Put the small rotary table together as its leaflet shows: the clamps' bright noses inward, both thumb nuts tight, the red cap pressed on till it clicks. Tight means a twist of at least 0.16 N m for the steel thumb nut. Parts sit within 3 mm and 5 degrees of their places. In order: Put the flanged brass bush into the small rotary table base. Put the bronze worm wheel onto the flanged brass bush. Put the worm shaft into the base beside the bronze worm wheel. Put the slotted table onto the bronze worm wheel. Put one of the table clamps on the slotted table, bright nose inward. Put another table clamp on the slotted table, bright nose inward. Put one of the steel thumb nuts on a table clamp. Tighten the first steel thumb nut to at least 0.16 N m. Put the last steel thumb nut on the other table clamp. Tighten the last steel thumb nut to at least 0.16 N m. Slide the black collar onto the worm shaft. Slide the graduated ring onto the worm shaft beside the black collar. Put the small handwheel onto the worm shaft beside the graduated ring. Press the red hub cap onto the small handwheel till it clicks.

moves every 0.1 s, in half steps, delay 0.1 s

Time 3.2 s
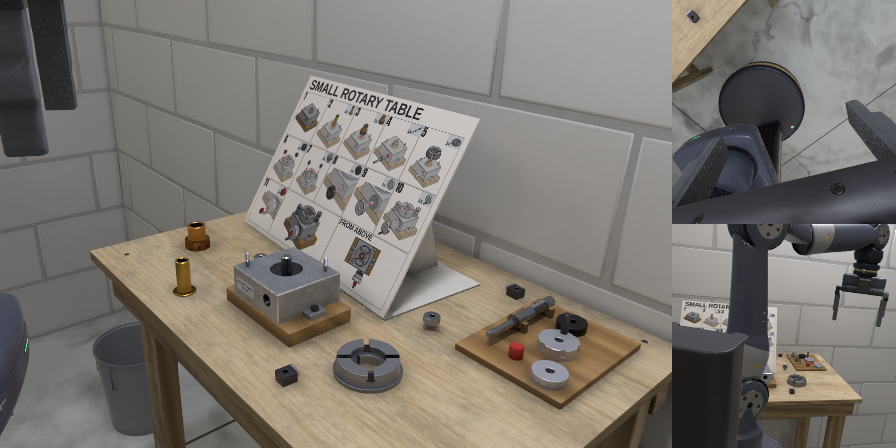C522 R455521341500600500524500403110e384466385

hold
B501497502
B505491507
B510482513
B515473519
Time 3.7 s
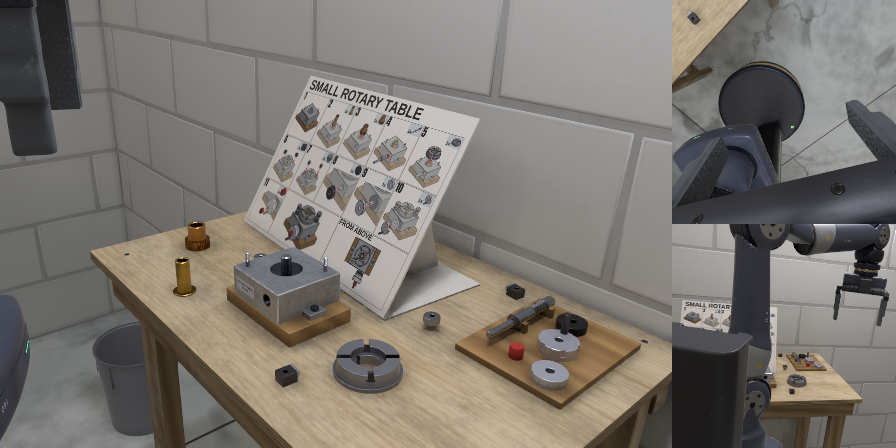C522 R458520340500600499526499403110e385466383

B519465526
B523458531
B527452536
B531447540
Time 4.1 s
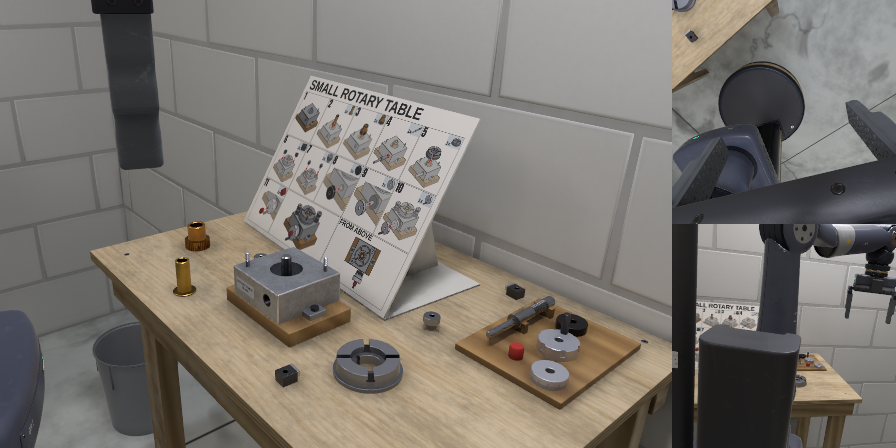C522 R473520335500600499534499406110e396466373

B533444542
B534441544
B533442544
B534441544
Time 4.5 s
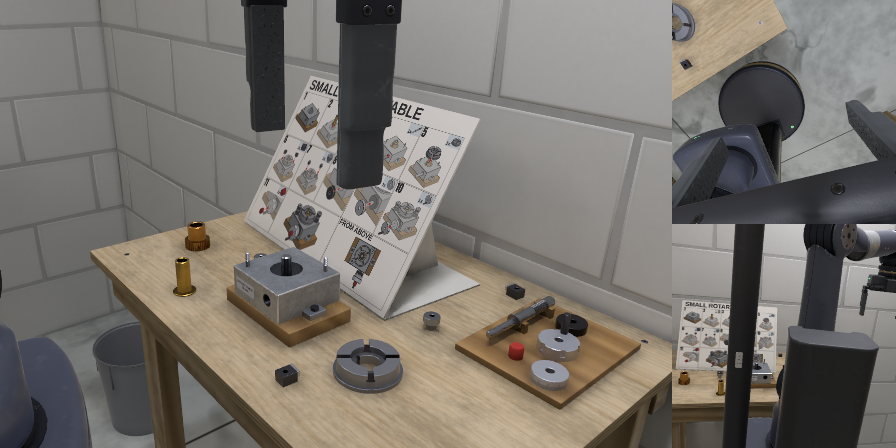C522 R496521330500600500544500410110e417466358

B532444542
B530448539
B527452535
B523458531
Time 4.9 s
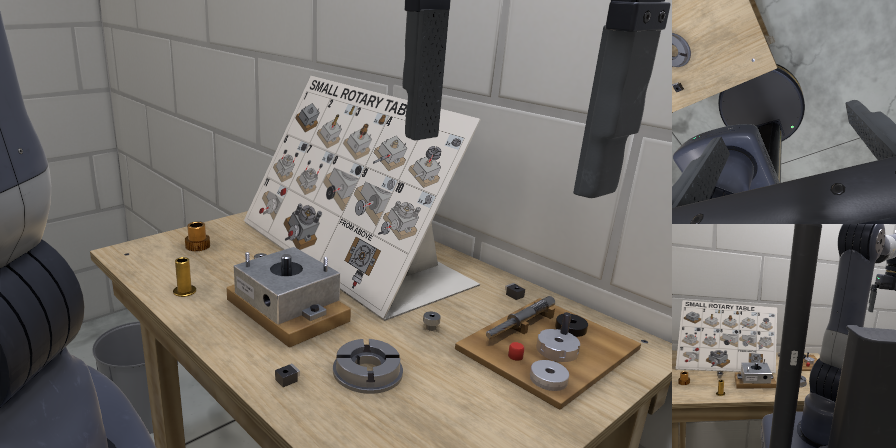C522 R525521327500600500556500417110e440466345

B519465526
B515474519
B510483513
B504492507
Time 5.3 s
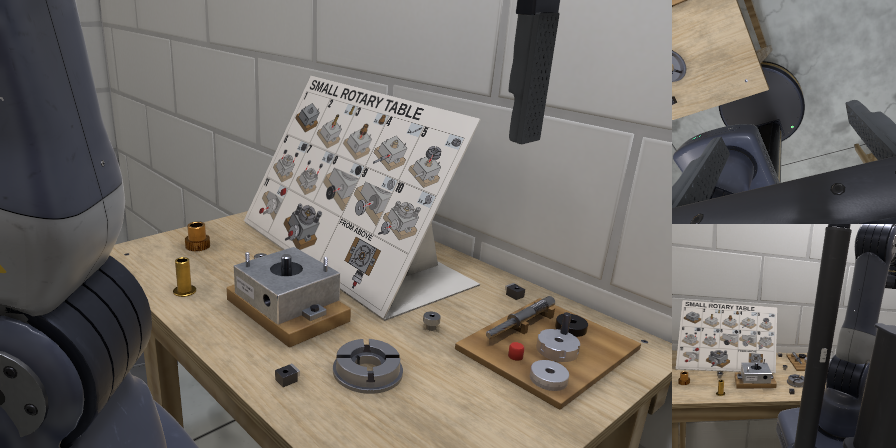C522 R540521327500600500562500421110e455466338

hold
hold
hold
hold
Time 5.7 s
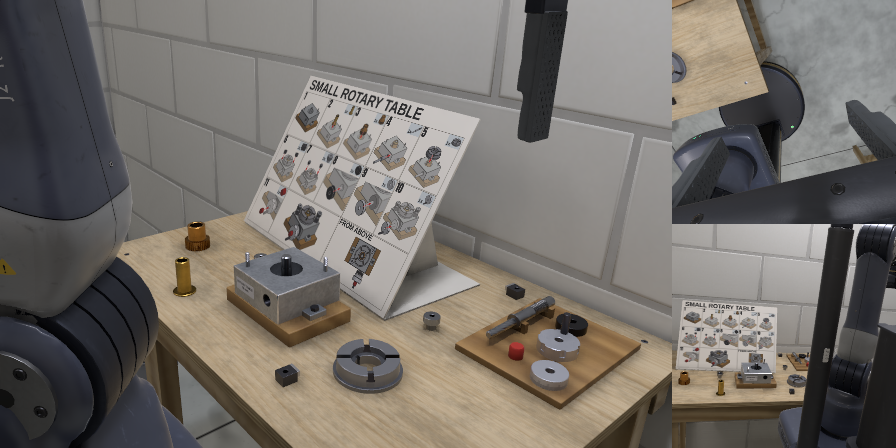C522 R540520327500600500562500422110e457466337

R493504509
R484510520
R472516537
R460524552
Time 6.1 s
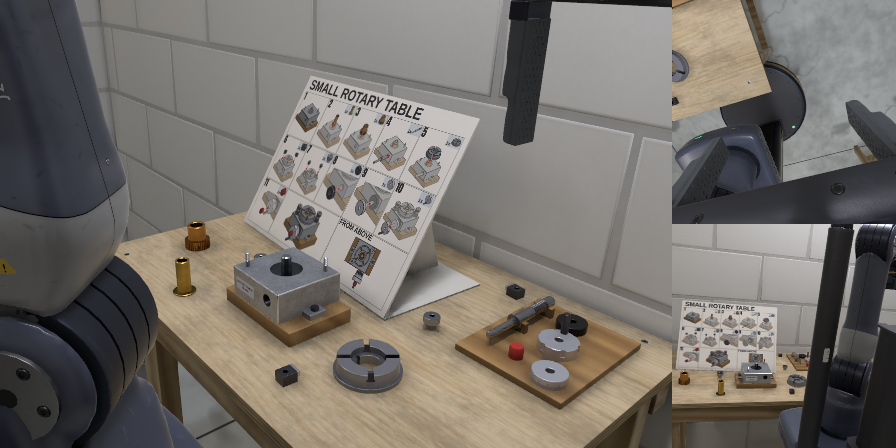C522 R538522330500600499562499422110e455466337

R451528563
R451530565
R451532567
R451532567
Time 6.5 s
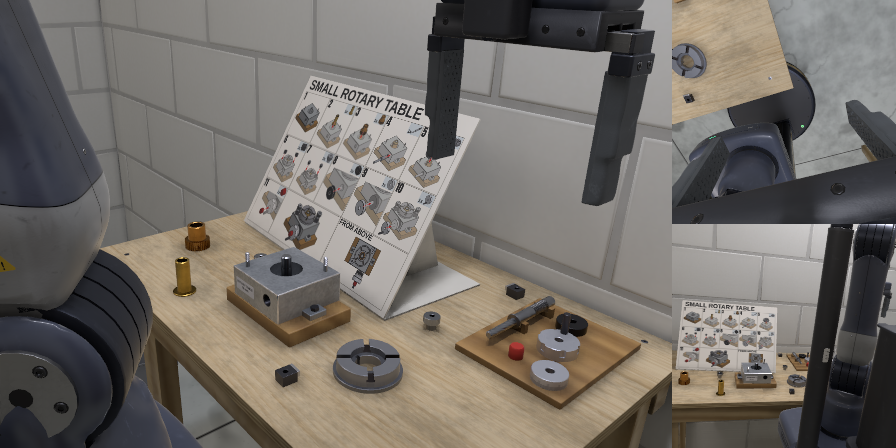C522 R528528344500600499562499422110e445467337

R449532569
R451530567
R451528567
R449530569
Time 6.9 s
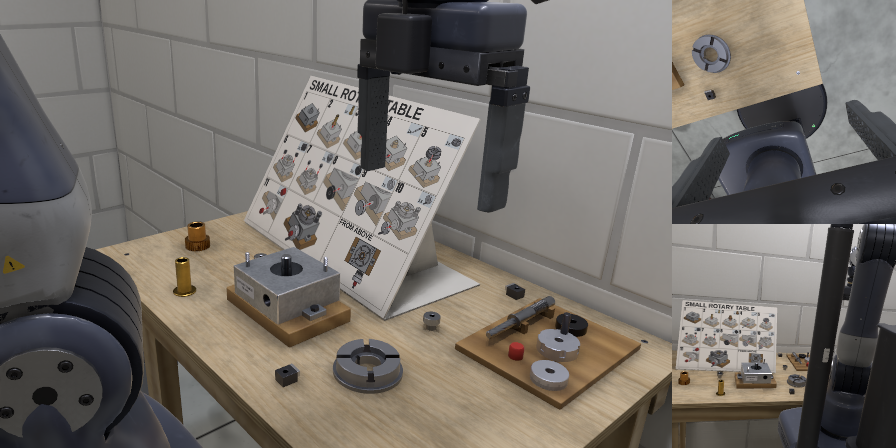C522 R517535359501600499562499422110e438468333

R451530567
R451530567
R451528567
R451528567
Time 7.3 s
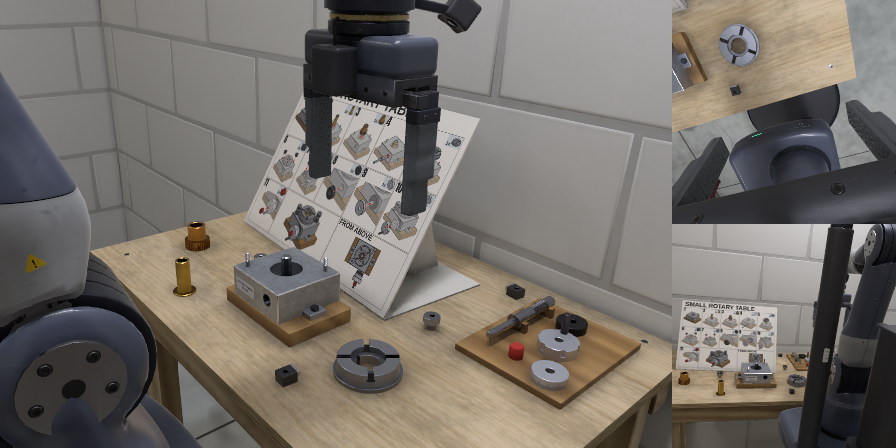C522 R506542373501600499562499422110e437468327

R451530567
R451530567
R453528566
R458526560
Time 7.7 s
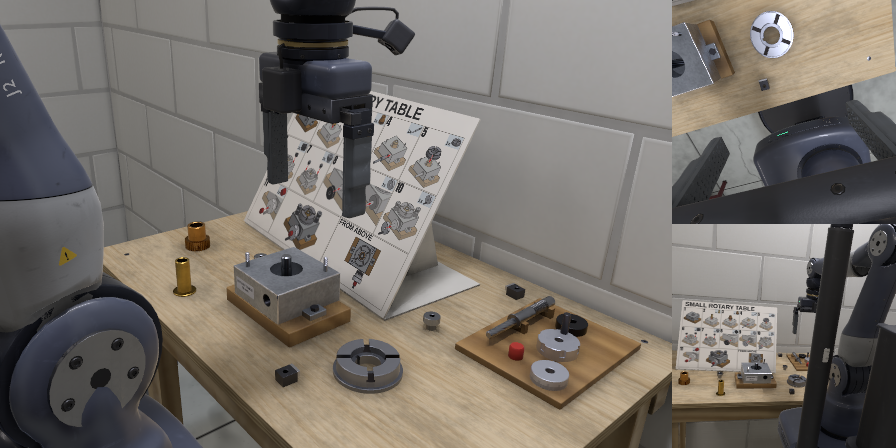C522 R496548386501600499562499422110e442468325

R469520545
R483512528
R493506513
hold
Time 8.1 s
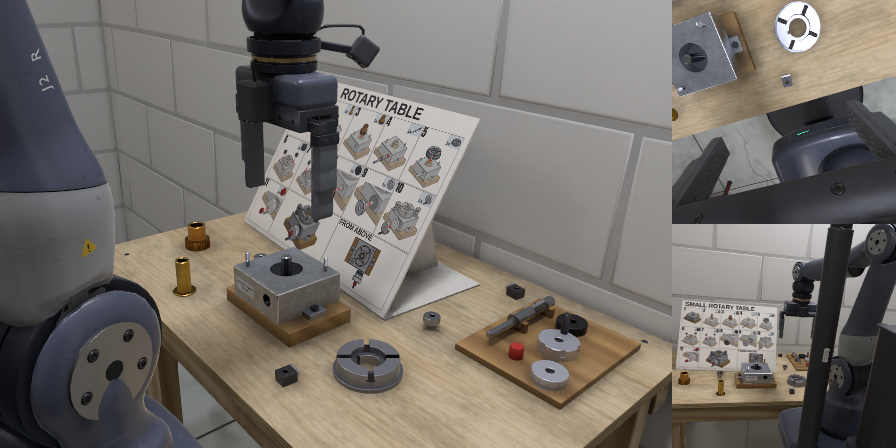C522 R489552396501600499562499422110e447467328

hold
R502498500500498500500
hold
R500500502
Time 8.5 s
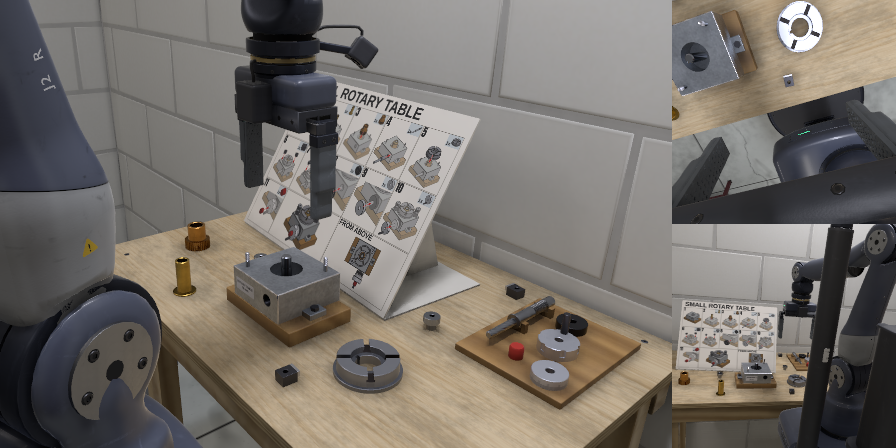C522 R488552397500600499563499422110e447467328

R493504507
R484508518
R472516539
R460522556
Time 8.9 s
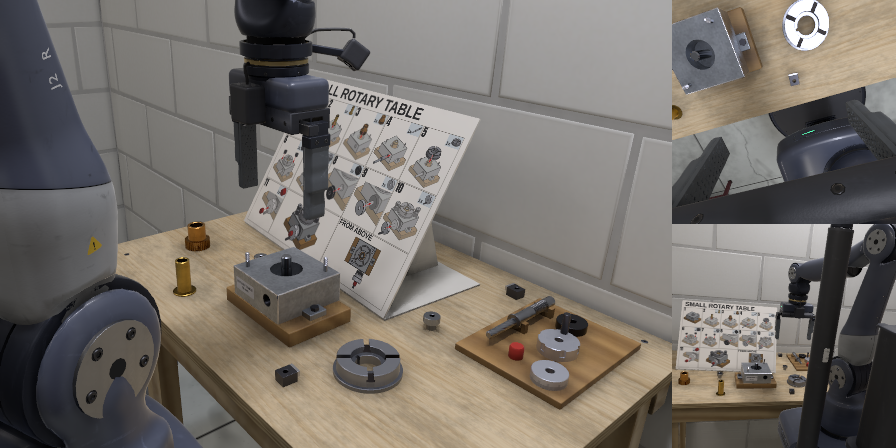C522 R486554400501600499563499422110e448467329

R451526565
R449528567
R449530567
R447530567
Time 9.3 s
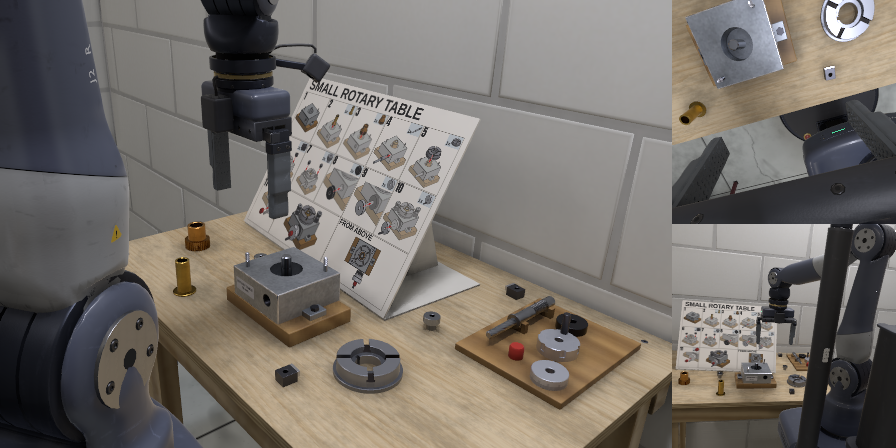C522 R475560414501600499563499422110e453466339

R449528565
R454526560
R465518547
R479510530
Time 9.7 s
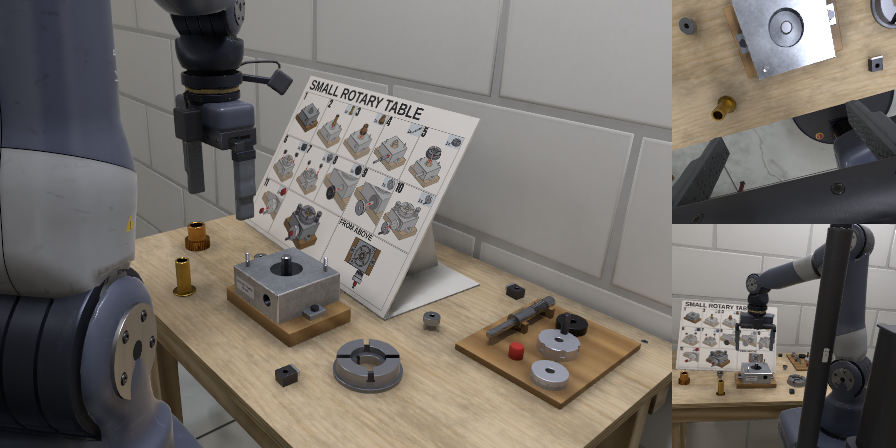C522 R466565426501600499563498422110e455468352

R491504511
R498500502
hold
hold
hold
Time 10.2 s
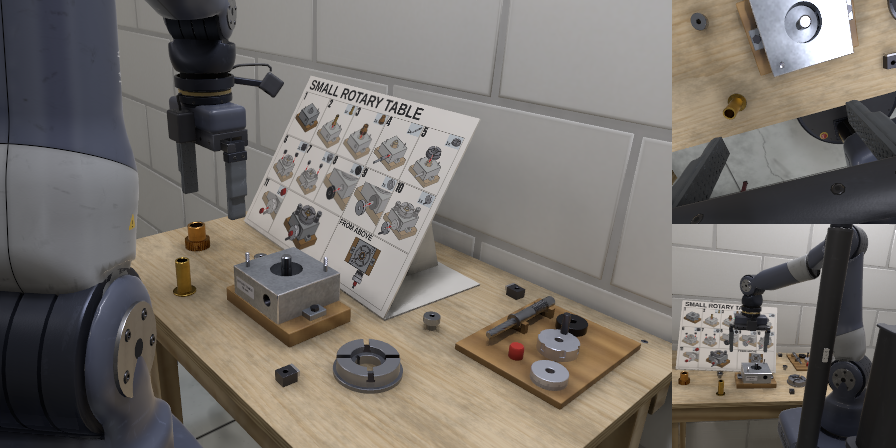C522 R463566430500600499563499422110e455468356

hold
R502498496
hold
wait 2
R493506505502500500460
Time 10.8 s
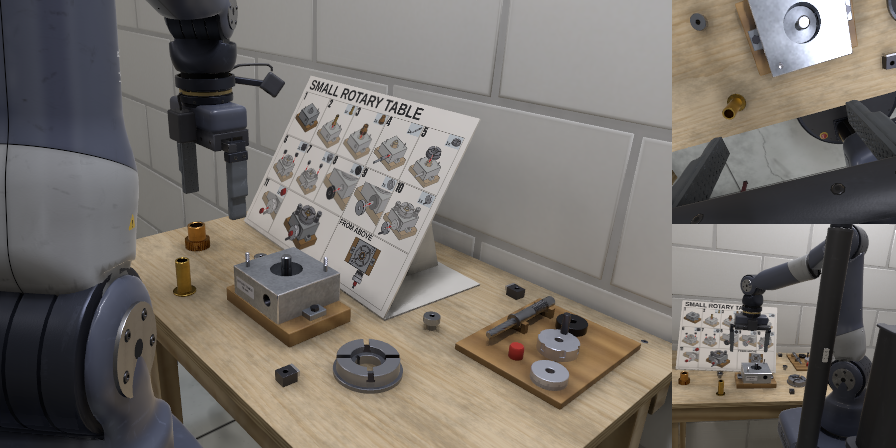C522 R463566430500600499563499422110e455468356

R487516513502500500460
R475534526500500500460
R464548536500500500460
R457558542500500500460
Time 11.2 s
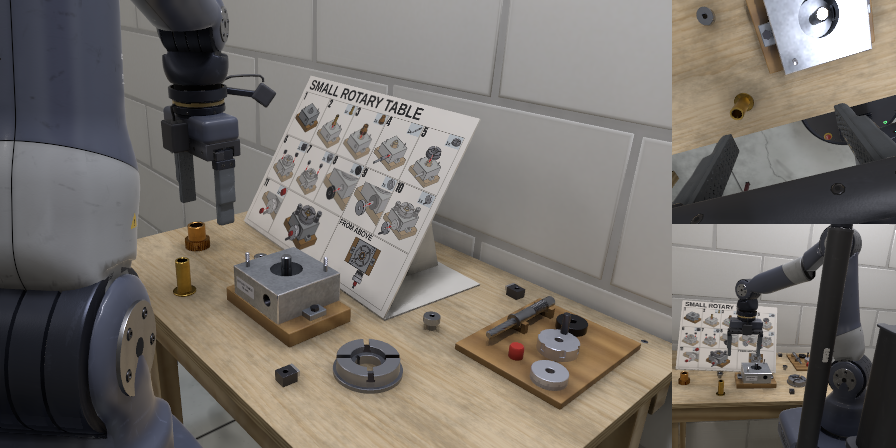C522 R459572434501600500563499422086e454469360

R457560542500500500460
R462560540500500502467
R468558535
R477544524502500500500
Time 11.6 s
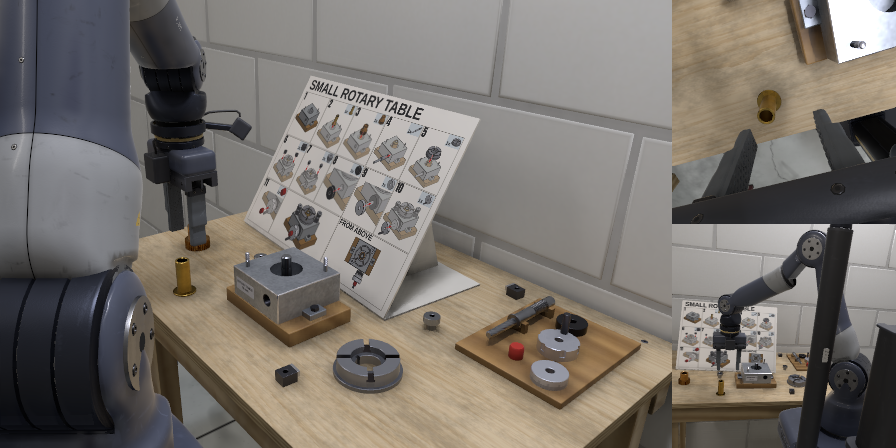C522 R450585444500600499563499422050e452475375

R486526515
R493510505
hold
hold
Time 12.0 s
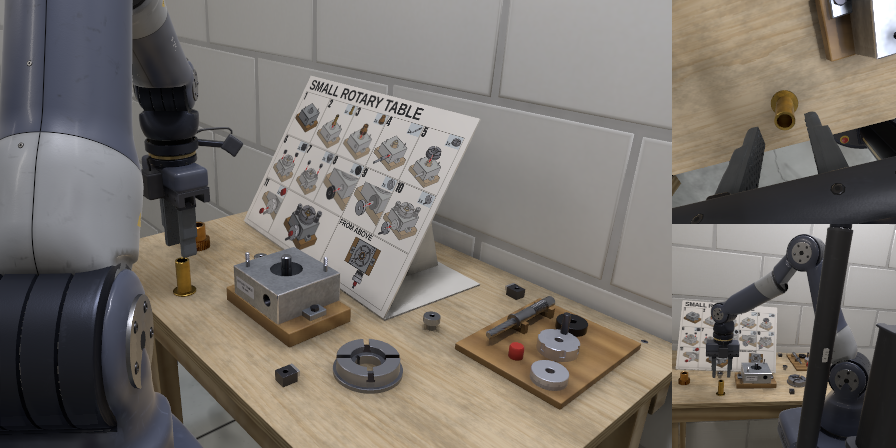C522 R447590447500600499563499422040e451478382

hold
R502502498
R500508498
R500516498
R500524498
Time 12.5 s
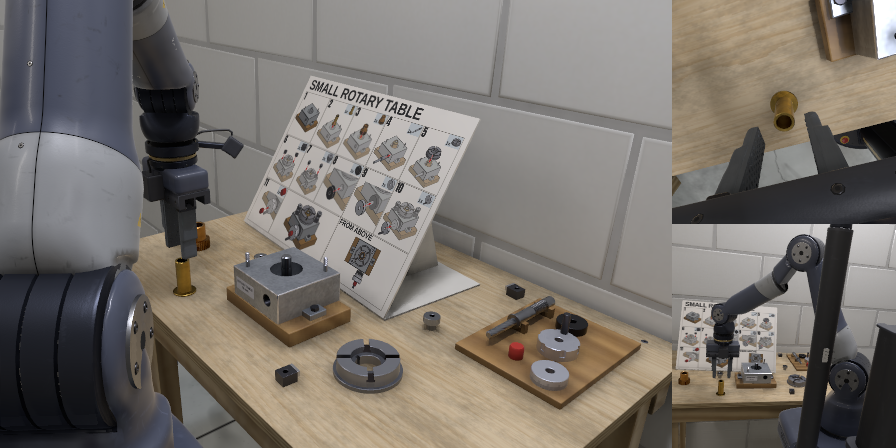C522 R447591446500600499563499422040e451478382

R502528498
R502526498
R500518498
R500512498
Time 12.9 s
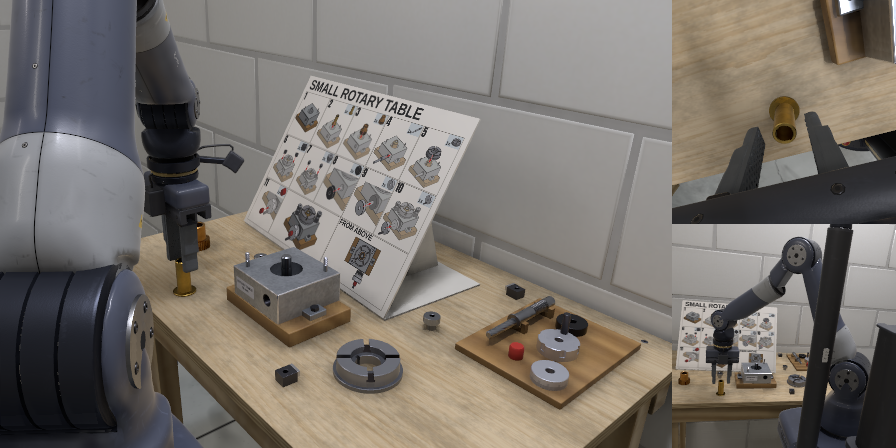C522 R447597447500600499563499422040e450480385

hold
hold
hold
R500498498500500500460
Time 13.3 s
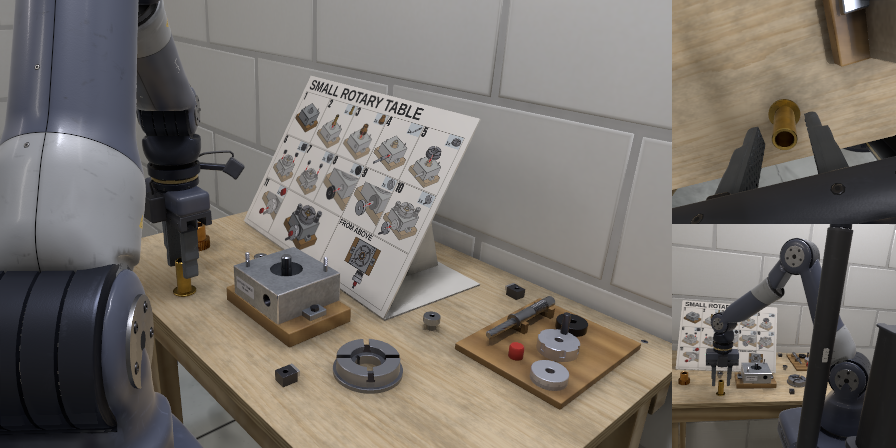C522 R447599447500600500563499422040e450481387

hold
hold
hold
hold
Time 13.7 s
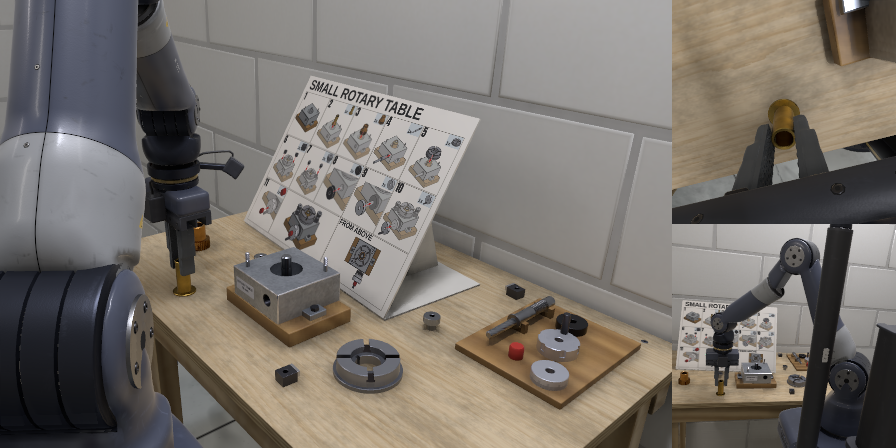C522 R447599446500600499563499422020e450481386

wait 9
R500490498
R500478496
R502460496
R502444496
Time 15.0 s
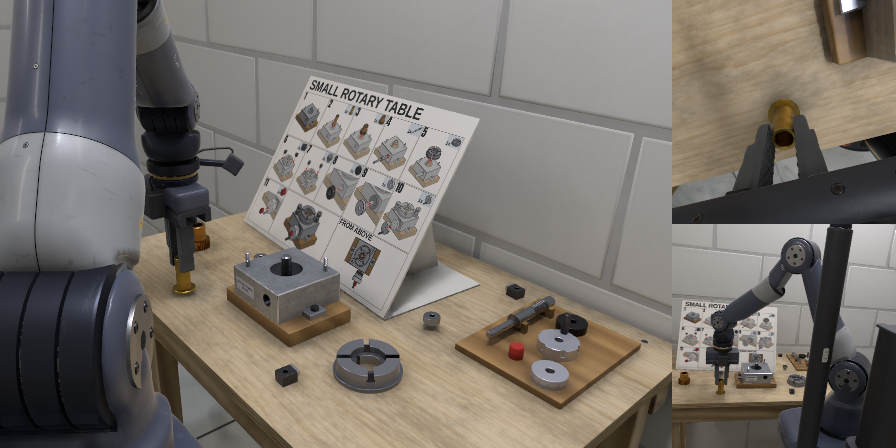C522 R447597446500600499563499422020e450480385

R506436497
R513436495
R521438494
R529442489
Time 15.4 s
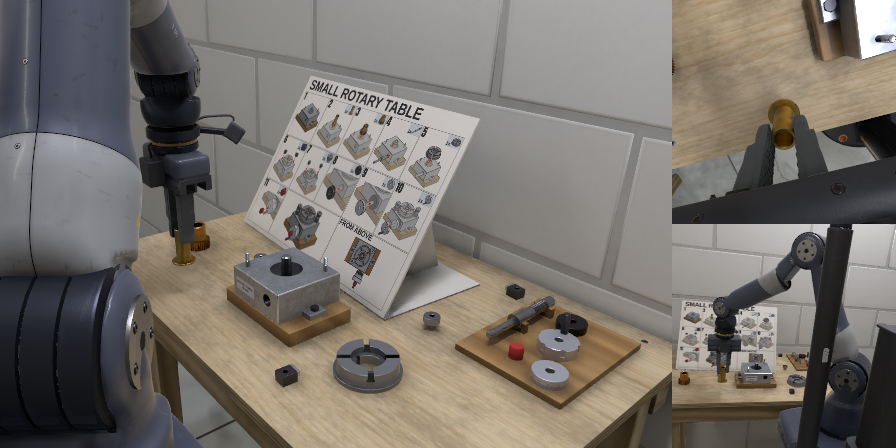C522 R449584446500600500563499422020e451476378

R538450486
R544456484
R550466483
R556474480
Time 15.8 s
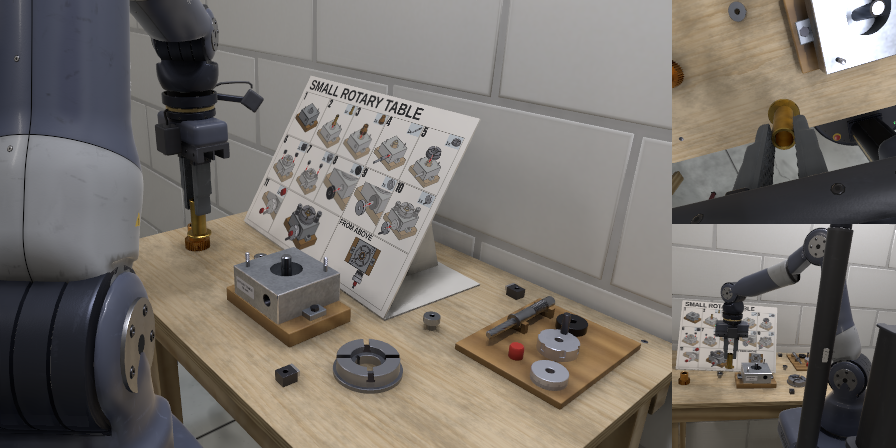C522 R456573443500600500563500422020e454472370

R559486478
R561494476
R563496476
R563496476
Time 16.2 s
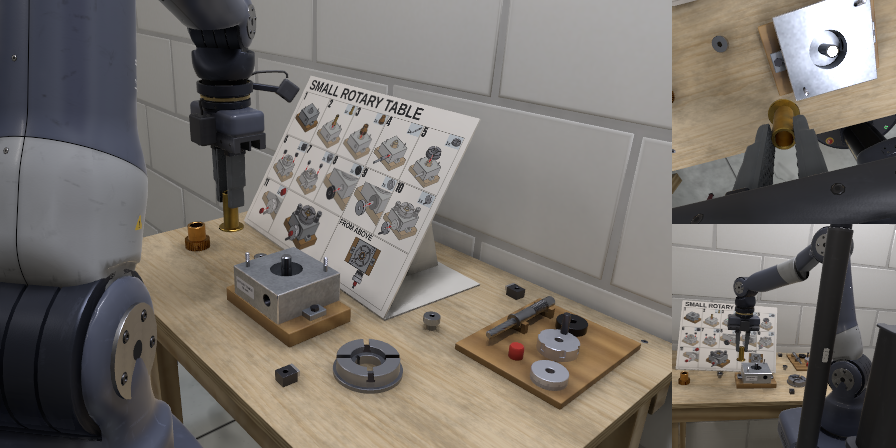C522 R469570439500600500563500422020e457471366

R561502478
R556506480
R546514483
R534522485
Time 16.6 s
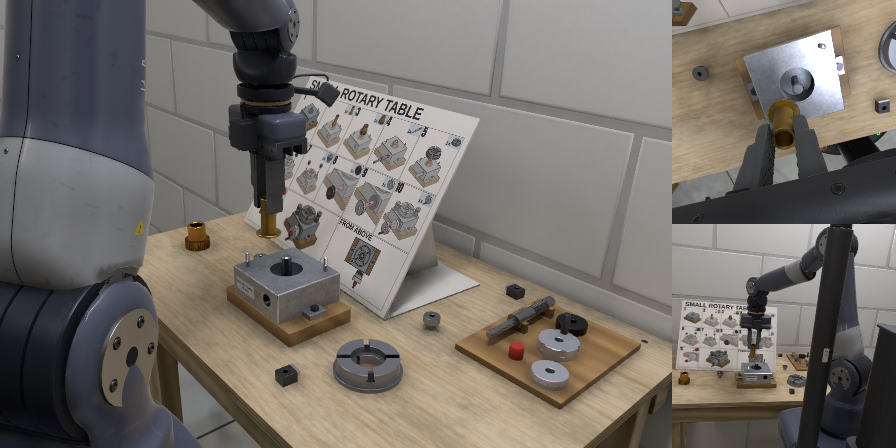C522 R482570435500600500563500422020e461471364

R519522492
R506518497
R500510498
hold
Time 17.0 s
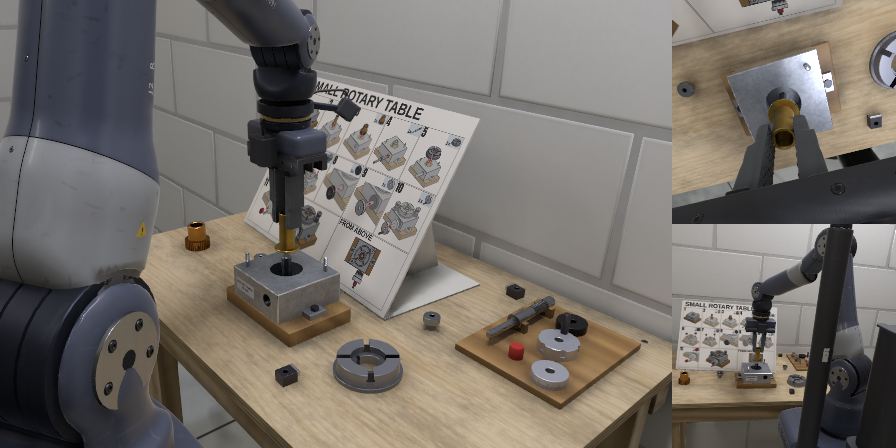C522 R486575433500600499563499422020e463471366

hold
hold
R498502498
R498504498
R498508498
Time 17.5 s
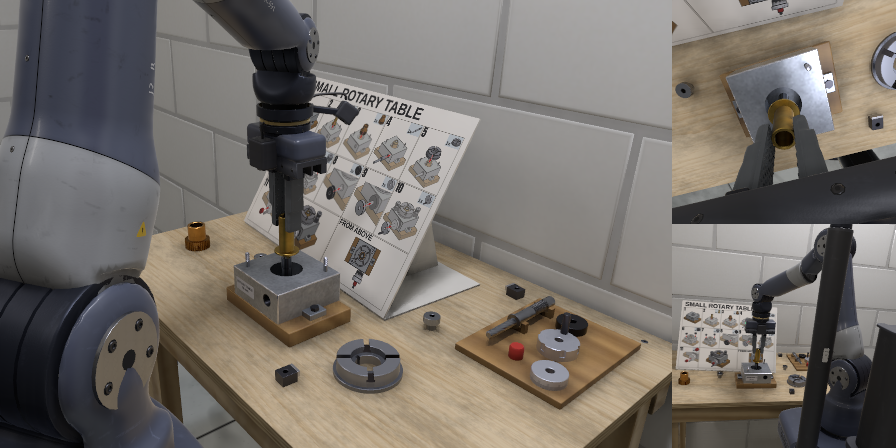C522 R486576433500600499563499422020e463472366

R498508498
R500510498
R500510498
R500510498
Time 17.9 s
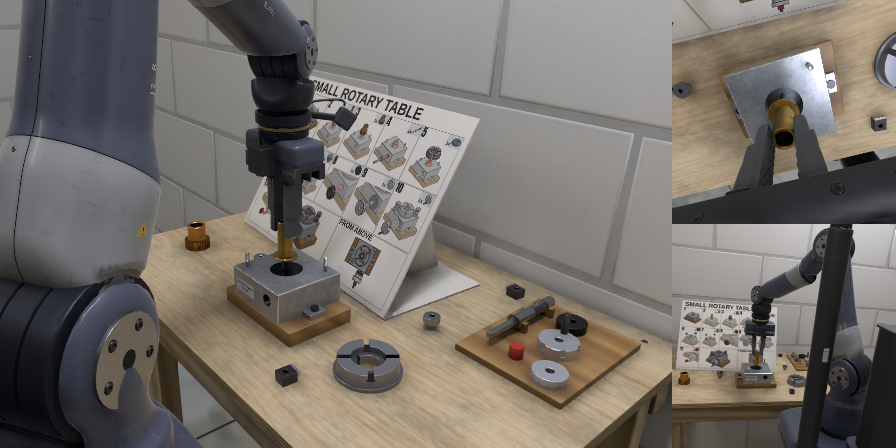C522 R486578433501600500563499422020e463472367

R500508498
R500508498
R500510498
R500510498
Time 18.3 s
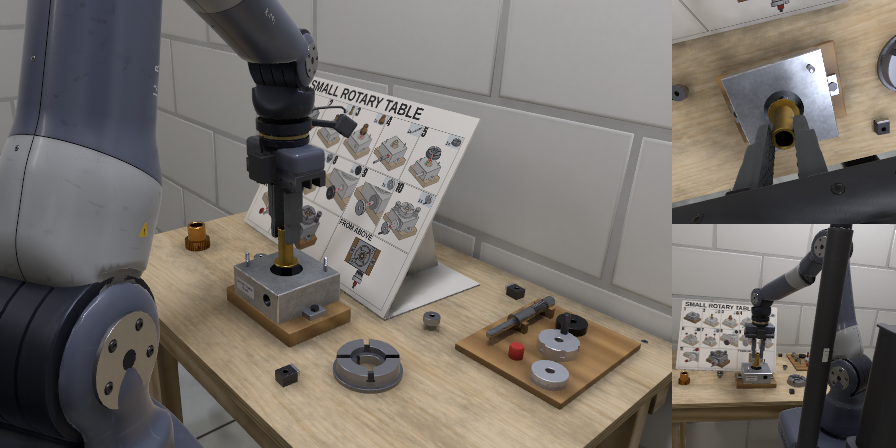C522 R486580433501600499563499422020e463472368

R500510498
R500508498
R500508498
R500508498
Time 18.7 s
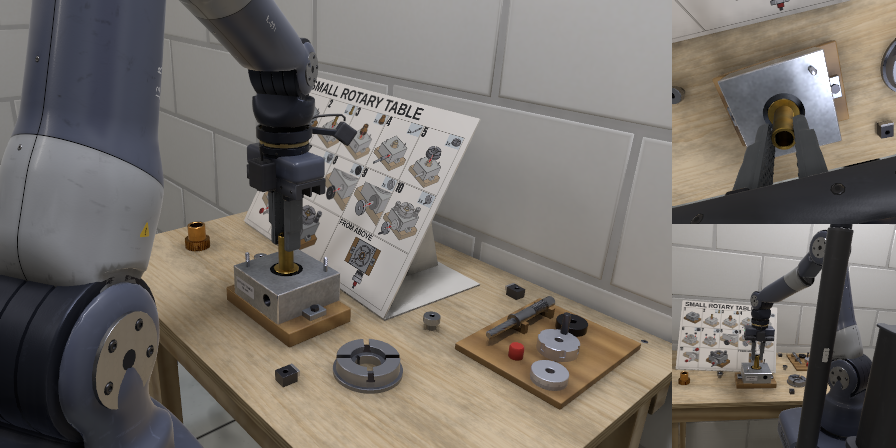C522 R486582433500600499563499422020e464473370

R500510498
R500510498
R498510498
R500508496
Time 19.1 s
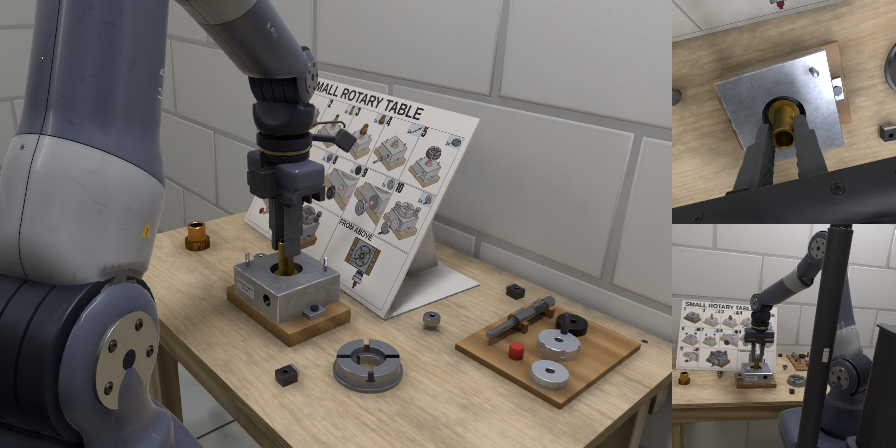C522 R486585433500600499563499422020e464474371

R500510496
R500510498
R498510498
R500508498
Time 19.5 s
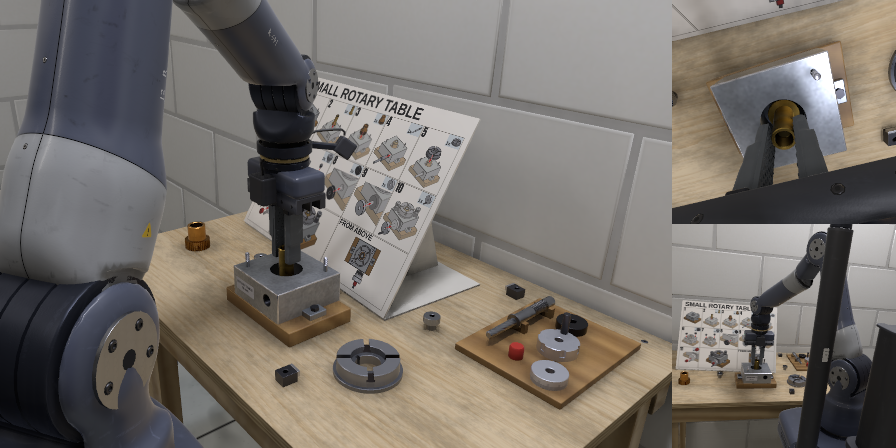C522 R486587433500600500563499422020e465474372

R500508498
R500508498
R500508498
hold
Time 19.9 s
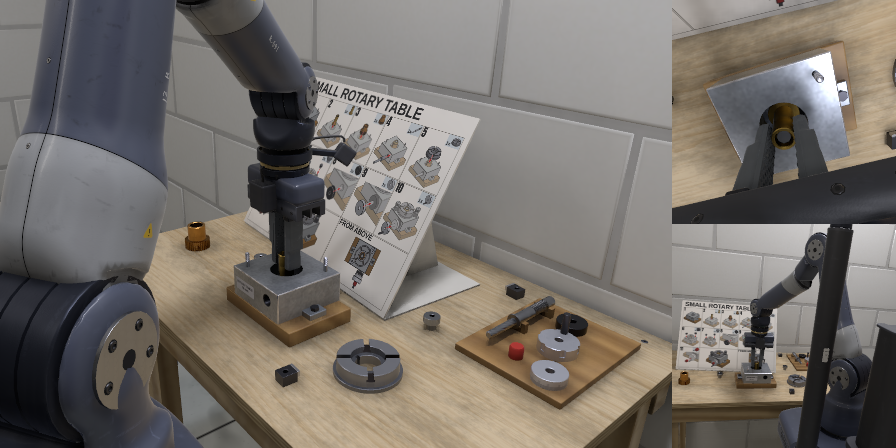C522 R486589433500600499563499422020e465475374

R500498498
hold
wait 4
R500498498500500500532
hold
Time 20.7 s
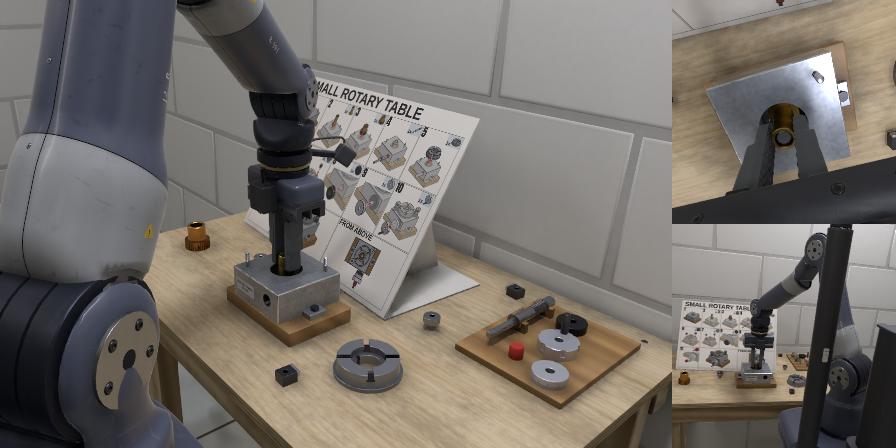C522 R486590433500600499563499422020e465475374

hold
R500500498
hold
hold
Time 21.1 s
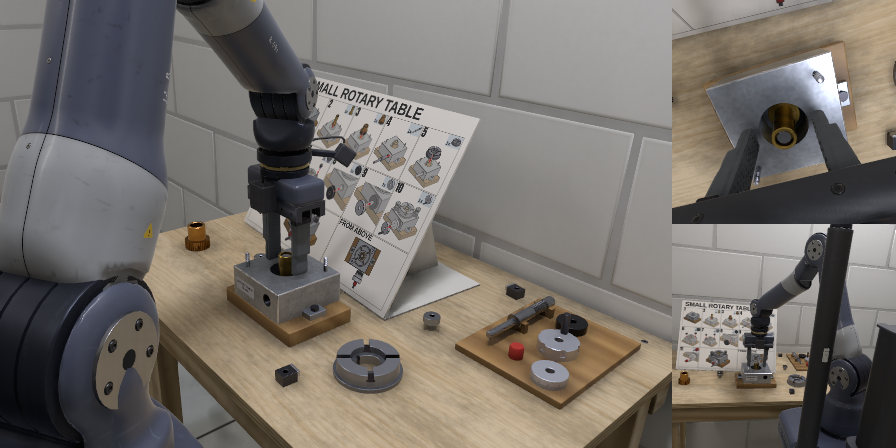C522 R486590433500600499563499422052e465475374

hold
R500492498
R498482498
R496468502500502500500
R495458506500506500500
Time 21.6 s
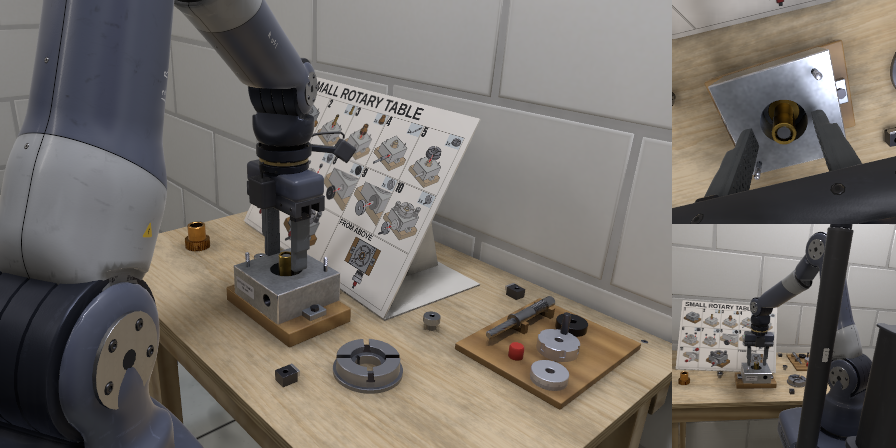C522 R486587433500600499563499422052e465474373

R489458513500514500500
R482468520500522500500
R475480530500528500500
R470490535502532500500
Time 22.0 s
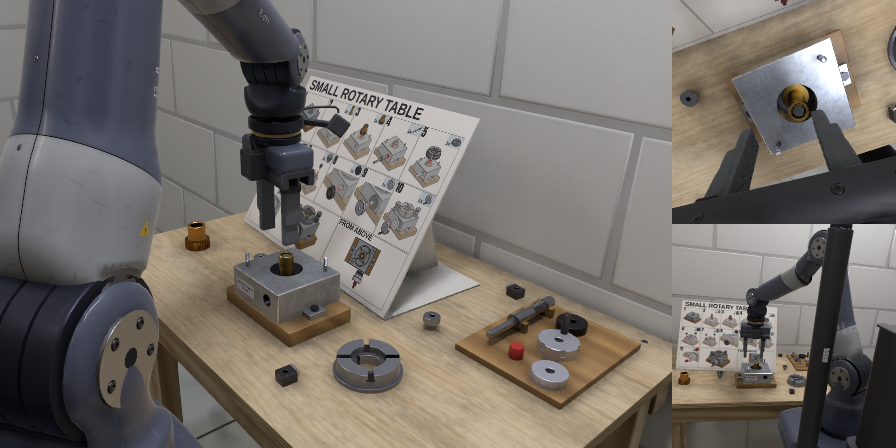C522 R483579437501600499553499415052e463473370

R468494539500536500500
R468494539500536500500
R468496541500538500500
R468498539502538502500
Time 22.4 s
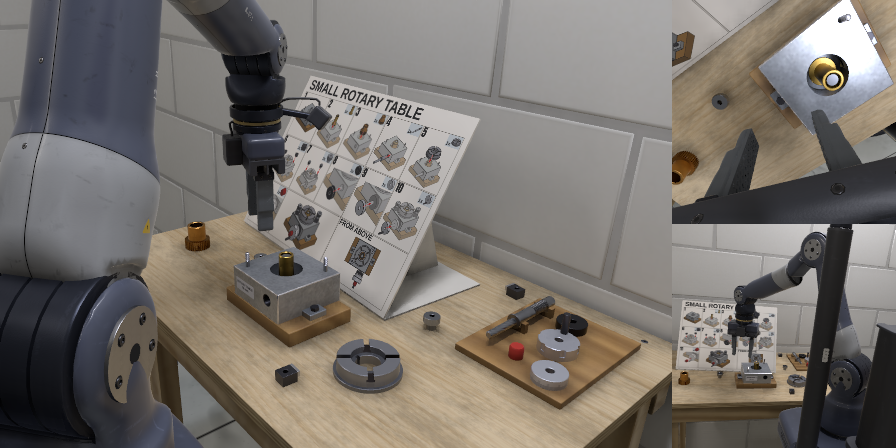C522 R475578446501600499528499404052e461475375

R470502539502536502500
R470504537500536500500
R470506537500536500500
R470508537502536500500
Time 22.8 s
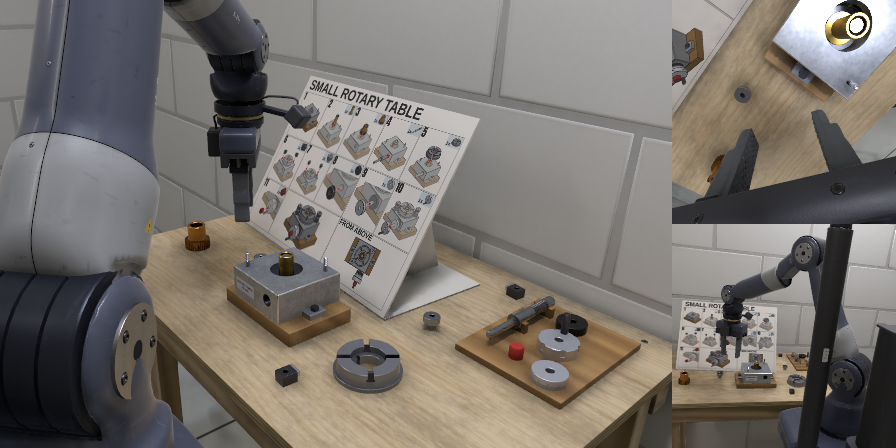C522 R469579455500600499501499400052e459478382

R472508535502536500500
R470506535500536500500
R470508537500538500500
R470508537502536500500
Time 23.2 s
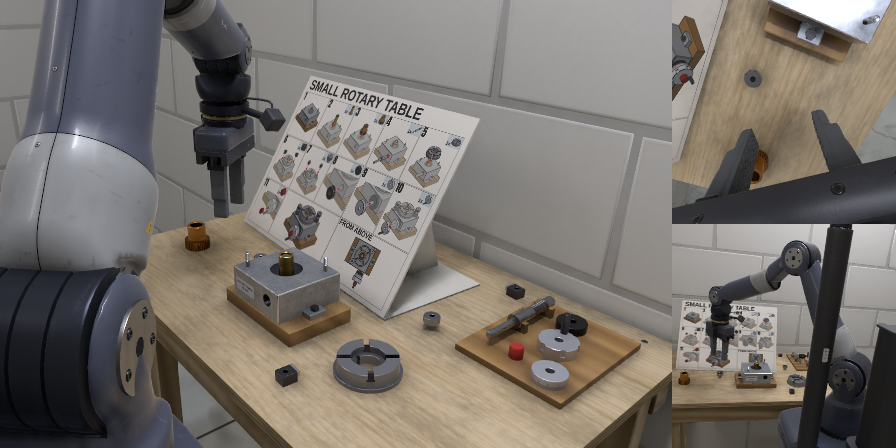C522 R462581463500600499473499404052e457482388

R470508535502536500500
R470508535500538500500
R470508535500536500500
R470510537502536500500
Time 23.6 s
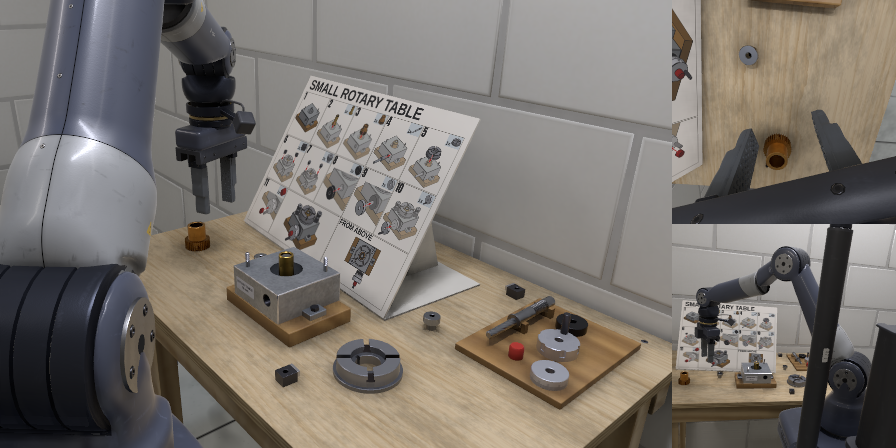C522 R455583472500600499448499415052e454487395

R468510537502536500500
R470508537500538500500
R470508537500538500500
R472510533502536500500
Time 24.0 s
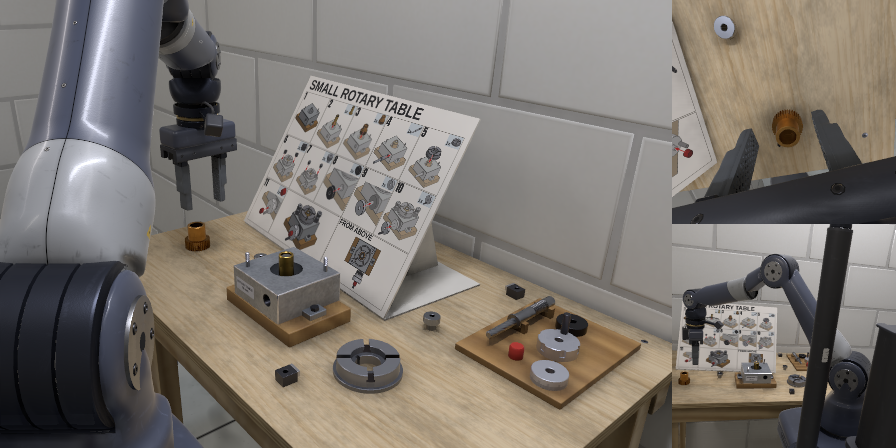C522 R449585480500600499426499433052e451493401

R477516528502536500500
R482522520500534500500
R491522511500526500500
R498518504502518500500
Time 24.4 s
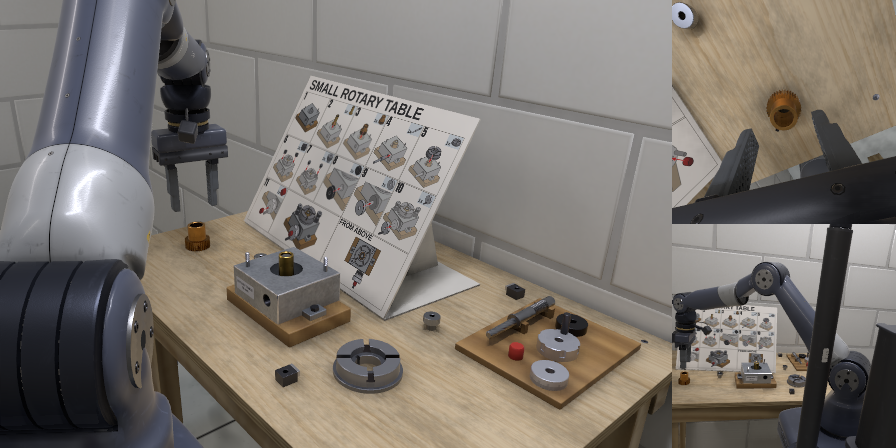C522 R444589486500600499411500454052e449499407

R500510498502510500500
R500504498
hold
hold
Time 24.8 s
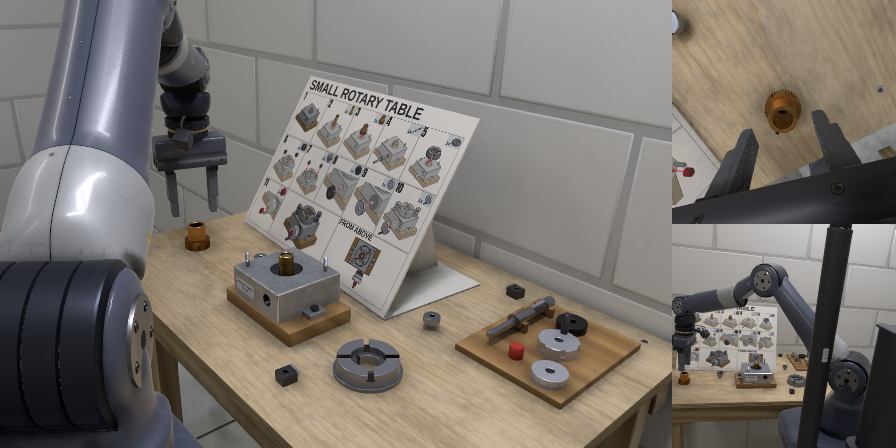C522 R444592486500600500409500459052e449500408

R500502498
R500506498
R500516498
R502524498
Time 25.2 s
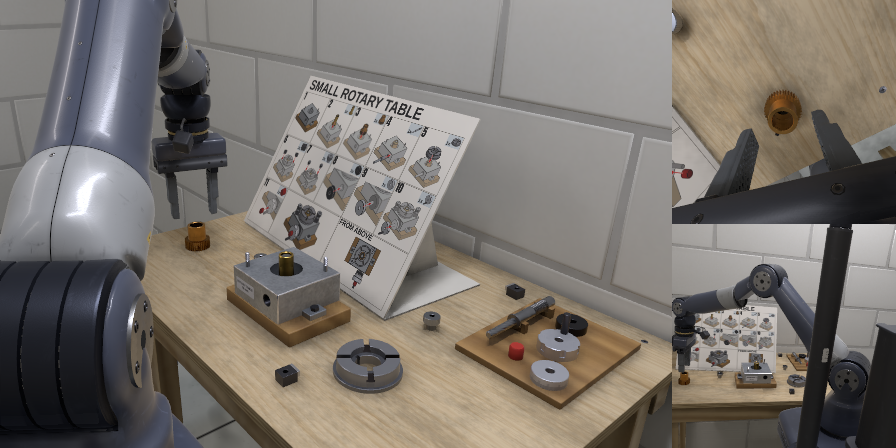C522 R444592486500600500409500459052e449500408

R502528498
R502526500
R500520498
R500510498
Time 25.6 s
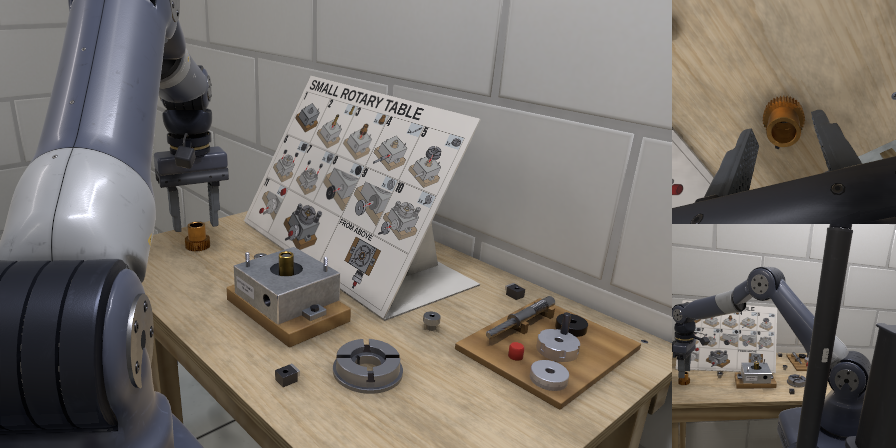C522 R444599487500600500409500459052e449503410

R500504498
hold
hold
hold
R500498498500500500460
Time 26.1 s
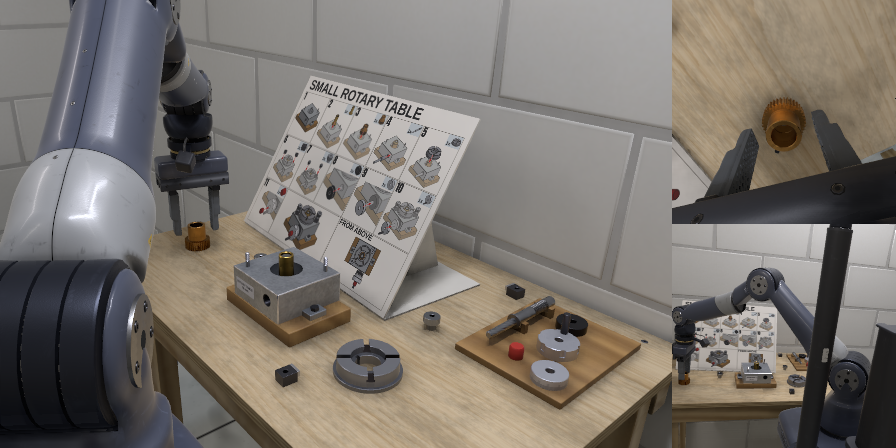C522 R444600487500600500409500459052e449503411

R500498498500500500460
R500498498500500500460
R500498498500500500461
hold
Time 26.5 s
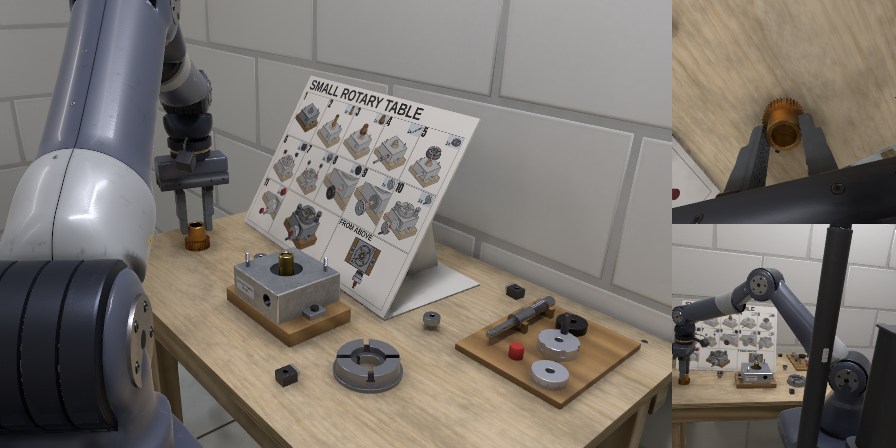C522 R444600487500600500409500459030e449503411

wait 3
R500490498500498500500
R500478498500496500500
R500458498500492500500
R503446494500486500500
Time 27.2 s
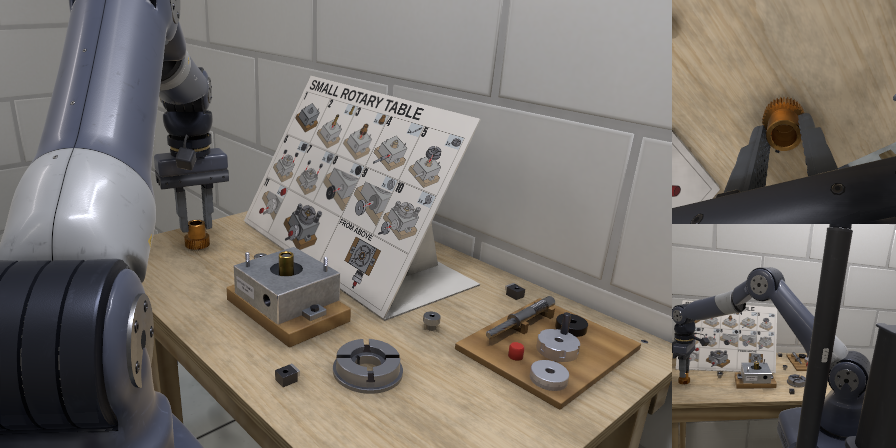C522 R444598487500600500409500458029e449503410

R505442490500480500500
R510450485500476500500
R514462479500472500500
R517472474500468500500
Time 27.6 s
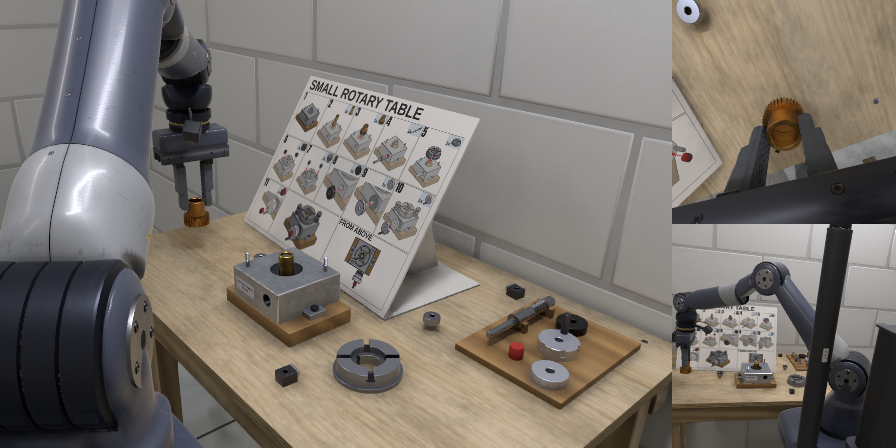C522 R445587485500600500416500445029e449498406

R519474472500466500500
R521474472500464500500
R521476472500464500500
R521476472500464500500
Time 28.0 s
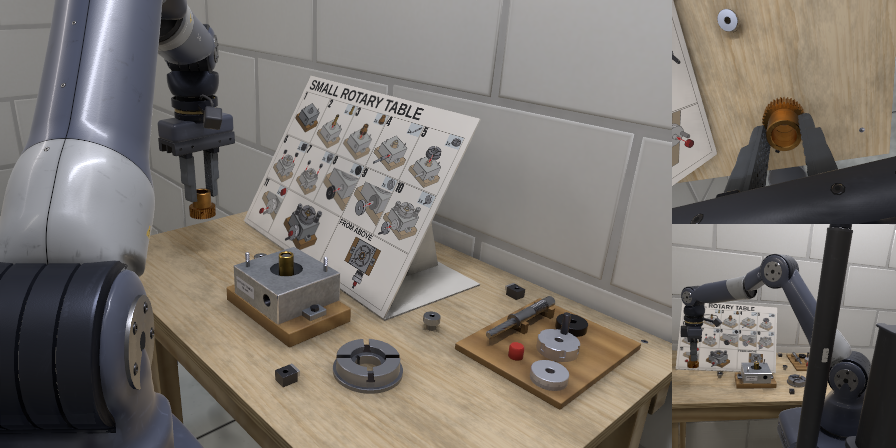C522 R449582480500600500433500426029e451492401

R521476470500464500500
R521476470500464500500
R519476470500464500500
R521476472500464500500
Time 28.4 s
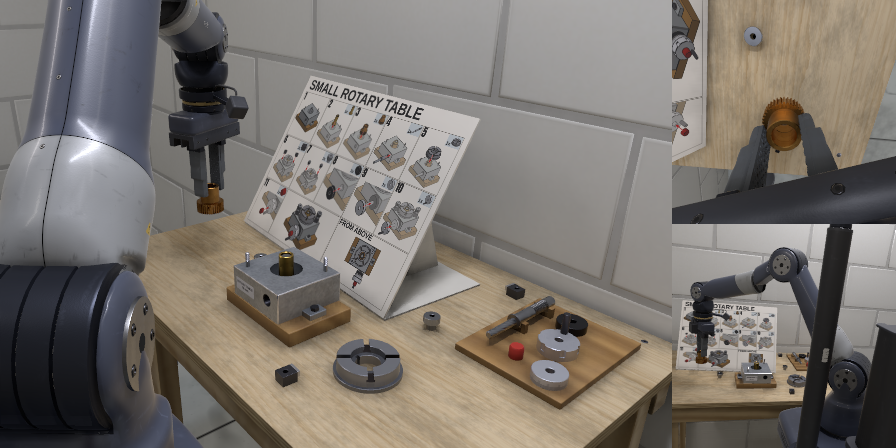C522 R454577474500600500455500411029e453487395

R521478472500464500500
R521480470500464500500
R521482470500464500500
R523486470500464500500
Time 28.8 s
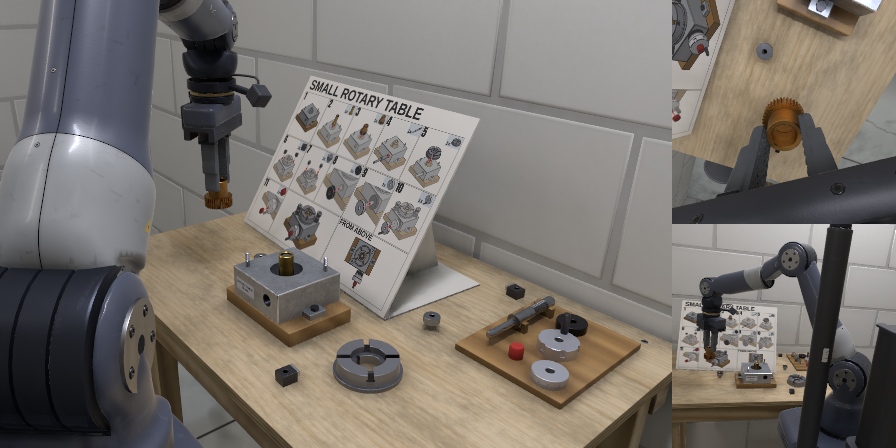C522 R458573468500600500481500402029e455483389

R523492468498464500500
R523494468500464500500
R523496468500464500500
R524496466500464500500
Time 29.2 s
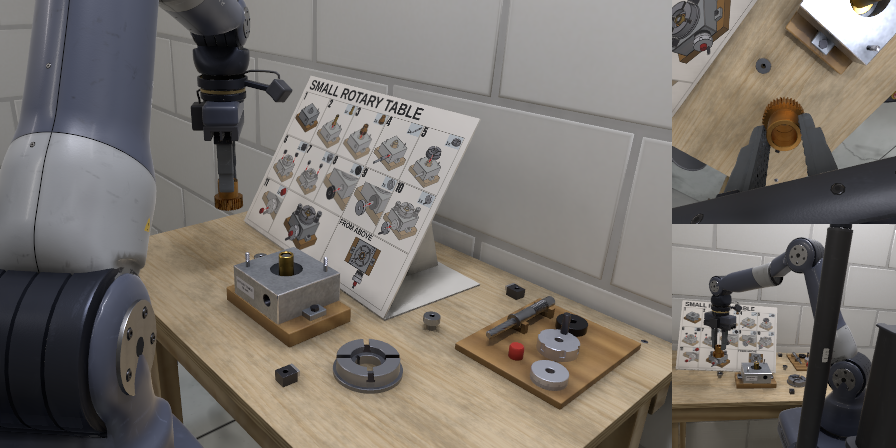C522 R463572462500600500509500400029e457479384

R526498466500464500500
R523498468500464500500
R523498468498464500500
R523496468498464500500
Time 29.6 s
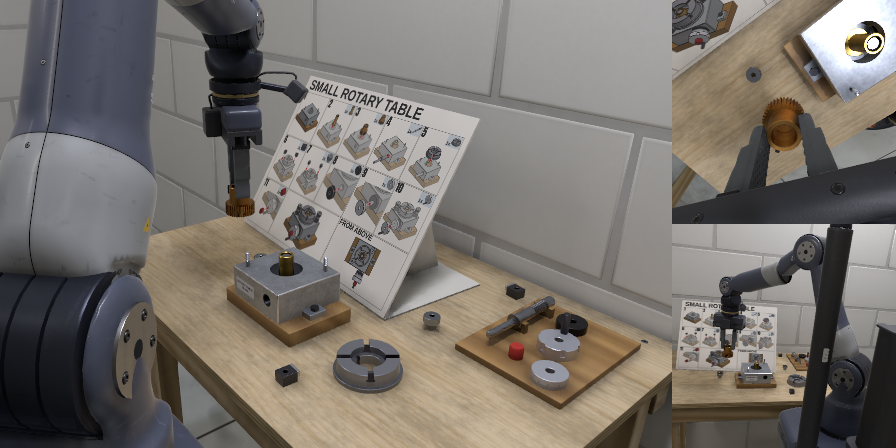C522 R468572455500600500535500406029e458477379

R525498468500462500500
R525498468500464500500
R523498468500464500500
R523496468500464500500
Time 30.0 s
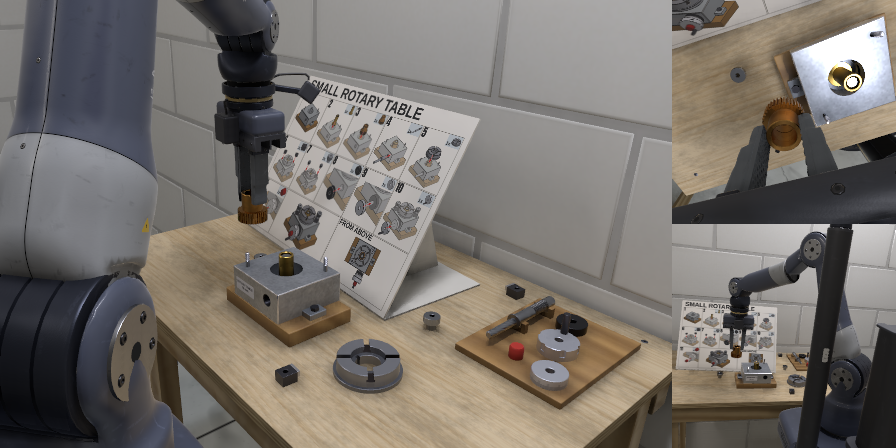C522 R474572448500600499560499420029e460475375

R525496468500464500500
R525498468500464500500
R523498468500464500500
R521498468500464500500
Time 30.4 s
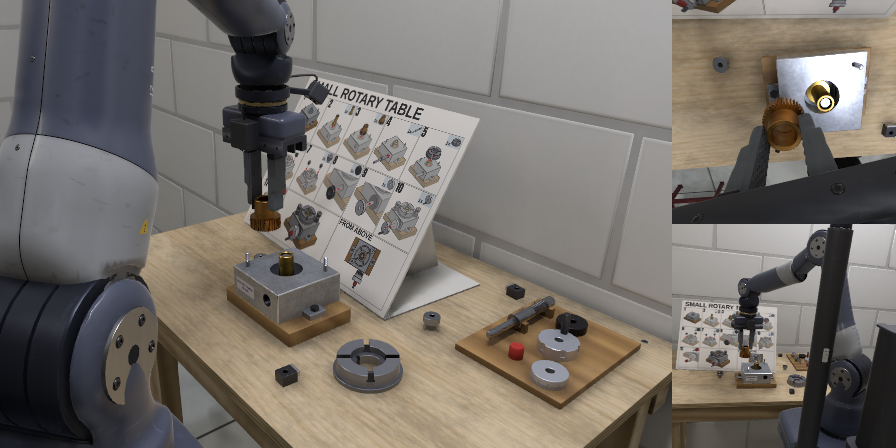C522 R479572442500600499579500439029e461473370

R523500470500466500500
R523502470500466500500
R521508474500468500500
R514514477500472500500
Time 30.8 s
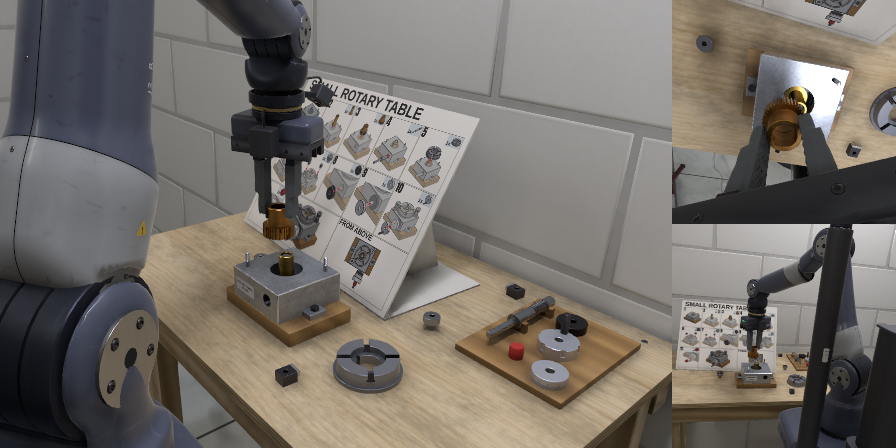C522 R484572436500600500593500462029e462472366

R509518487500480498500
R503518494500488498500
R500510498
hold
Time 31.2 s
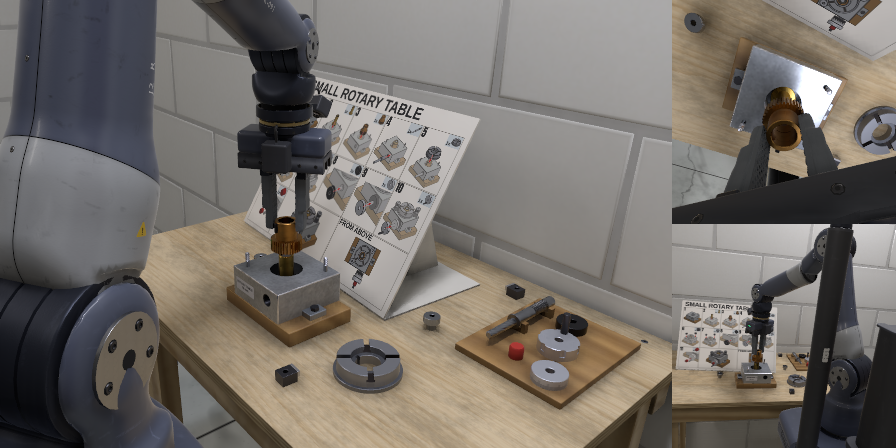C522 R486576433501600500597499477029e463472366

hold
R500498498
R500500498502500502500
R500502500
R500506500
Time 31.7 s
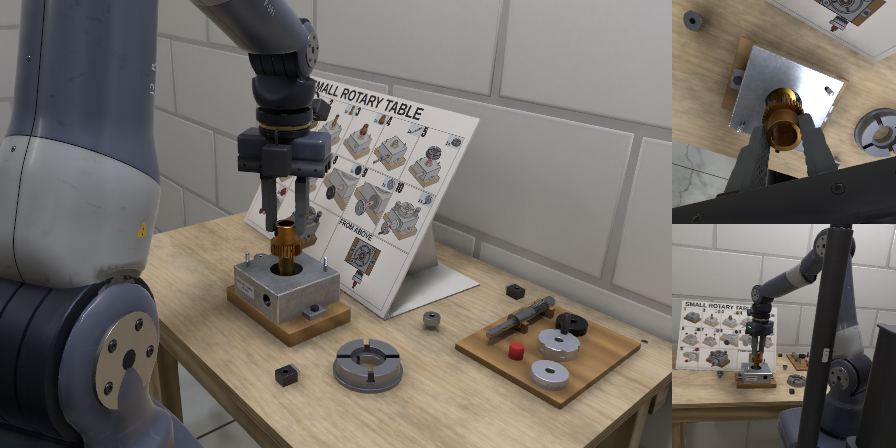C522 R486577433500600500598500478029e463472367

R500508498
R500510498
R500508498
R500508498
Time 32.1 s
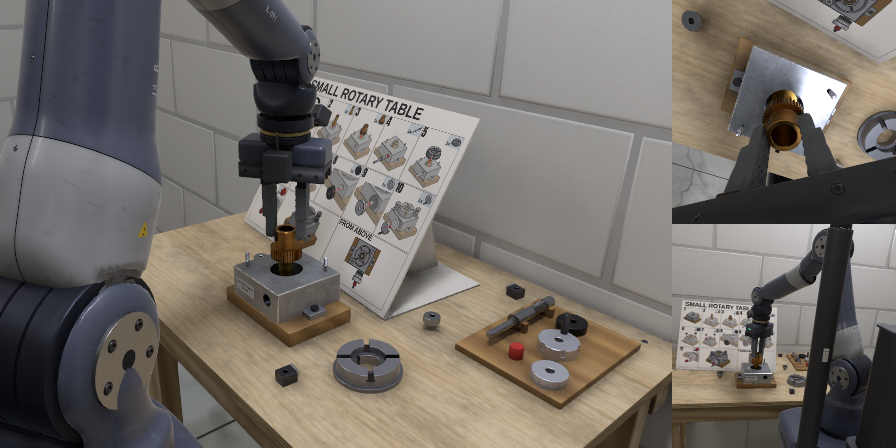C522 R486579433500600500598500478029e463472368

R500508498
R500510498
R500510498
R500510498
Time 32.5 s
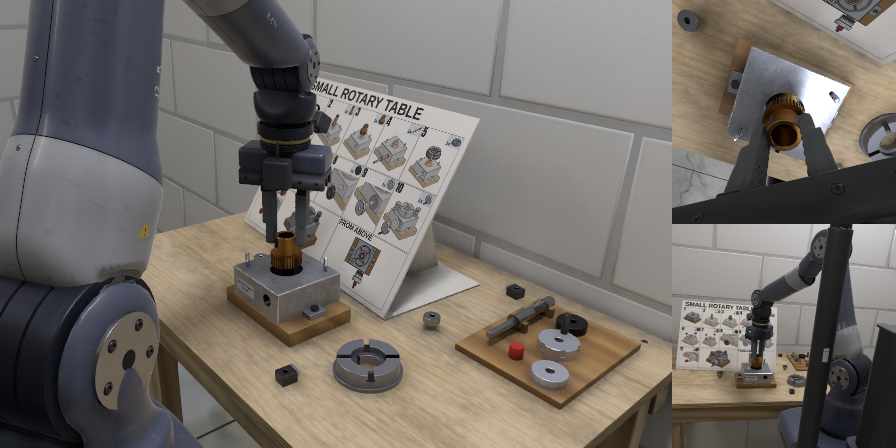C522 R486581433500600500598500478029e464473369

R500508498
R500508498
R500510498
R500510498
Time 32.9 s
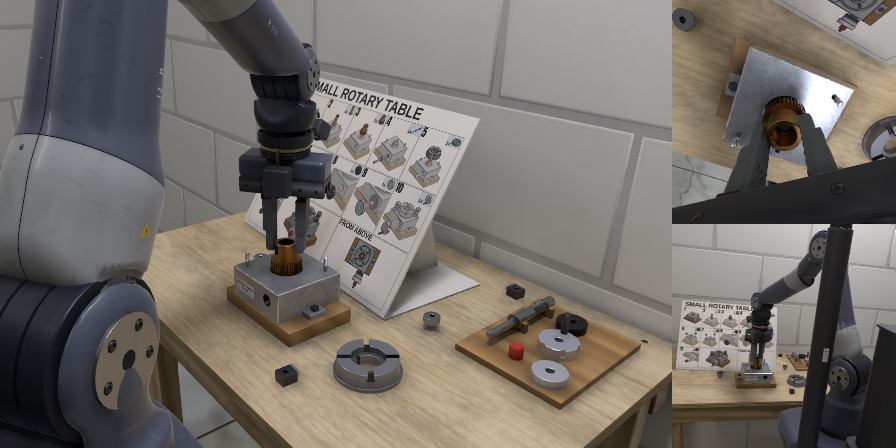C522 R486584433500600500598500478029e464473370

R500508498
R500508498
R500510498
R500510498
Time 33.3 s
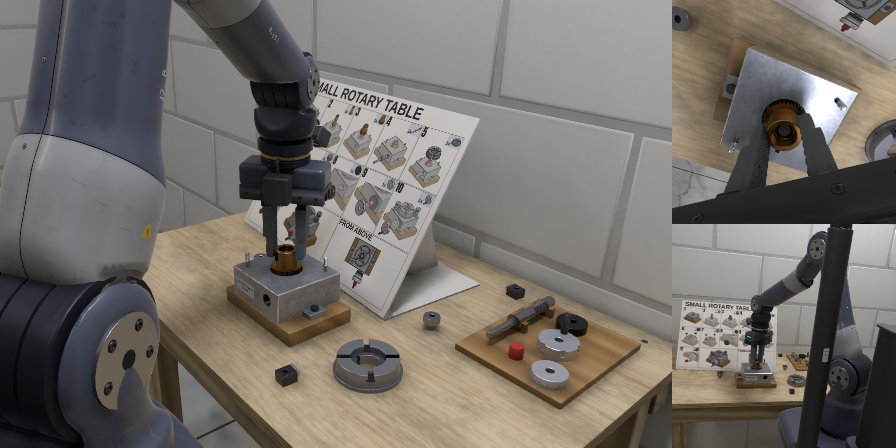C522 R486586433500600500598500478029e465474372

R500508498
R500508498
R500508498
R500508498
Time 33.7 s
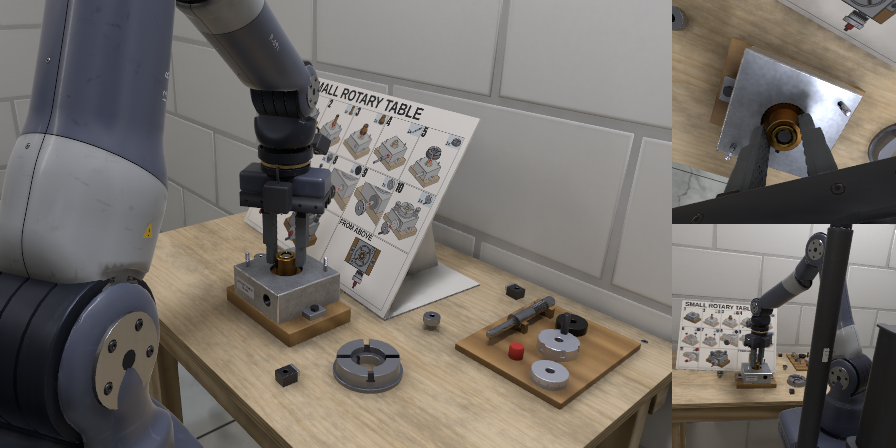C522 R486589433500600500598500478029e465475373

R500508498
hold
R500498498
hold
hold
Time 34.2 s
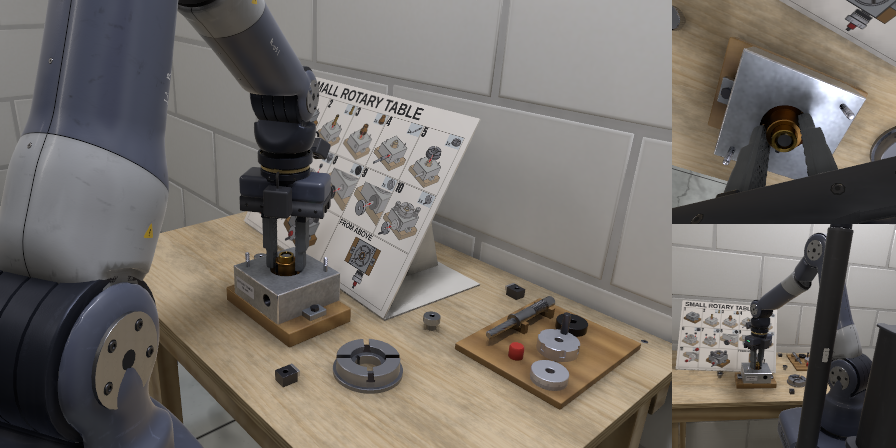C522 R486590434500600500598500478029e466475374

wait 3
R500498498500500500514
R500498498500500500513
hold
R500500498
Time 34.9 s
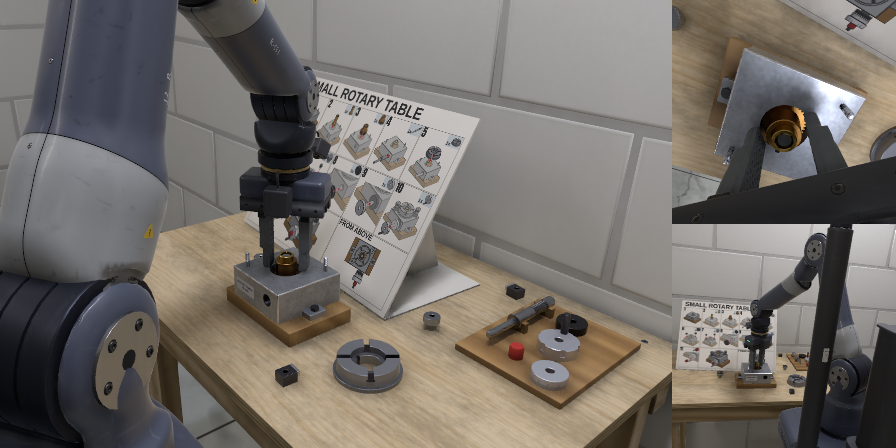C522 R486590434500600500598500478042e466475374

R500496498
R500488498
R502476496
R511464491500504500500
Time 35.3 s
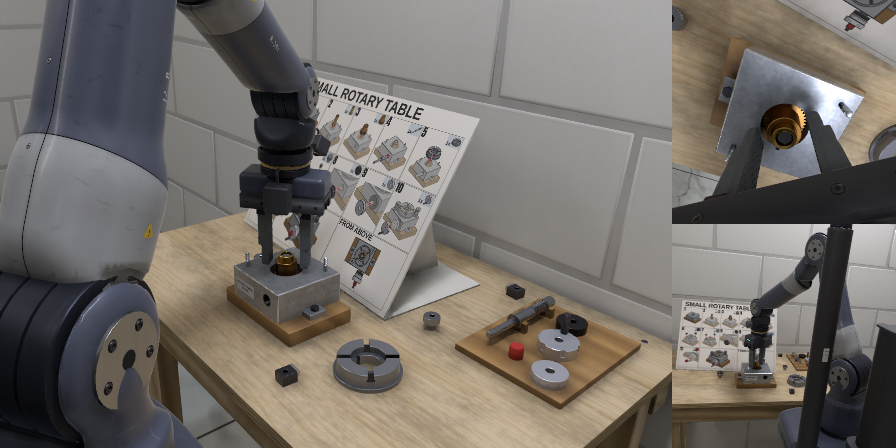C522 R486589434500600500598500478042e465475374

R522456486500508500500
R534460479500510500500
R545470472500514500500
R558478468500518500500
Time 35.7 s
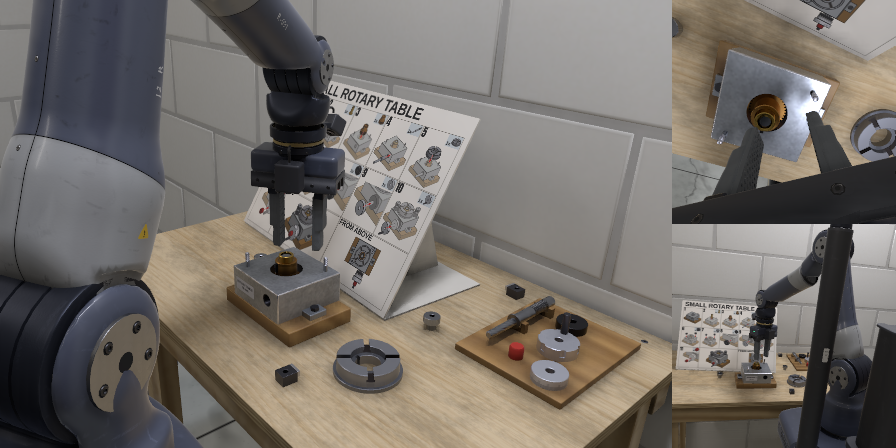C522 R492580430500600500596500472042e465472368

R564484464500520500500
R566490463500522500500
R566492463498522500500
R566490463498520498500
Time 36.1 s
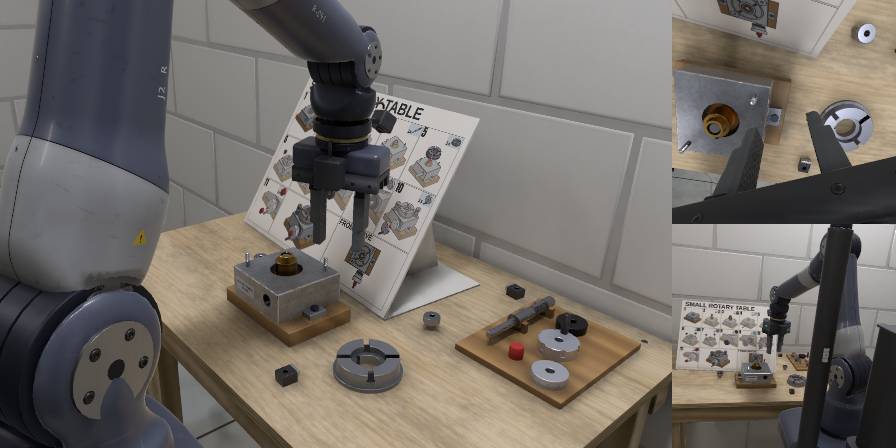C522 R505577423500600500590501457042e468472364

R566490465500520498500
R568494467500520500500
R569500473498520500500
R570504481498518498500
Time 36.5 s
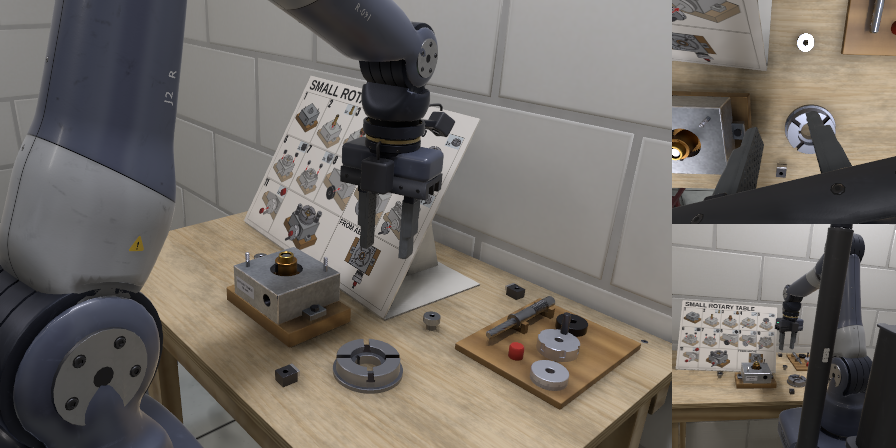C522 R518576417500600500584500446042e473472362

R569508489500516498500
R573512495500516500500
R572516499500516500500
R572516501500516498500
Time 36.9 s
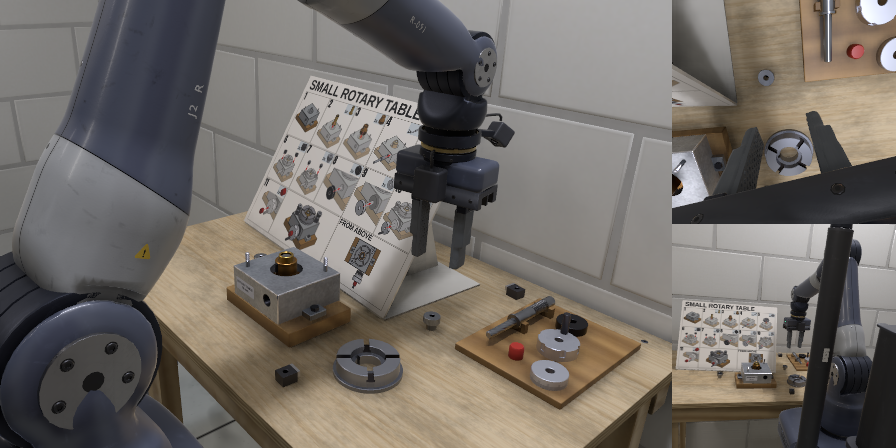C522 R536578414500600499575500434042e482475365

R572516501500516498500
R568518501500514500500
R564522501500514500500
R558524500500512498500
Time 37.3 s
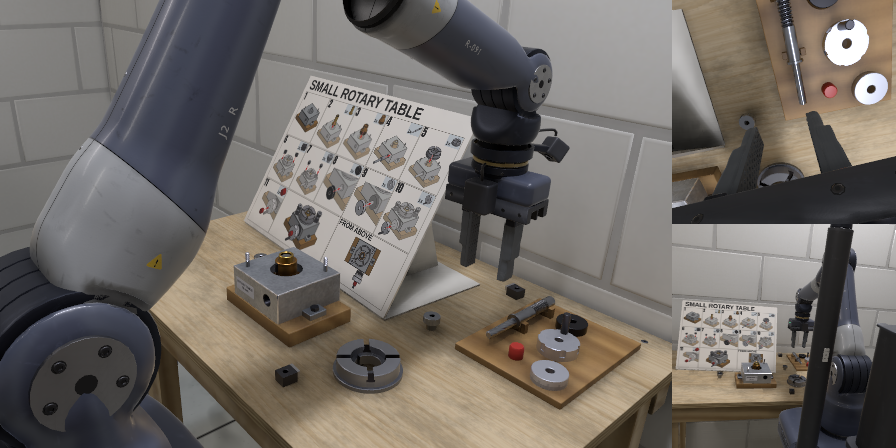C522 R551582415500600499567500426042e492482369

R546526499500510498500
R522524498
R504520498
hold
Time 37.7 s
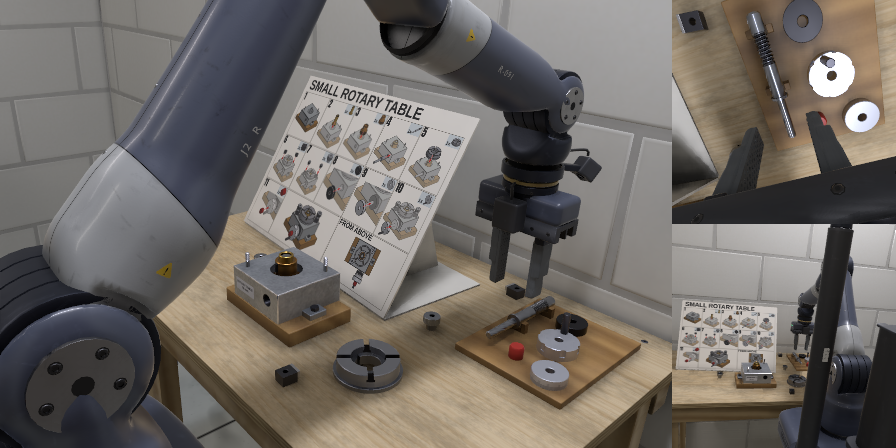C522 R559588415500600499563499422042e500487372

hold
hold
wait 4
R498498500
hold
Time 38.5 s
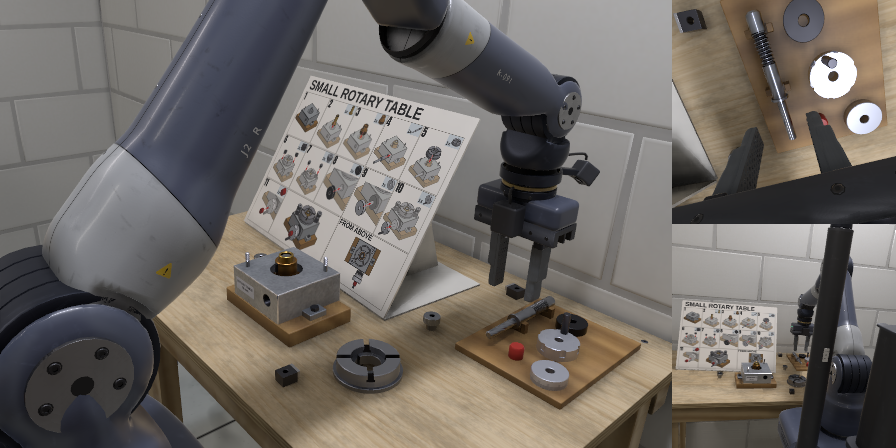C522 R559589415500600499563499422042e500488372

hold
hold
R498504498500500500484
R498508498
R498516498
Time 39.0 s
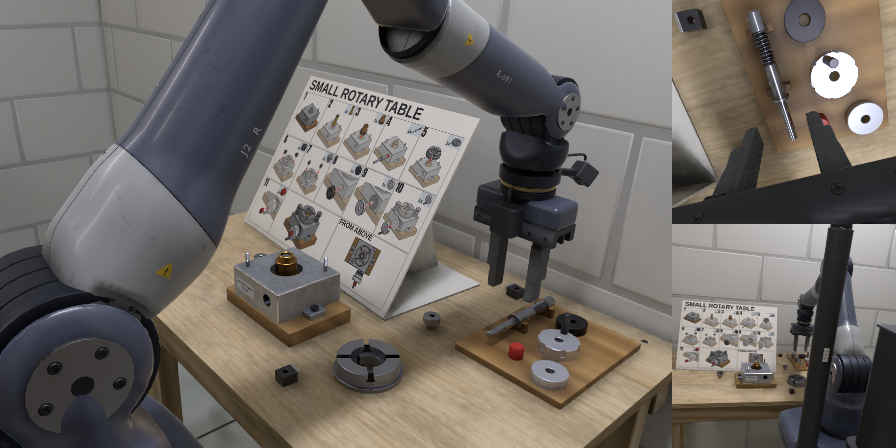C522 R558589415500600499563499422038e500488372

R498522500
R500528500
R500530498
R500530498
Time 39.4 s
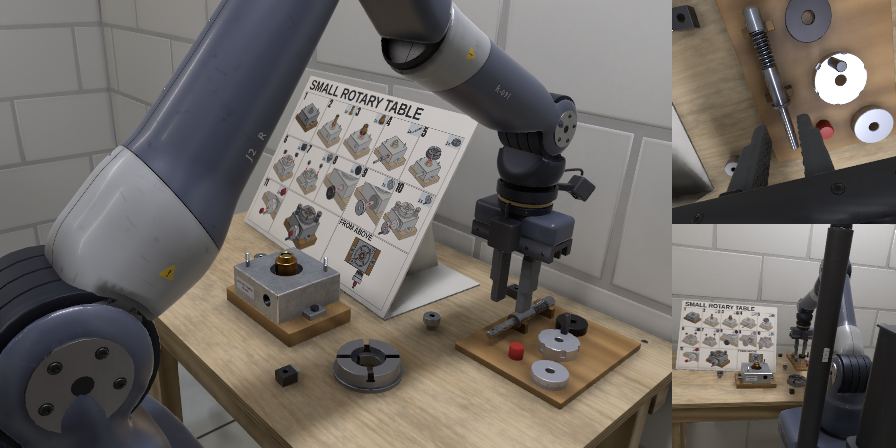C522 R558595416500600499563499422026e501489374

R500528498
R500528498
R500526498
R498518498
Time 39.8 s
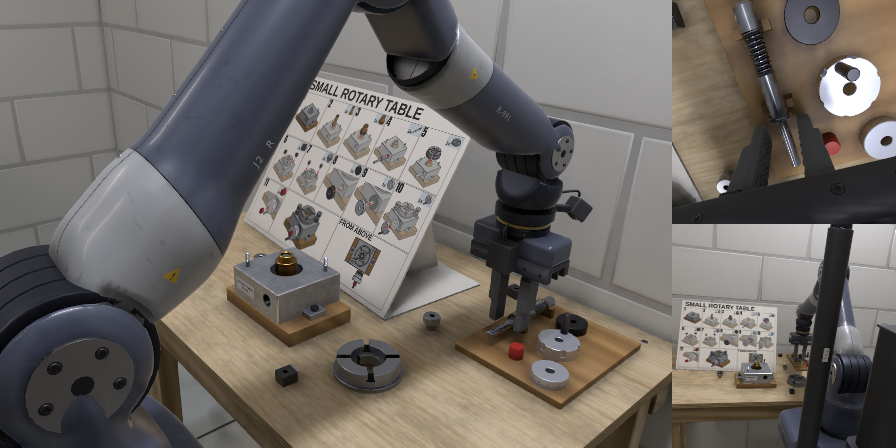C522 R559601415500600499563499422026e504492375

R498512498
hold
hold
hold
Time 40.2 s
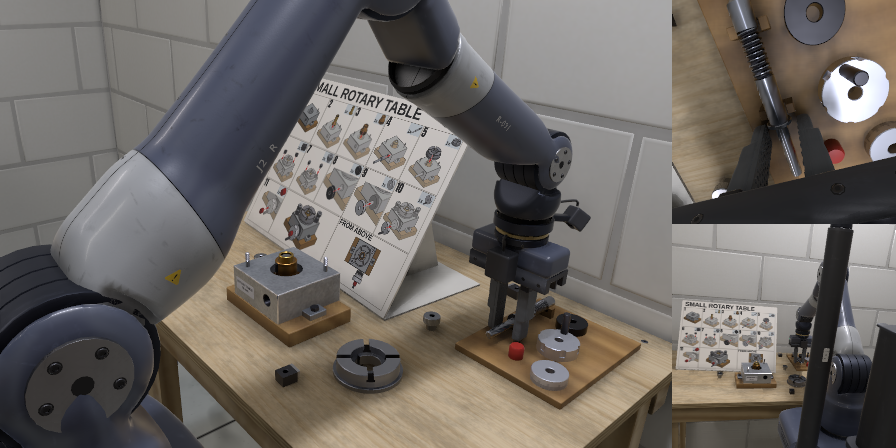C522 R559604415500600499563499422026e505494376

R498498498500500500474
hold
hold
hold
hold
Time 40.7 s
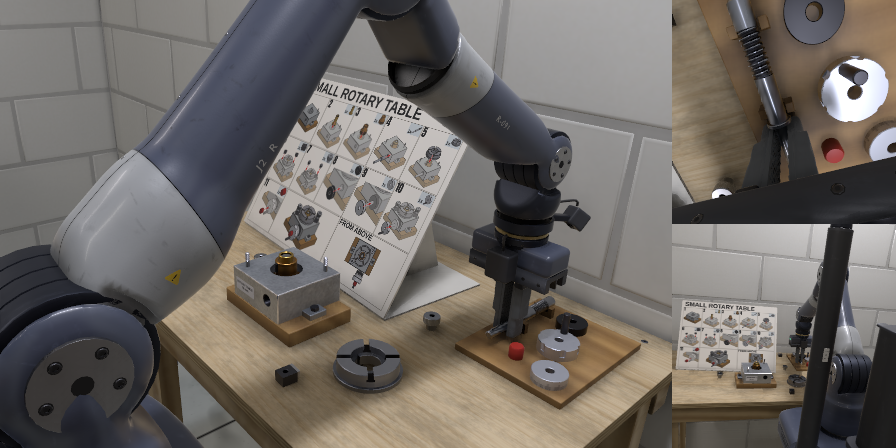C522 R559604415500600499563499422010e505493376

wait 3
R500490500
R500478500
R498462498
R494450495
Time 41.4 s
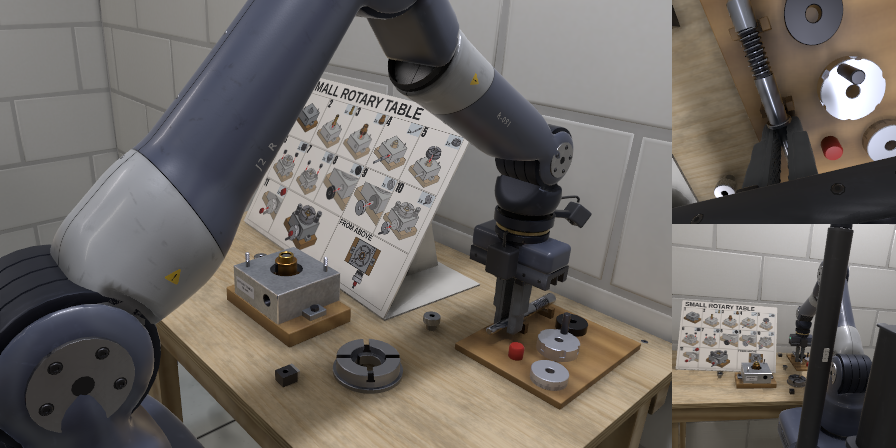C522 R559602416500600499563499422009e504493376

R487450493
R475458489
R459474484
R448486479
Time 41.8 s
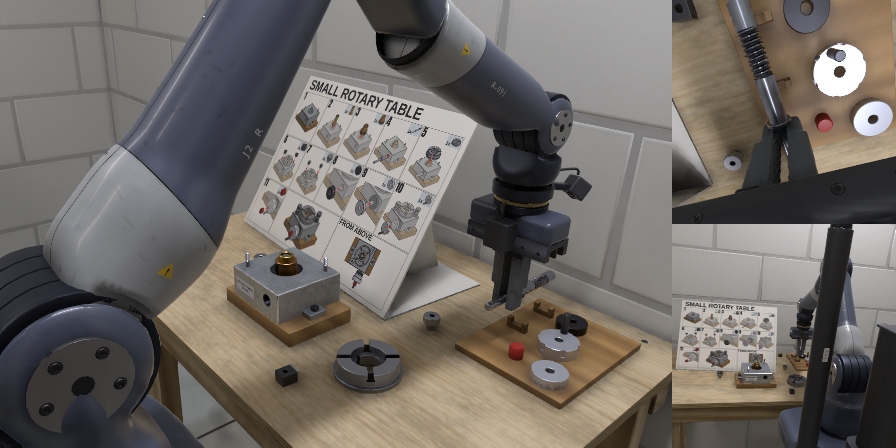C522 R556592414500600499563499422009e499487372

R444494474
R440496474
R440498474
R440498474
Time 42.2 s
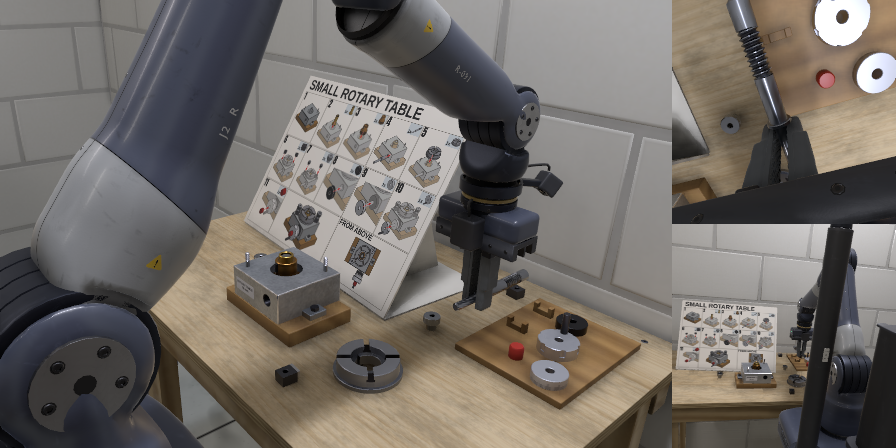C522 R544591409500600499563499422009e492481368

R442498474
R442498474
R440498474
R440496474
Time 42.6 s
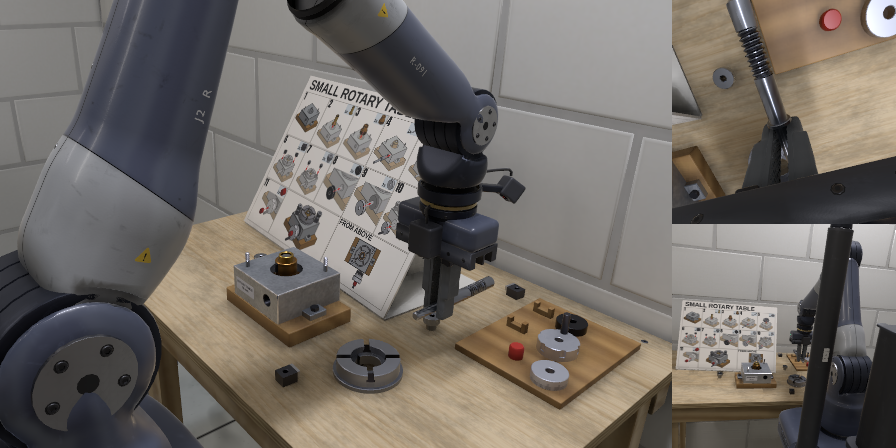C522 R532591404500600499563499422009e484476364

R440496474
R440496474
R440498476
R440498476
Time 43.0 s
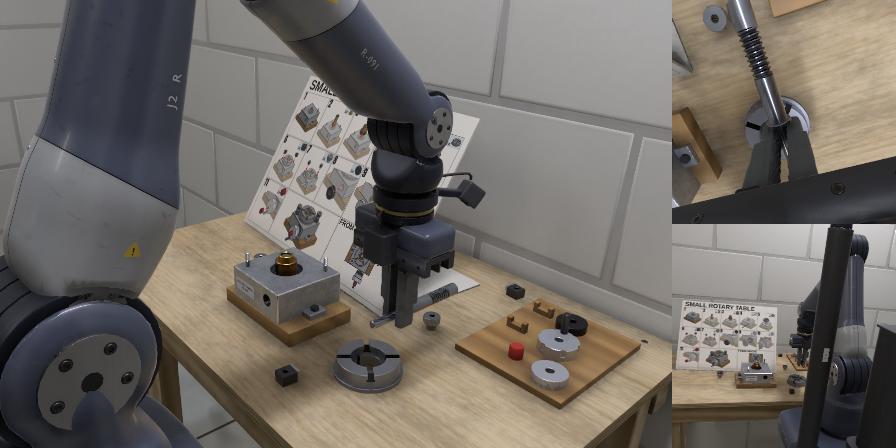C522 R519590399500600499563499422009e475472359

R442498476
R442496476
R442496476
R442498476
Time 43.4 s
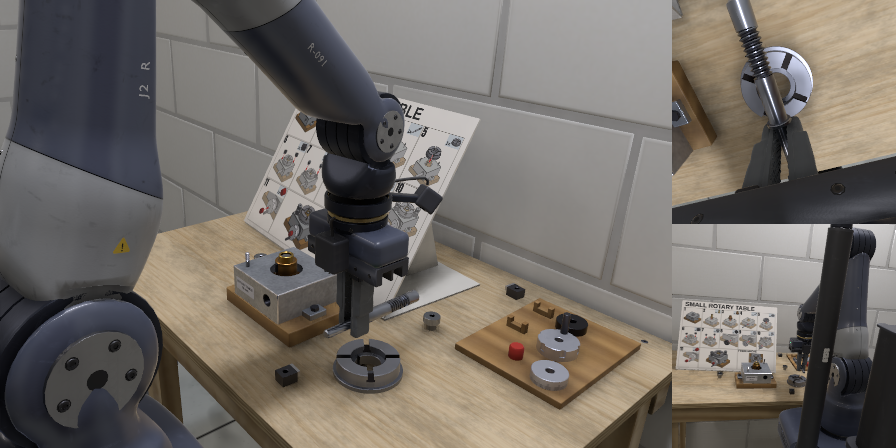C522 R506590394500600499563499422009e467469353

R442500478
R441500484
R441502492
R440506498
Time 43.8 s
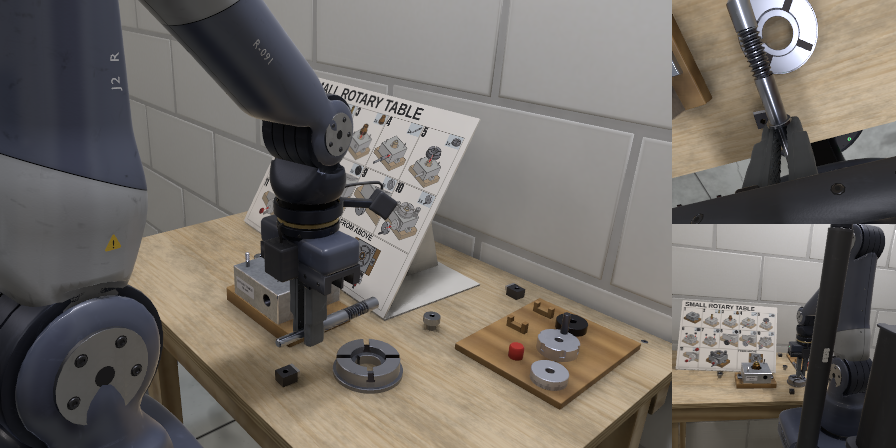C522 R493590389500600499563499422009e460467347

R438508502
R437506504
R438506502
R439508502
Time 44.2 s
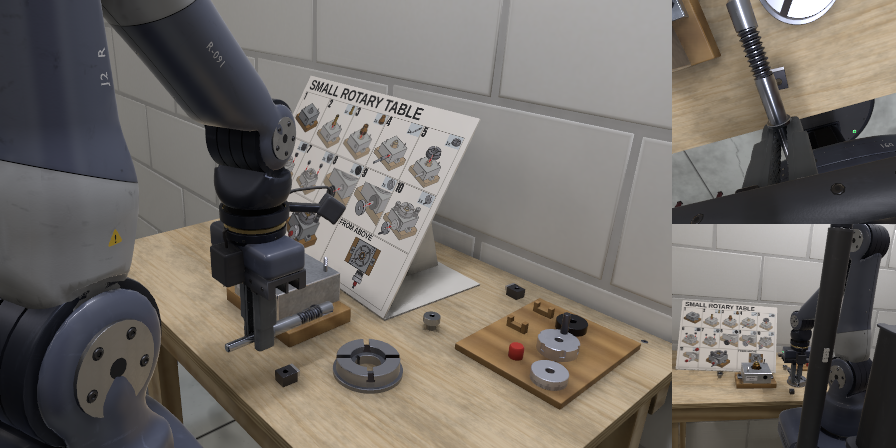C522 R480592389501600499563499422009e456467344

R443508508
R446510517
R453510529
R458512540
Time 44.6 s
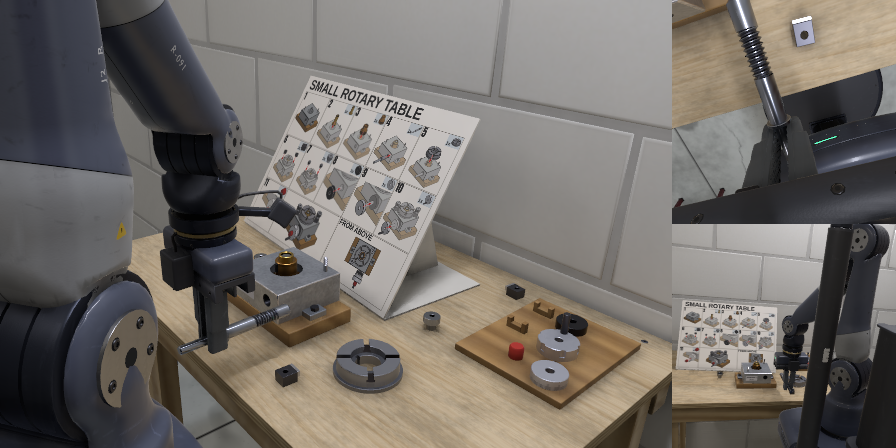C522 R467594391501600499563499422009e455467344

R465514543
R472512541
R487508531
R500506518
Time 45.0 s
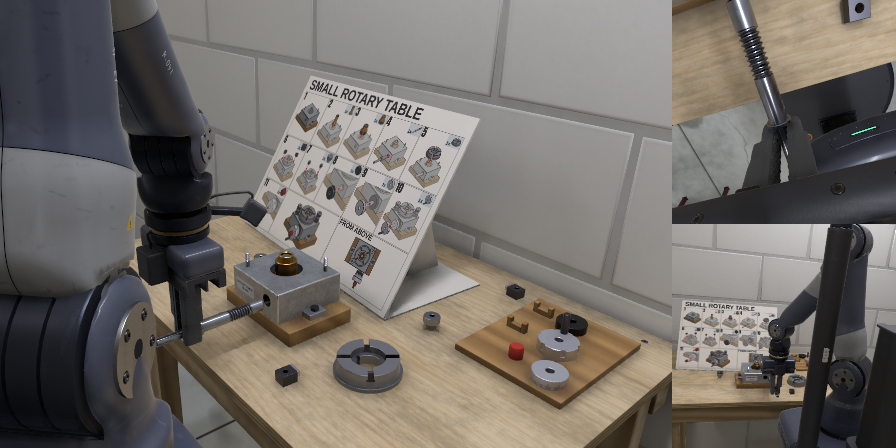C522 R459597400500600499563499422009e454468354

R505502509
hold
hold
hold
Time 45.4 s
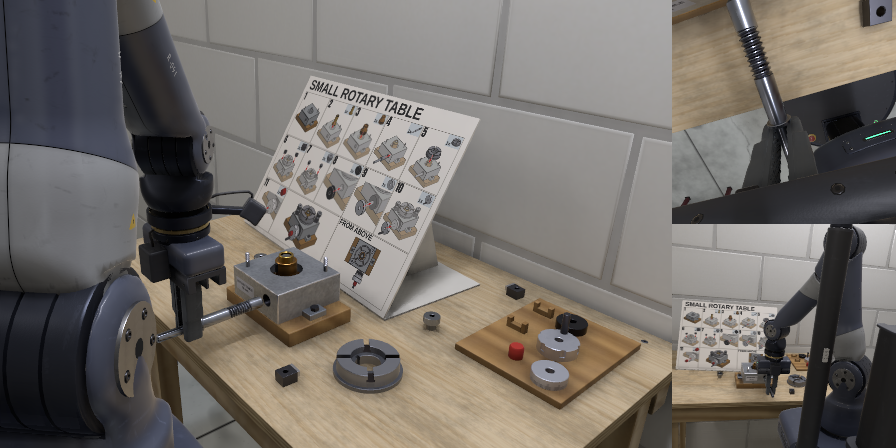C522 R459598403500600499563499422009e455469357

hold
hold
R502500498
hold
hold
R502498498
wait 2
R504498502
R508498505
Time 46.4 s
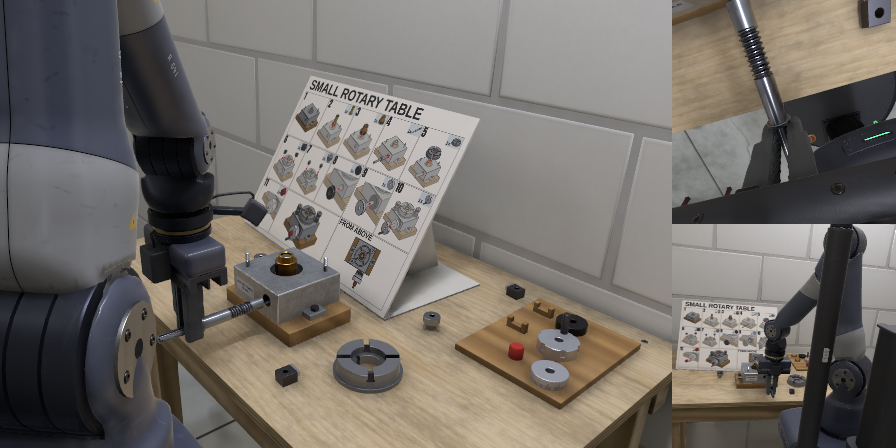C522 R459598402500600499563499422009e455469357

R510500505
R510500505502500498500
R509498507
R509498507
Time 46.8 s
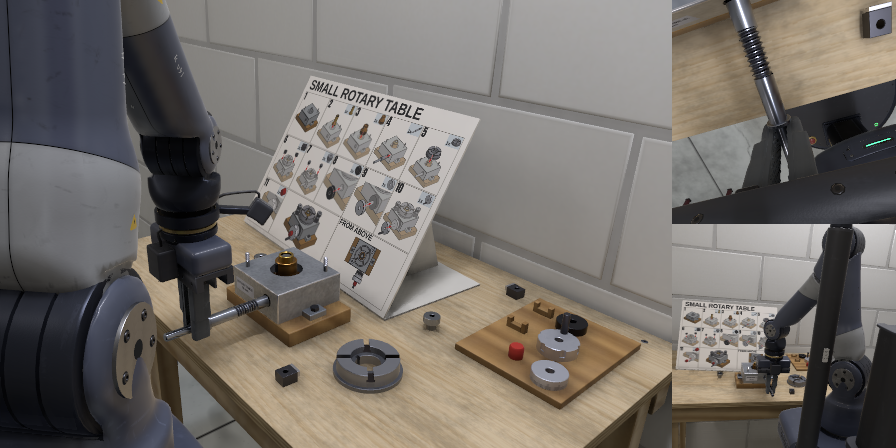C522 R461598404501600500563499422009e455469358

R509498507
R510498505
R510498505
R510498505
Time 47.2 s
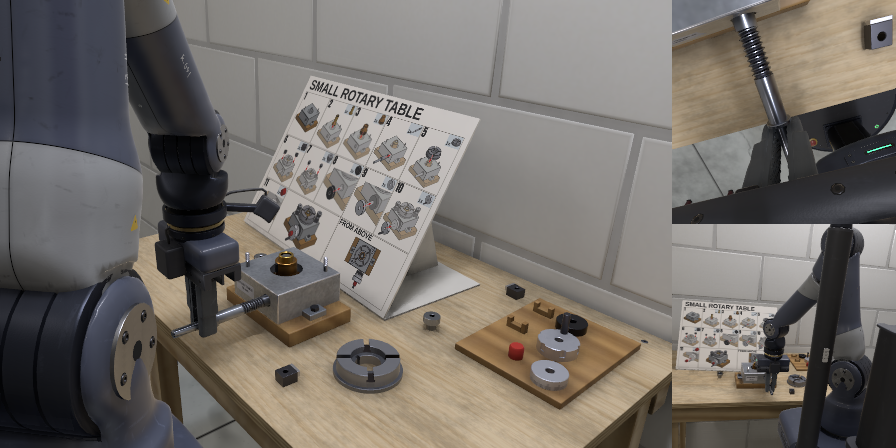C522 R463598405501600500563499422009e456469359

R510498505
R510498505
R509498507
R509498507
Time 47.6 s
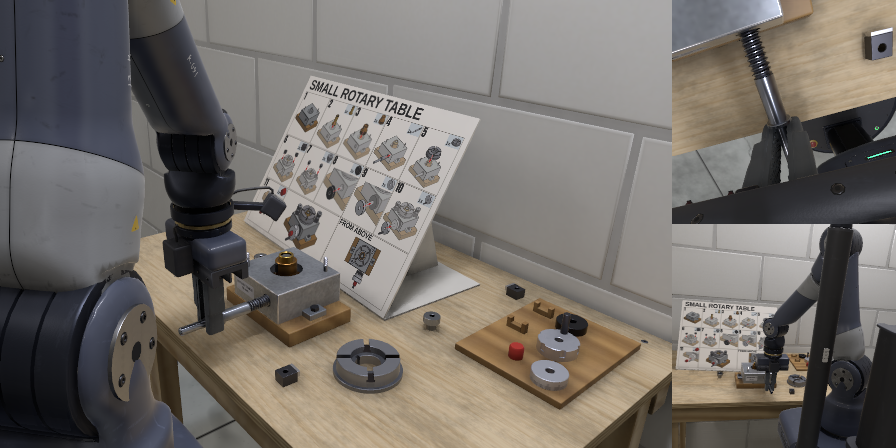C522 R465598407501600500563499422009e457469360

R510498505
R510498505
R510498505
R510498505
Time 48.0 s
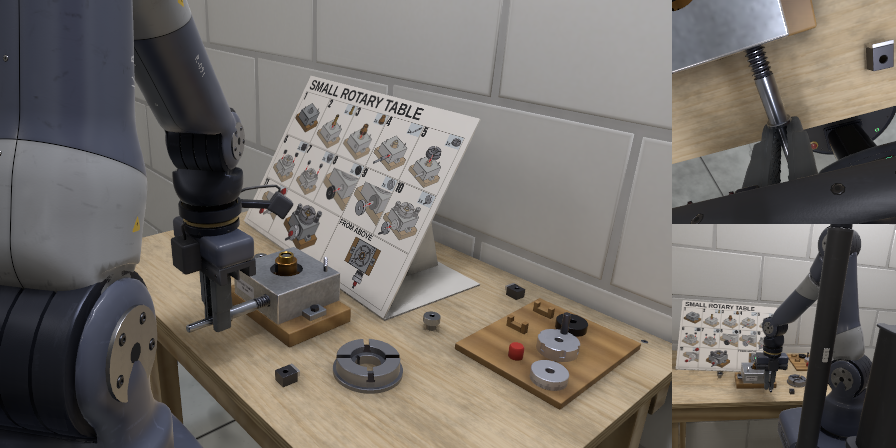C522 R467598409501600500563499422009e457470362

R510498505
R510498505
R510498505
R510498505
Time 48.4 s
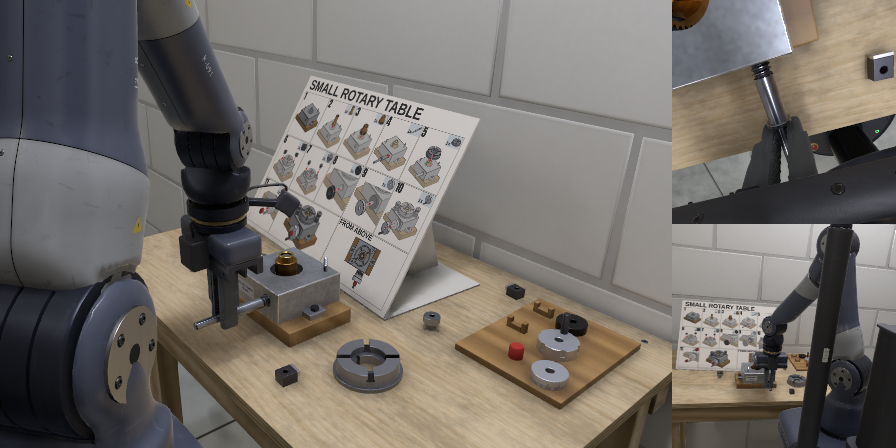C522 R469598410501600500563499422009e458470363

R509498507
R509498507
R510498505
R510498505
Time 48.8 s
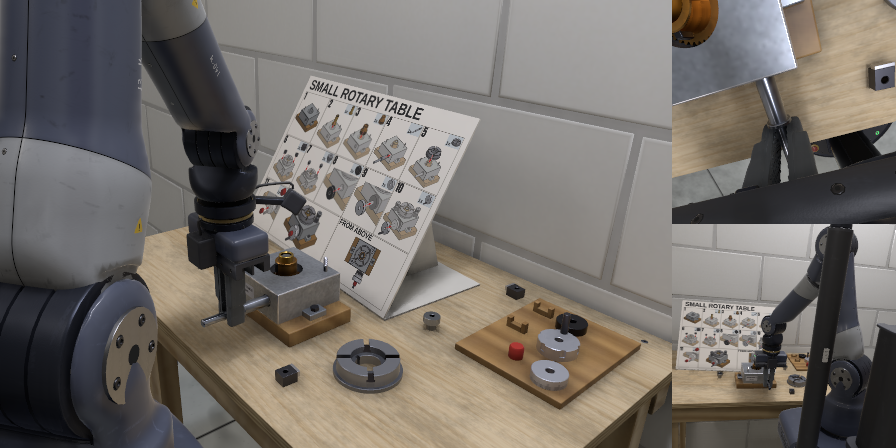C522 R471598412501600500563499422009e459471364

R509498507
R509498507
R510498505
R510498505
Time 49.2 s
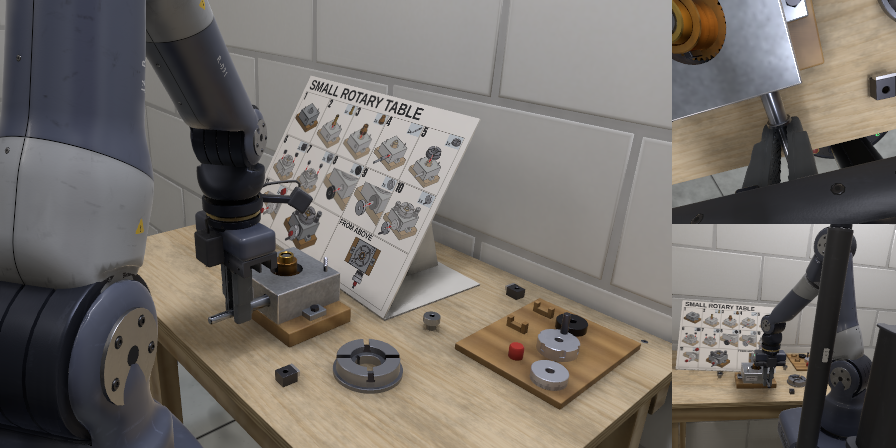C522 R472598413501600500563499422009e460471365

R510498505
R510498505
R510498505
R509498507
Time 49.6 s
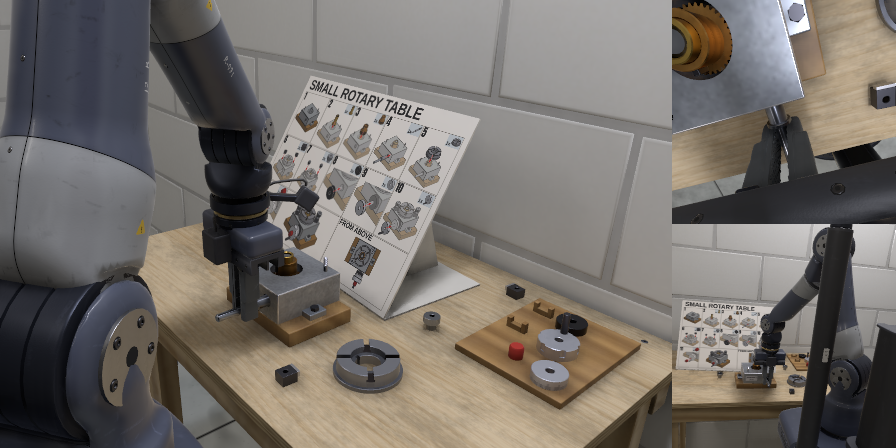C522 R474598415501600500563499422009e461471366

R509498507
R510498505
R510498505
R508498505
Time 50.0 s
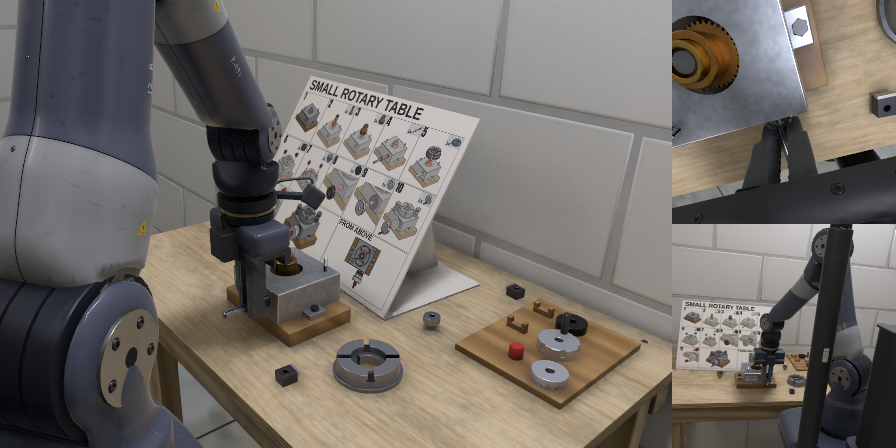C522 R476598416501600500563499422009e462472367

R508498505
R510498505
hold
R500498498
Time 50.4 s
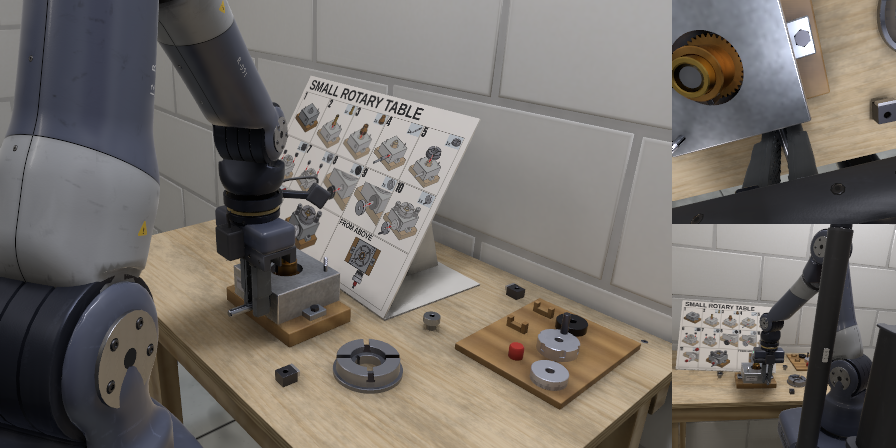C522 R478598417500600499563499422009e462472369

hold
hold
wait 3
R500498500500500500540
R500498500500500500540
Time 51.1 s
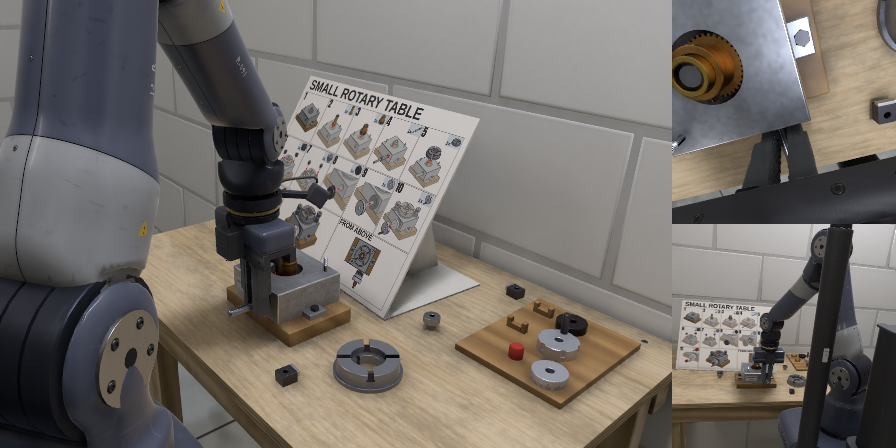C522 R478598417501600500563499422009e462472368

R500500498500500500540
R500500498500500500540
R500500498500500500540
R500498498500500500540
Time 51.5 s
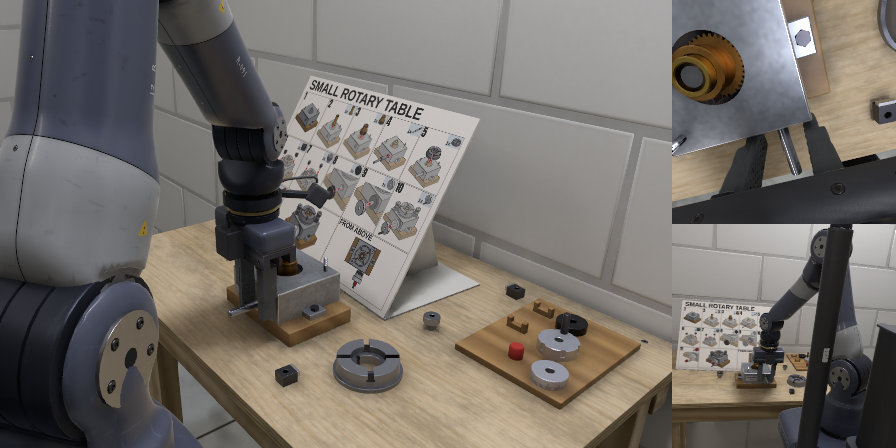C522 R477598417501600500563499422039e462472368

R500498498500500500540
R500498498500500500540
R502500498500500500533
hold
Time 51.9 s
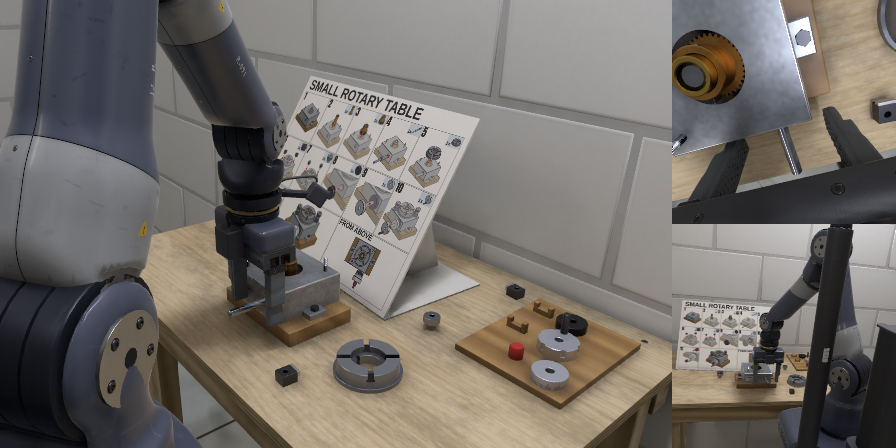C522 R477598417501600499563499422075e462472368

hold
hold
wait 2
R498498498
R498494498
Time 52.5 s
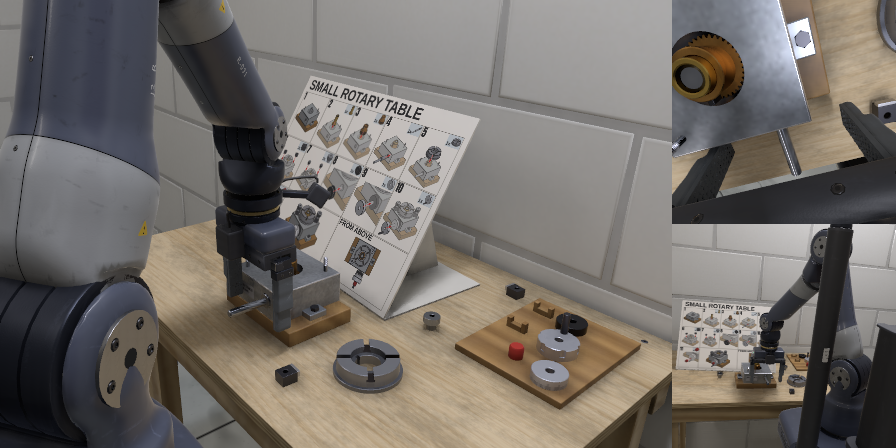C522 R478598417501600499563499422099e462472368

R498486496
R501472494500504500500
R505460490500506502500
R514452485500512502500
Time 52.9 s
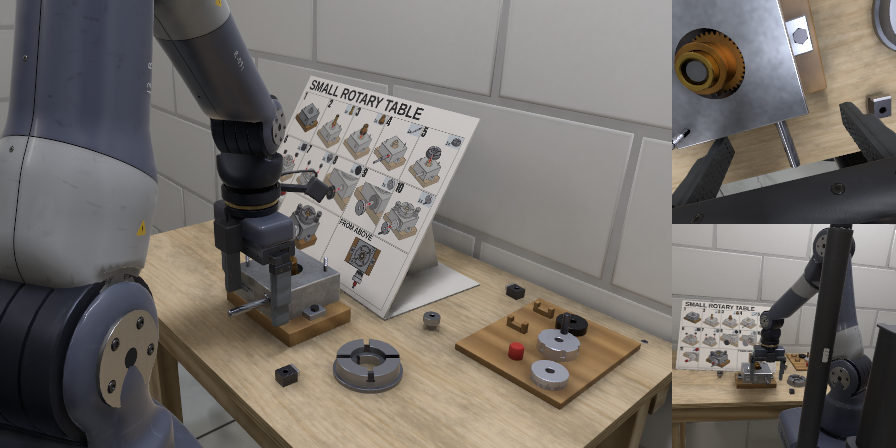C522 R477595417501600499562499422099e461471366

R520450480500518500500
R529454475500526500500
R533462473500530500500
R535474477500532500500
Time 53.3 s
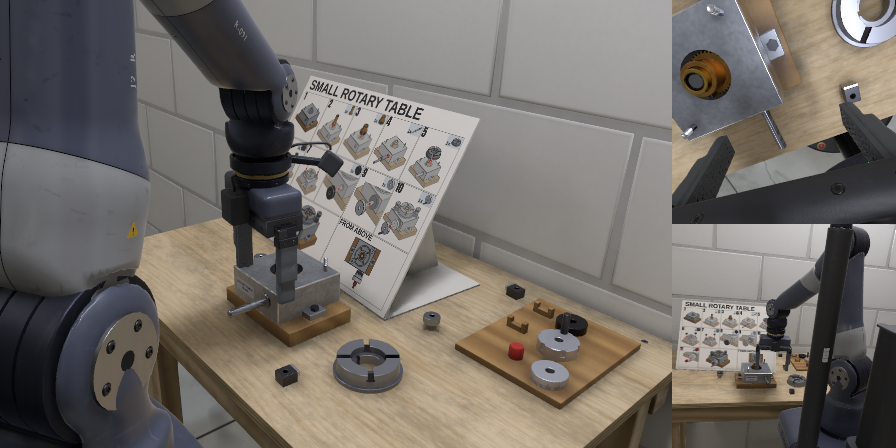C522 R481585413500600500551500414099e460468355

R534482479500534500500
R532494481500534500500
R532502485500536498500
R530506485498536498500
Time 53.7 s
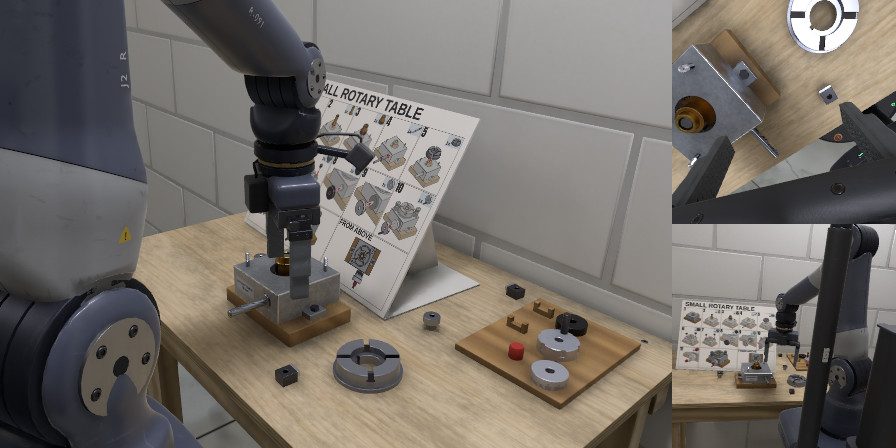C522 R489581409499600500528500404099e460468351

R530506485500534500500
R530506485500534500500
R530506485500534500500
R530506487500534500500
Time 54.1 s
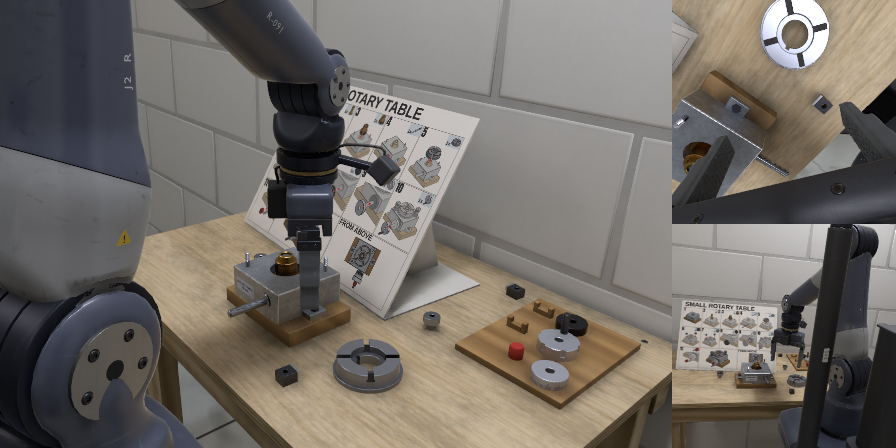C522 R495582406500600500502500400099e462468352

R530506487500534500500
R530506485500534500500
R530506485500534498500
R530506485500534498500
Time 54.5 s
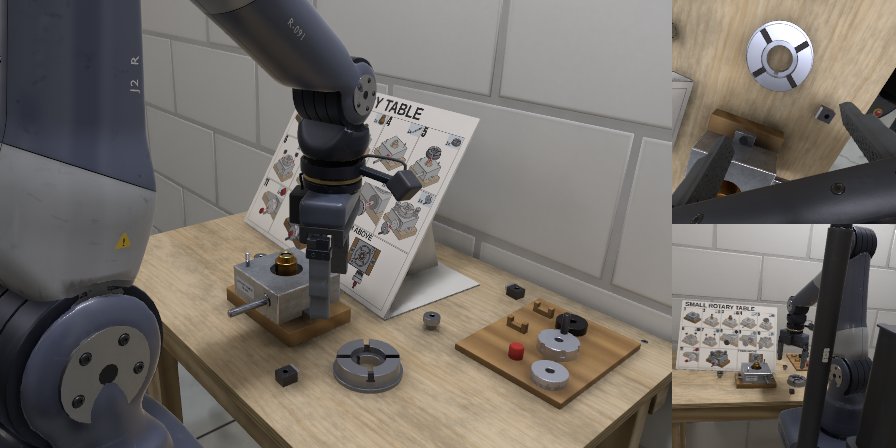C522 R501584403499600500476500403099e464468353

R530506487500534500500
R528508487500536500500
R526510487500534500500
R523514488500532500500
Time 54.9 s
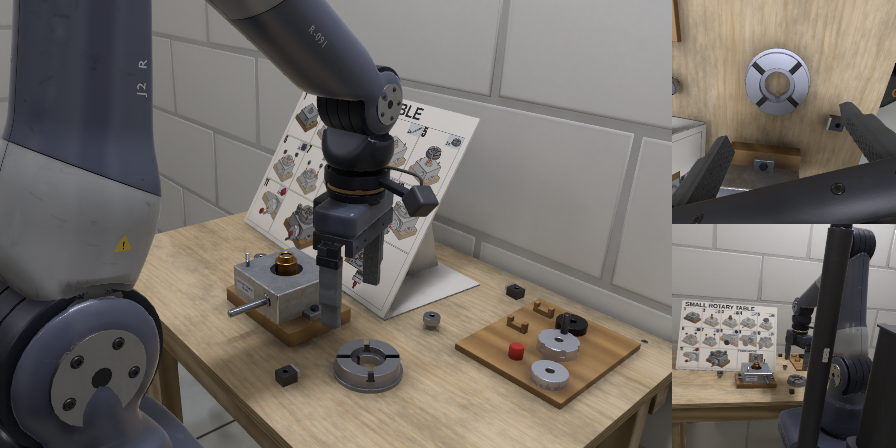C522 R508585400500600500451500413099e467469354

R521520490500530500500
R515522493500524500500
R504520496498516500500
R500514498500508498500
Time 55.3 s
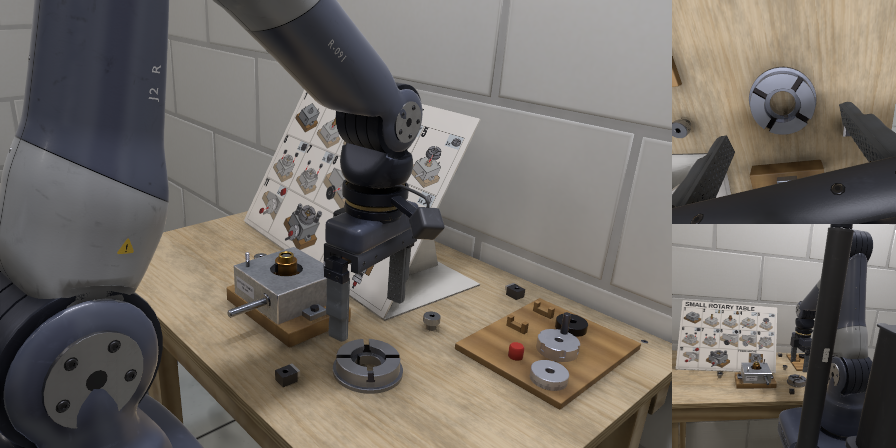C522 R512589399499600500434499425099e471470356

hold
R500500498500500500500
hold
hold
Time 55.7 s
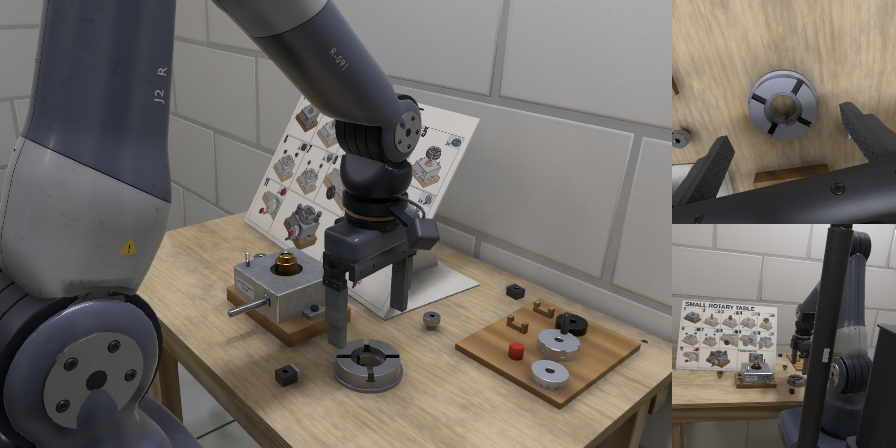C522 R512591398500600500431500428099e472471357

R498502500
R498508500
R500518498
R500526498
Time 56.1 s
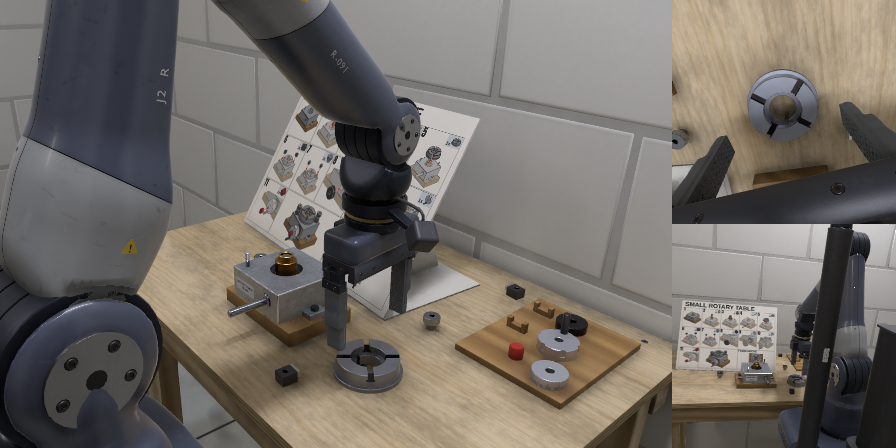C522 R512593399500600500431499428099e473471358

R500532500
R500536500
R500536498
R500536498
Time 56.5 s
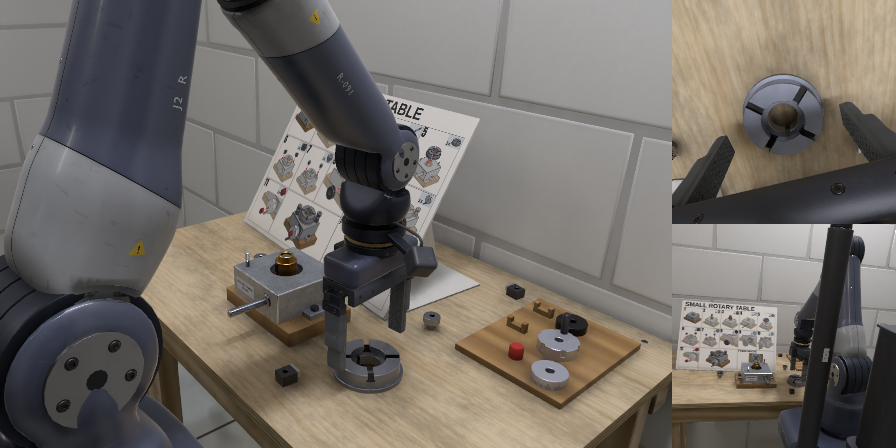C522 R512600399499600499431499428099e477473362

R500528498
R500518498
R500510498
hold
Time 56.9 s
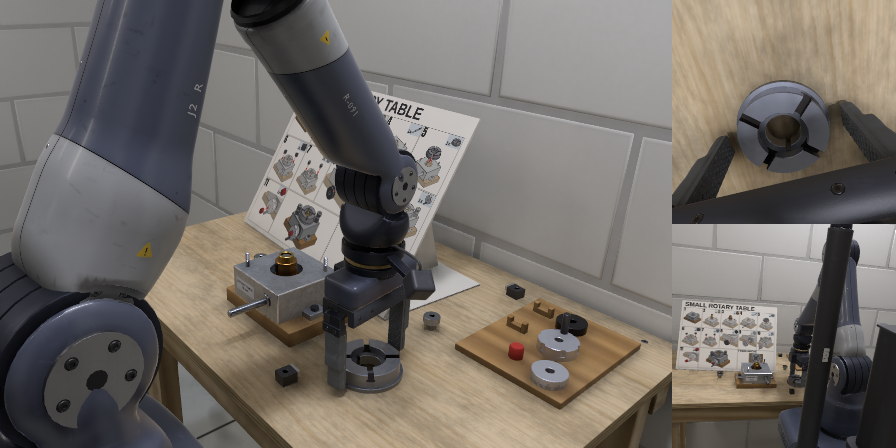C522 R512606399500600500431499428099e481476366

hold
R500498500500500500460
R500498500500500500460
R500500498500500500460
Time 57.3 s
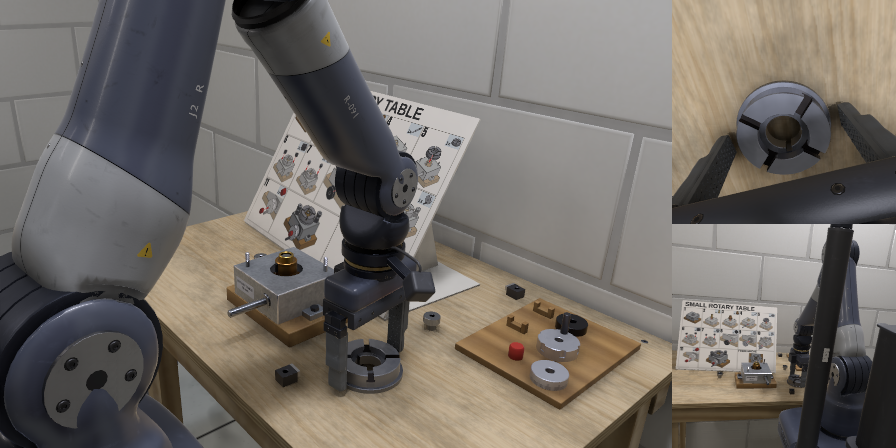C522 R512606399500600500431499428092e481476366

R500500498500500500460
R500498498500500500460
R500498498500500500490
R500498498500500500490
R500498500500500500490
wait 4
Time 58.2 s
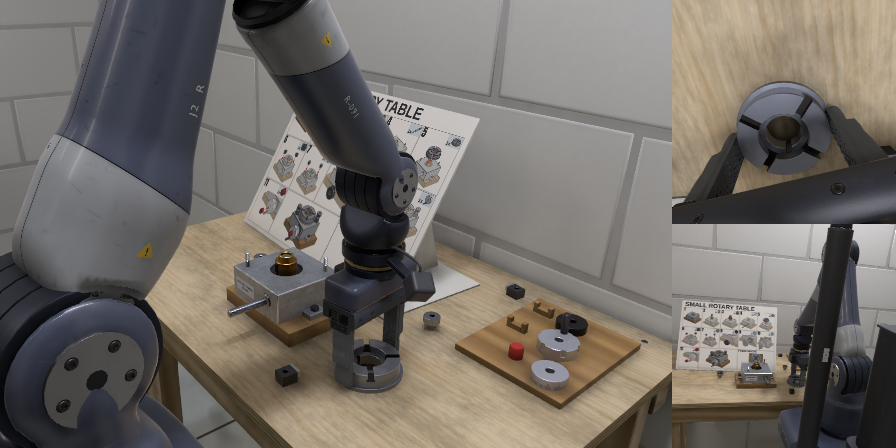C522 R512606399500600499431499428076e481476366

hold
hold
R498498498
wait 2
R498496500
R498490500
R500480500500496500500
R500462498500492500500
R500448498500490500500
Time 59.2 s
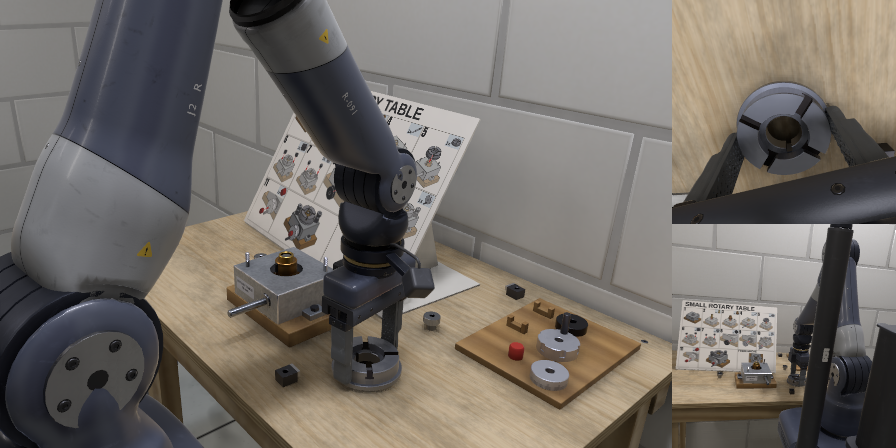C522 R512604399500600499432499427076e480475365

R496440502502486500500
R493442507502482500500
R491446513500476500500
R488450517500472500500
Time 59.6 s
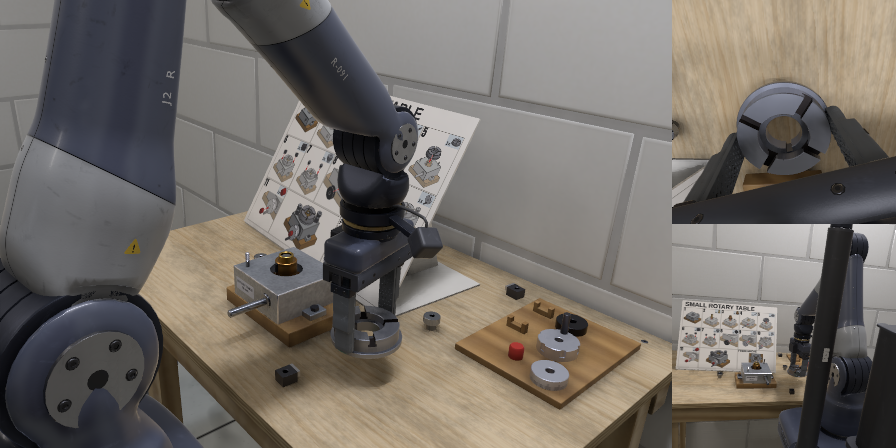C522 R511593400499600500440500420076e473471359

R484452518500470500500
R482452520500468500500
R482458522500466500500
R481466524500464500500
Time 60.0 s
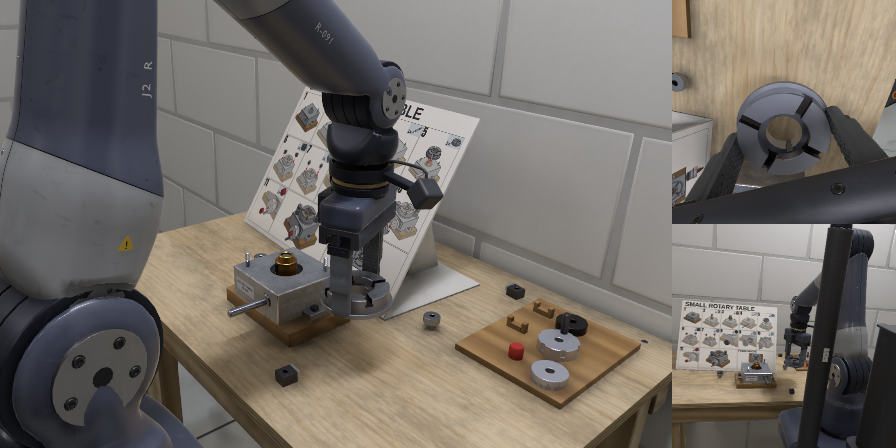C522 R508583404500600499459499409076e467469355

R479476526500466500500
R477484530500466500500
R475490532500466500500
R475494532502468500500
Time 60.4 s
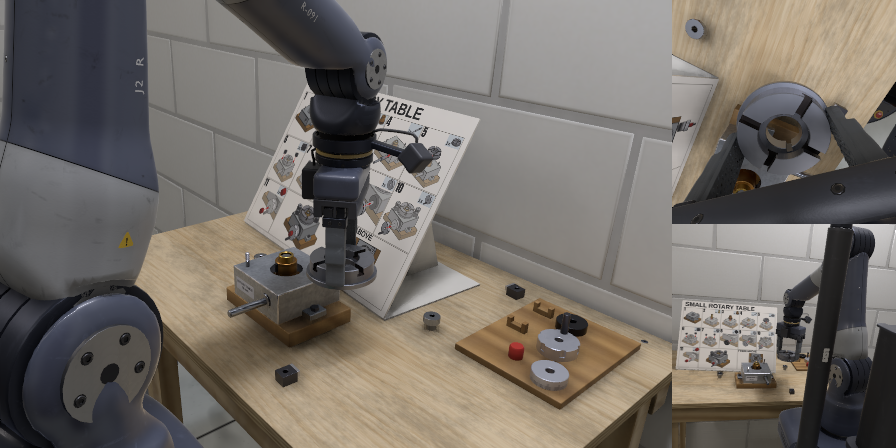C522 R503578410500600499485499401076e465469355

R477496532502468500500
R477496532500466500500
R477496532500466500500
R474496534500466502500
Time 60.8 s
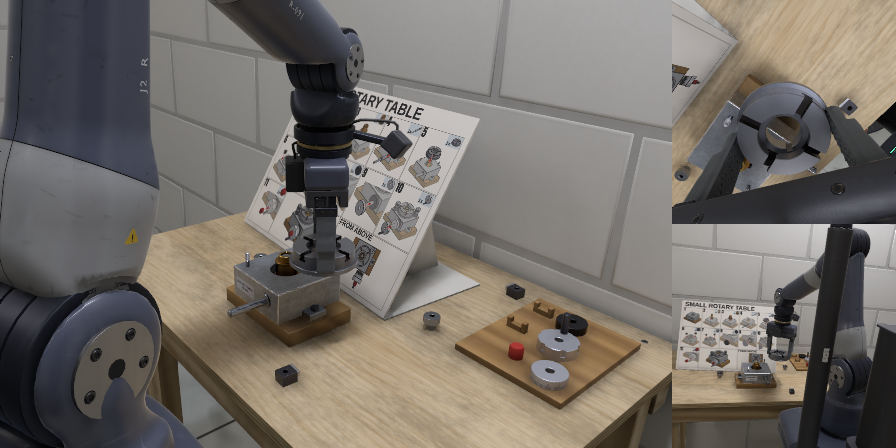C522 R498578417500600499510499400076e464469358

R475496532500466502500
R475496532500466500500
R475496532502466500500
R477494532502466500500
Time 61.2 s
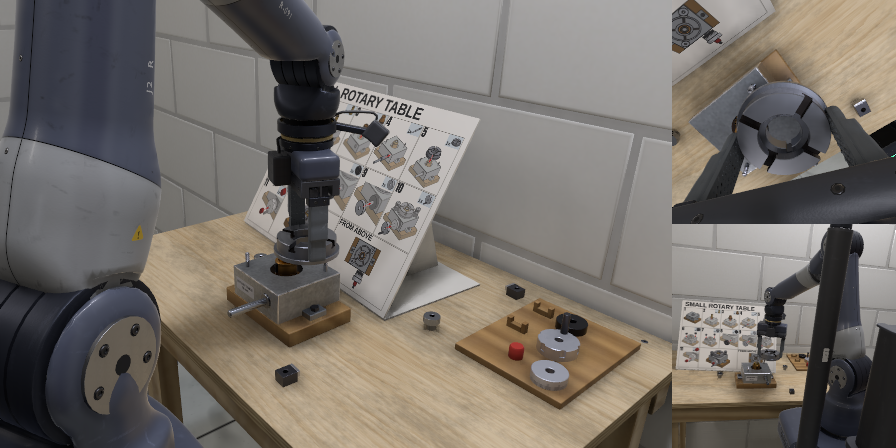C522 R493578423500600499532499405076e464470362

R477498530500468500500
R477502528500470500500
R484510520500474500500
R489518513500480500500
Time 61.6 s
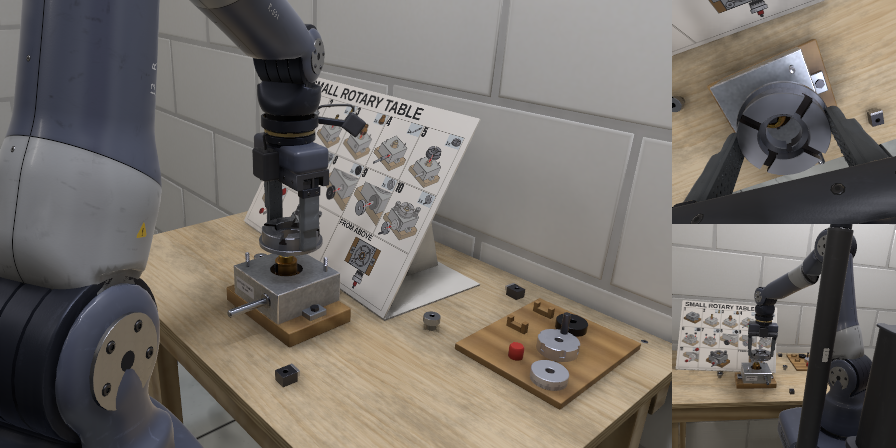C522 R488578431500600499555499416076e463472366

R495518508502488500500
R498514500502494500500
R500506496
hold
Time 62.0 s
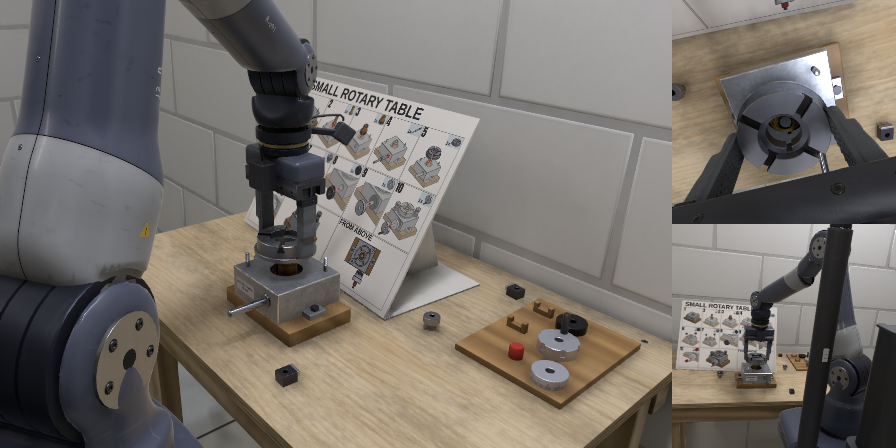C522 R486583434500600500565500424076e464473370

hold
hold
R500496498
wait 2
R500496496
hold
R500496498
hold
R500498498
R502500498
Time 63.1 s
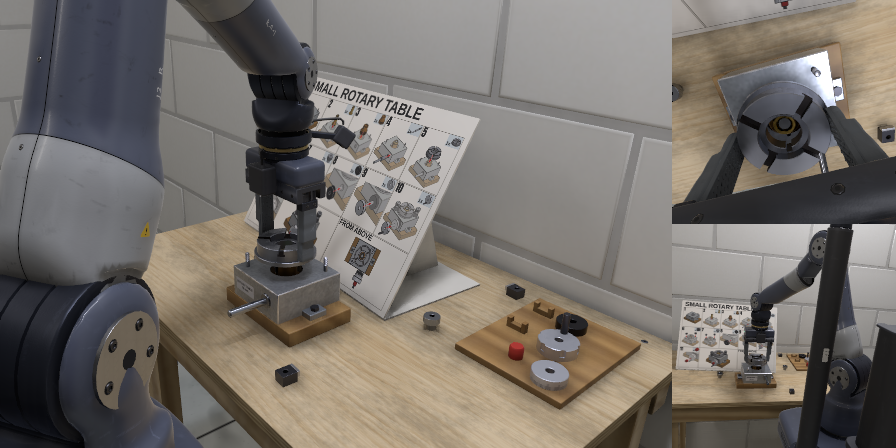C522 R486584433500600500565500424076e464473370

R502502498500498500500
R500504498
R500504498
R500504498
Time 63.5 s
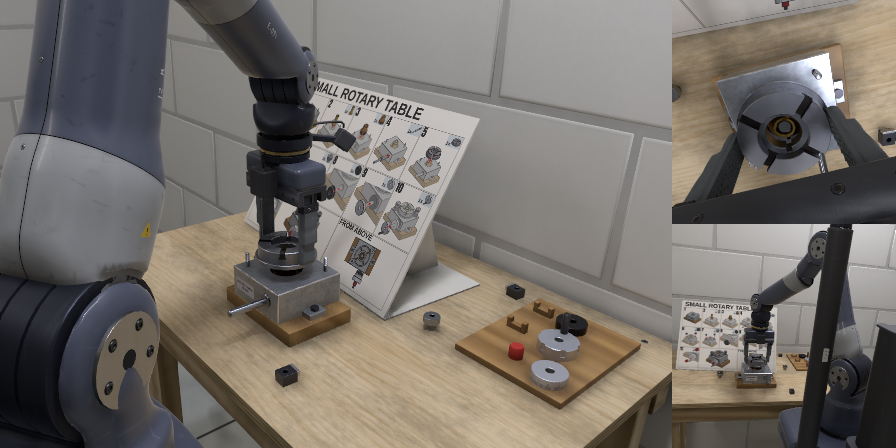C522 R486585433500600500566499425076e464474371

R500504498
R500506498
R500504498
R500504498
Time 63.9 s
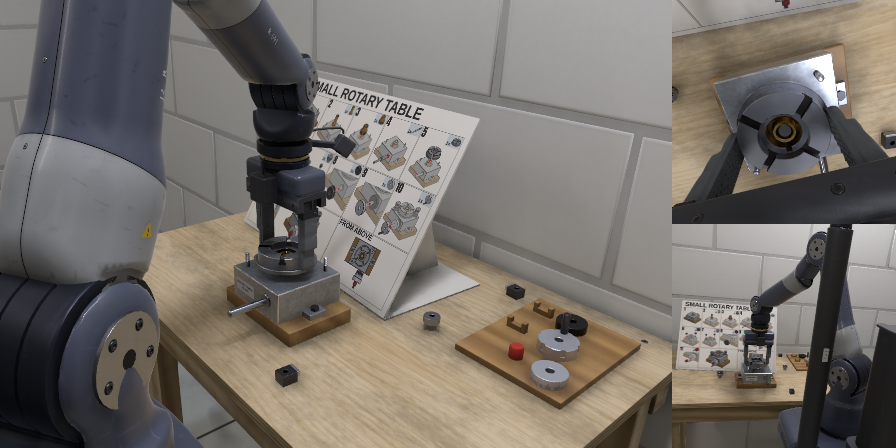C522 R486587434500600500566499425076e465474372

R500504498
R500504498
R500504498
R500504498
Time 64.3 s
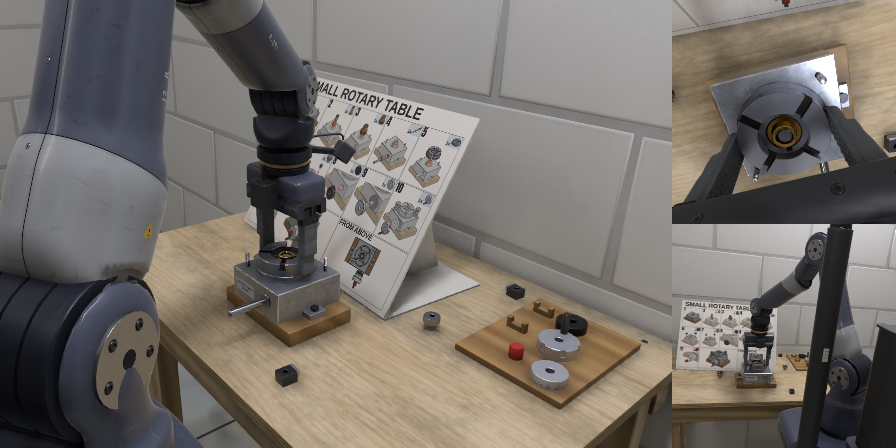C522 R486589434500600500566499425076e465475373

R500504498
R500496498
hold
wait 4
R500496498500500500516
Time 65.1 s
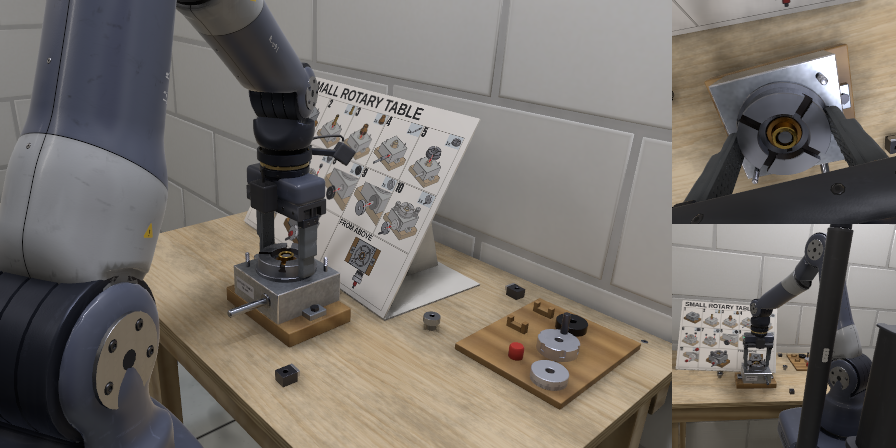C522 R486589434500600500566500425076e465475374

R500498498
hold
hold
hold
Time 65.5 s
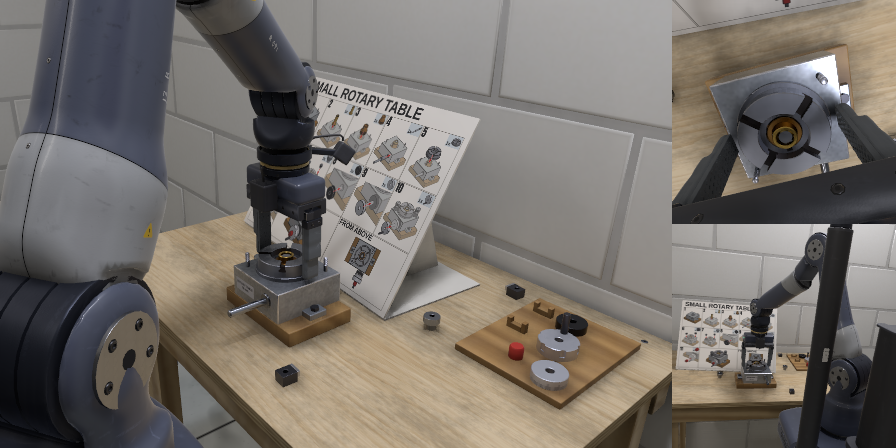C522 R486589434500600500566499425092e465475374

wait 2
R500494498
R500488496
R501476492
R501466488
R502464478500502500500
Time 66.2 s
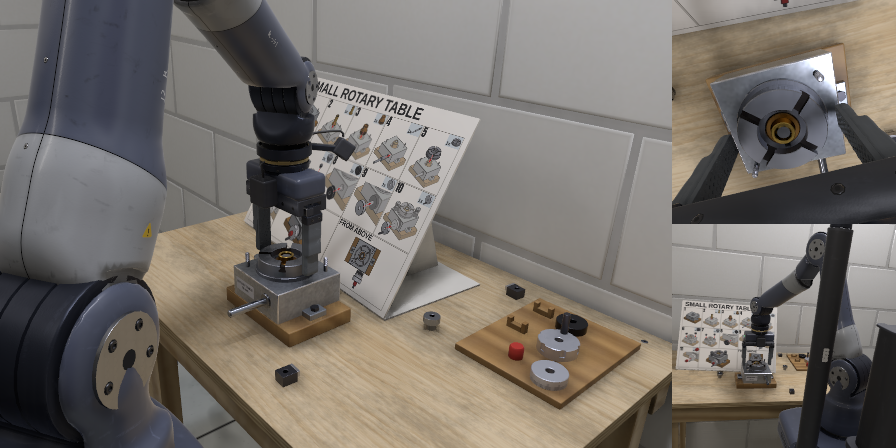C522 R486587433500600500566499425092e465474372

R502470466
R503480454500504500500
R504488442500504500500
R506496438500504500500
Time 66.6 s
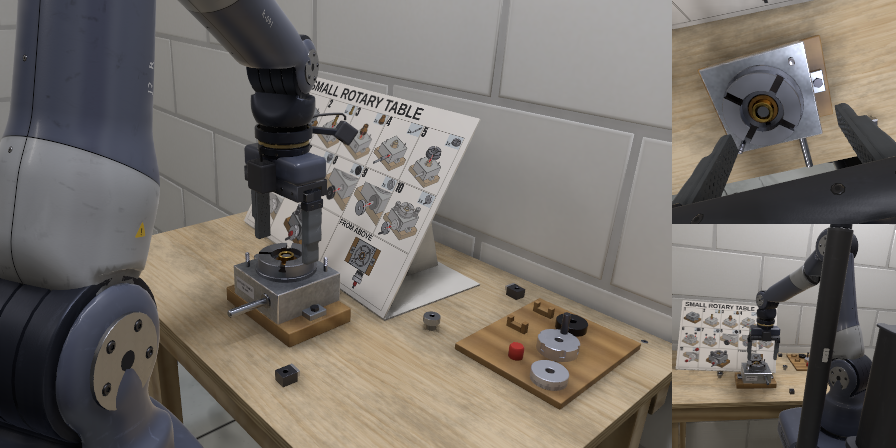C522 R486580426500600500565500424092e463471364

R505500436500504500500
R504502438500504500500
R502506440500504500500
R502512440498506500500
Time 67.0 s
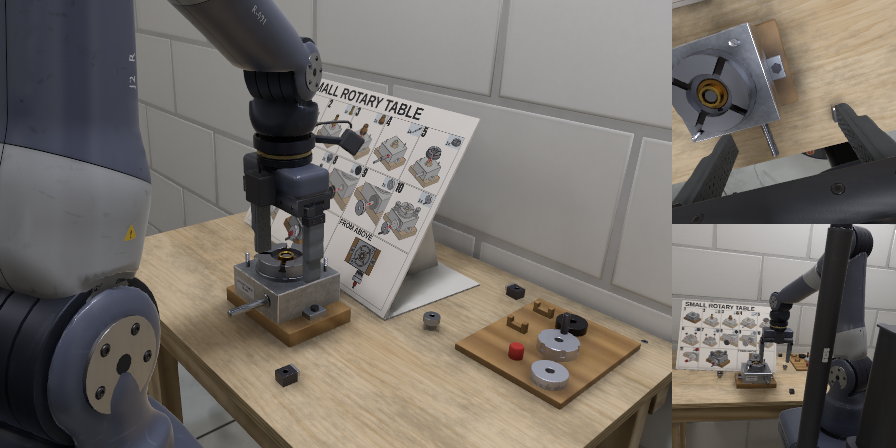C522 R487580413500600500563500422092e460468354

R502520442
R500526444500504500500
R499530448500504500500
R499532456500504500500
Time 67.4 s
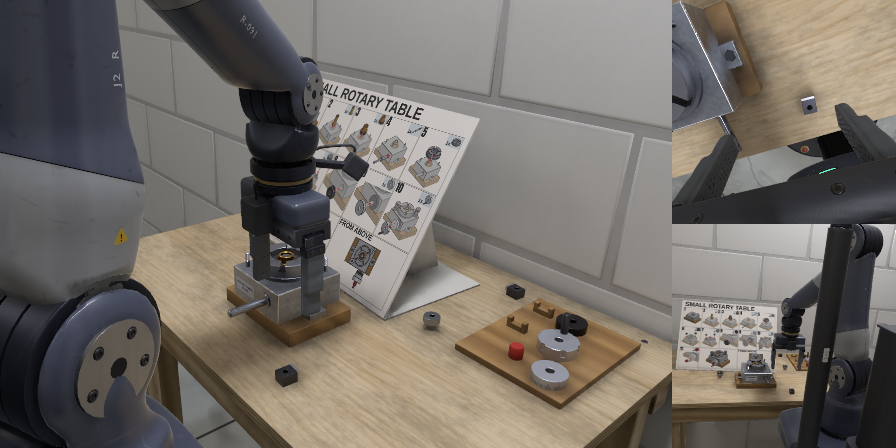C522 R488585401500600500560500420092e458467348

R500534464
R500530476
R501524490
R500514498
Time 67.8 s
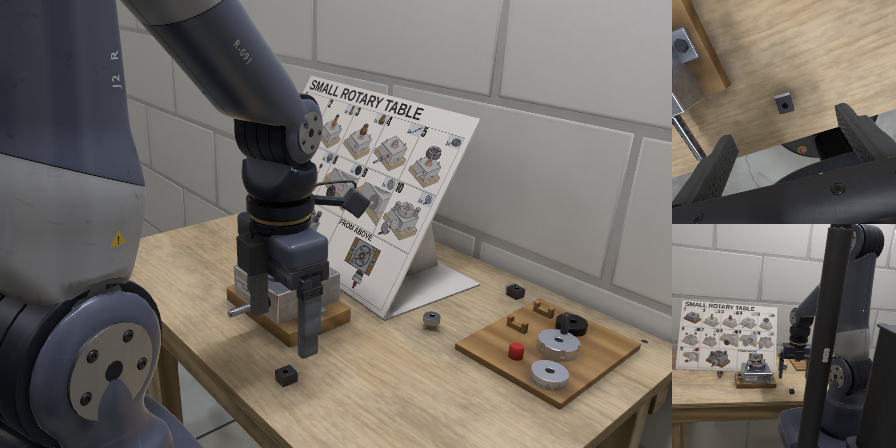C522 R487592393500600500558500419092e460467348

hold
hold
R500500498500502500460
R502504500500502500460
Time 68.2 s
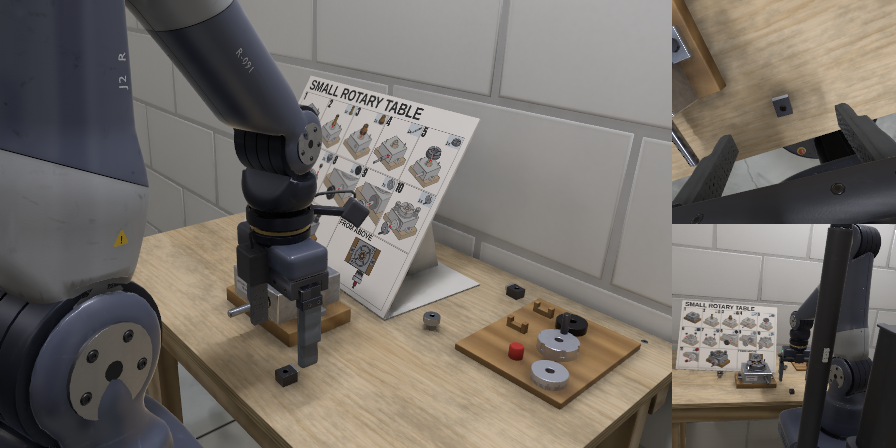C522 R487594393500600500558500419092e461468350

R502508500500500500460
R500514500500500500460
R500520498500500500461
R500524500
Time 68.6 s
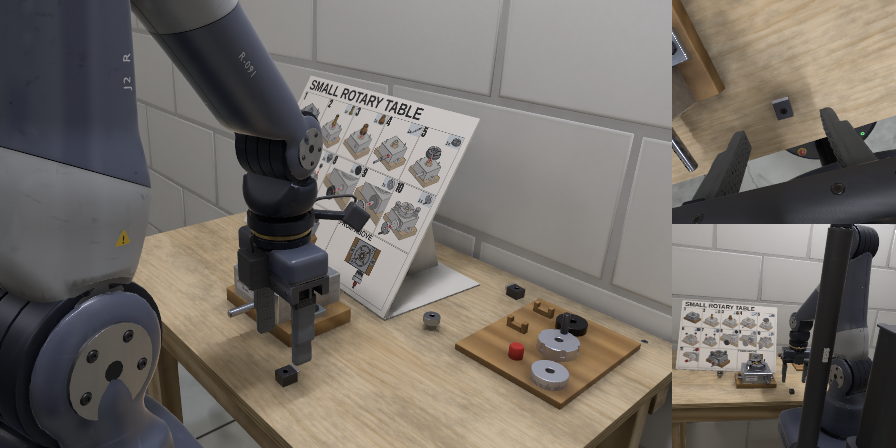C522 R487595393500600500558500418062e462468352

R500526500
R500528498
R502528498
R502524500
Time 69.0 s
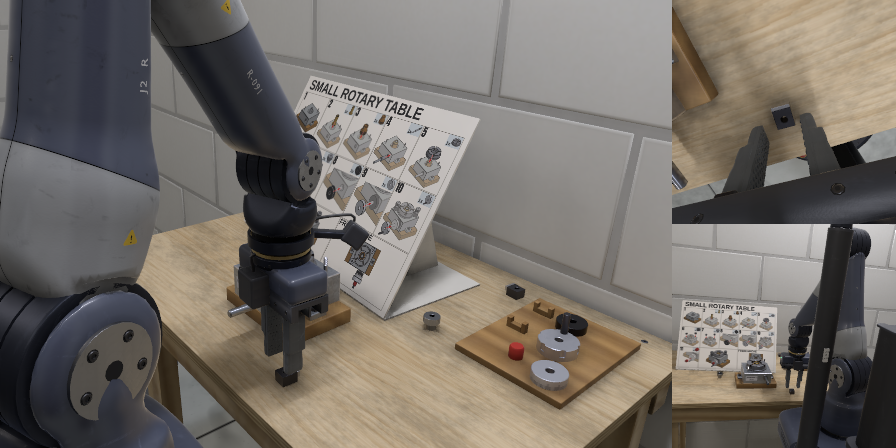C522 R487601393500600499558499418032e465470358

R502522500
R500516498
R500510498
hold
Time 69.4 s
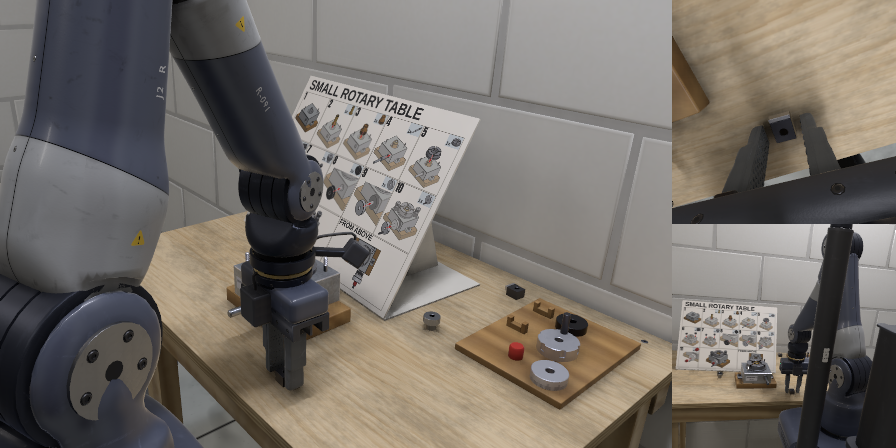C522 R488606393500600499558499418032e469471363

hold
hold
R500500500500500500468
hold
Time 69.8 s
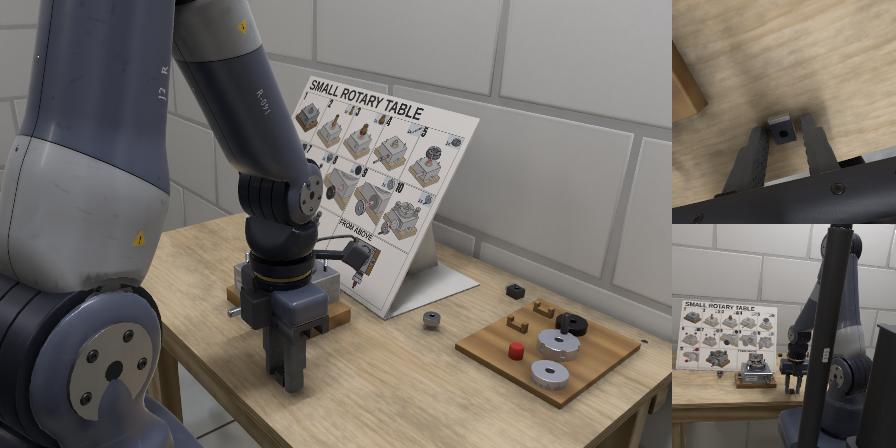C522 R488607393500600500558499418032e469472363

hold
hold
hold
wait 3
R500490498
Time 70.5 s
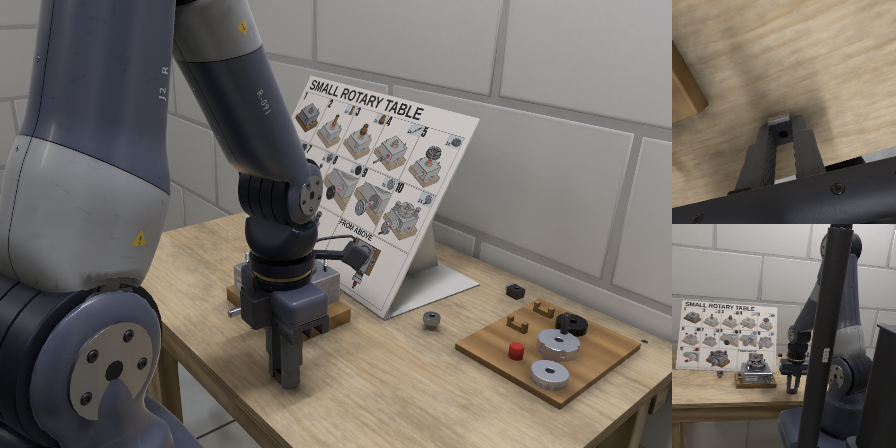C522 R488607393500600500558499418017e469472363

R500480498
R500464498500502500500
R498450502500506500500
R495444510500508500500
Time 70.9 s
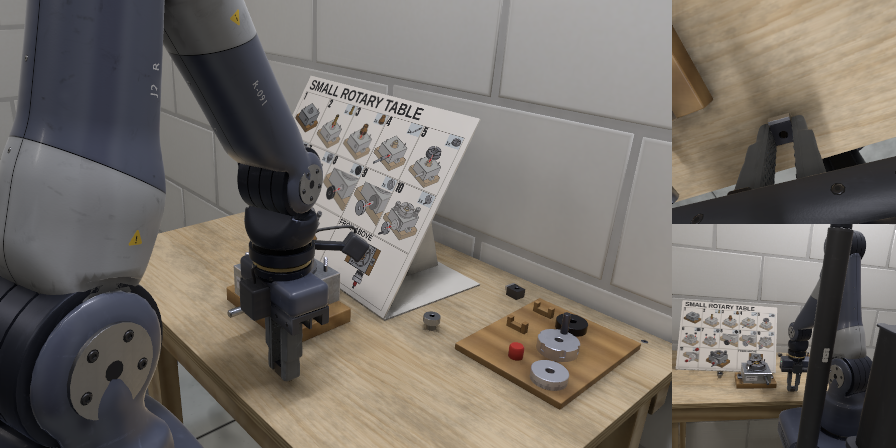C522 R488603393500600499557499418017e466470359

R492446517500510500500
R489452527500514500500
R486452535500518502500
R484456541500522502500
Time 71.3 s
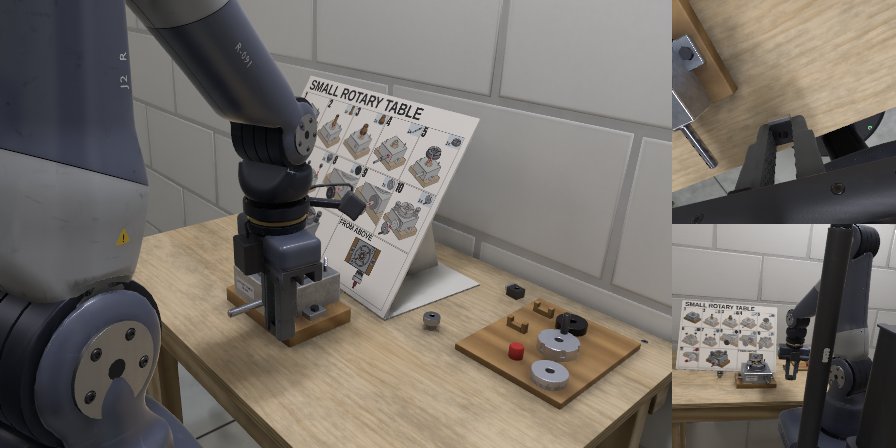C522 R486591397501600499551499414017e460468350

R481460544500522500500
R479468550500522500500
R481476550502524500500
R480486554502526500500
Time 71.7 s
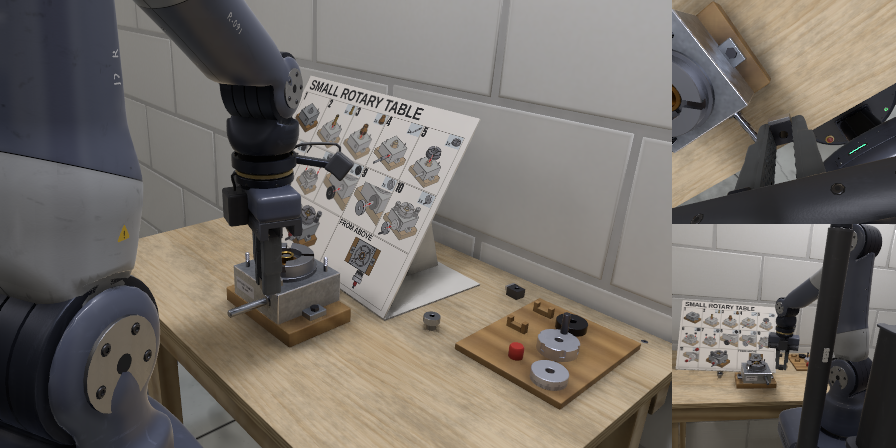C522 R482583407500600499536499407017e458467350

R480494556500526500500
R479496562500528500500
R480496560502528502500
R482498558502528502500
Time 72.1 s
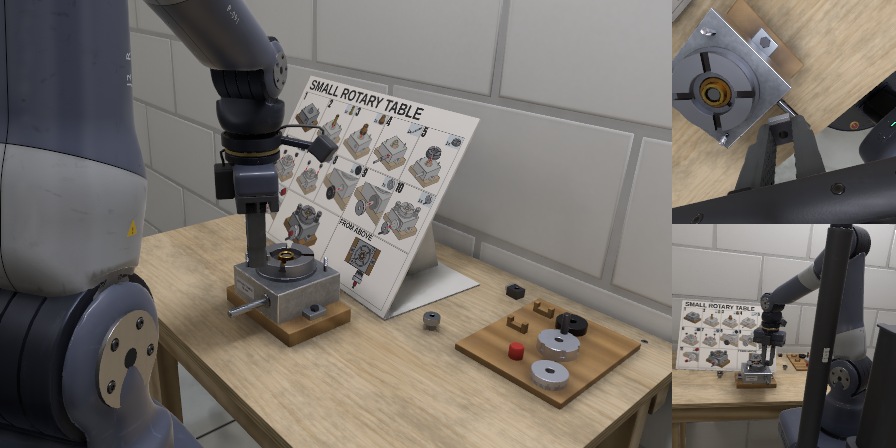C522 R477580419501600499516499401017e459469357

R482500554500528500500
R483504548500524500500
R486508543502520500500
R494512523502514500500
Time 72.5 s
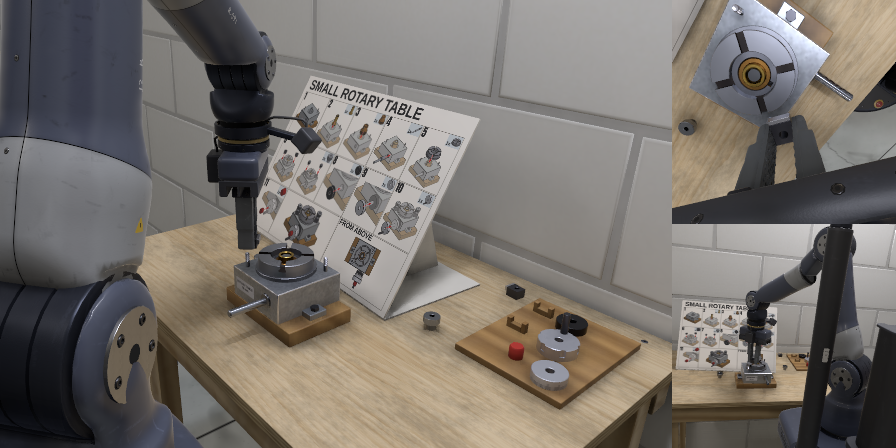C522 R473581432500600499496499400017e459471366

R497514506
R500510498
hold
hold
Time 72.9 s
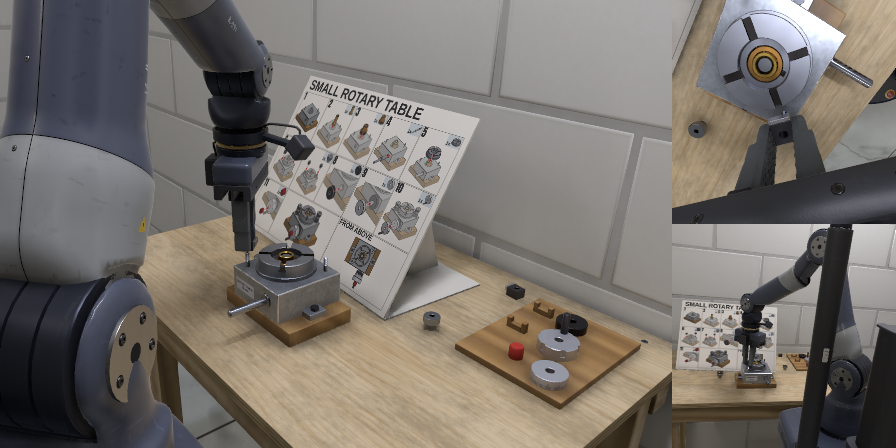C522 R472583435500600499490499401017e459473370

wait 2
R502502498
R502504496
R502506496
R502508498
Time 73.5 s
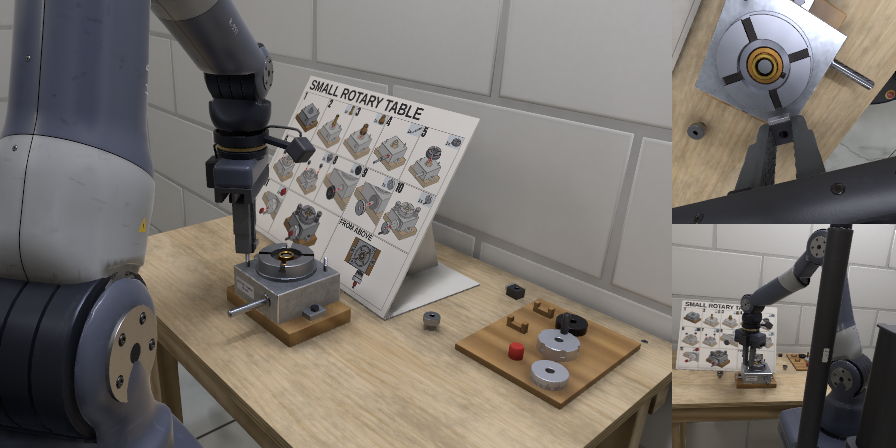C522 R472584435500600499490499401017e459473370

R500508498
R500508498
R500508498
R500508498
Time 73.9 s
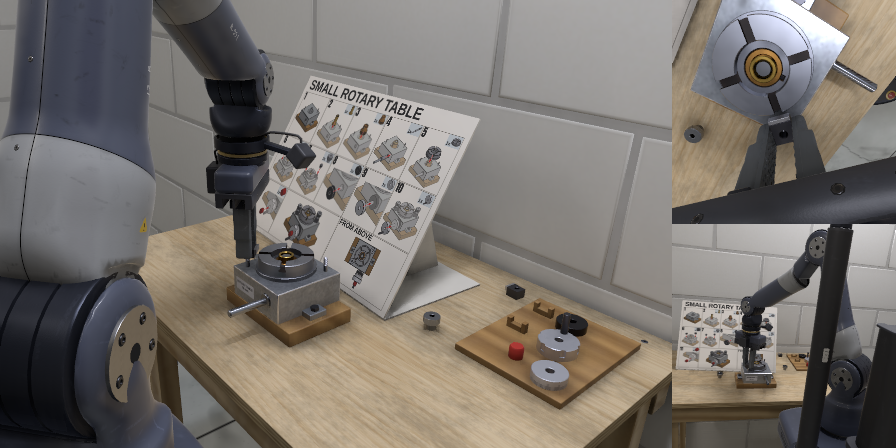C522 R472586435500600499490499401017e460473372

R500508498
R500508498
R500508498
R500508498
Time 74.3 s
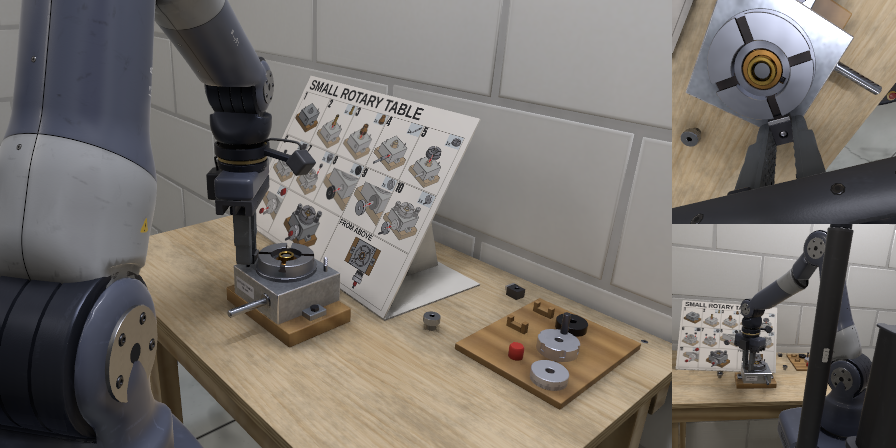C522 R472588435500600499490499401017e460474373

R500508498
R500506498
R500506498
R500506498
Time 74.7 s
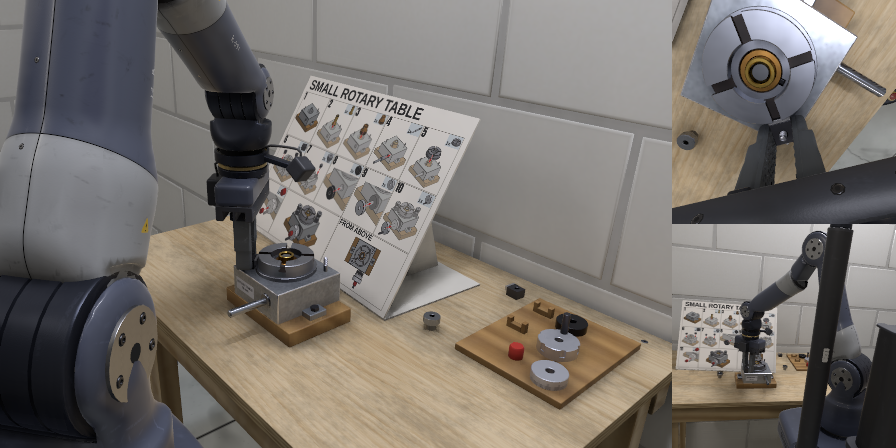C522 R472590435500600499490499401017e460474374

R500498498
hold
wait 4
R502500498500500500515
hold
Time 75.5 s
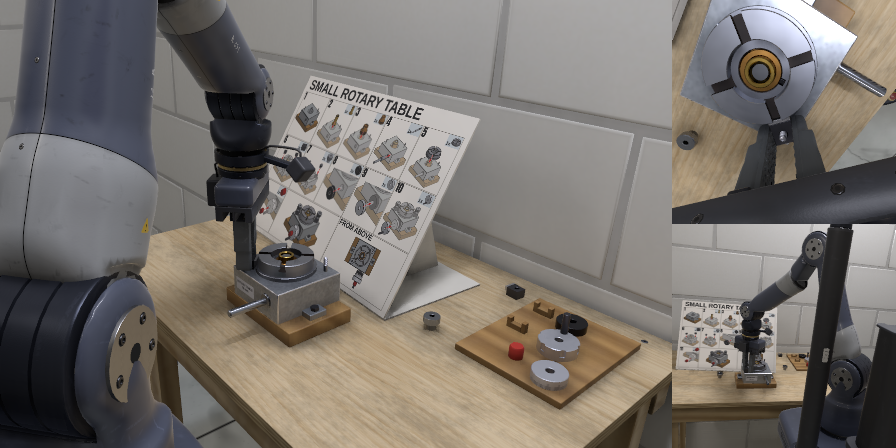C522 R472590435500600499490499401017e460474374

R500498498
hold
R500498498
hold
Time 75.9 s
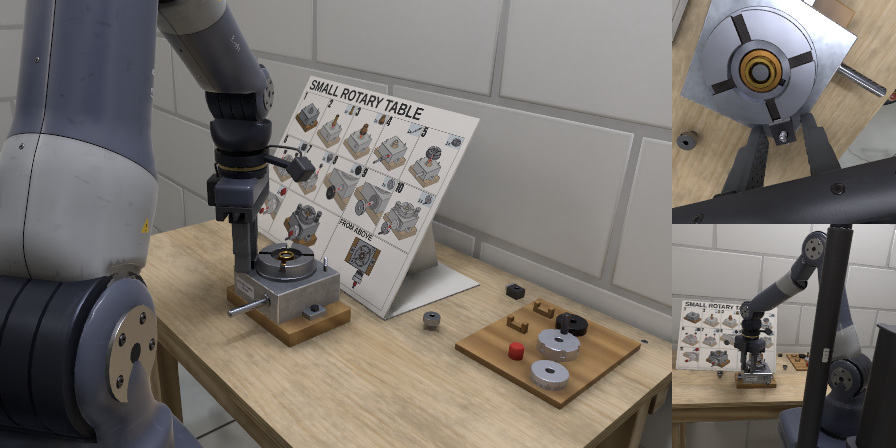C522 R472590435500600499490499401032e460474374

R502498498
R502488498
R502478498
R507466495500498500500
R515458490500492500500
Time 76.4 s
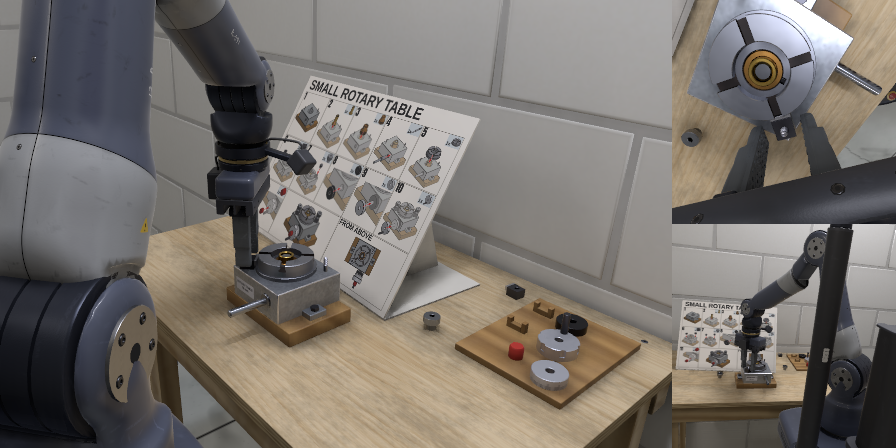C522 R473587435500600499490499400032e460474373

R526462485500484500500
R536472480500476500500
R547484477500470500500
R555492474500466500500
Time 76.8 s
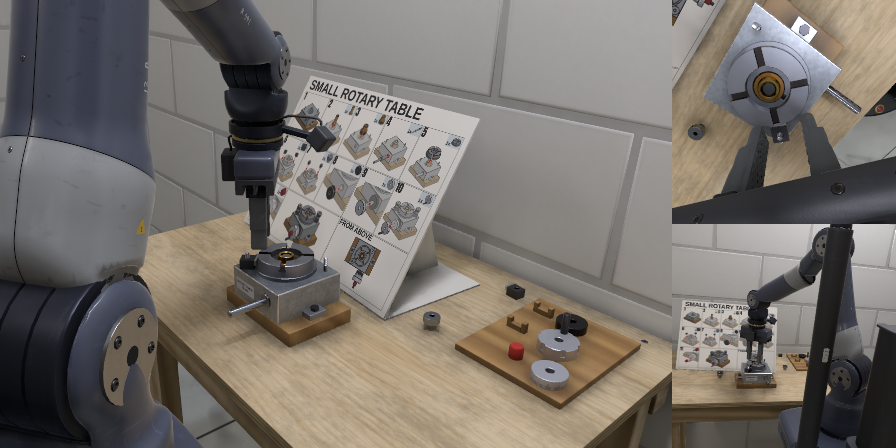C522 R479580432500600500504500400032e460472367

R557496472500464500500
R557494472500464500500
R557494472500464500500
R557496472500466498500
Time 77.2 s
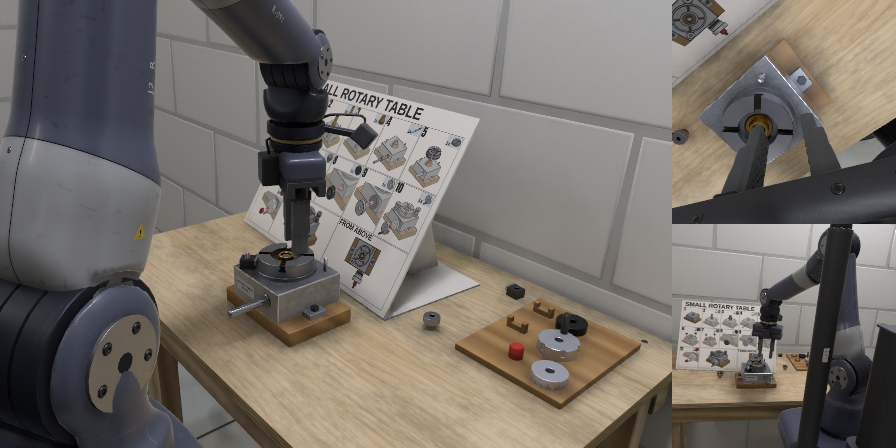C522 R491579426500600500530500405032e464471364

R557498472500466498500
R559496470500464500500
R557496472498464500500
R555496474498464498500
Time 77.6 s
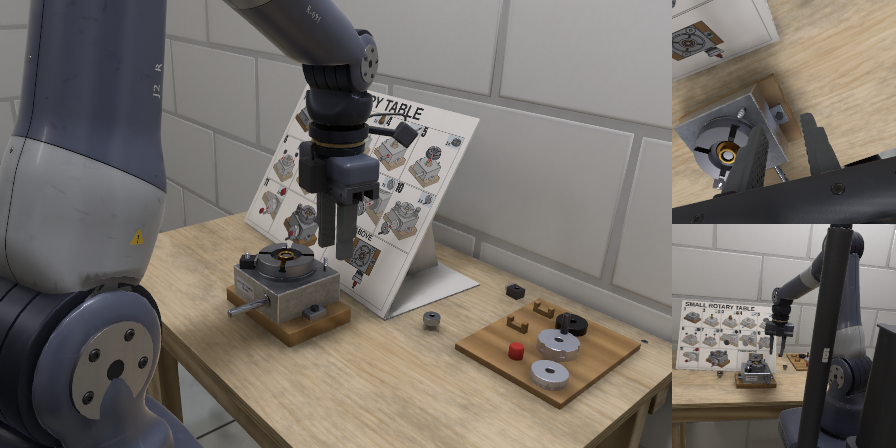C522 R504578420500600500554500416032e467471362

R555496474500464498500
R557496474500464500500
R556498480502464500500
R556502486502464500500
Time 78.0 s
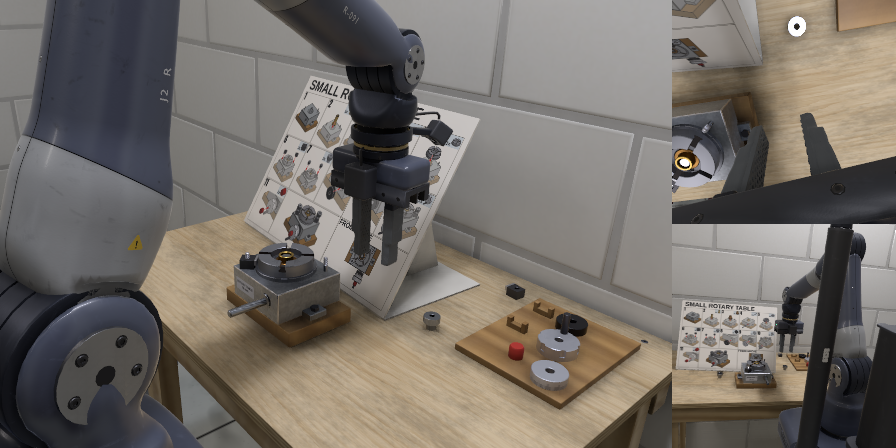C522 R516578415500600500575500434032e471471361

R555504494502466500500
R552506501504466500500
R549508509504466500500
R549508511504466500500
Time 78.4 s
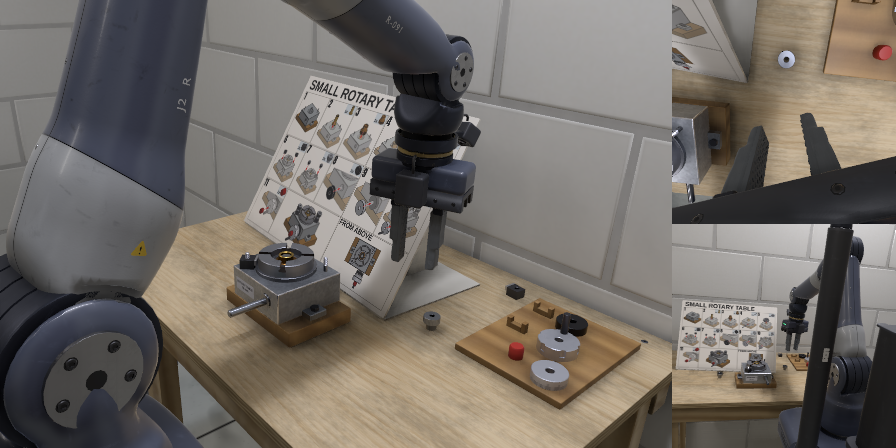C522 R528579414499600502590502456032e478474363

R551508511506464501500
R551508513506464501500
R551508513506466501500
R551508513506466501500
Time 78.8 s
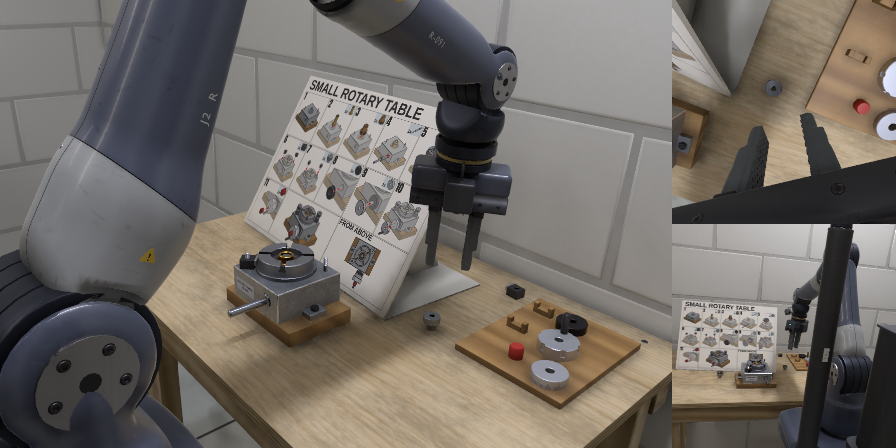C522 R539581418497600505598504481032e486478367

R551508511506464501500
R549508513506464501500
R548510519506466499500
R547512527506466497500
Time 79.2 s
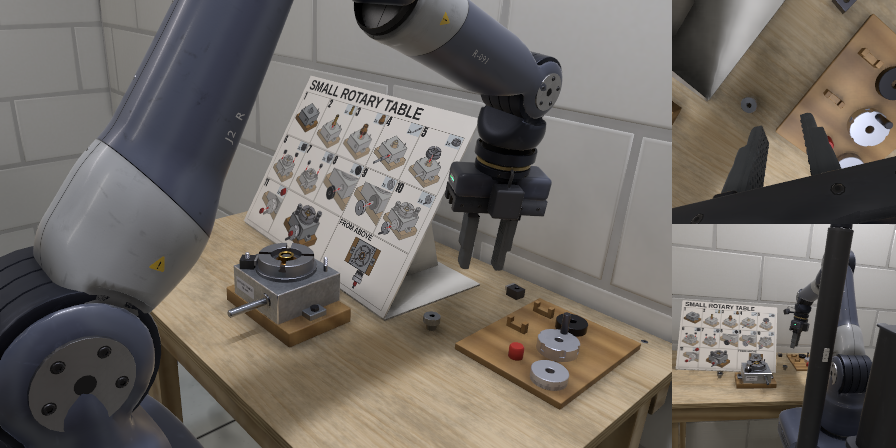C522 R550583421494599508600505508032e494483370

R547516535508466497500
R544518543509468495500
R543520551509468493500
R540520556509468493500
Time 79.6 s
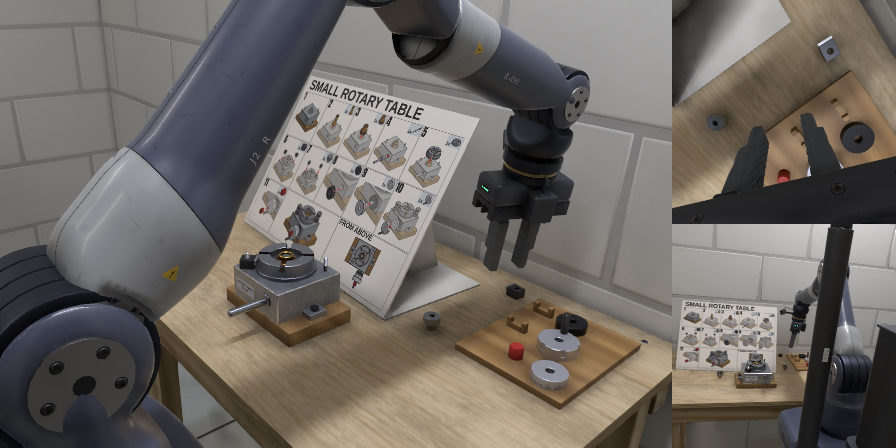C522 R560587430494599512594502533032e502491375

R539524554509470493500
R537526548509474493500
R527520533506486497500
R516516518504496498500
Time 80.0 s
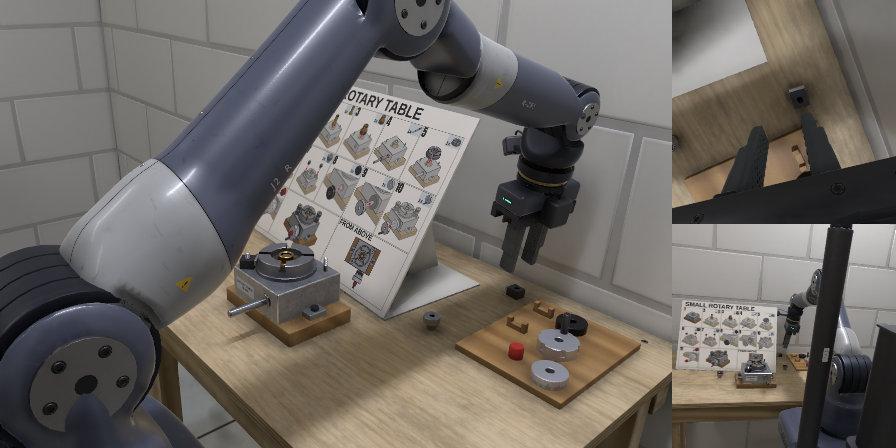C522 R568592440495599516586496551032e509502382

R507508507
R502502500
hold
hold
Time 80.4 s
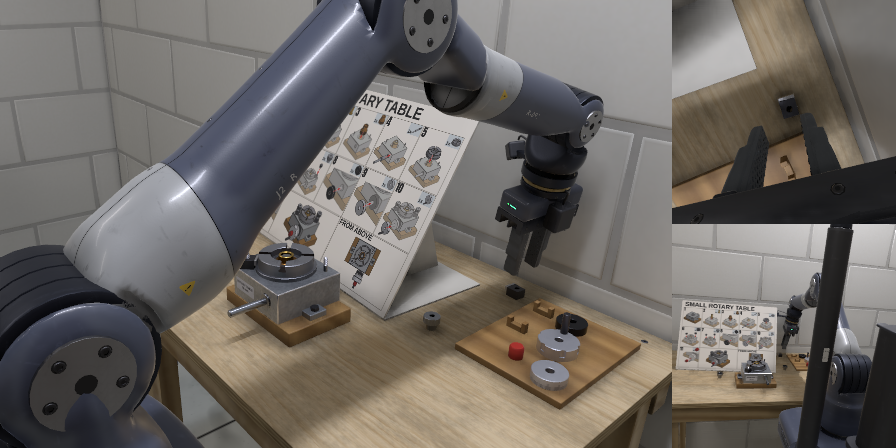C522 R570594443495598518585494552032e511505384

hold
hold
hold
R498496498
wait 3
R500502500
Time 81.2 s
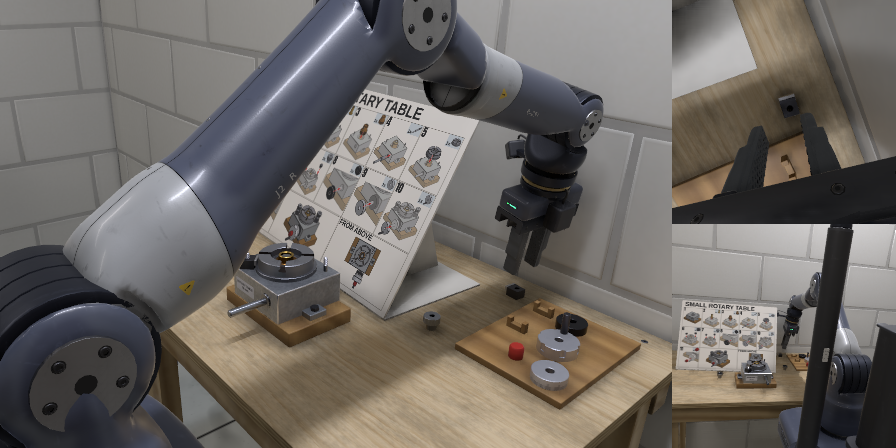C522 R570594442496598518585494552032e511505383

R500506502
R500514504
R501520506
R503524508
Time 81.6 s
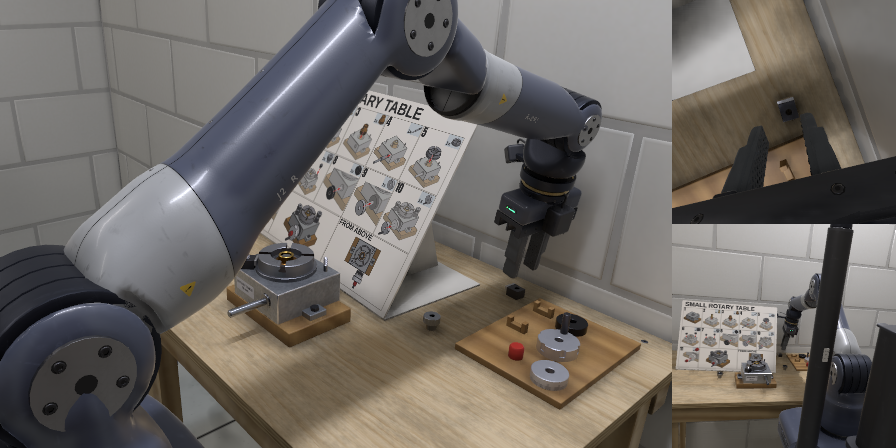C522 R570596443496598518585494552032e512506384

R503522508
R501522506
R500524502
R500524500
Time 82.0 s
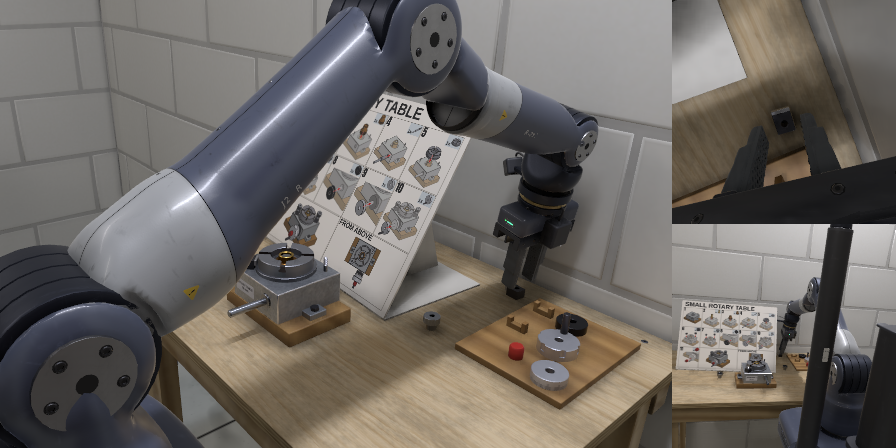C522 R571602445495598518585494552032e513510386

R500522498
R498518498
R498510498
hold
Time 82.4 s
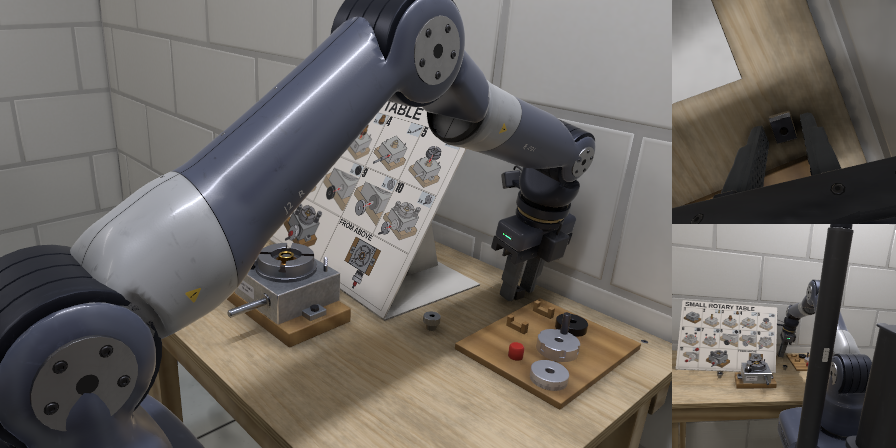C522 R571606445495598518585494552032e514512387

hold
R500498498
hold
R500498498500500500468
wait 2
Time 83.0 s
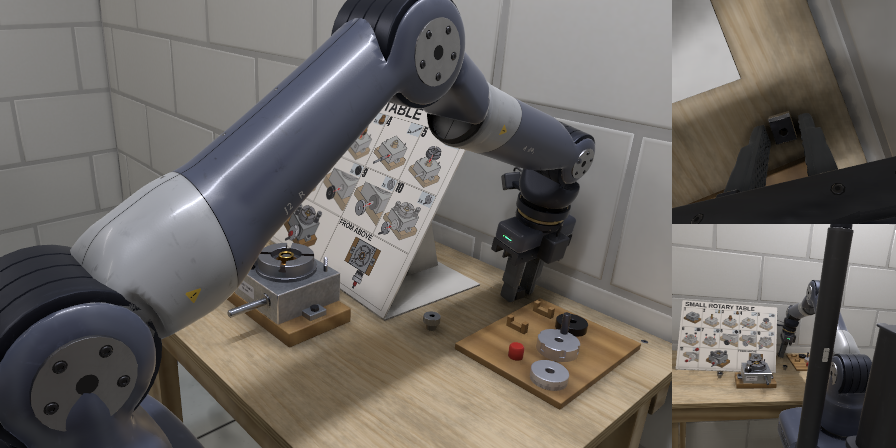C522 R571606445496598518585494552025e514512387

hold
hold
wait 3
R498490498
R496478496
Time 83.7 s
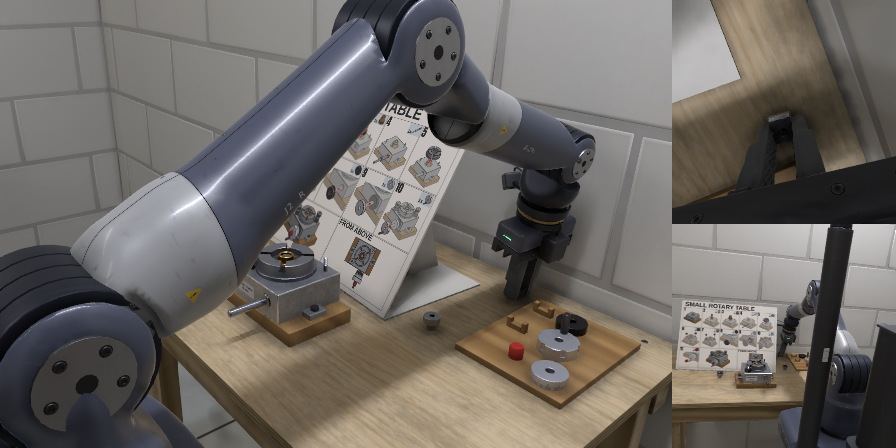C522 R571606445495598518585495552017e514512387

R491462491
R488450483
R483444474
R479448466
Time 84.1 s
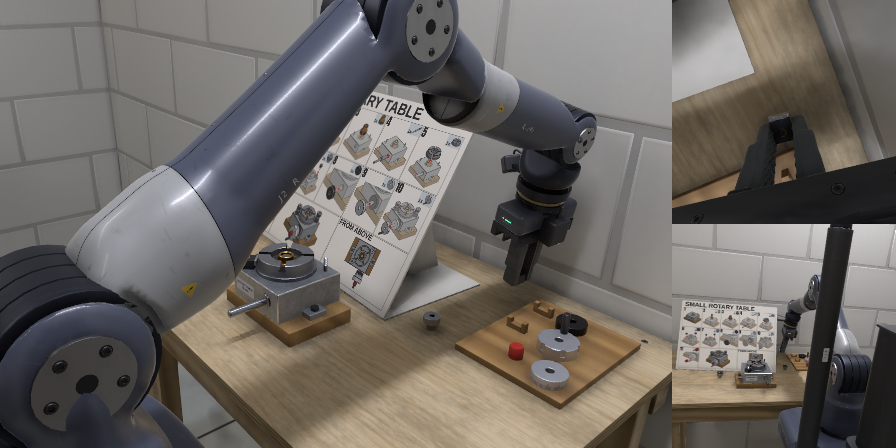C522 R569598443496598518585494552017e512507385

R474452459500498500500
R471458455
R465464454498496502500
R458470455498494502500
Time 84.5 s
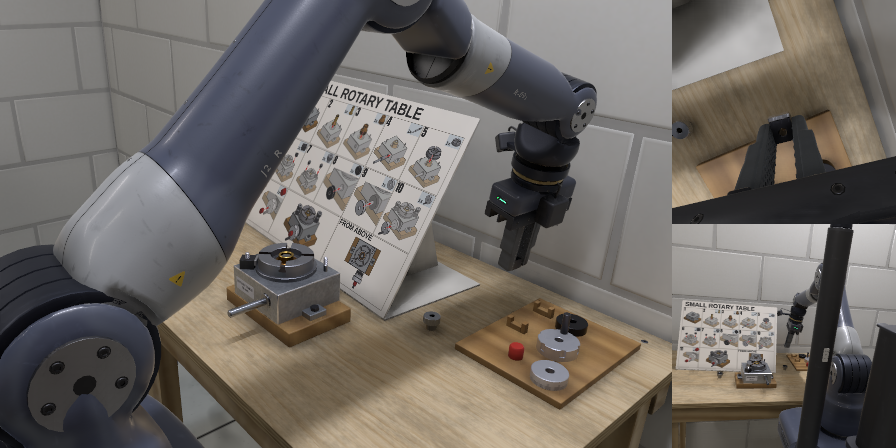C522 R564588434496598518585494553017e506496378

R452476455498490502500
R446480454498488502500
R446484456498488504500
R444484458498488504500
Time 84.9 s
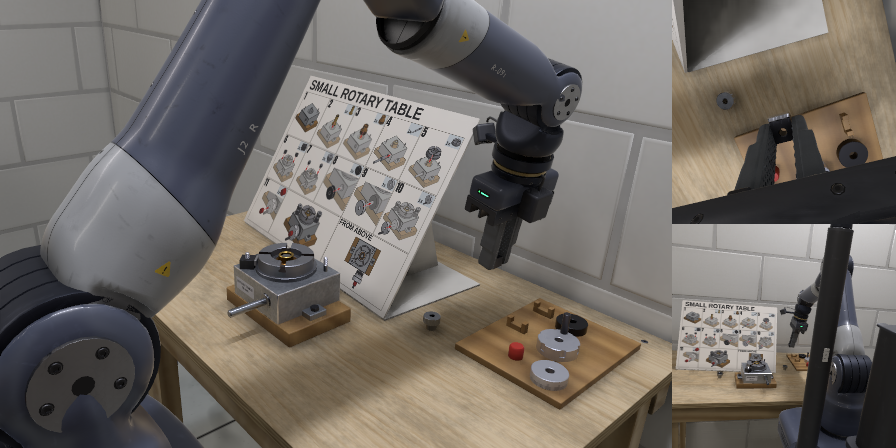C522 R553584425493598516580496559017e499487372

R444486458498488504500
R442486460498486502500
R441486466498484502500
R440488478498482502500
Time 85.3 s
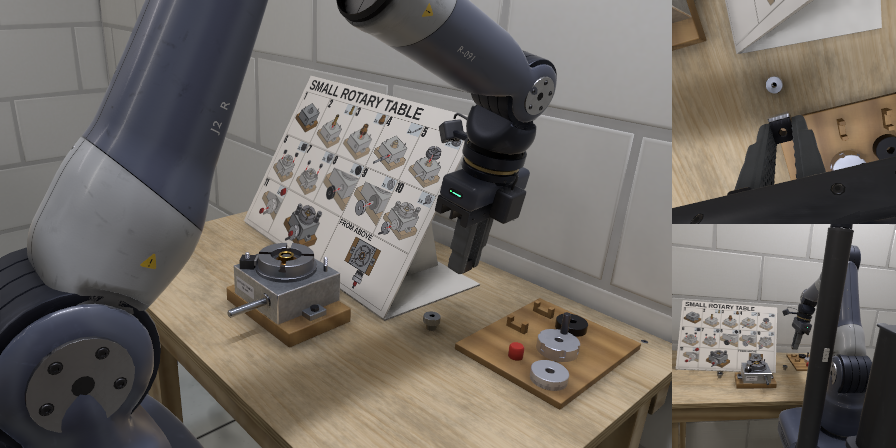C522 R543581417490599514575498566017e491480366

R439490490498478502500
R438494502498476502500
R435496509500472502500
R434494515500470500500
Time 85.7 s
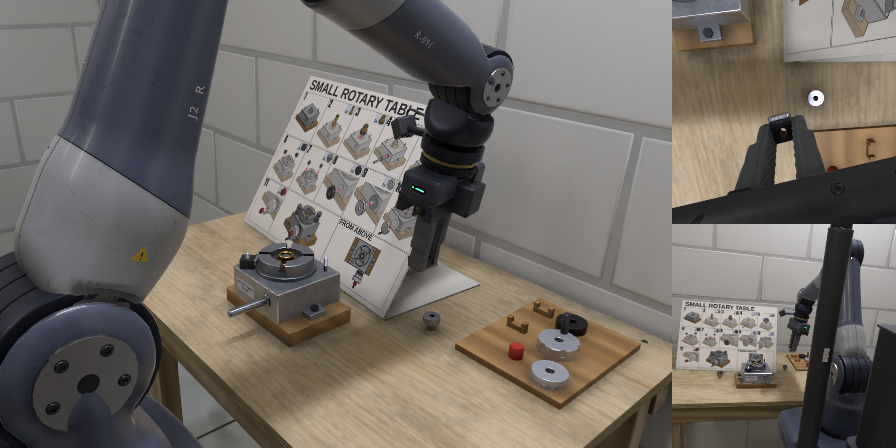C522 R528579415487599510562500579017e483475363

R436494517500470500500
R436496519500470500500
R439498524500470502500
R443498530500470502500
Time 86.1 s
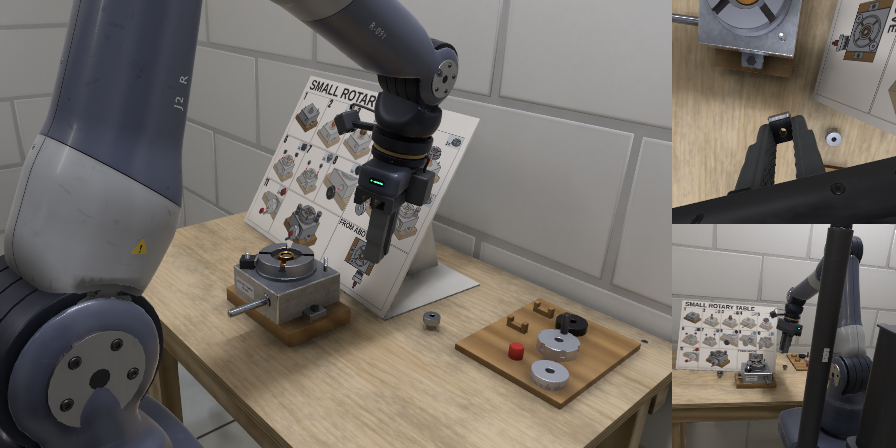C522 R514579419485599507542500591017e476473363

R450500537502468500500
R455504542502468500500
R461510542500472500500
R468514537500476502500
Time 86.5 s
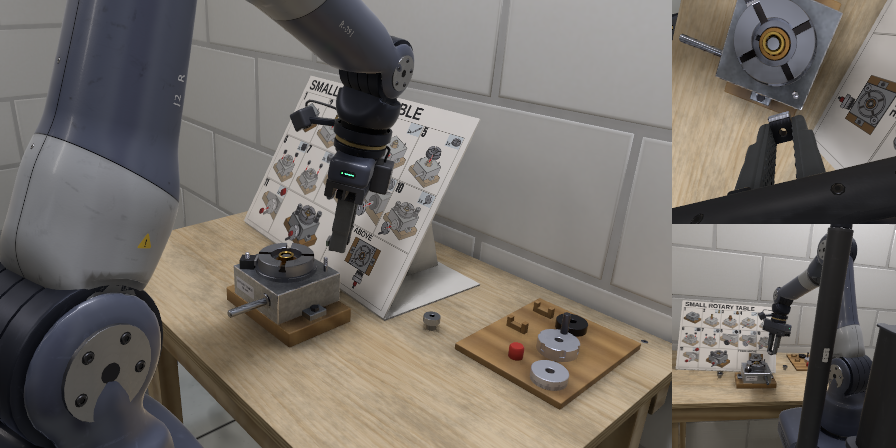C522 R503579428484599503520500598017e473474367

R482516522502484502500
R495518508502494500500
R500510498
hold
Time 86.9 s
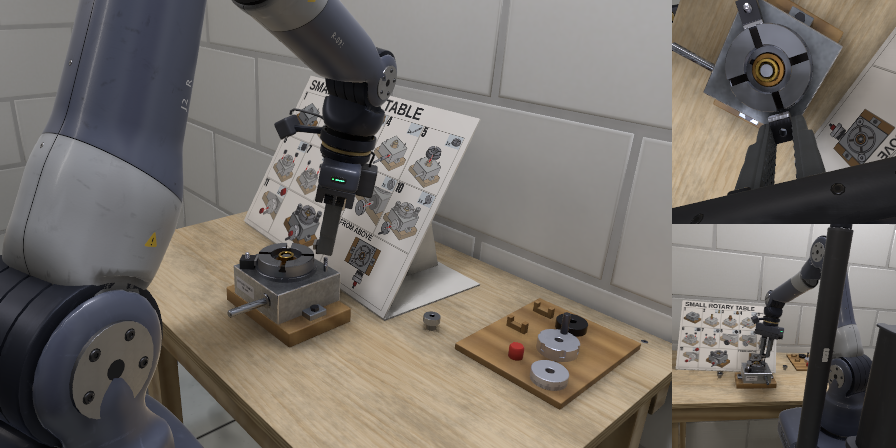C522 R500583432483599502511500599017e474476372

R500498498
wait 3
R502500498
R502502496
R502504496
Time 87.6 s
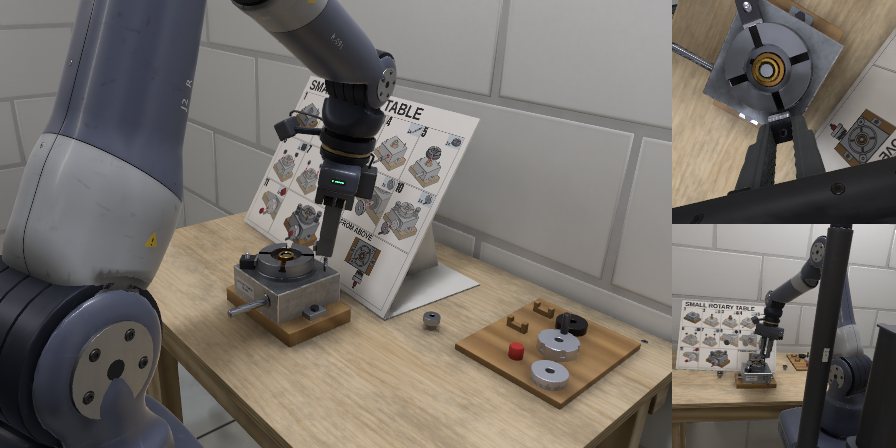C522 R500583432483599502511500599017e474476373

R502506496
R502506498
R500508498
R498508498
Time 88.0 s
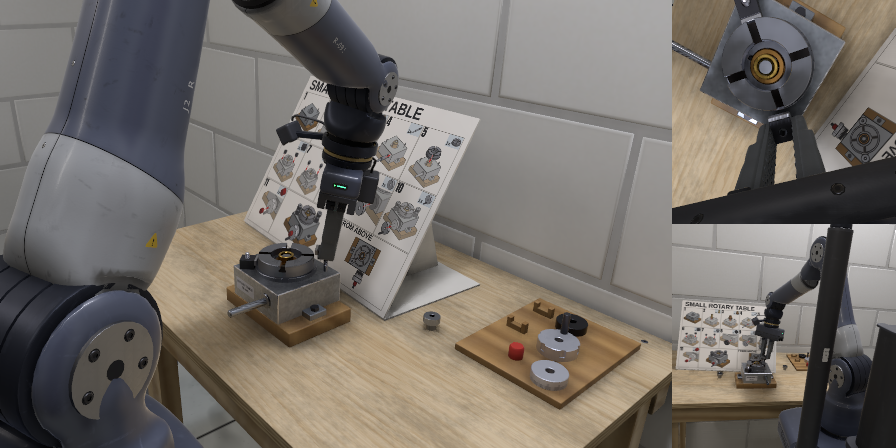C522 R500585432483599502511500599017e475477373

R500508498
R500508498
R500508498
R500508498
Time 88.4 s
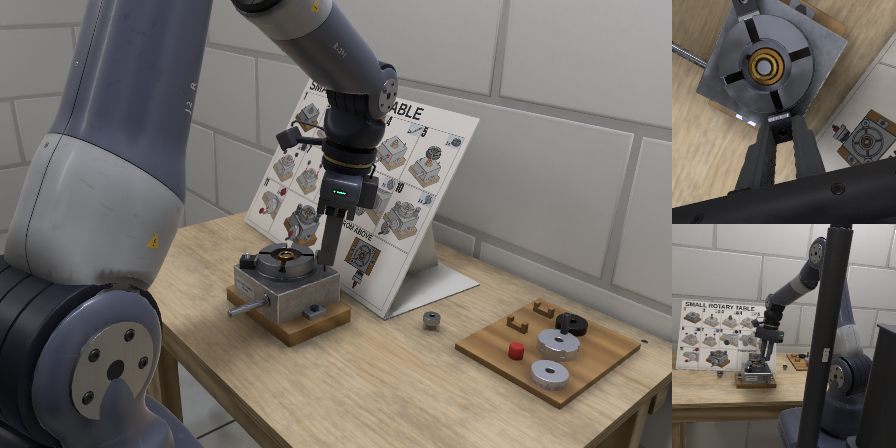C522 R500587432483599502511500599017e475477374

R500508498
R500508498
R500508498
R500508498
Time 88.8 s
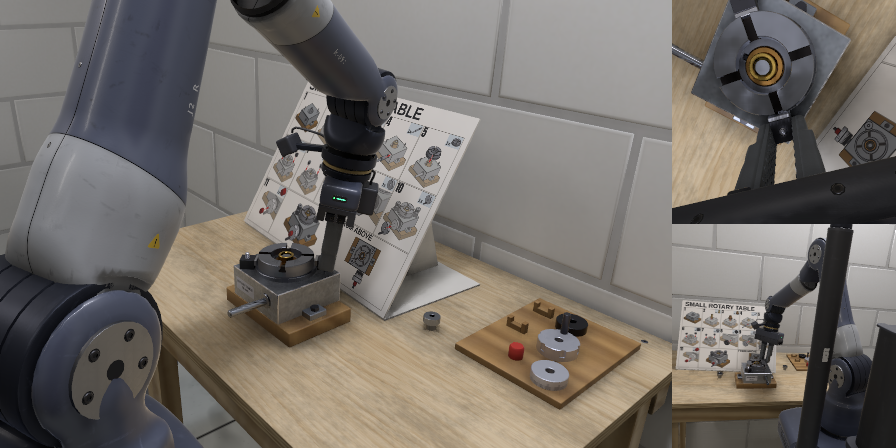C522 R500589432483599502511500599017e476478375

R500508498
hold
R500498498
hold
hold
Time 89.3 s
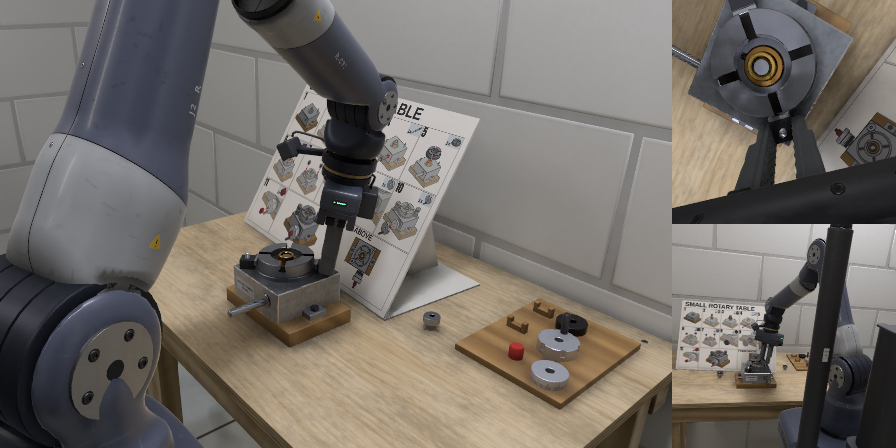C522 R500590432483599502511500599017e476478376

hold
hold
hold
R500498498500500500518
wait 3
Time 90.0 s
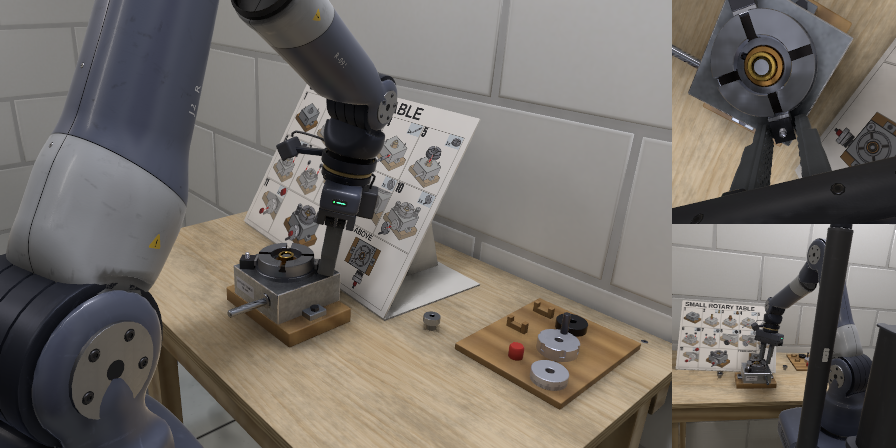C522 R500590432483599502511500599028e476478376

hold
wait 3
R500496500
R500486500
R502474496
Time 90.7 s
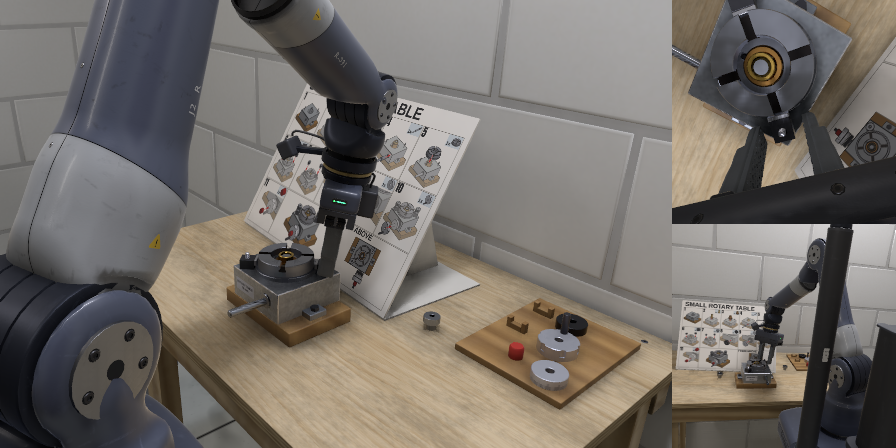C522 R500590432483599502511500599035e476478375

R509462491500504498500
R518462486498508496500
R528468479499512494500
R541480474499516494500
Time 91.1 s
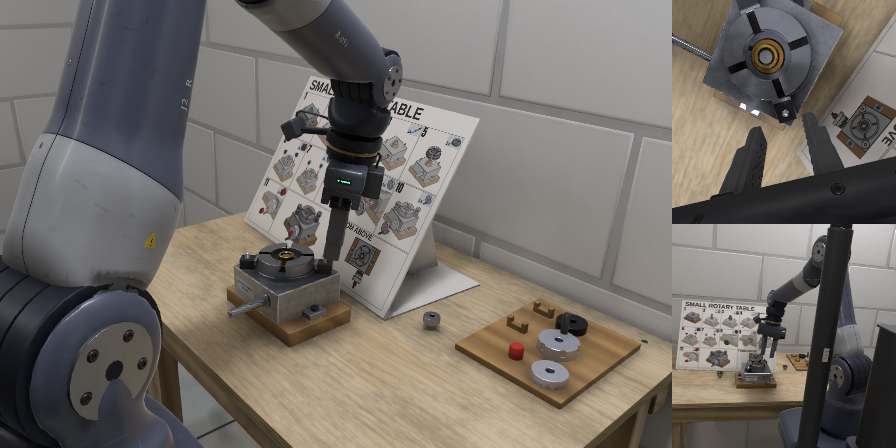C522 R503582430486599502515500599035e474476372

R552492467497520492500
R558500464497522490500
R560504462497524488500
R560504464495524489500
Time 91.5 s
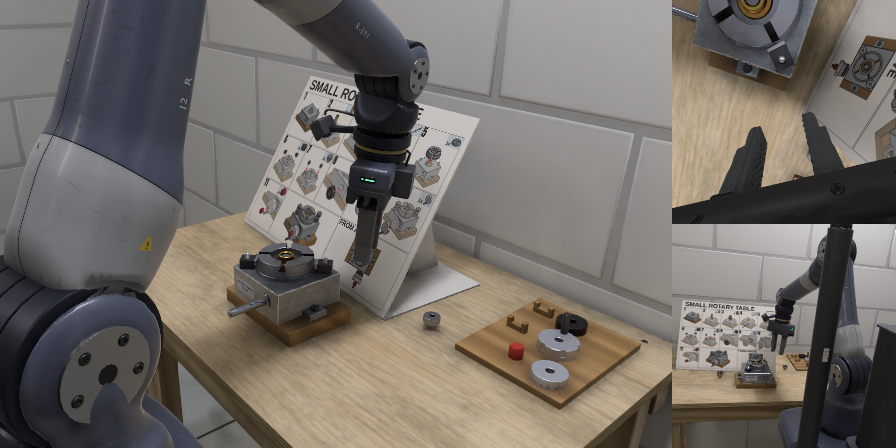C522 R514581424492600502530500596035e476475368

R560506468495524489500
R559512476497522492500
R556520484499522494500
R555528492500520496500
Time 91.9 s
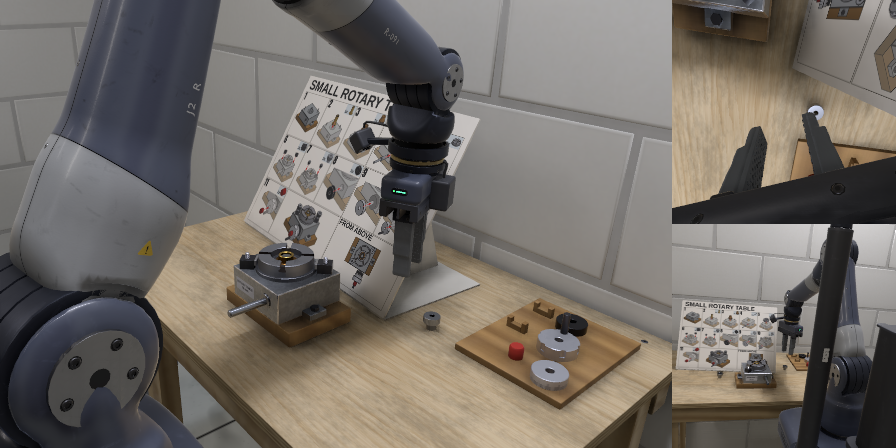C522 R527583418499600500546500589035e480476367

R552536499500518498500
R546540505500516500500
R536544506500514500500
R521538506500510498500
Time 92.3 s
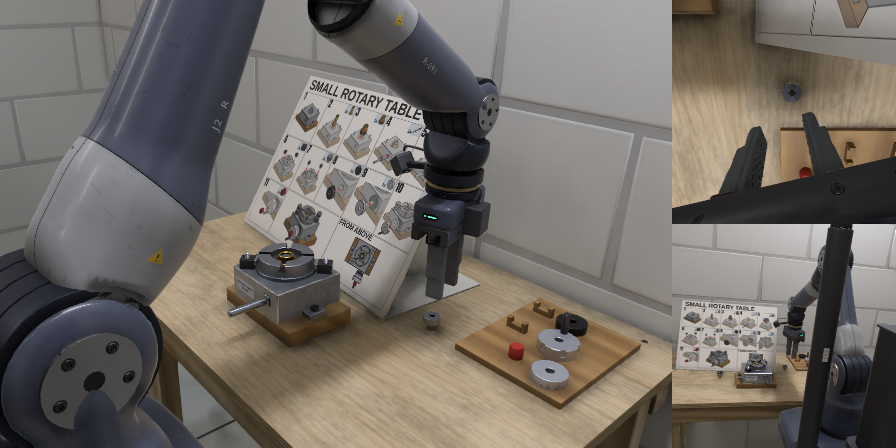C522 R537590418500600500556500583035e488481371

R509528507
R502518504
hold
hold
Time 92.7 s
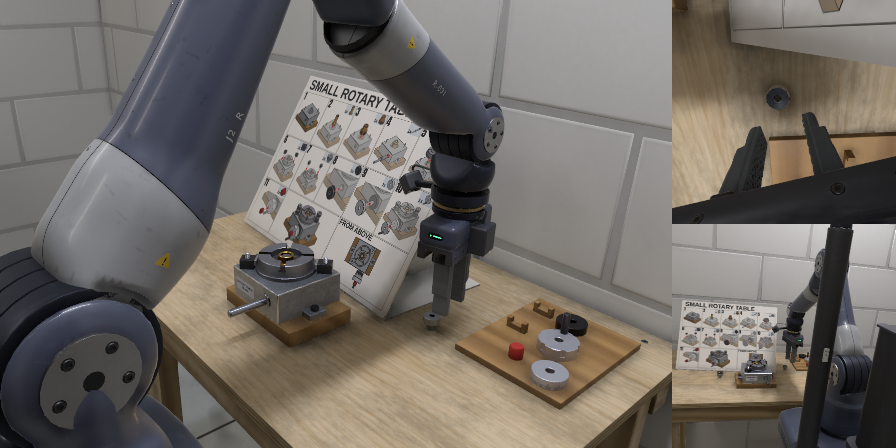C522 R540597420500600500560500580035e492484375

hold
R498500500
R496502500
R496504502
R496506502
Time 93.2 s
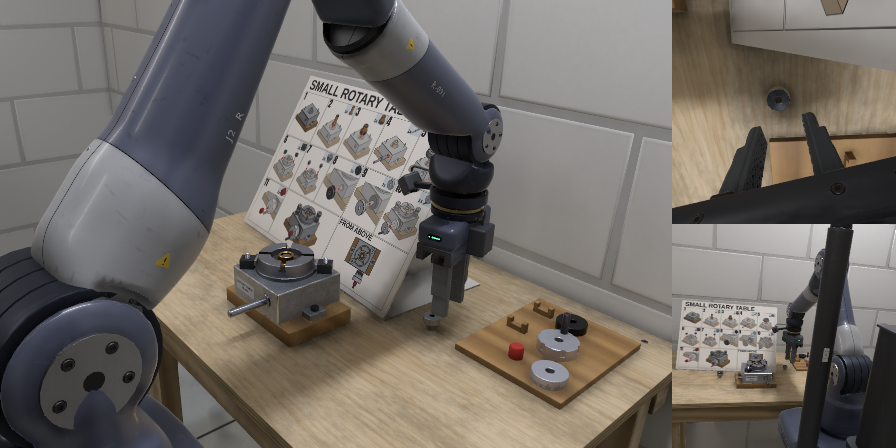C522 R540597420501600500560500580035e492485375

R496506504
R494508503
R494508503
R494508501
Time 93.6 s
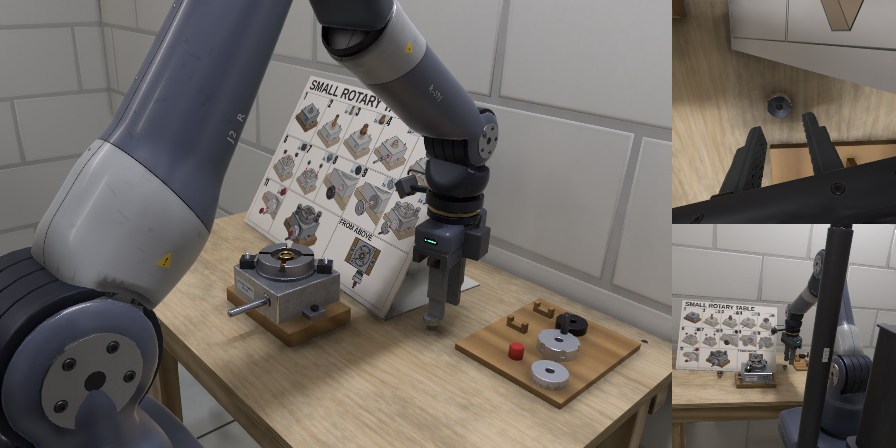C522 R539599421501600500560499580035e492485376

R494508501
R494508501
R494508501
R494508501
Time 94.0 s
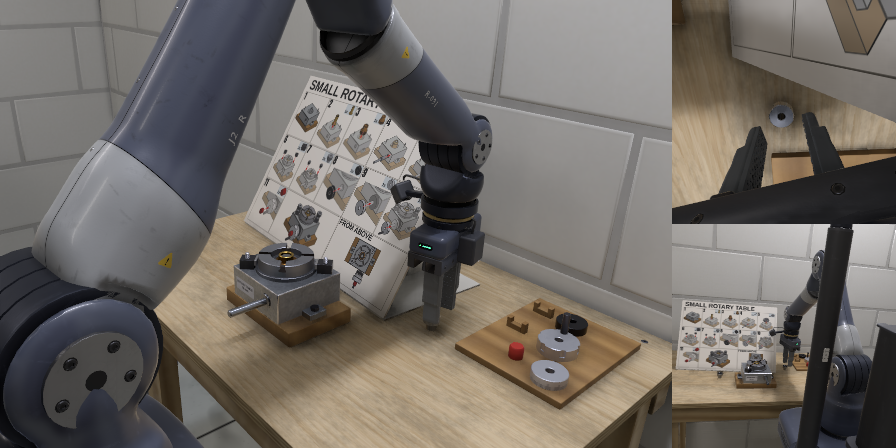C522 R537601421501600500560500580035e493486377

R494508501
R494506503
R494506503
R496508502
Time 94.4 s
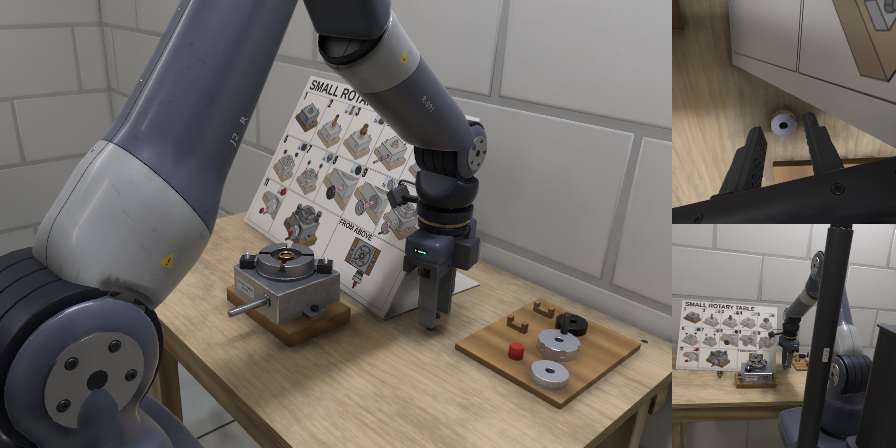C522 R536603422501600500560499580035e493487378

R496506500
R496504500
R498500500
hold
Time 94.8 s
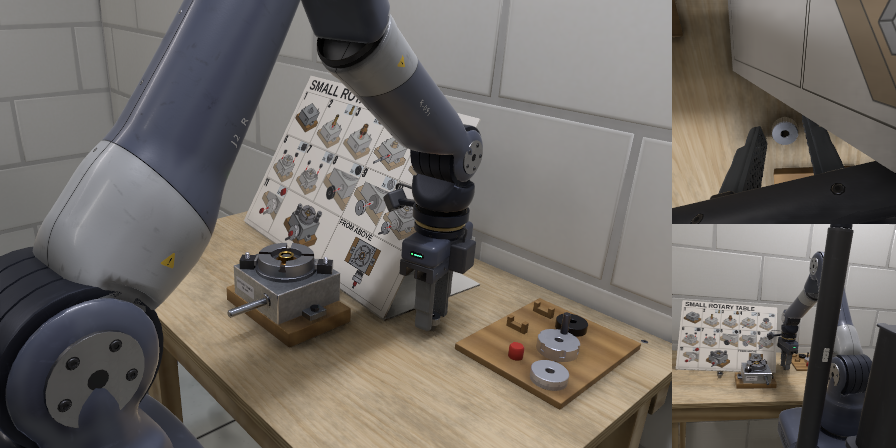C522 R535604423501600500560499580035e493487379

hold
R500498498500500500464
hold
hold
R498500498
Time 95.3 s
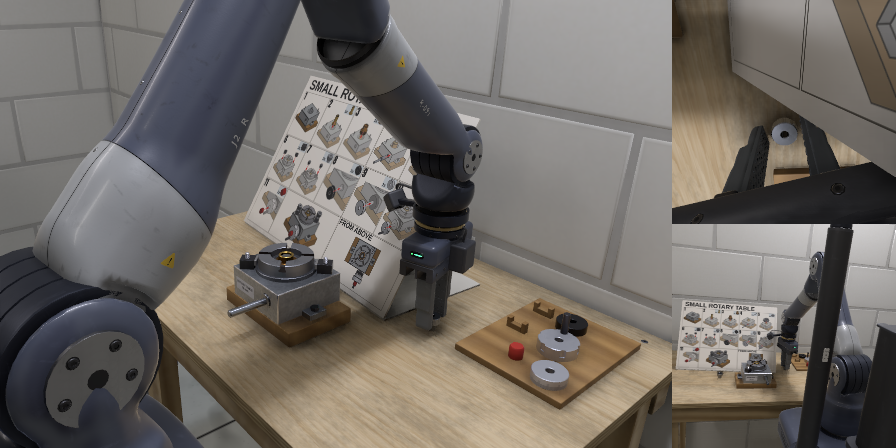C522 R535604423501600500560500580027e493487379

hold
hold
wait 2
R500492496
R499482492
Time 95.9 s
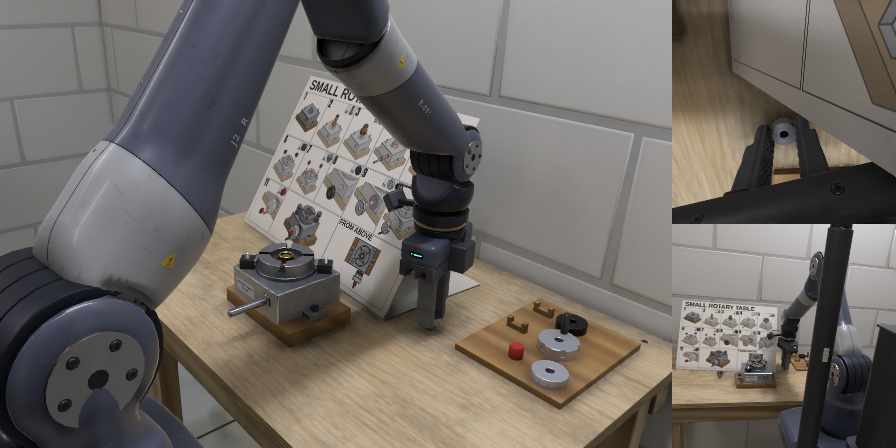C522 R535604423501600500560499580022e493487379

R495468489
R489458489
R481452490
R477450492
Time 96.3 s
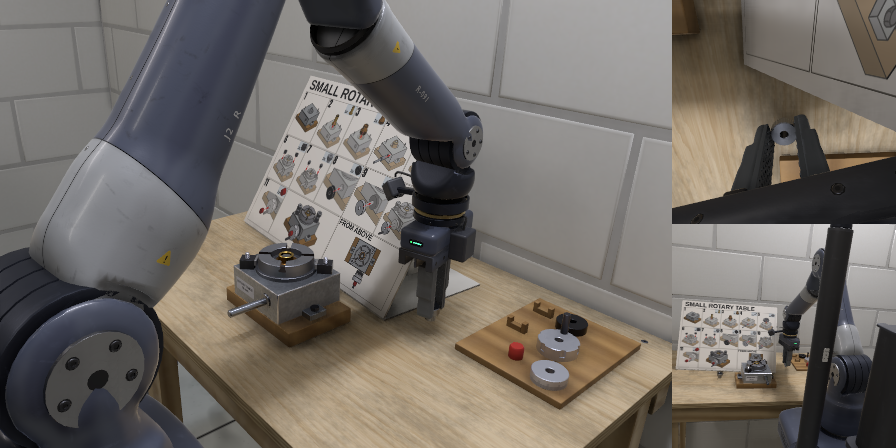C522 R534599421501600500560500580022e490484376

R471450493
R469452493
R464454496
R462460500
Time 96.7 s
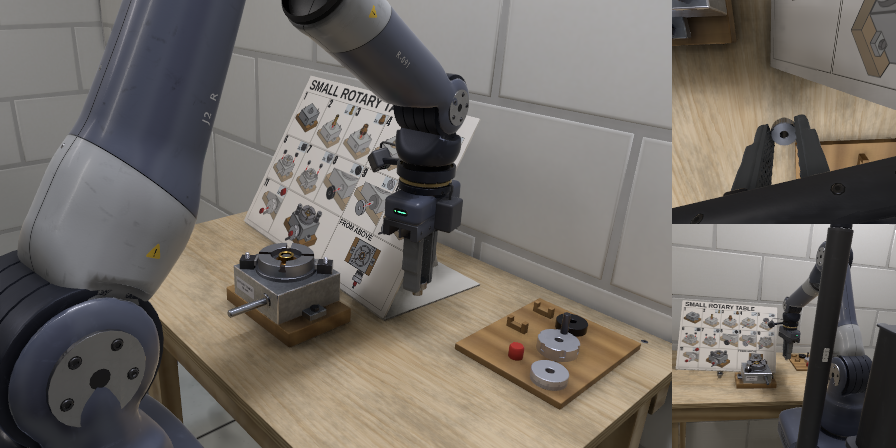C522 R529588420501600500560499580022e483478370

R459468508
R456476514
R454482519
R453488523
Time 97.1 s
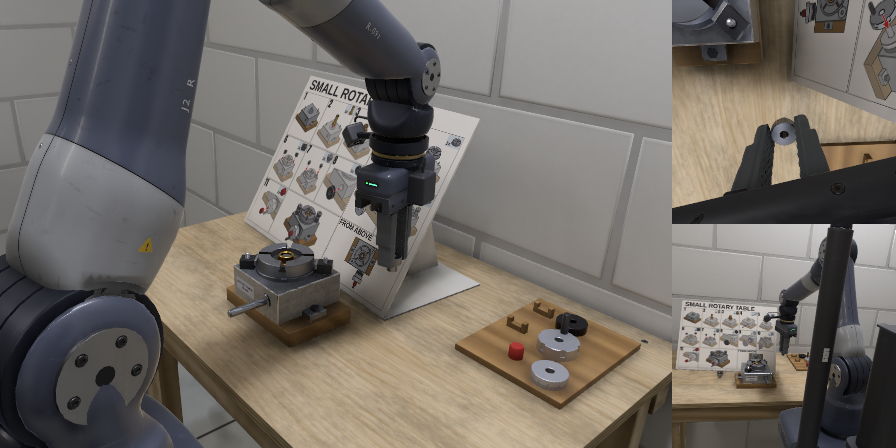C522 R520581422501600500560499580022e476475367

R451490525
R449492525
R451494523
R455496524
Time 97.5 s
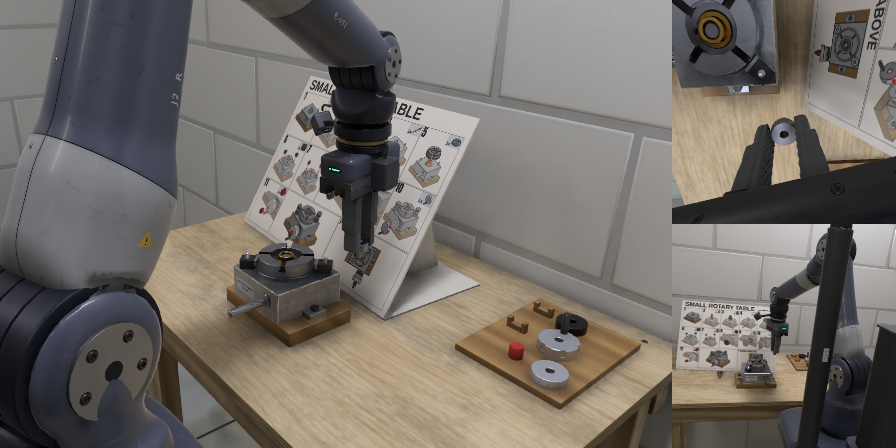C522 R509579427501600500560500580022e471474368

R460500520
R466506515
R481512508
R494514501
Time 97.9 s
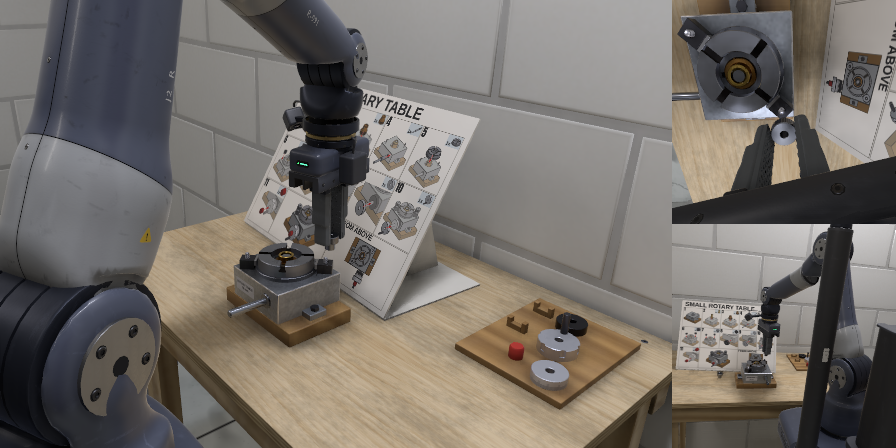C522 R500579432501600500560499580022e469474369

R500510498
hold
hold
hold
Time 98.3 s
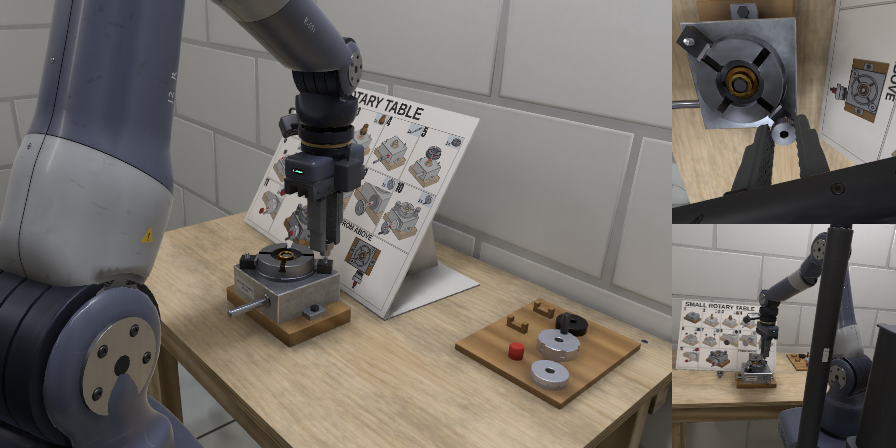C522 R499582432501600500560500580022e469474370

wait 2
R500500498
hold
R500502498
hold
R500502498
hold
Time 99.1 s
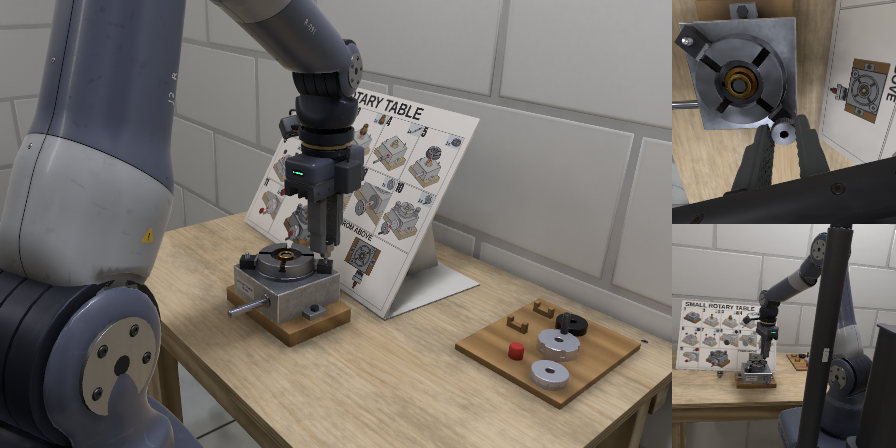C522 R500582432501600500560500580022e469474371

hold
R500500498
R500502498
hold
R498502498
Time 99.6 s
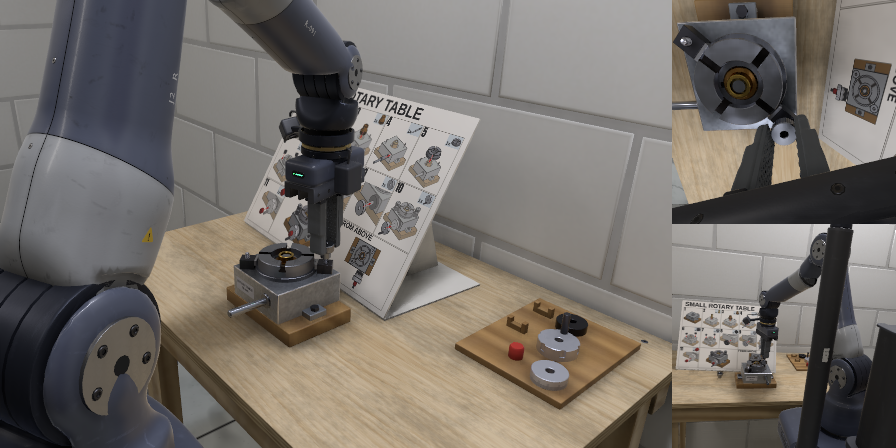C522 R500583432501600500560500580022e469474371

hold
hold
R500500498
R500502498
R500498498
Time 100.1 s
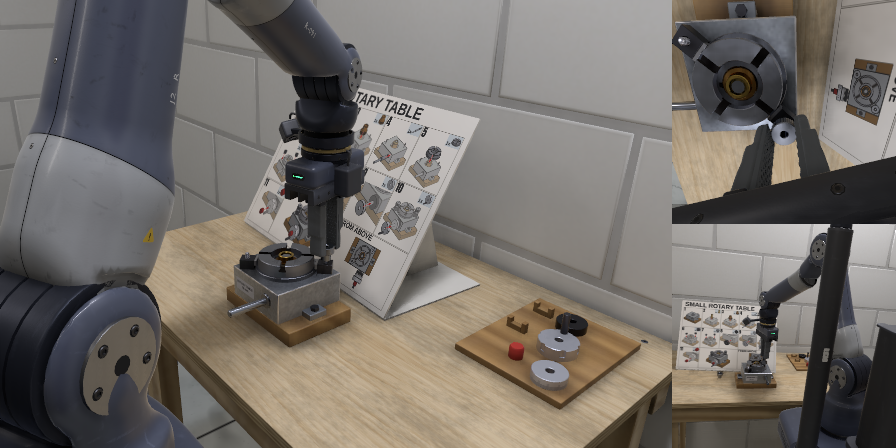C522 R500583432501600500560499580022e469474371

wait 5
R498498498500502500500
R498500498500514500500
R498500498500532502500
R498502498500554502500
R498502498500572500500
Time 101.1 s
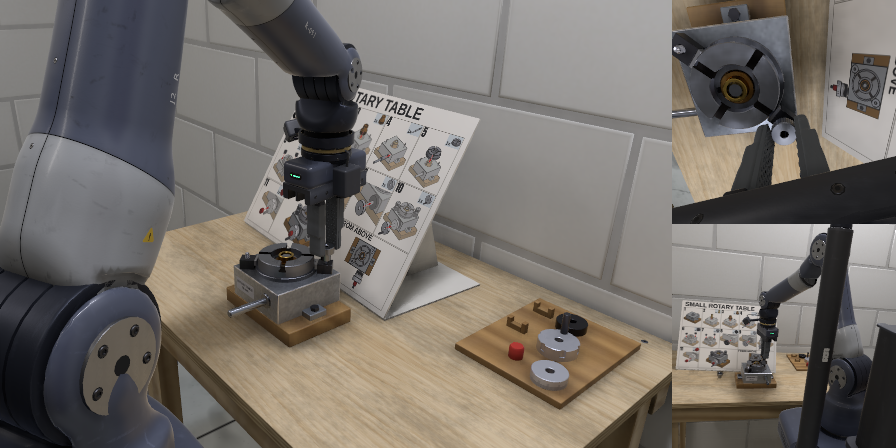C522 R500583432501600500569500573022e469475371

R498502498500584500500
R498502498500590500500
R498502498500592500500
R498502498500592500500
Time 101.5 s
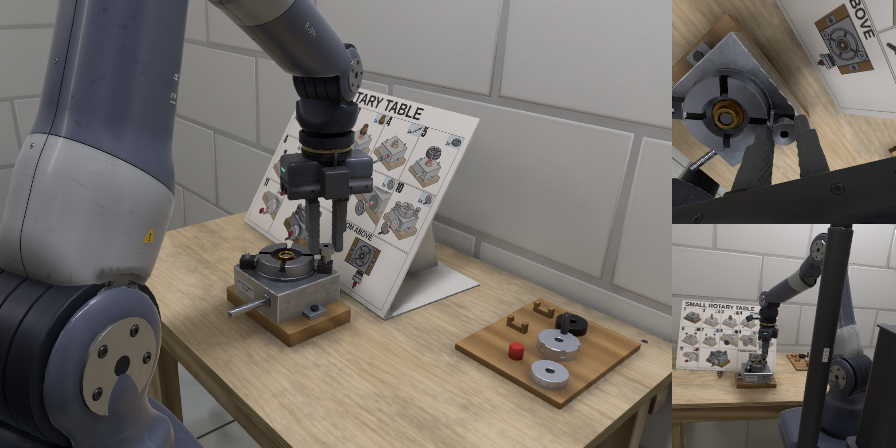C522 R500583432501600500598499522022e469475371

R498500498500592500500
R498500496502592500500
R498502496502594500500
R500502498500594502500
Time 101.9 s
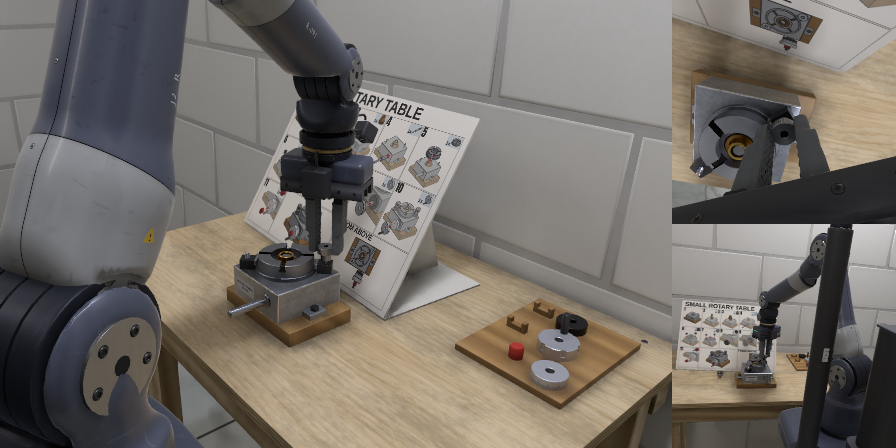C522 R500583432501600500589499455022e469475371

R498502496500594502500
R498500498500592500500
R498500498500592500500
R498502496500592502500
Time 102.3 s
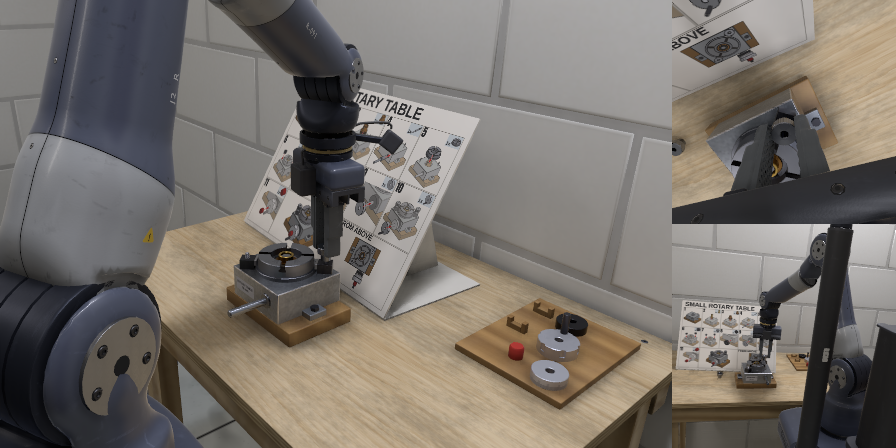C522 R500583432501600499540499408022e469475371

R498502496500592500500
R498500496500594500500
R498500498500592500500
R498502498500594500500
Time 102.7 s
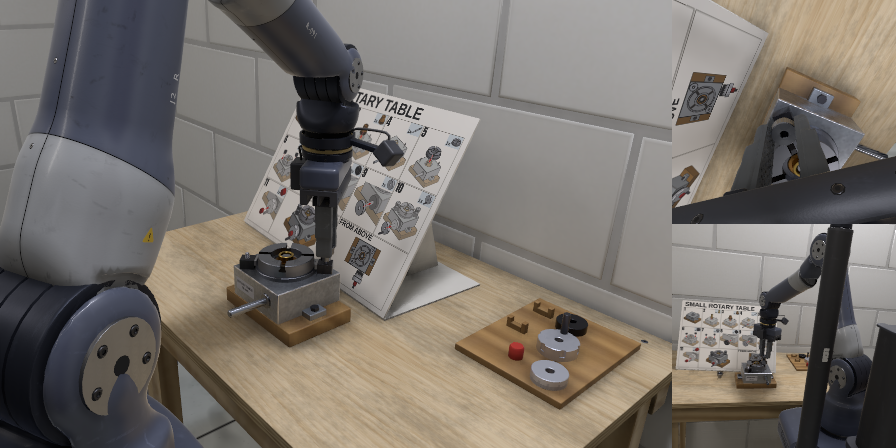C522 R499583432500600499473500404022e469474371

R498502498500592500500
R498500498500592500500
R498500498500592500500
R498502496502590500500
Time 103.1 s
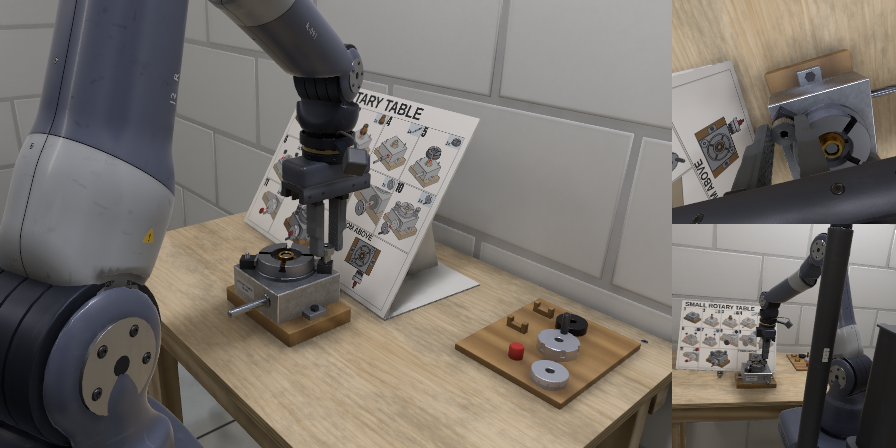C522 R499584432500600499417499444022e469475371

R498502498502580500500
R498500498500566500500
R498500498498536500500
R498500498500512500500
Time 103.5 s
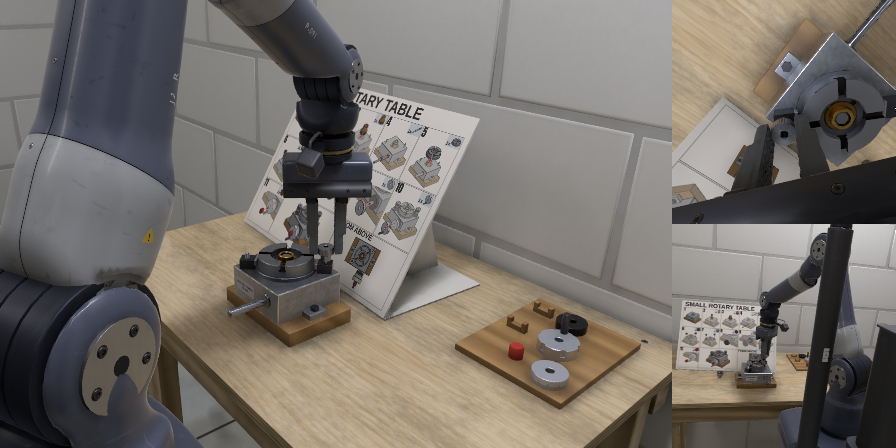C522 R499584432500600500400500499022e469474371

hold
hold
R498500498500498500515
R498500498500498500508
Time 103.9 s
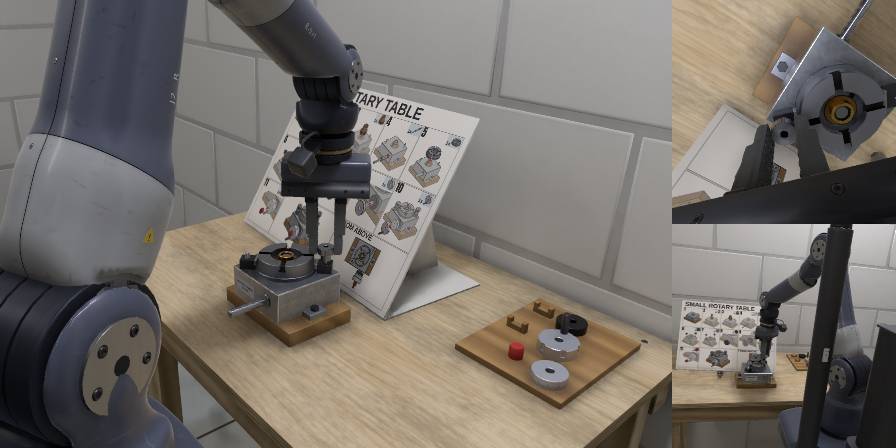C522 R499584432500600500400500505022e469474371

R500500498
hold
R500498498500496500500
R500498500500484500500
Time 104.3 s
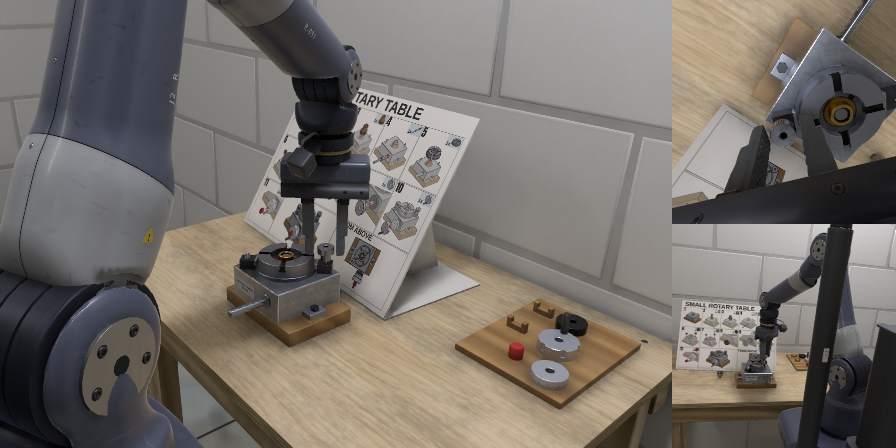C522 R499584432500600500400500504030e469474371

R502498500500466500500
R502500498500442500500
R500500498500424500500
R500500498500410500500
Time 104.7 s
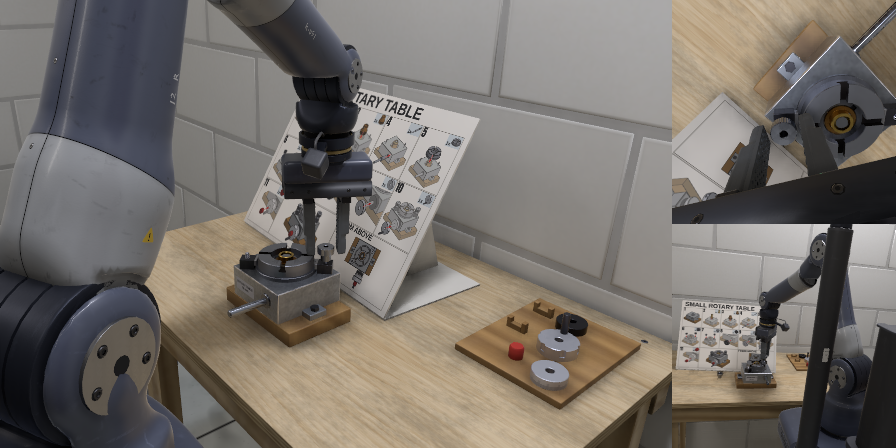C522 R499584432500600500401500486030e469475371

R500498498500402502500
R500498498500400502500
R500500498500400500500
R500500498500398500500
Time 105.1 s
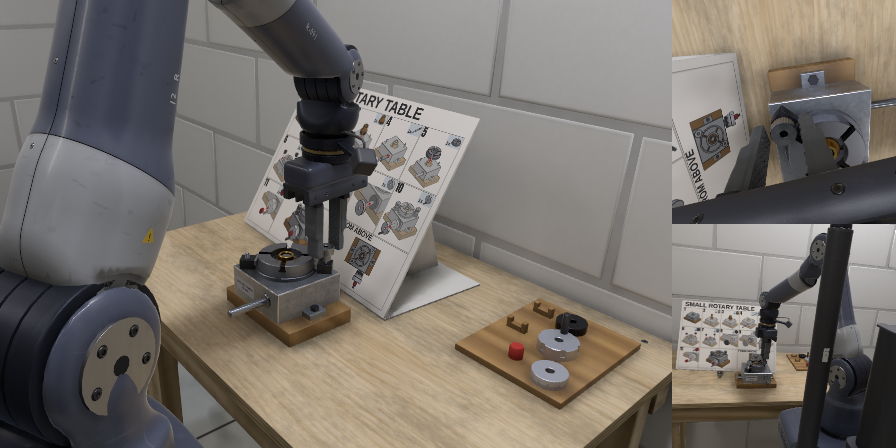C522 R499584432499600499439499421030e470475371

R498498498500398500500
R500498498500400500500
R500498498500398500500
R500500498500398500500
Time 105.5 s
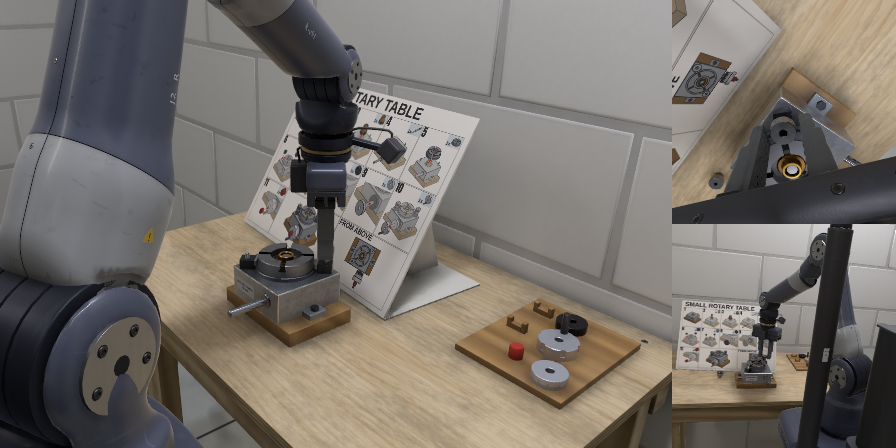C522 R499584432500600499501499400030e469475371

R500500498500400500500
R500498498500400500500
R500498498500398502500
R500498498500400502500
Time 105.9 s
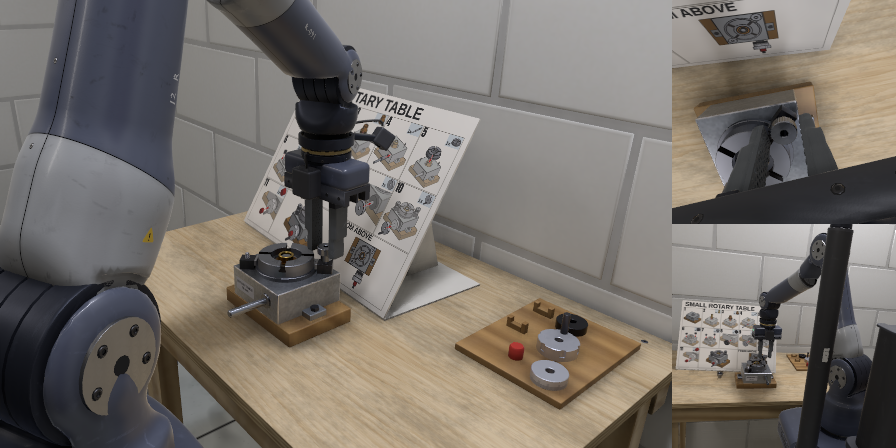C522 R499584432501600499577499436030e469475371

R500500498500398500500
R500500498500398500500
R500498498500398500500
R500498498500400500500
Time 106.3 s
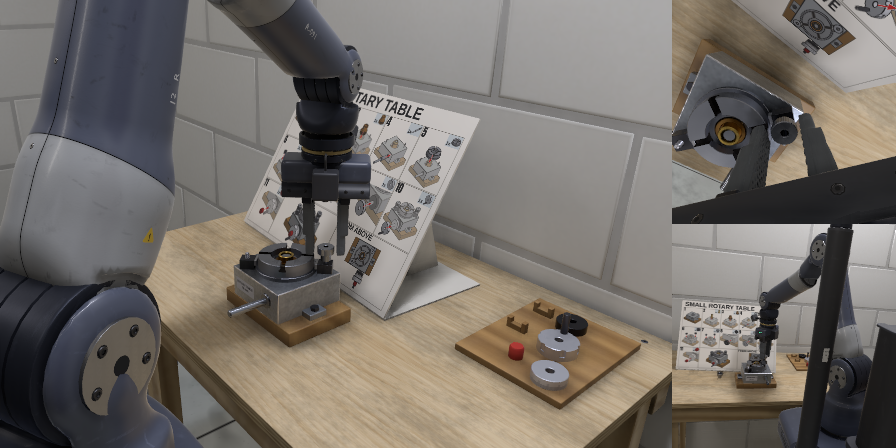C522 R499584432500600500600500496030e470475371

R500500498500402500500
R500500498500414500500
R500498498500434500500
R500498498502464500500
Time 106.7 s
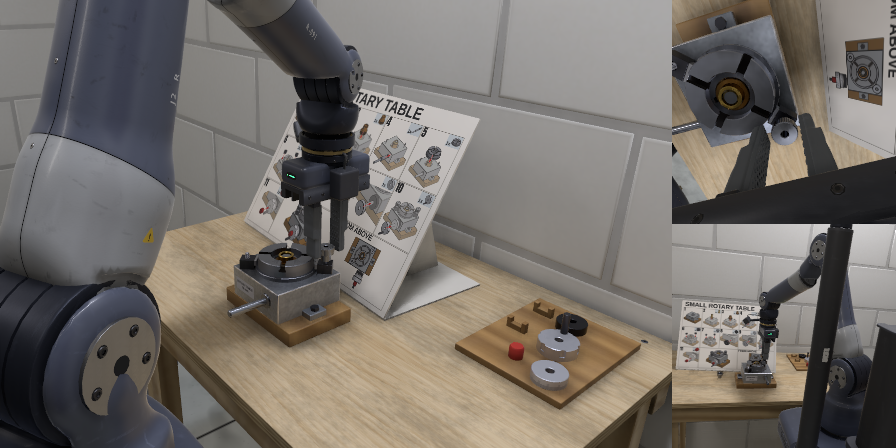C522 R500584432500600500572500569030e470475371

R500498498502488500500
R500498498500498500500
hold
R500500498500500500493
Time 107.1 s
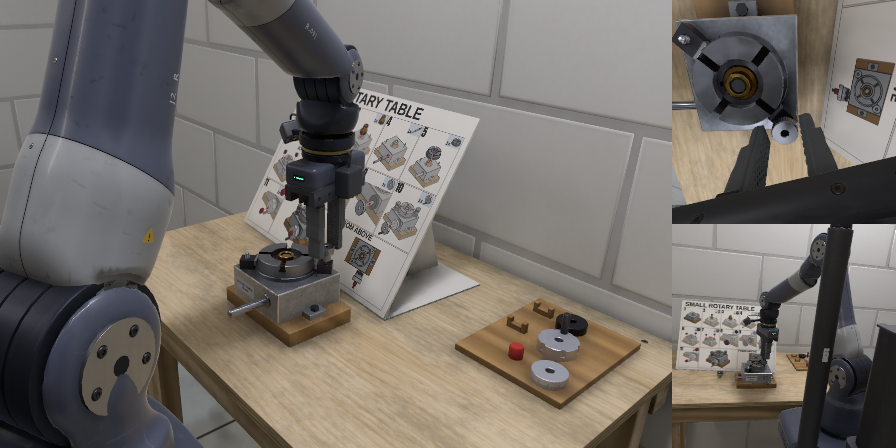C522 R500584432500600500559500580030e469475371

hold
hold
R500498498500502500493
hold
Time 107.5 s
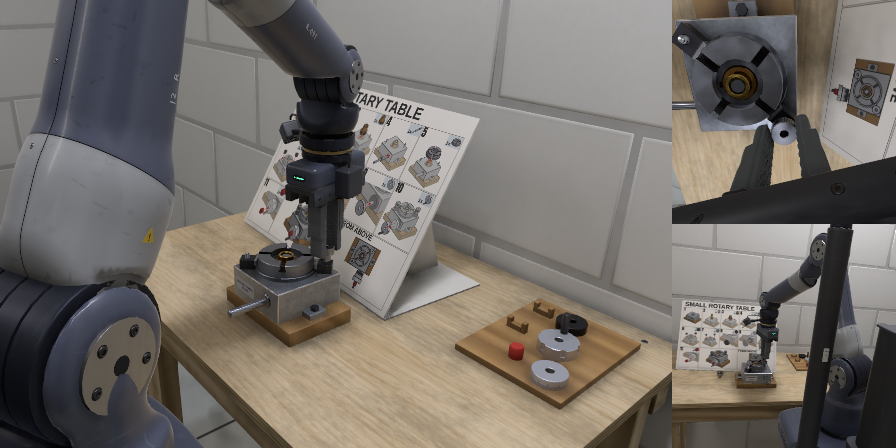C522 R500584432500600500559500581023e469475371

hold
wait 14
R498498498500502500500
R498498498500514500500
R498498498500526500500
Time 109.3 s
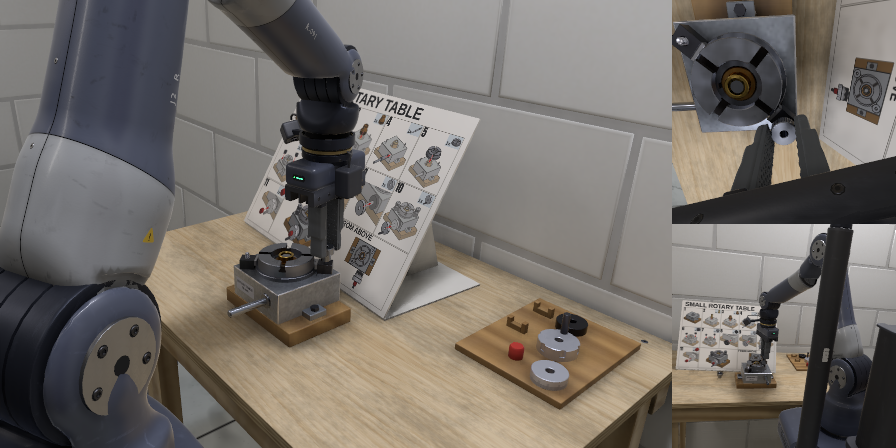C522 R500584432501600500561500579022e469475371

R500498498500530500500
R500498498500530500500
R500498498500532500500
R500498498500530500500
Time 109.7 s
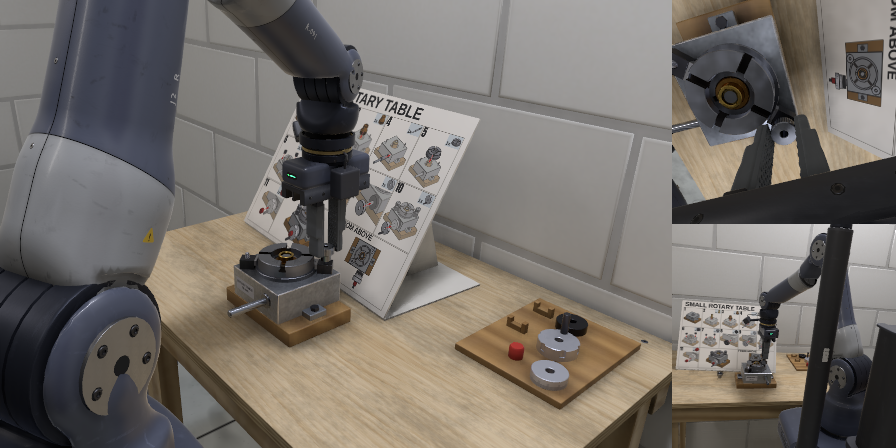C522 R500584432501600500577500563022e469475371

R500498498500530500500
R500498498500532500500
R500498498500532500500
R500498498500530500500
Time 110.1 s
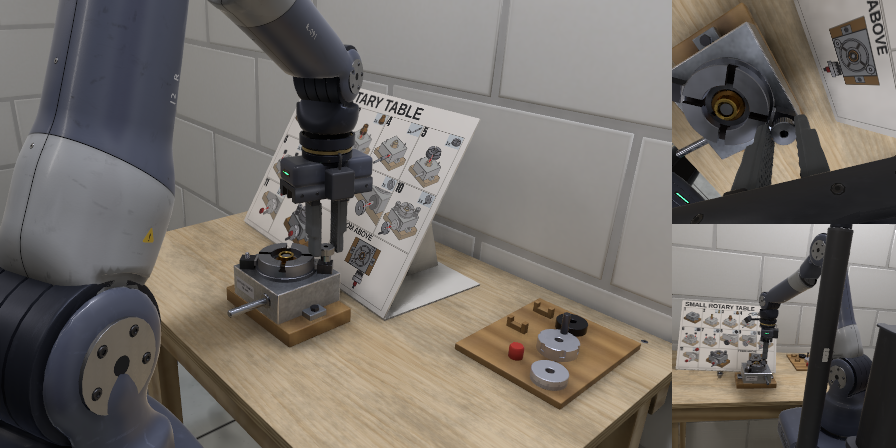C522 R500584432501600500589500546022e469475371

R500498498500530500500
R500498498500532500500
R500498498500530500500
R500498498500530500500
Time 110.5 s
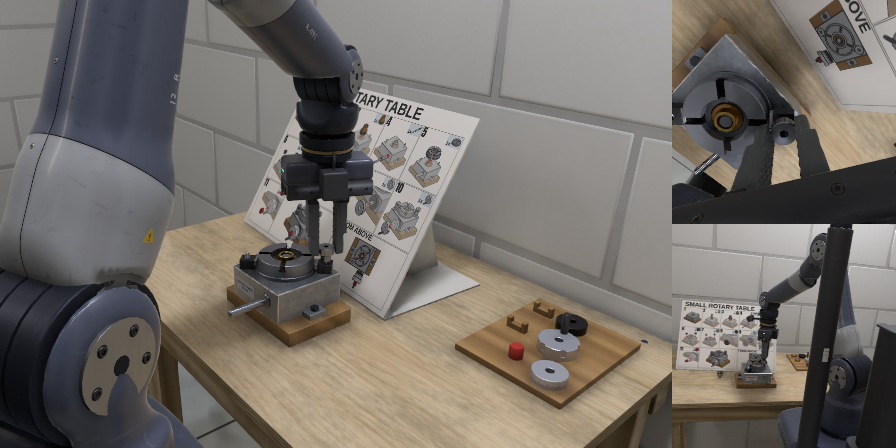C522 R500584432501600500598499521022e469475371

R500498498500530500500
R500498498500530500500
R500498498500532500500
R500498498500528500500
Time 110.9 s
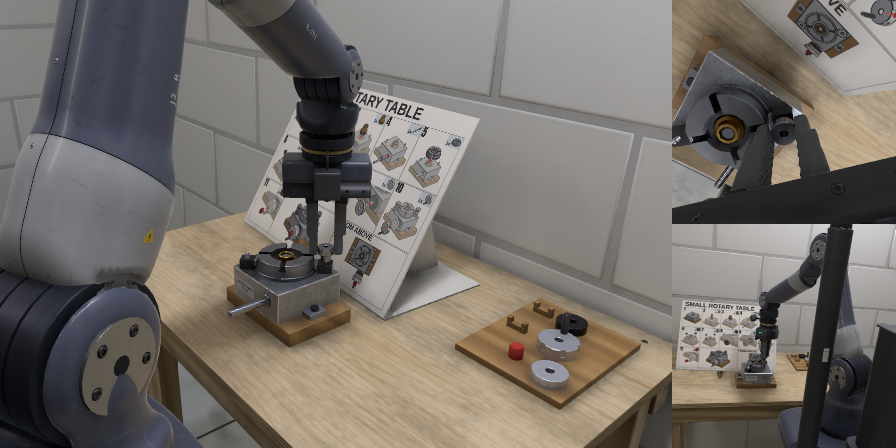C522 R500584432501600499600499499022e470475371

R500498498502516500500
hold
R500498498500502500500
hold
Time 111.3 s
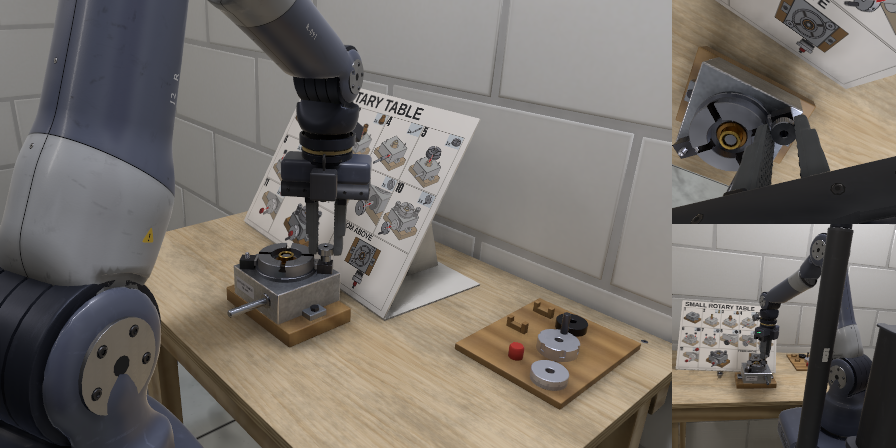C522 R500584432500600500599500489022e469475371

hold
R500498498500506500500
R500498498500534500500
R500498498500560500500
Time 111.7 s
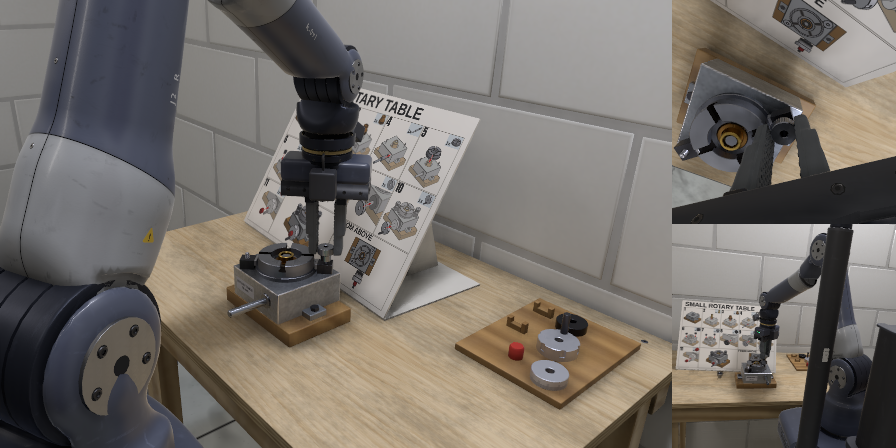C522 R500584432500600500599499483022e470475371

R500498498500572500500
R500498498500574500500
R500498498500574500500
R500498498500576500500
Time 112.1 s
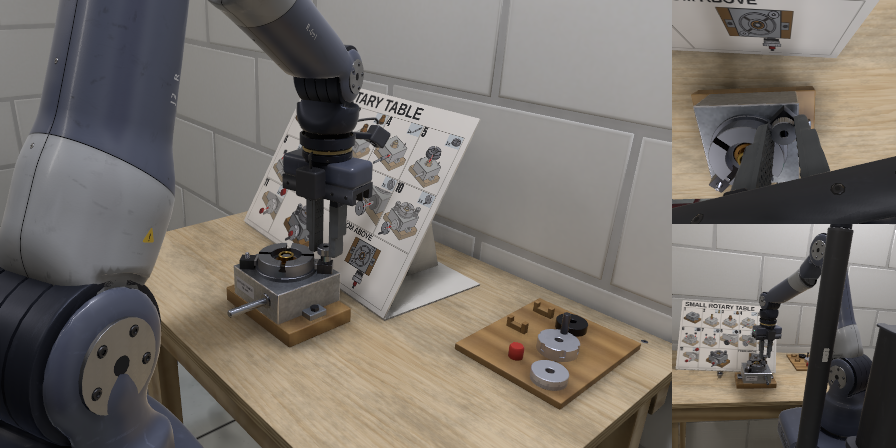C522 R499584432500600499576499435022e470475371

R500498498500576500500
R500498498500576500500
R500498498500576500500
R500498498500576500500
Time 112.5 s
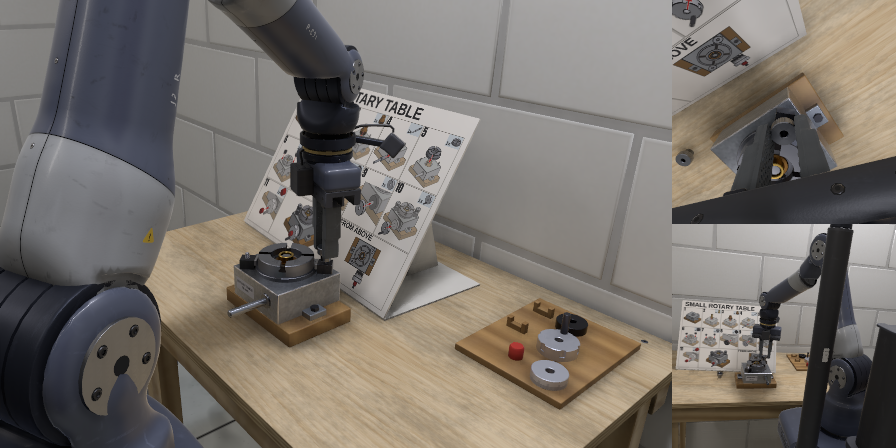C522 R499584432500600499529499404022e470475371

R500498498500576500500
R500498498500576500500
R500498498500574500500
R500498498500574500500
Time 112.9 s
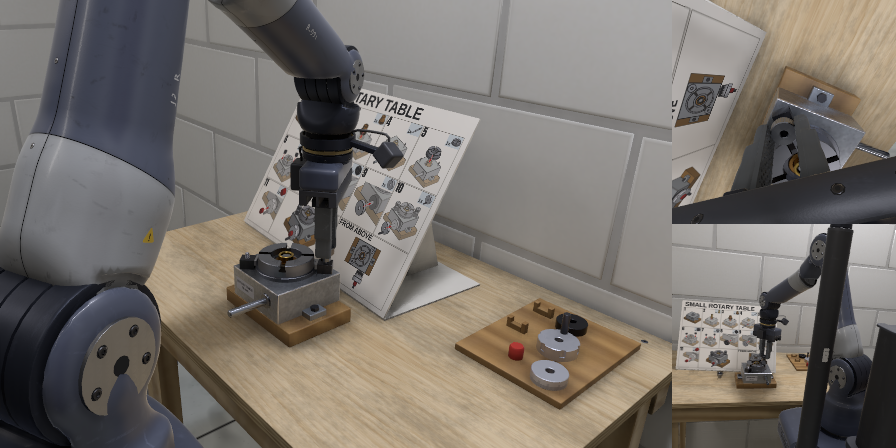C522 R499584432499600499473499404022e470475371

R500498498500576500500
R500498498500574500500
R500498498500576500500
R500498498500576500500
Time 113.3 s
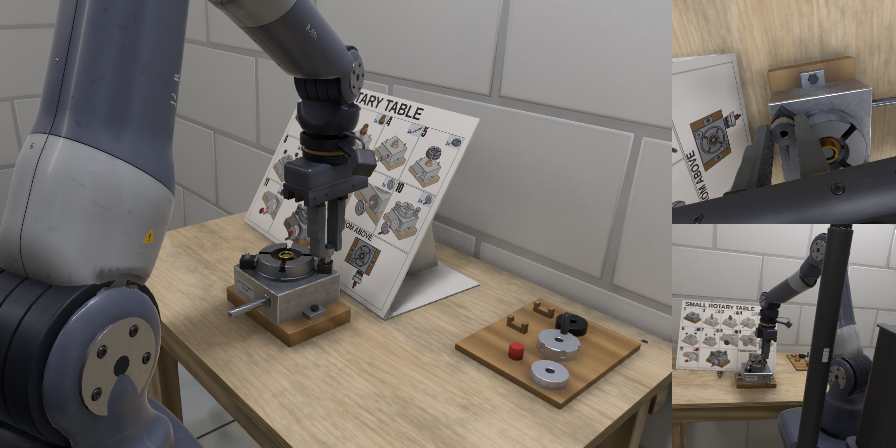C522 R499584432499600500426499433022e470475371

R500498498500576500500
R500498498500574500500
R500498498500568500500
R500498498500540500500
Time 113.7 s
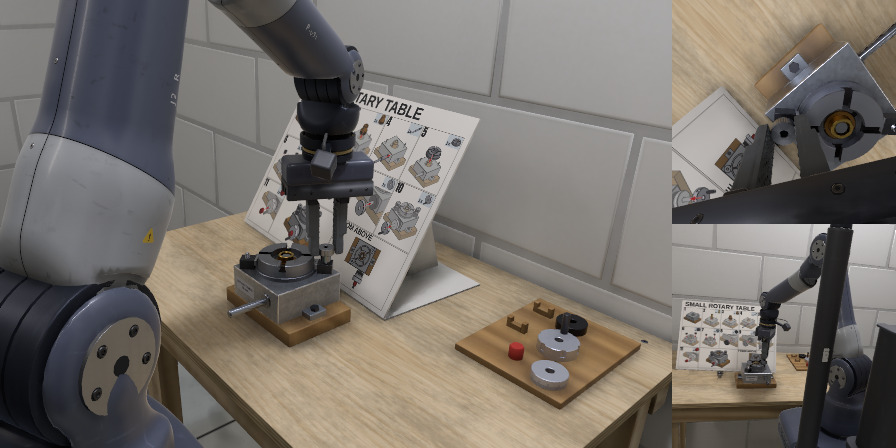C522 R499584432499600500402499482022e470475371

R500498498500514500500
hold
hold
R500498498500500500514
R500498498500500500513
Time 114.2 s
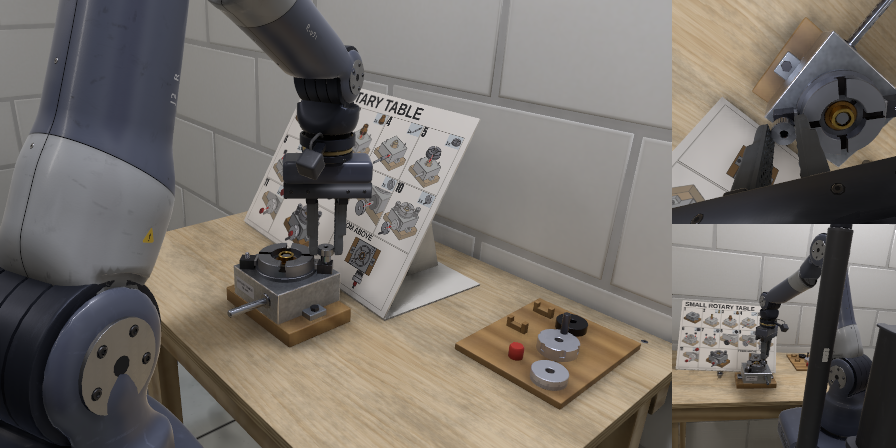C522 R499584432499600500400499494022e470475371

hold
hold
R500500498
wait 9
R500498498500494500500
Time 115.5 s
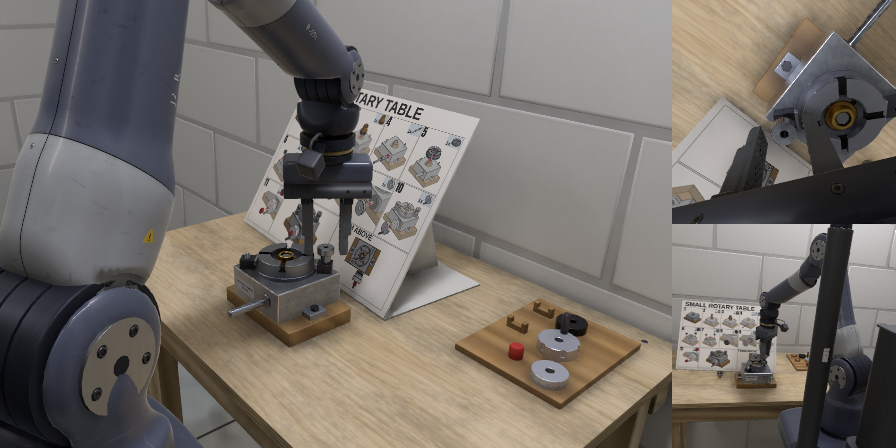C522 R499584432499600500400499494035e470475371

R500498498500472500500
R500498498500450500500
R500500498500438500500
R500500498500438500500
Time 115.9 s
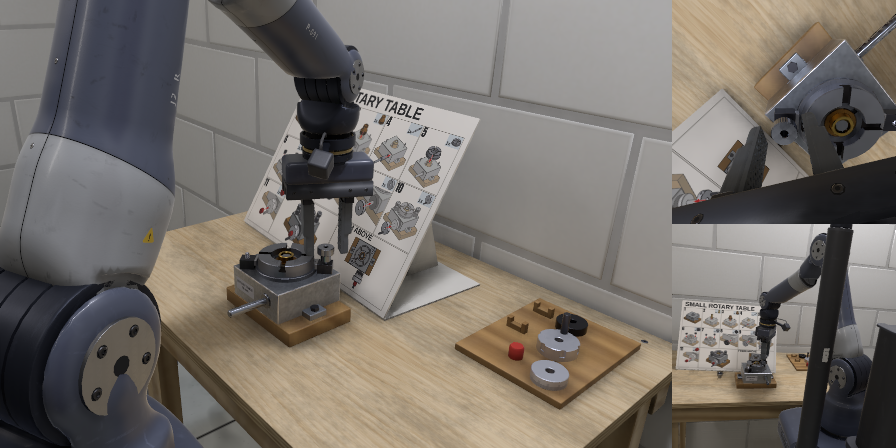C522 R499584432499600500403499475035e470475371

R498500498500440500500
R498498498500438500500
R500498498502438500500
R502498498502438502500
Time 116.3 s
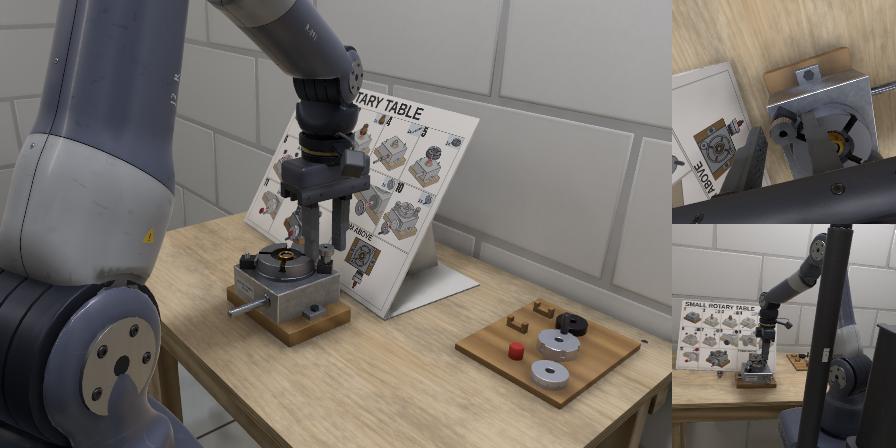C522 R499584432500600499425499434035e469475372

R502500498500438500500
R500500498500438500500
R498498498500438500500
R500498498500438500500
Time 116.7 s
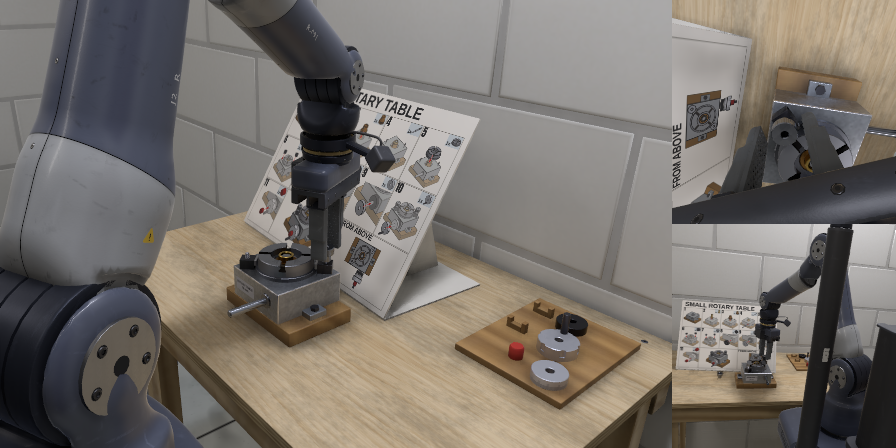C522 R499584432499600500463499407035e470475371

R500498498500438500500
R500500498500438500500
R500500498500438500500
R500500498500438500500
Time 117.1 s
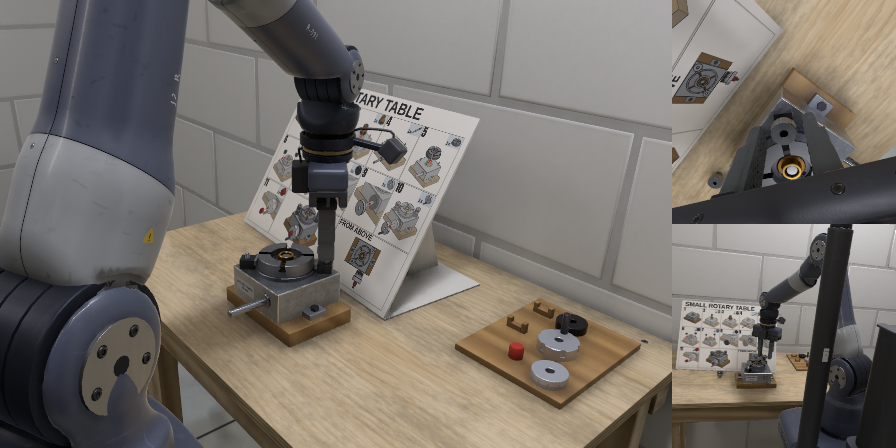C522 R499584432500600499508499400035e470475371

R500498498500438500500
R500498498500440500500
R500498498500438500500
R500498498500438500500
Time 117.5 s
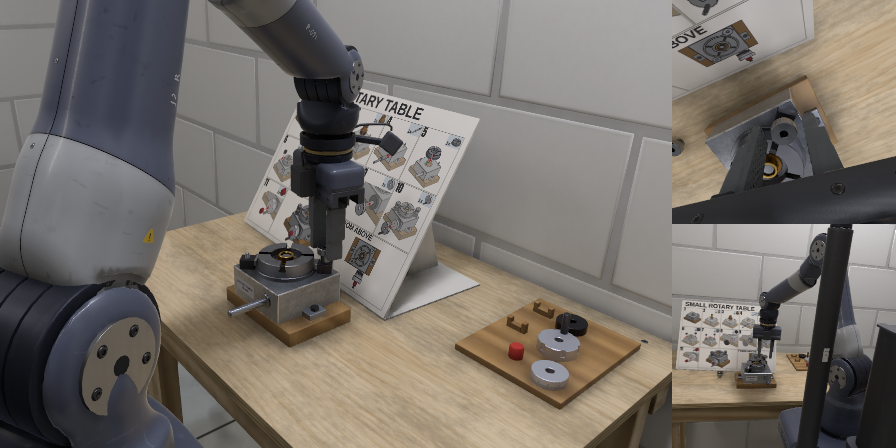C522 R499584432500600499552499415035e470475372

R500500498500440500500
R500500498500438500500
R500500498500438500500
R500498498500438500500
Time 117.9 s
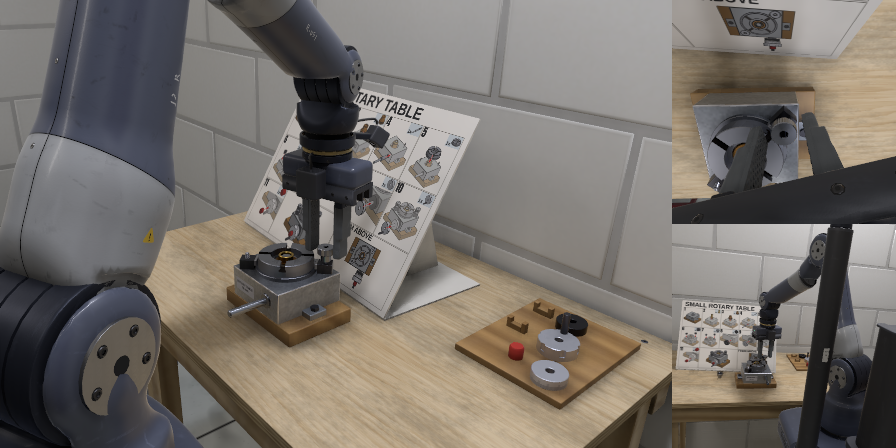C522 R500584432500600499585499447035e470475372

R500498498500438500500
R500498498500438500500
R500498498500444500500
R500500498500466500500
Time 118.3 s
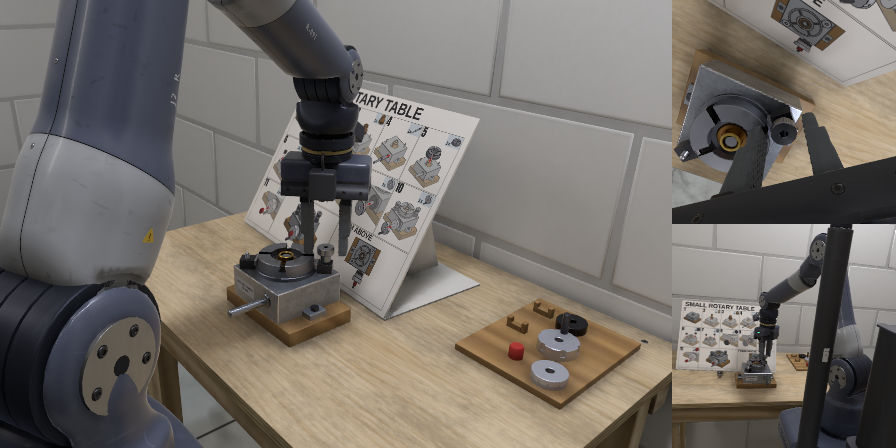C522 R500584432501600499600499491035e470475372

hold
hold
R500498496
hold
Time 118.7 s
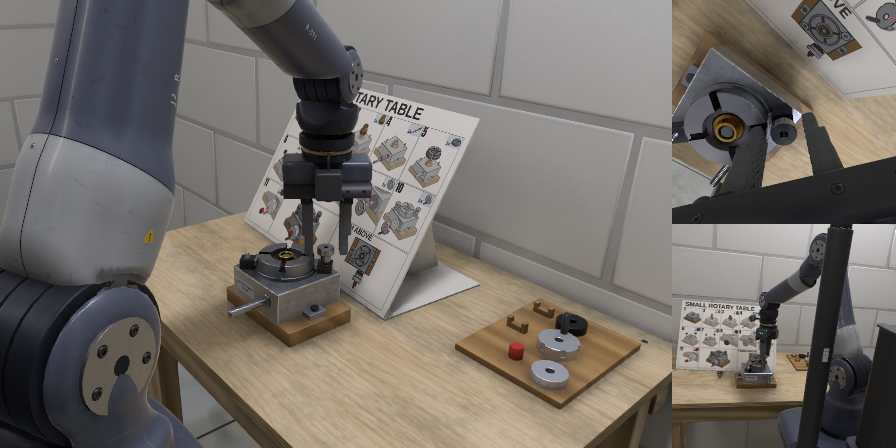C522 R500584432501600499600499506035e470475372

R500498498
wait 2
R500500498500500500493
hold
R500498498500500500493
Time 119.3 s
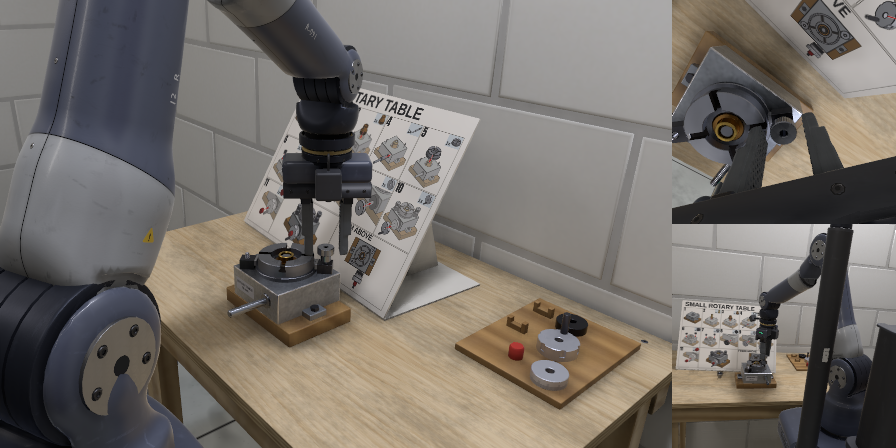C522 R500584432501600499600499506035e469475372

R500498498500500500493
R500498498500500500493
hold
hold
R500500498502500500493
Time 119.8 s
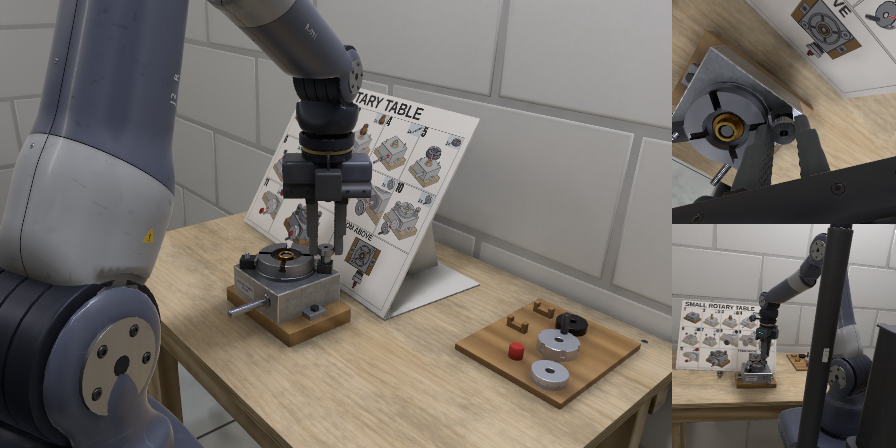C522 R500584432501600499600499506022e470475372

R500500498502500500504
R500498498500500500500
hold
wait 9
R500500498500508500500
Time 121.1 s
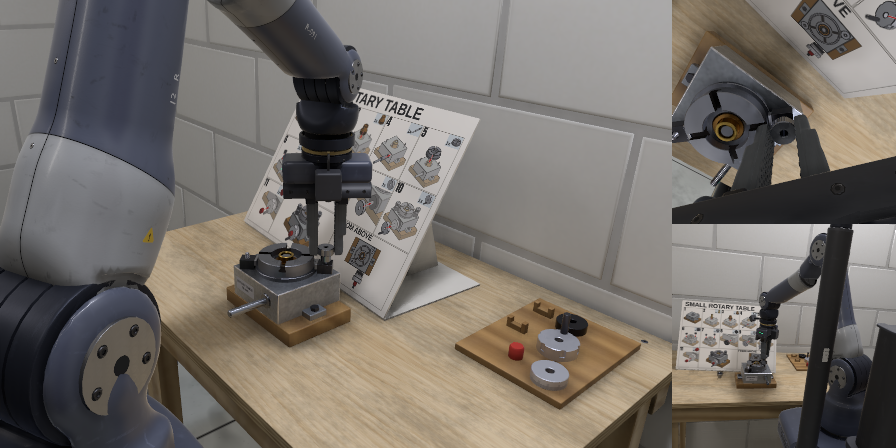C522 R500584432501600500600499506022e469475371

R500500498500536500500
R500500498500564500500
R500500498500578500500
R500500498500580500500
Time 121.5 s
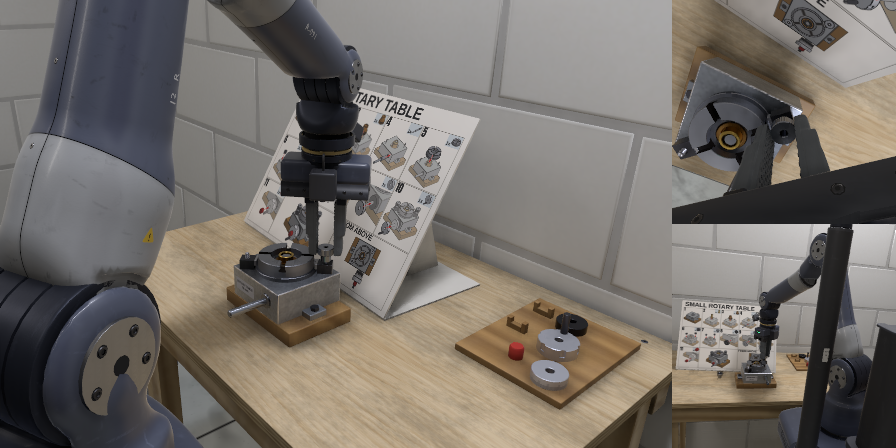C522 R500584432501600499598499481022e470475371

R500500498500580500500
R500500498500580500500
R500500498500580500500
R500500498500580500500
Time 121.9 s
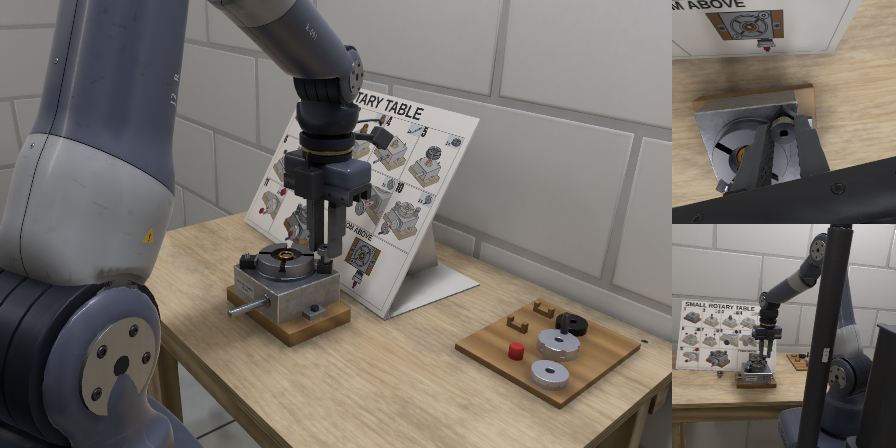C522 R499584432500600499570499428022e470475372

R500500498500580500500
R500500498500580500500
R500498498500580500500
R500498498500580500500
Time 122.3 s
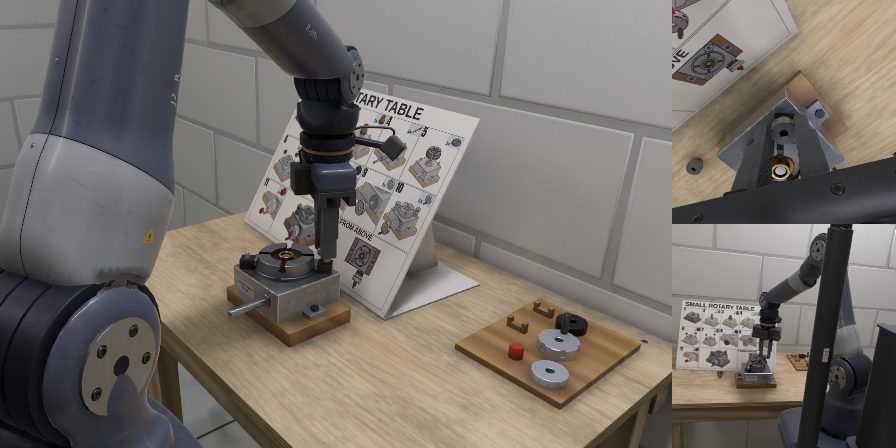C522 R499584432499600499517499401022e470475372

R500498498500580500500
R500498498500580500500
R500498498500578500500
R500498498500580500500
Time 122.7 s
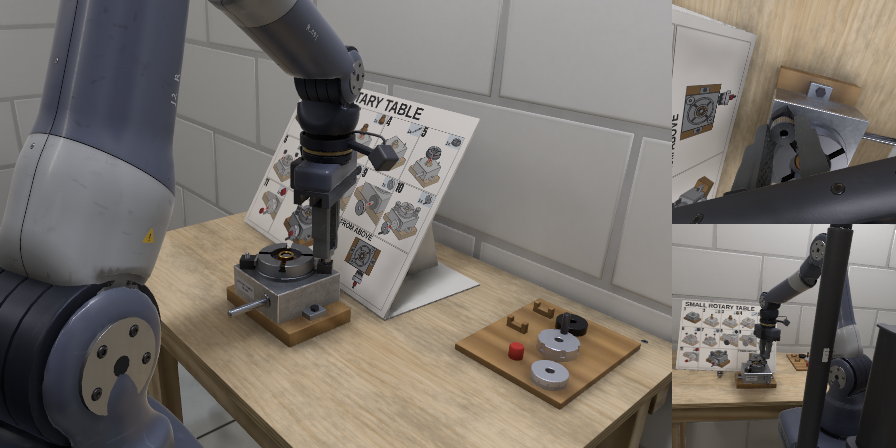C522 R499584432499600500459499409022e470475371

R500498498500580500500
R500498498500580500500
R500498498500578500500
R500498498500578500500
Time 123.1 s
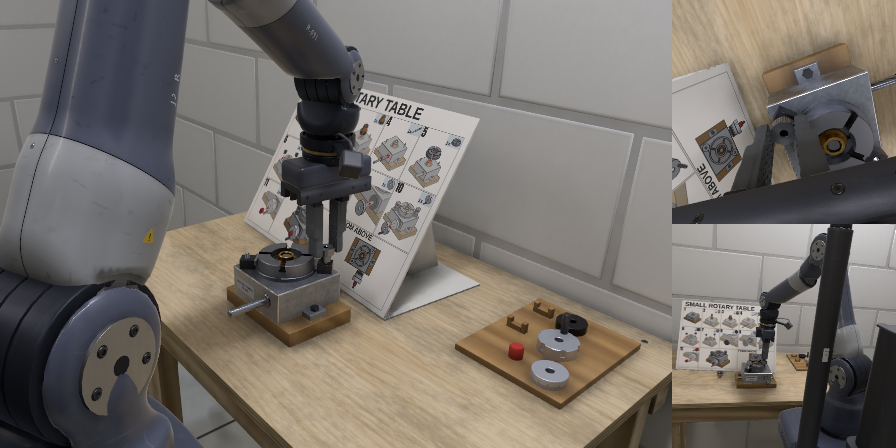C522 R499584432499600500415499448022e470475371

R500498498500572500500
R500498498500544500500
hold
hold
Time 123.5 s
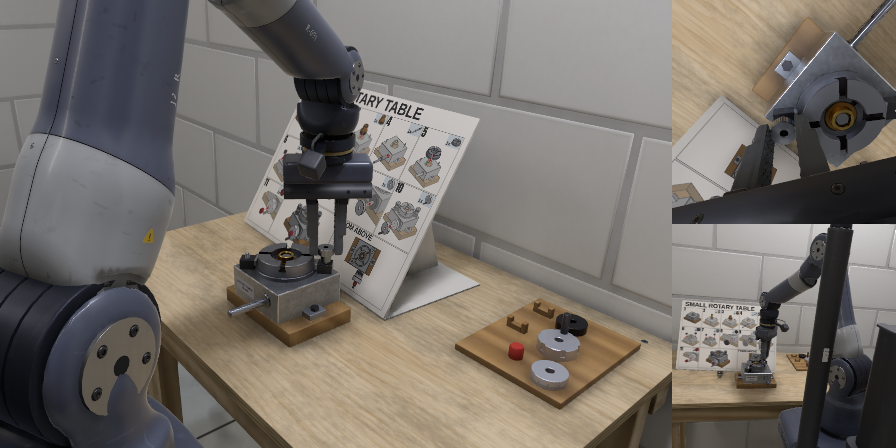C522 R499584432499600501400499494022e470475371

R500498498500500500515
R500498498500500500513
hold
hold
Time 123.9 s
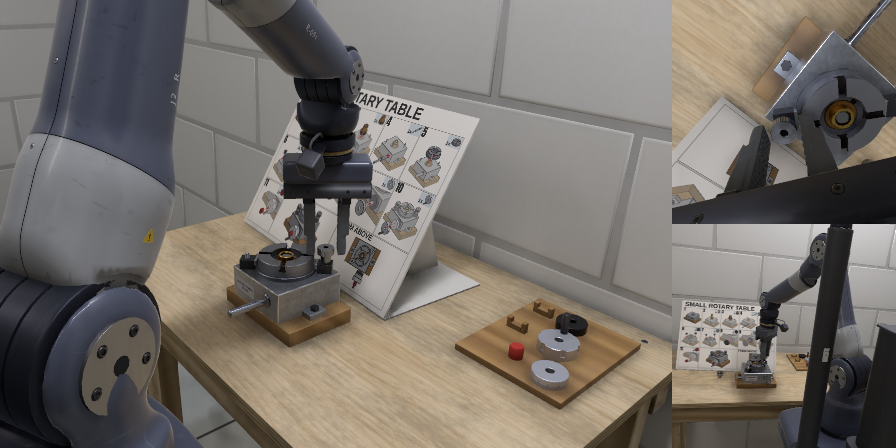C522 R499584432499600500400499494034e470475371

R500500498
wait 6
R500498498500494500500
R500498498500472500500
R500498498500450500500
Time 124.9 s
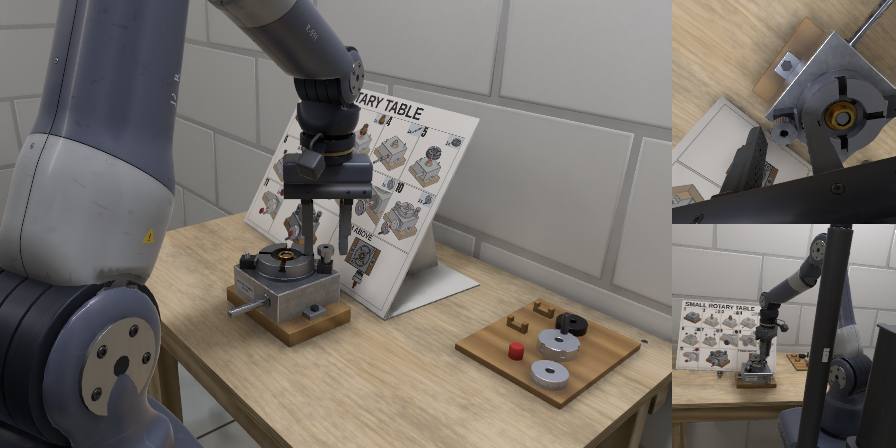C522 R499584432499600500400499493035e470475371

R500500498500440500500
R500500498500438500500
R500500498500438500500
R500498498500438500500
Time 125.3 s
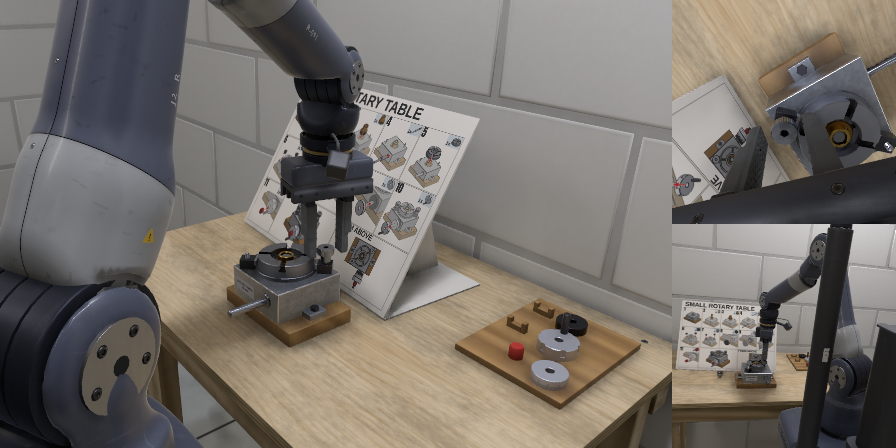C522 R499584432499600500412499453035e470475372

R498498498502440500500
R498498498502438502500
R500498496500438500500
R502500496500438500500
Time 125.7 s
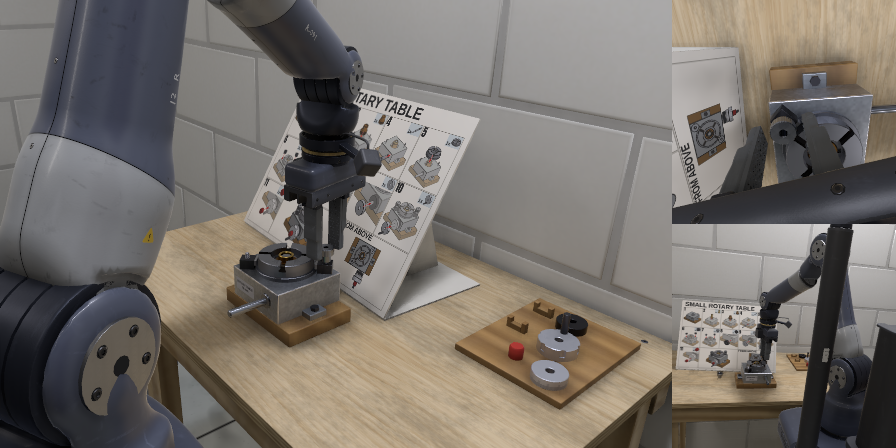C522 R499584432499600500437500422035e470475371

R500500498500438500500
R500498498500440500500
R500498498500438500500
R500500498500438500500
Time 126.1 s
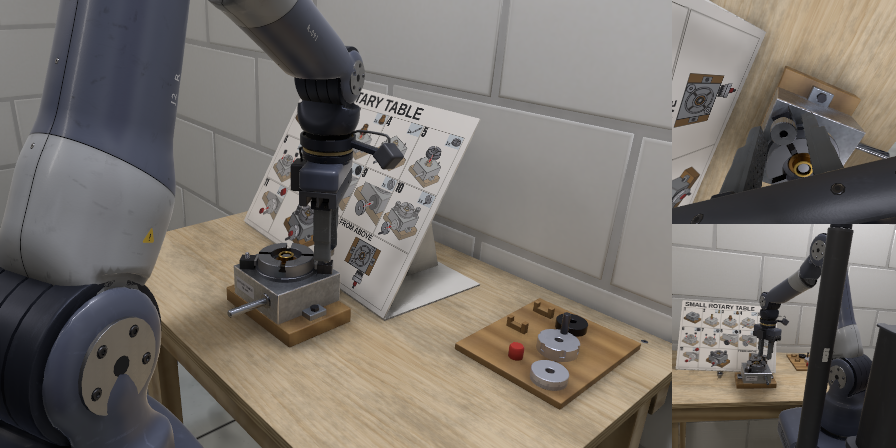C522 R499584432499600499485499401035e470475371

R500500498500438500500
R500498498500440500500
R500498498500440500500
R500498498500438500500
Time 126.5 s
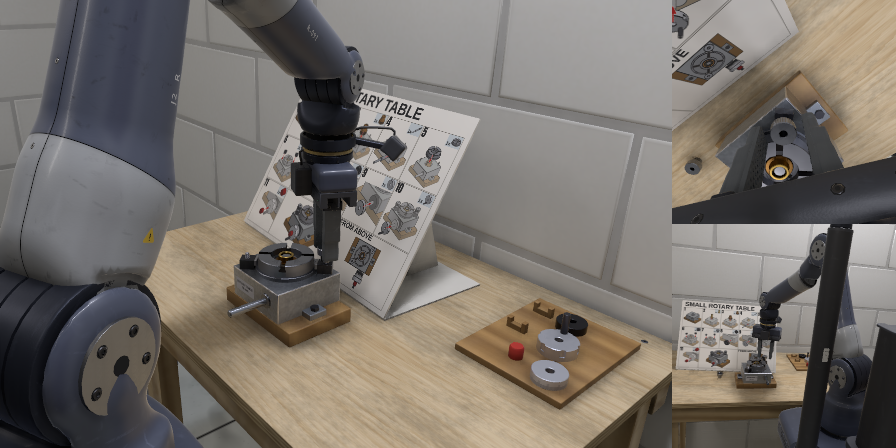C522 R499584432500600499531499405035e470475372

R500500498500438500500
R500500498500438500500
R500500498500438500500
R500498498500438500500
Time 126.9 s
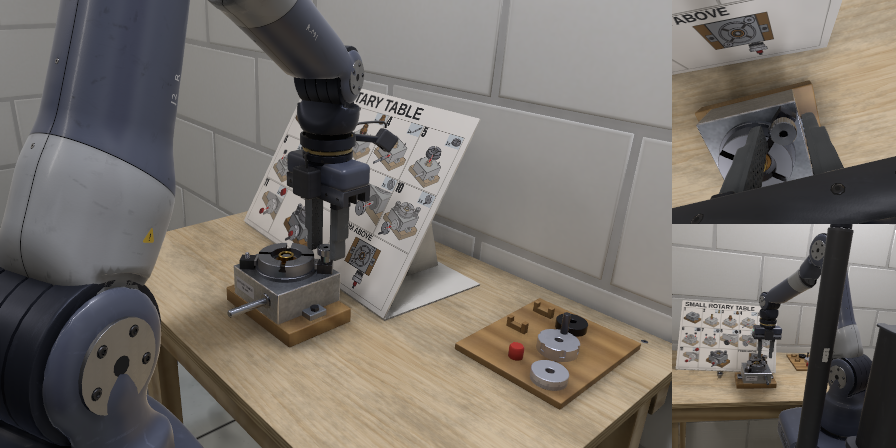C522 R499584432500600499566499425035e470475372

R500498498500438500500
R500498498500438500500
R500500498500440500500
R500500498500438500500
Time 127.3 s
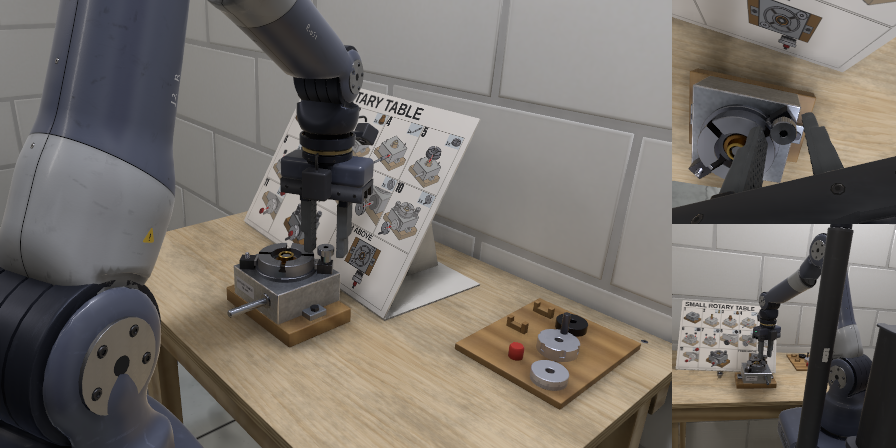C522 R500584432501600499595499468035e470475372

R500498498500444500500
R500498498500466500500
hold
hold
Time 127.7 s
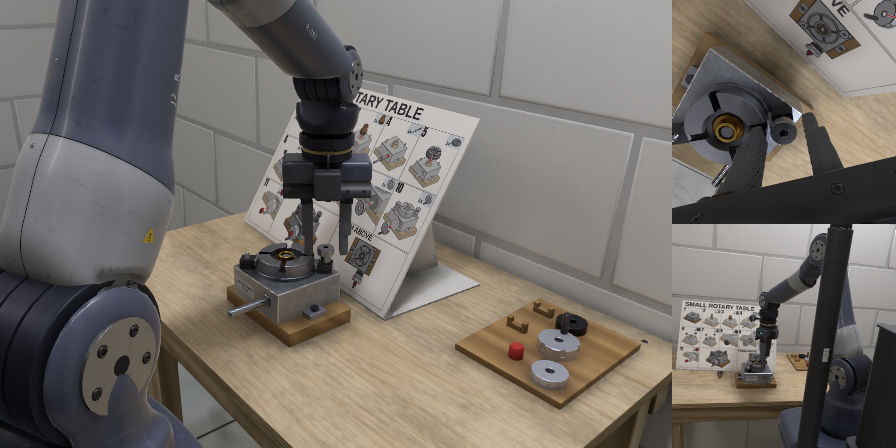C522 R500584432501600499600499504035e470475372

hold
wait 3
R498500498500500500493
hold
R500498498
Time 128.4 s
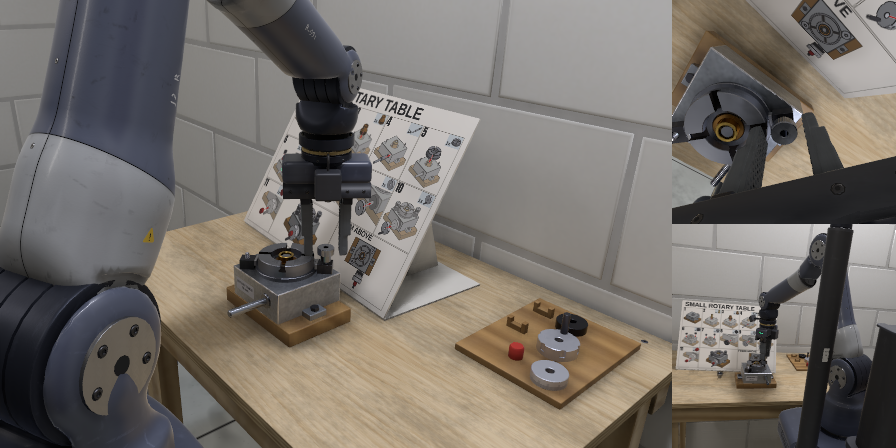C522 R500584432501600499600499506035e469475372

R500498498500500500493
hold
R500500498500500500493
hold
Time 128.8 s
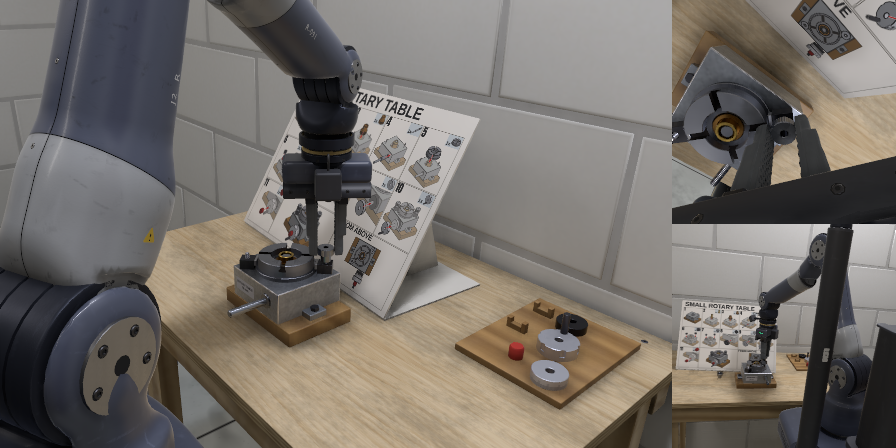C522 R500584432501600499600499506022e469475372

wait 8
R500498498
hold
hold
hold
hold
hold
hold
hold
R500498498500508500500
R500498498500536500500
R500498498502564500500
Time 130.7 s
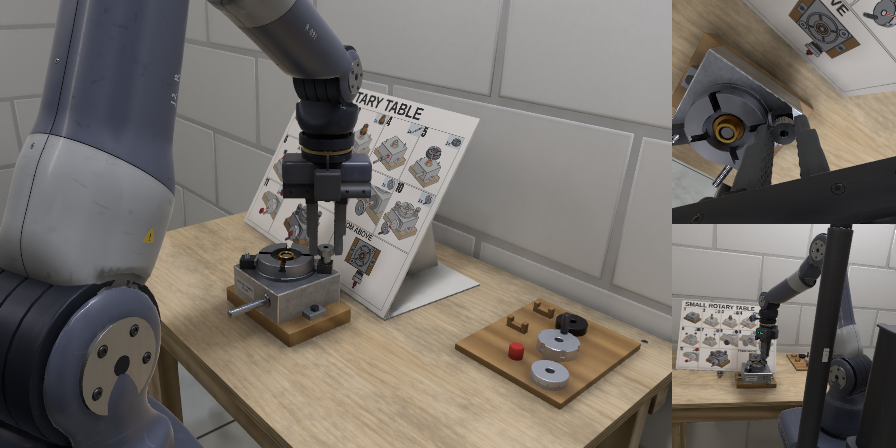C522 R500584432501600499600499503022e470475372

R500498498502578500500
R500498498500582500500
R500498498500580500500
R500498498500580500500
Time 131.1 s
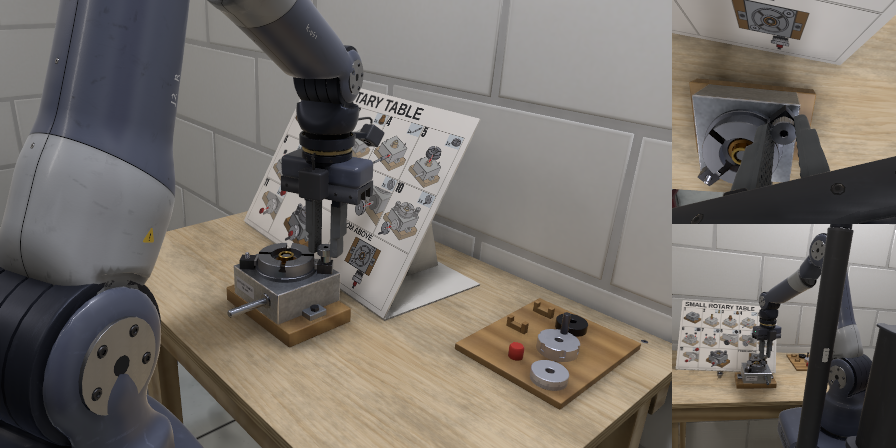C522 R499584432500600499584499445022e470475372

R500498498500578500500
R500498498500580500500
R500498498500578500500
R500498498500580500500
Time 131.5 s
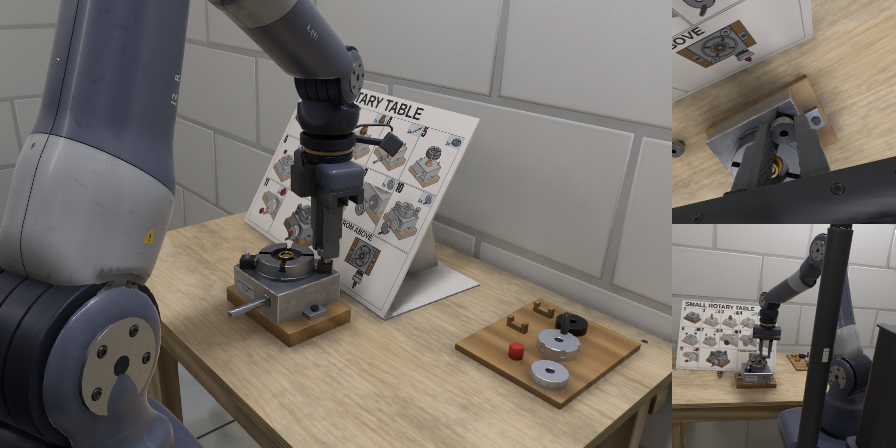C522 R499584432500600499539499408022e470475372

R500498498500580500500
R500498498500580500500
R500498498500580500500
R500498498500580500500
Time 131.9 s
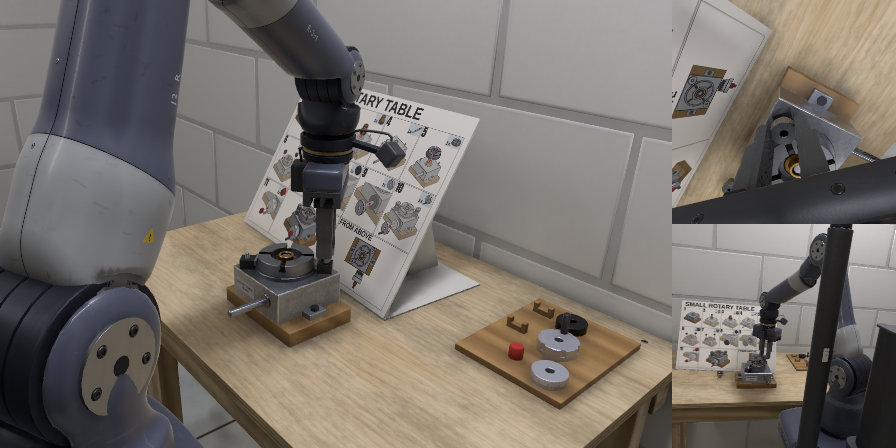C522 R499584432499600499480499402022e470475372

R500498498500578500500
R500498498500580500500
R500498498500580500500
R500498498500580500500
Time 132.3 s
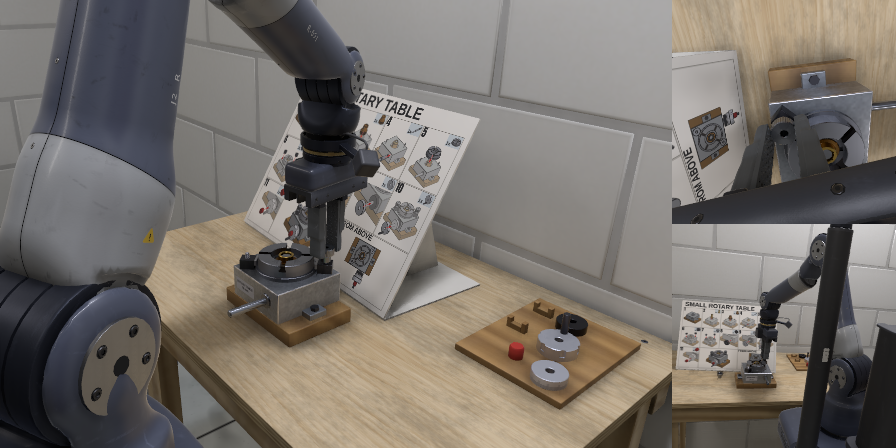C522 R499584432499600500428499430022e470475371

R500498498500580500500
R500498498500580500500
R500498498500572500500
R500498498500544500500
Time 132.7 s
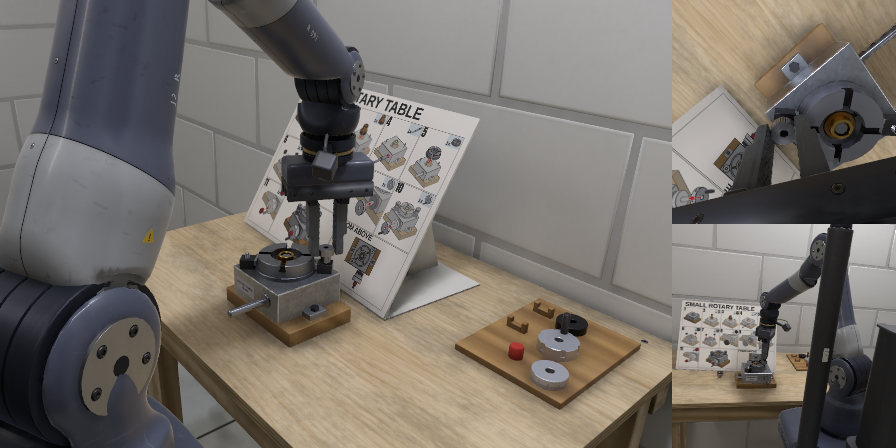C522 R499584432499600501402499482022e470475371

hold
hold
R500498498500500500514
R500498498500500500513
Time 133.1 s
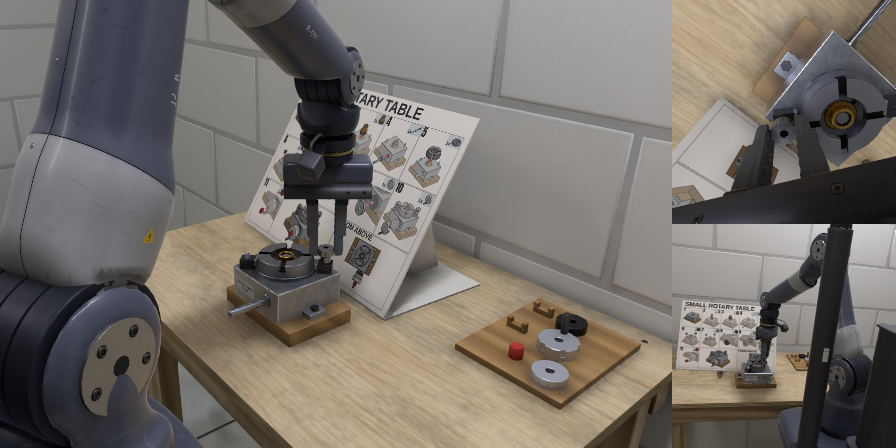C522 R499584432499600501400499494022e470475371

hold
hold
R500500498
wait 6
R500498498500494500500
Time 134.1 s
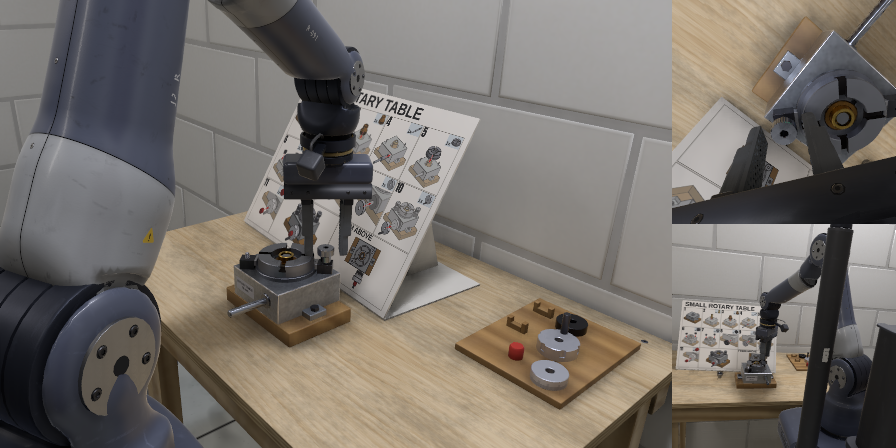C522 R499584432499600501400499494035e470475371

R500498498500472500500
R500498498500450500500
R500500498500440500500
R500500498500438500500
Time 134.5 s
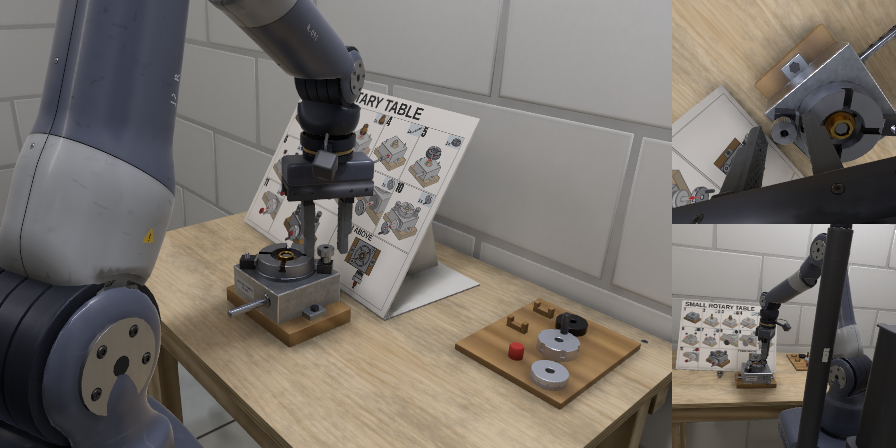C522 R499584432499600500405499469035e470475371

R498500498502438500500
R498498498502438500500
R500498498500438500500
R502498498500438500500
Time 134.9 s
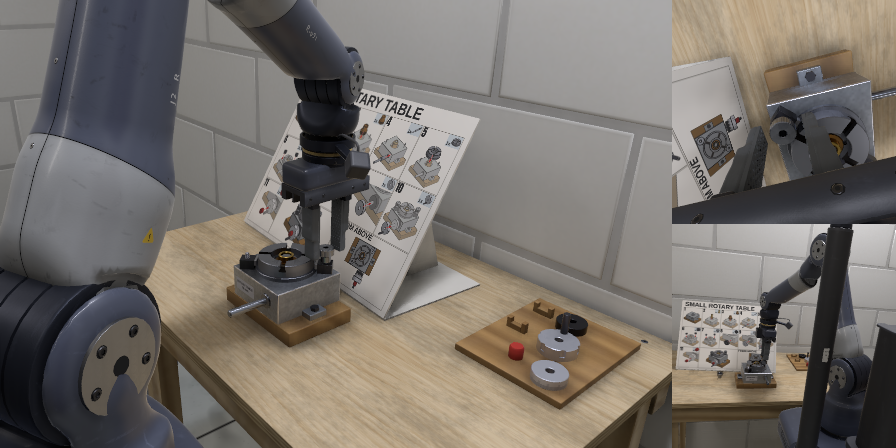C522 R499584432499600500429499429035e470475371

R500500498500440500500
R500500498500438500500
R500498498500438500500
R500498498500438500500
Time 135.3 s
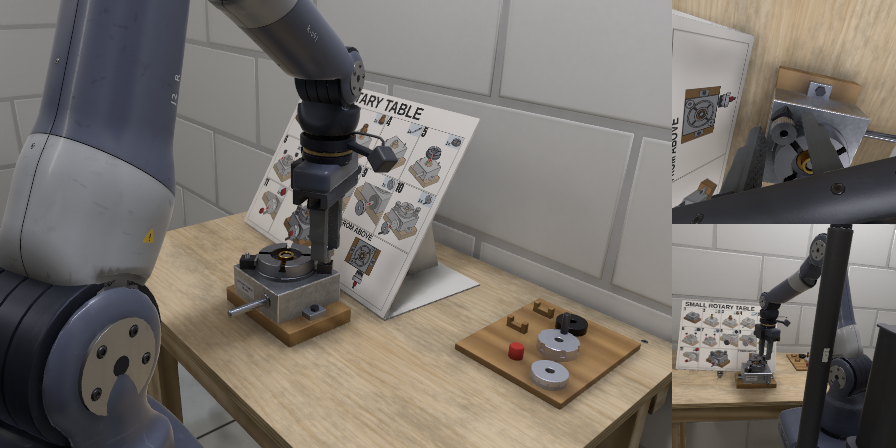C522 R499584432499600500468499405035e470475372

R500498498500438500500
R500500498500438500500
R500500498500438500500
R500500498500438500500
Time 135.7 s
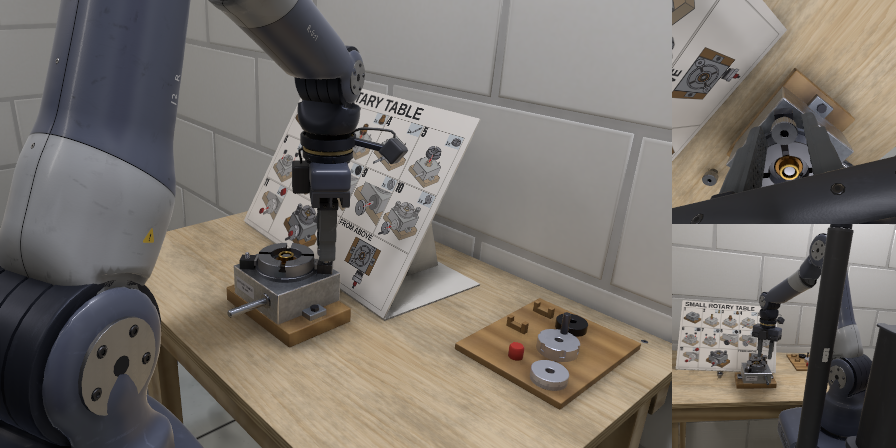C522 R499584432499600499514499401035e470475372

R500498498500438500500
R500498498500438500500
R498498498500440500500
R498500498500440500500
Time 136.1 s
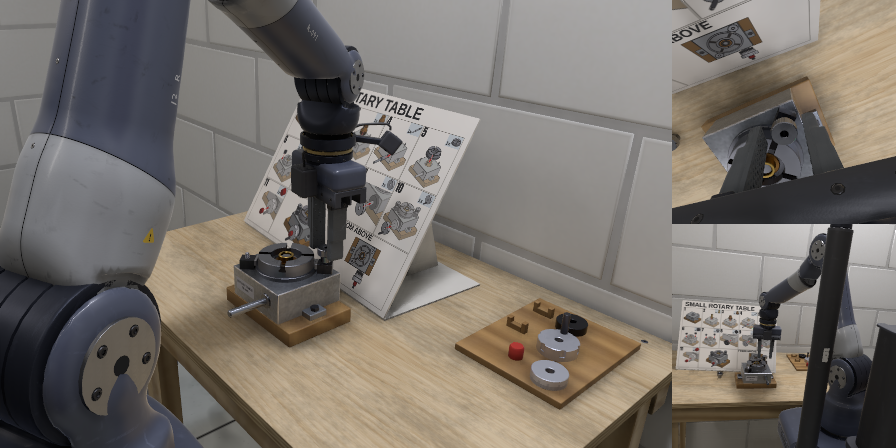C522 R499584432500600499552499415035e470475372

R500500496500438500500
R502498496500438500500
R502498498500438500500
R500498498500438500500
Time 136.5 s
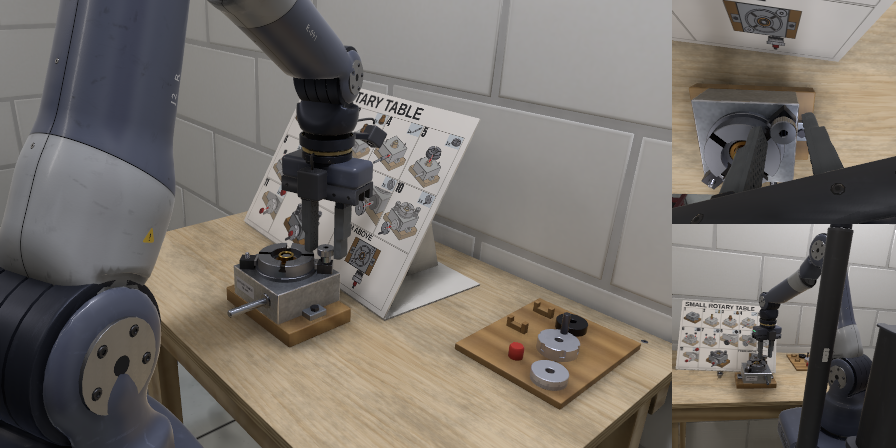C522 R500584432500600499588499452035e470475372

R500500498500438500500
R500500498500440500500
R500500498500444500500
R500498498500466500500
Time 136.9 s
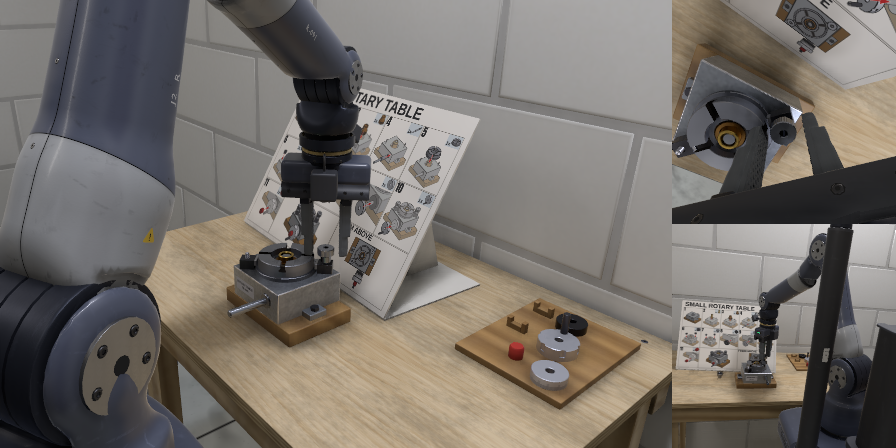C522 R500584432501600499600499496035e470475372

hold
hold
hold
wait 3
R500500498500500500493
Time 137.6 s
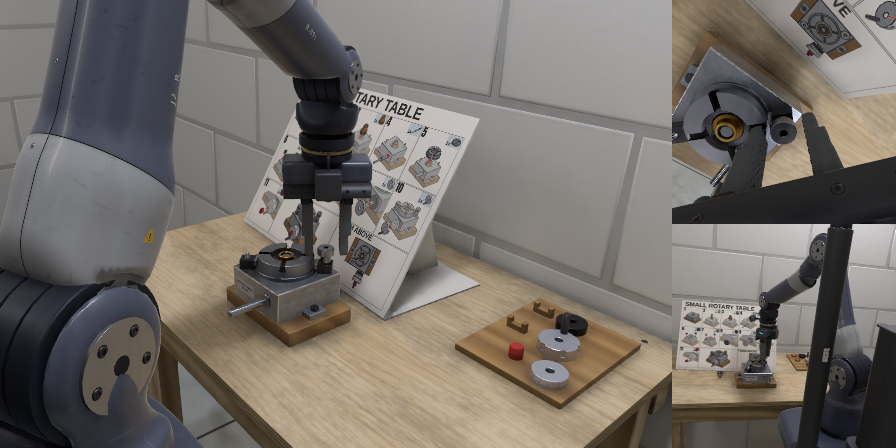C522 R500584432501600499600499506035e470475372

hold
hold
R500498498500500500493
hold
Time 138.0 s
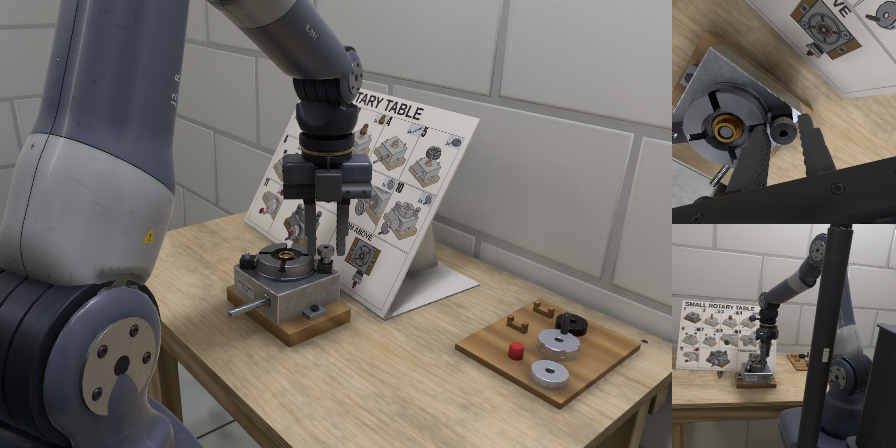C522 R500584432501600499600499506028e470475372

R500498498500500500493
hold
hold
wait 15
R500498498500508500500
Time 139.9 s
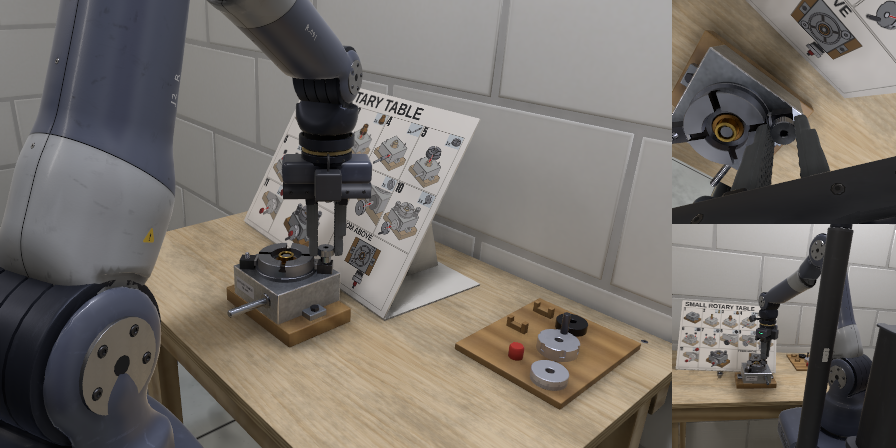C522 R500584432501600499600499506022e470475372

R500498498500536500500
R500498500500564500500
R500498500500578500500
R500498500502580500500
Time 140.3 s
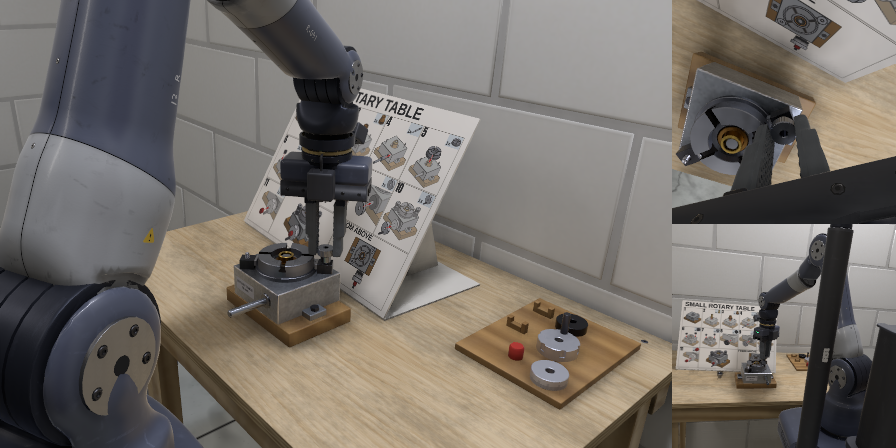C522 R500584432500600498596499473022e470475372

R500498498502580500500
R500498498500580500500
R500498498500580500500
R500498498500580500500
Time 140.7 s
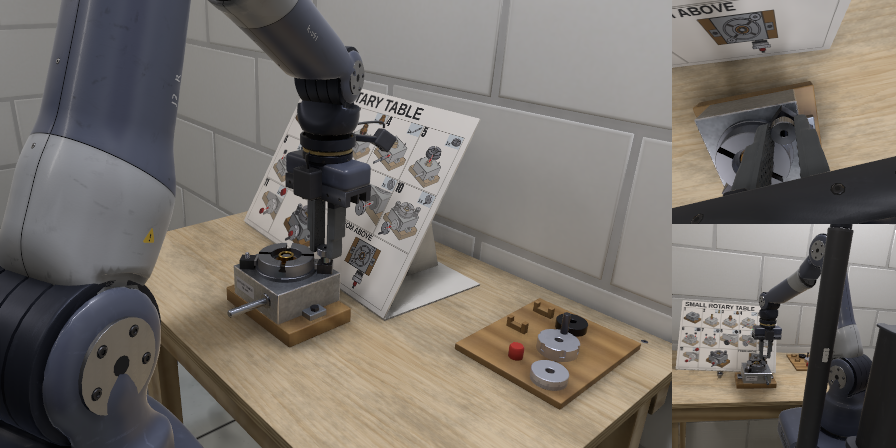C522 R499584432499600498565499424022e470475372

R500498498500580500500
R500498498500580500500
R500498498500580500500
R500498498500580500500
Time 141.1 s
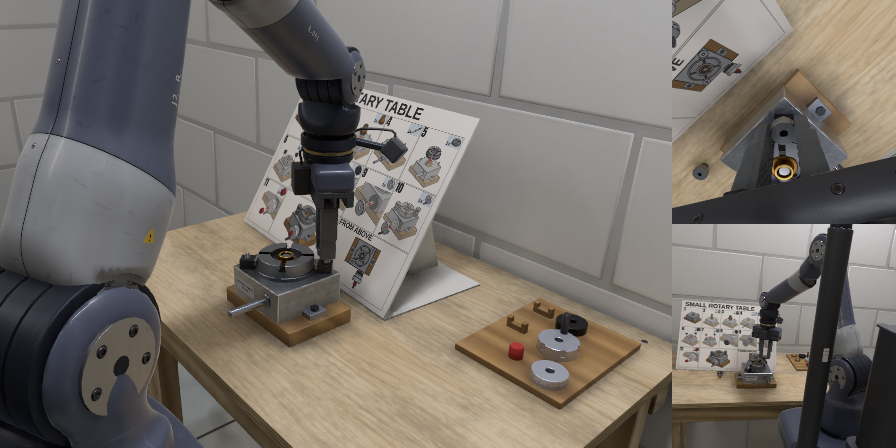C522 R499584432499600499510499400022e470475372

R500498498500580500500
R500498498500580500500
R500498498500578500500
R500498498500578500500
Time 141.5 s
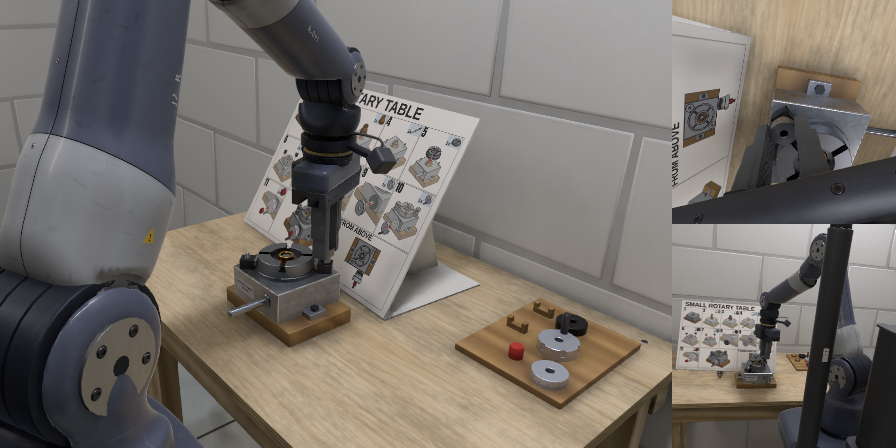C522 R499584432498600500452499412022e470475372

R500498498500580500500
R500498498500580500500
R500498498500580500500
R500498498498580500500
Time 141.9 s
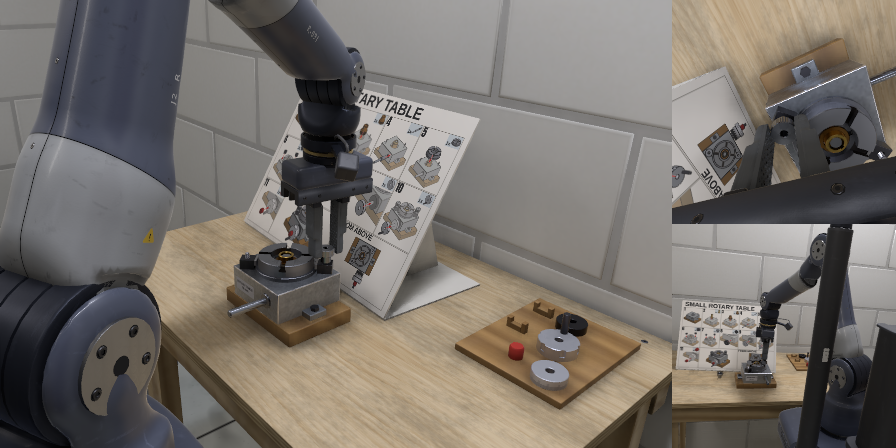C522 R499584432499600501411499455022e470475371

R500498498498572500500
R500498498500542500500
hold
hold
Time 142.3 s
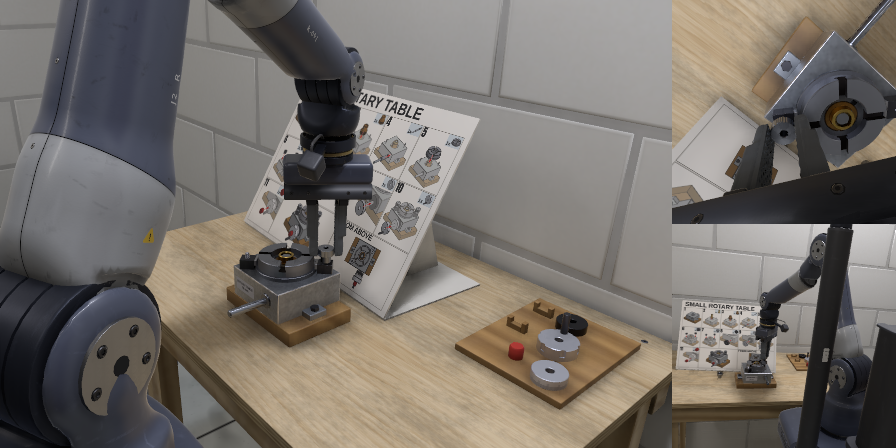C522 R499584432499600501400499494022e470475371

R500498498500500500514
R500498498500500500513
hold
R500500498
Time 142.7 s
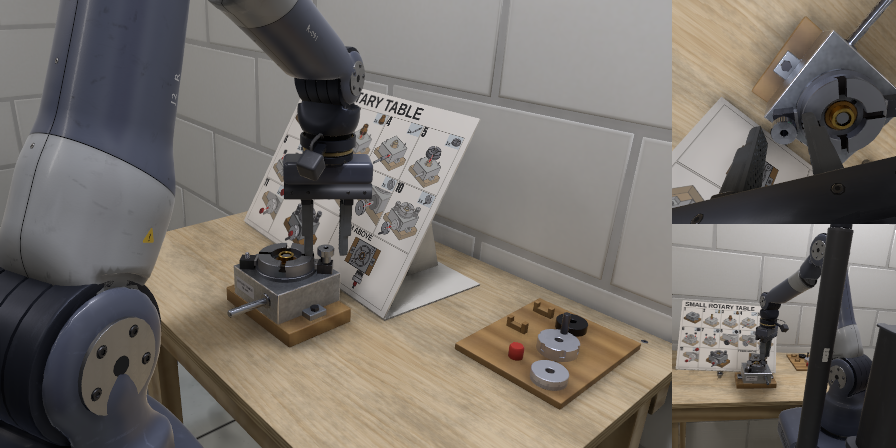C522 R499584432499600501400499494035e470475371

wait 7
R500498498500494500500
R500498498500472500500
R500498498500450500500
R500500498500440500500
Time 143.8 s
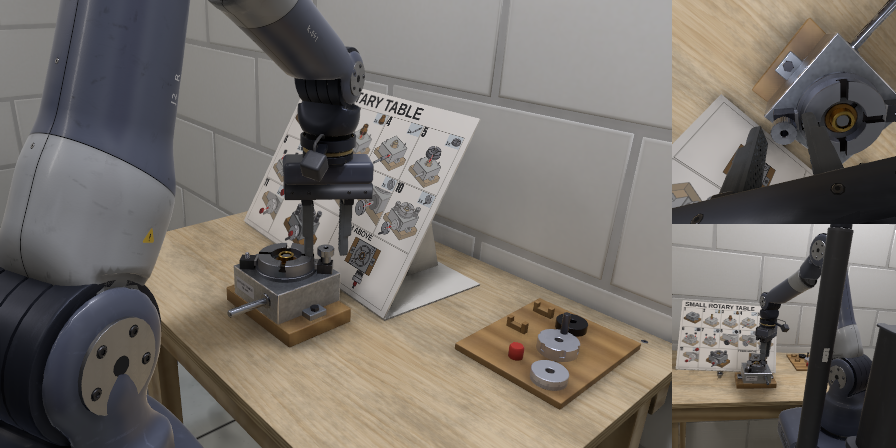C522 R499584432499600500401499485035e470475372

R500500498500438500500
R498500498500438500500
R498498498500438500500
R500498498500438500500
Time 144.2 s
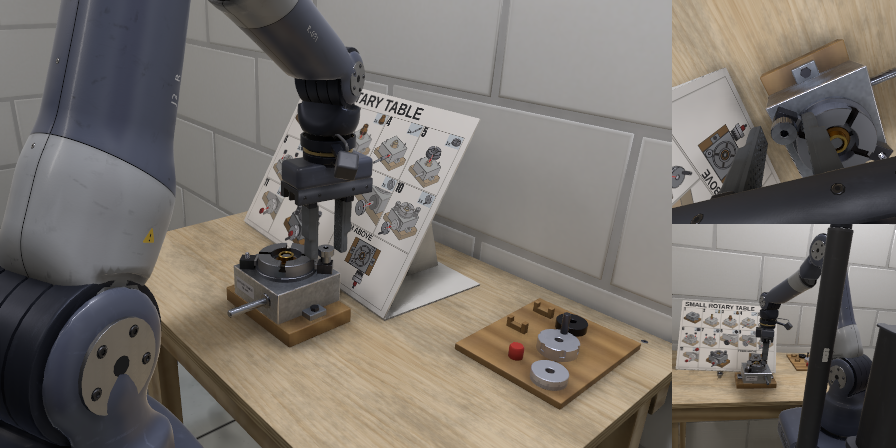C522 R499584432499600500418499443035e470475372

R502498498502438500500
R500500496500438502500
R500500496500438502500
R500498498500438500500
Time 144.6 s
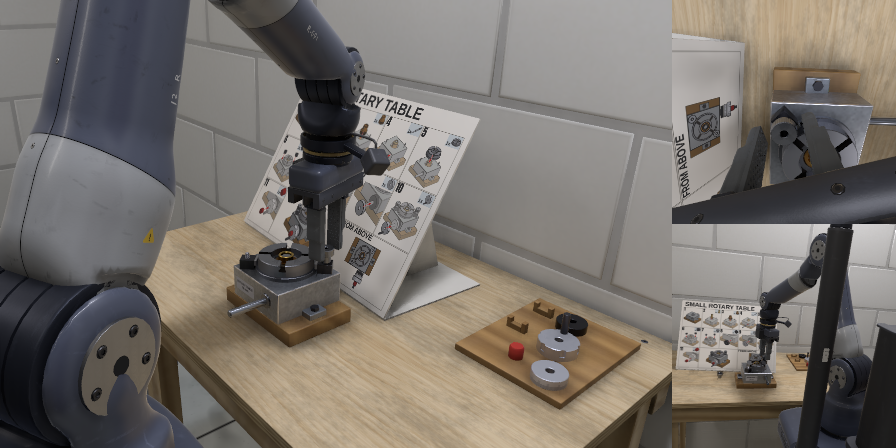C522 R499584432499600499452499412035e470475372

R500498498500438500500
R500498498500438500500
R500500498500438500500
R500500498500440500500
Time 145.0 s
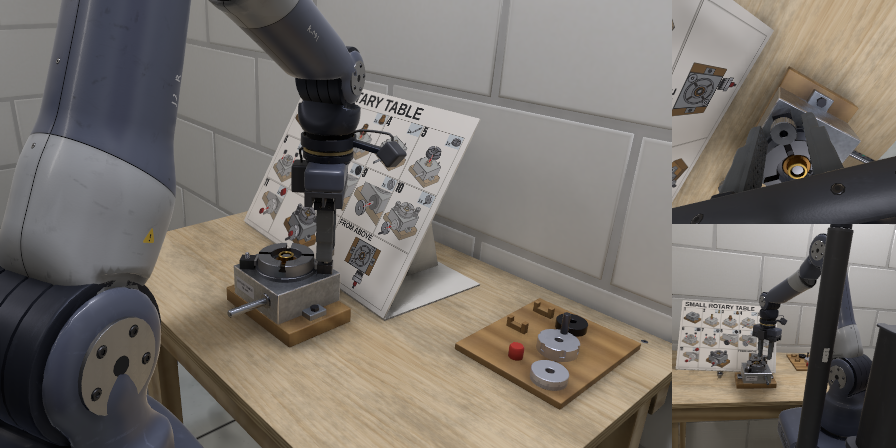C522 R499584432499600499497499400035e470475372

R500500498500438500500
R500498498500438500500
R498498498500438500500
R500498498500440500500
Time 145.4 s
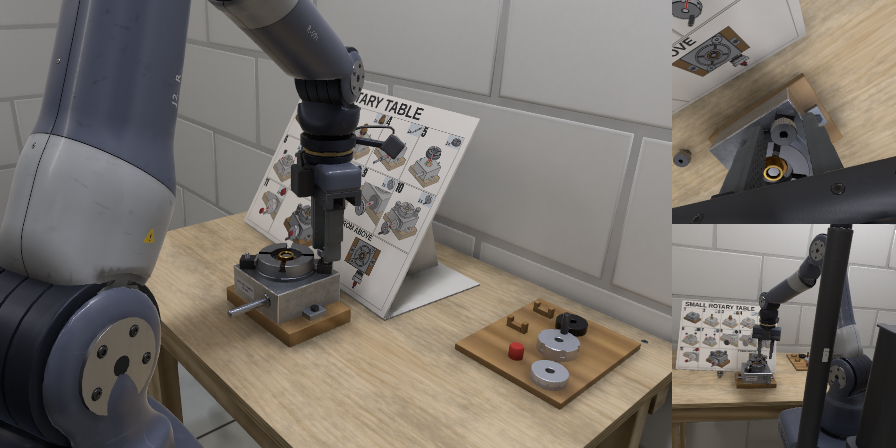C522 R499584432500600498537499407035e470475372

R500500498500438500500
R500500498500438500500
R500500498500438500500
R500498498500440500500
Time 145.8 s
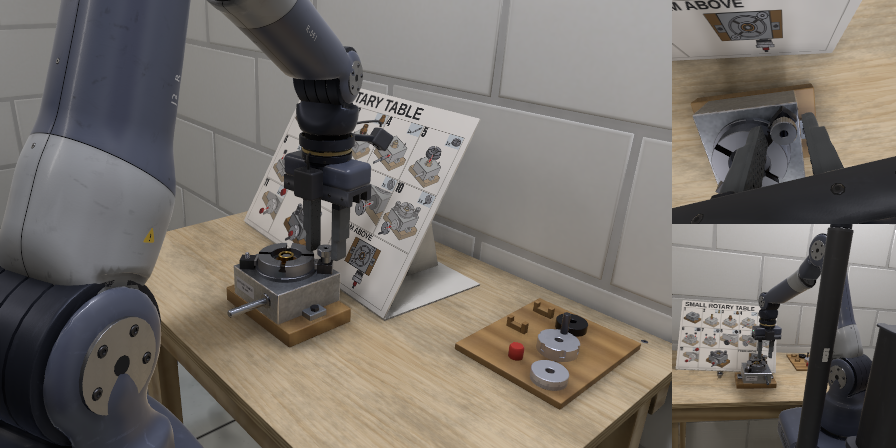C522 R499584432501600498578498438035e470475372

R500498498500438500500
R500498498500438500500
R502498498500438500500
R502500498500444500500
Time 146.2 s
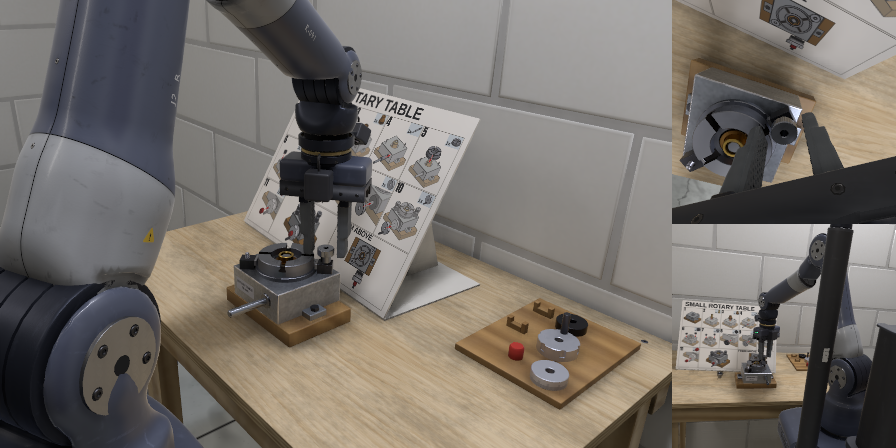C522 R499584432501600499598499480035e470475372

R500500498500468500500
hold
hold
R500498498500500500500
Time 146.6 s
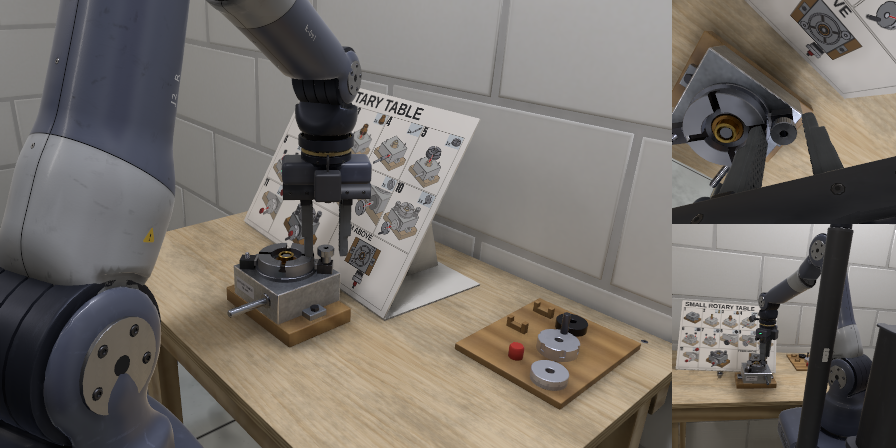C522 R500584432501600499600499506035e470475372

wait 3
R500500498502500500493
hold
R500498498500500500493
hold
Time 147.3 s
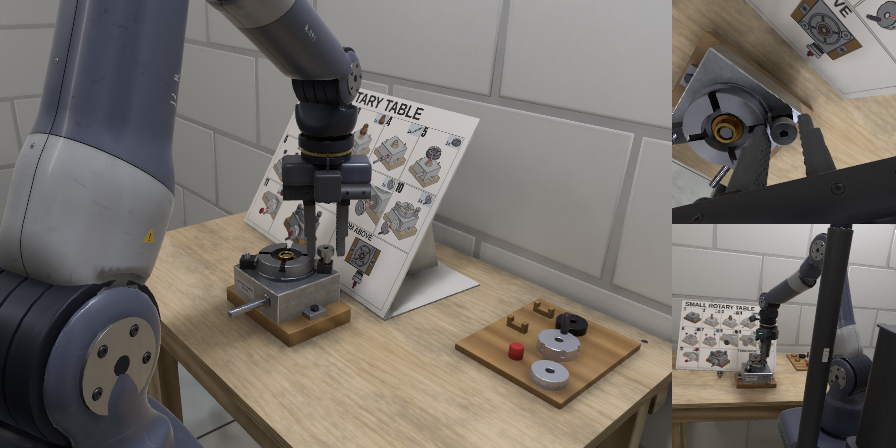C522 R500584432501600499600499506028e469475372

R500498498500500500493
hold
hold
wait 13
R500498498500508500500
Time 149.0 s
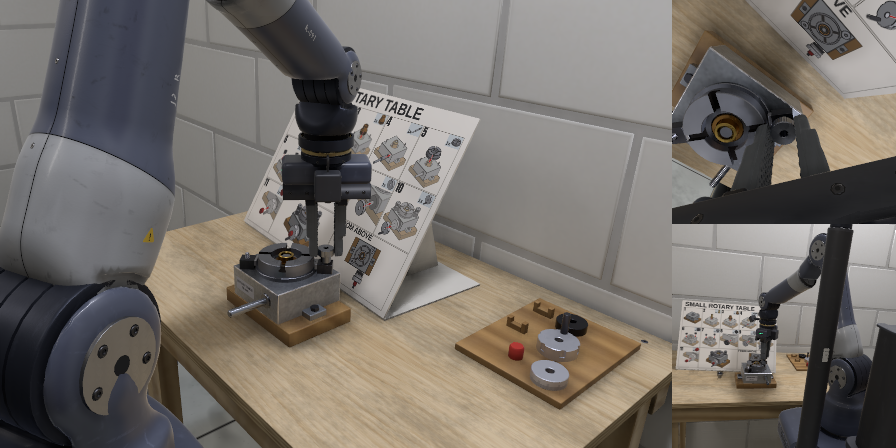C522 R500584432501600499600499506022e469475372

R500498498500536500500
R500498498500564500500
R500498498500578500500
R500498498500580500500
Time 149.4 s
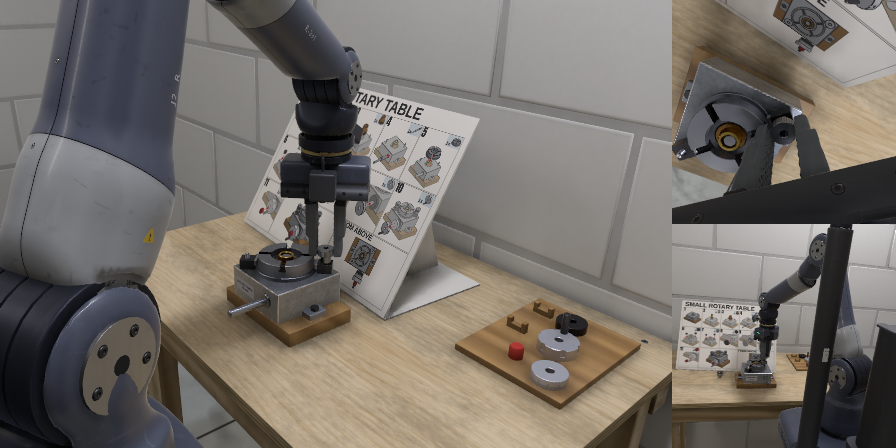C522 R500584432501600499598499481022e470475372

R500498500500580500500
R500498500500580500500
R500498498502578500500
R500498498502580500500
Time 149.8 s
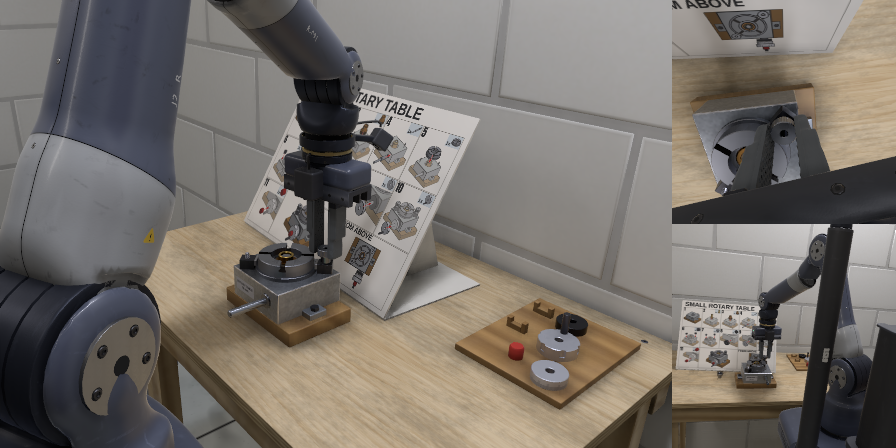C522 R499584432500600498570499429022e470475372

R500498498500580500500
R500498498500582500500
R500498498500580500500
R500498498500580500500
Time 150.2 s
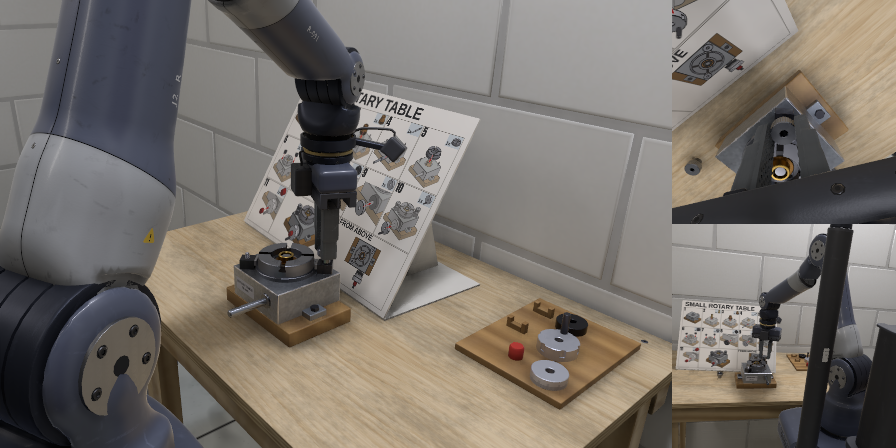C522 R499584432499600499517499402022e470475372

R500498498500580500500
R500498498500580500500
R500498498500580500500
R500498498500580500500
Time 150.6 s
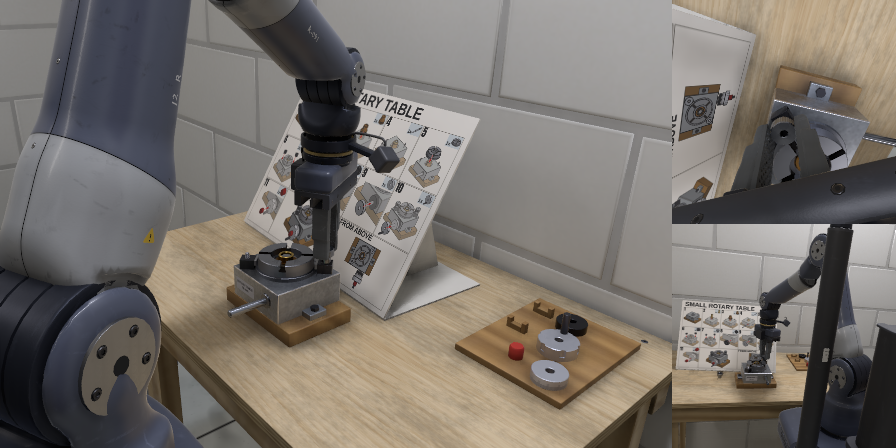C522 R499584432498600499459499409022e470475372

R500498498500578500500
R500498498500578500500
R500498498500580500500
R500498498500580500500
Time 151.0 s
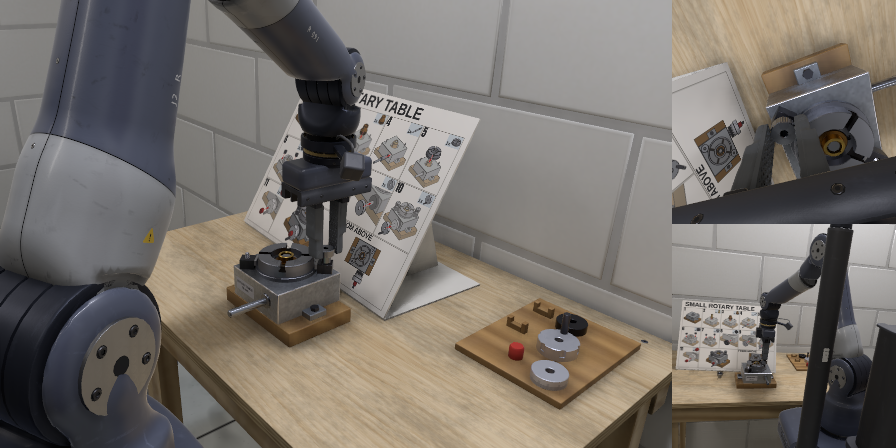C522 R499584432498600500419499442022e470475372

R500498498500572500500
R500498498500544500500
hold
hold
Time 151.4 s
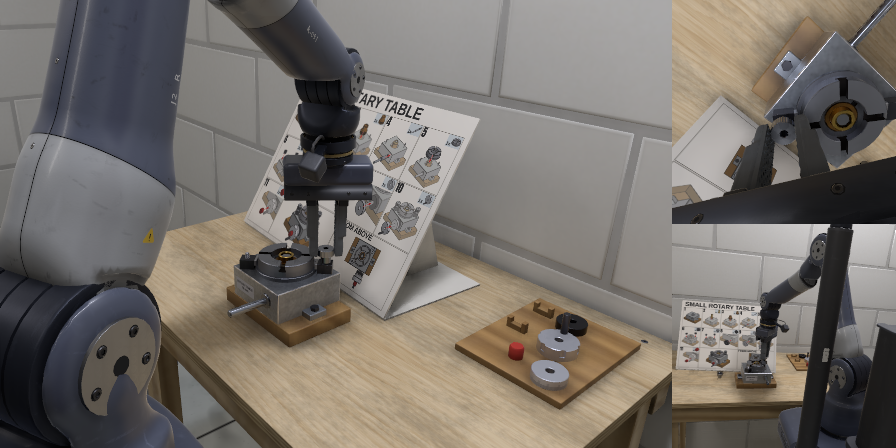C522 R499584432499600501400499494022e470475371

R500498498500500500515
R500498498500500500513
hold
hold
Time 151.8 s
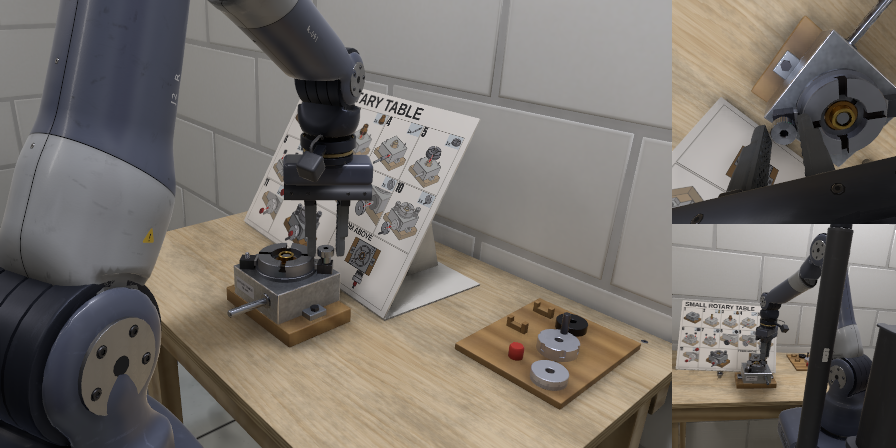C522 R499584432499600501400499495031e470475371

R500500498
hold
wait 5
R500498498500494500500
R500498498500472500500
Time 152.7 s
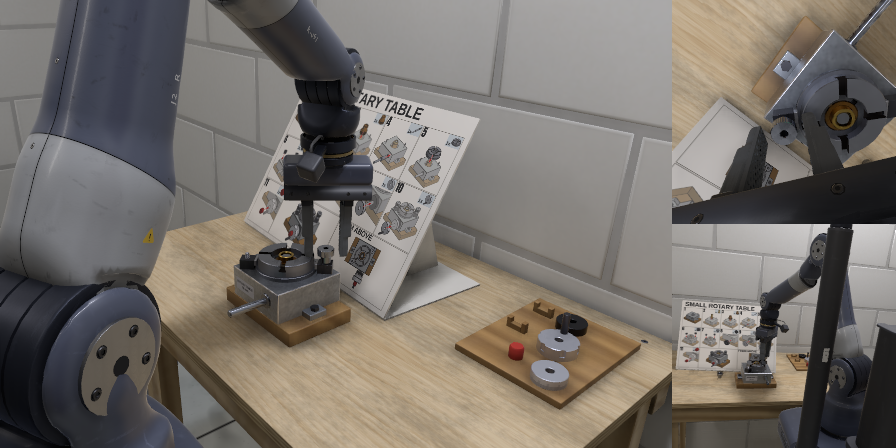C522 R499584432499600501400499494035e470475371

R500498498500450500500
R500500498500440500500
R500500498500438500500
R498500498500438500500
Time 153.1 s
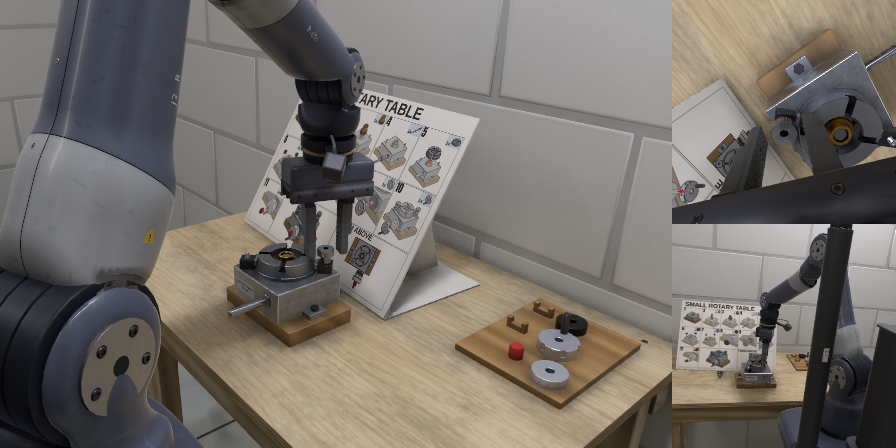C522 R499584432499600500409499459035e470475372

R498498498502438500500
R500498496500438500500
R502498496500438500500
R500500498500438500500
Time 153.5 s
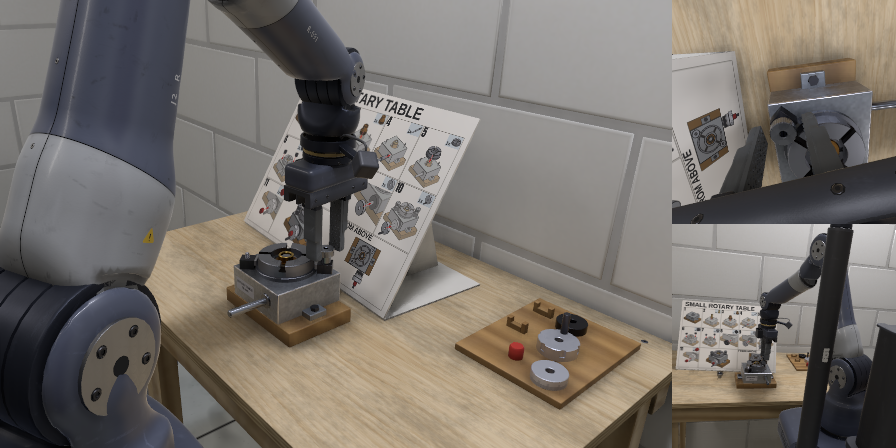C522 R499584432499600500438499422035e470475372

R500500498500440500500
R500498498500440500500
R500498500500438502500
R500498500500438502500
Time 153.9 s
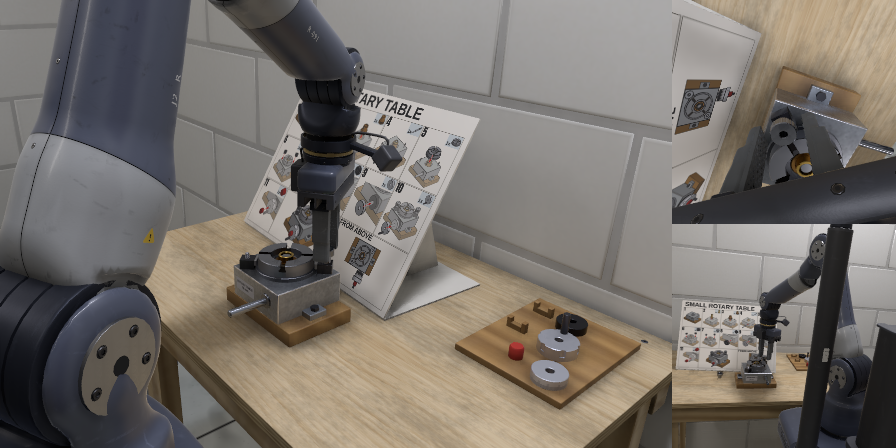C522 R499584432499600499479499402035e470475372

R500500498500438500500
R500500496500438500500
R498500496500438500500
R500498498500438500500
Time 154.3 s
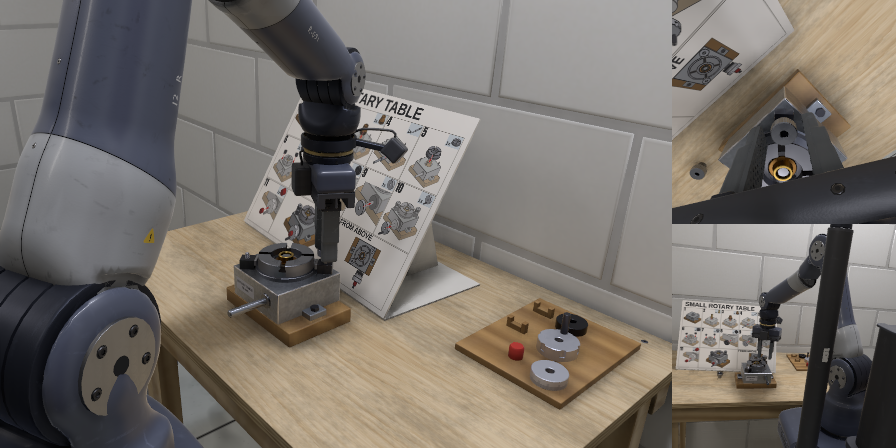C522 R499584432499600498520499402035e470475372

R500498498500438500500
R500498498500440500500
R500500496500440500500
R500500498500438500500
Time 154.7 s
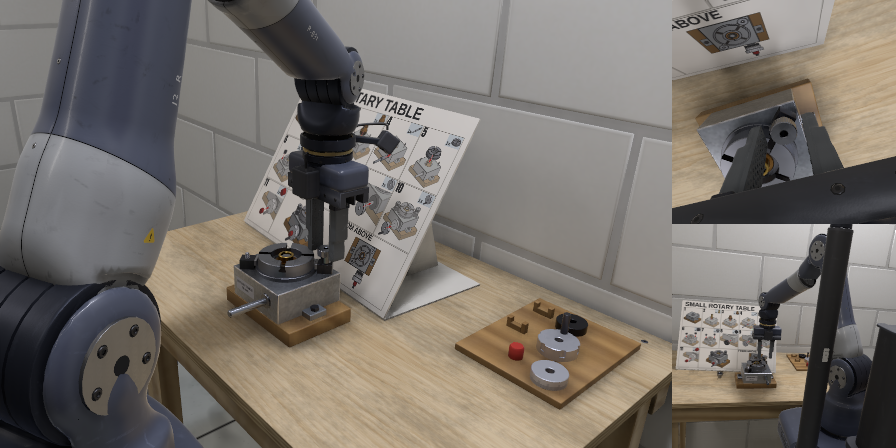C522 R499584432500600498566499425035e470475372

R500498498500438500500
R500498498500438500500
R500498498500438500500
R500500498500438500500
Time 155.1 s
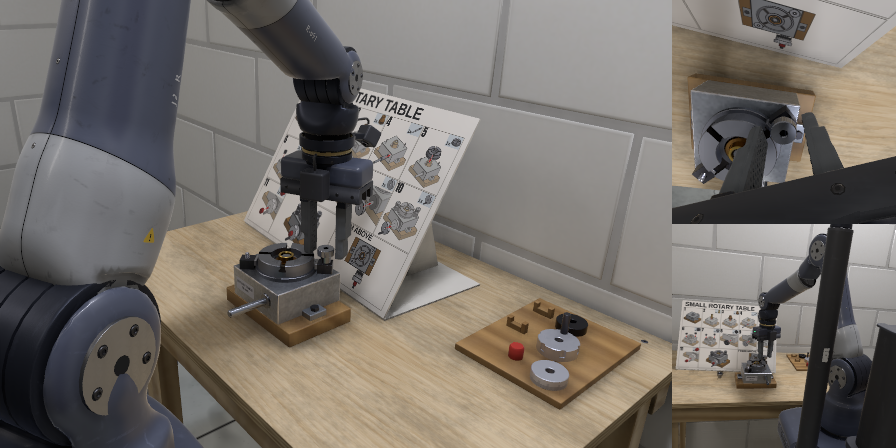C522 R499584432501600498593499463035e470475372

R500500498500440500500
R500500498500444500500
R500498498500466500500
hold
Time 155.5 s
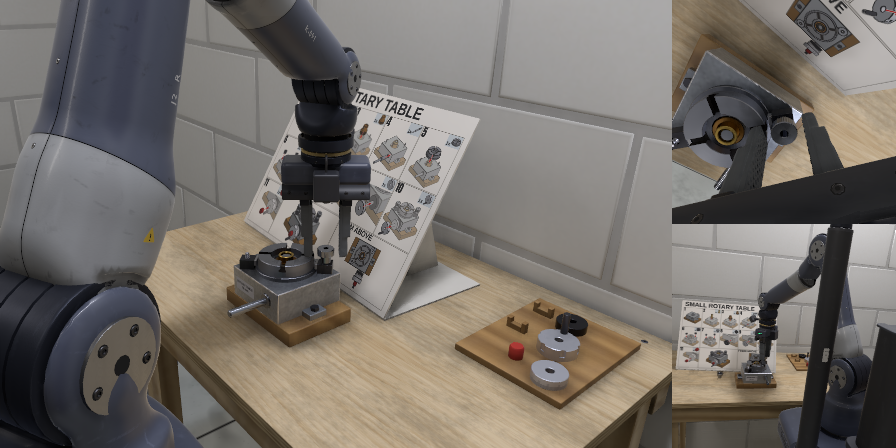C522 R500585432501600498600499504035e470475372

hold
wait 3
R502500498
hold
hold
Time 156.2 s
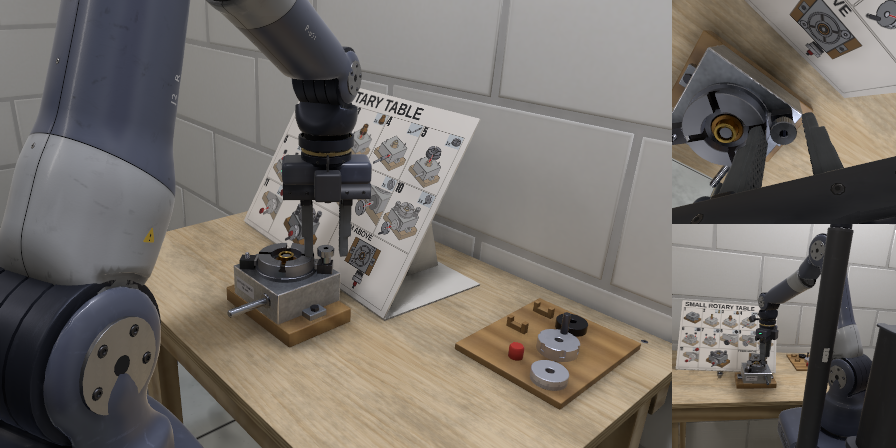C522 R500585432501600498600499505035e470475372

R500498498502500500493
hold
R500498498500500500493
R500498500500500500493
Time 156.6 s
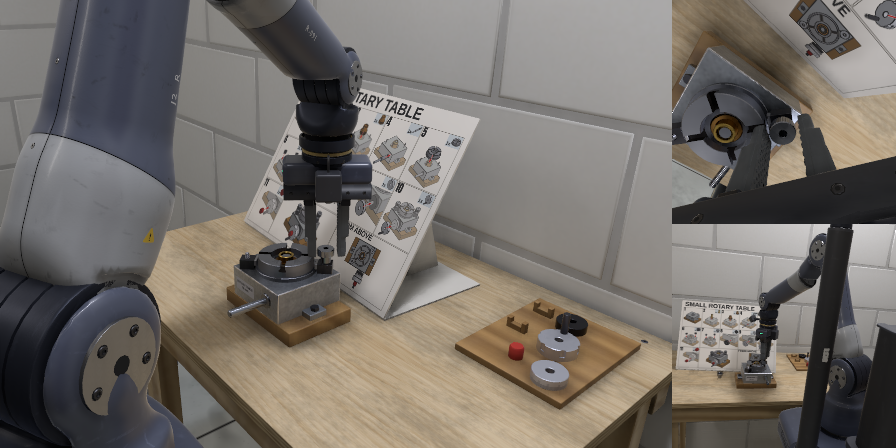C522 R500584432501600499600499505024e470475372

R500500500500500500493
hold
hold
R500498498500500500493
R500498498500500500504
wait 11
R500498498500508500500
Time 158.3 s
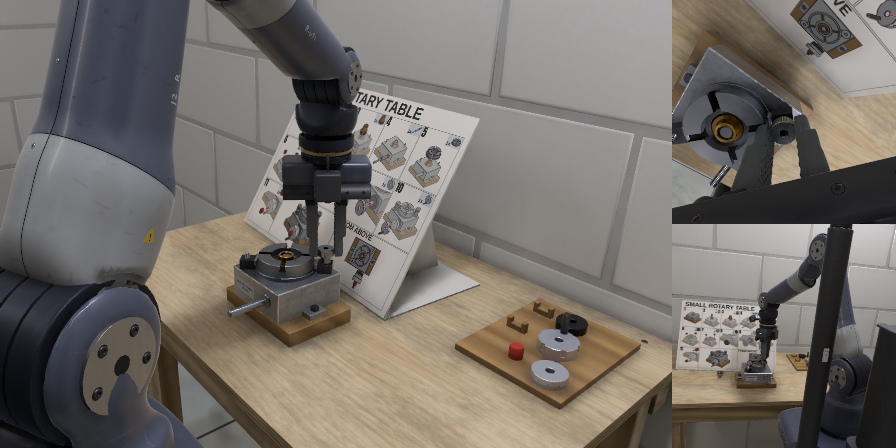C522 R500584432501600498600499505022e470475372

R500498498500536500500
R500498498500564500500
R500498498500578500500
R500498498500580500500
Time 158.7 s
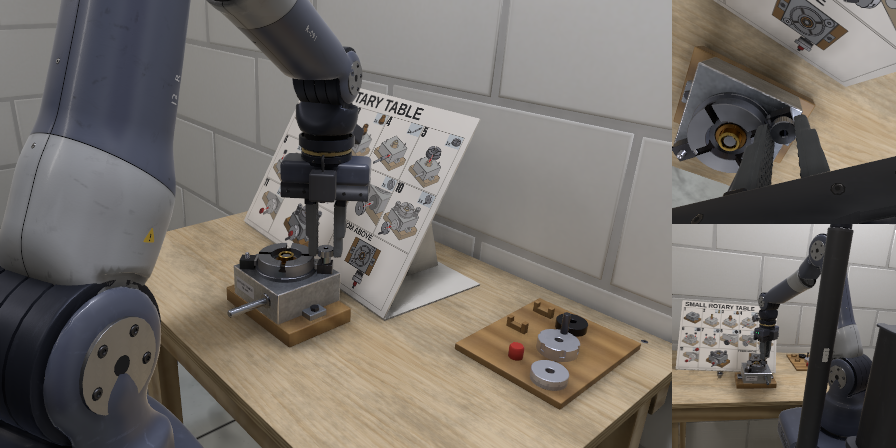C522 R500584432501600498599499487022e470475372

R500498498500580500500
R500498498500580500500
R500498498500578500500
R500498498500580500500
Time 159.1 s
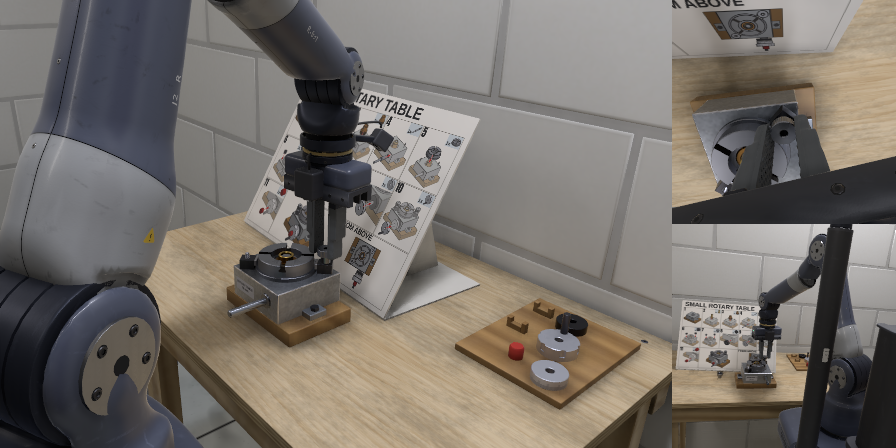C522 R499584432499600498570499429022e470475372

R500498498500580498500
R500498498500580498500
R500498498500580500500
R500498498500580500500
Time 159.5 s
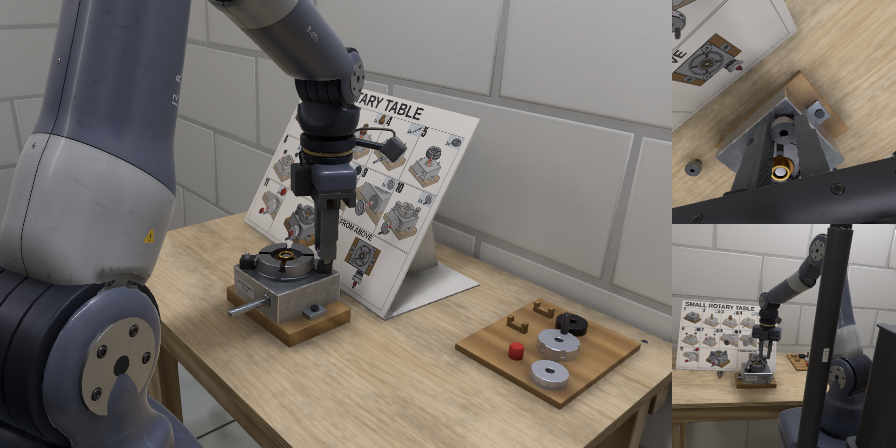C522 R499584432499600498517499401022e470475372

R500498498500580500500
R500498498500578500500
R500498498500580500500
R502498498500580500500
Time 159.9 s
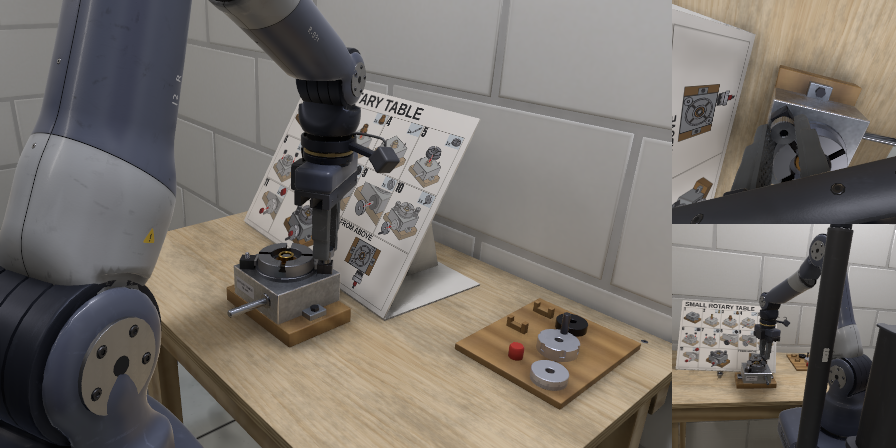C522 R499584432498600499459499409022e470475372

R502498498500580500500
R502498498500580500500
R500498498500580498500
R500498498500578498500
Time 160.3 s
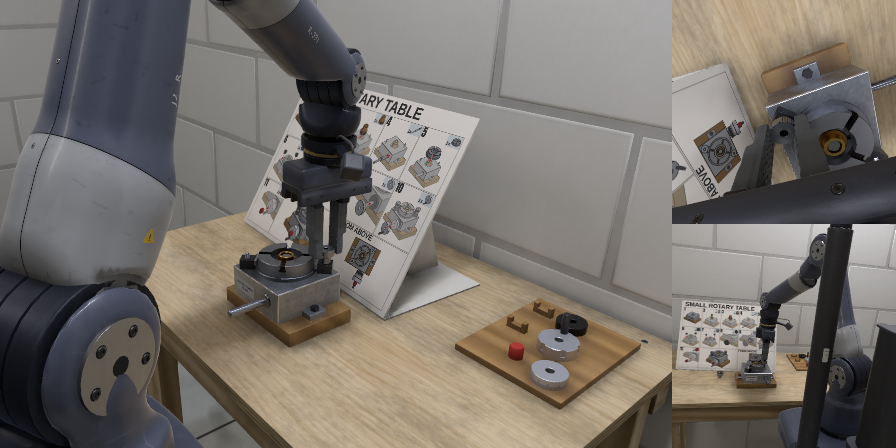C522 R499585432498600501414498448022e470475372

R500498498500572500500
R500498498500544500500
hold
hold
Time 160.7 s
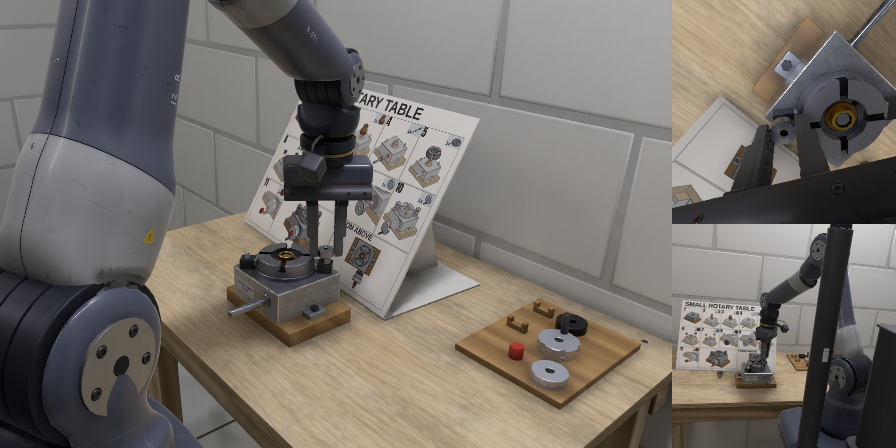C522 R499585432499600501400499494022e470475371

R500498498500500500515
R500498498500500500513
hold
hold
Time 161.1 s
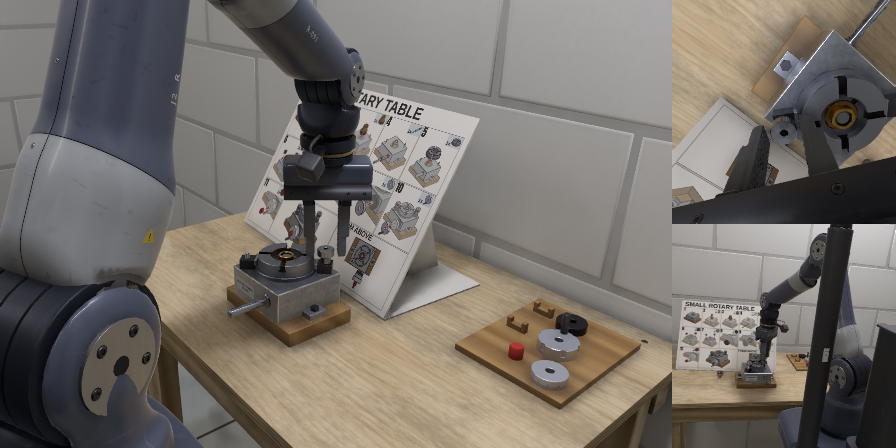C522 R499584432499600501400499495030e470475371

hold
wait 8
R500500498500484500500
R500500498500458500500
R500498498500442500500
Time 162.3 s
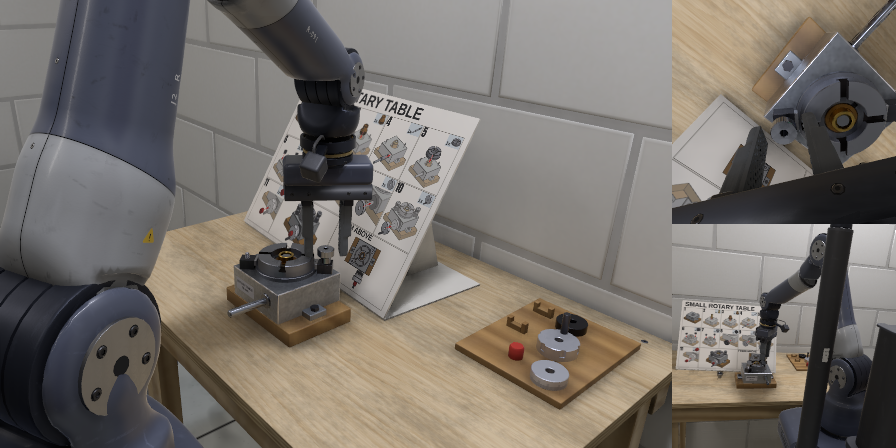C522 R499585432499600501401499486035e470475372

R500498498500440500500
R500500498500440500500
R500500496500438500500
R500498496500438500500
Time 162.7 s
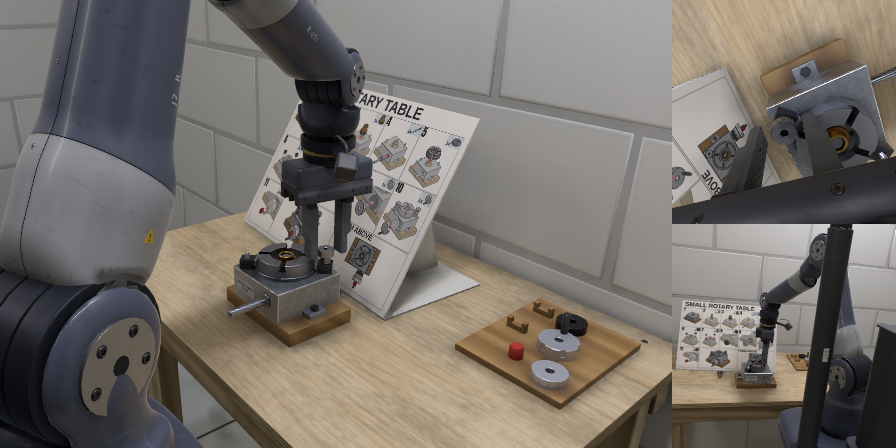C522 R499585432499600500418499443035e470475372

R500498498500440500500
R500498498502438500500
R498500498500438502500
R498500498500440500500
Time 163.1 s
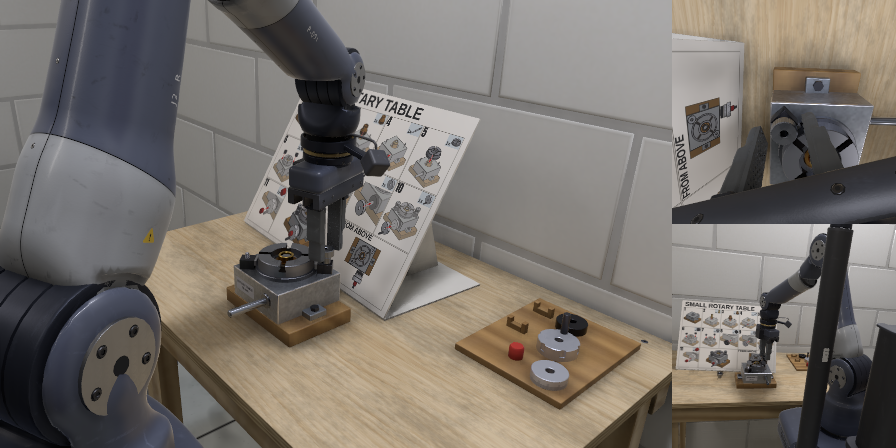C522 R499584432499600500452499412035e470475372

R500500498500438500500
R500498496500438500500
R500498498500438500500
R500498500500438500500
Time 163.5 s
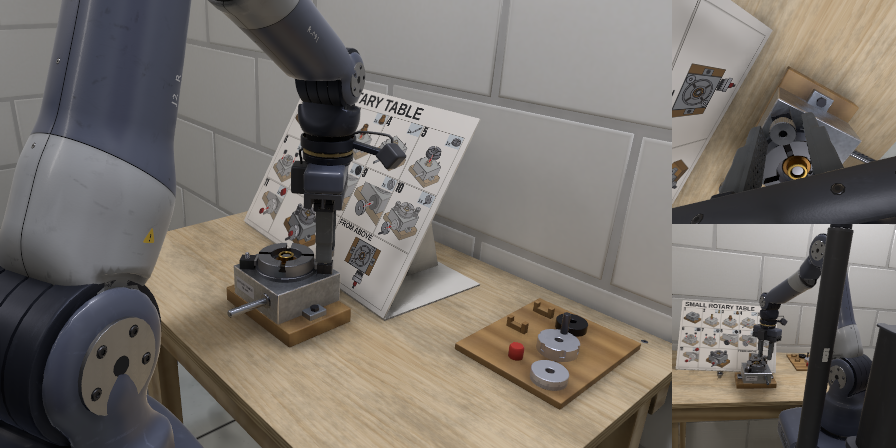C522 R499584432499600499496499400035e470475372

R500500498500438500500
R500500498500438500500
R500498498500438500500
R500498498500440500500
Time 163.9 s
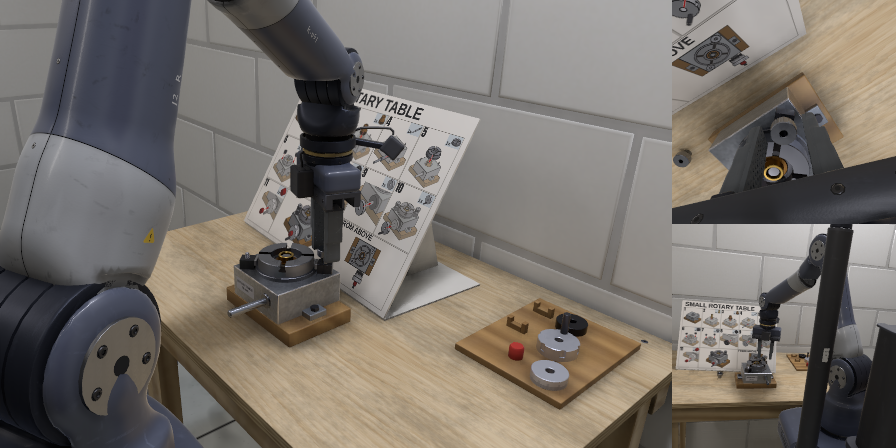C522 R499585432500600499541499409035e470475372

R500500498500438502500
R500500498500438502500
R502498498500440500500
R500498496500438500500
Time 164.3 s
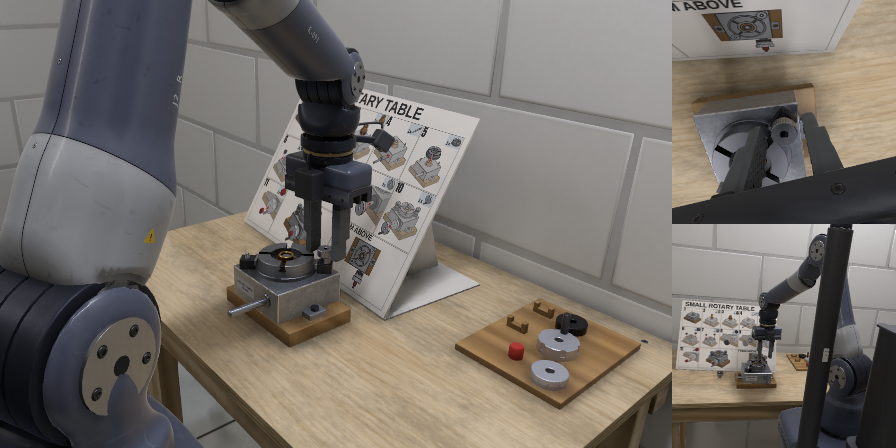C522 R499585432500600498578499437035e470475372

R500498498500438500500
R500500498500438500500
R500500498500440500500
R500500498500438500500
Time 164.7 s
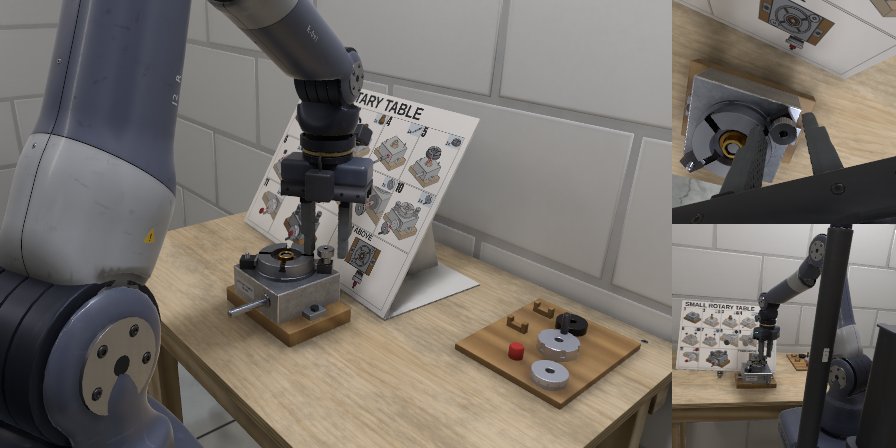C522 R500585432500600498598499479035e470475372

R500498498500454500500
R500498498500480500500
hold
hold
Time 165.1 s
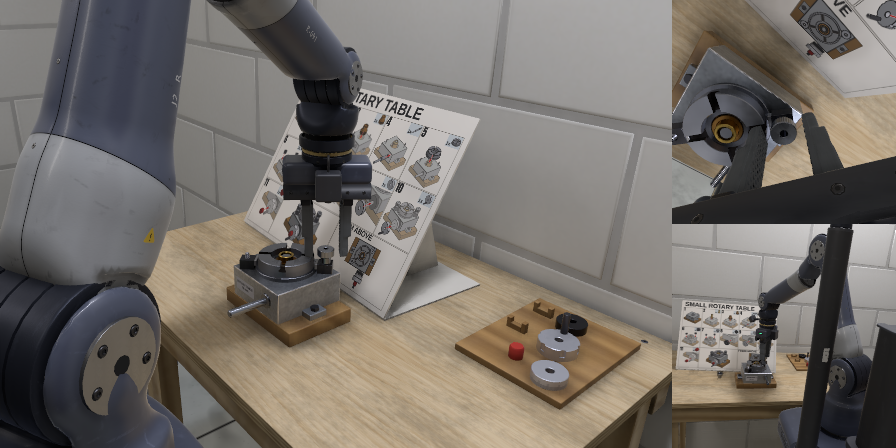C522 R500584432501600498600499505035e470475372

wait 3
R500498498502500500493
hold
hold
R500500498500500500493
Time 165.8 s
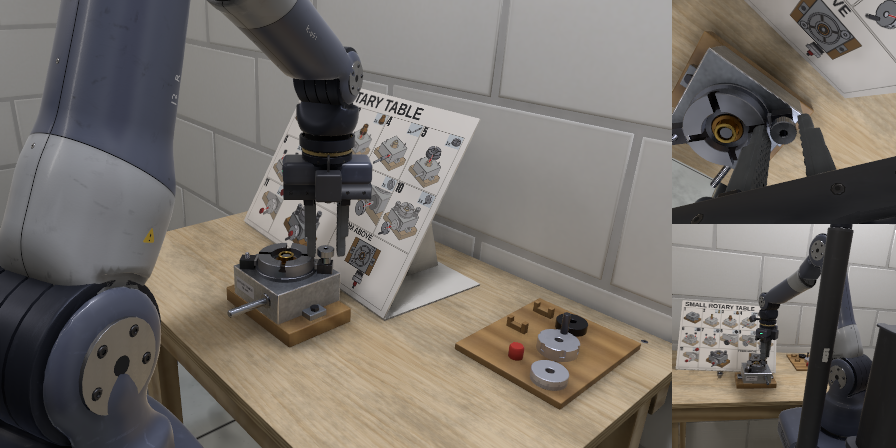C522 R500584432501600499600499505028e470475372

hold
R500500498500500500493
hold
hold
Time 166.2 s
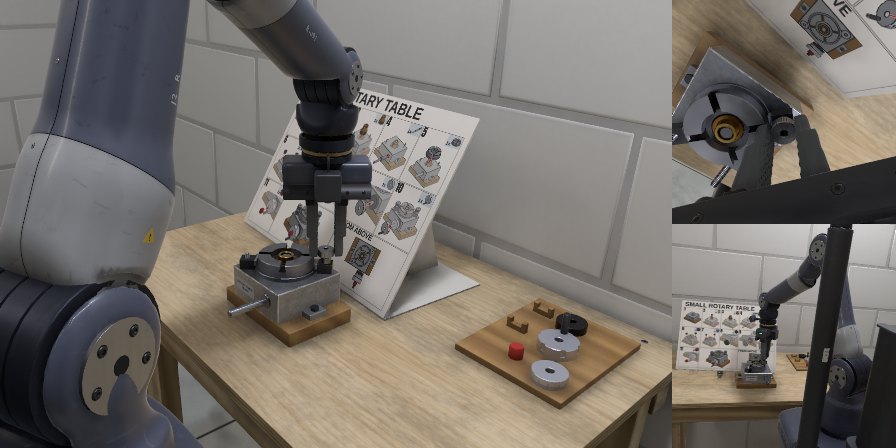C522 R500584432501600499600499505022e470475372

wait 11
R500498498
hold
hold
hold
R500498498500508500500
R500498498500536500500
R500498498500564500500
R500498498500578500500
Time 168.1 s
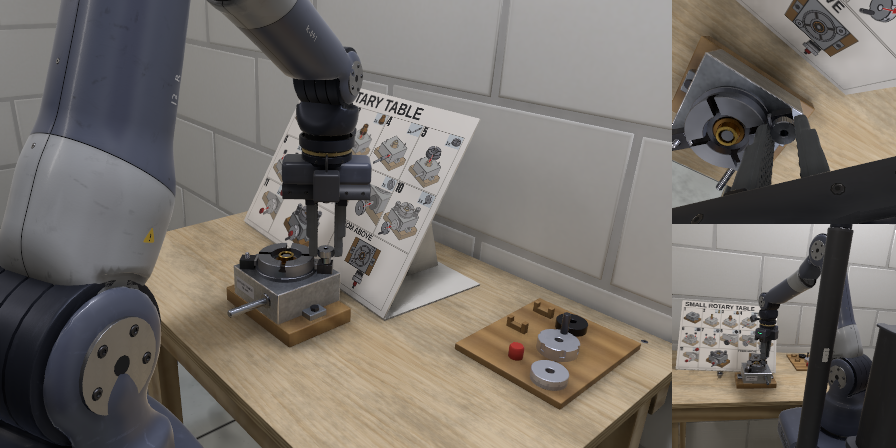C522 R500584432501600499600499493022e470475372

R500498498500580500500
R500498498500580500500
R500498498500580500500
R500498498500580500500
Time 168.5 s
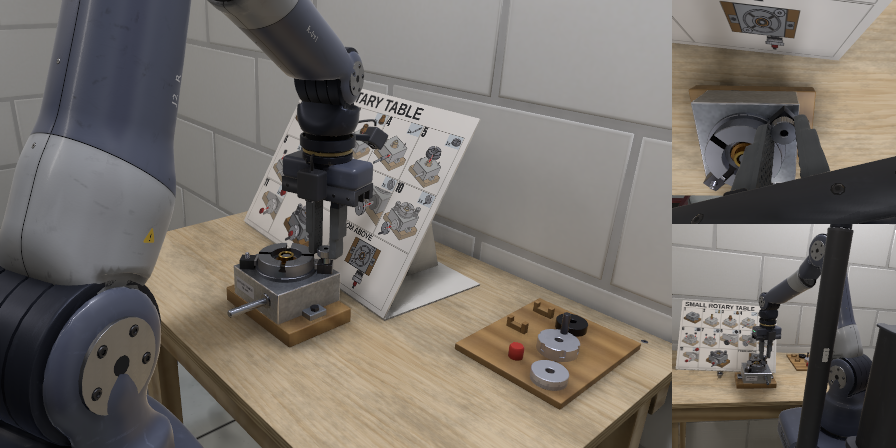C522 R499584432500600498579499439022e470475372

R500498498500578500500
R500498498500580500500
R500498498500580500500
R500498498500580500500
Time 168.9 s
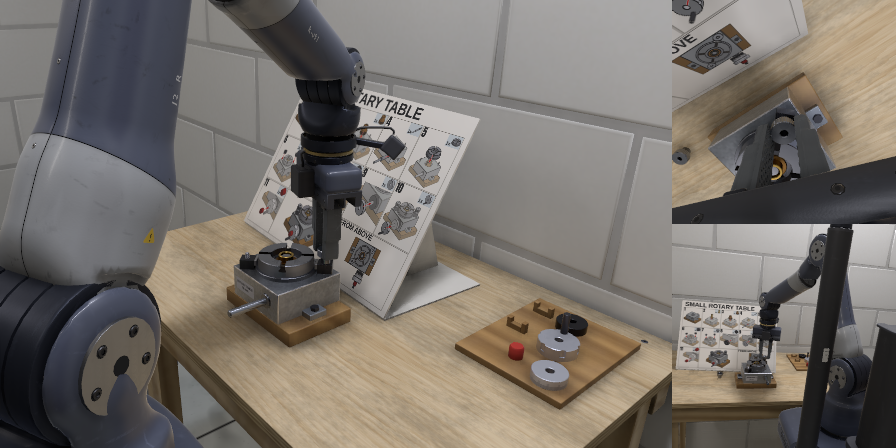C522 R499584432499600499531499405022e470475372

R500500498500580500500
R500500498500580500500
R500500498500580500500
R500498498500574500504
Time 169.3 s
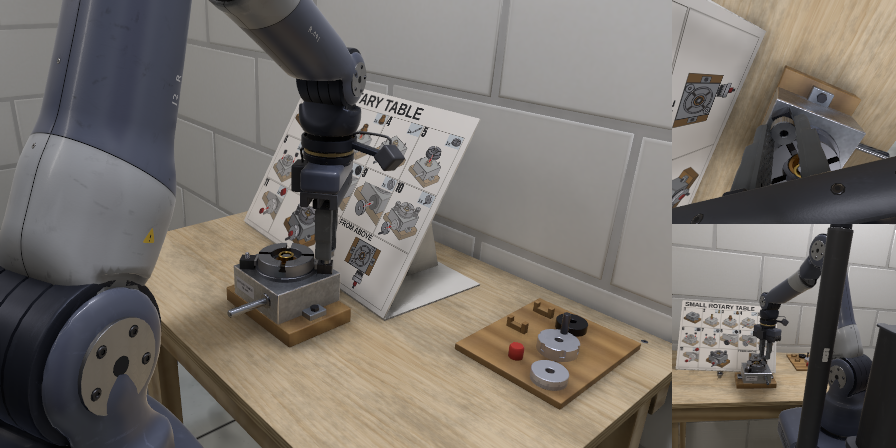C522 R499584432498600499480499402022e470475372

R500498498500556500500
R500498498500536500500
R500500498500528500500
R500500498500526500500
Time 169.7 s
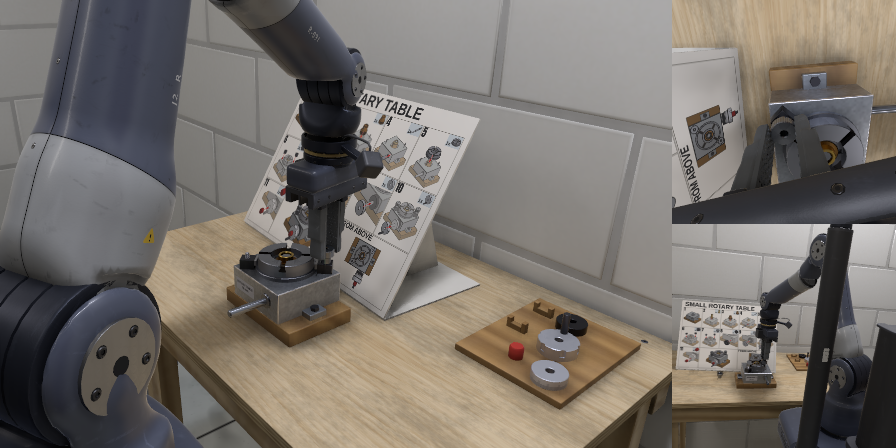C522 R499584432498600500435499424022e470475372

R500500498500526500500
R500498498500528500500
R500498498500528500500
R500498498500526500500
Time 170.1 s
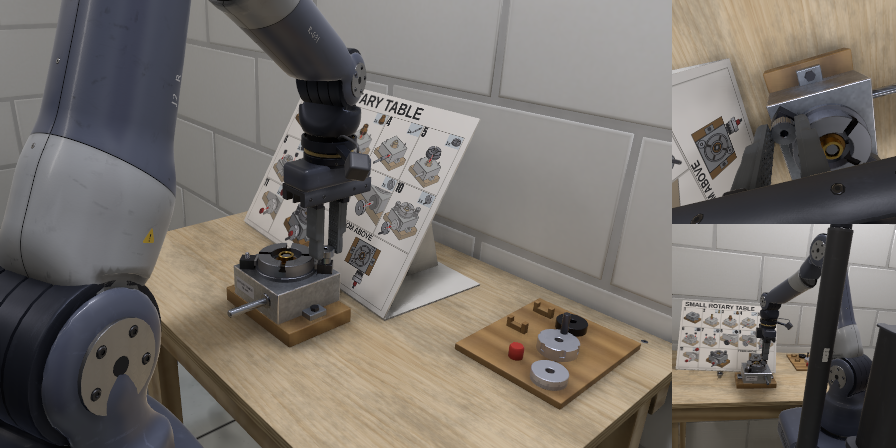C522 R499584432498600500421499438022e470475372

R500498498500530500500
R500500498500550500500
R500500498500570500500
R500500498500570500500
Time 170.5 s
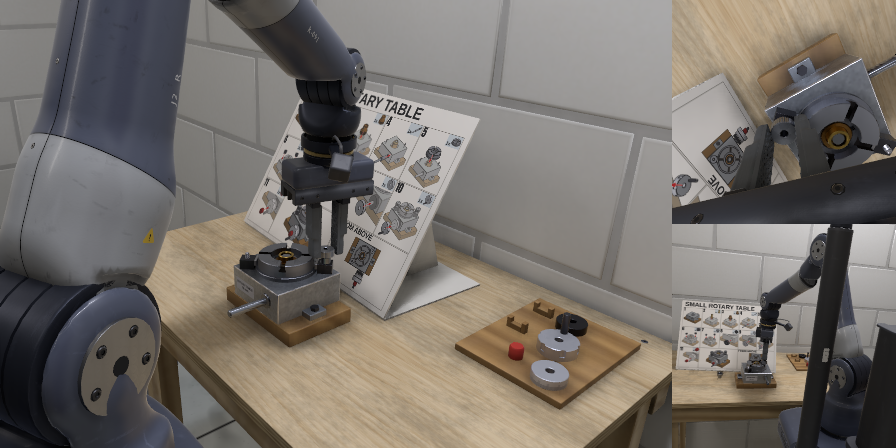C522 R499584432498600501407499462022e470475372

R500498498500544500500
hold
hold
R500498498500500500515
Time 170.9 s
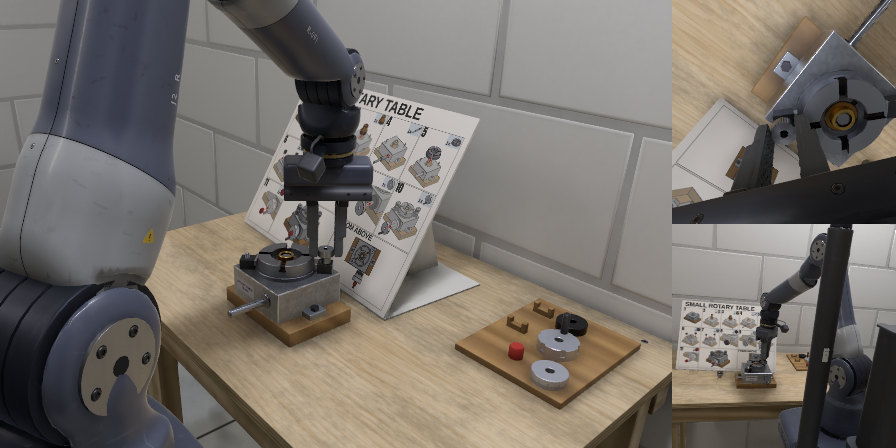C522 R499585432499600501400499495022e470475371

R500498498500500500513
hold
hold
hold
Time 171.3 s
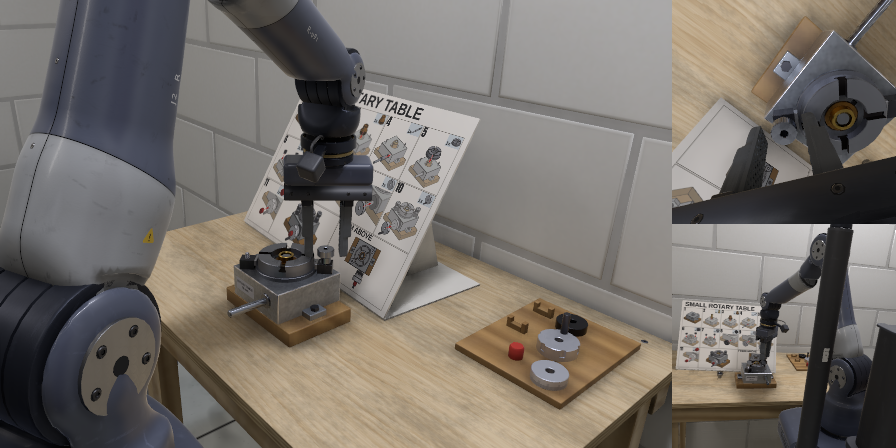C522 R499584432499600501400499495035e470475371

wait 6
R500500498500500500493
hold
R500498498500500500493
hold
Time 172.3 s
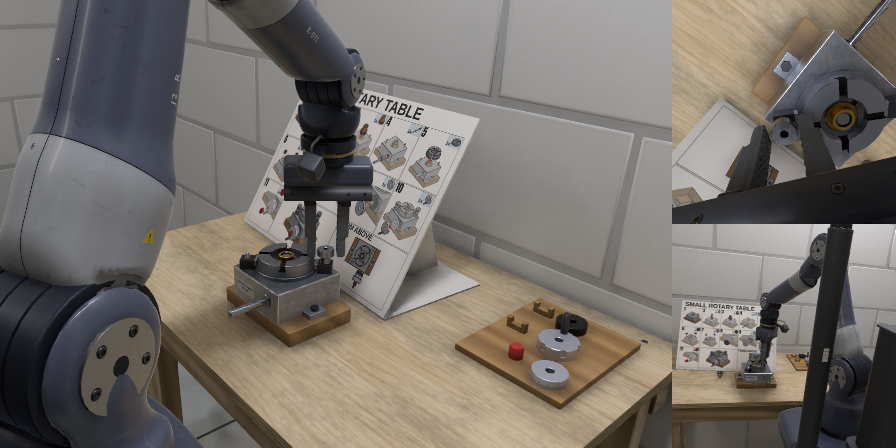C522 R499585432499600501400499495024e470475371

R500498498500500500493
hold
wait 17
R500498498500500500515
R500498498500500500513
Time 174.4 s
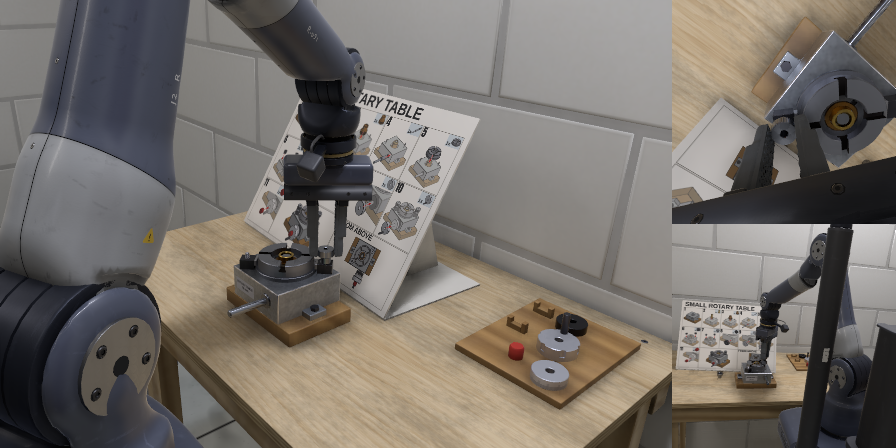C522 R499584432499600501400499495022e470475371

hold
hold
R500500498
hold
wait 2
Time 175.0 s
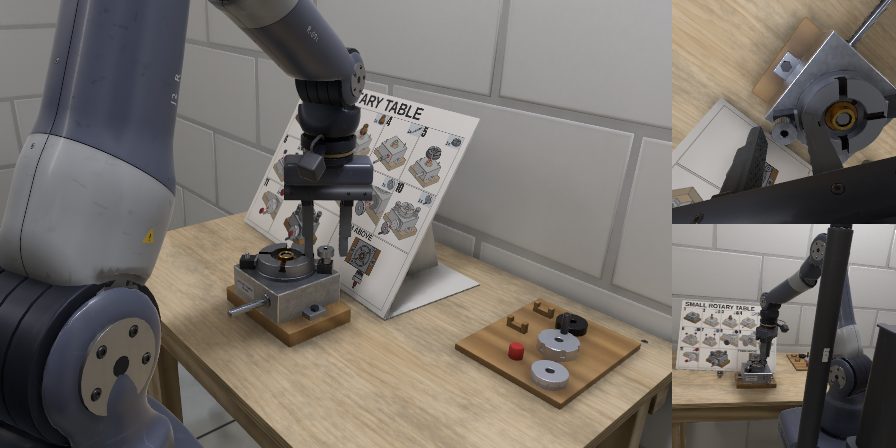C522 R499584432499600501400499495035e470475371

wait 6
R500498498500494500500
R500498498500472500500
R500498498500450500500
R500500498502440500500
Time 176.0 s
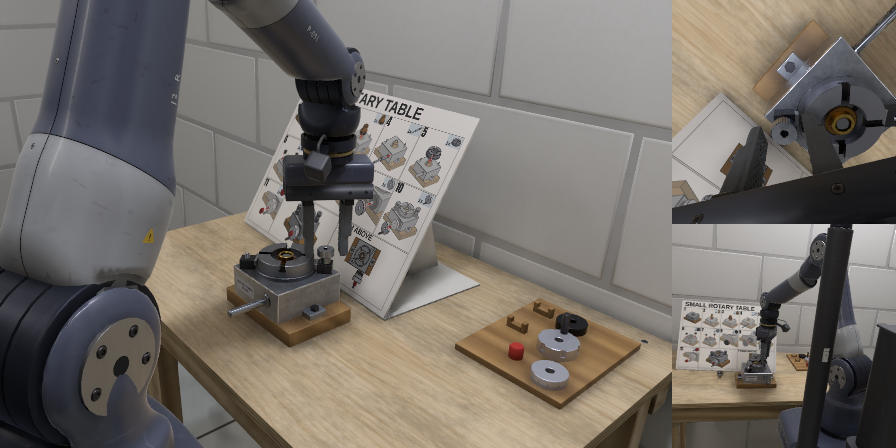C522 R499584432499600500402499481035e470475371

R500500498502438498500
R500498498500438498500
R500498498500438500500
R500500498500440500500
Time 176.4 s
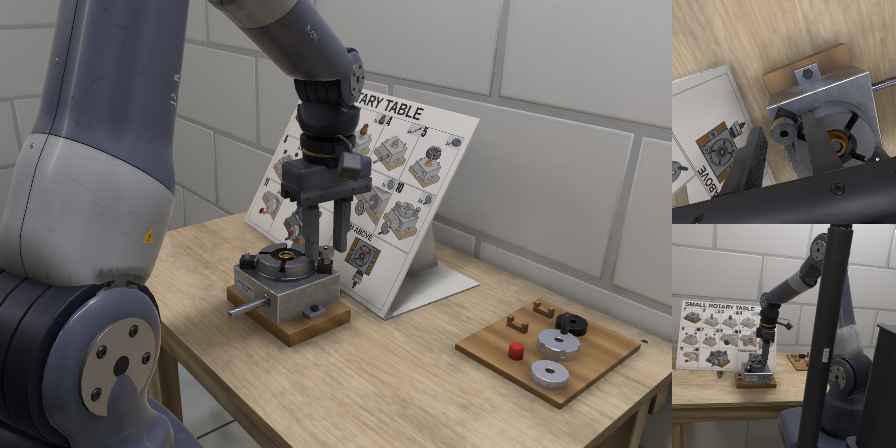C522 R499584432499600500421500438035e470475371

R500500498500440500500
R498498498500438500500
R500498498500438500500
R500498498502438498500
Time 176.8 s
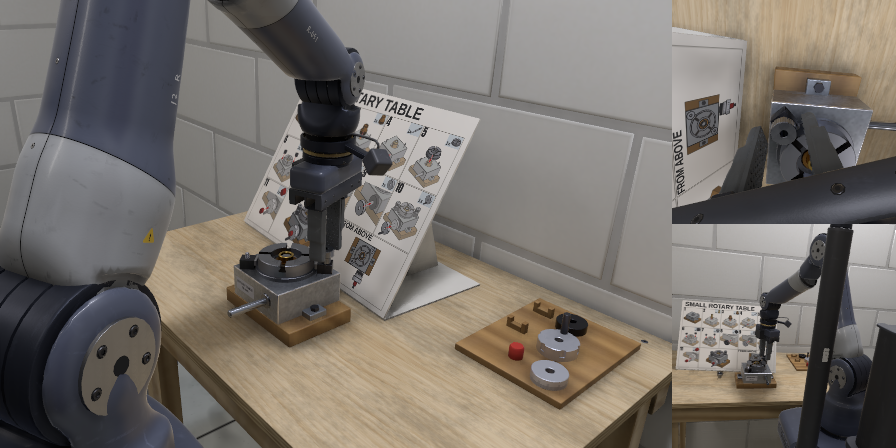C522 R499584432499600500457499410035e470475372

R500500498502438498500
R500500498500438500500
R500498498500438500500
R500498498500438500500
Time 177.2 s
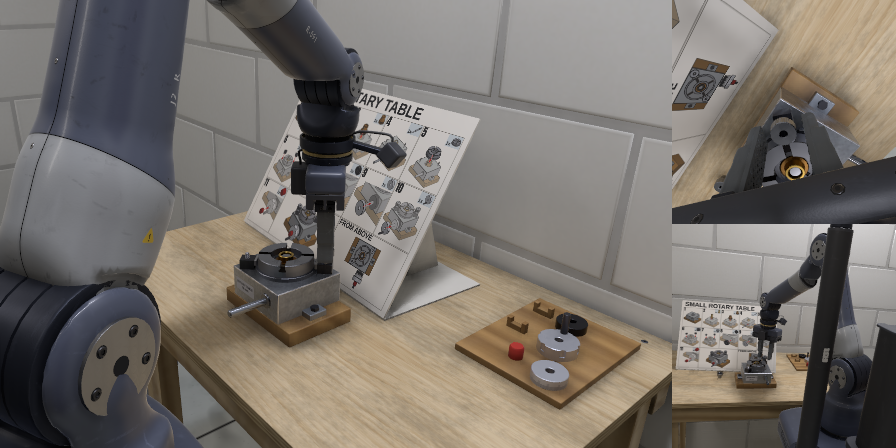C522 R499585432500600500496500400035e470475371

R500498498500438500500
R500500500500438498500
R500500500500440498500
R500498498500440500500
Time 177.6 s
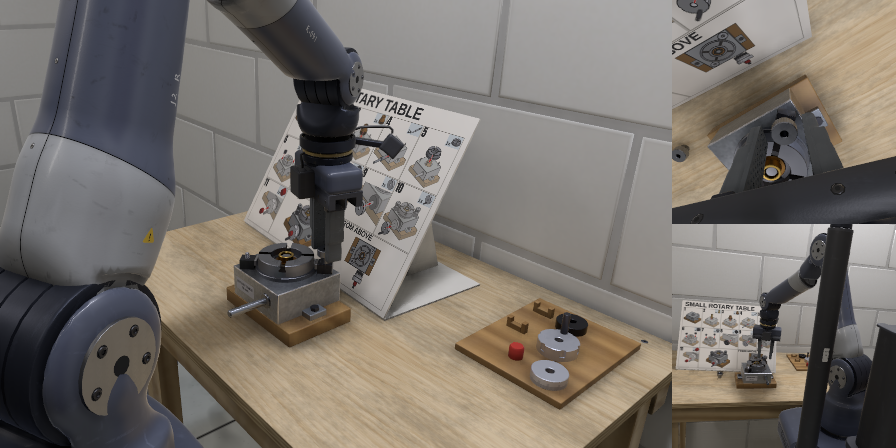C522 R499584432500600500547500412035e470475371

R500498498500438500500
R500498498502438500500
R500500498502438500500
R502500496500438498500
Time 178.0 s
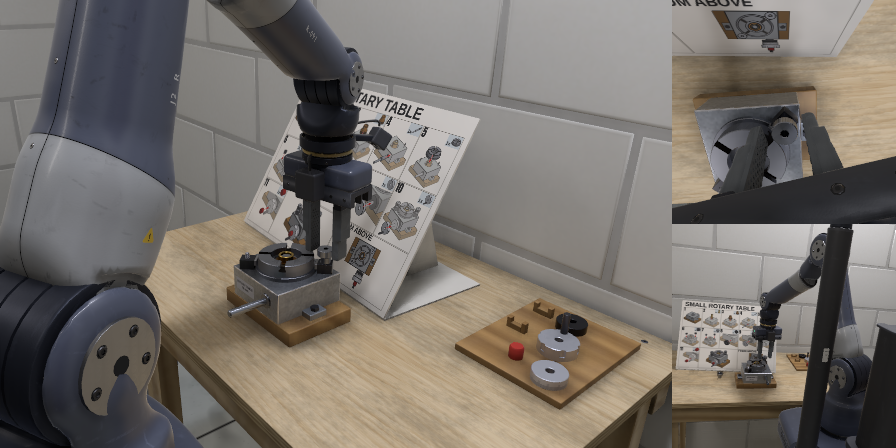C522 R499584432500600501578500438035e470475371

R502500498500440498500
R500498498500440500500
R500498498500438500500
R500498498500444500500
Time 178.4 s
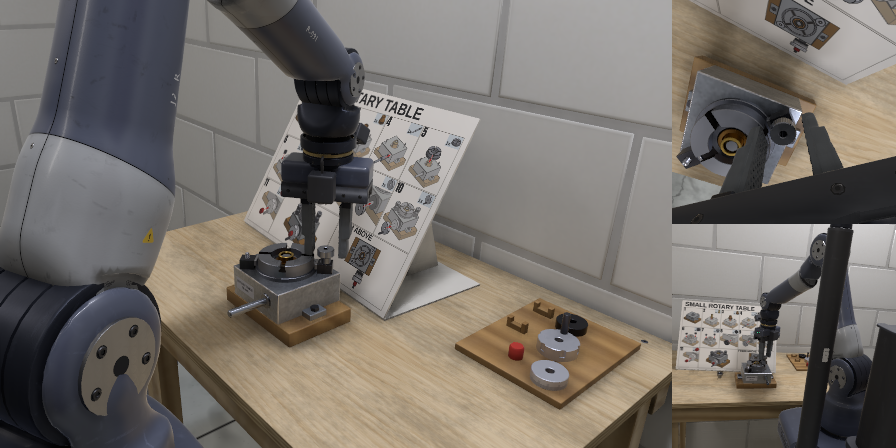C522 R500584432500600501599500485035e470475371

R498498498500468500500
R498500498500488500500
hold
hold
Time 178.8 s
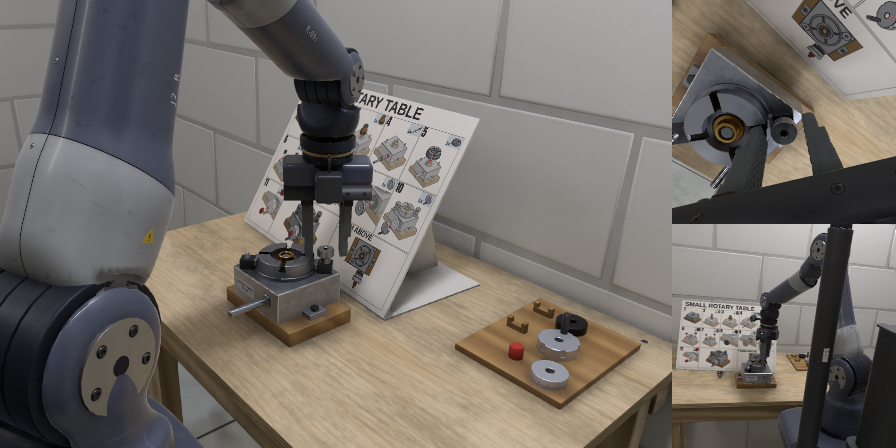C522 R500584432500600501600500506035e470475371

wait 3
R500498498500500500493
hold
hold
R500498498502500500493
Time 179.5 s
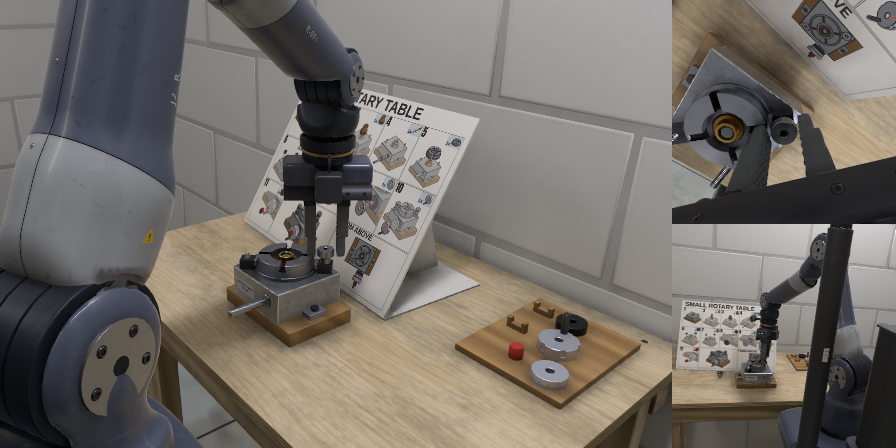C522 R500584432500600501600500506028e470475371

hold
R500500498500500500493
hold
hold
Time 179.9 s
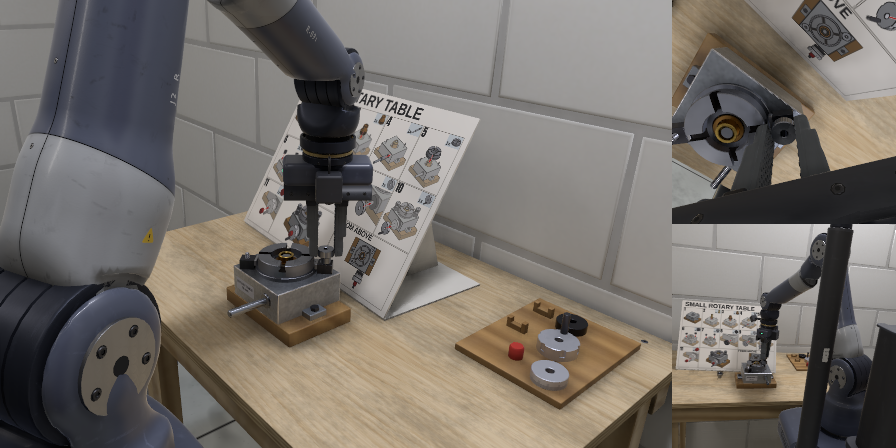C522 R500584432500600501600500506022e470475371

hold
hold
hold
hold
hold
hold
hold
R500498498
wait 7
R500498498500504500500
R500498498500516500500
R500498498500526500500
R500498498500530500500
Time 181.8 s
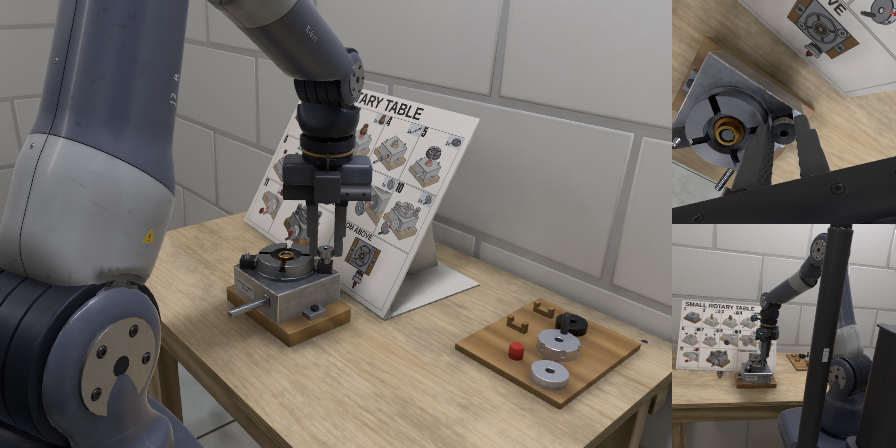C522 R500584432500600501600500498022e470475371

R500500498500532500500
R500500498500532500500
R500500498500530500500
R500498498500522500504
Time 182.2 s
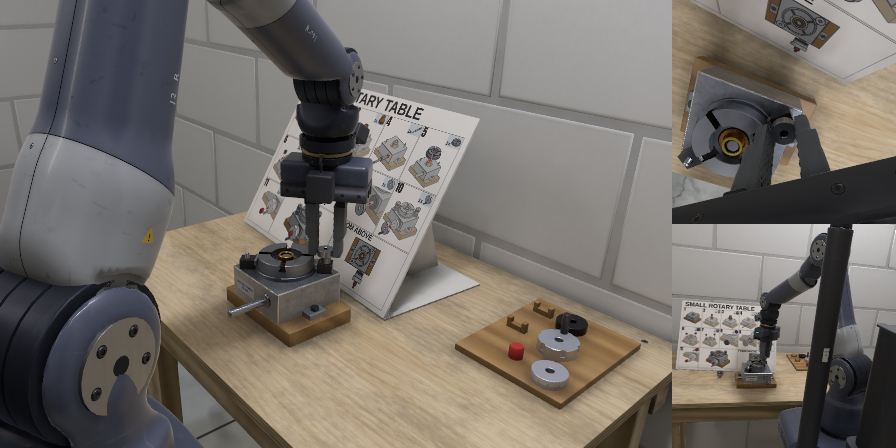C522 R500584432501600501597500476022e470475371

R500498498500514500500
R500498498500512500500
R500498498500510500500
R500500498500510500500
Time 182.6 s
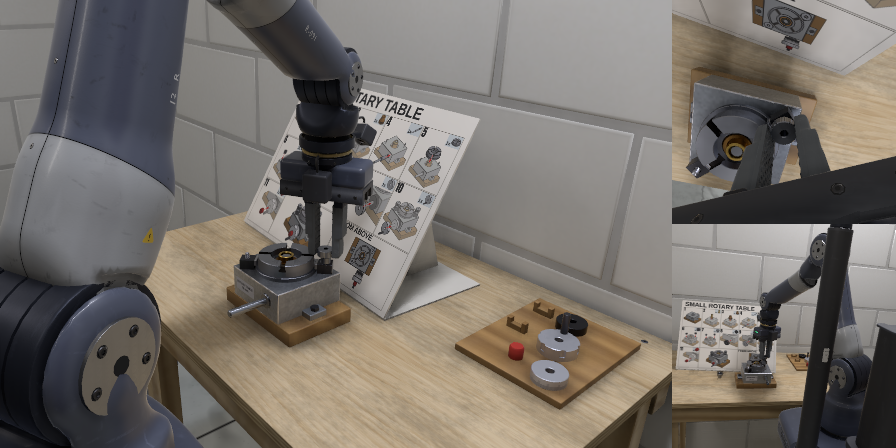C522 R500584432501600501594500465022e470475371

R500500498500510500500
R500500498500510500500
R500498498502512500500
R500498498502514500500
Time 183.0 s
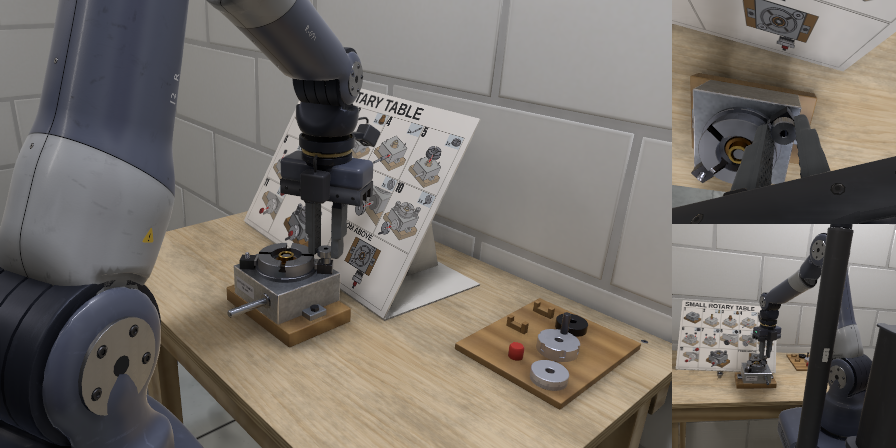C522 R500584432501600501591500458022e470475371

R500498498500520500500
R500498498500526502500
R500500498500530502500
R500500498500532500500
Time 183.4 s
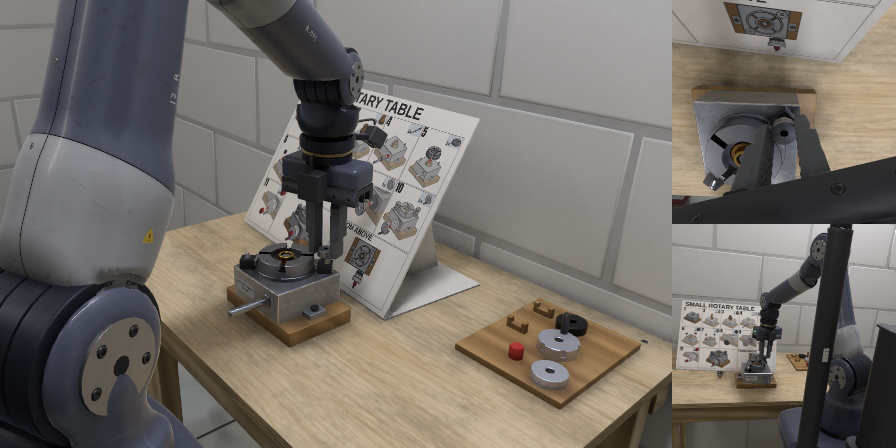C522 R499584432500600501583500444022e470475371

R500500498500532500500
R500498498500530500500
R500498498500530500500
R500498498500532500500
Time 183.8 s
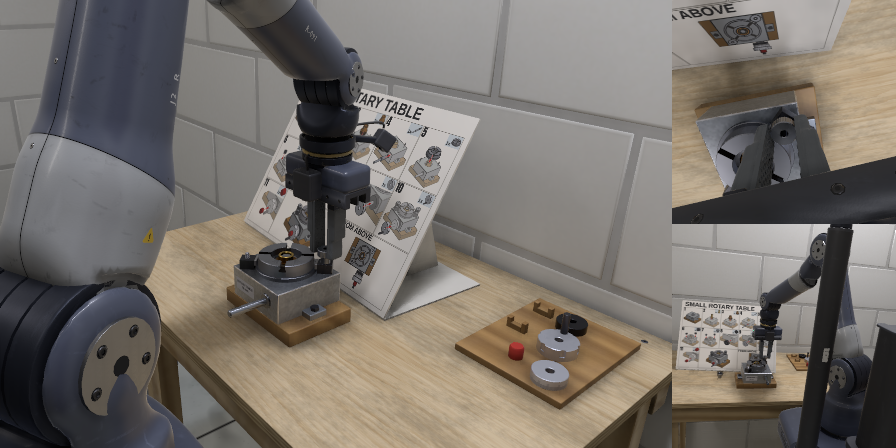C522 R499584432500600500568500426022e470475371

R500498498500528500500
R500500498500518500500
hold
hold
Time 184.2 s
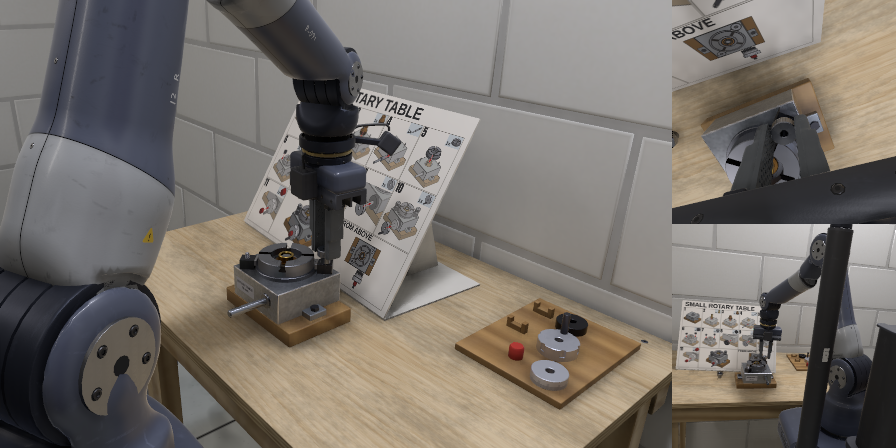C522 R499584432501600500554500416022e470475371

R500500498500506500500
R500500498500534502500
R500500498500560502500
R500500498500574500500
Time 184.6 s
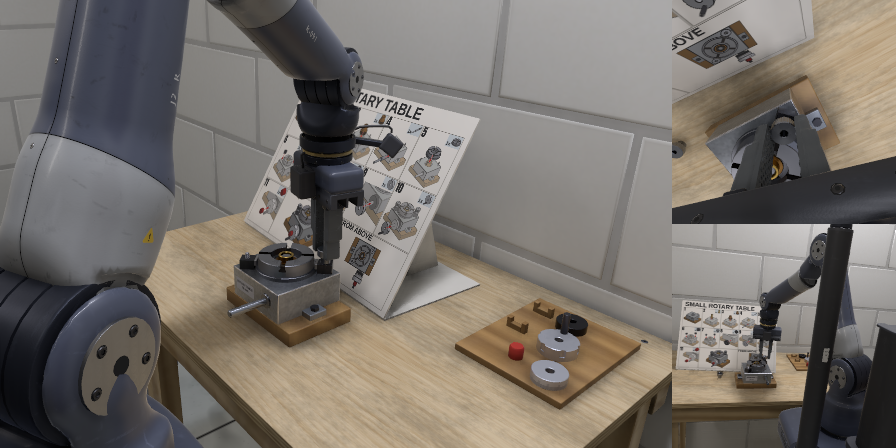C522 R499584432500600500540500408022e470475371

R500498498500574500500
R500498498502574502500
R500498498502576502500
R500498498500574500500
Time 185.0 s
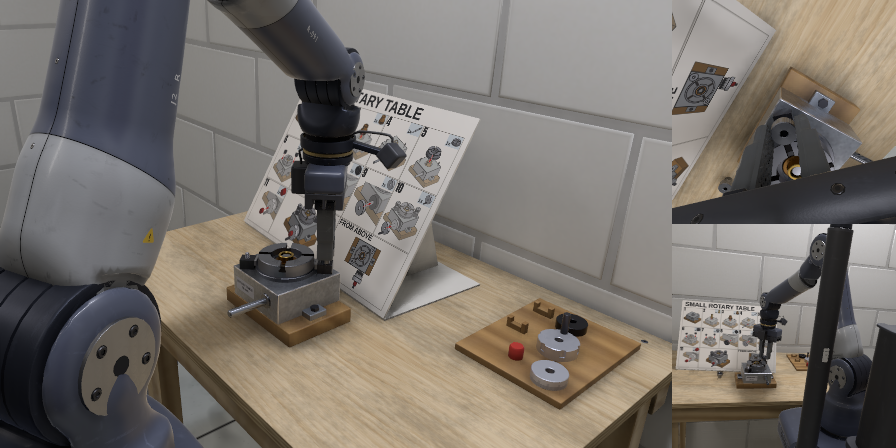C522 R499584432499600500485500401022e470475371

R500500498498574500500
R500500498500574500500
R500500498500576500500
R500498498500576502500
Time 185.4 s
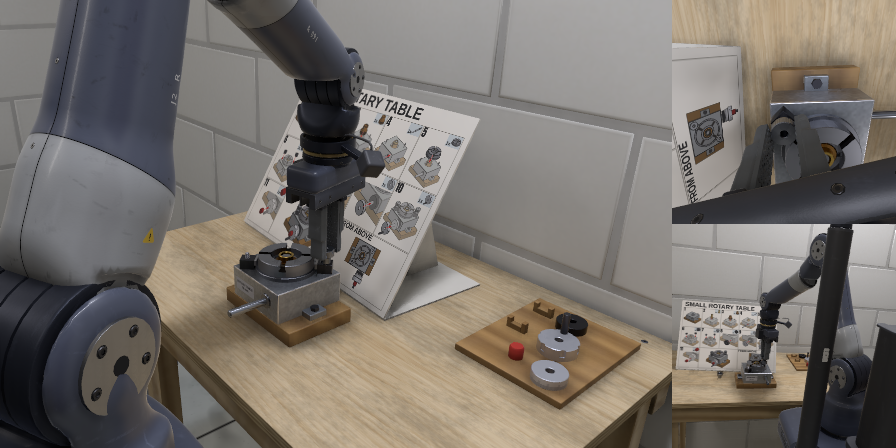C522 R499584432499600500435500424022e470475372

R500498498500574502500
R500500498500574500500
R500500498500574500500
R500500498500568500500
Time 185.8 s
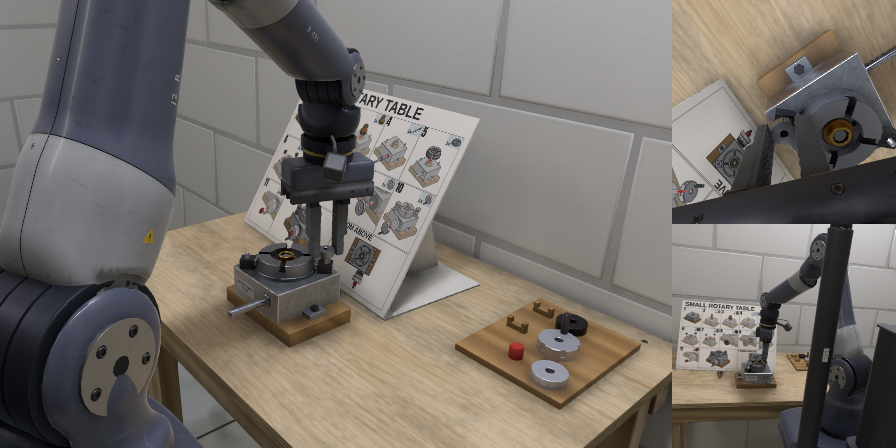C522 R499584432499600501405499470022e470475372

R500498498500542500500
hold
hold
R500498498500500500514
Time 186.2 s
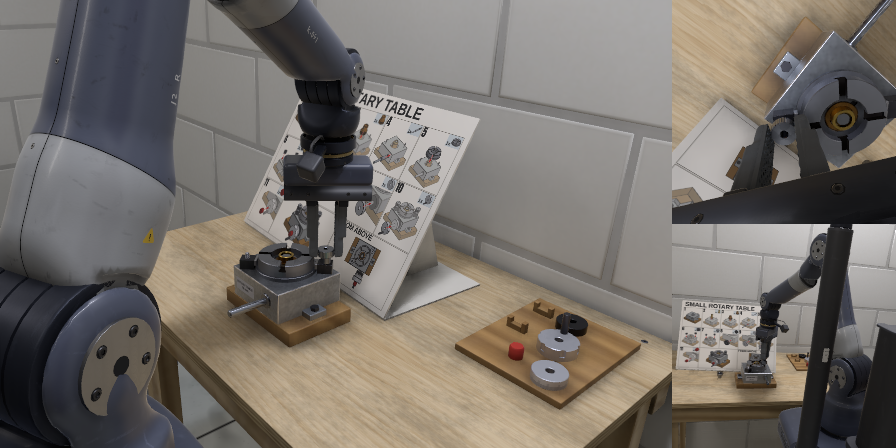C522 R499585432499600501400499495022e470475371

R500498498500500500513
hold
hold
R500500498
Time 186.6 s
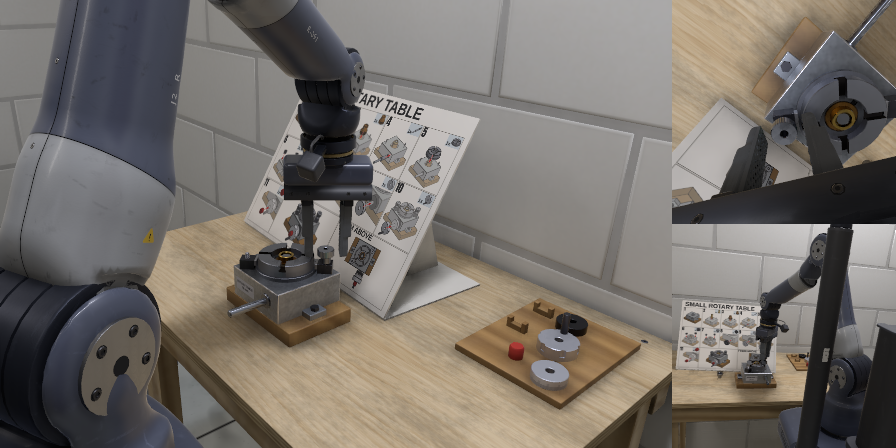C522 R499585432499600501400499495035e470475371

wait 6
R500498498500494500500
R500498498500472500500
R500498498500450500500
R500500498502440500500
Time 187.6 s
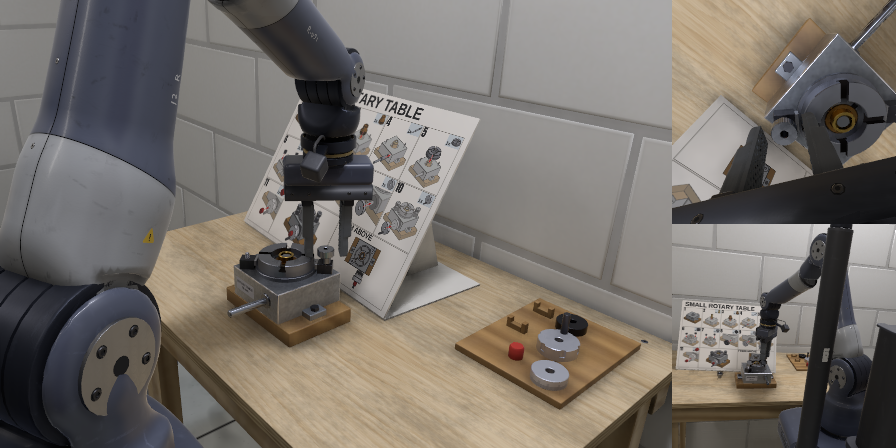C522 R499584432499600500401499486035e470475372

R500500498502438498500
R500498498500438498500
R498498498500440500500
R500500498500438500500
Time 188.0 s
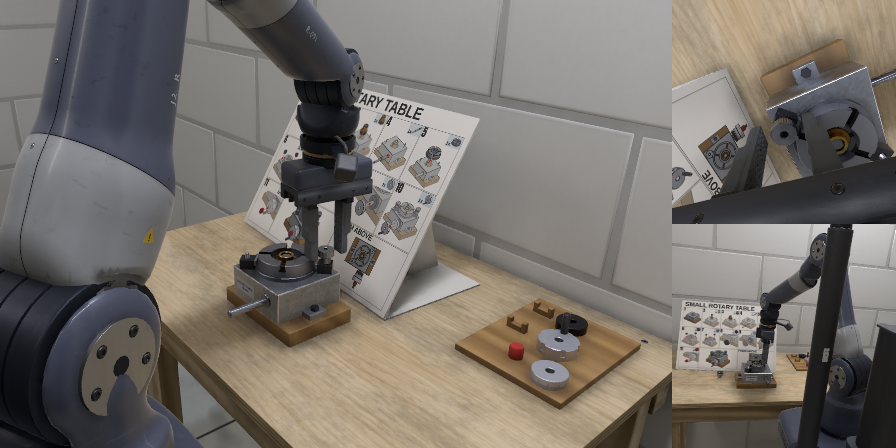C522 R499584432499600501417500444035e470475371

R500500498500438500500
R500498498500438500500
R500498498500438500500
R500498498502438498500
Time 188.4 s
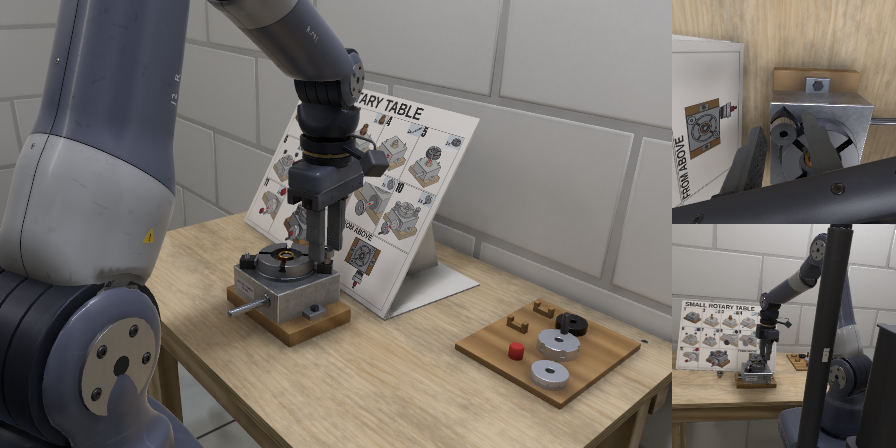C522 R499585432499600500452500413035e470475372

R500500498502438498500
R500500498500438500500
R500498498500438500500
R500498498500438500500
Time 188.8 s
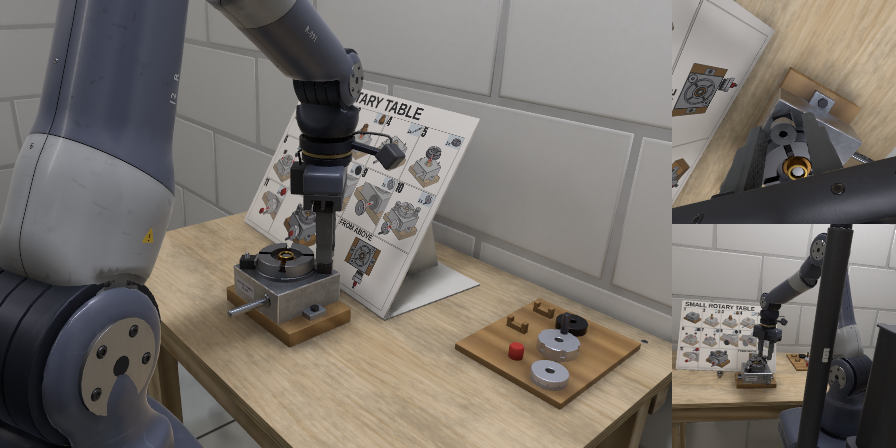C522 R499585432500600500496500400035e470475371

R500498498500440500500
R500500500500440498500
R500500500500438498500
R500498498500438500500
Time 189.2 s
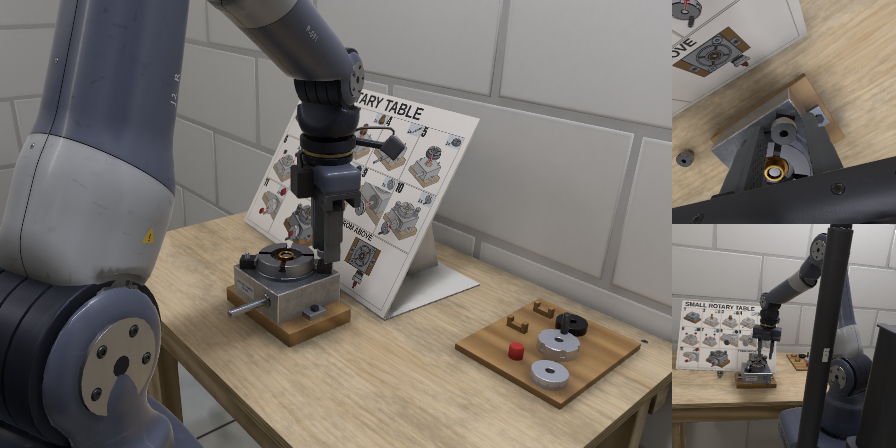C522 R499584432500600500536500407035e470475371

R500498498500438500500
R500498498502438500500
R500500498502438500500
R500500496500440498500
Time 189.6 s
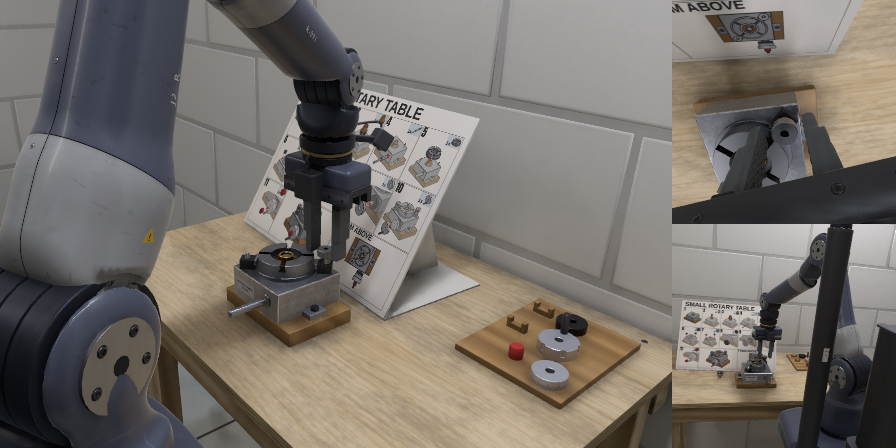C522 R499584432500600501578501438035e470475371

R500500498500440498500
R500498498500438500500
R502498498500438500500
R500498498500444500500
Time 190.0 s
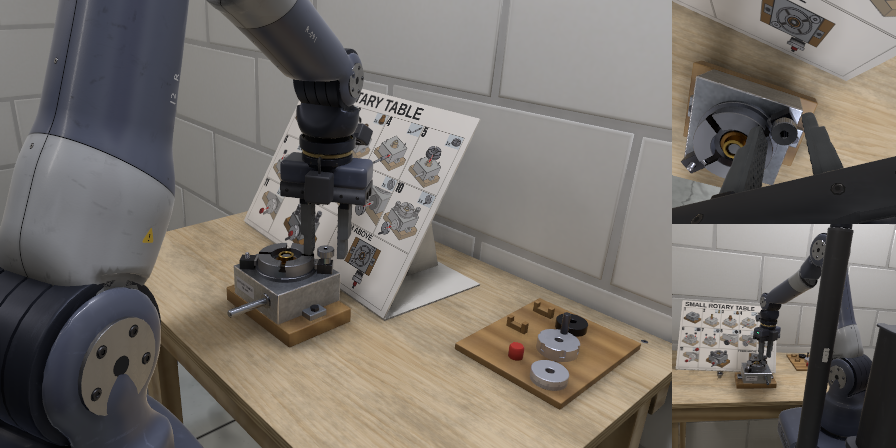C522 R500585432500600501598500479035e470475371

R500500498500468500500
hold
R500498498
hold
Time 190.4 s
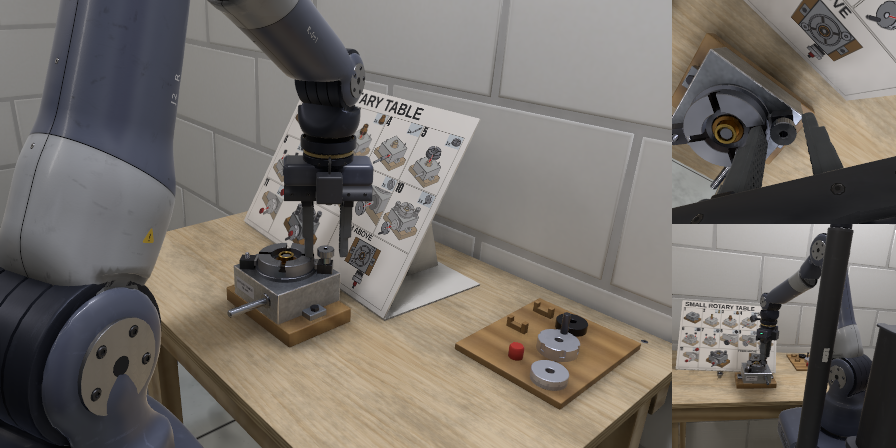C522 R500584432500600501600500505035e470475371

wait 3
R500500498500500500493
hold
hold
R500498498500500500493
hold
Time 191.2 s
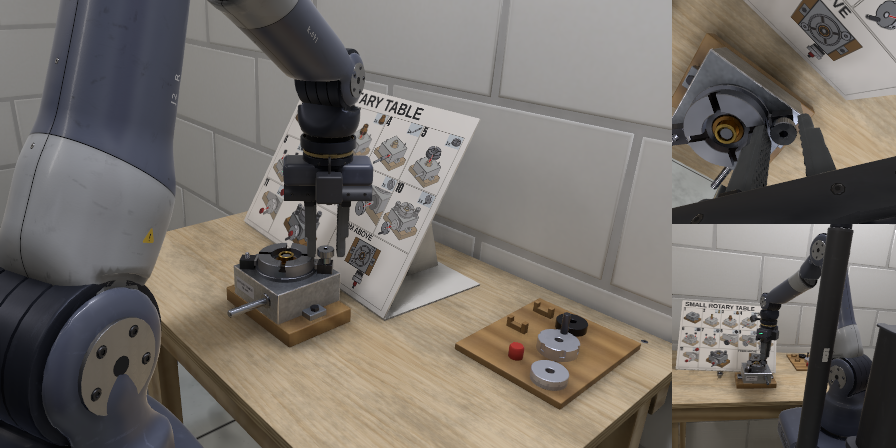C522 R500585432500600501600500505028e470475371

R500498498502500500493
hold
hold
hold
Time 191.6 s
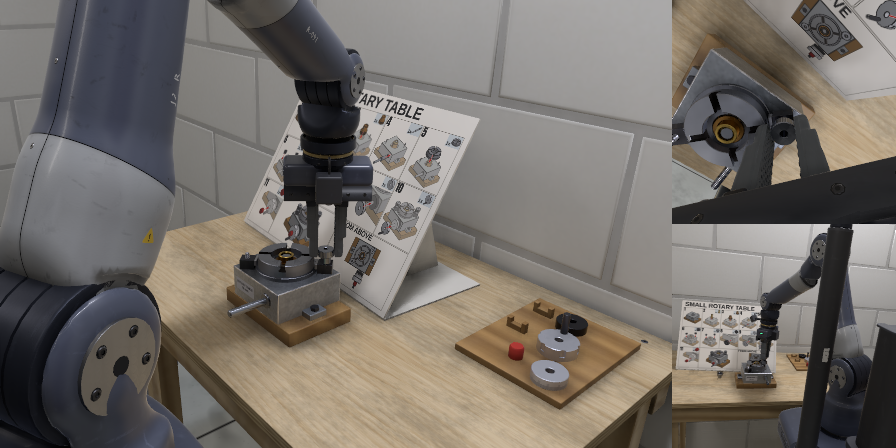C522 R500585432500600502600500505022e470475371

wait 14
R500498498500506500500
R500498498500536500500
R500498498500566500500
R500498498500578500500
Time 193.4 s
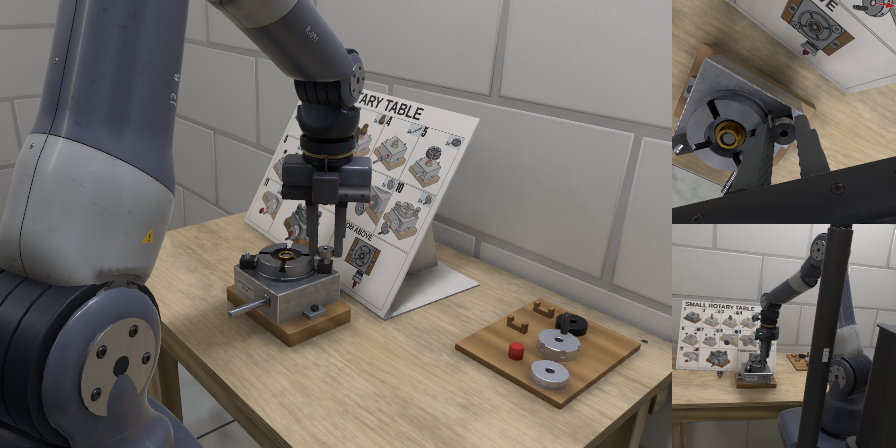C522 R500585432500600502599500488022e470475371

R500500498500580502504
R500500498500580502500
R500500498500576502500
R500498498500556500500
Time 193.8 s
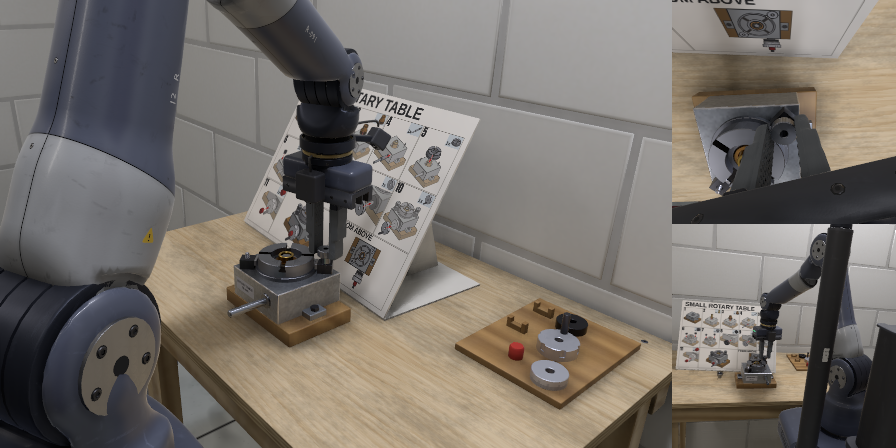C522 R499585432500600501580500440022e470475371

R500498498500536500500
R500498498500528500500
R500498498500528502500
R500500498500526502500
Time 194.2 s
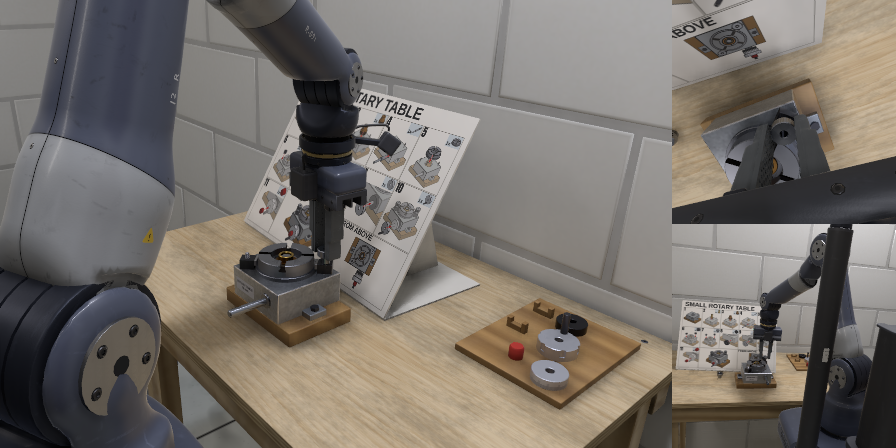C522 R499585432500600501554500416022e470475371

R500500498500526500500
R498500498500526500500
R498500498500528500500
R500498498500532500500
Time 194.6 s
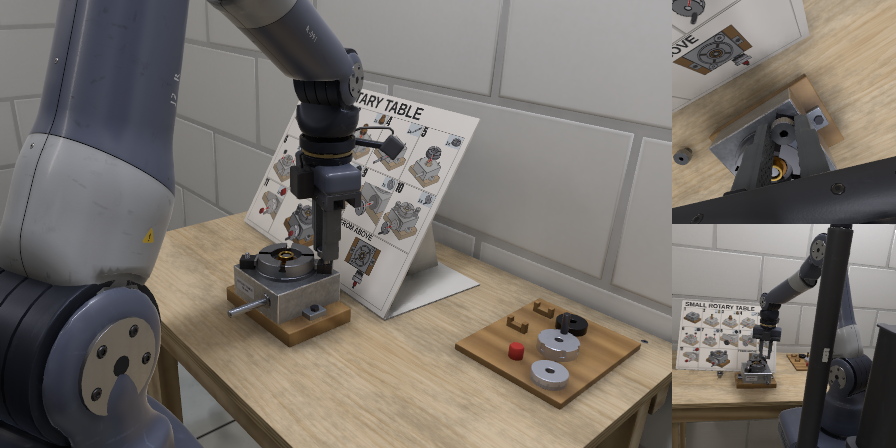C522 R499585432500600500536500407022e470475371

R500498498500550500500
R500498498500570502500
R500498498500574502500
R500500498500556500500
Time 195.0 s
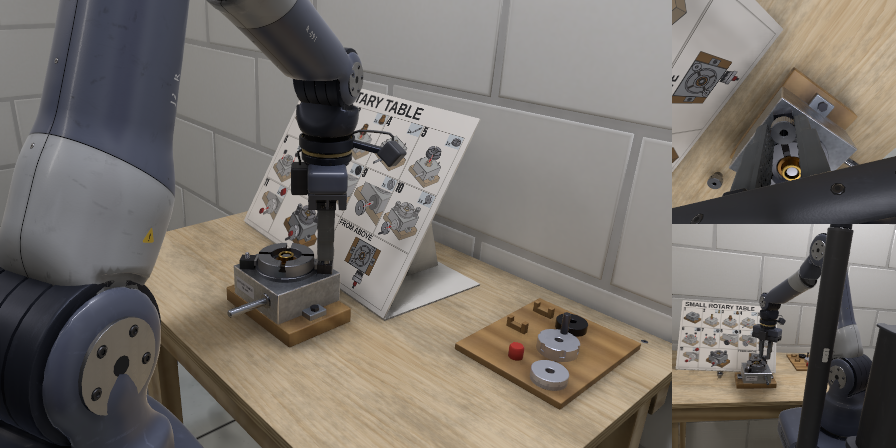C522 R499585432499600500495500400022e470475371

R500500498500536500500
R500500498500528500500
R500500498500526500500
R500500498502528500500
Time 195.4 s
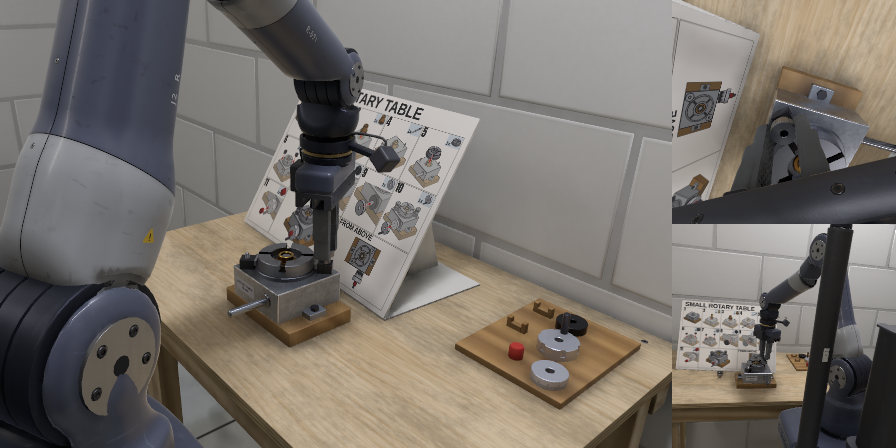C522 R499585432499600500470500405022e470475372

R500498498502528500500
R500498498500526500500
R500498498500526500500
R500498498500532500500
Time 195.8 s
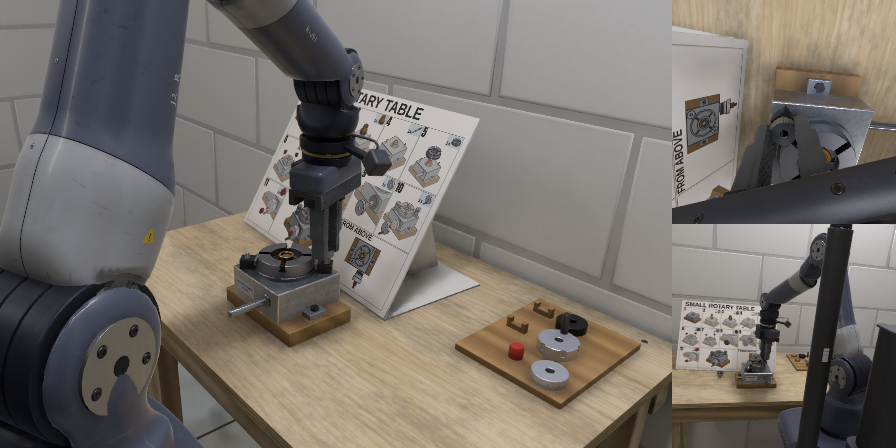C522 R499585432500600500450500414022e470475371

R500498498500552502500
R500500498500570502500
R500500498500578500500
R500500498500580500500
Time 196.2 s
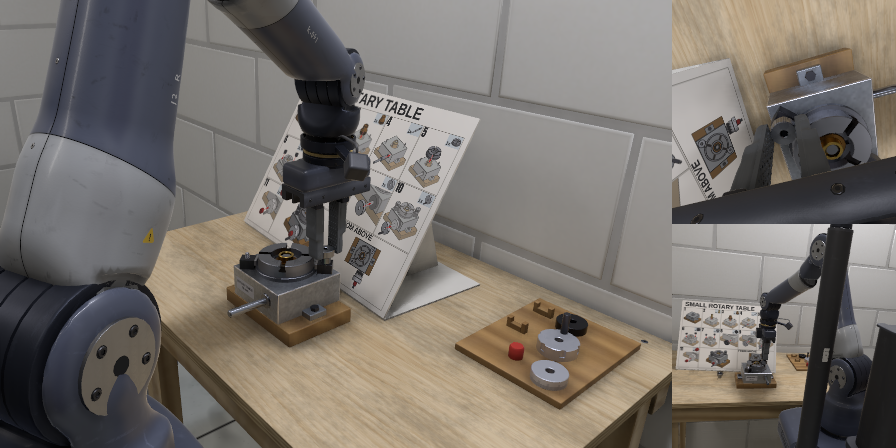C522 R499585432499600501419499442022e470475372

R500498498500580502500
R500498498500572502500
R500498498500544500500
hold
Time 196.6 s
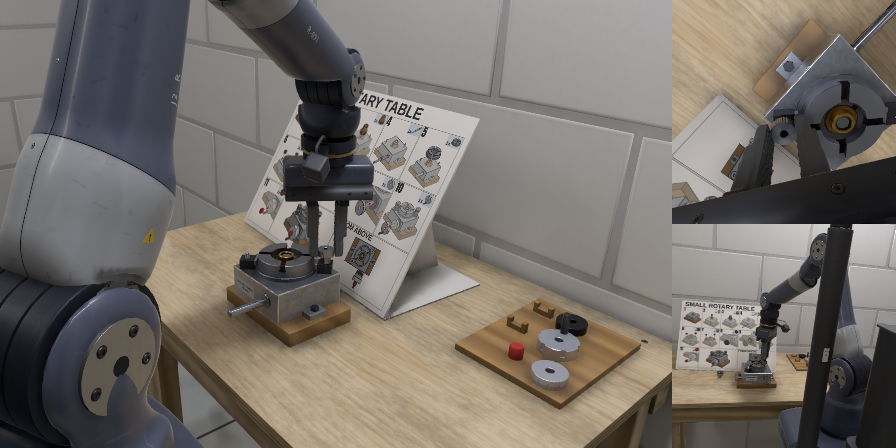C522 R499585432499600501400499492022e470475371

hold
R500498498500500500514
R500498498500500500513
hold
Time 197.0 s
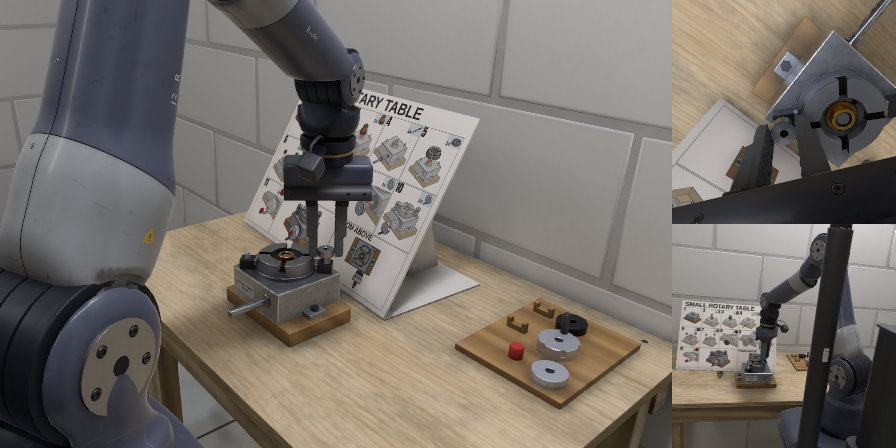C522 R499584432499600501400499495028e470475371

hold
R500500498
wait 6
R500498498500494500500
R500498498500472500500
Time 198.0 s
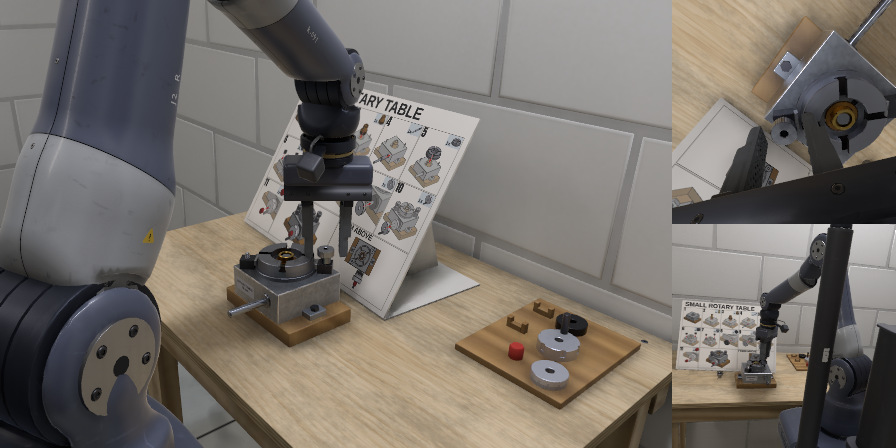C522 R499585432499600501400499495035e470475371

R500498498500450500500
R500500498502440500500
R500500498502438498500
R500498498500438498500
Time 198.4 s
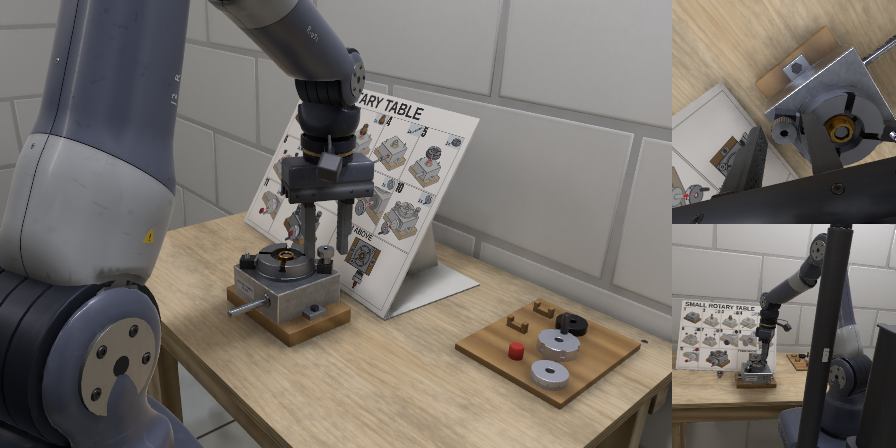C522 R499585432499600501407499464035e470475371

R500498498500440500500
R500500498500438500500
R500500498500438500500
R498498498500438500500
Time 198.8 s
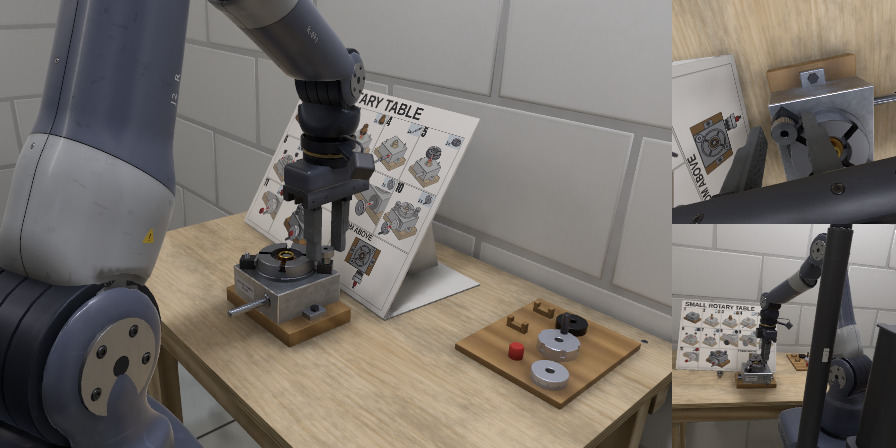C522 R499585432499600501433500426035e470475371

R500498498500440500500
R500498498502438498500
R500500498502438498500
R500500498500438500500
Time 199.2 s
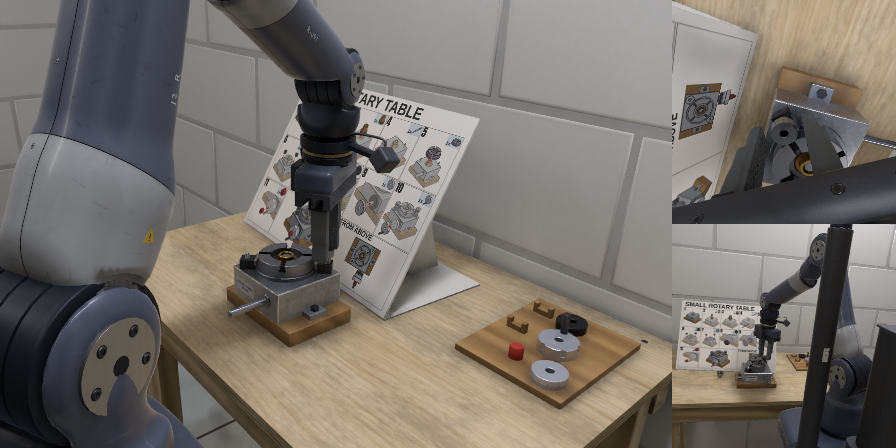C522 R499585432499600500467500405035e470475371

R500498498500440500500
R500498498500440500500
R500498498500438498500
R500500498500438498500
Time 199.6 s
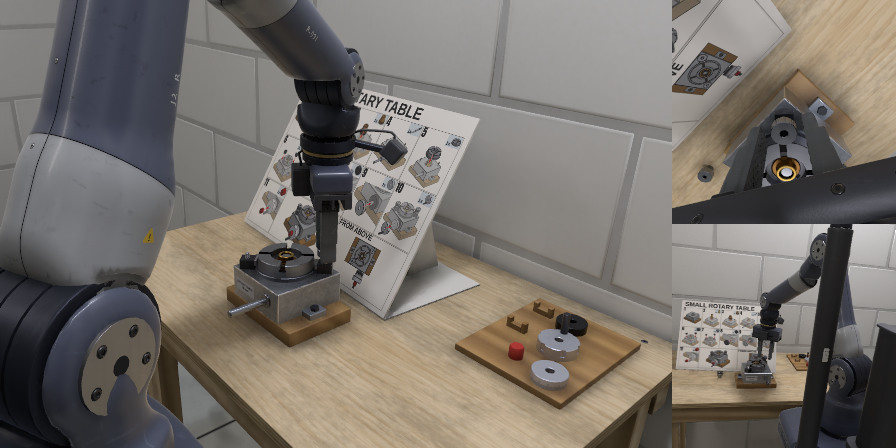C522 R499584432499600500519501402035e470475371

R500500498500438500500
R500498498500438500500
R500498498500440500500
R500498498500438500500
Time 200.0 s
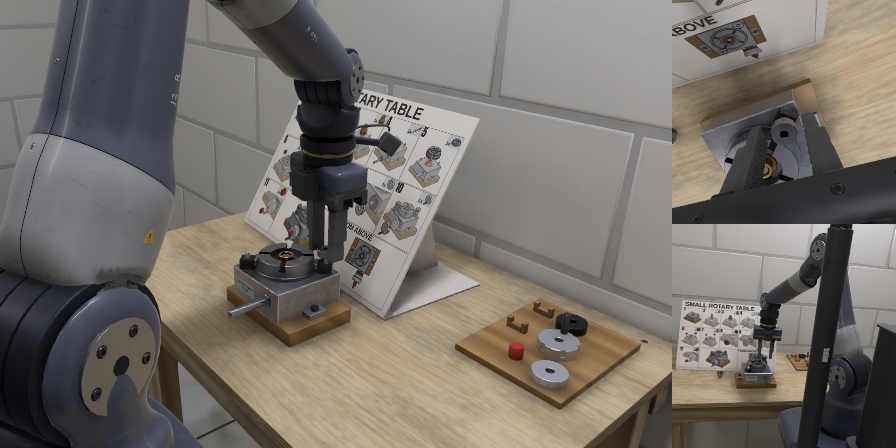C522 R499585432500600500561500421035e470475371

R500500500502438500500
R500500498502438500500
R500498498500440498500
R500498498500440498500
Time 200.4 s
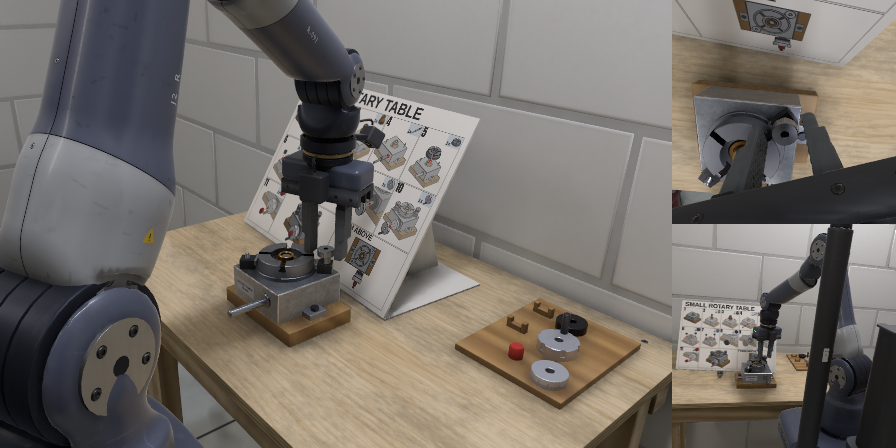C522 R499585432500600501590501457035e470475371

R500498498500438500500
R500500498500444500500
R500500498500466500500
hold
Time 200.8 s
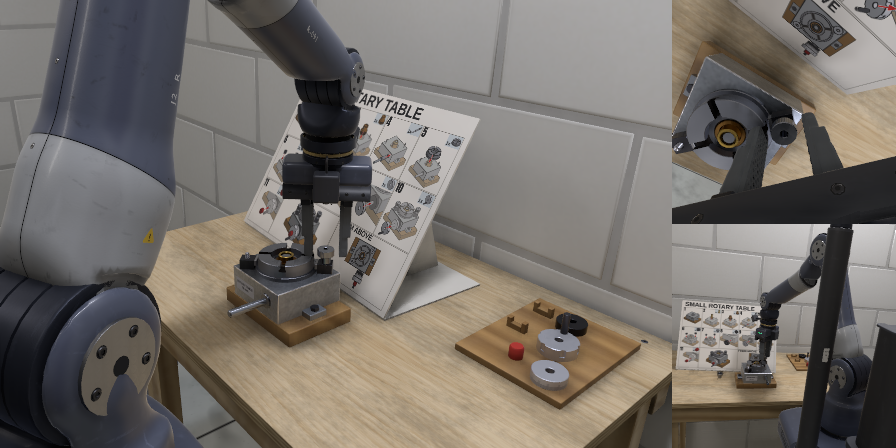C522 R500584432500600501600500496035e470475371

hold
hold
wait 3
R500498498500500500493
hold
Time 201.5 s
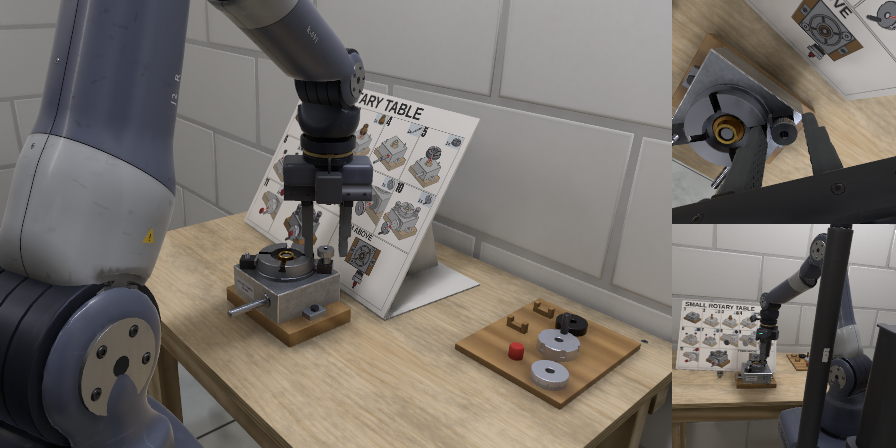C522 R500585432500600501600500505035e470475372

hold
R500500498502500500493
hold
R500500498500500500493
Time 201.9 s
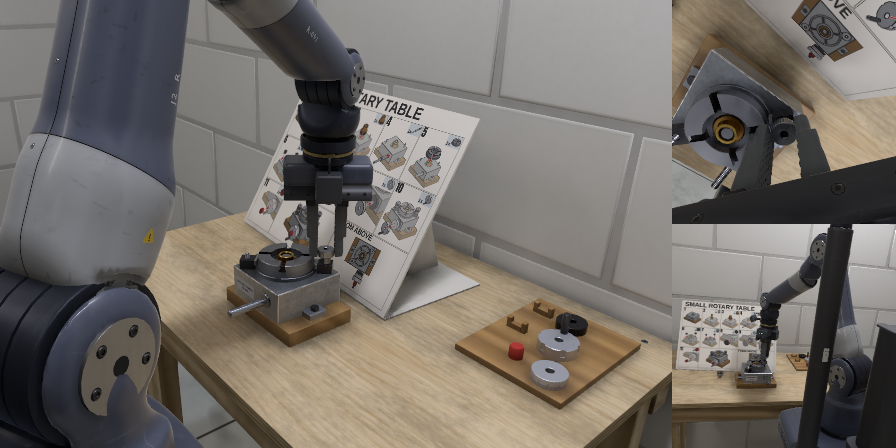C522 R500585432500600501600500505022e470475371

hold
hold
hold
hold
hold
hold
hold
hold
R500498498
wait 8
R500498498500508500500
R500498498500534500500
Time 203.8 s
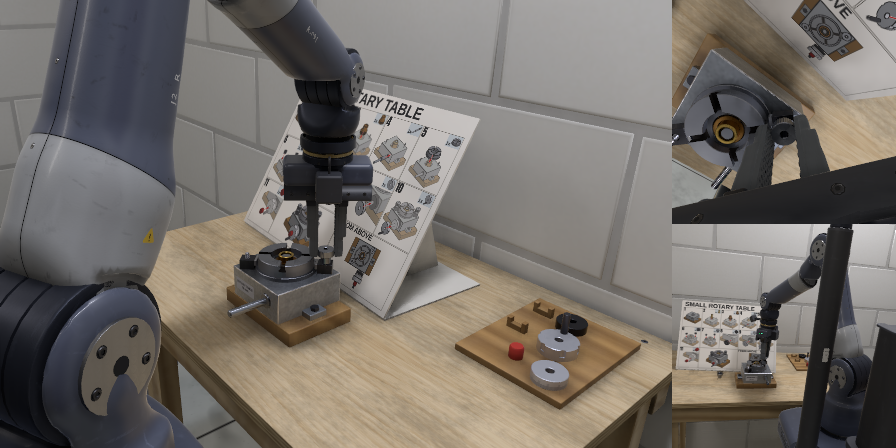C522 R500585432500600501600500505022e470475371

R500498498500562500500
R500500498500574500500
R500500498500578502504
R500500498500576502500
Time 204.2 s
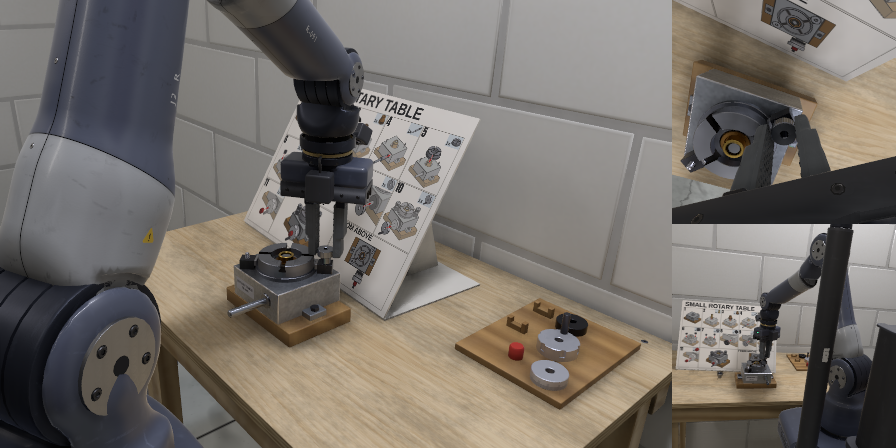C522 R500584432500600501597500474022e470475371

R500500498500572502500
R500498498500554500500
R500498498500534500500
R500498498500528500500
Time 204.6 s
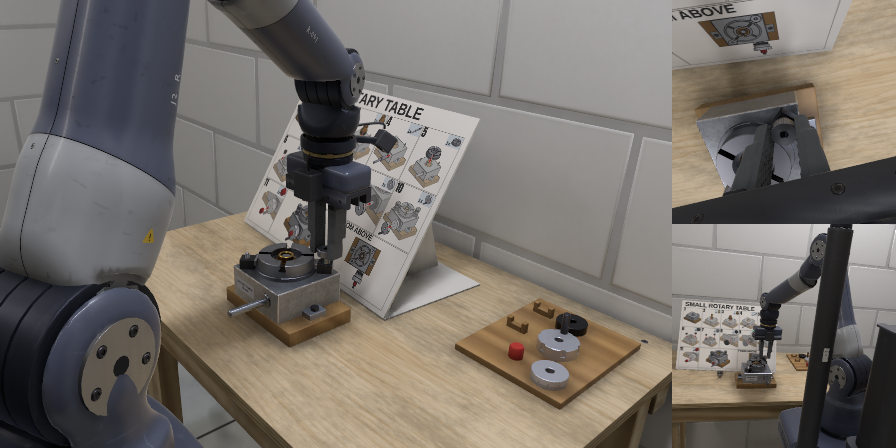C522 R500585432500600500567500426022e470475371

R500498498500526500500
R500498498500526500500
R500500498500526500500
R500500498502526502500
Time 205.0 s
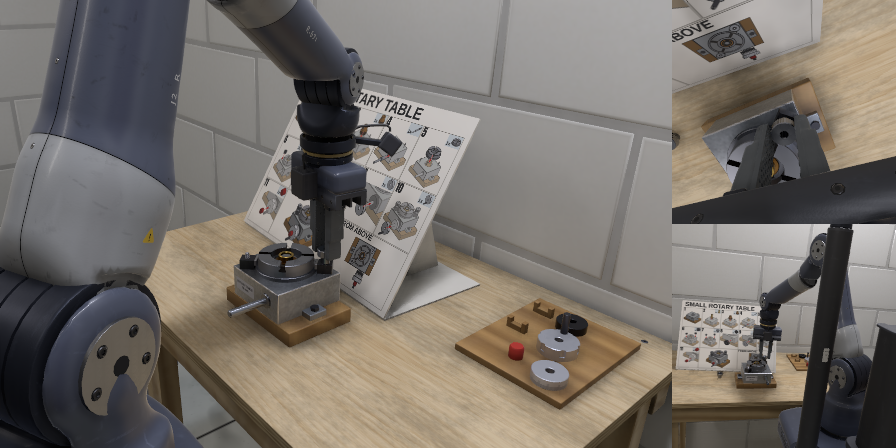C522 R500585432500600500551500414022e470475372

R500500498502524502500
R500498498500530500500
R500498498500550500500
R500498498500568500500
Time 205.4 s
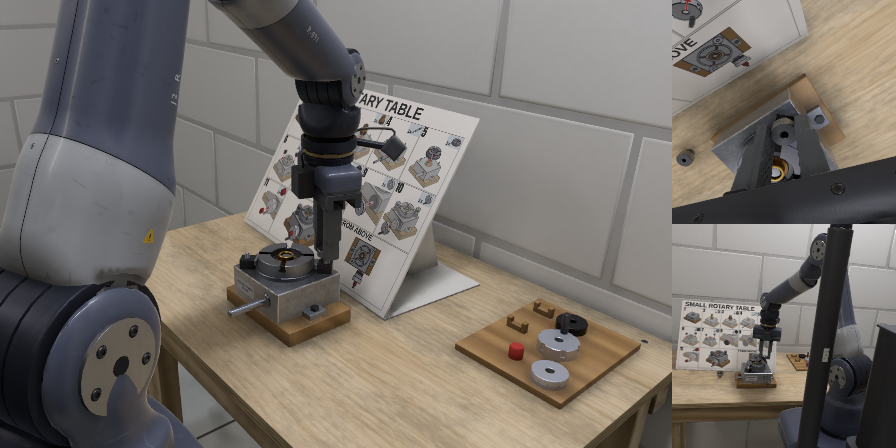C522 R500585432500600501533501406022e470475371

R500500498500568502500
R500500498500540500500
R500500498500514500500
hold
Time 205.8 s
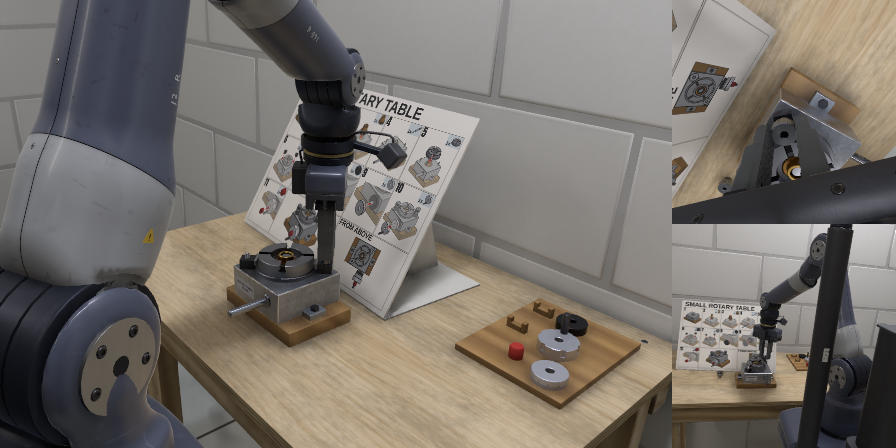C522 R500585432499600500493500400022e470475372

hold
R500500498500500500515
R500500498500500500513
hold
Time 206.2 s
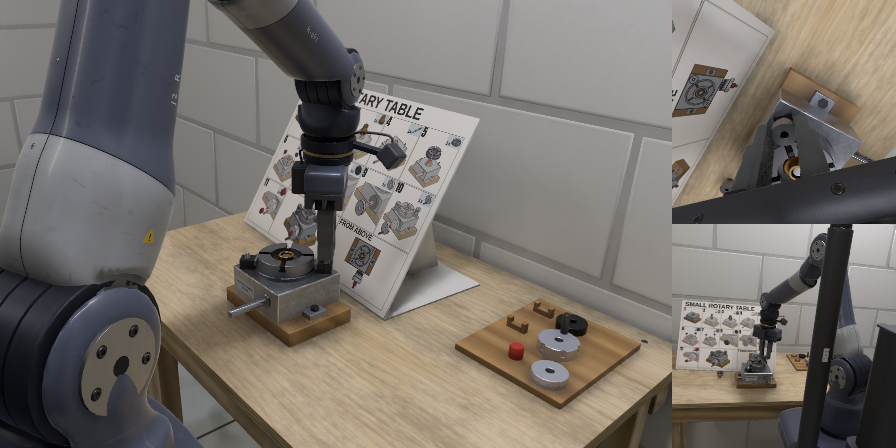C522 R500585432500600500491500400025e470475372

hold
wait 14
R500500498502500500465
hold
R500498496500500500500
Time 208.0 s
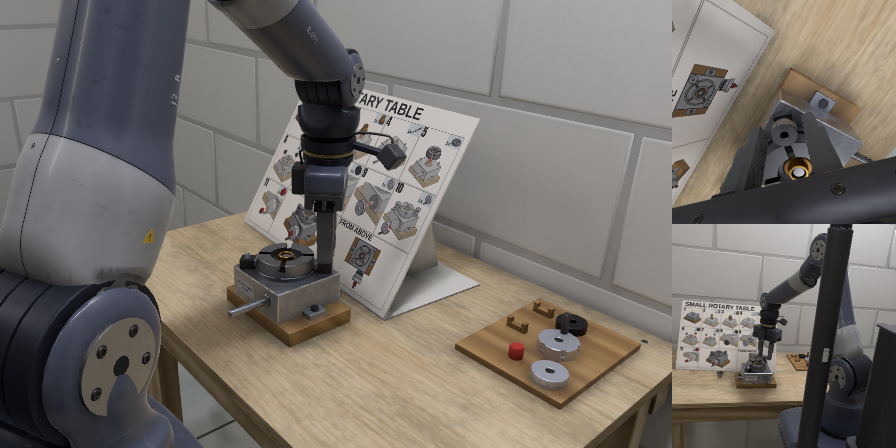C522 R500585432499600501491500400031e470475372

hold
hold
hold
R500498498500506500500
R500498498500514500500
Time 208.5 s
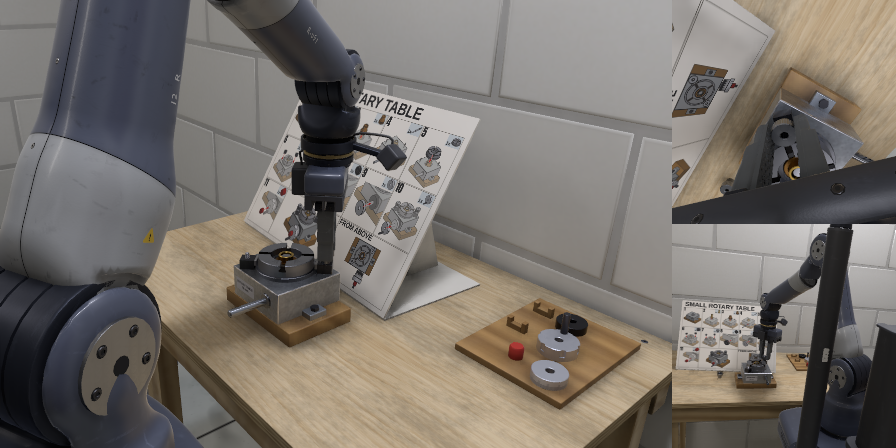C522 R500585432499600501491501400021e470475371

R500498498500516500500
R500498498500516500500
R500498498500512500500
R500498498500508500500
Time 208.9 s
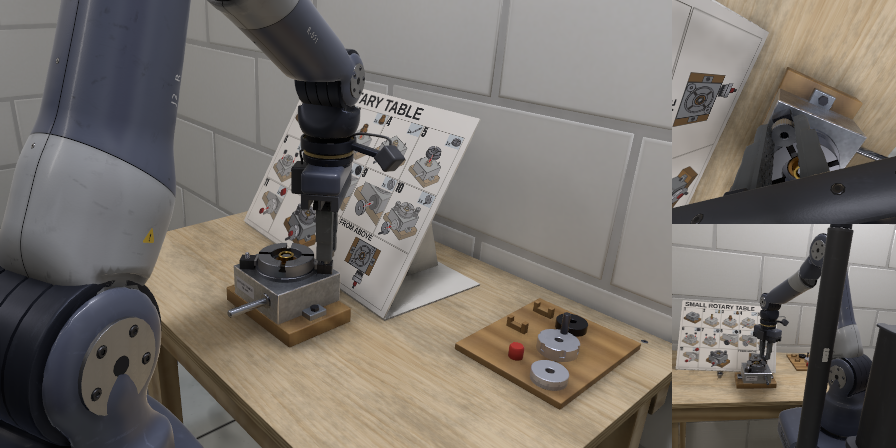C522 R500585432500600500481500402021e470475372

R500498496502508500500
R500498496502506500500
R500498498500506500500
R500498496500506500500
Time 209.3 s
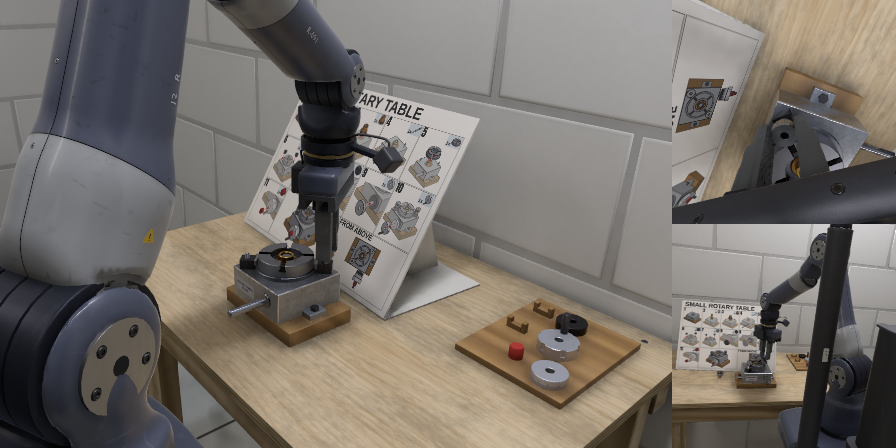C522 R500585432499600501476501403021e470475371

R500498498500510500500
R500498498500514500500
R500498498500512500500
R500498498500510500500
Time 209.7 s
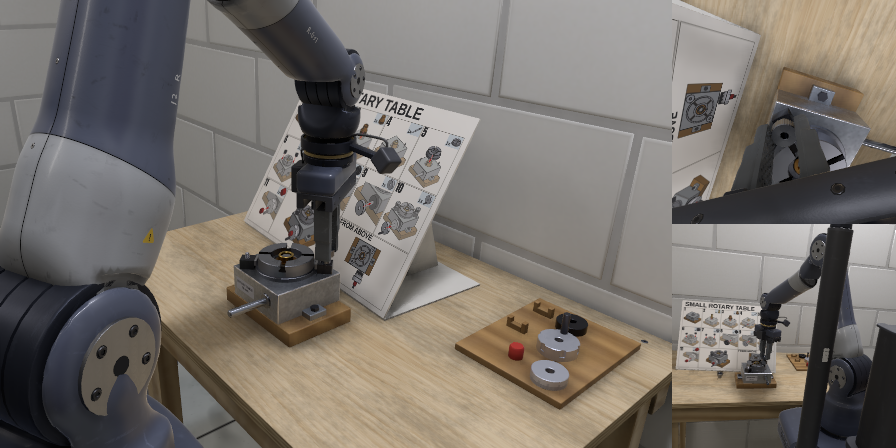C522 R500585432500600500469500405021e470475371

R498498498500508500500
R498498498500506500500
R498498498500506500500
R500498498502506502500
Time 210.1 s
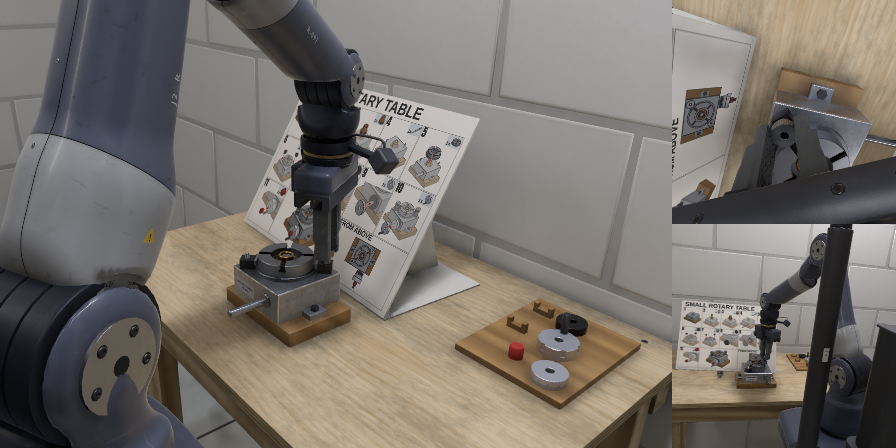C522 R500585432500600500464500407021e470475372

R500498498502506502500
R500498498500506500500
R500498498500506498500
R500498498500506500500
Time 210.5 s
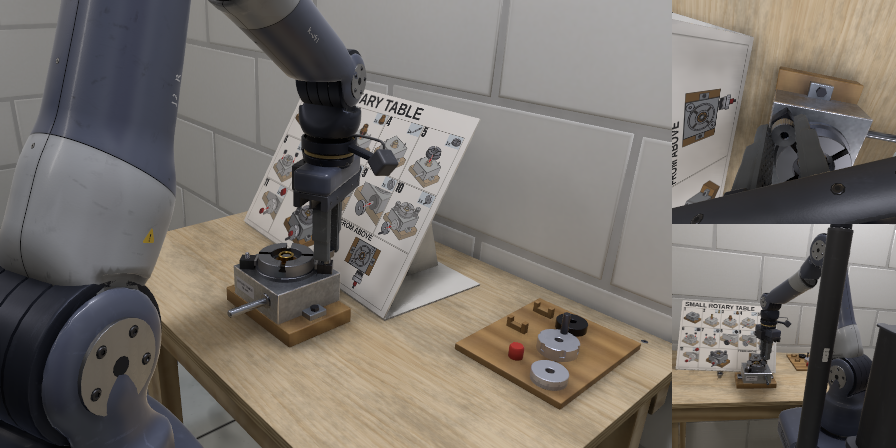C522 R500585432499600501460500408021e470475371

R500498498500506500500
R500498498500506500500
R500498498500510500500
R500498498500514500500
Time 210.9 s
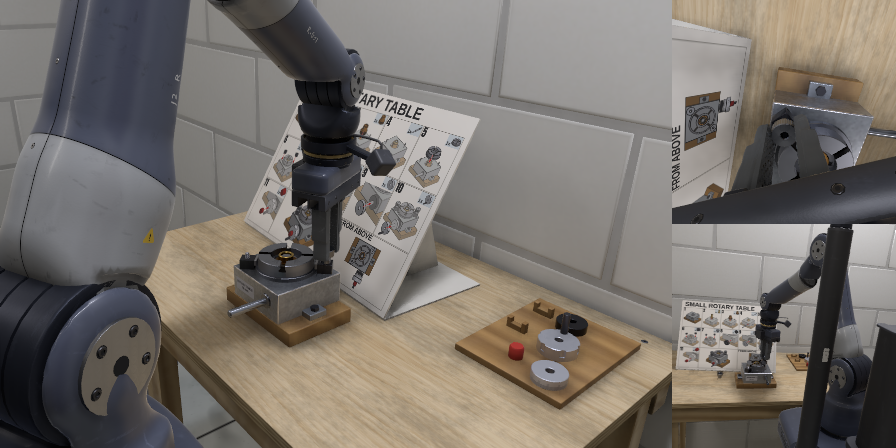C522 R500585432499600500457500410021e470475372

R500498498502516500500
R500500498502518500500
R500498498500518500500
R500498498500516500500
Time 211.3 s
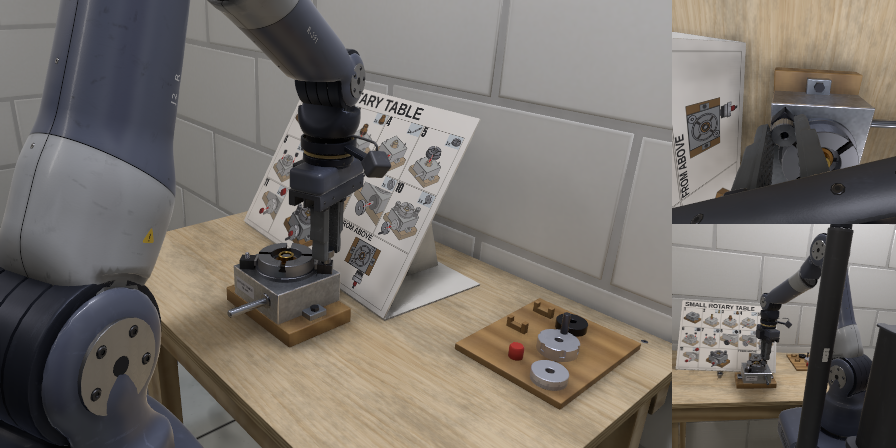C522 R500585432499600501447500415021e470475371

R500498498500512500500
R500498498500508500500
R500498498500506500500
R500498498500506500500
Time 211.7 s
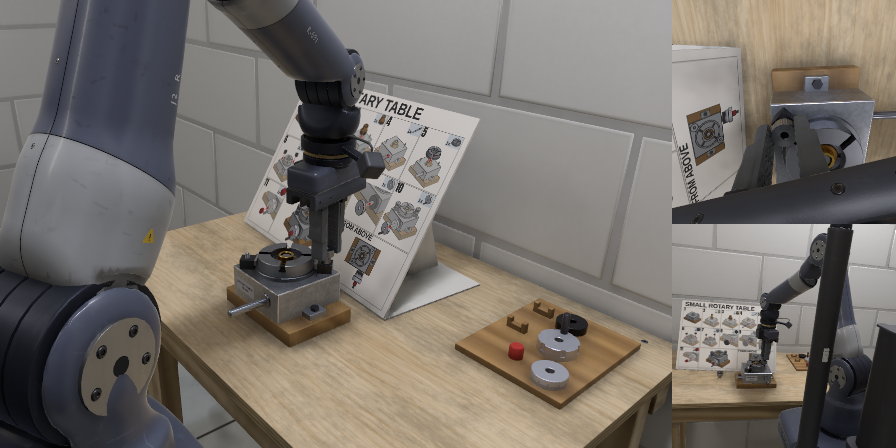C522 R500585432499600500440500420021e470475371

R500498498500506500500
R500498498502506500500
R500498498502506500500
R500498498500506500500
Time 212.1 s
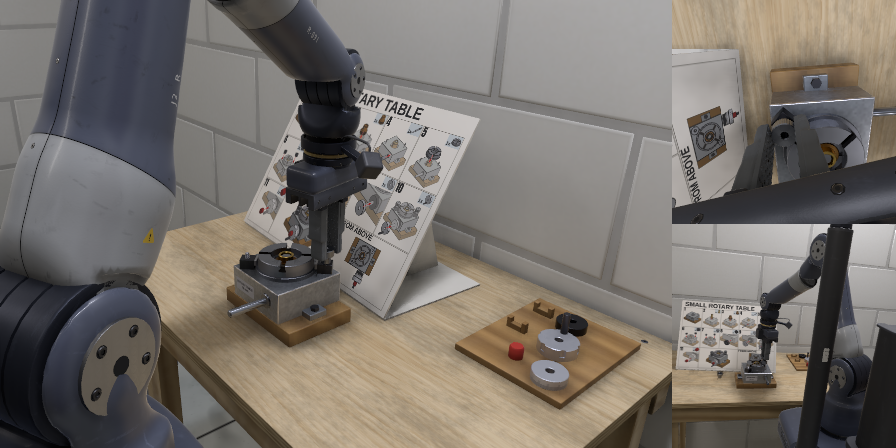C522 R500585432499600501437500422021e470475371

R500498498500506500500
R500498498500506500500
R500498498500508500500
R500498498500508500500
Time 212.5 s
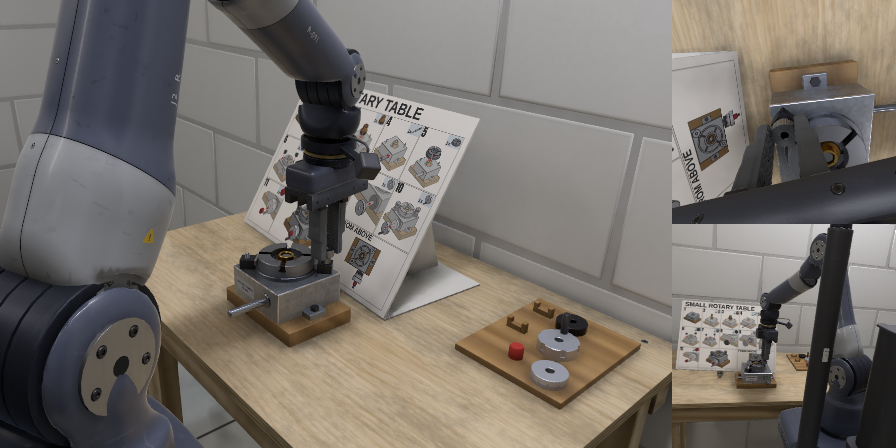C522 R500585432499600500434500425021e470475371

R500498498500510500500
R500498498500514500500
hold
hold
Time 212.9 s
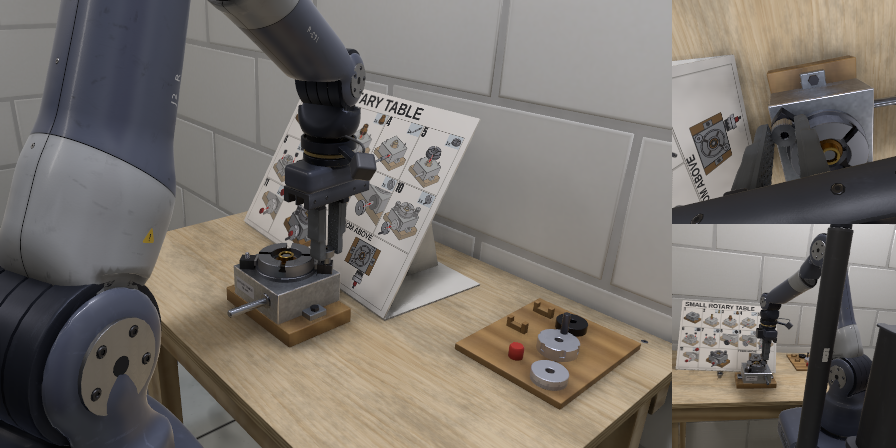C522 R500585432499600500428500430022e470475372

hold
hold
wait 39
R500498498502508500500
R500500498500514500500
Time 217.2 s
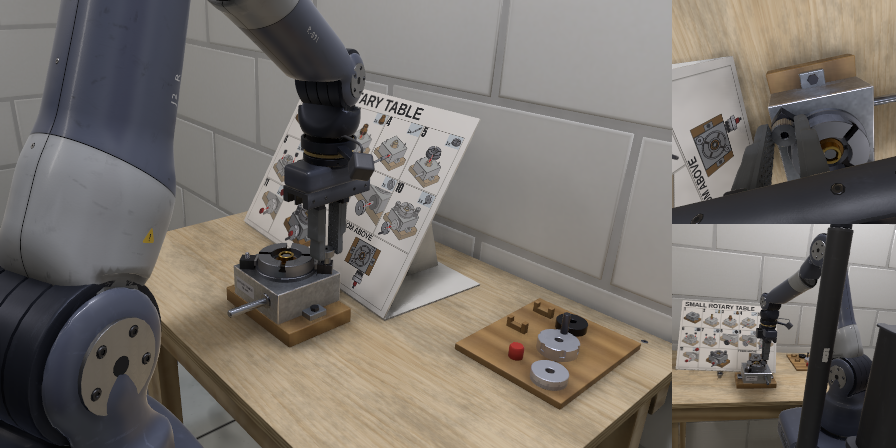C522 R500585432499600500427500431022e470475372

R500500498500514500500
R500498498500514500500
R500498498500512500500
R500498498500508500500
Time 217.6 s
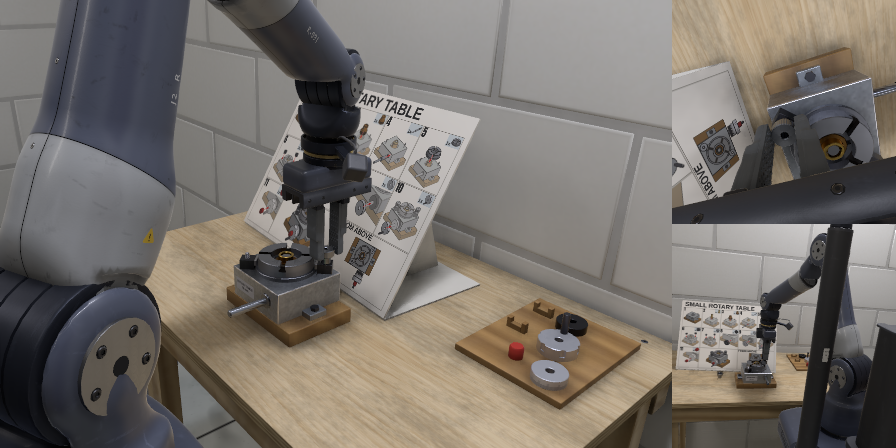C522 R500585432499600501421500439022e470475371

R500498498500506500500
R500498498500506500500
R500500498500506500500
R500500498502506500500
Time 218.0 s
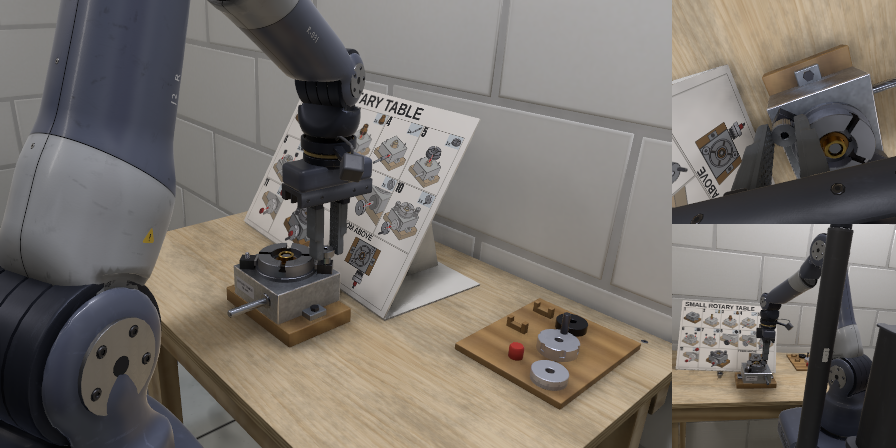C522 R500585432499600500418499443022e470475371

R500500498502510500500
R500500498500514500500
R500500498500514500500
R500500498500514500500
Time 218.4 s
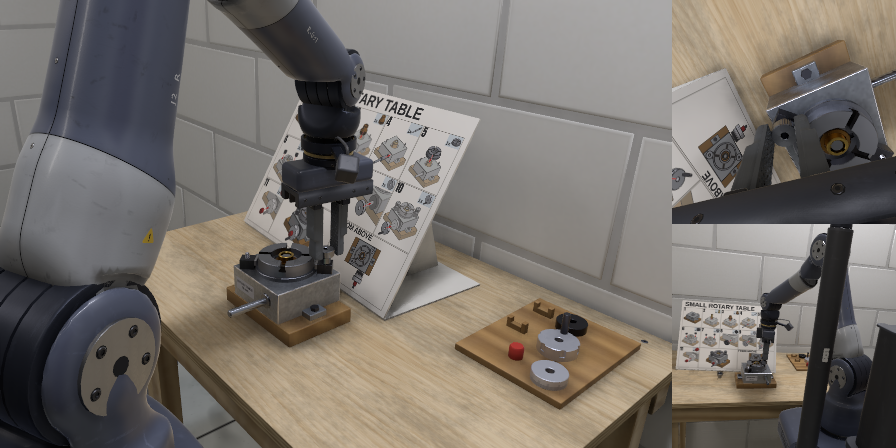C522 R500585432499600501414500449022e470475371

R500500498500516500500
R500500498500516500500
R500500498500516500500
R500500498500514500500
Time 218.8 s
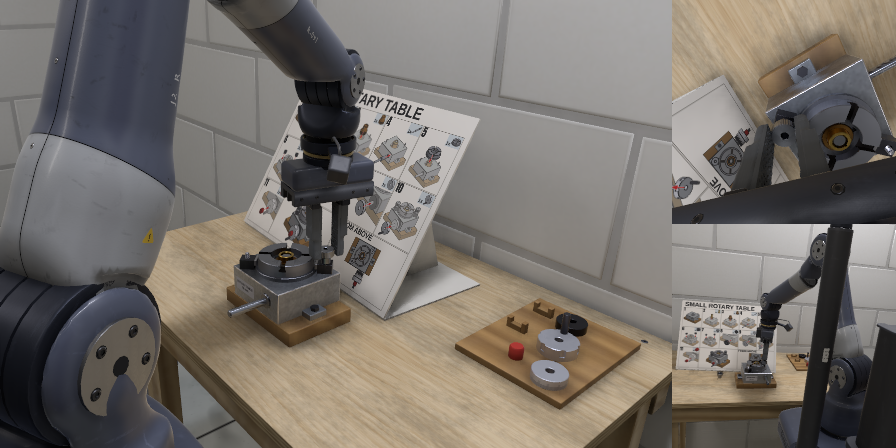C522 R500585432499600501409500459022e470475371

R500500498500510500500
R500500498500508500500
R500498498500506500500
R500498498500506500500
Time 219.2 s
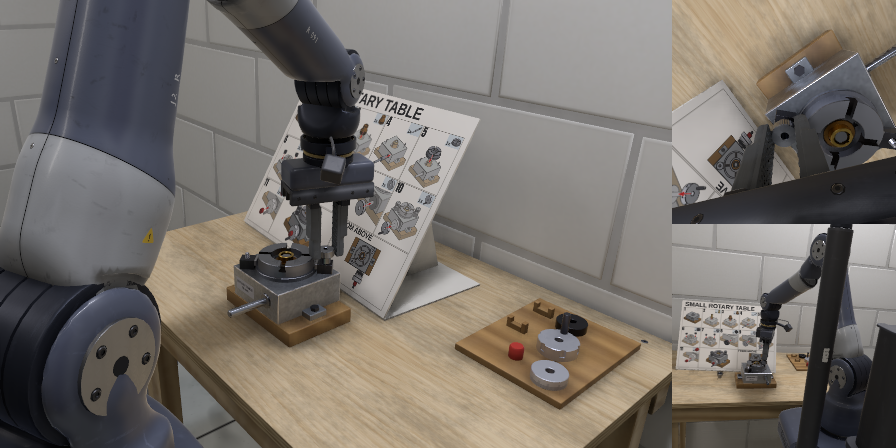C522 R500585432499600501406499465021e470475371

R500498498500506500500
R500498498500506500500
hold
hold
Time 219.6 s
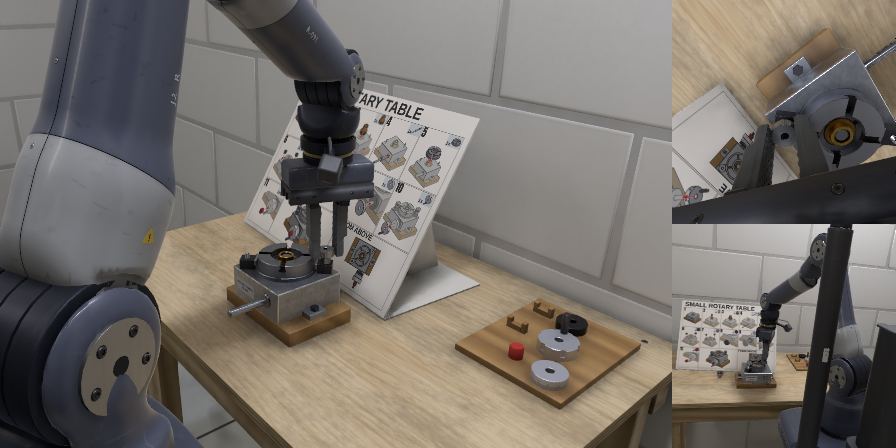C522 R500585432499600501405500469021e470475371

R500498498500500500514
R500498498500500500508
hold
hold
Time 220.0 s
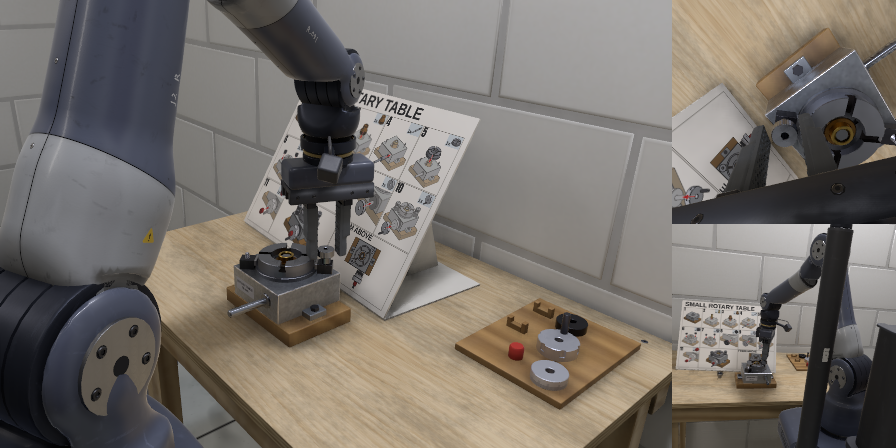C522 R500585432499600501405500469029e470475371

hold
R500500498500496500500
R500500498500490500500
R500500500500480500500
R500498500500472500500
R500498498500468500500
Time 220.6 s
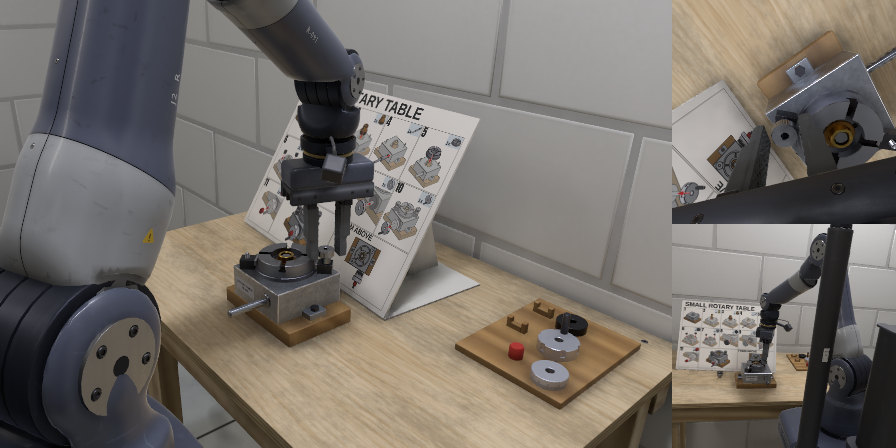C522 R500585432499600500408500461029e470475371

R500498498500466500500
R500500498500466500500
R498500498500466500500
R498498498500466500500
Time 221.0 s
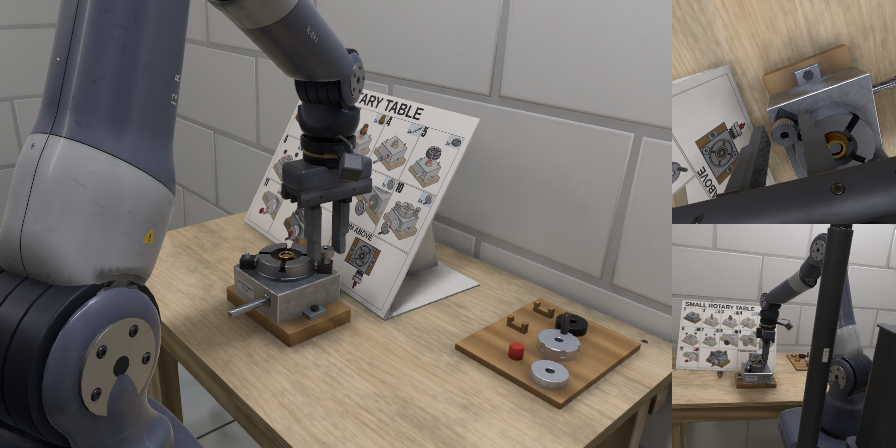C522 R500585432499600500420499440029e470475372

R500498498502466500500
R500500500502466500500
R500500498500466500500
R500498498500466500500
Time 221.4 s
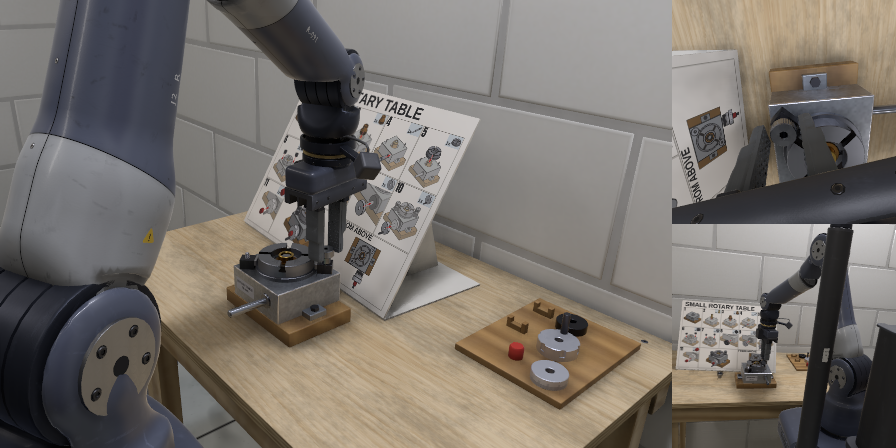C522 R499585432499600501436500423029e470475371

R500498498500466500500
R500498498500466500500
R500500498500466500500
R500500498500466498500
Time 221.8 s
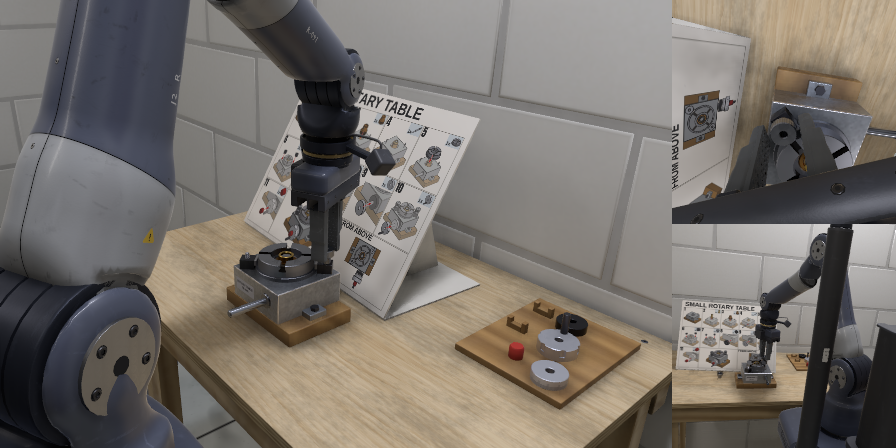C522 R499585432499600500461500408029e470475372

R500498498500466498500
R500498500500468500500
R500498500500470500500
R500500498500478500500
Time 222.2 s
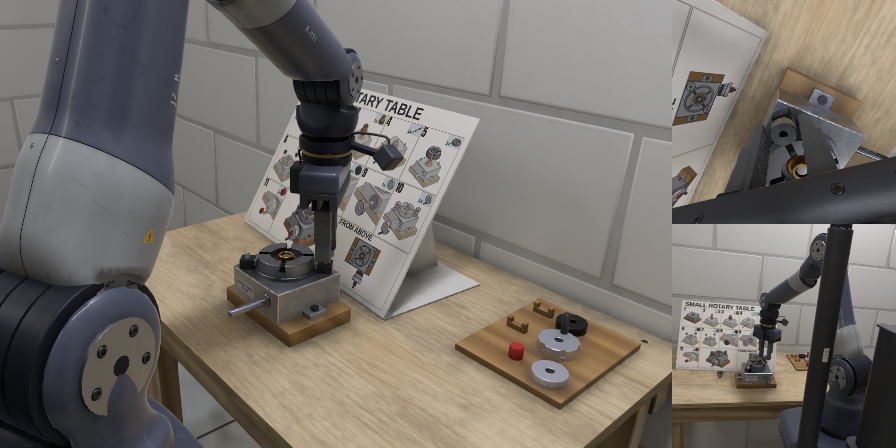C522 R499585432500600500485500401029e470475372

R500500498500486500500
hold
R500498498
hold
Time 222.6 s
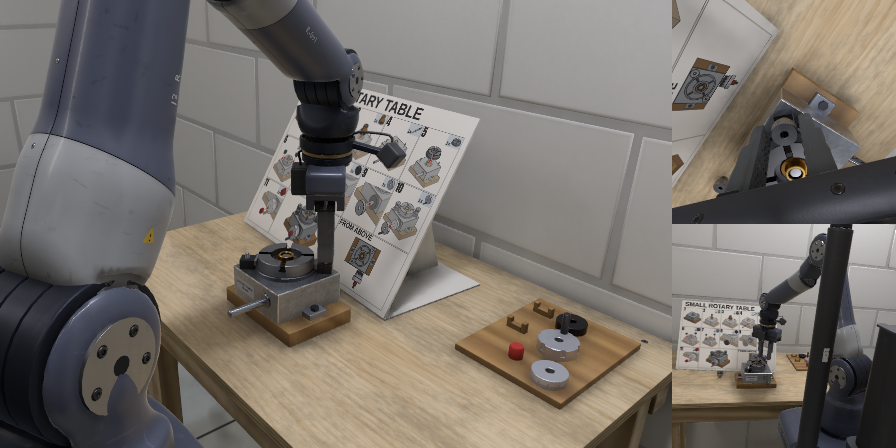C522 R499585432500600500497500400029e470475372

hold
R500498498500500500471
hold
hold
hold
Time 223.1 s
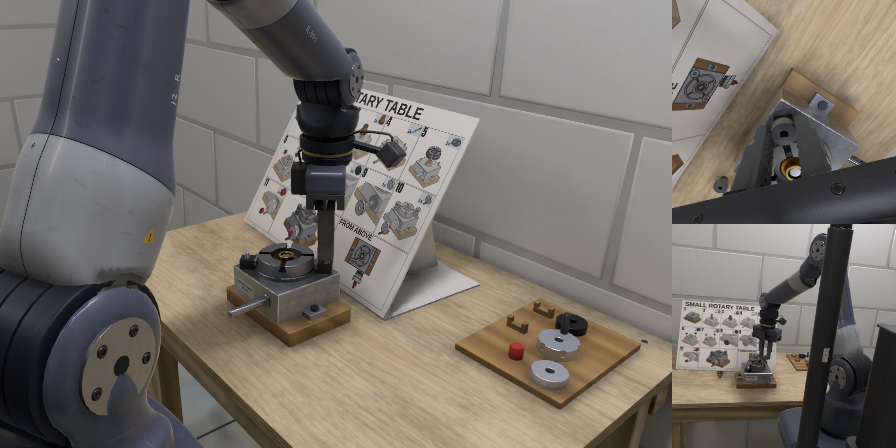C522 R499585432500600500497500400022e470475372

hold
hold
R500500498500506500500
R500500498500512500500
R500500498500514500500
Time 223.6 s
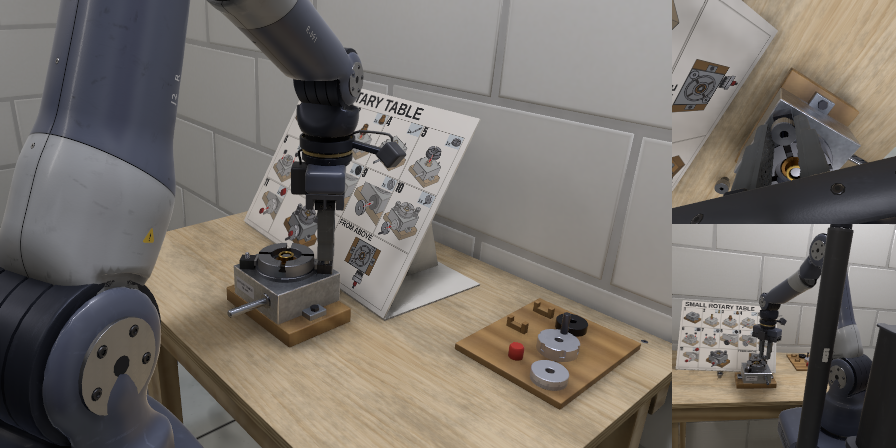C522 R499585432500600500494500400022e470475372

R500500498500512500500
R500500498500510500500
R500500498502508500500
R500500498502506500500
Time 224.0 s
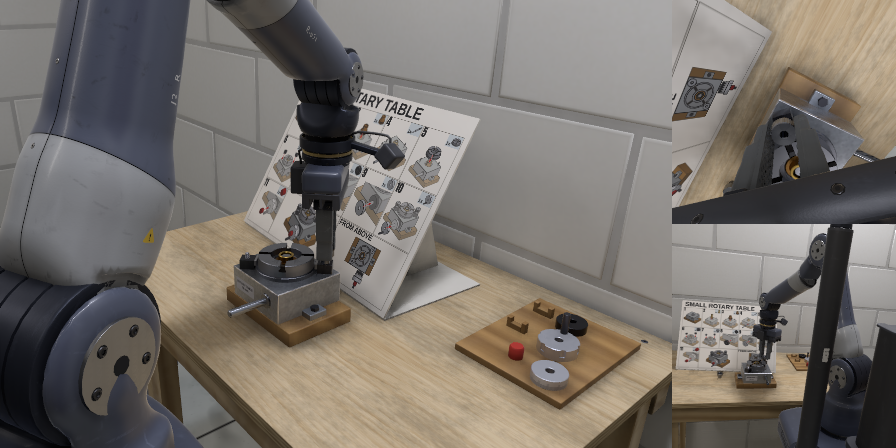C522 R499585432500600499487499401022e470475372

R500500498500504500500
R500500498500504500500
R500500498500506500500
R500500500500510500500
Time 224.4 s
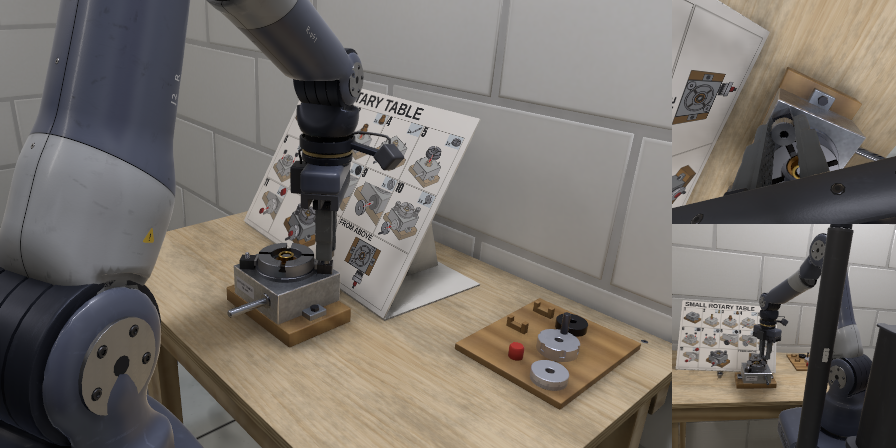C522 R499585432500600500483500401021e470475372

R500500500500512500500
R500500500502514500500
R500500500502514500500
R500500498500514500500
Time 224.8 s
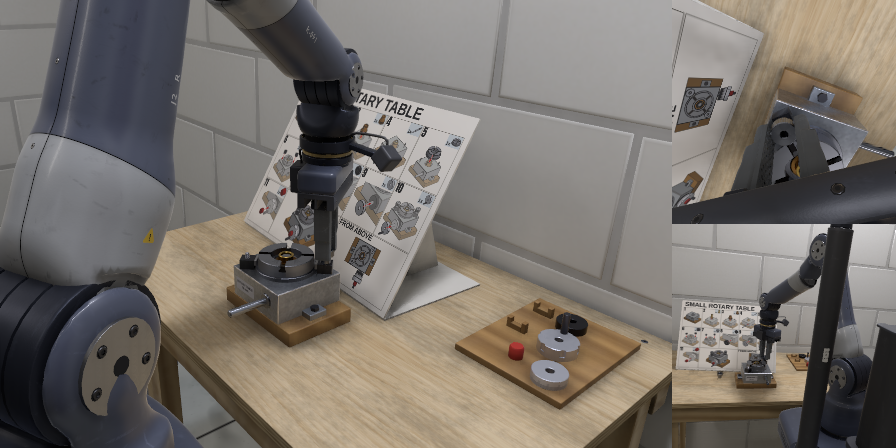C522 R499585432500600500474500403021e470475372

R500500498500512500500
R500498498500510500500
R500498498500508500500
R500498498500506500500
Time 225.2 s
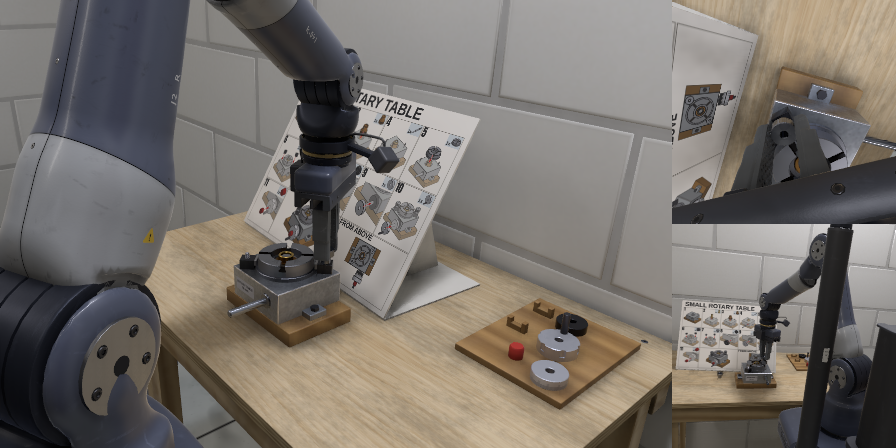C522 R499585432500600500467500406021e470475372

R500498498500504500500
R500498498500506500500
hold
R500498498502506500500
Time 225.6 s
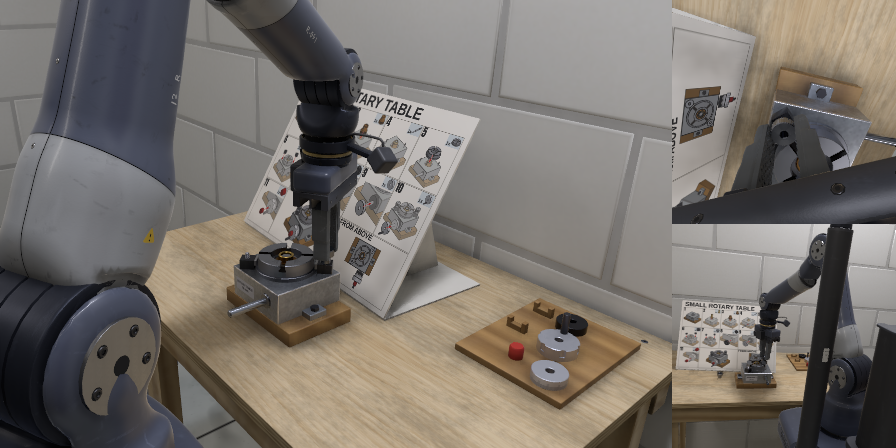C522 R499585432500600499464499407021e470475372

hold
R500498498500506500500
R500498498500506500500
R500498498500506500500
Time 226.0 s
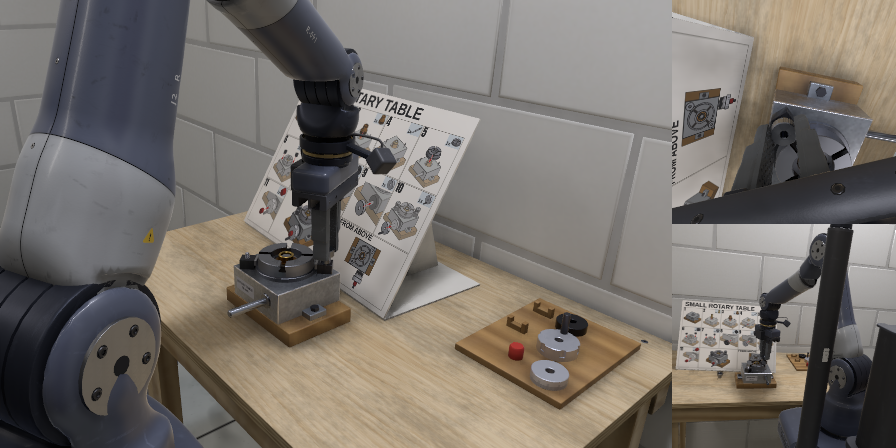C522 R499585432500600500460500408021e470475372

R500498498500506500500
R500498498500508500500
R500498498500512500500
R500498500500514500500
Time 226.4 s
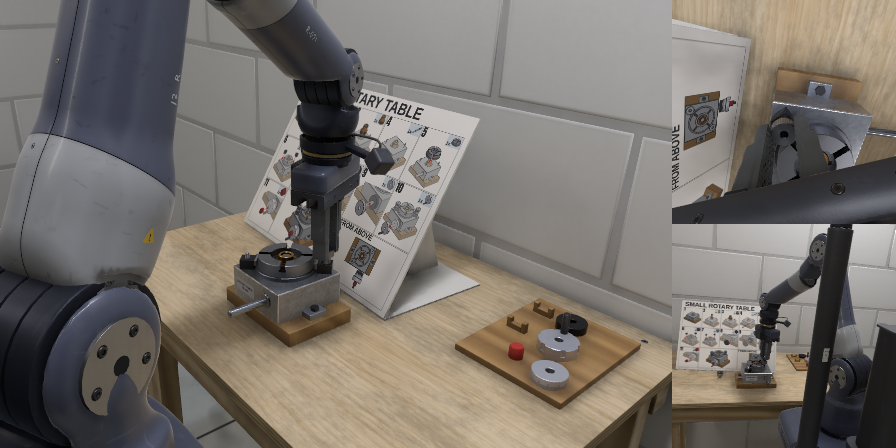C522 R499585432500600500456500410021e470475372

R498498500500512500500
R500498500500508500500
hold
R500500498
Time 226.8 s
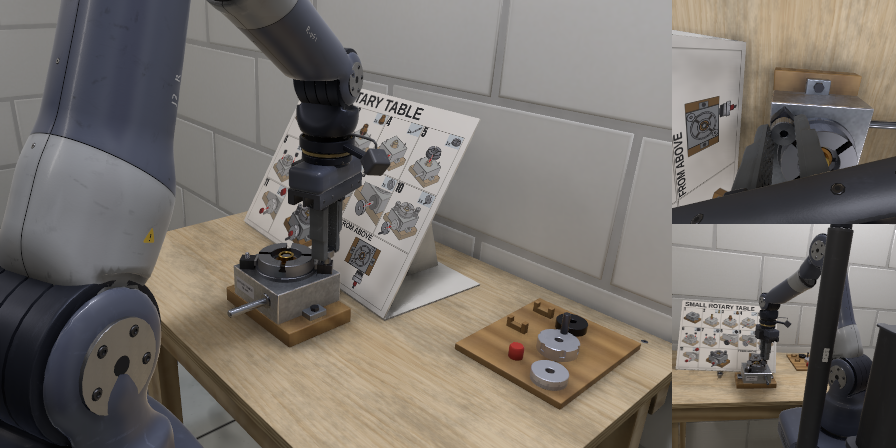C522 R499585432500600499450499414021e470475372

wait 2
R500498498
R500496500
hold
R500494500
R500492498
hold
R500490498
R500488498
hold
R500488498
R500488498
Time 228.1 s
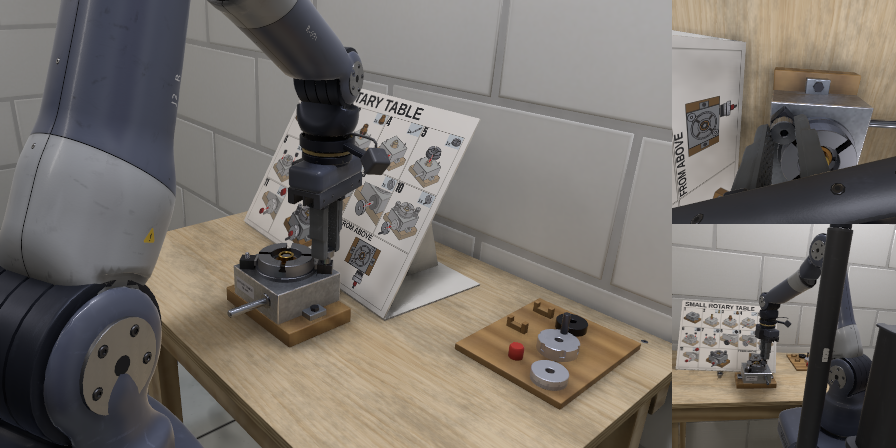C522 R499584432500600499449499414022e470475372

hold
hold
hold
hold
hold
hold
R500498498
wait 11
R500498498500500500515
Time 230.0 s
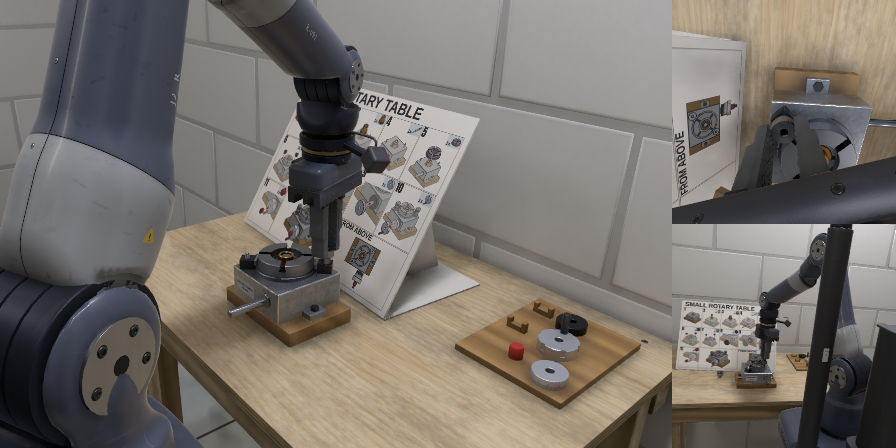C522 R499584432500600499449499414021e470475372

R500498498500500500507
hold
hold
hold
R500496498500496500500
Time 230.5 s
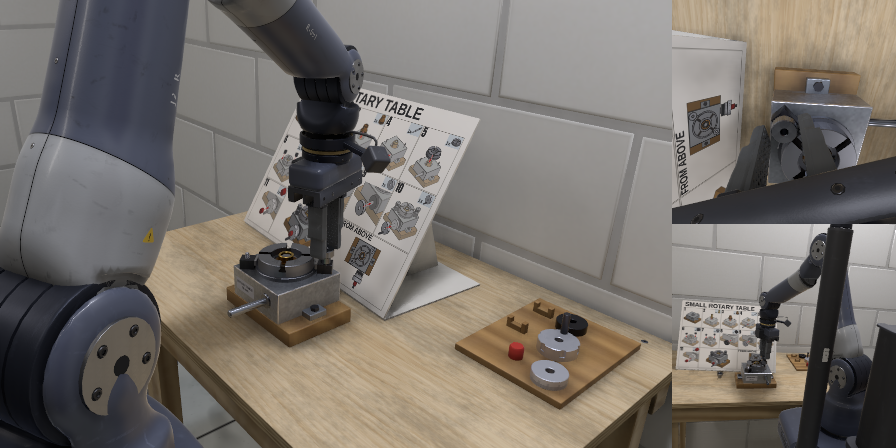C522 R499584432500600499449499414028e470475372

R500494498502490500500
R500494498502480500500
R500498498500472500500
R500500498500468500500
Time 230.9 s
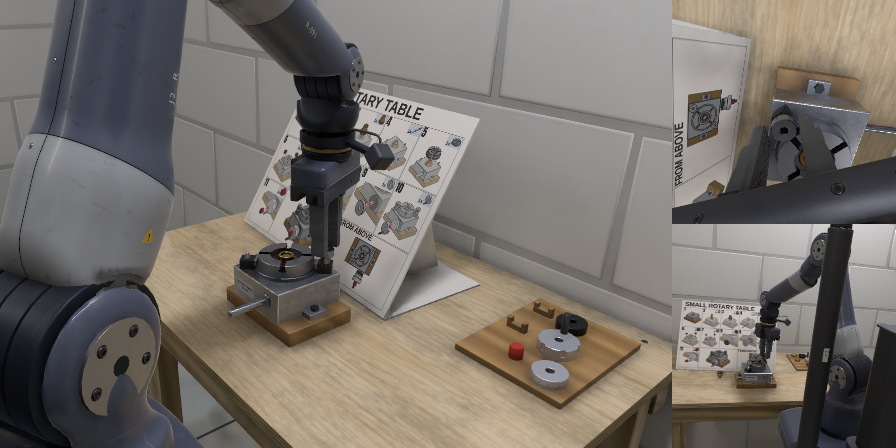C522 R499583432500600500459500409028e469474371

R500500498500466500500
R500500498500464500500
R500500498500464500500
R500500498500464500500
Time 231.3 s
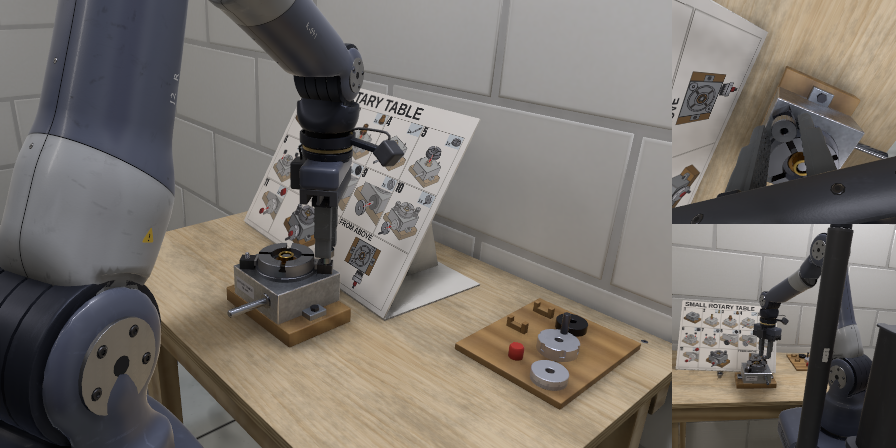C522 R499583432500600500484500401028e469474371

R500500498502464500500
R500500498502466500500
R500500498500468500500
R500504498500478500500
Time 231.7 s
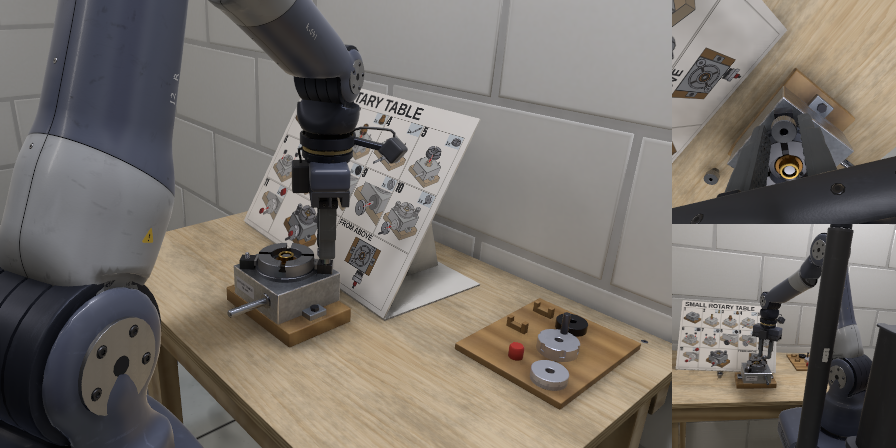C522 R499584432500600500510500401028e469474371

R500508498500488500500
R500510498
R500510498
R500508498
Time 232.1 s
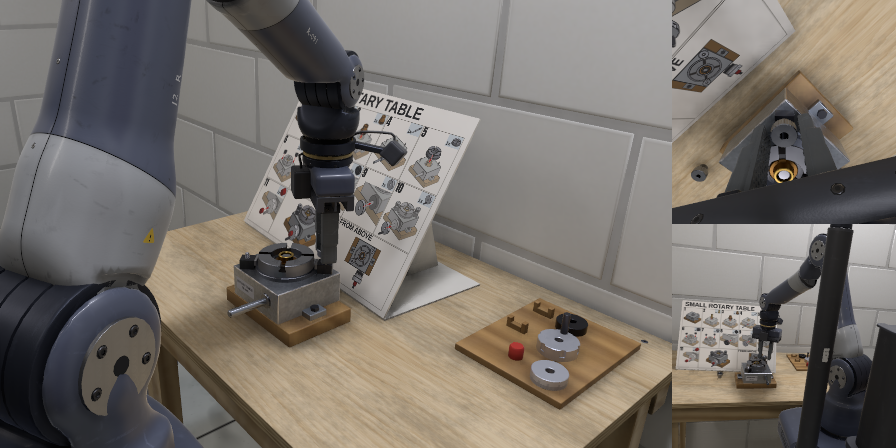C522 R499586432500600500519500402028e470475372

R500506498
hold
hold
hold
R500498500500500500472
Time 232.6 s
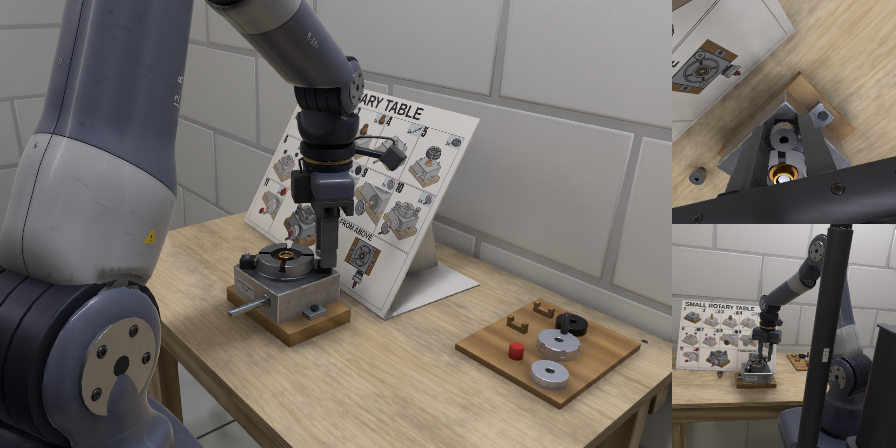C522 R499587432500600500519500402028e470475373

hold
hold
hold
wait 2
R500498498502506500500
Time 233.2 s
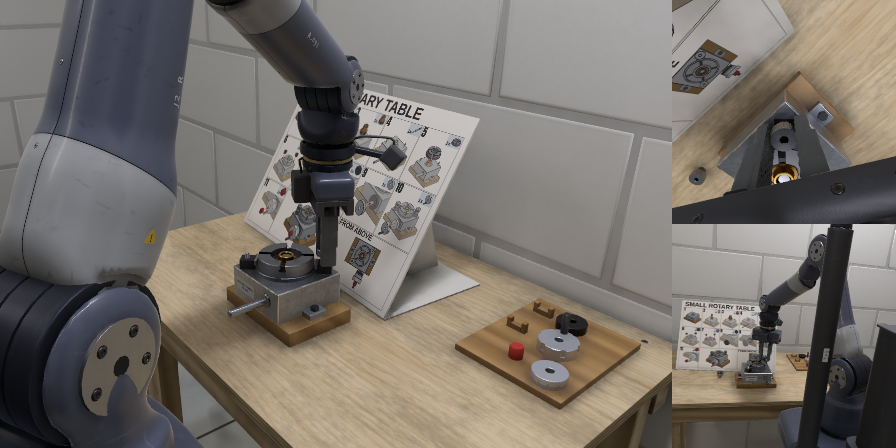C522 R499587432500600500519500402022e470475373

R500498498502514500500
R500498498500518500500
R500500500500516500500
R500500500500512500500
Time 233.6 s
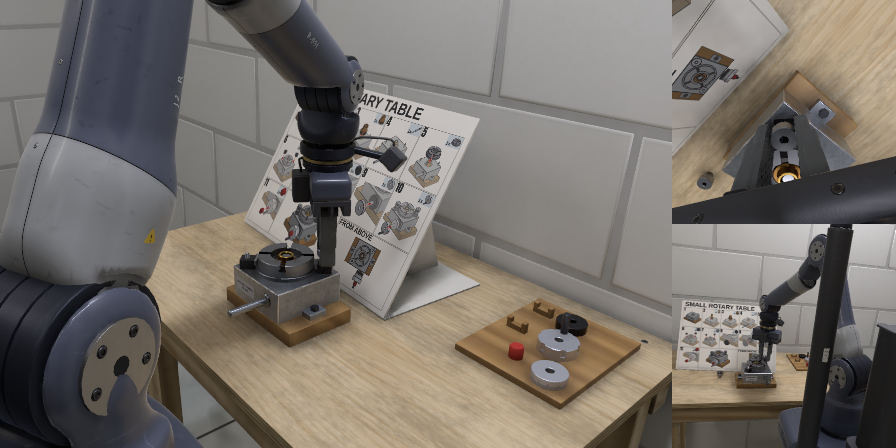C522 R499587432500600500510500400022e470475373

R500500500500508500500
R498500500500506500500
R498500500502506500500
R498500500502506500500
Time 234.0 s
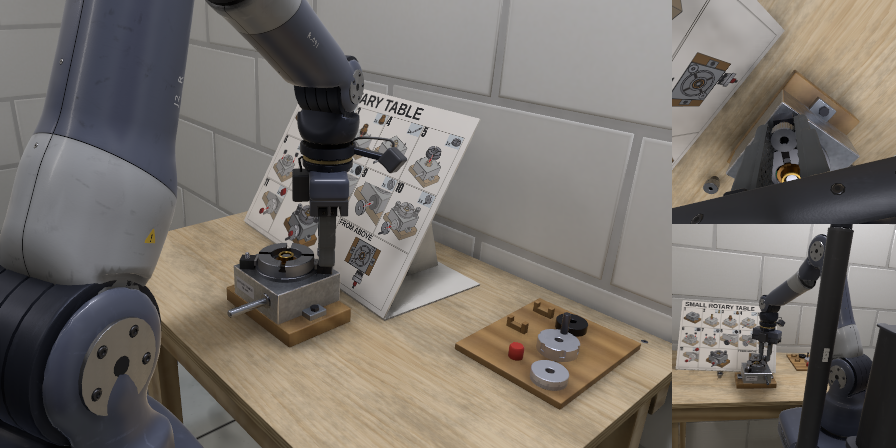C522 R500587432500600500504500400022e470475373

R498500500500508500500
R500500500500512500500
R500500500500514500500
R500500500502516500500
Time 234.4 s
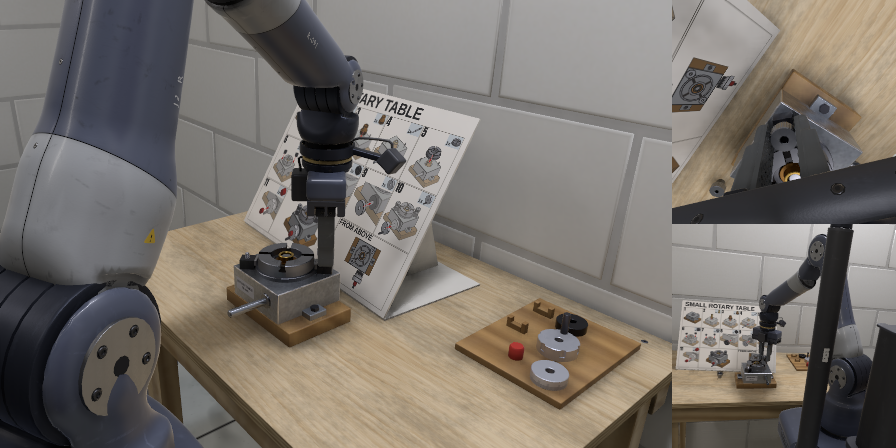C522 R499587432500600500497500400022e470475373

R498500500502516500500
R500498500500512500500
R500498500500508500500
R500498500500506500500
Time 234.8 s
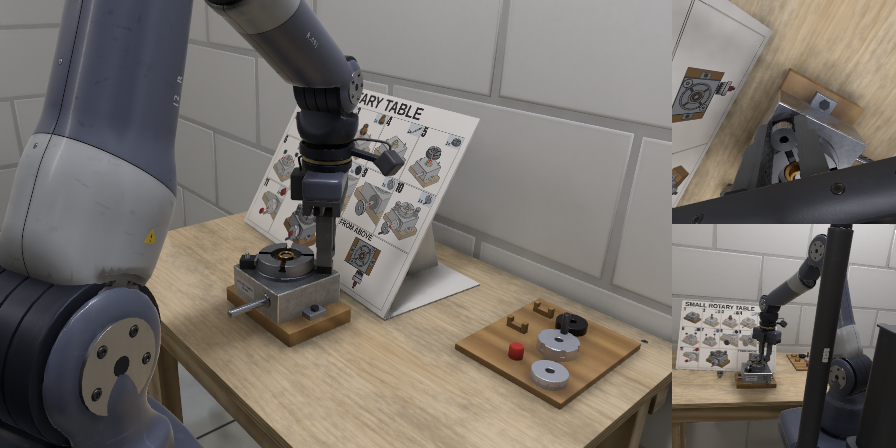C522 R499587432500600500488500401022e470475373

R500498500502506500500
R500500500502506500500
R500500500500506500500
R500500500500506500500
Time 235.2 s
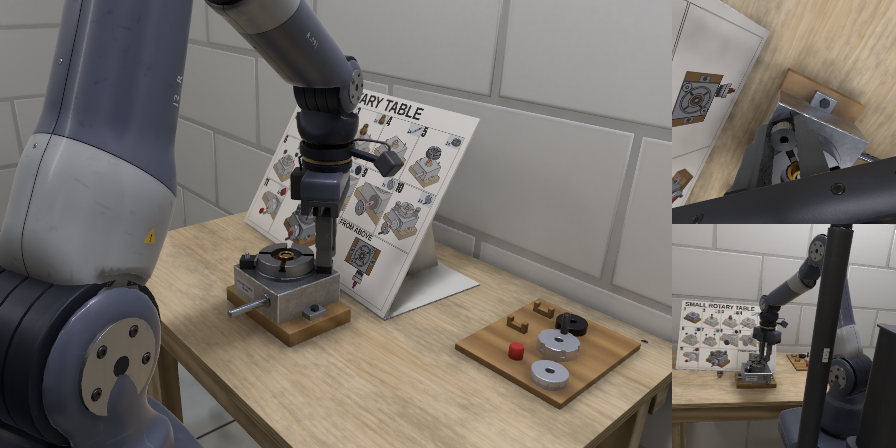C522 R499587432500600500484500401021e470475373

R500500500500506500500
R500500500502506500500
R500498500502506500500
R500498500500506500500
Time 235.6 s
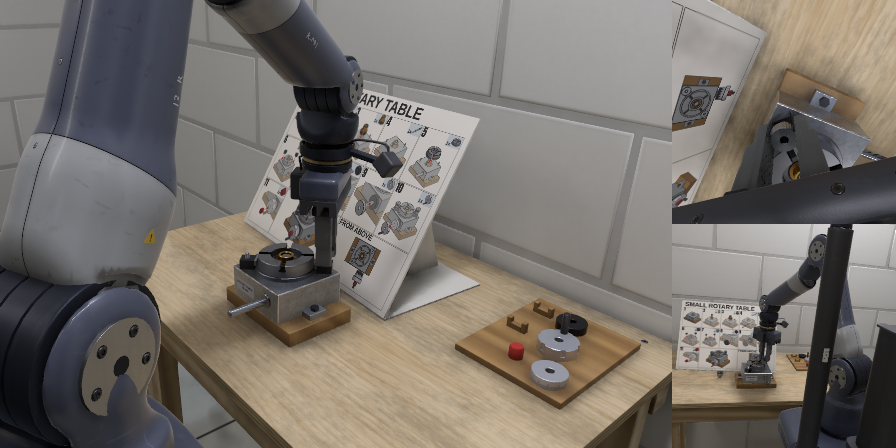C522 R499587432500600500480500402021e470475373

R500498500500508500500
R500498500500512500500
R500498500502514500500
R500498500502516500500
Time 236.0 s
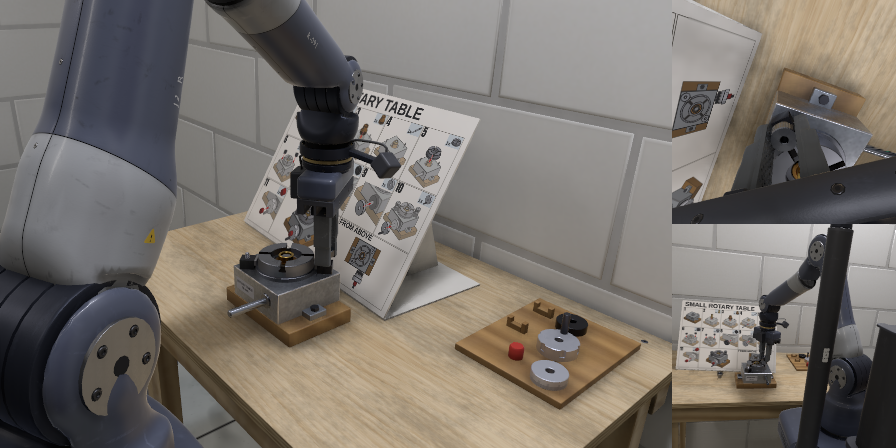C522 R499587432500600500473500404021e470475373

R500498500500516500500
R500498500500512500500
R500498500502508500500
R500498500502508500500
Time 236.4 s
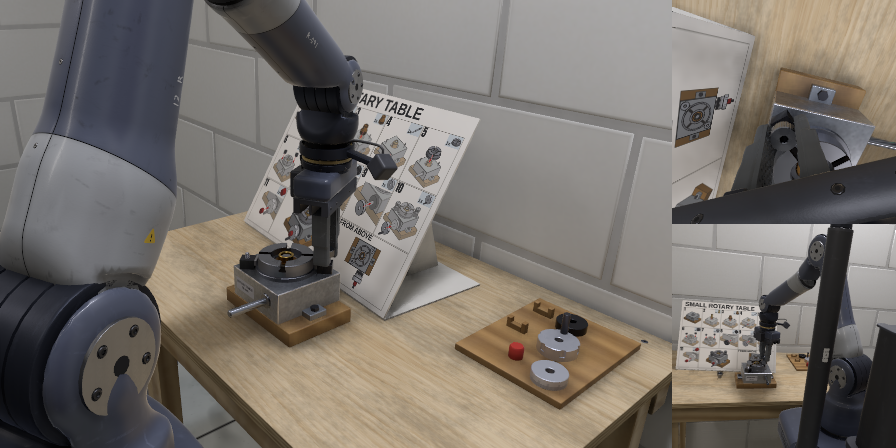C522 R499587432500600500465500406021e470475373

R500498500500506500500
R500498500500506500500
R500498500500506500500
hold
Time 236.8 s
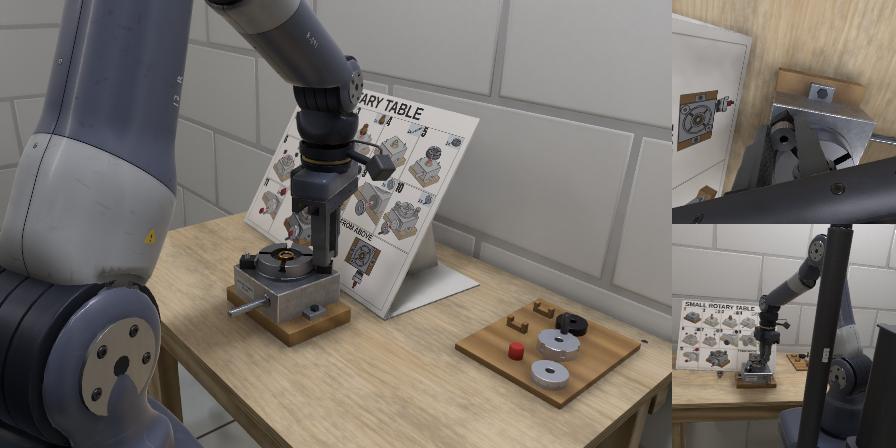C522 R499587432500600500460500408021e470475373

hold
R500498500502502500515
R500498500502502500507
hold
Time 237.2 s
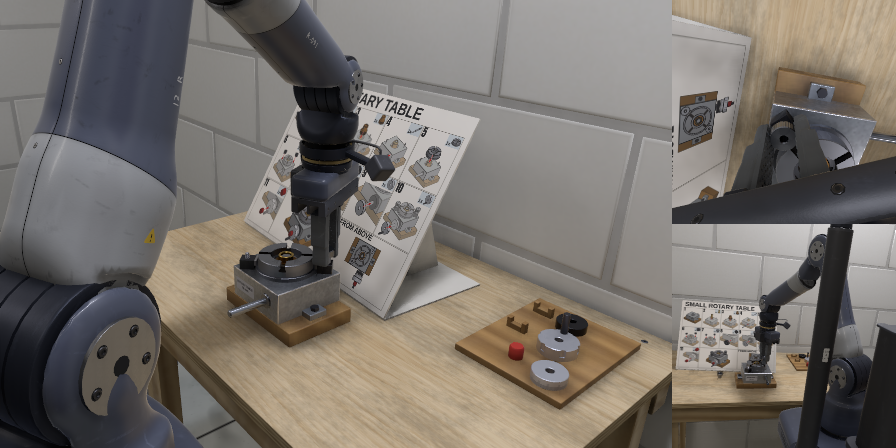C522 R499587432500600500459500409025e470475373

R500500496
hold
R500498498500496500500
R500494498500492500500
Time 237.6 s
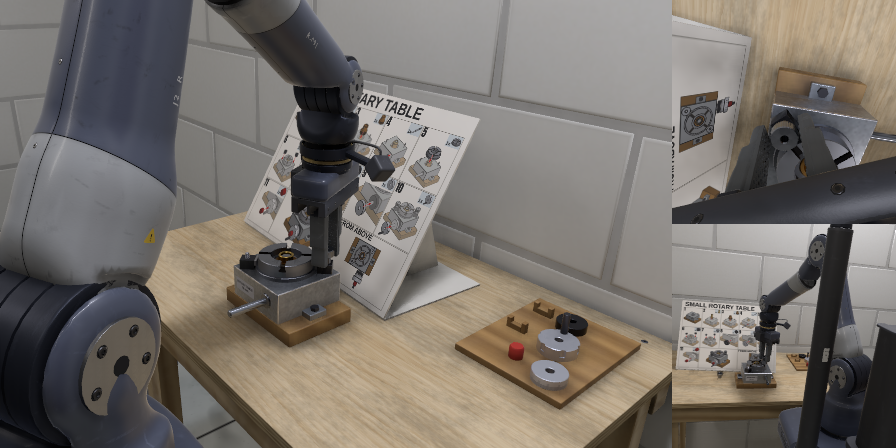C522 R499587432500600500459500409028e470475373

R500490498500486500500
R500486498500482500500
R500486498500476500500
R500488498500472500500
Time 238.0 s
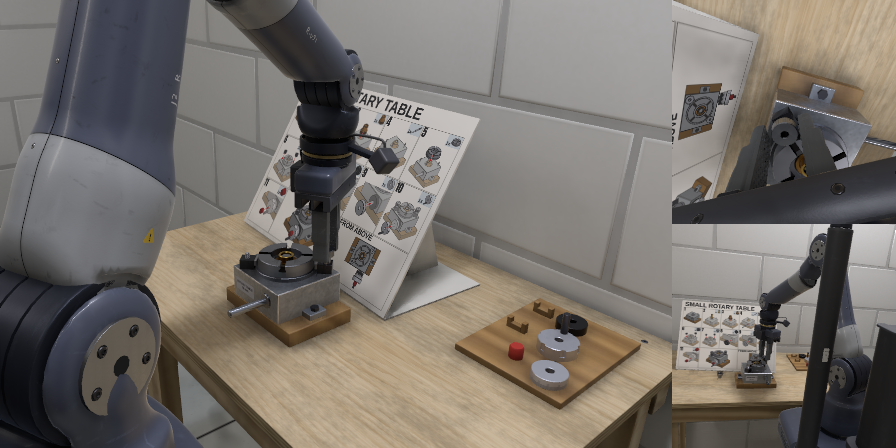C522 R499585432500600500470500405028e470475372

R500490498500468500500
R500490498500468500500
R500490498500470500500
R500490498500472500500
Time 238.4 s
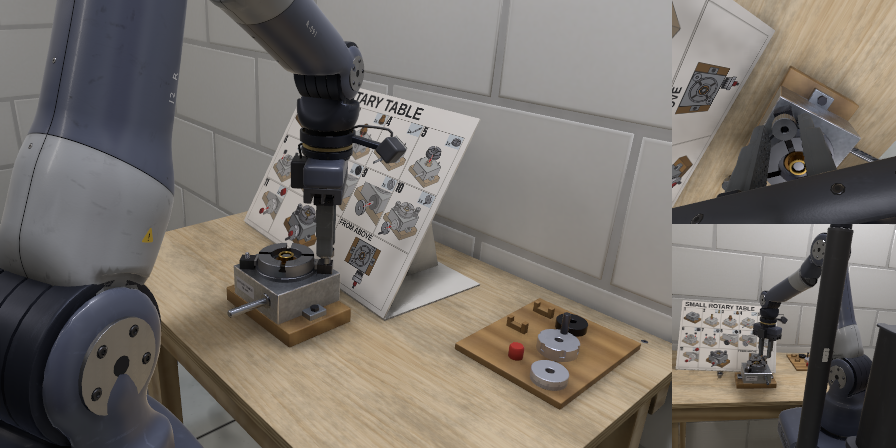C522 R499582432500600500493500400028e469474371

R500494498500480500500
R498496498500488500500
R498498498500494500500
hold
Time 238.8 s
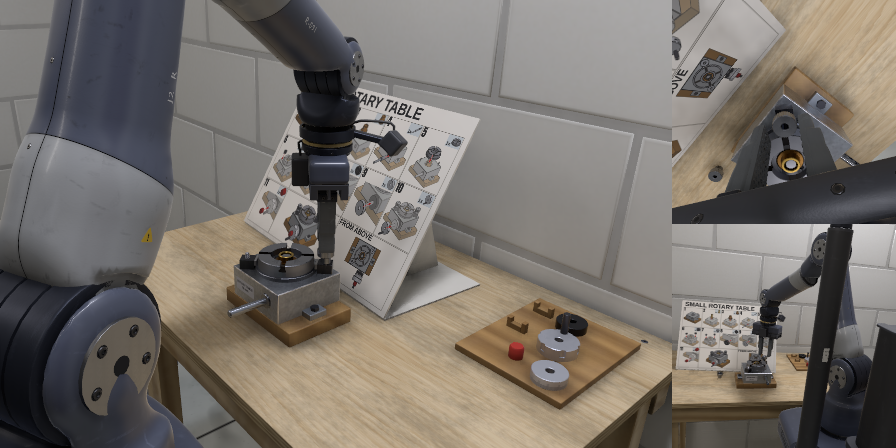C522 R499581432500600500506500400028e469474370

hold
R500500498500500500487
hold
hold
hold
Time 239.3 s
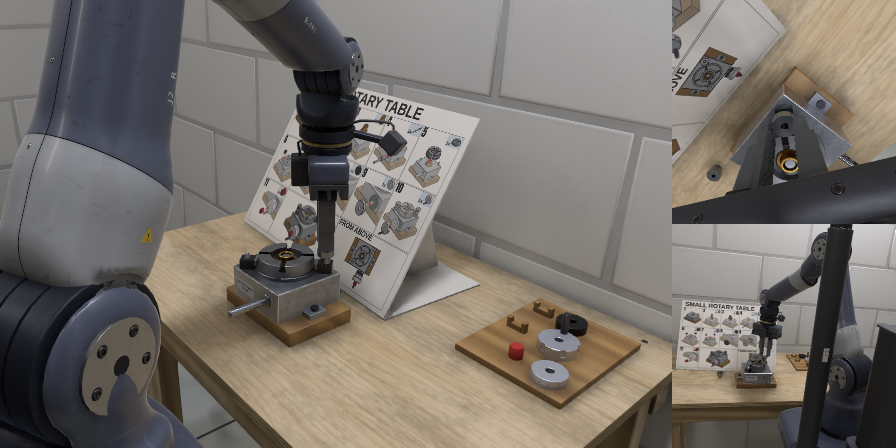C522 R499582432500600500507500400015e469474370

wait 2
R500500498500500500497
R500504496
hold
R500500498
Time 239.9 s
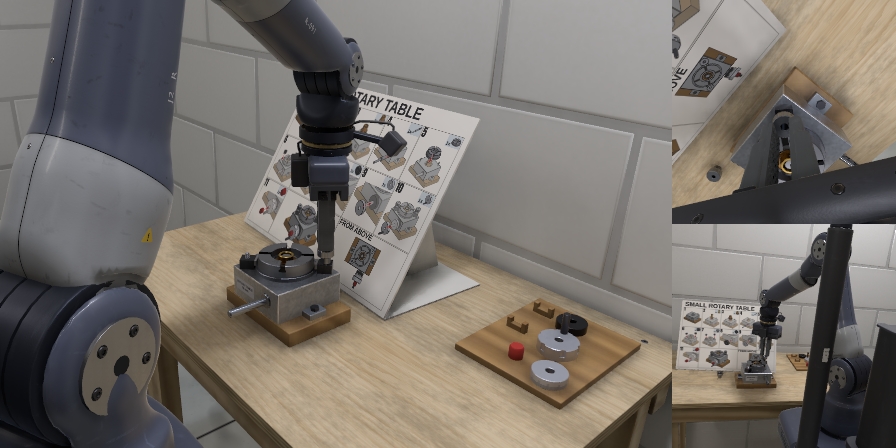C522 R499582432500600500507500400012e469474370

hold
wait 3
R500502498
R500508498
R500512498
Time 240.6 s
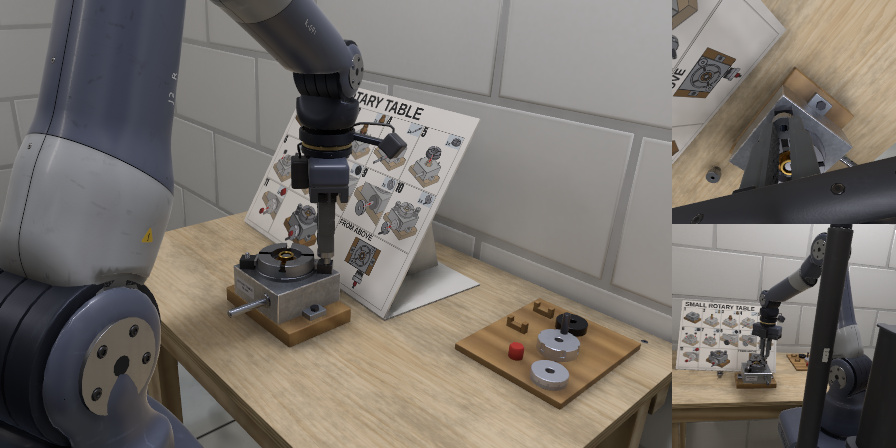C522 R499582432500600500507500400012e469474371

R500516498
R500522498
R500526498
R500530498
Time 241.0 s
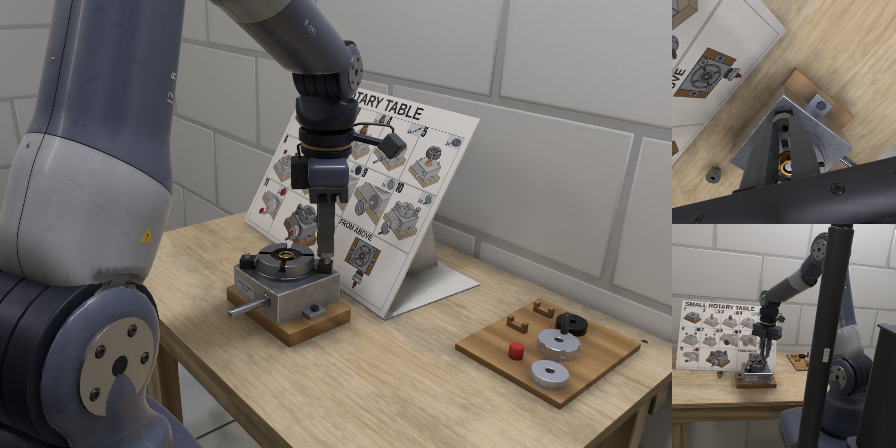C522 R499582432500600500507500400013e469474371

hold
R500532498
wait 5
R500532498500504500500
R500534498500510500500
R502500502500500500500
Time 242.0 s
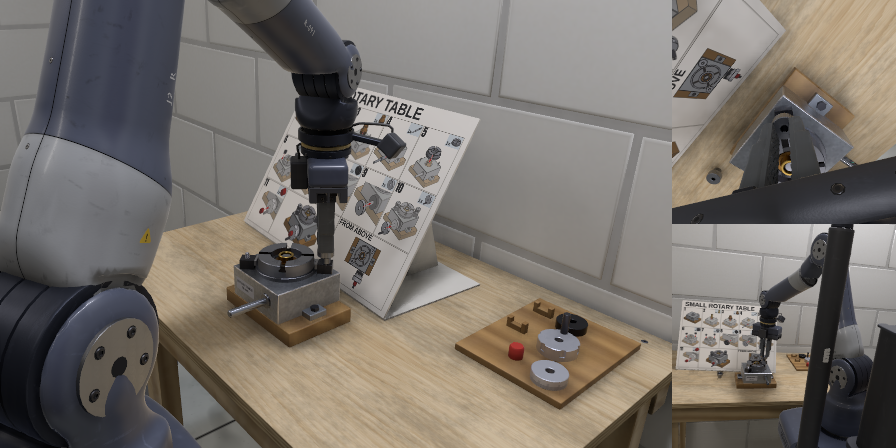C522 R499582432501600500505500400013e469474371

hold
R502502500
hold
hold
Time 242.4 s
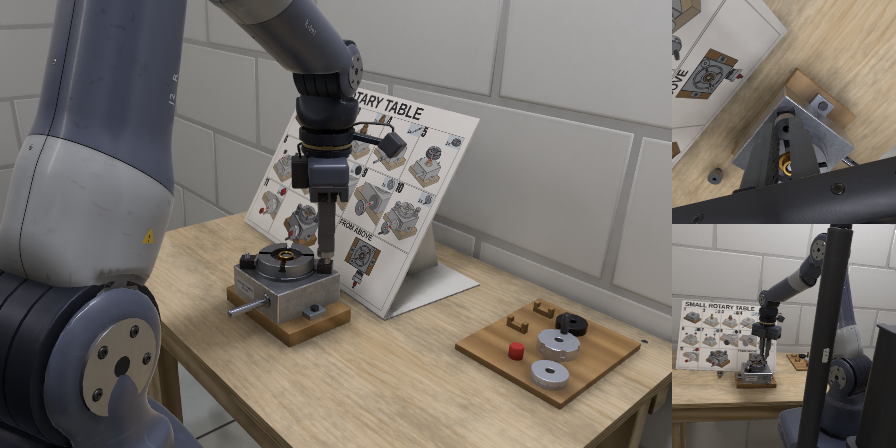C522 R499582433501600499506499400012e469475371

hold
R498500496
R499500494
R499498494
hold
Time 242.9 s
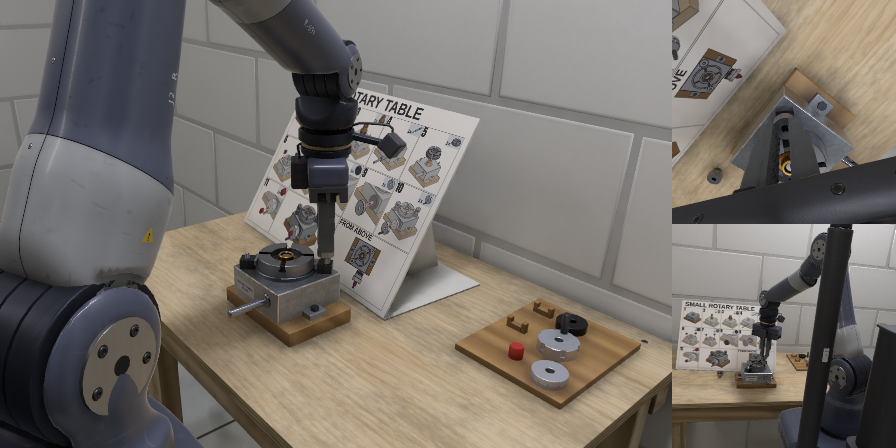C522 R499582432501600500506500400012e469474371

hold
R500500498
hold
R500506498
R500510498
R500516498
R500522498
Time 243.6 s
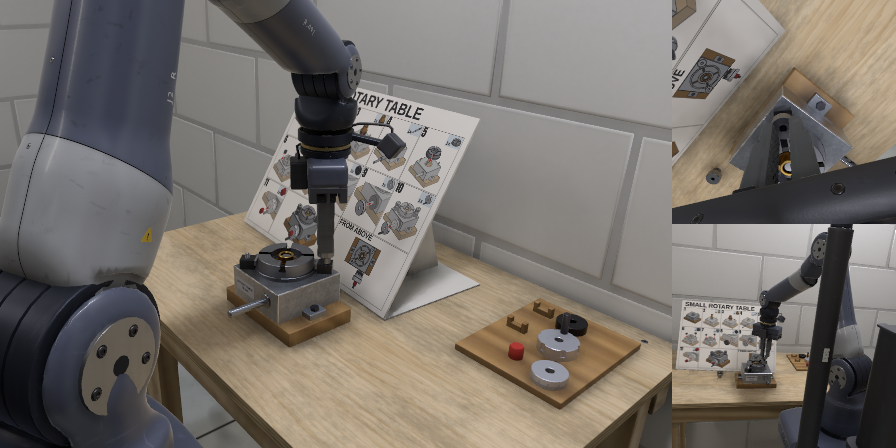C522 R499582432501600500506500400012e469474371

R500528498
R500532498
R500534498
hold
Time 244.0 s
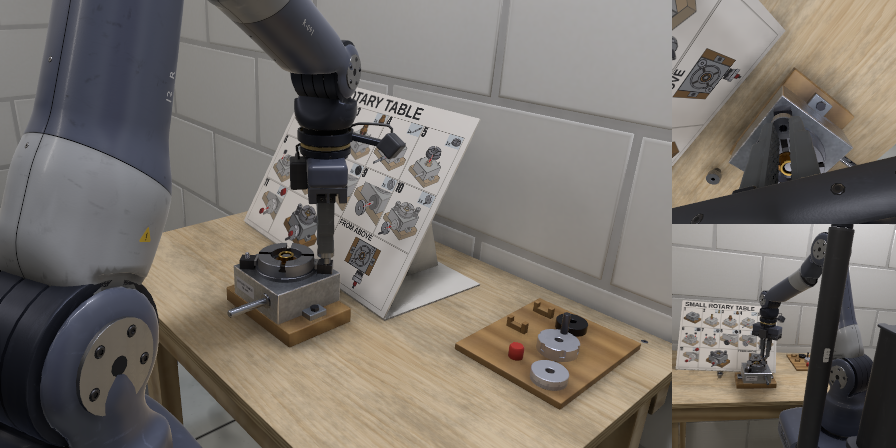C522 R499582432501600500506500400012e469474371

R500536498
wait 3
R500536498500502502500
hold
hold
R500536498500502500500
hold
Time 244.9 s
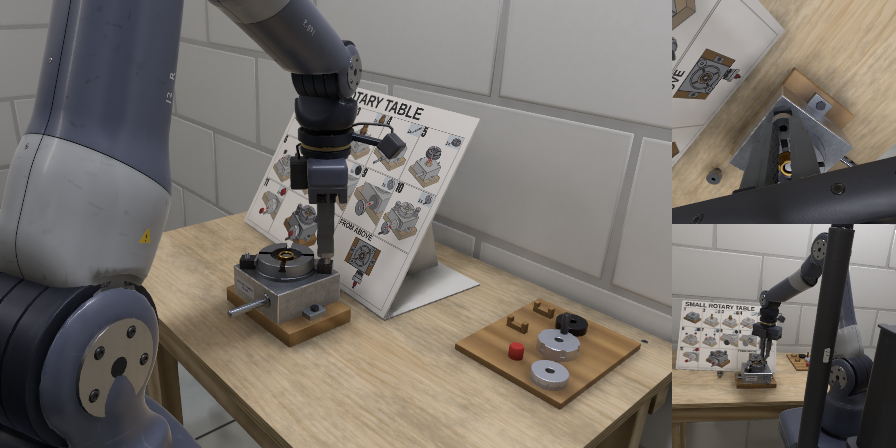C522 R499582432501600500506500400012e469474371

hold
R502502502500500500500
hold
R502502500
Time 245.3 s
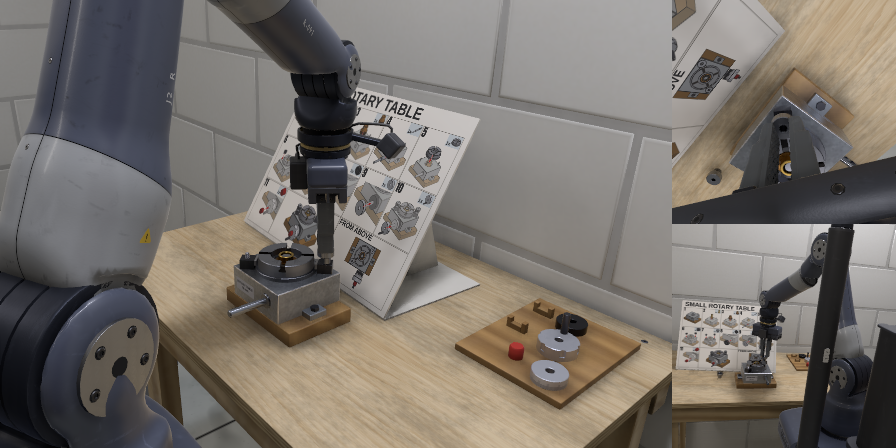C522 R499582432501600499505499400012e469474371

hold
hold
R500494498500500500524
R500486498500498500500
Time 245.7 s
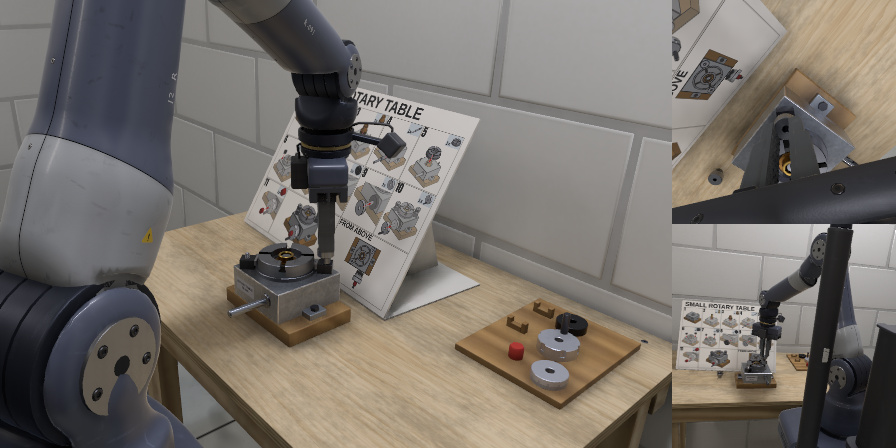C522 R499582432501600500505500400012e469474371

R493480507500490500500
R486484515500482500500
R480490522500476500500
R475494528500470500500
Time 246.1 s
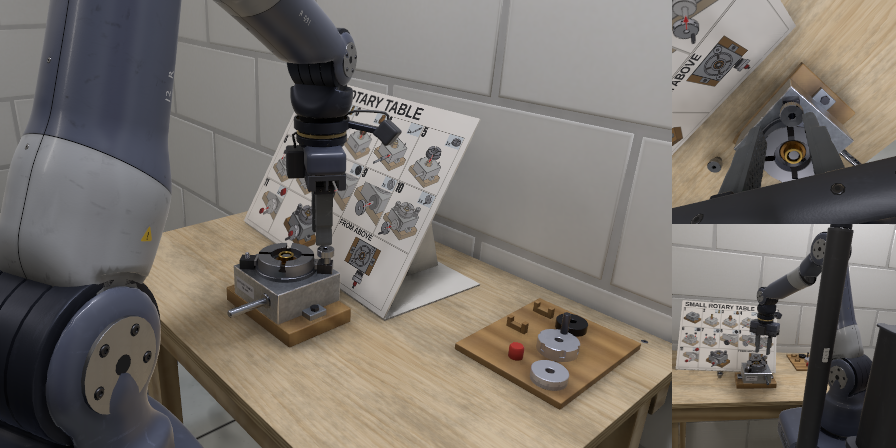C522 R497579435501600500515500401036e468474370

R473498531500468502500
R473502531500466502500
R473504529500466500500
R473502529500466500500
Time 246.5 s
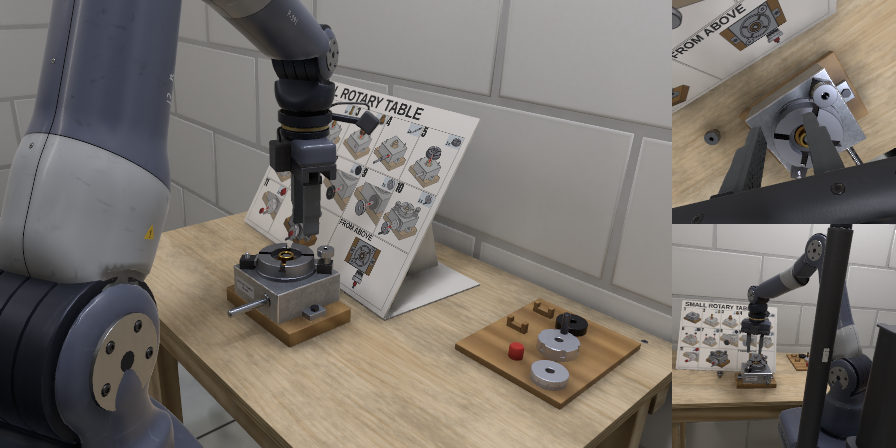C522 R492579441501600500535499406036e467475374

R473502529500466502500
R473502529502466502500
R473504531502466500500
R472504533500466500500
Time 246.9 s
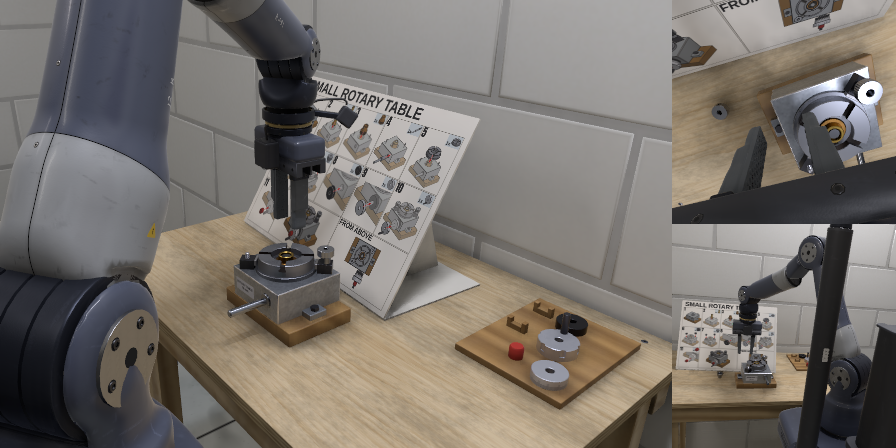C522 R486580448500600500561500421036e465477378

R472510533500466500500
R472516535500466500500
R474522536500466500500
R474526538502466502500
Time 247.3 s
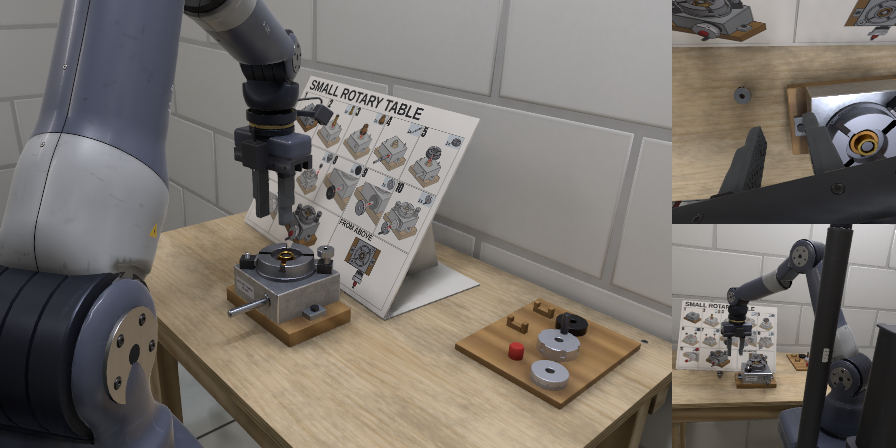C522 R479582456501600499579499439036e464480385

R476530536502468502500
R478536534500472500500
R483540528500476500500
R488540521502482500500
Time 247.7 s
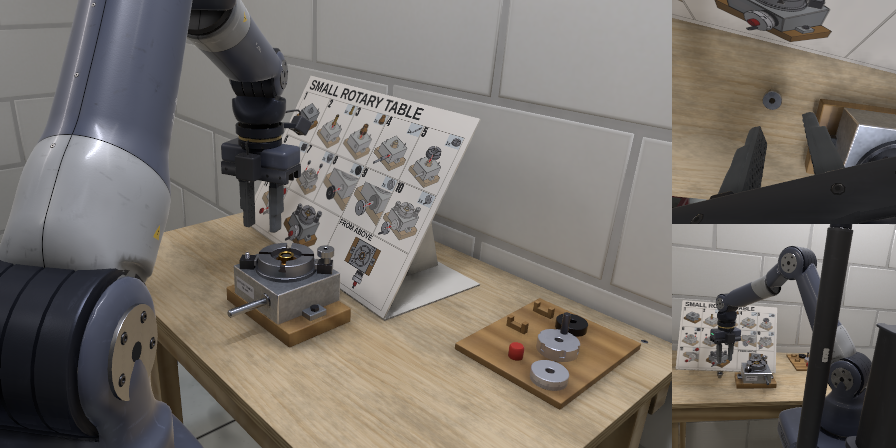C522 R474590464500600499591499458036e463486393

R495532510
R498522502
R500510498500500500500
hold
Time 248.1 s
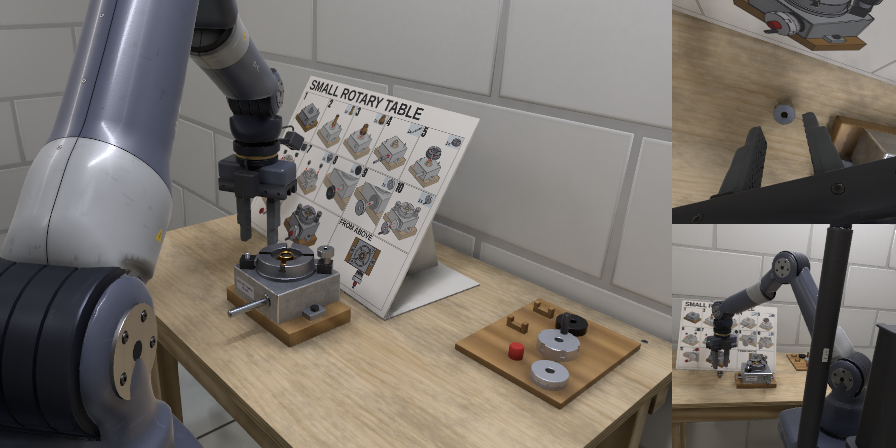C522 R473596467500600500593500464036e462490398

hold
R500502498
R500508498
R500518498
R502524500
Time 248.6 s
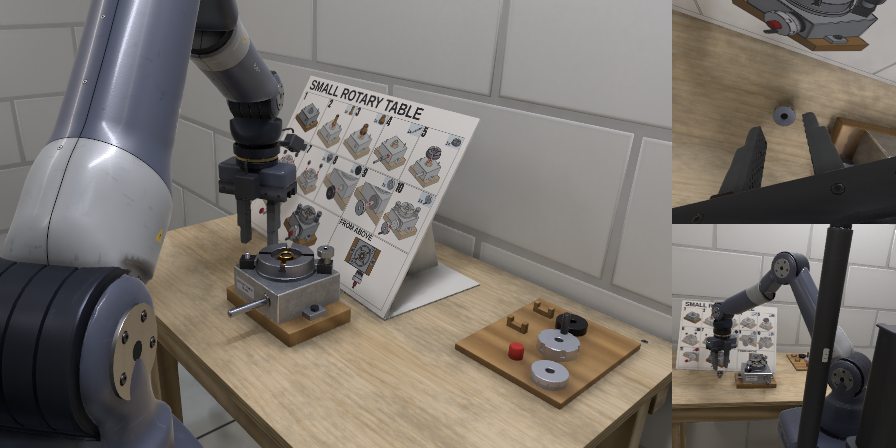C522 R473597467500600500593500464036e463490398

R502528500
R502526500
R502518498
R500512498
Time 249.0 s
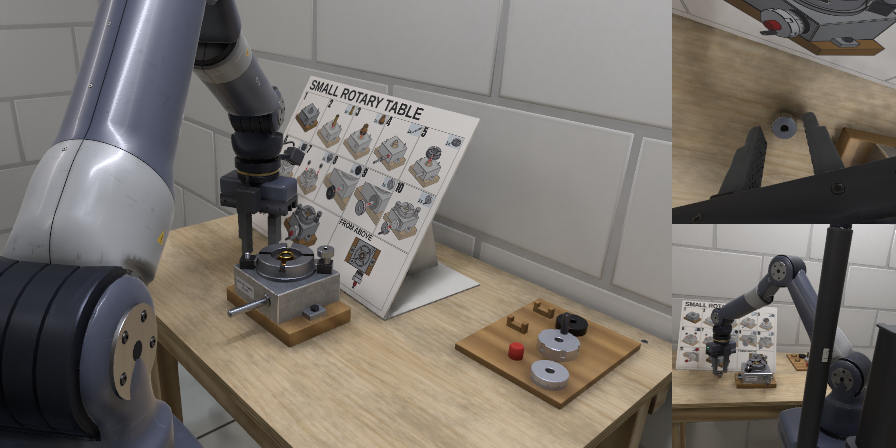C522 R474603467500600500593500464036e463493401

R500504498
hold
hold
hold
R500498498500500498464
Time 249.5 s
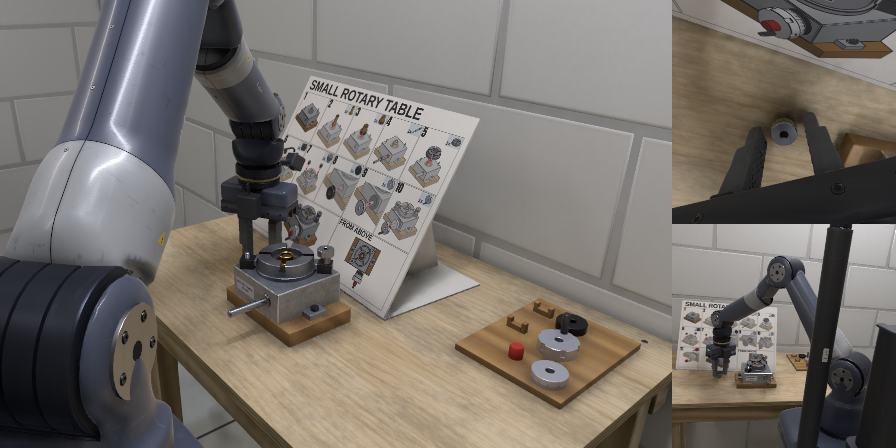C522 R474605467500600500593500464036e463494402

hold
hold
hold
hold
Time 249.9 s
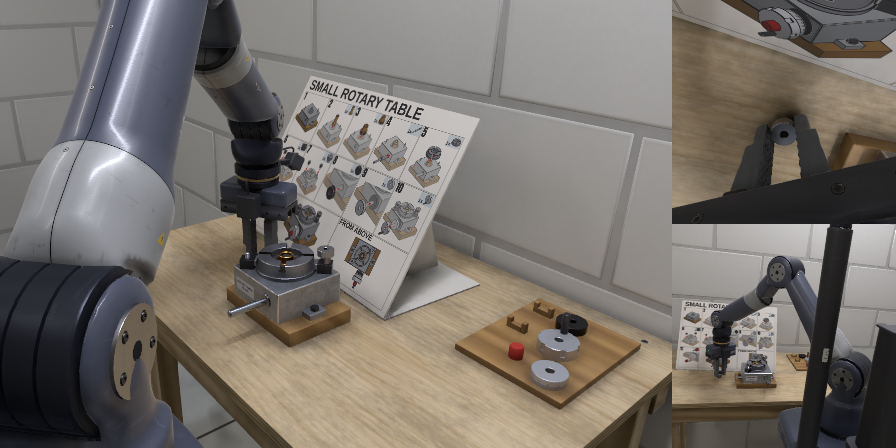C522 R474605467501600500593499464022e463494402

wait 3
R500488498502498500500
R500476498502494502500
R500456498500488502500
R500442496498484500500
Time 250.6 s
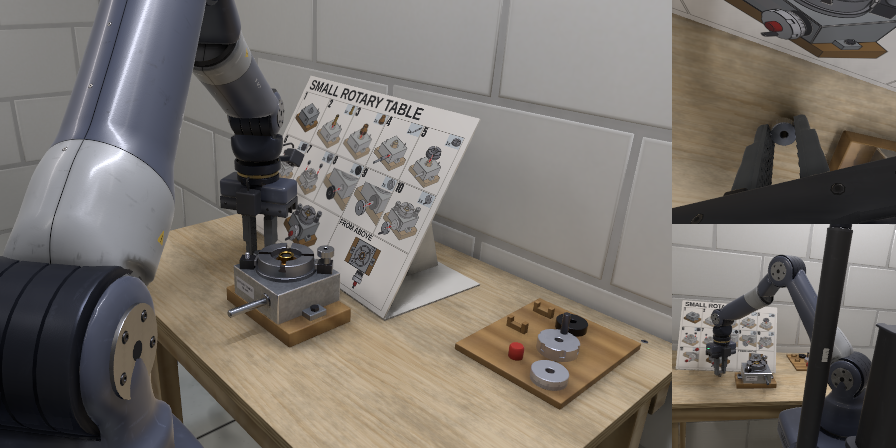C522 R474602467500600500594500466021e463492401

R501438492500480500500
R500444484500476500500
R498458476500474500500
R497468472500470500500
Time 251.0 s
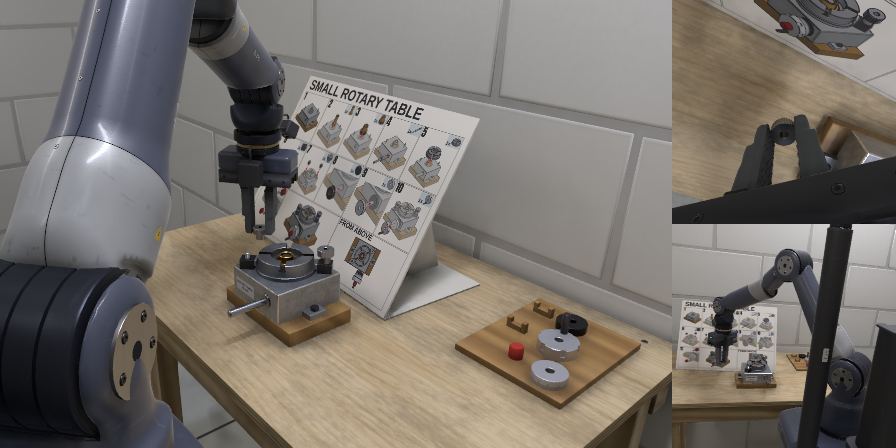C522 R474590466500600500598500480021e462487395

R499476468500468500500
R500480466500468500500
R500480466500468500500
R500480466500468500500
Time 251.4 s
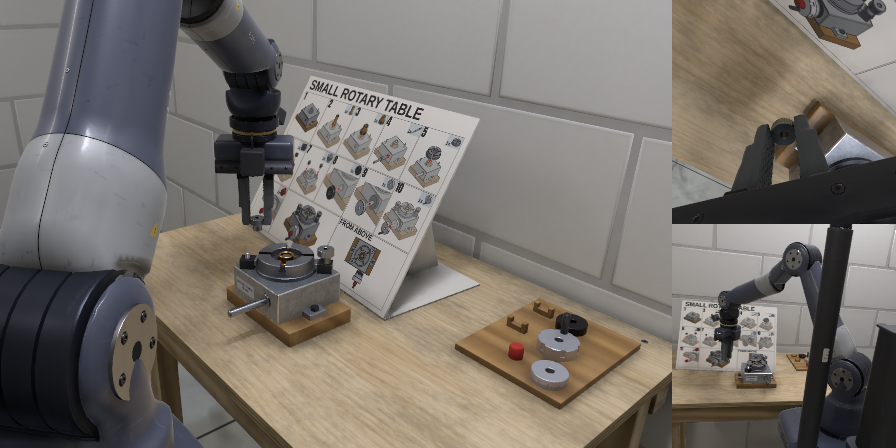C522 R474585460500600500600500500021e461482388

R500480464500468500500
R498480464500468500500
R498480466500468500500
R500482466498468500500
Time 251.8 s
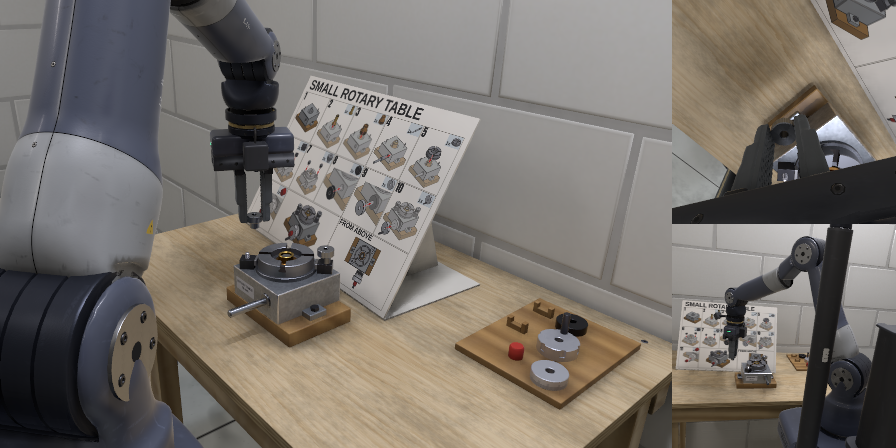C522 R473581452500600501596500527021e461478381

R500484466498468500500
R500488466500468500500
R499492470500468500500
R499496470500468500500
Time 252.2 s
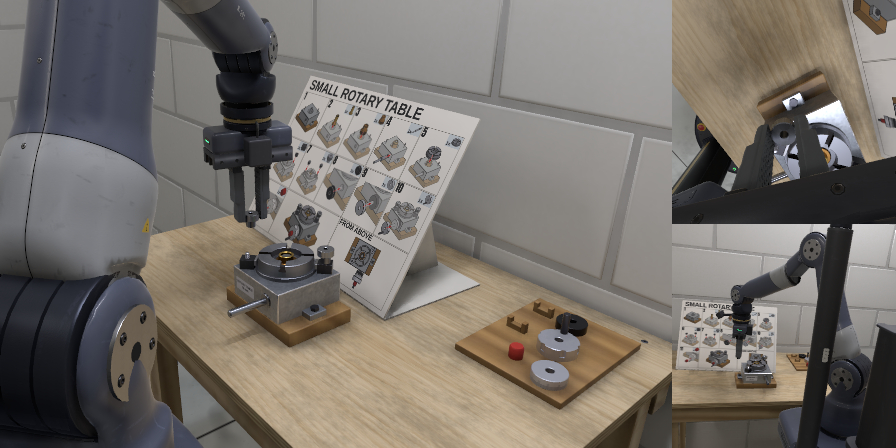C522 R473578446500600500587500550021e460475375

R501496470500468500500
R501498472500468500500
R501498472500468500500
R501502474500470500500
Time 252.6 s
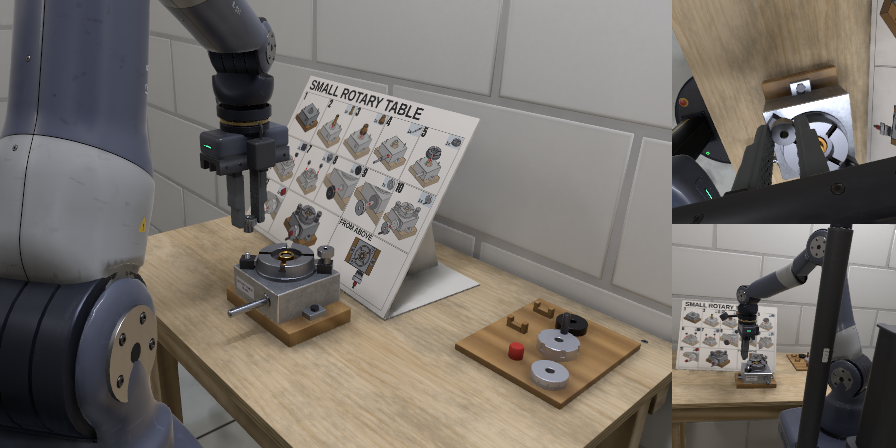C522 R473577440500600500572500570021e459473370

R500508476500472500500
R498514482500478500500
R499518490500488500500
R501520494
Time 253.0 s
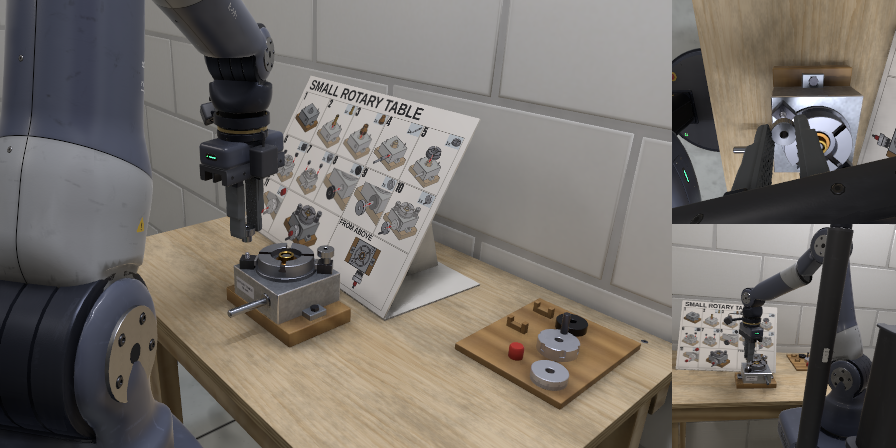C522 R473579435500600500556500583021e459472367

R500514496
hold
hold
hold
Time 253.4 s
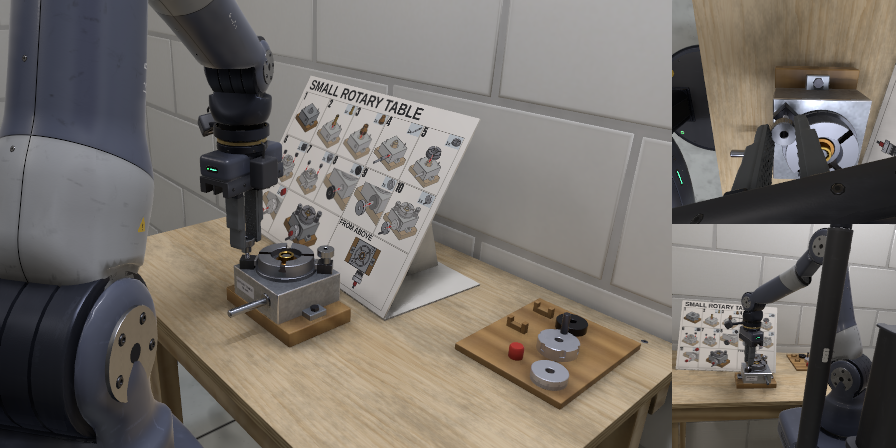C522 R473582434500600500555500584021e459472369

R502500500
hold
R502502500502500500500
R500502500
R500502498
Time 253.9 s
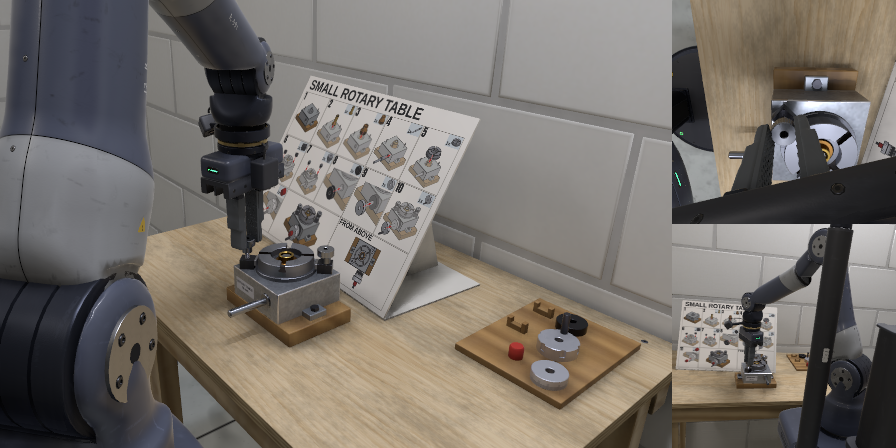C522 R473583435500600501555499584021e459472369

R500502498
R500502498
R500502498
R500502498
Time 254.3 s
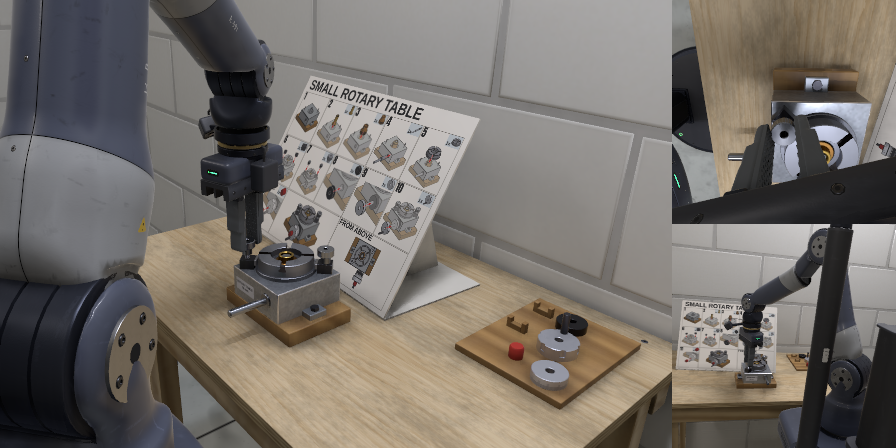C522 R473583435500600501555499584021e459472369

R500502498
R500502498
R500498498
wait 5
R500500498500520500500
R500500498500558500500
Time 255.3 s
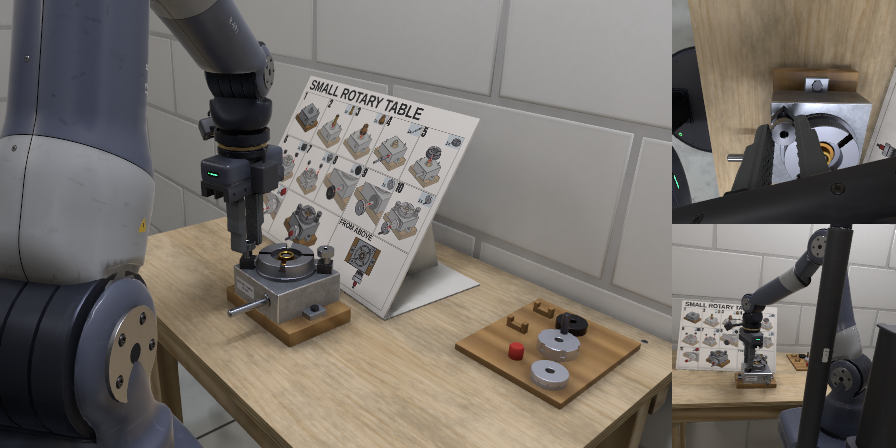C522 R473584435500600501555499584021e459473370

R500502498500584500500
R500502498500590502500
R500502498500592502500
R500500498500594500500
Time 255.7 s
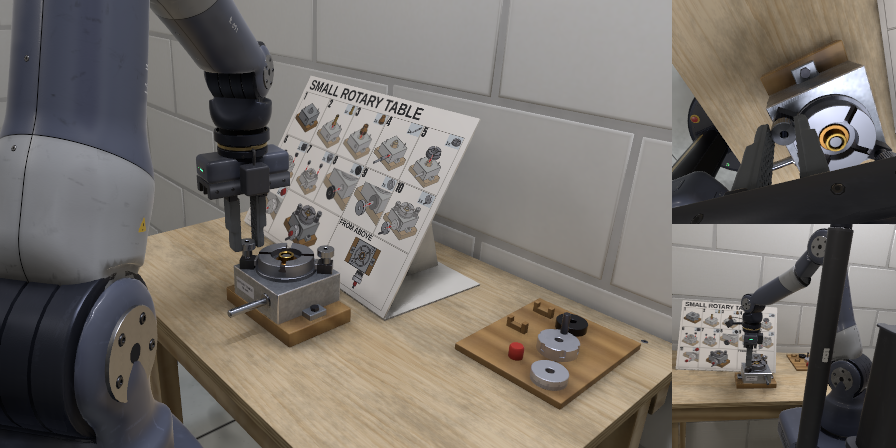C522 R473584435500600501590499544021e459473370

R500500498500592500500
R500502498500592502500
R500502498500594502500
R500500498500592500500
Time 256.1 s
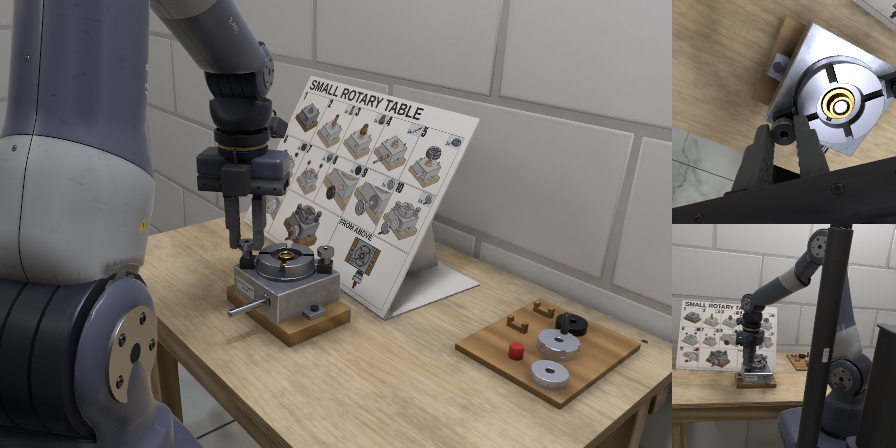C522 R473584435501600500599499485021e459473370

R500500498500594500500
R500500498500594502500
R500502498500594502500
R500500498500592500500
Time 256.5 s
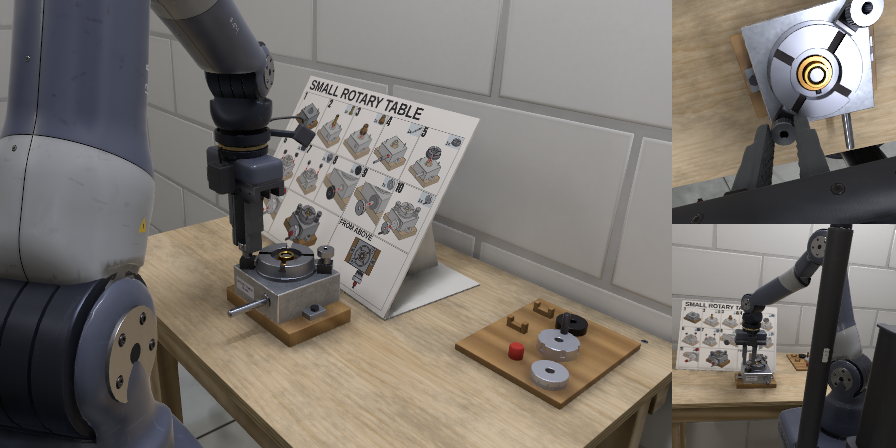C522 R473584435500600500559500419021e459473370

R500500498500592500500
R500500498502594500500
R500502498502592500500
R500500498500592500500
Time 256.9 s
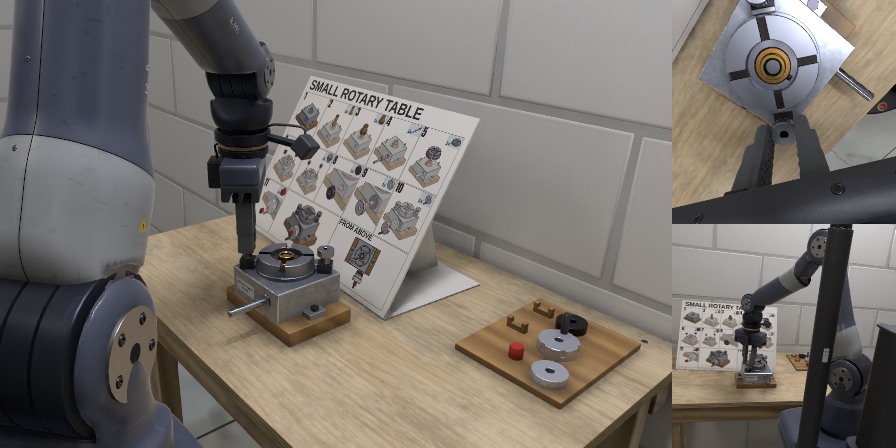C522 R473584435500600500493500400021e459473370

R500500498500594500500
R500500498500594500500
R500502498500592502500
R500500498500592500500
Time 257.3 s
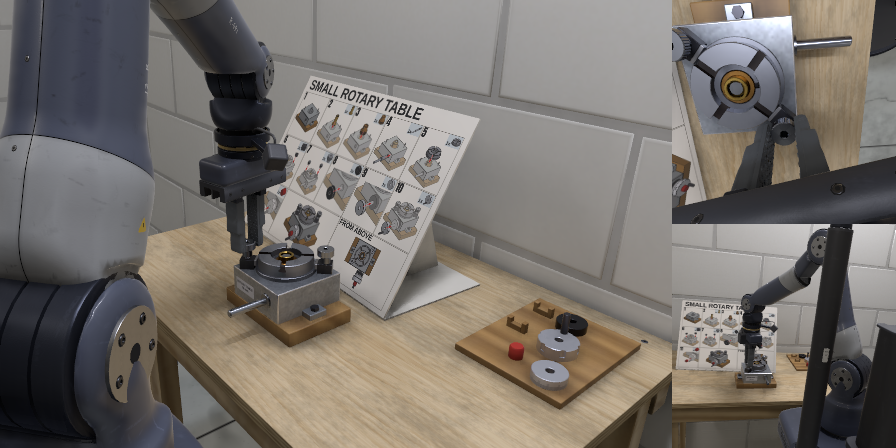C522 R473584435500600500431500428021e459473370

R500500498500594500500
R500500498500572500500
R500500498502534500500
hold
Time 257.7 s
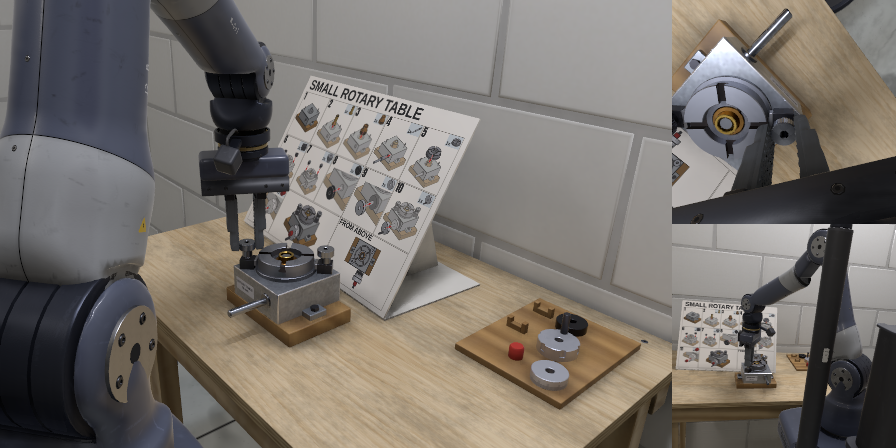C522 R473584435500600500402500478021e459473370

R500500498500500500500
hold
hold
R500500498500500500514
R500500498500500500509
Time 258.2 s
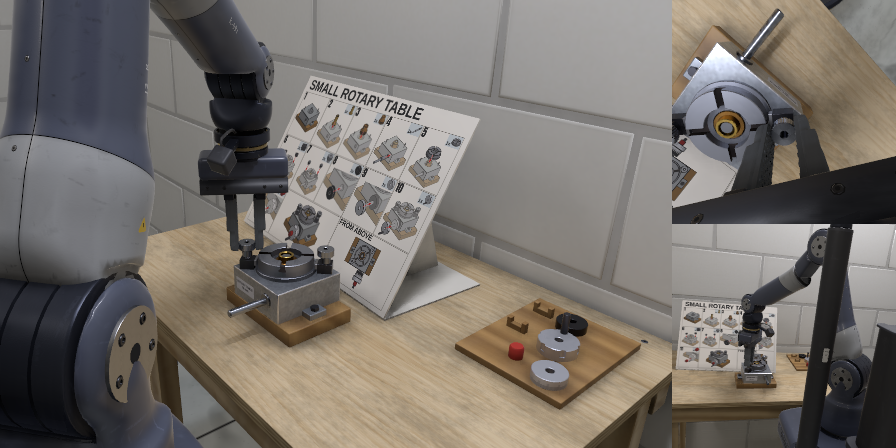C522 R473584435500600500401500487021e459473370

hold
hold
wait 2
R500498498500484500500
R500498498500464500500
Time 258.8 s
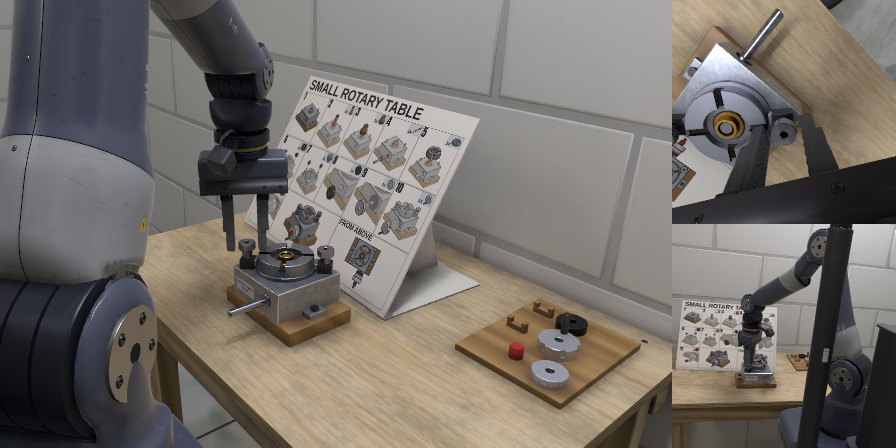C522 R473584435500600500401500485030e459473370

R500500500500436500500
R502500498500412500500
R502500498500398500500
R500498498500396500500
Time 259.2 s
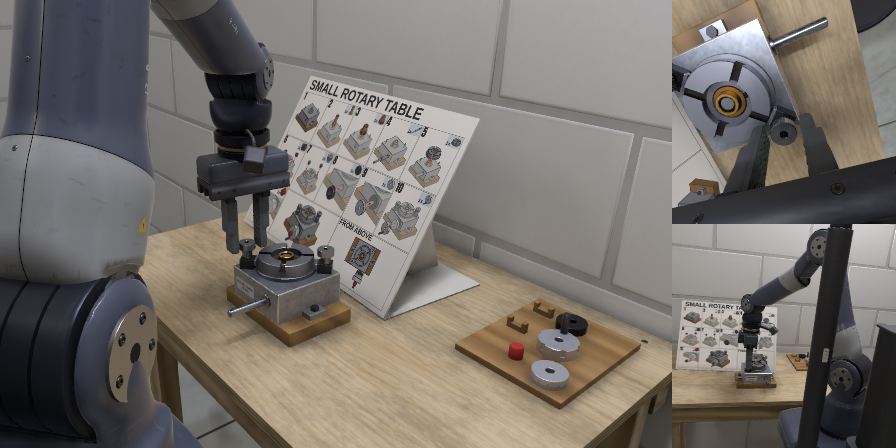C522 R473584435500600500422500437030e459473370

R500498498500394500500
R500500498500394500500
R500500498500396500500
R500500498500396500500
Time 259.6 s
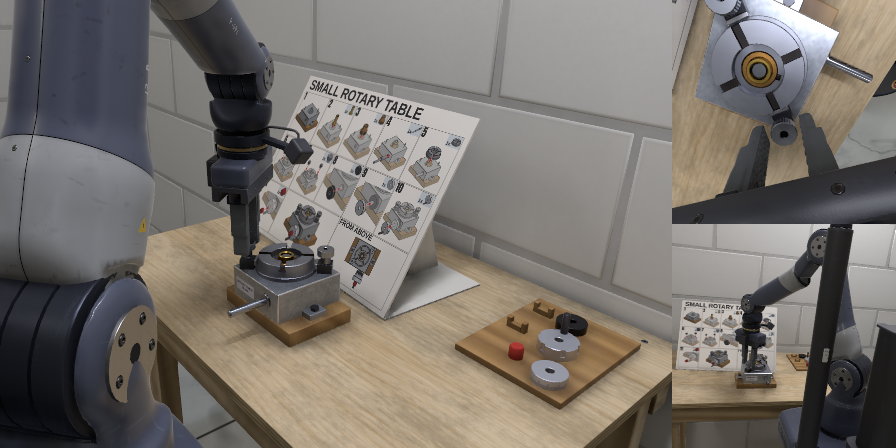C522 R473584435500600500489500401030e459473370

R500498498500394500500
R500498498500396500500
R500498498500398500500
R502498498500396500500
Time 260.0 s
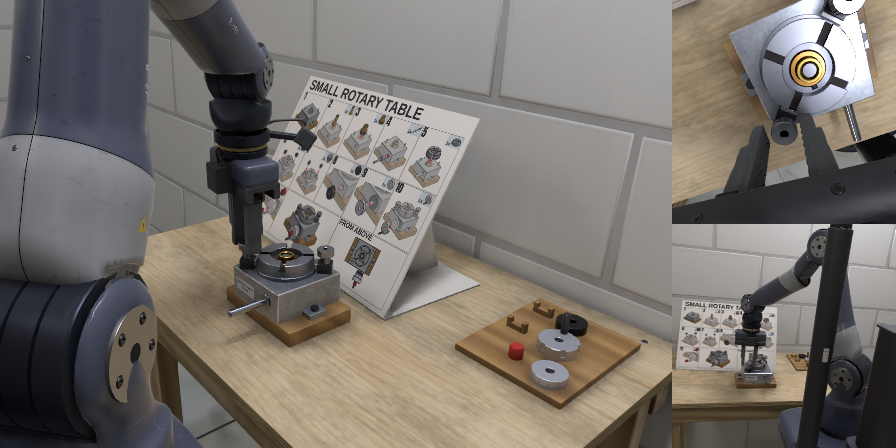C522 R473584435500600500555500416030e459473370

R502498498500394500500
R500500498500396500500
R500500498500398500500
R500500498500396500500
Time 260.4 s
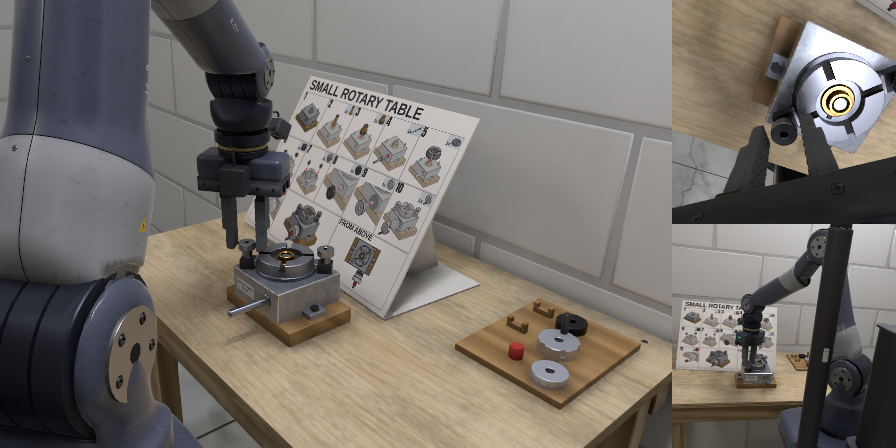C522 R473584435500600500599500488030e459473370

R500498498500394500500
R500498498500394500500
R500498498502396500500
R500500498502398500500
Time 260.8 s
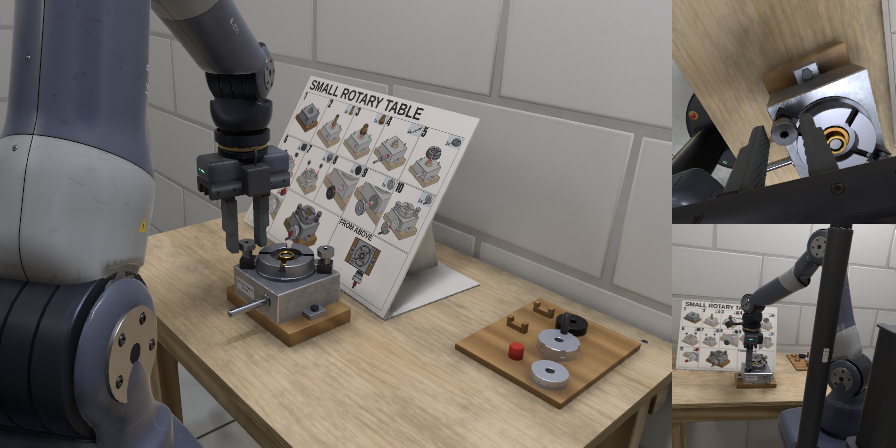C522 R473584435500600500579500562030e459473370

R500500496500396498500
R500500496500396498500
R500498498500396500500
R500498498500396500500
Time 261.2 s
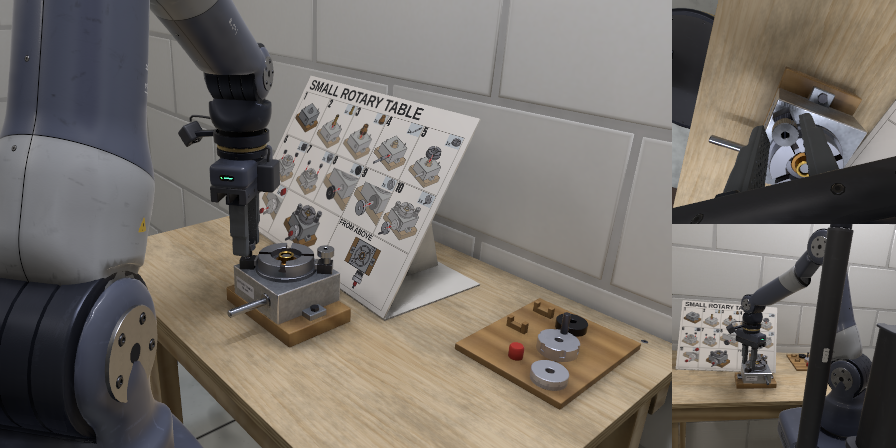C522 R473584435500600501512499599030e459473370

R500498498500398500500
R500498498500396500500
R502500500500396500500
R500500498502402500500
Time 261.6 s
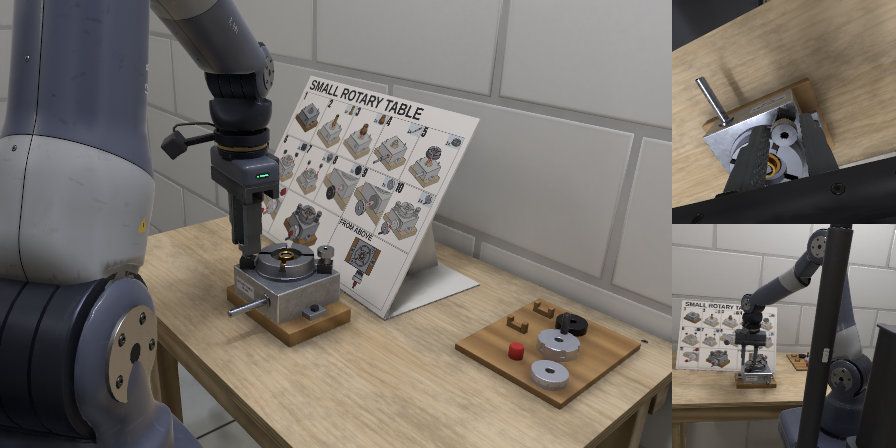C522 R473584435500600500439499580030e459473370

R500498498502438500500
hold
hold
hold
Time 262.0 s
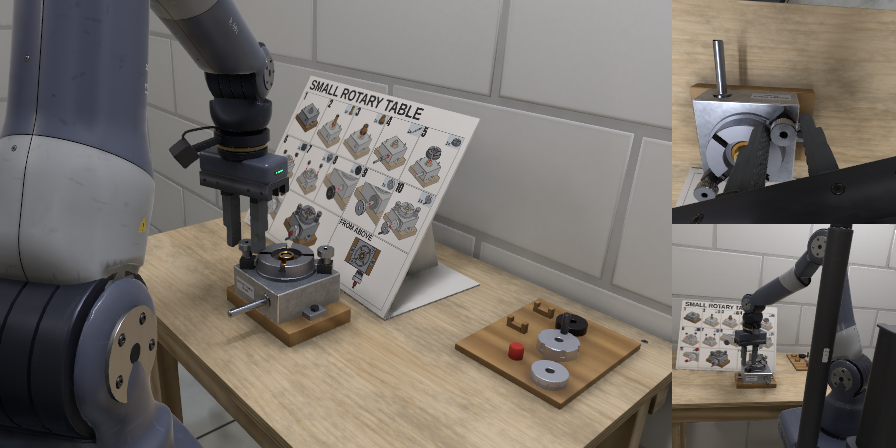C522 R473584435499600501414499552030e459473370

R500500498500500500470
hold
hold
hold
hold
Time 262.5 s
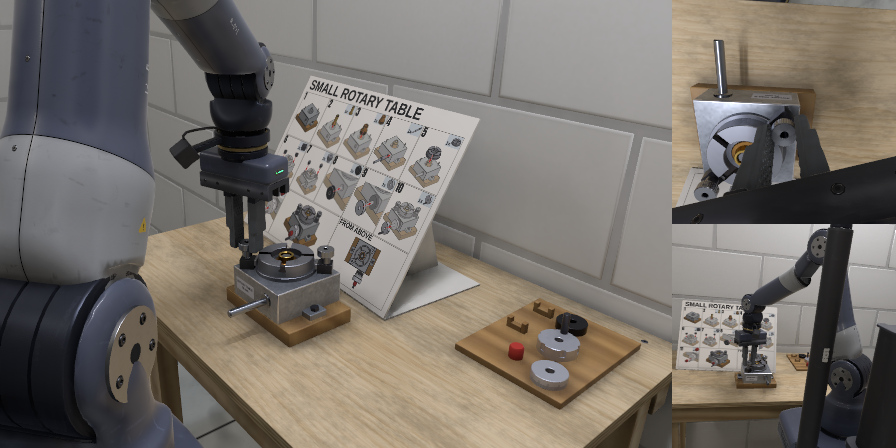C522 R473584435499600501414499552022e459473370

hold
R500500498500522500500
R500500498500558500500
R500502498500584500500
R500502498500592500500
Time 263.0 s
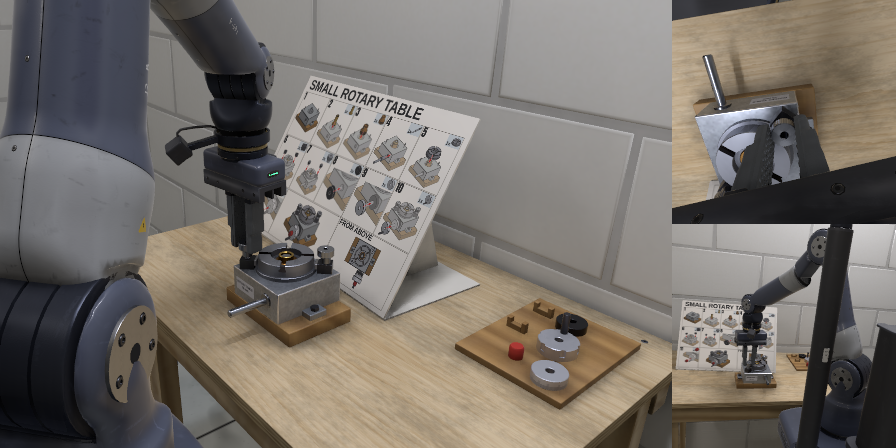C522 R473584435500600501433499574021e459473370

R500500498500592500500
R500502498500592500500
R500502498500592500500
R500500498500594502500
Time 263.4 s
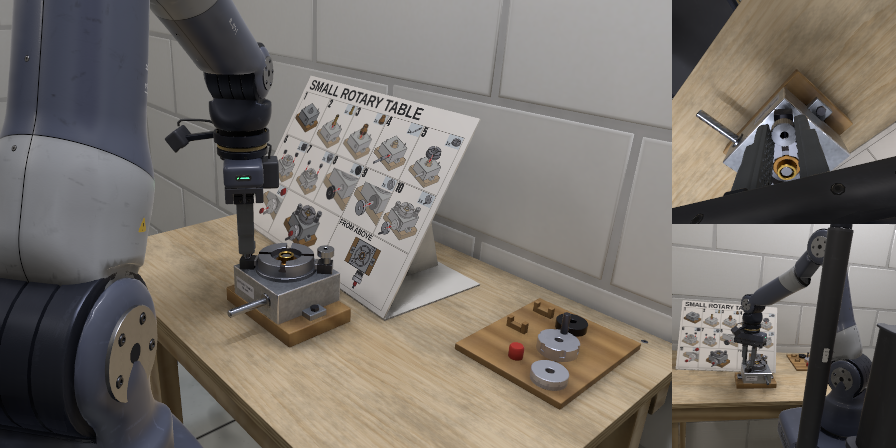C522 R473584435500600501495499600021e459473370

R500500498500592502500
R500502498500592500500
R500502498500594500500
R500500498500594502500
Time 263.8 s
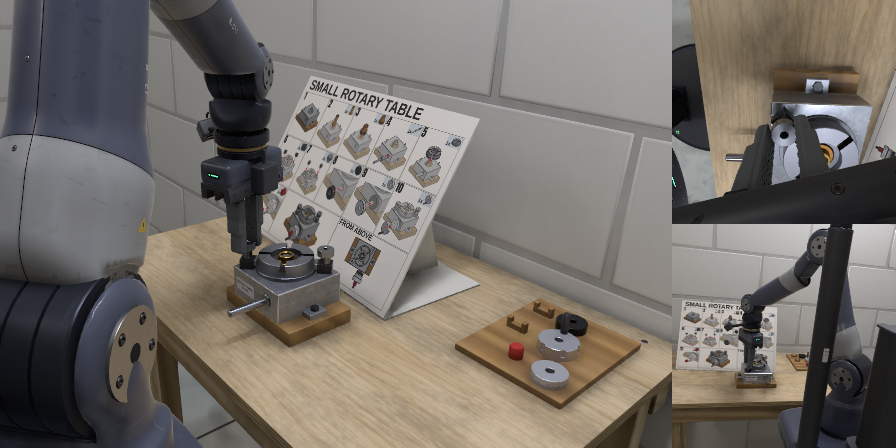C522 R473584435501600501560499580021e459473370

R500500496500592502500
R500502496500592500500
R500502496500592500500
R500500496500592502500
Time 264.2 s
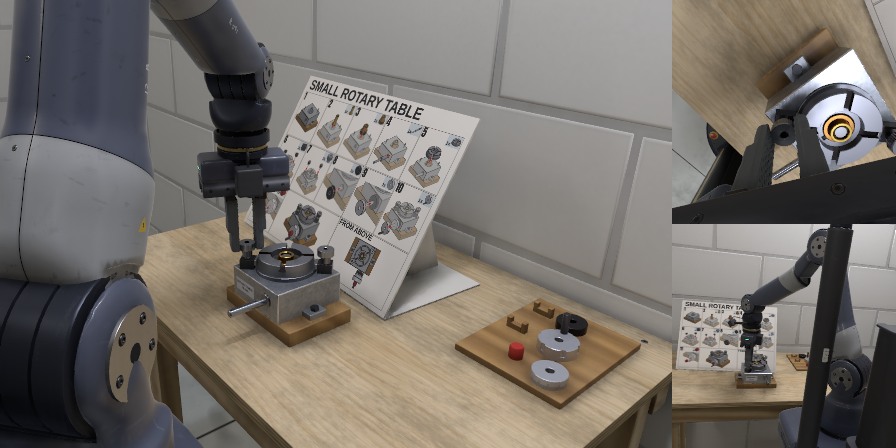C522 R473584435501600501598499522021e459473370

R498500496500592502500
R498500496500592502500
R498502496500592502500
R498502496500594502500
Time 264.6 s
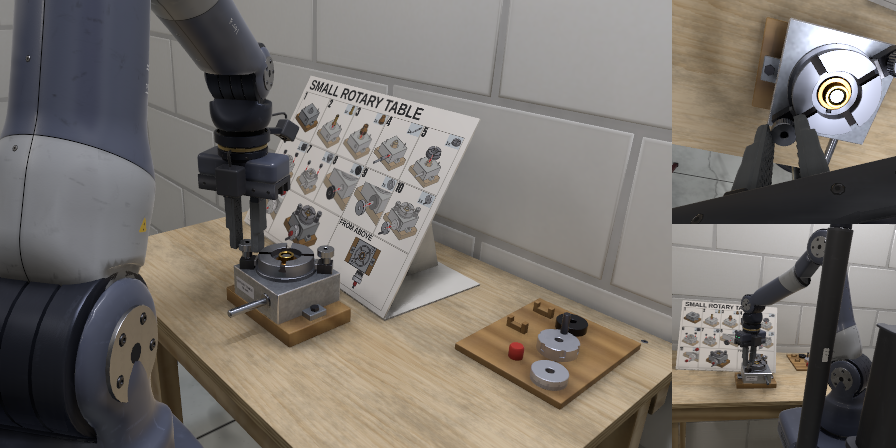C522 R473584435501600500590500456021e459473370

R498500496500594502500
R498500498500594502500
R498502498500594502500
R498502498500592502500
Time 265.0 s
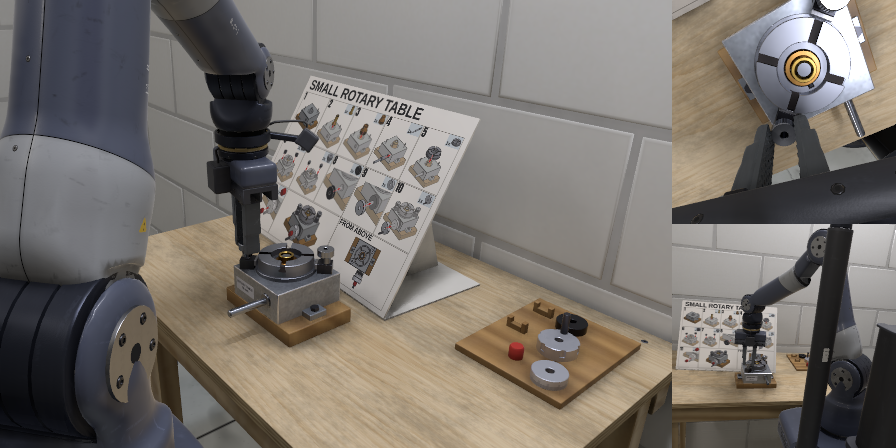C522 R473584435500600500539500408021e459473370

R498500498500592502500
R498500498500594500500
R498500498500594500500
R498502498502592502500
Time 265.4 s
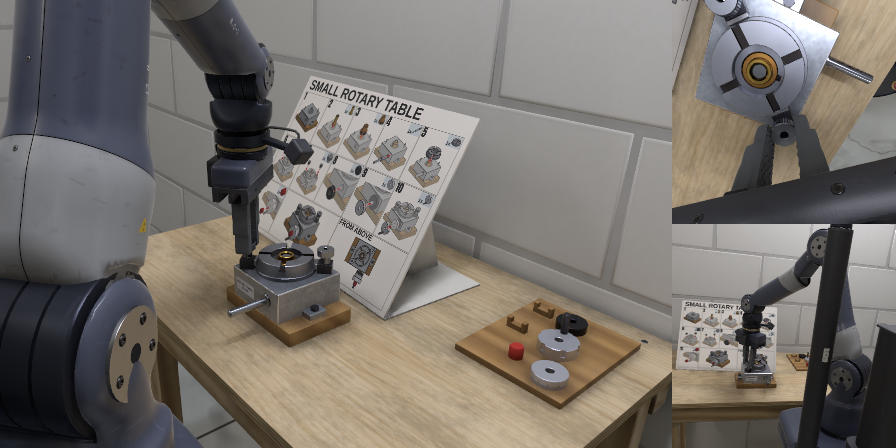C522 R473584435500600500480500402021e459473370

R498502498502592502500
R498500498500594500500
R498500498500594500500
R498500498500592502500
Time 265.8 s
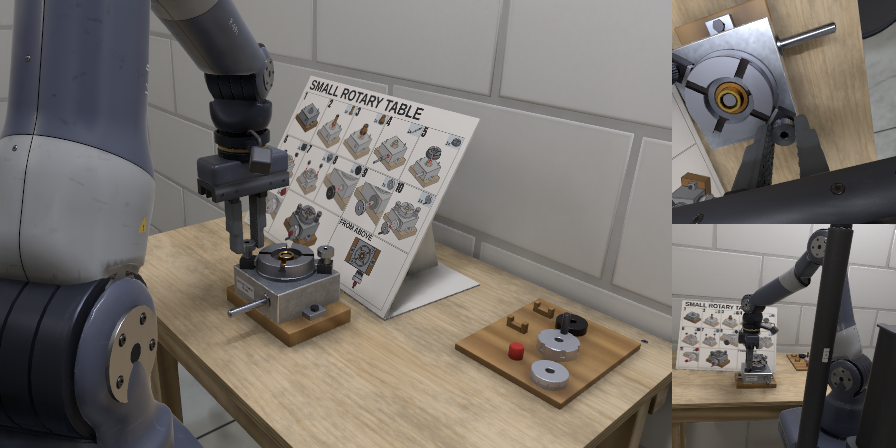C522 R473584435500600500422500437021e459473370

R498500498500580502500
R498500498500542500500
hold
hold
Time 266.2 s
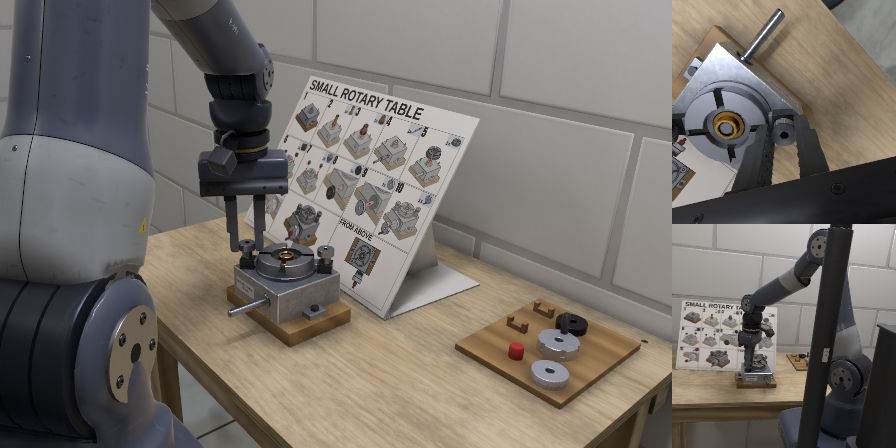C522 R473584435500600500401500486021e459473370

R498500498500500500515
R498500498500500500509
R500500500
hold
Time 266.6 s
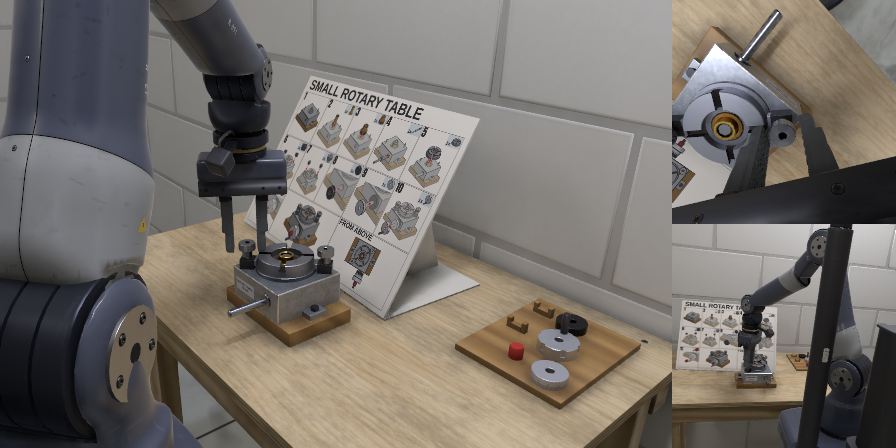C522 R472584435500600500401500487030e459473370

hold
hold
R500498498500484500500
R500498498500464500500
R500498498502436500500
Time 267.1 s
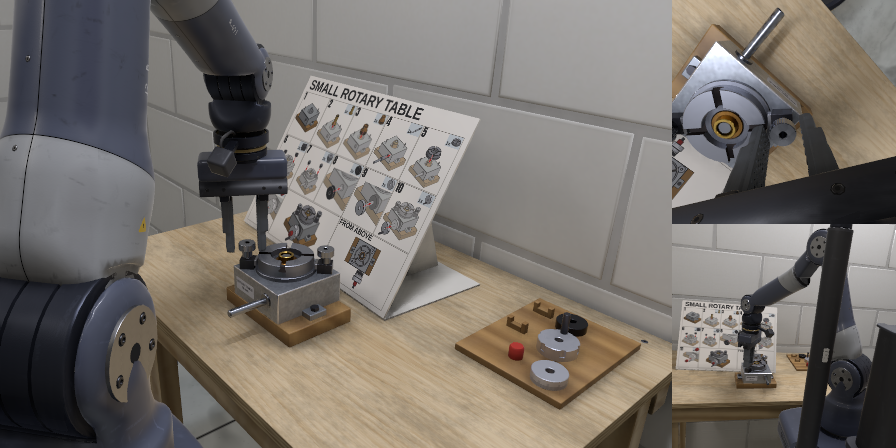C522 R472584435500600500401500485030e459473370

R502500498500410500500
R502500496500398500500
R500500498500396500500
R500498498500396500500
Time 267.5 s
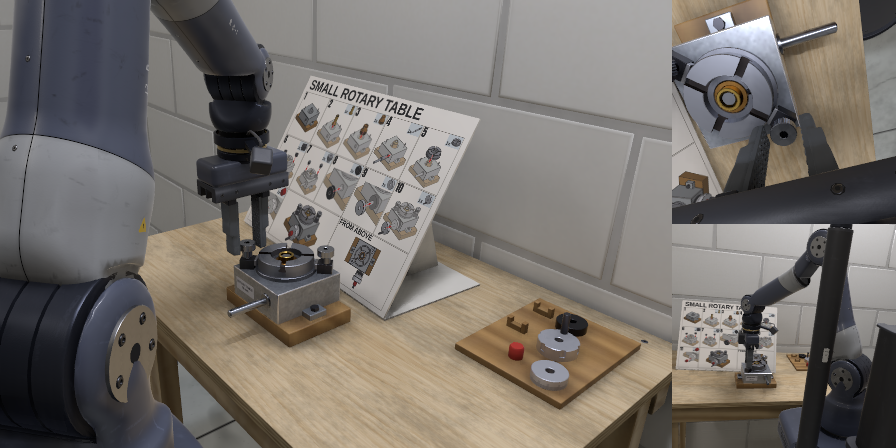C522 R473584435500600500430500429030e459473370

R500498498500396500500
R500498498500396500500
R500500498500396500500
R500500498500396500500
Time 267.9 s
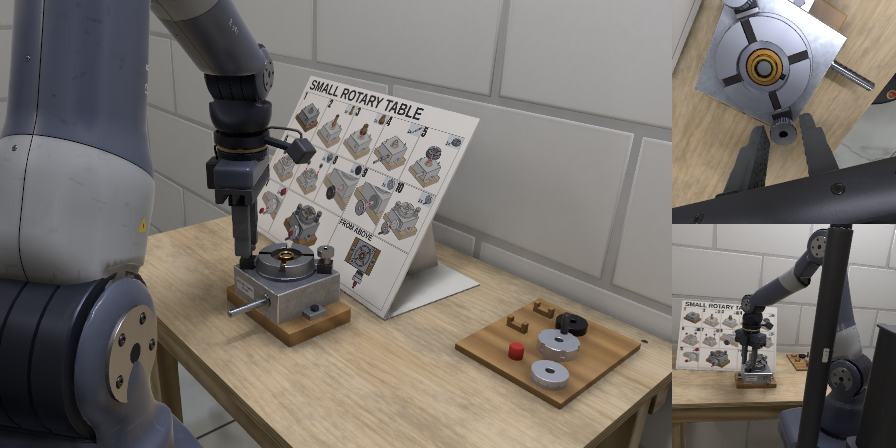C522 R472584435500600500499500400030e459473370

R500498498500396500500
R500498498500396500500
R500498498500394500500
R502500498500394500500
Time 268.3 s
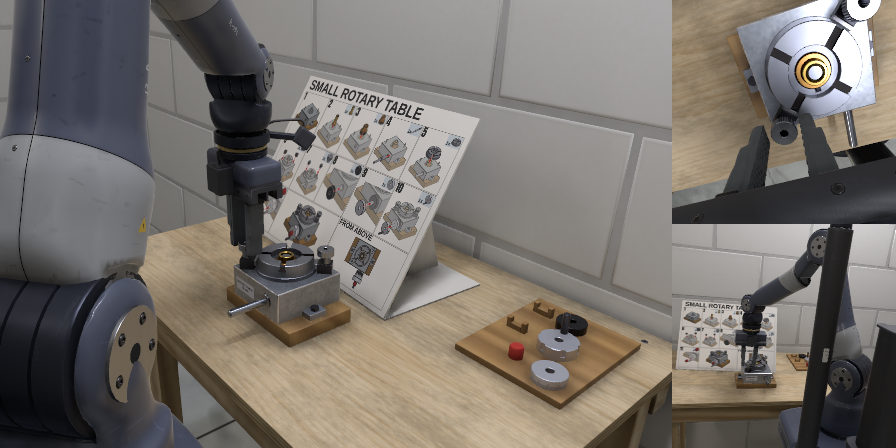C522 R472584435500600500570500428030e459473370

R502500498500396498500
R500500498500398498500
R500498498500394500500
R500498498500396500500
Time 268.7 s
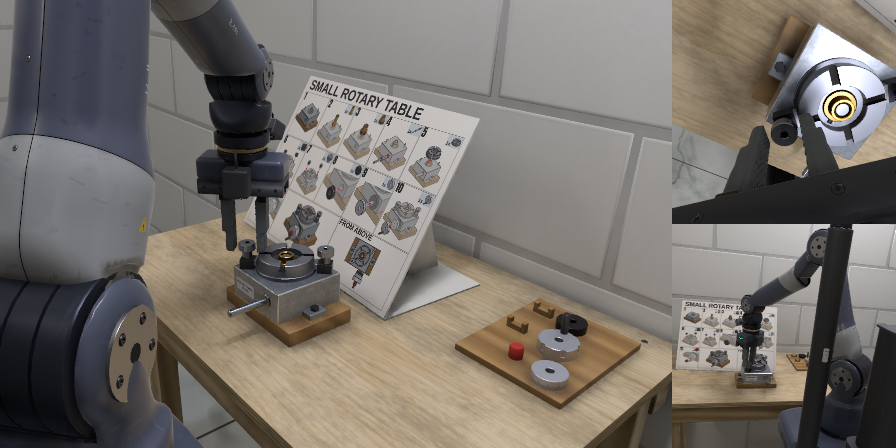C522 R473584435501600500600499498030e459473370

R500500498500396500500
R500500498500396500500
R502498498500394500500
R500498498500396500500
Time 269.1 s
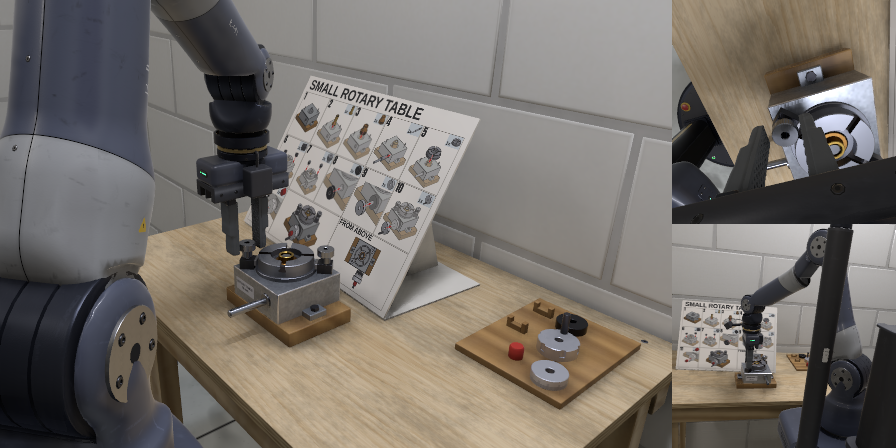C522 R473584435500600500572499570030e459473370

R500498498500396500500
R500500498502398500500
R502500498502396500500
R500498498500394498500
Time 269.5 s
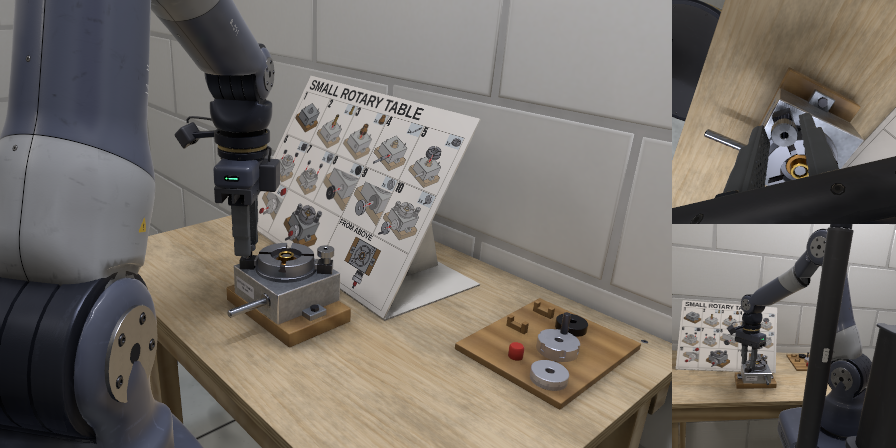C522 R473584435500600501503499600030e460473370

R500498498500394498500
R500498498500396500500
R500500496500404500500
R500500498500440500500
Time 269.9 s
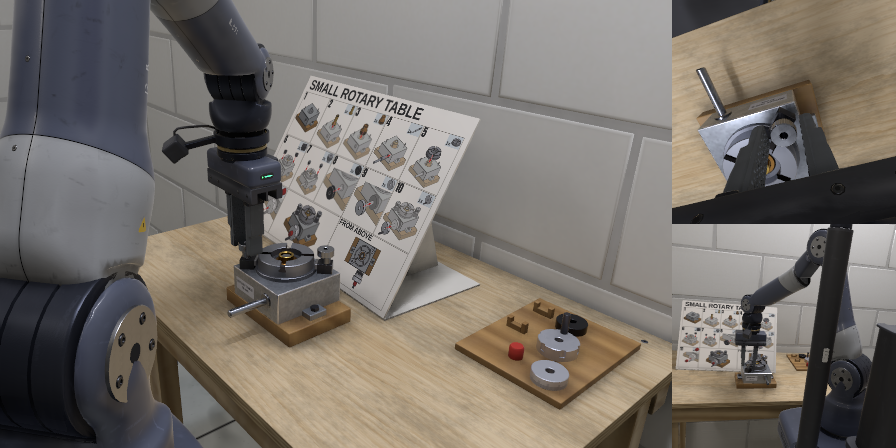C522 R473584435500600501431499572030e459473370

hold
hold
hold
R500498498500500500470
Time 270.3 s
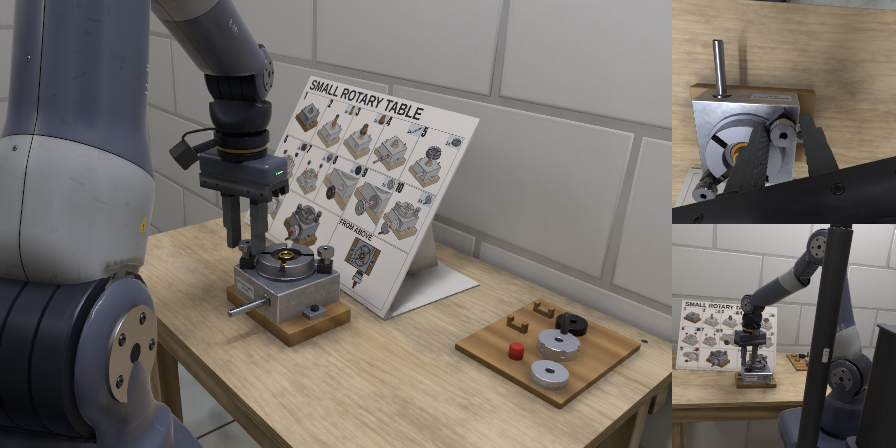C522 R473584435500600500414500551030e459473370

hold
hold
hold
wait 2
R500500498502520500500
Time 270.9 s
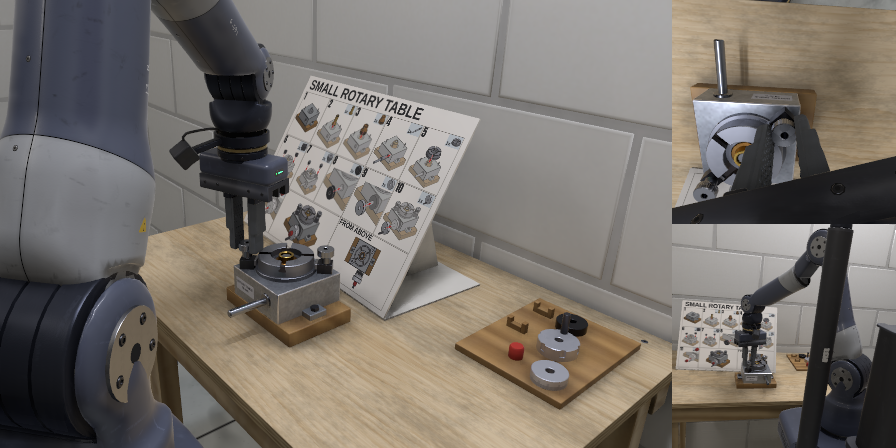C522 R473584435500600500414500551022e459473370

R500500498502558500500
R500502498500584500500
R500502498500592502500
R500502498500592502500
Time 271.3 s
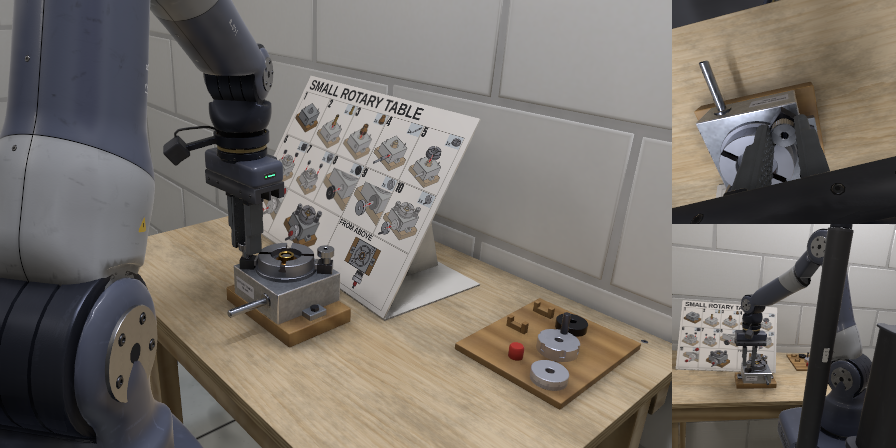C522 R473584435500600501438500579022e459473370

R500500498500594500500
R500500498500594500500
R500502498500592500500
R500502498500592500500
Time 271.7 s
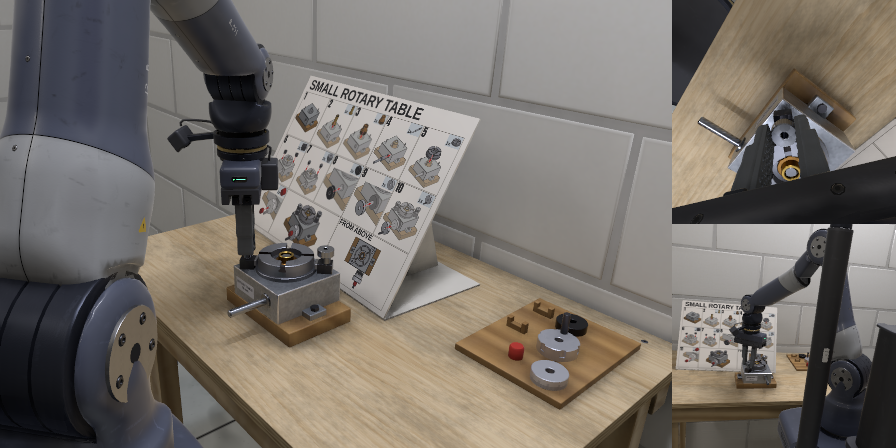C522 R473584435500600501503499600022e459473370

R500502496500592502500
R500500496500594502500
R500500496500594500500
R500502496500592500500
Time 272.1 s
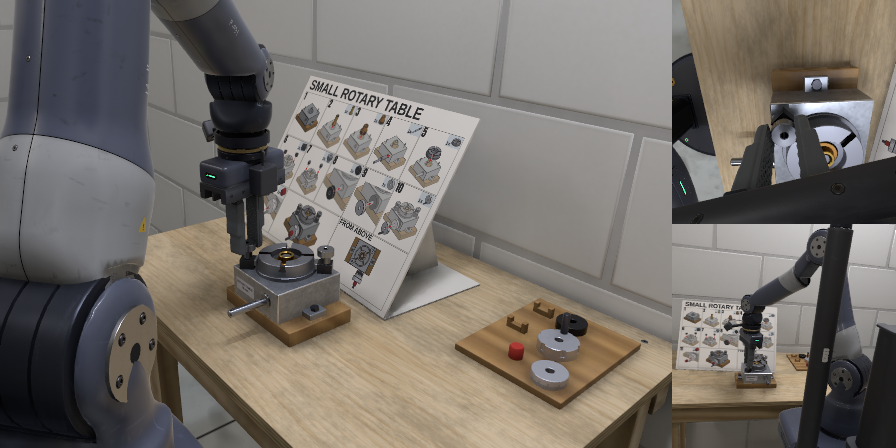C522 R473584435500600501567499574022e459473370

R500502496500592500500
R500502496500592502500
R500500496500592502500
R498500496500594500500
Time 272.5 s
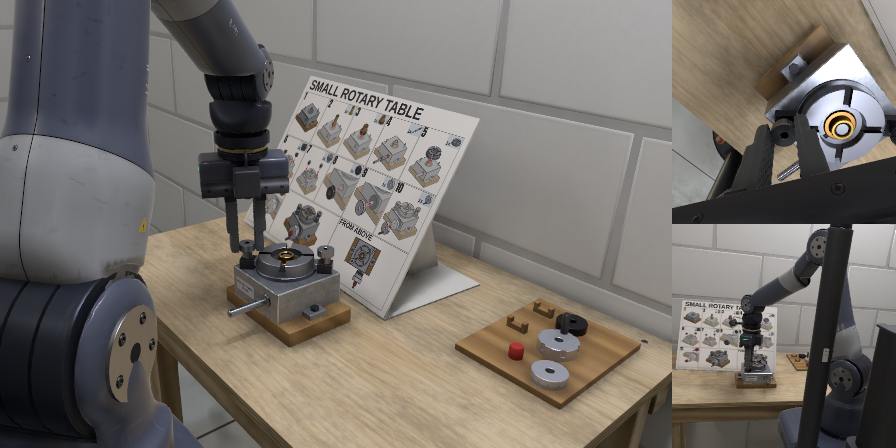C522 R473584435501600501599499515022e459473370

R498502496500592500500
R498502496500592502500
R498500496500592502500
R498500496500594502500
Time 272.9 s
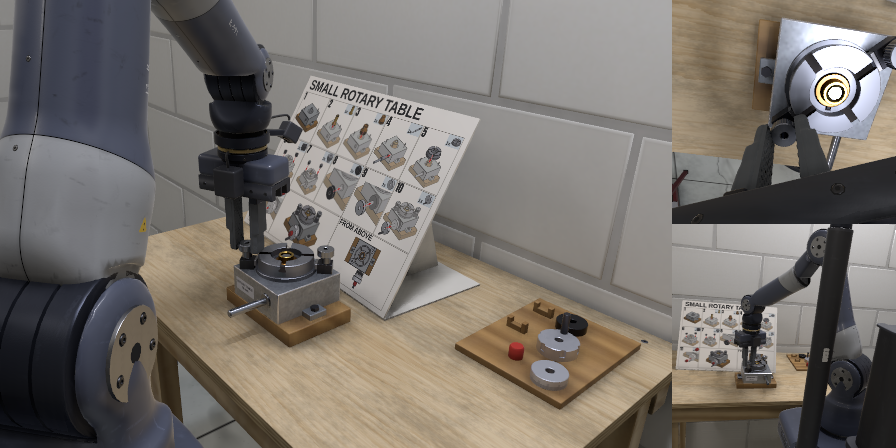C522 R473584435501600500586499448022e459473370

R498502496500592502500
R498502496500592502500
R498500496500594502500
R498500496500594502500
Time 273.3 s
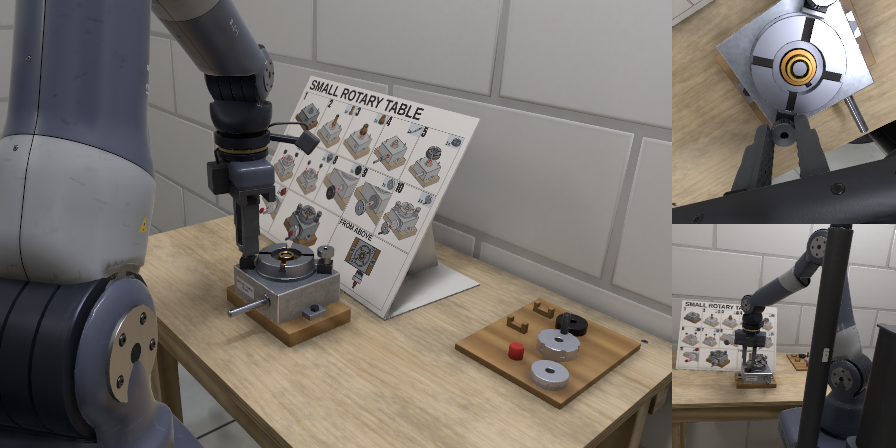C522 R473584435501600500533500406022e459473370

R498502498500594502500
R498502498500594500500
R498500498500594500500
R498500498502592502500
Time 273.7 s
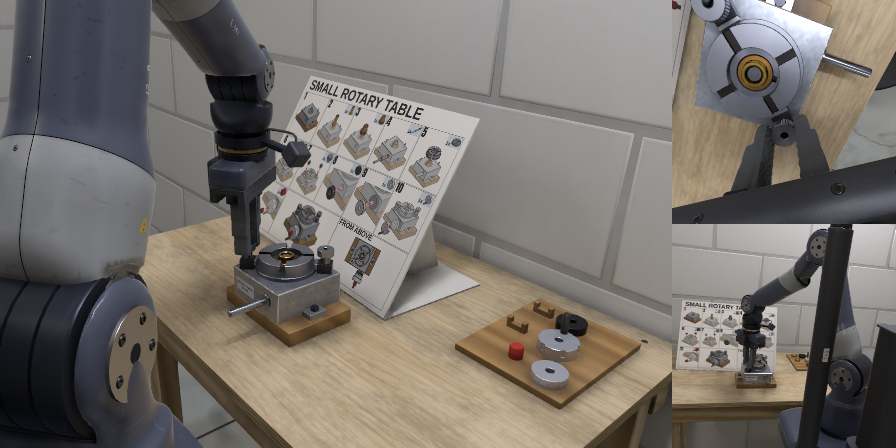C522 R473585435500600500464500407022e460473370

R498502498502592502500
R498500498500592500500
R498500498500592500500
R498502498500578500500
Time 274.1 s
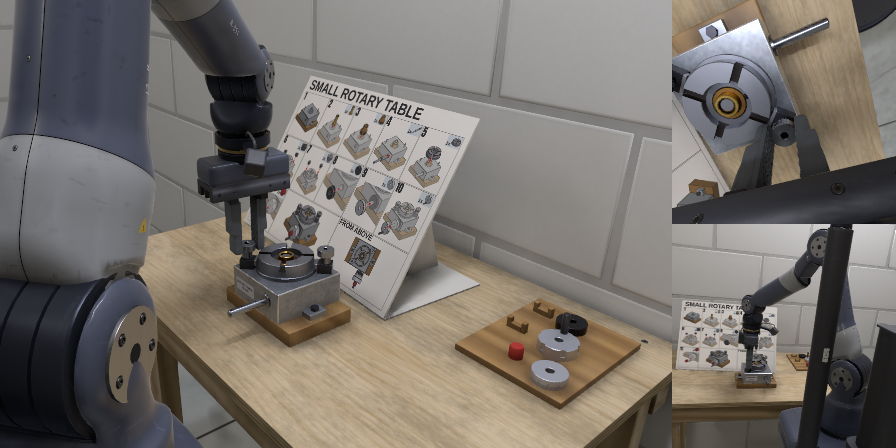C522 R473585435500600500413500451022e459473370

R498502498500542500500
hold
R498500498500502500500
hold
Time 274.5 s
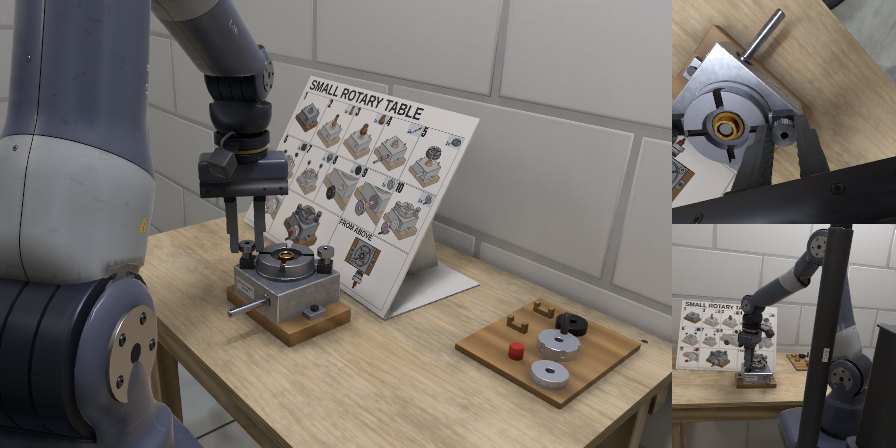C522 R473585435500600500401500485022e459473370

hold
R500498498500500500500
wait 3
R500498498500500500514
R500498498500500500508
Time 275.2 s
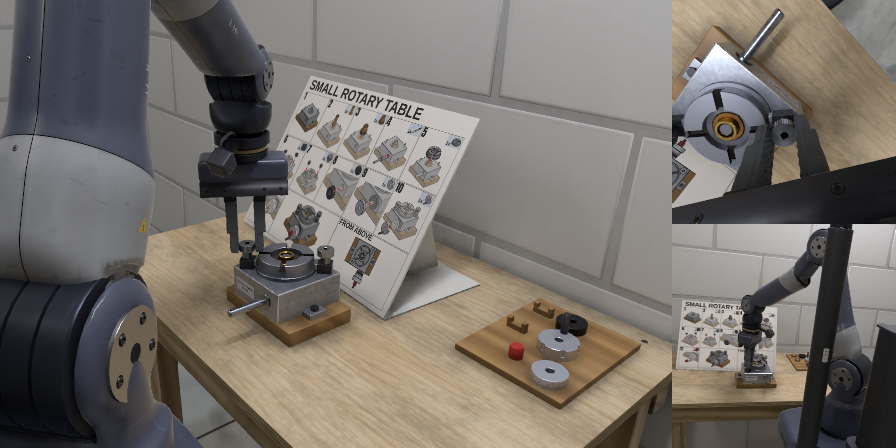C522 R473585435500600500401500486022e459473370

hold
hold
R500500498
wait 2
R500498498500498500500
R500496498500482500500
R502496498500464500500
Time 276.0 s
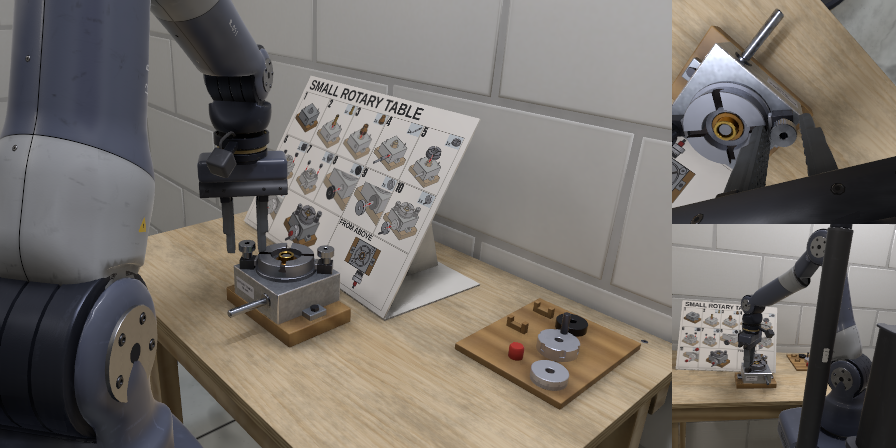C522 R473585435500600500401500486030e459473370

R502498498500436500500
R500498498500410500500
R500498498500398500500
R500498498500396500500
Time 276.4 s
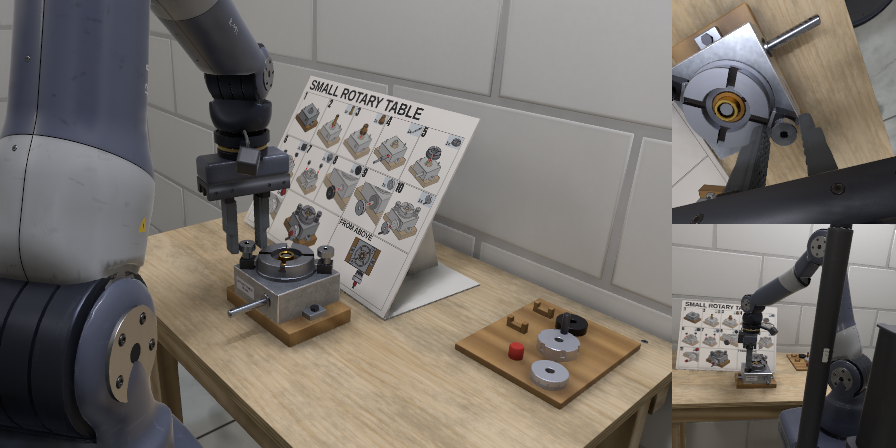C522 R473584435500600500417500444030e459473370

R500500498500396500500
R500500498500396500500
R500500498500394500500
R502498498500394500500
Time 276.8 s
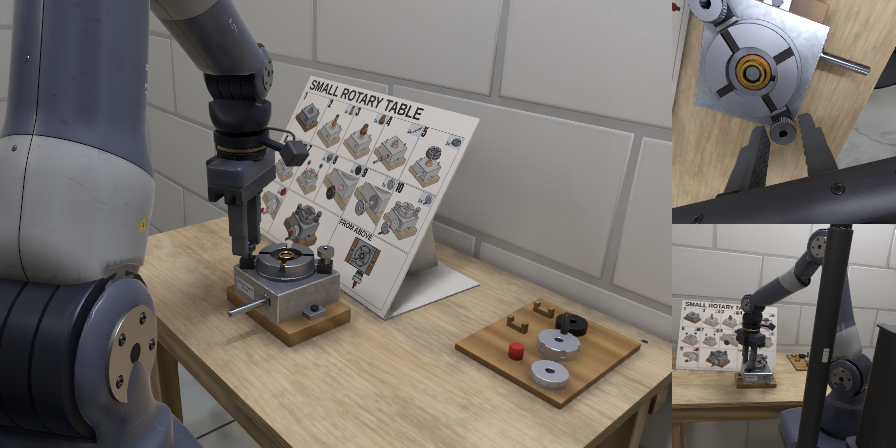C522 R472584435500600500480500402030e459473370

R502498498500394500500
R500498498500396500500
R500498498500398500500
R500498498500396500500
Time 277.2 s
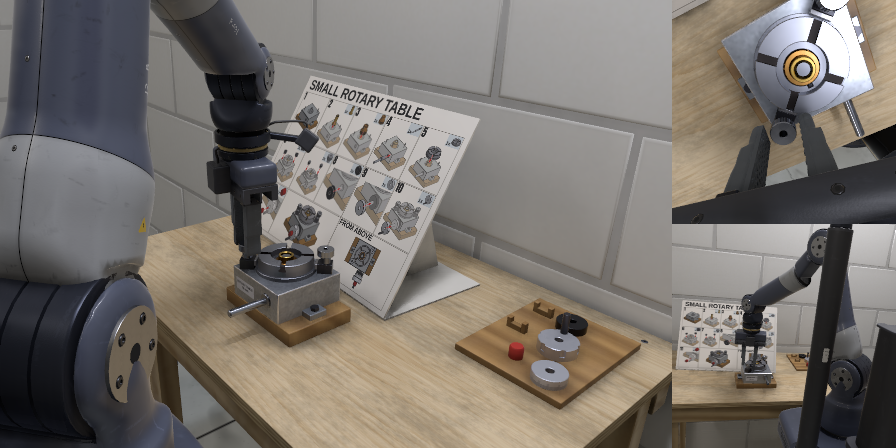C522 R473584435500600500547500412030e459473370

R500500498500394500500
R500500498500394500500
R500500498500396500500
R500498498500398498500
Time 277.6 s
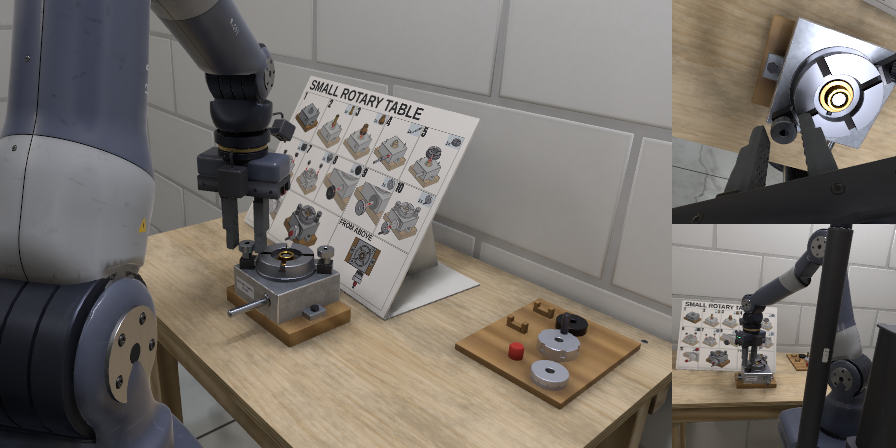C522 R473584435500600500598500481030e460473370

R500498498500396498500
R500498498500396500500
R502500498500396500500
R502500498500396500500
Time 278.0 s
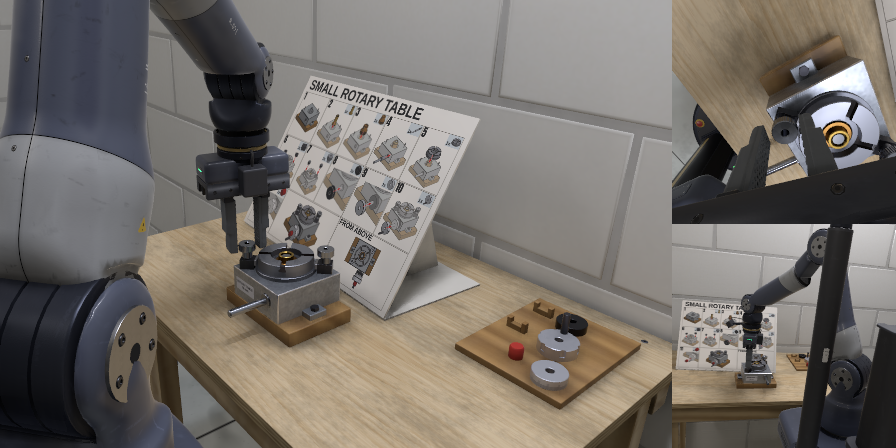C522 R473584435500600501584499555030e459473370

R500500498500394500500
R500498498500396500500
R500498498500396500500
R500500498502398500500
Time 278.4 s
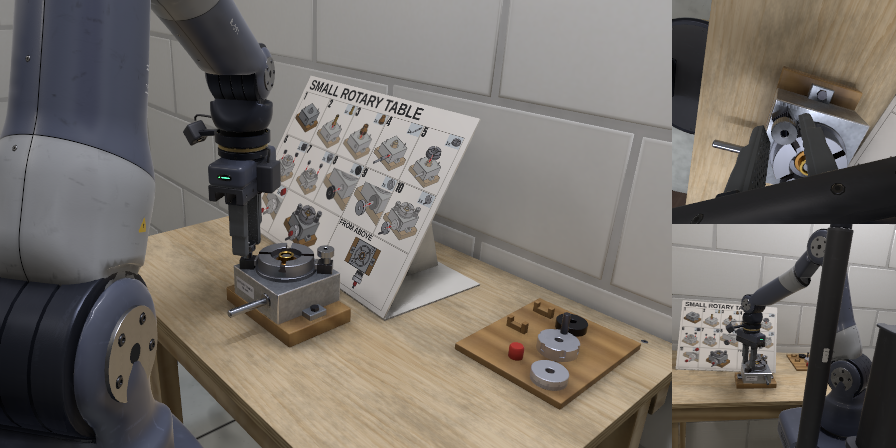C522 R473584435500600500520500598030e460473370

R500500498502398500500
R500498498500396498500
R500498498500394498500
R500498498500402500500
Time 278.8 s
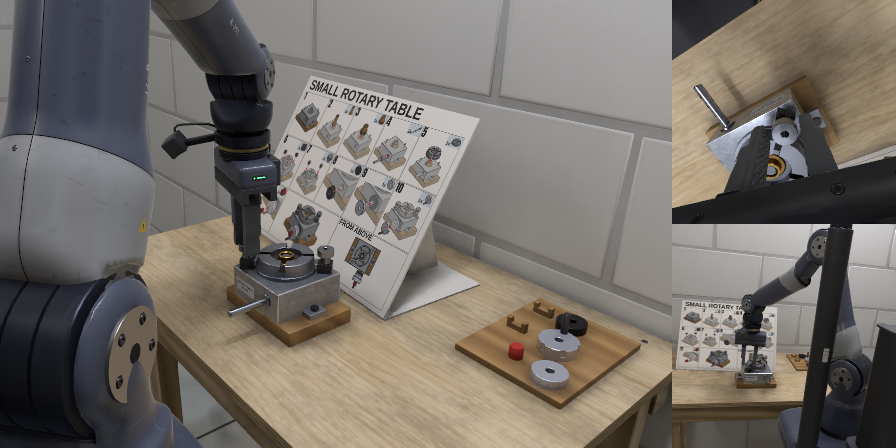C522 R473584435500600501447499585030e459473370

R502498498500438500500
hold
hold
R500500498
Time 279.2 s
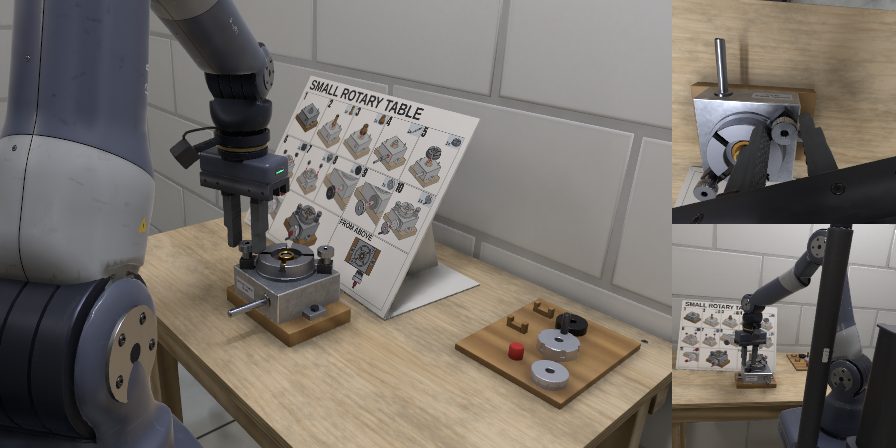C522 R473584435500600500414500551030e459473370

R500500498500500500470
hold
hold
hold
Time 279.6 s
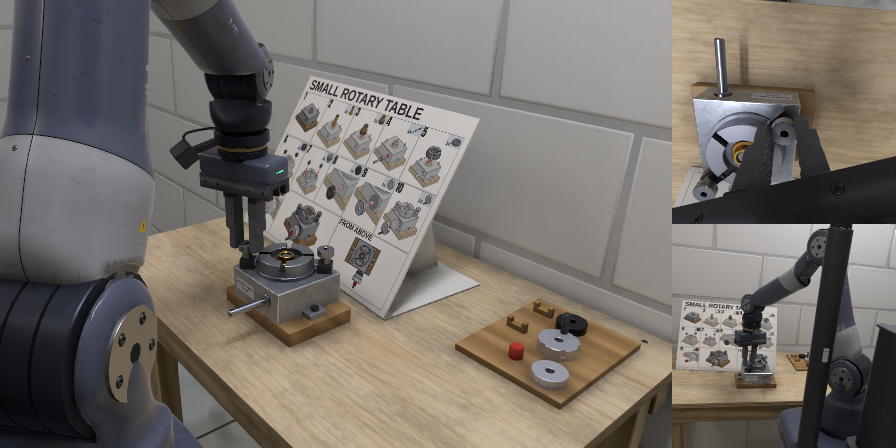C522 R473584435500600500414500551022e459473370

hold
hold
R500500498502522500500
R500500498502558500500
R500500498500582502500
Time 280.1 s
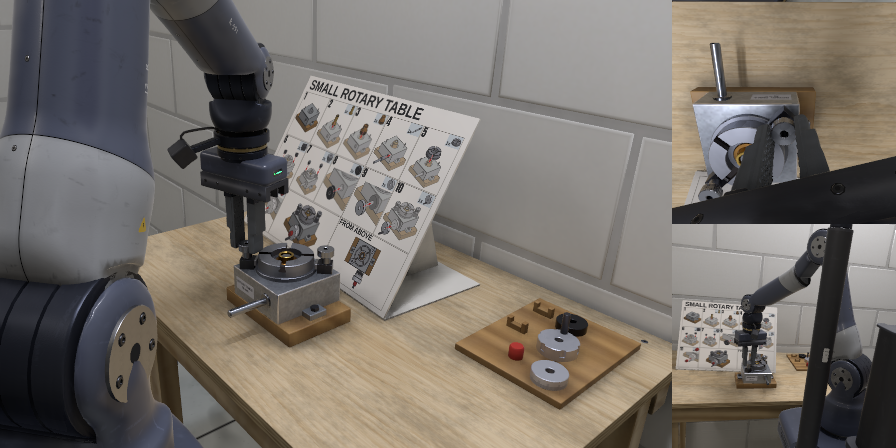C522 R473584435500600501421499561021e459473370

R500502498500590502500
R500502498500594500500
R500502498500592500500
R500500498500592500500
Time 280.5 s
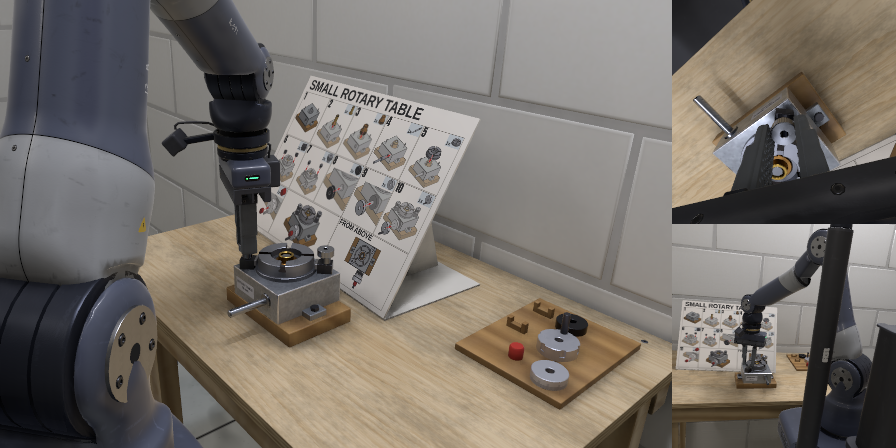C522 R473584435500600501477499597021e459473370

R500500498500592502500
R500502498500594502500
R500502498500594500500
R500500498500592500500
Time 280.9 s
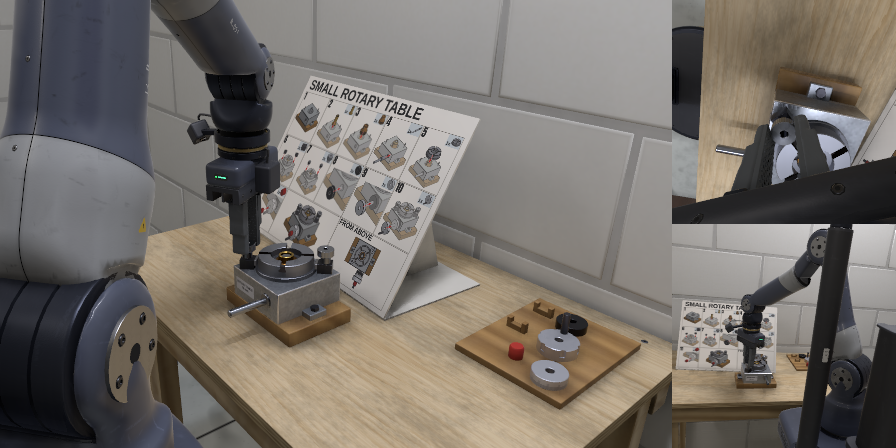C522 R473584435500600501545499590021e460473370

R500500498500592500500
R500502496500592500500
R500502496500592500500
R500500496500594502500
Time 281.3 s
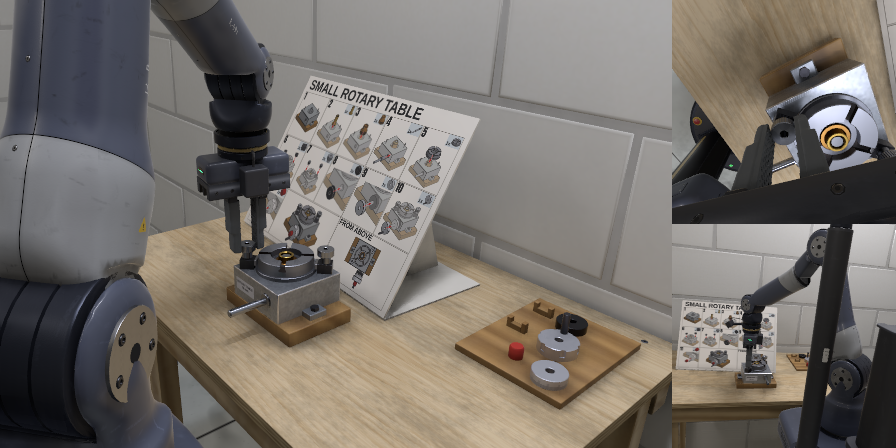C522 R473584435501600500591499541021e459473370

R500500496500594502500
R500502496500592500500
R500502496500594500500
R500500498500594500500
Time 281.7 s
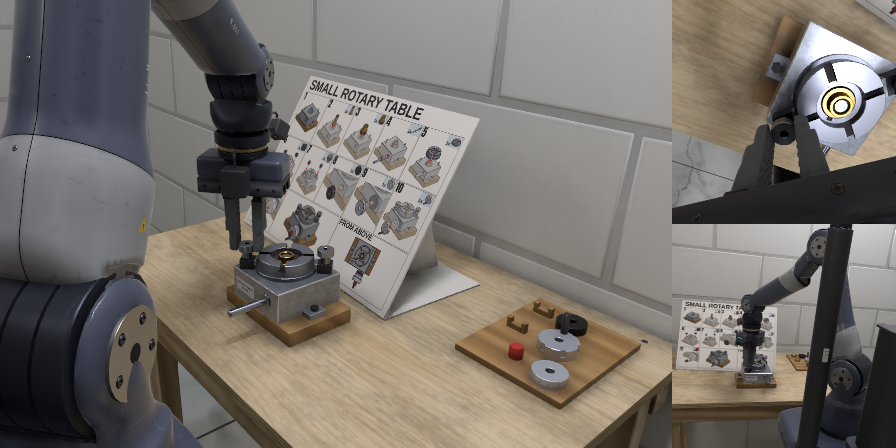C522 R473584435501600500596499473021e459473370

R500500498500594500500
R500502498500592502500
R500502498500594502500
R500500498500592500500
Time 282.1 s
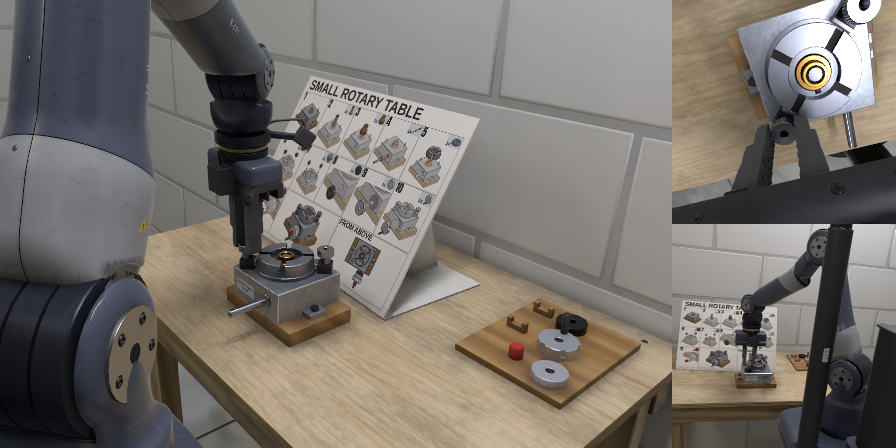C522 R473584435500600500556500417021e460473370

R500500498500592500500
R500500498500594500500
R500500498500592500500
R500502498502594500500
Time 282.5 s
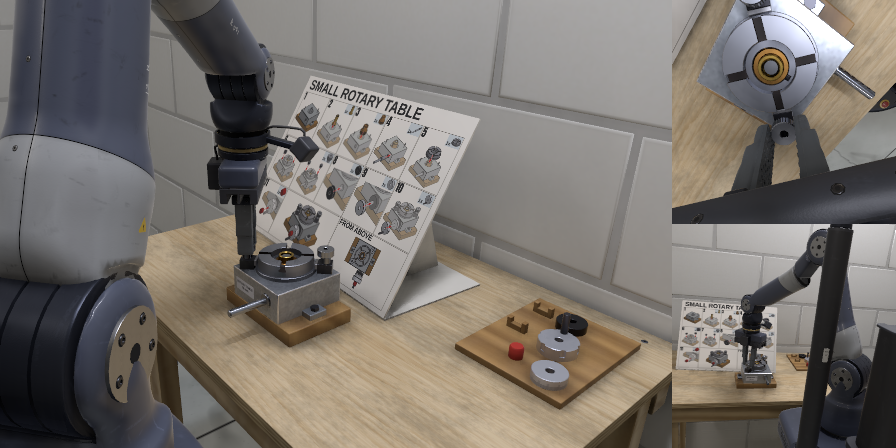C522 R473584435500600500490500400021e460473370

R500502498502594500500
R500500498500594500500
R500500498500592502500
R500500498500592502500
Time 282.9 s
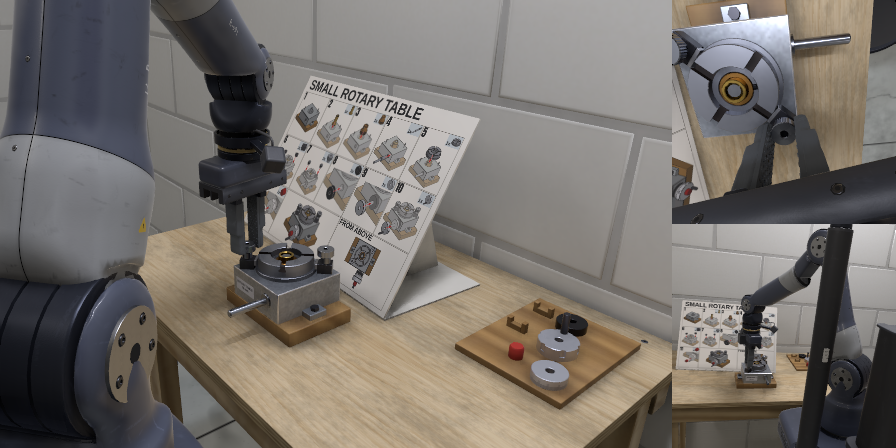C522 R473584435500600500429500430021e459473370

R500500498500594500500
R500500498500578500500
R500500498500542500500
hold
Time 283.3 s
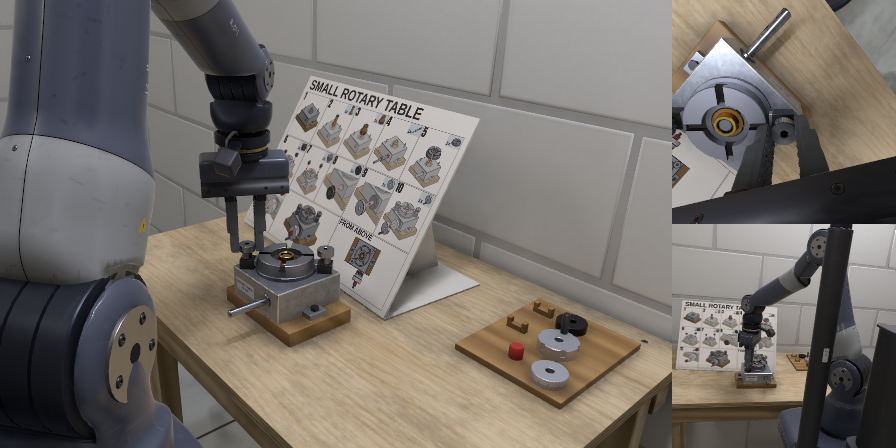C522 R473584435500600500401500483021e459473370

hold
R500500498500500500515
R500500498500500500509
hold
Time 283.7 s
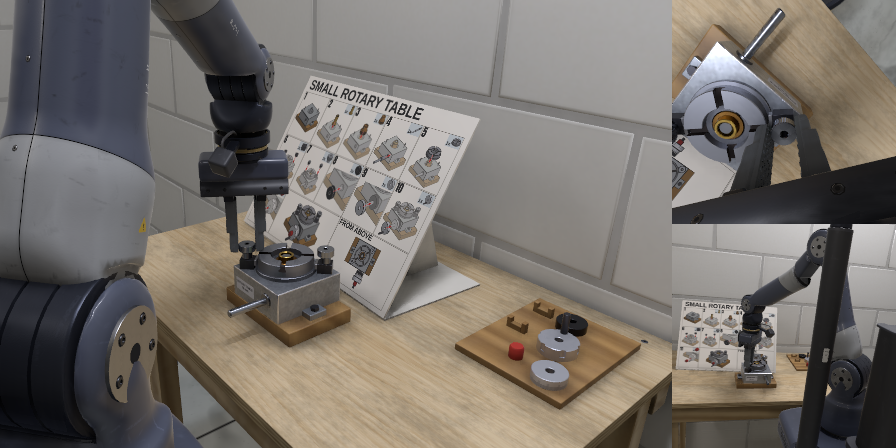C522 R473584435500600500401500485027e459473370

hold
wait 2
R500498498500484500500
R502498498500464500500
R502498498500436500500
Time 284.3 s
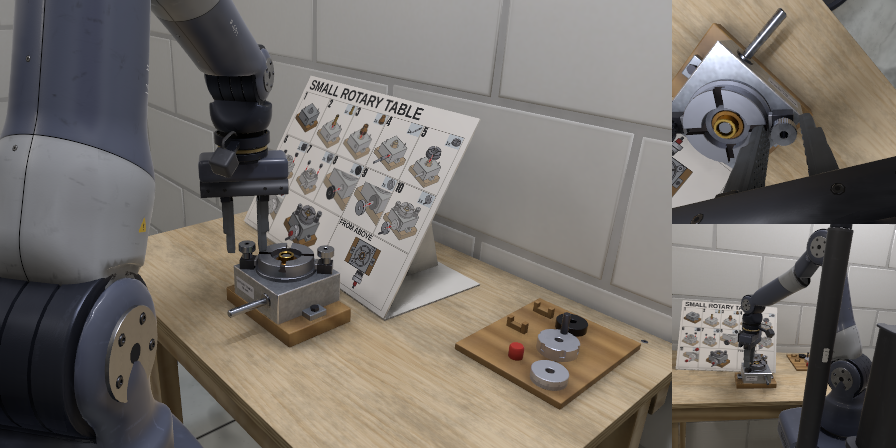C522 R473584435500600500402500480030e459473370

R500500498500410500500
R500500498500398500500
R500498498500396500500
R500498498500396500500
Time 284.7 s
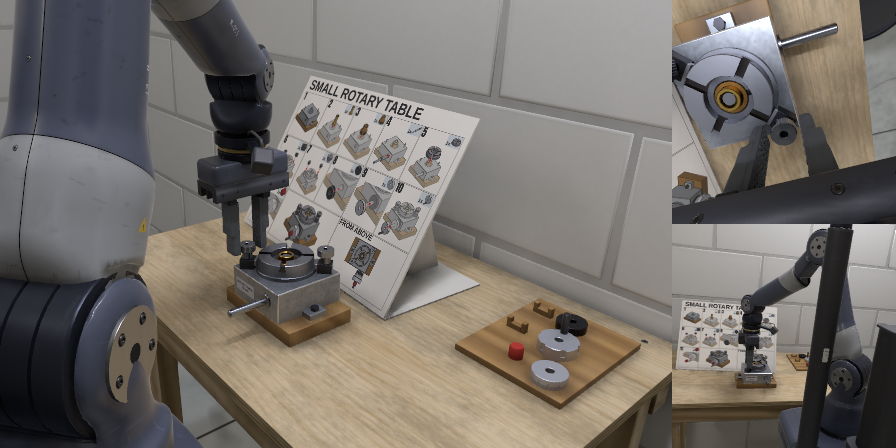C522 R473584435500600500430500429030e460473370

R500498498502398500500
R500500498500396500500
R500500498500396500500
R500498498500396500500
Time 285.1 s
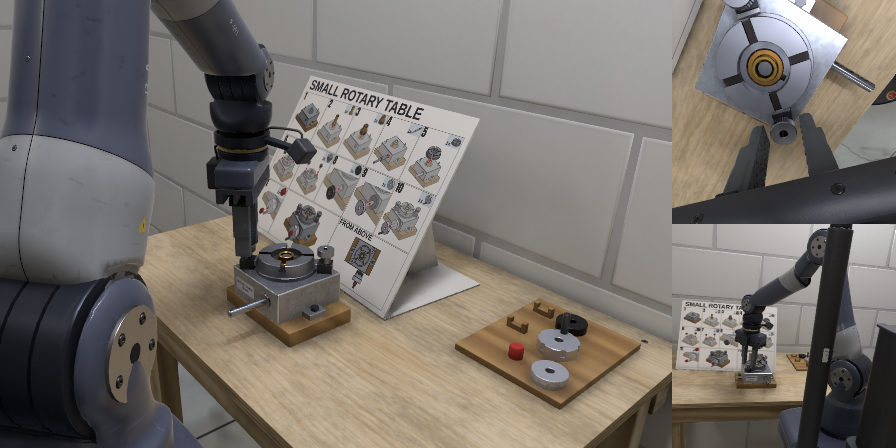C522 R473584435500600500500500400030e459473370

R500498498500396500500
R500498498500396500500
R500500498500396500500
R502500498500396500500
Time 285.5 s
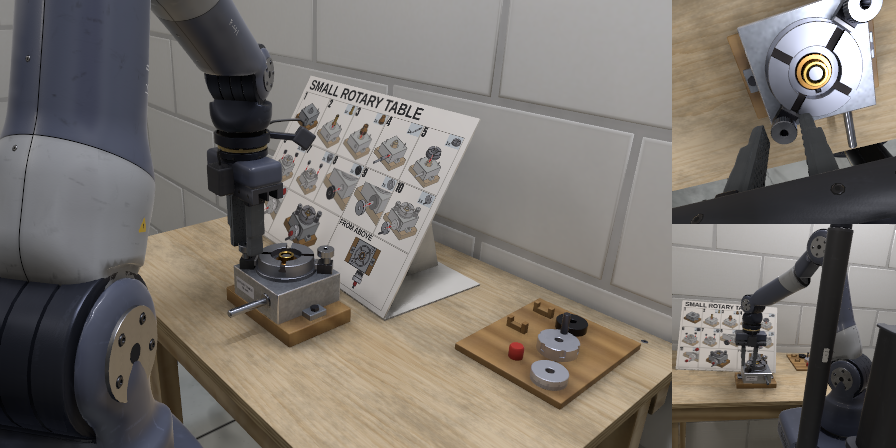C522 R473584435500600500571500429030e459473370

R502500498500396500500
R500498498500396500500
R500498498500396498500
R500498498502396498500
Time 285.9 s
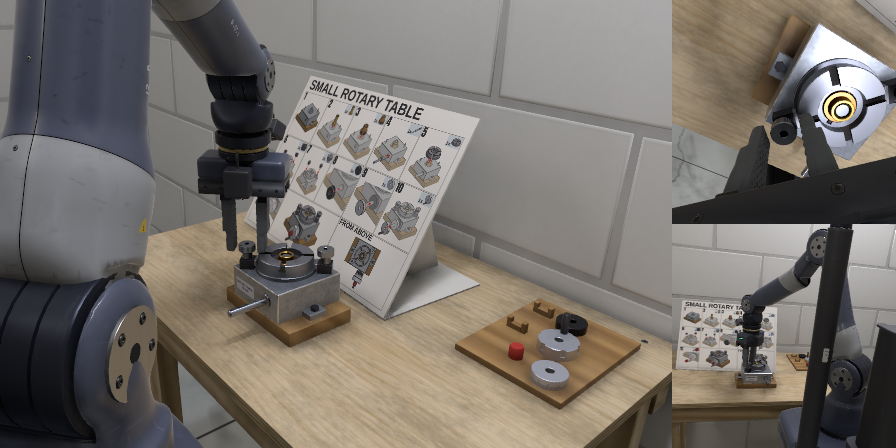C522 R473584435500600500600500499030e460473370

R500500498500396500500
R502500498500396500500
R502500498500396500500
R500498496500396500500
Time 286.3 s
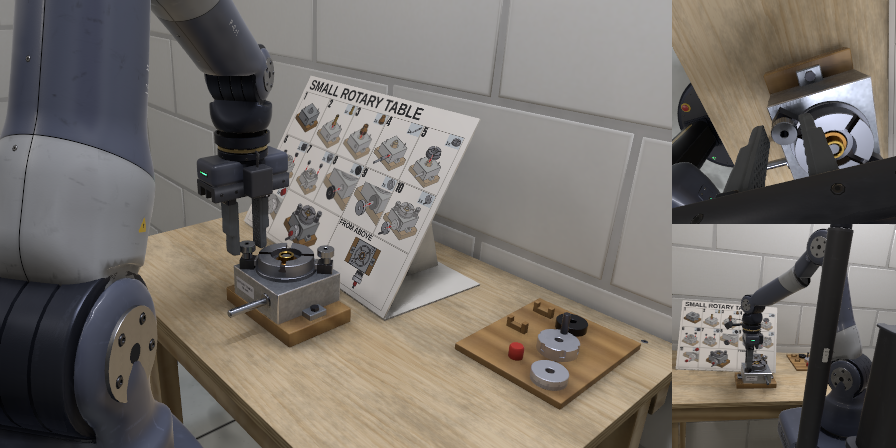C522 R473584435500600501572499569030e460473370

R500498498500396500500
R500498498500394500500
R500500498500398498500
R500500498502396498500
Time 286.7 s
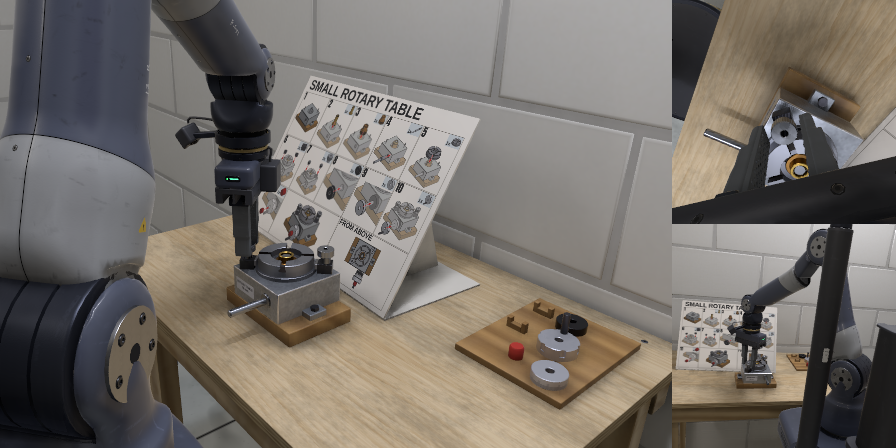C522 R473584435500600500502500600030e460473370

R500498498500396500500
R500498498500396500500
R500500498500404500500
R500500498500440500500
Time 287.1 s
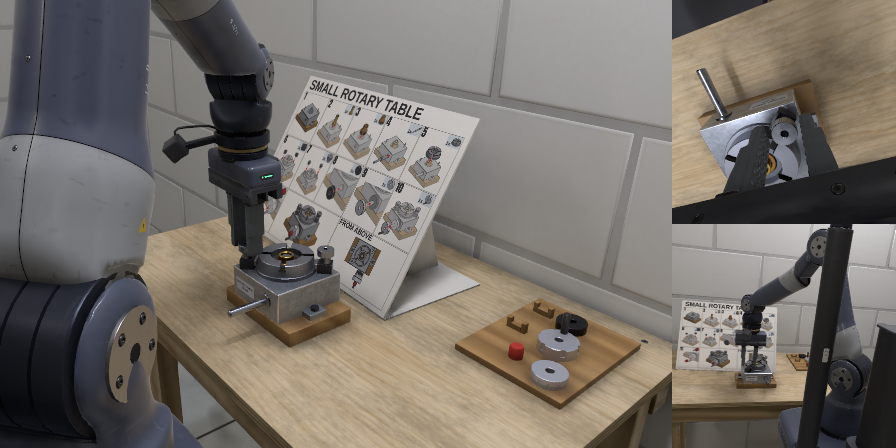C522 R473584435500600501439500579030e459473370

R500498498500478500500
hold
hold
R502500498500500500470
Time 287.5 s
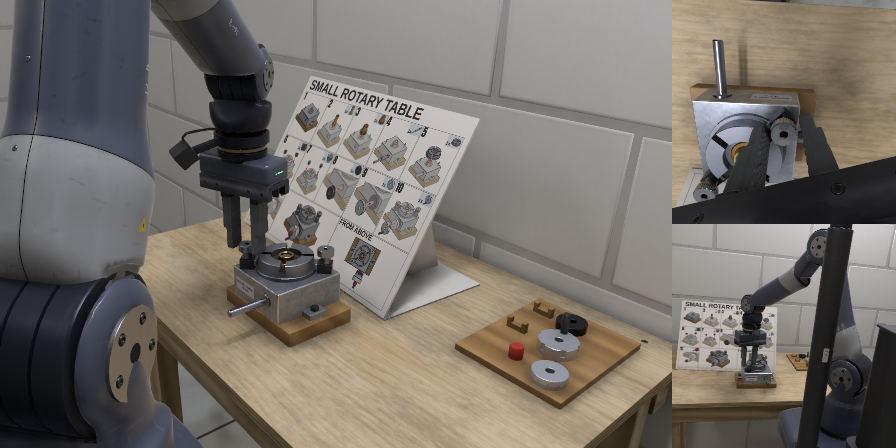C522 R473584435500600500414500552030e459473370

hold
hold
R500498498
hold
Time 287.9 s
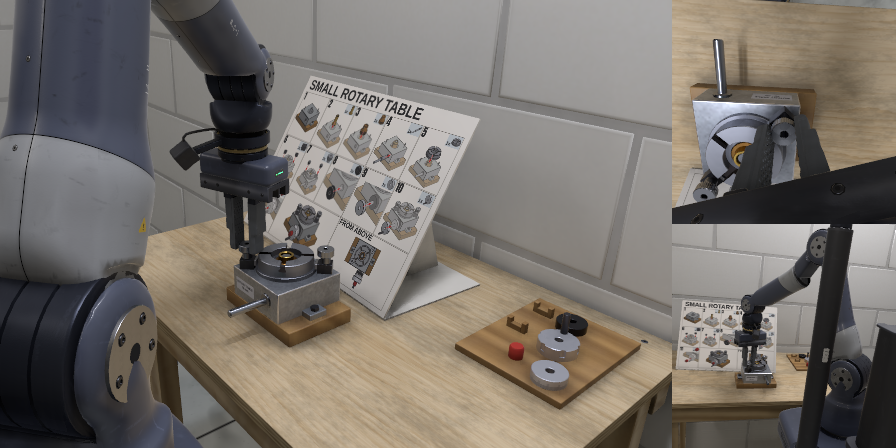C522 R473584435500600500414500552021e459473370

hold
R500498498500522500500
R500500498502558500500
R500500498502582500500
R500502498500592500500
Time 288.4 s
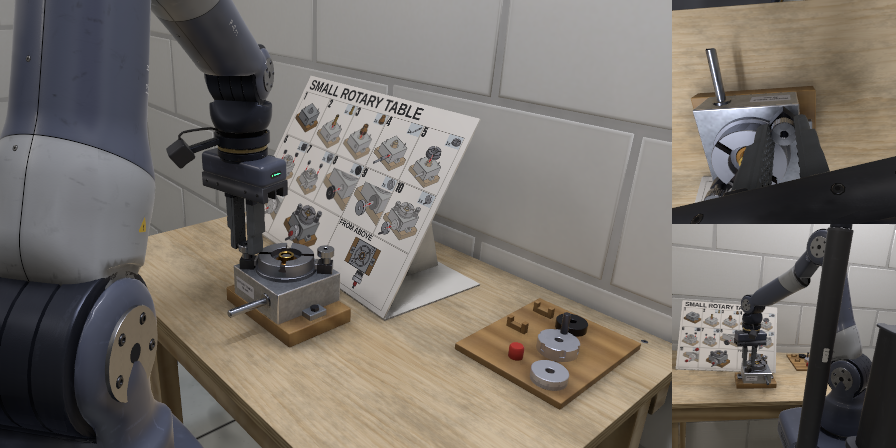C522 R473584435500600501426499568021e459473370

R500502498500594502500
R500502498500594502500
R500502498500594502500
R500500498500592500500
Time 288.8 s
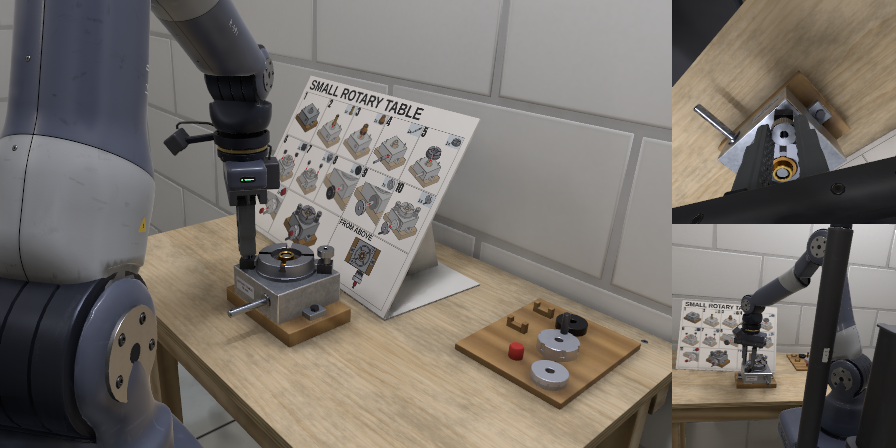C522 R473584435500600501487499599021e459473370

R500500498500594500500
R500502498500592500500
R500502496502592502500
R500502496502592502500
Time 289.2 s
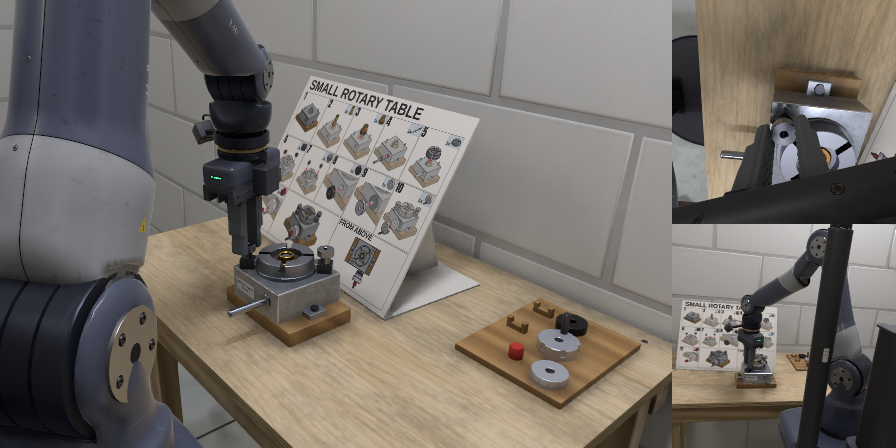C522 R473585435501600500554499584021e459473370

R500500496500594500500
R500500496498594500500
R500502496500592500500
R500502496500592500500
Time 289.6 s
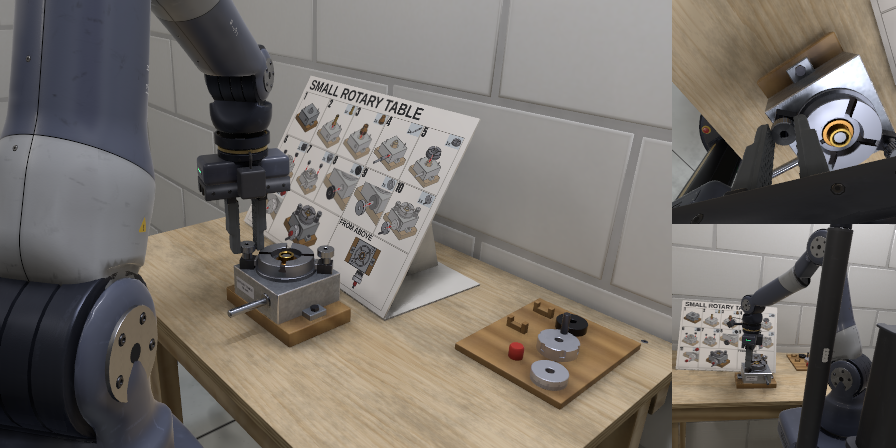C522 R473585435501600500595499531021e459473370

R500500496500594502500
R500500496500592502500
R500502498500592500500
R500502498500594500500
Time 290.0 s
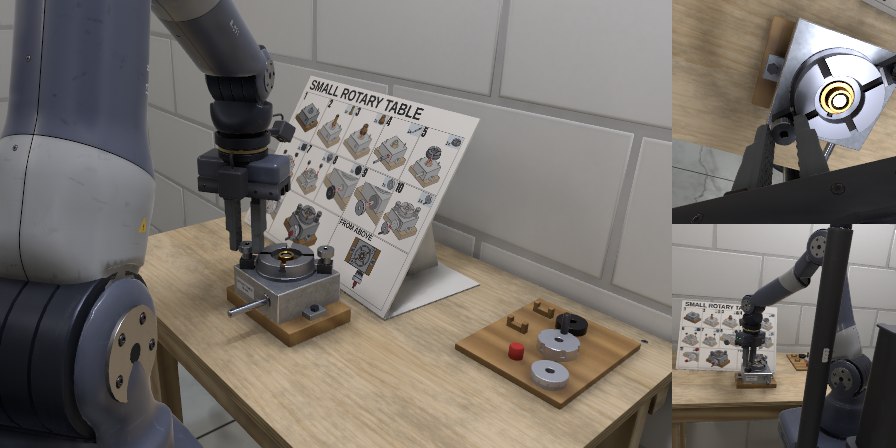C522 R473585435500600500593500463021e460473370

R500500498500592502500
R500500498500592502500
R500500498500592500500
R500502498502592500500
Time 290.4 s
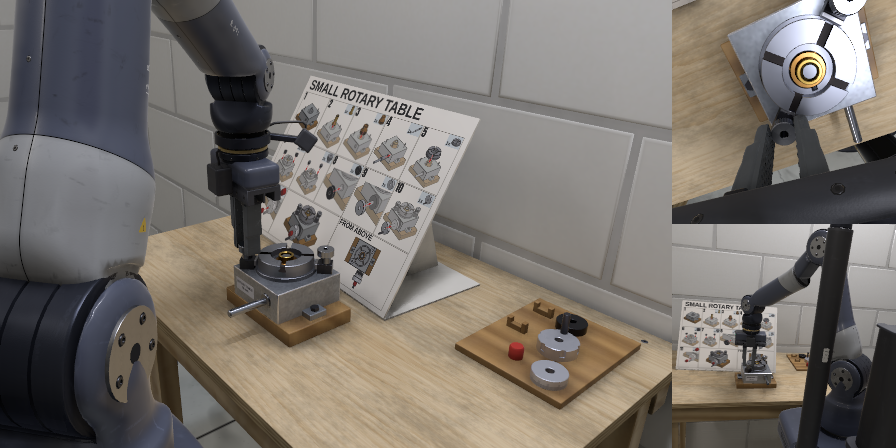C522 R473585435500600500547500412021e460473370

R500500498502592500500
R500500498500594502500
R500500498500594502500
R500502498500590500500
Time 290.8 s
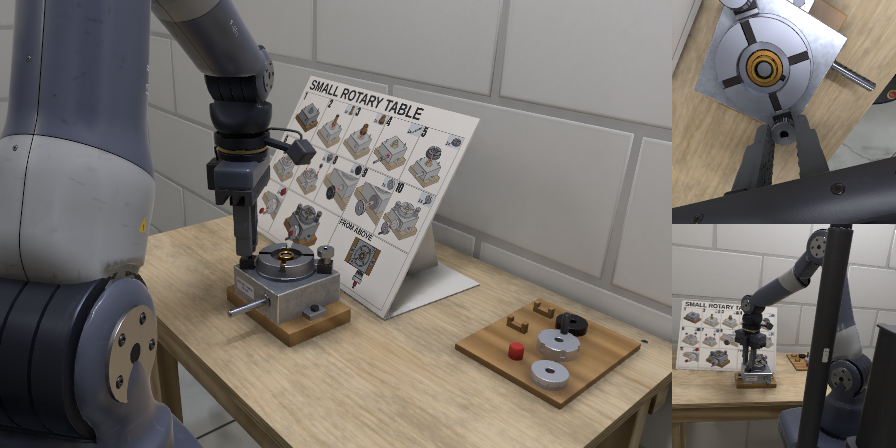C522 R473585435500600500480500402021e460473370

R500498498500492500500
R500498498
hold
hold
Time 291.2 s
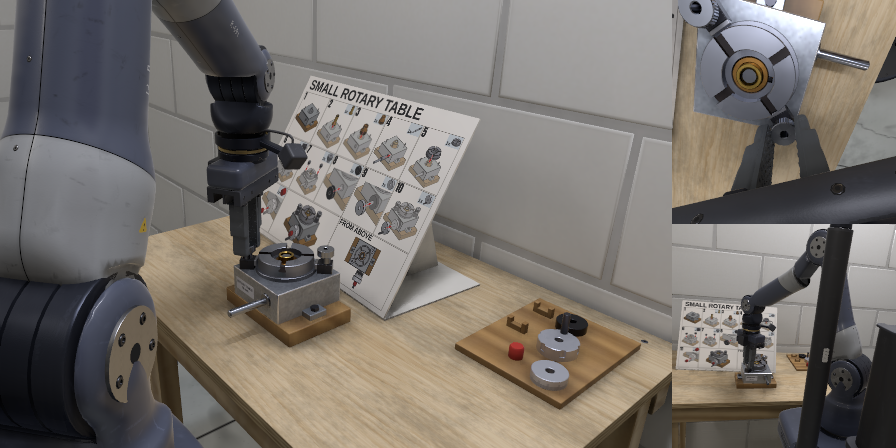C522 R473585435500600500466499406021e460473371

hold
R500498498500500500514
R500498498500500500507
hold
hold
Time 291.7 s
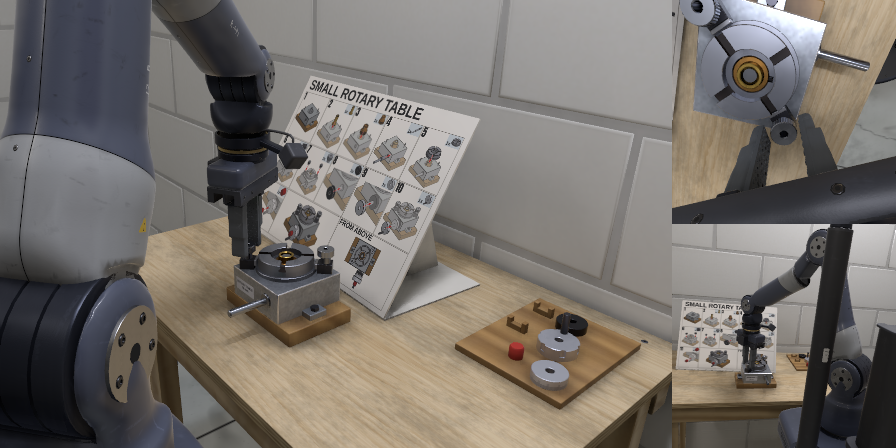C522 R473585435500600499466499406031e460473371

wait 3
R500496498
R502494498
R502490498
R500486496
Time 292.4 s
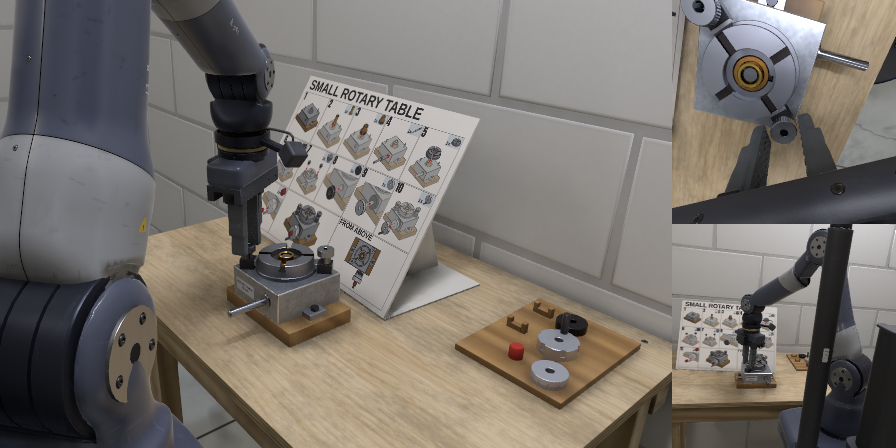C522 R473584435500600499466499406028e460473370

R500486496
R500490498
hold
hold
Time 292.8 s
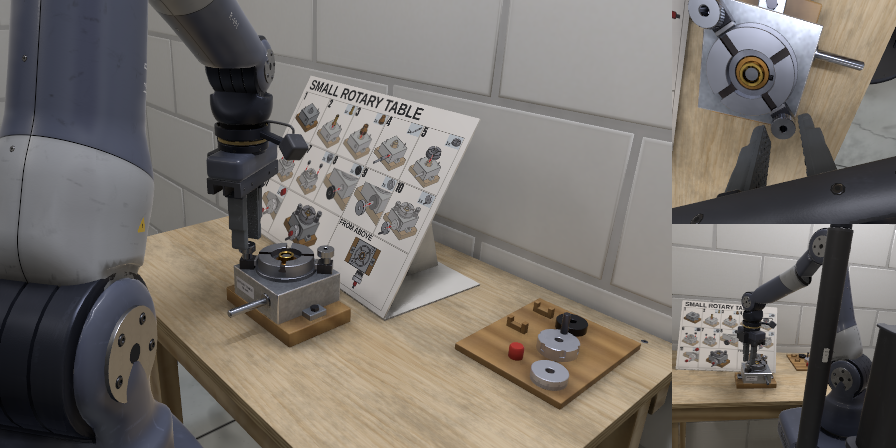C522 R473582435500600499466499406028e459472369

hold
R500498498502500500484
hold
hold
hold
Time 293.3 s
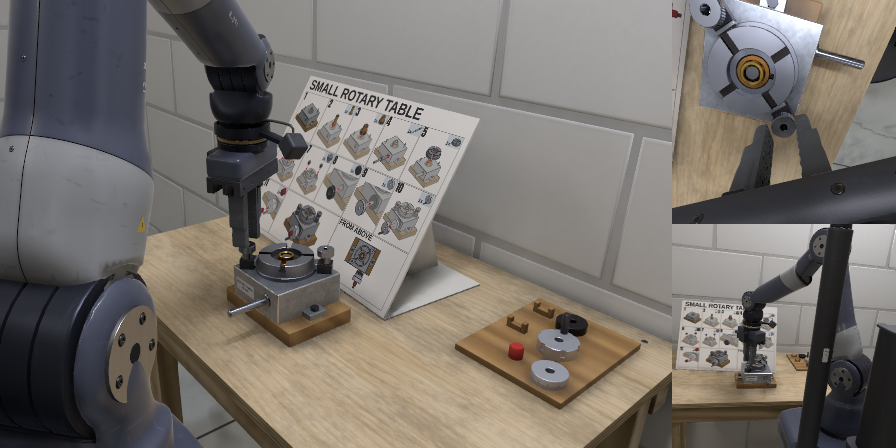C522 R473581435499600500466500406019e459472368

hold
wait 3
R500502498
R502512498
R502518498
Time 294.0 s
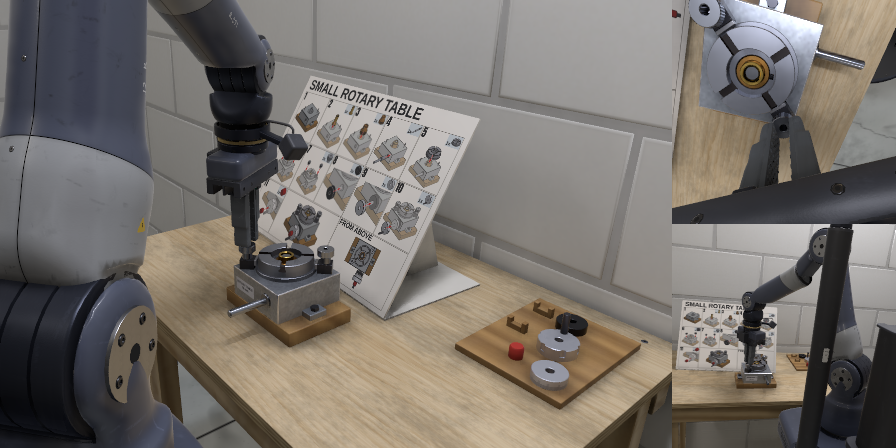C522 R473582435499600500466500406012e459472368

R500518498
R500524498
R500528498
R500532498
R500534498
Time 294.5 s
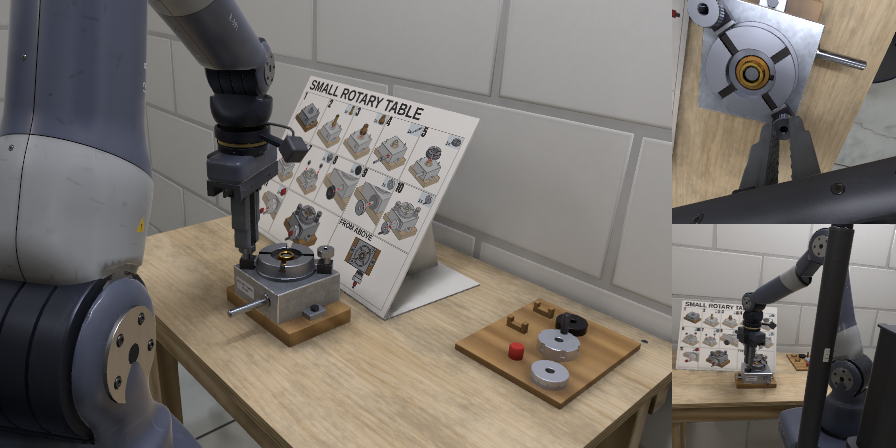C522 R473582435500600500466500406013e459472369

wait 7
R500536498
hold
hold
R500534498
R500534498500502500500
hold
R500536498
R500536498500502500500
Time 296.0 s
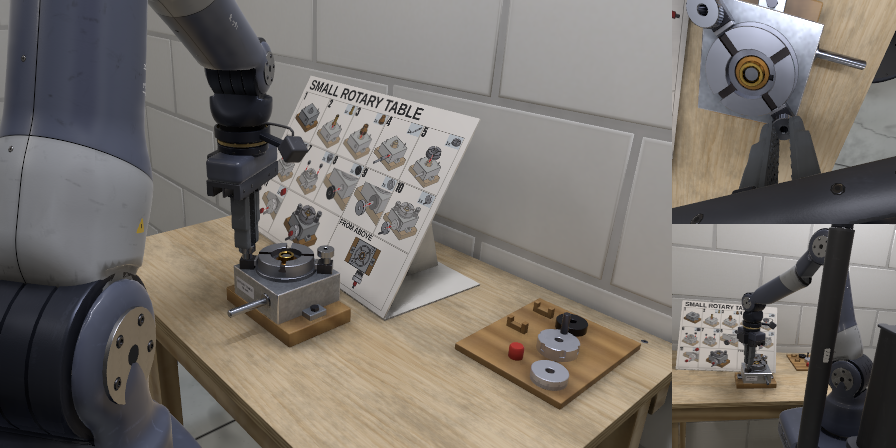C522 R473582435500600500465500406013e459472369

hold
hold
R500534498500502500500
hold
R500536498500502500500
hold
R500536498500502500500
hold
R500536498500502500500
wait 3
R500536498500502500500
hold
hold
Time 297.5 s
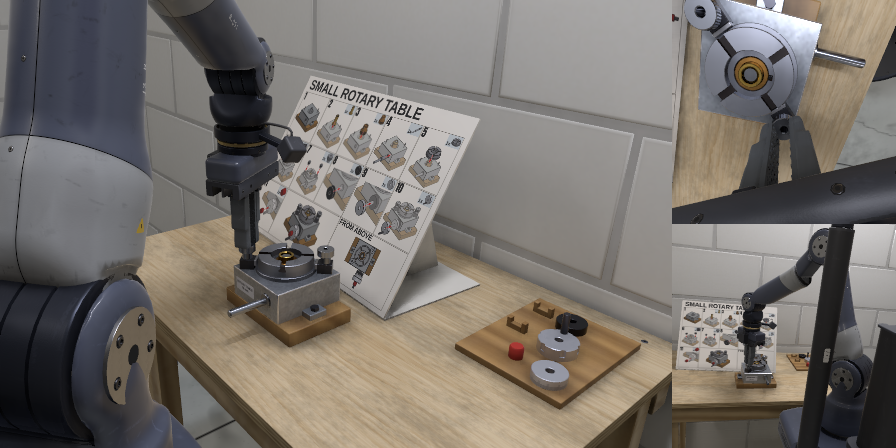C522 R473582435500600500463500407013e459472370

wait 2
R500536498500502500500
hold
R500536498500504500500
hold
R500536498500504500500
hold
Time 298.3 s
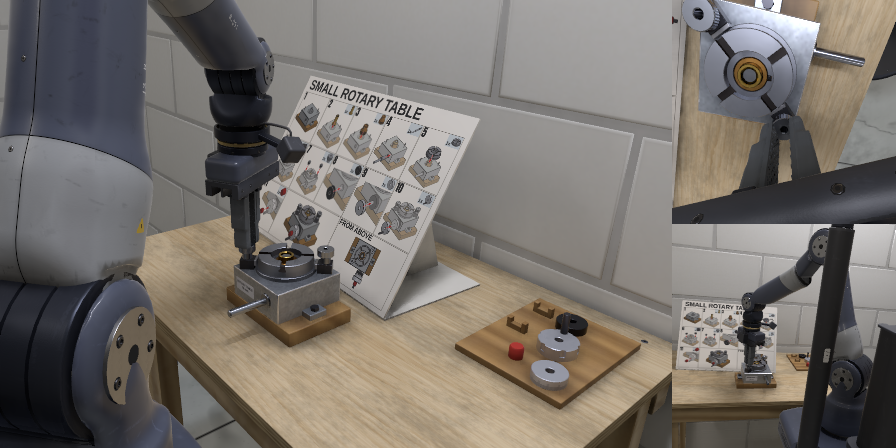C522 R473582435500600500462500408013e459472370

hold
R500536498500502500500
hold
hold
R500536498500502500500
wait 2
R500536498500504500500
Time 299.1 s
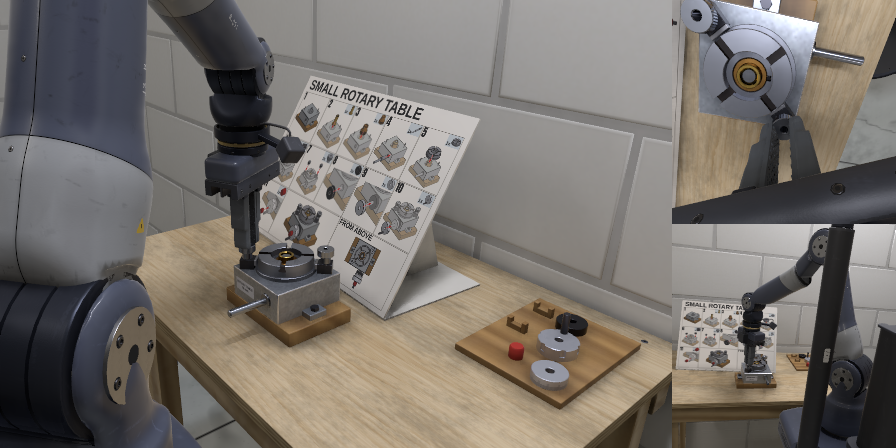C522 R473582435500600500461500408013e459472370

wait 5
R500536498500502500500
hold
hold
R500538498500504500500
hold
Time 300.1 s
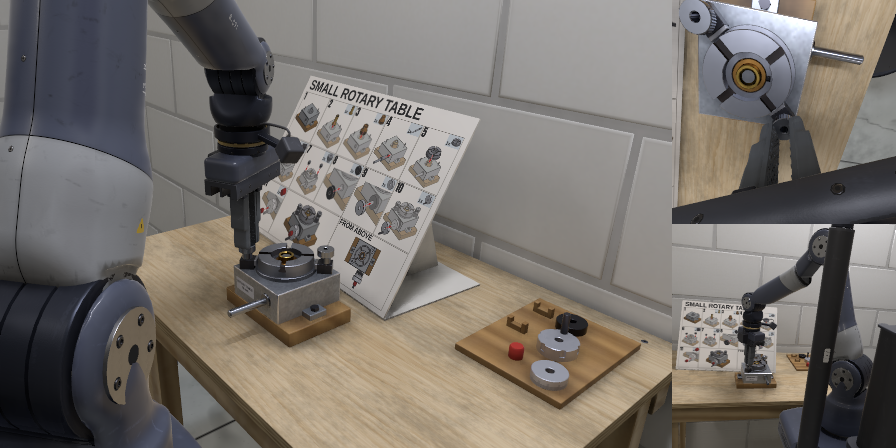C522 R473582435500600500459500409013e459472370

R500536498500504500500
R500536498500504500500
R500536498500504500500
hold
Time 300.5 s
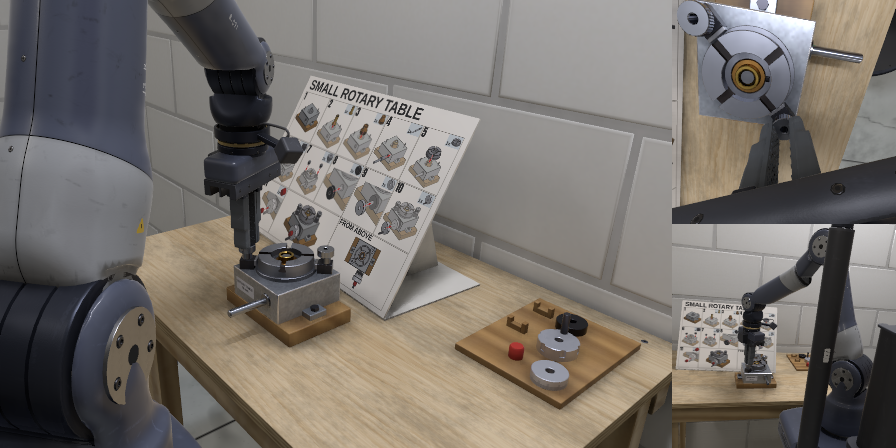C522 R473582435500600500457500410013e459472370

hold
hold
R500536498500504500500
hold
hold
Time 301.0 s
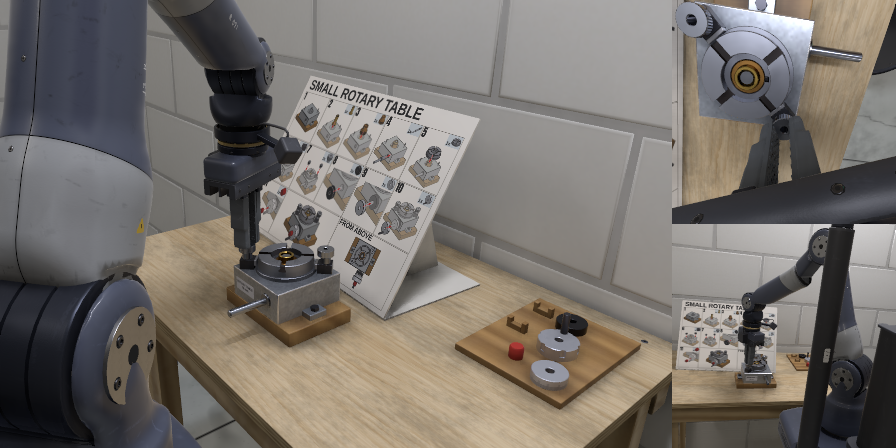C522 R473582435500600500456500410013e459472370

R500538498500504500500
R500536498
hold
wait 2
R500536498500504500500
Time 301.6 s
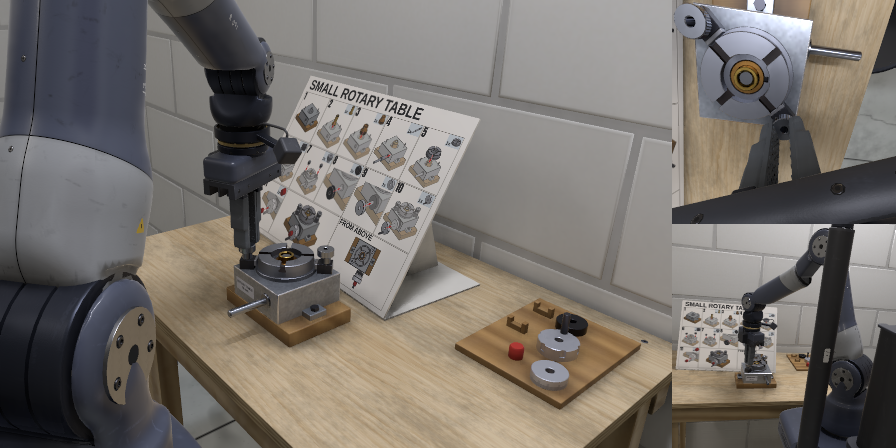C522 R473582435500600500455500411013e459472370

hold
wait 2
R500538498500504500500
hold
R500536498
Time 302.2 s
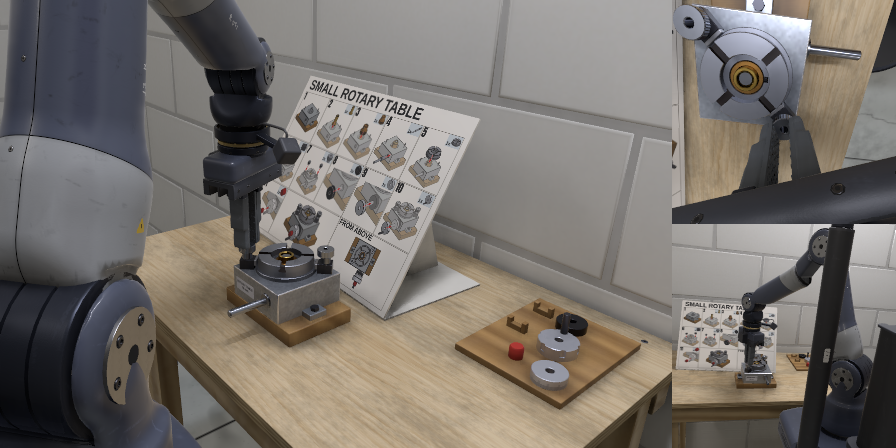C522 R473582435500600500454500411013e459472370

hold
R500536498500504500500
hold
hold
R502500502500500500500
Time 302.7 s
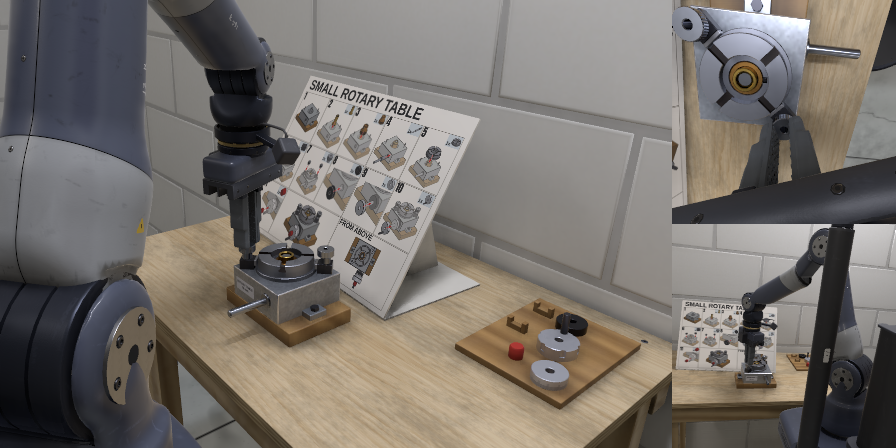C522 R473582435500600500453500412013e459472370

hold
hold
R500502498
hold
R500502498
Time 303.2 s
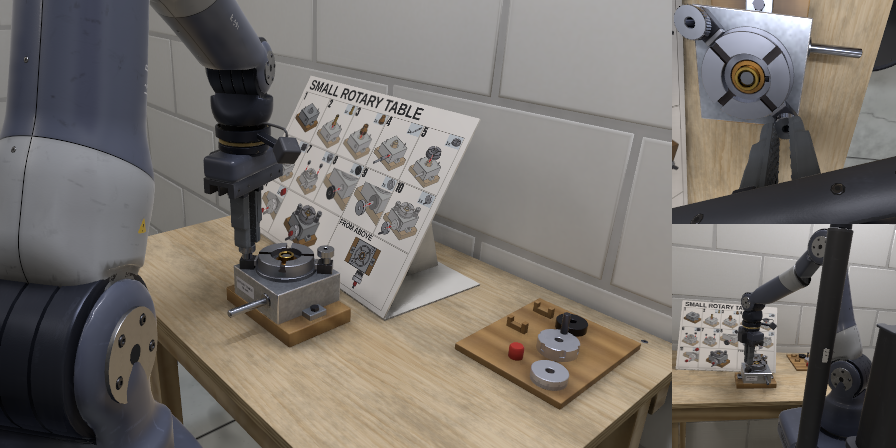C522 R473582435500600500453500412012e459473369

R500506496
R498512496
R498518496
R498524496
R498530496
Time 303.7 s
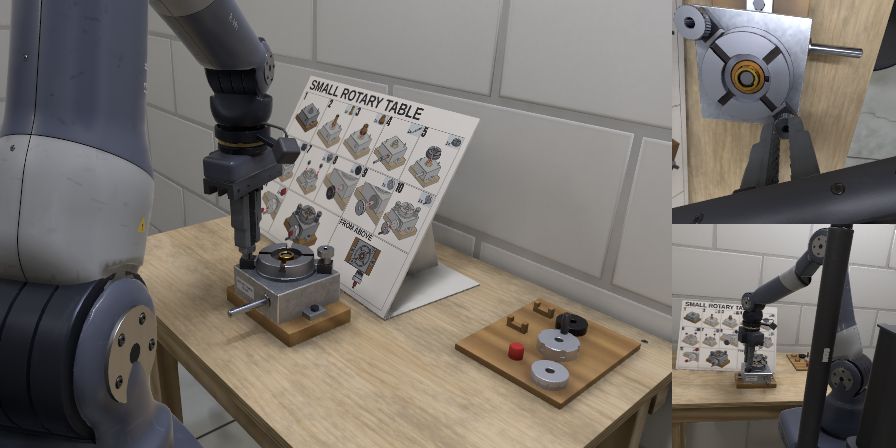C522 R473582435500600501453501412012e459472369

R498532496
R498534496
hold
R498536496
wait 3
R498534496
hold
hold
R498536496
hold
R498536496500502500500
hold
R498534496500504500500
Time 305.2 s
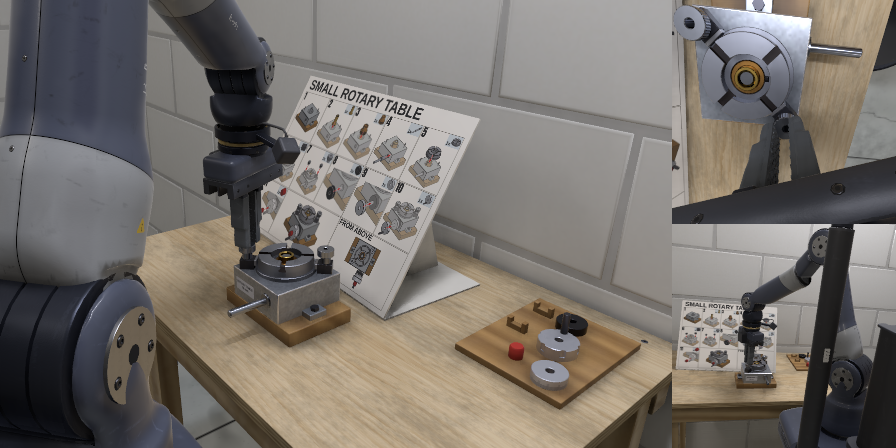C522 R473582435500600500452500412012e459473370

hold
R498536496
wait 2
R498534496500504502500
hold
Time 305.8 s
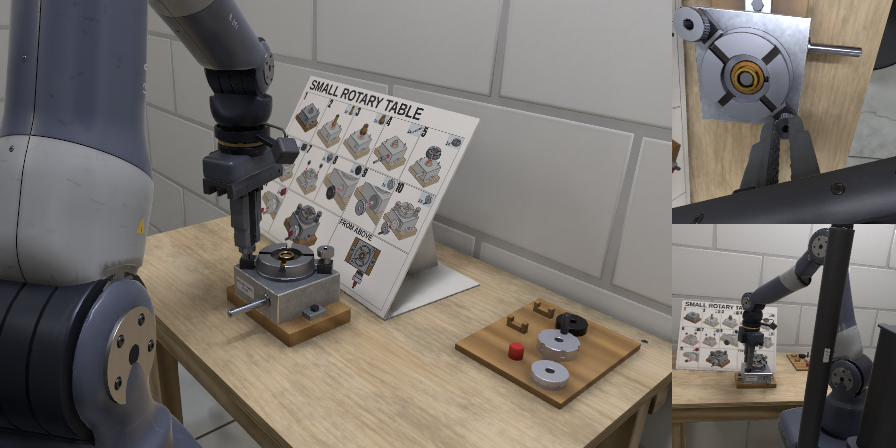C522 R473582435500600501451500413012e459472370

R498536496
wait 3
R498536496500504500500
hold
hold
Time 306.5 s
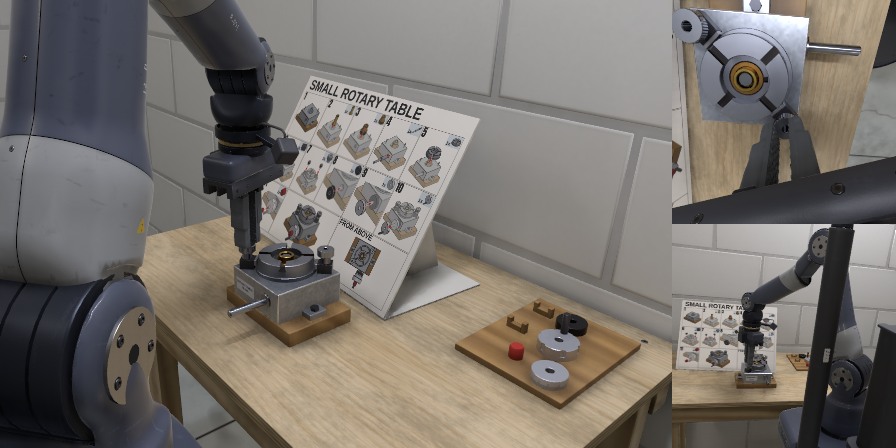C522 R473582435500600501450500414012e459473370

R498534496500504500500
hold
R498536496
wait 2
R498536496500504502500
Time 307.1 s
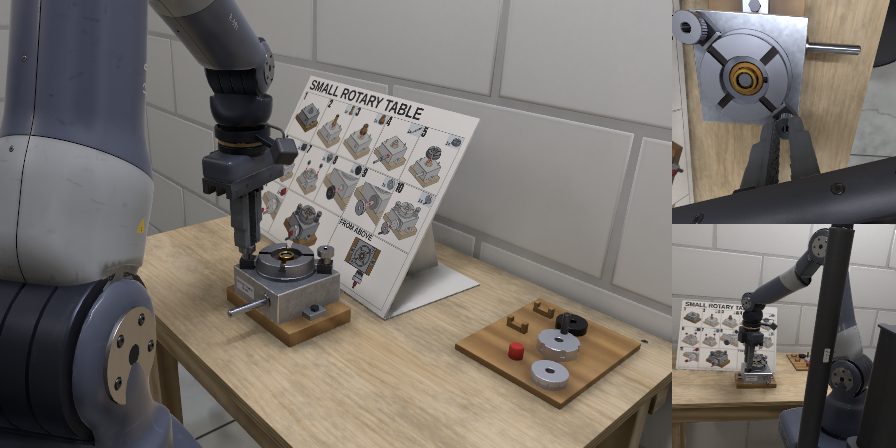C522 R473582435500600501449501414012e459472370

hold
R498536496500504500500
hold
R498536496500504500500
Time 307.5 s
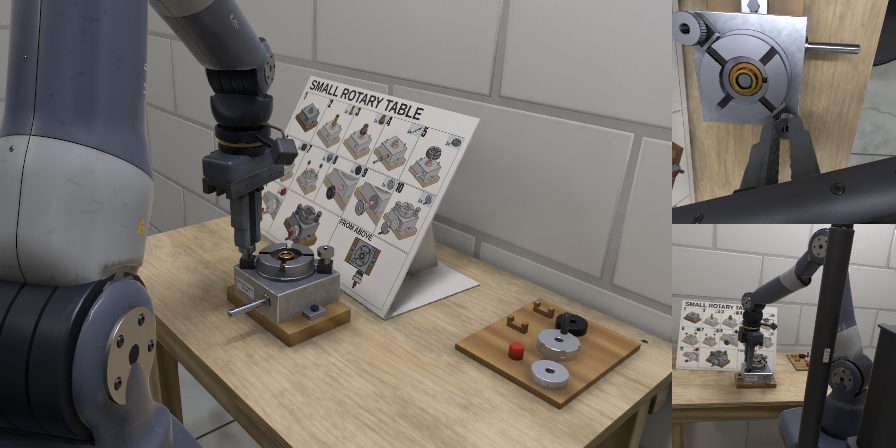C522 R473582435500600501448501415012e459472370

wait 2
R498534496
R498536496500504500500
hold
R498536496498504502500
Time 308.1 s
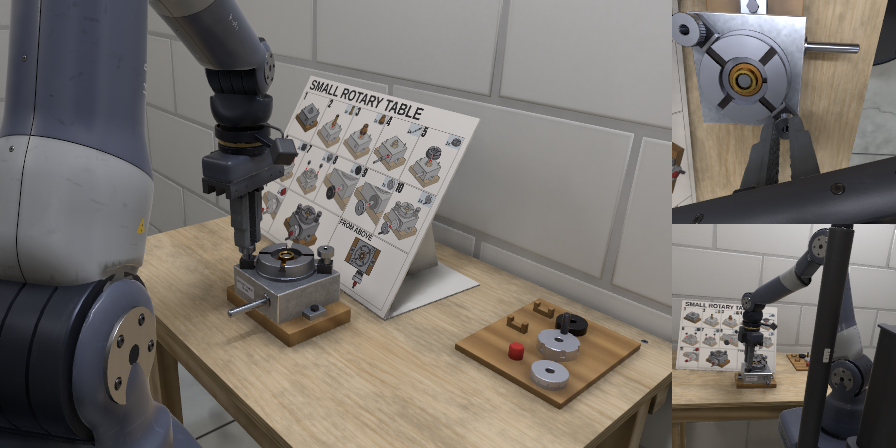C522 R473582435500600501447501415012e459472370

hold
R498534496500504500500
R502500502500500500500
hold
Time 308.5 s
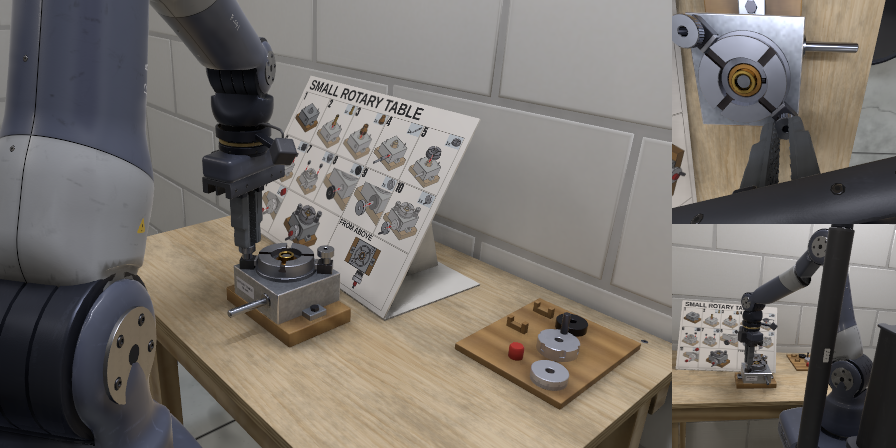C522 R473582435500600500446500416012e459473370

hold
hold
hold
R500486498500500500540
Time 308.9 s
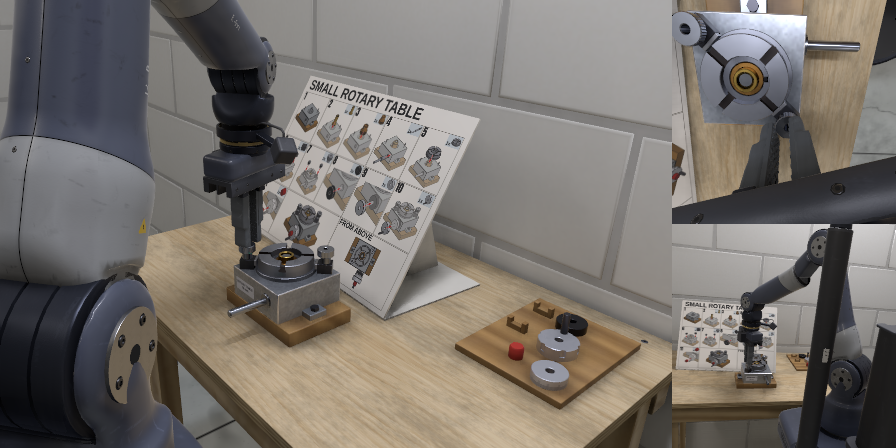C522 R473582436499600500447499415012e460473370

R502472496500498500500
R514466485502490500500
R527470475500480500500
R536476466500472500500
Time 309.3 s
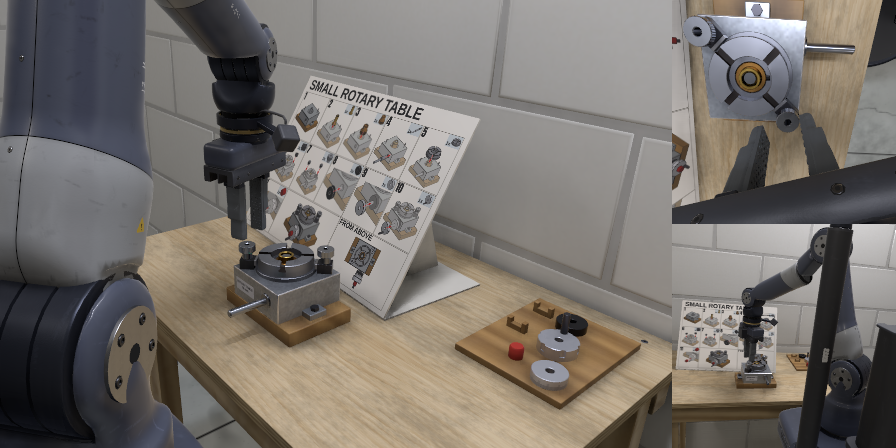C522 R474578435500600500449500414035e459471366

R542484460500468500500
R547490457500466500500
R547496455500464500500
R547496457500462498500
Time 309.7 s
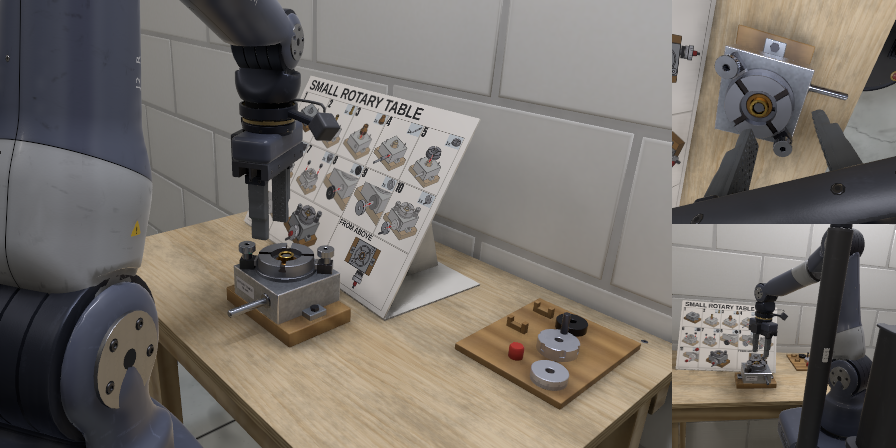C522 R483574427499600500470500404052e460469359

R545496456500462498500
R547494455500462500500
R547496455498464500500
R547496457498464498500
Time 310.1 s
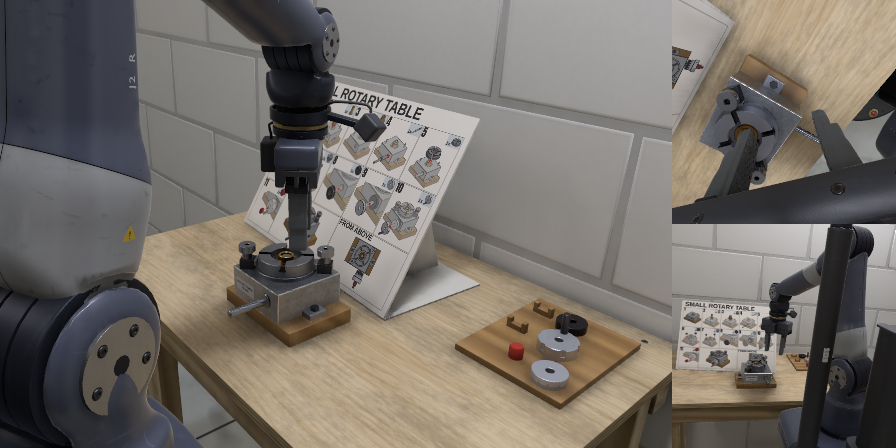C522 R493573417499600500499500400052e461468354

R547496457500464498500
R547496457500464500500
R550496461500462500500
R555496470500462498500
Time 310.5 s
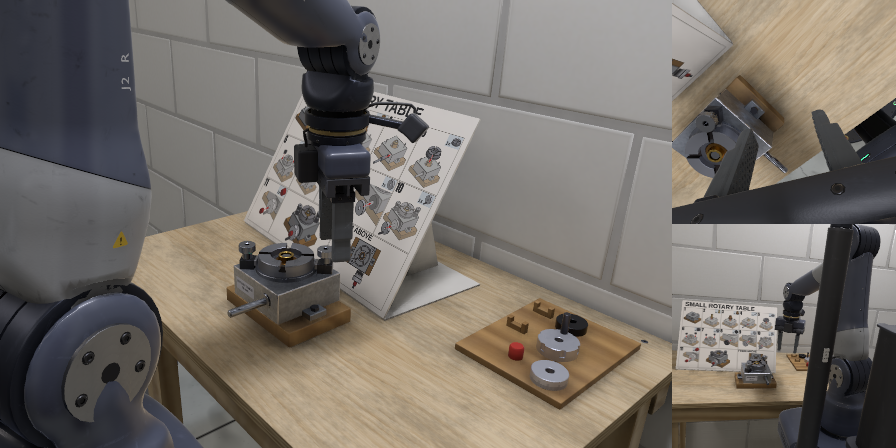C522 R503572408500600500526500403052e462468350

R563498476502464496500
R570500487502464496500
R575498496505462494500
R576498500505464494500
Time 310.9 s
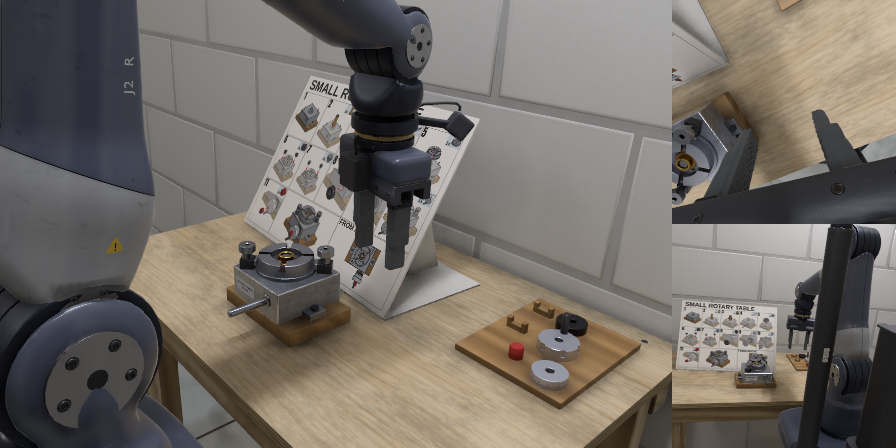C522 R516571403501600502551501414052e466468351

R574498500505464494500
R574498502505464494500
R576498502505464494500
R576498502505464494500
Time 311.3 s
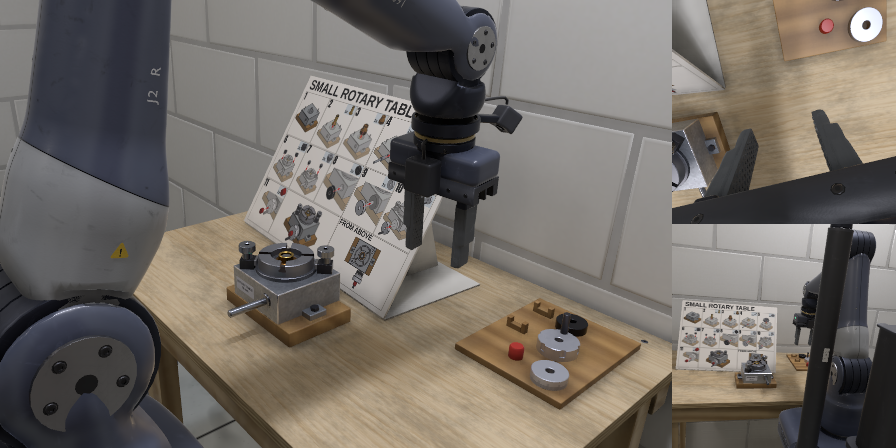C522 R533571404503600506573502431052e474470354

R576498500507464495500
R574498500507464495500
R574498502505464494500
R576498506505464494500
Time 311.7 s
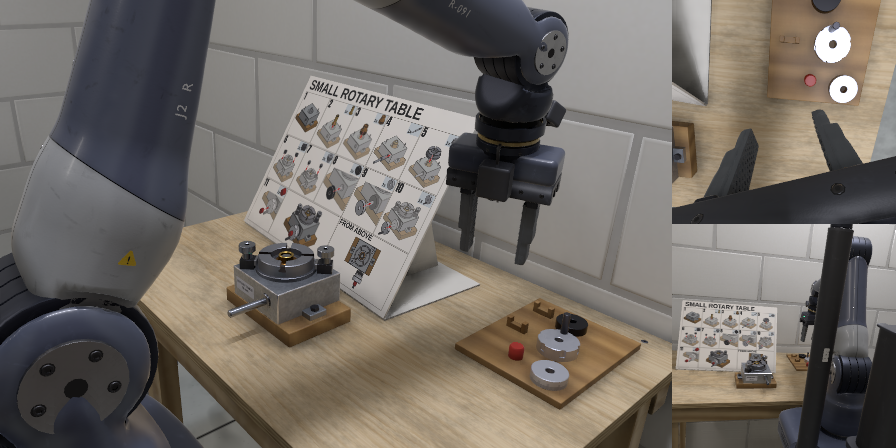C522 R549571404504599511589502454052e484474357

R575500510506464497500
R574504522506466497500
R573508536506470497500
R571512548506474497500
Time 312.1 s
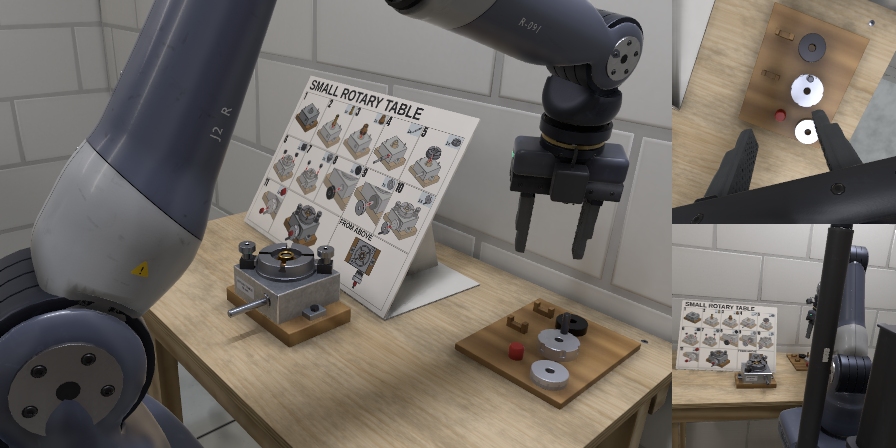C522 R566571407503599516598501479052e496481361

R563514551504478496500
R548512543504482498500
R529508527504490498500
R515502512502496498500
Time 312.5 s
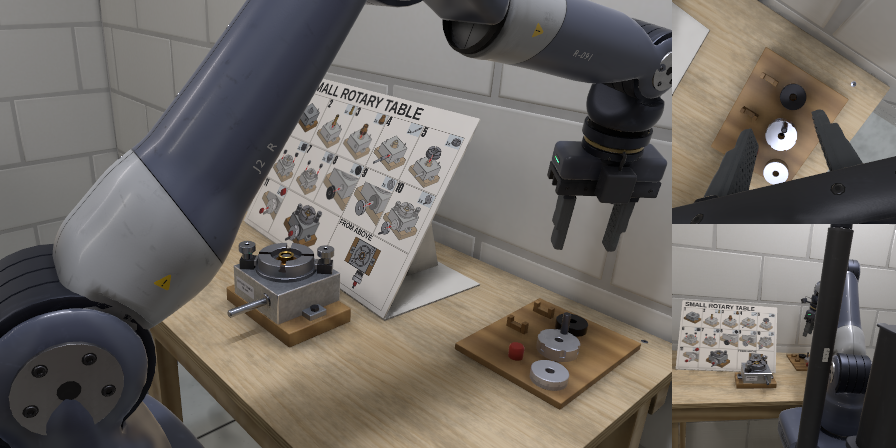C522 R580574417501598520600500496052e508491367

hold
hold
hold
hold
R498500498
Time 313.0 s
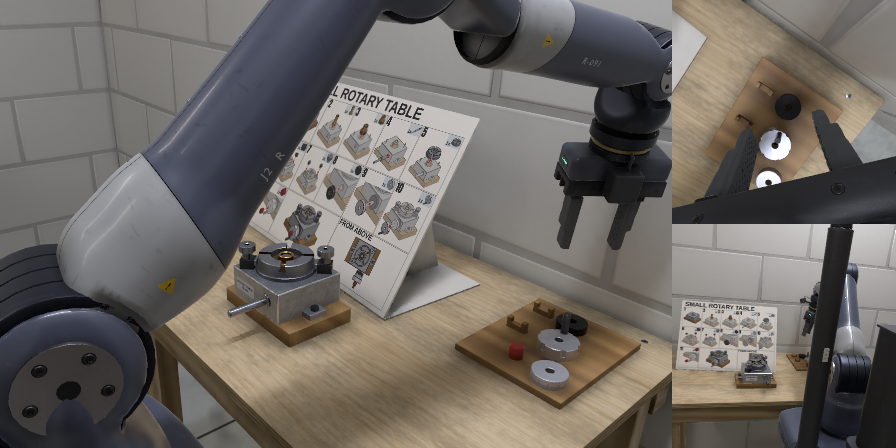C522 R582574419501598521600499498052e510493368

R498508498e500510500
R498522498e500524500
R498538500e502538500
R498548500e502544500
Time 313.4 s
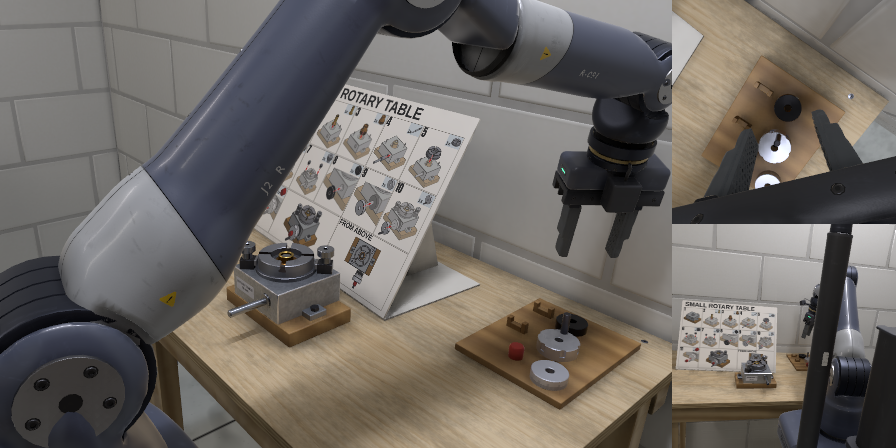C522 R582578419501598521600499498052e510496368

R498550498e502546500
R500546498e502544500
R500540498e502540500
R498536498e500538500
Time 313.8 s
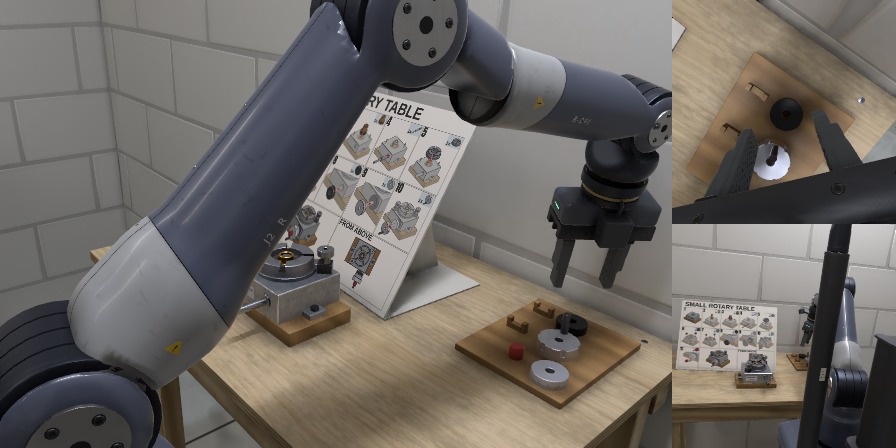C522 R582589419501598521600499498052e510506369

R498530498e498538498
R498516498e496530498
hold
hold
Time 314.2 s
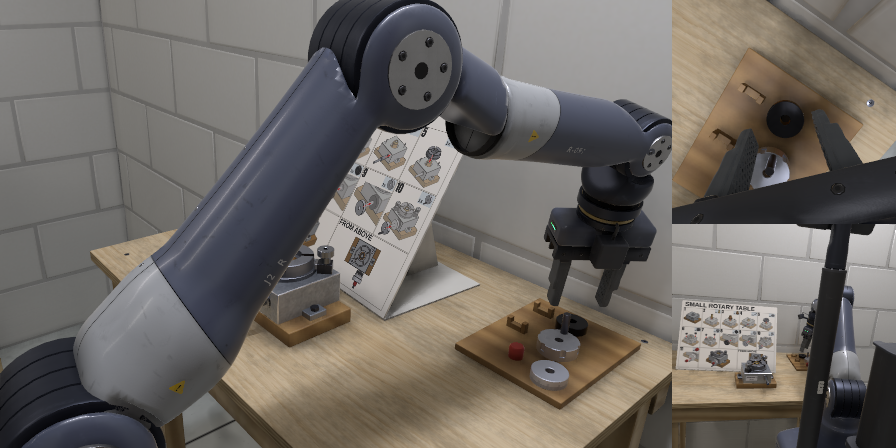C522 R582594419501598521600499498052e510513368

hold
hold
hold
R498502500
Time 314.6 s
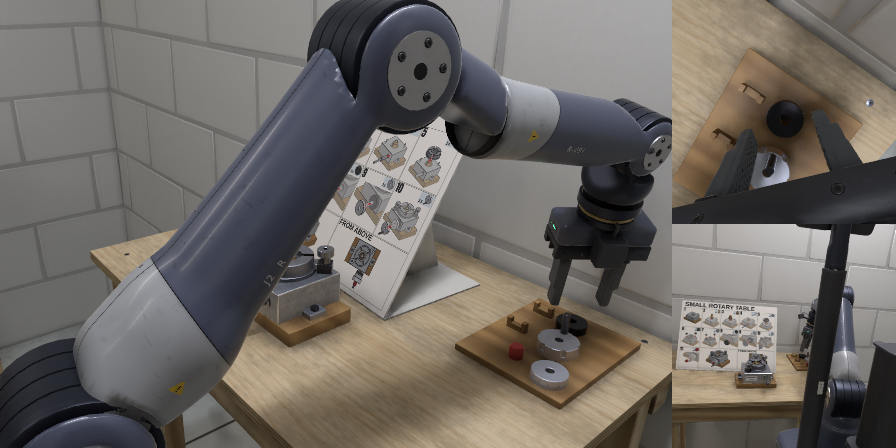C522 R582594419501598521600499498052e510513368

R498504500
R498508500
R500510498
R500510498
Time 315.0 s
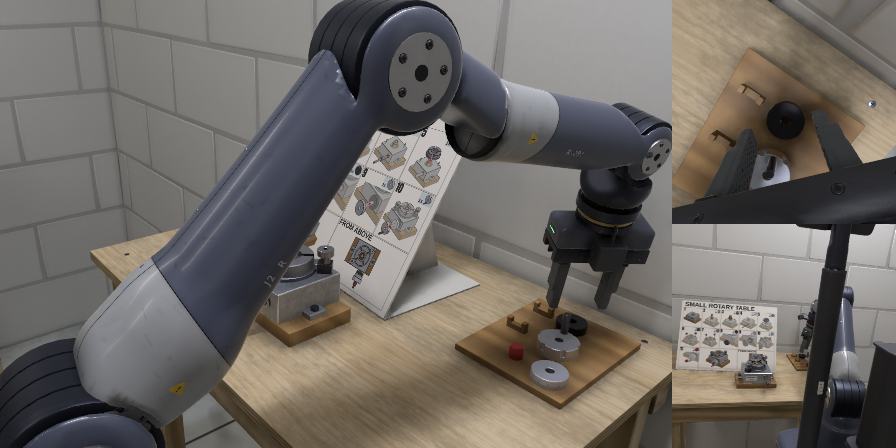C522 R581596419501598521600499498052e510514368

R498508498
R496510500
R498510500
R498510498
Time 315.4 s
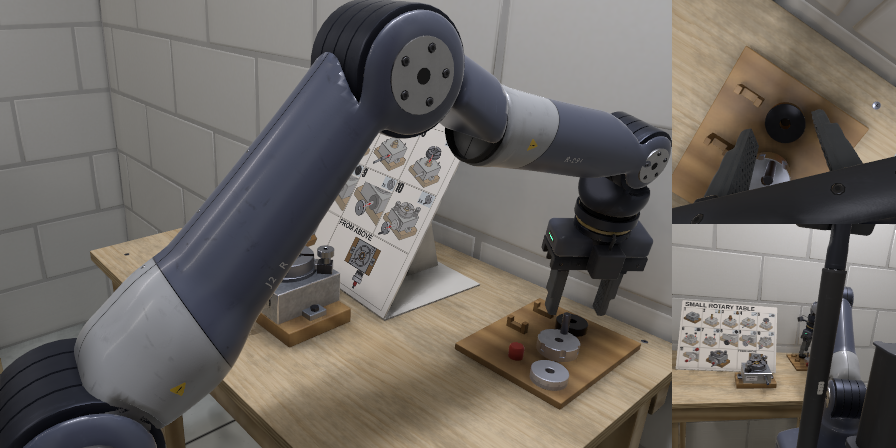C522 R581598419501598521600499498052e510514369

R498510498
R498510498
R500510500
R500510500
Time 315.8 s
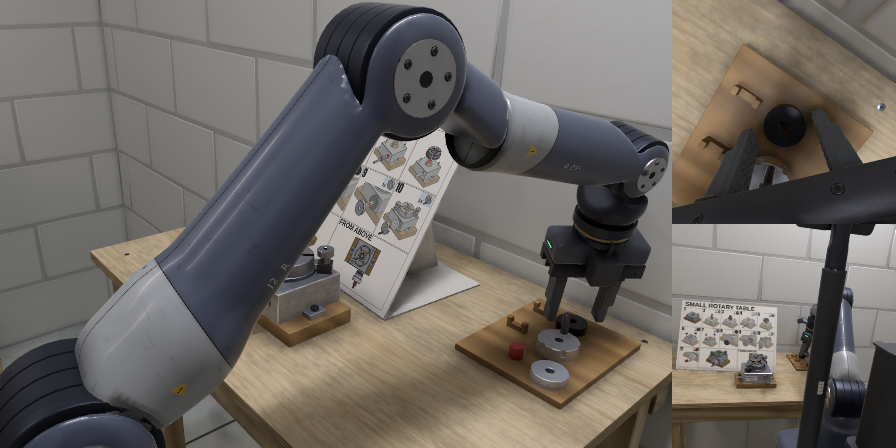C522 R581600419501598521600499498052e511515369

R498510500
R498510498
R498508498
R498508498
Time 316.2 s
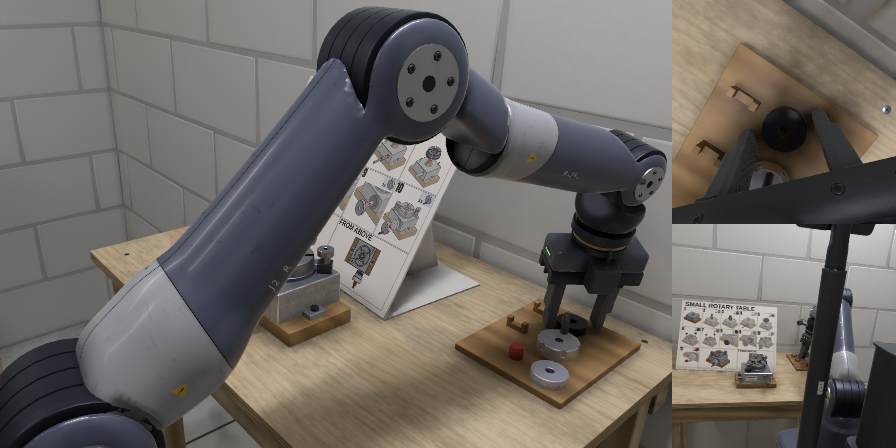C522 R581603419501598521600499498052e512516369

R498504500
hold
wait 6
R498498498500500500460
R498498498500500500460
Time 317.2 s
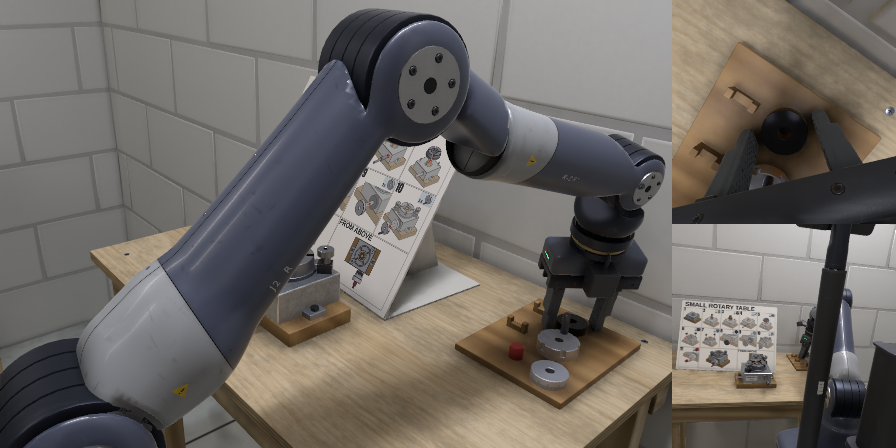C522 R581604419501598521600499498052e512516370

R498498498500500500460
R498498498500500500460
R498498500500500500490
R498498500500500500490
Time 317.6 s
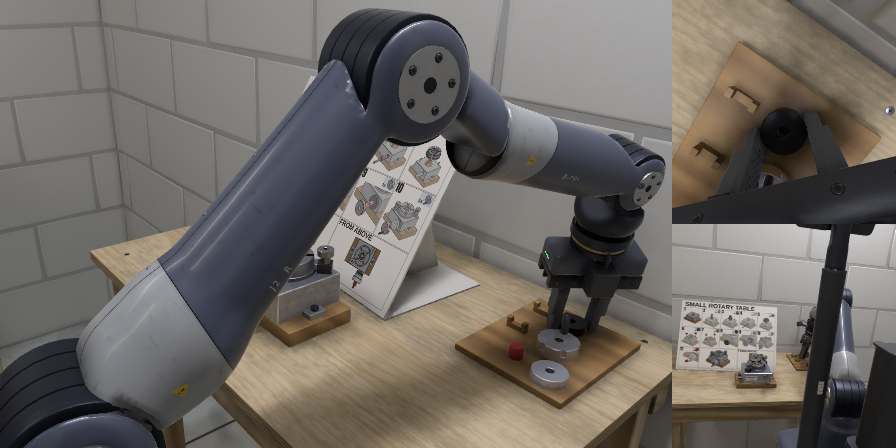C522 R581604419501598521600500498039e512516370

R498498498500500500490
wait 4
R498486500
R498472500
R488452497500498498500
R476442496499494494500
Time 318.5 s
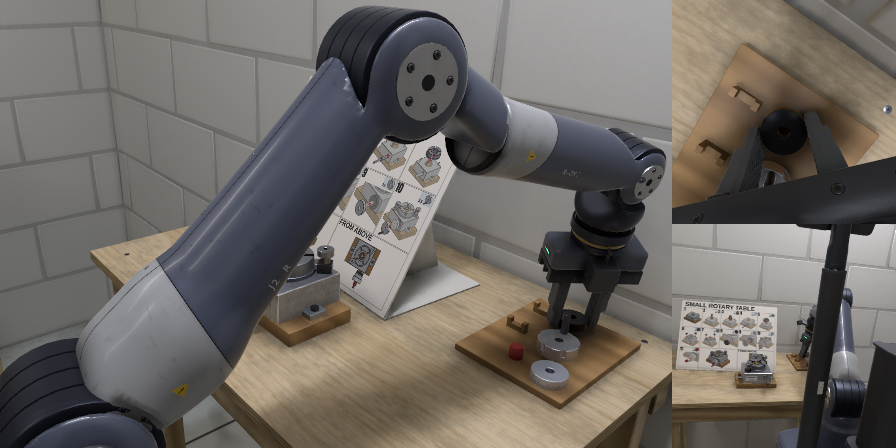C522 R581602419501598521600500498039e511515369

R454446495495490489500
R434460495491486487500
R422470494490482483500
R414474495490480481500
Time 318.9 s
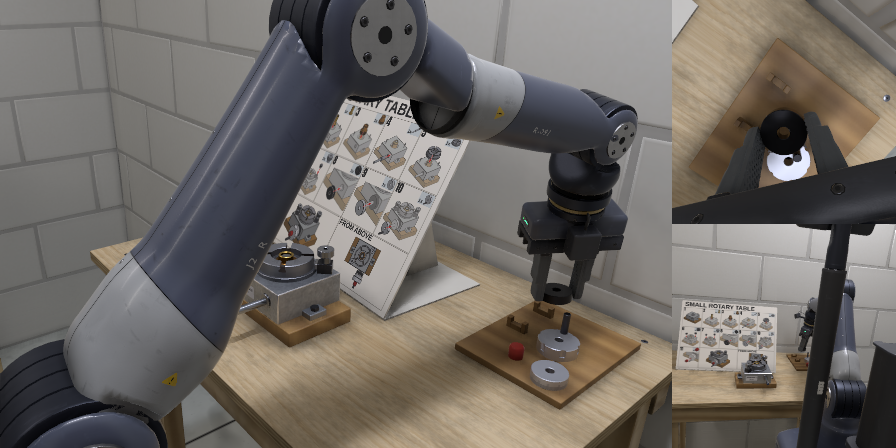C522 R572591419506598518600493505039e501506367

R412476495490480481500
R414476493490480481500
R412476493490480481500
R412476495492480481500
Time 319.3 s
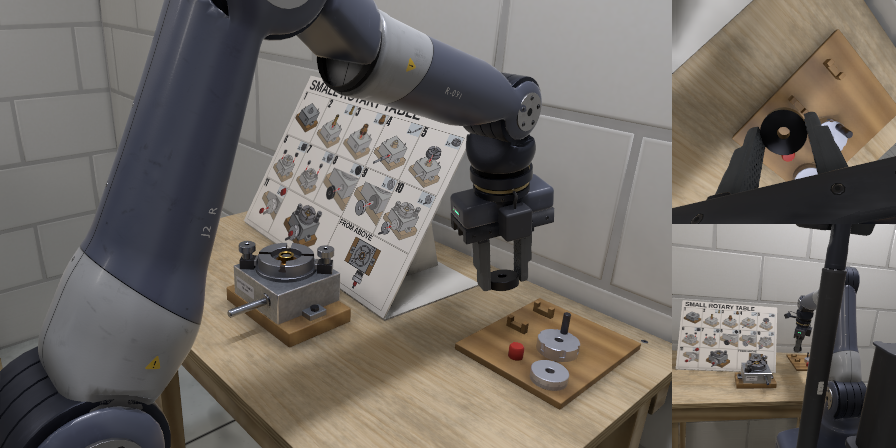C522 R554586418519597512595479521039e483495362

R414476495492480481500
R414476495490480481500
R416478495490480481500
R420480494490480481500
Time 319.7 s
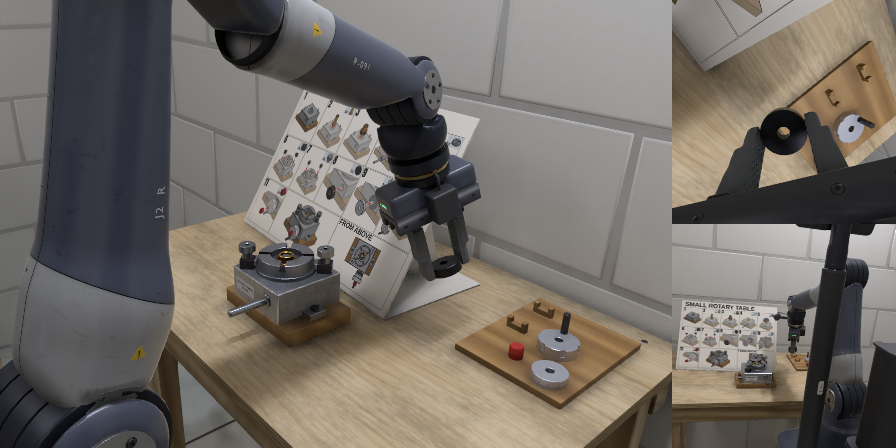C522 R535581417532594509587467537039e467489354

R428486493490480481500
R437492491488478481500
R447498490488478481500
R453500491490478479500
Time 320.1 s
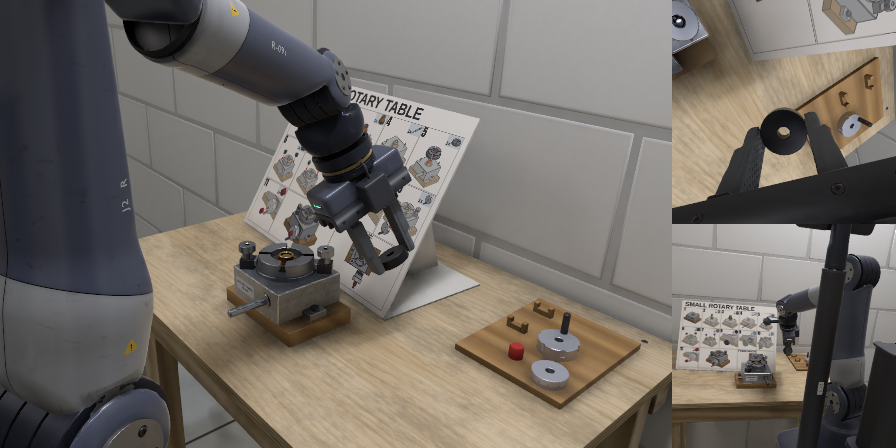C522 R519578415545589508574458553039e457487345

R453502489490478479500
R455502487490478479500
R455502487488478479500
R453502489488478479500
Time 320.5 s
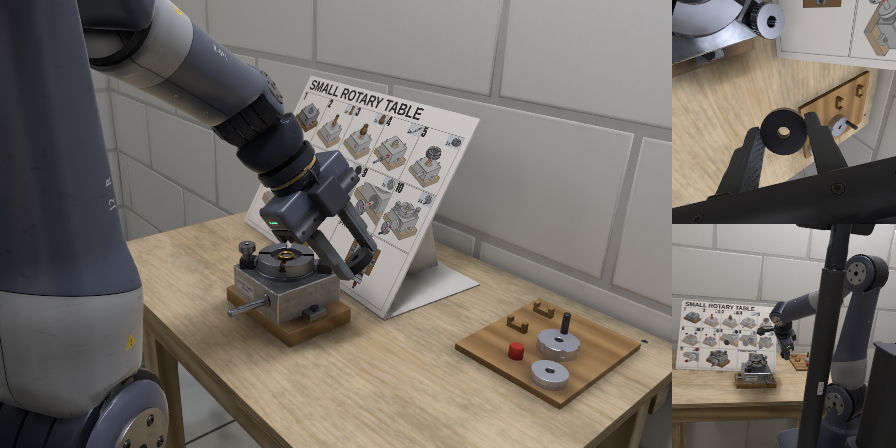C522 R509579413557581510556452567039e453486339

R453502489488478479500
R453500489490478479500
R455500489490478479500
R453502489488478479500
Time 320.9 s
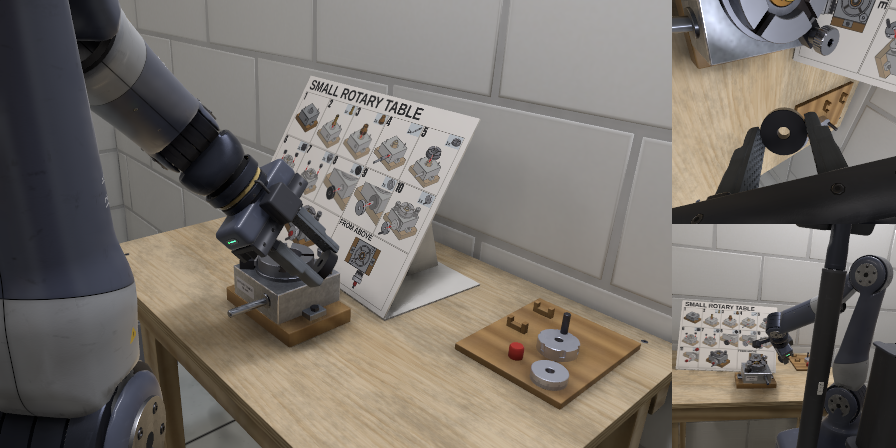C522 R498579411568572514536450579039e453486336

R455502491488478479500
R453502491490478479500
R453502491490478479500
R455502491490478479500
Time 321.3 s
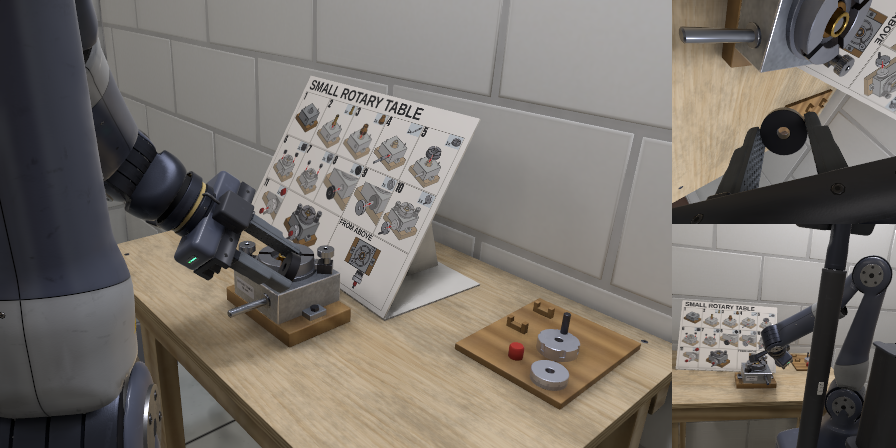C522 R488579409577561521514453587039e453486336

R457502491488478479500
R459504492488478477500
R464510494488478479500
R472514497488478479500
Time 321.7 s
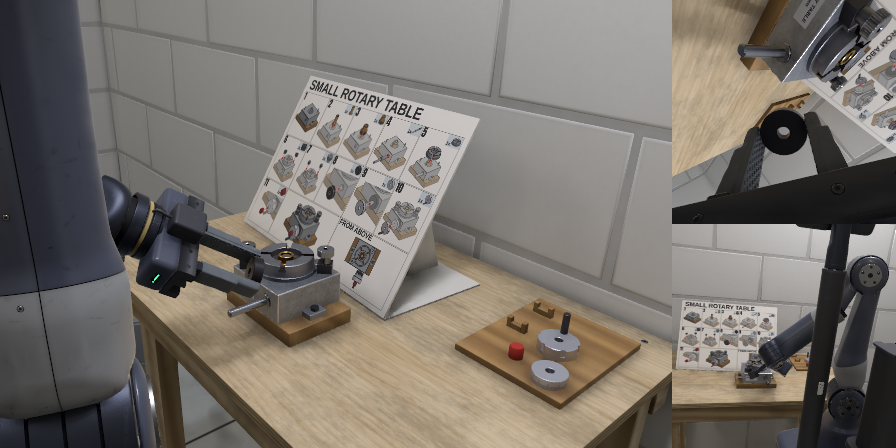C522 R479580408581551529494459591039e451487340

R480518498490478479500
R482518496490478479500
R484518496488478479500
R484520498488478479500
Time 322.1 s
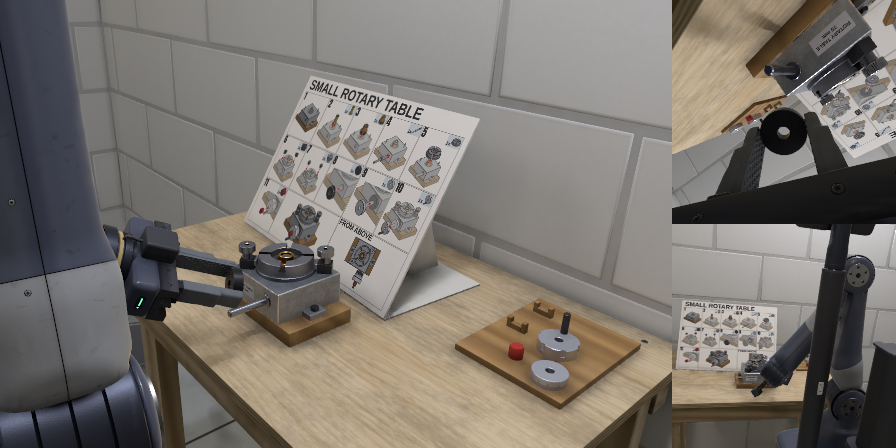C522 R472584407583539540470470591039e446487349

R482520498490478479500
R482520498490478477500
R482520498488478479500
R484520498488478479500
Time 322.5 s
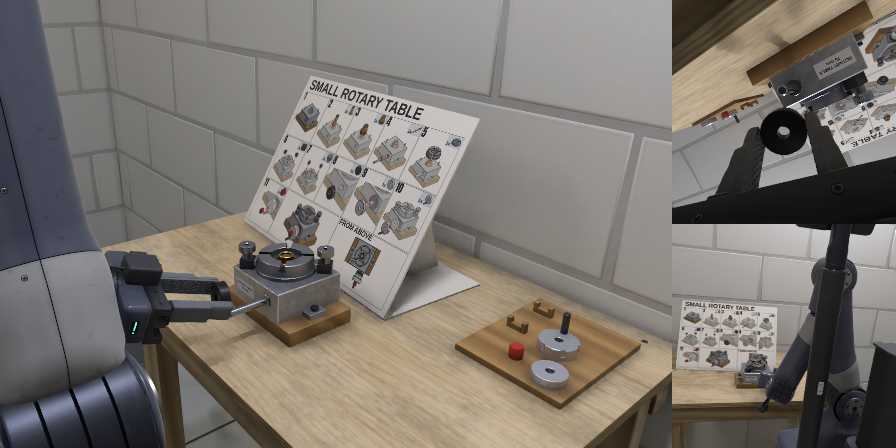C522 R468588407581528551451484586039e436491359

R490522501490482481500
R495524506493484485500
R505520509497490492500
R513516511498496496500
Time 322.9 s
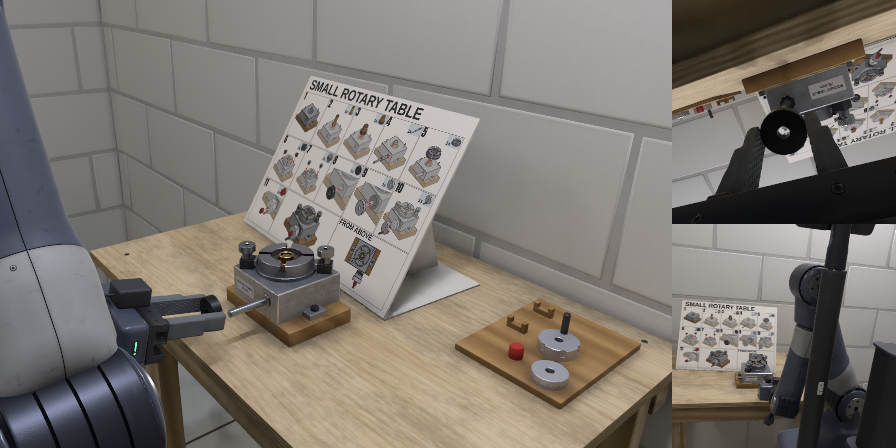C522 R465593407577521561438498579039e424497368

R513510507
hold
hold
R500498498
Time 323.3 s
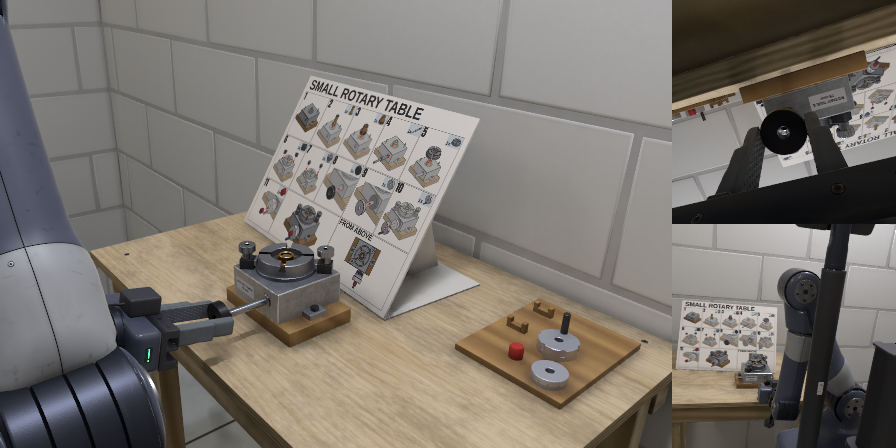C522 R467596409576520562437500577039e423499373

hold
hold
hold
R504500500
hold
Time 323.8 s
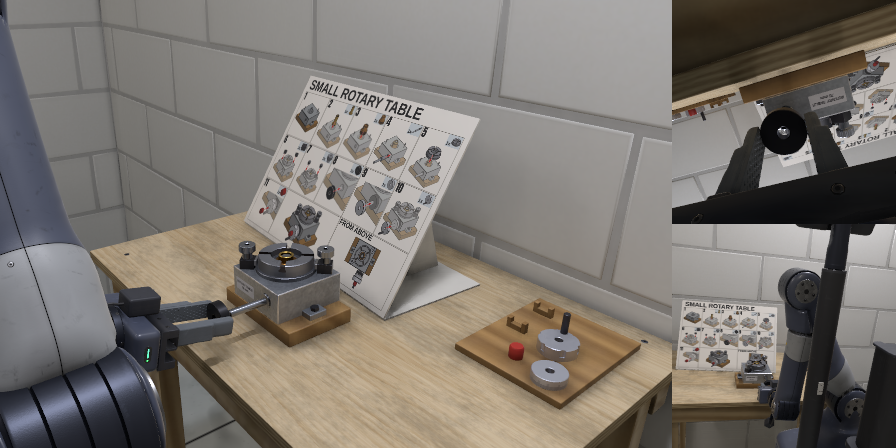C522 R467595409576520562437500577039e423499373

R502500498
hold
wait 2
R506500501
R508500503
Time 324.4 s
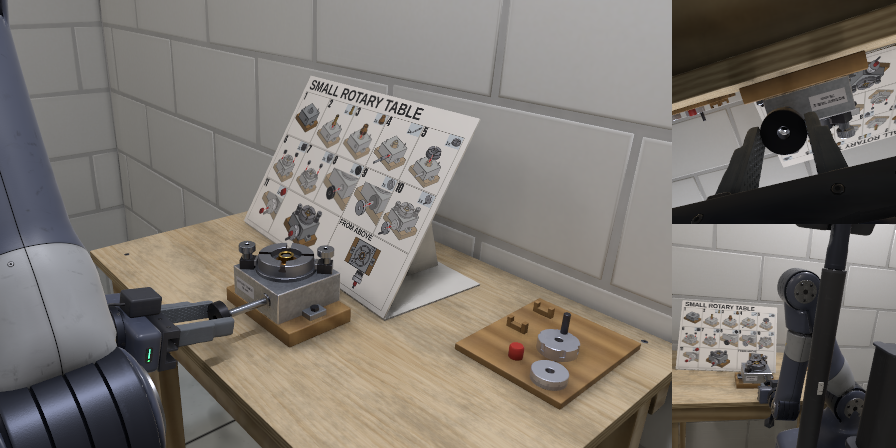C522 R467596409576520562437500578039e423499374

R508500503
R506498503
R506498501
R506498501
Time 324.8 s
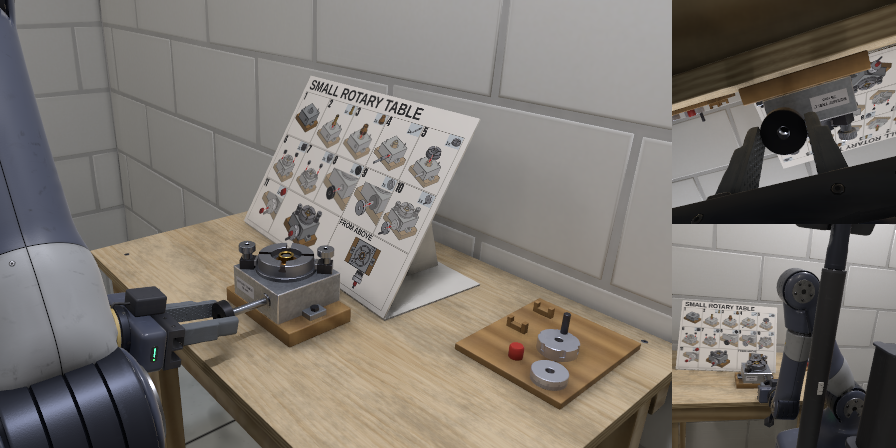C522 R469596410576520562437500578039e424500375

hold
R504500502
R506500503
R508498503
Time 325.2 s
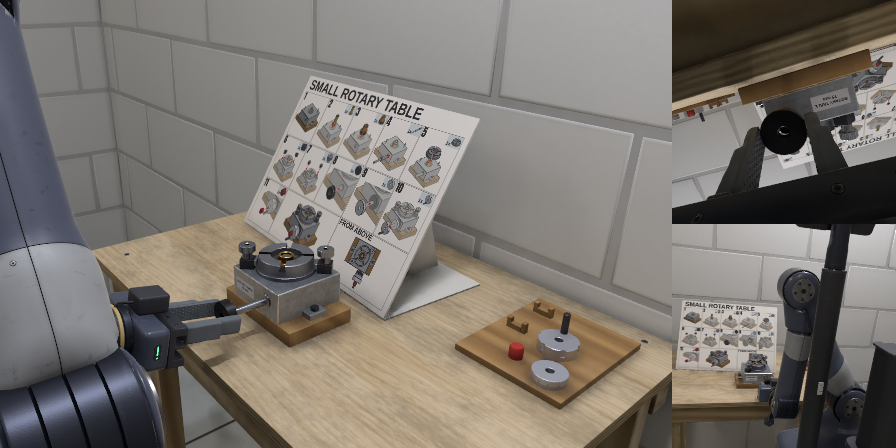C522 R469596411576520562437500578039e425499375

R508498503
R510500505
R510500505
R510500505
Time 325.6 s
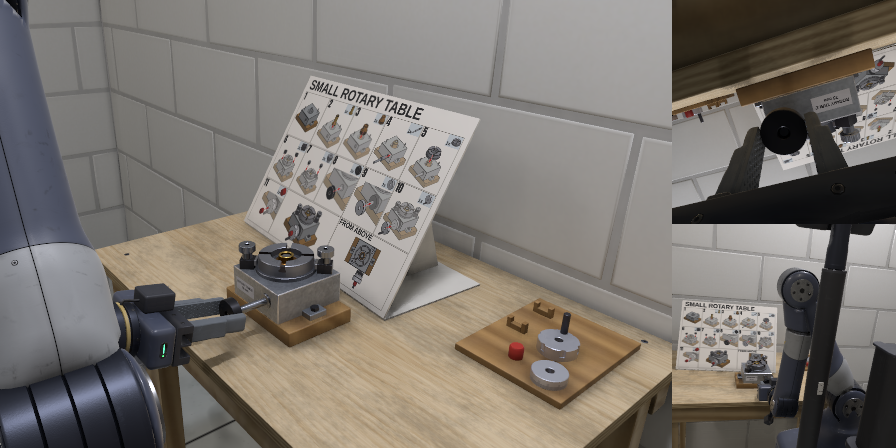C522 R471596412576520562437500577039e426500376

R510498505
R510498505
R510498505
R510500505
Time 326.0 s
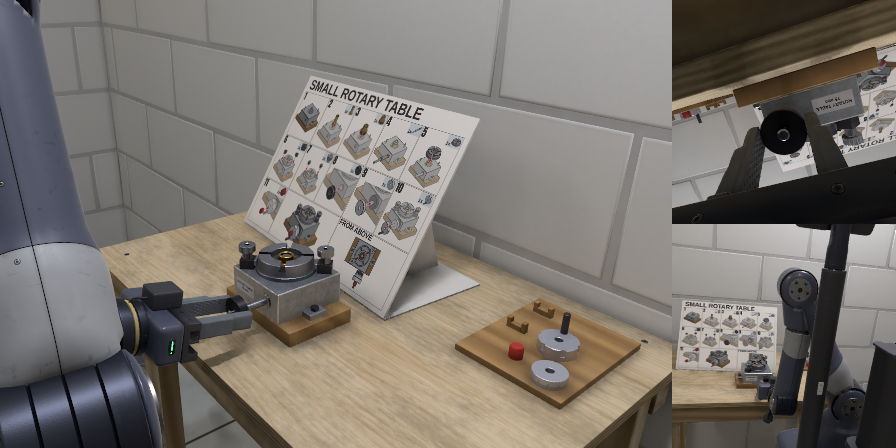C522 R473596413576520562437500578039e428499377

R510500505
R510500505
R510498505
R510498503
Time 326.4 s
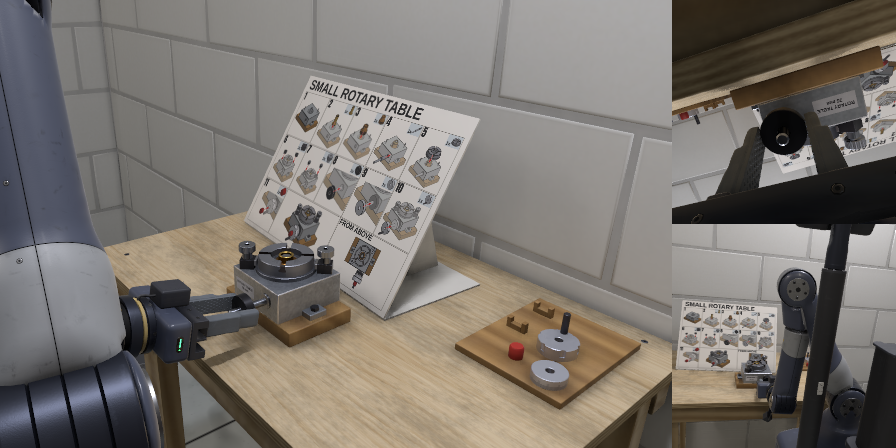C522 R474596415576520562437500577039e430500379

R510500503
R510500505
R510498505
R510498505
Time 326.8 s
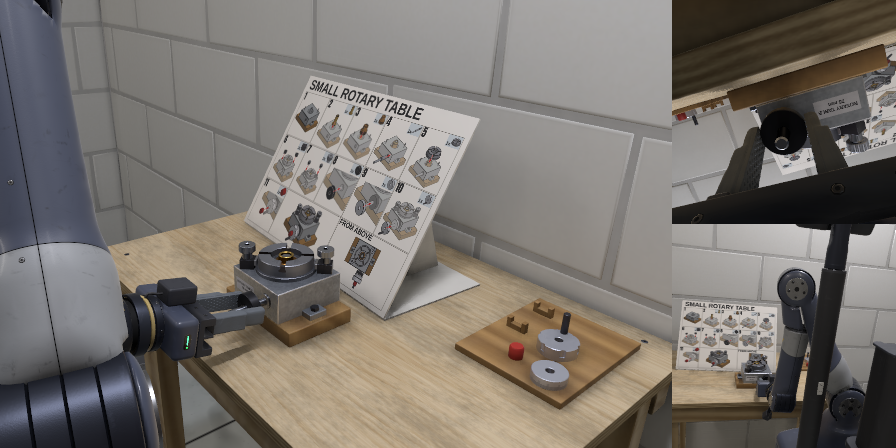C522 R476596416576520562437500577039e432500380

R510500505
R508500503
R506500501
hold
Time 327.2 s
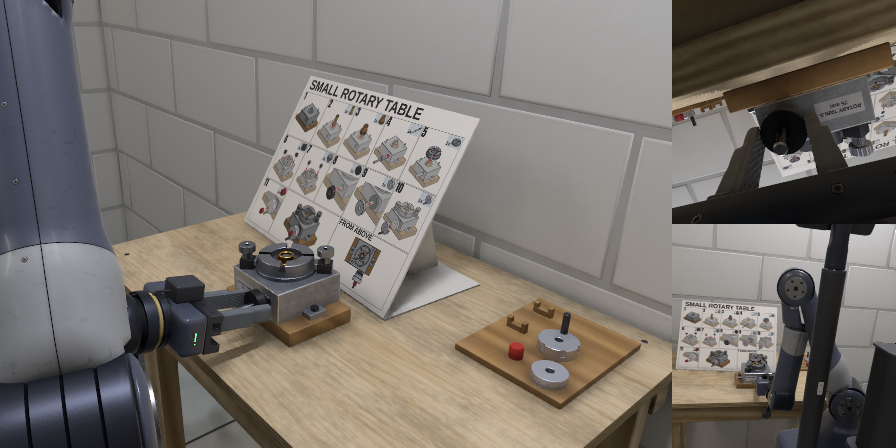C522 R478596417576520562437500577039e434500381

R504500500
hold
hold
R504498500
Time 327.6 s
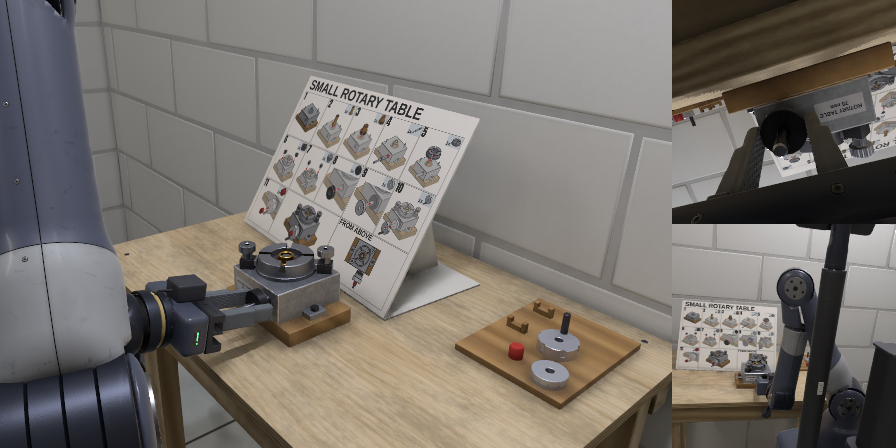C522 R478596418576520562437500577039e434500381

hold
R504498500
hold
R504500500
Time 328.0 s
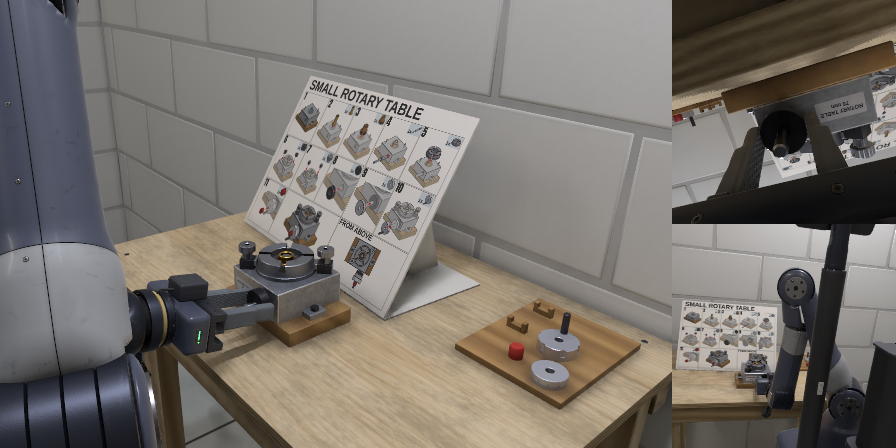C522 R479596418576520562437500578039e435499381

hold
hold
R504500500
hold
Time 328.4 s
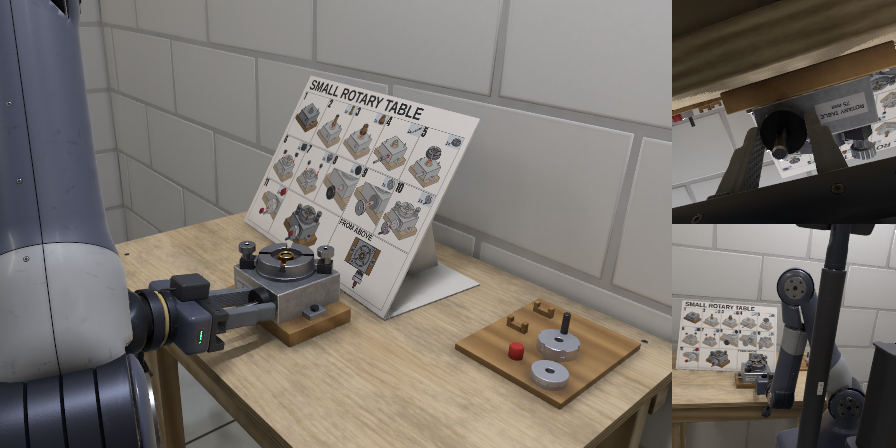C522 R479596418576520562437500577039e435500381

R504500500
R502498498
hold
hold
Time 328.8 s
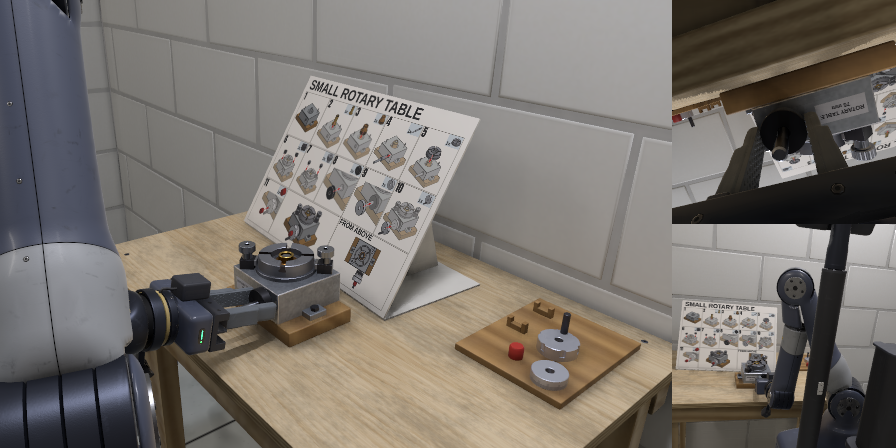C522 R479596419576520562437500577039e435500381

hold
hold
hold
R502500498500500500516
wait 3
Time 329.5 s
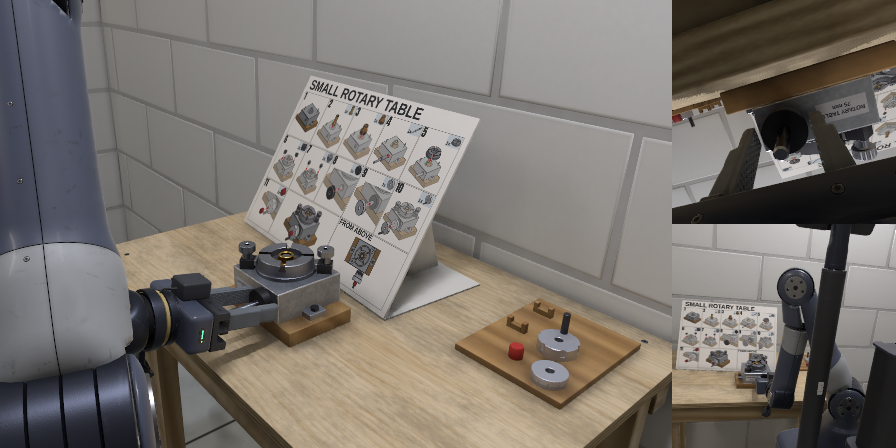C522 R479596419576521562437500577051e435499381

R498498496
R489492489
R484482484502504502500
R484476480505510507500
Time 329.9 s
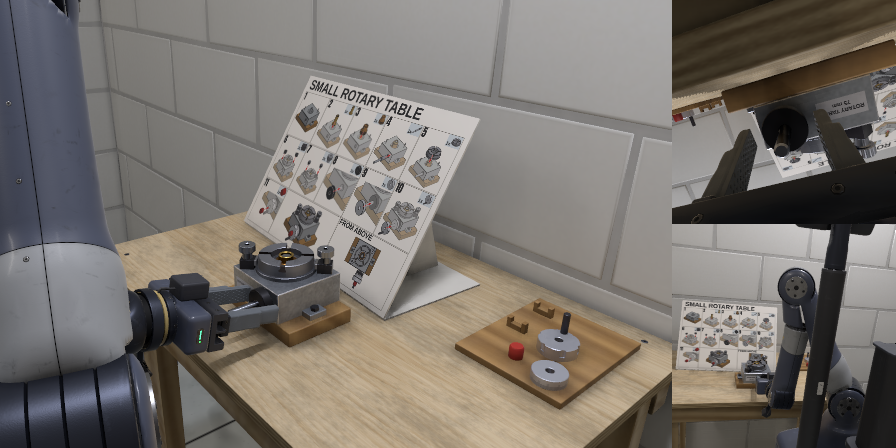C522 R478595418576520562437500577055e435499380

R488474481511516513500
R496474483514520518500
R500474484514524522500
R504476484514524522500
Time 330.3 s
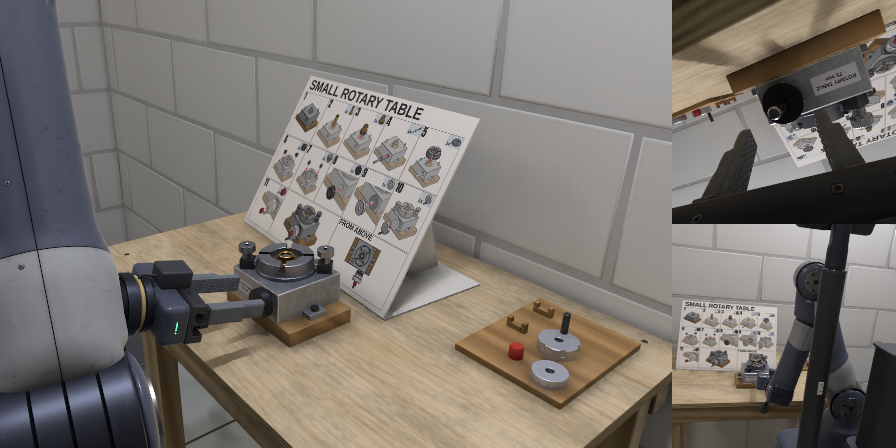C522 R476590414580523555446489583055e436493368

R503476486516524520500
R501476488516524520500
R501476486516526522500
R503478486514526522500
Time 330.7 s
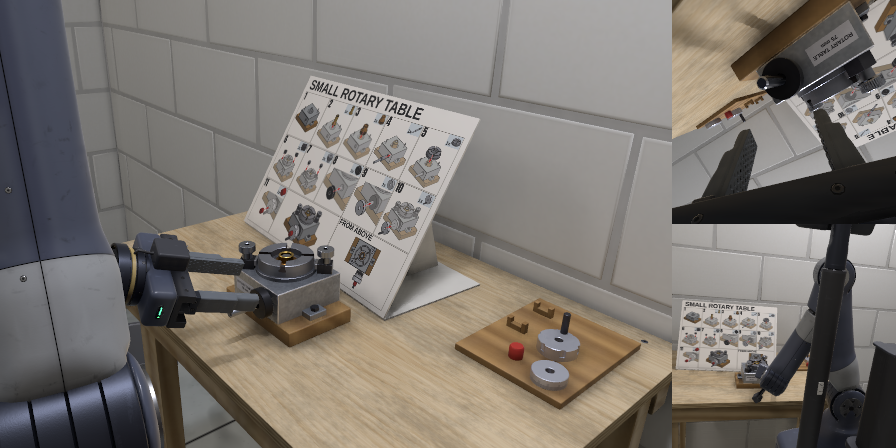C522 R476585411585531543465472589055e442489357

R505480488514524520500
R513482489516524520500
R523488490516524520500
R535494492516524520500
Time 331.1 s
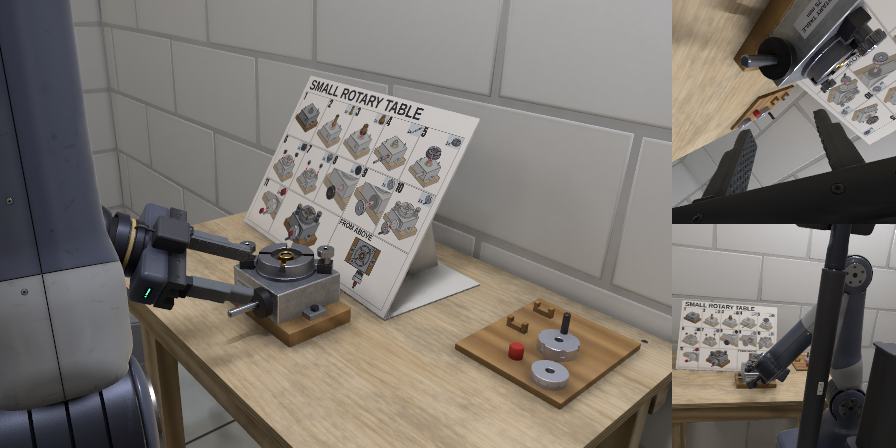C522 R477580409586540531487458590055e448487348

R541498490514524520500
R543498492514524522500
R543500492516524522500
R545500493516524520500
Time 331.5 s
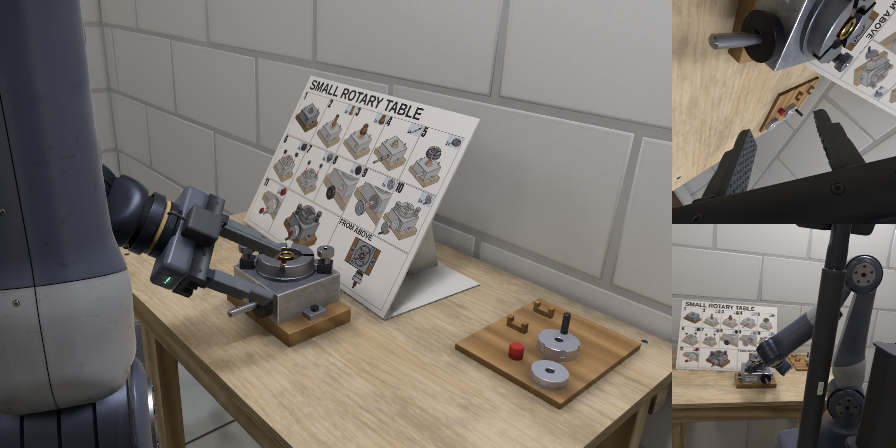C522 R485580407584551520511449585055e452487342

R545500495516526520500
R545498495514524520500
R545498495514524520500
R543498492516524520500
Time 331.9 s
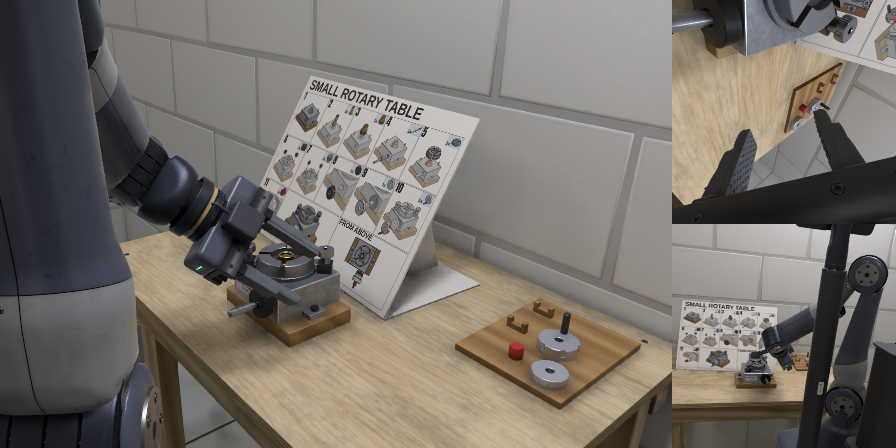C522 R495580406578562512534443575055e453486337

R541498494516524520500
R541498494514524520500
R543500496514524520500
R543500496516524522500
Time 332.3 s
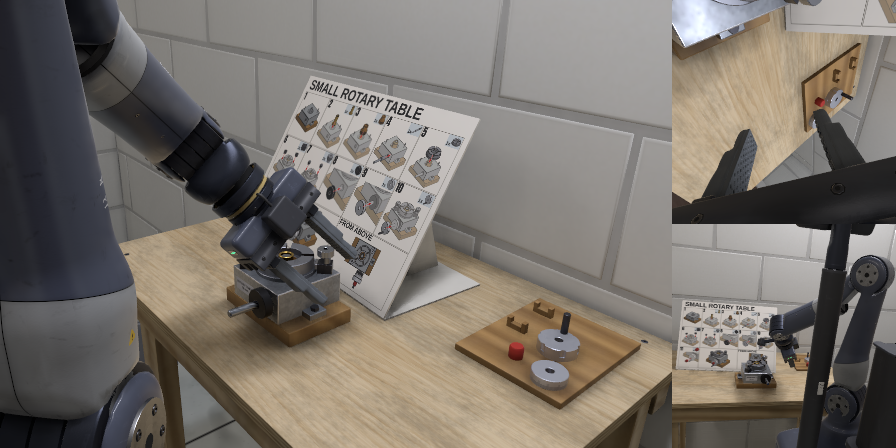C522 R503580405571571506553442562055e452486336

R541500496516524520500
R541498496516526520500
R543498496514524520500
R545500493514524520500
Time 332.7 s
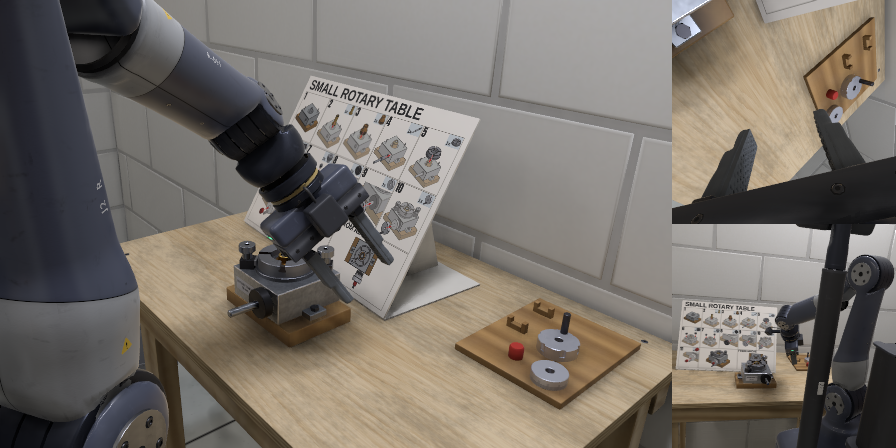C522 R512580404559580503572445543055e453486337

R547504491516524520500
R551506489516524520500
R556510488514524520500
R560514484514524520500
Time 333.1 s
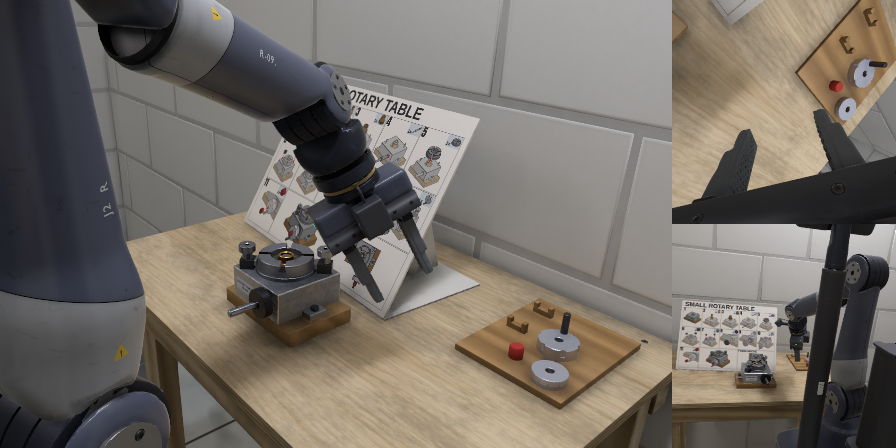C522 R523581403545589503587455520055e455487341

R564518481514524520500
R567518479516524520500
R565518479516524520500
R567518479514524520500
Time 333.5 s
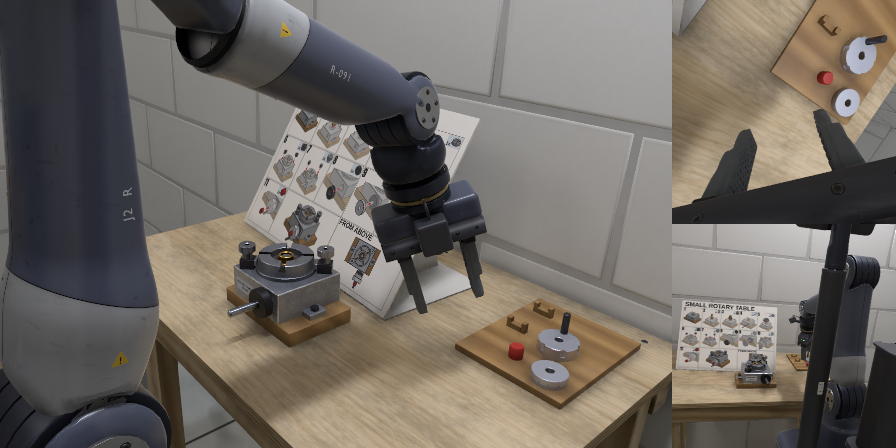C522 R537584399531595506595469499055e464488347

R567518479514524520500
R564518481514524520500
R566520481516524520500
R564526481514522520500
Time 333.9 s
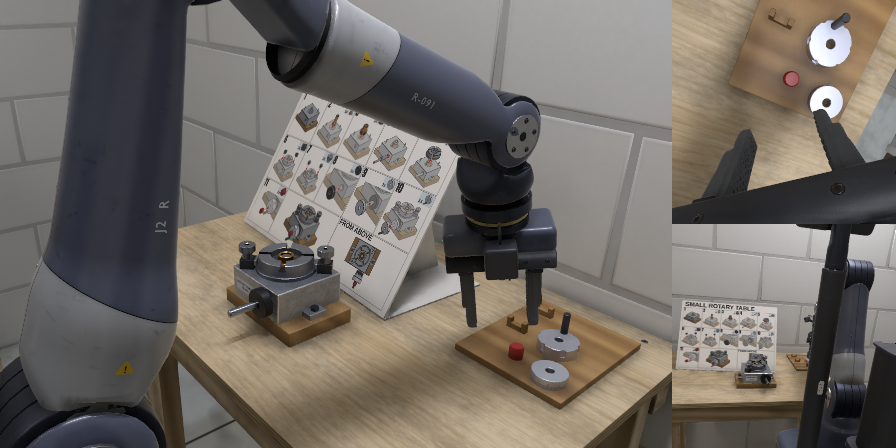C522 R552588395518598512597485479055e477491351

R556530484512520515500
R537528490507514509500
R523522492504508504500
hold
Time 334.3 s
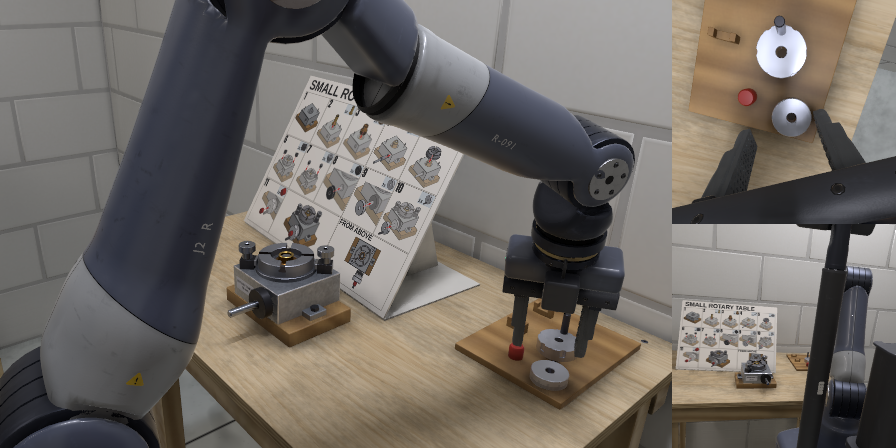C522 R563594392509598519594498466055e490496353

R502502498
hold
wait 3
R496498500
hold
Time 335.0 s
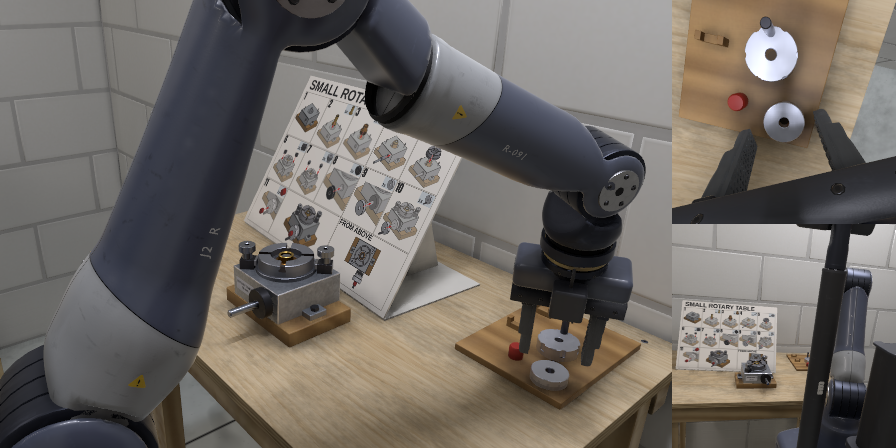C522 R565596391508598519593499464055e492497353

hold
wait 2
R500502498
R500506500
R498510500
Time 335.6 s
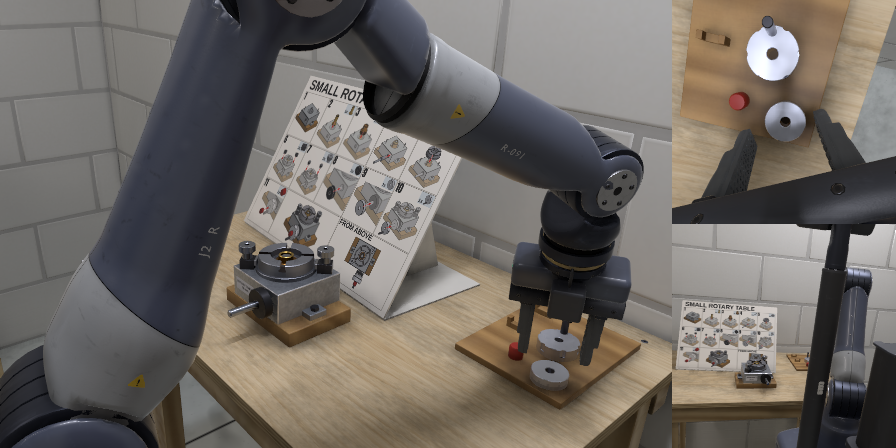C522 R564596391508598519593499464055e492497353

R498510500
R498510500
R498512500
R500512500
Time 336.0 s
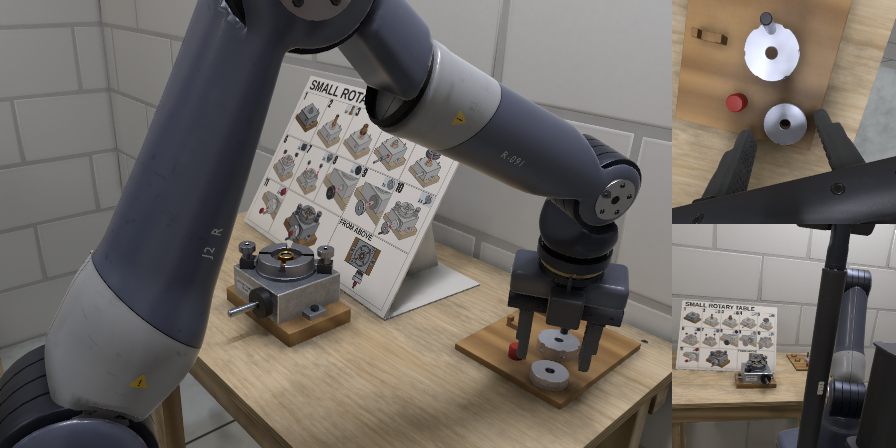C522 R564598392508598519593499464055e493497353

R500510500
R500510500
R498510498
R500510498
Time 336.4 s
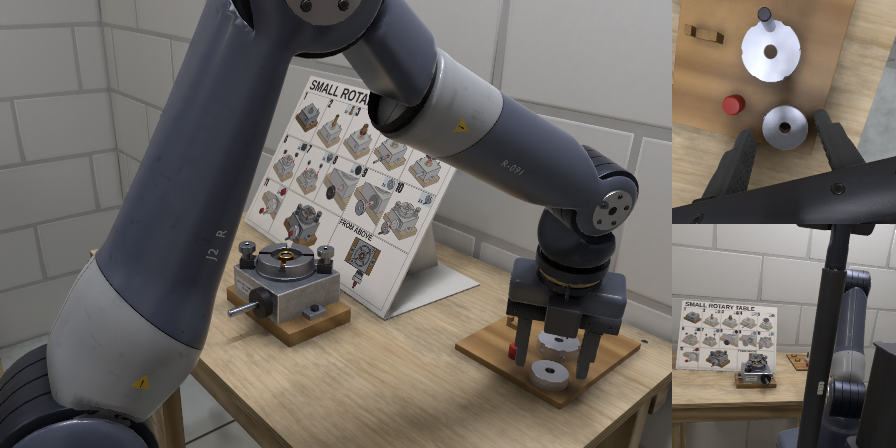C522 R564601392508598519593499464055e494498354

R500510498
R500510500
R498508500500498500500
R498504500
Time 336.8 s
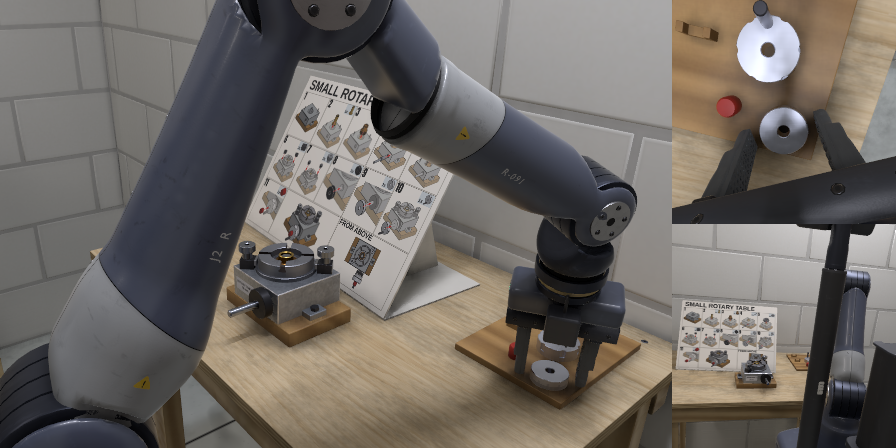C522 R565603392508598519593499464055e495499354

R500502500
hold
hold
hold
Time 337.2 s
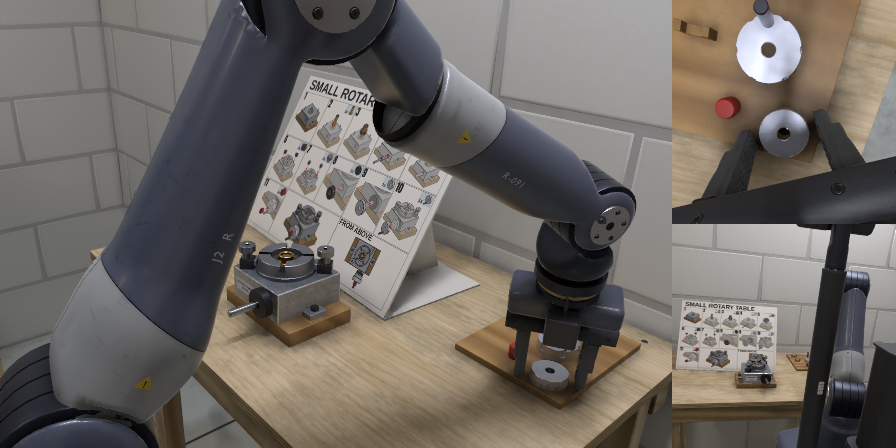C522 R565604392508598519593499464055e496499355

R498498498500500500460
R498498498500500500460
R498500498500500500460
R500500498500500500460
R500500500500500500490
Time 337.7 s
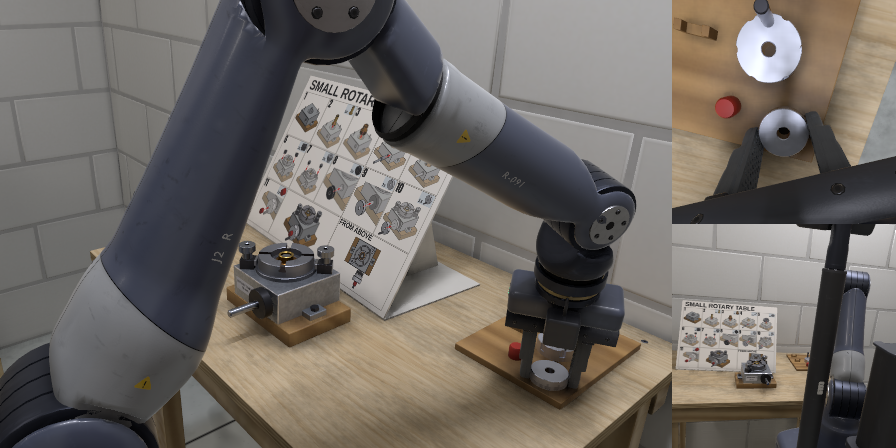C522 R564604392508598519593499464041e495499355

R500500500500500500490
R498500500500500500490
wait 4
R500488498
R498472498
R492454501498498498500
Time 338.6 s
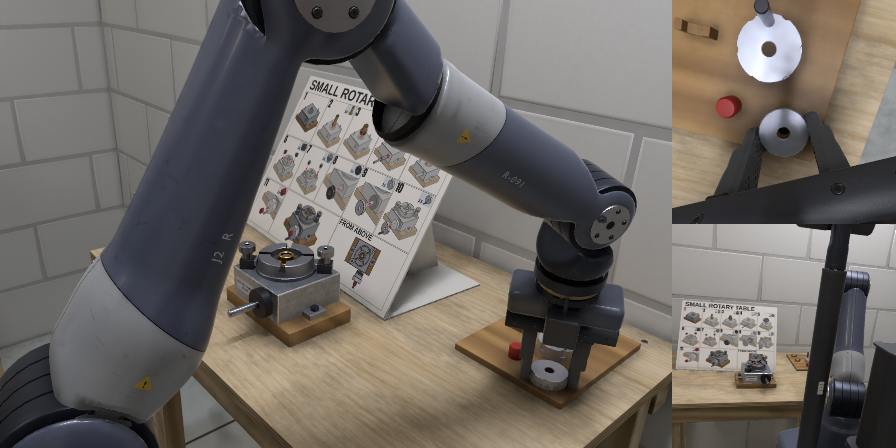C522 R564603392508598519593500464041e495499355

R481442504496494496500
R463448508493488489500
R449462511490482485500
R440472516488480483500
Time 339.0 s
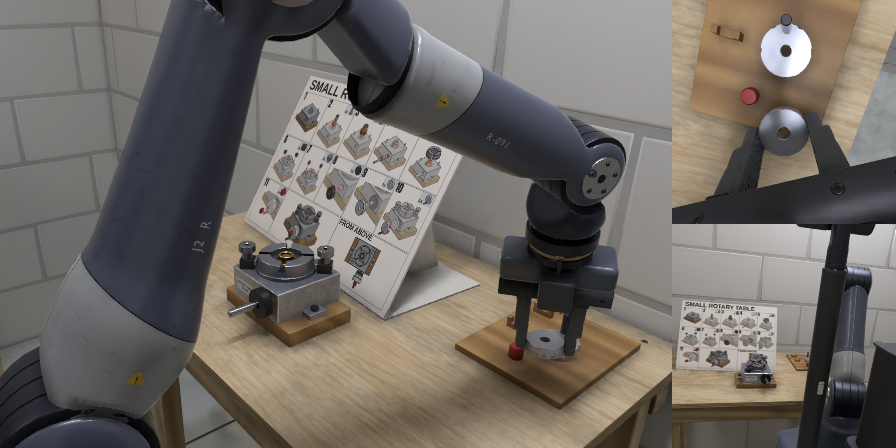C522 R560593393511598517595495469041e487495353

R436476517486478482500
R434478517486476482500
R432478517486476480500
R434480519486478480500
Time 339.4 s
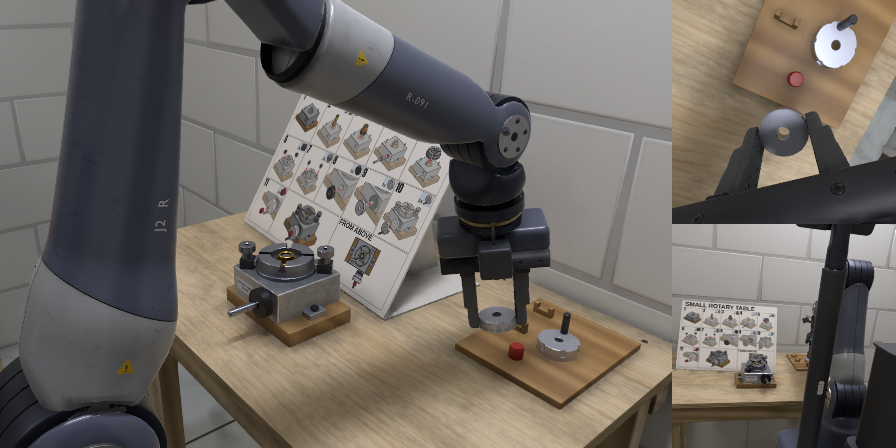C522 R547588397522597510597479486041e473490351

R436480519486478482500
R436478519486476482500
R436478519488476483500
R436480517488476481500
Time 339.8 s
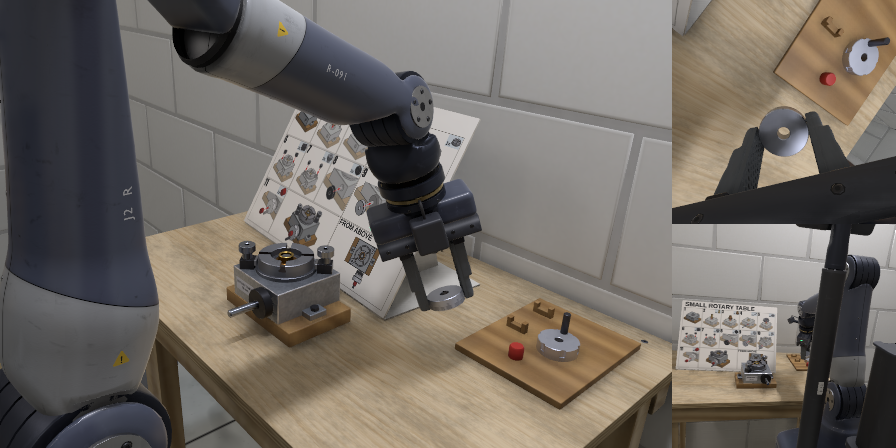C522 R533583401535594504593465506041e461487346

R440484516486478480500
R445488510486478480500
R451494507486476482500
R457498504486476482500
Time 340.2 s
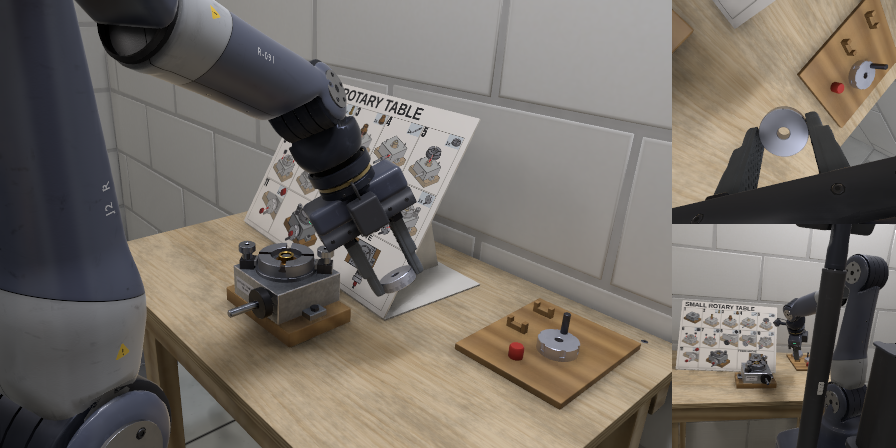C522 R519580404548588502584453526041e454487340

R460500502486478480500
R460500500486478480500
R460500500486476482500
R460500500486476482500
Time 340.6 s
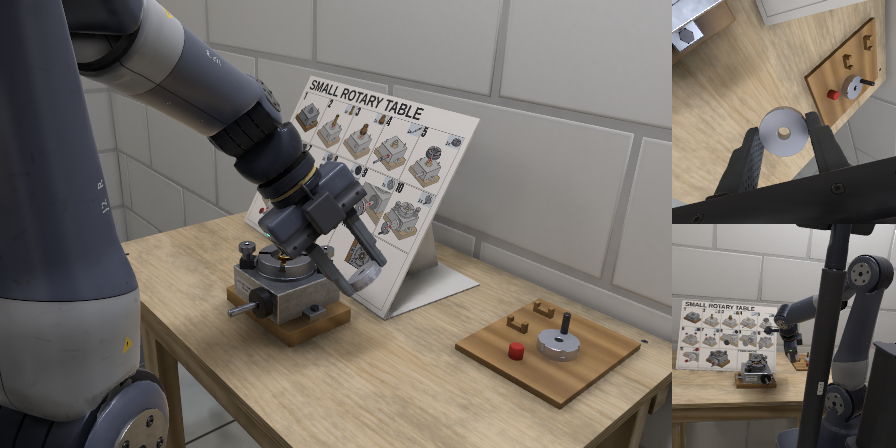C522 R510579405560580503571445545041e452486337

R460500500486476480500
R460500502486478480500
R460502502486478482500
R460502502486476482500
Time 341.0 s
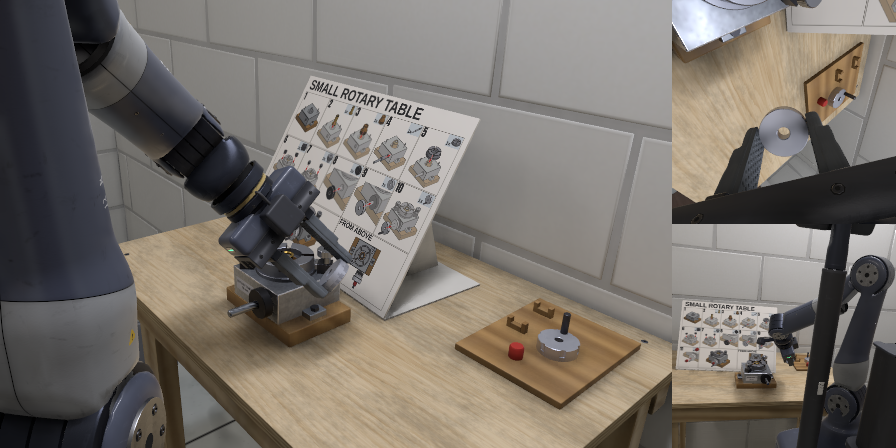C522 R501579405571571506553442562041e452486336

R460500502486476480500
R460500502486478480500
R460500502486478480500
R460500502486478482500
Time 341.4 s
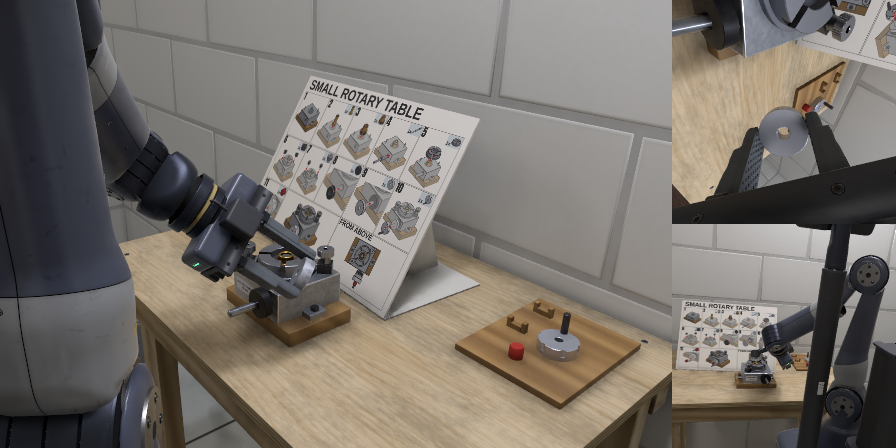C522 R492580406579560512532443576041e453486338

R457500504486476482500
R457502504486476480500
R460502502486478480500
R464504502486478482500
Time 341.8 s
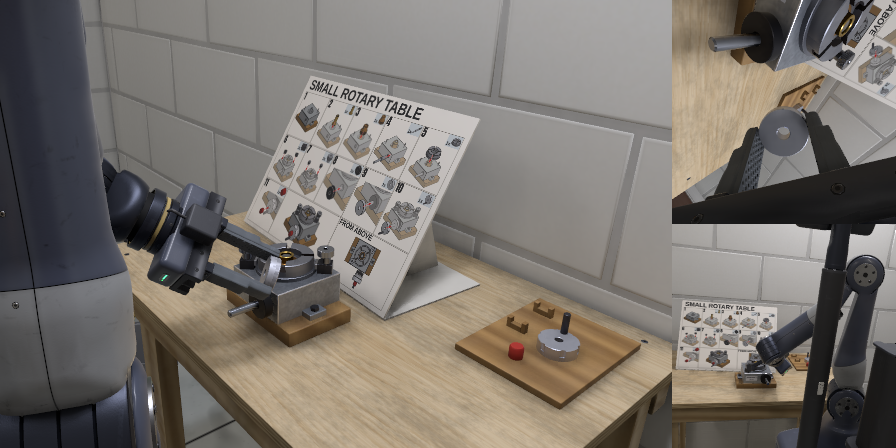C522 R482580407584550521510449585041e451487342

R470508501486478482500
R476512502486476480500
R482514500486476480500
R484516498486476480500
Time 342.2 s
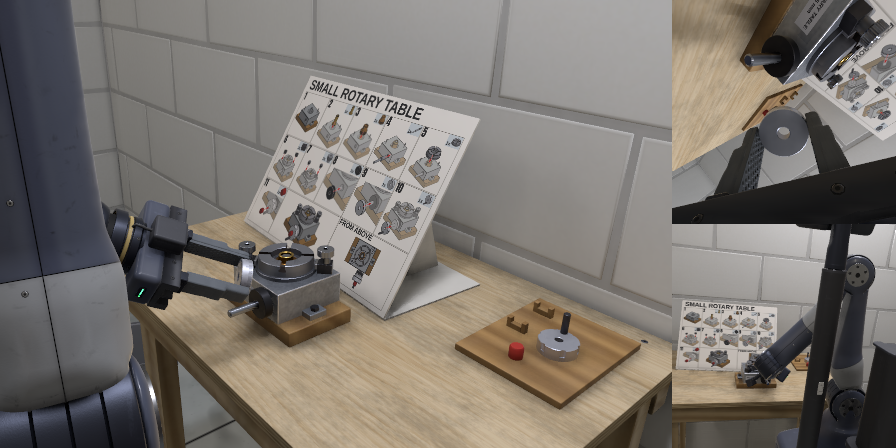C522 R475581407586541531488458590041e447487348

R484518498486478480500
R484518498486478480500
R486518499486478482500
R486518499486476482500
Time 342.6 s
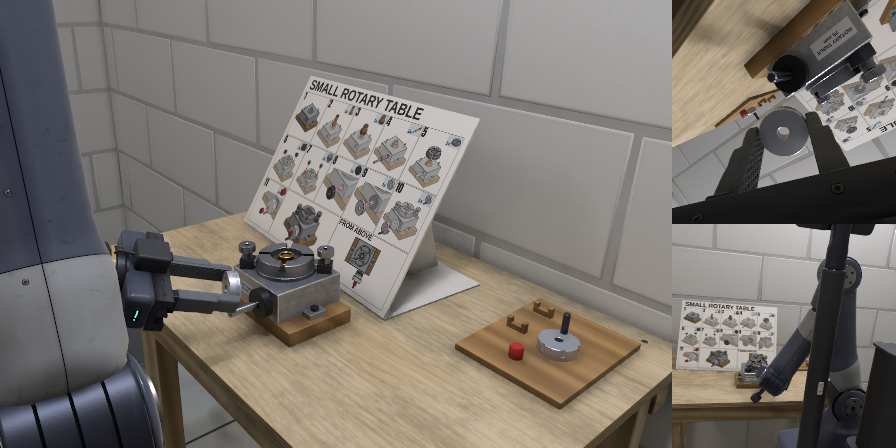C522 R471585407585531542467471590041e440489356

R484520500486476480500
R484520500486476480500
R484520500486478482500
R490522501488480483500
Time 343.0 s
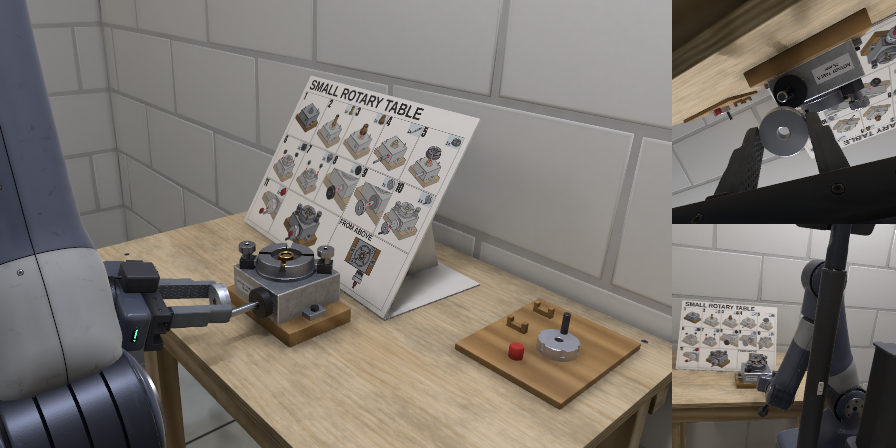C522 R468589408581524554448487584041e432493363

R496522504490482485500
R505522507493490491500
R511518507498496498500
R510512505
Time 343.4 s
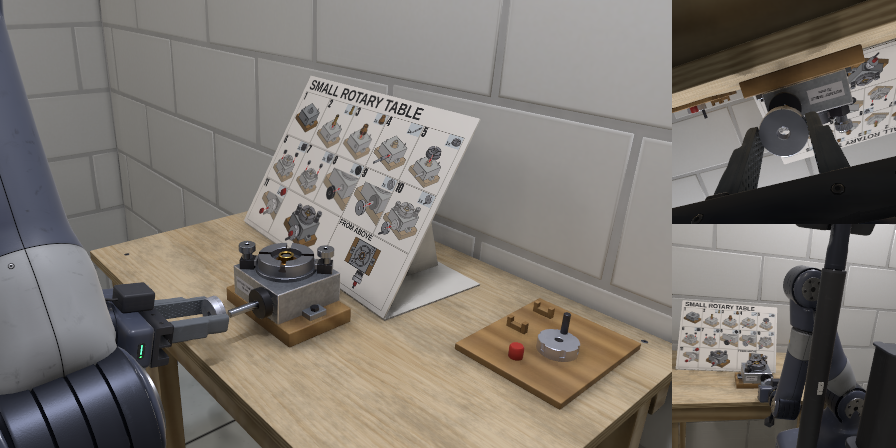C522 R466594408576521561437499578041e423498371

hold
hold
R502498500
hold
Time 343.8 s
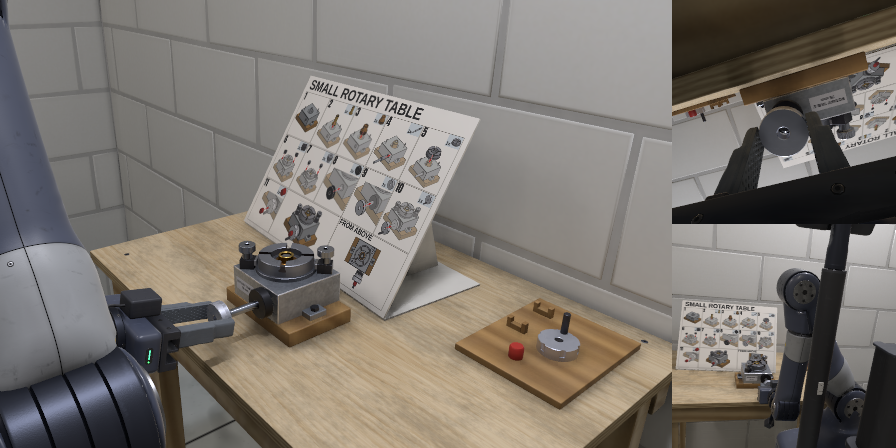C522 R467596409576521562437499577041e422500374

hold
R504498498
R506498501
R506498503
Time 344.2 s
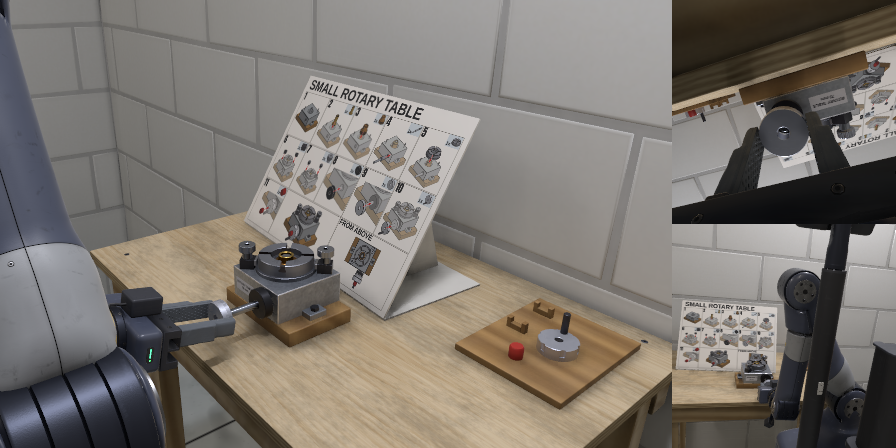C522 R468596410576521562437499578041e423499374

R506498503
R506500503
R506500501
R506500501
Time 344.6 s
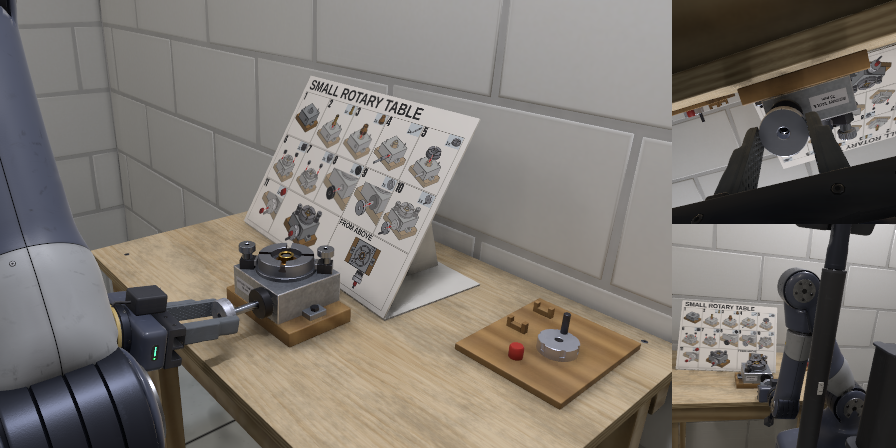C522 R469596410576521562437499578041e424499374

R506498503
R506498503
R506498503
R508500503
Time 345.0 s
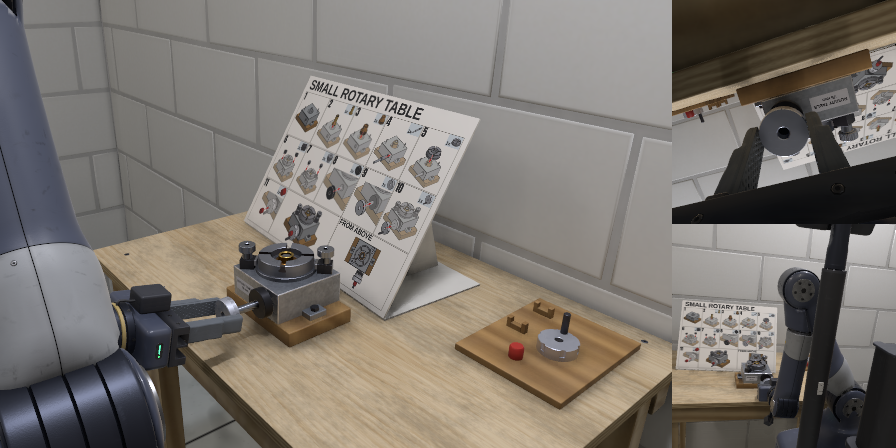C522 R470596411576521562437499578041e425499375

R508500505
R510498505
R510498505
R510498505
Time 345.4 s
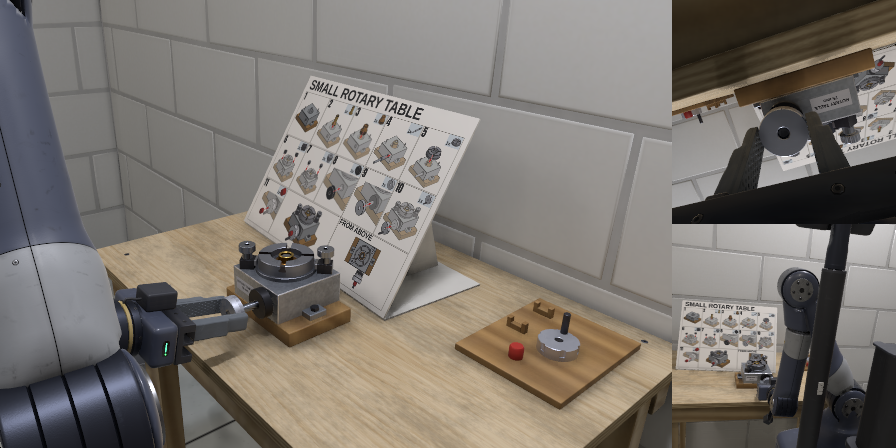C522 R471596412576521562437499578041e427499376

R509498507
R512498505
R512498505
R510498505
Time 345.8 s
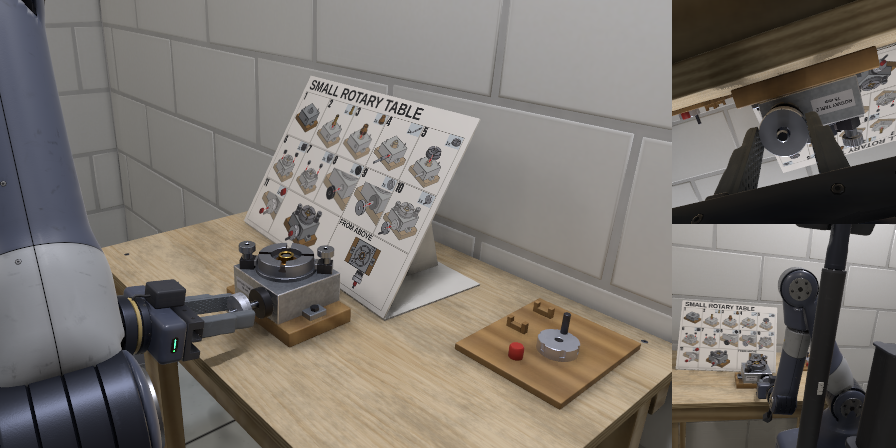C522 R473596414576521562437499578041e429499377

R510498505
R510498505
R510498505
R508498503
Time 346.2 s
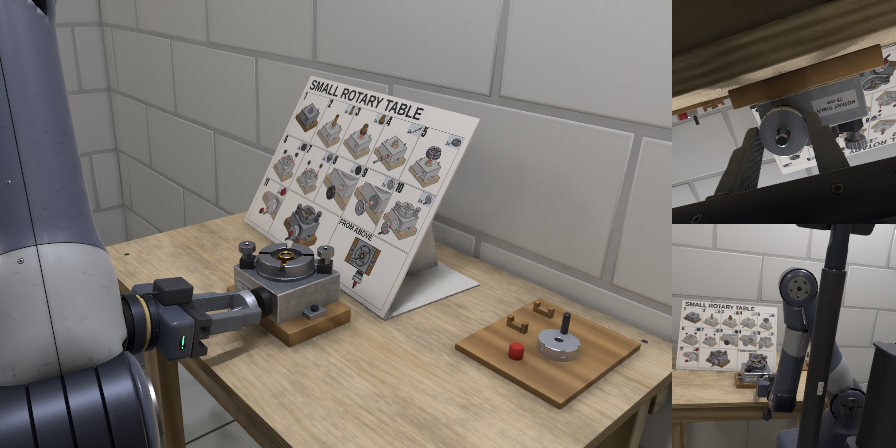C522 R475595415576521562437499578041e431499378

hold
R504500500
hold
R504498500
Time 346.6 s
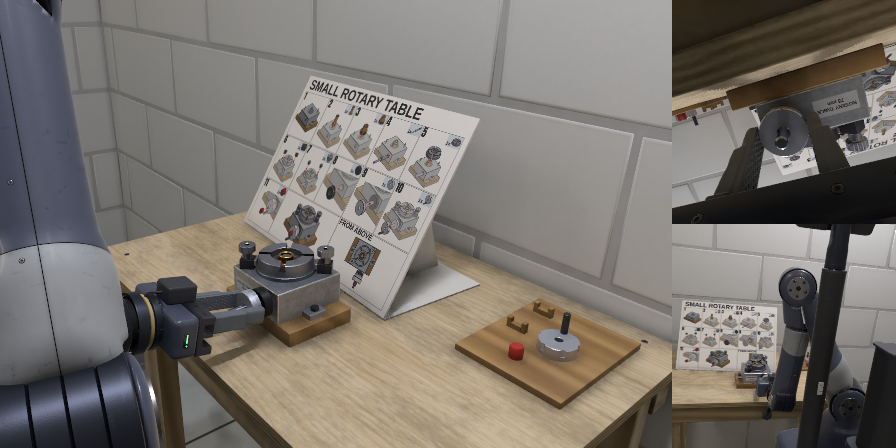C522 R476596416576521562437499578041e432499379

hold
R504498500
hold
hold
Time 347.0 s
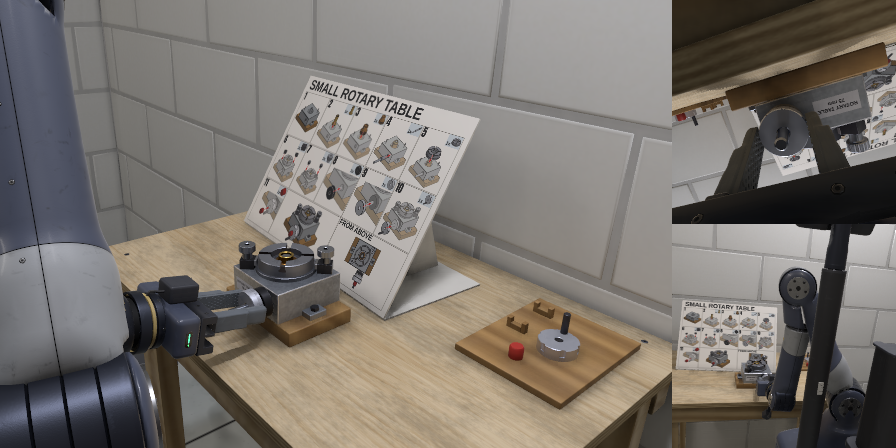C522 R476595416576521562437499578041e432499379

R502498500
R504500500
R504500500
hold
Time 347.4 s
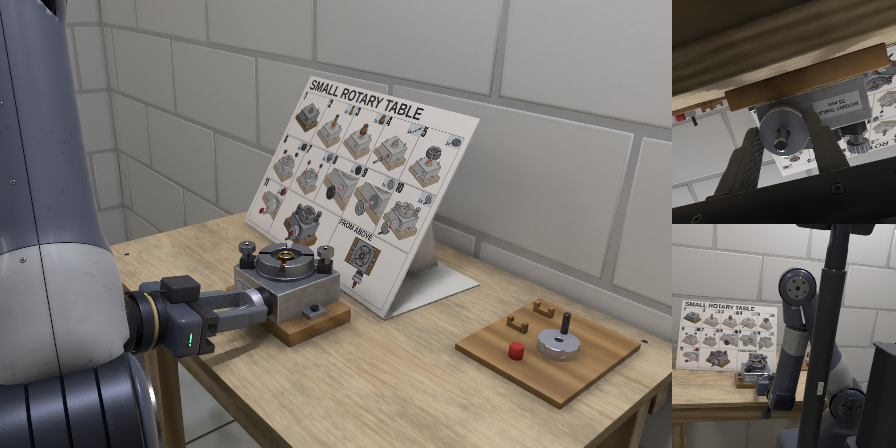C522 R477596417576521562437499577041e433499379

R502498500
R504498500
hold
R502498498
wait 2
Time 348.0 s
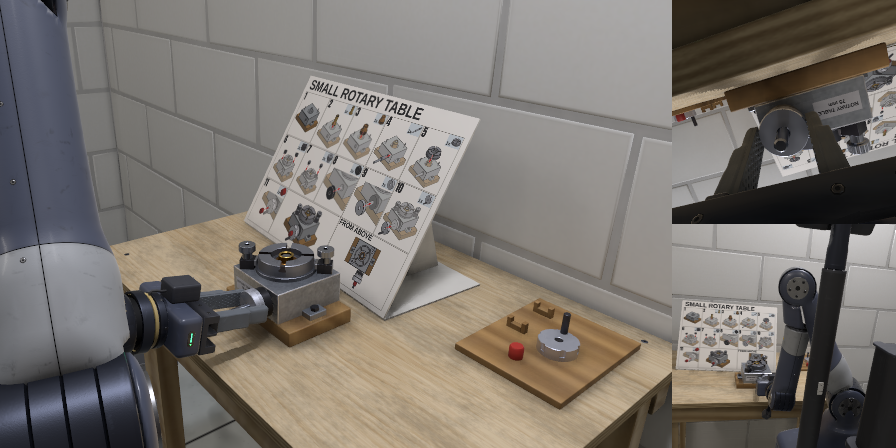C522 R477596417576521562437499577041e433499379

hold
hold
hold
R502500500500500500517
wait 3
R500498498
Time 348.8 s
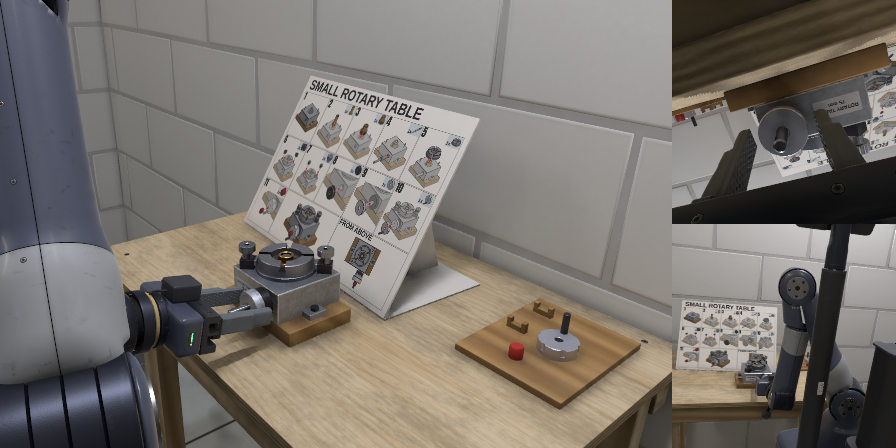C522 R477596417576521562437499577058e433499380

R495494491
R487488487
R486480482504506502500
R488474481509514509500
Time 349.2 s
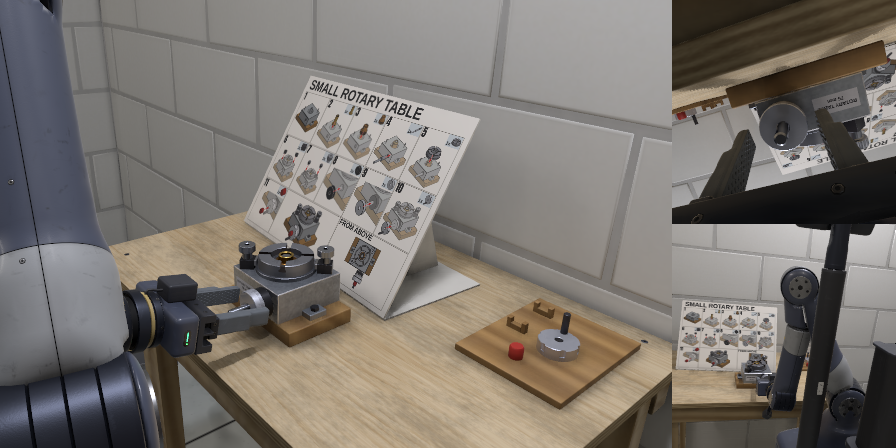C522 R475594416576521562437500577058e432498377

R494474483515520514500
R501476488516522516500
R505476490516524518500
R505478488518524518500
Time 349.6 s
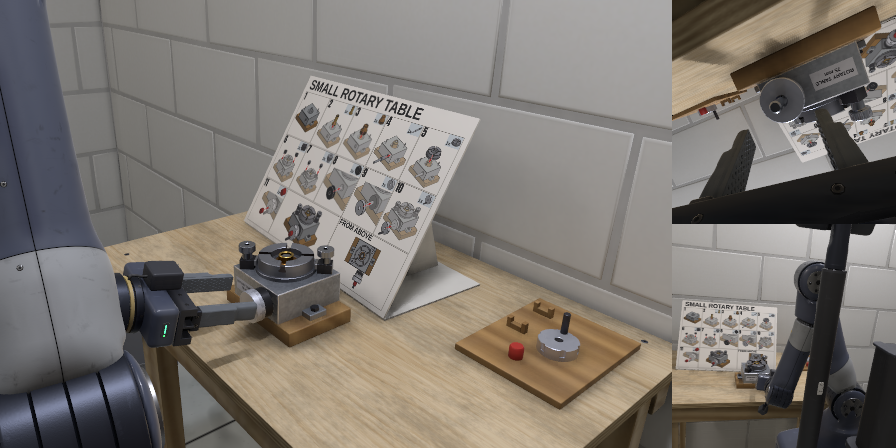C522 R474589412581522554448487584058e435493367

R503478488518524518500
R503478488518524518500
R503478488518526516500
R503478490518526516500
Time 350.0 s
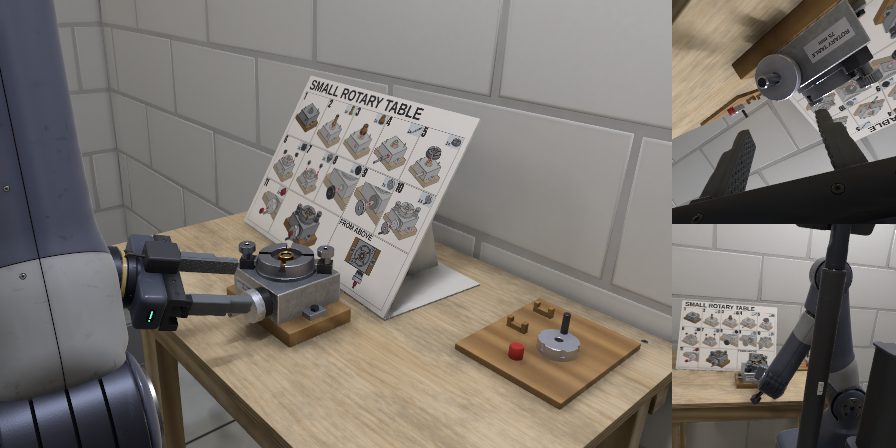C522 R474584410587528542467469589058e440490359

R507480491516524518500
R511482491516524518500
R519486494518524518500
R529492495518524516500
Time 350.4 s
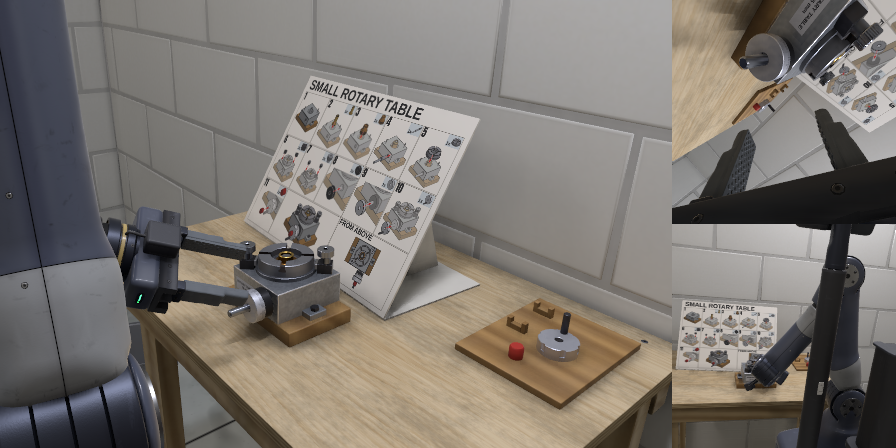C522 R476580408589535529489455589058e445488353

R536496498516524516500
R540498500516524518500
R542498500518526518500
R544498499518524516500
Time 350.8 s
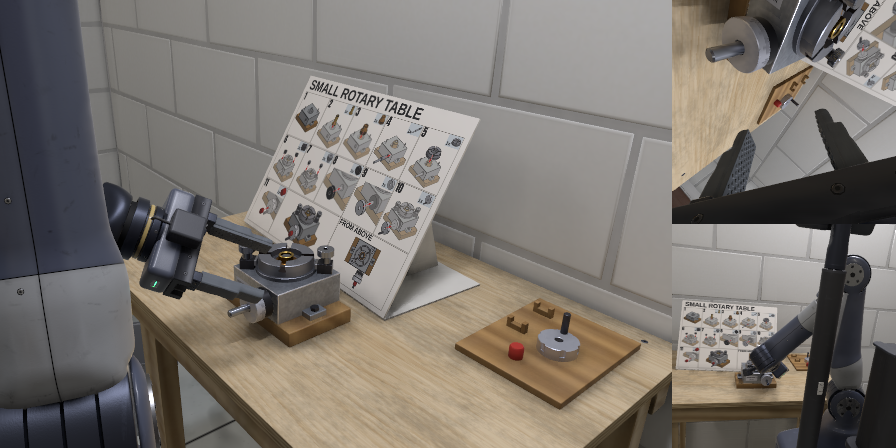C522 R483579408588543518511444582058e449487349

R544500499518524518500
R542500498518524518500
R540500500518524516500
R540500502518524516500
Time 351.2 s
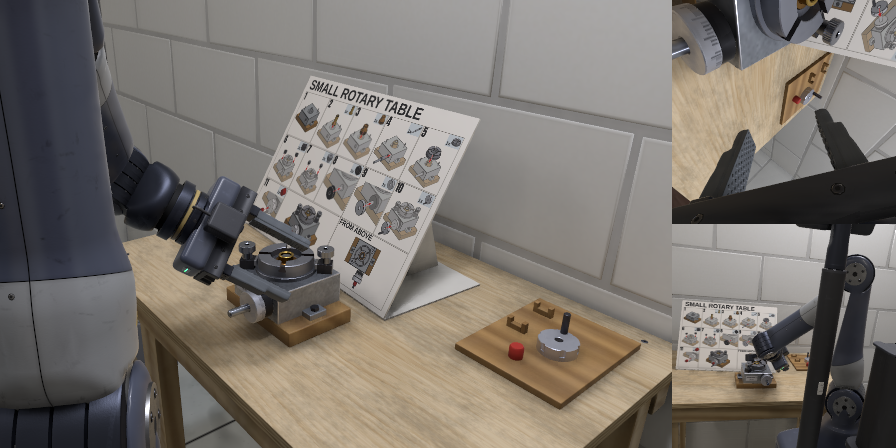C522 R492579408584553508533436570058e451487346

R540498502516524518500
R542498500516524518500
R542498500518524518500
R542500500518524518500
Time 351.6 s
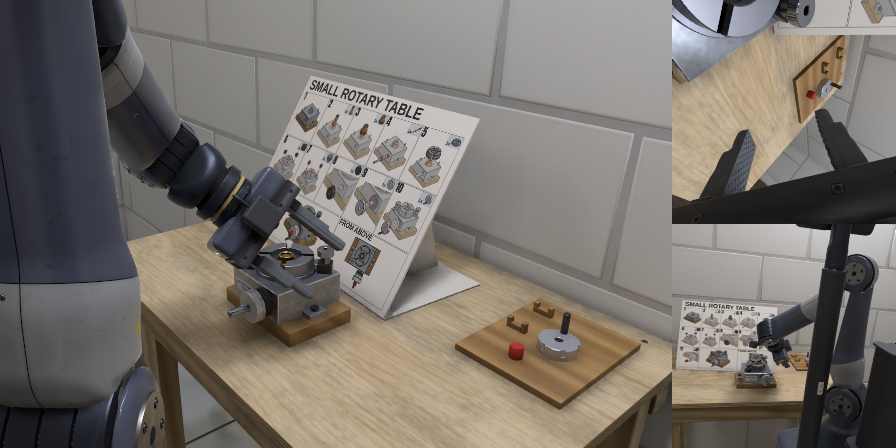C522 R501579409578563500553434553058e453487345

R540500502518524516500
R540498504518524516500
R540498502516524518500
R540500502516524518500
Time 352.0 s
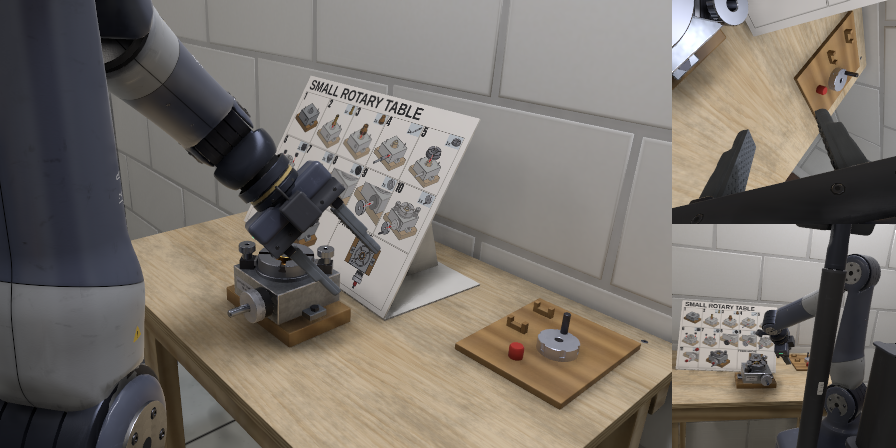C522 R510579409568573496570436533058e454487345

R540500502518524516500
R540500502518524516500
R542502498516524518500
R548504499518524518500
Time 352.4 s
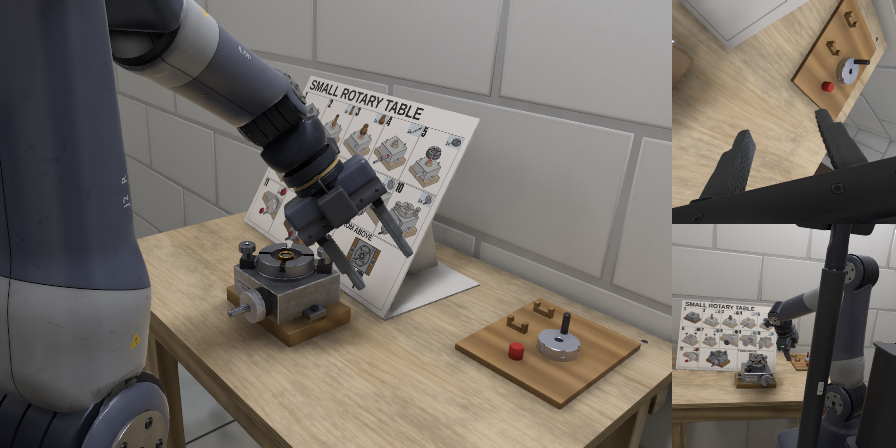C522 R518579410557582495582444511058e457487347

R557508498518524516500
R563510494518526516500
R567514491516524518500
R569514491516524518500
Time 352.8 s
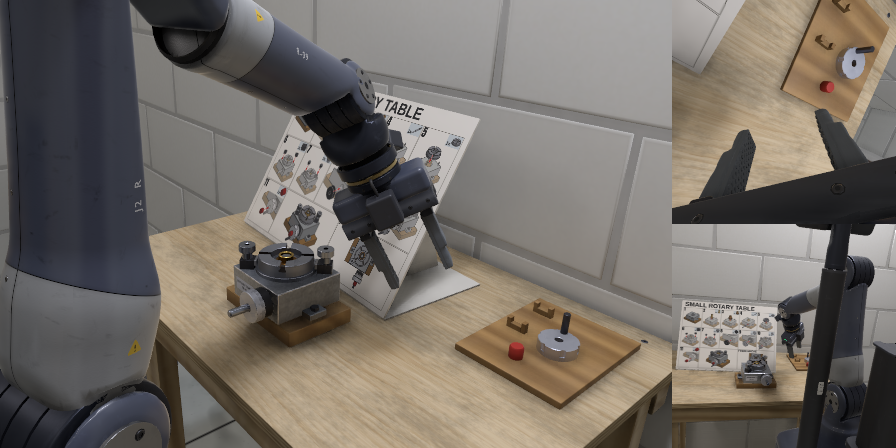C522 R530581410545589497589455488058e462488351

R569514491518524516500
R569514491518524516500
R569514491518524516500
R569514493516524516500
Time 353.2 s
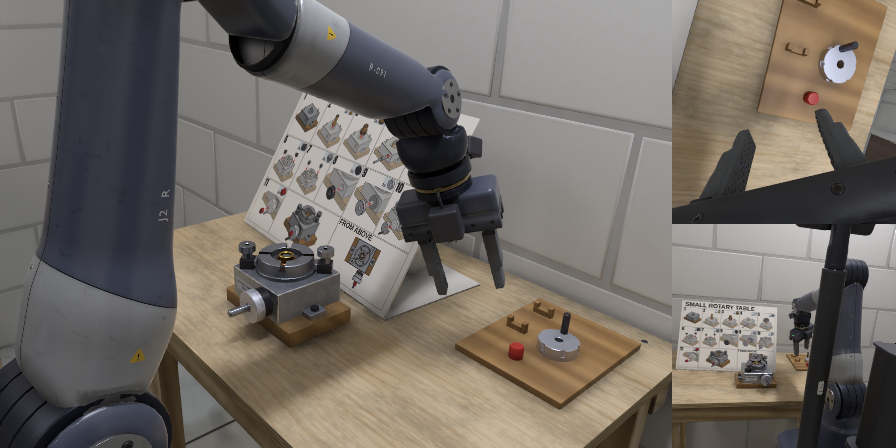C522 R545584408532595502590470467058e472490356

R569516493516524516500
R569516493518524518500
R567520495516524516500
R563526494515522514500
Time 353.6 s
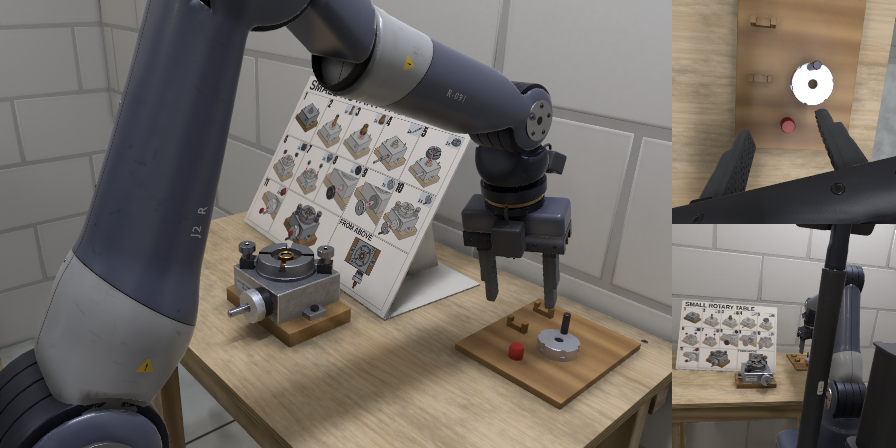C522 R561588407520597510584488448058e485495359

R549528497511516511500
R532524497507510507500
R516514500
hold
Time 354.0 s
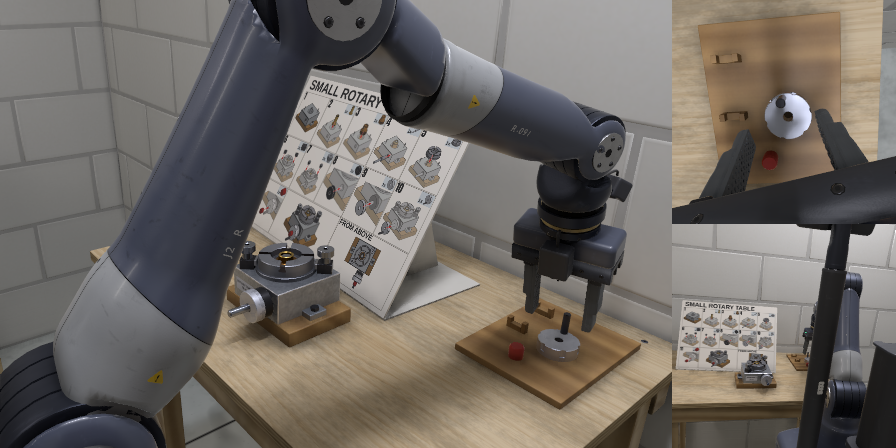C522 R572594407513598515578500437058e496501361

hold
hold
R498500500
R498504500502500500500
R498508498
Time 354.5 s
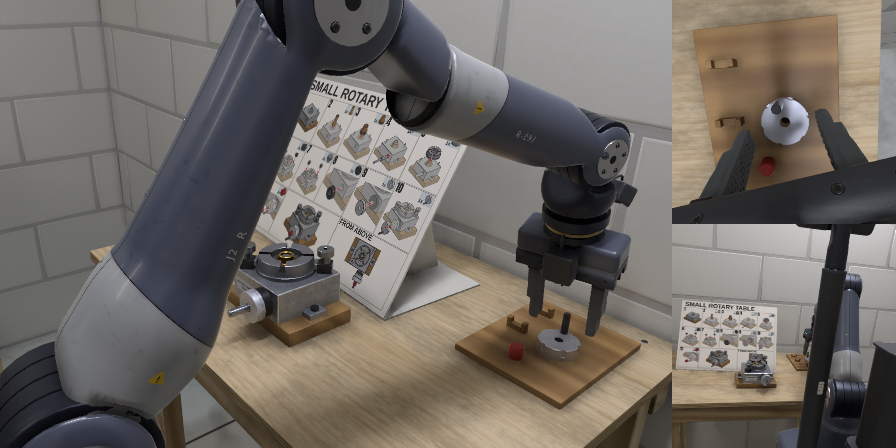C522 R572594407513598516577500437058e497502361

R500510498
R500510498
R498512500
R498510498
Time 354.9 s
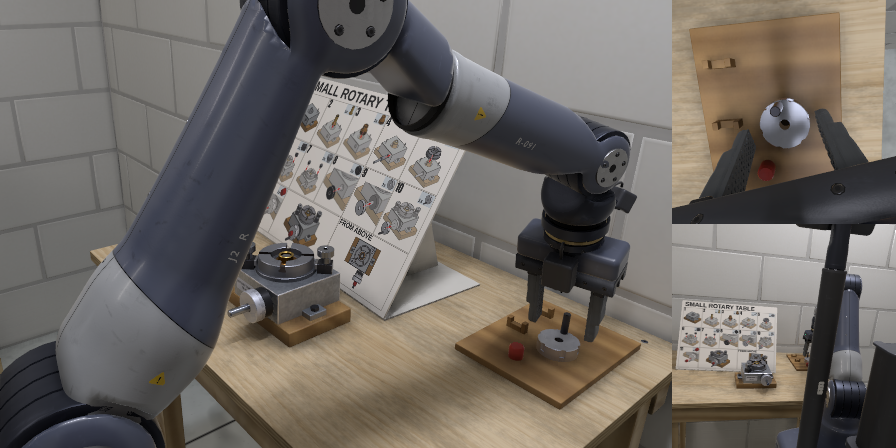C522 R572597407513598516578500437058e498502361

R498510498
R498510498
R500510500
R500510500
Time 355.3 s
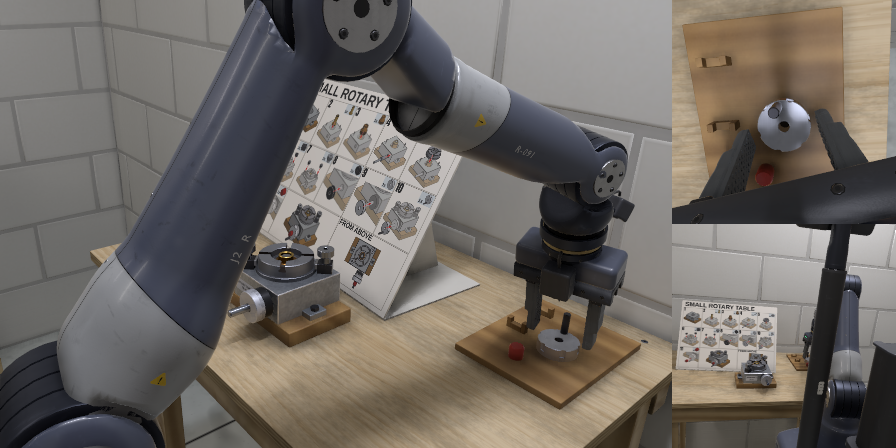C522 R572599406513598516577500437058e499503362

R498510500
R498510498
R498510498
R498510498
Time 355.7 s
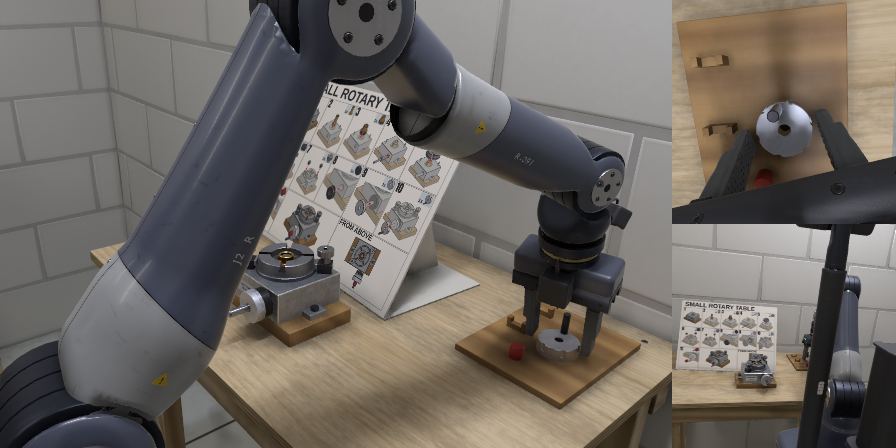C522 R572602407513598516578500437058e500503362

R498508500500500498500
R500506500
hold
R500500498
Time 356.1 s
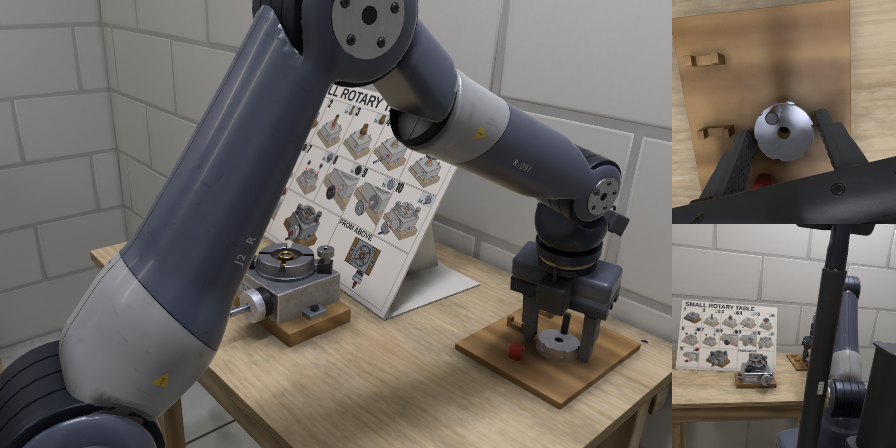C522 R572604407514598516578500437058e500504363

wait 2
R498498498500500500460
R498498498500500500460
R498498500500500500460
R500498500500500500490
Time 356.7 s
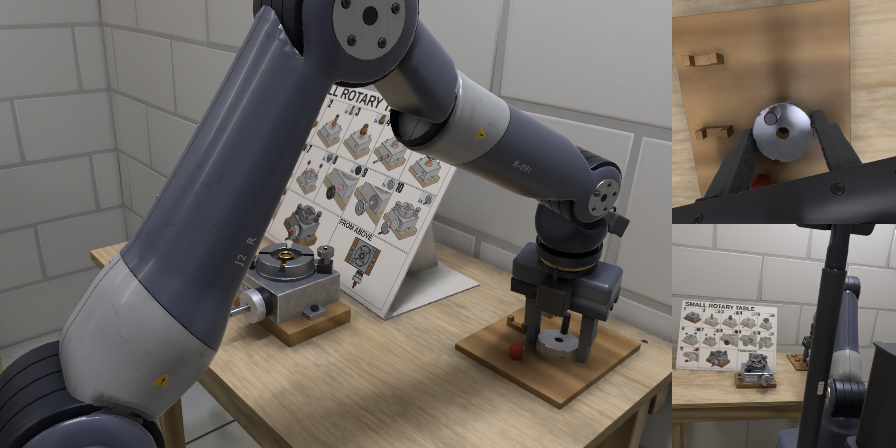C522 R572604407514598516577500437050e500504363

R500498500500500500490
R498500498500500500490
hold
hold
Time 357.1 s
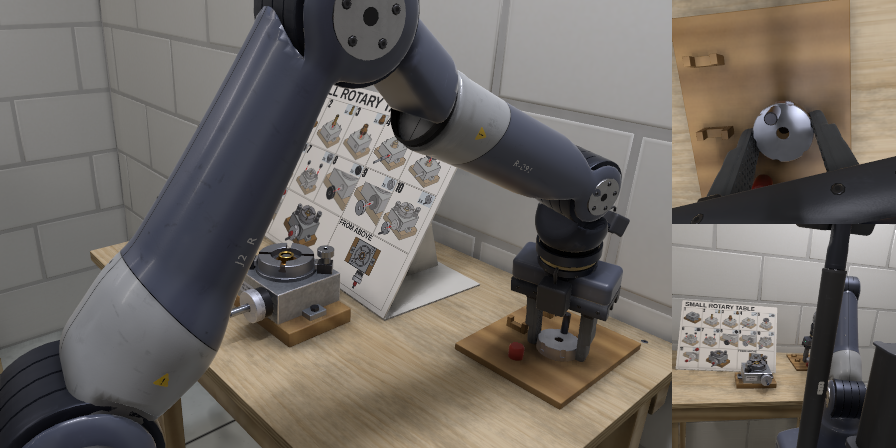C522 R572604407514598516577500437049e500504363

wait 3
R500486498
R498470498
R492450499498498498500
R484440500496494496500
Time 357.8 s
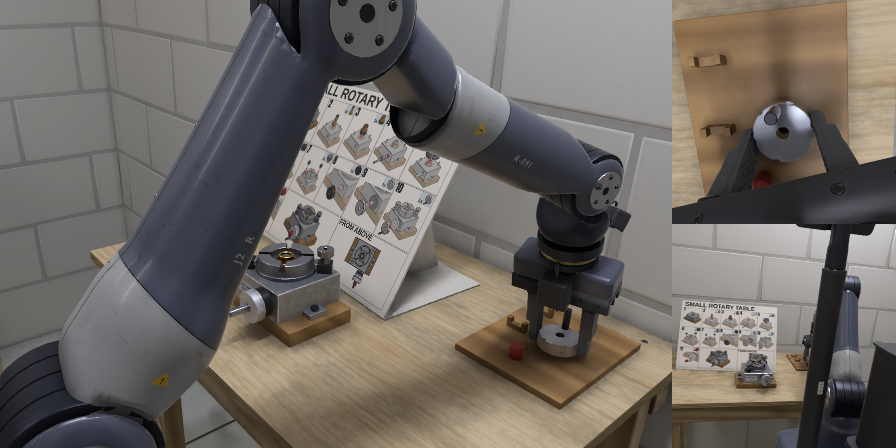C522 R572601406514598516578500437049e499503362

R468446501493490493500
R452458501489484489500
R439470504488480485500
R433476505486478484500
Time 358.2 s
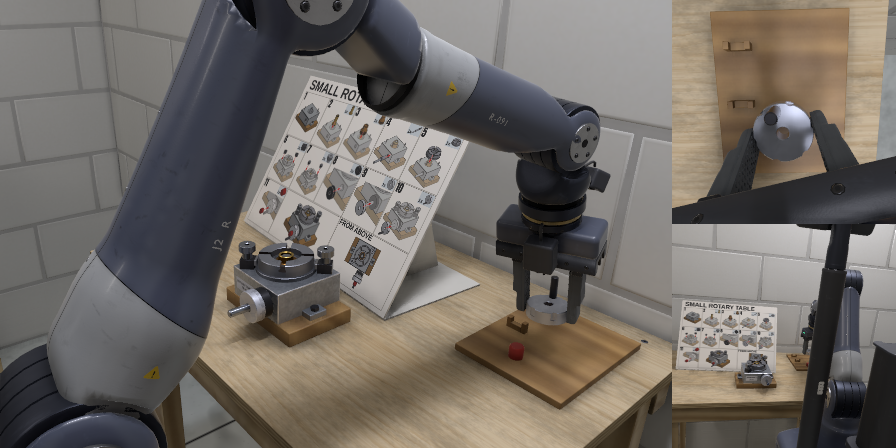C522 R566591407518598512582492443049e490497360

R431480505484476484500
R431480505484476484500
R431480505484476484500
R429478503484478484500
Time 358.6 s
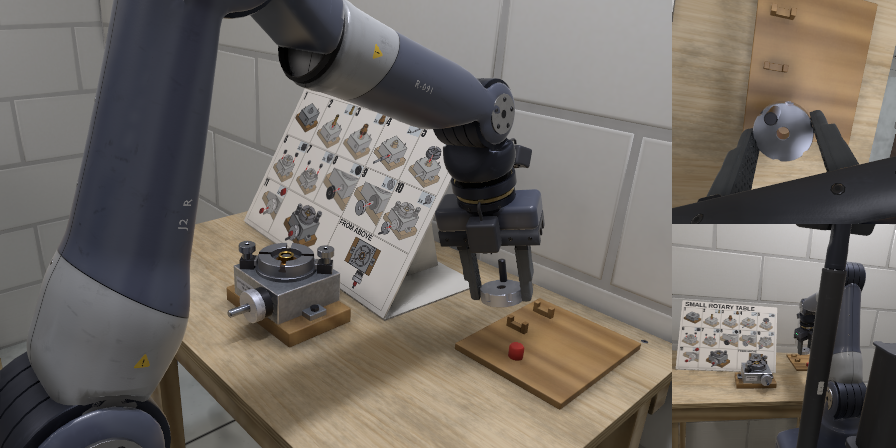C522 R551586408529596505588475460049e476492357

R431478503484478484500
R431478505484478484500
R431480505484476484500
R433482503484476484500
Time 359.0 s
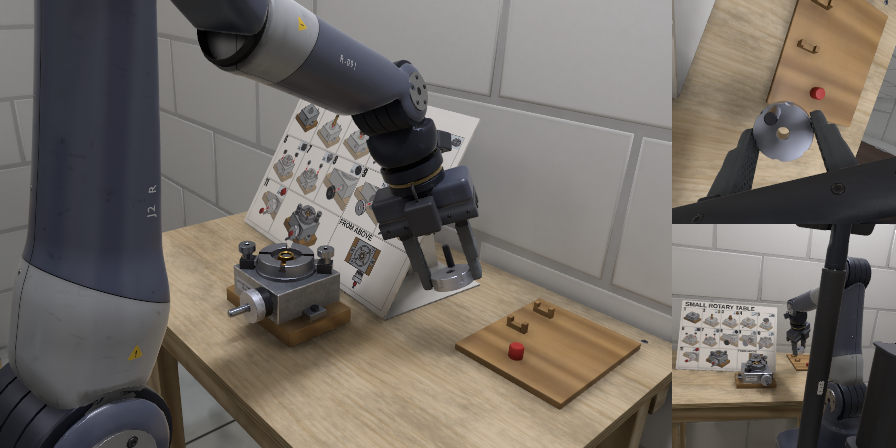C522 R536582409540591499589460479049e465489352

R439486502484478484500
R443488502484478484500
R450492499484476484500
R456498495484478484500
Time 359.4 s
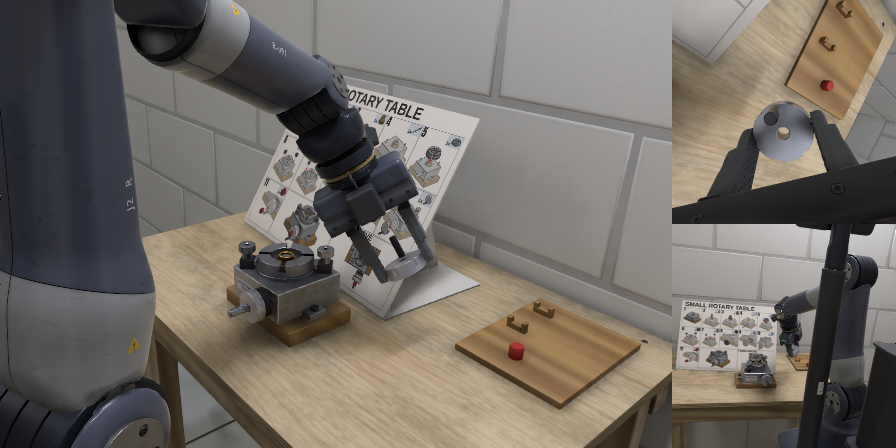C522 R524579410551586496586449498049e458487347

R460500494486478484500
R460498494484476484500
R460498494484476482500
R460500494484476482500
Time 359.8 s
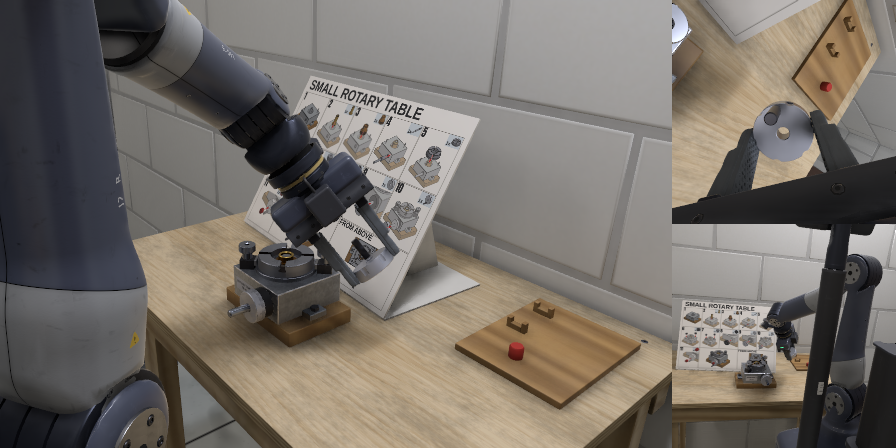C522 R513578409563578496576439522049e455487344

R460500494484478484500
R460500494484478484500
R460500496484478484500
R458500496484476484500
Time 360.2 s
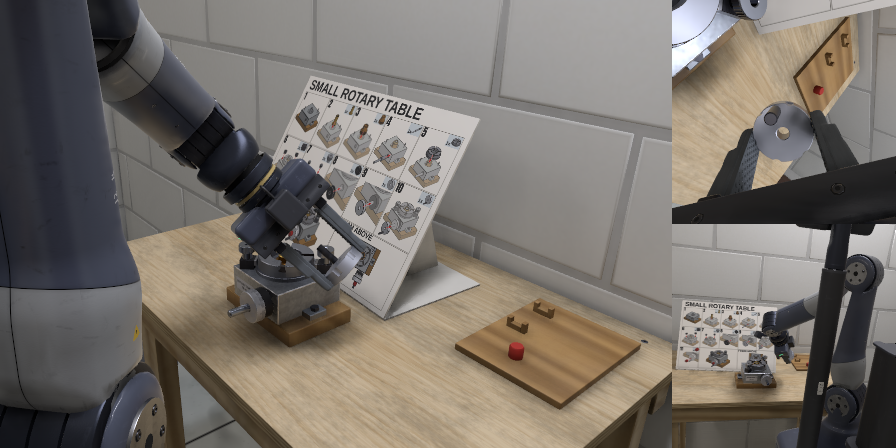C522 R504578408573568499562434542049e453487342

R458500496484476484500
R462500496484478484500
R462500496484478484500
R460500496484476484500
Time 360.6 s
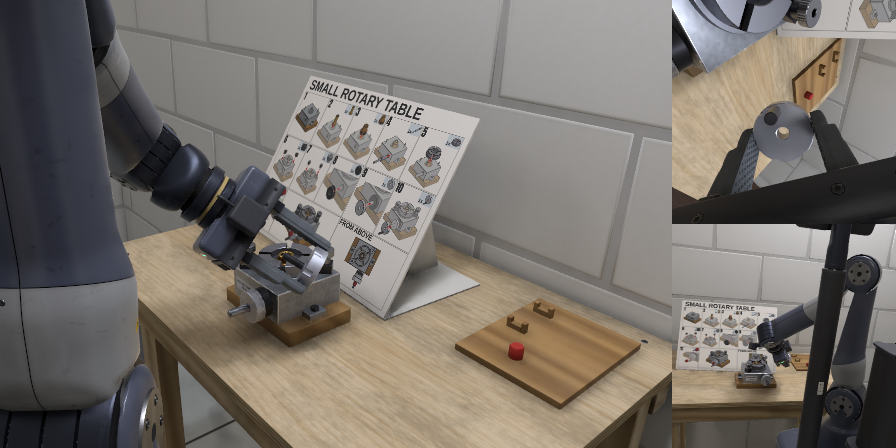C522 R495578408581559505545434560049e452487343

R458498496484476484500
R460498496484478484500
R460500498484478482500
R460502498484478482500
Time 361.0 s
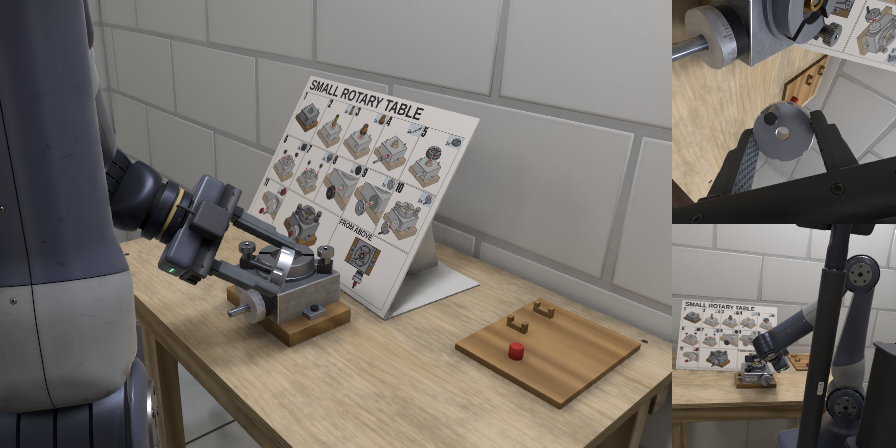C522 R486578407586550513525438574049e451487344

R460502498484476484500
R464502498484476484500
R472506499484478484500
R478512500484478484500
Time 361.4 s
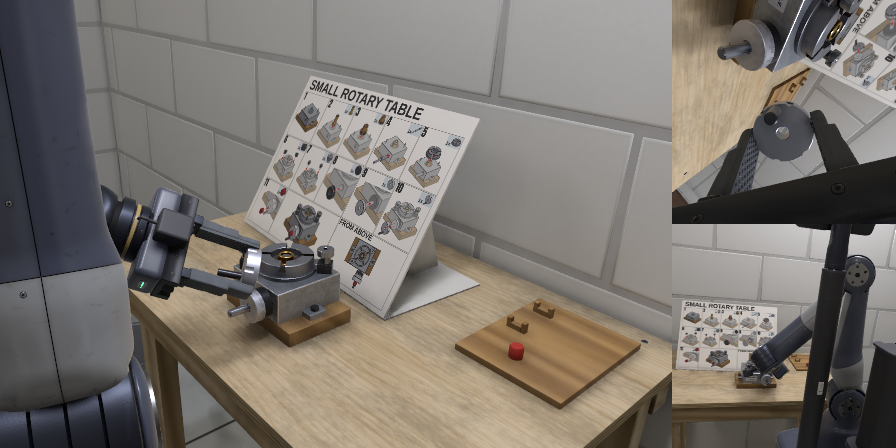C522 R478578407588542522506444583049e448487348

R484514498486476484500
R486516499484476484500
R488518499484478484500
R488518501484478482500
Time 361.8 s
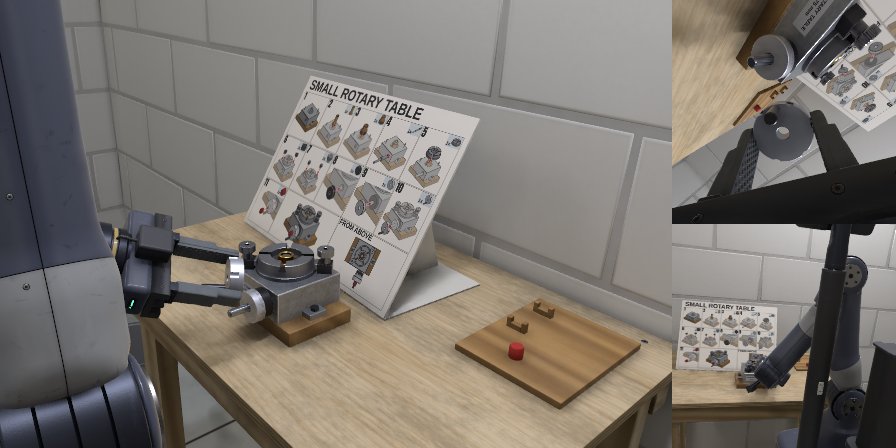C522 R473581407588534533484455588049e443488352

R486518501484476482500
R486518499484476484500
R486518499484478484500
R486518501484478484500
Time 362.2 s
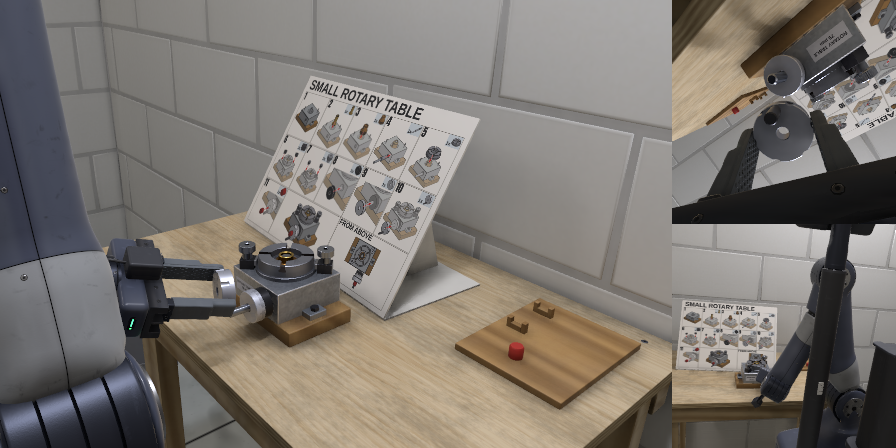C522 R470585407586527544464470588049e437490358

R486518501484476484500
R488520501486478484500
R494522503487480487500
R497524506487482489500
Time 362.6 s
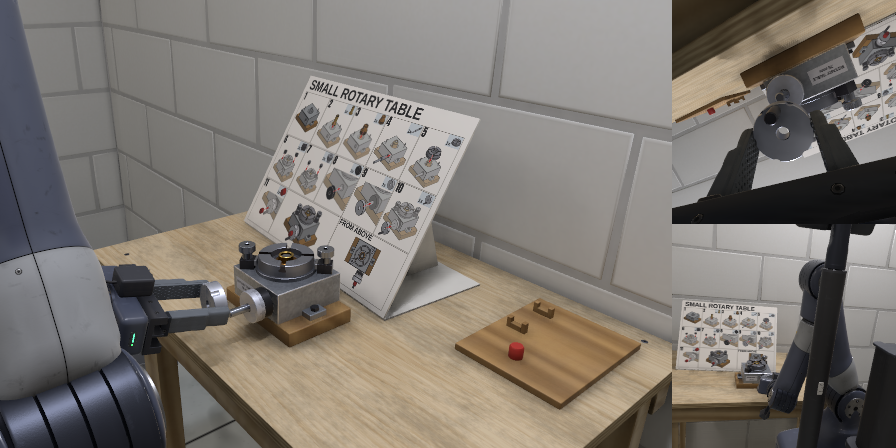C522 R466590407579522557445488582049e429493364

R507522507493490493500
R513518509
R510510505500500500500
R504504500
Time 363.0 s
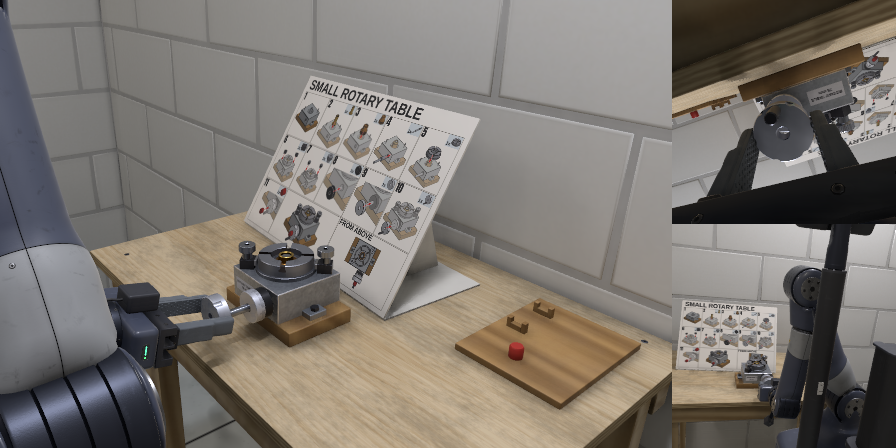C522 R467595409576521562437496578049e425498371

hold
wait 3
R502498498
R504498498
hold
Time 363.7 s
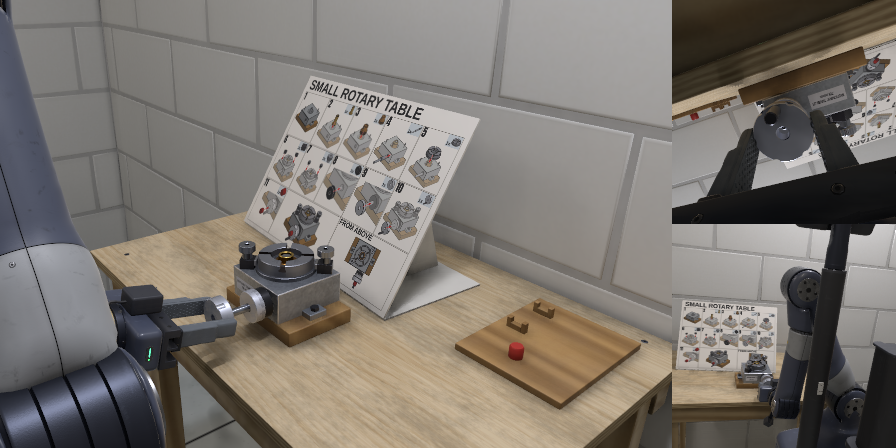C522 R468595409576522562437496578049e424498372

hold
hold
R502500500
R502502500
R504502502
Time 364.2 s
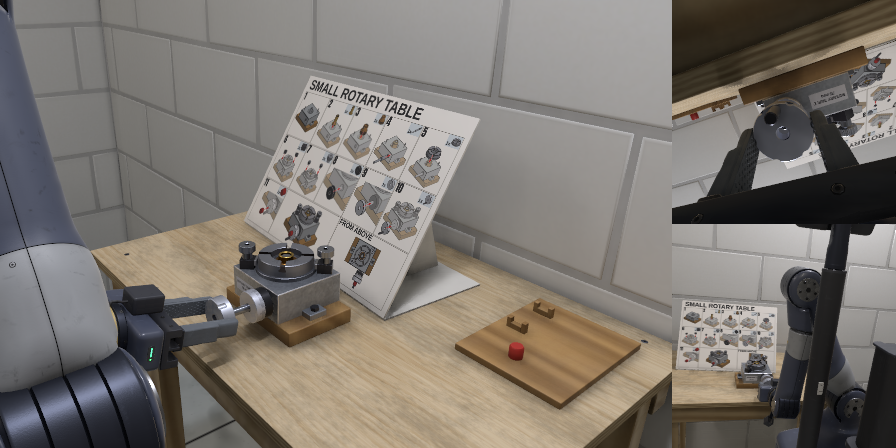C522 R468595410576522562437496578049e425498372

R504500502500498500500
R506500501
R506500501
hold
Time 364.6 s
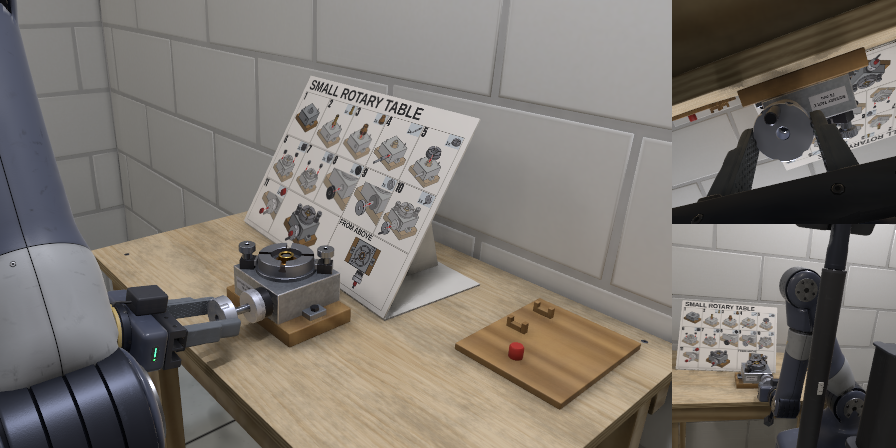C522 R469596410575522562437496577049e425499373

R504498502
R506498503
hold
R504500500
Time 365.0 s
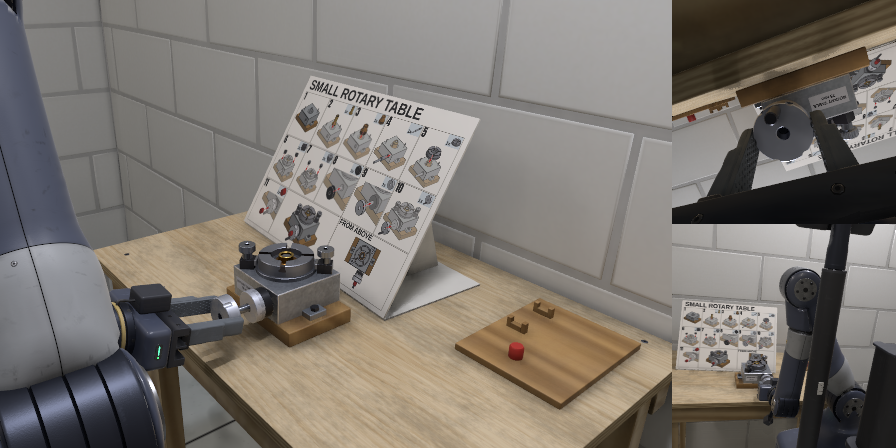C522 R469596411575522562437496577049e426499374

R506500501
R508500503
R510500505
R510498505
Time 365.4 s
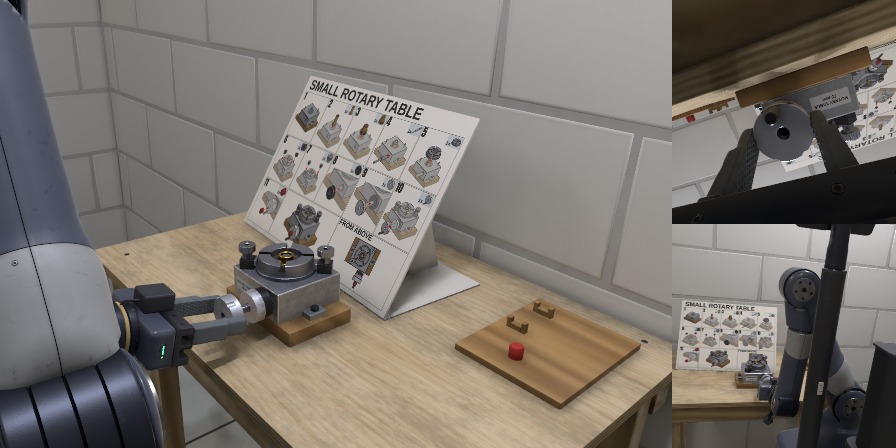C522 R470596412575522562437496577049e426499375

R510498505
R510500505
R511500507
R510500505
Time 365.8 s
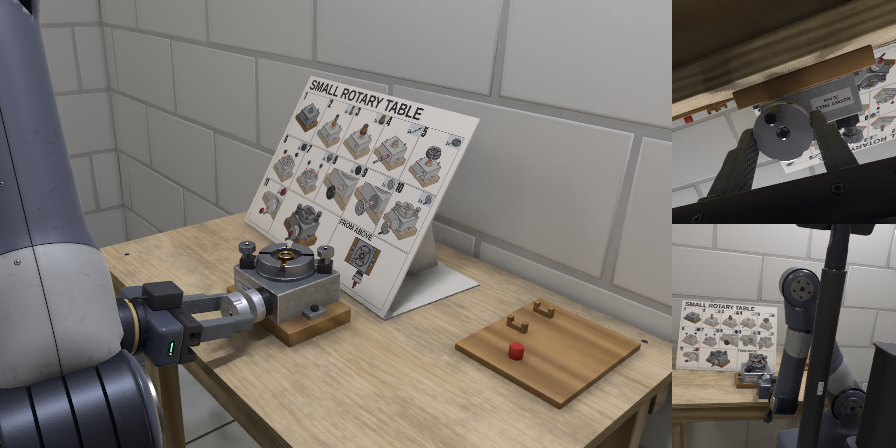C522 R472596413575522562437496577049e428499376

R506498503
hold
R504500500
R504500500
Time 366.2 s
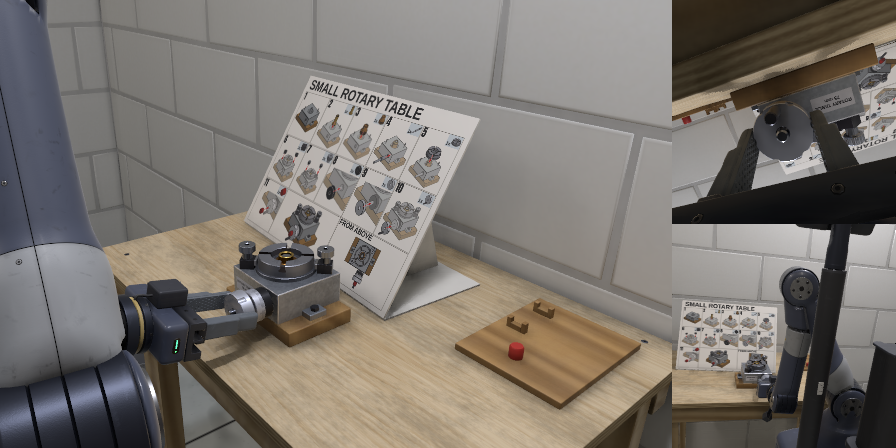C522 R473596414575522562437496577049e430499377

hold
R502498500
R504498500
R504500500
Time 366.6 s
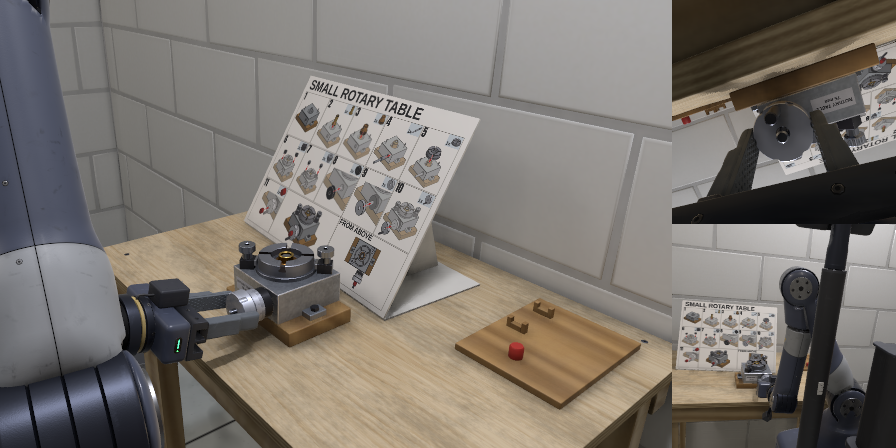C522 R474596414575522562437496577049e430499377

R502500500
R502500500
R504500500
hold
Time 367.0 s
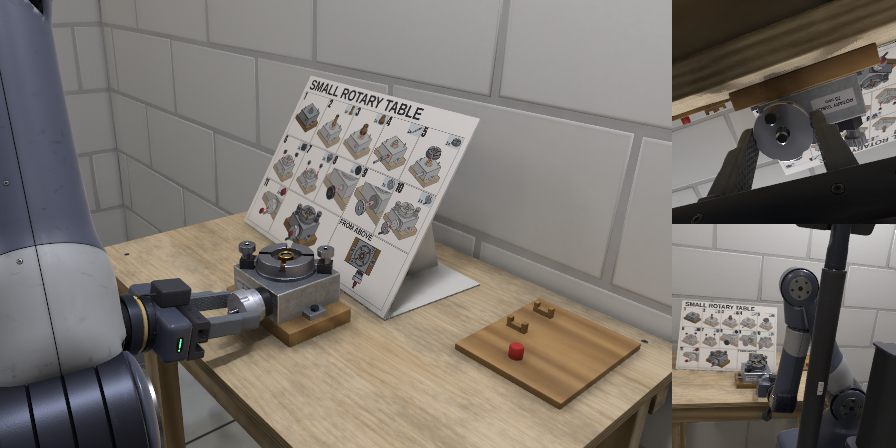C522 R474596415575521562437496577049e430499378

R504500502
hold
R502500498
hold
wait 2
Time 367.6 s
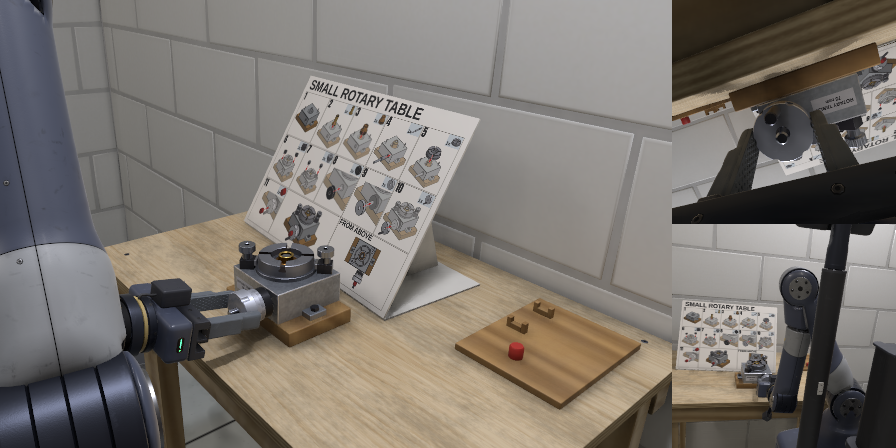C522 R474596415575521563437496577049e430499378

hold
hold
R502500500500500500514
R502500500500500500511
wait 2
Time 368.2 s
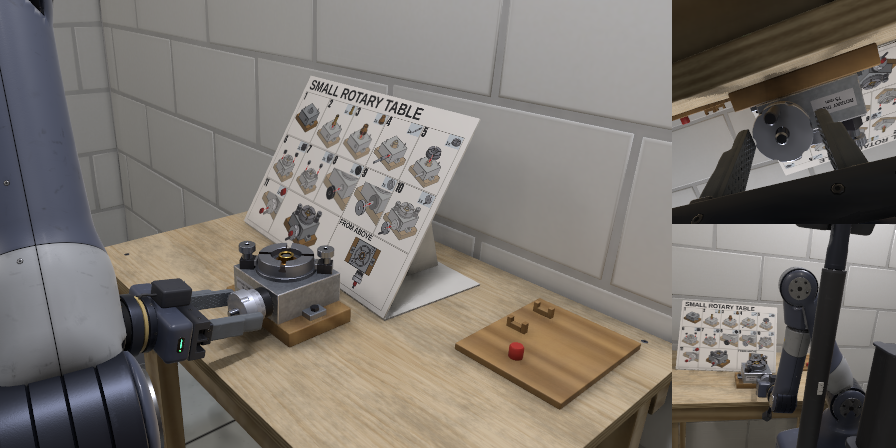C522 R474596415575521563437496577060e430499378

R498498498
R491490491
R486484484502504502500
R490478483506510505500
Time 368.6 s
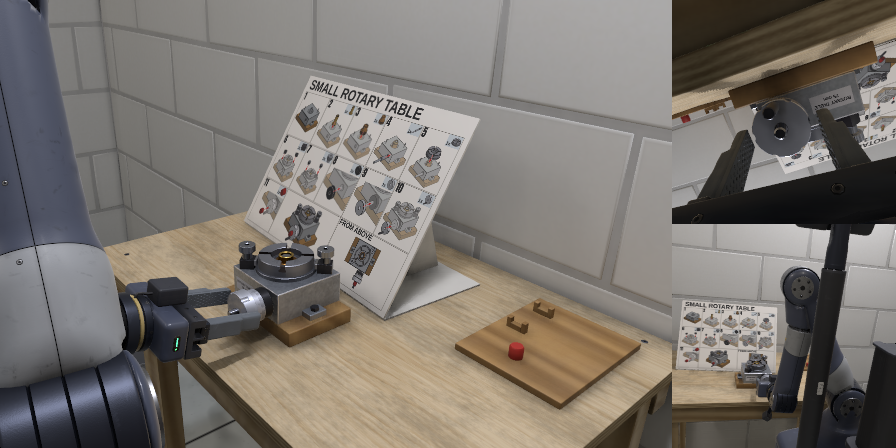C522 R473594414575521562437496578060e430498376

R493474485509516509500
R501474486513522513500
R507476489516526516500
R509478491516528516500
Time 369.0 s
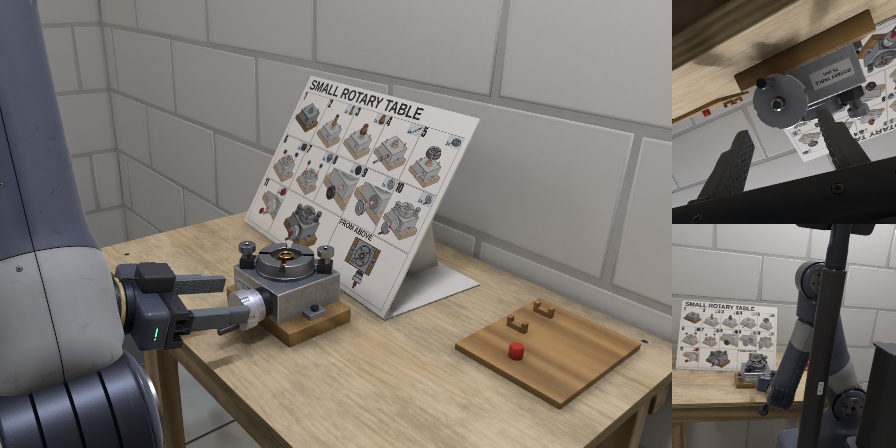C522 R472589411581523554449485584060e433494367

R509478491516528516500
R509478491517528514500
R509478493517528514500
R509478493514528516500
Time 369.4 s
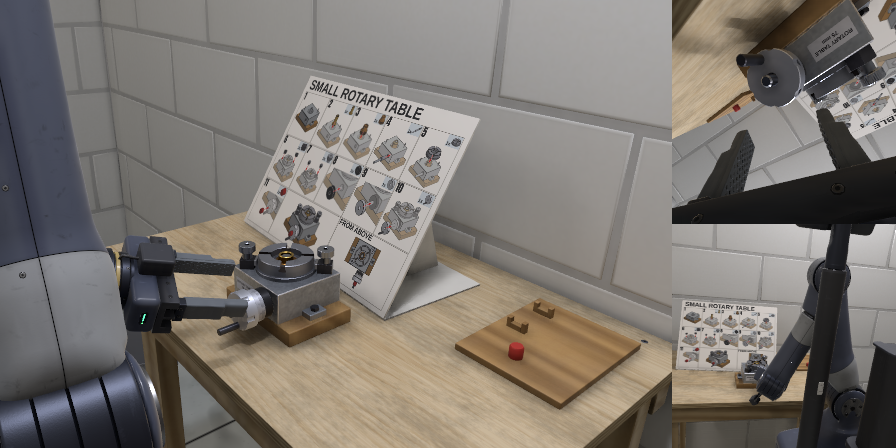C522 R473585409588526540467471590060e438491361

R509478493514528516500
R511480491516526516500
R517484492516526516500
R525488495517528514500
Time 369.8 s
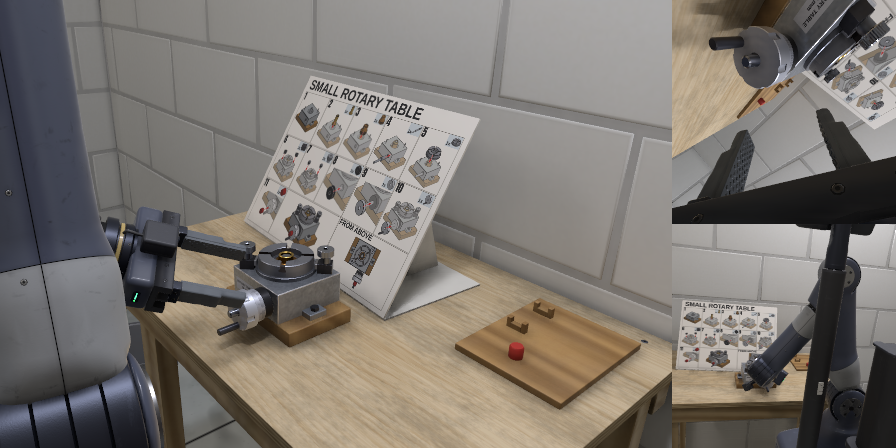C522 R475580408591534524493457590060e443489355

R530494497517528514500
R534496498516528516500
R537498496516526516500
R539500496514526516500
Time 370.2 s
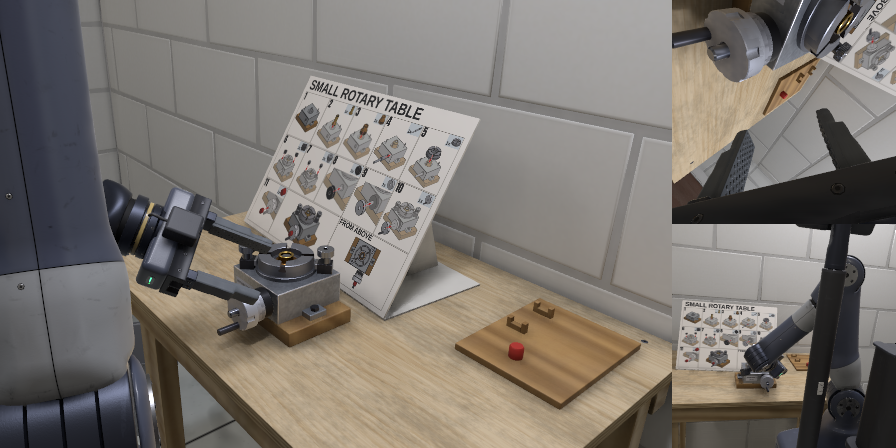C522 R482579407590543509517447583060e447488353

R538500498515526514500
R538498498517528514500
R536498498516528516500
R536500498516526516500
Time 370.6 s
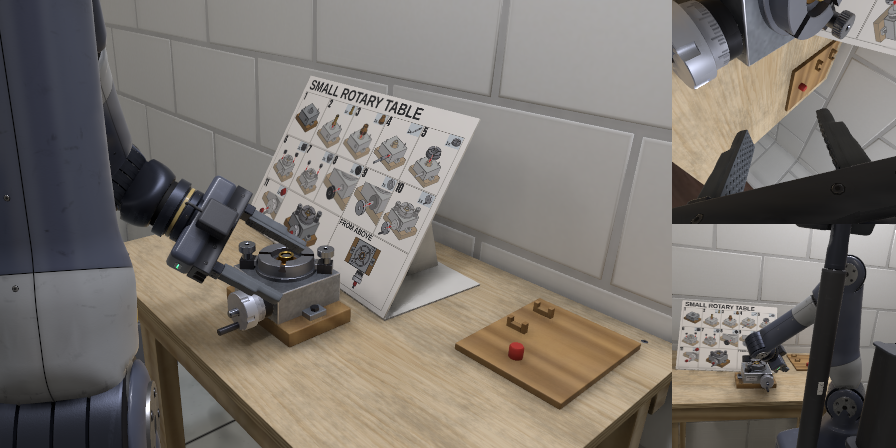C522 R490579407585552497539441570060e450488352

R534500498517526514500
R536498498516528516500
R534500498514526516500
R534500498516526516500
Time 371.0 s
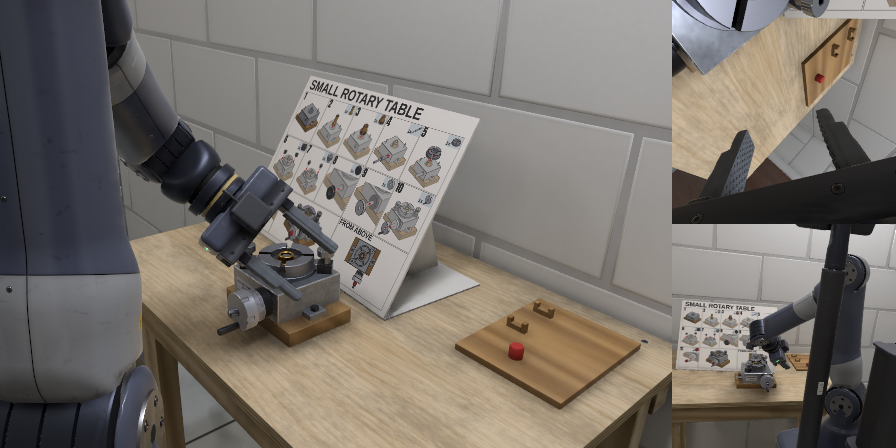C522 R497579407578562488557439556060e453487350

R534500500517528514500
R534500500517528514500
R534500502514526516500
R534498502514526516500
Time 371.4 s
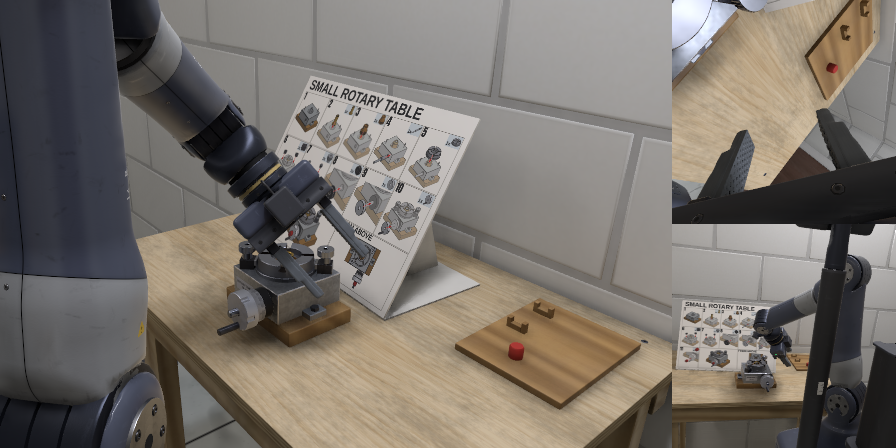C522 R505579407566573481575442532060e455487351

R534498502517526514500
R534500500517526514500
R536500500516526516500
R540502500516528516500
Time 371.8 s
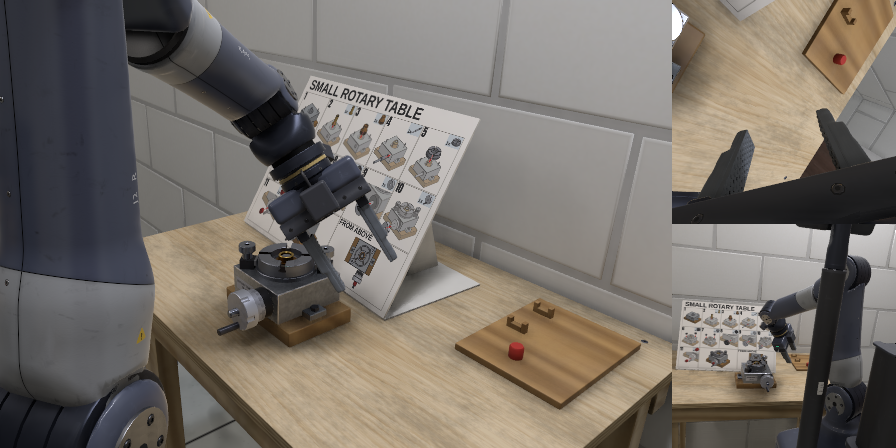C522 R513579407552582478585448510060e458488352

R542506498516528516500
R547510493515526514500
R553514489515526514500
R555516490516526516500
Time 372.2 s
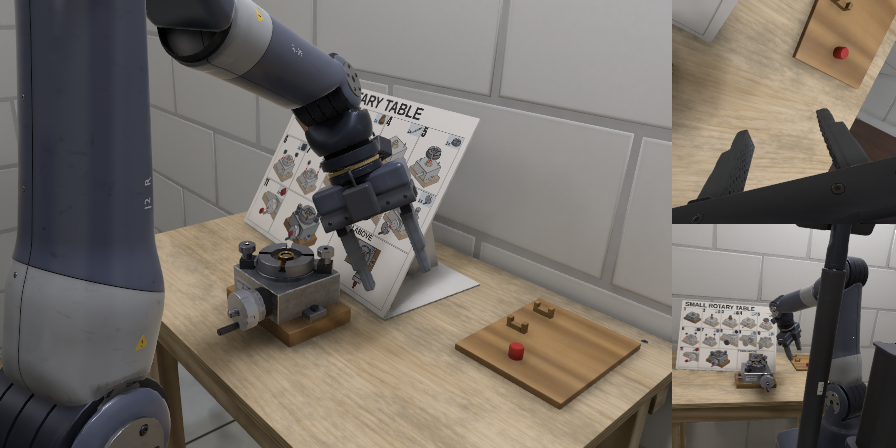C522 R523581407538590479590459486060e462489354

R557516492516528516500
R557516490515528514500
R557516490515526514500
R557516490517526514500
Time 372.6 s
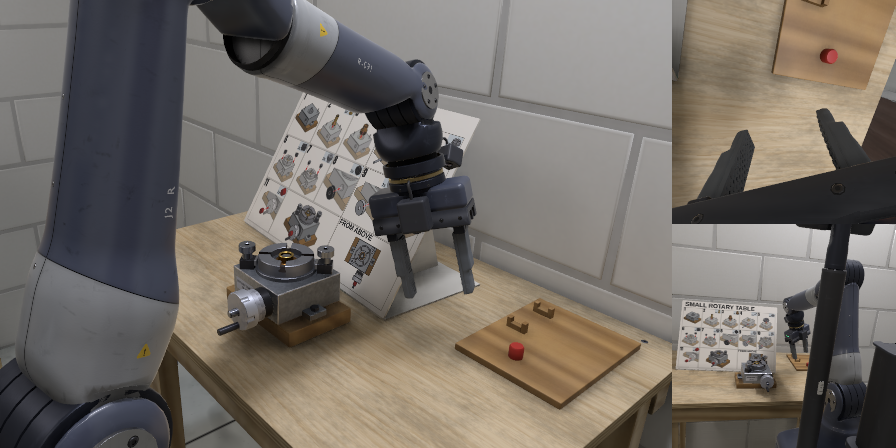C522 R533584405524595483589471466060e470491358

R555516492517526514500
R555516492517526514500
R557518494514526516500
R555524494515526514500
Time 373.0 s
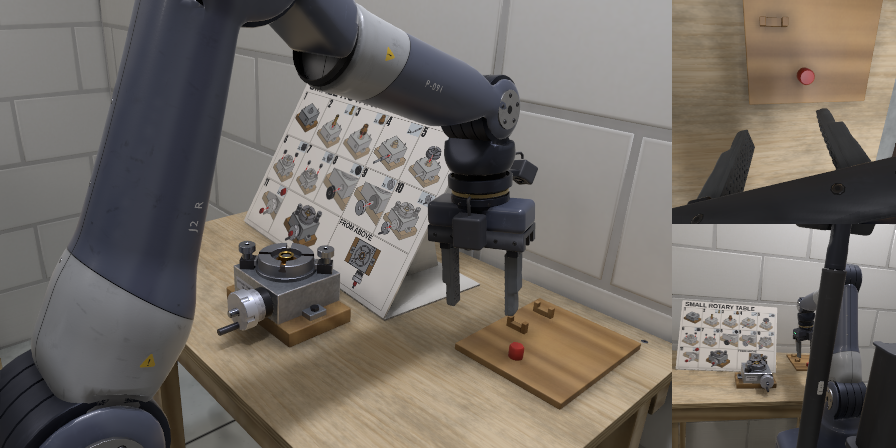C522 R547589404509599492582488444060e481494360

R553528495513522511500
R539526496509514507500
R524522498506508505500
R510512499
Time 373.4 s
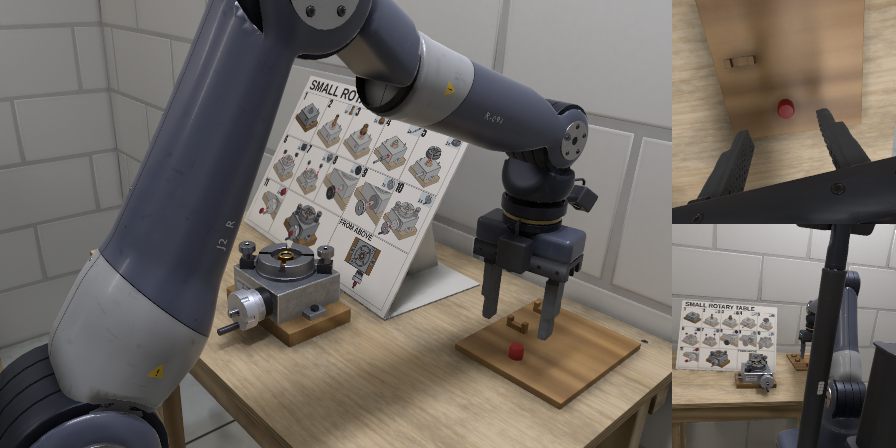C522 R557594403500600499573499432060e492499362

hold
hold
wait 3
R498498500
hold
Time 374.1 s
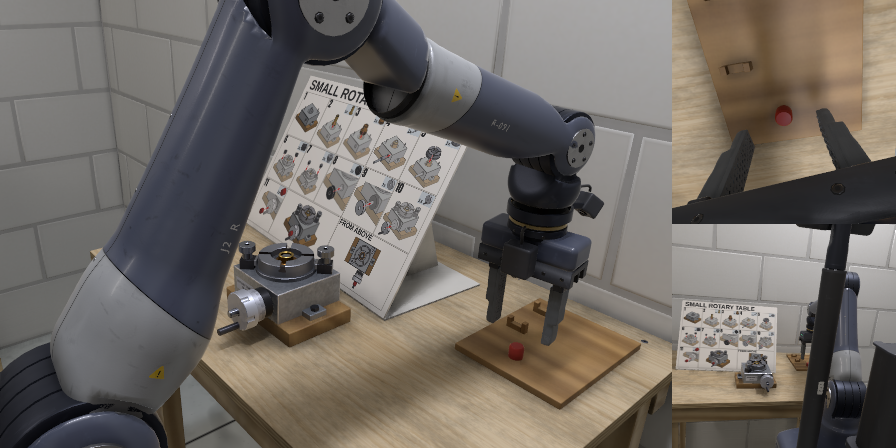C522 R558595403500600500573500432060e494500363

R498498498
hold
R498500498500502500470
hold
R498504498
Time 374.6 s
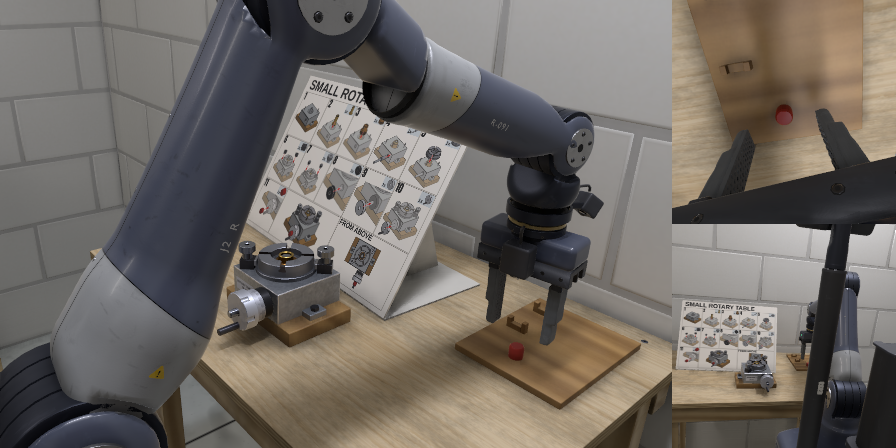C522 R558595403500600500572500431054e493500363

R500510498
R500516498
R500518498
R500520498
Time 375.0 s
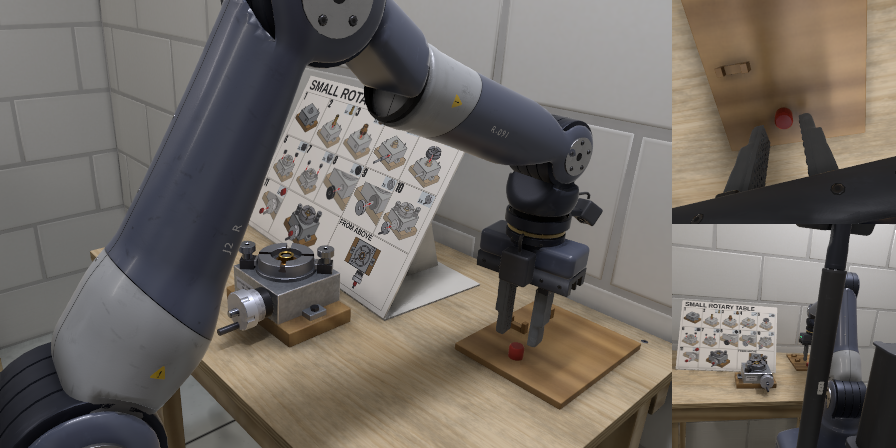C522 R558598403500600500572500431030e494501363

R500522498
R498520498
R498516498
R500510498500498498500
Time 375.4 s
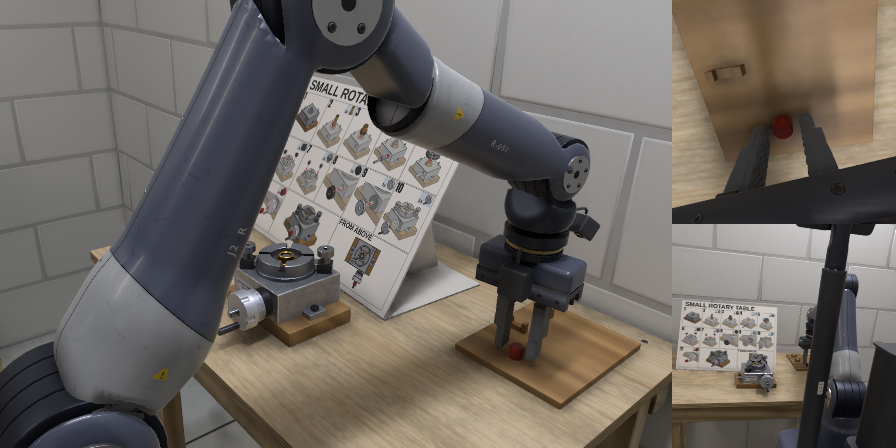C522 R558603403500600500572500431030e496502364

R500504498
R498500500500500500500
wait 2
R500498498500500500470
hold
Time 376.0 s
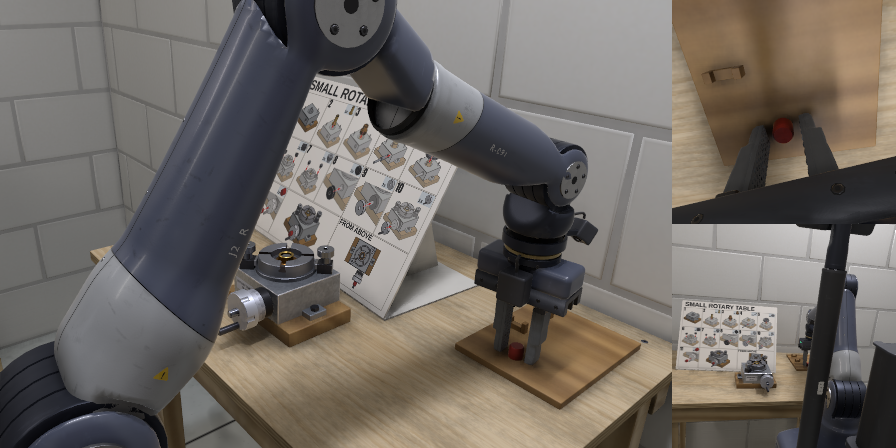C522 R558604403500600500573500431030e496502365

R500498500
hold
hold
hold
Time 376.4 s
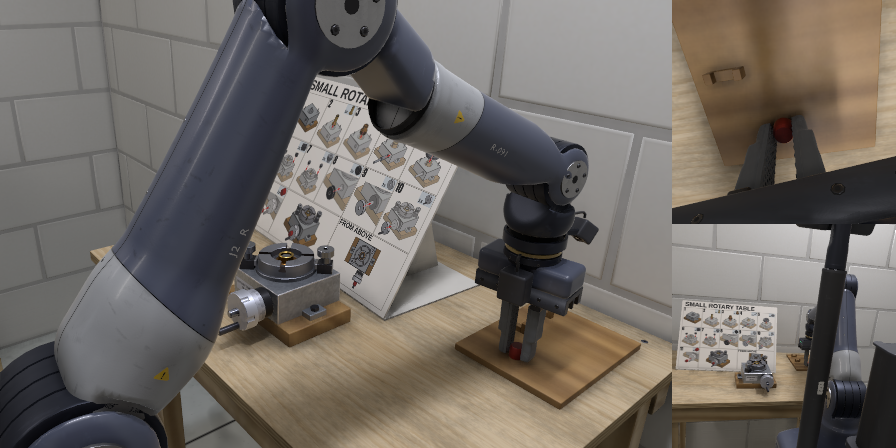C522 R558604403500600500573499431017e496502365

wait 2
R498486498
R498472498
R490458499498496498500
R478450500495492493500
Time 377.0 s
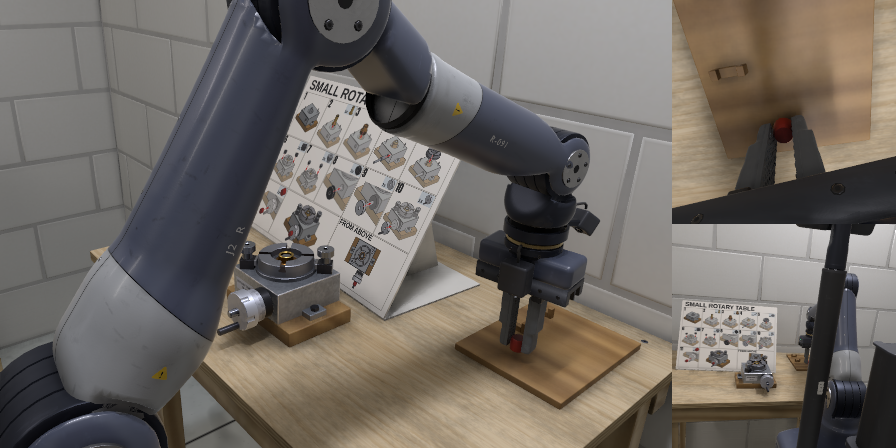C522 R558600403501600500573499432017e495501364

R460454502489486489500
R447468503485480486500
R439476504483476486500
R437478506482476484500
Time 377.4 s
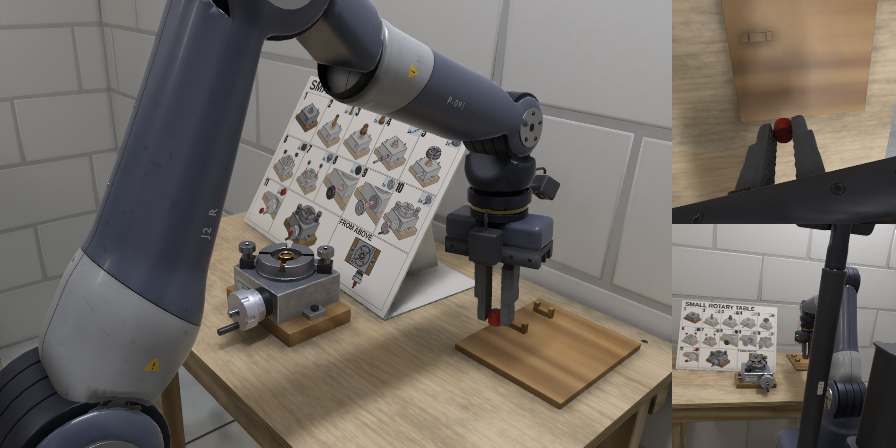C522 R549592404510599492580487442017e486496362

R437480506482476484500
R435480505482476484500
R435478505482476484500
R437478506482476484500
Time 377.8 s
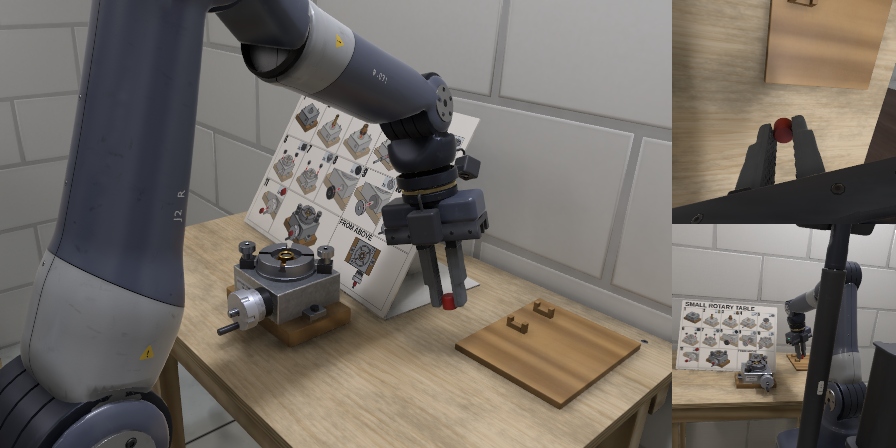C522 R535587405525595481586470460017e473492360

R437478508482476484500
R437480508482476484500
R439482506482476484500
R441482504482476484500
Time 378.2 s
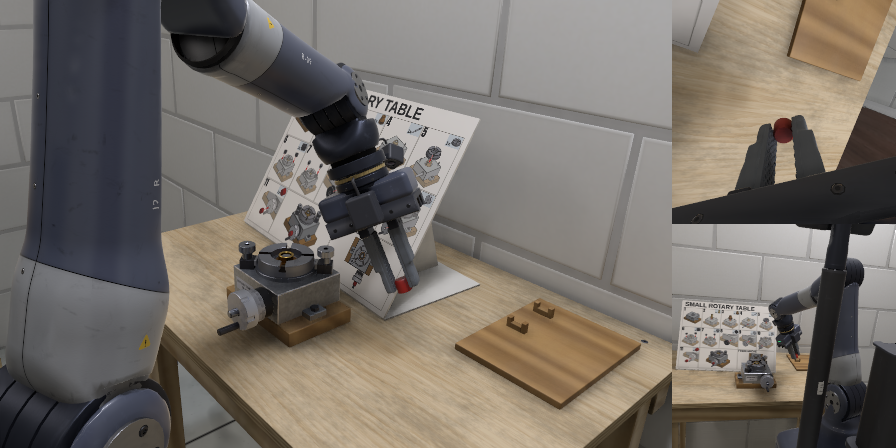C522 R521583407541588474587454481017e464489358

R447486503482476484500
R456490499482476484500
R464496498481476486500
R466500498484476484500
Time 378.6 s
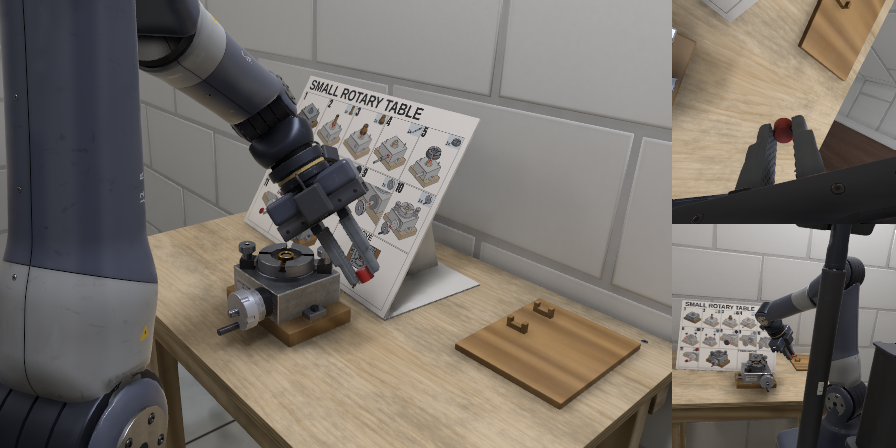C522 R510580407556578472582443504017e459489356

R468500497482476484500
R468500497482476484500
R468500497482476484500
R468500497482476484500
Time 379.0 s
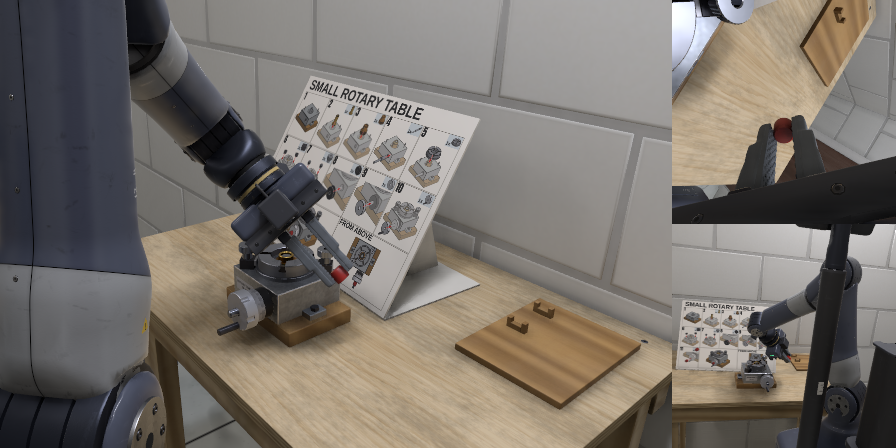C522 R503580407570566474571435527017e455489357

R468502497482476484500
R470502497484476484500
R468500499484476484500
R468498499482476484500
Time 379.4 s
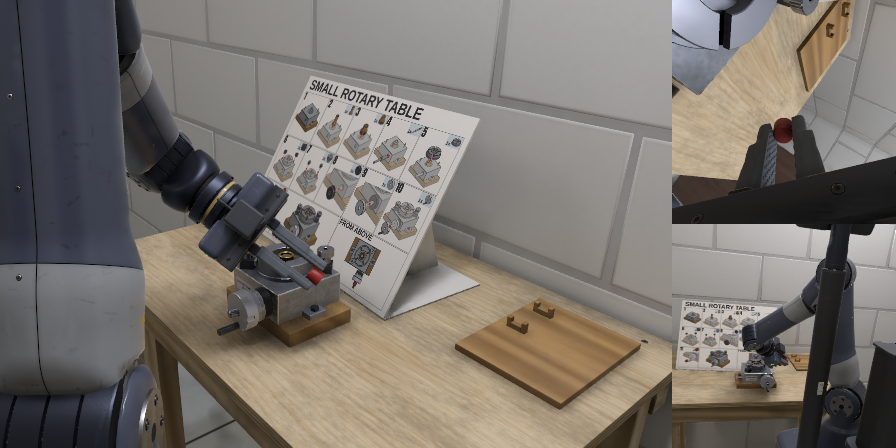C522 R496580407582554480556432548017e452489359

R468500499482476484500
R468500499482476484500
R468500499482476484500
R468500501482476484500
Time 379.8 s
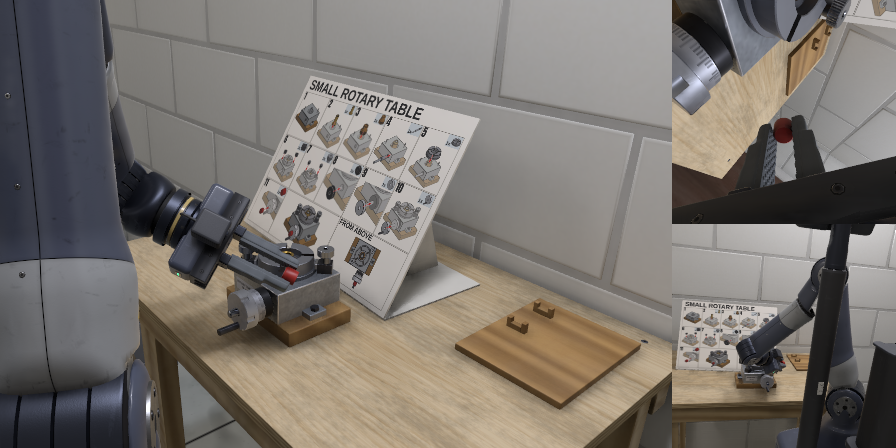C522 R489580407591540489537434566017e448490362

R468500501482476484500
R468500499482476484500
R468500499484476484500
R468502499484476484500
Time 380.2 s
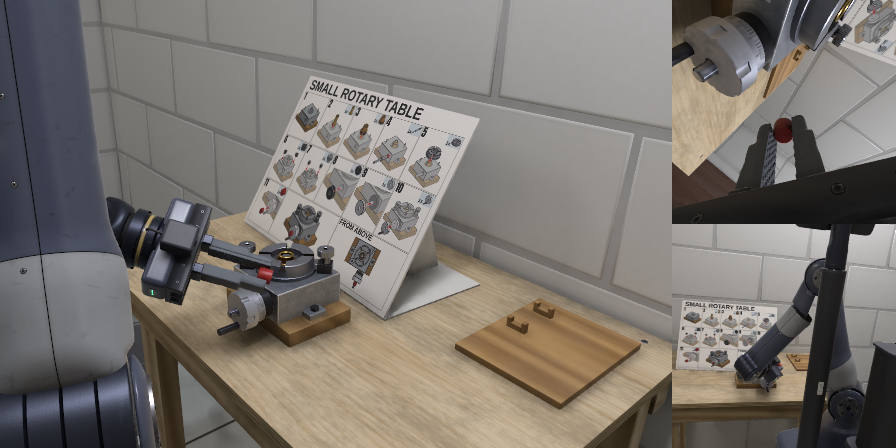C522 R481580407596528502516441579017e442492365

R472504499482476482500
R476508500482476482500
R482510500482476484500
R486514501482476484500
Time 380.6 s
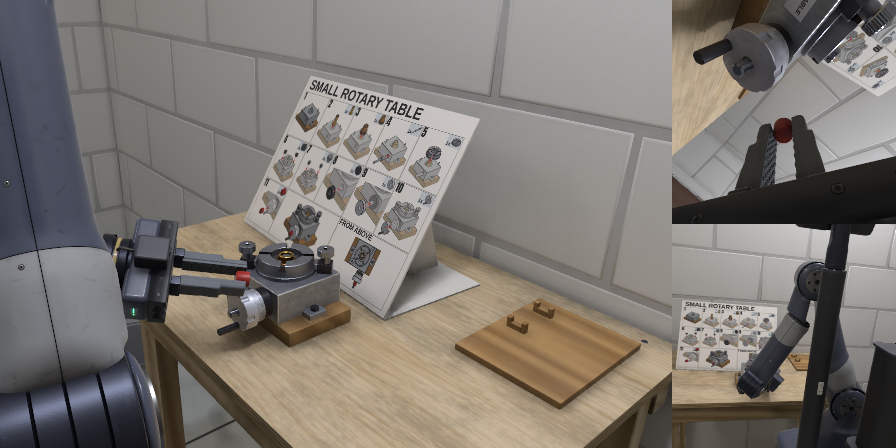C522 R475582407597517517493452587017e435494369

R488514501482476484500
R488516501482474484500
R488516499482474484500
R488516499482476484500
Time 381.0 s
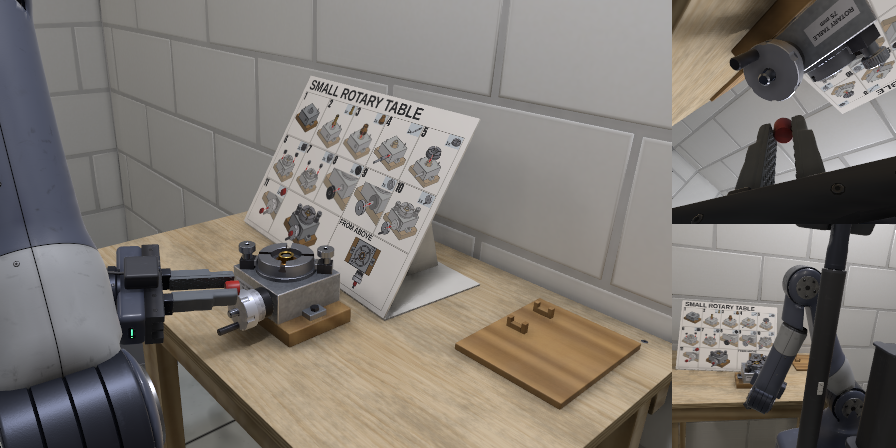C522 R472585408594508533471466590017e428497373

R486516499484476484500
R486516501484476484500
R486516501482476484500
R488518501482476484500
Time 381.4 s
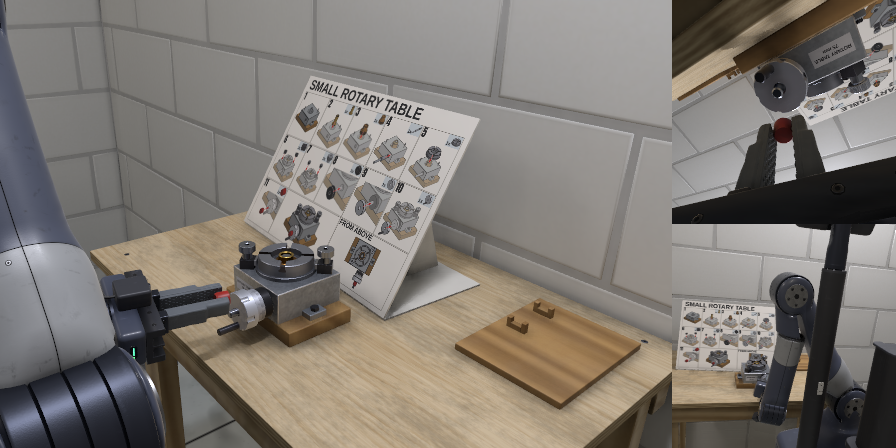C522 R469589408587502549452483586017e420503377

R490520501483478486500
R494520501485482488500
R502520504491488491500
R509518507
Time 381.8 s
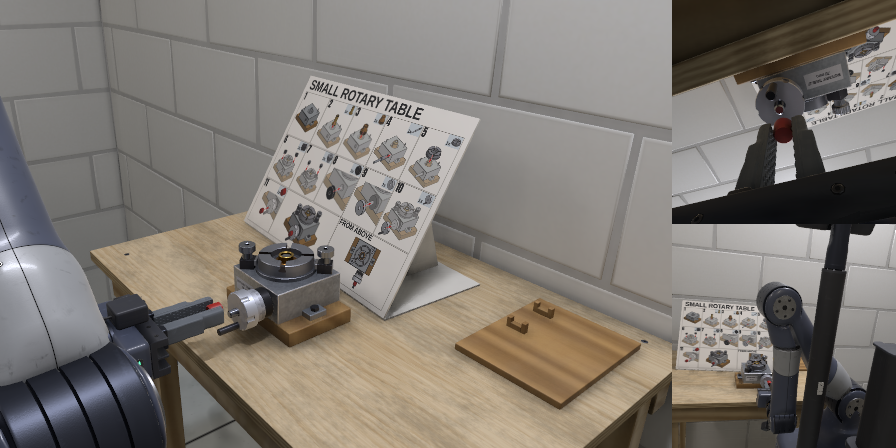C522 R466593409579500562438498579017e412509382

R510512505
hold
hold
hold
hold
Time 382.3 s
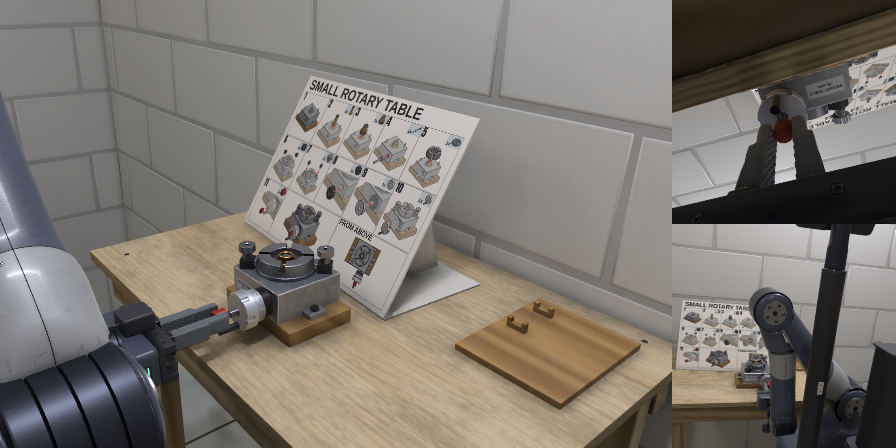C522 R468595410578500562438499578017e411513386

hold
R504500500
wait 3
R502500498
R504502498500498500500
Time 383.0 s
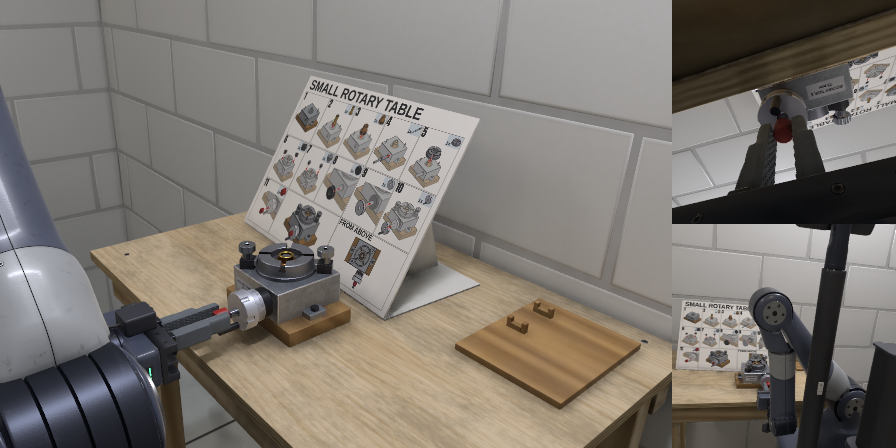C522 R468595410578500562438499578017e411513386

hold
R504500500
R504500502
hold
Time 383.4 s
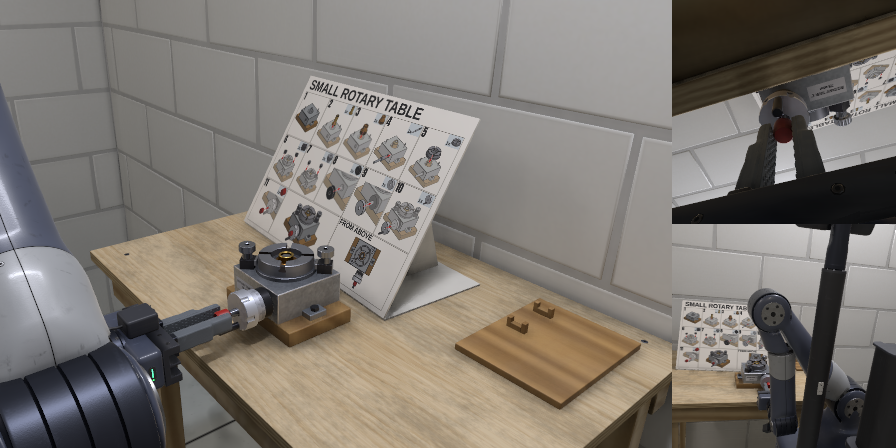C522 R468596410578500563437500578017e411514387

R504500500
hold
R504500500
R504500500
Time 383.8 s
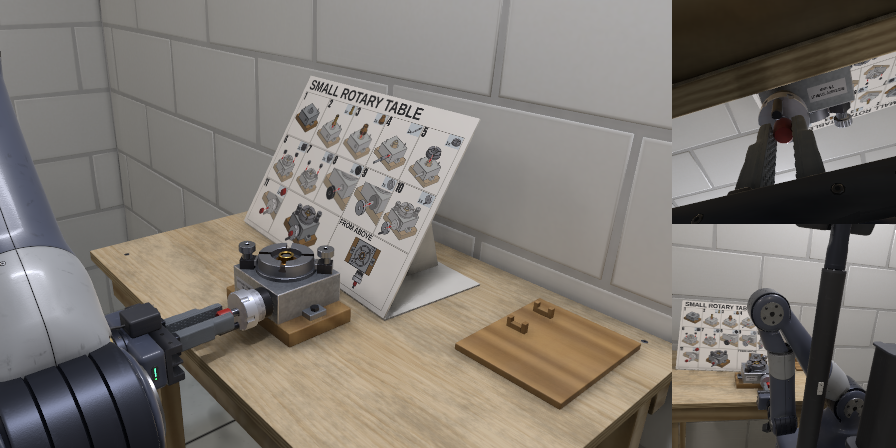C522 R469596410578500563437500578017e412514388

R504498500
R504500500
R504500500
R504500500
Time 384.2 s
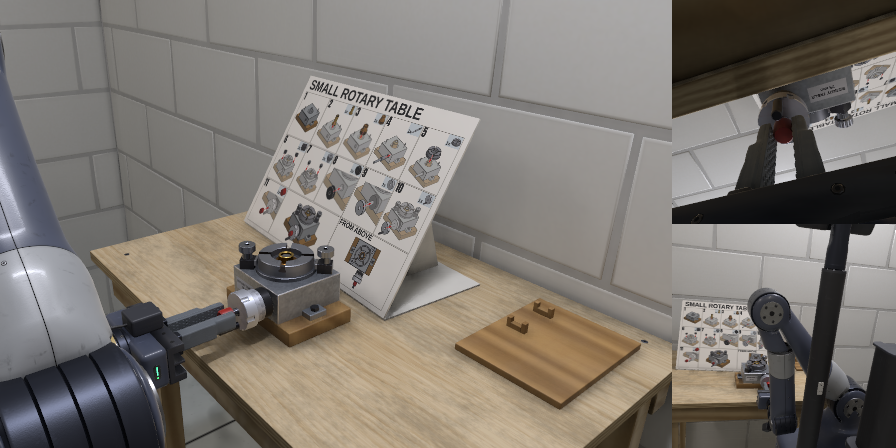C522 R469596411578500563437500578017e412514389

R504500500
R504500500
R504500502
R504500502
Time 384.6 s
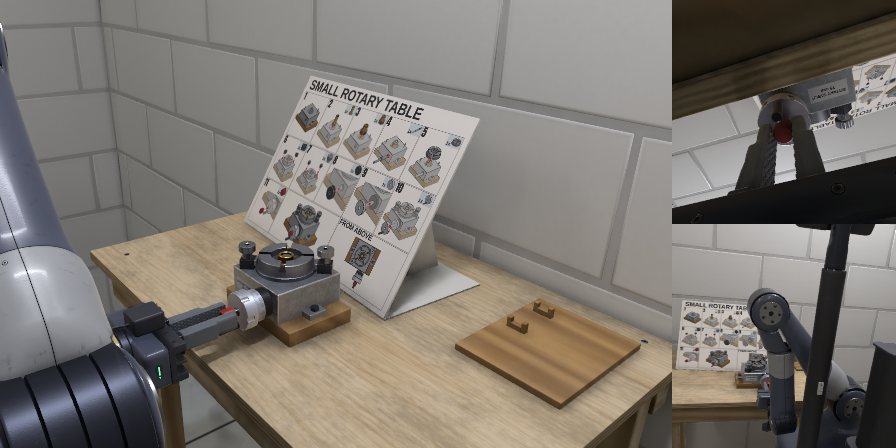C522 R470596411577500563437500577017e413514389

R504500500
R504500500
R506500501
hold
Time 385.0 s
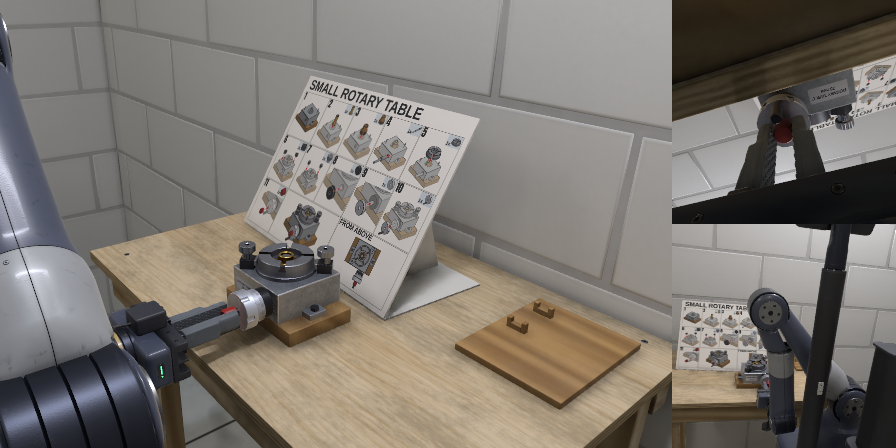C522 R470596411578499563437500578017e414514390

R504500500
R504500502
R506500503
hold
R508500503
R508500505
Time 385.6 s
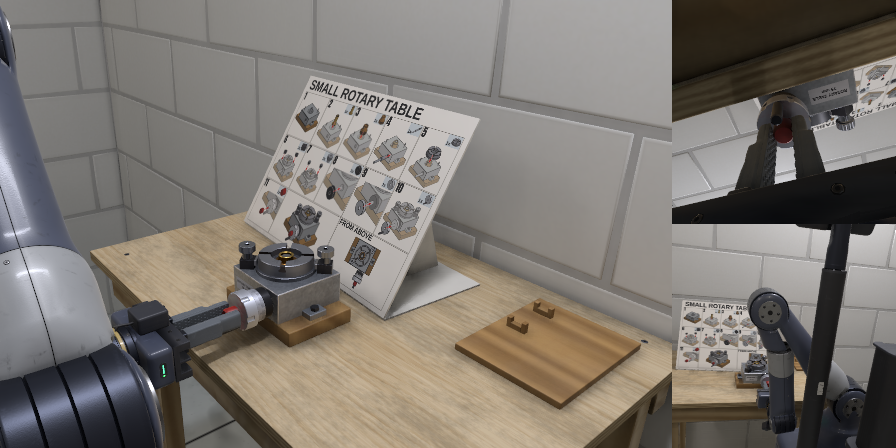C522 R471596412578499563437500578017e414514390

R502500500
hold
hold
hold
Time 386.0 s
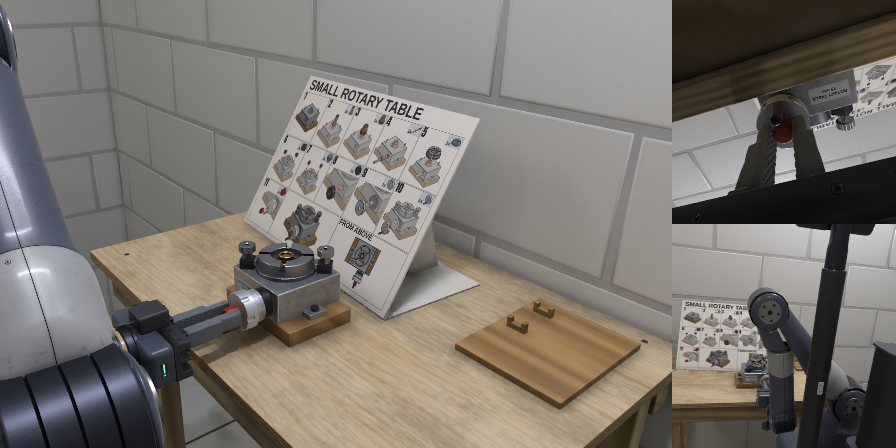C522 R471596412578499563437500578017e414514390

hold
hold
R502500498
R502500498500500500500
hold
R500500498
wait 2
R498500496
hold
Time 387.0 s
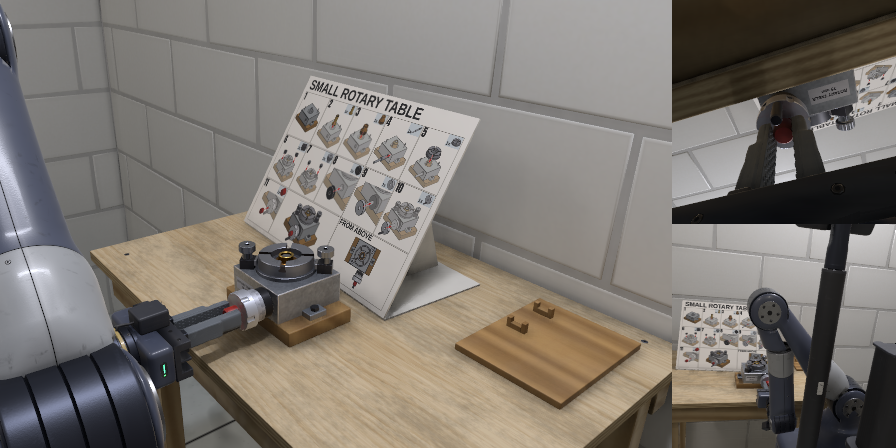C522 R471596412578499563437500578017e414514390

hold
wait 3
R498500496
hold
R502500498
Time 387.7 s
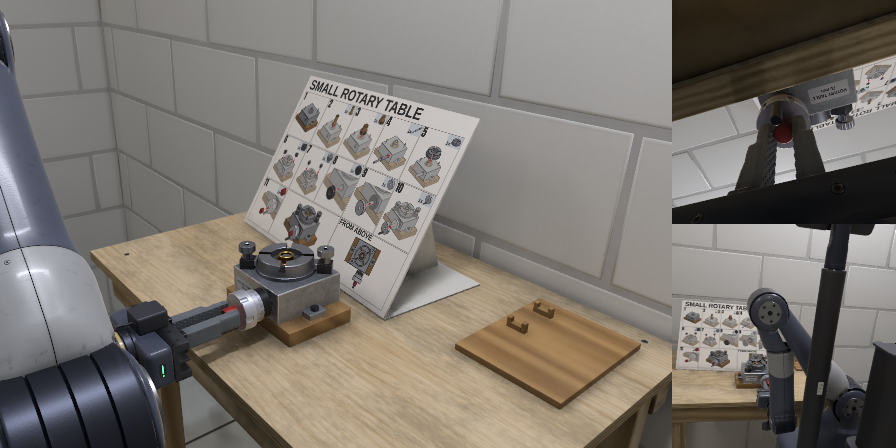C522 R470596412577499563437500577017e414514390

hold
hold
R502500500
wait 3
R504500500
hold
hold
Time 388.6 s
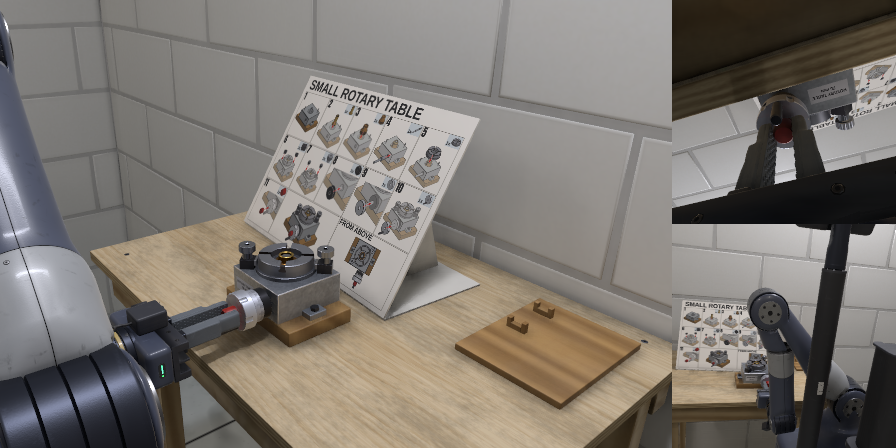C522 R470596412578499563437500578017e414514390

R504500500
hold
R504500500
R504500500
hold
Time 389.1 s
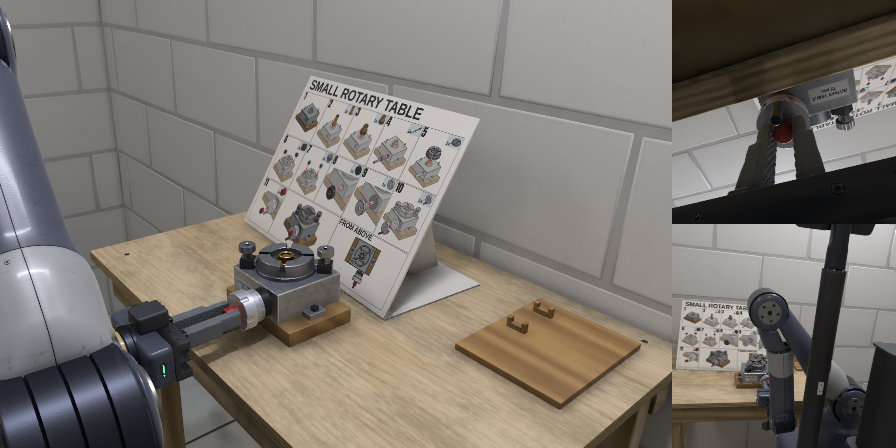C522 R471596412577499563437500577017e414514390

R504500500
R506500501
hold
R506500503
hold
R508500503
hold
R502500500
hold
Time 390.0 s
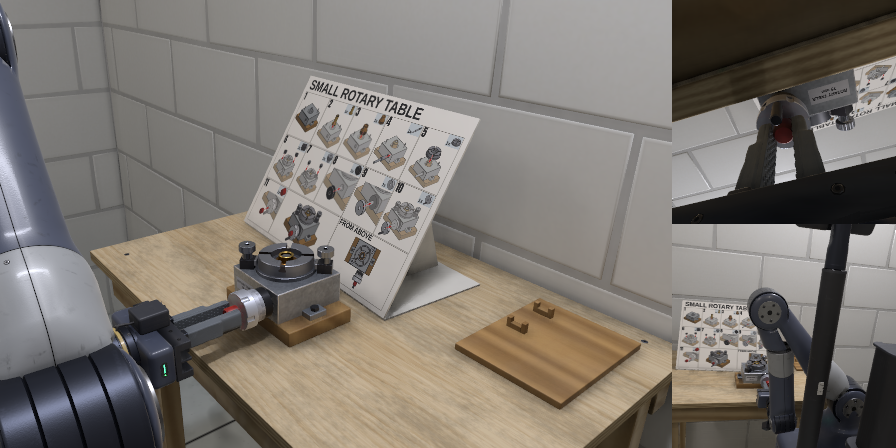C522 R471596412577499563437500577017e415514391

hold
hold
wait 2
R504500500500500500540
R504500498500500500540
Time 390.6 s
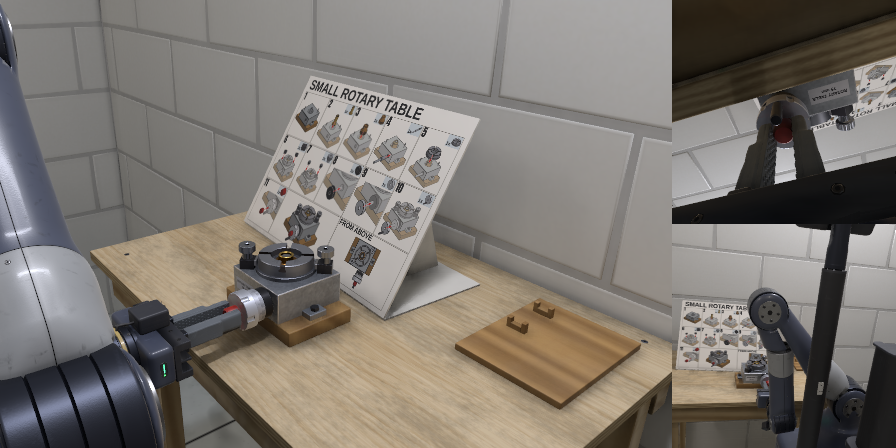C522 R471596412578499563437500578017e414514390

R502500498500500500539
hold
hold
hold
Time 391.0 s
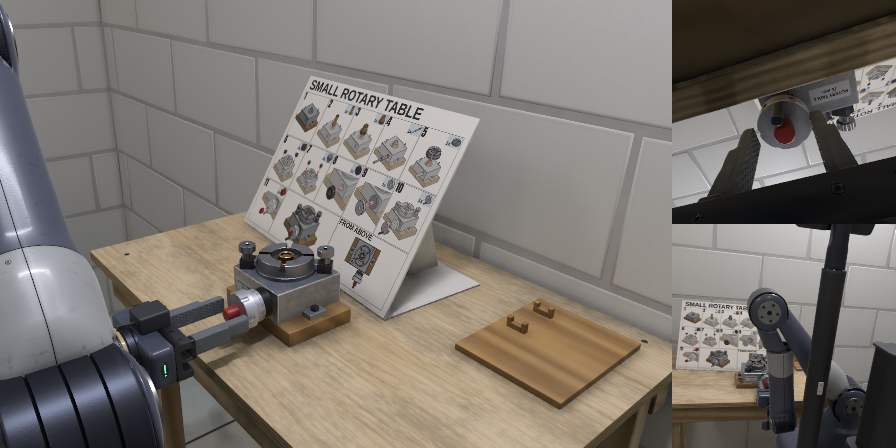C522 R471596412578499563437500578053e414514391

hold
hold
hold
R495496493
R487490489
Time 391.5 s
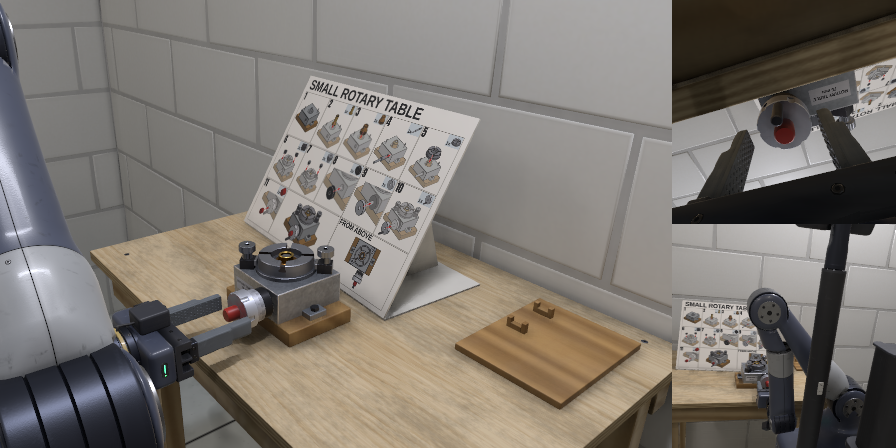C522 R471596412578499563437500578060e414514391

R480478484497500506500
R477464486493500509500
R481452490488500515500
R486446497484500520500
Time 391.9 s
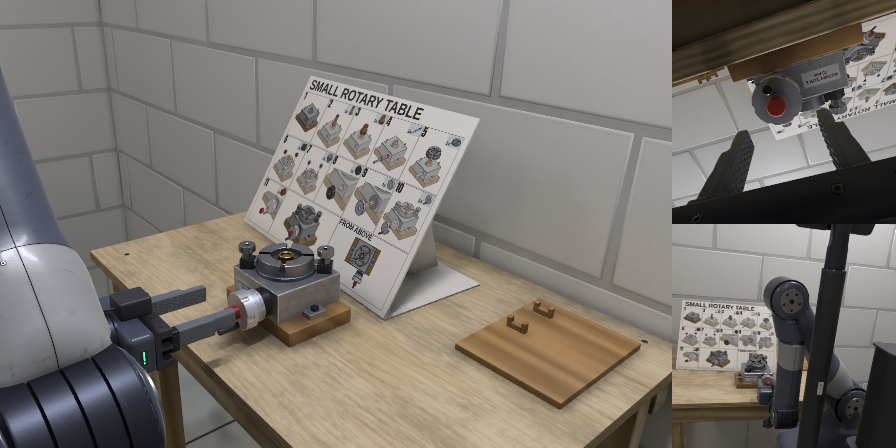C522 R466590409577505563437500578060e416505379

R490444501484500522500
R490444503484500522500
R492454503486500519500
R496466502491500513500
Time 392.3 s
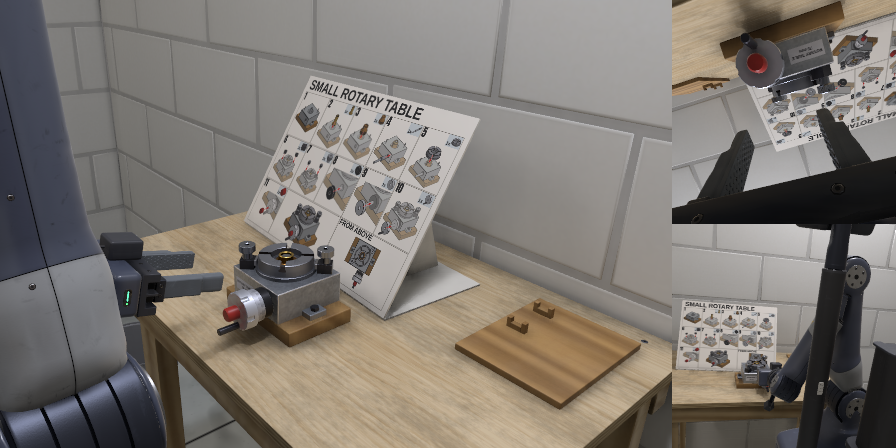C522 R463578409575526561437499578060e441488350

R498482502495500506500
hold
hold
hold
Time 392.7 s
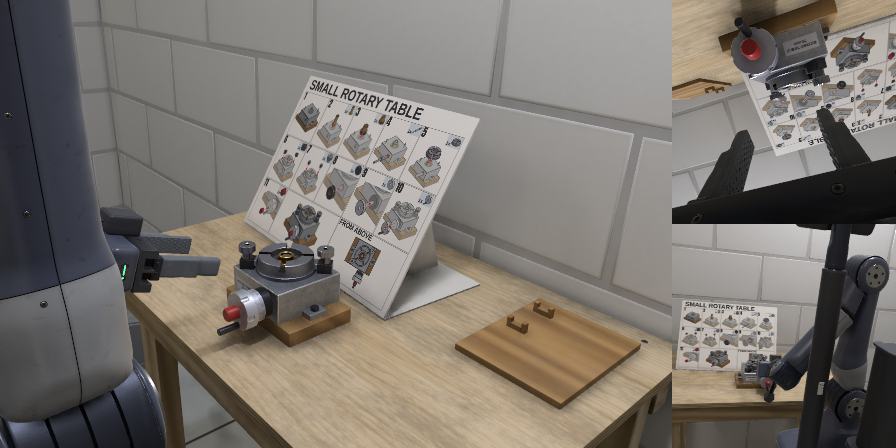C522 R463575410574531560437499578060e450487340

hold
hold
hold
hold
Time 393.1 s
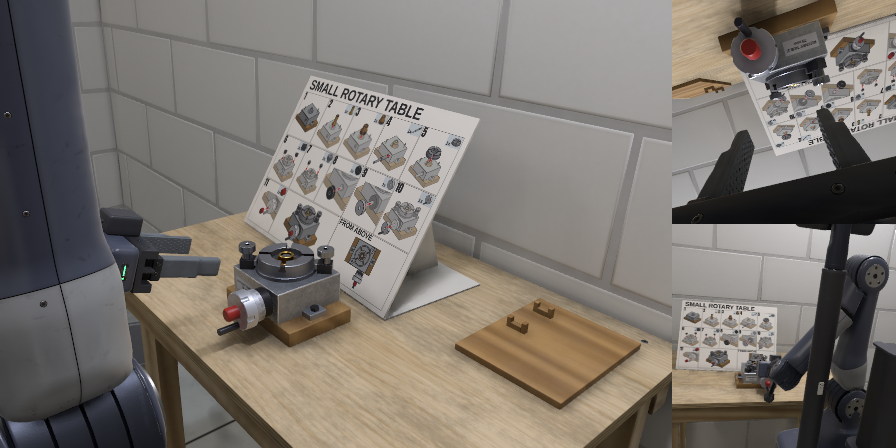C522 R463575410574530560437499578060e450487340

hold
hold
hold
hold
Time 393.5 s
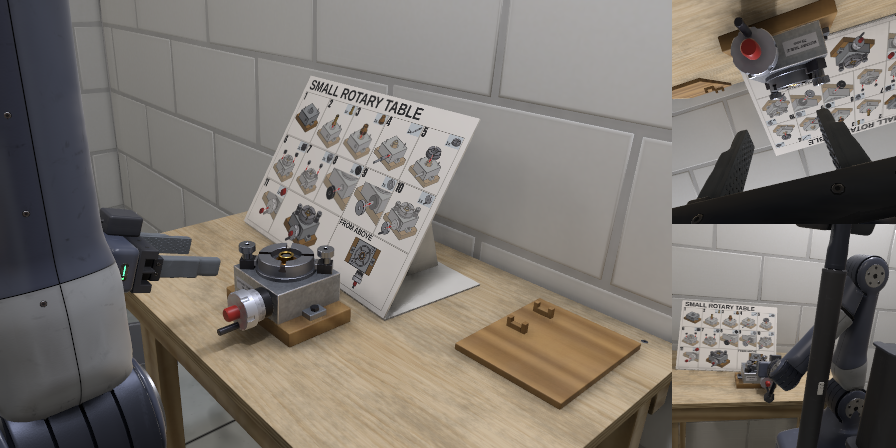C522 R463575410574530560437499578060e450487340

done
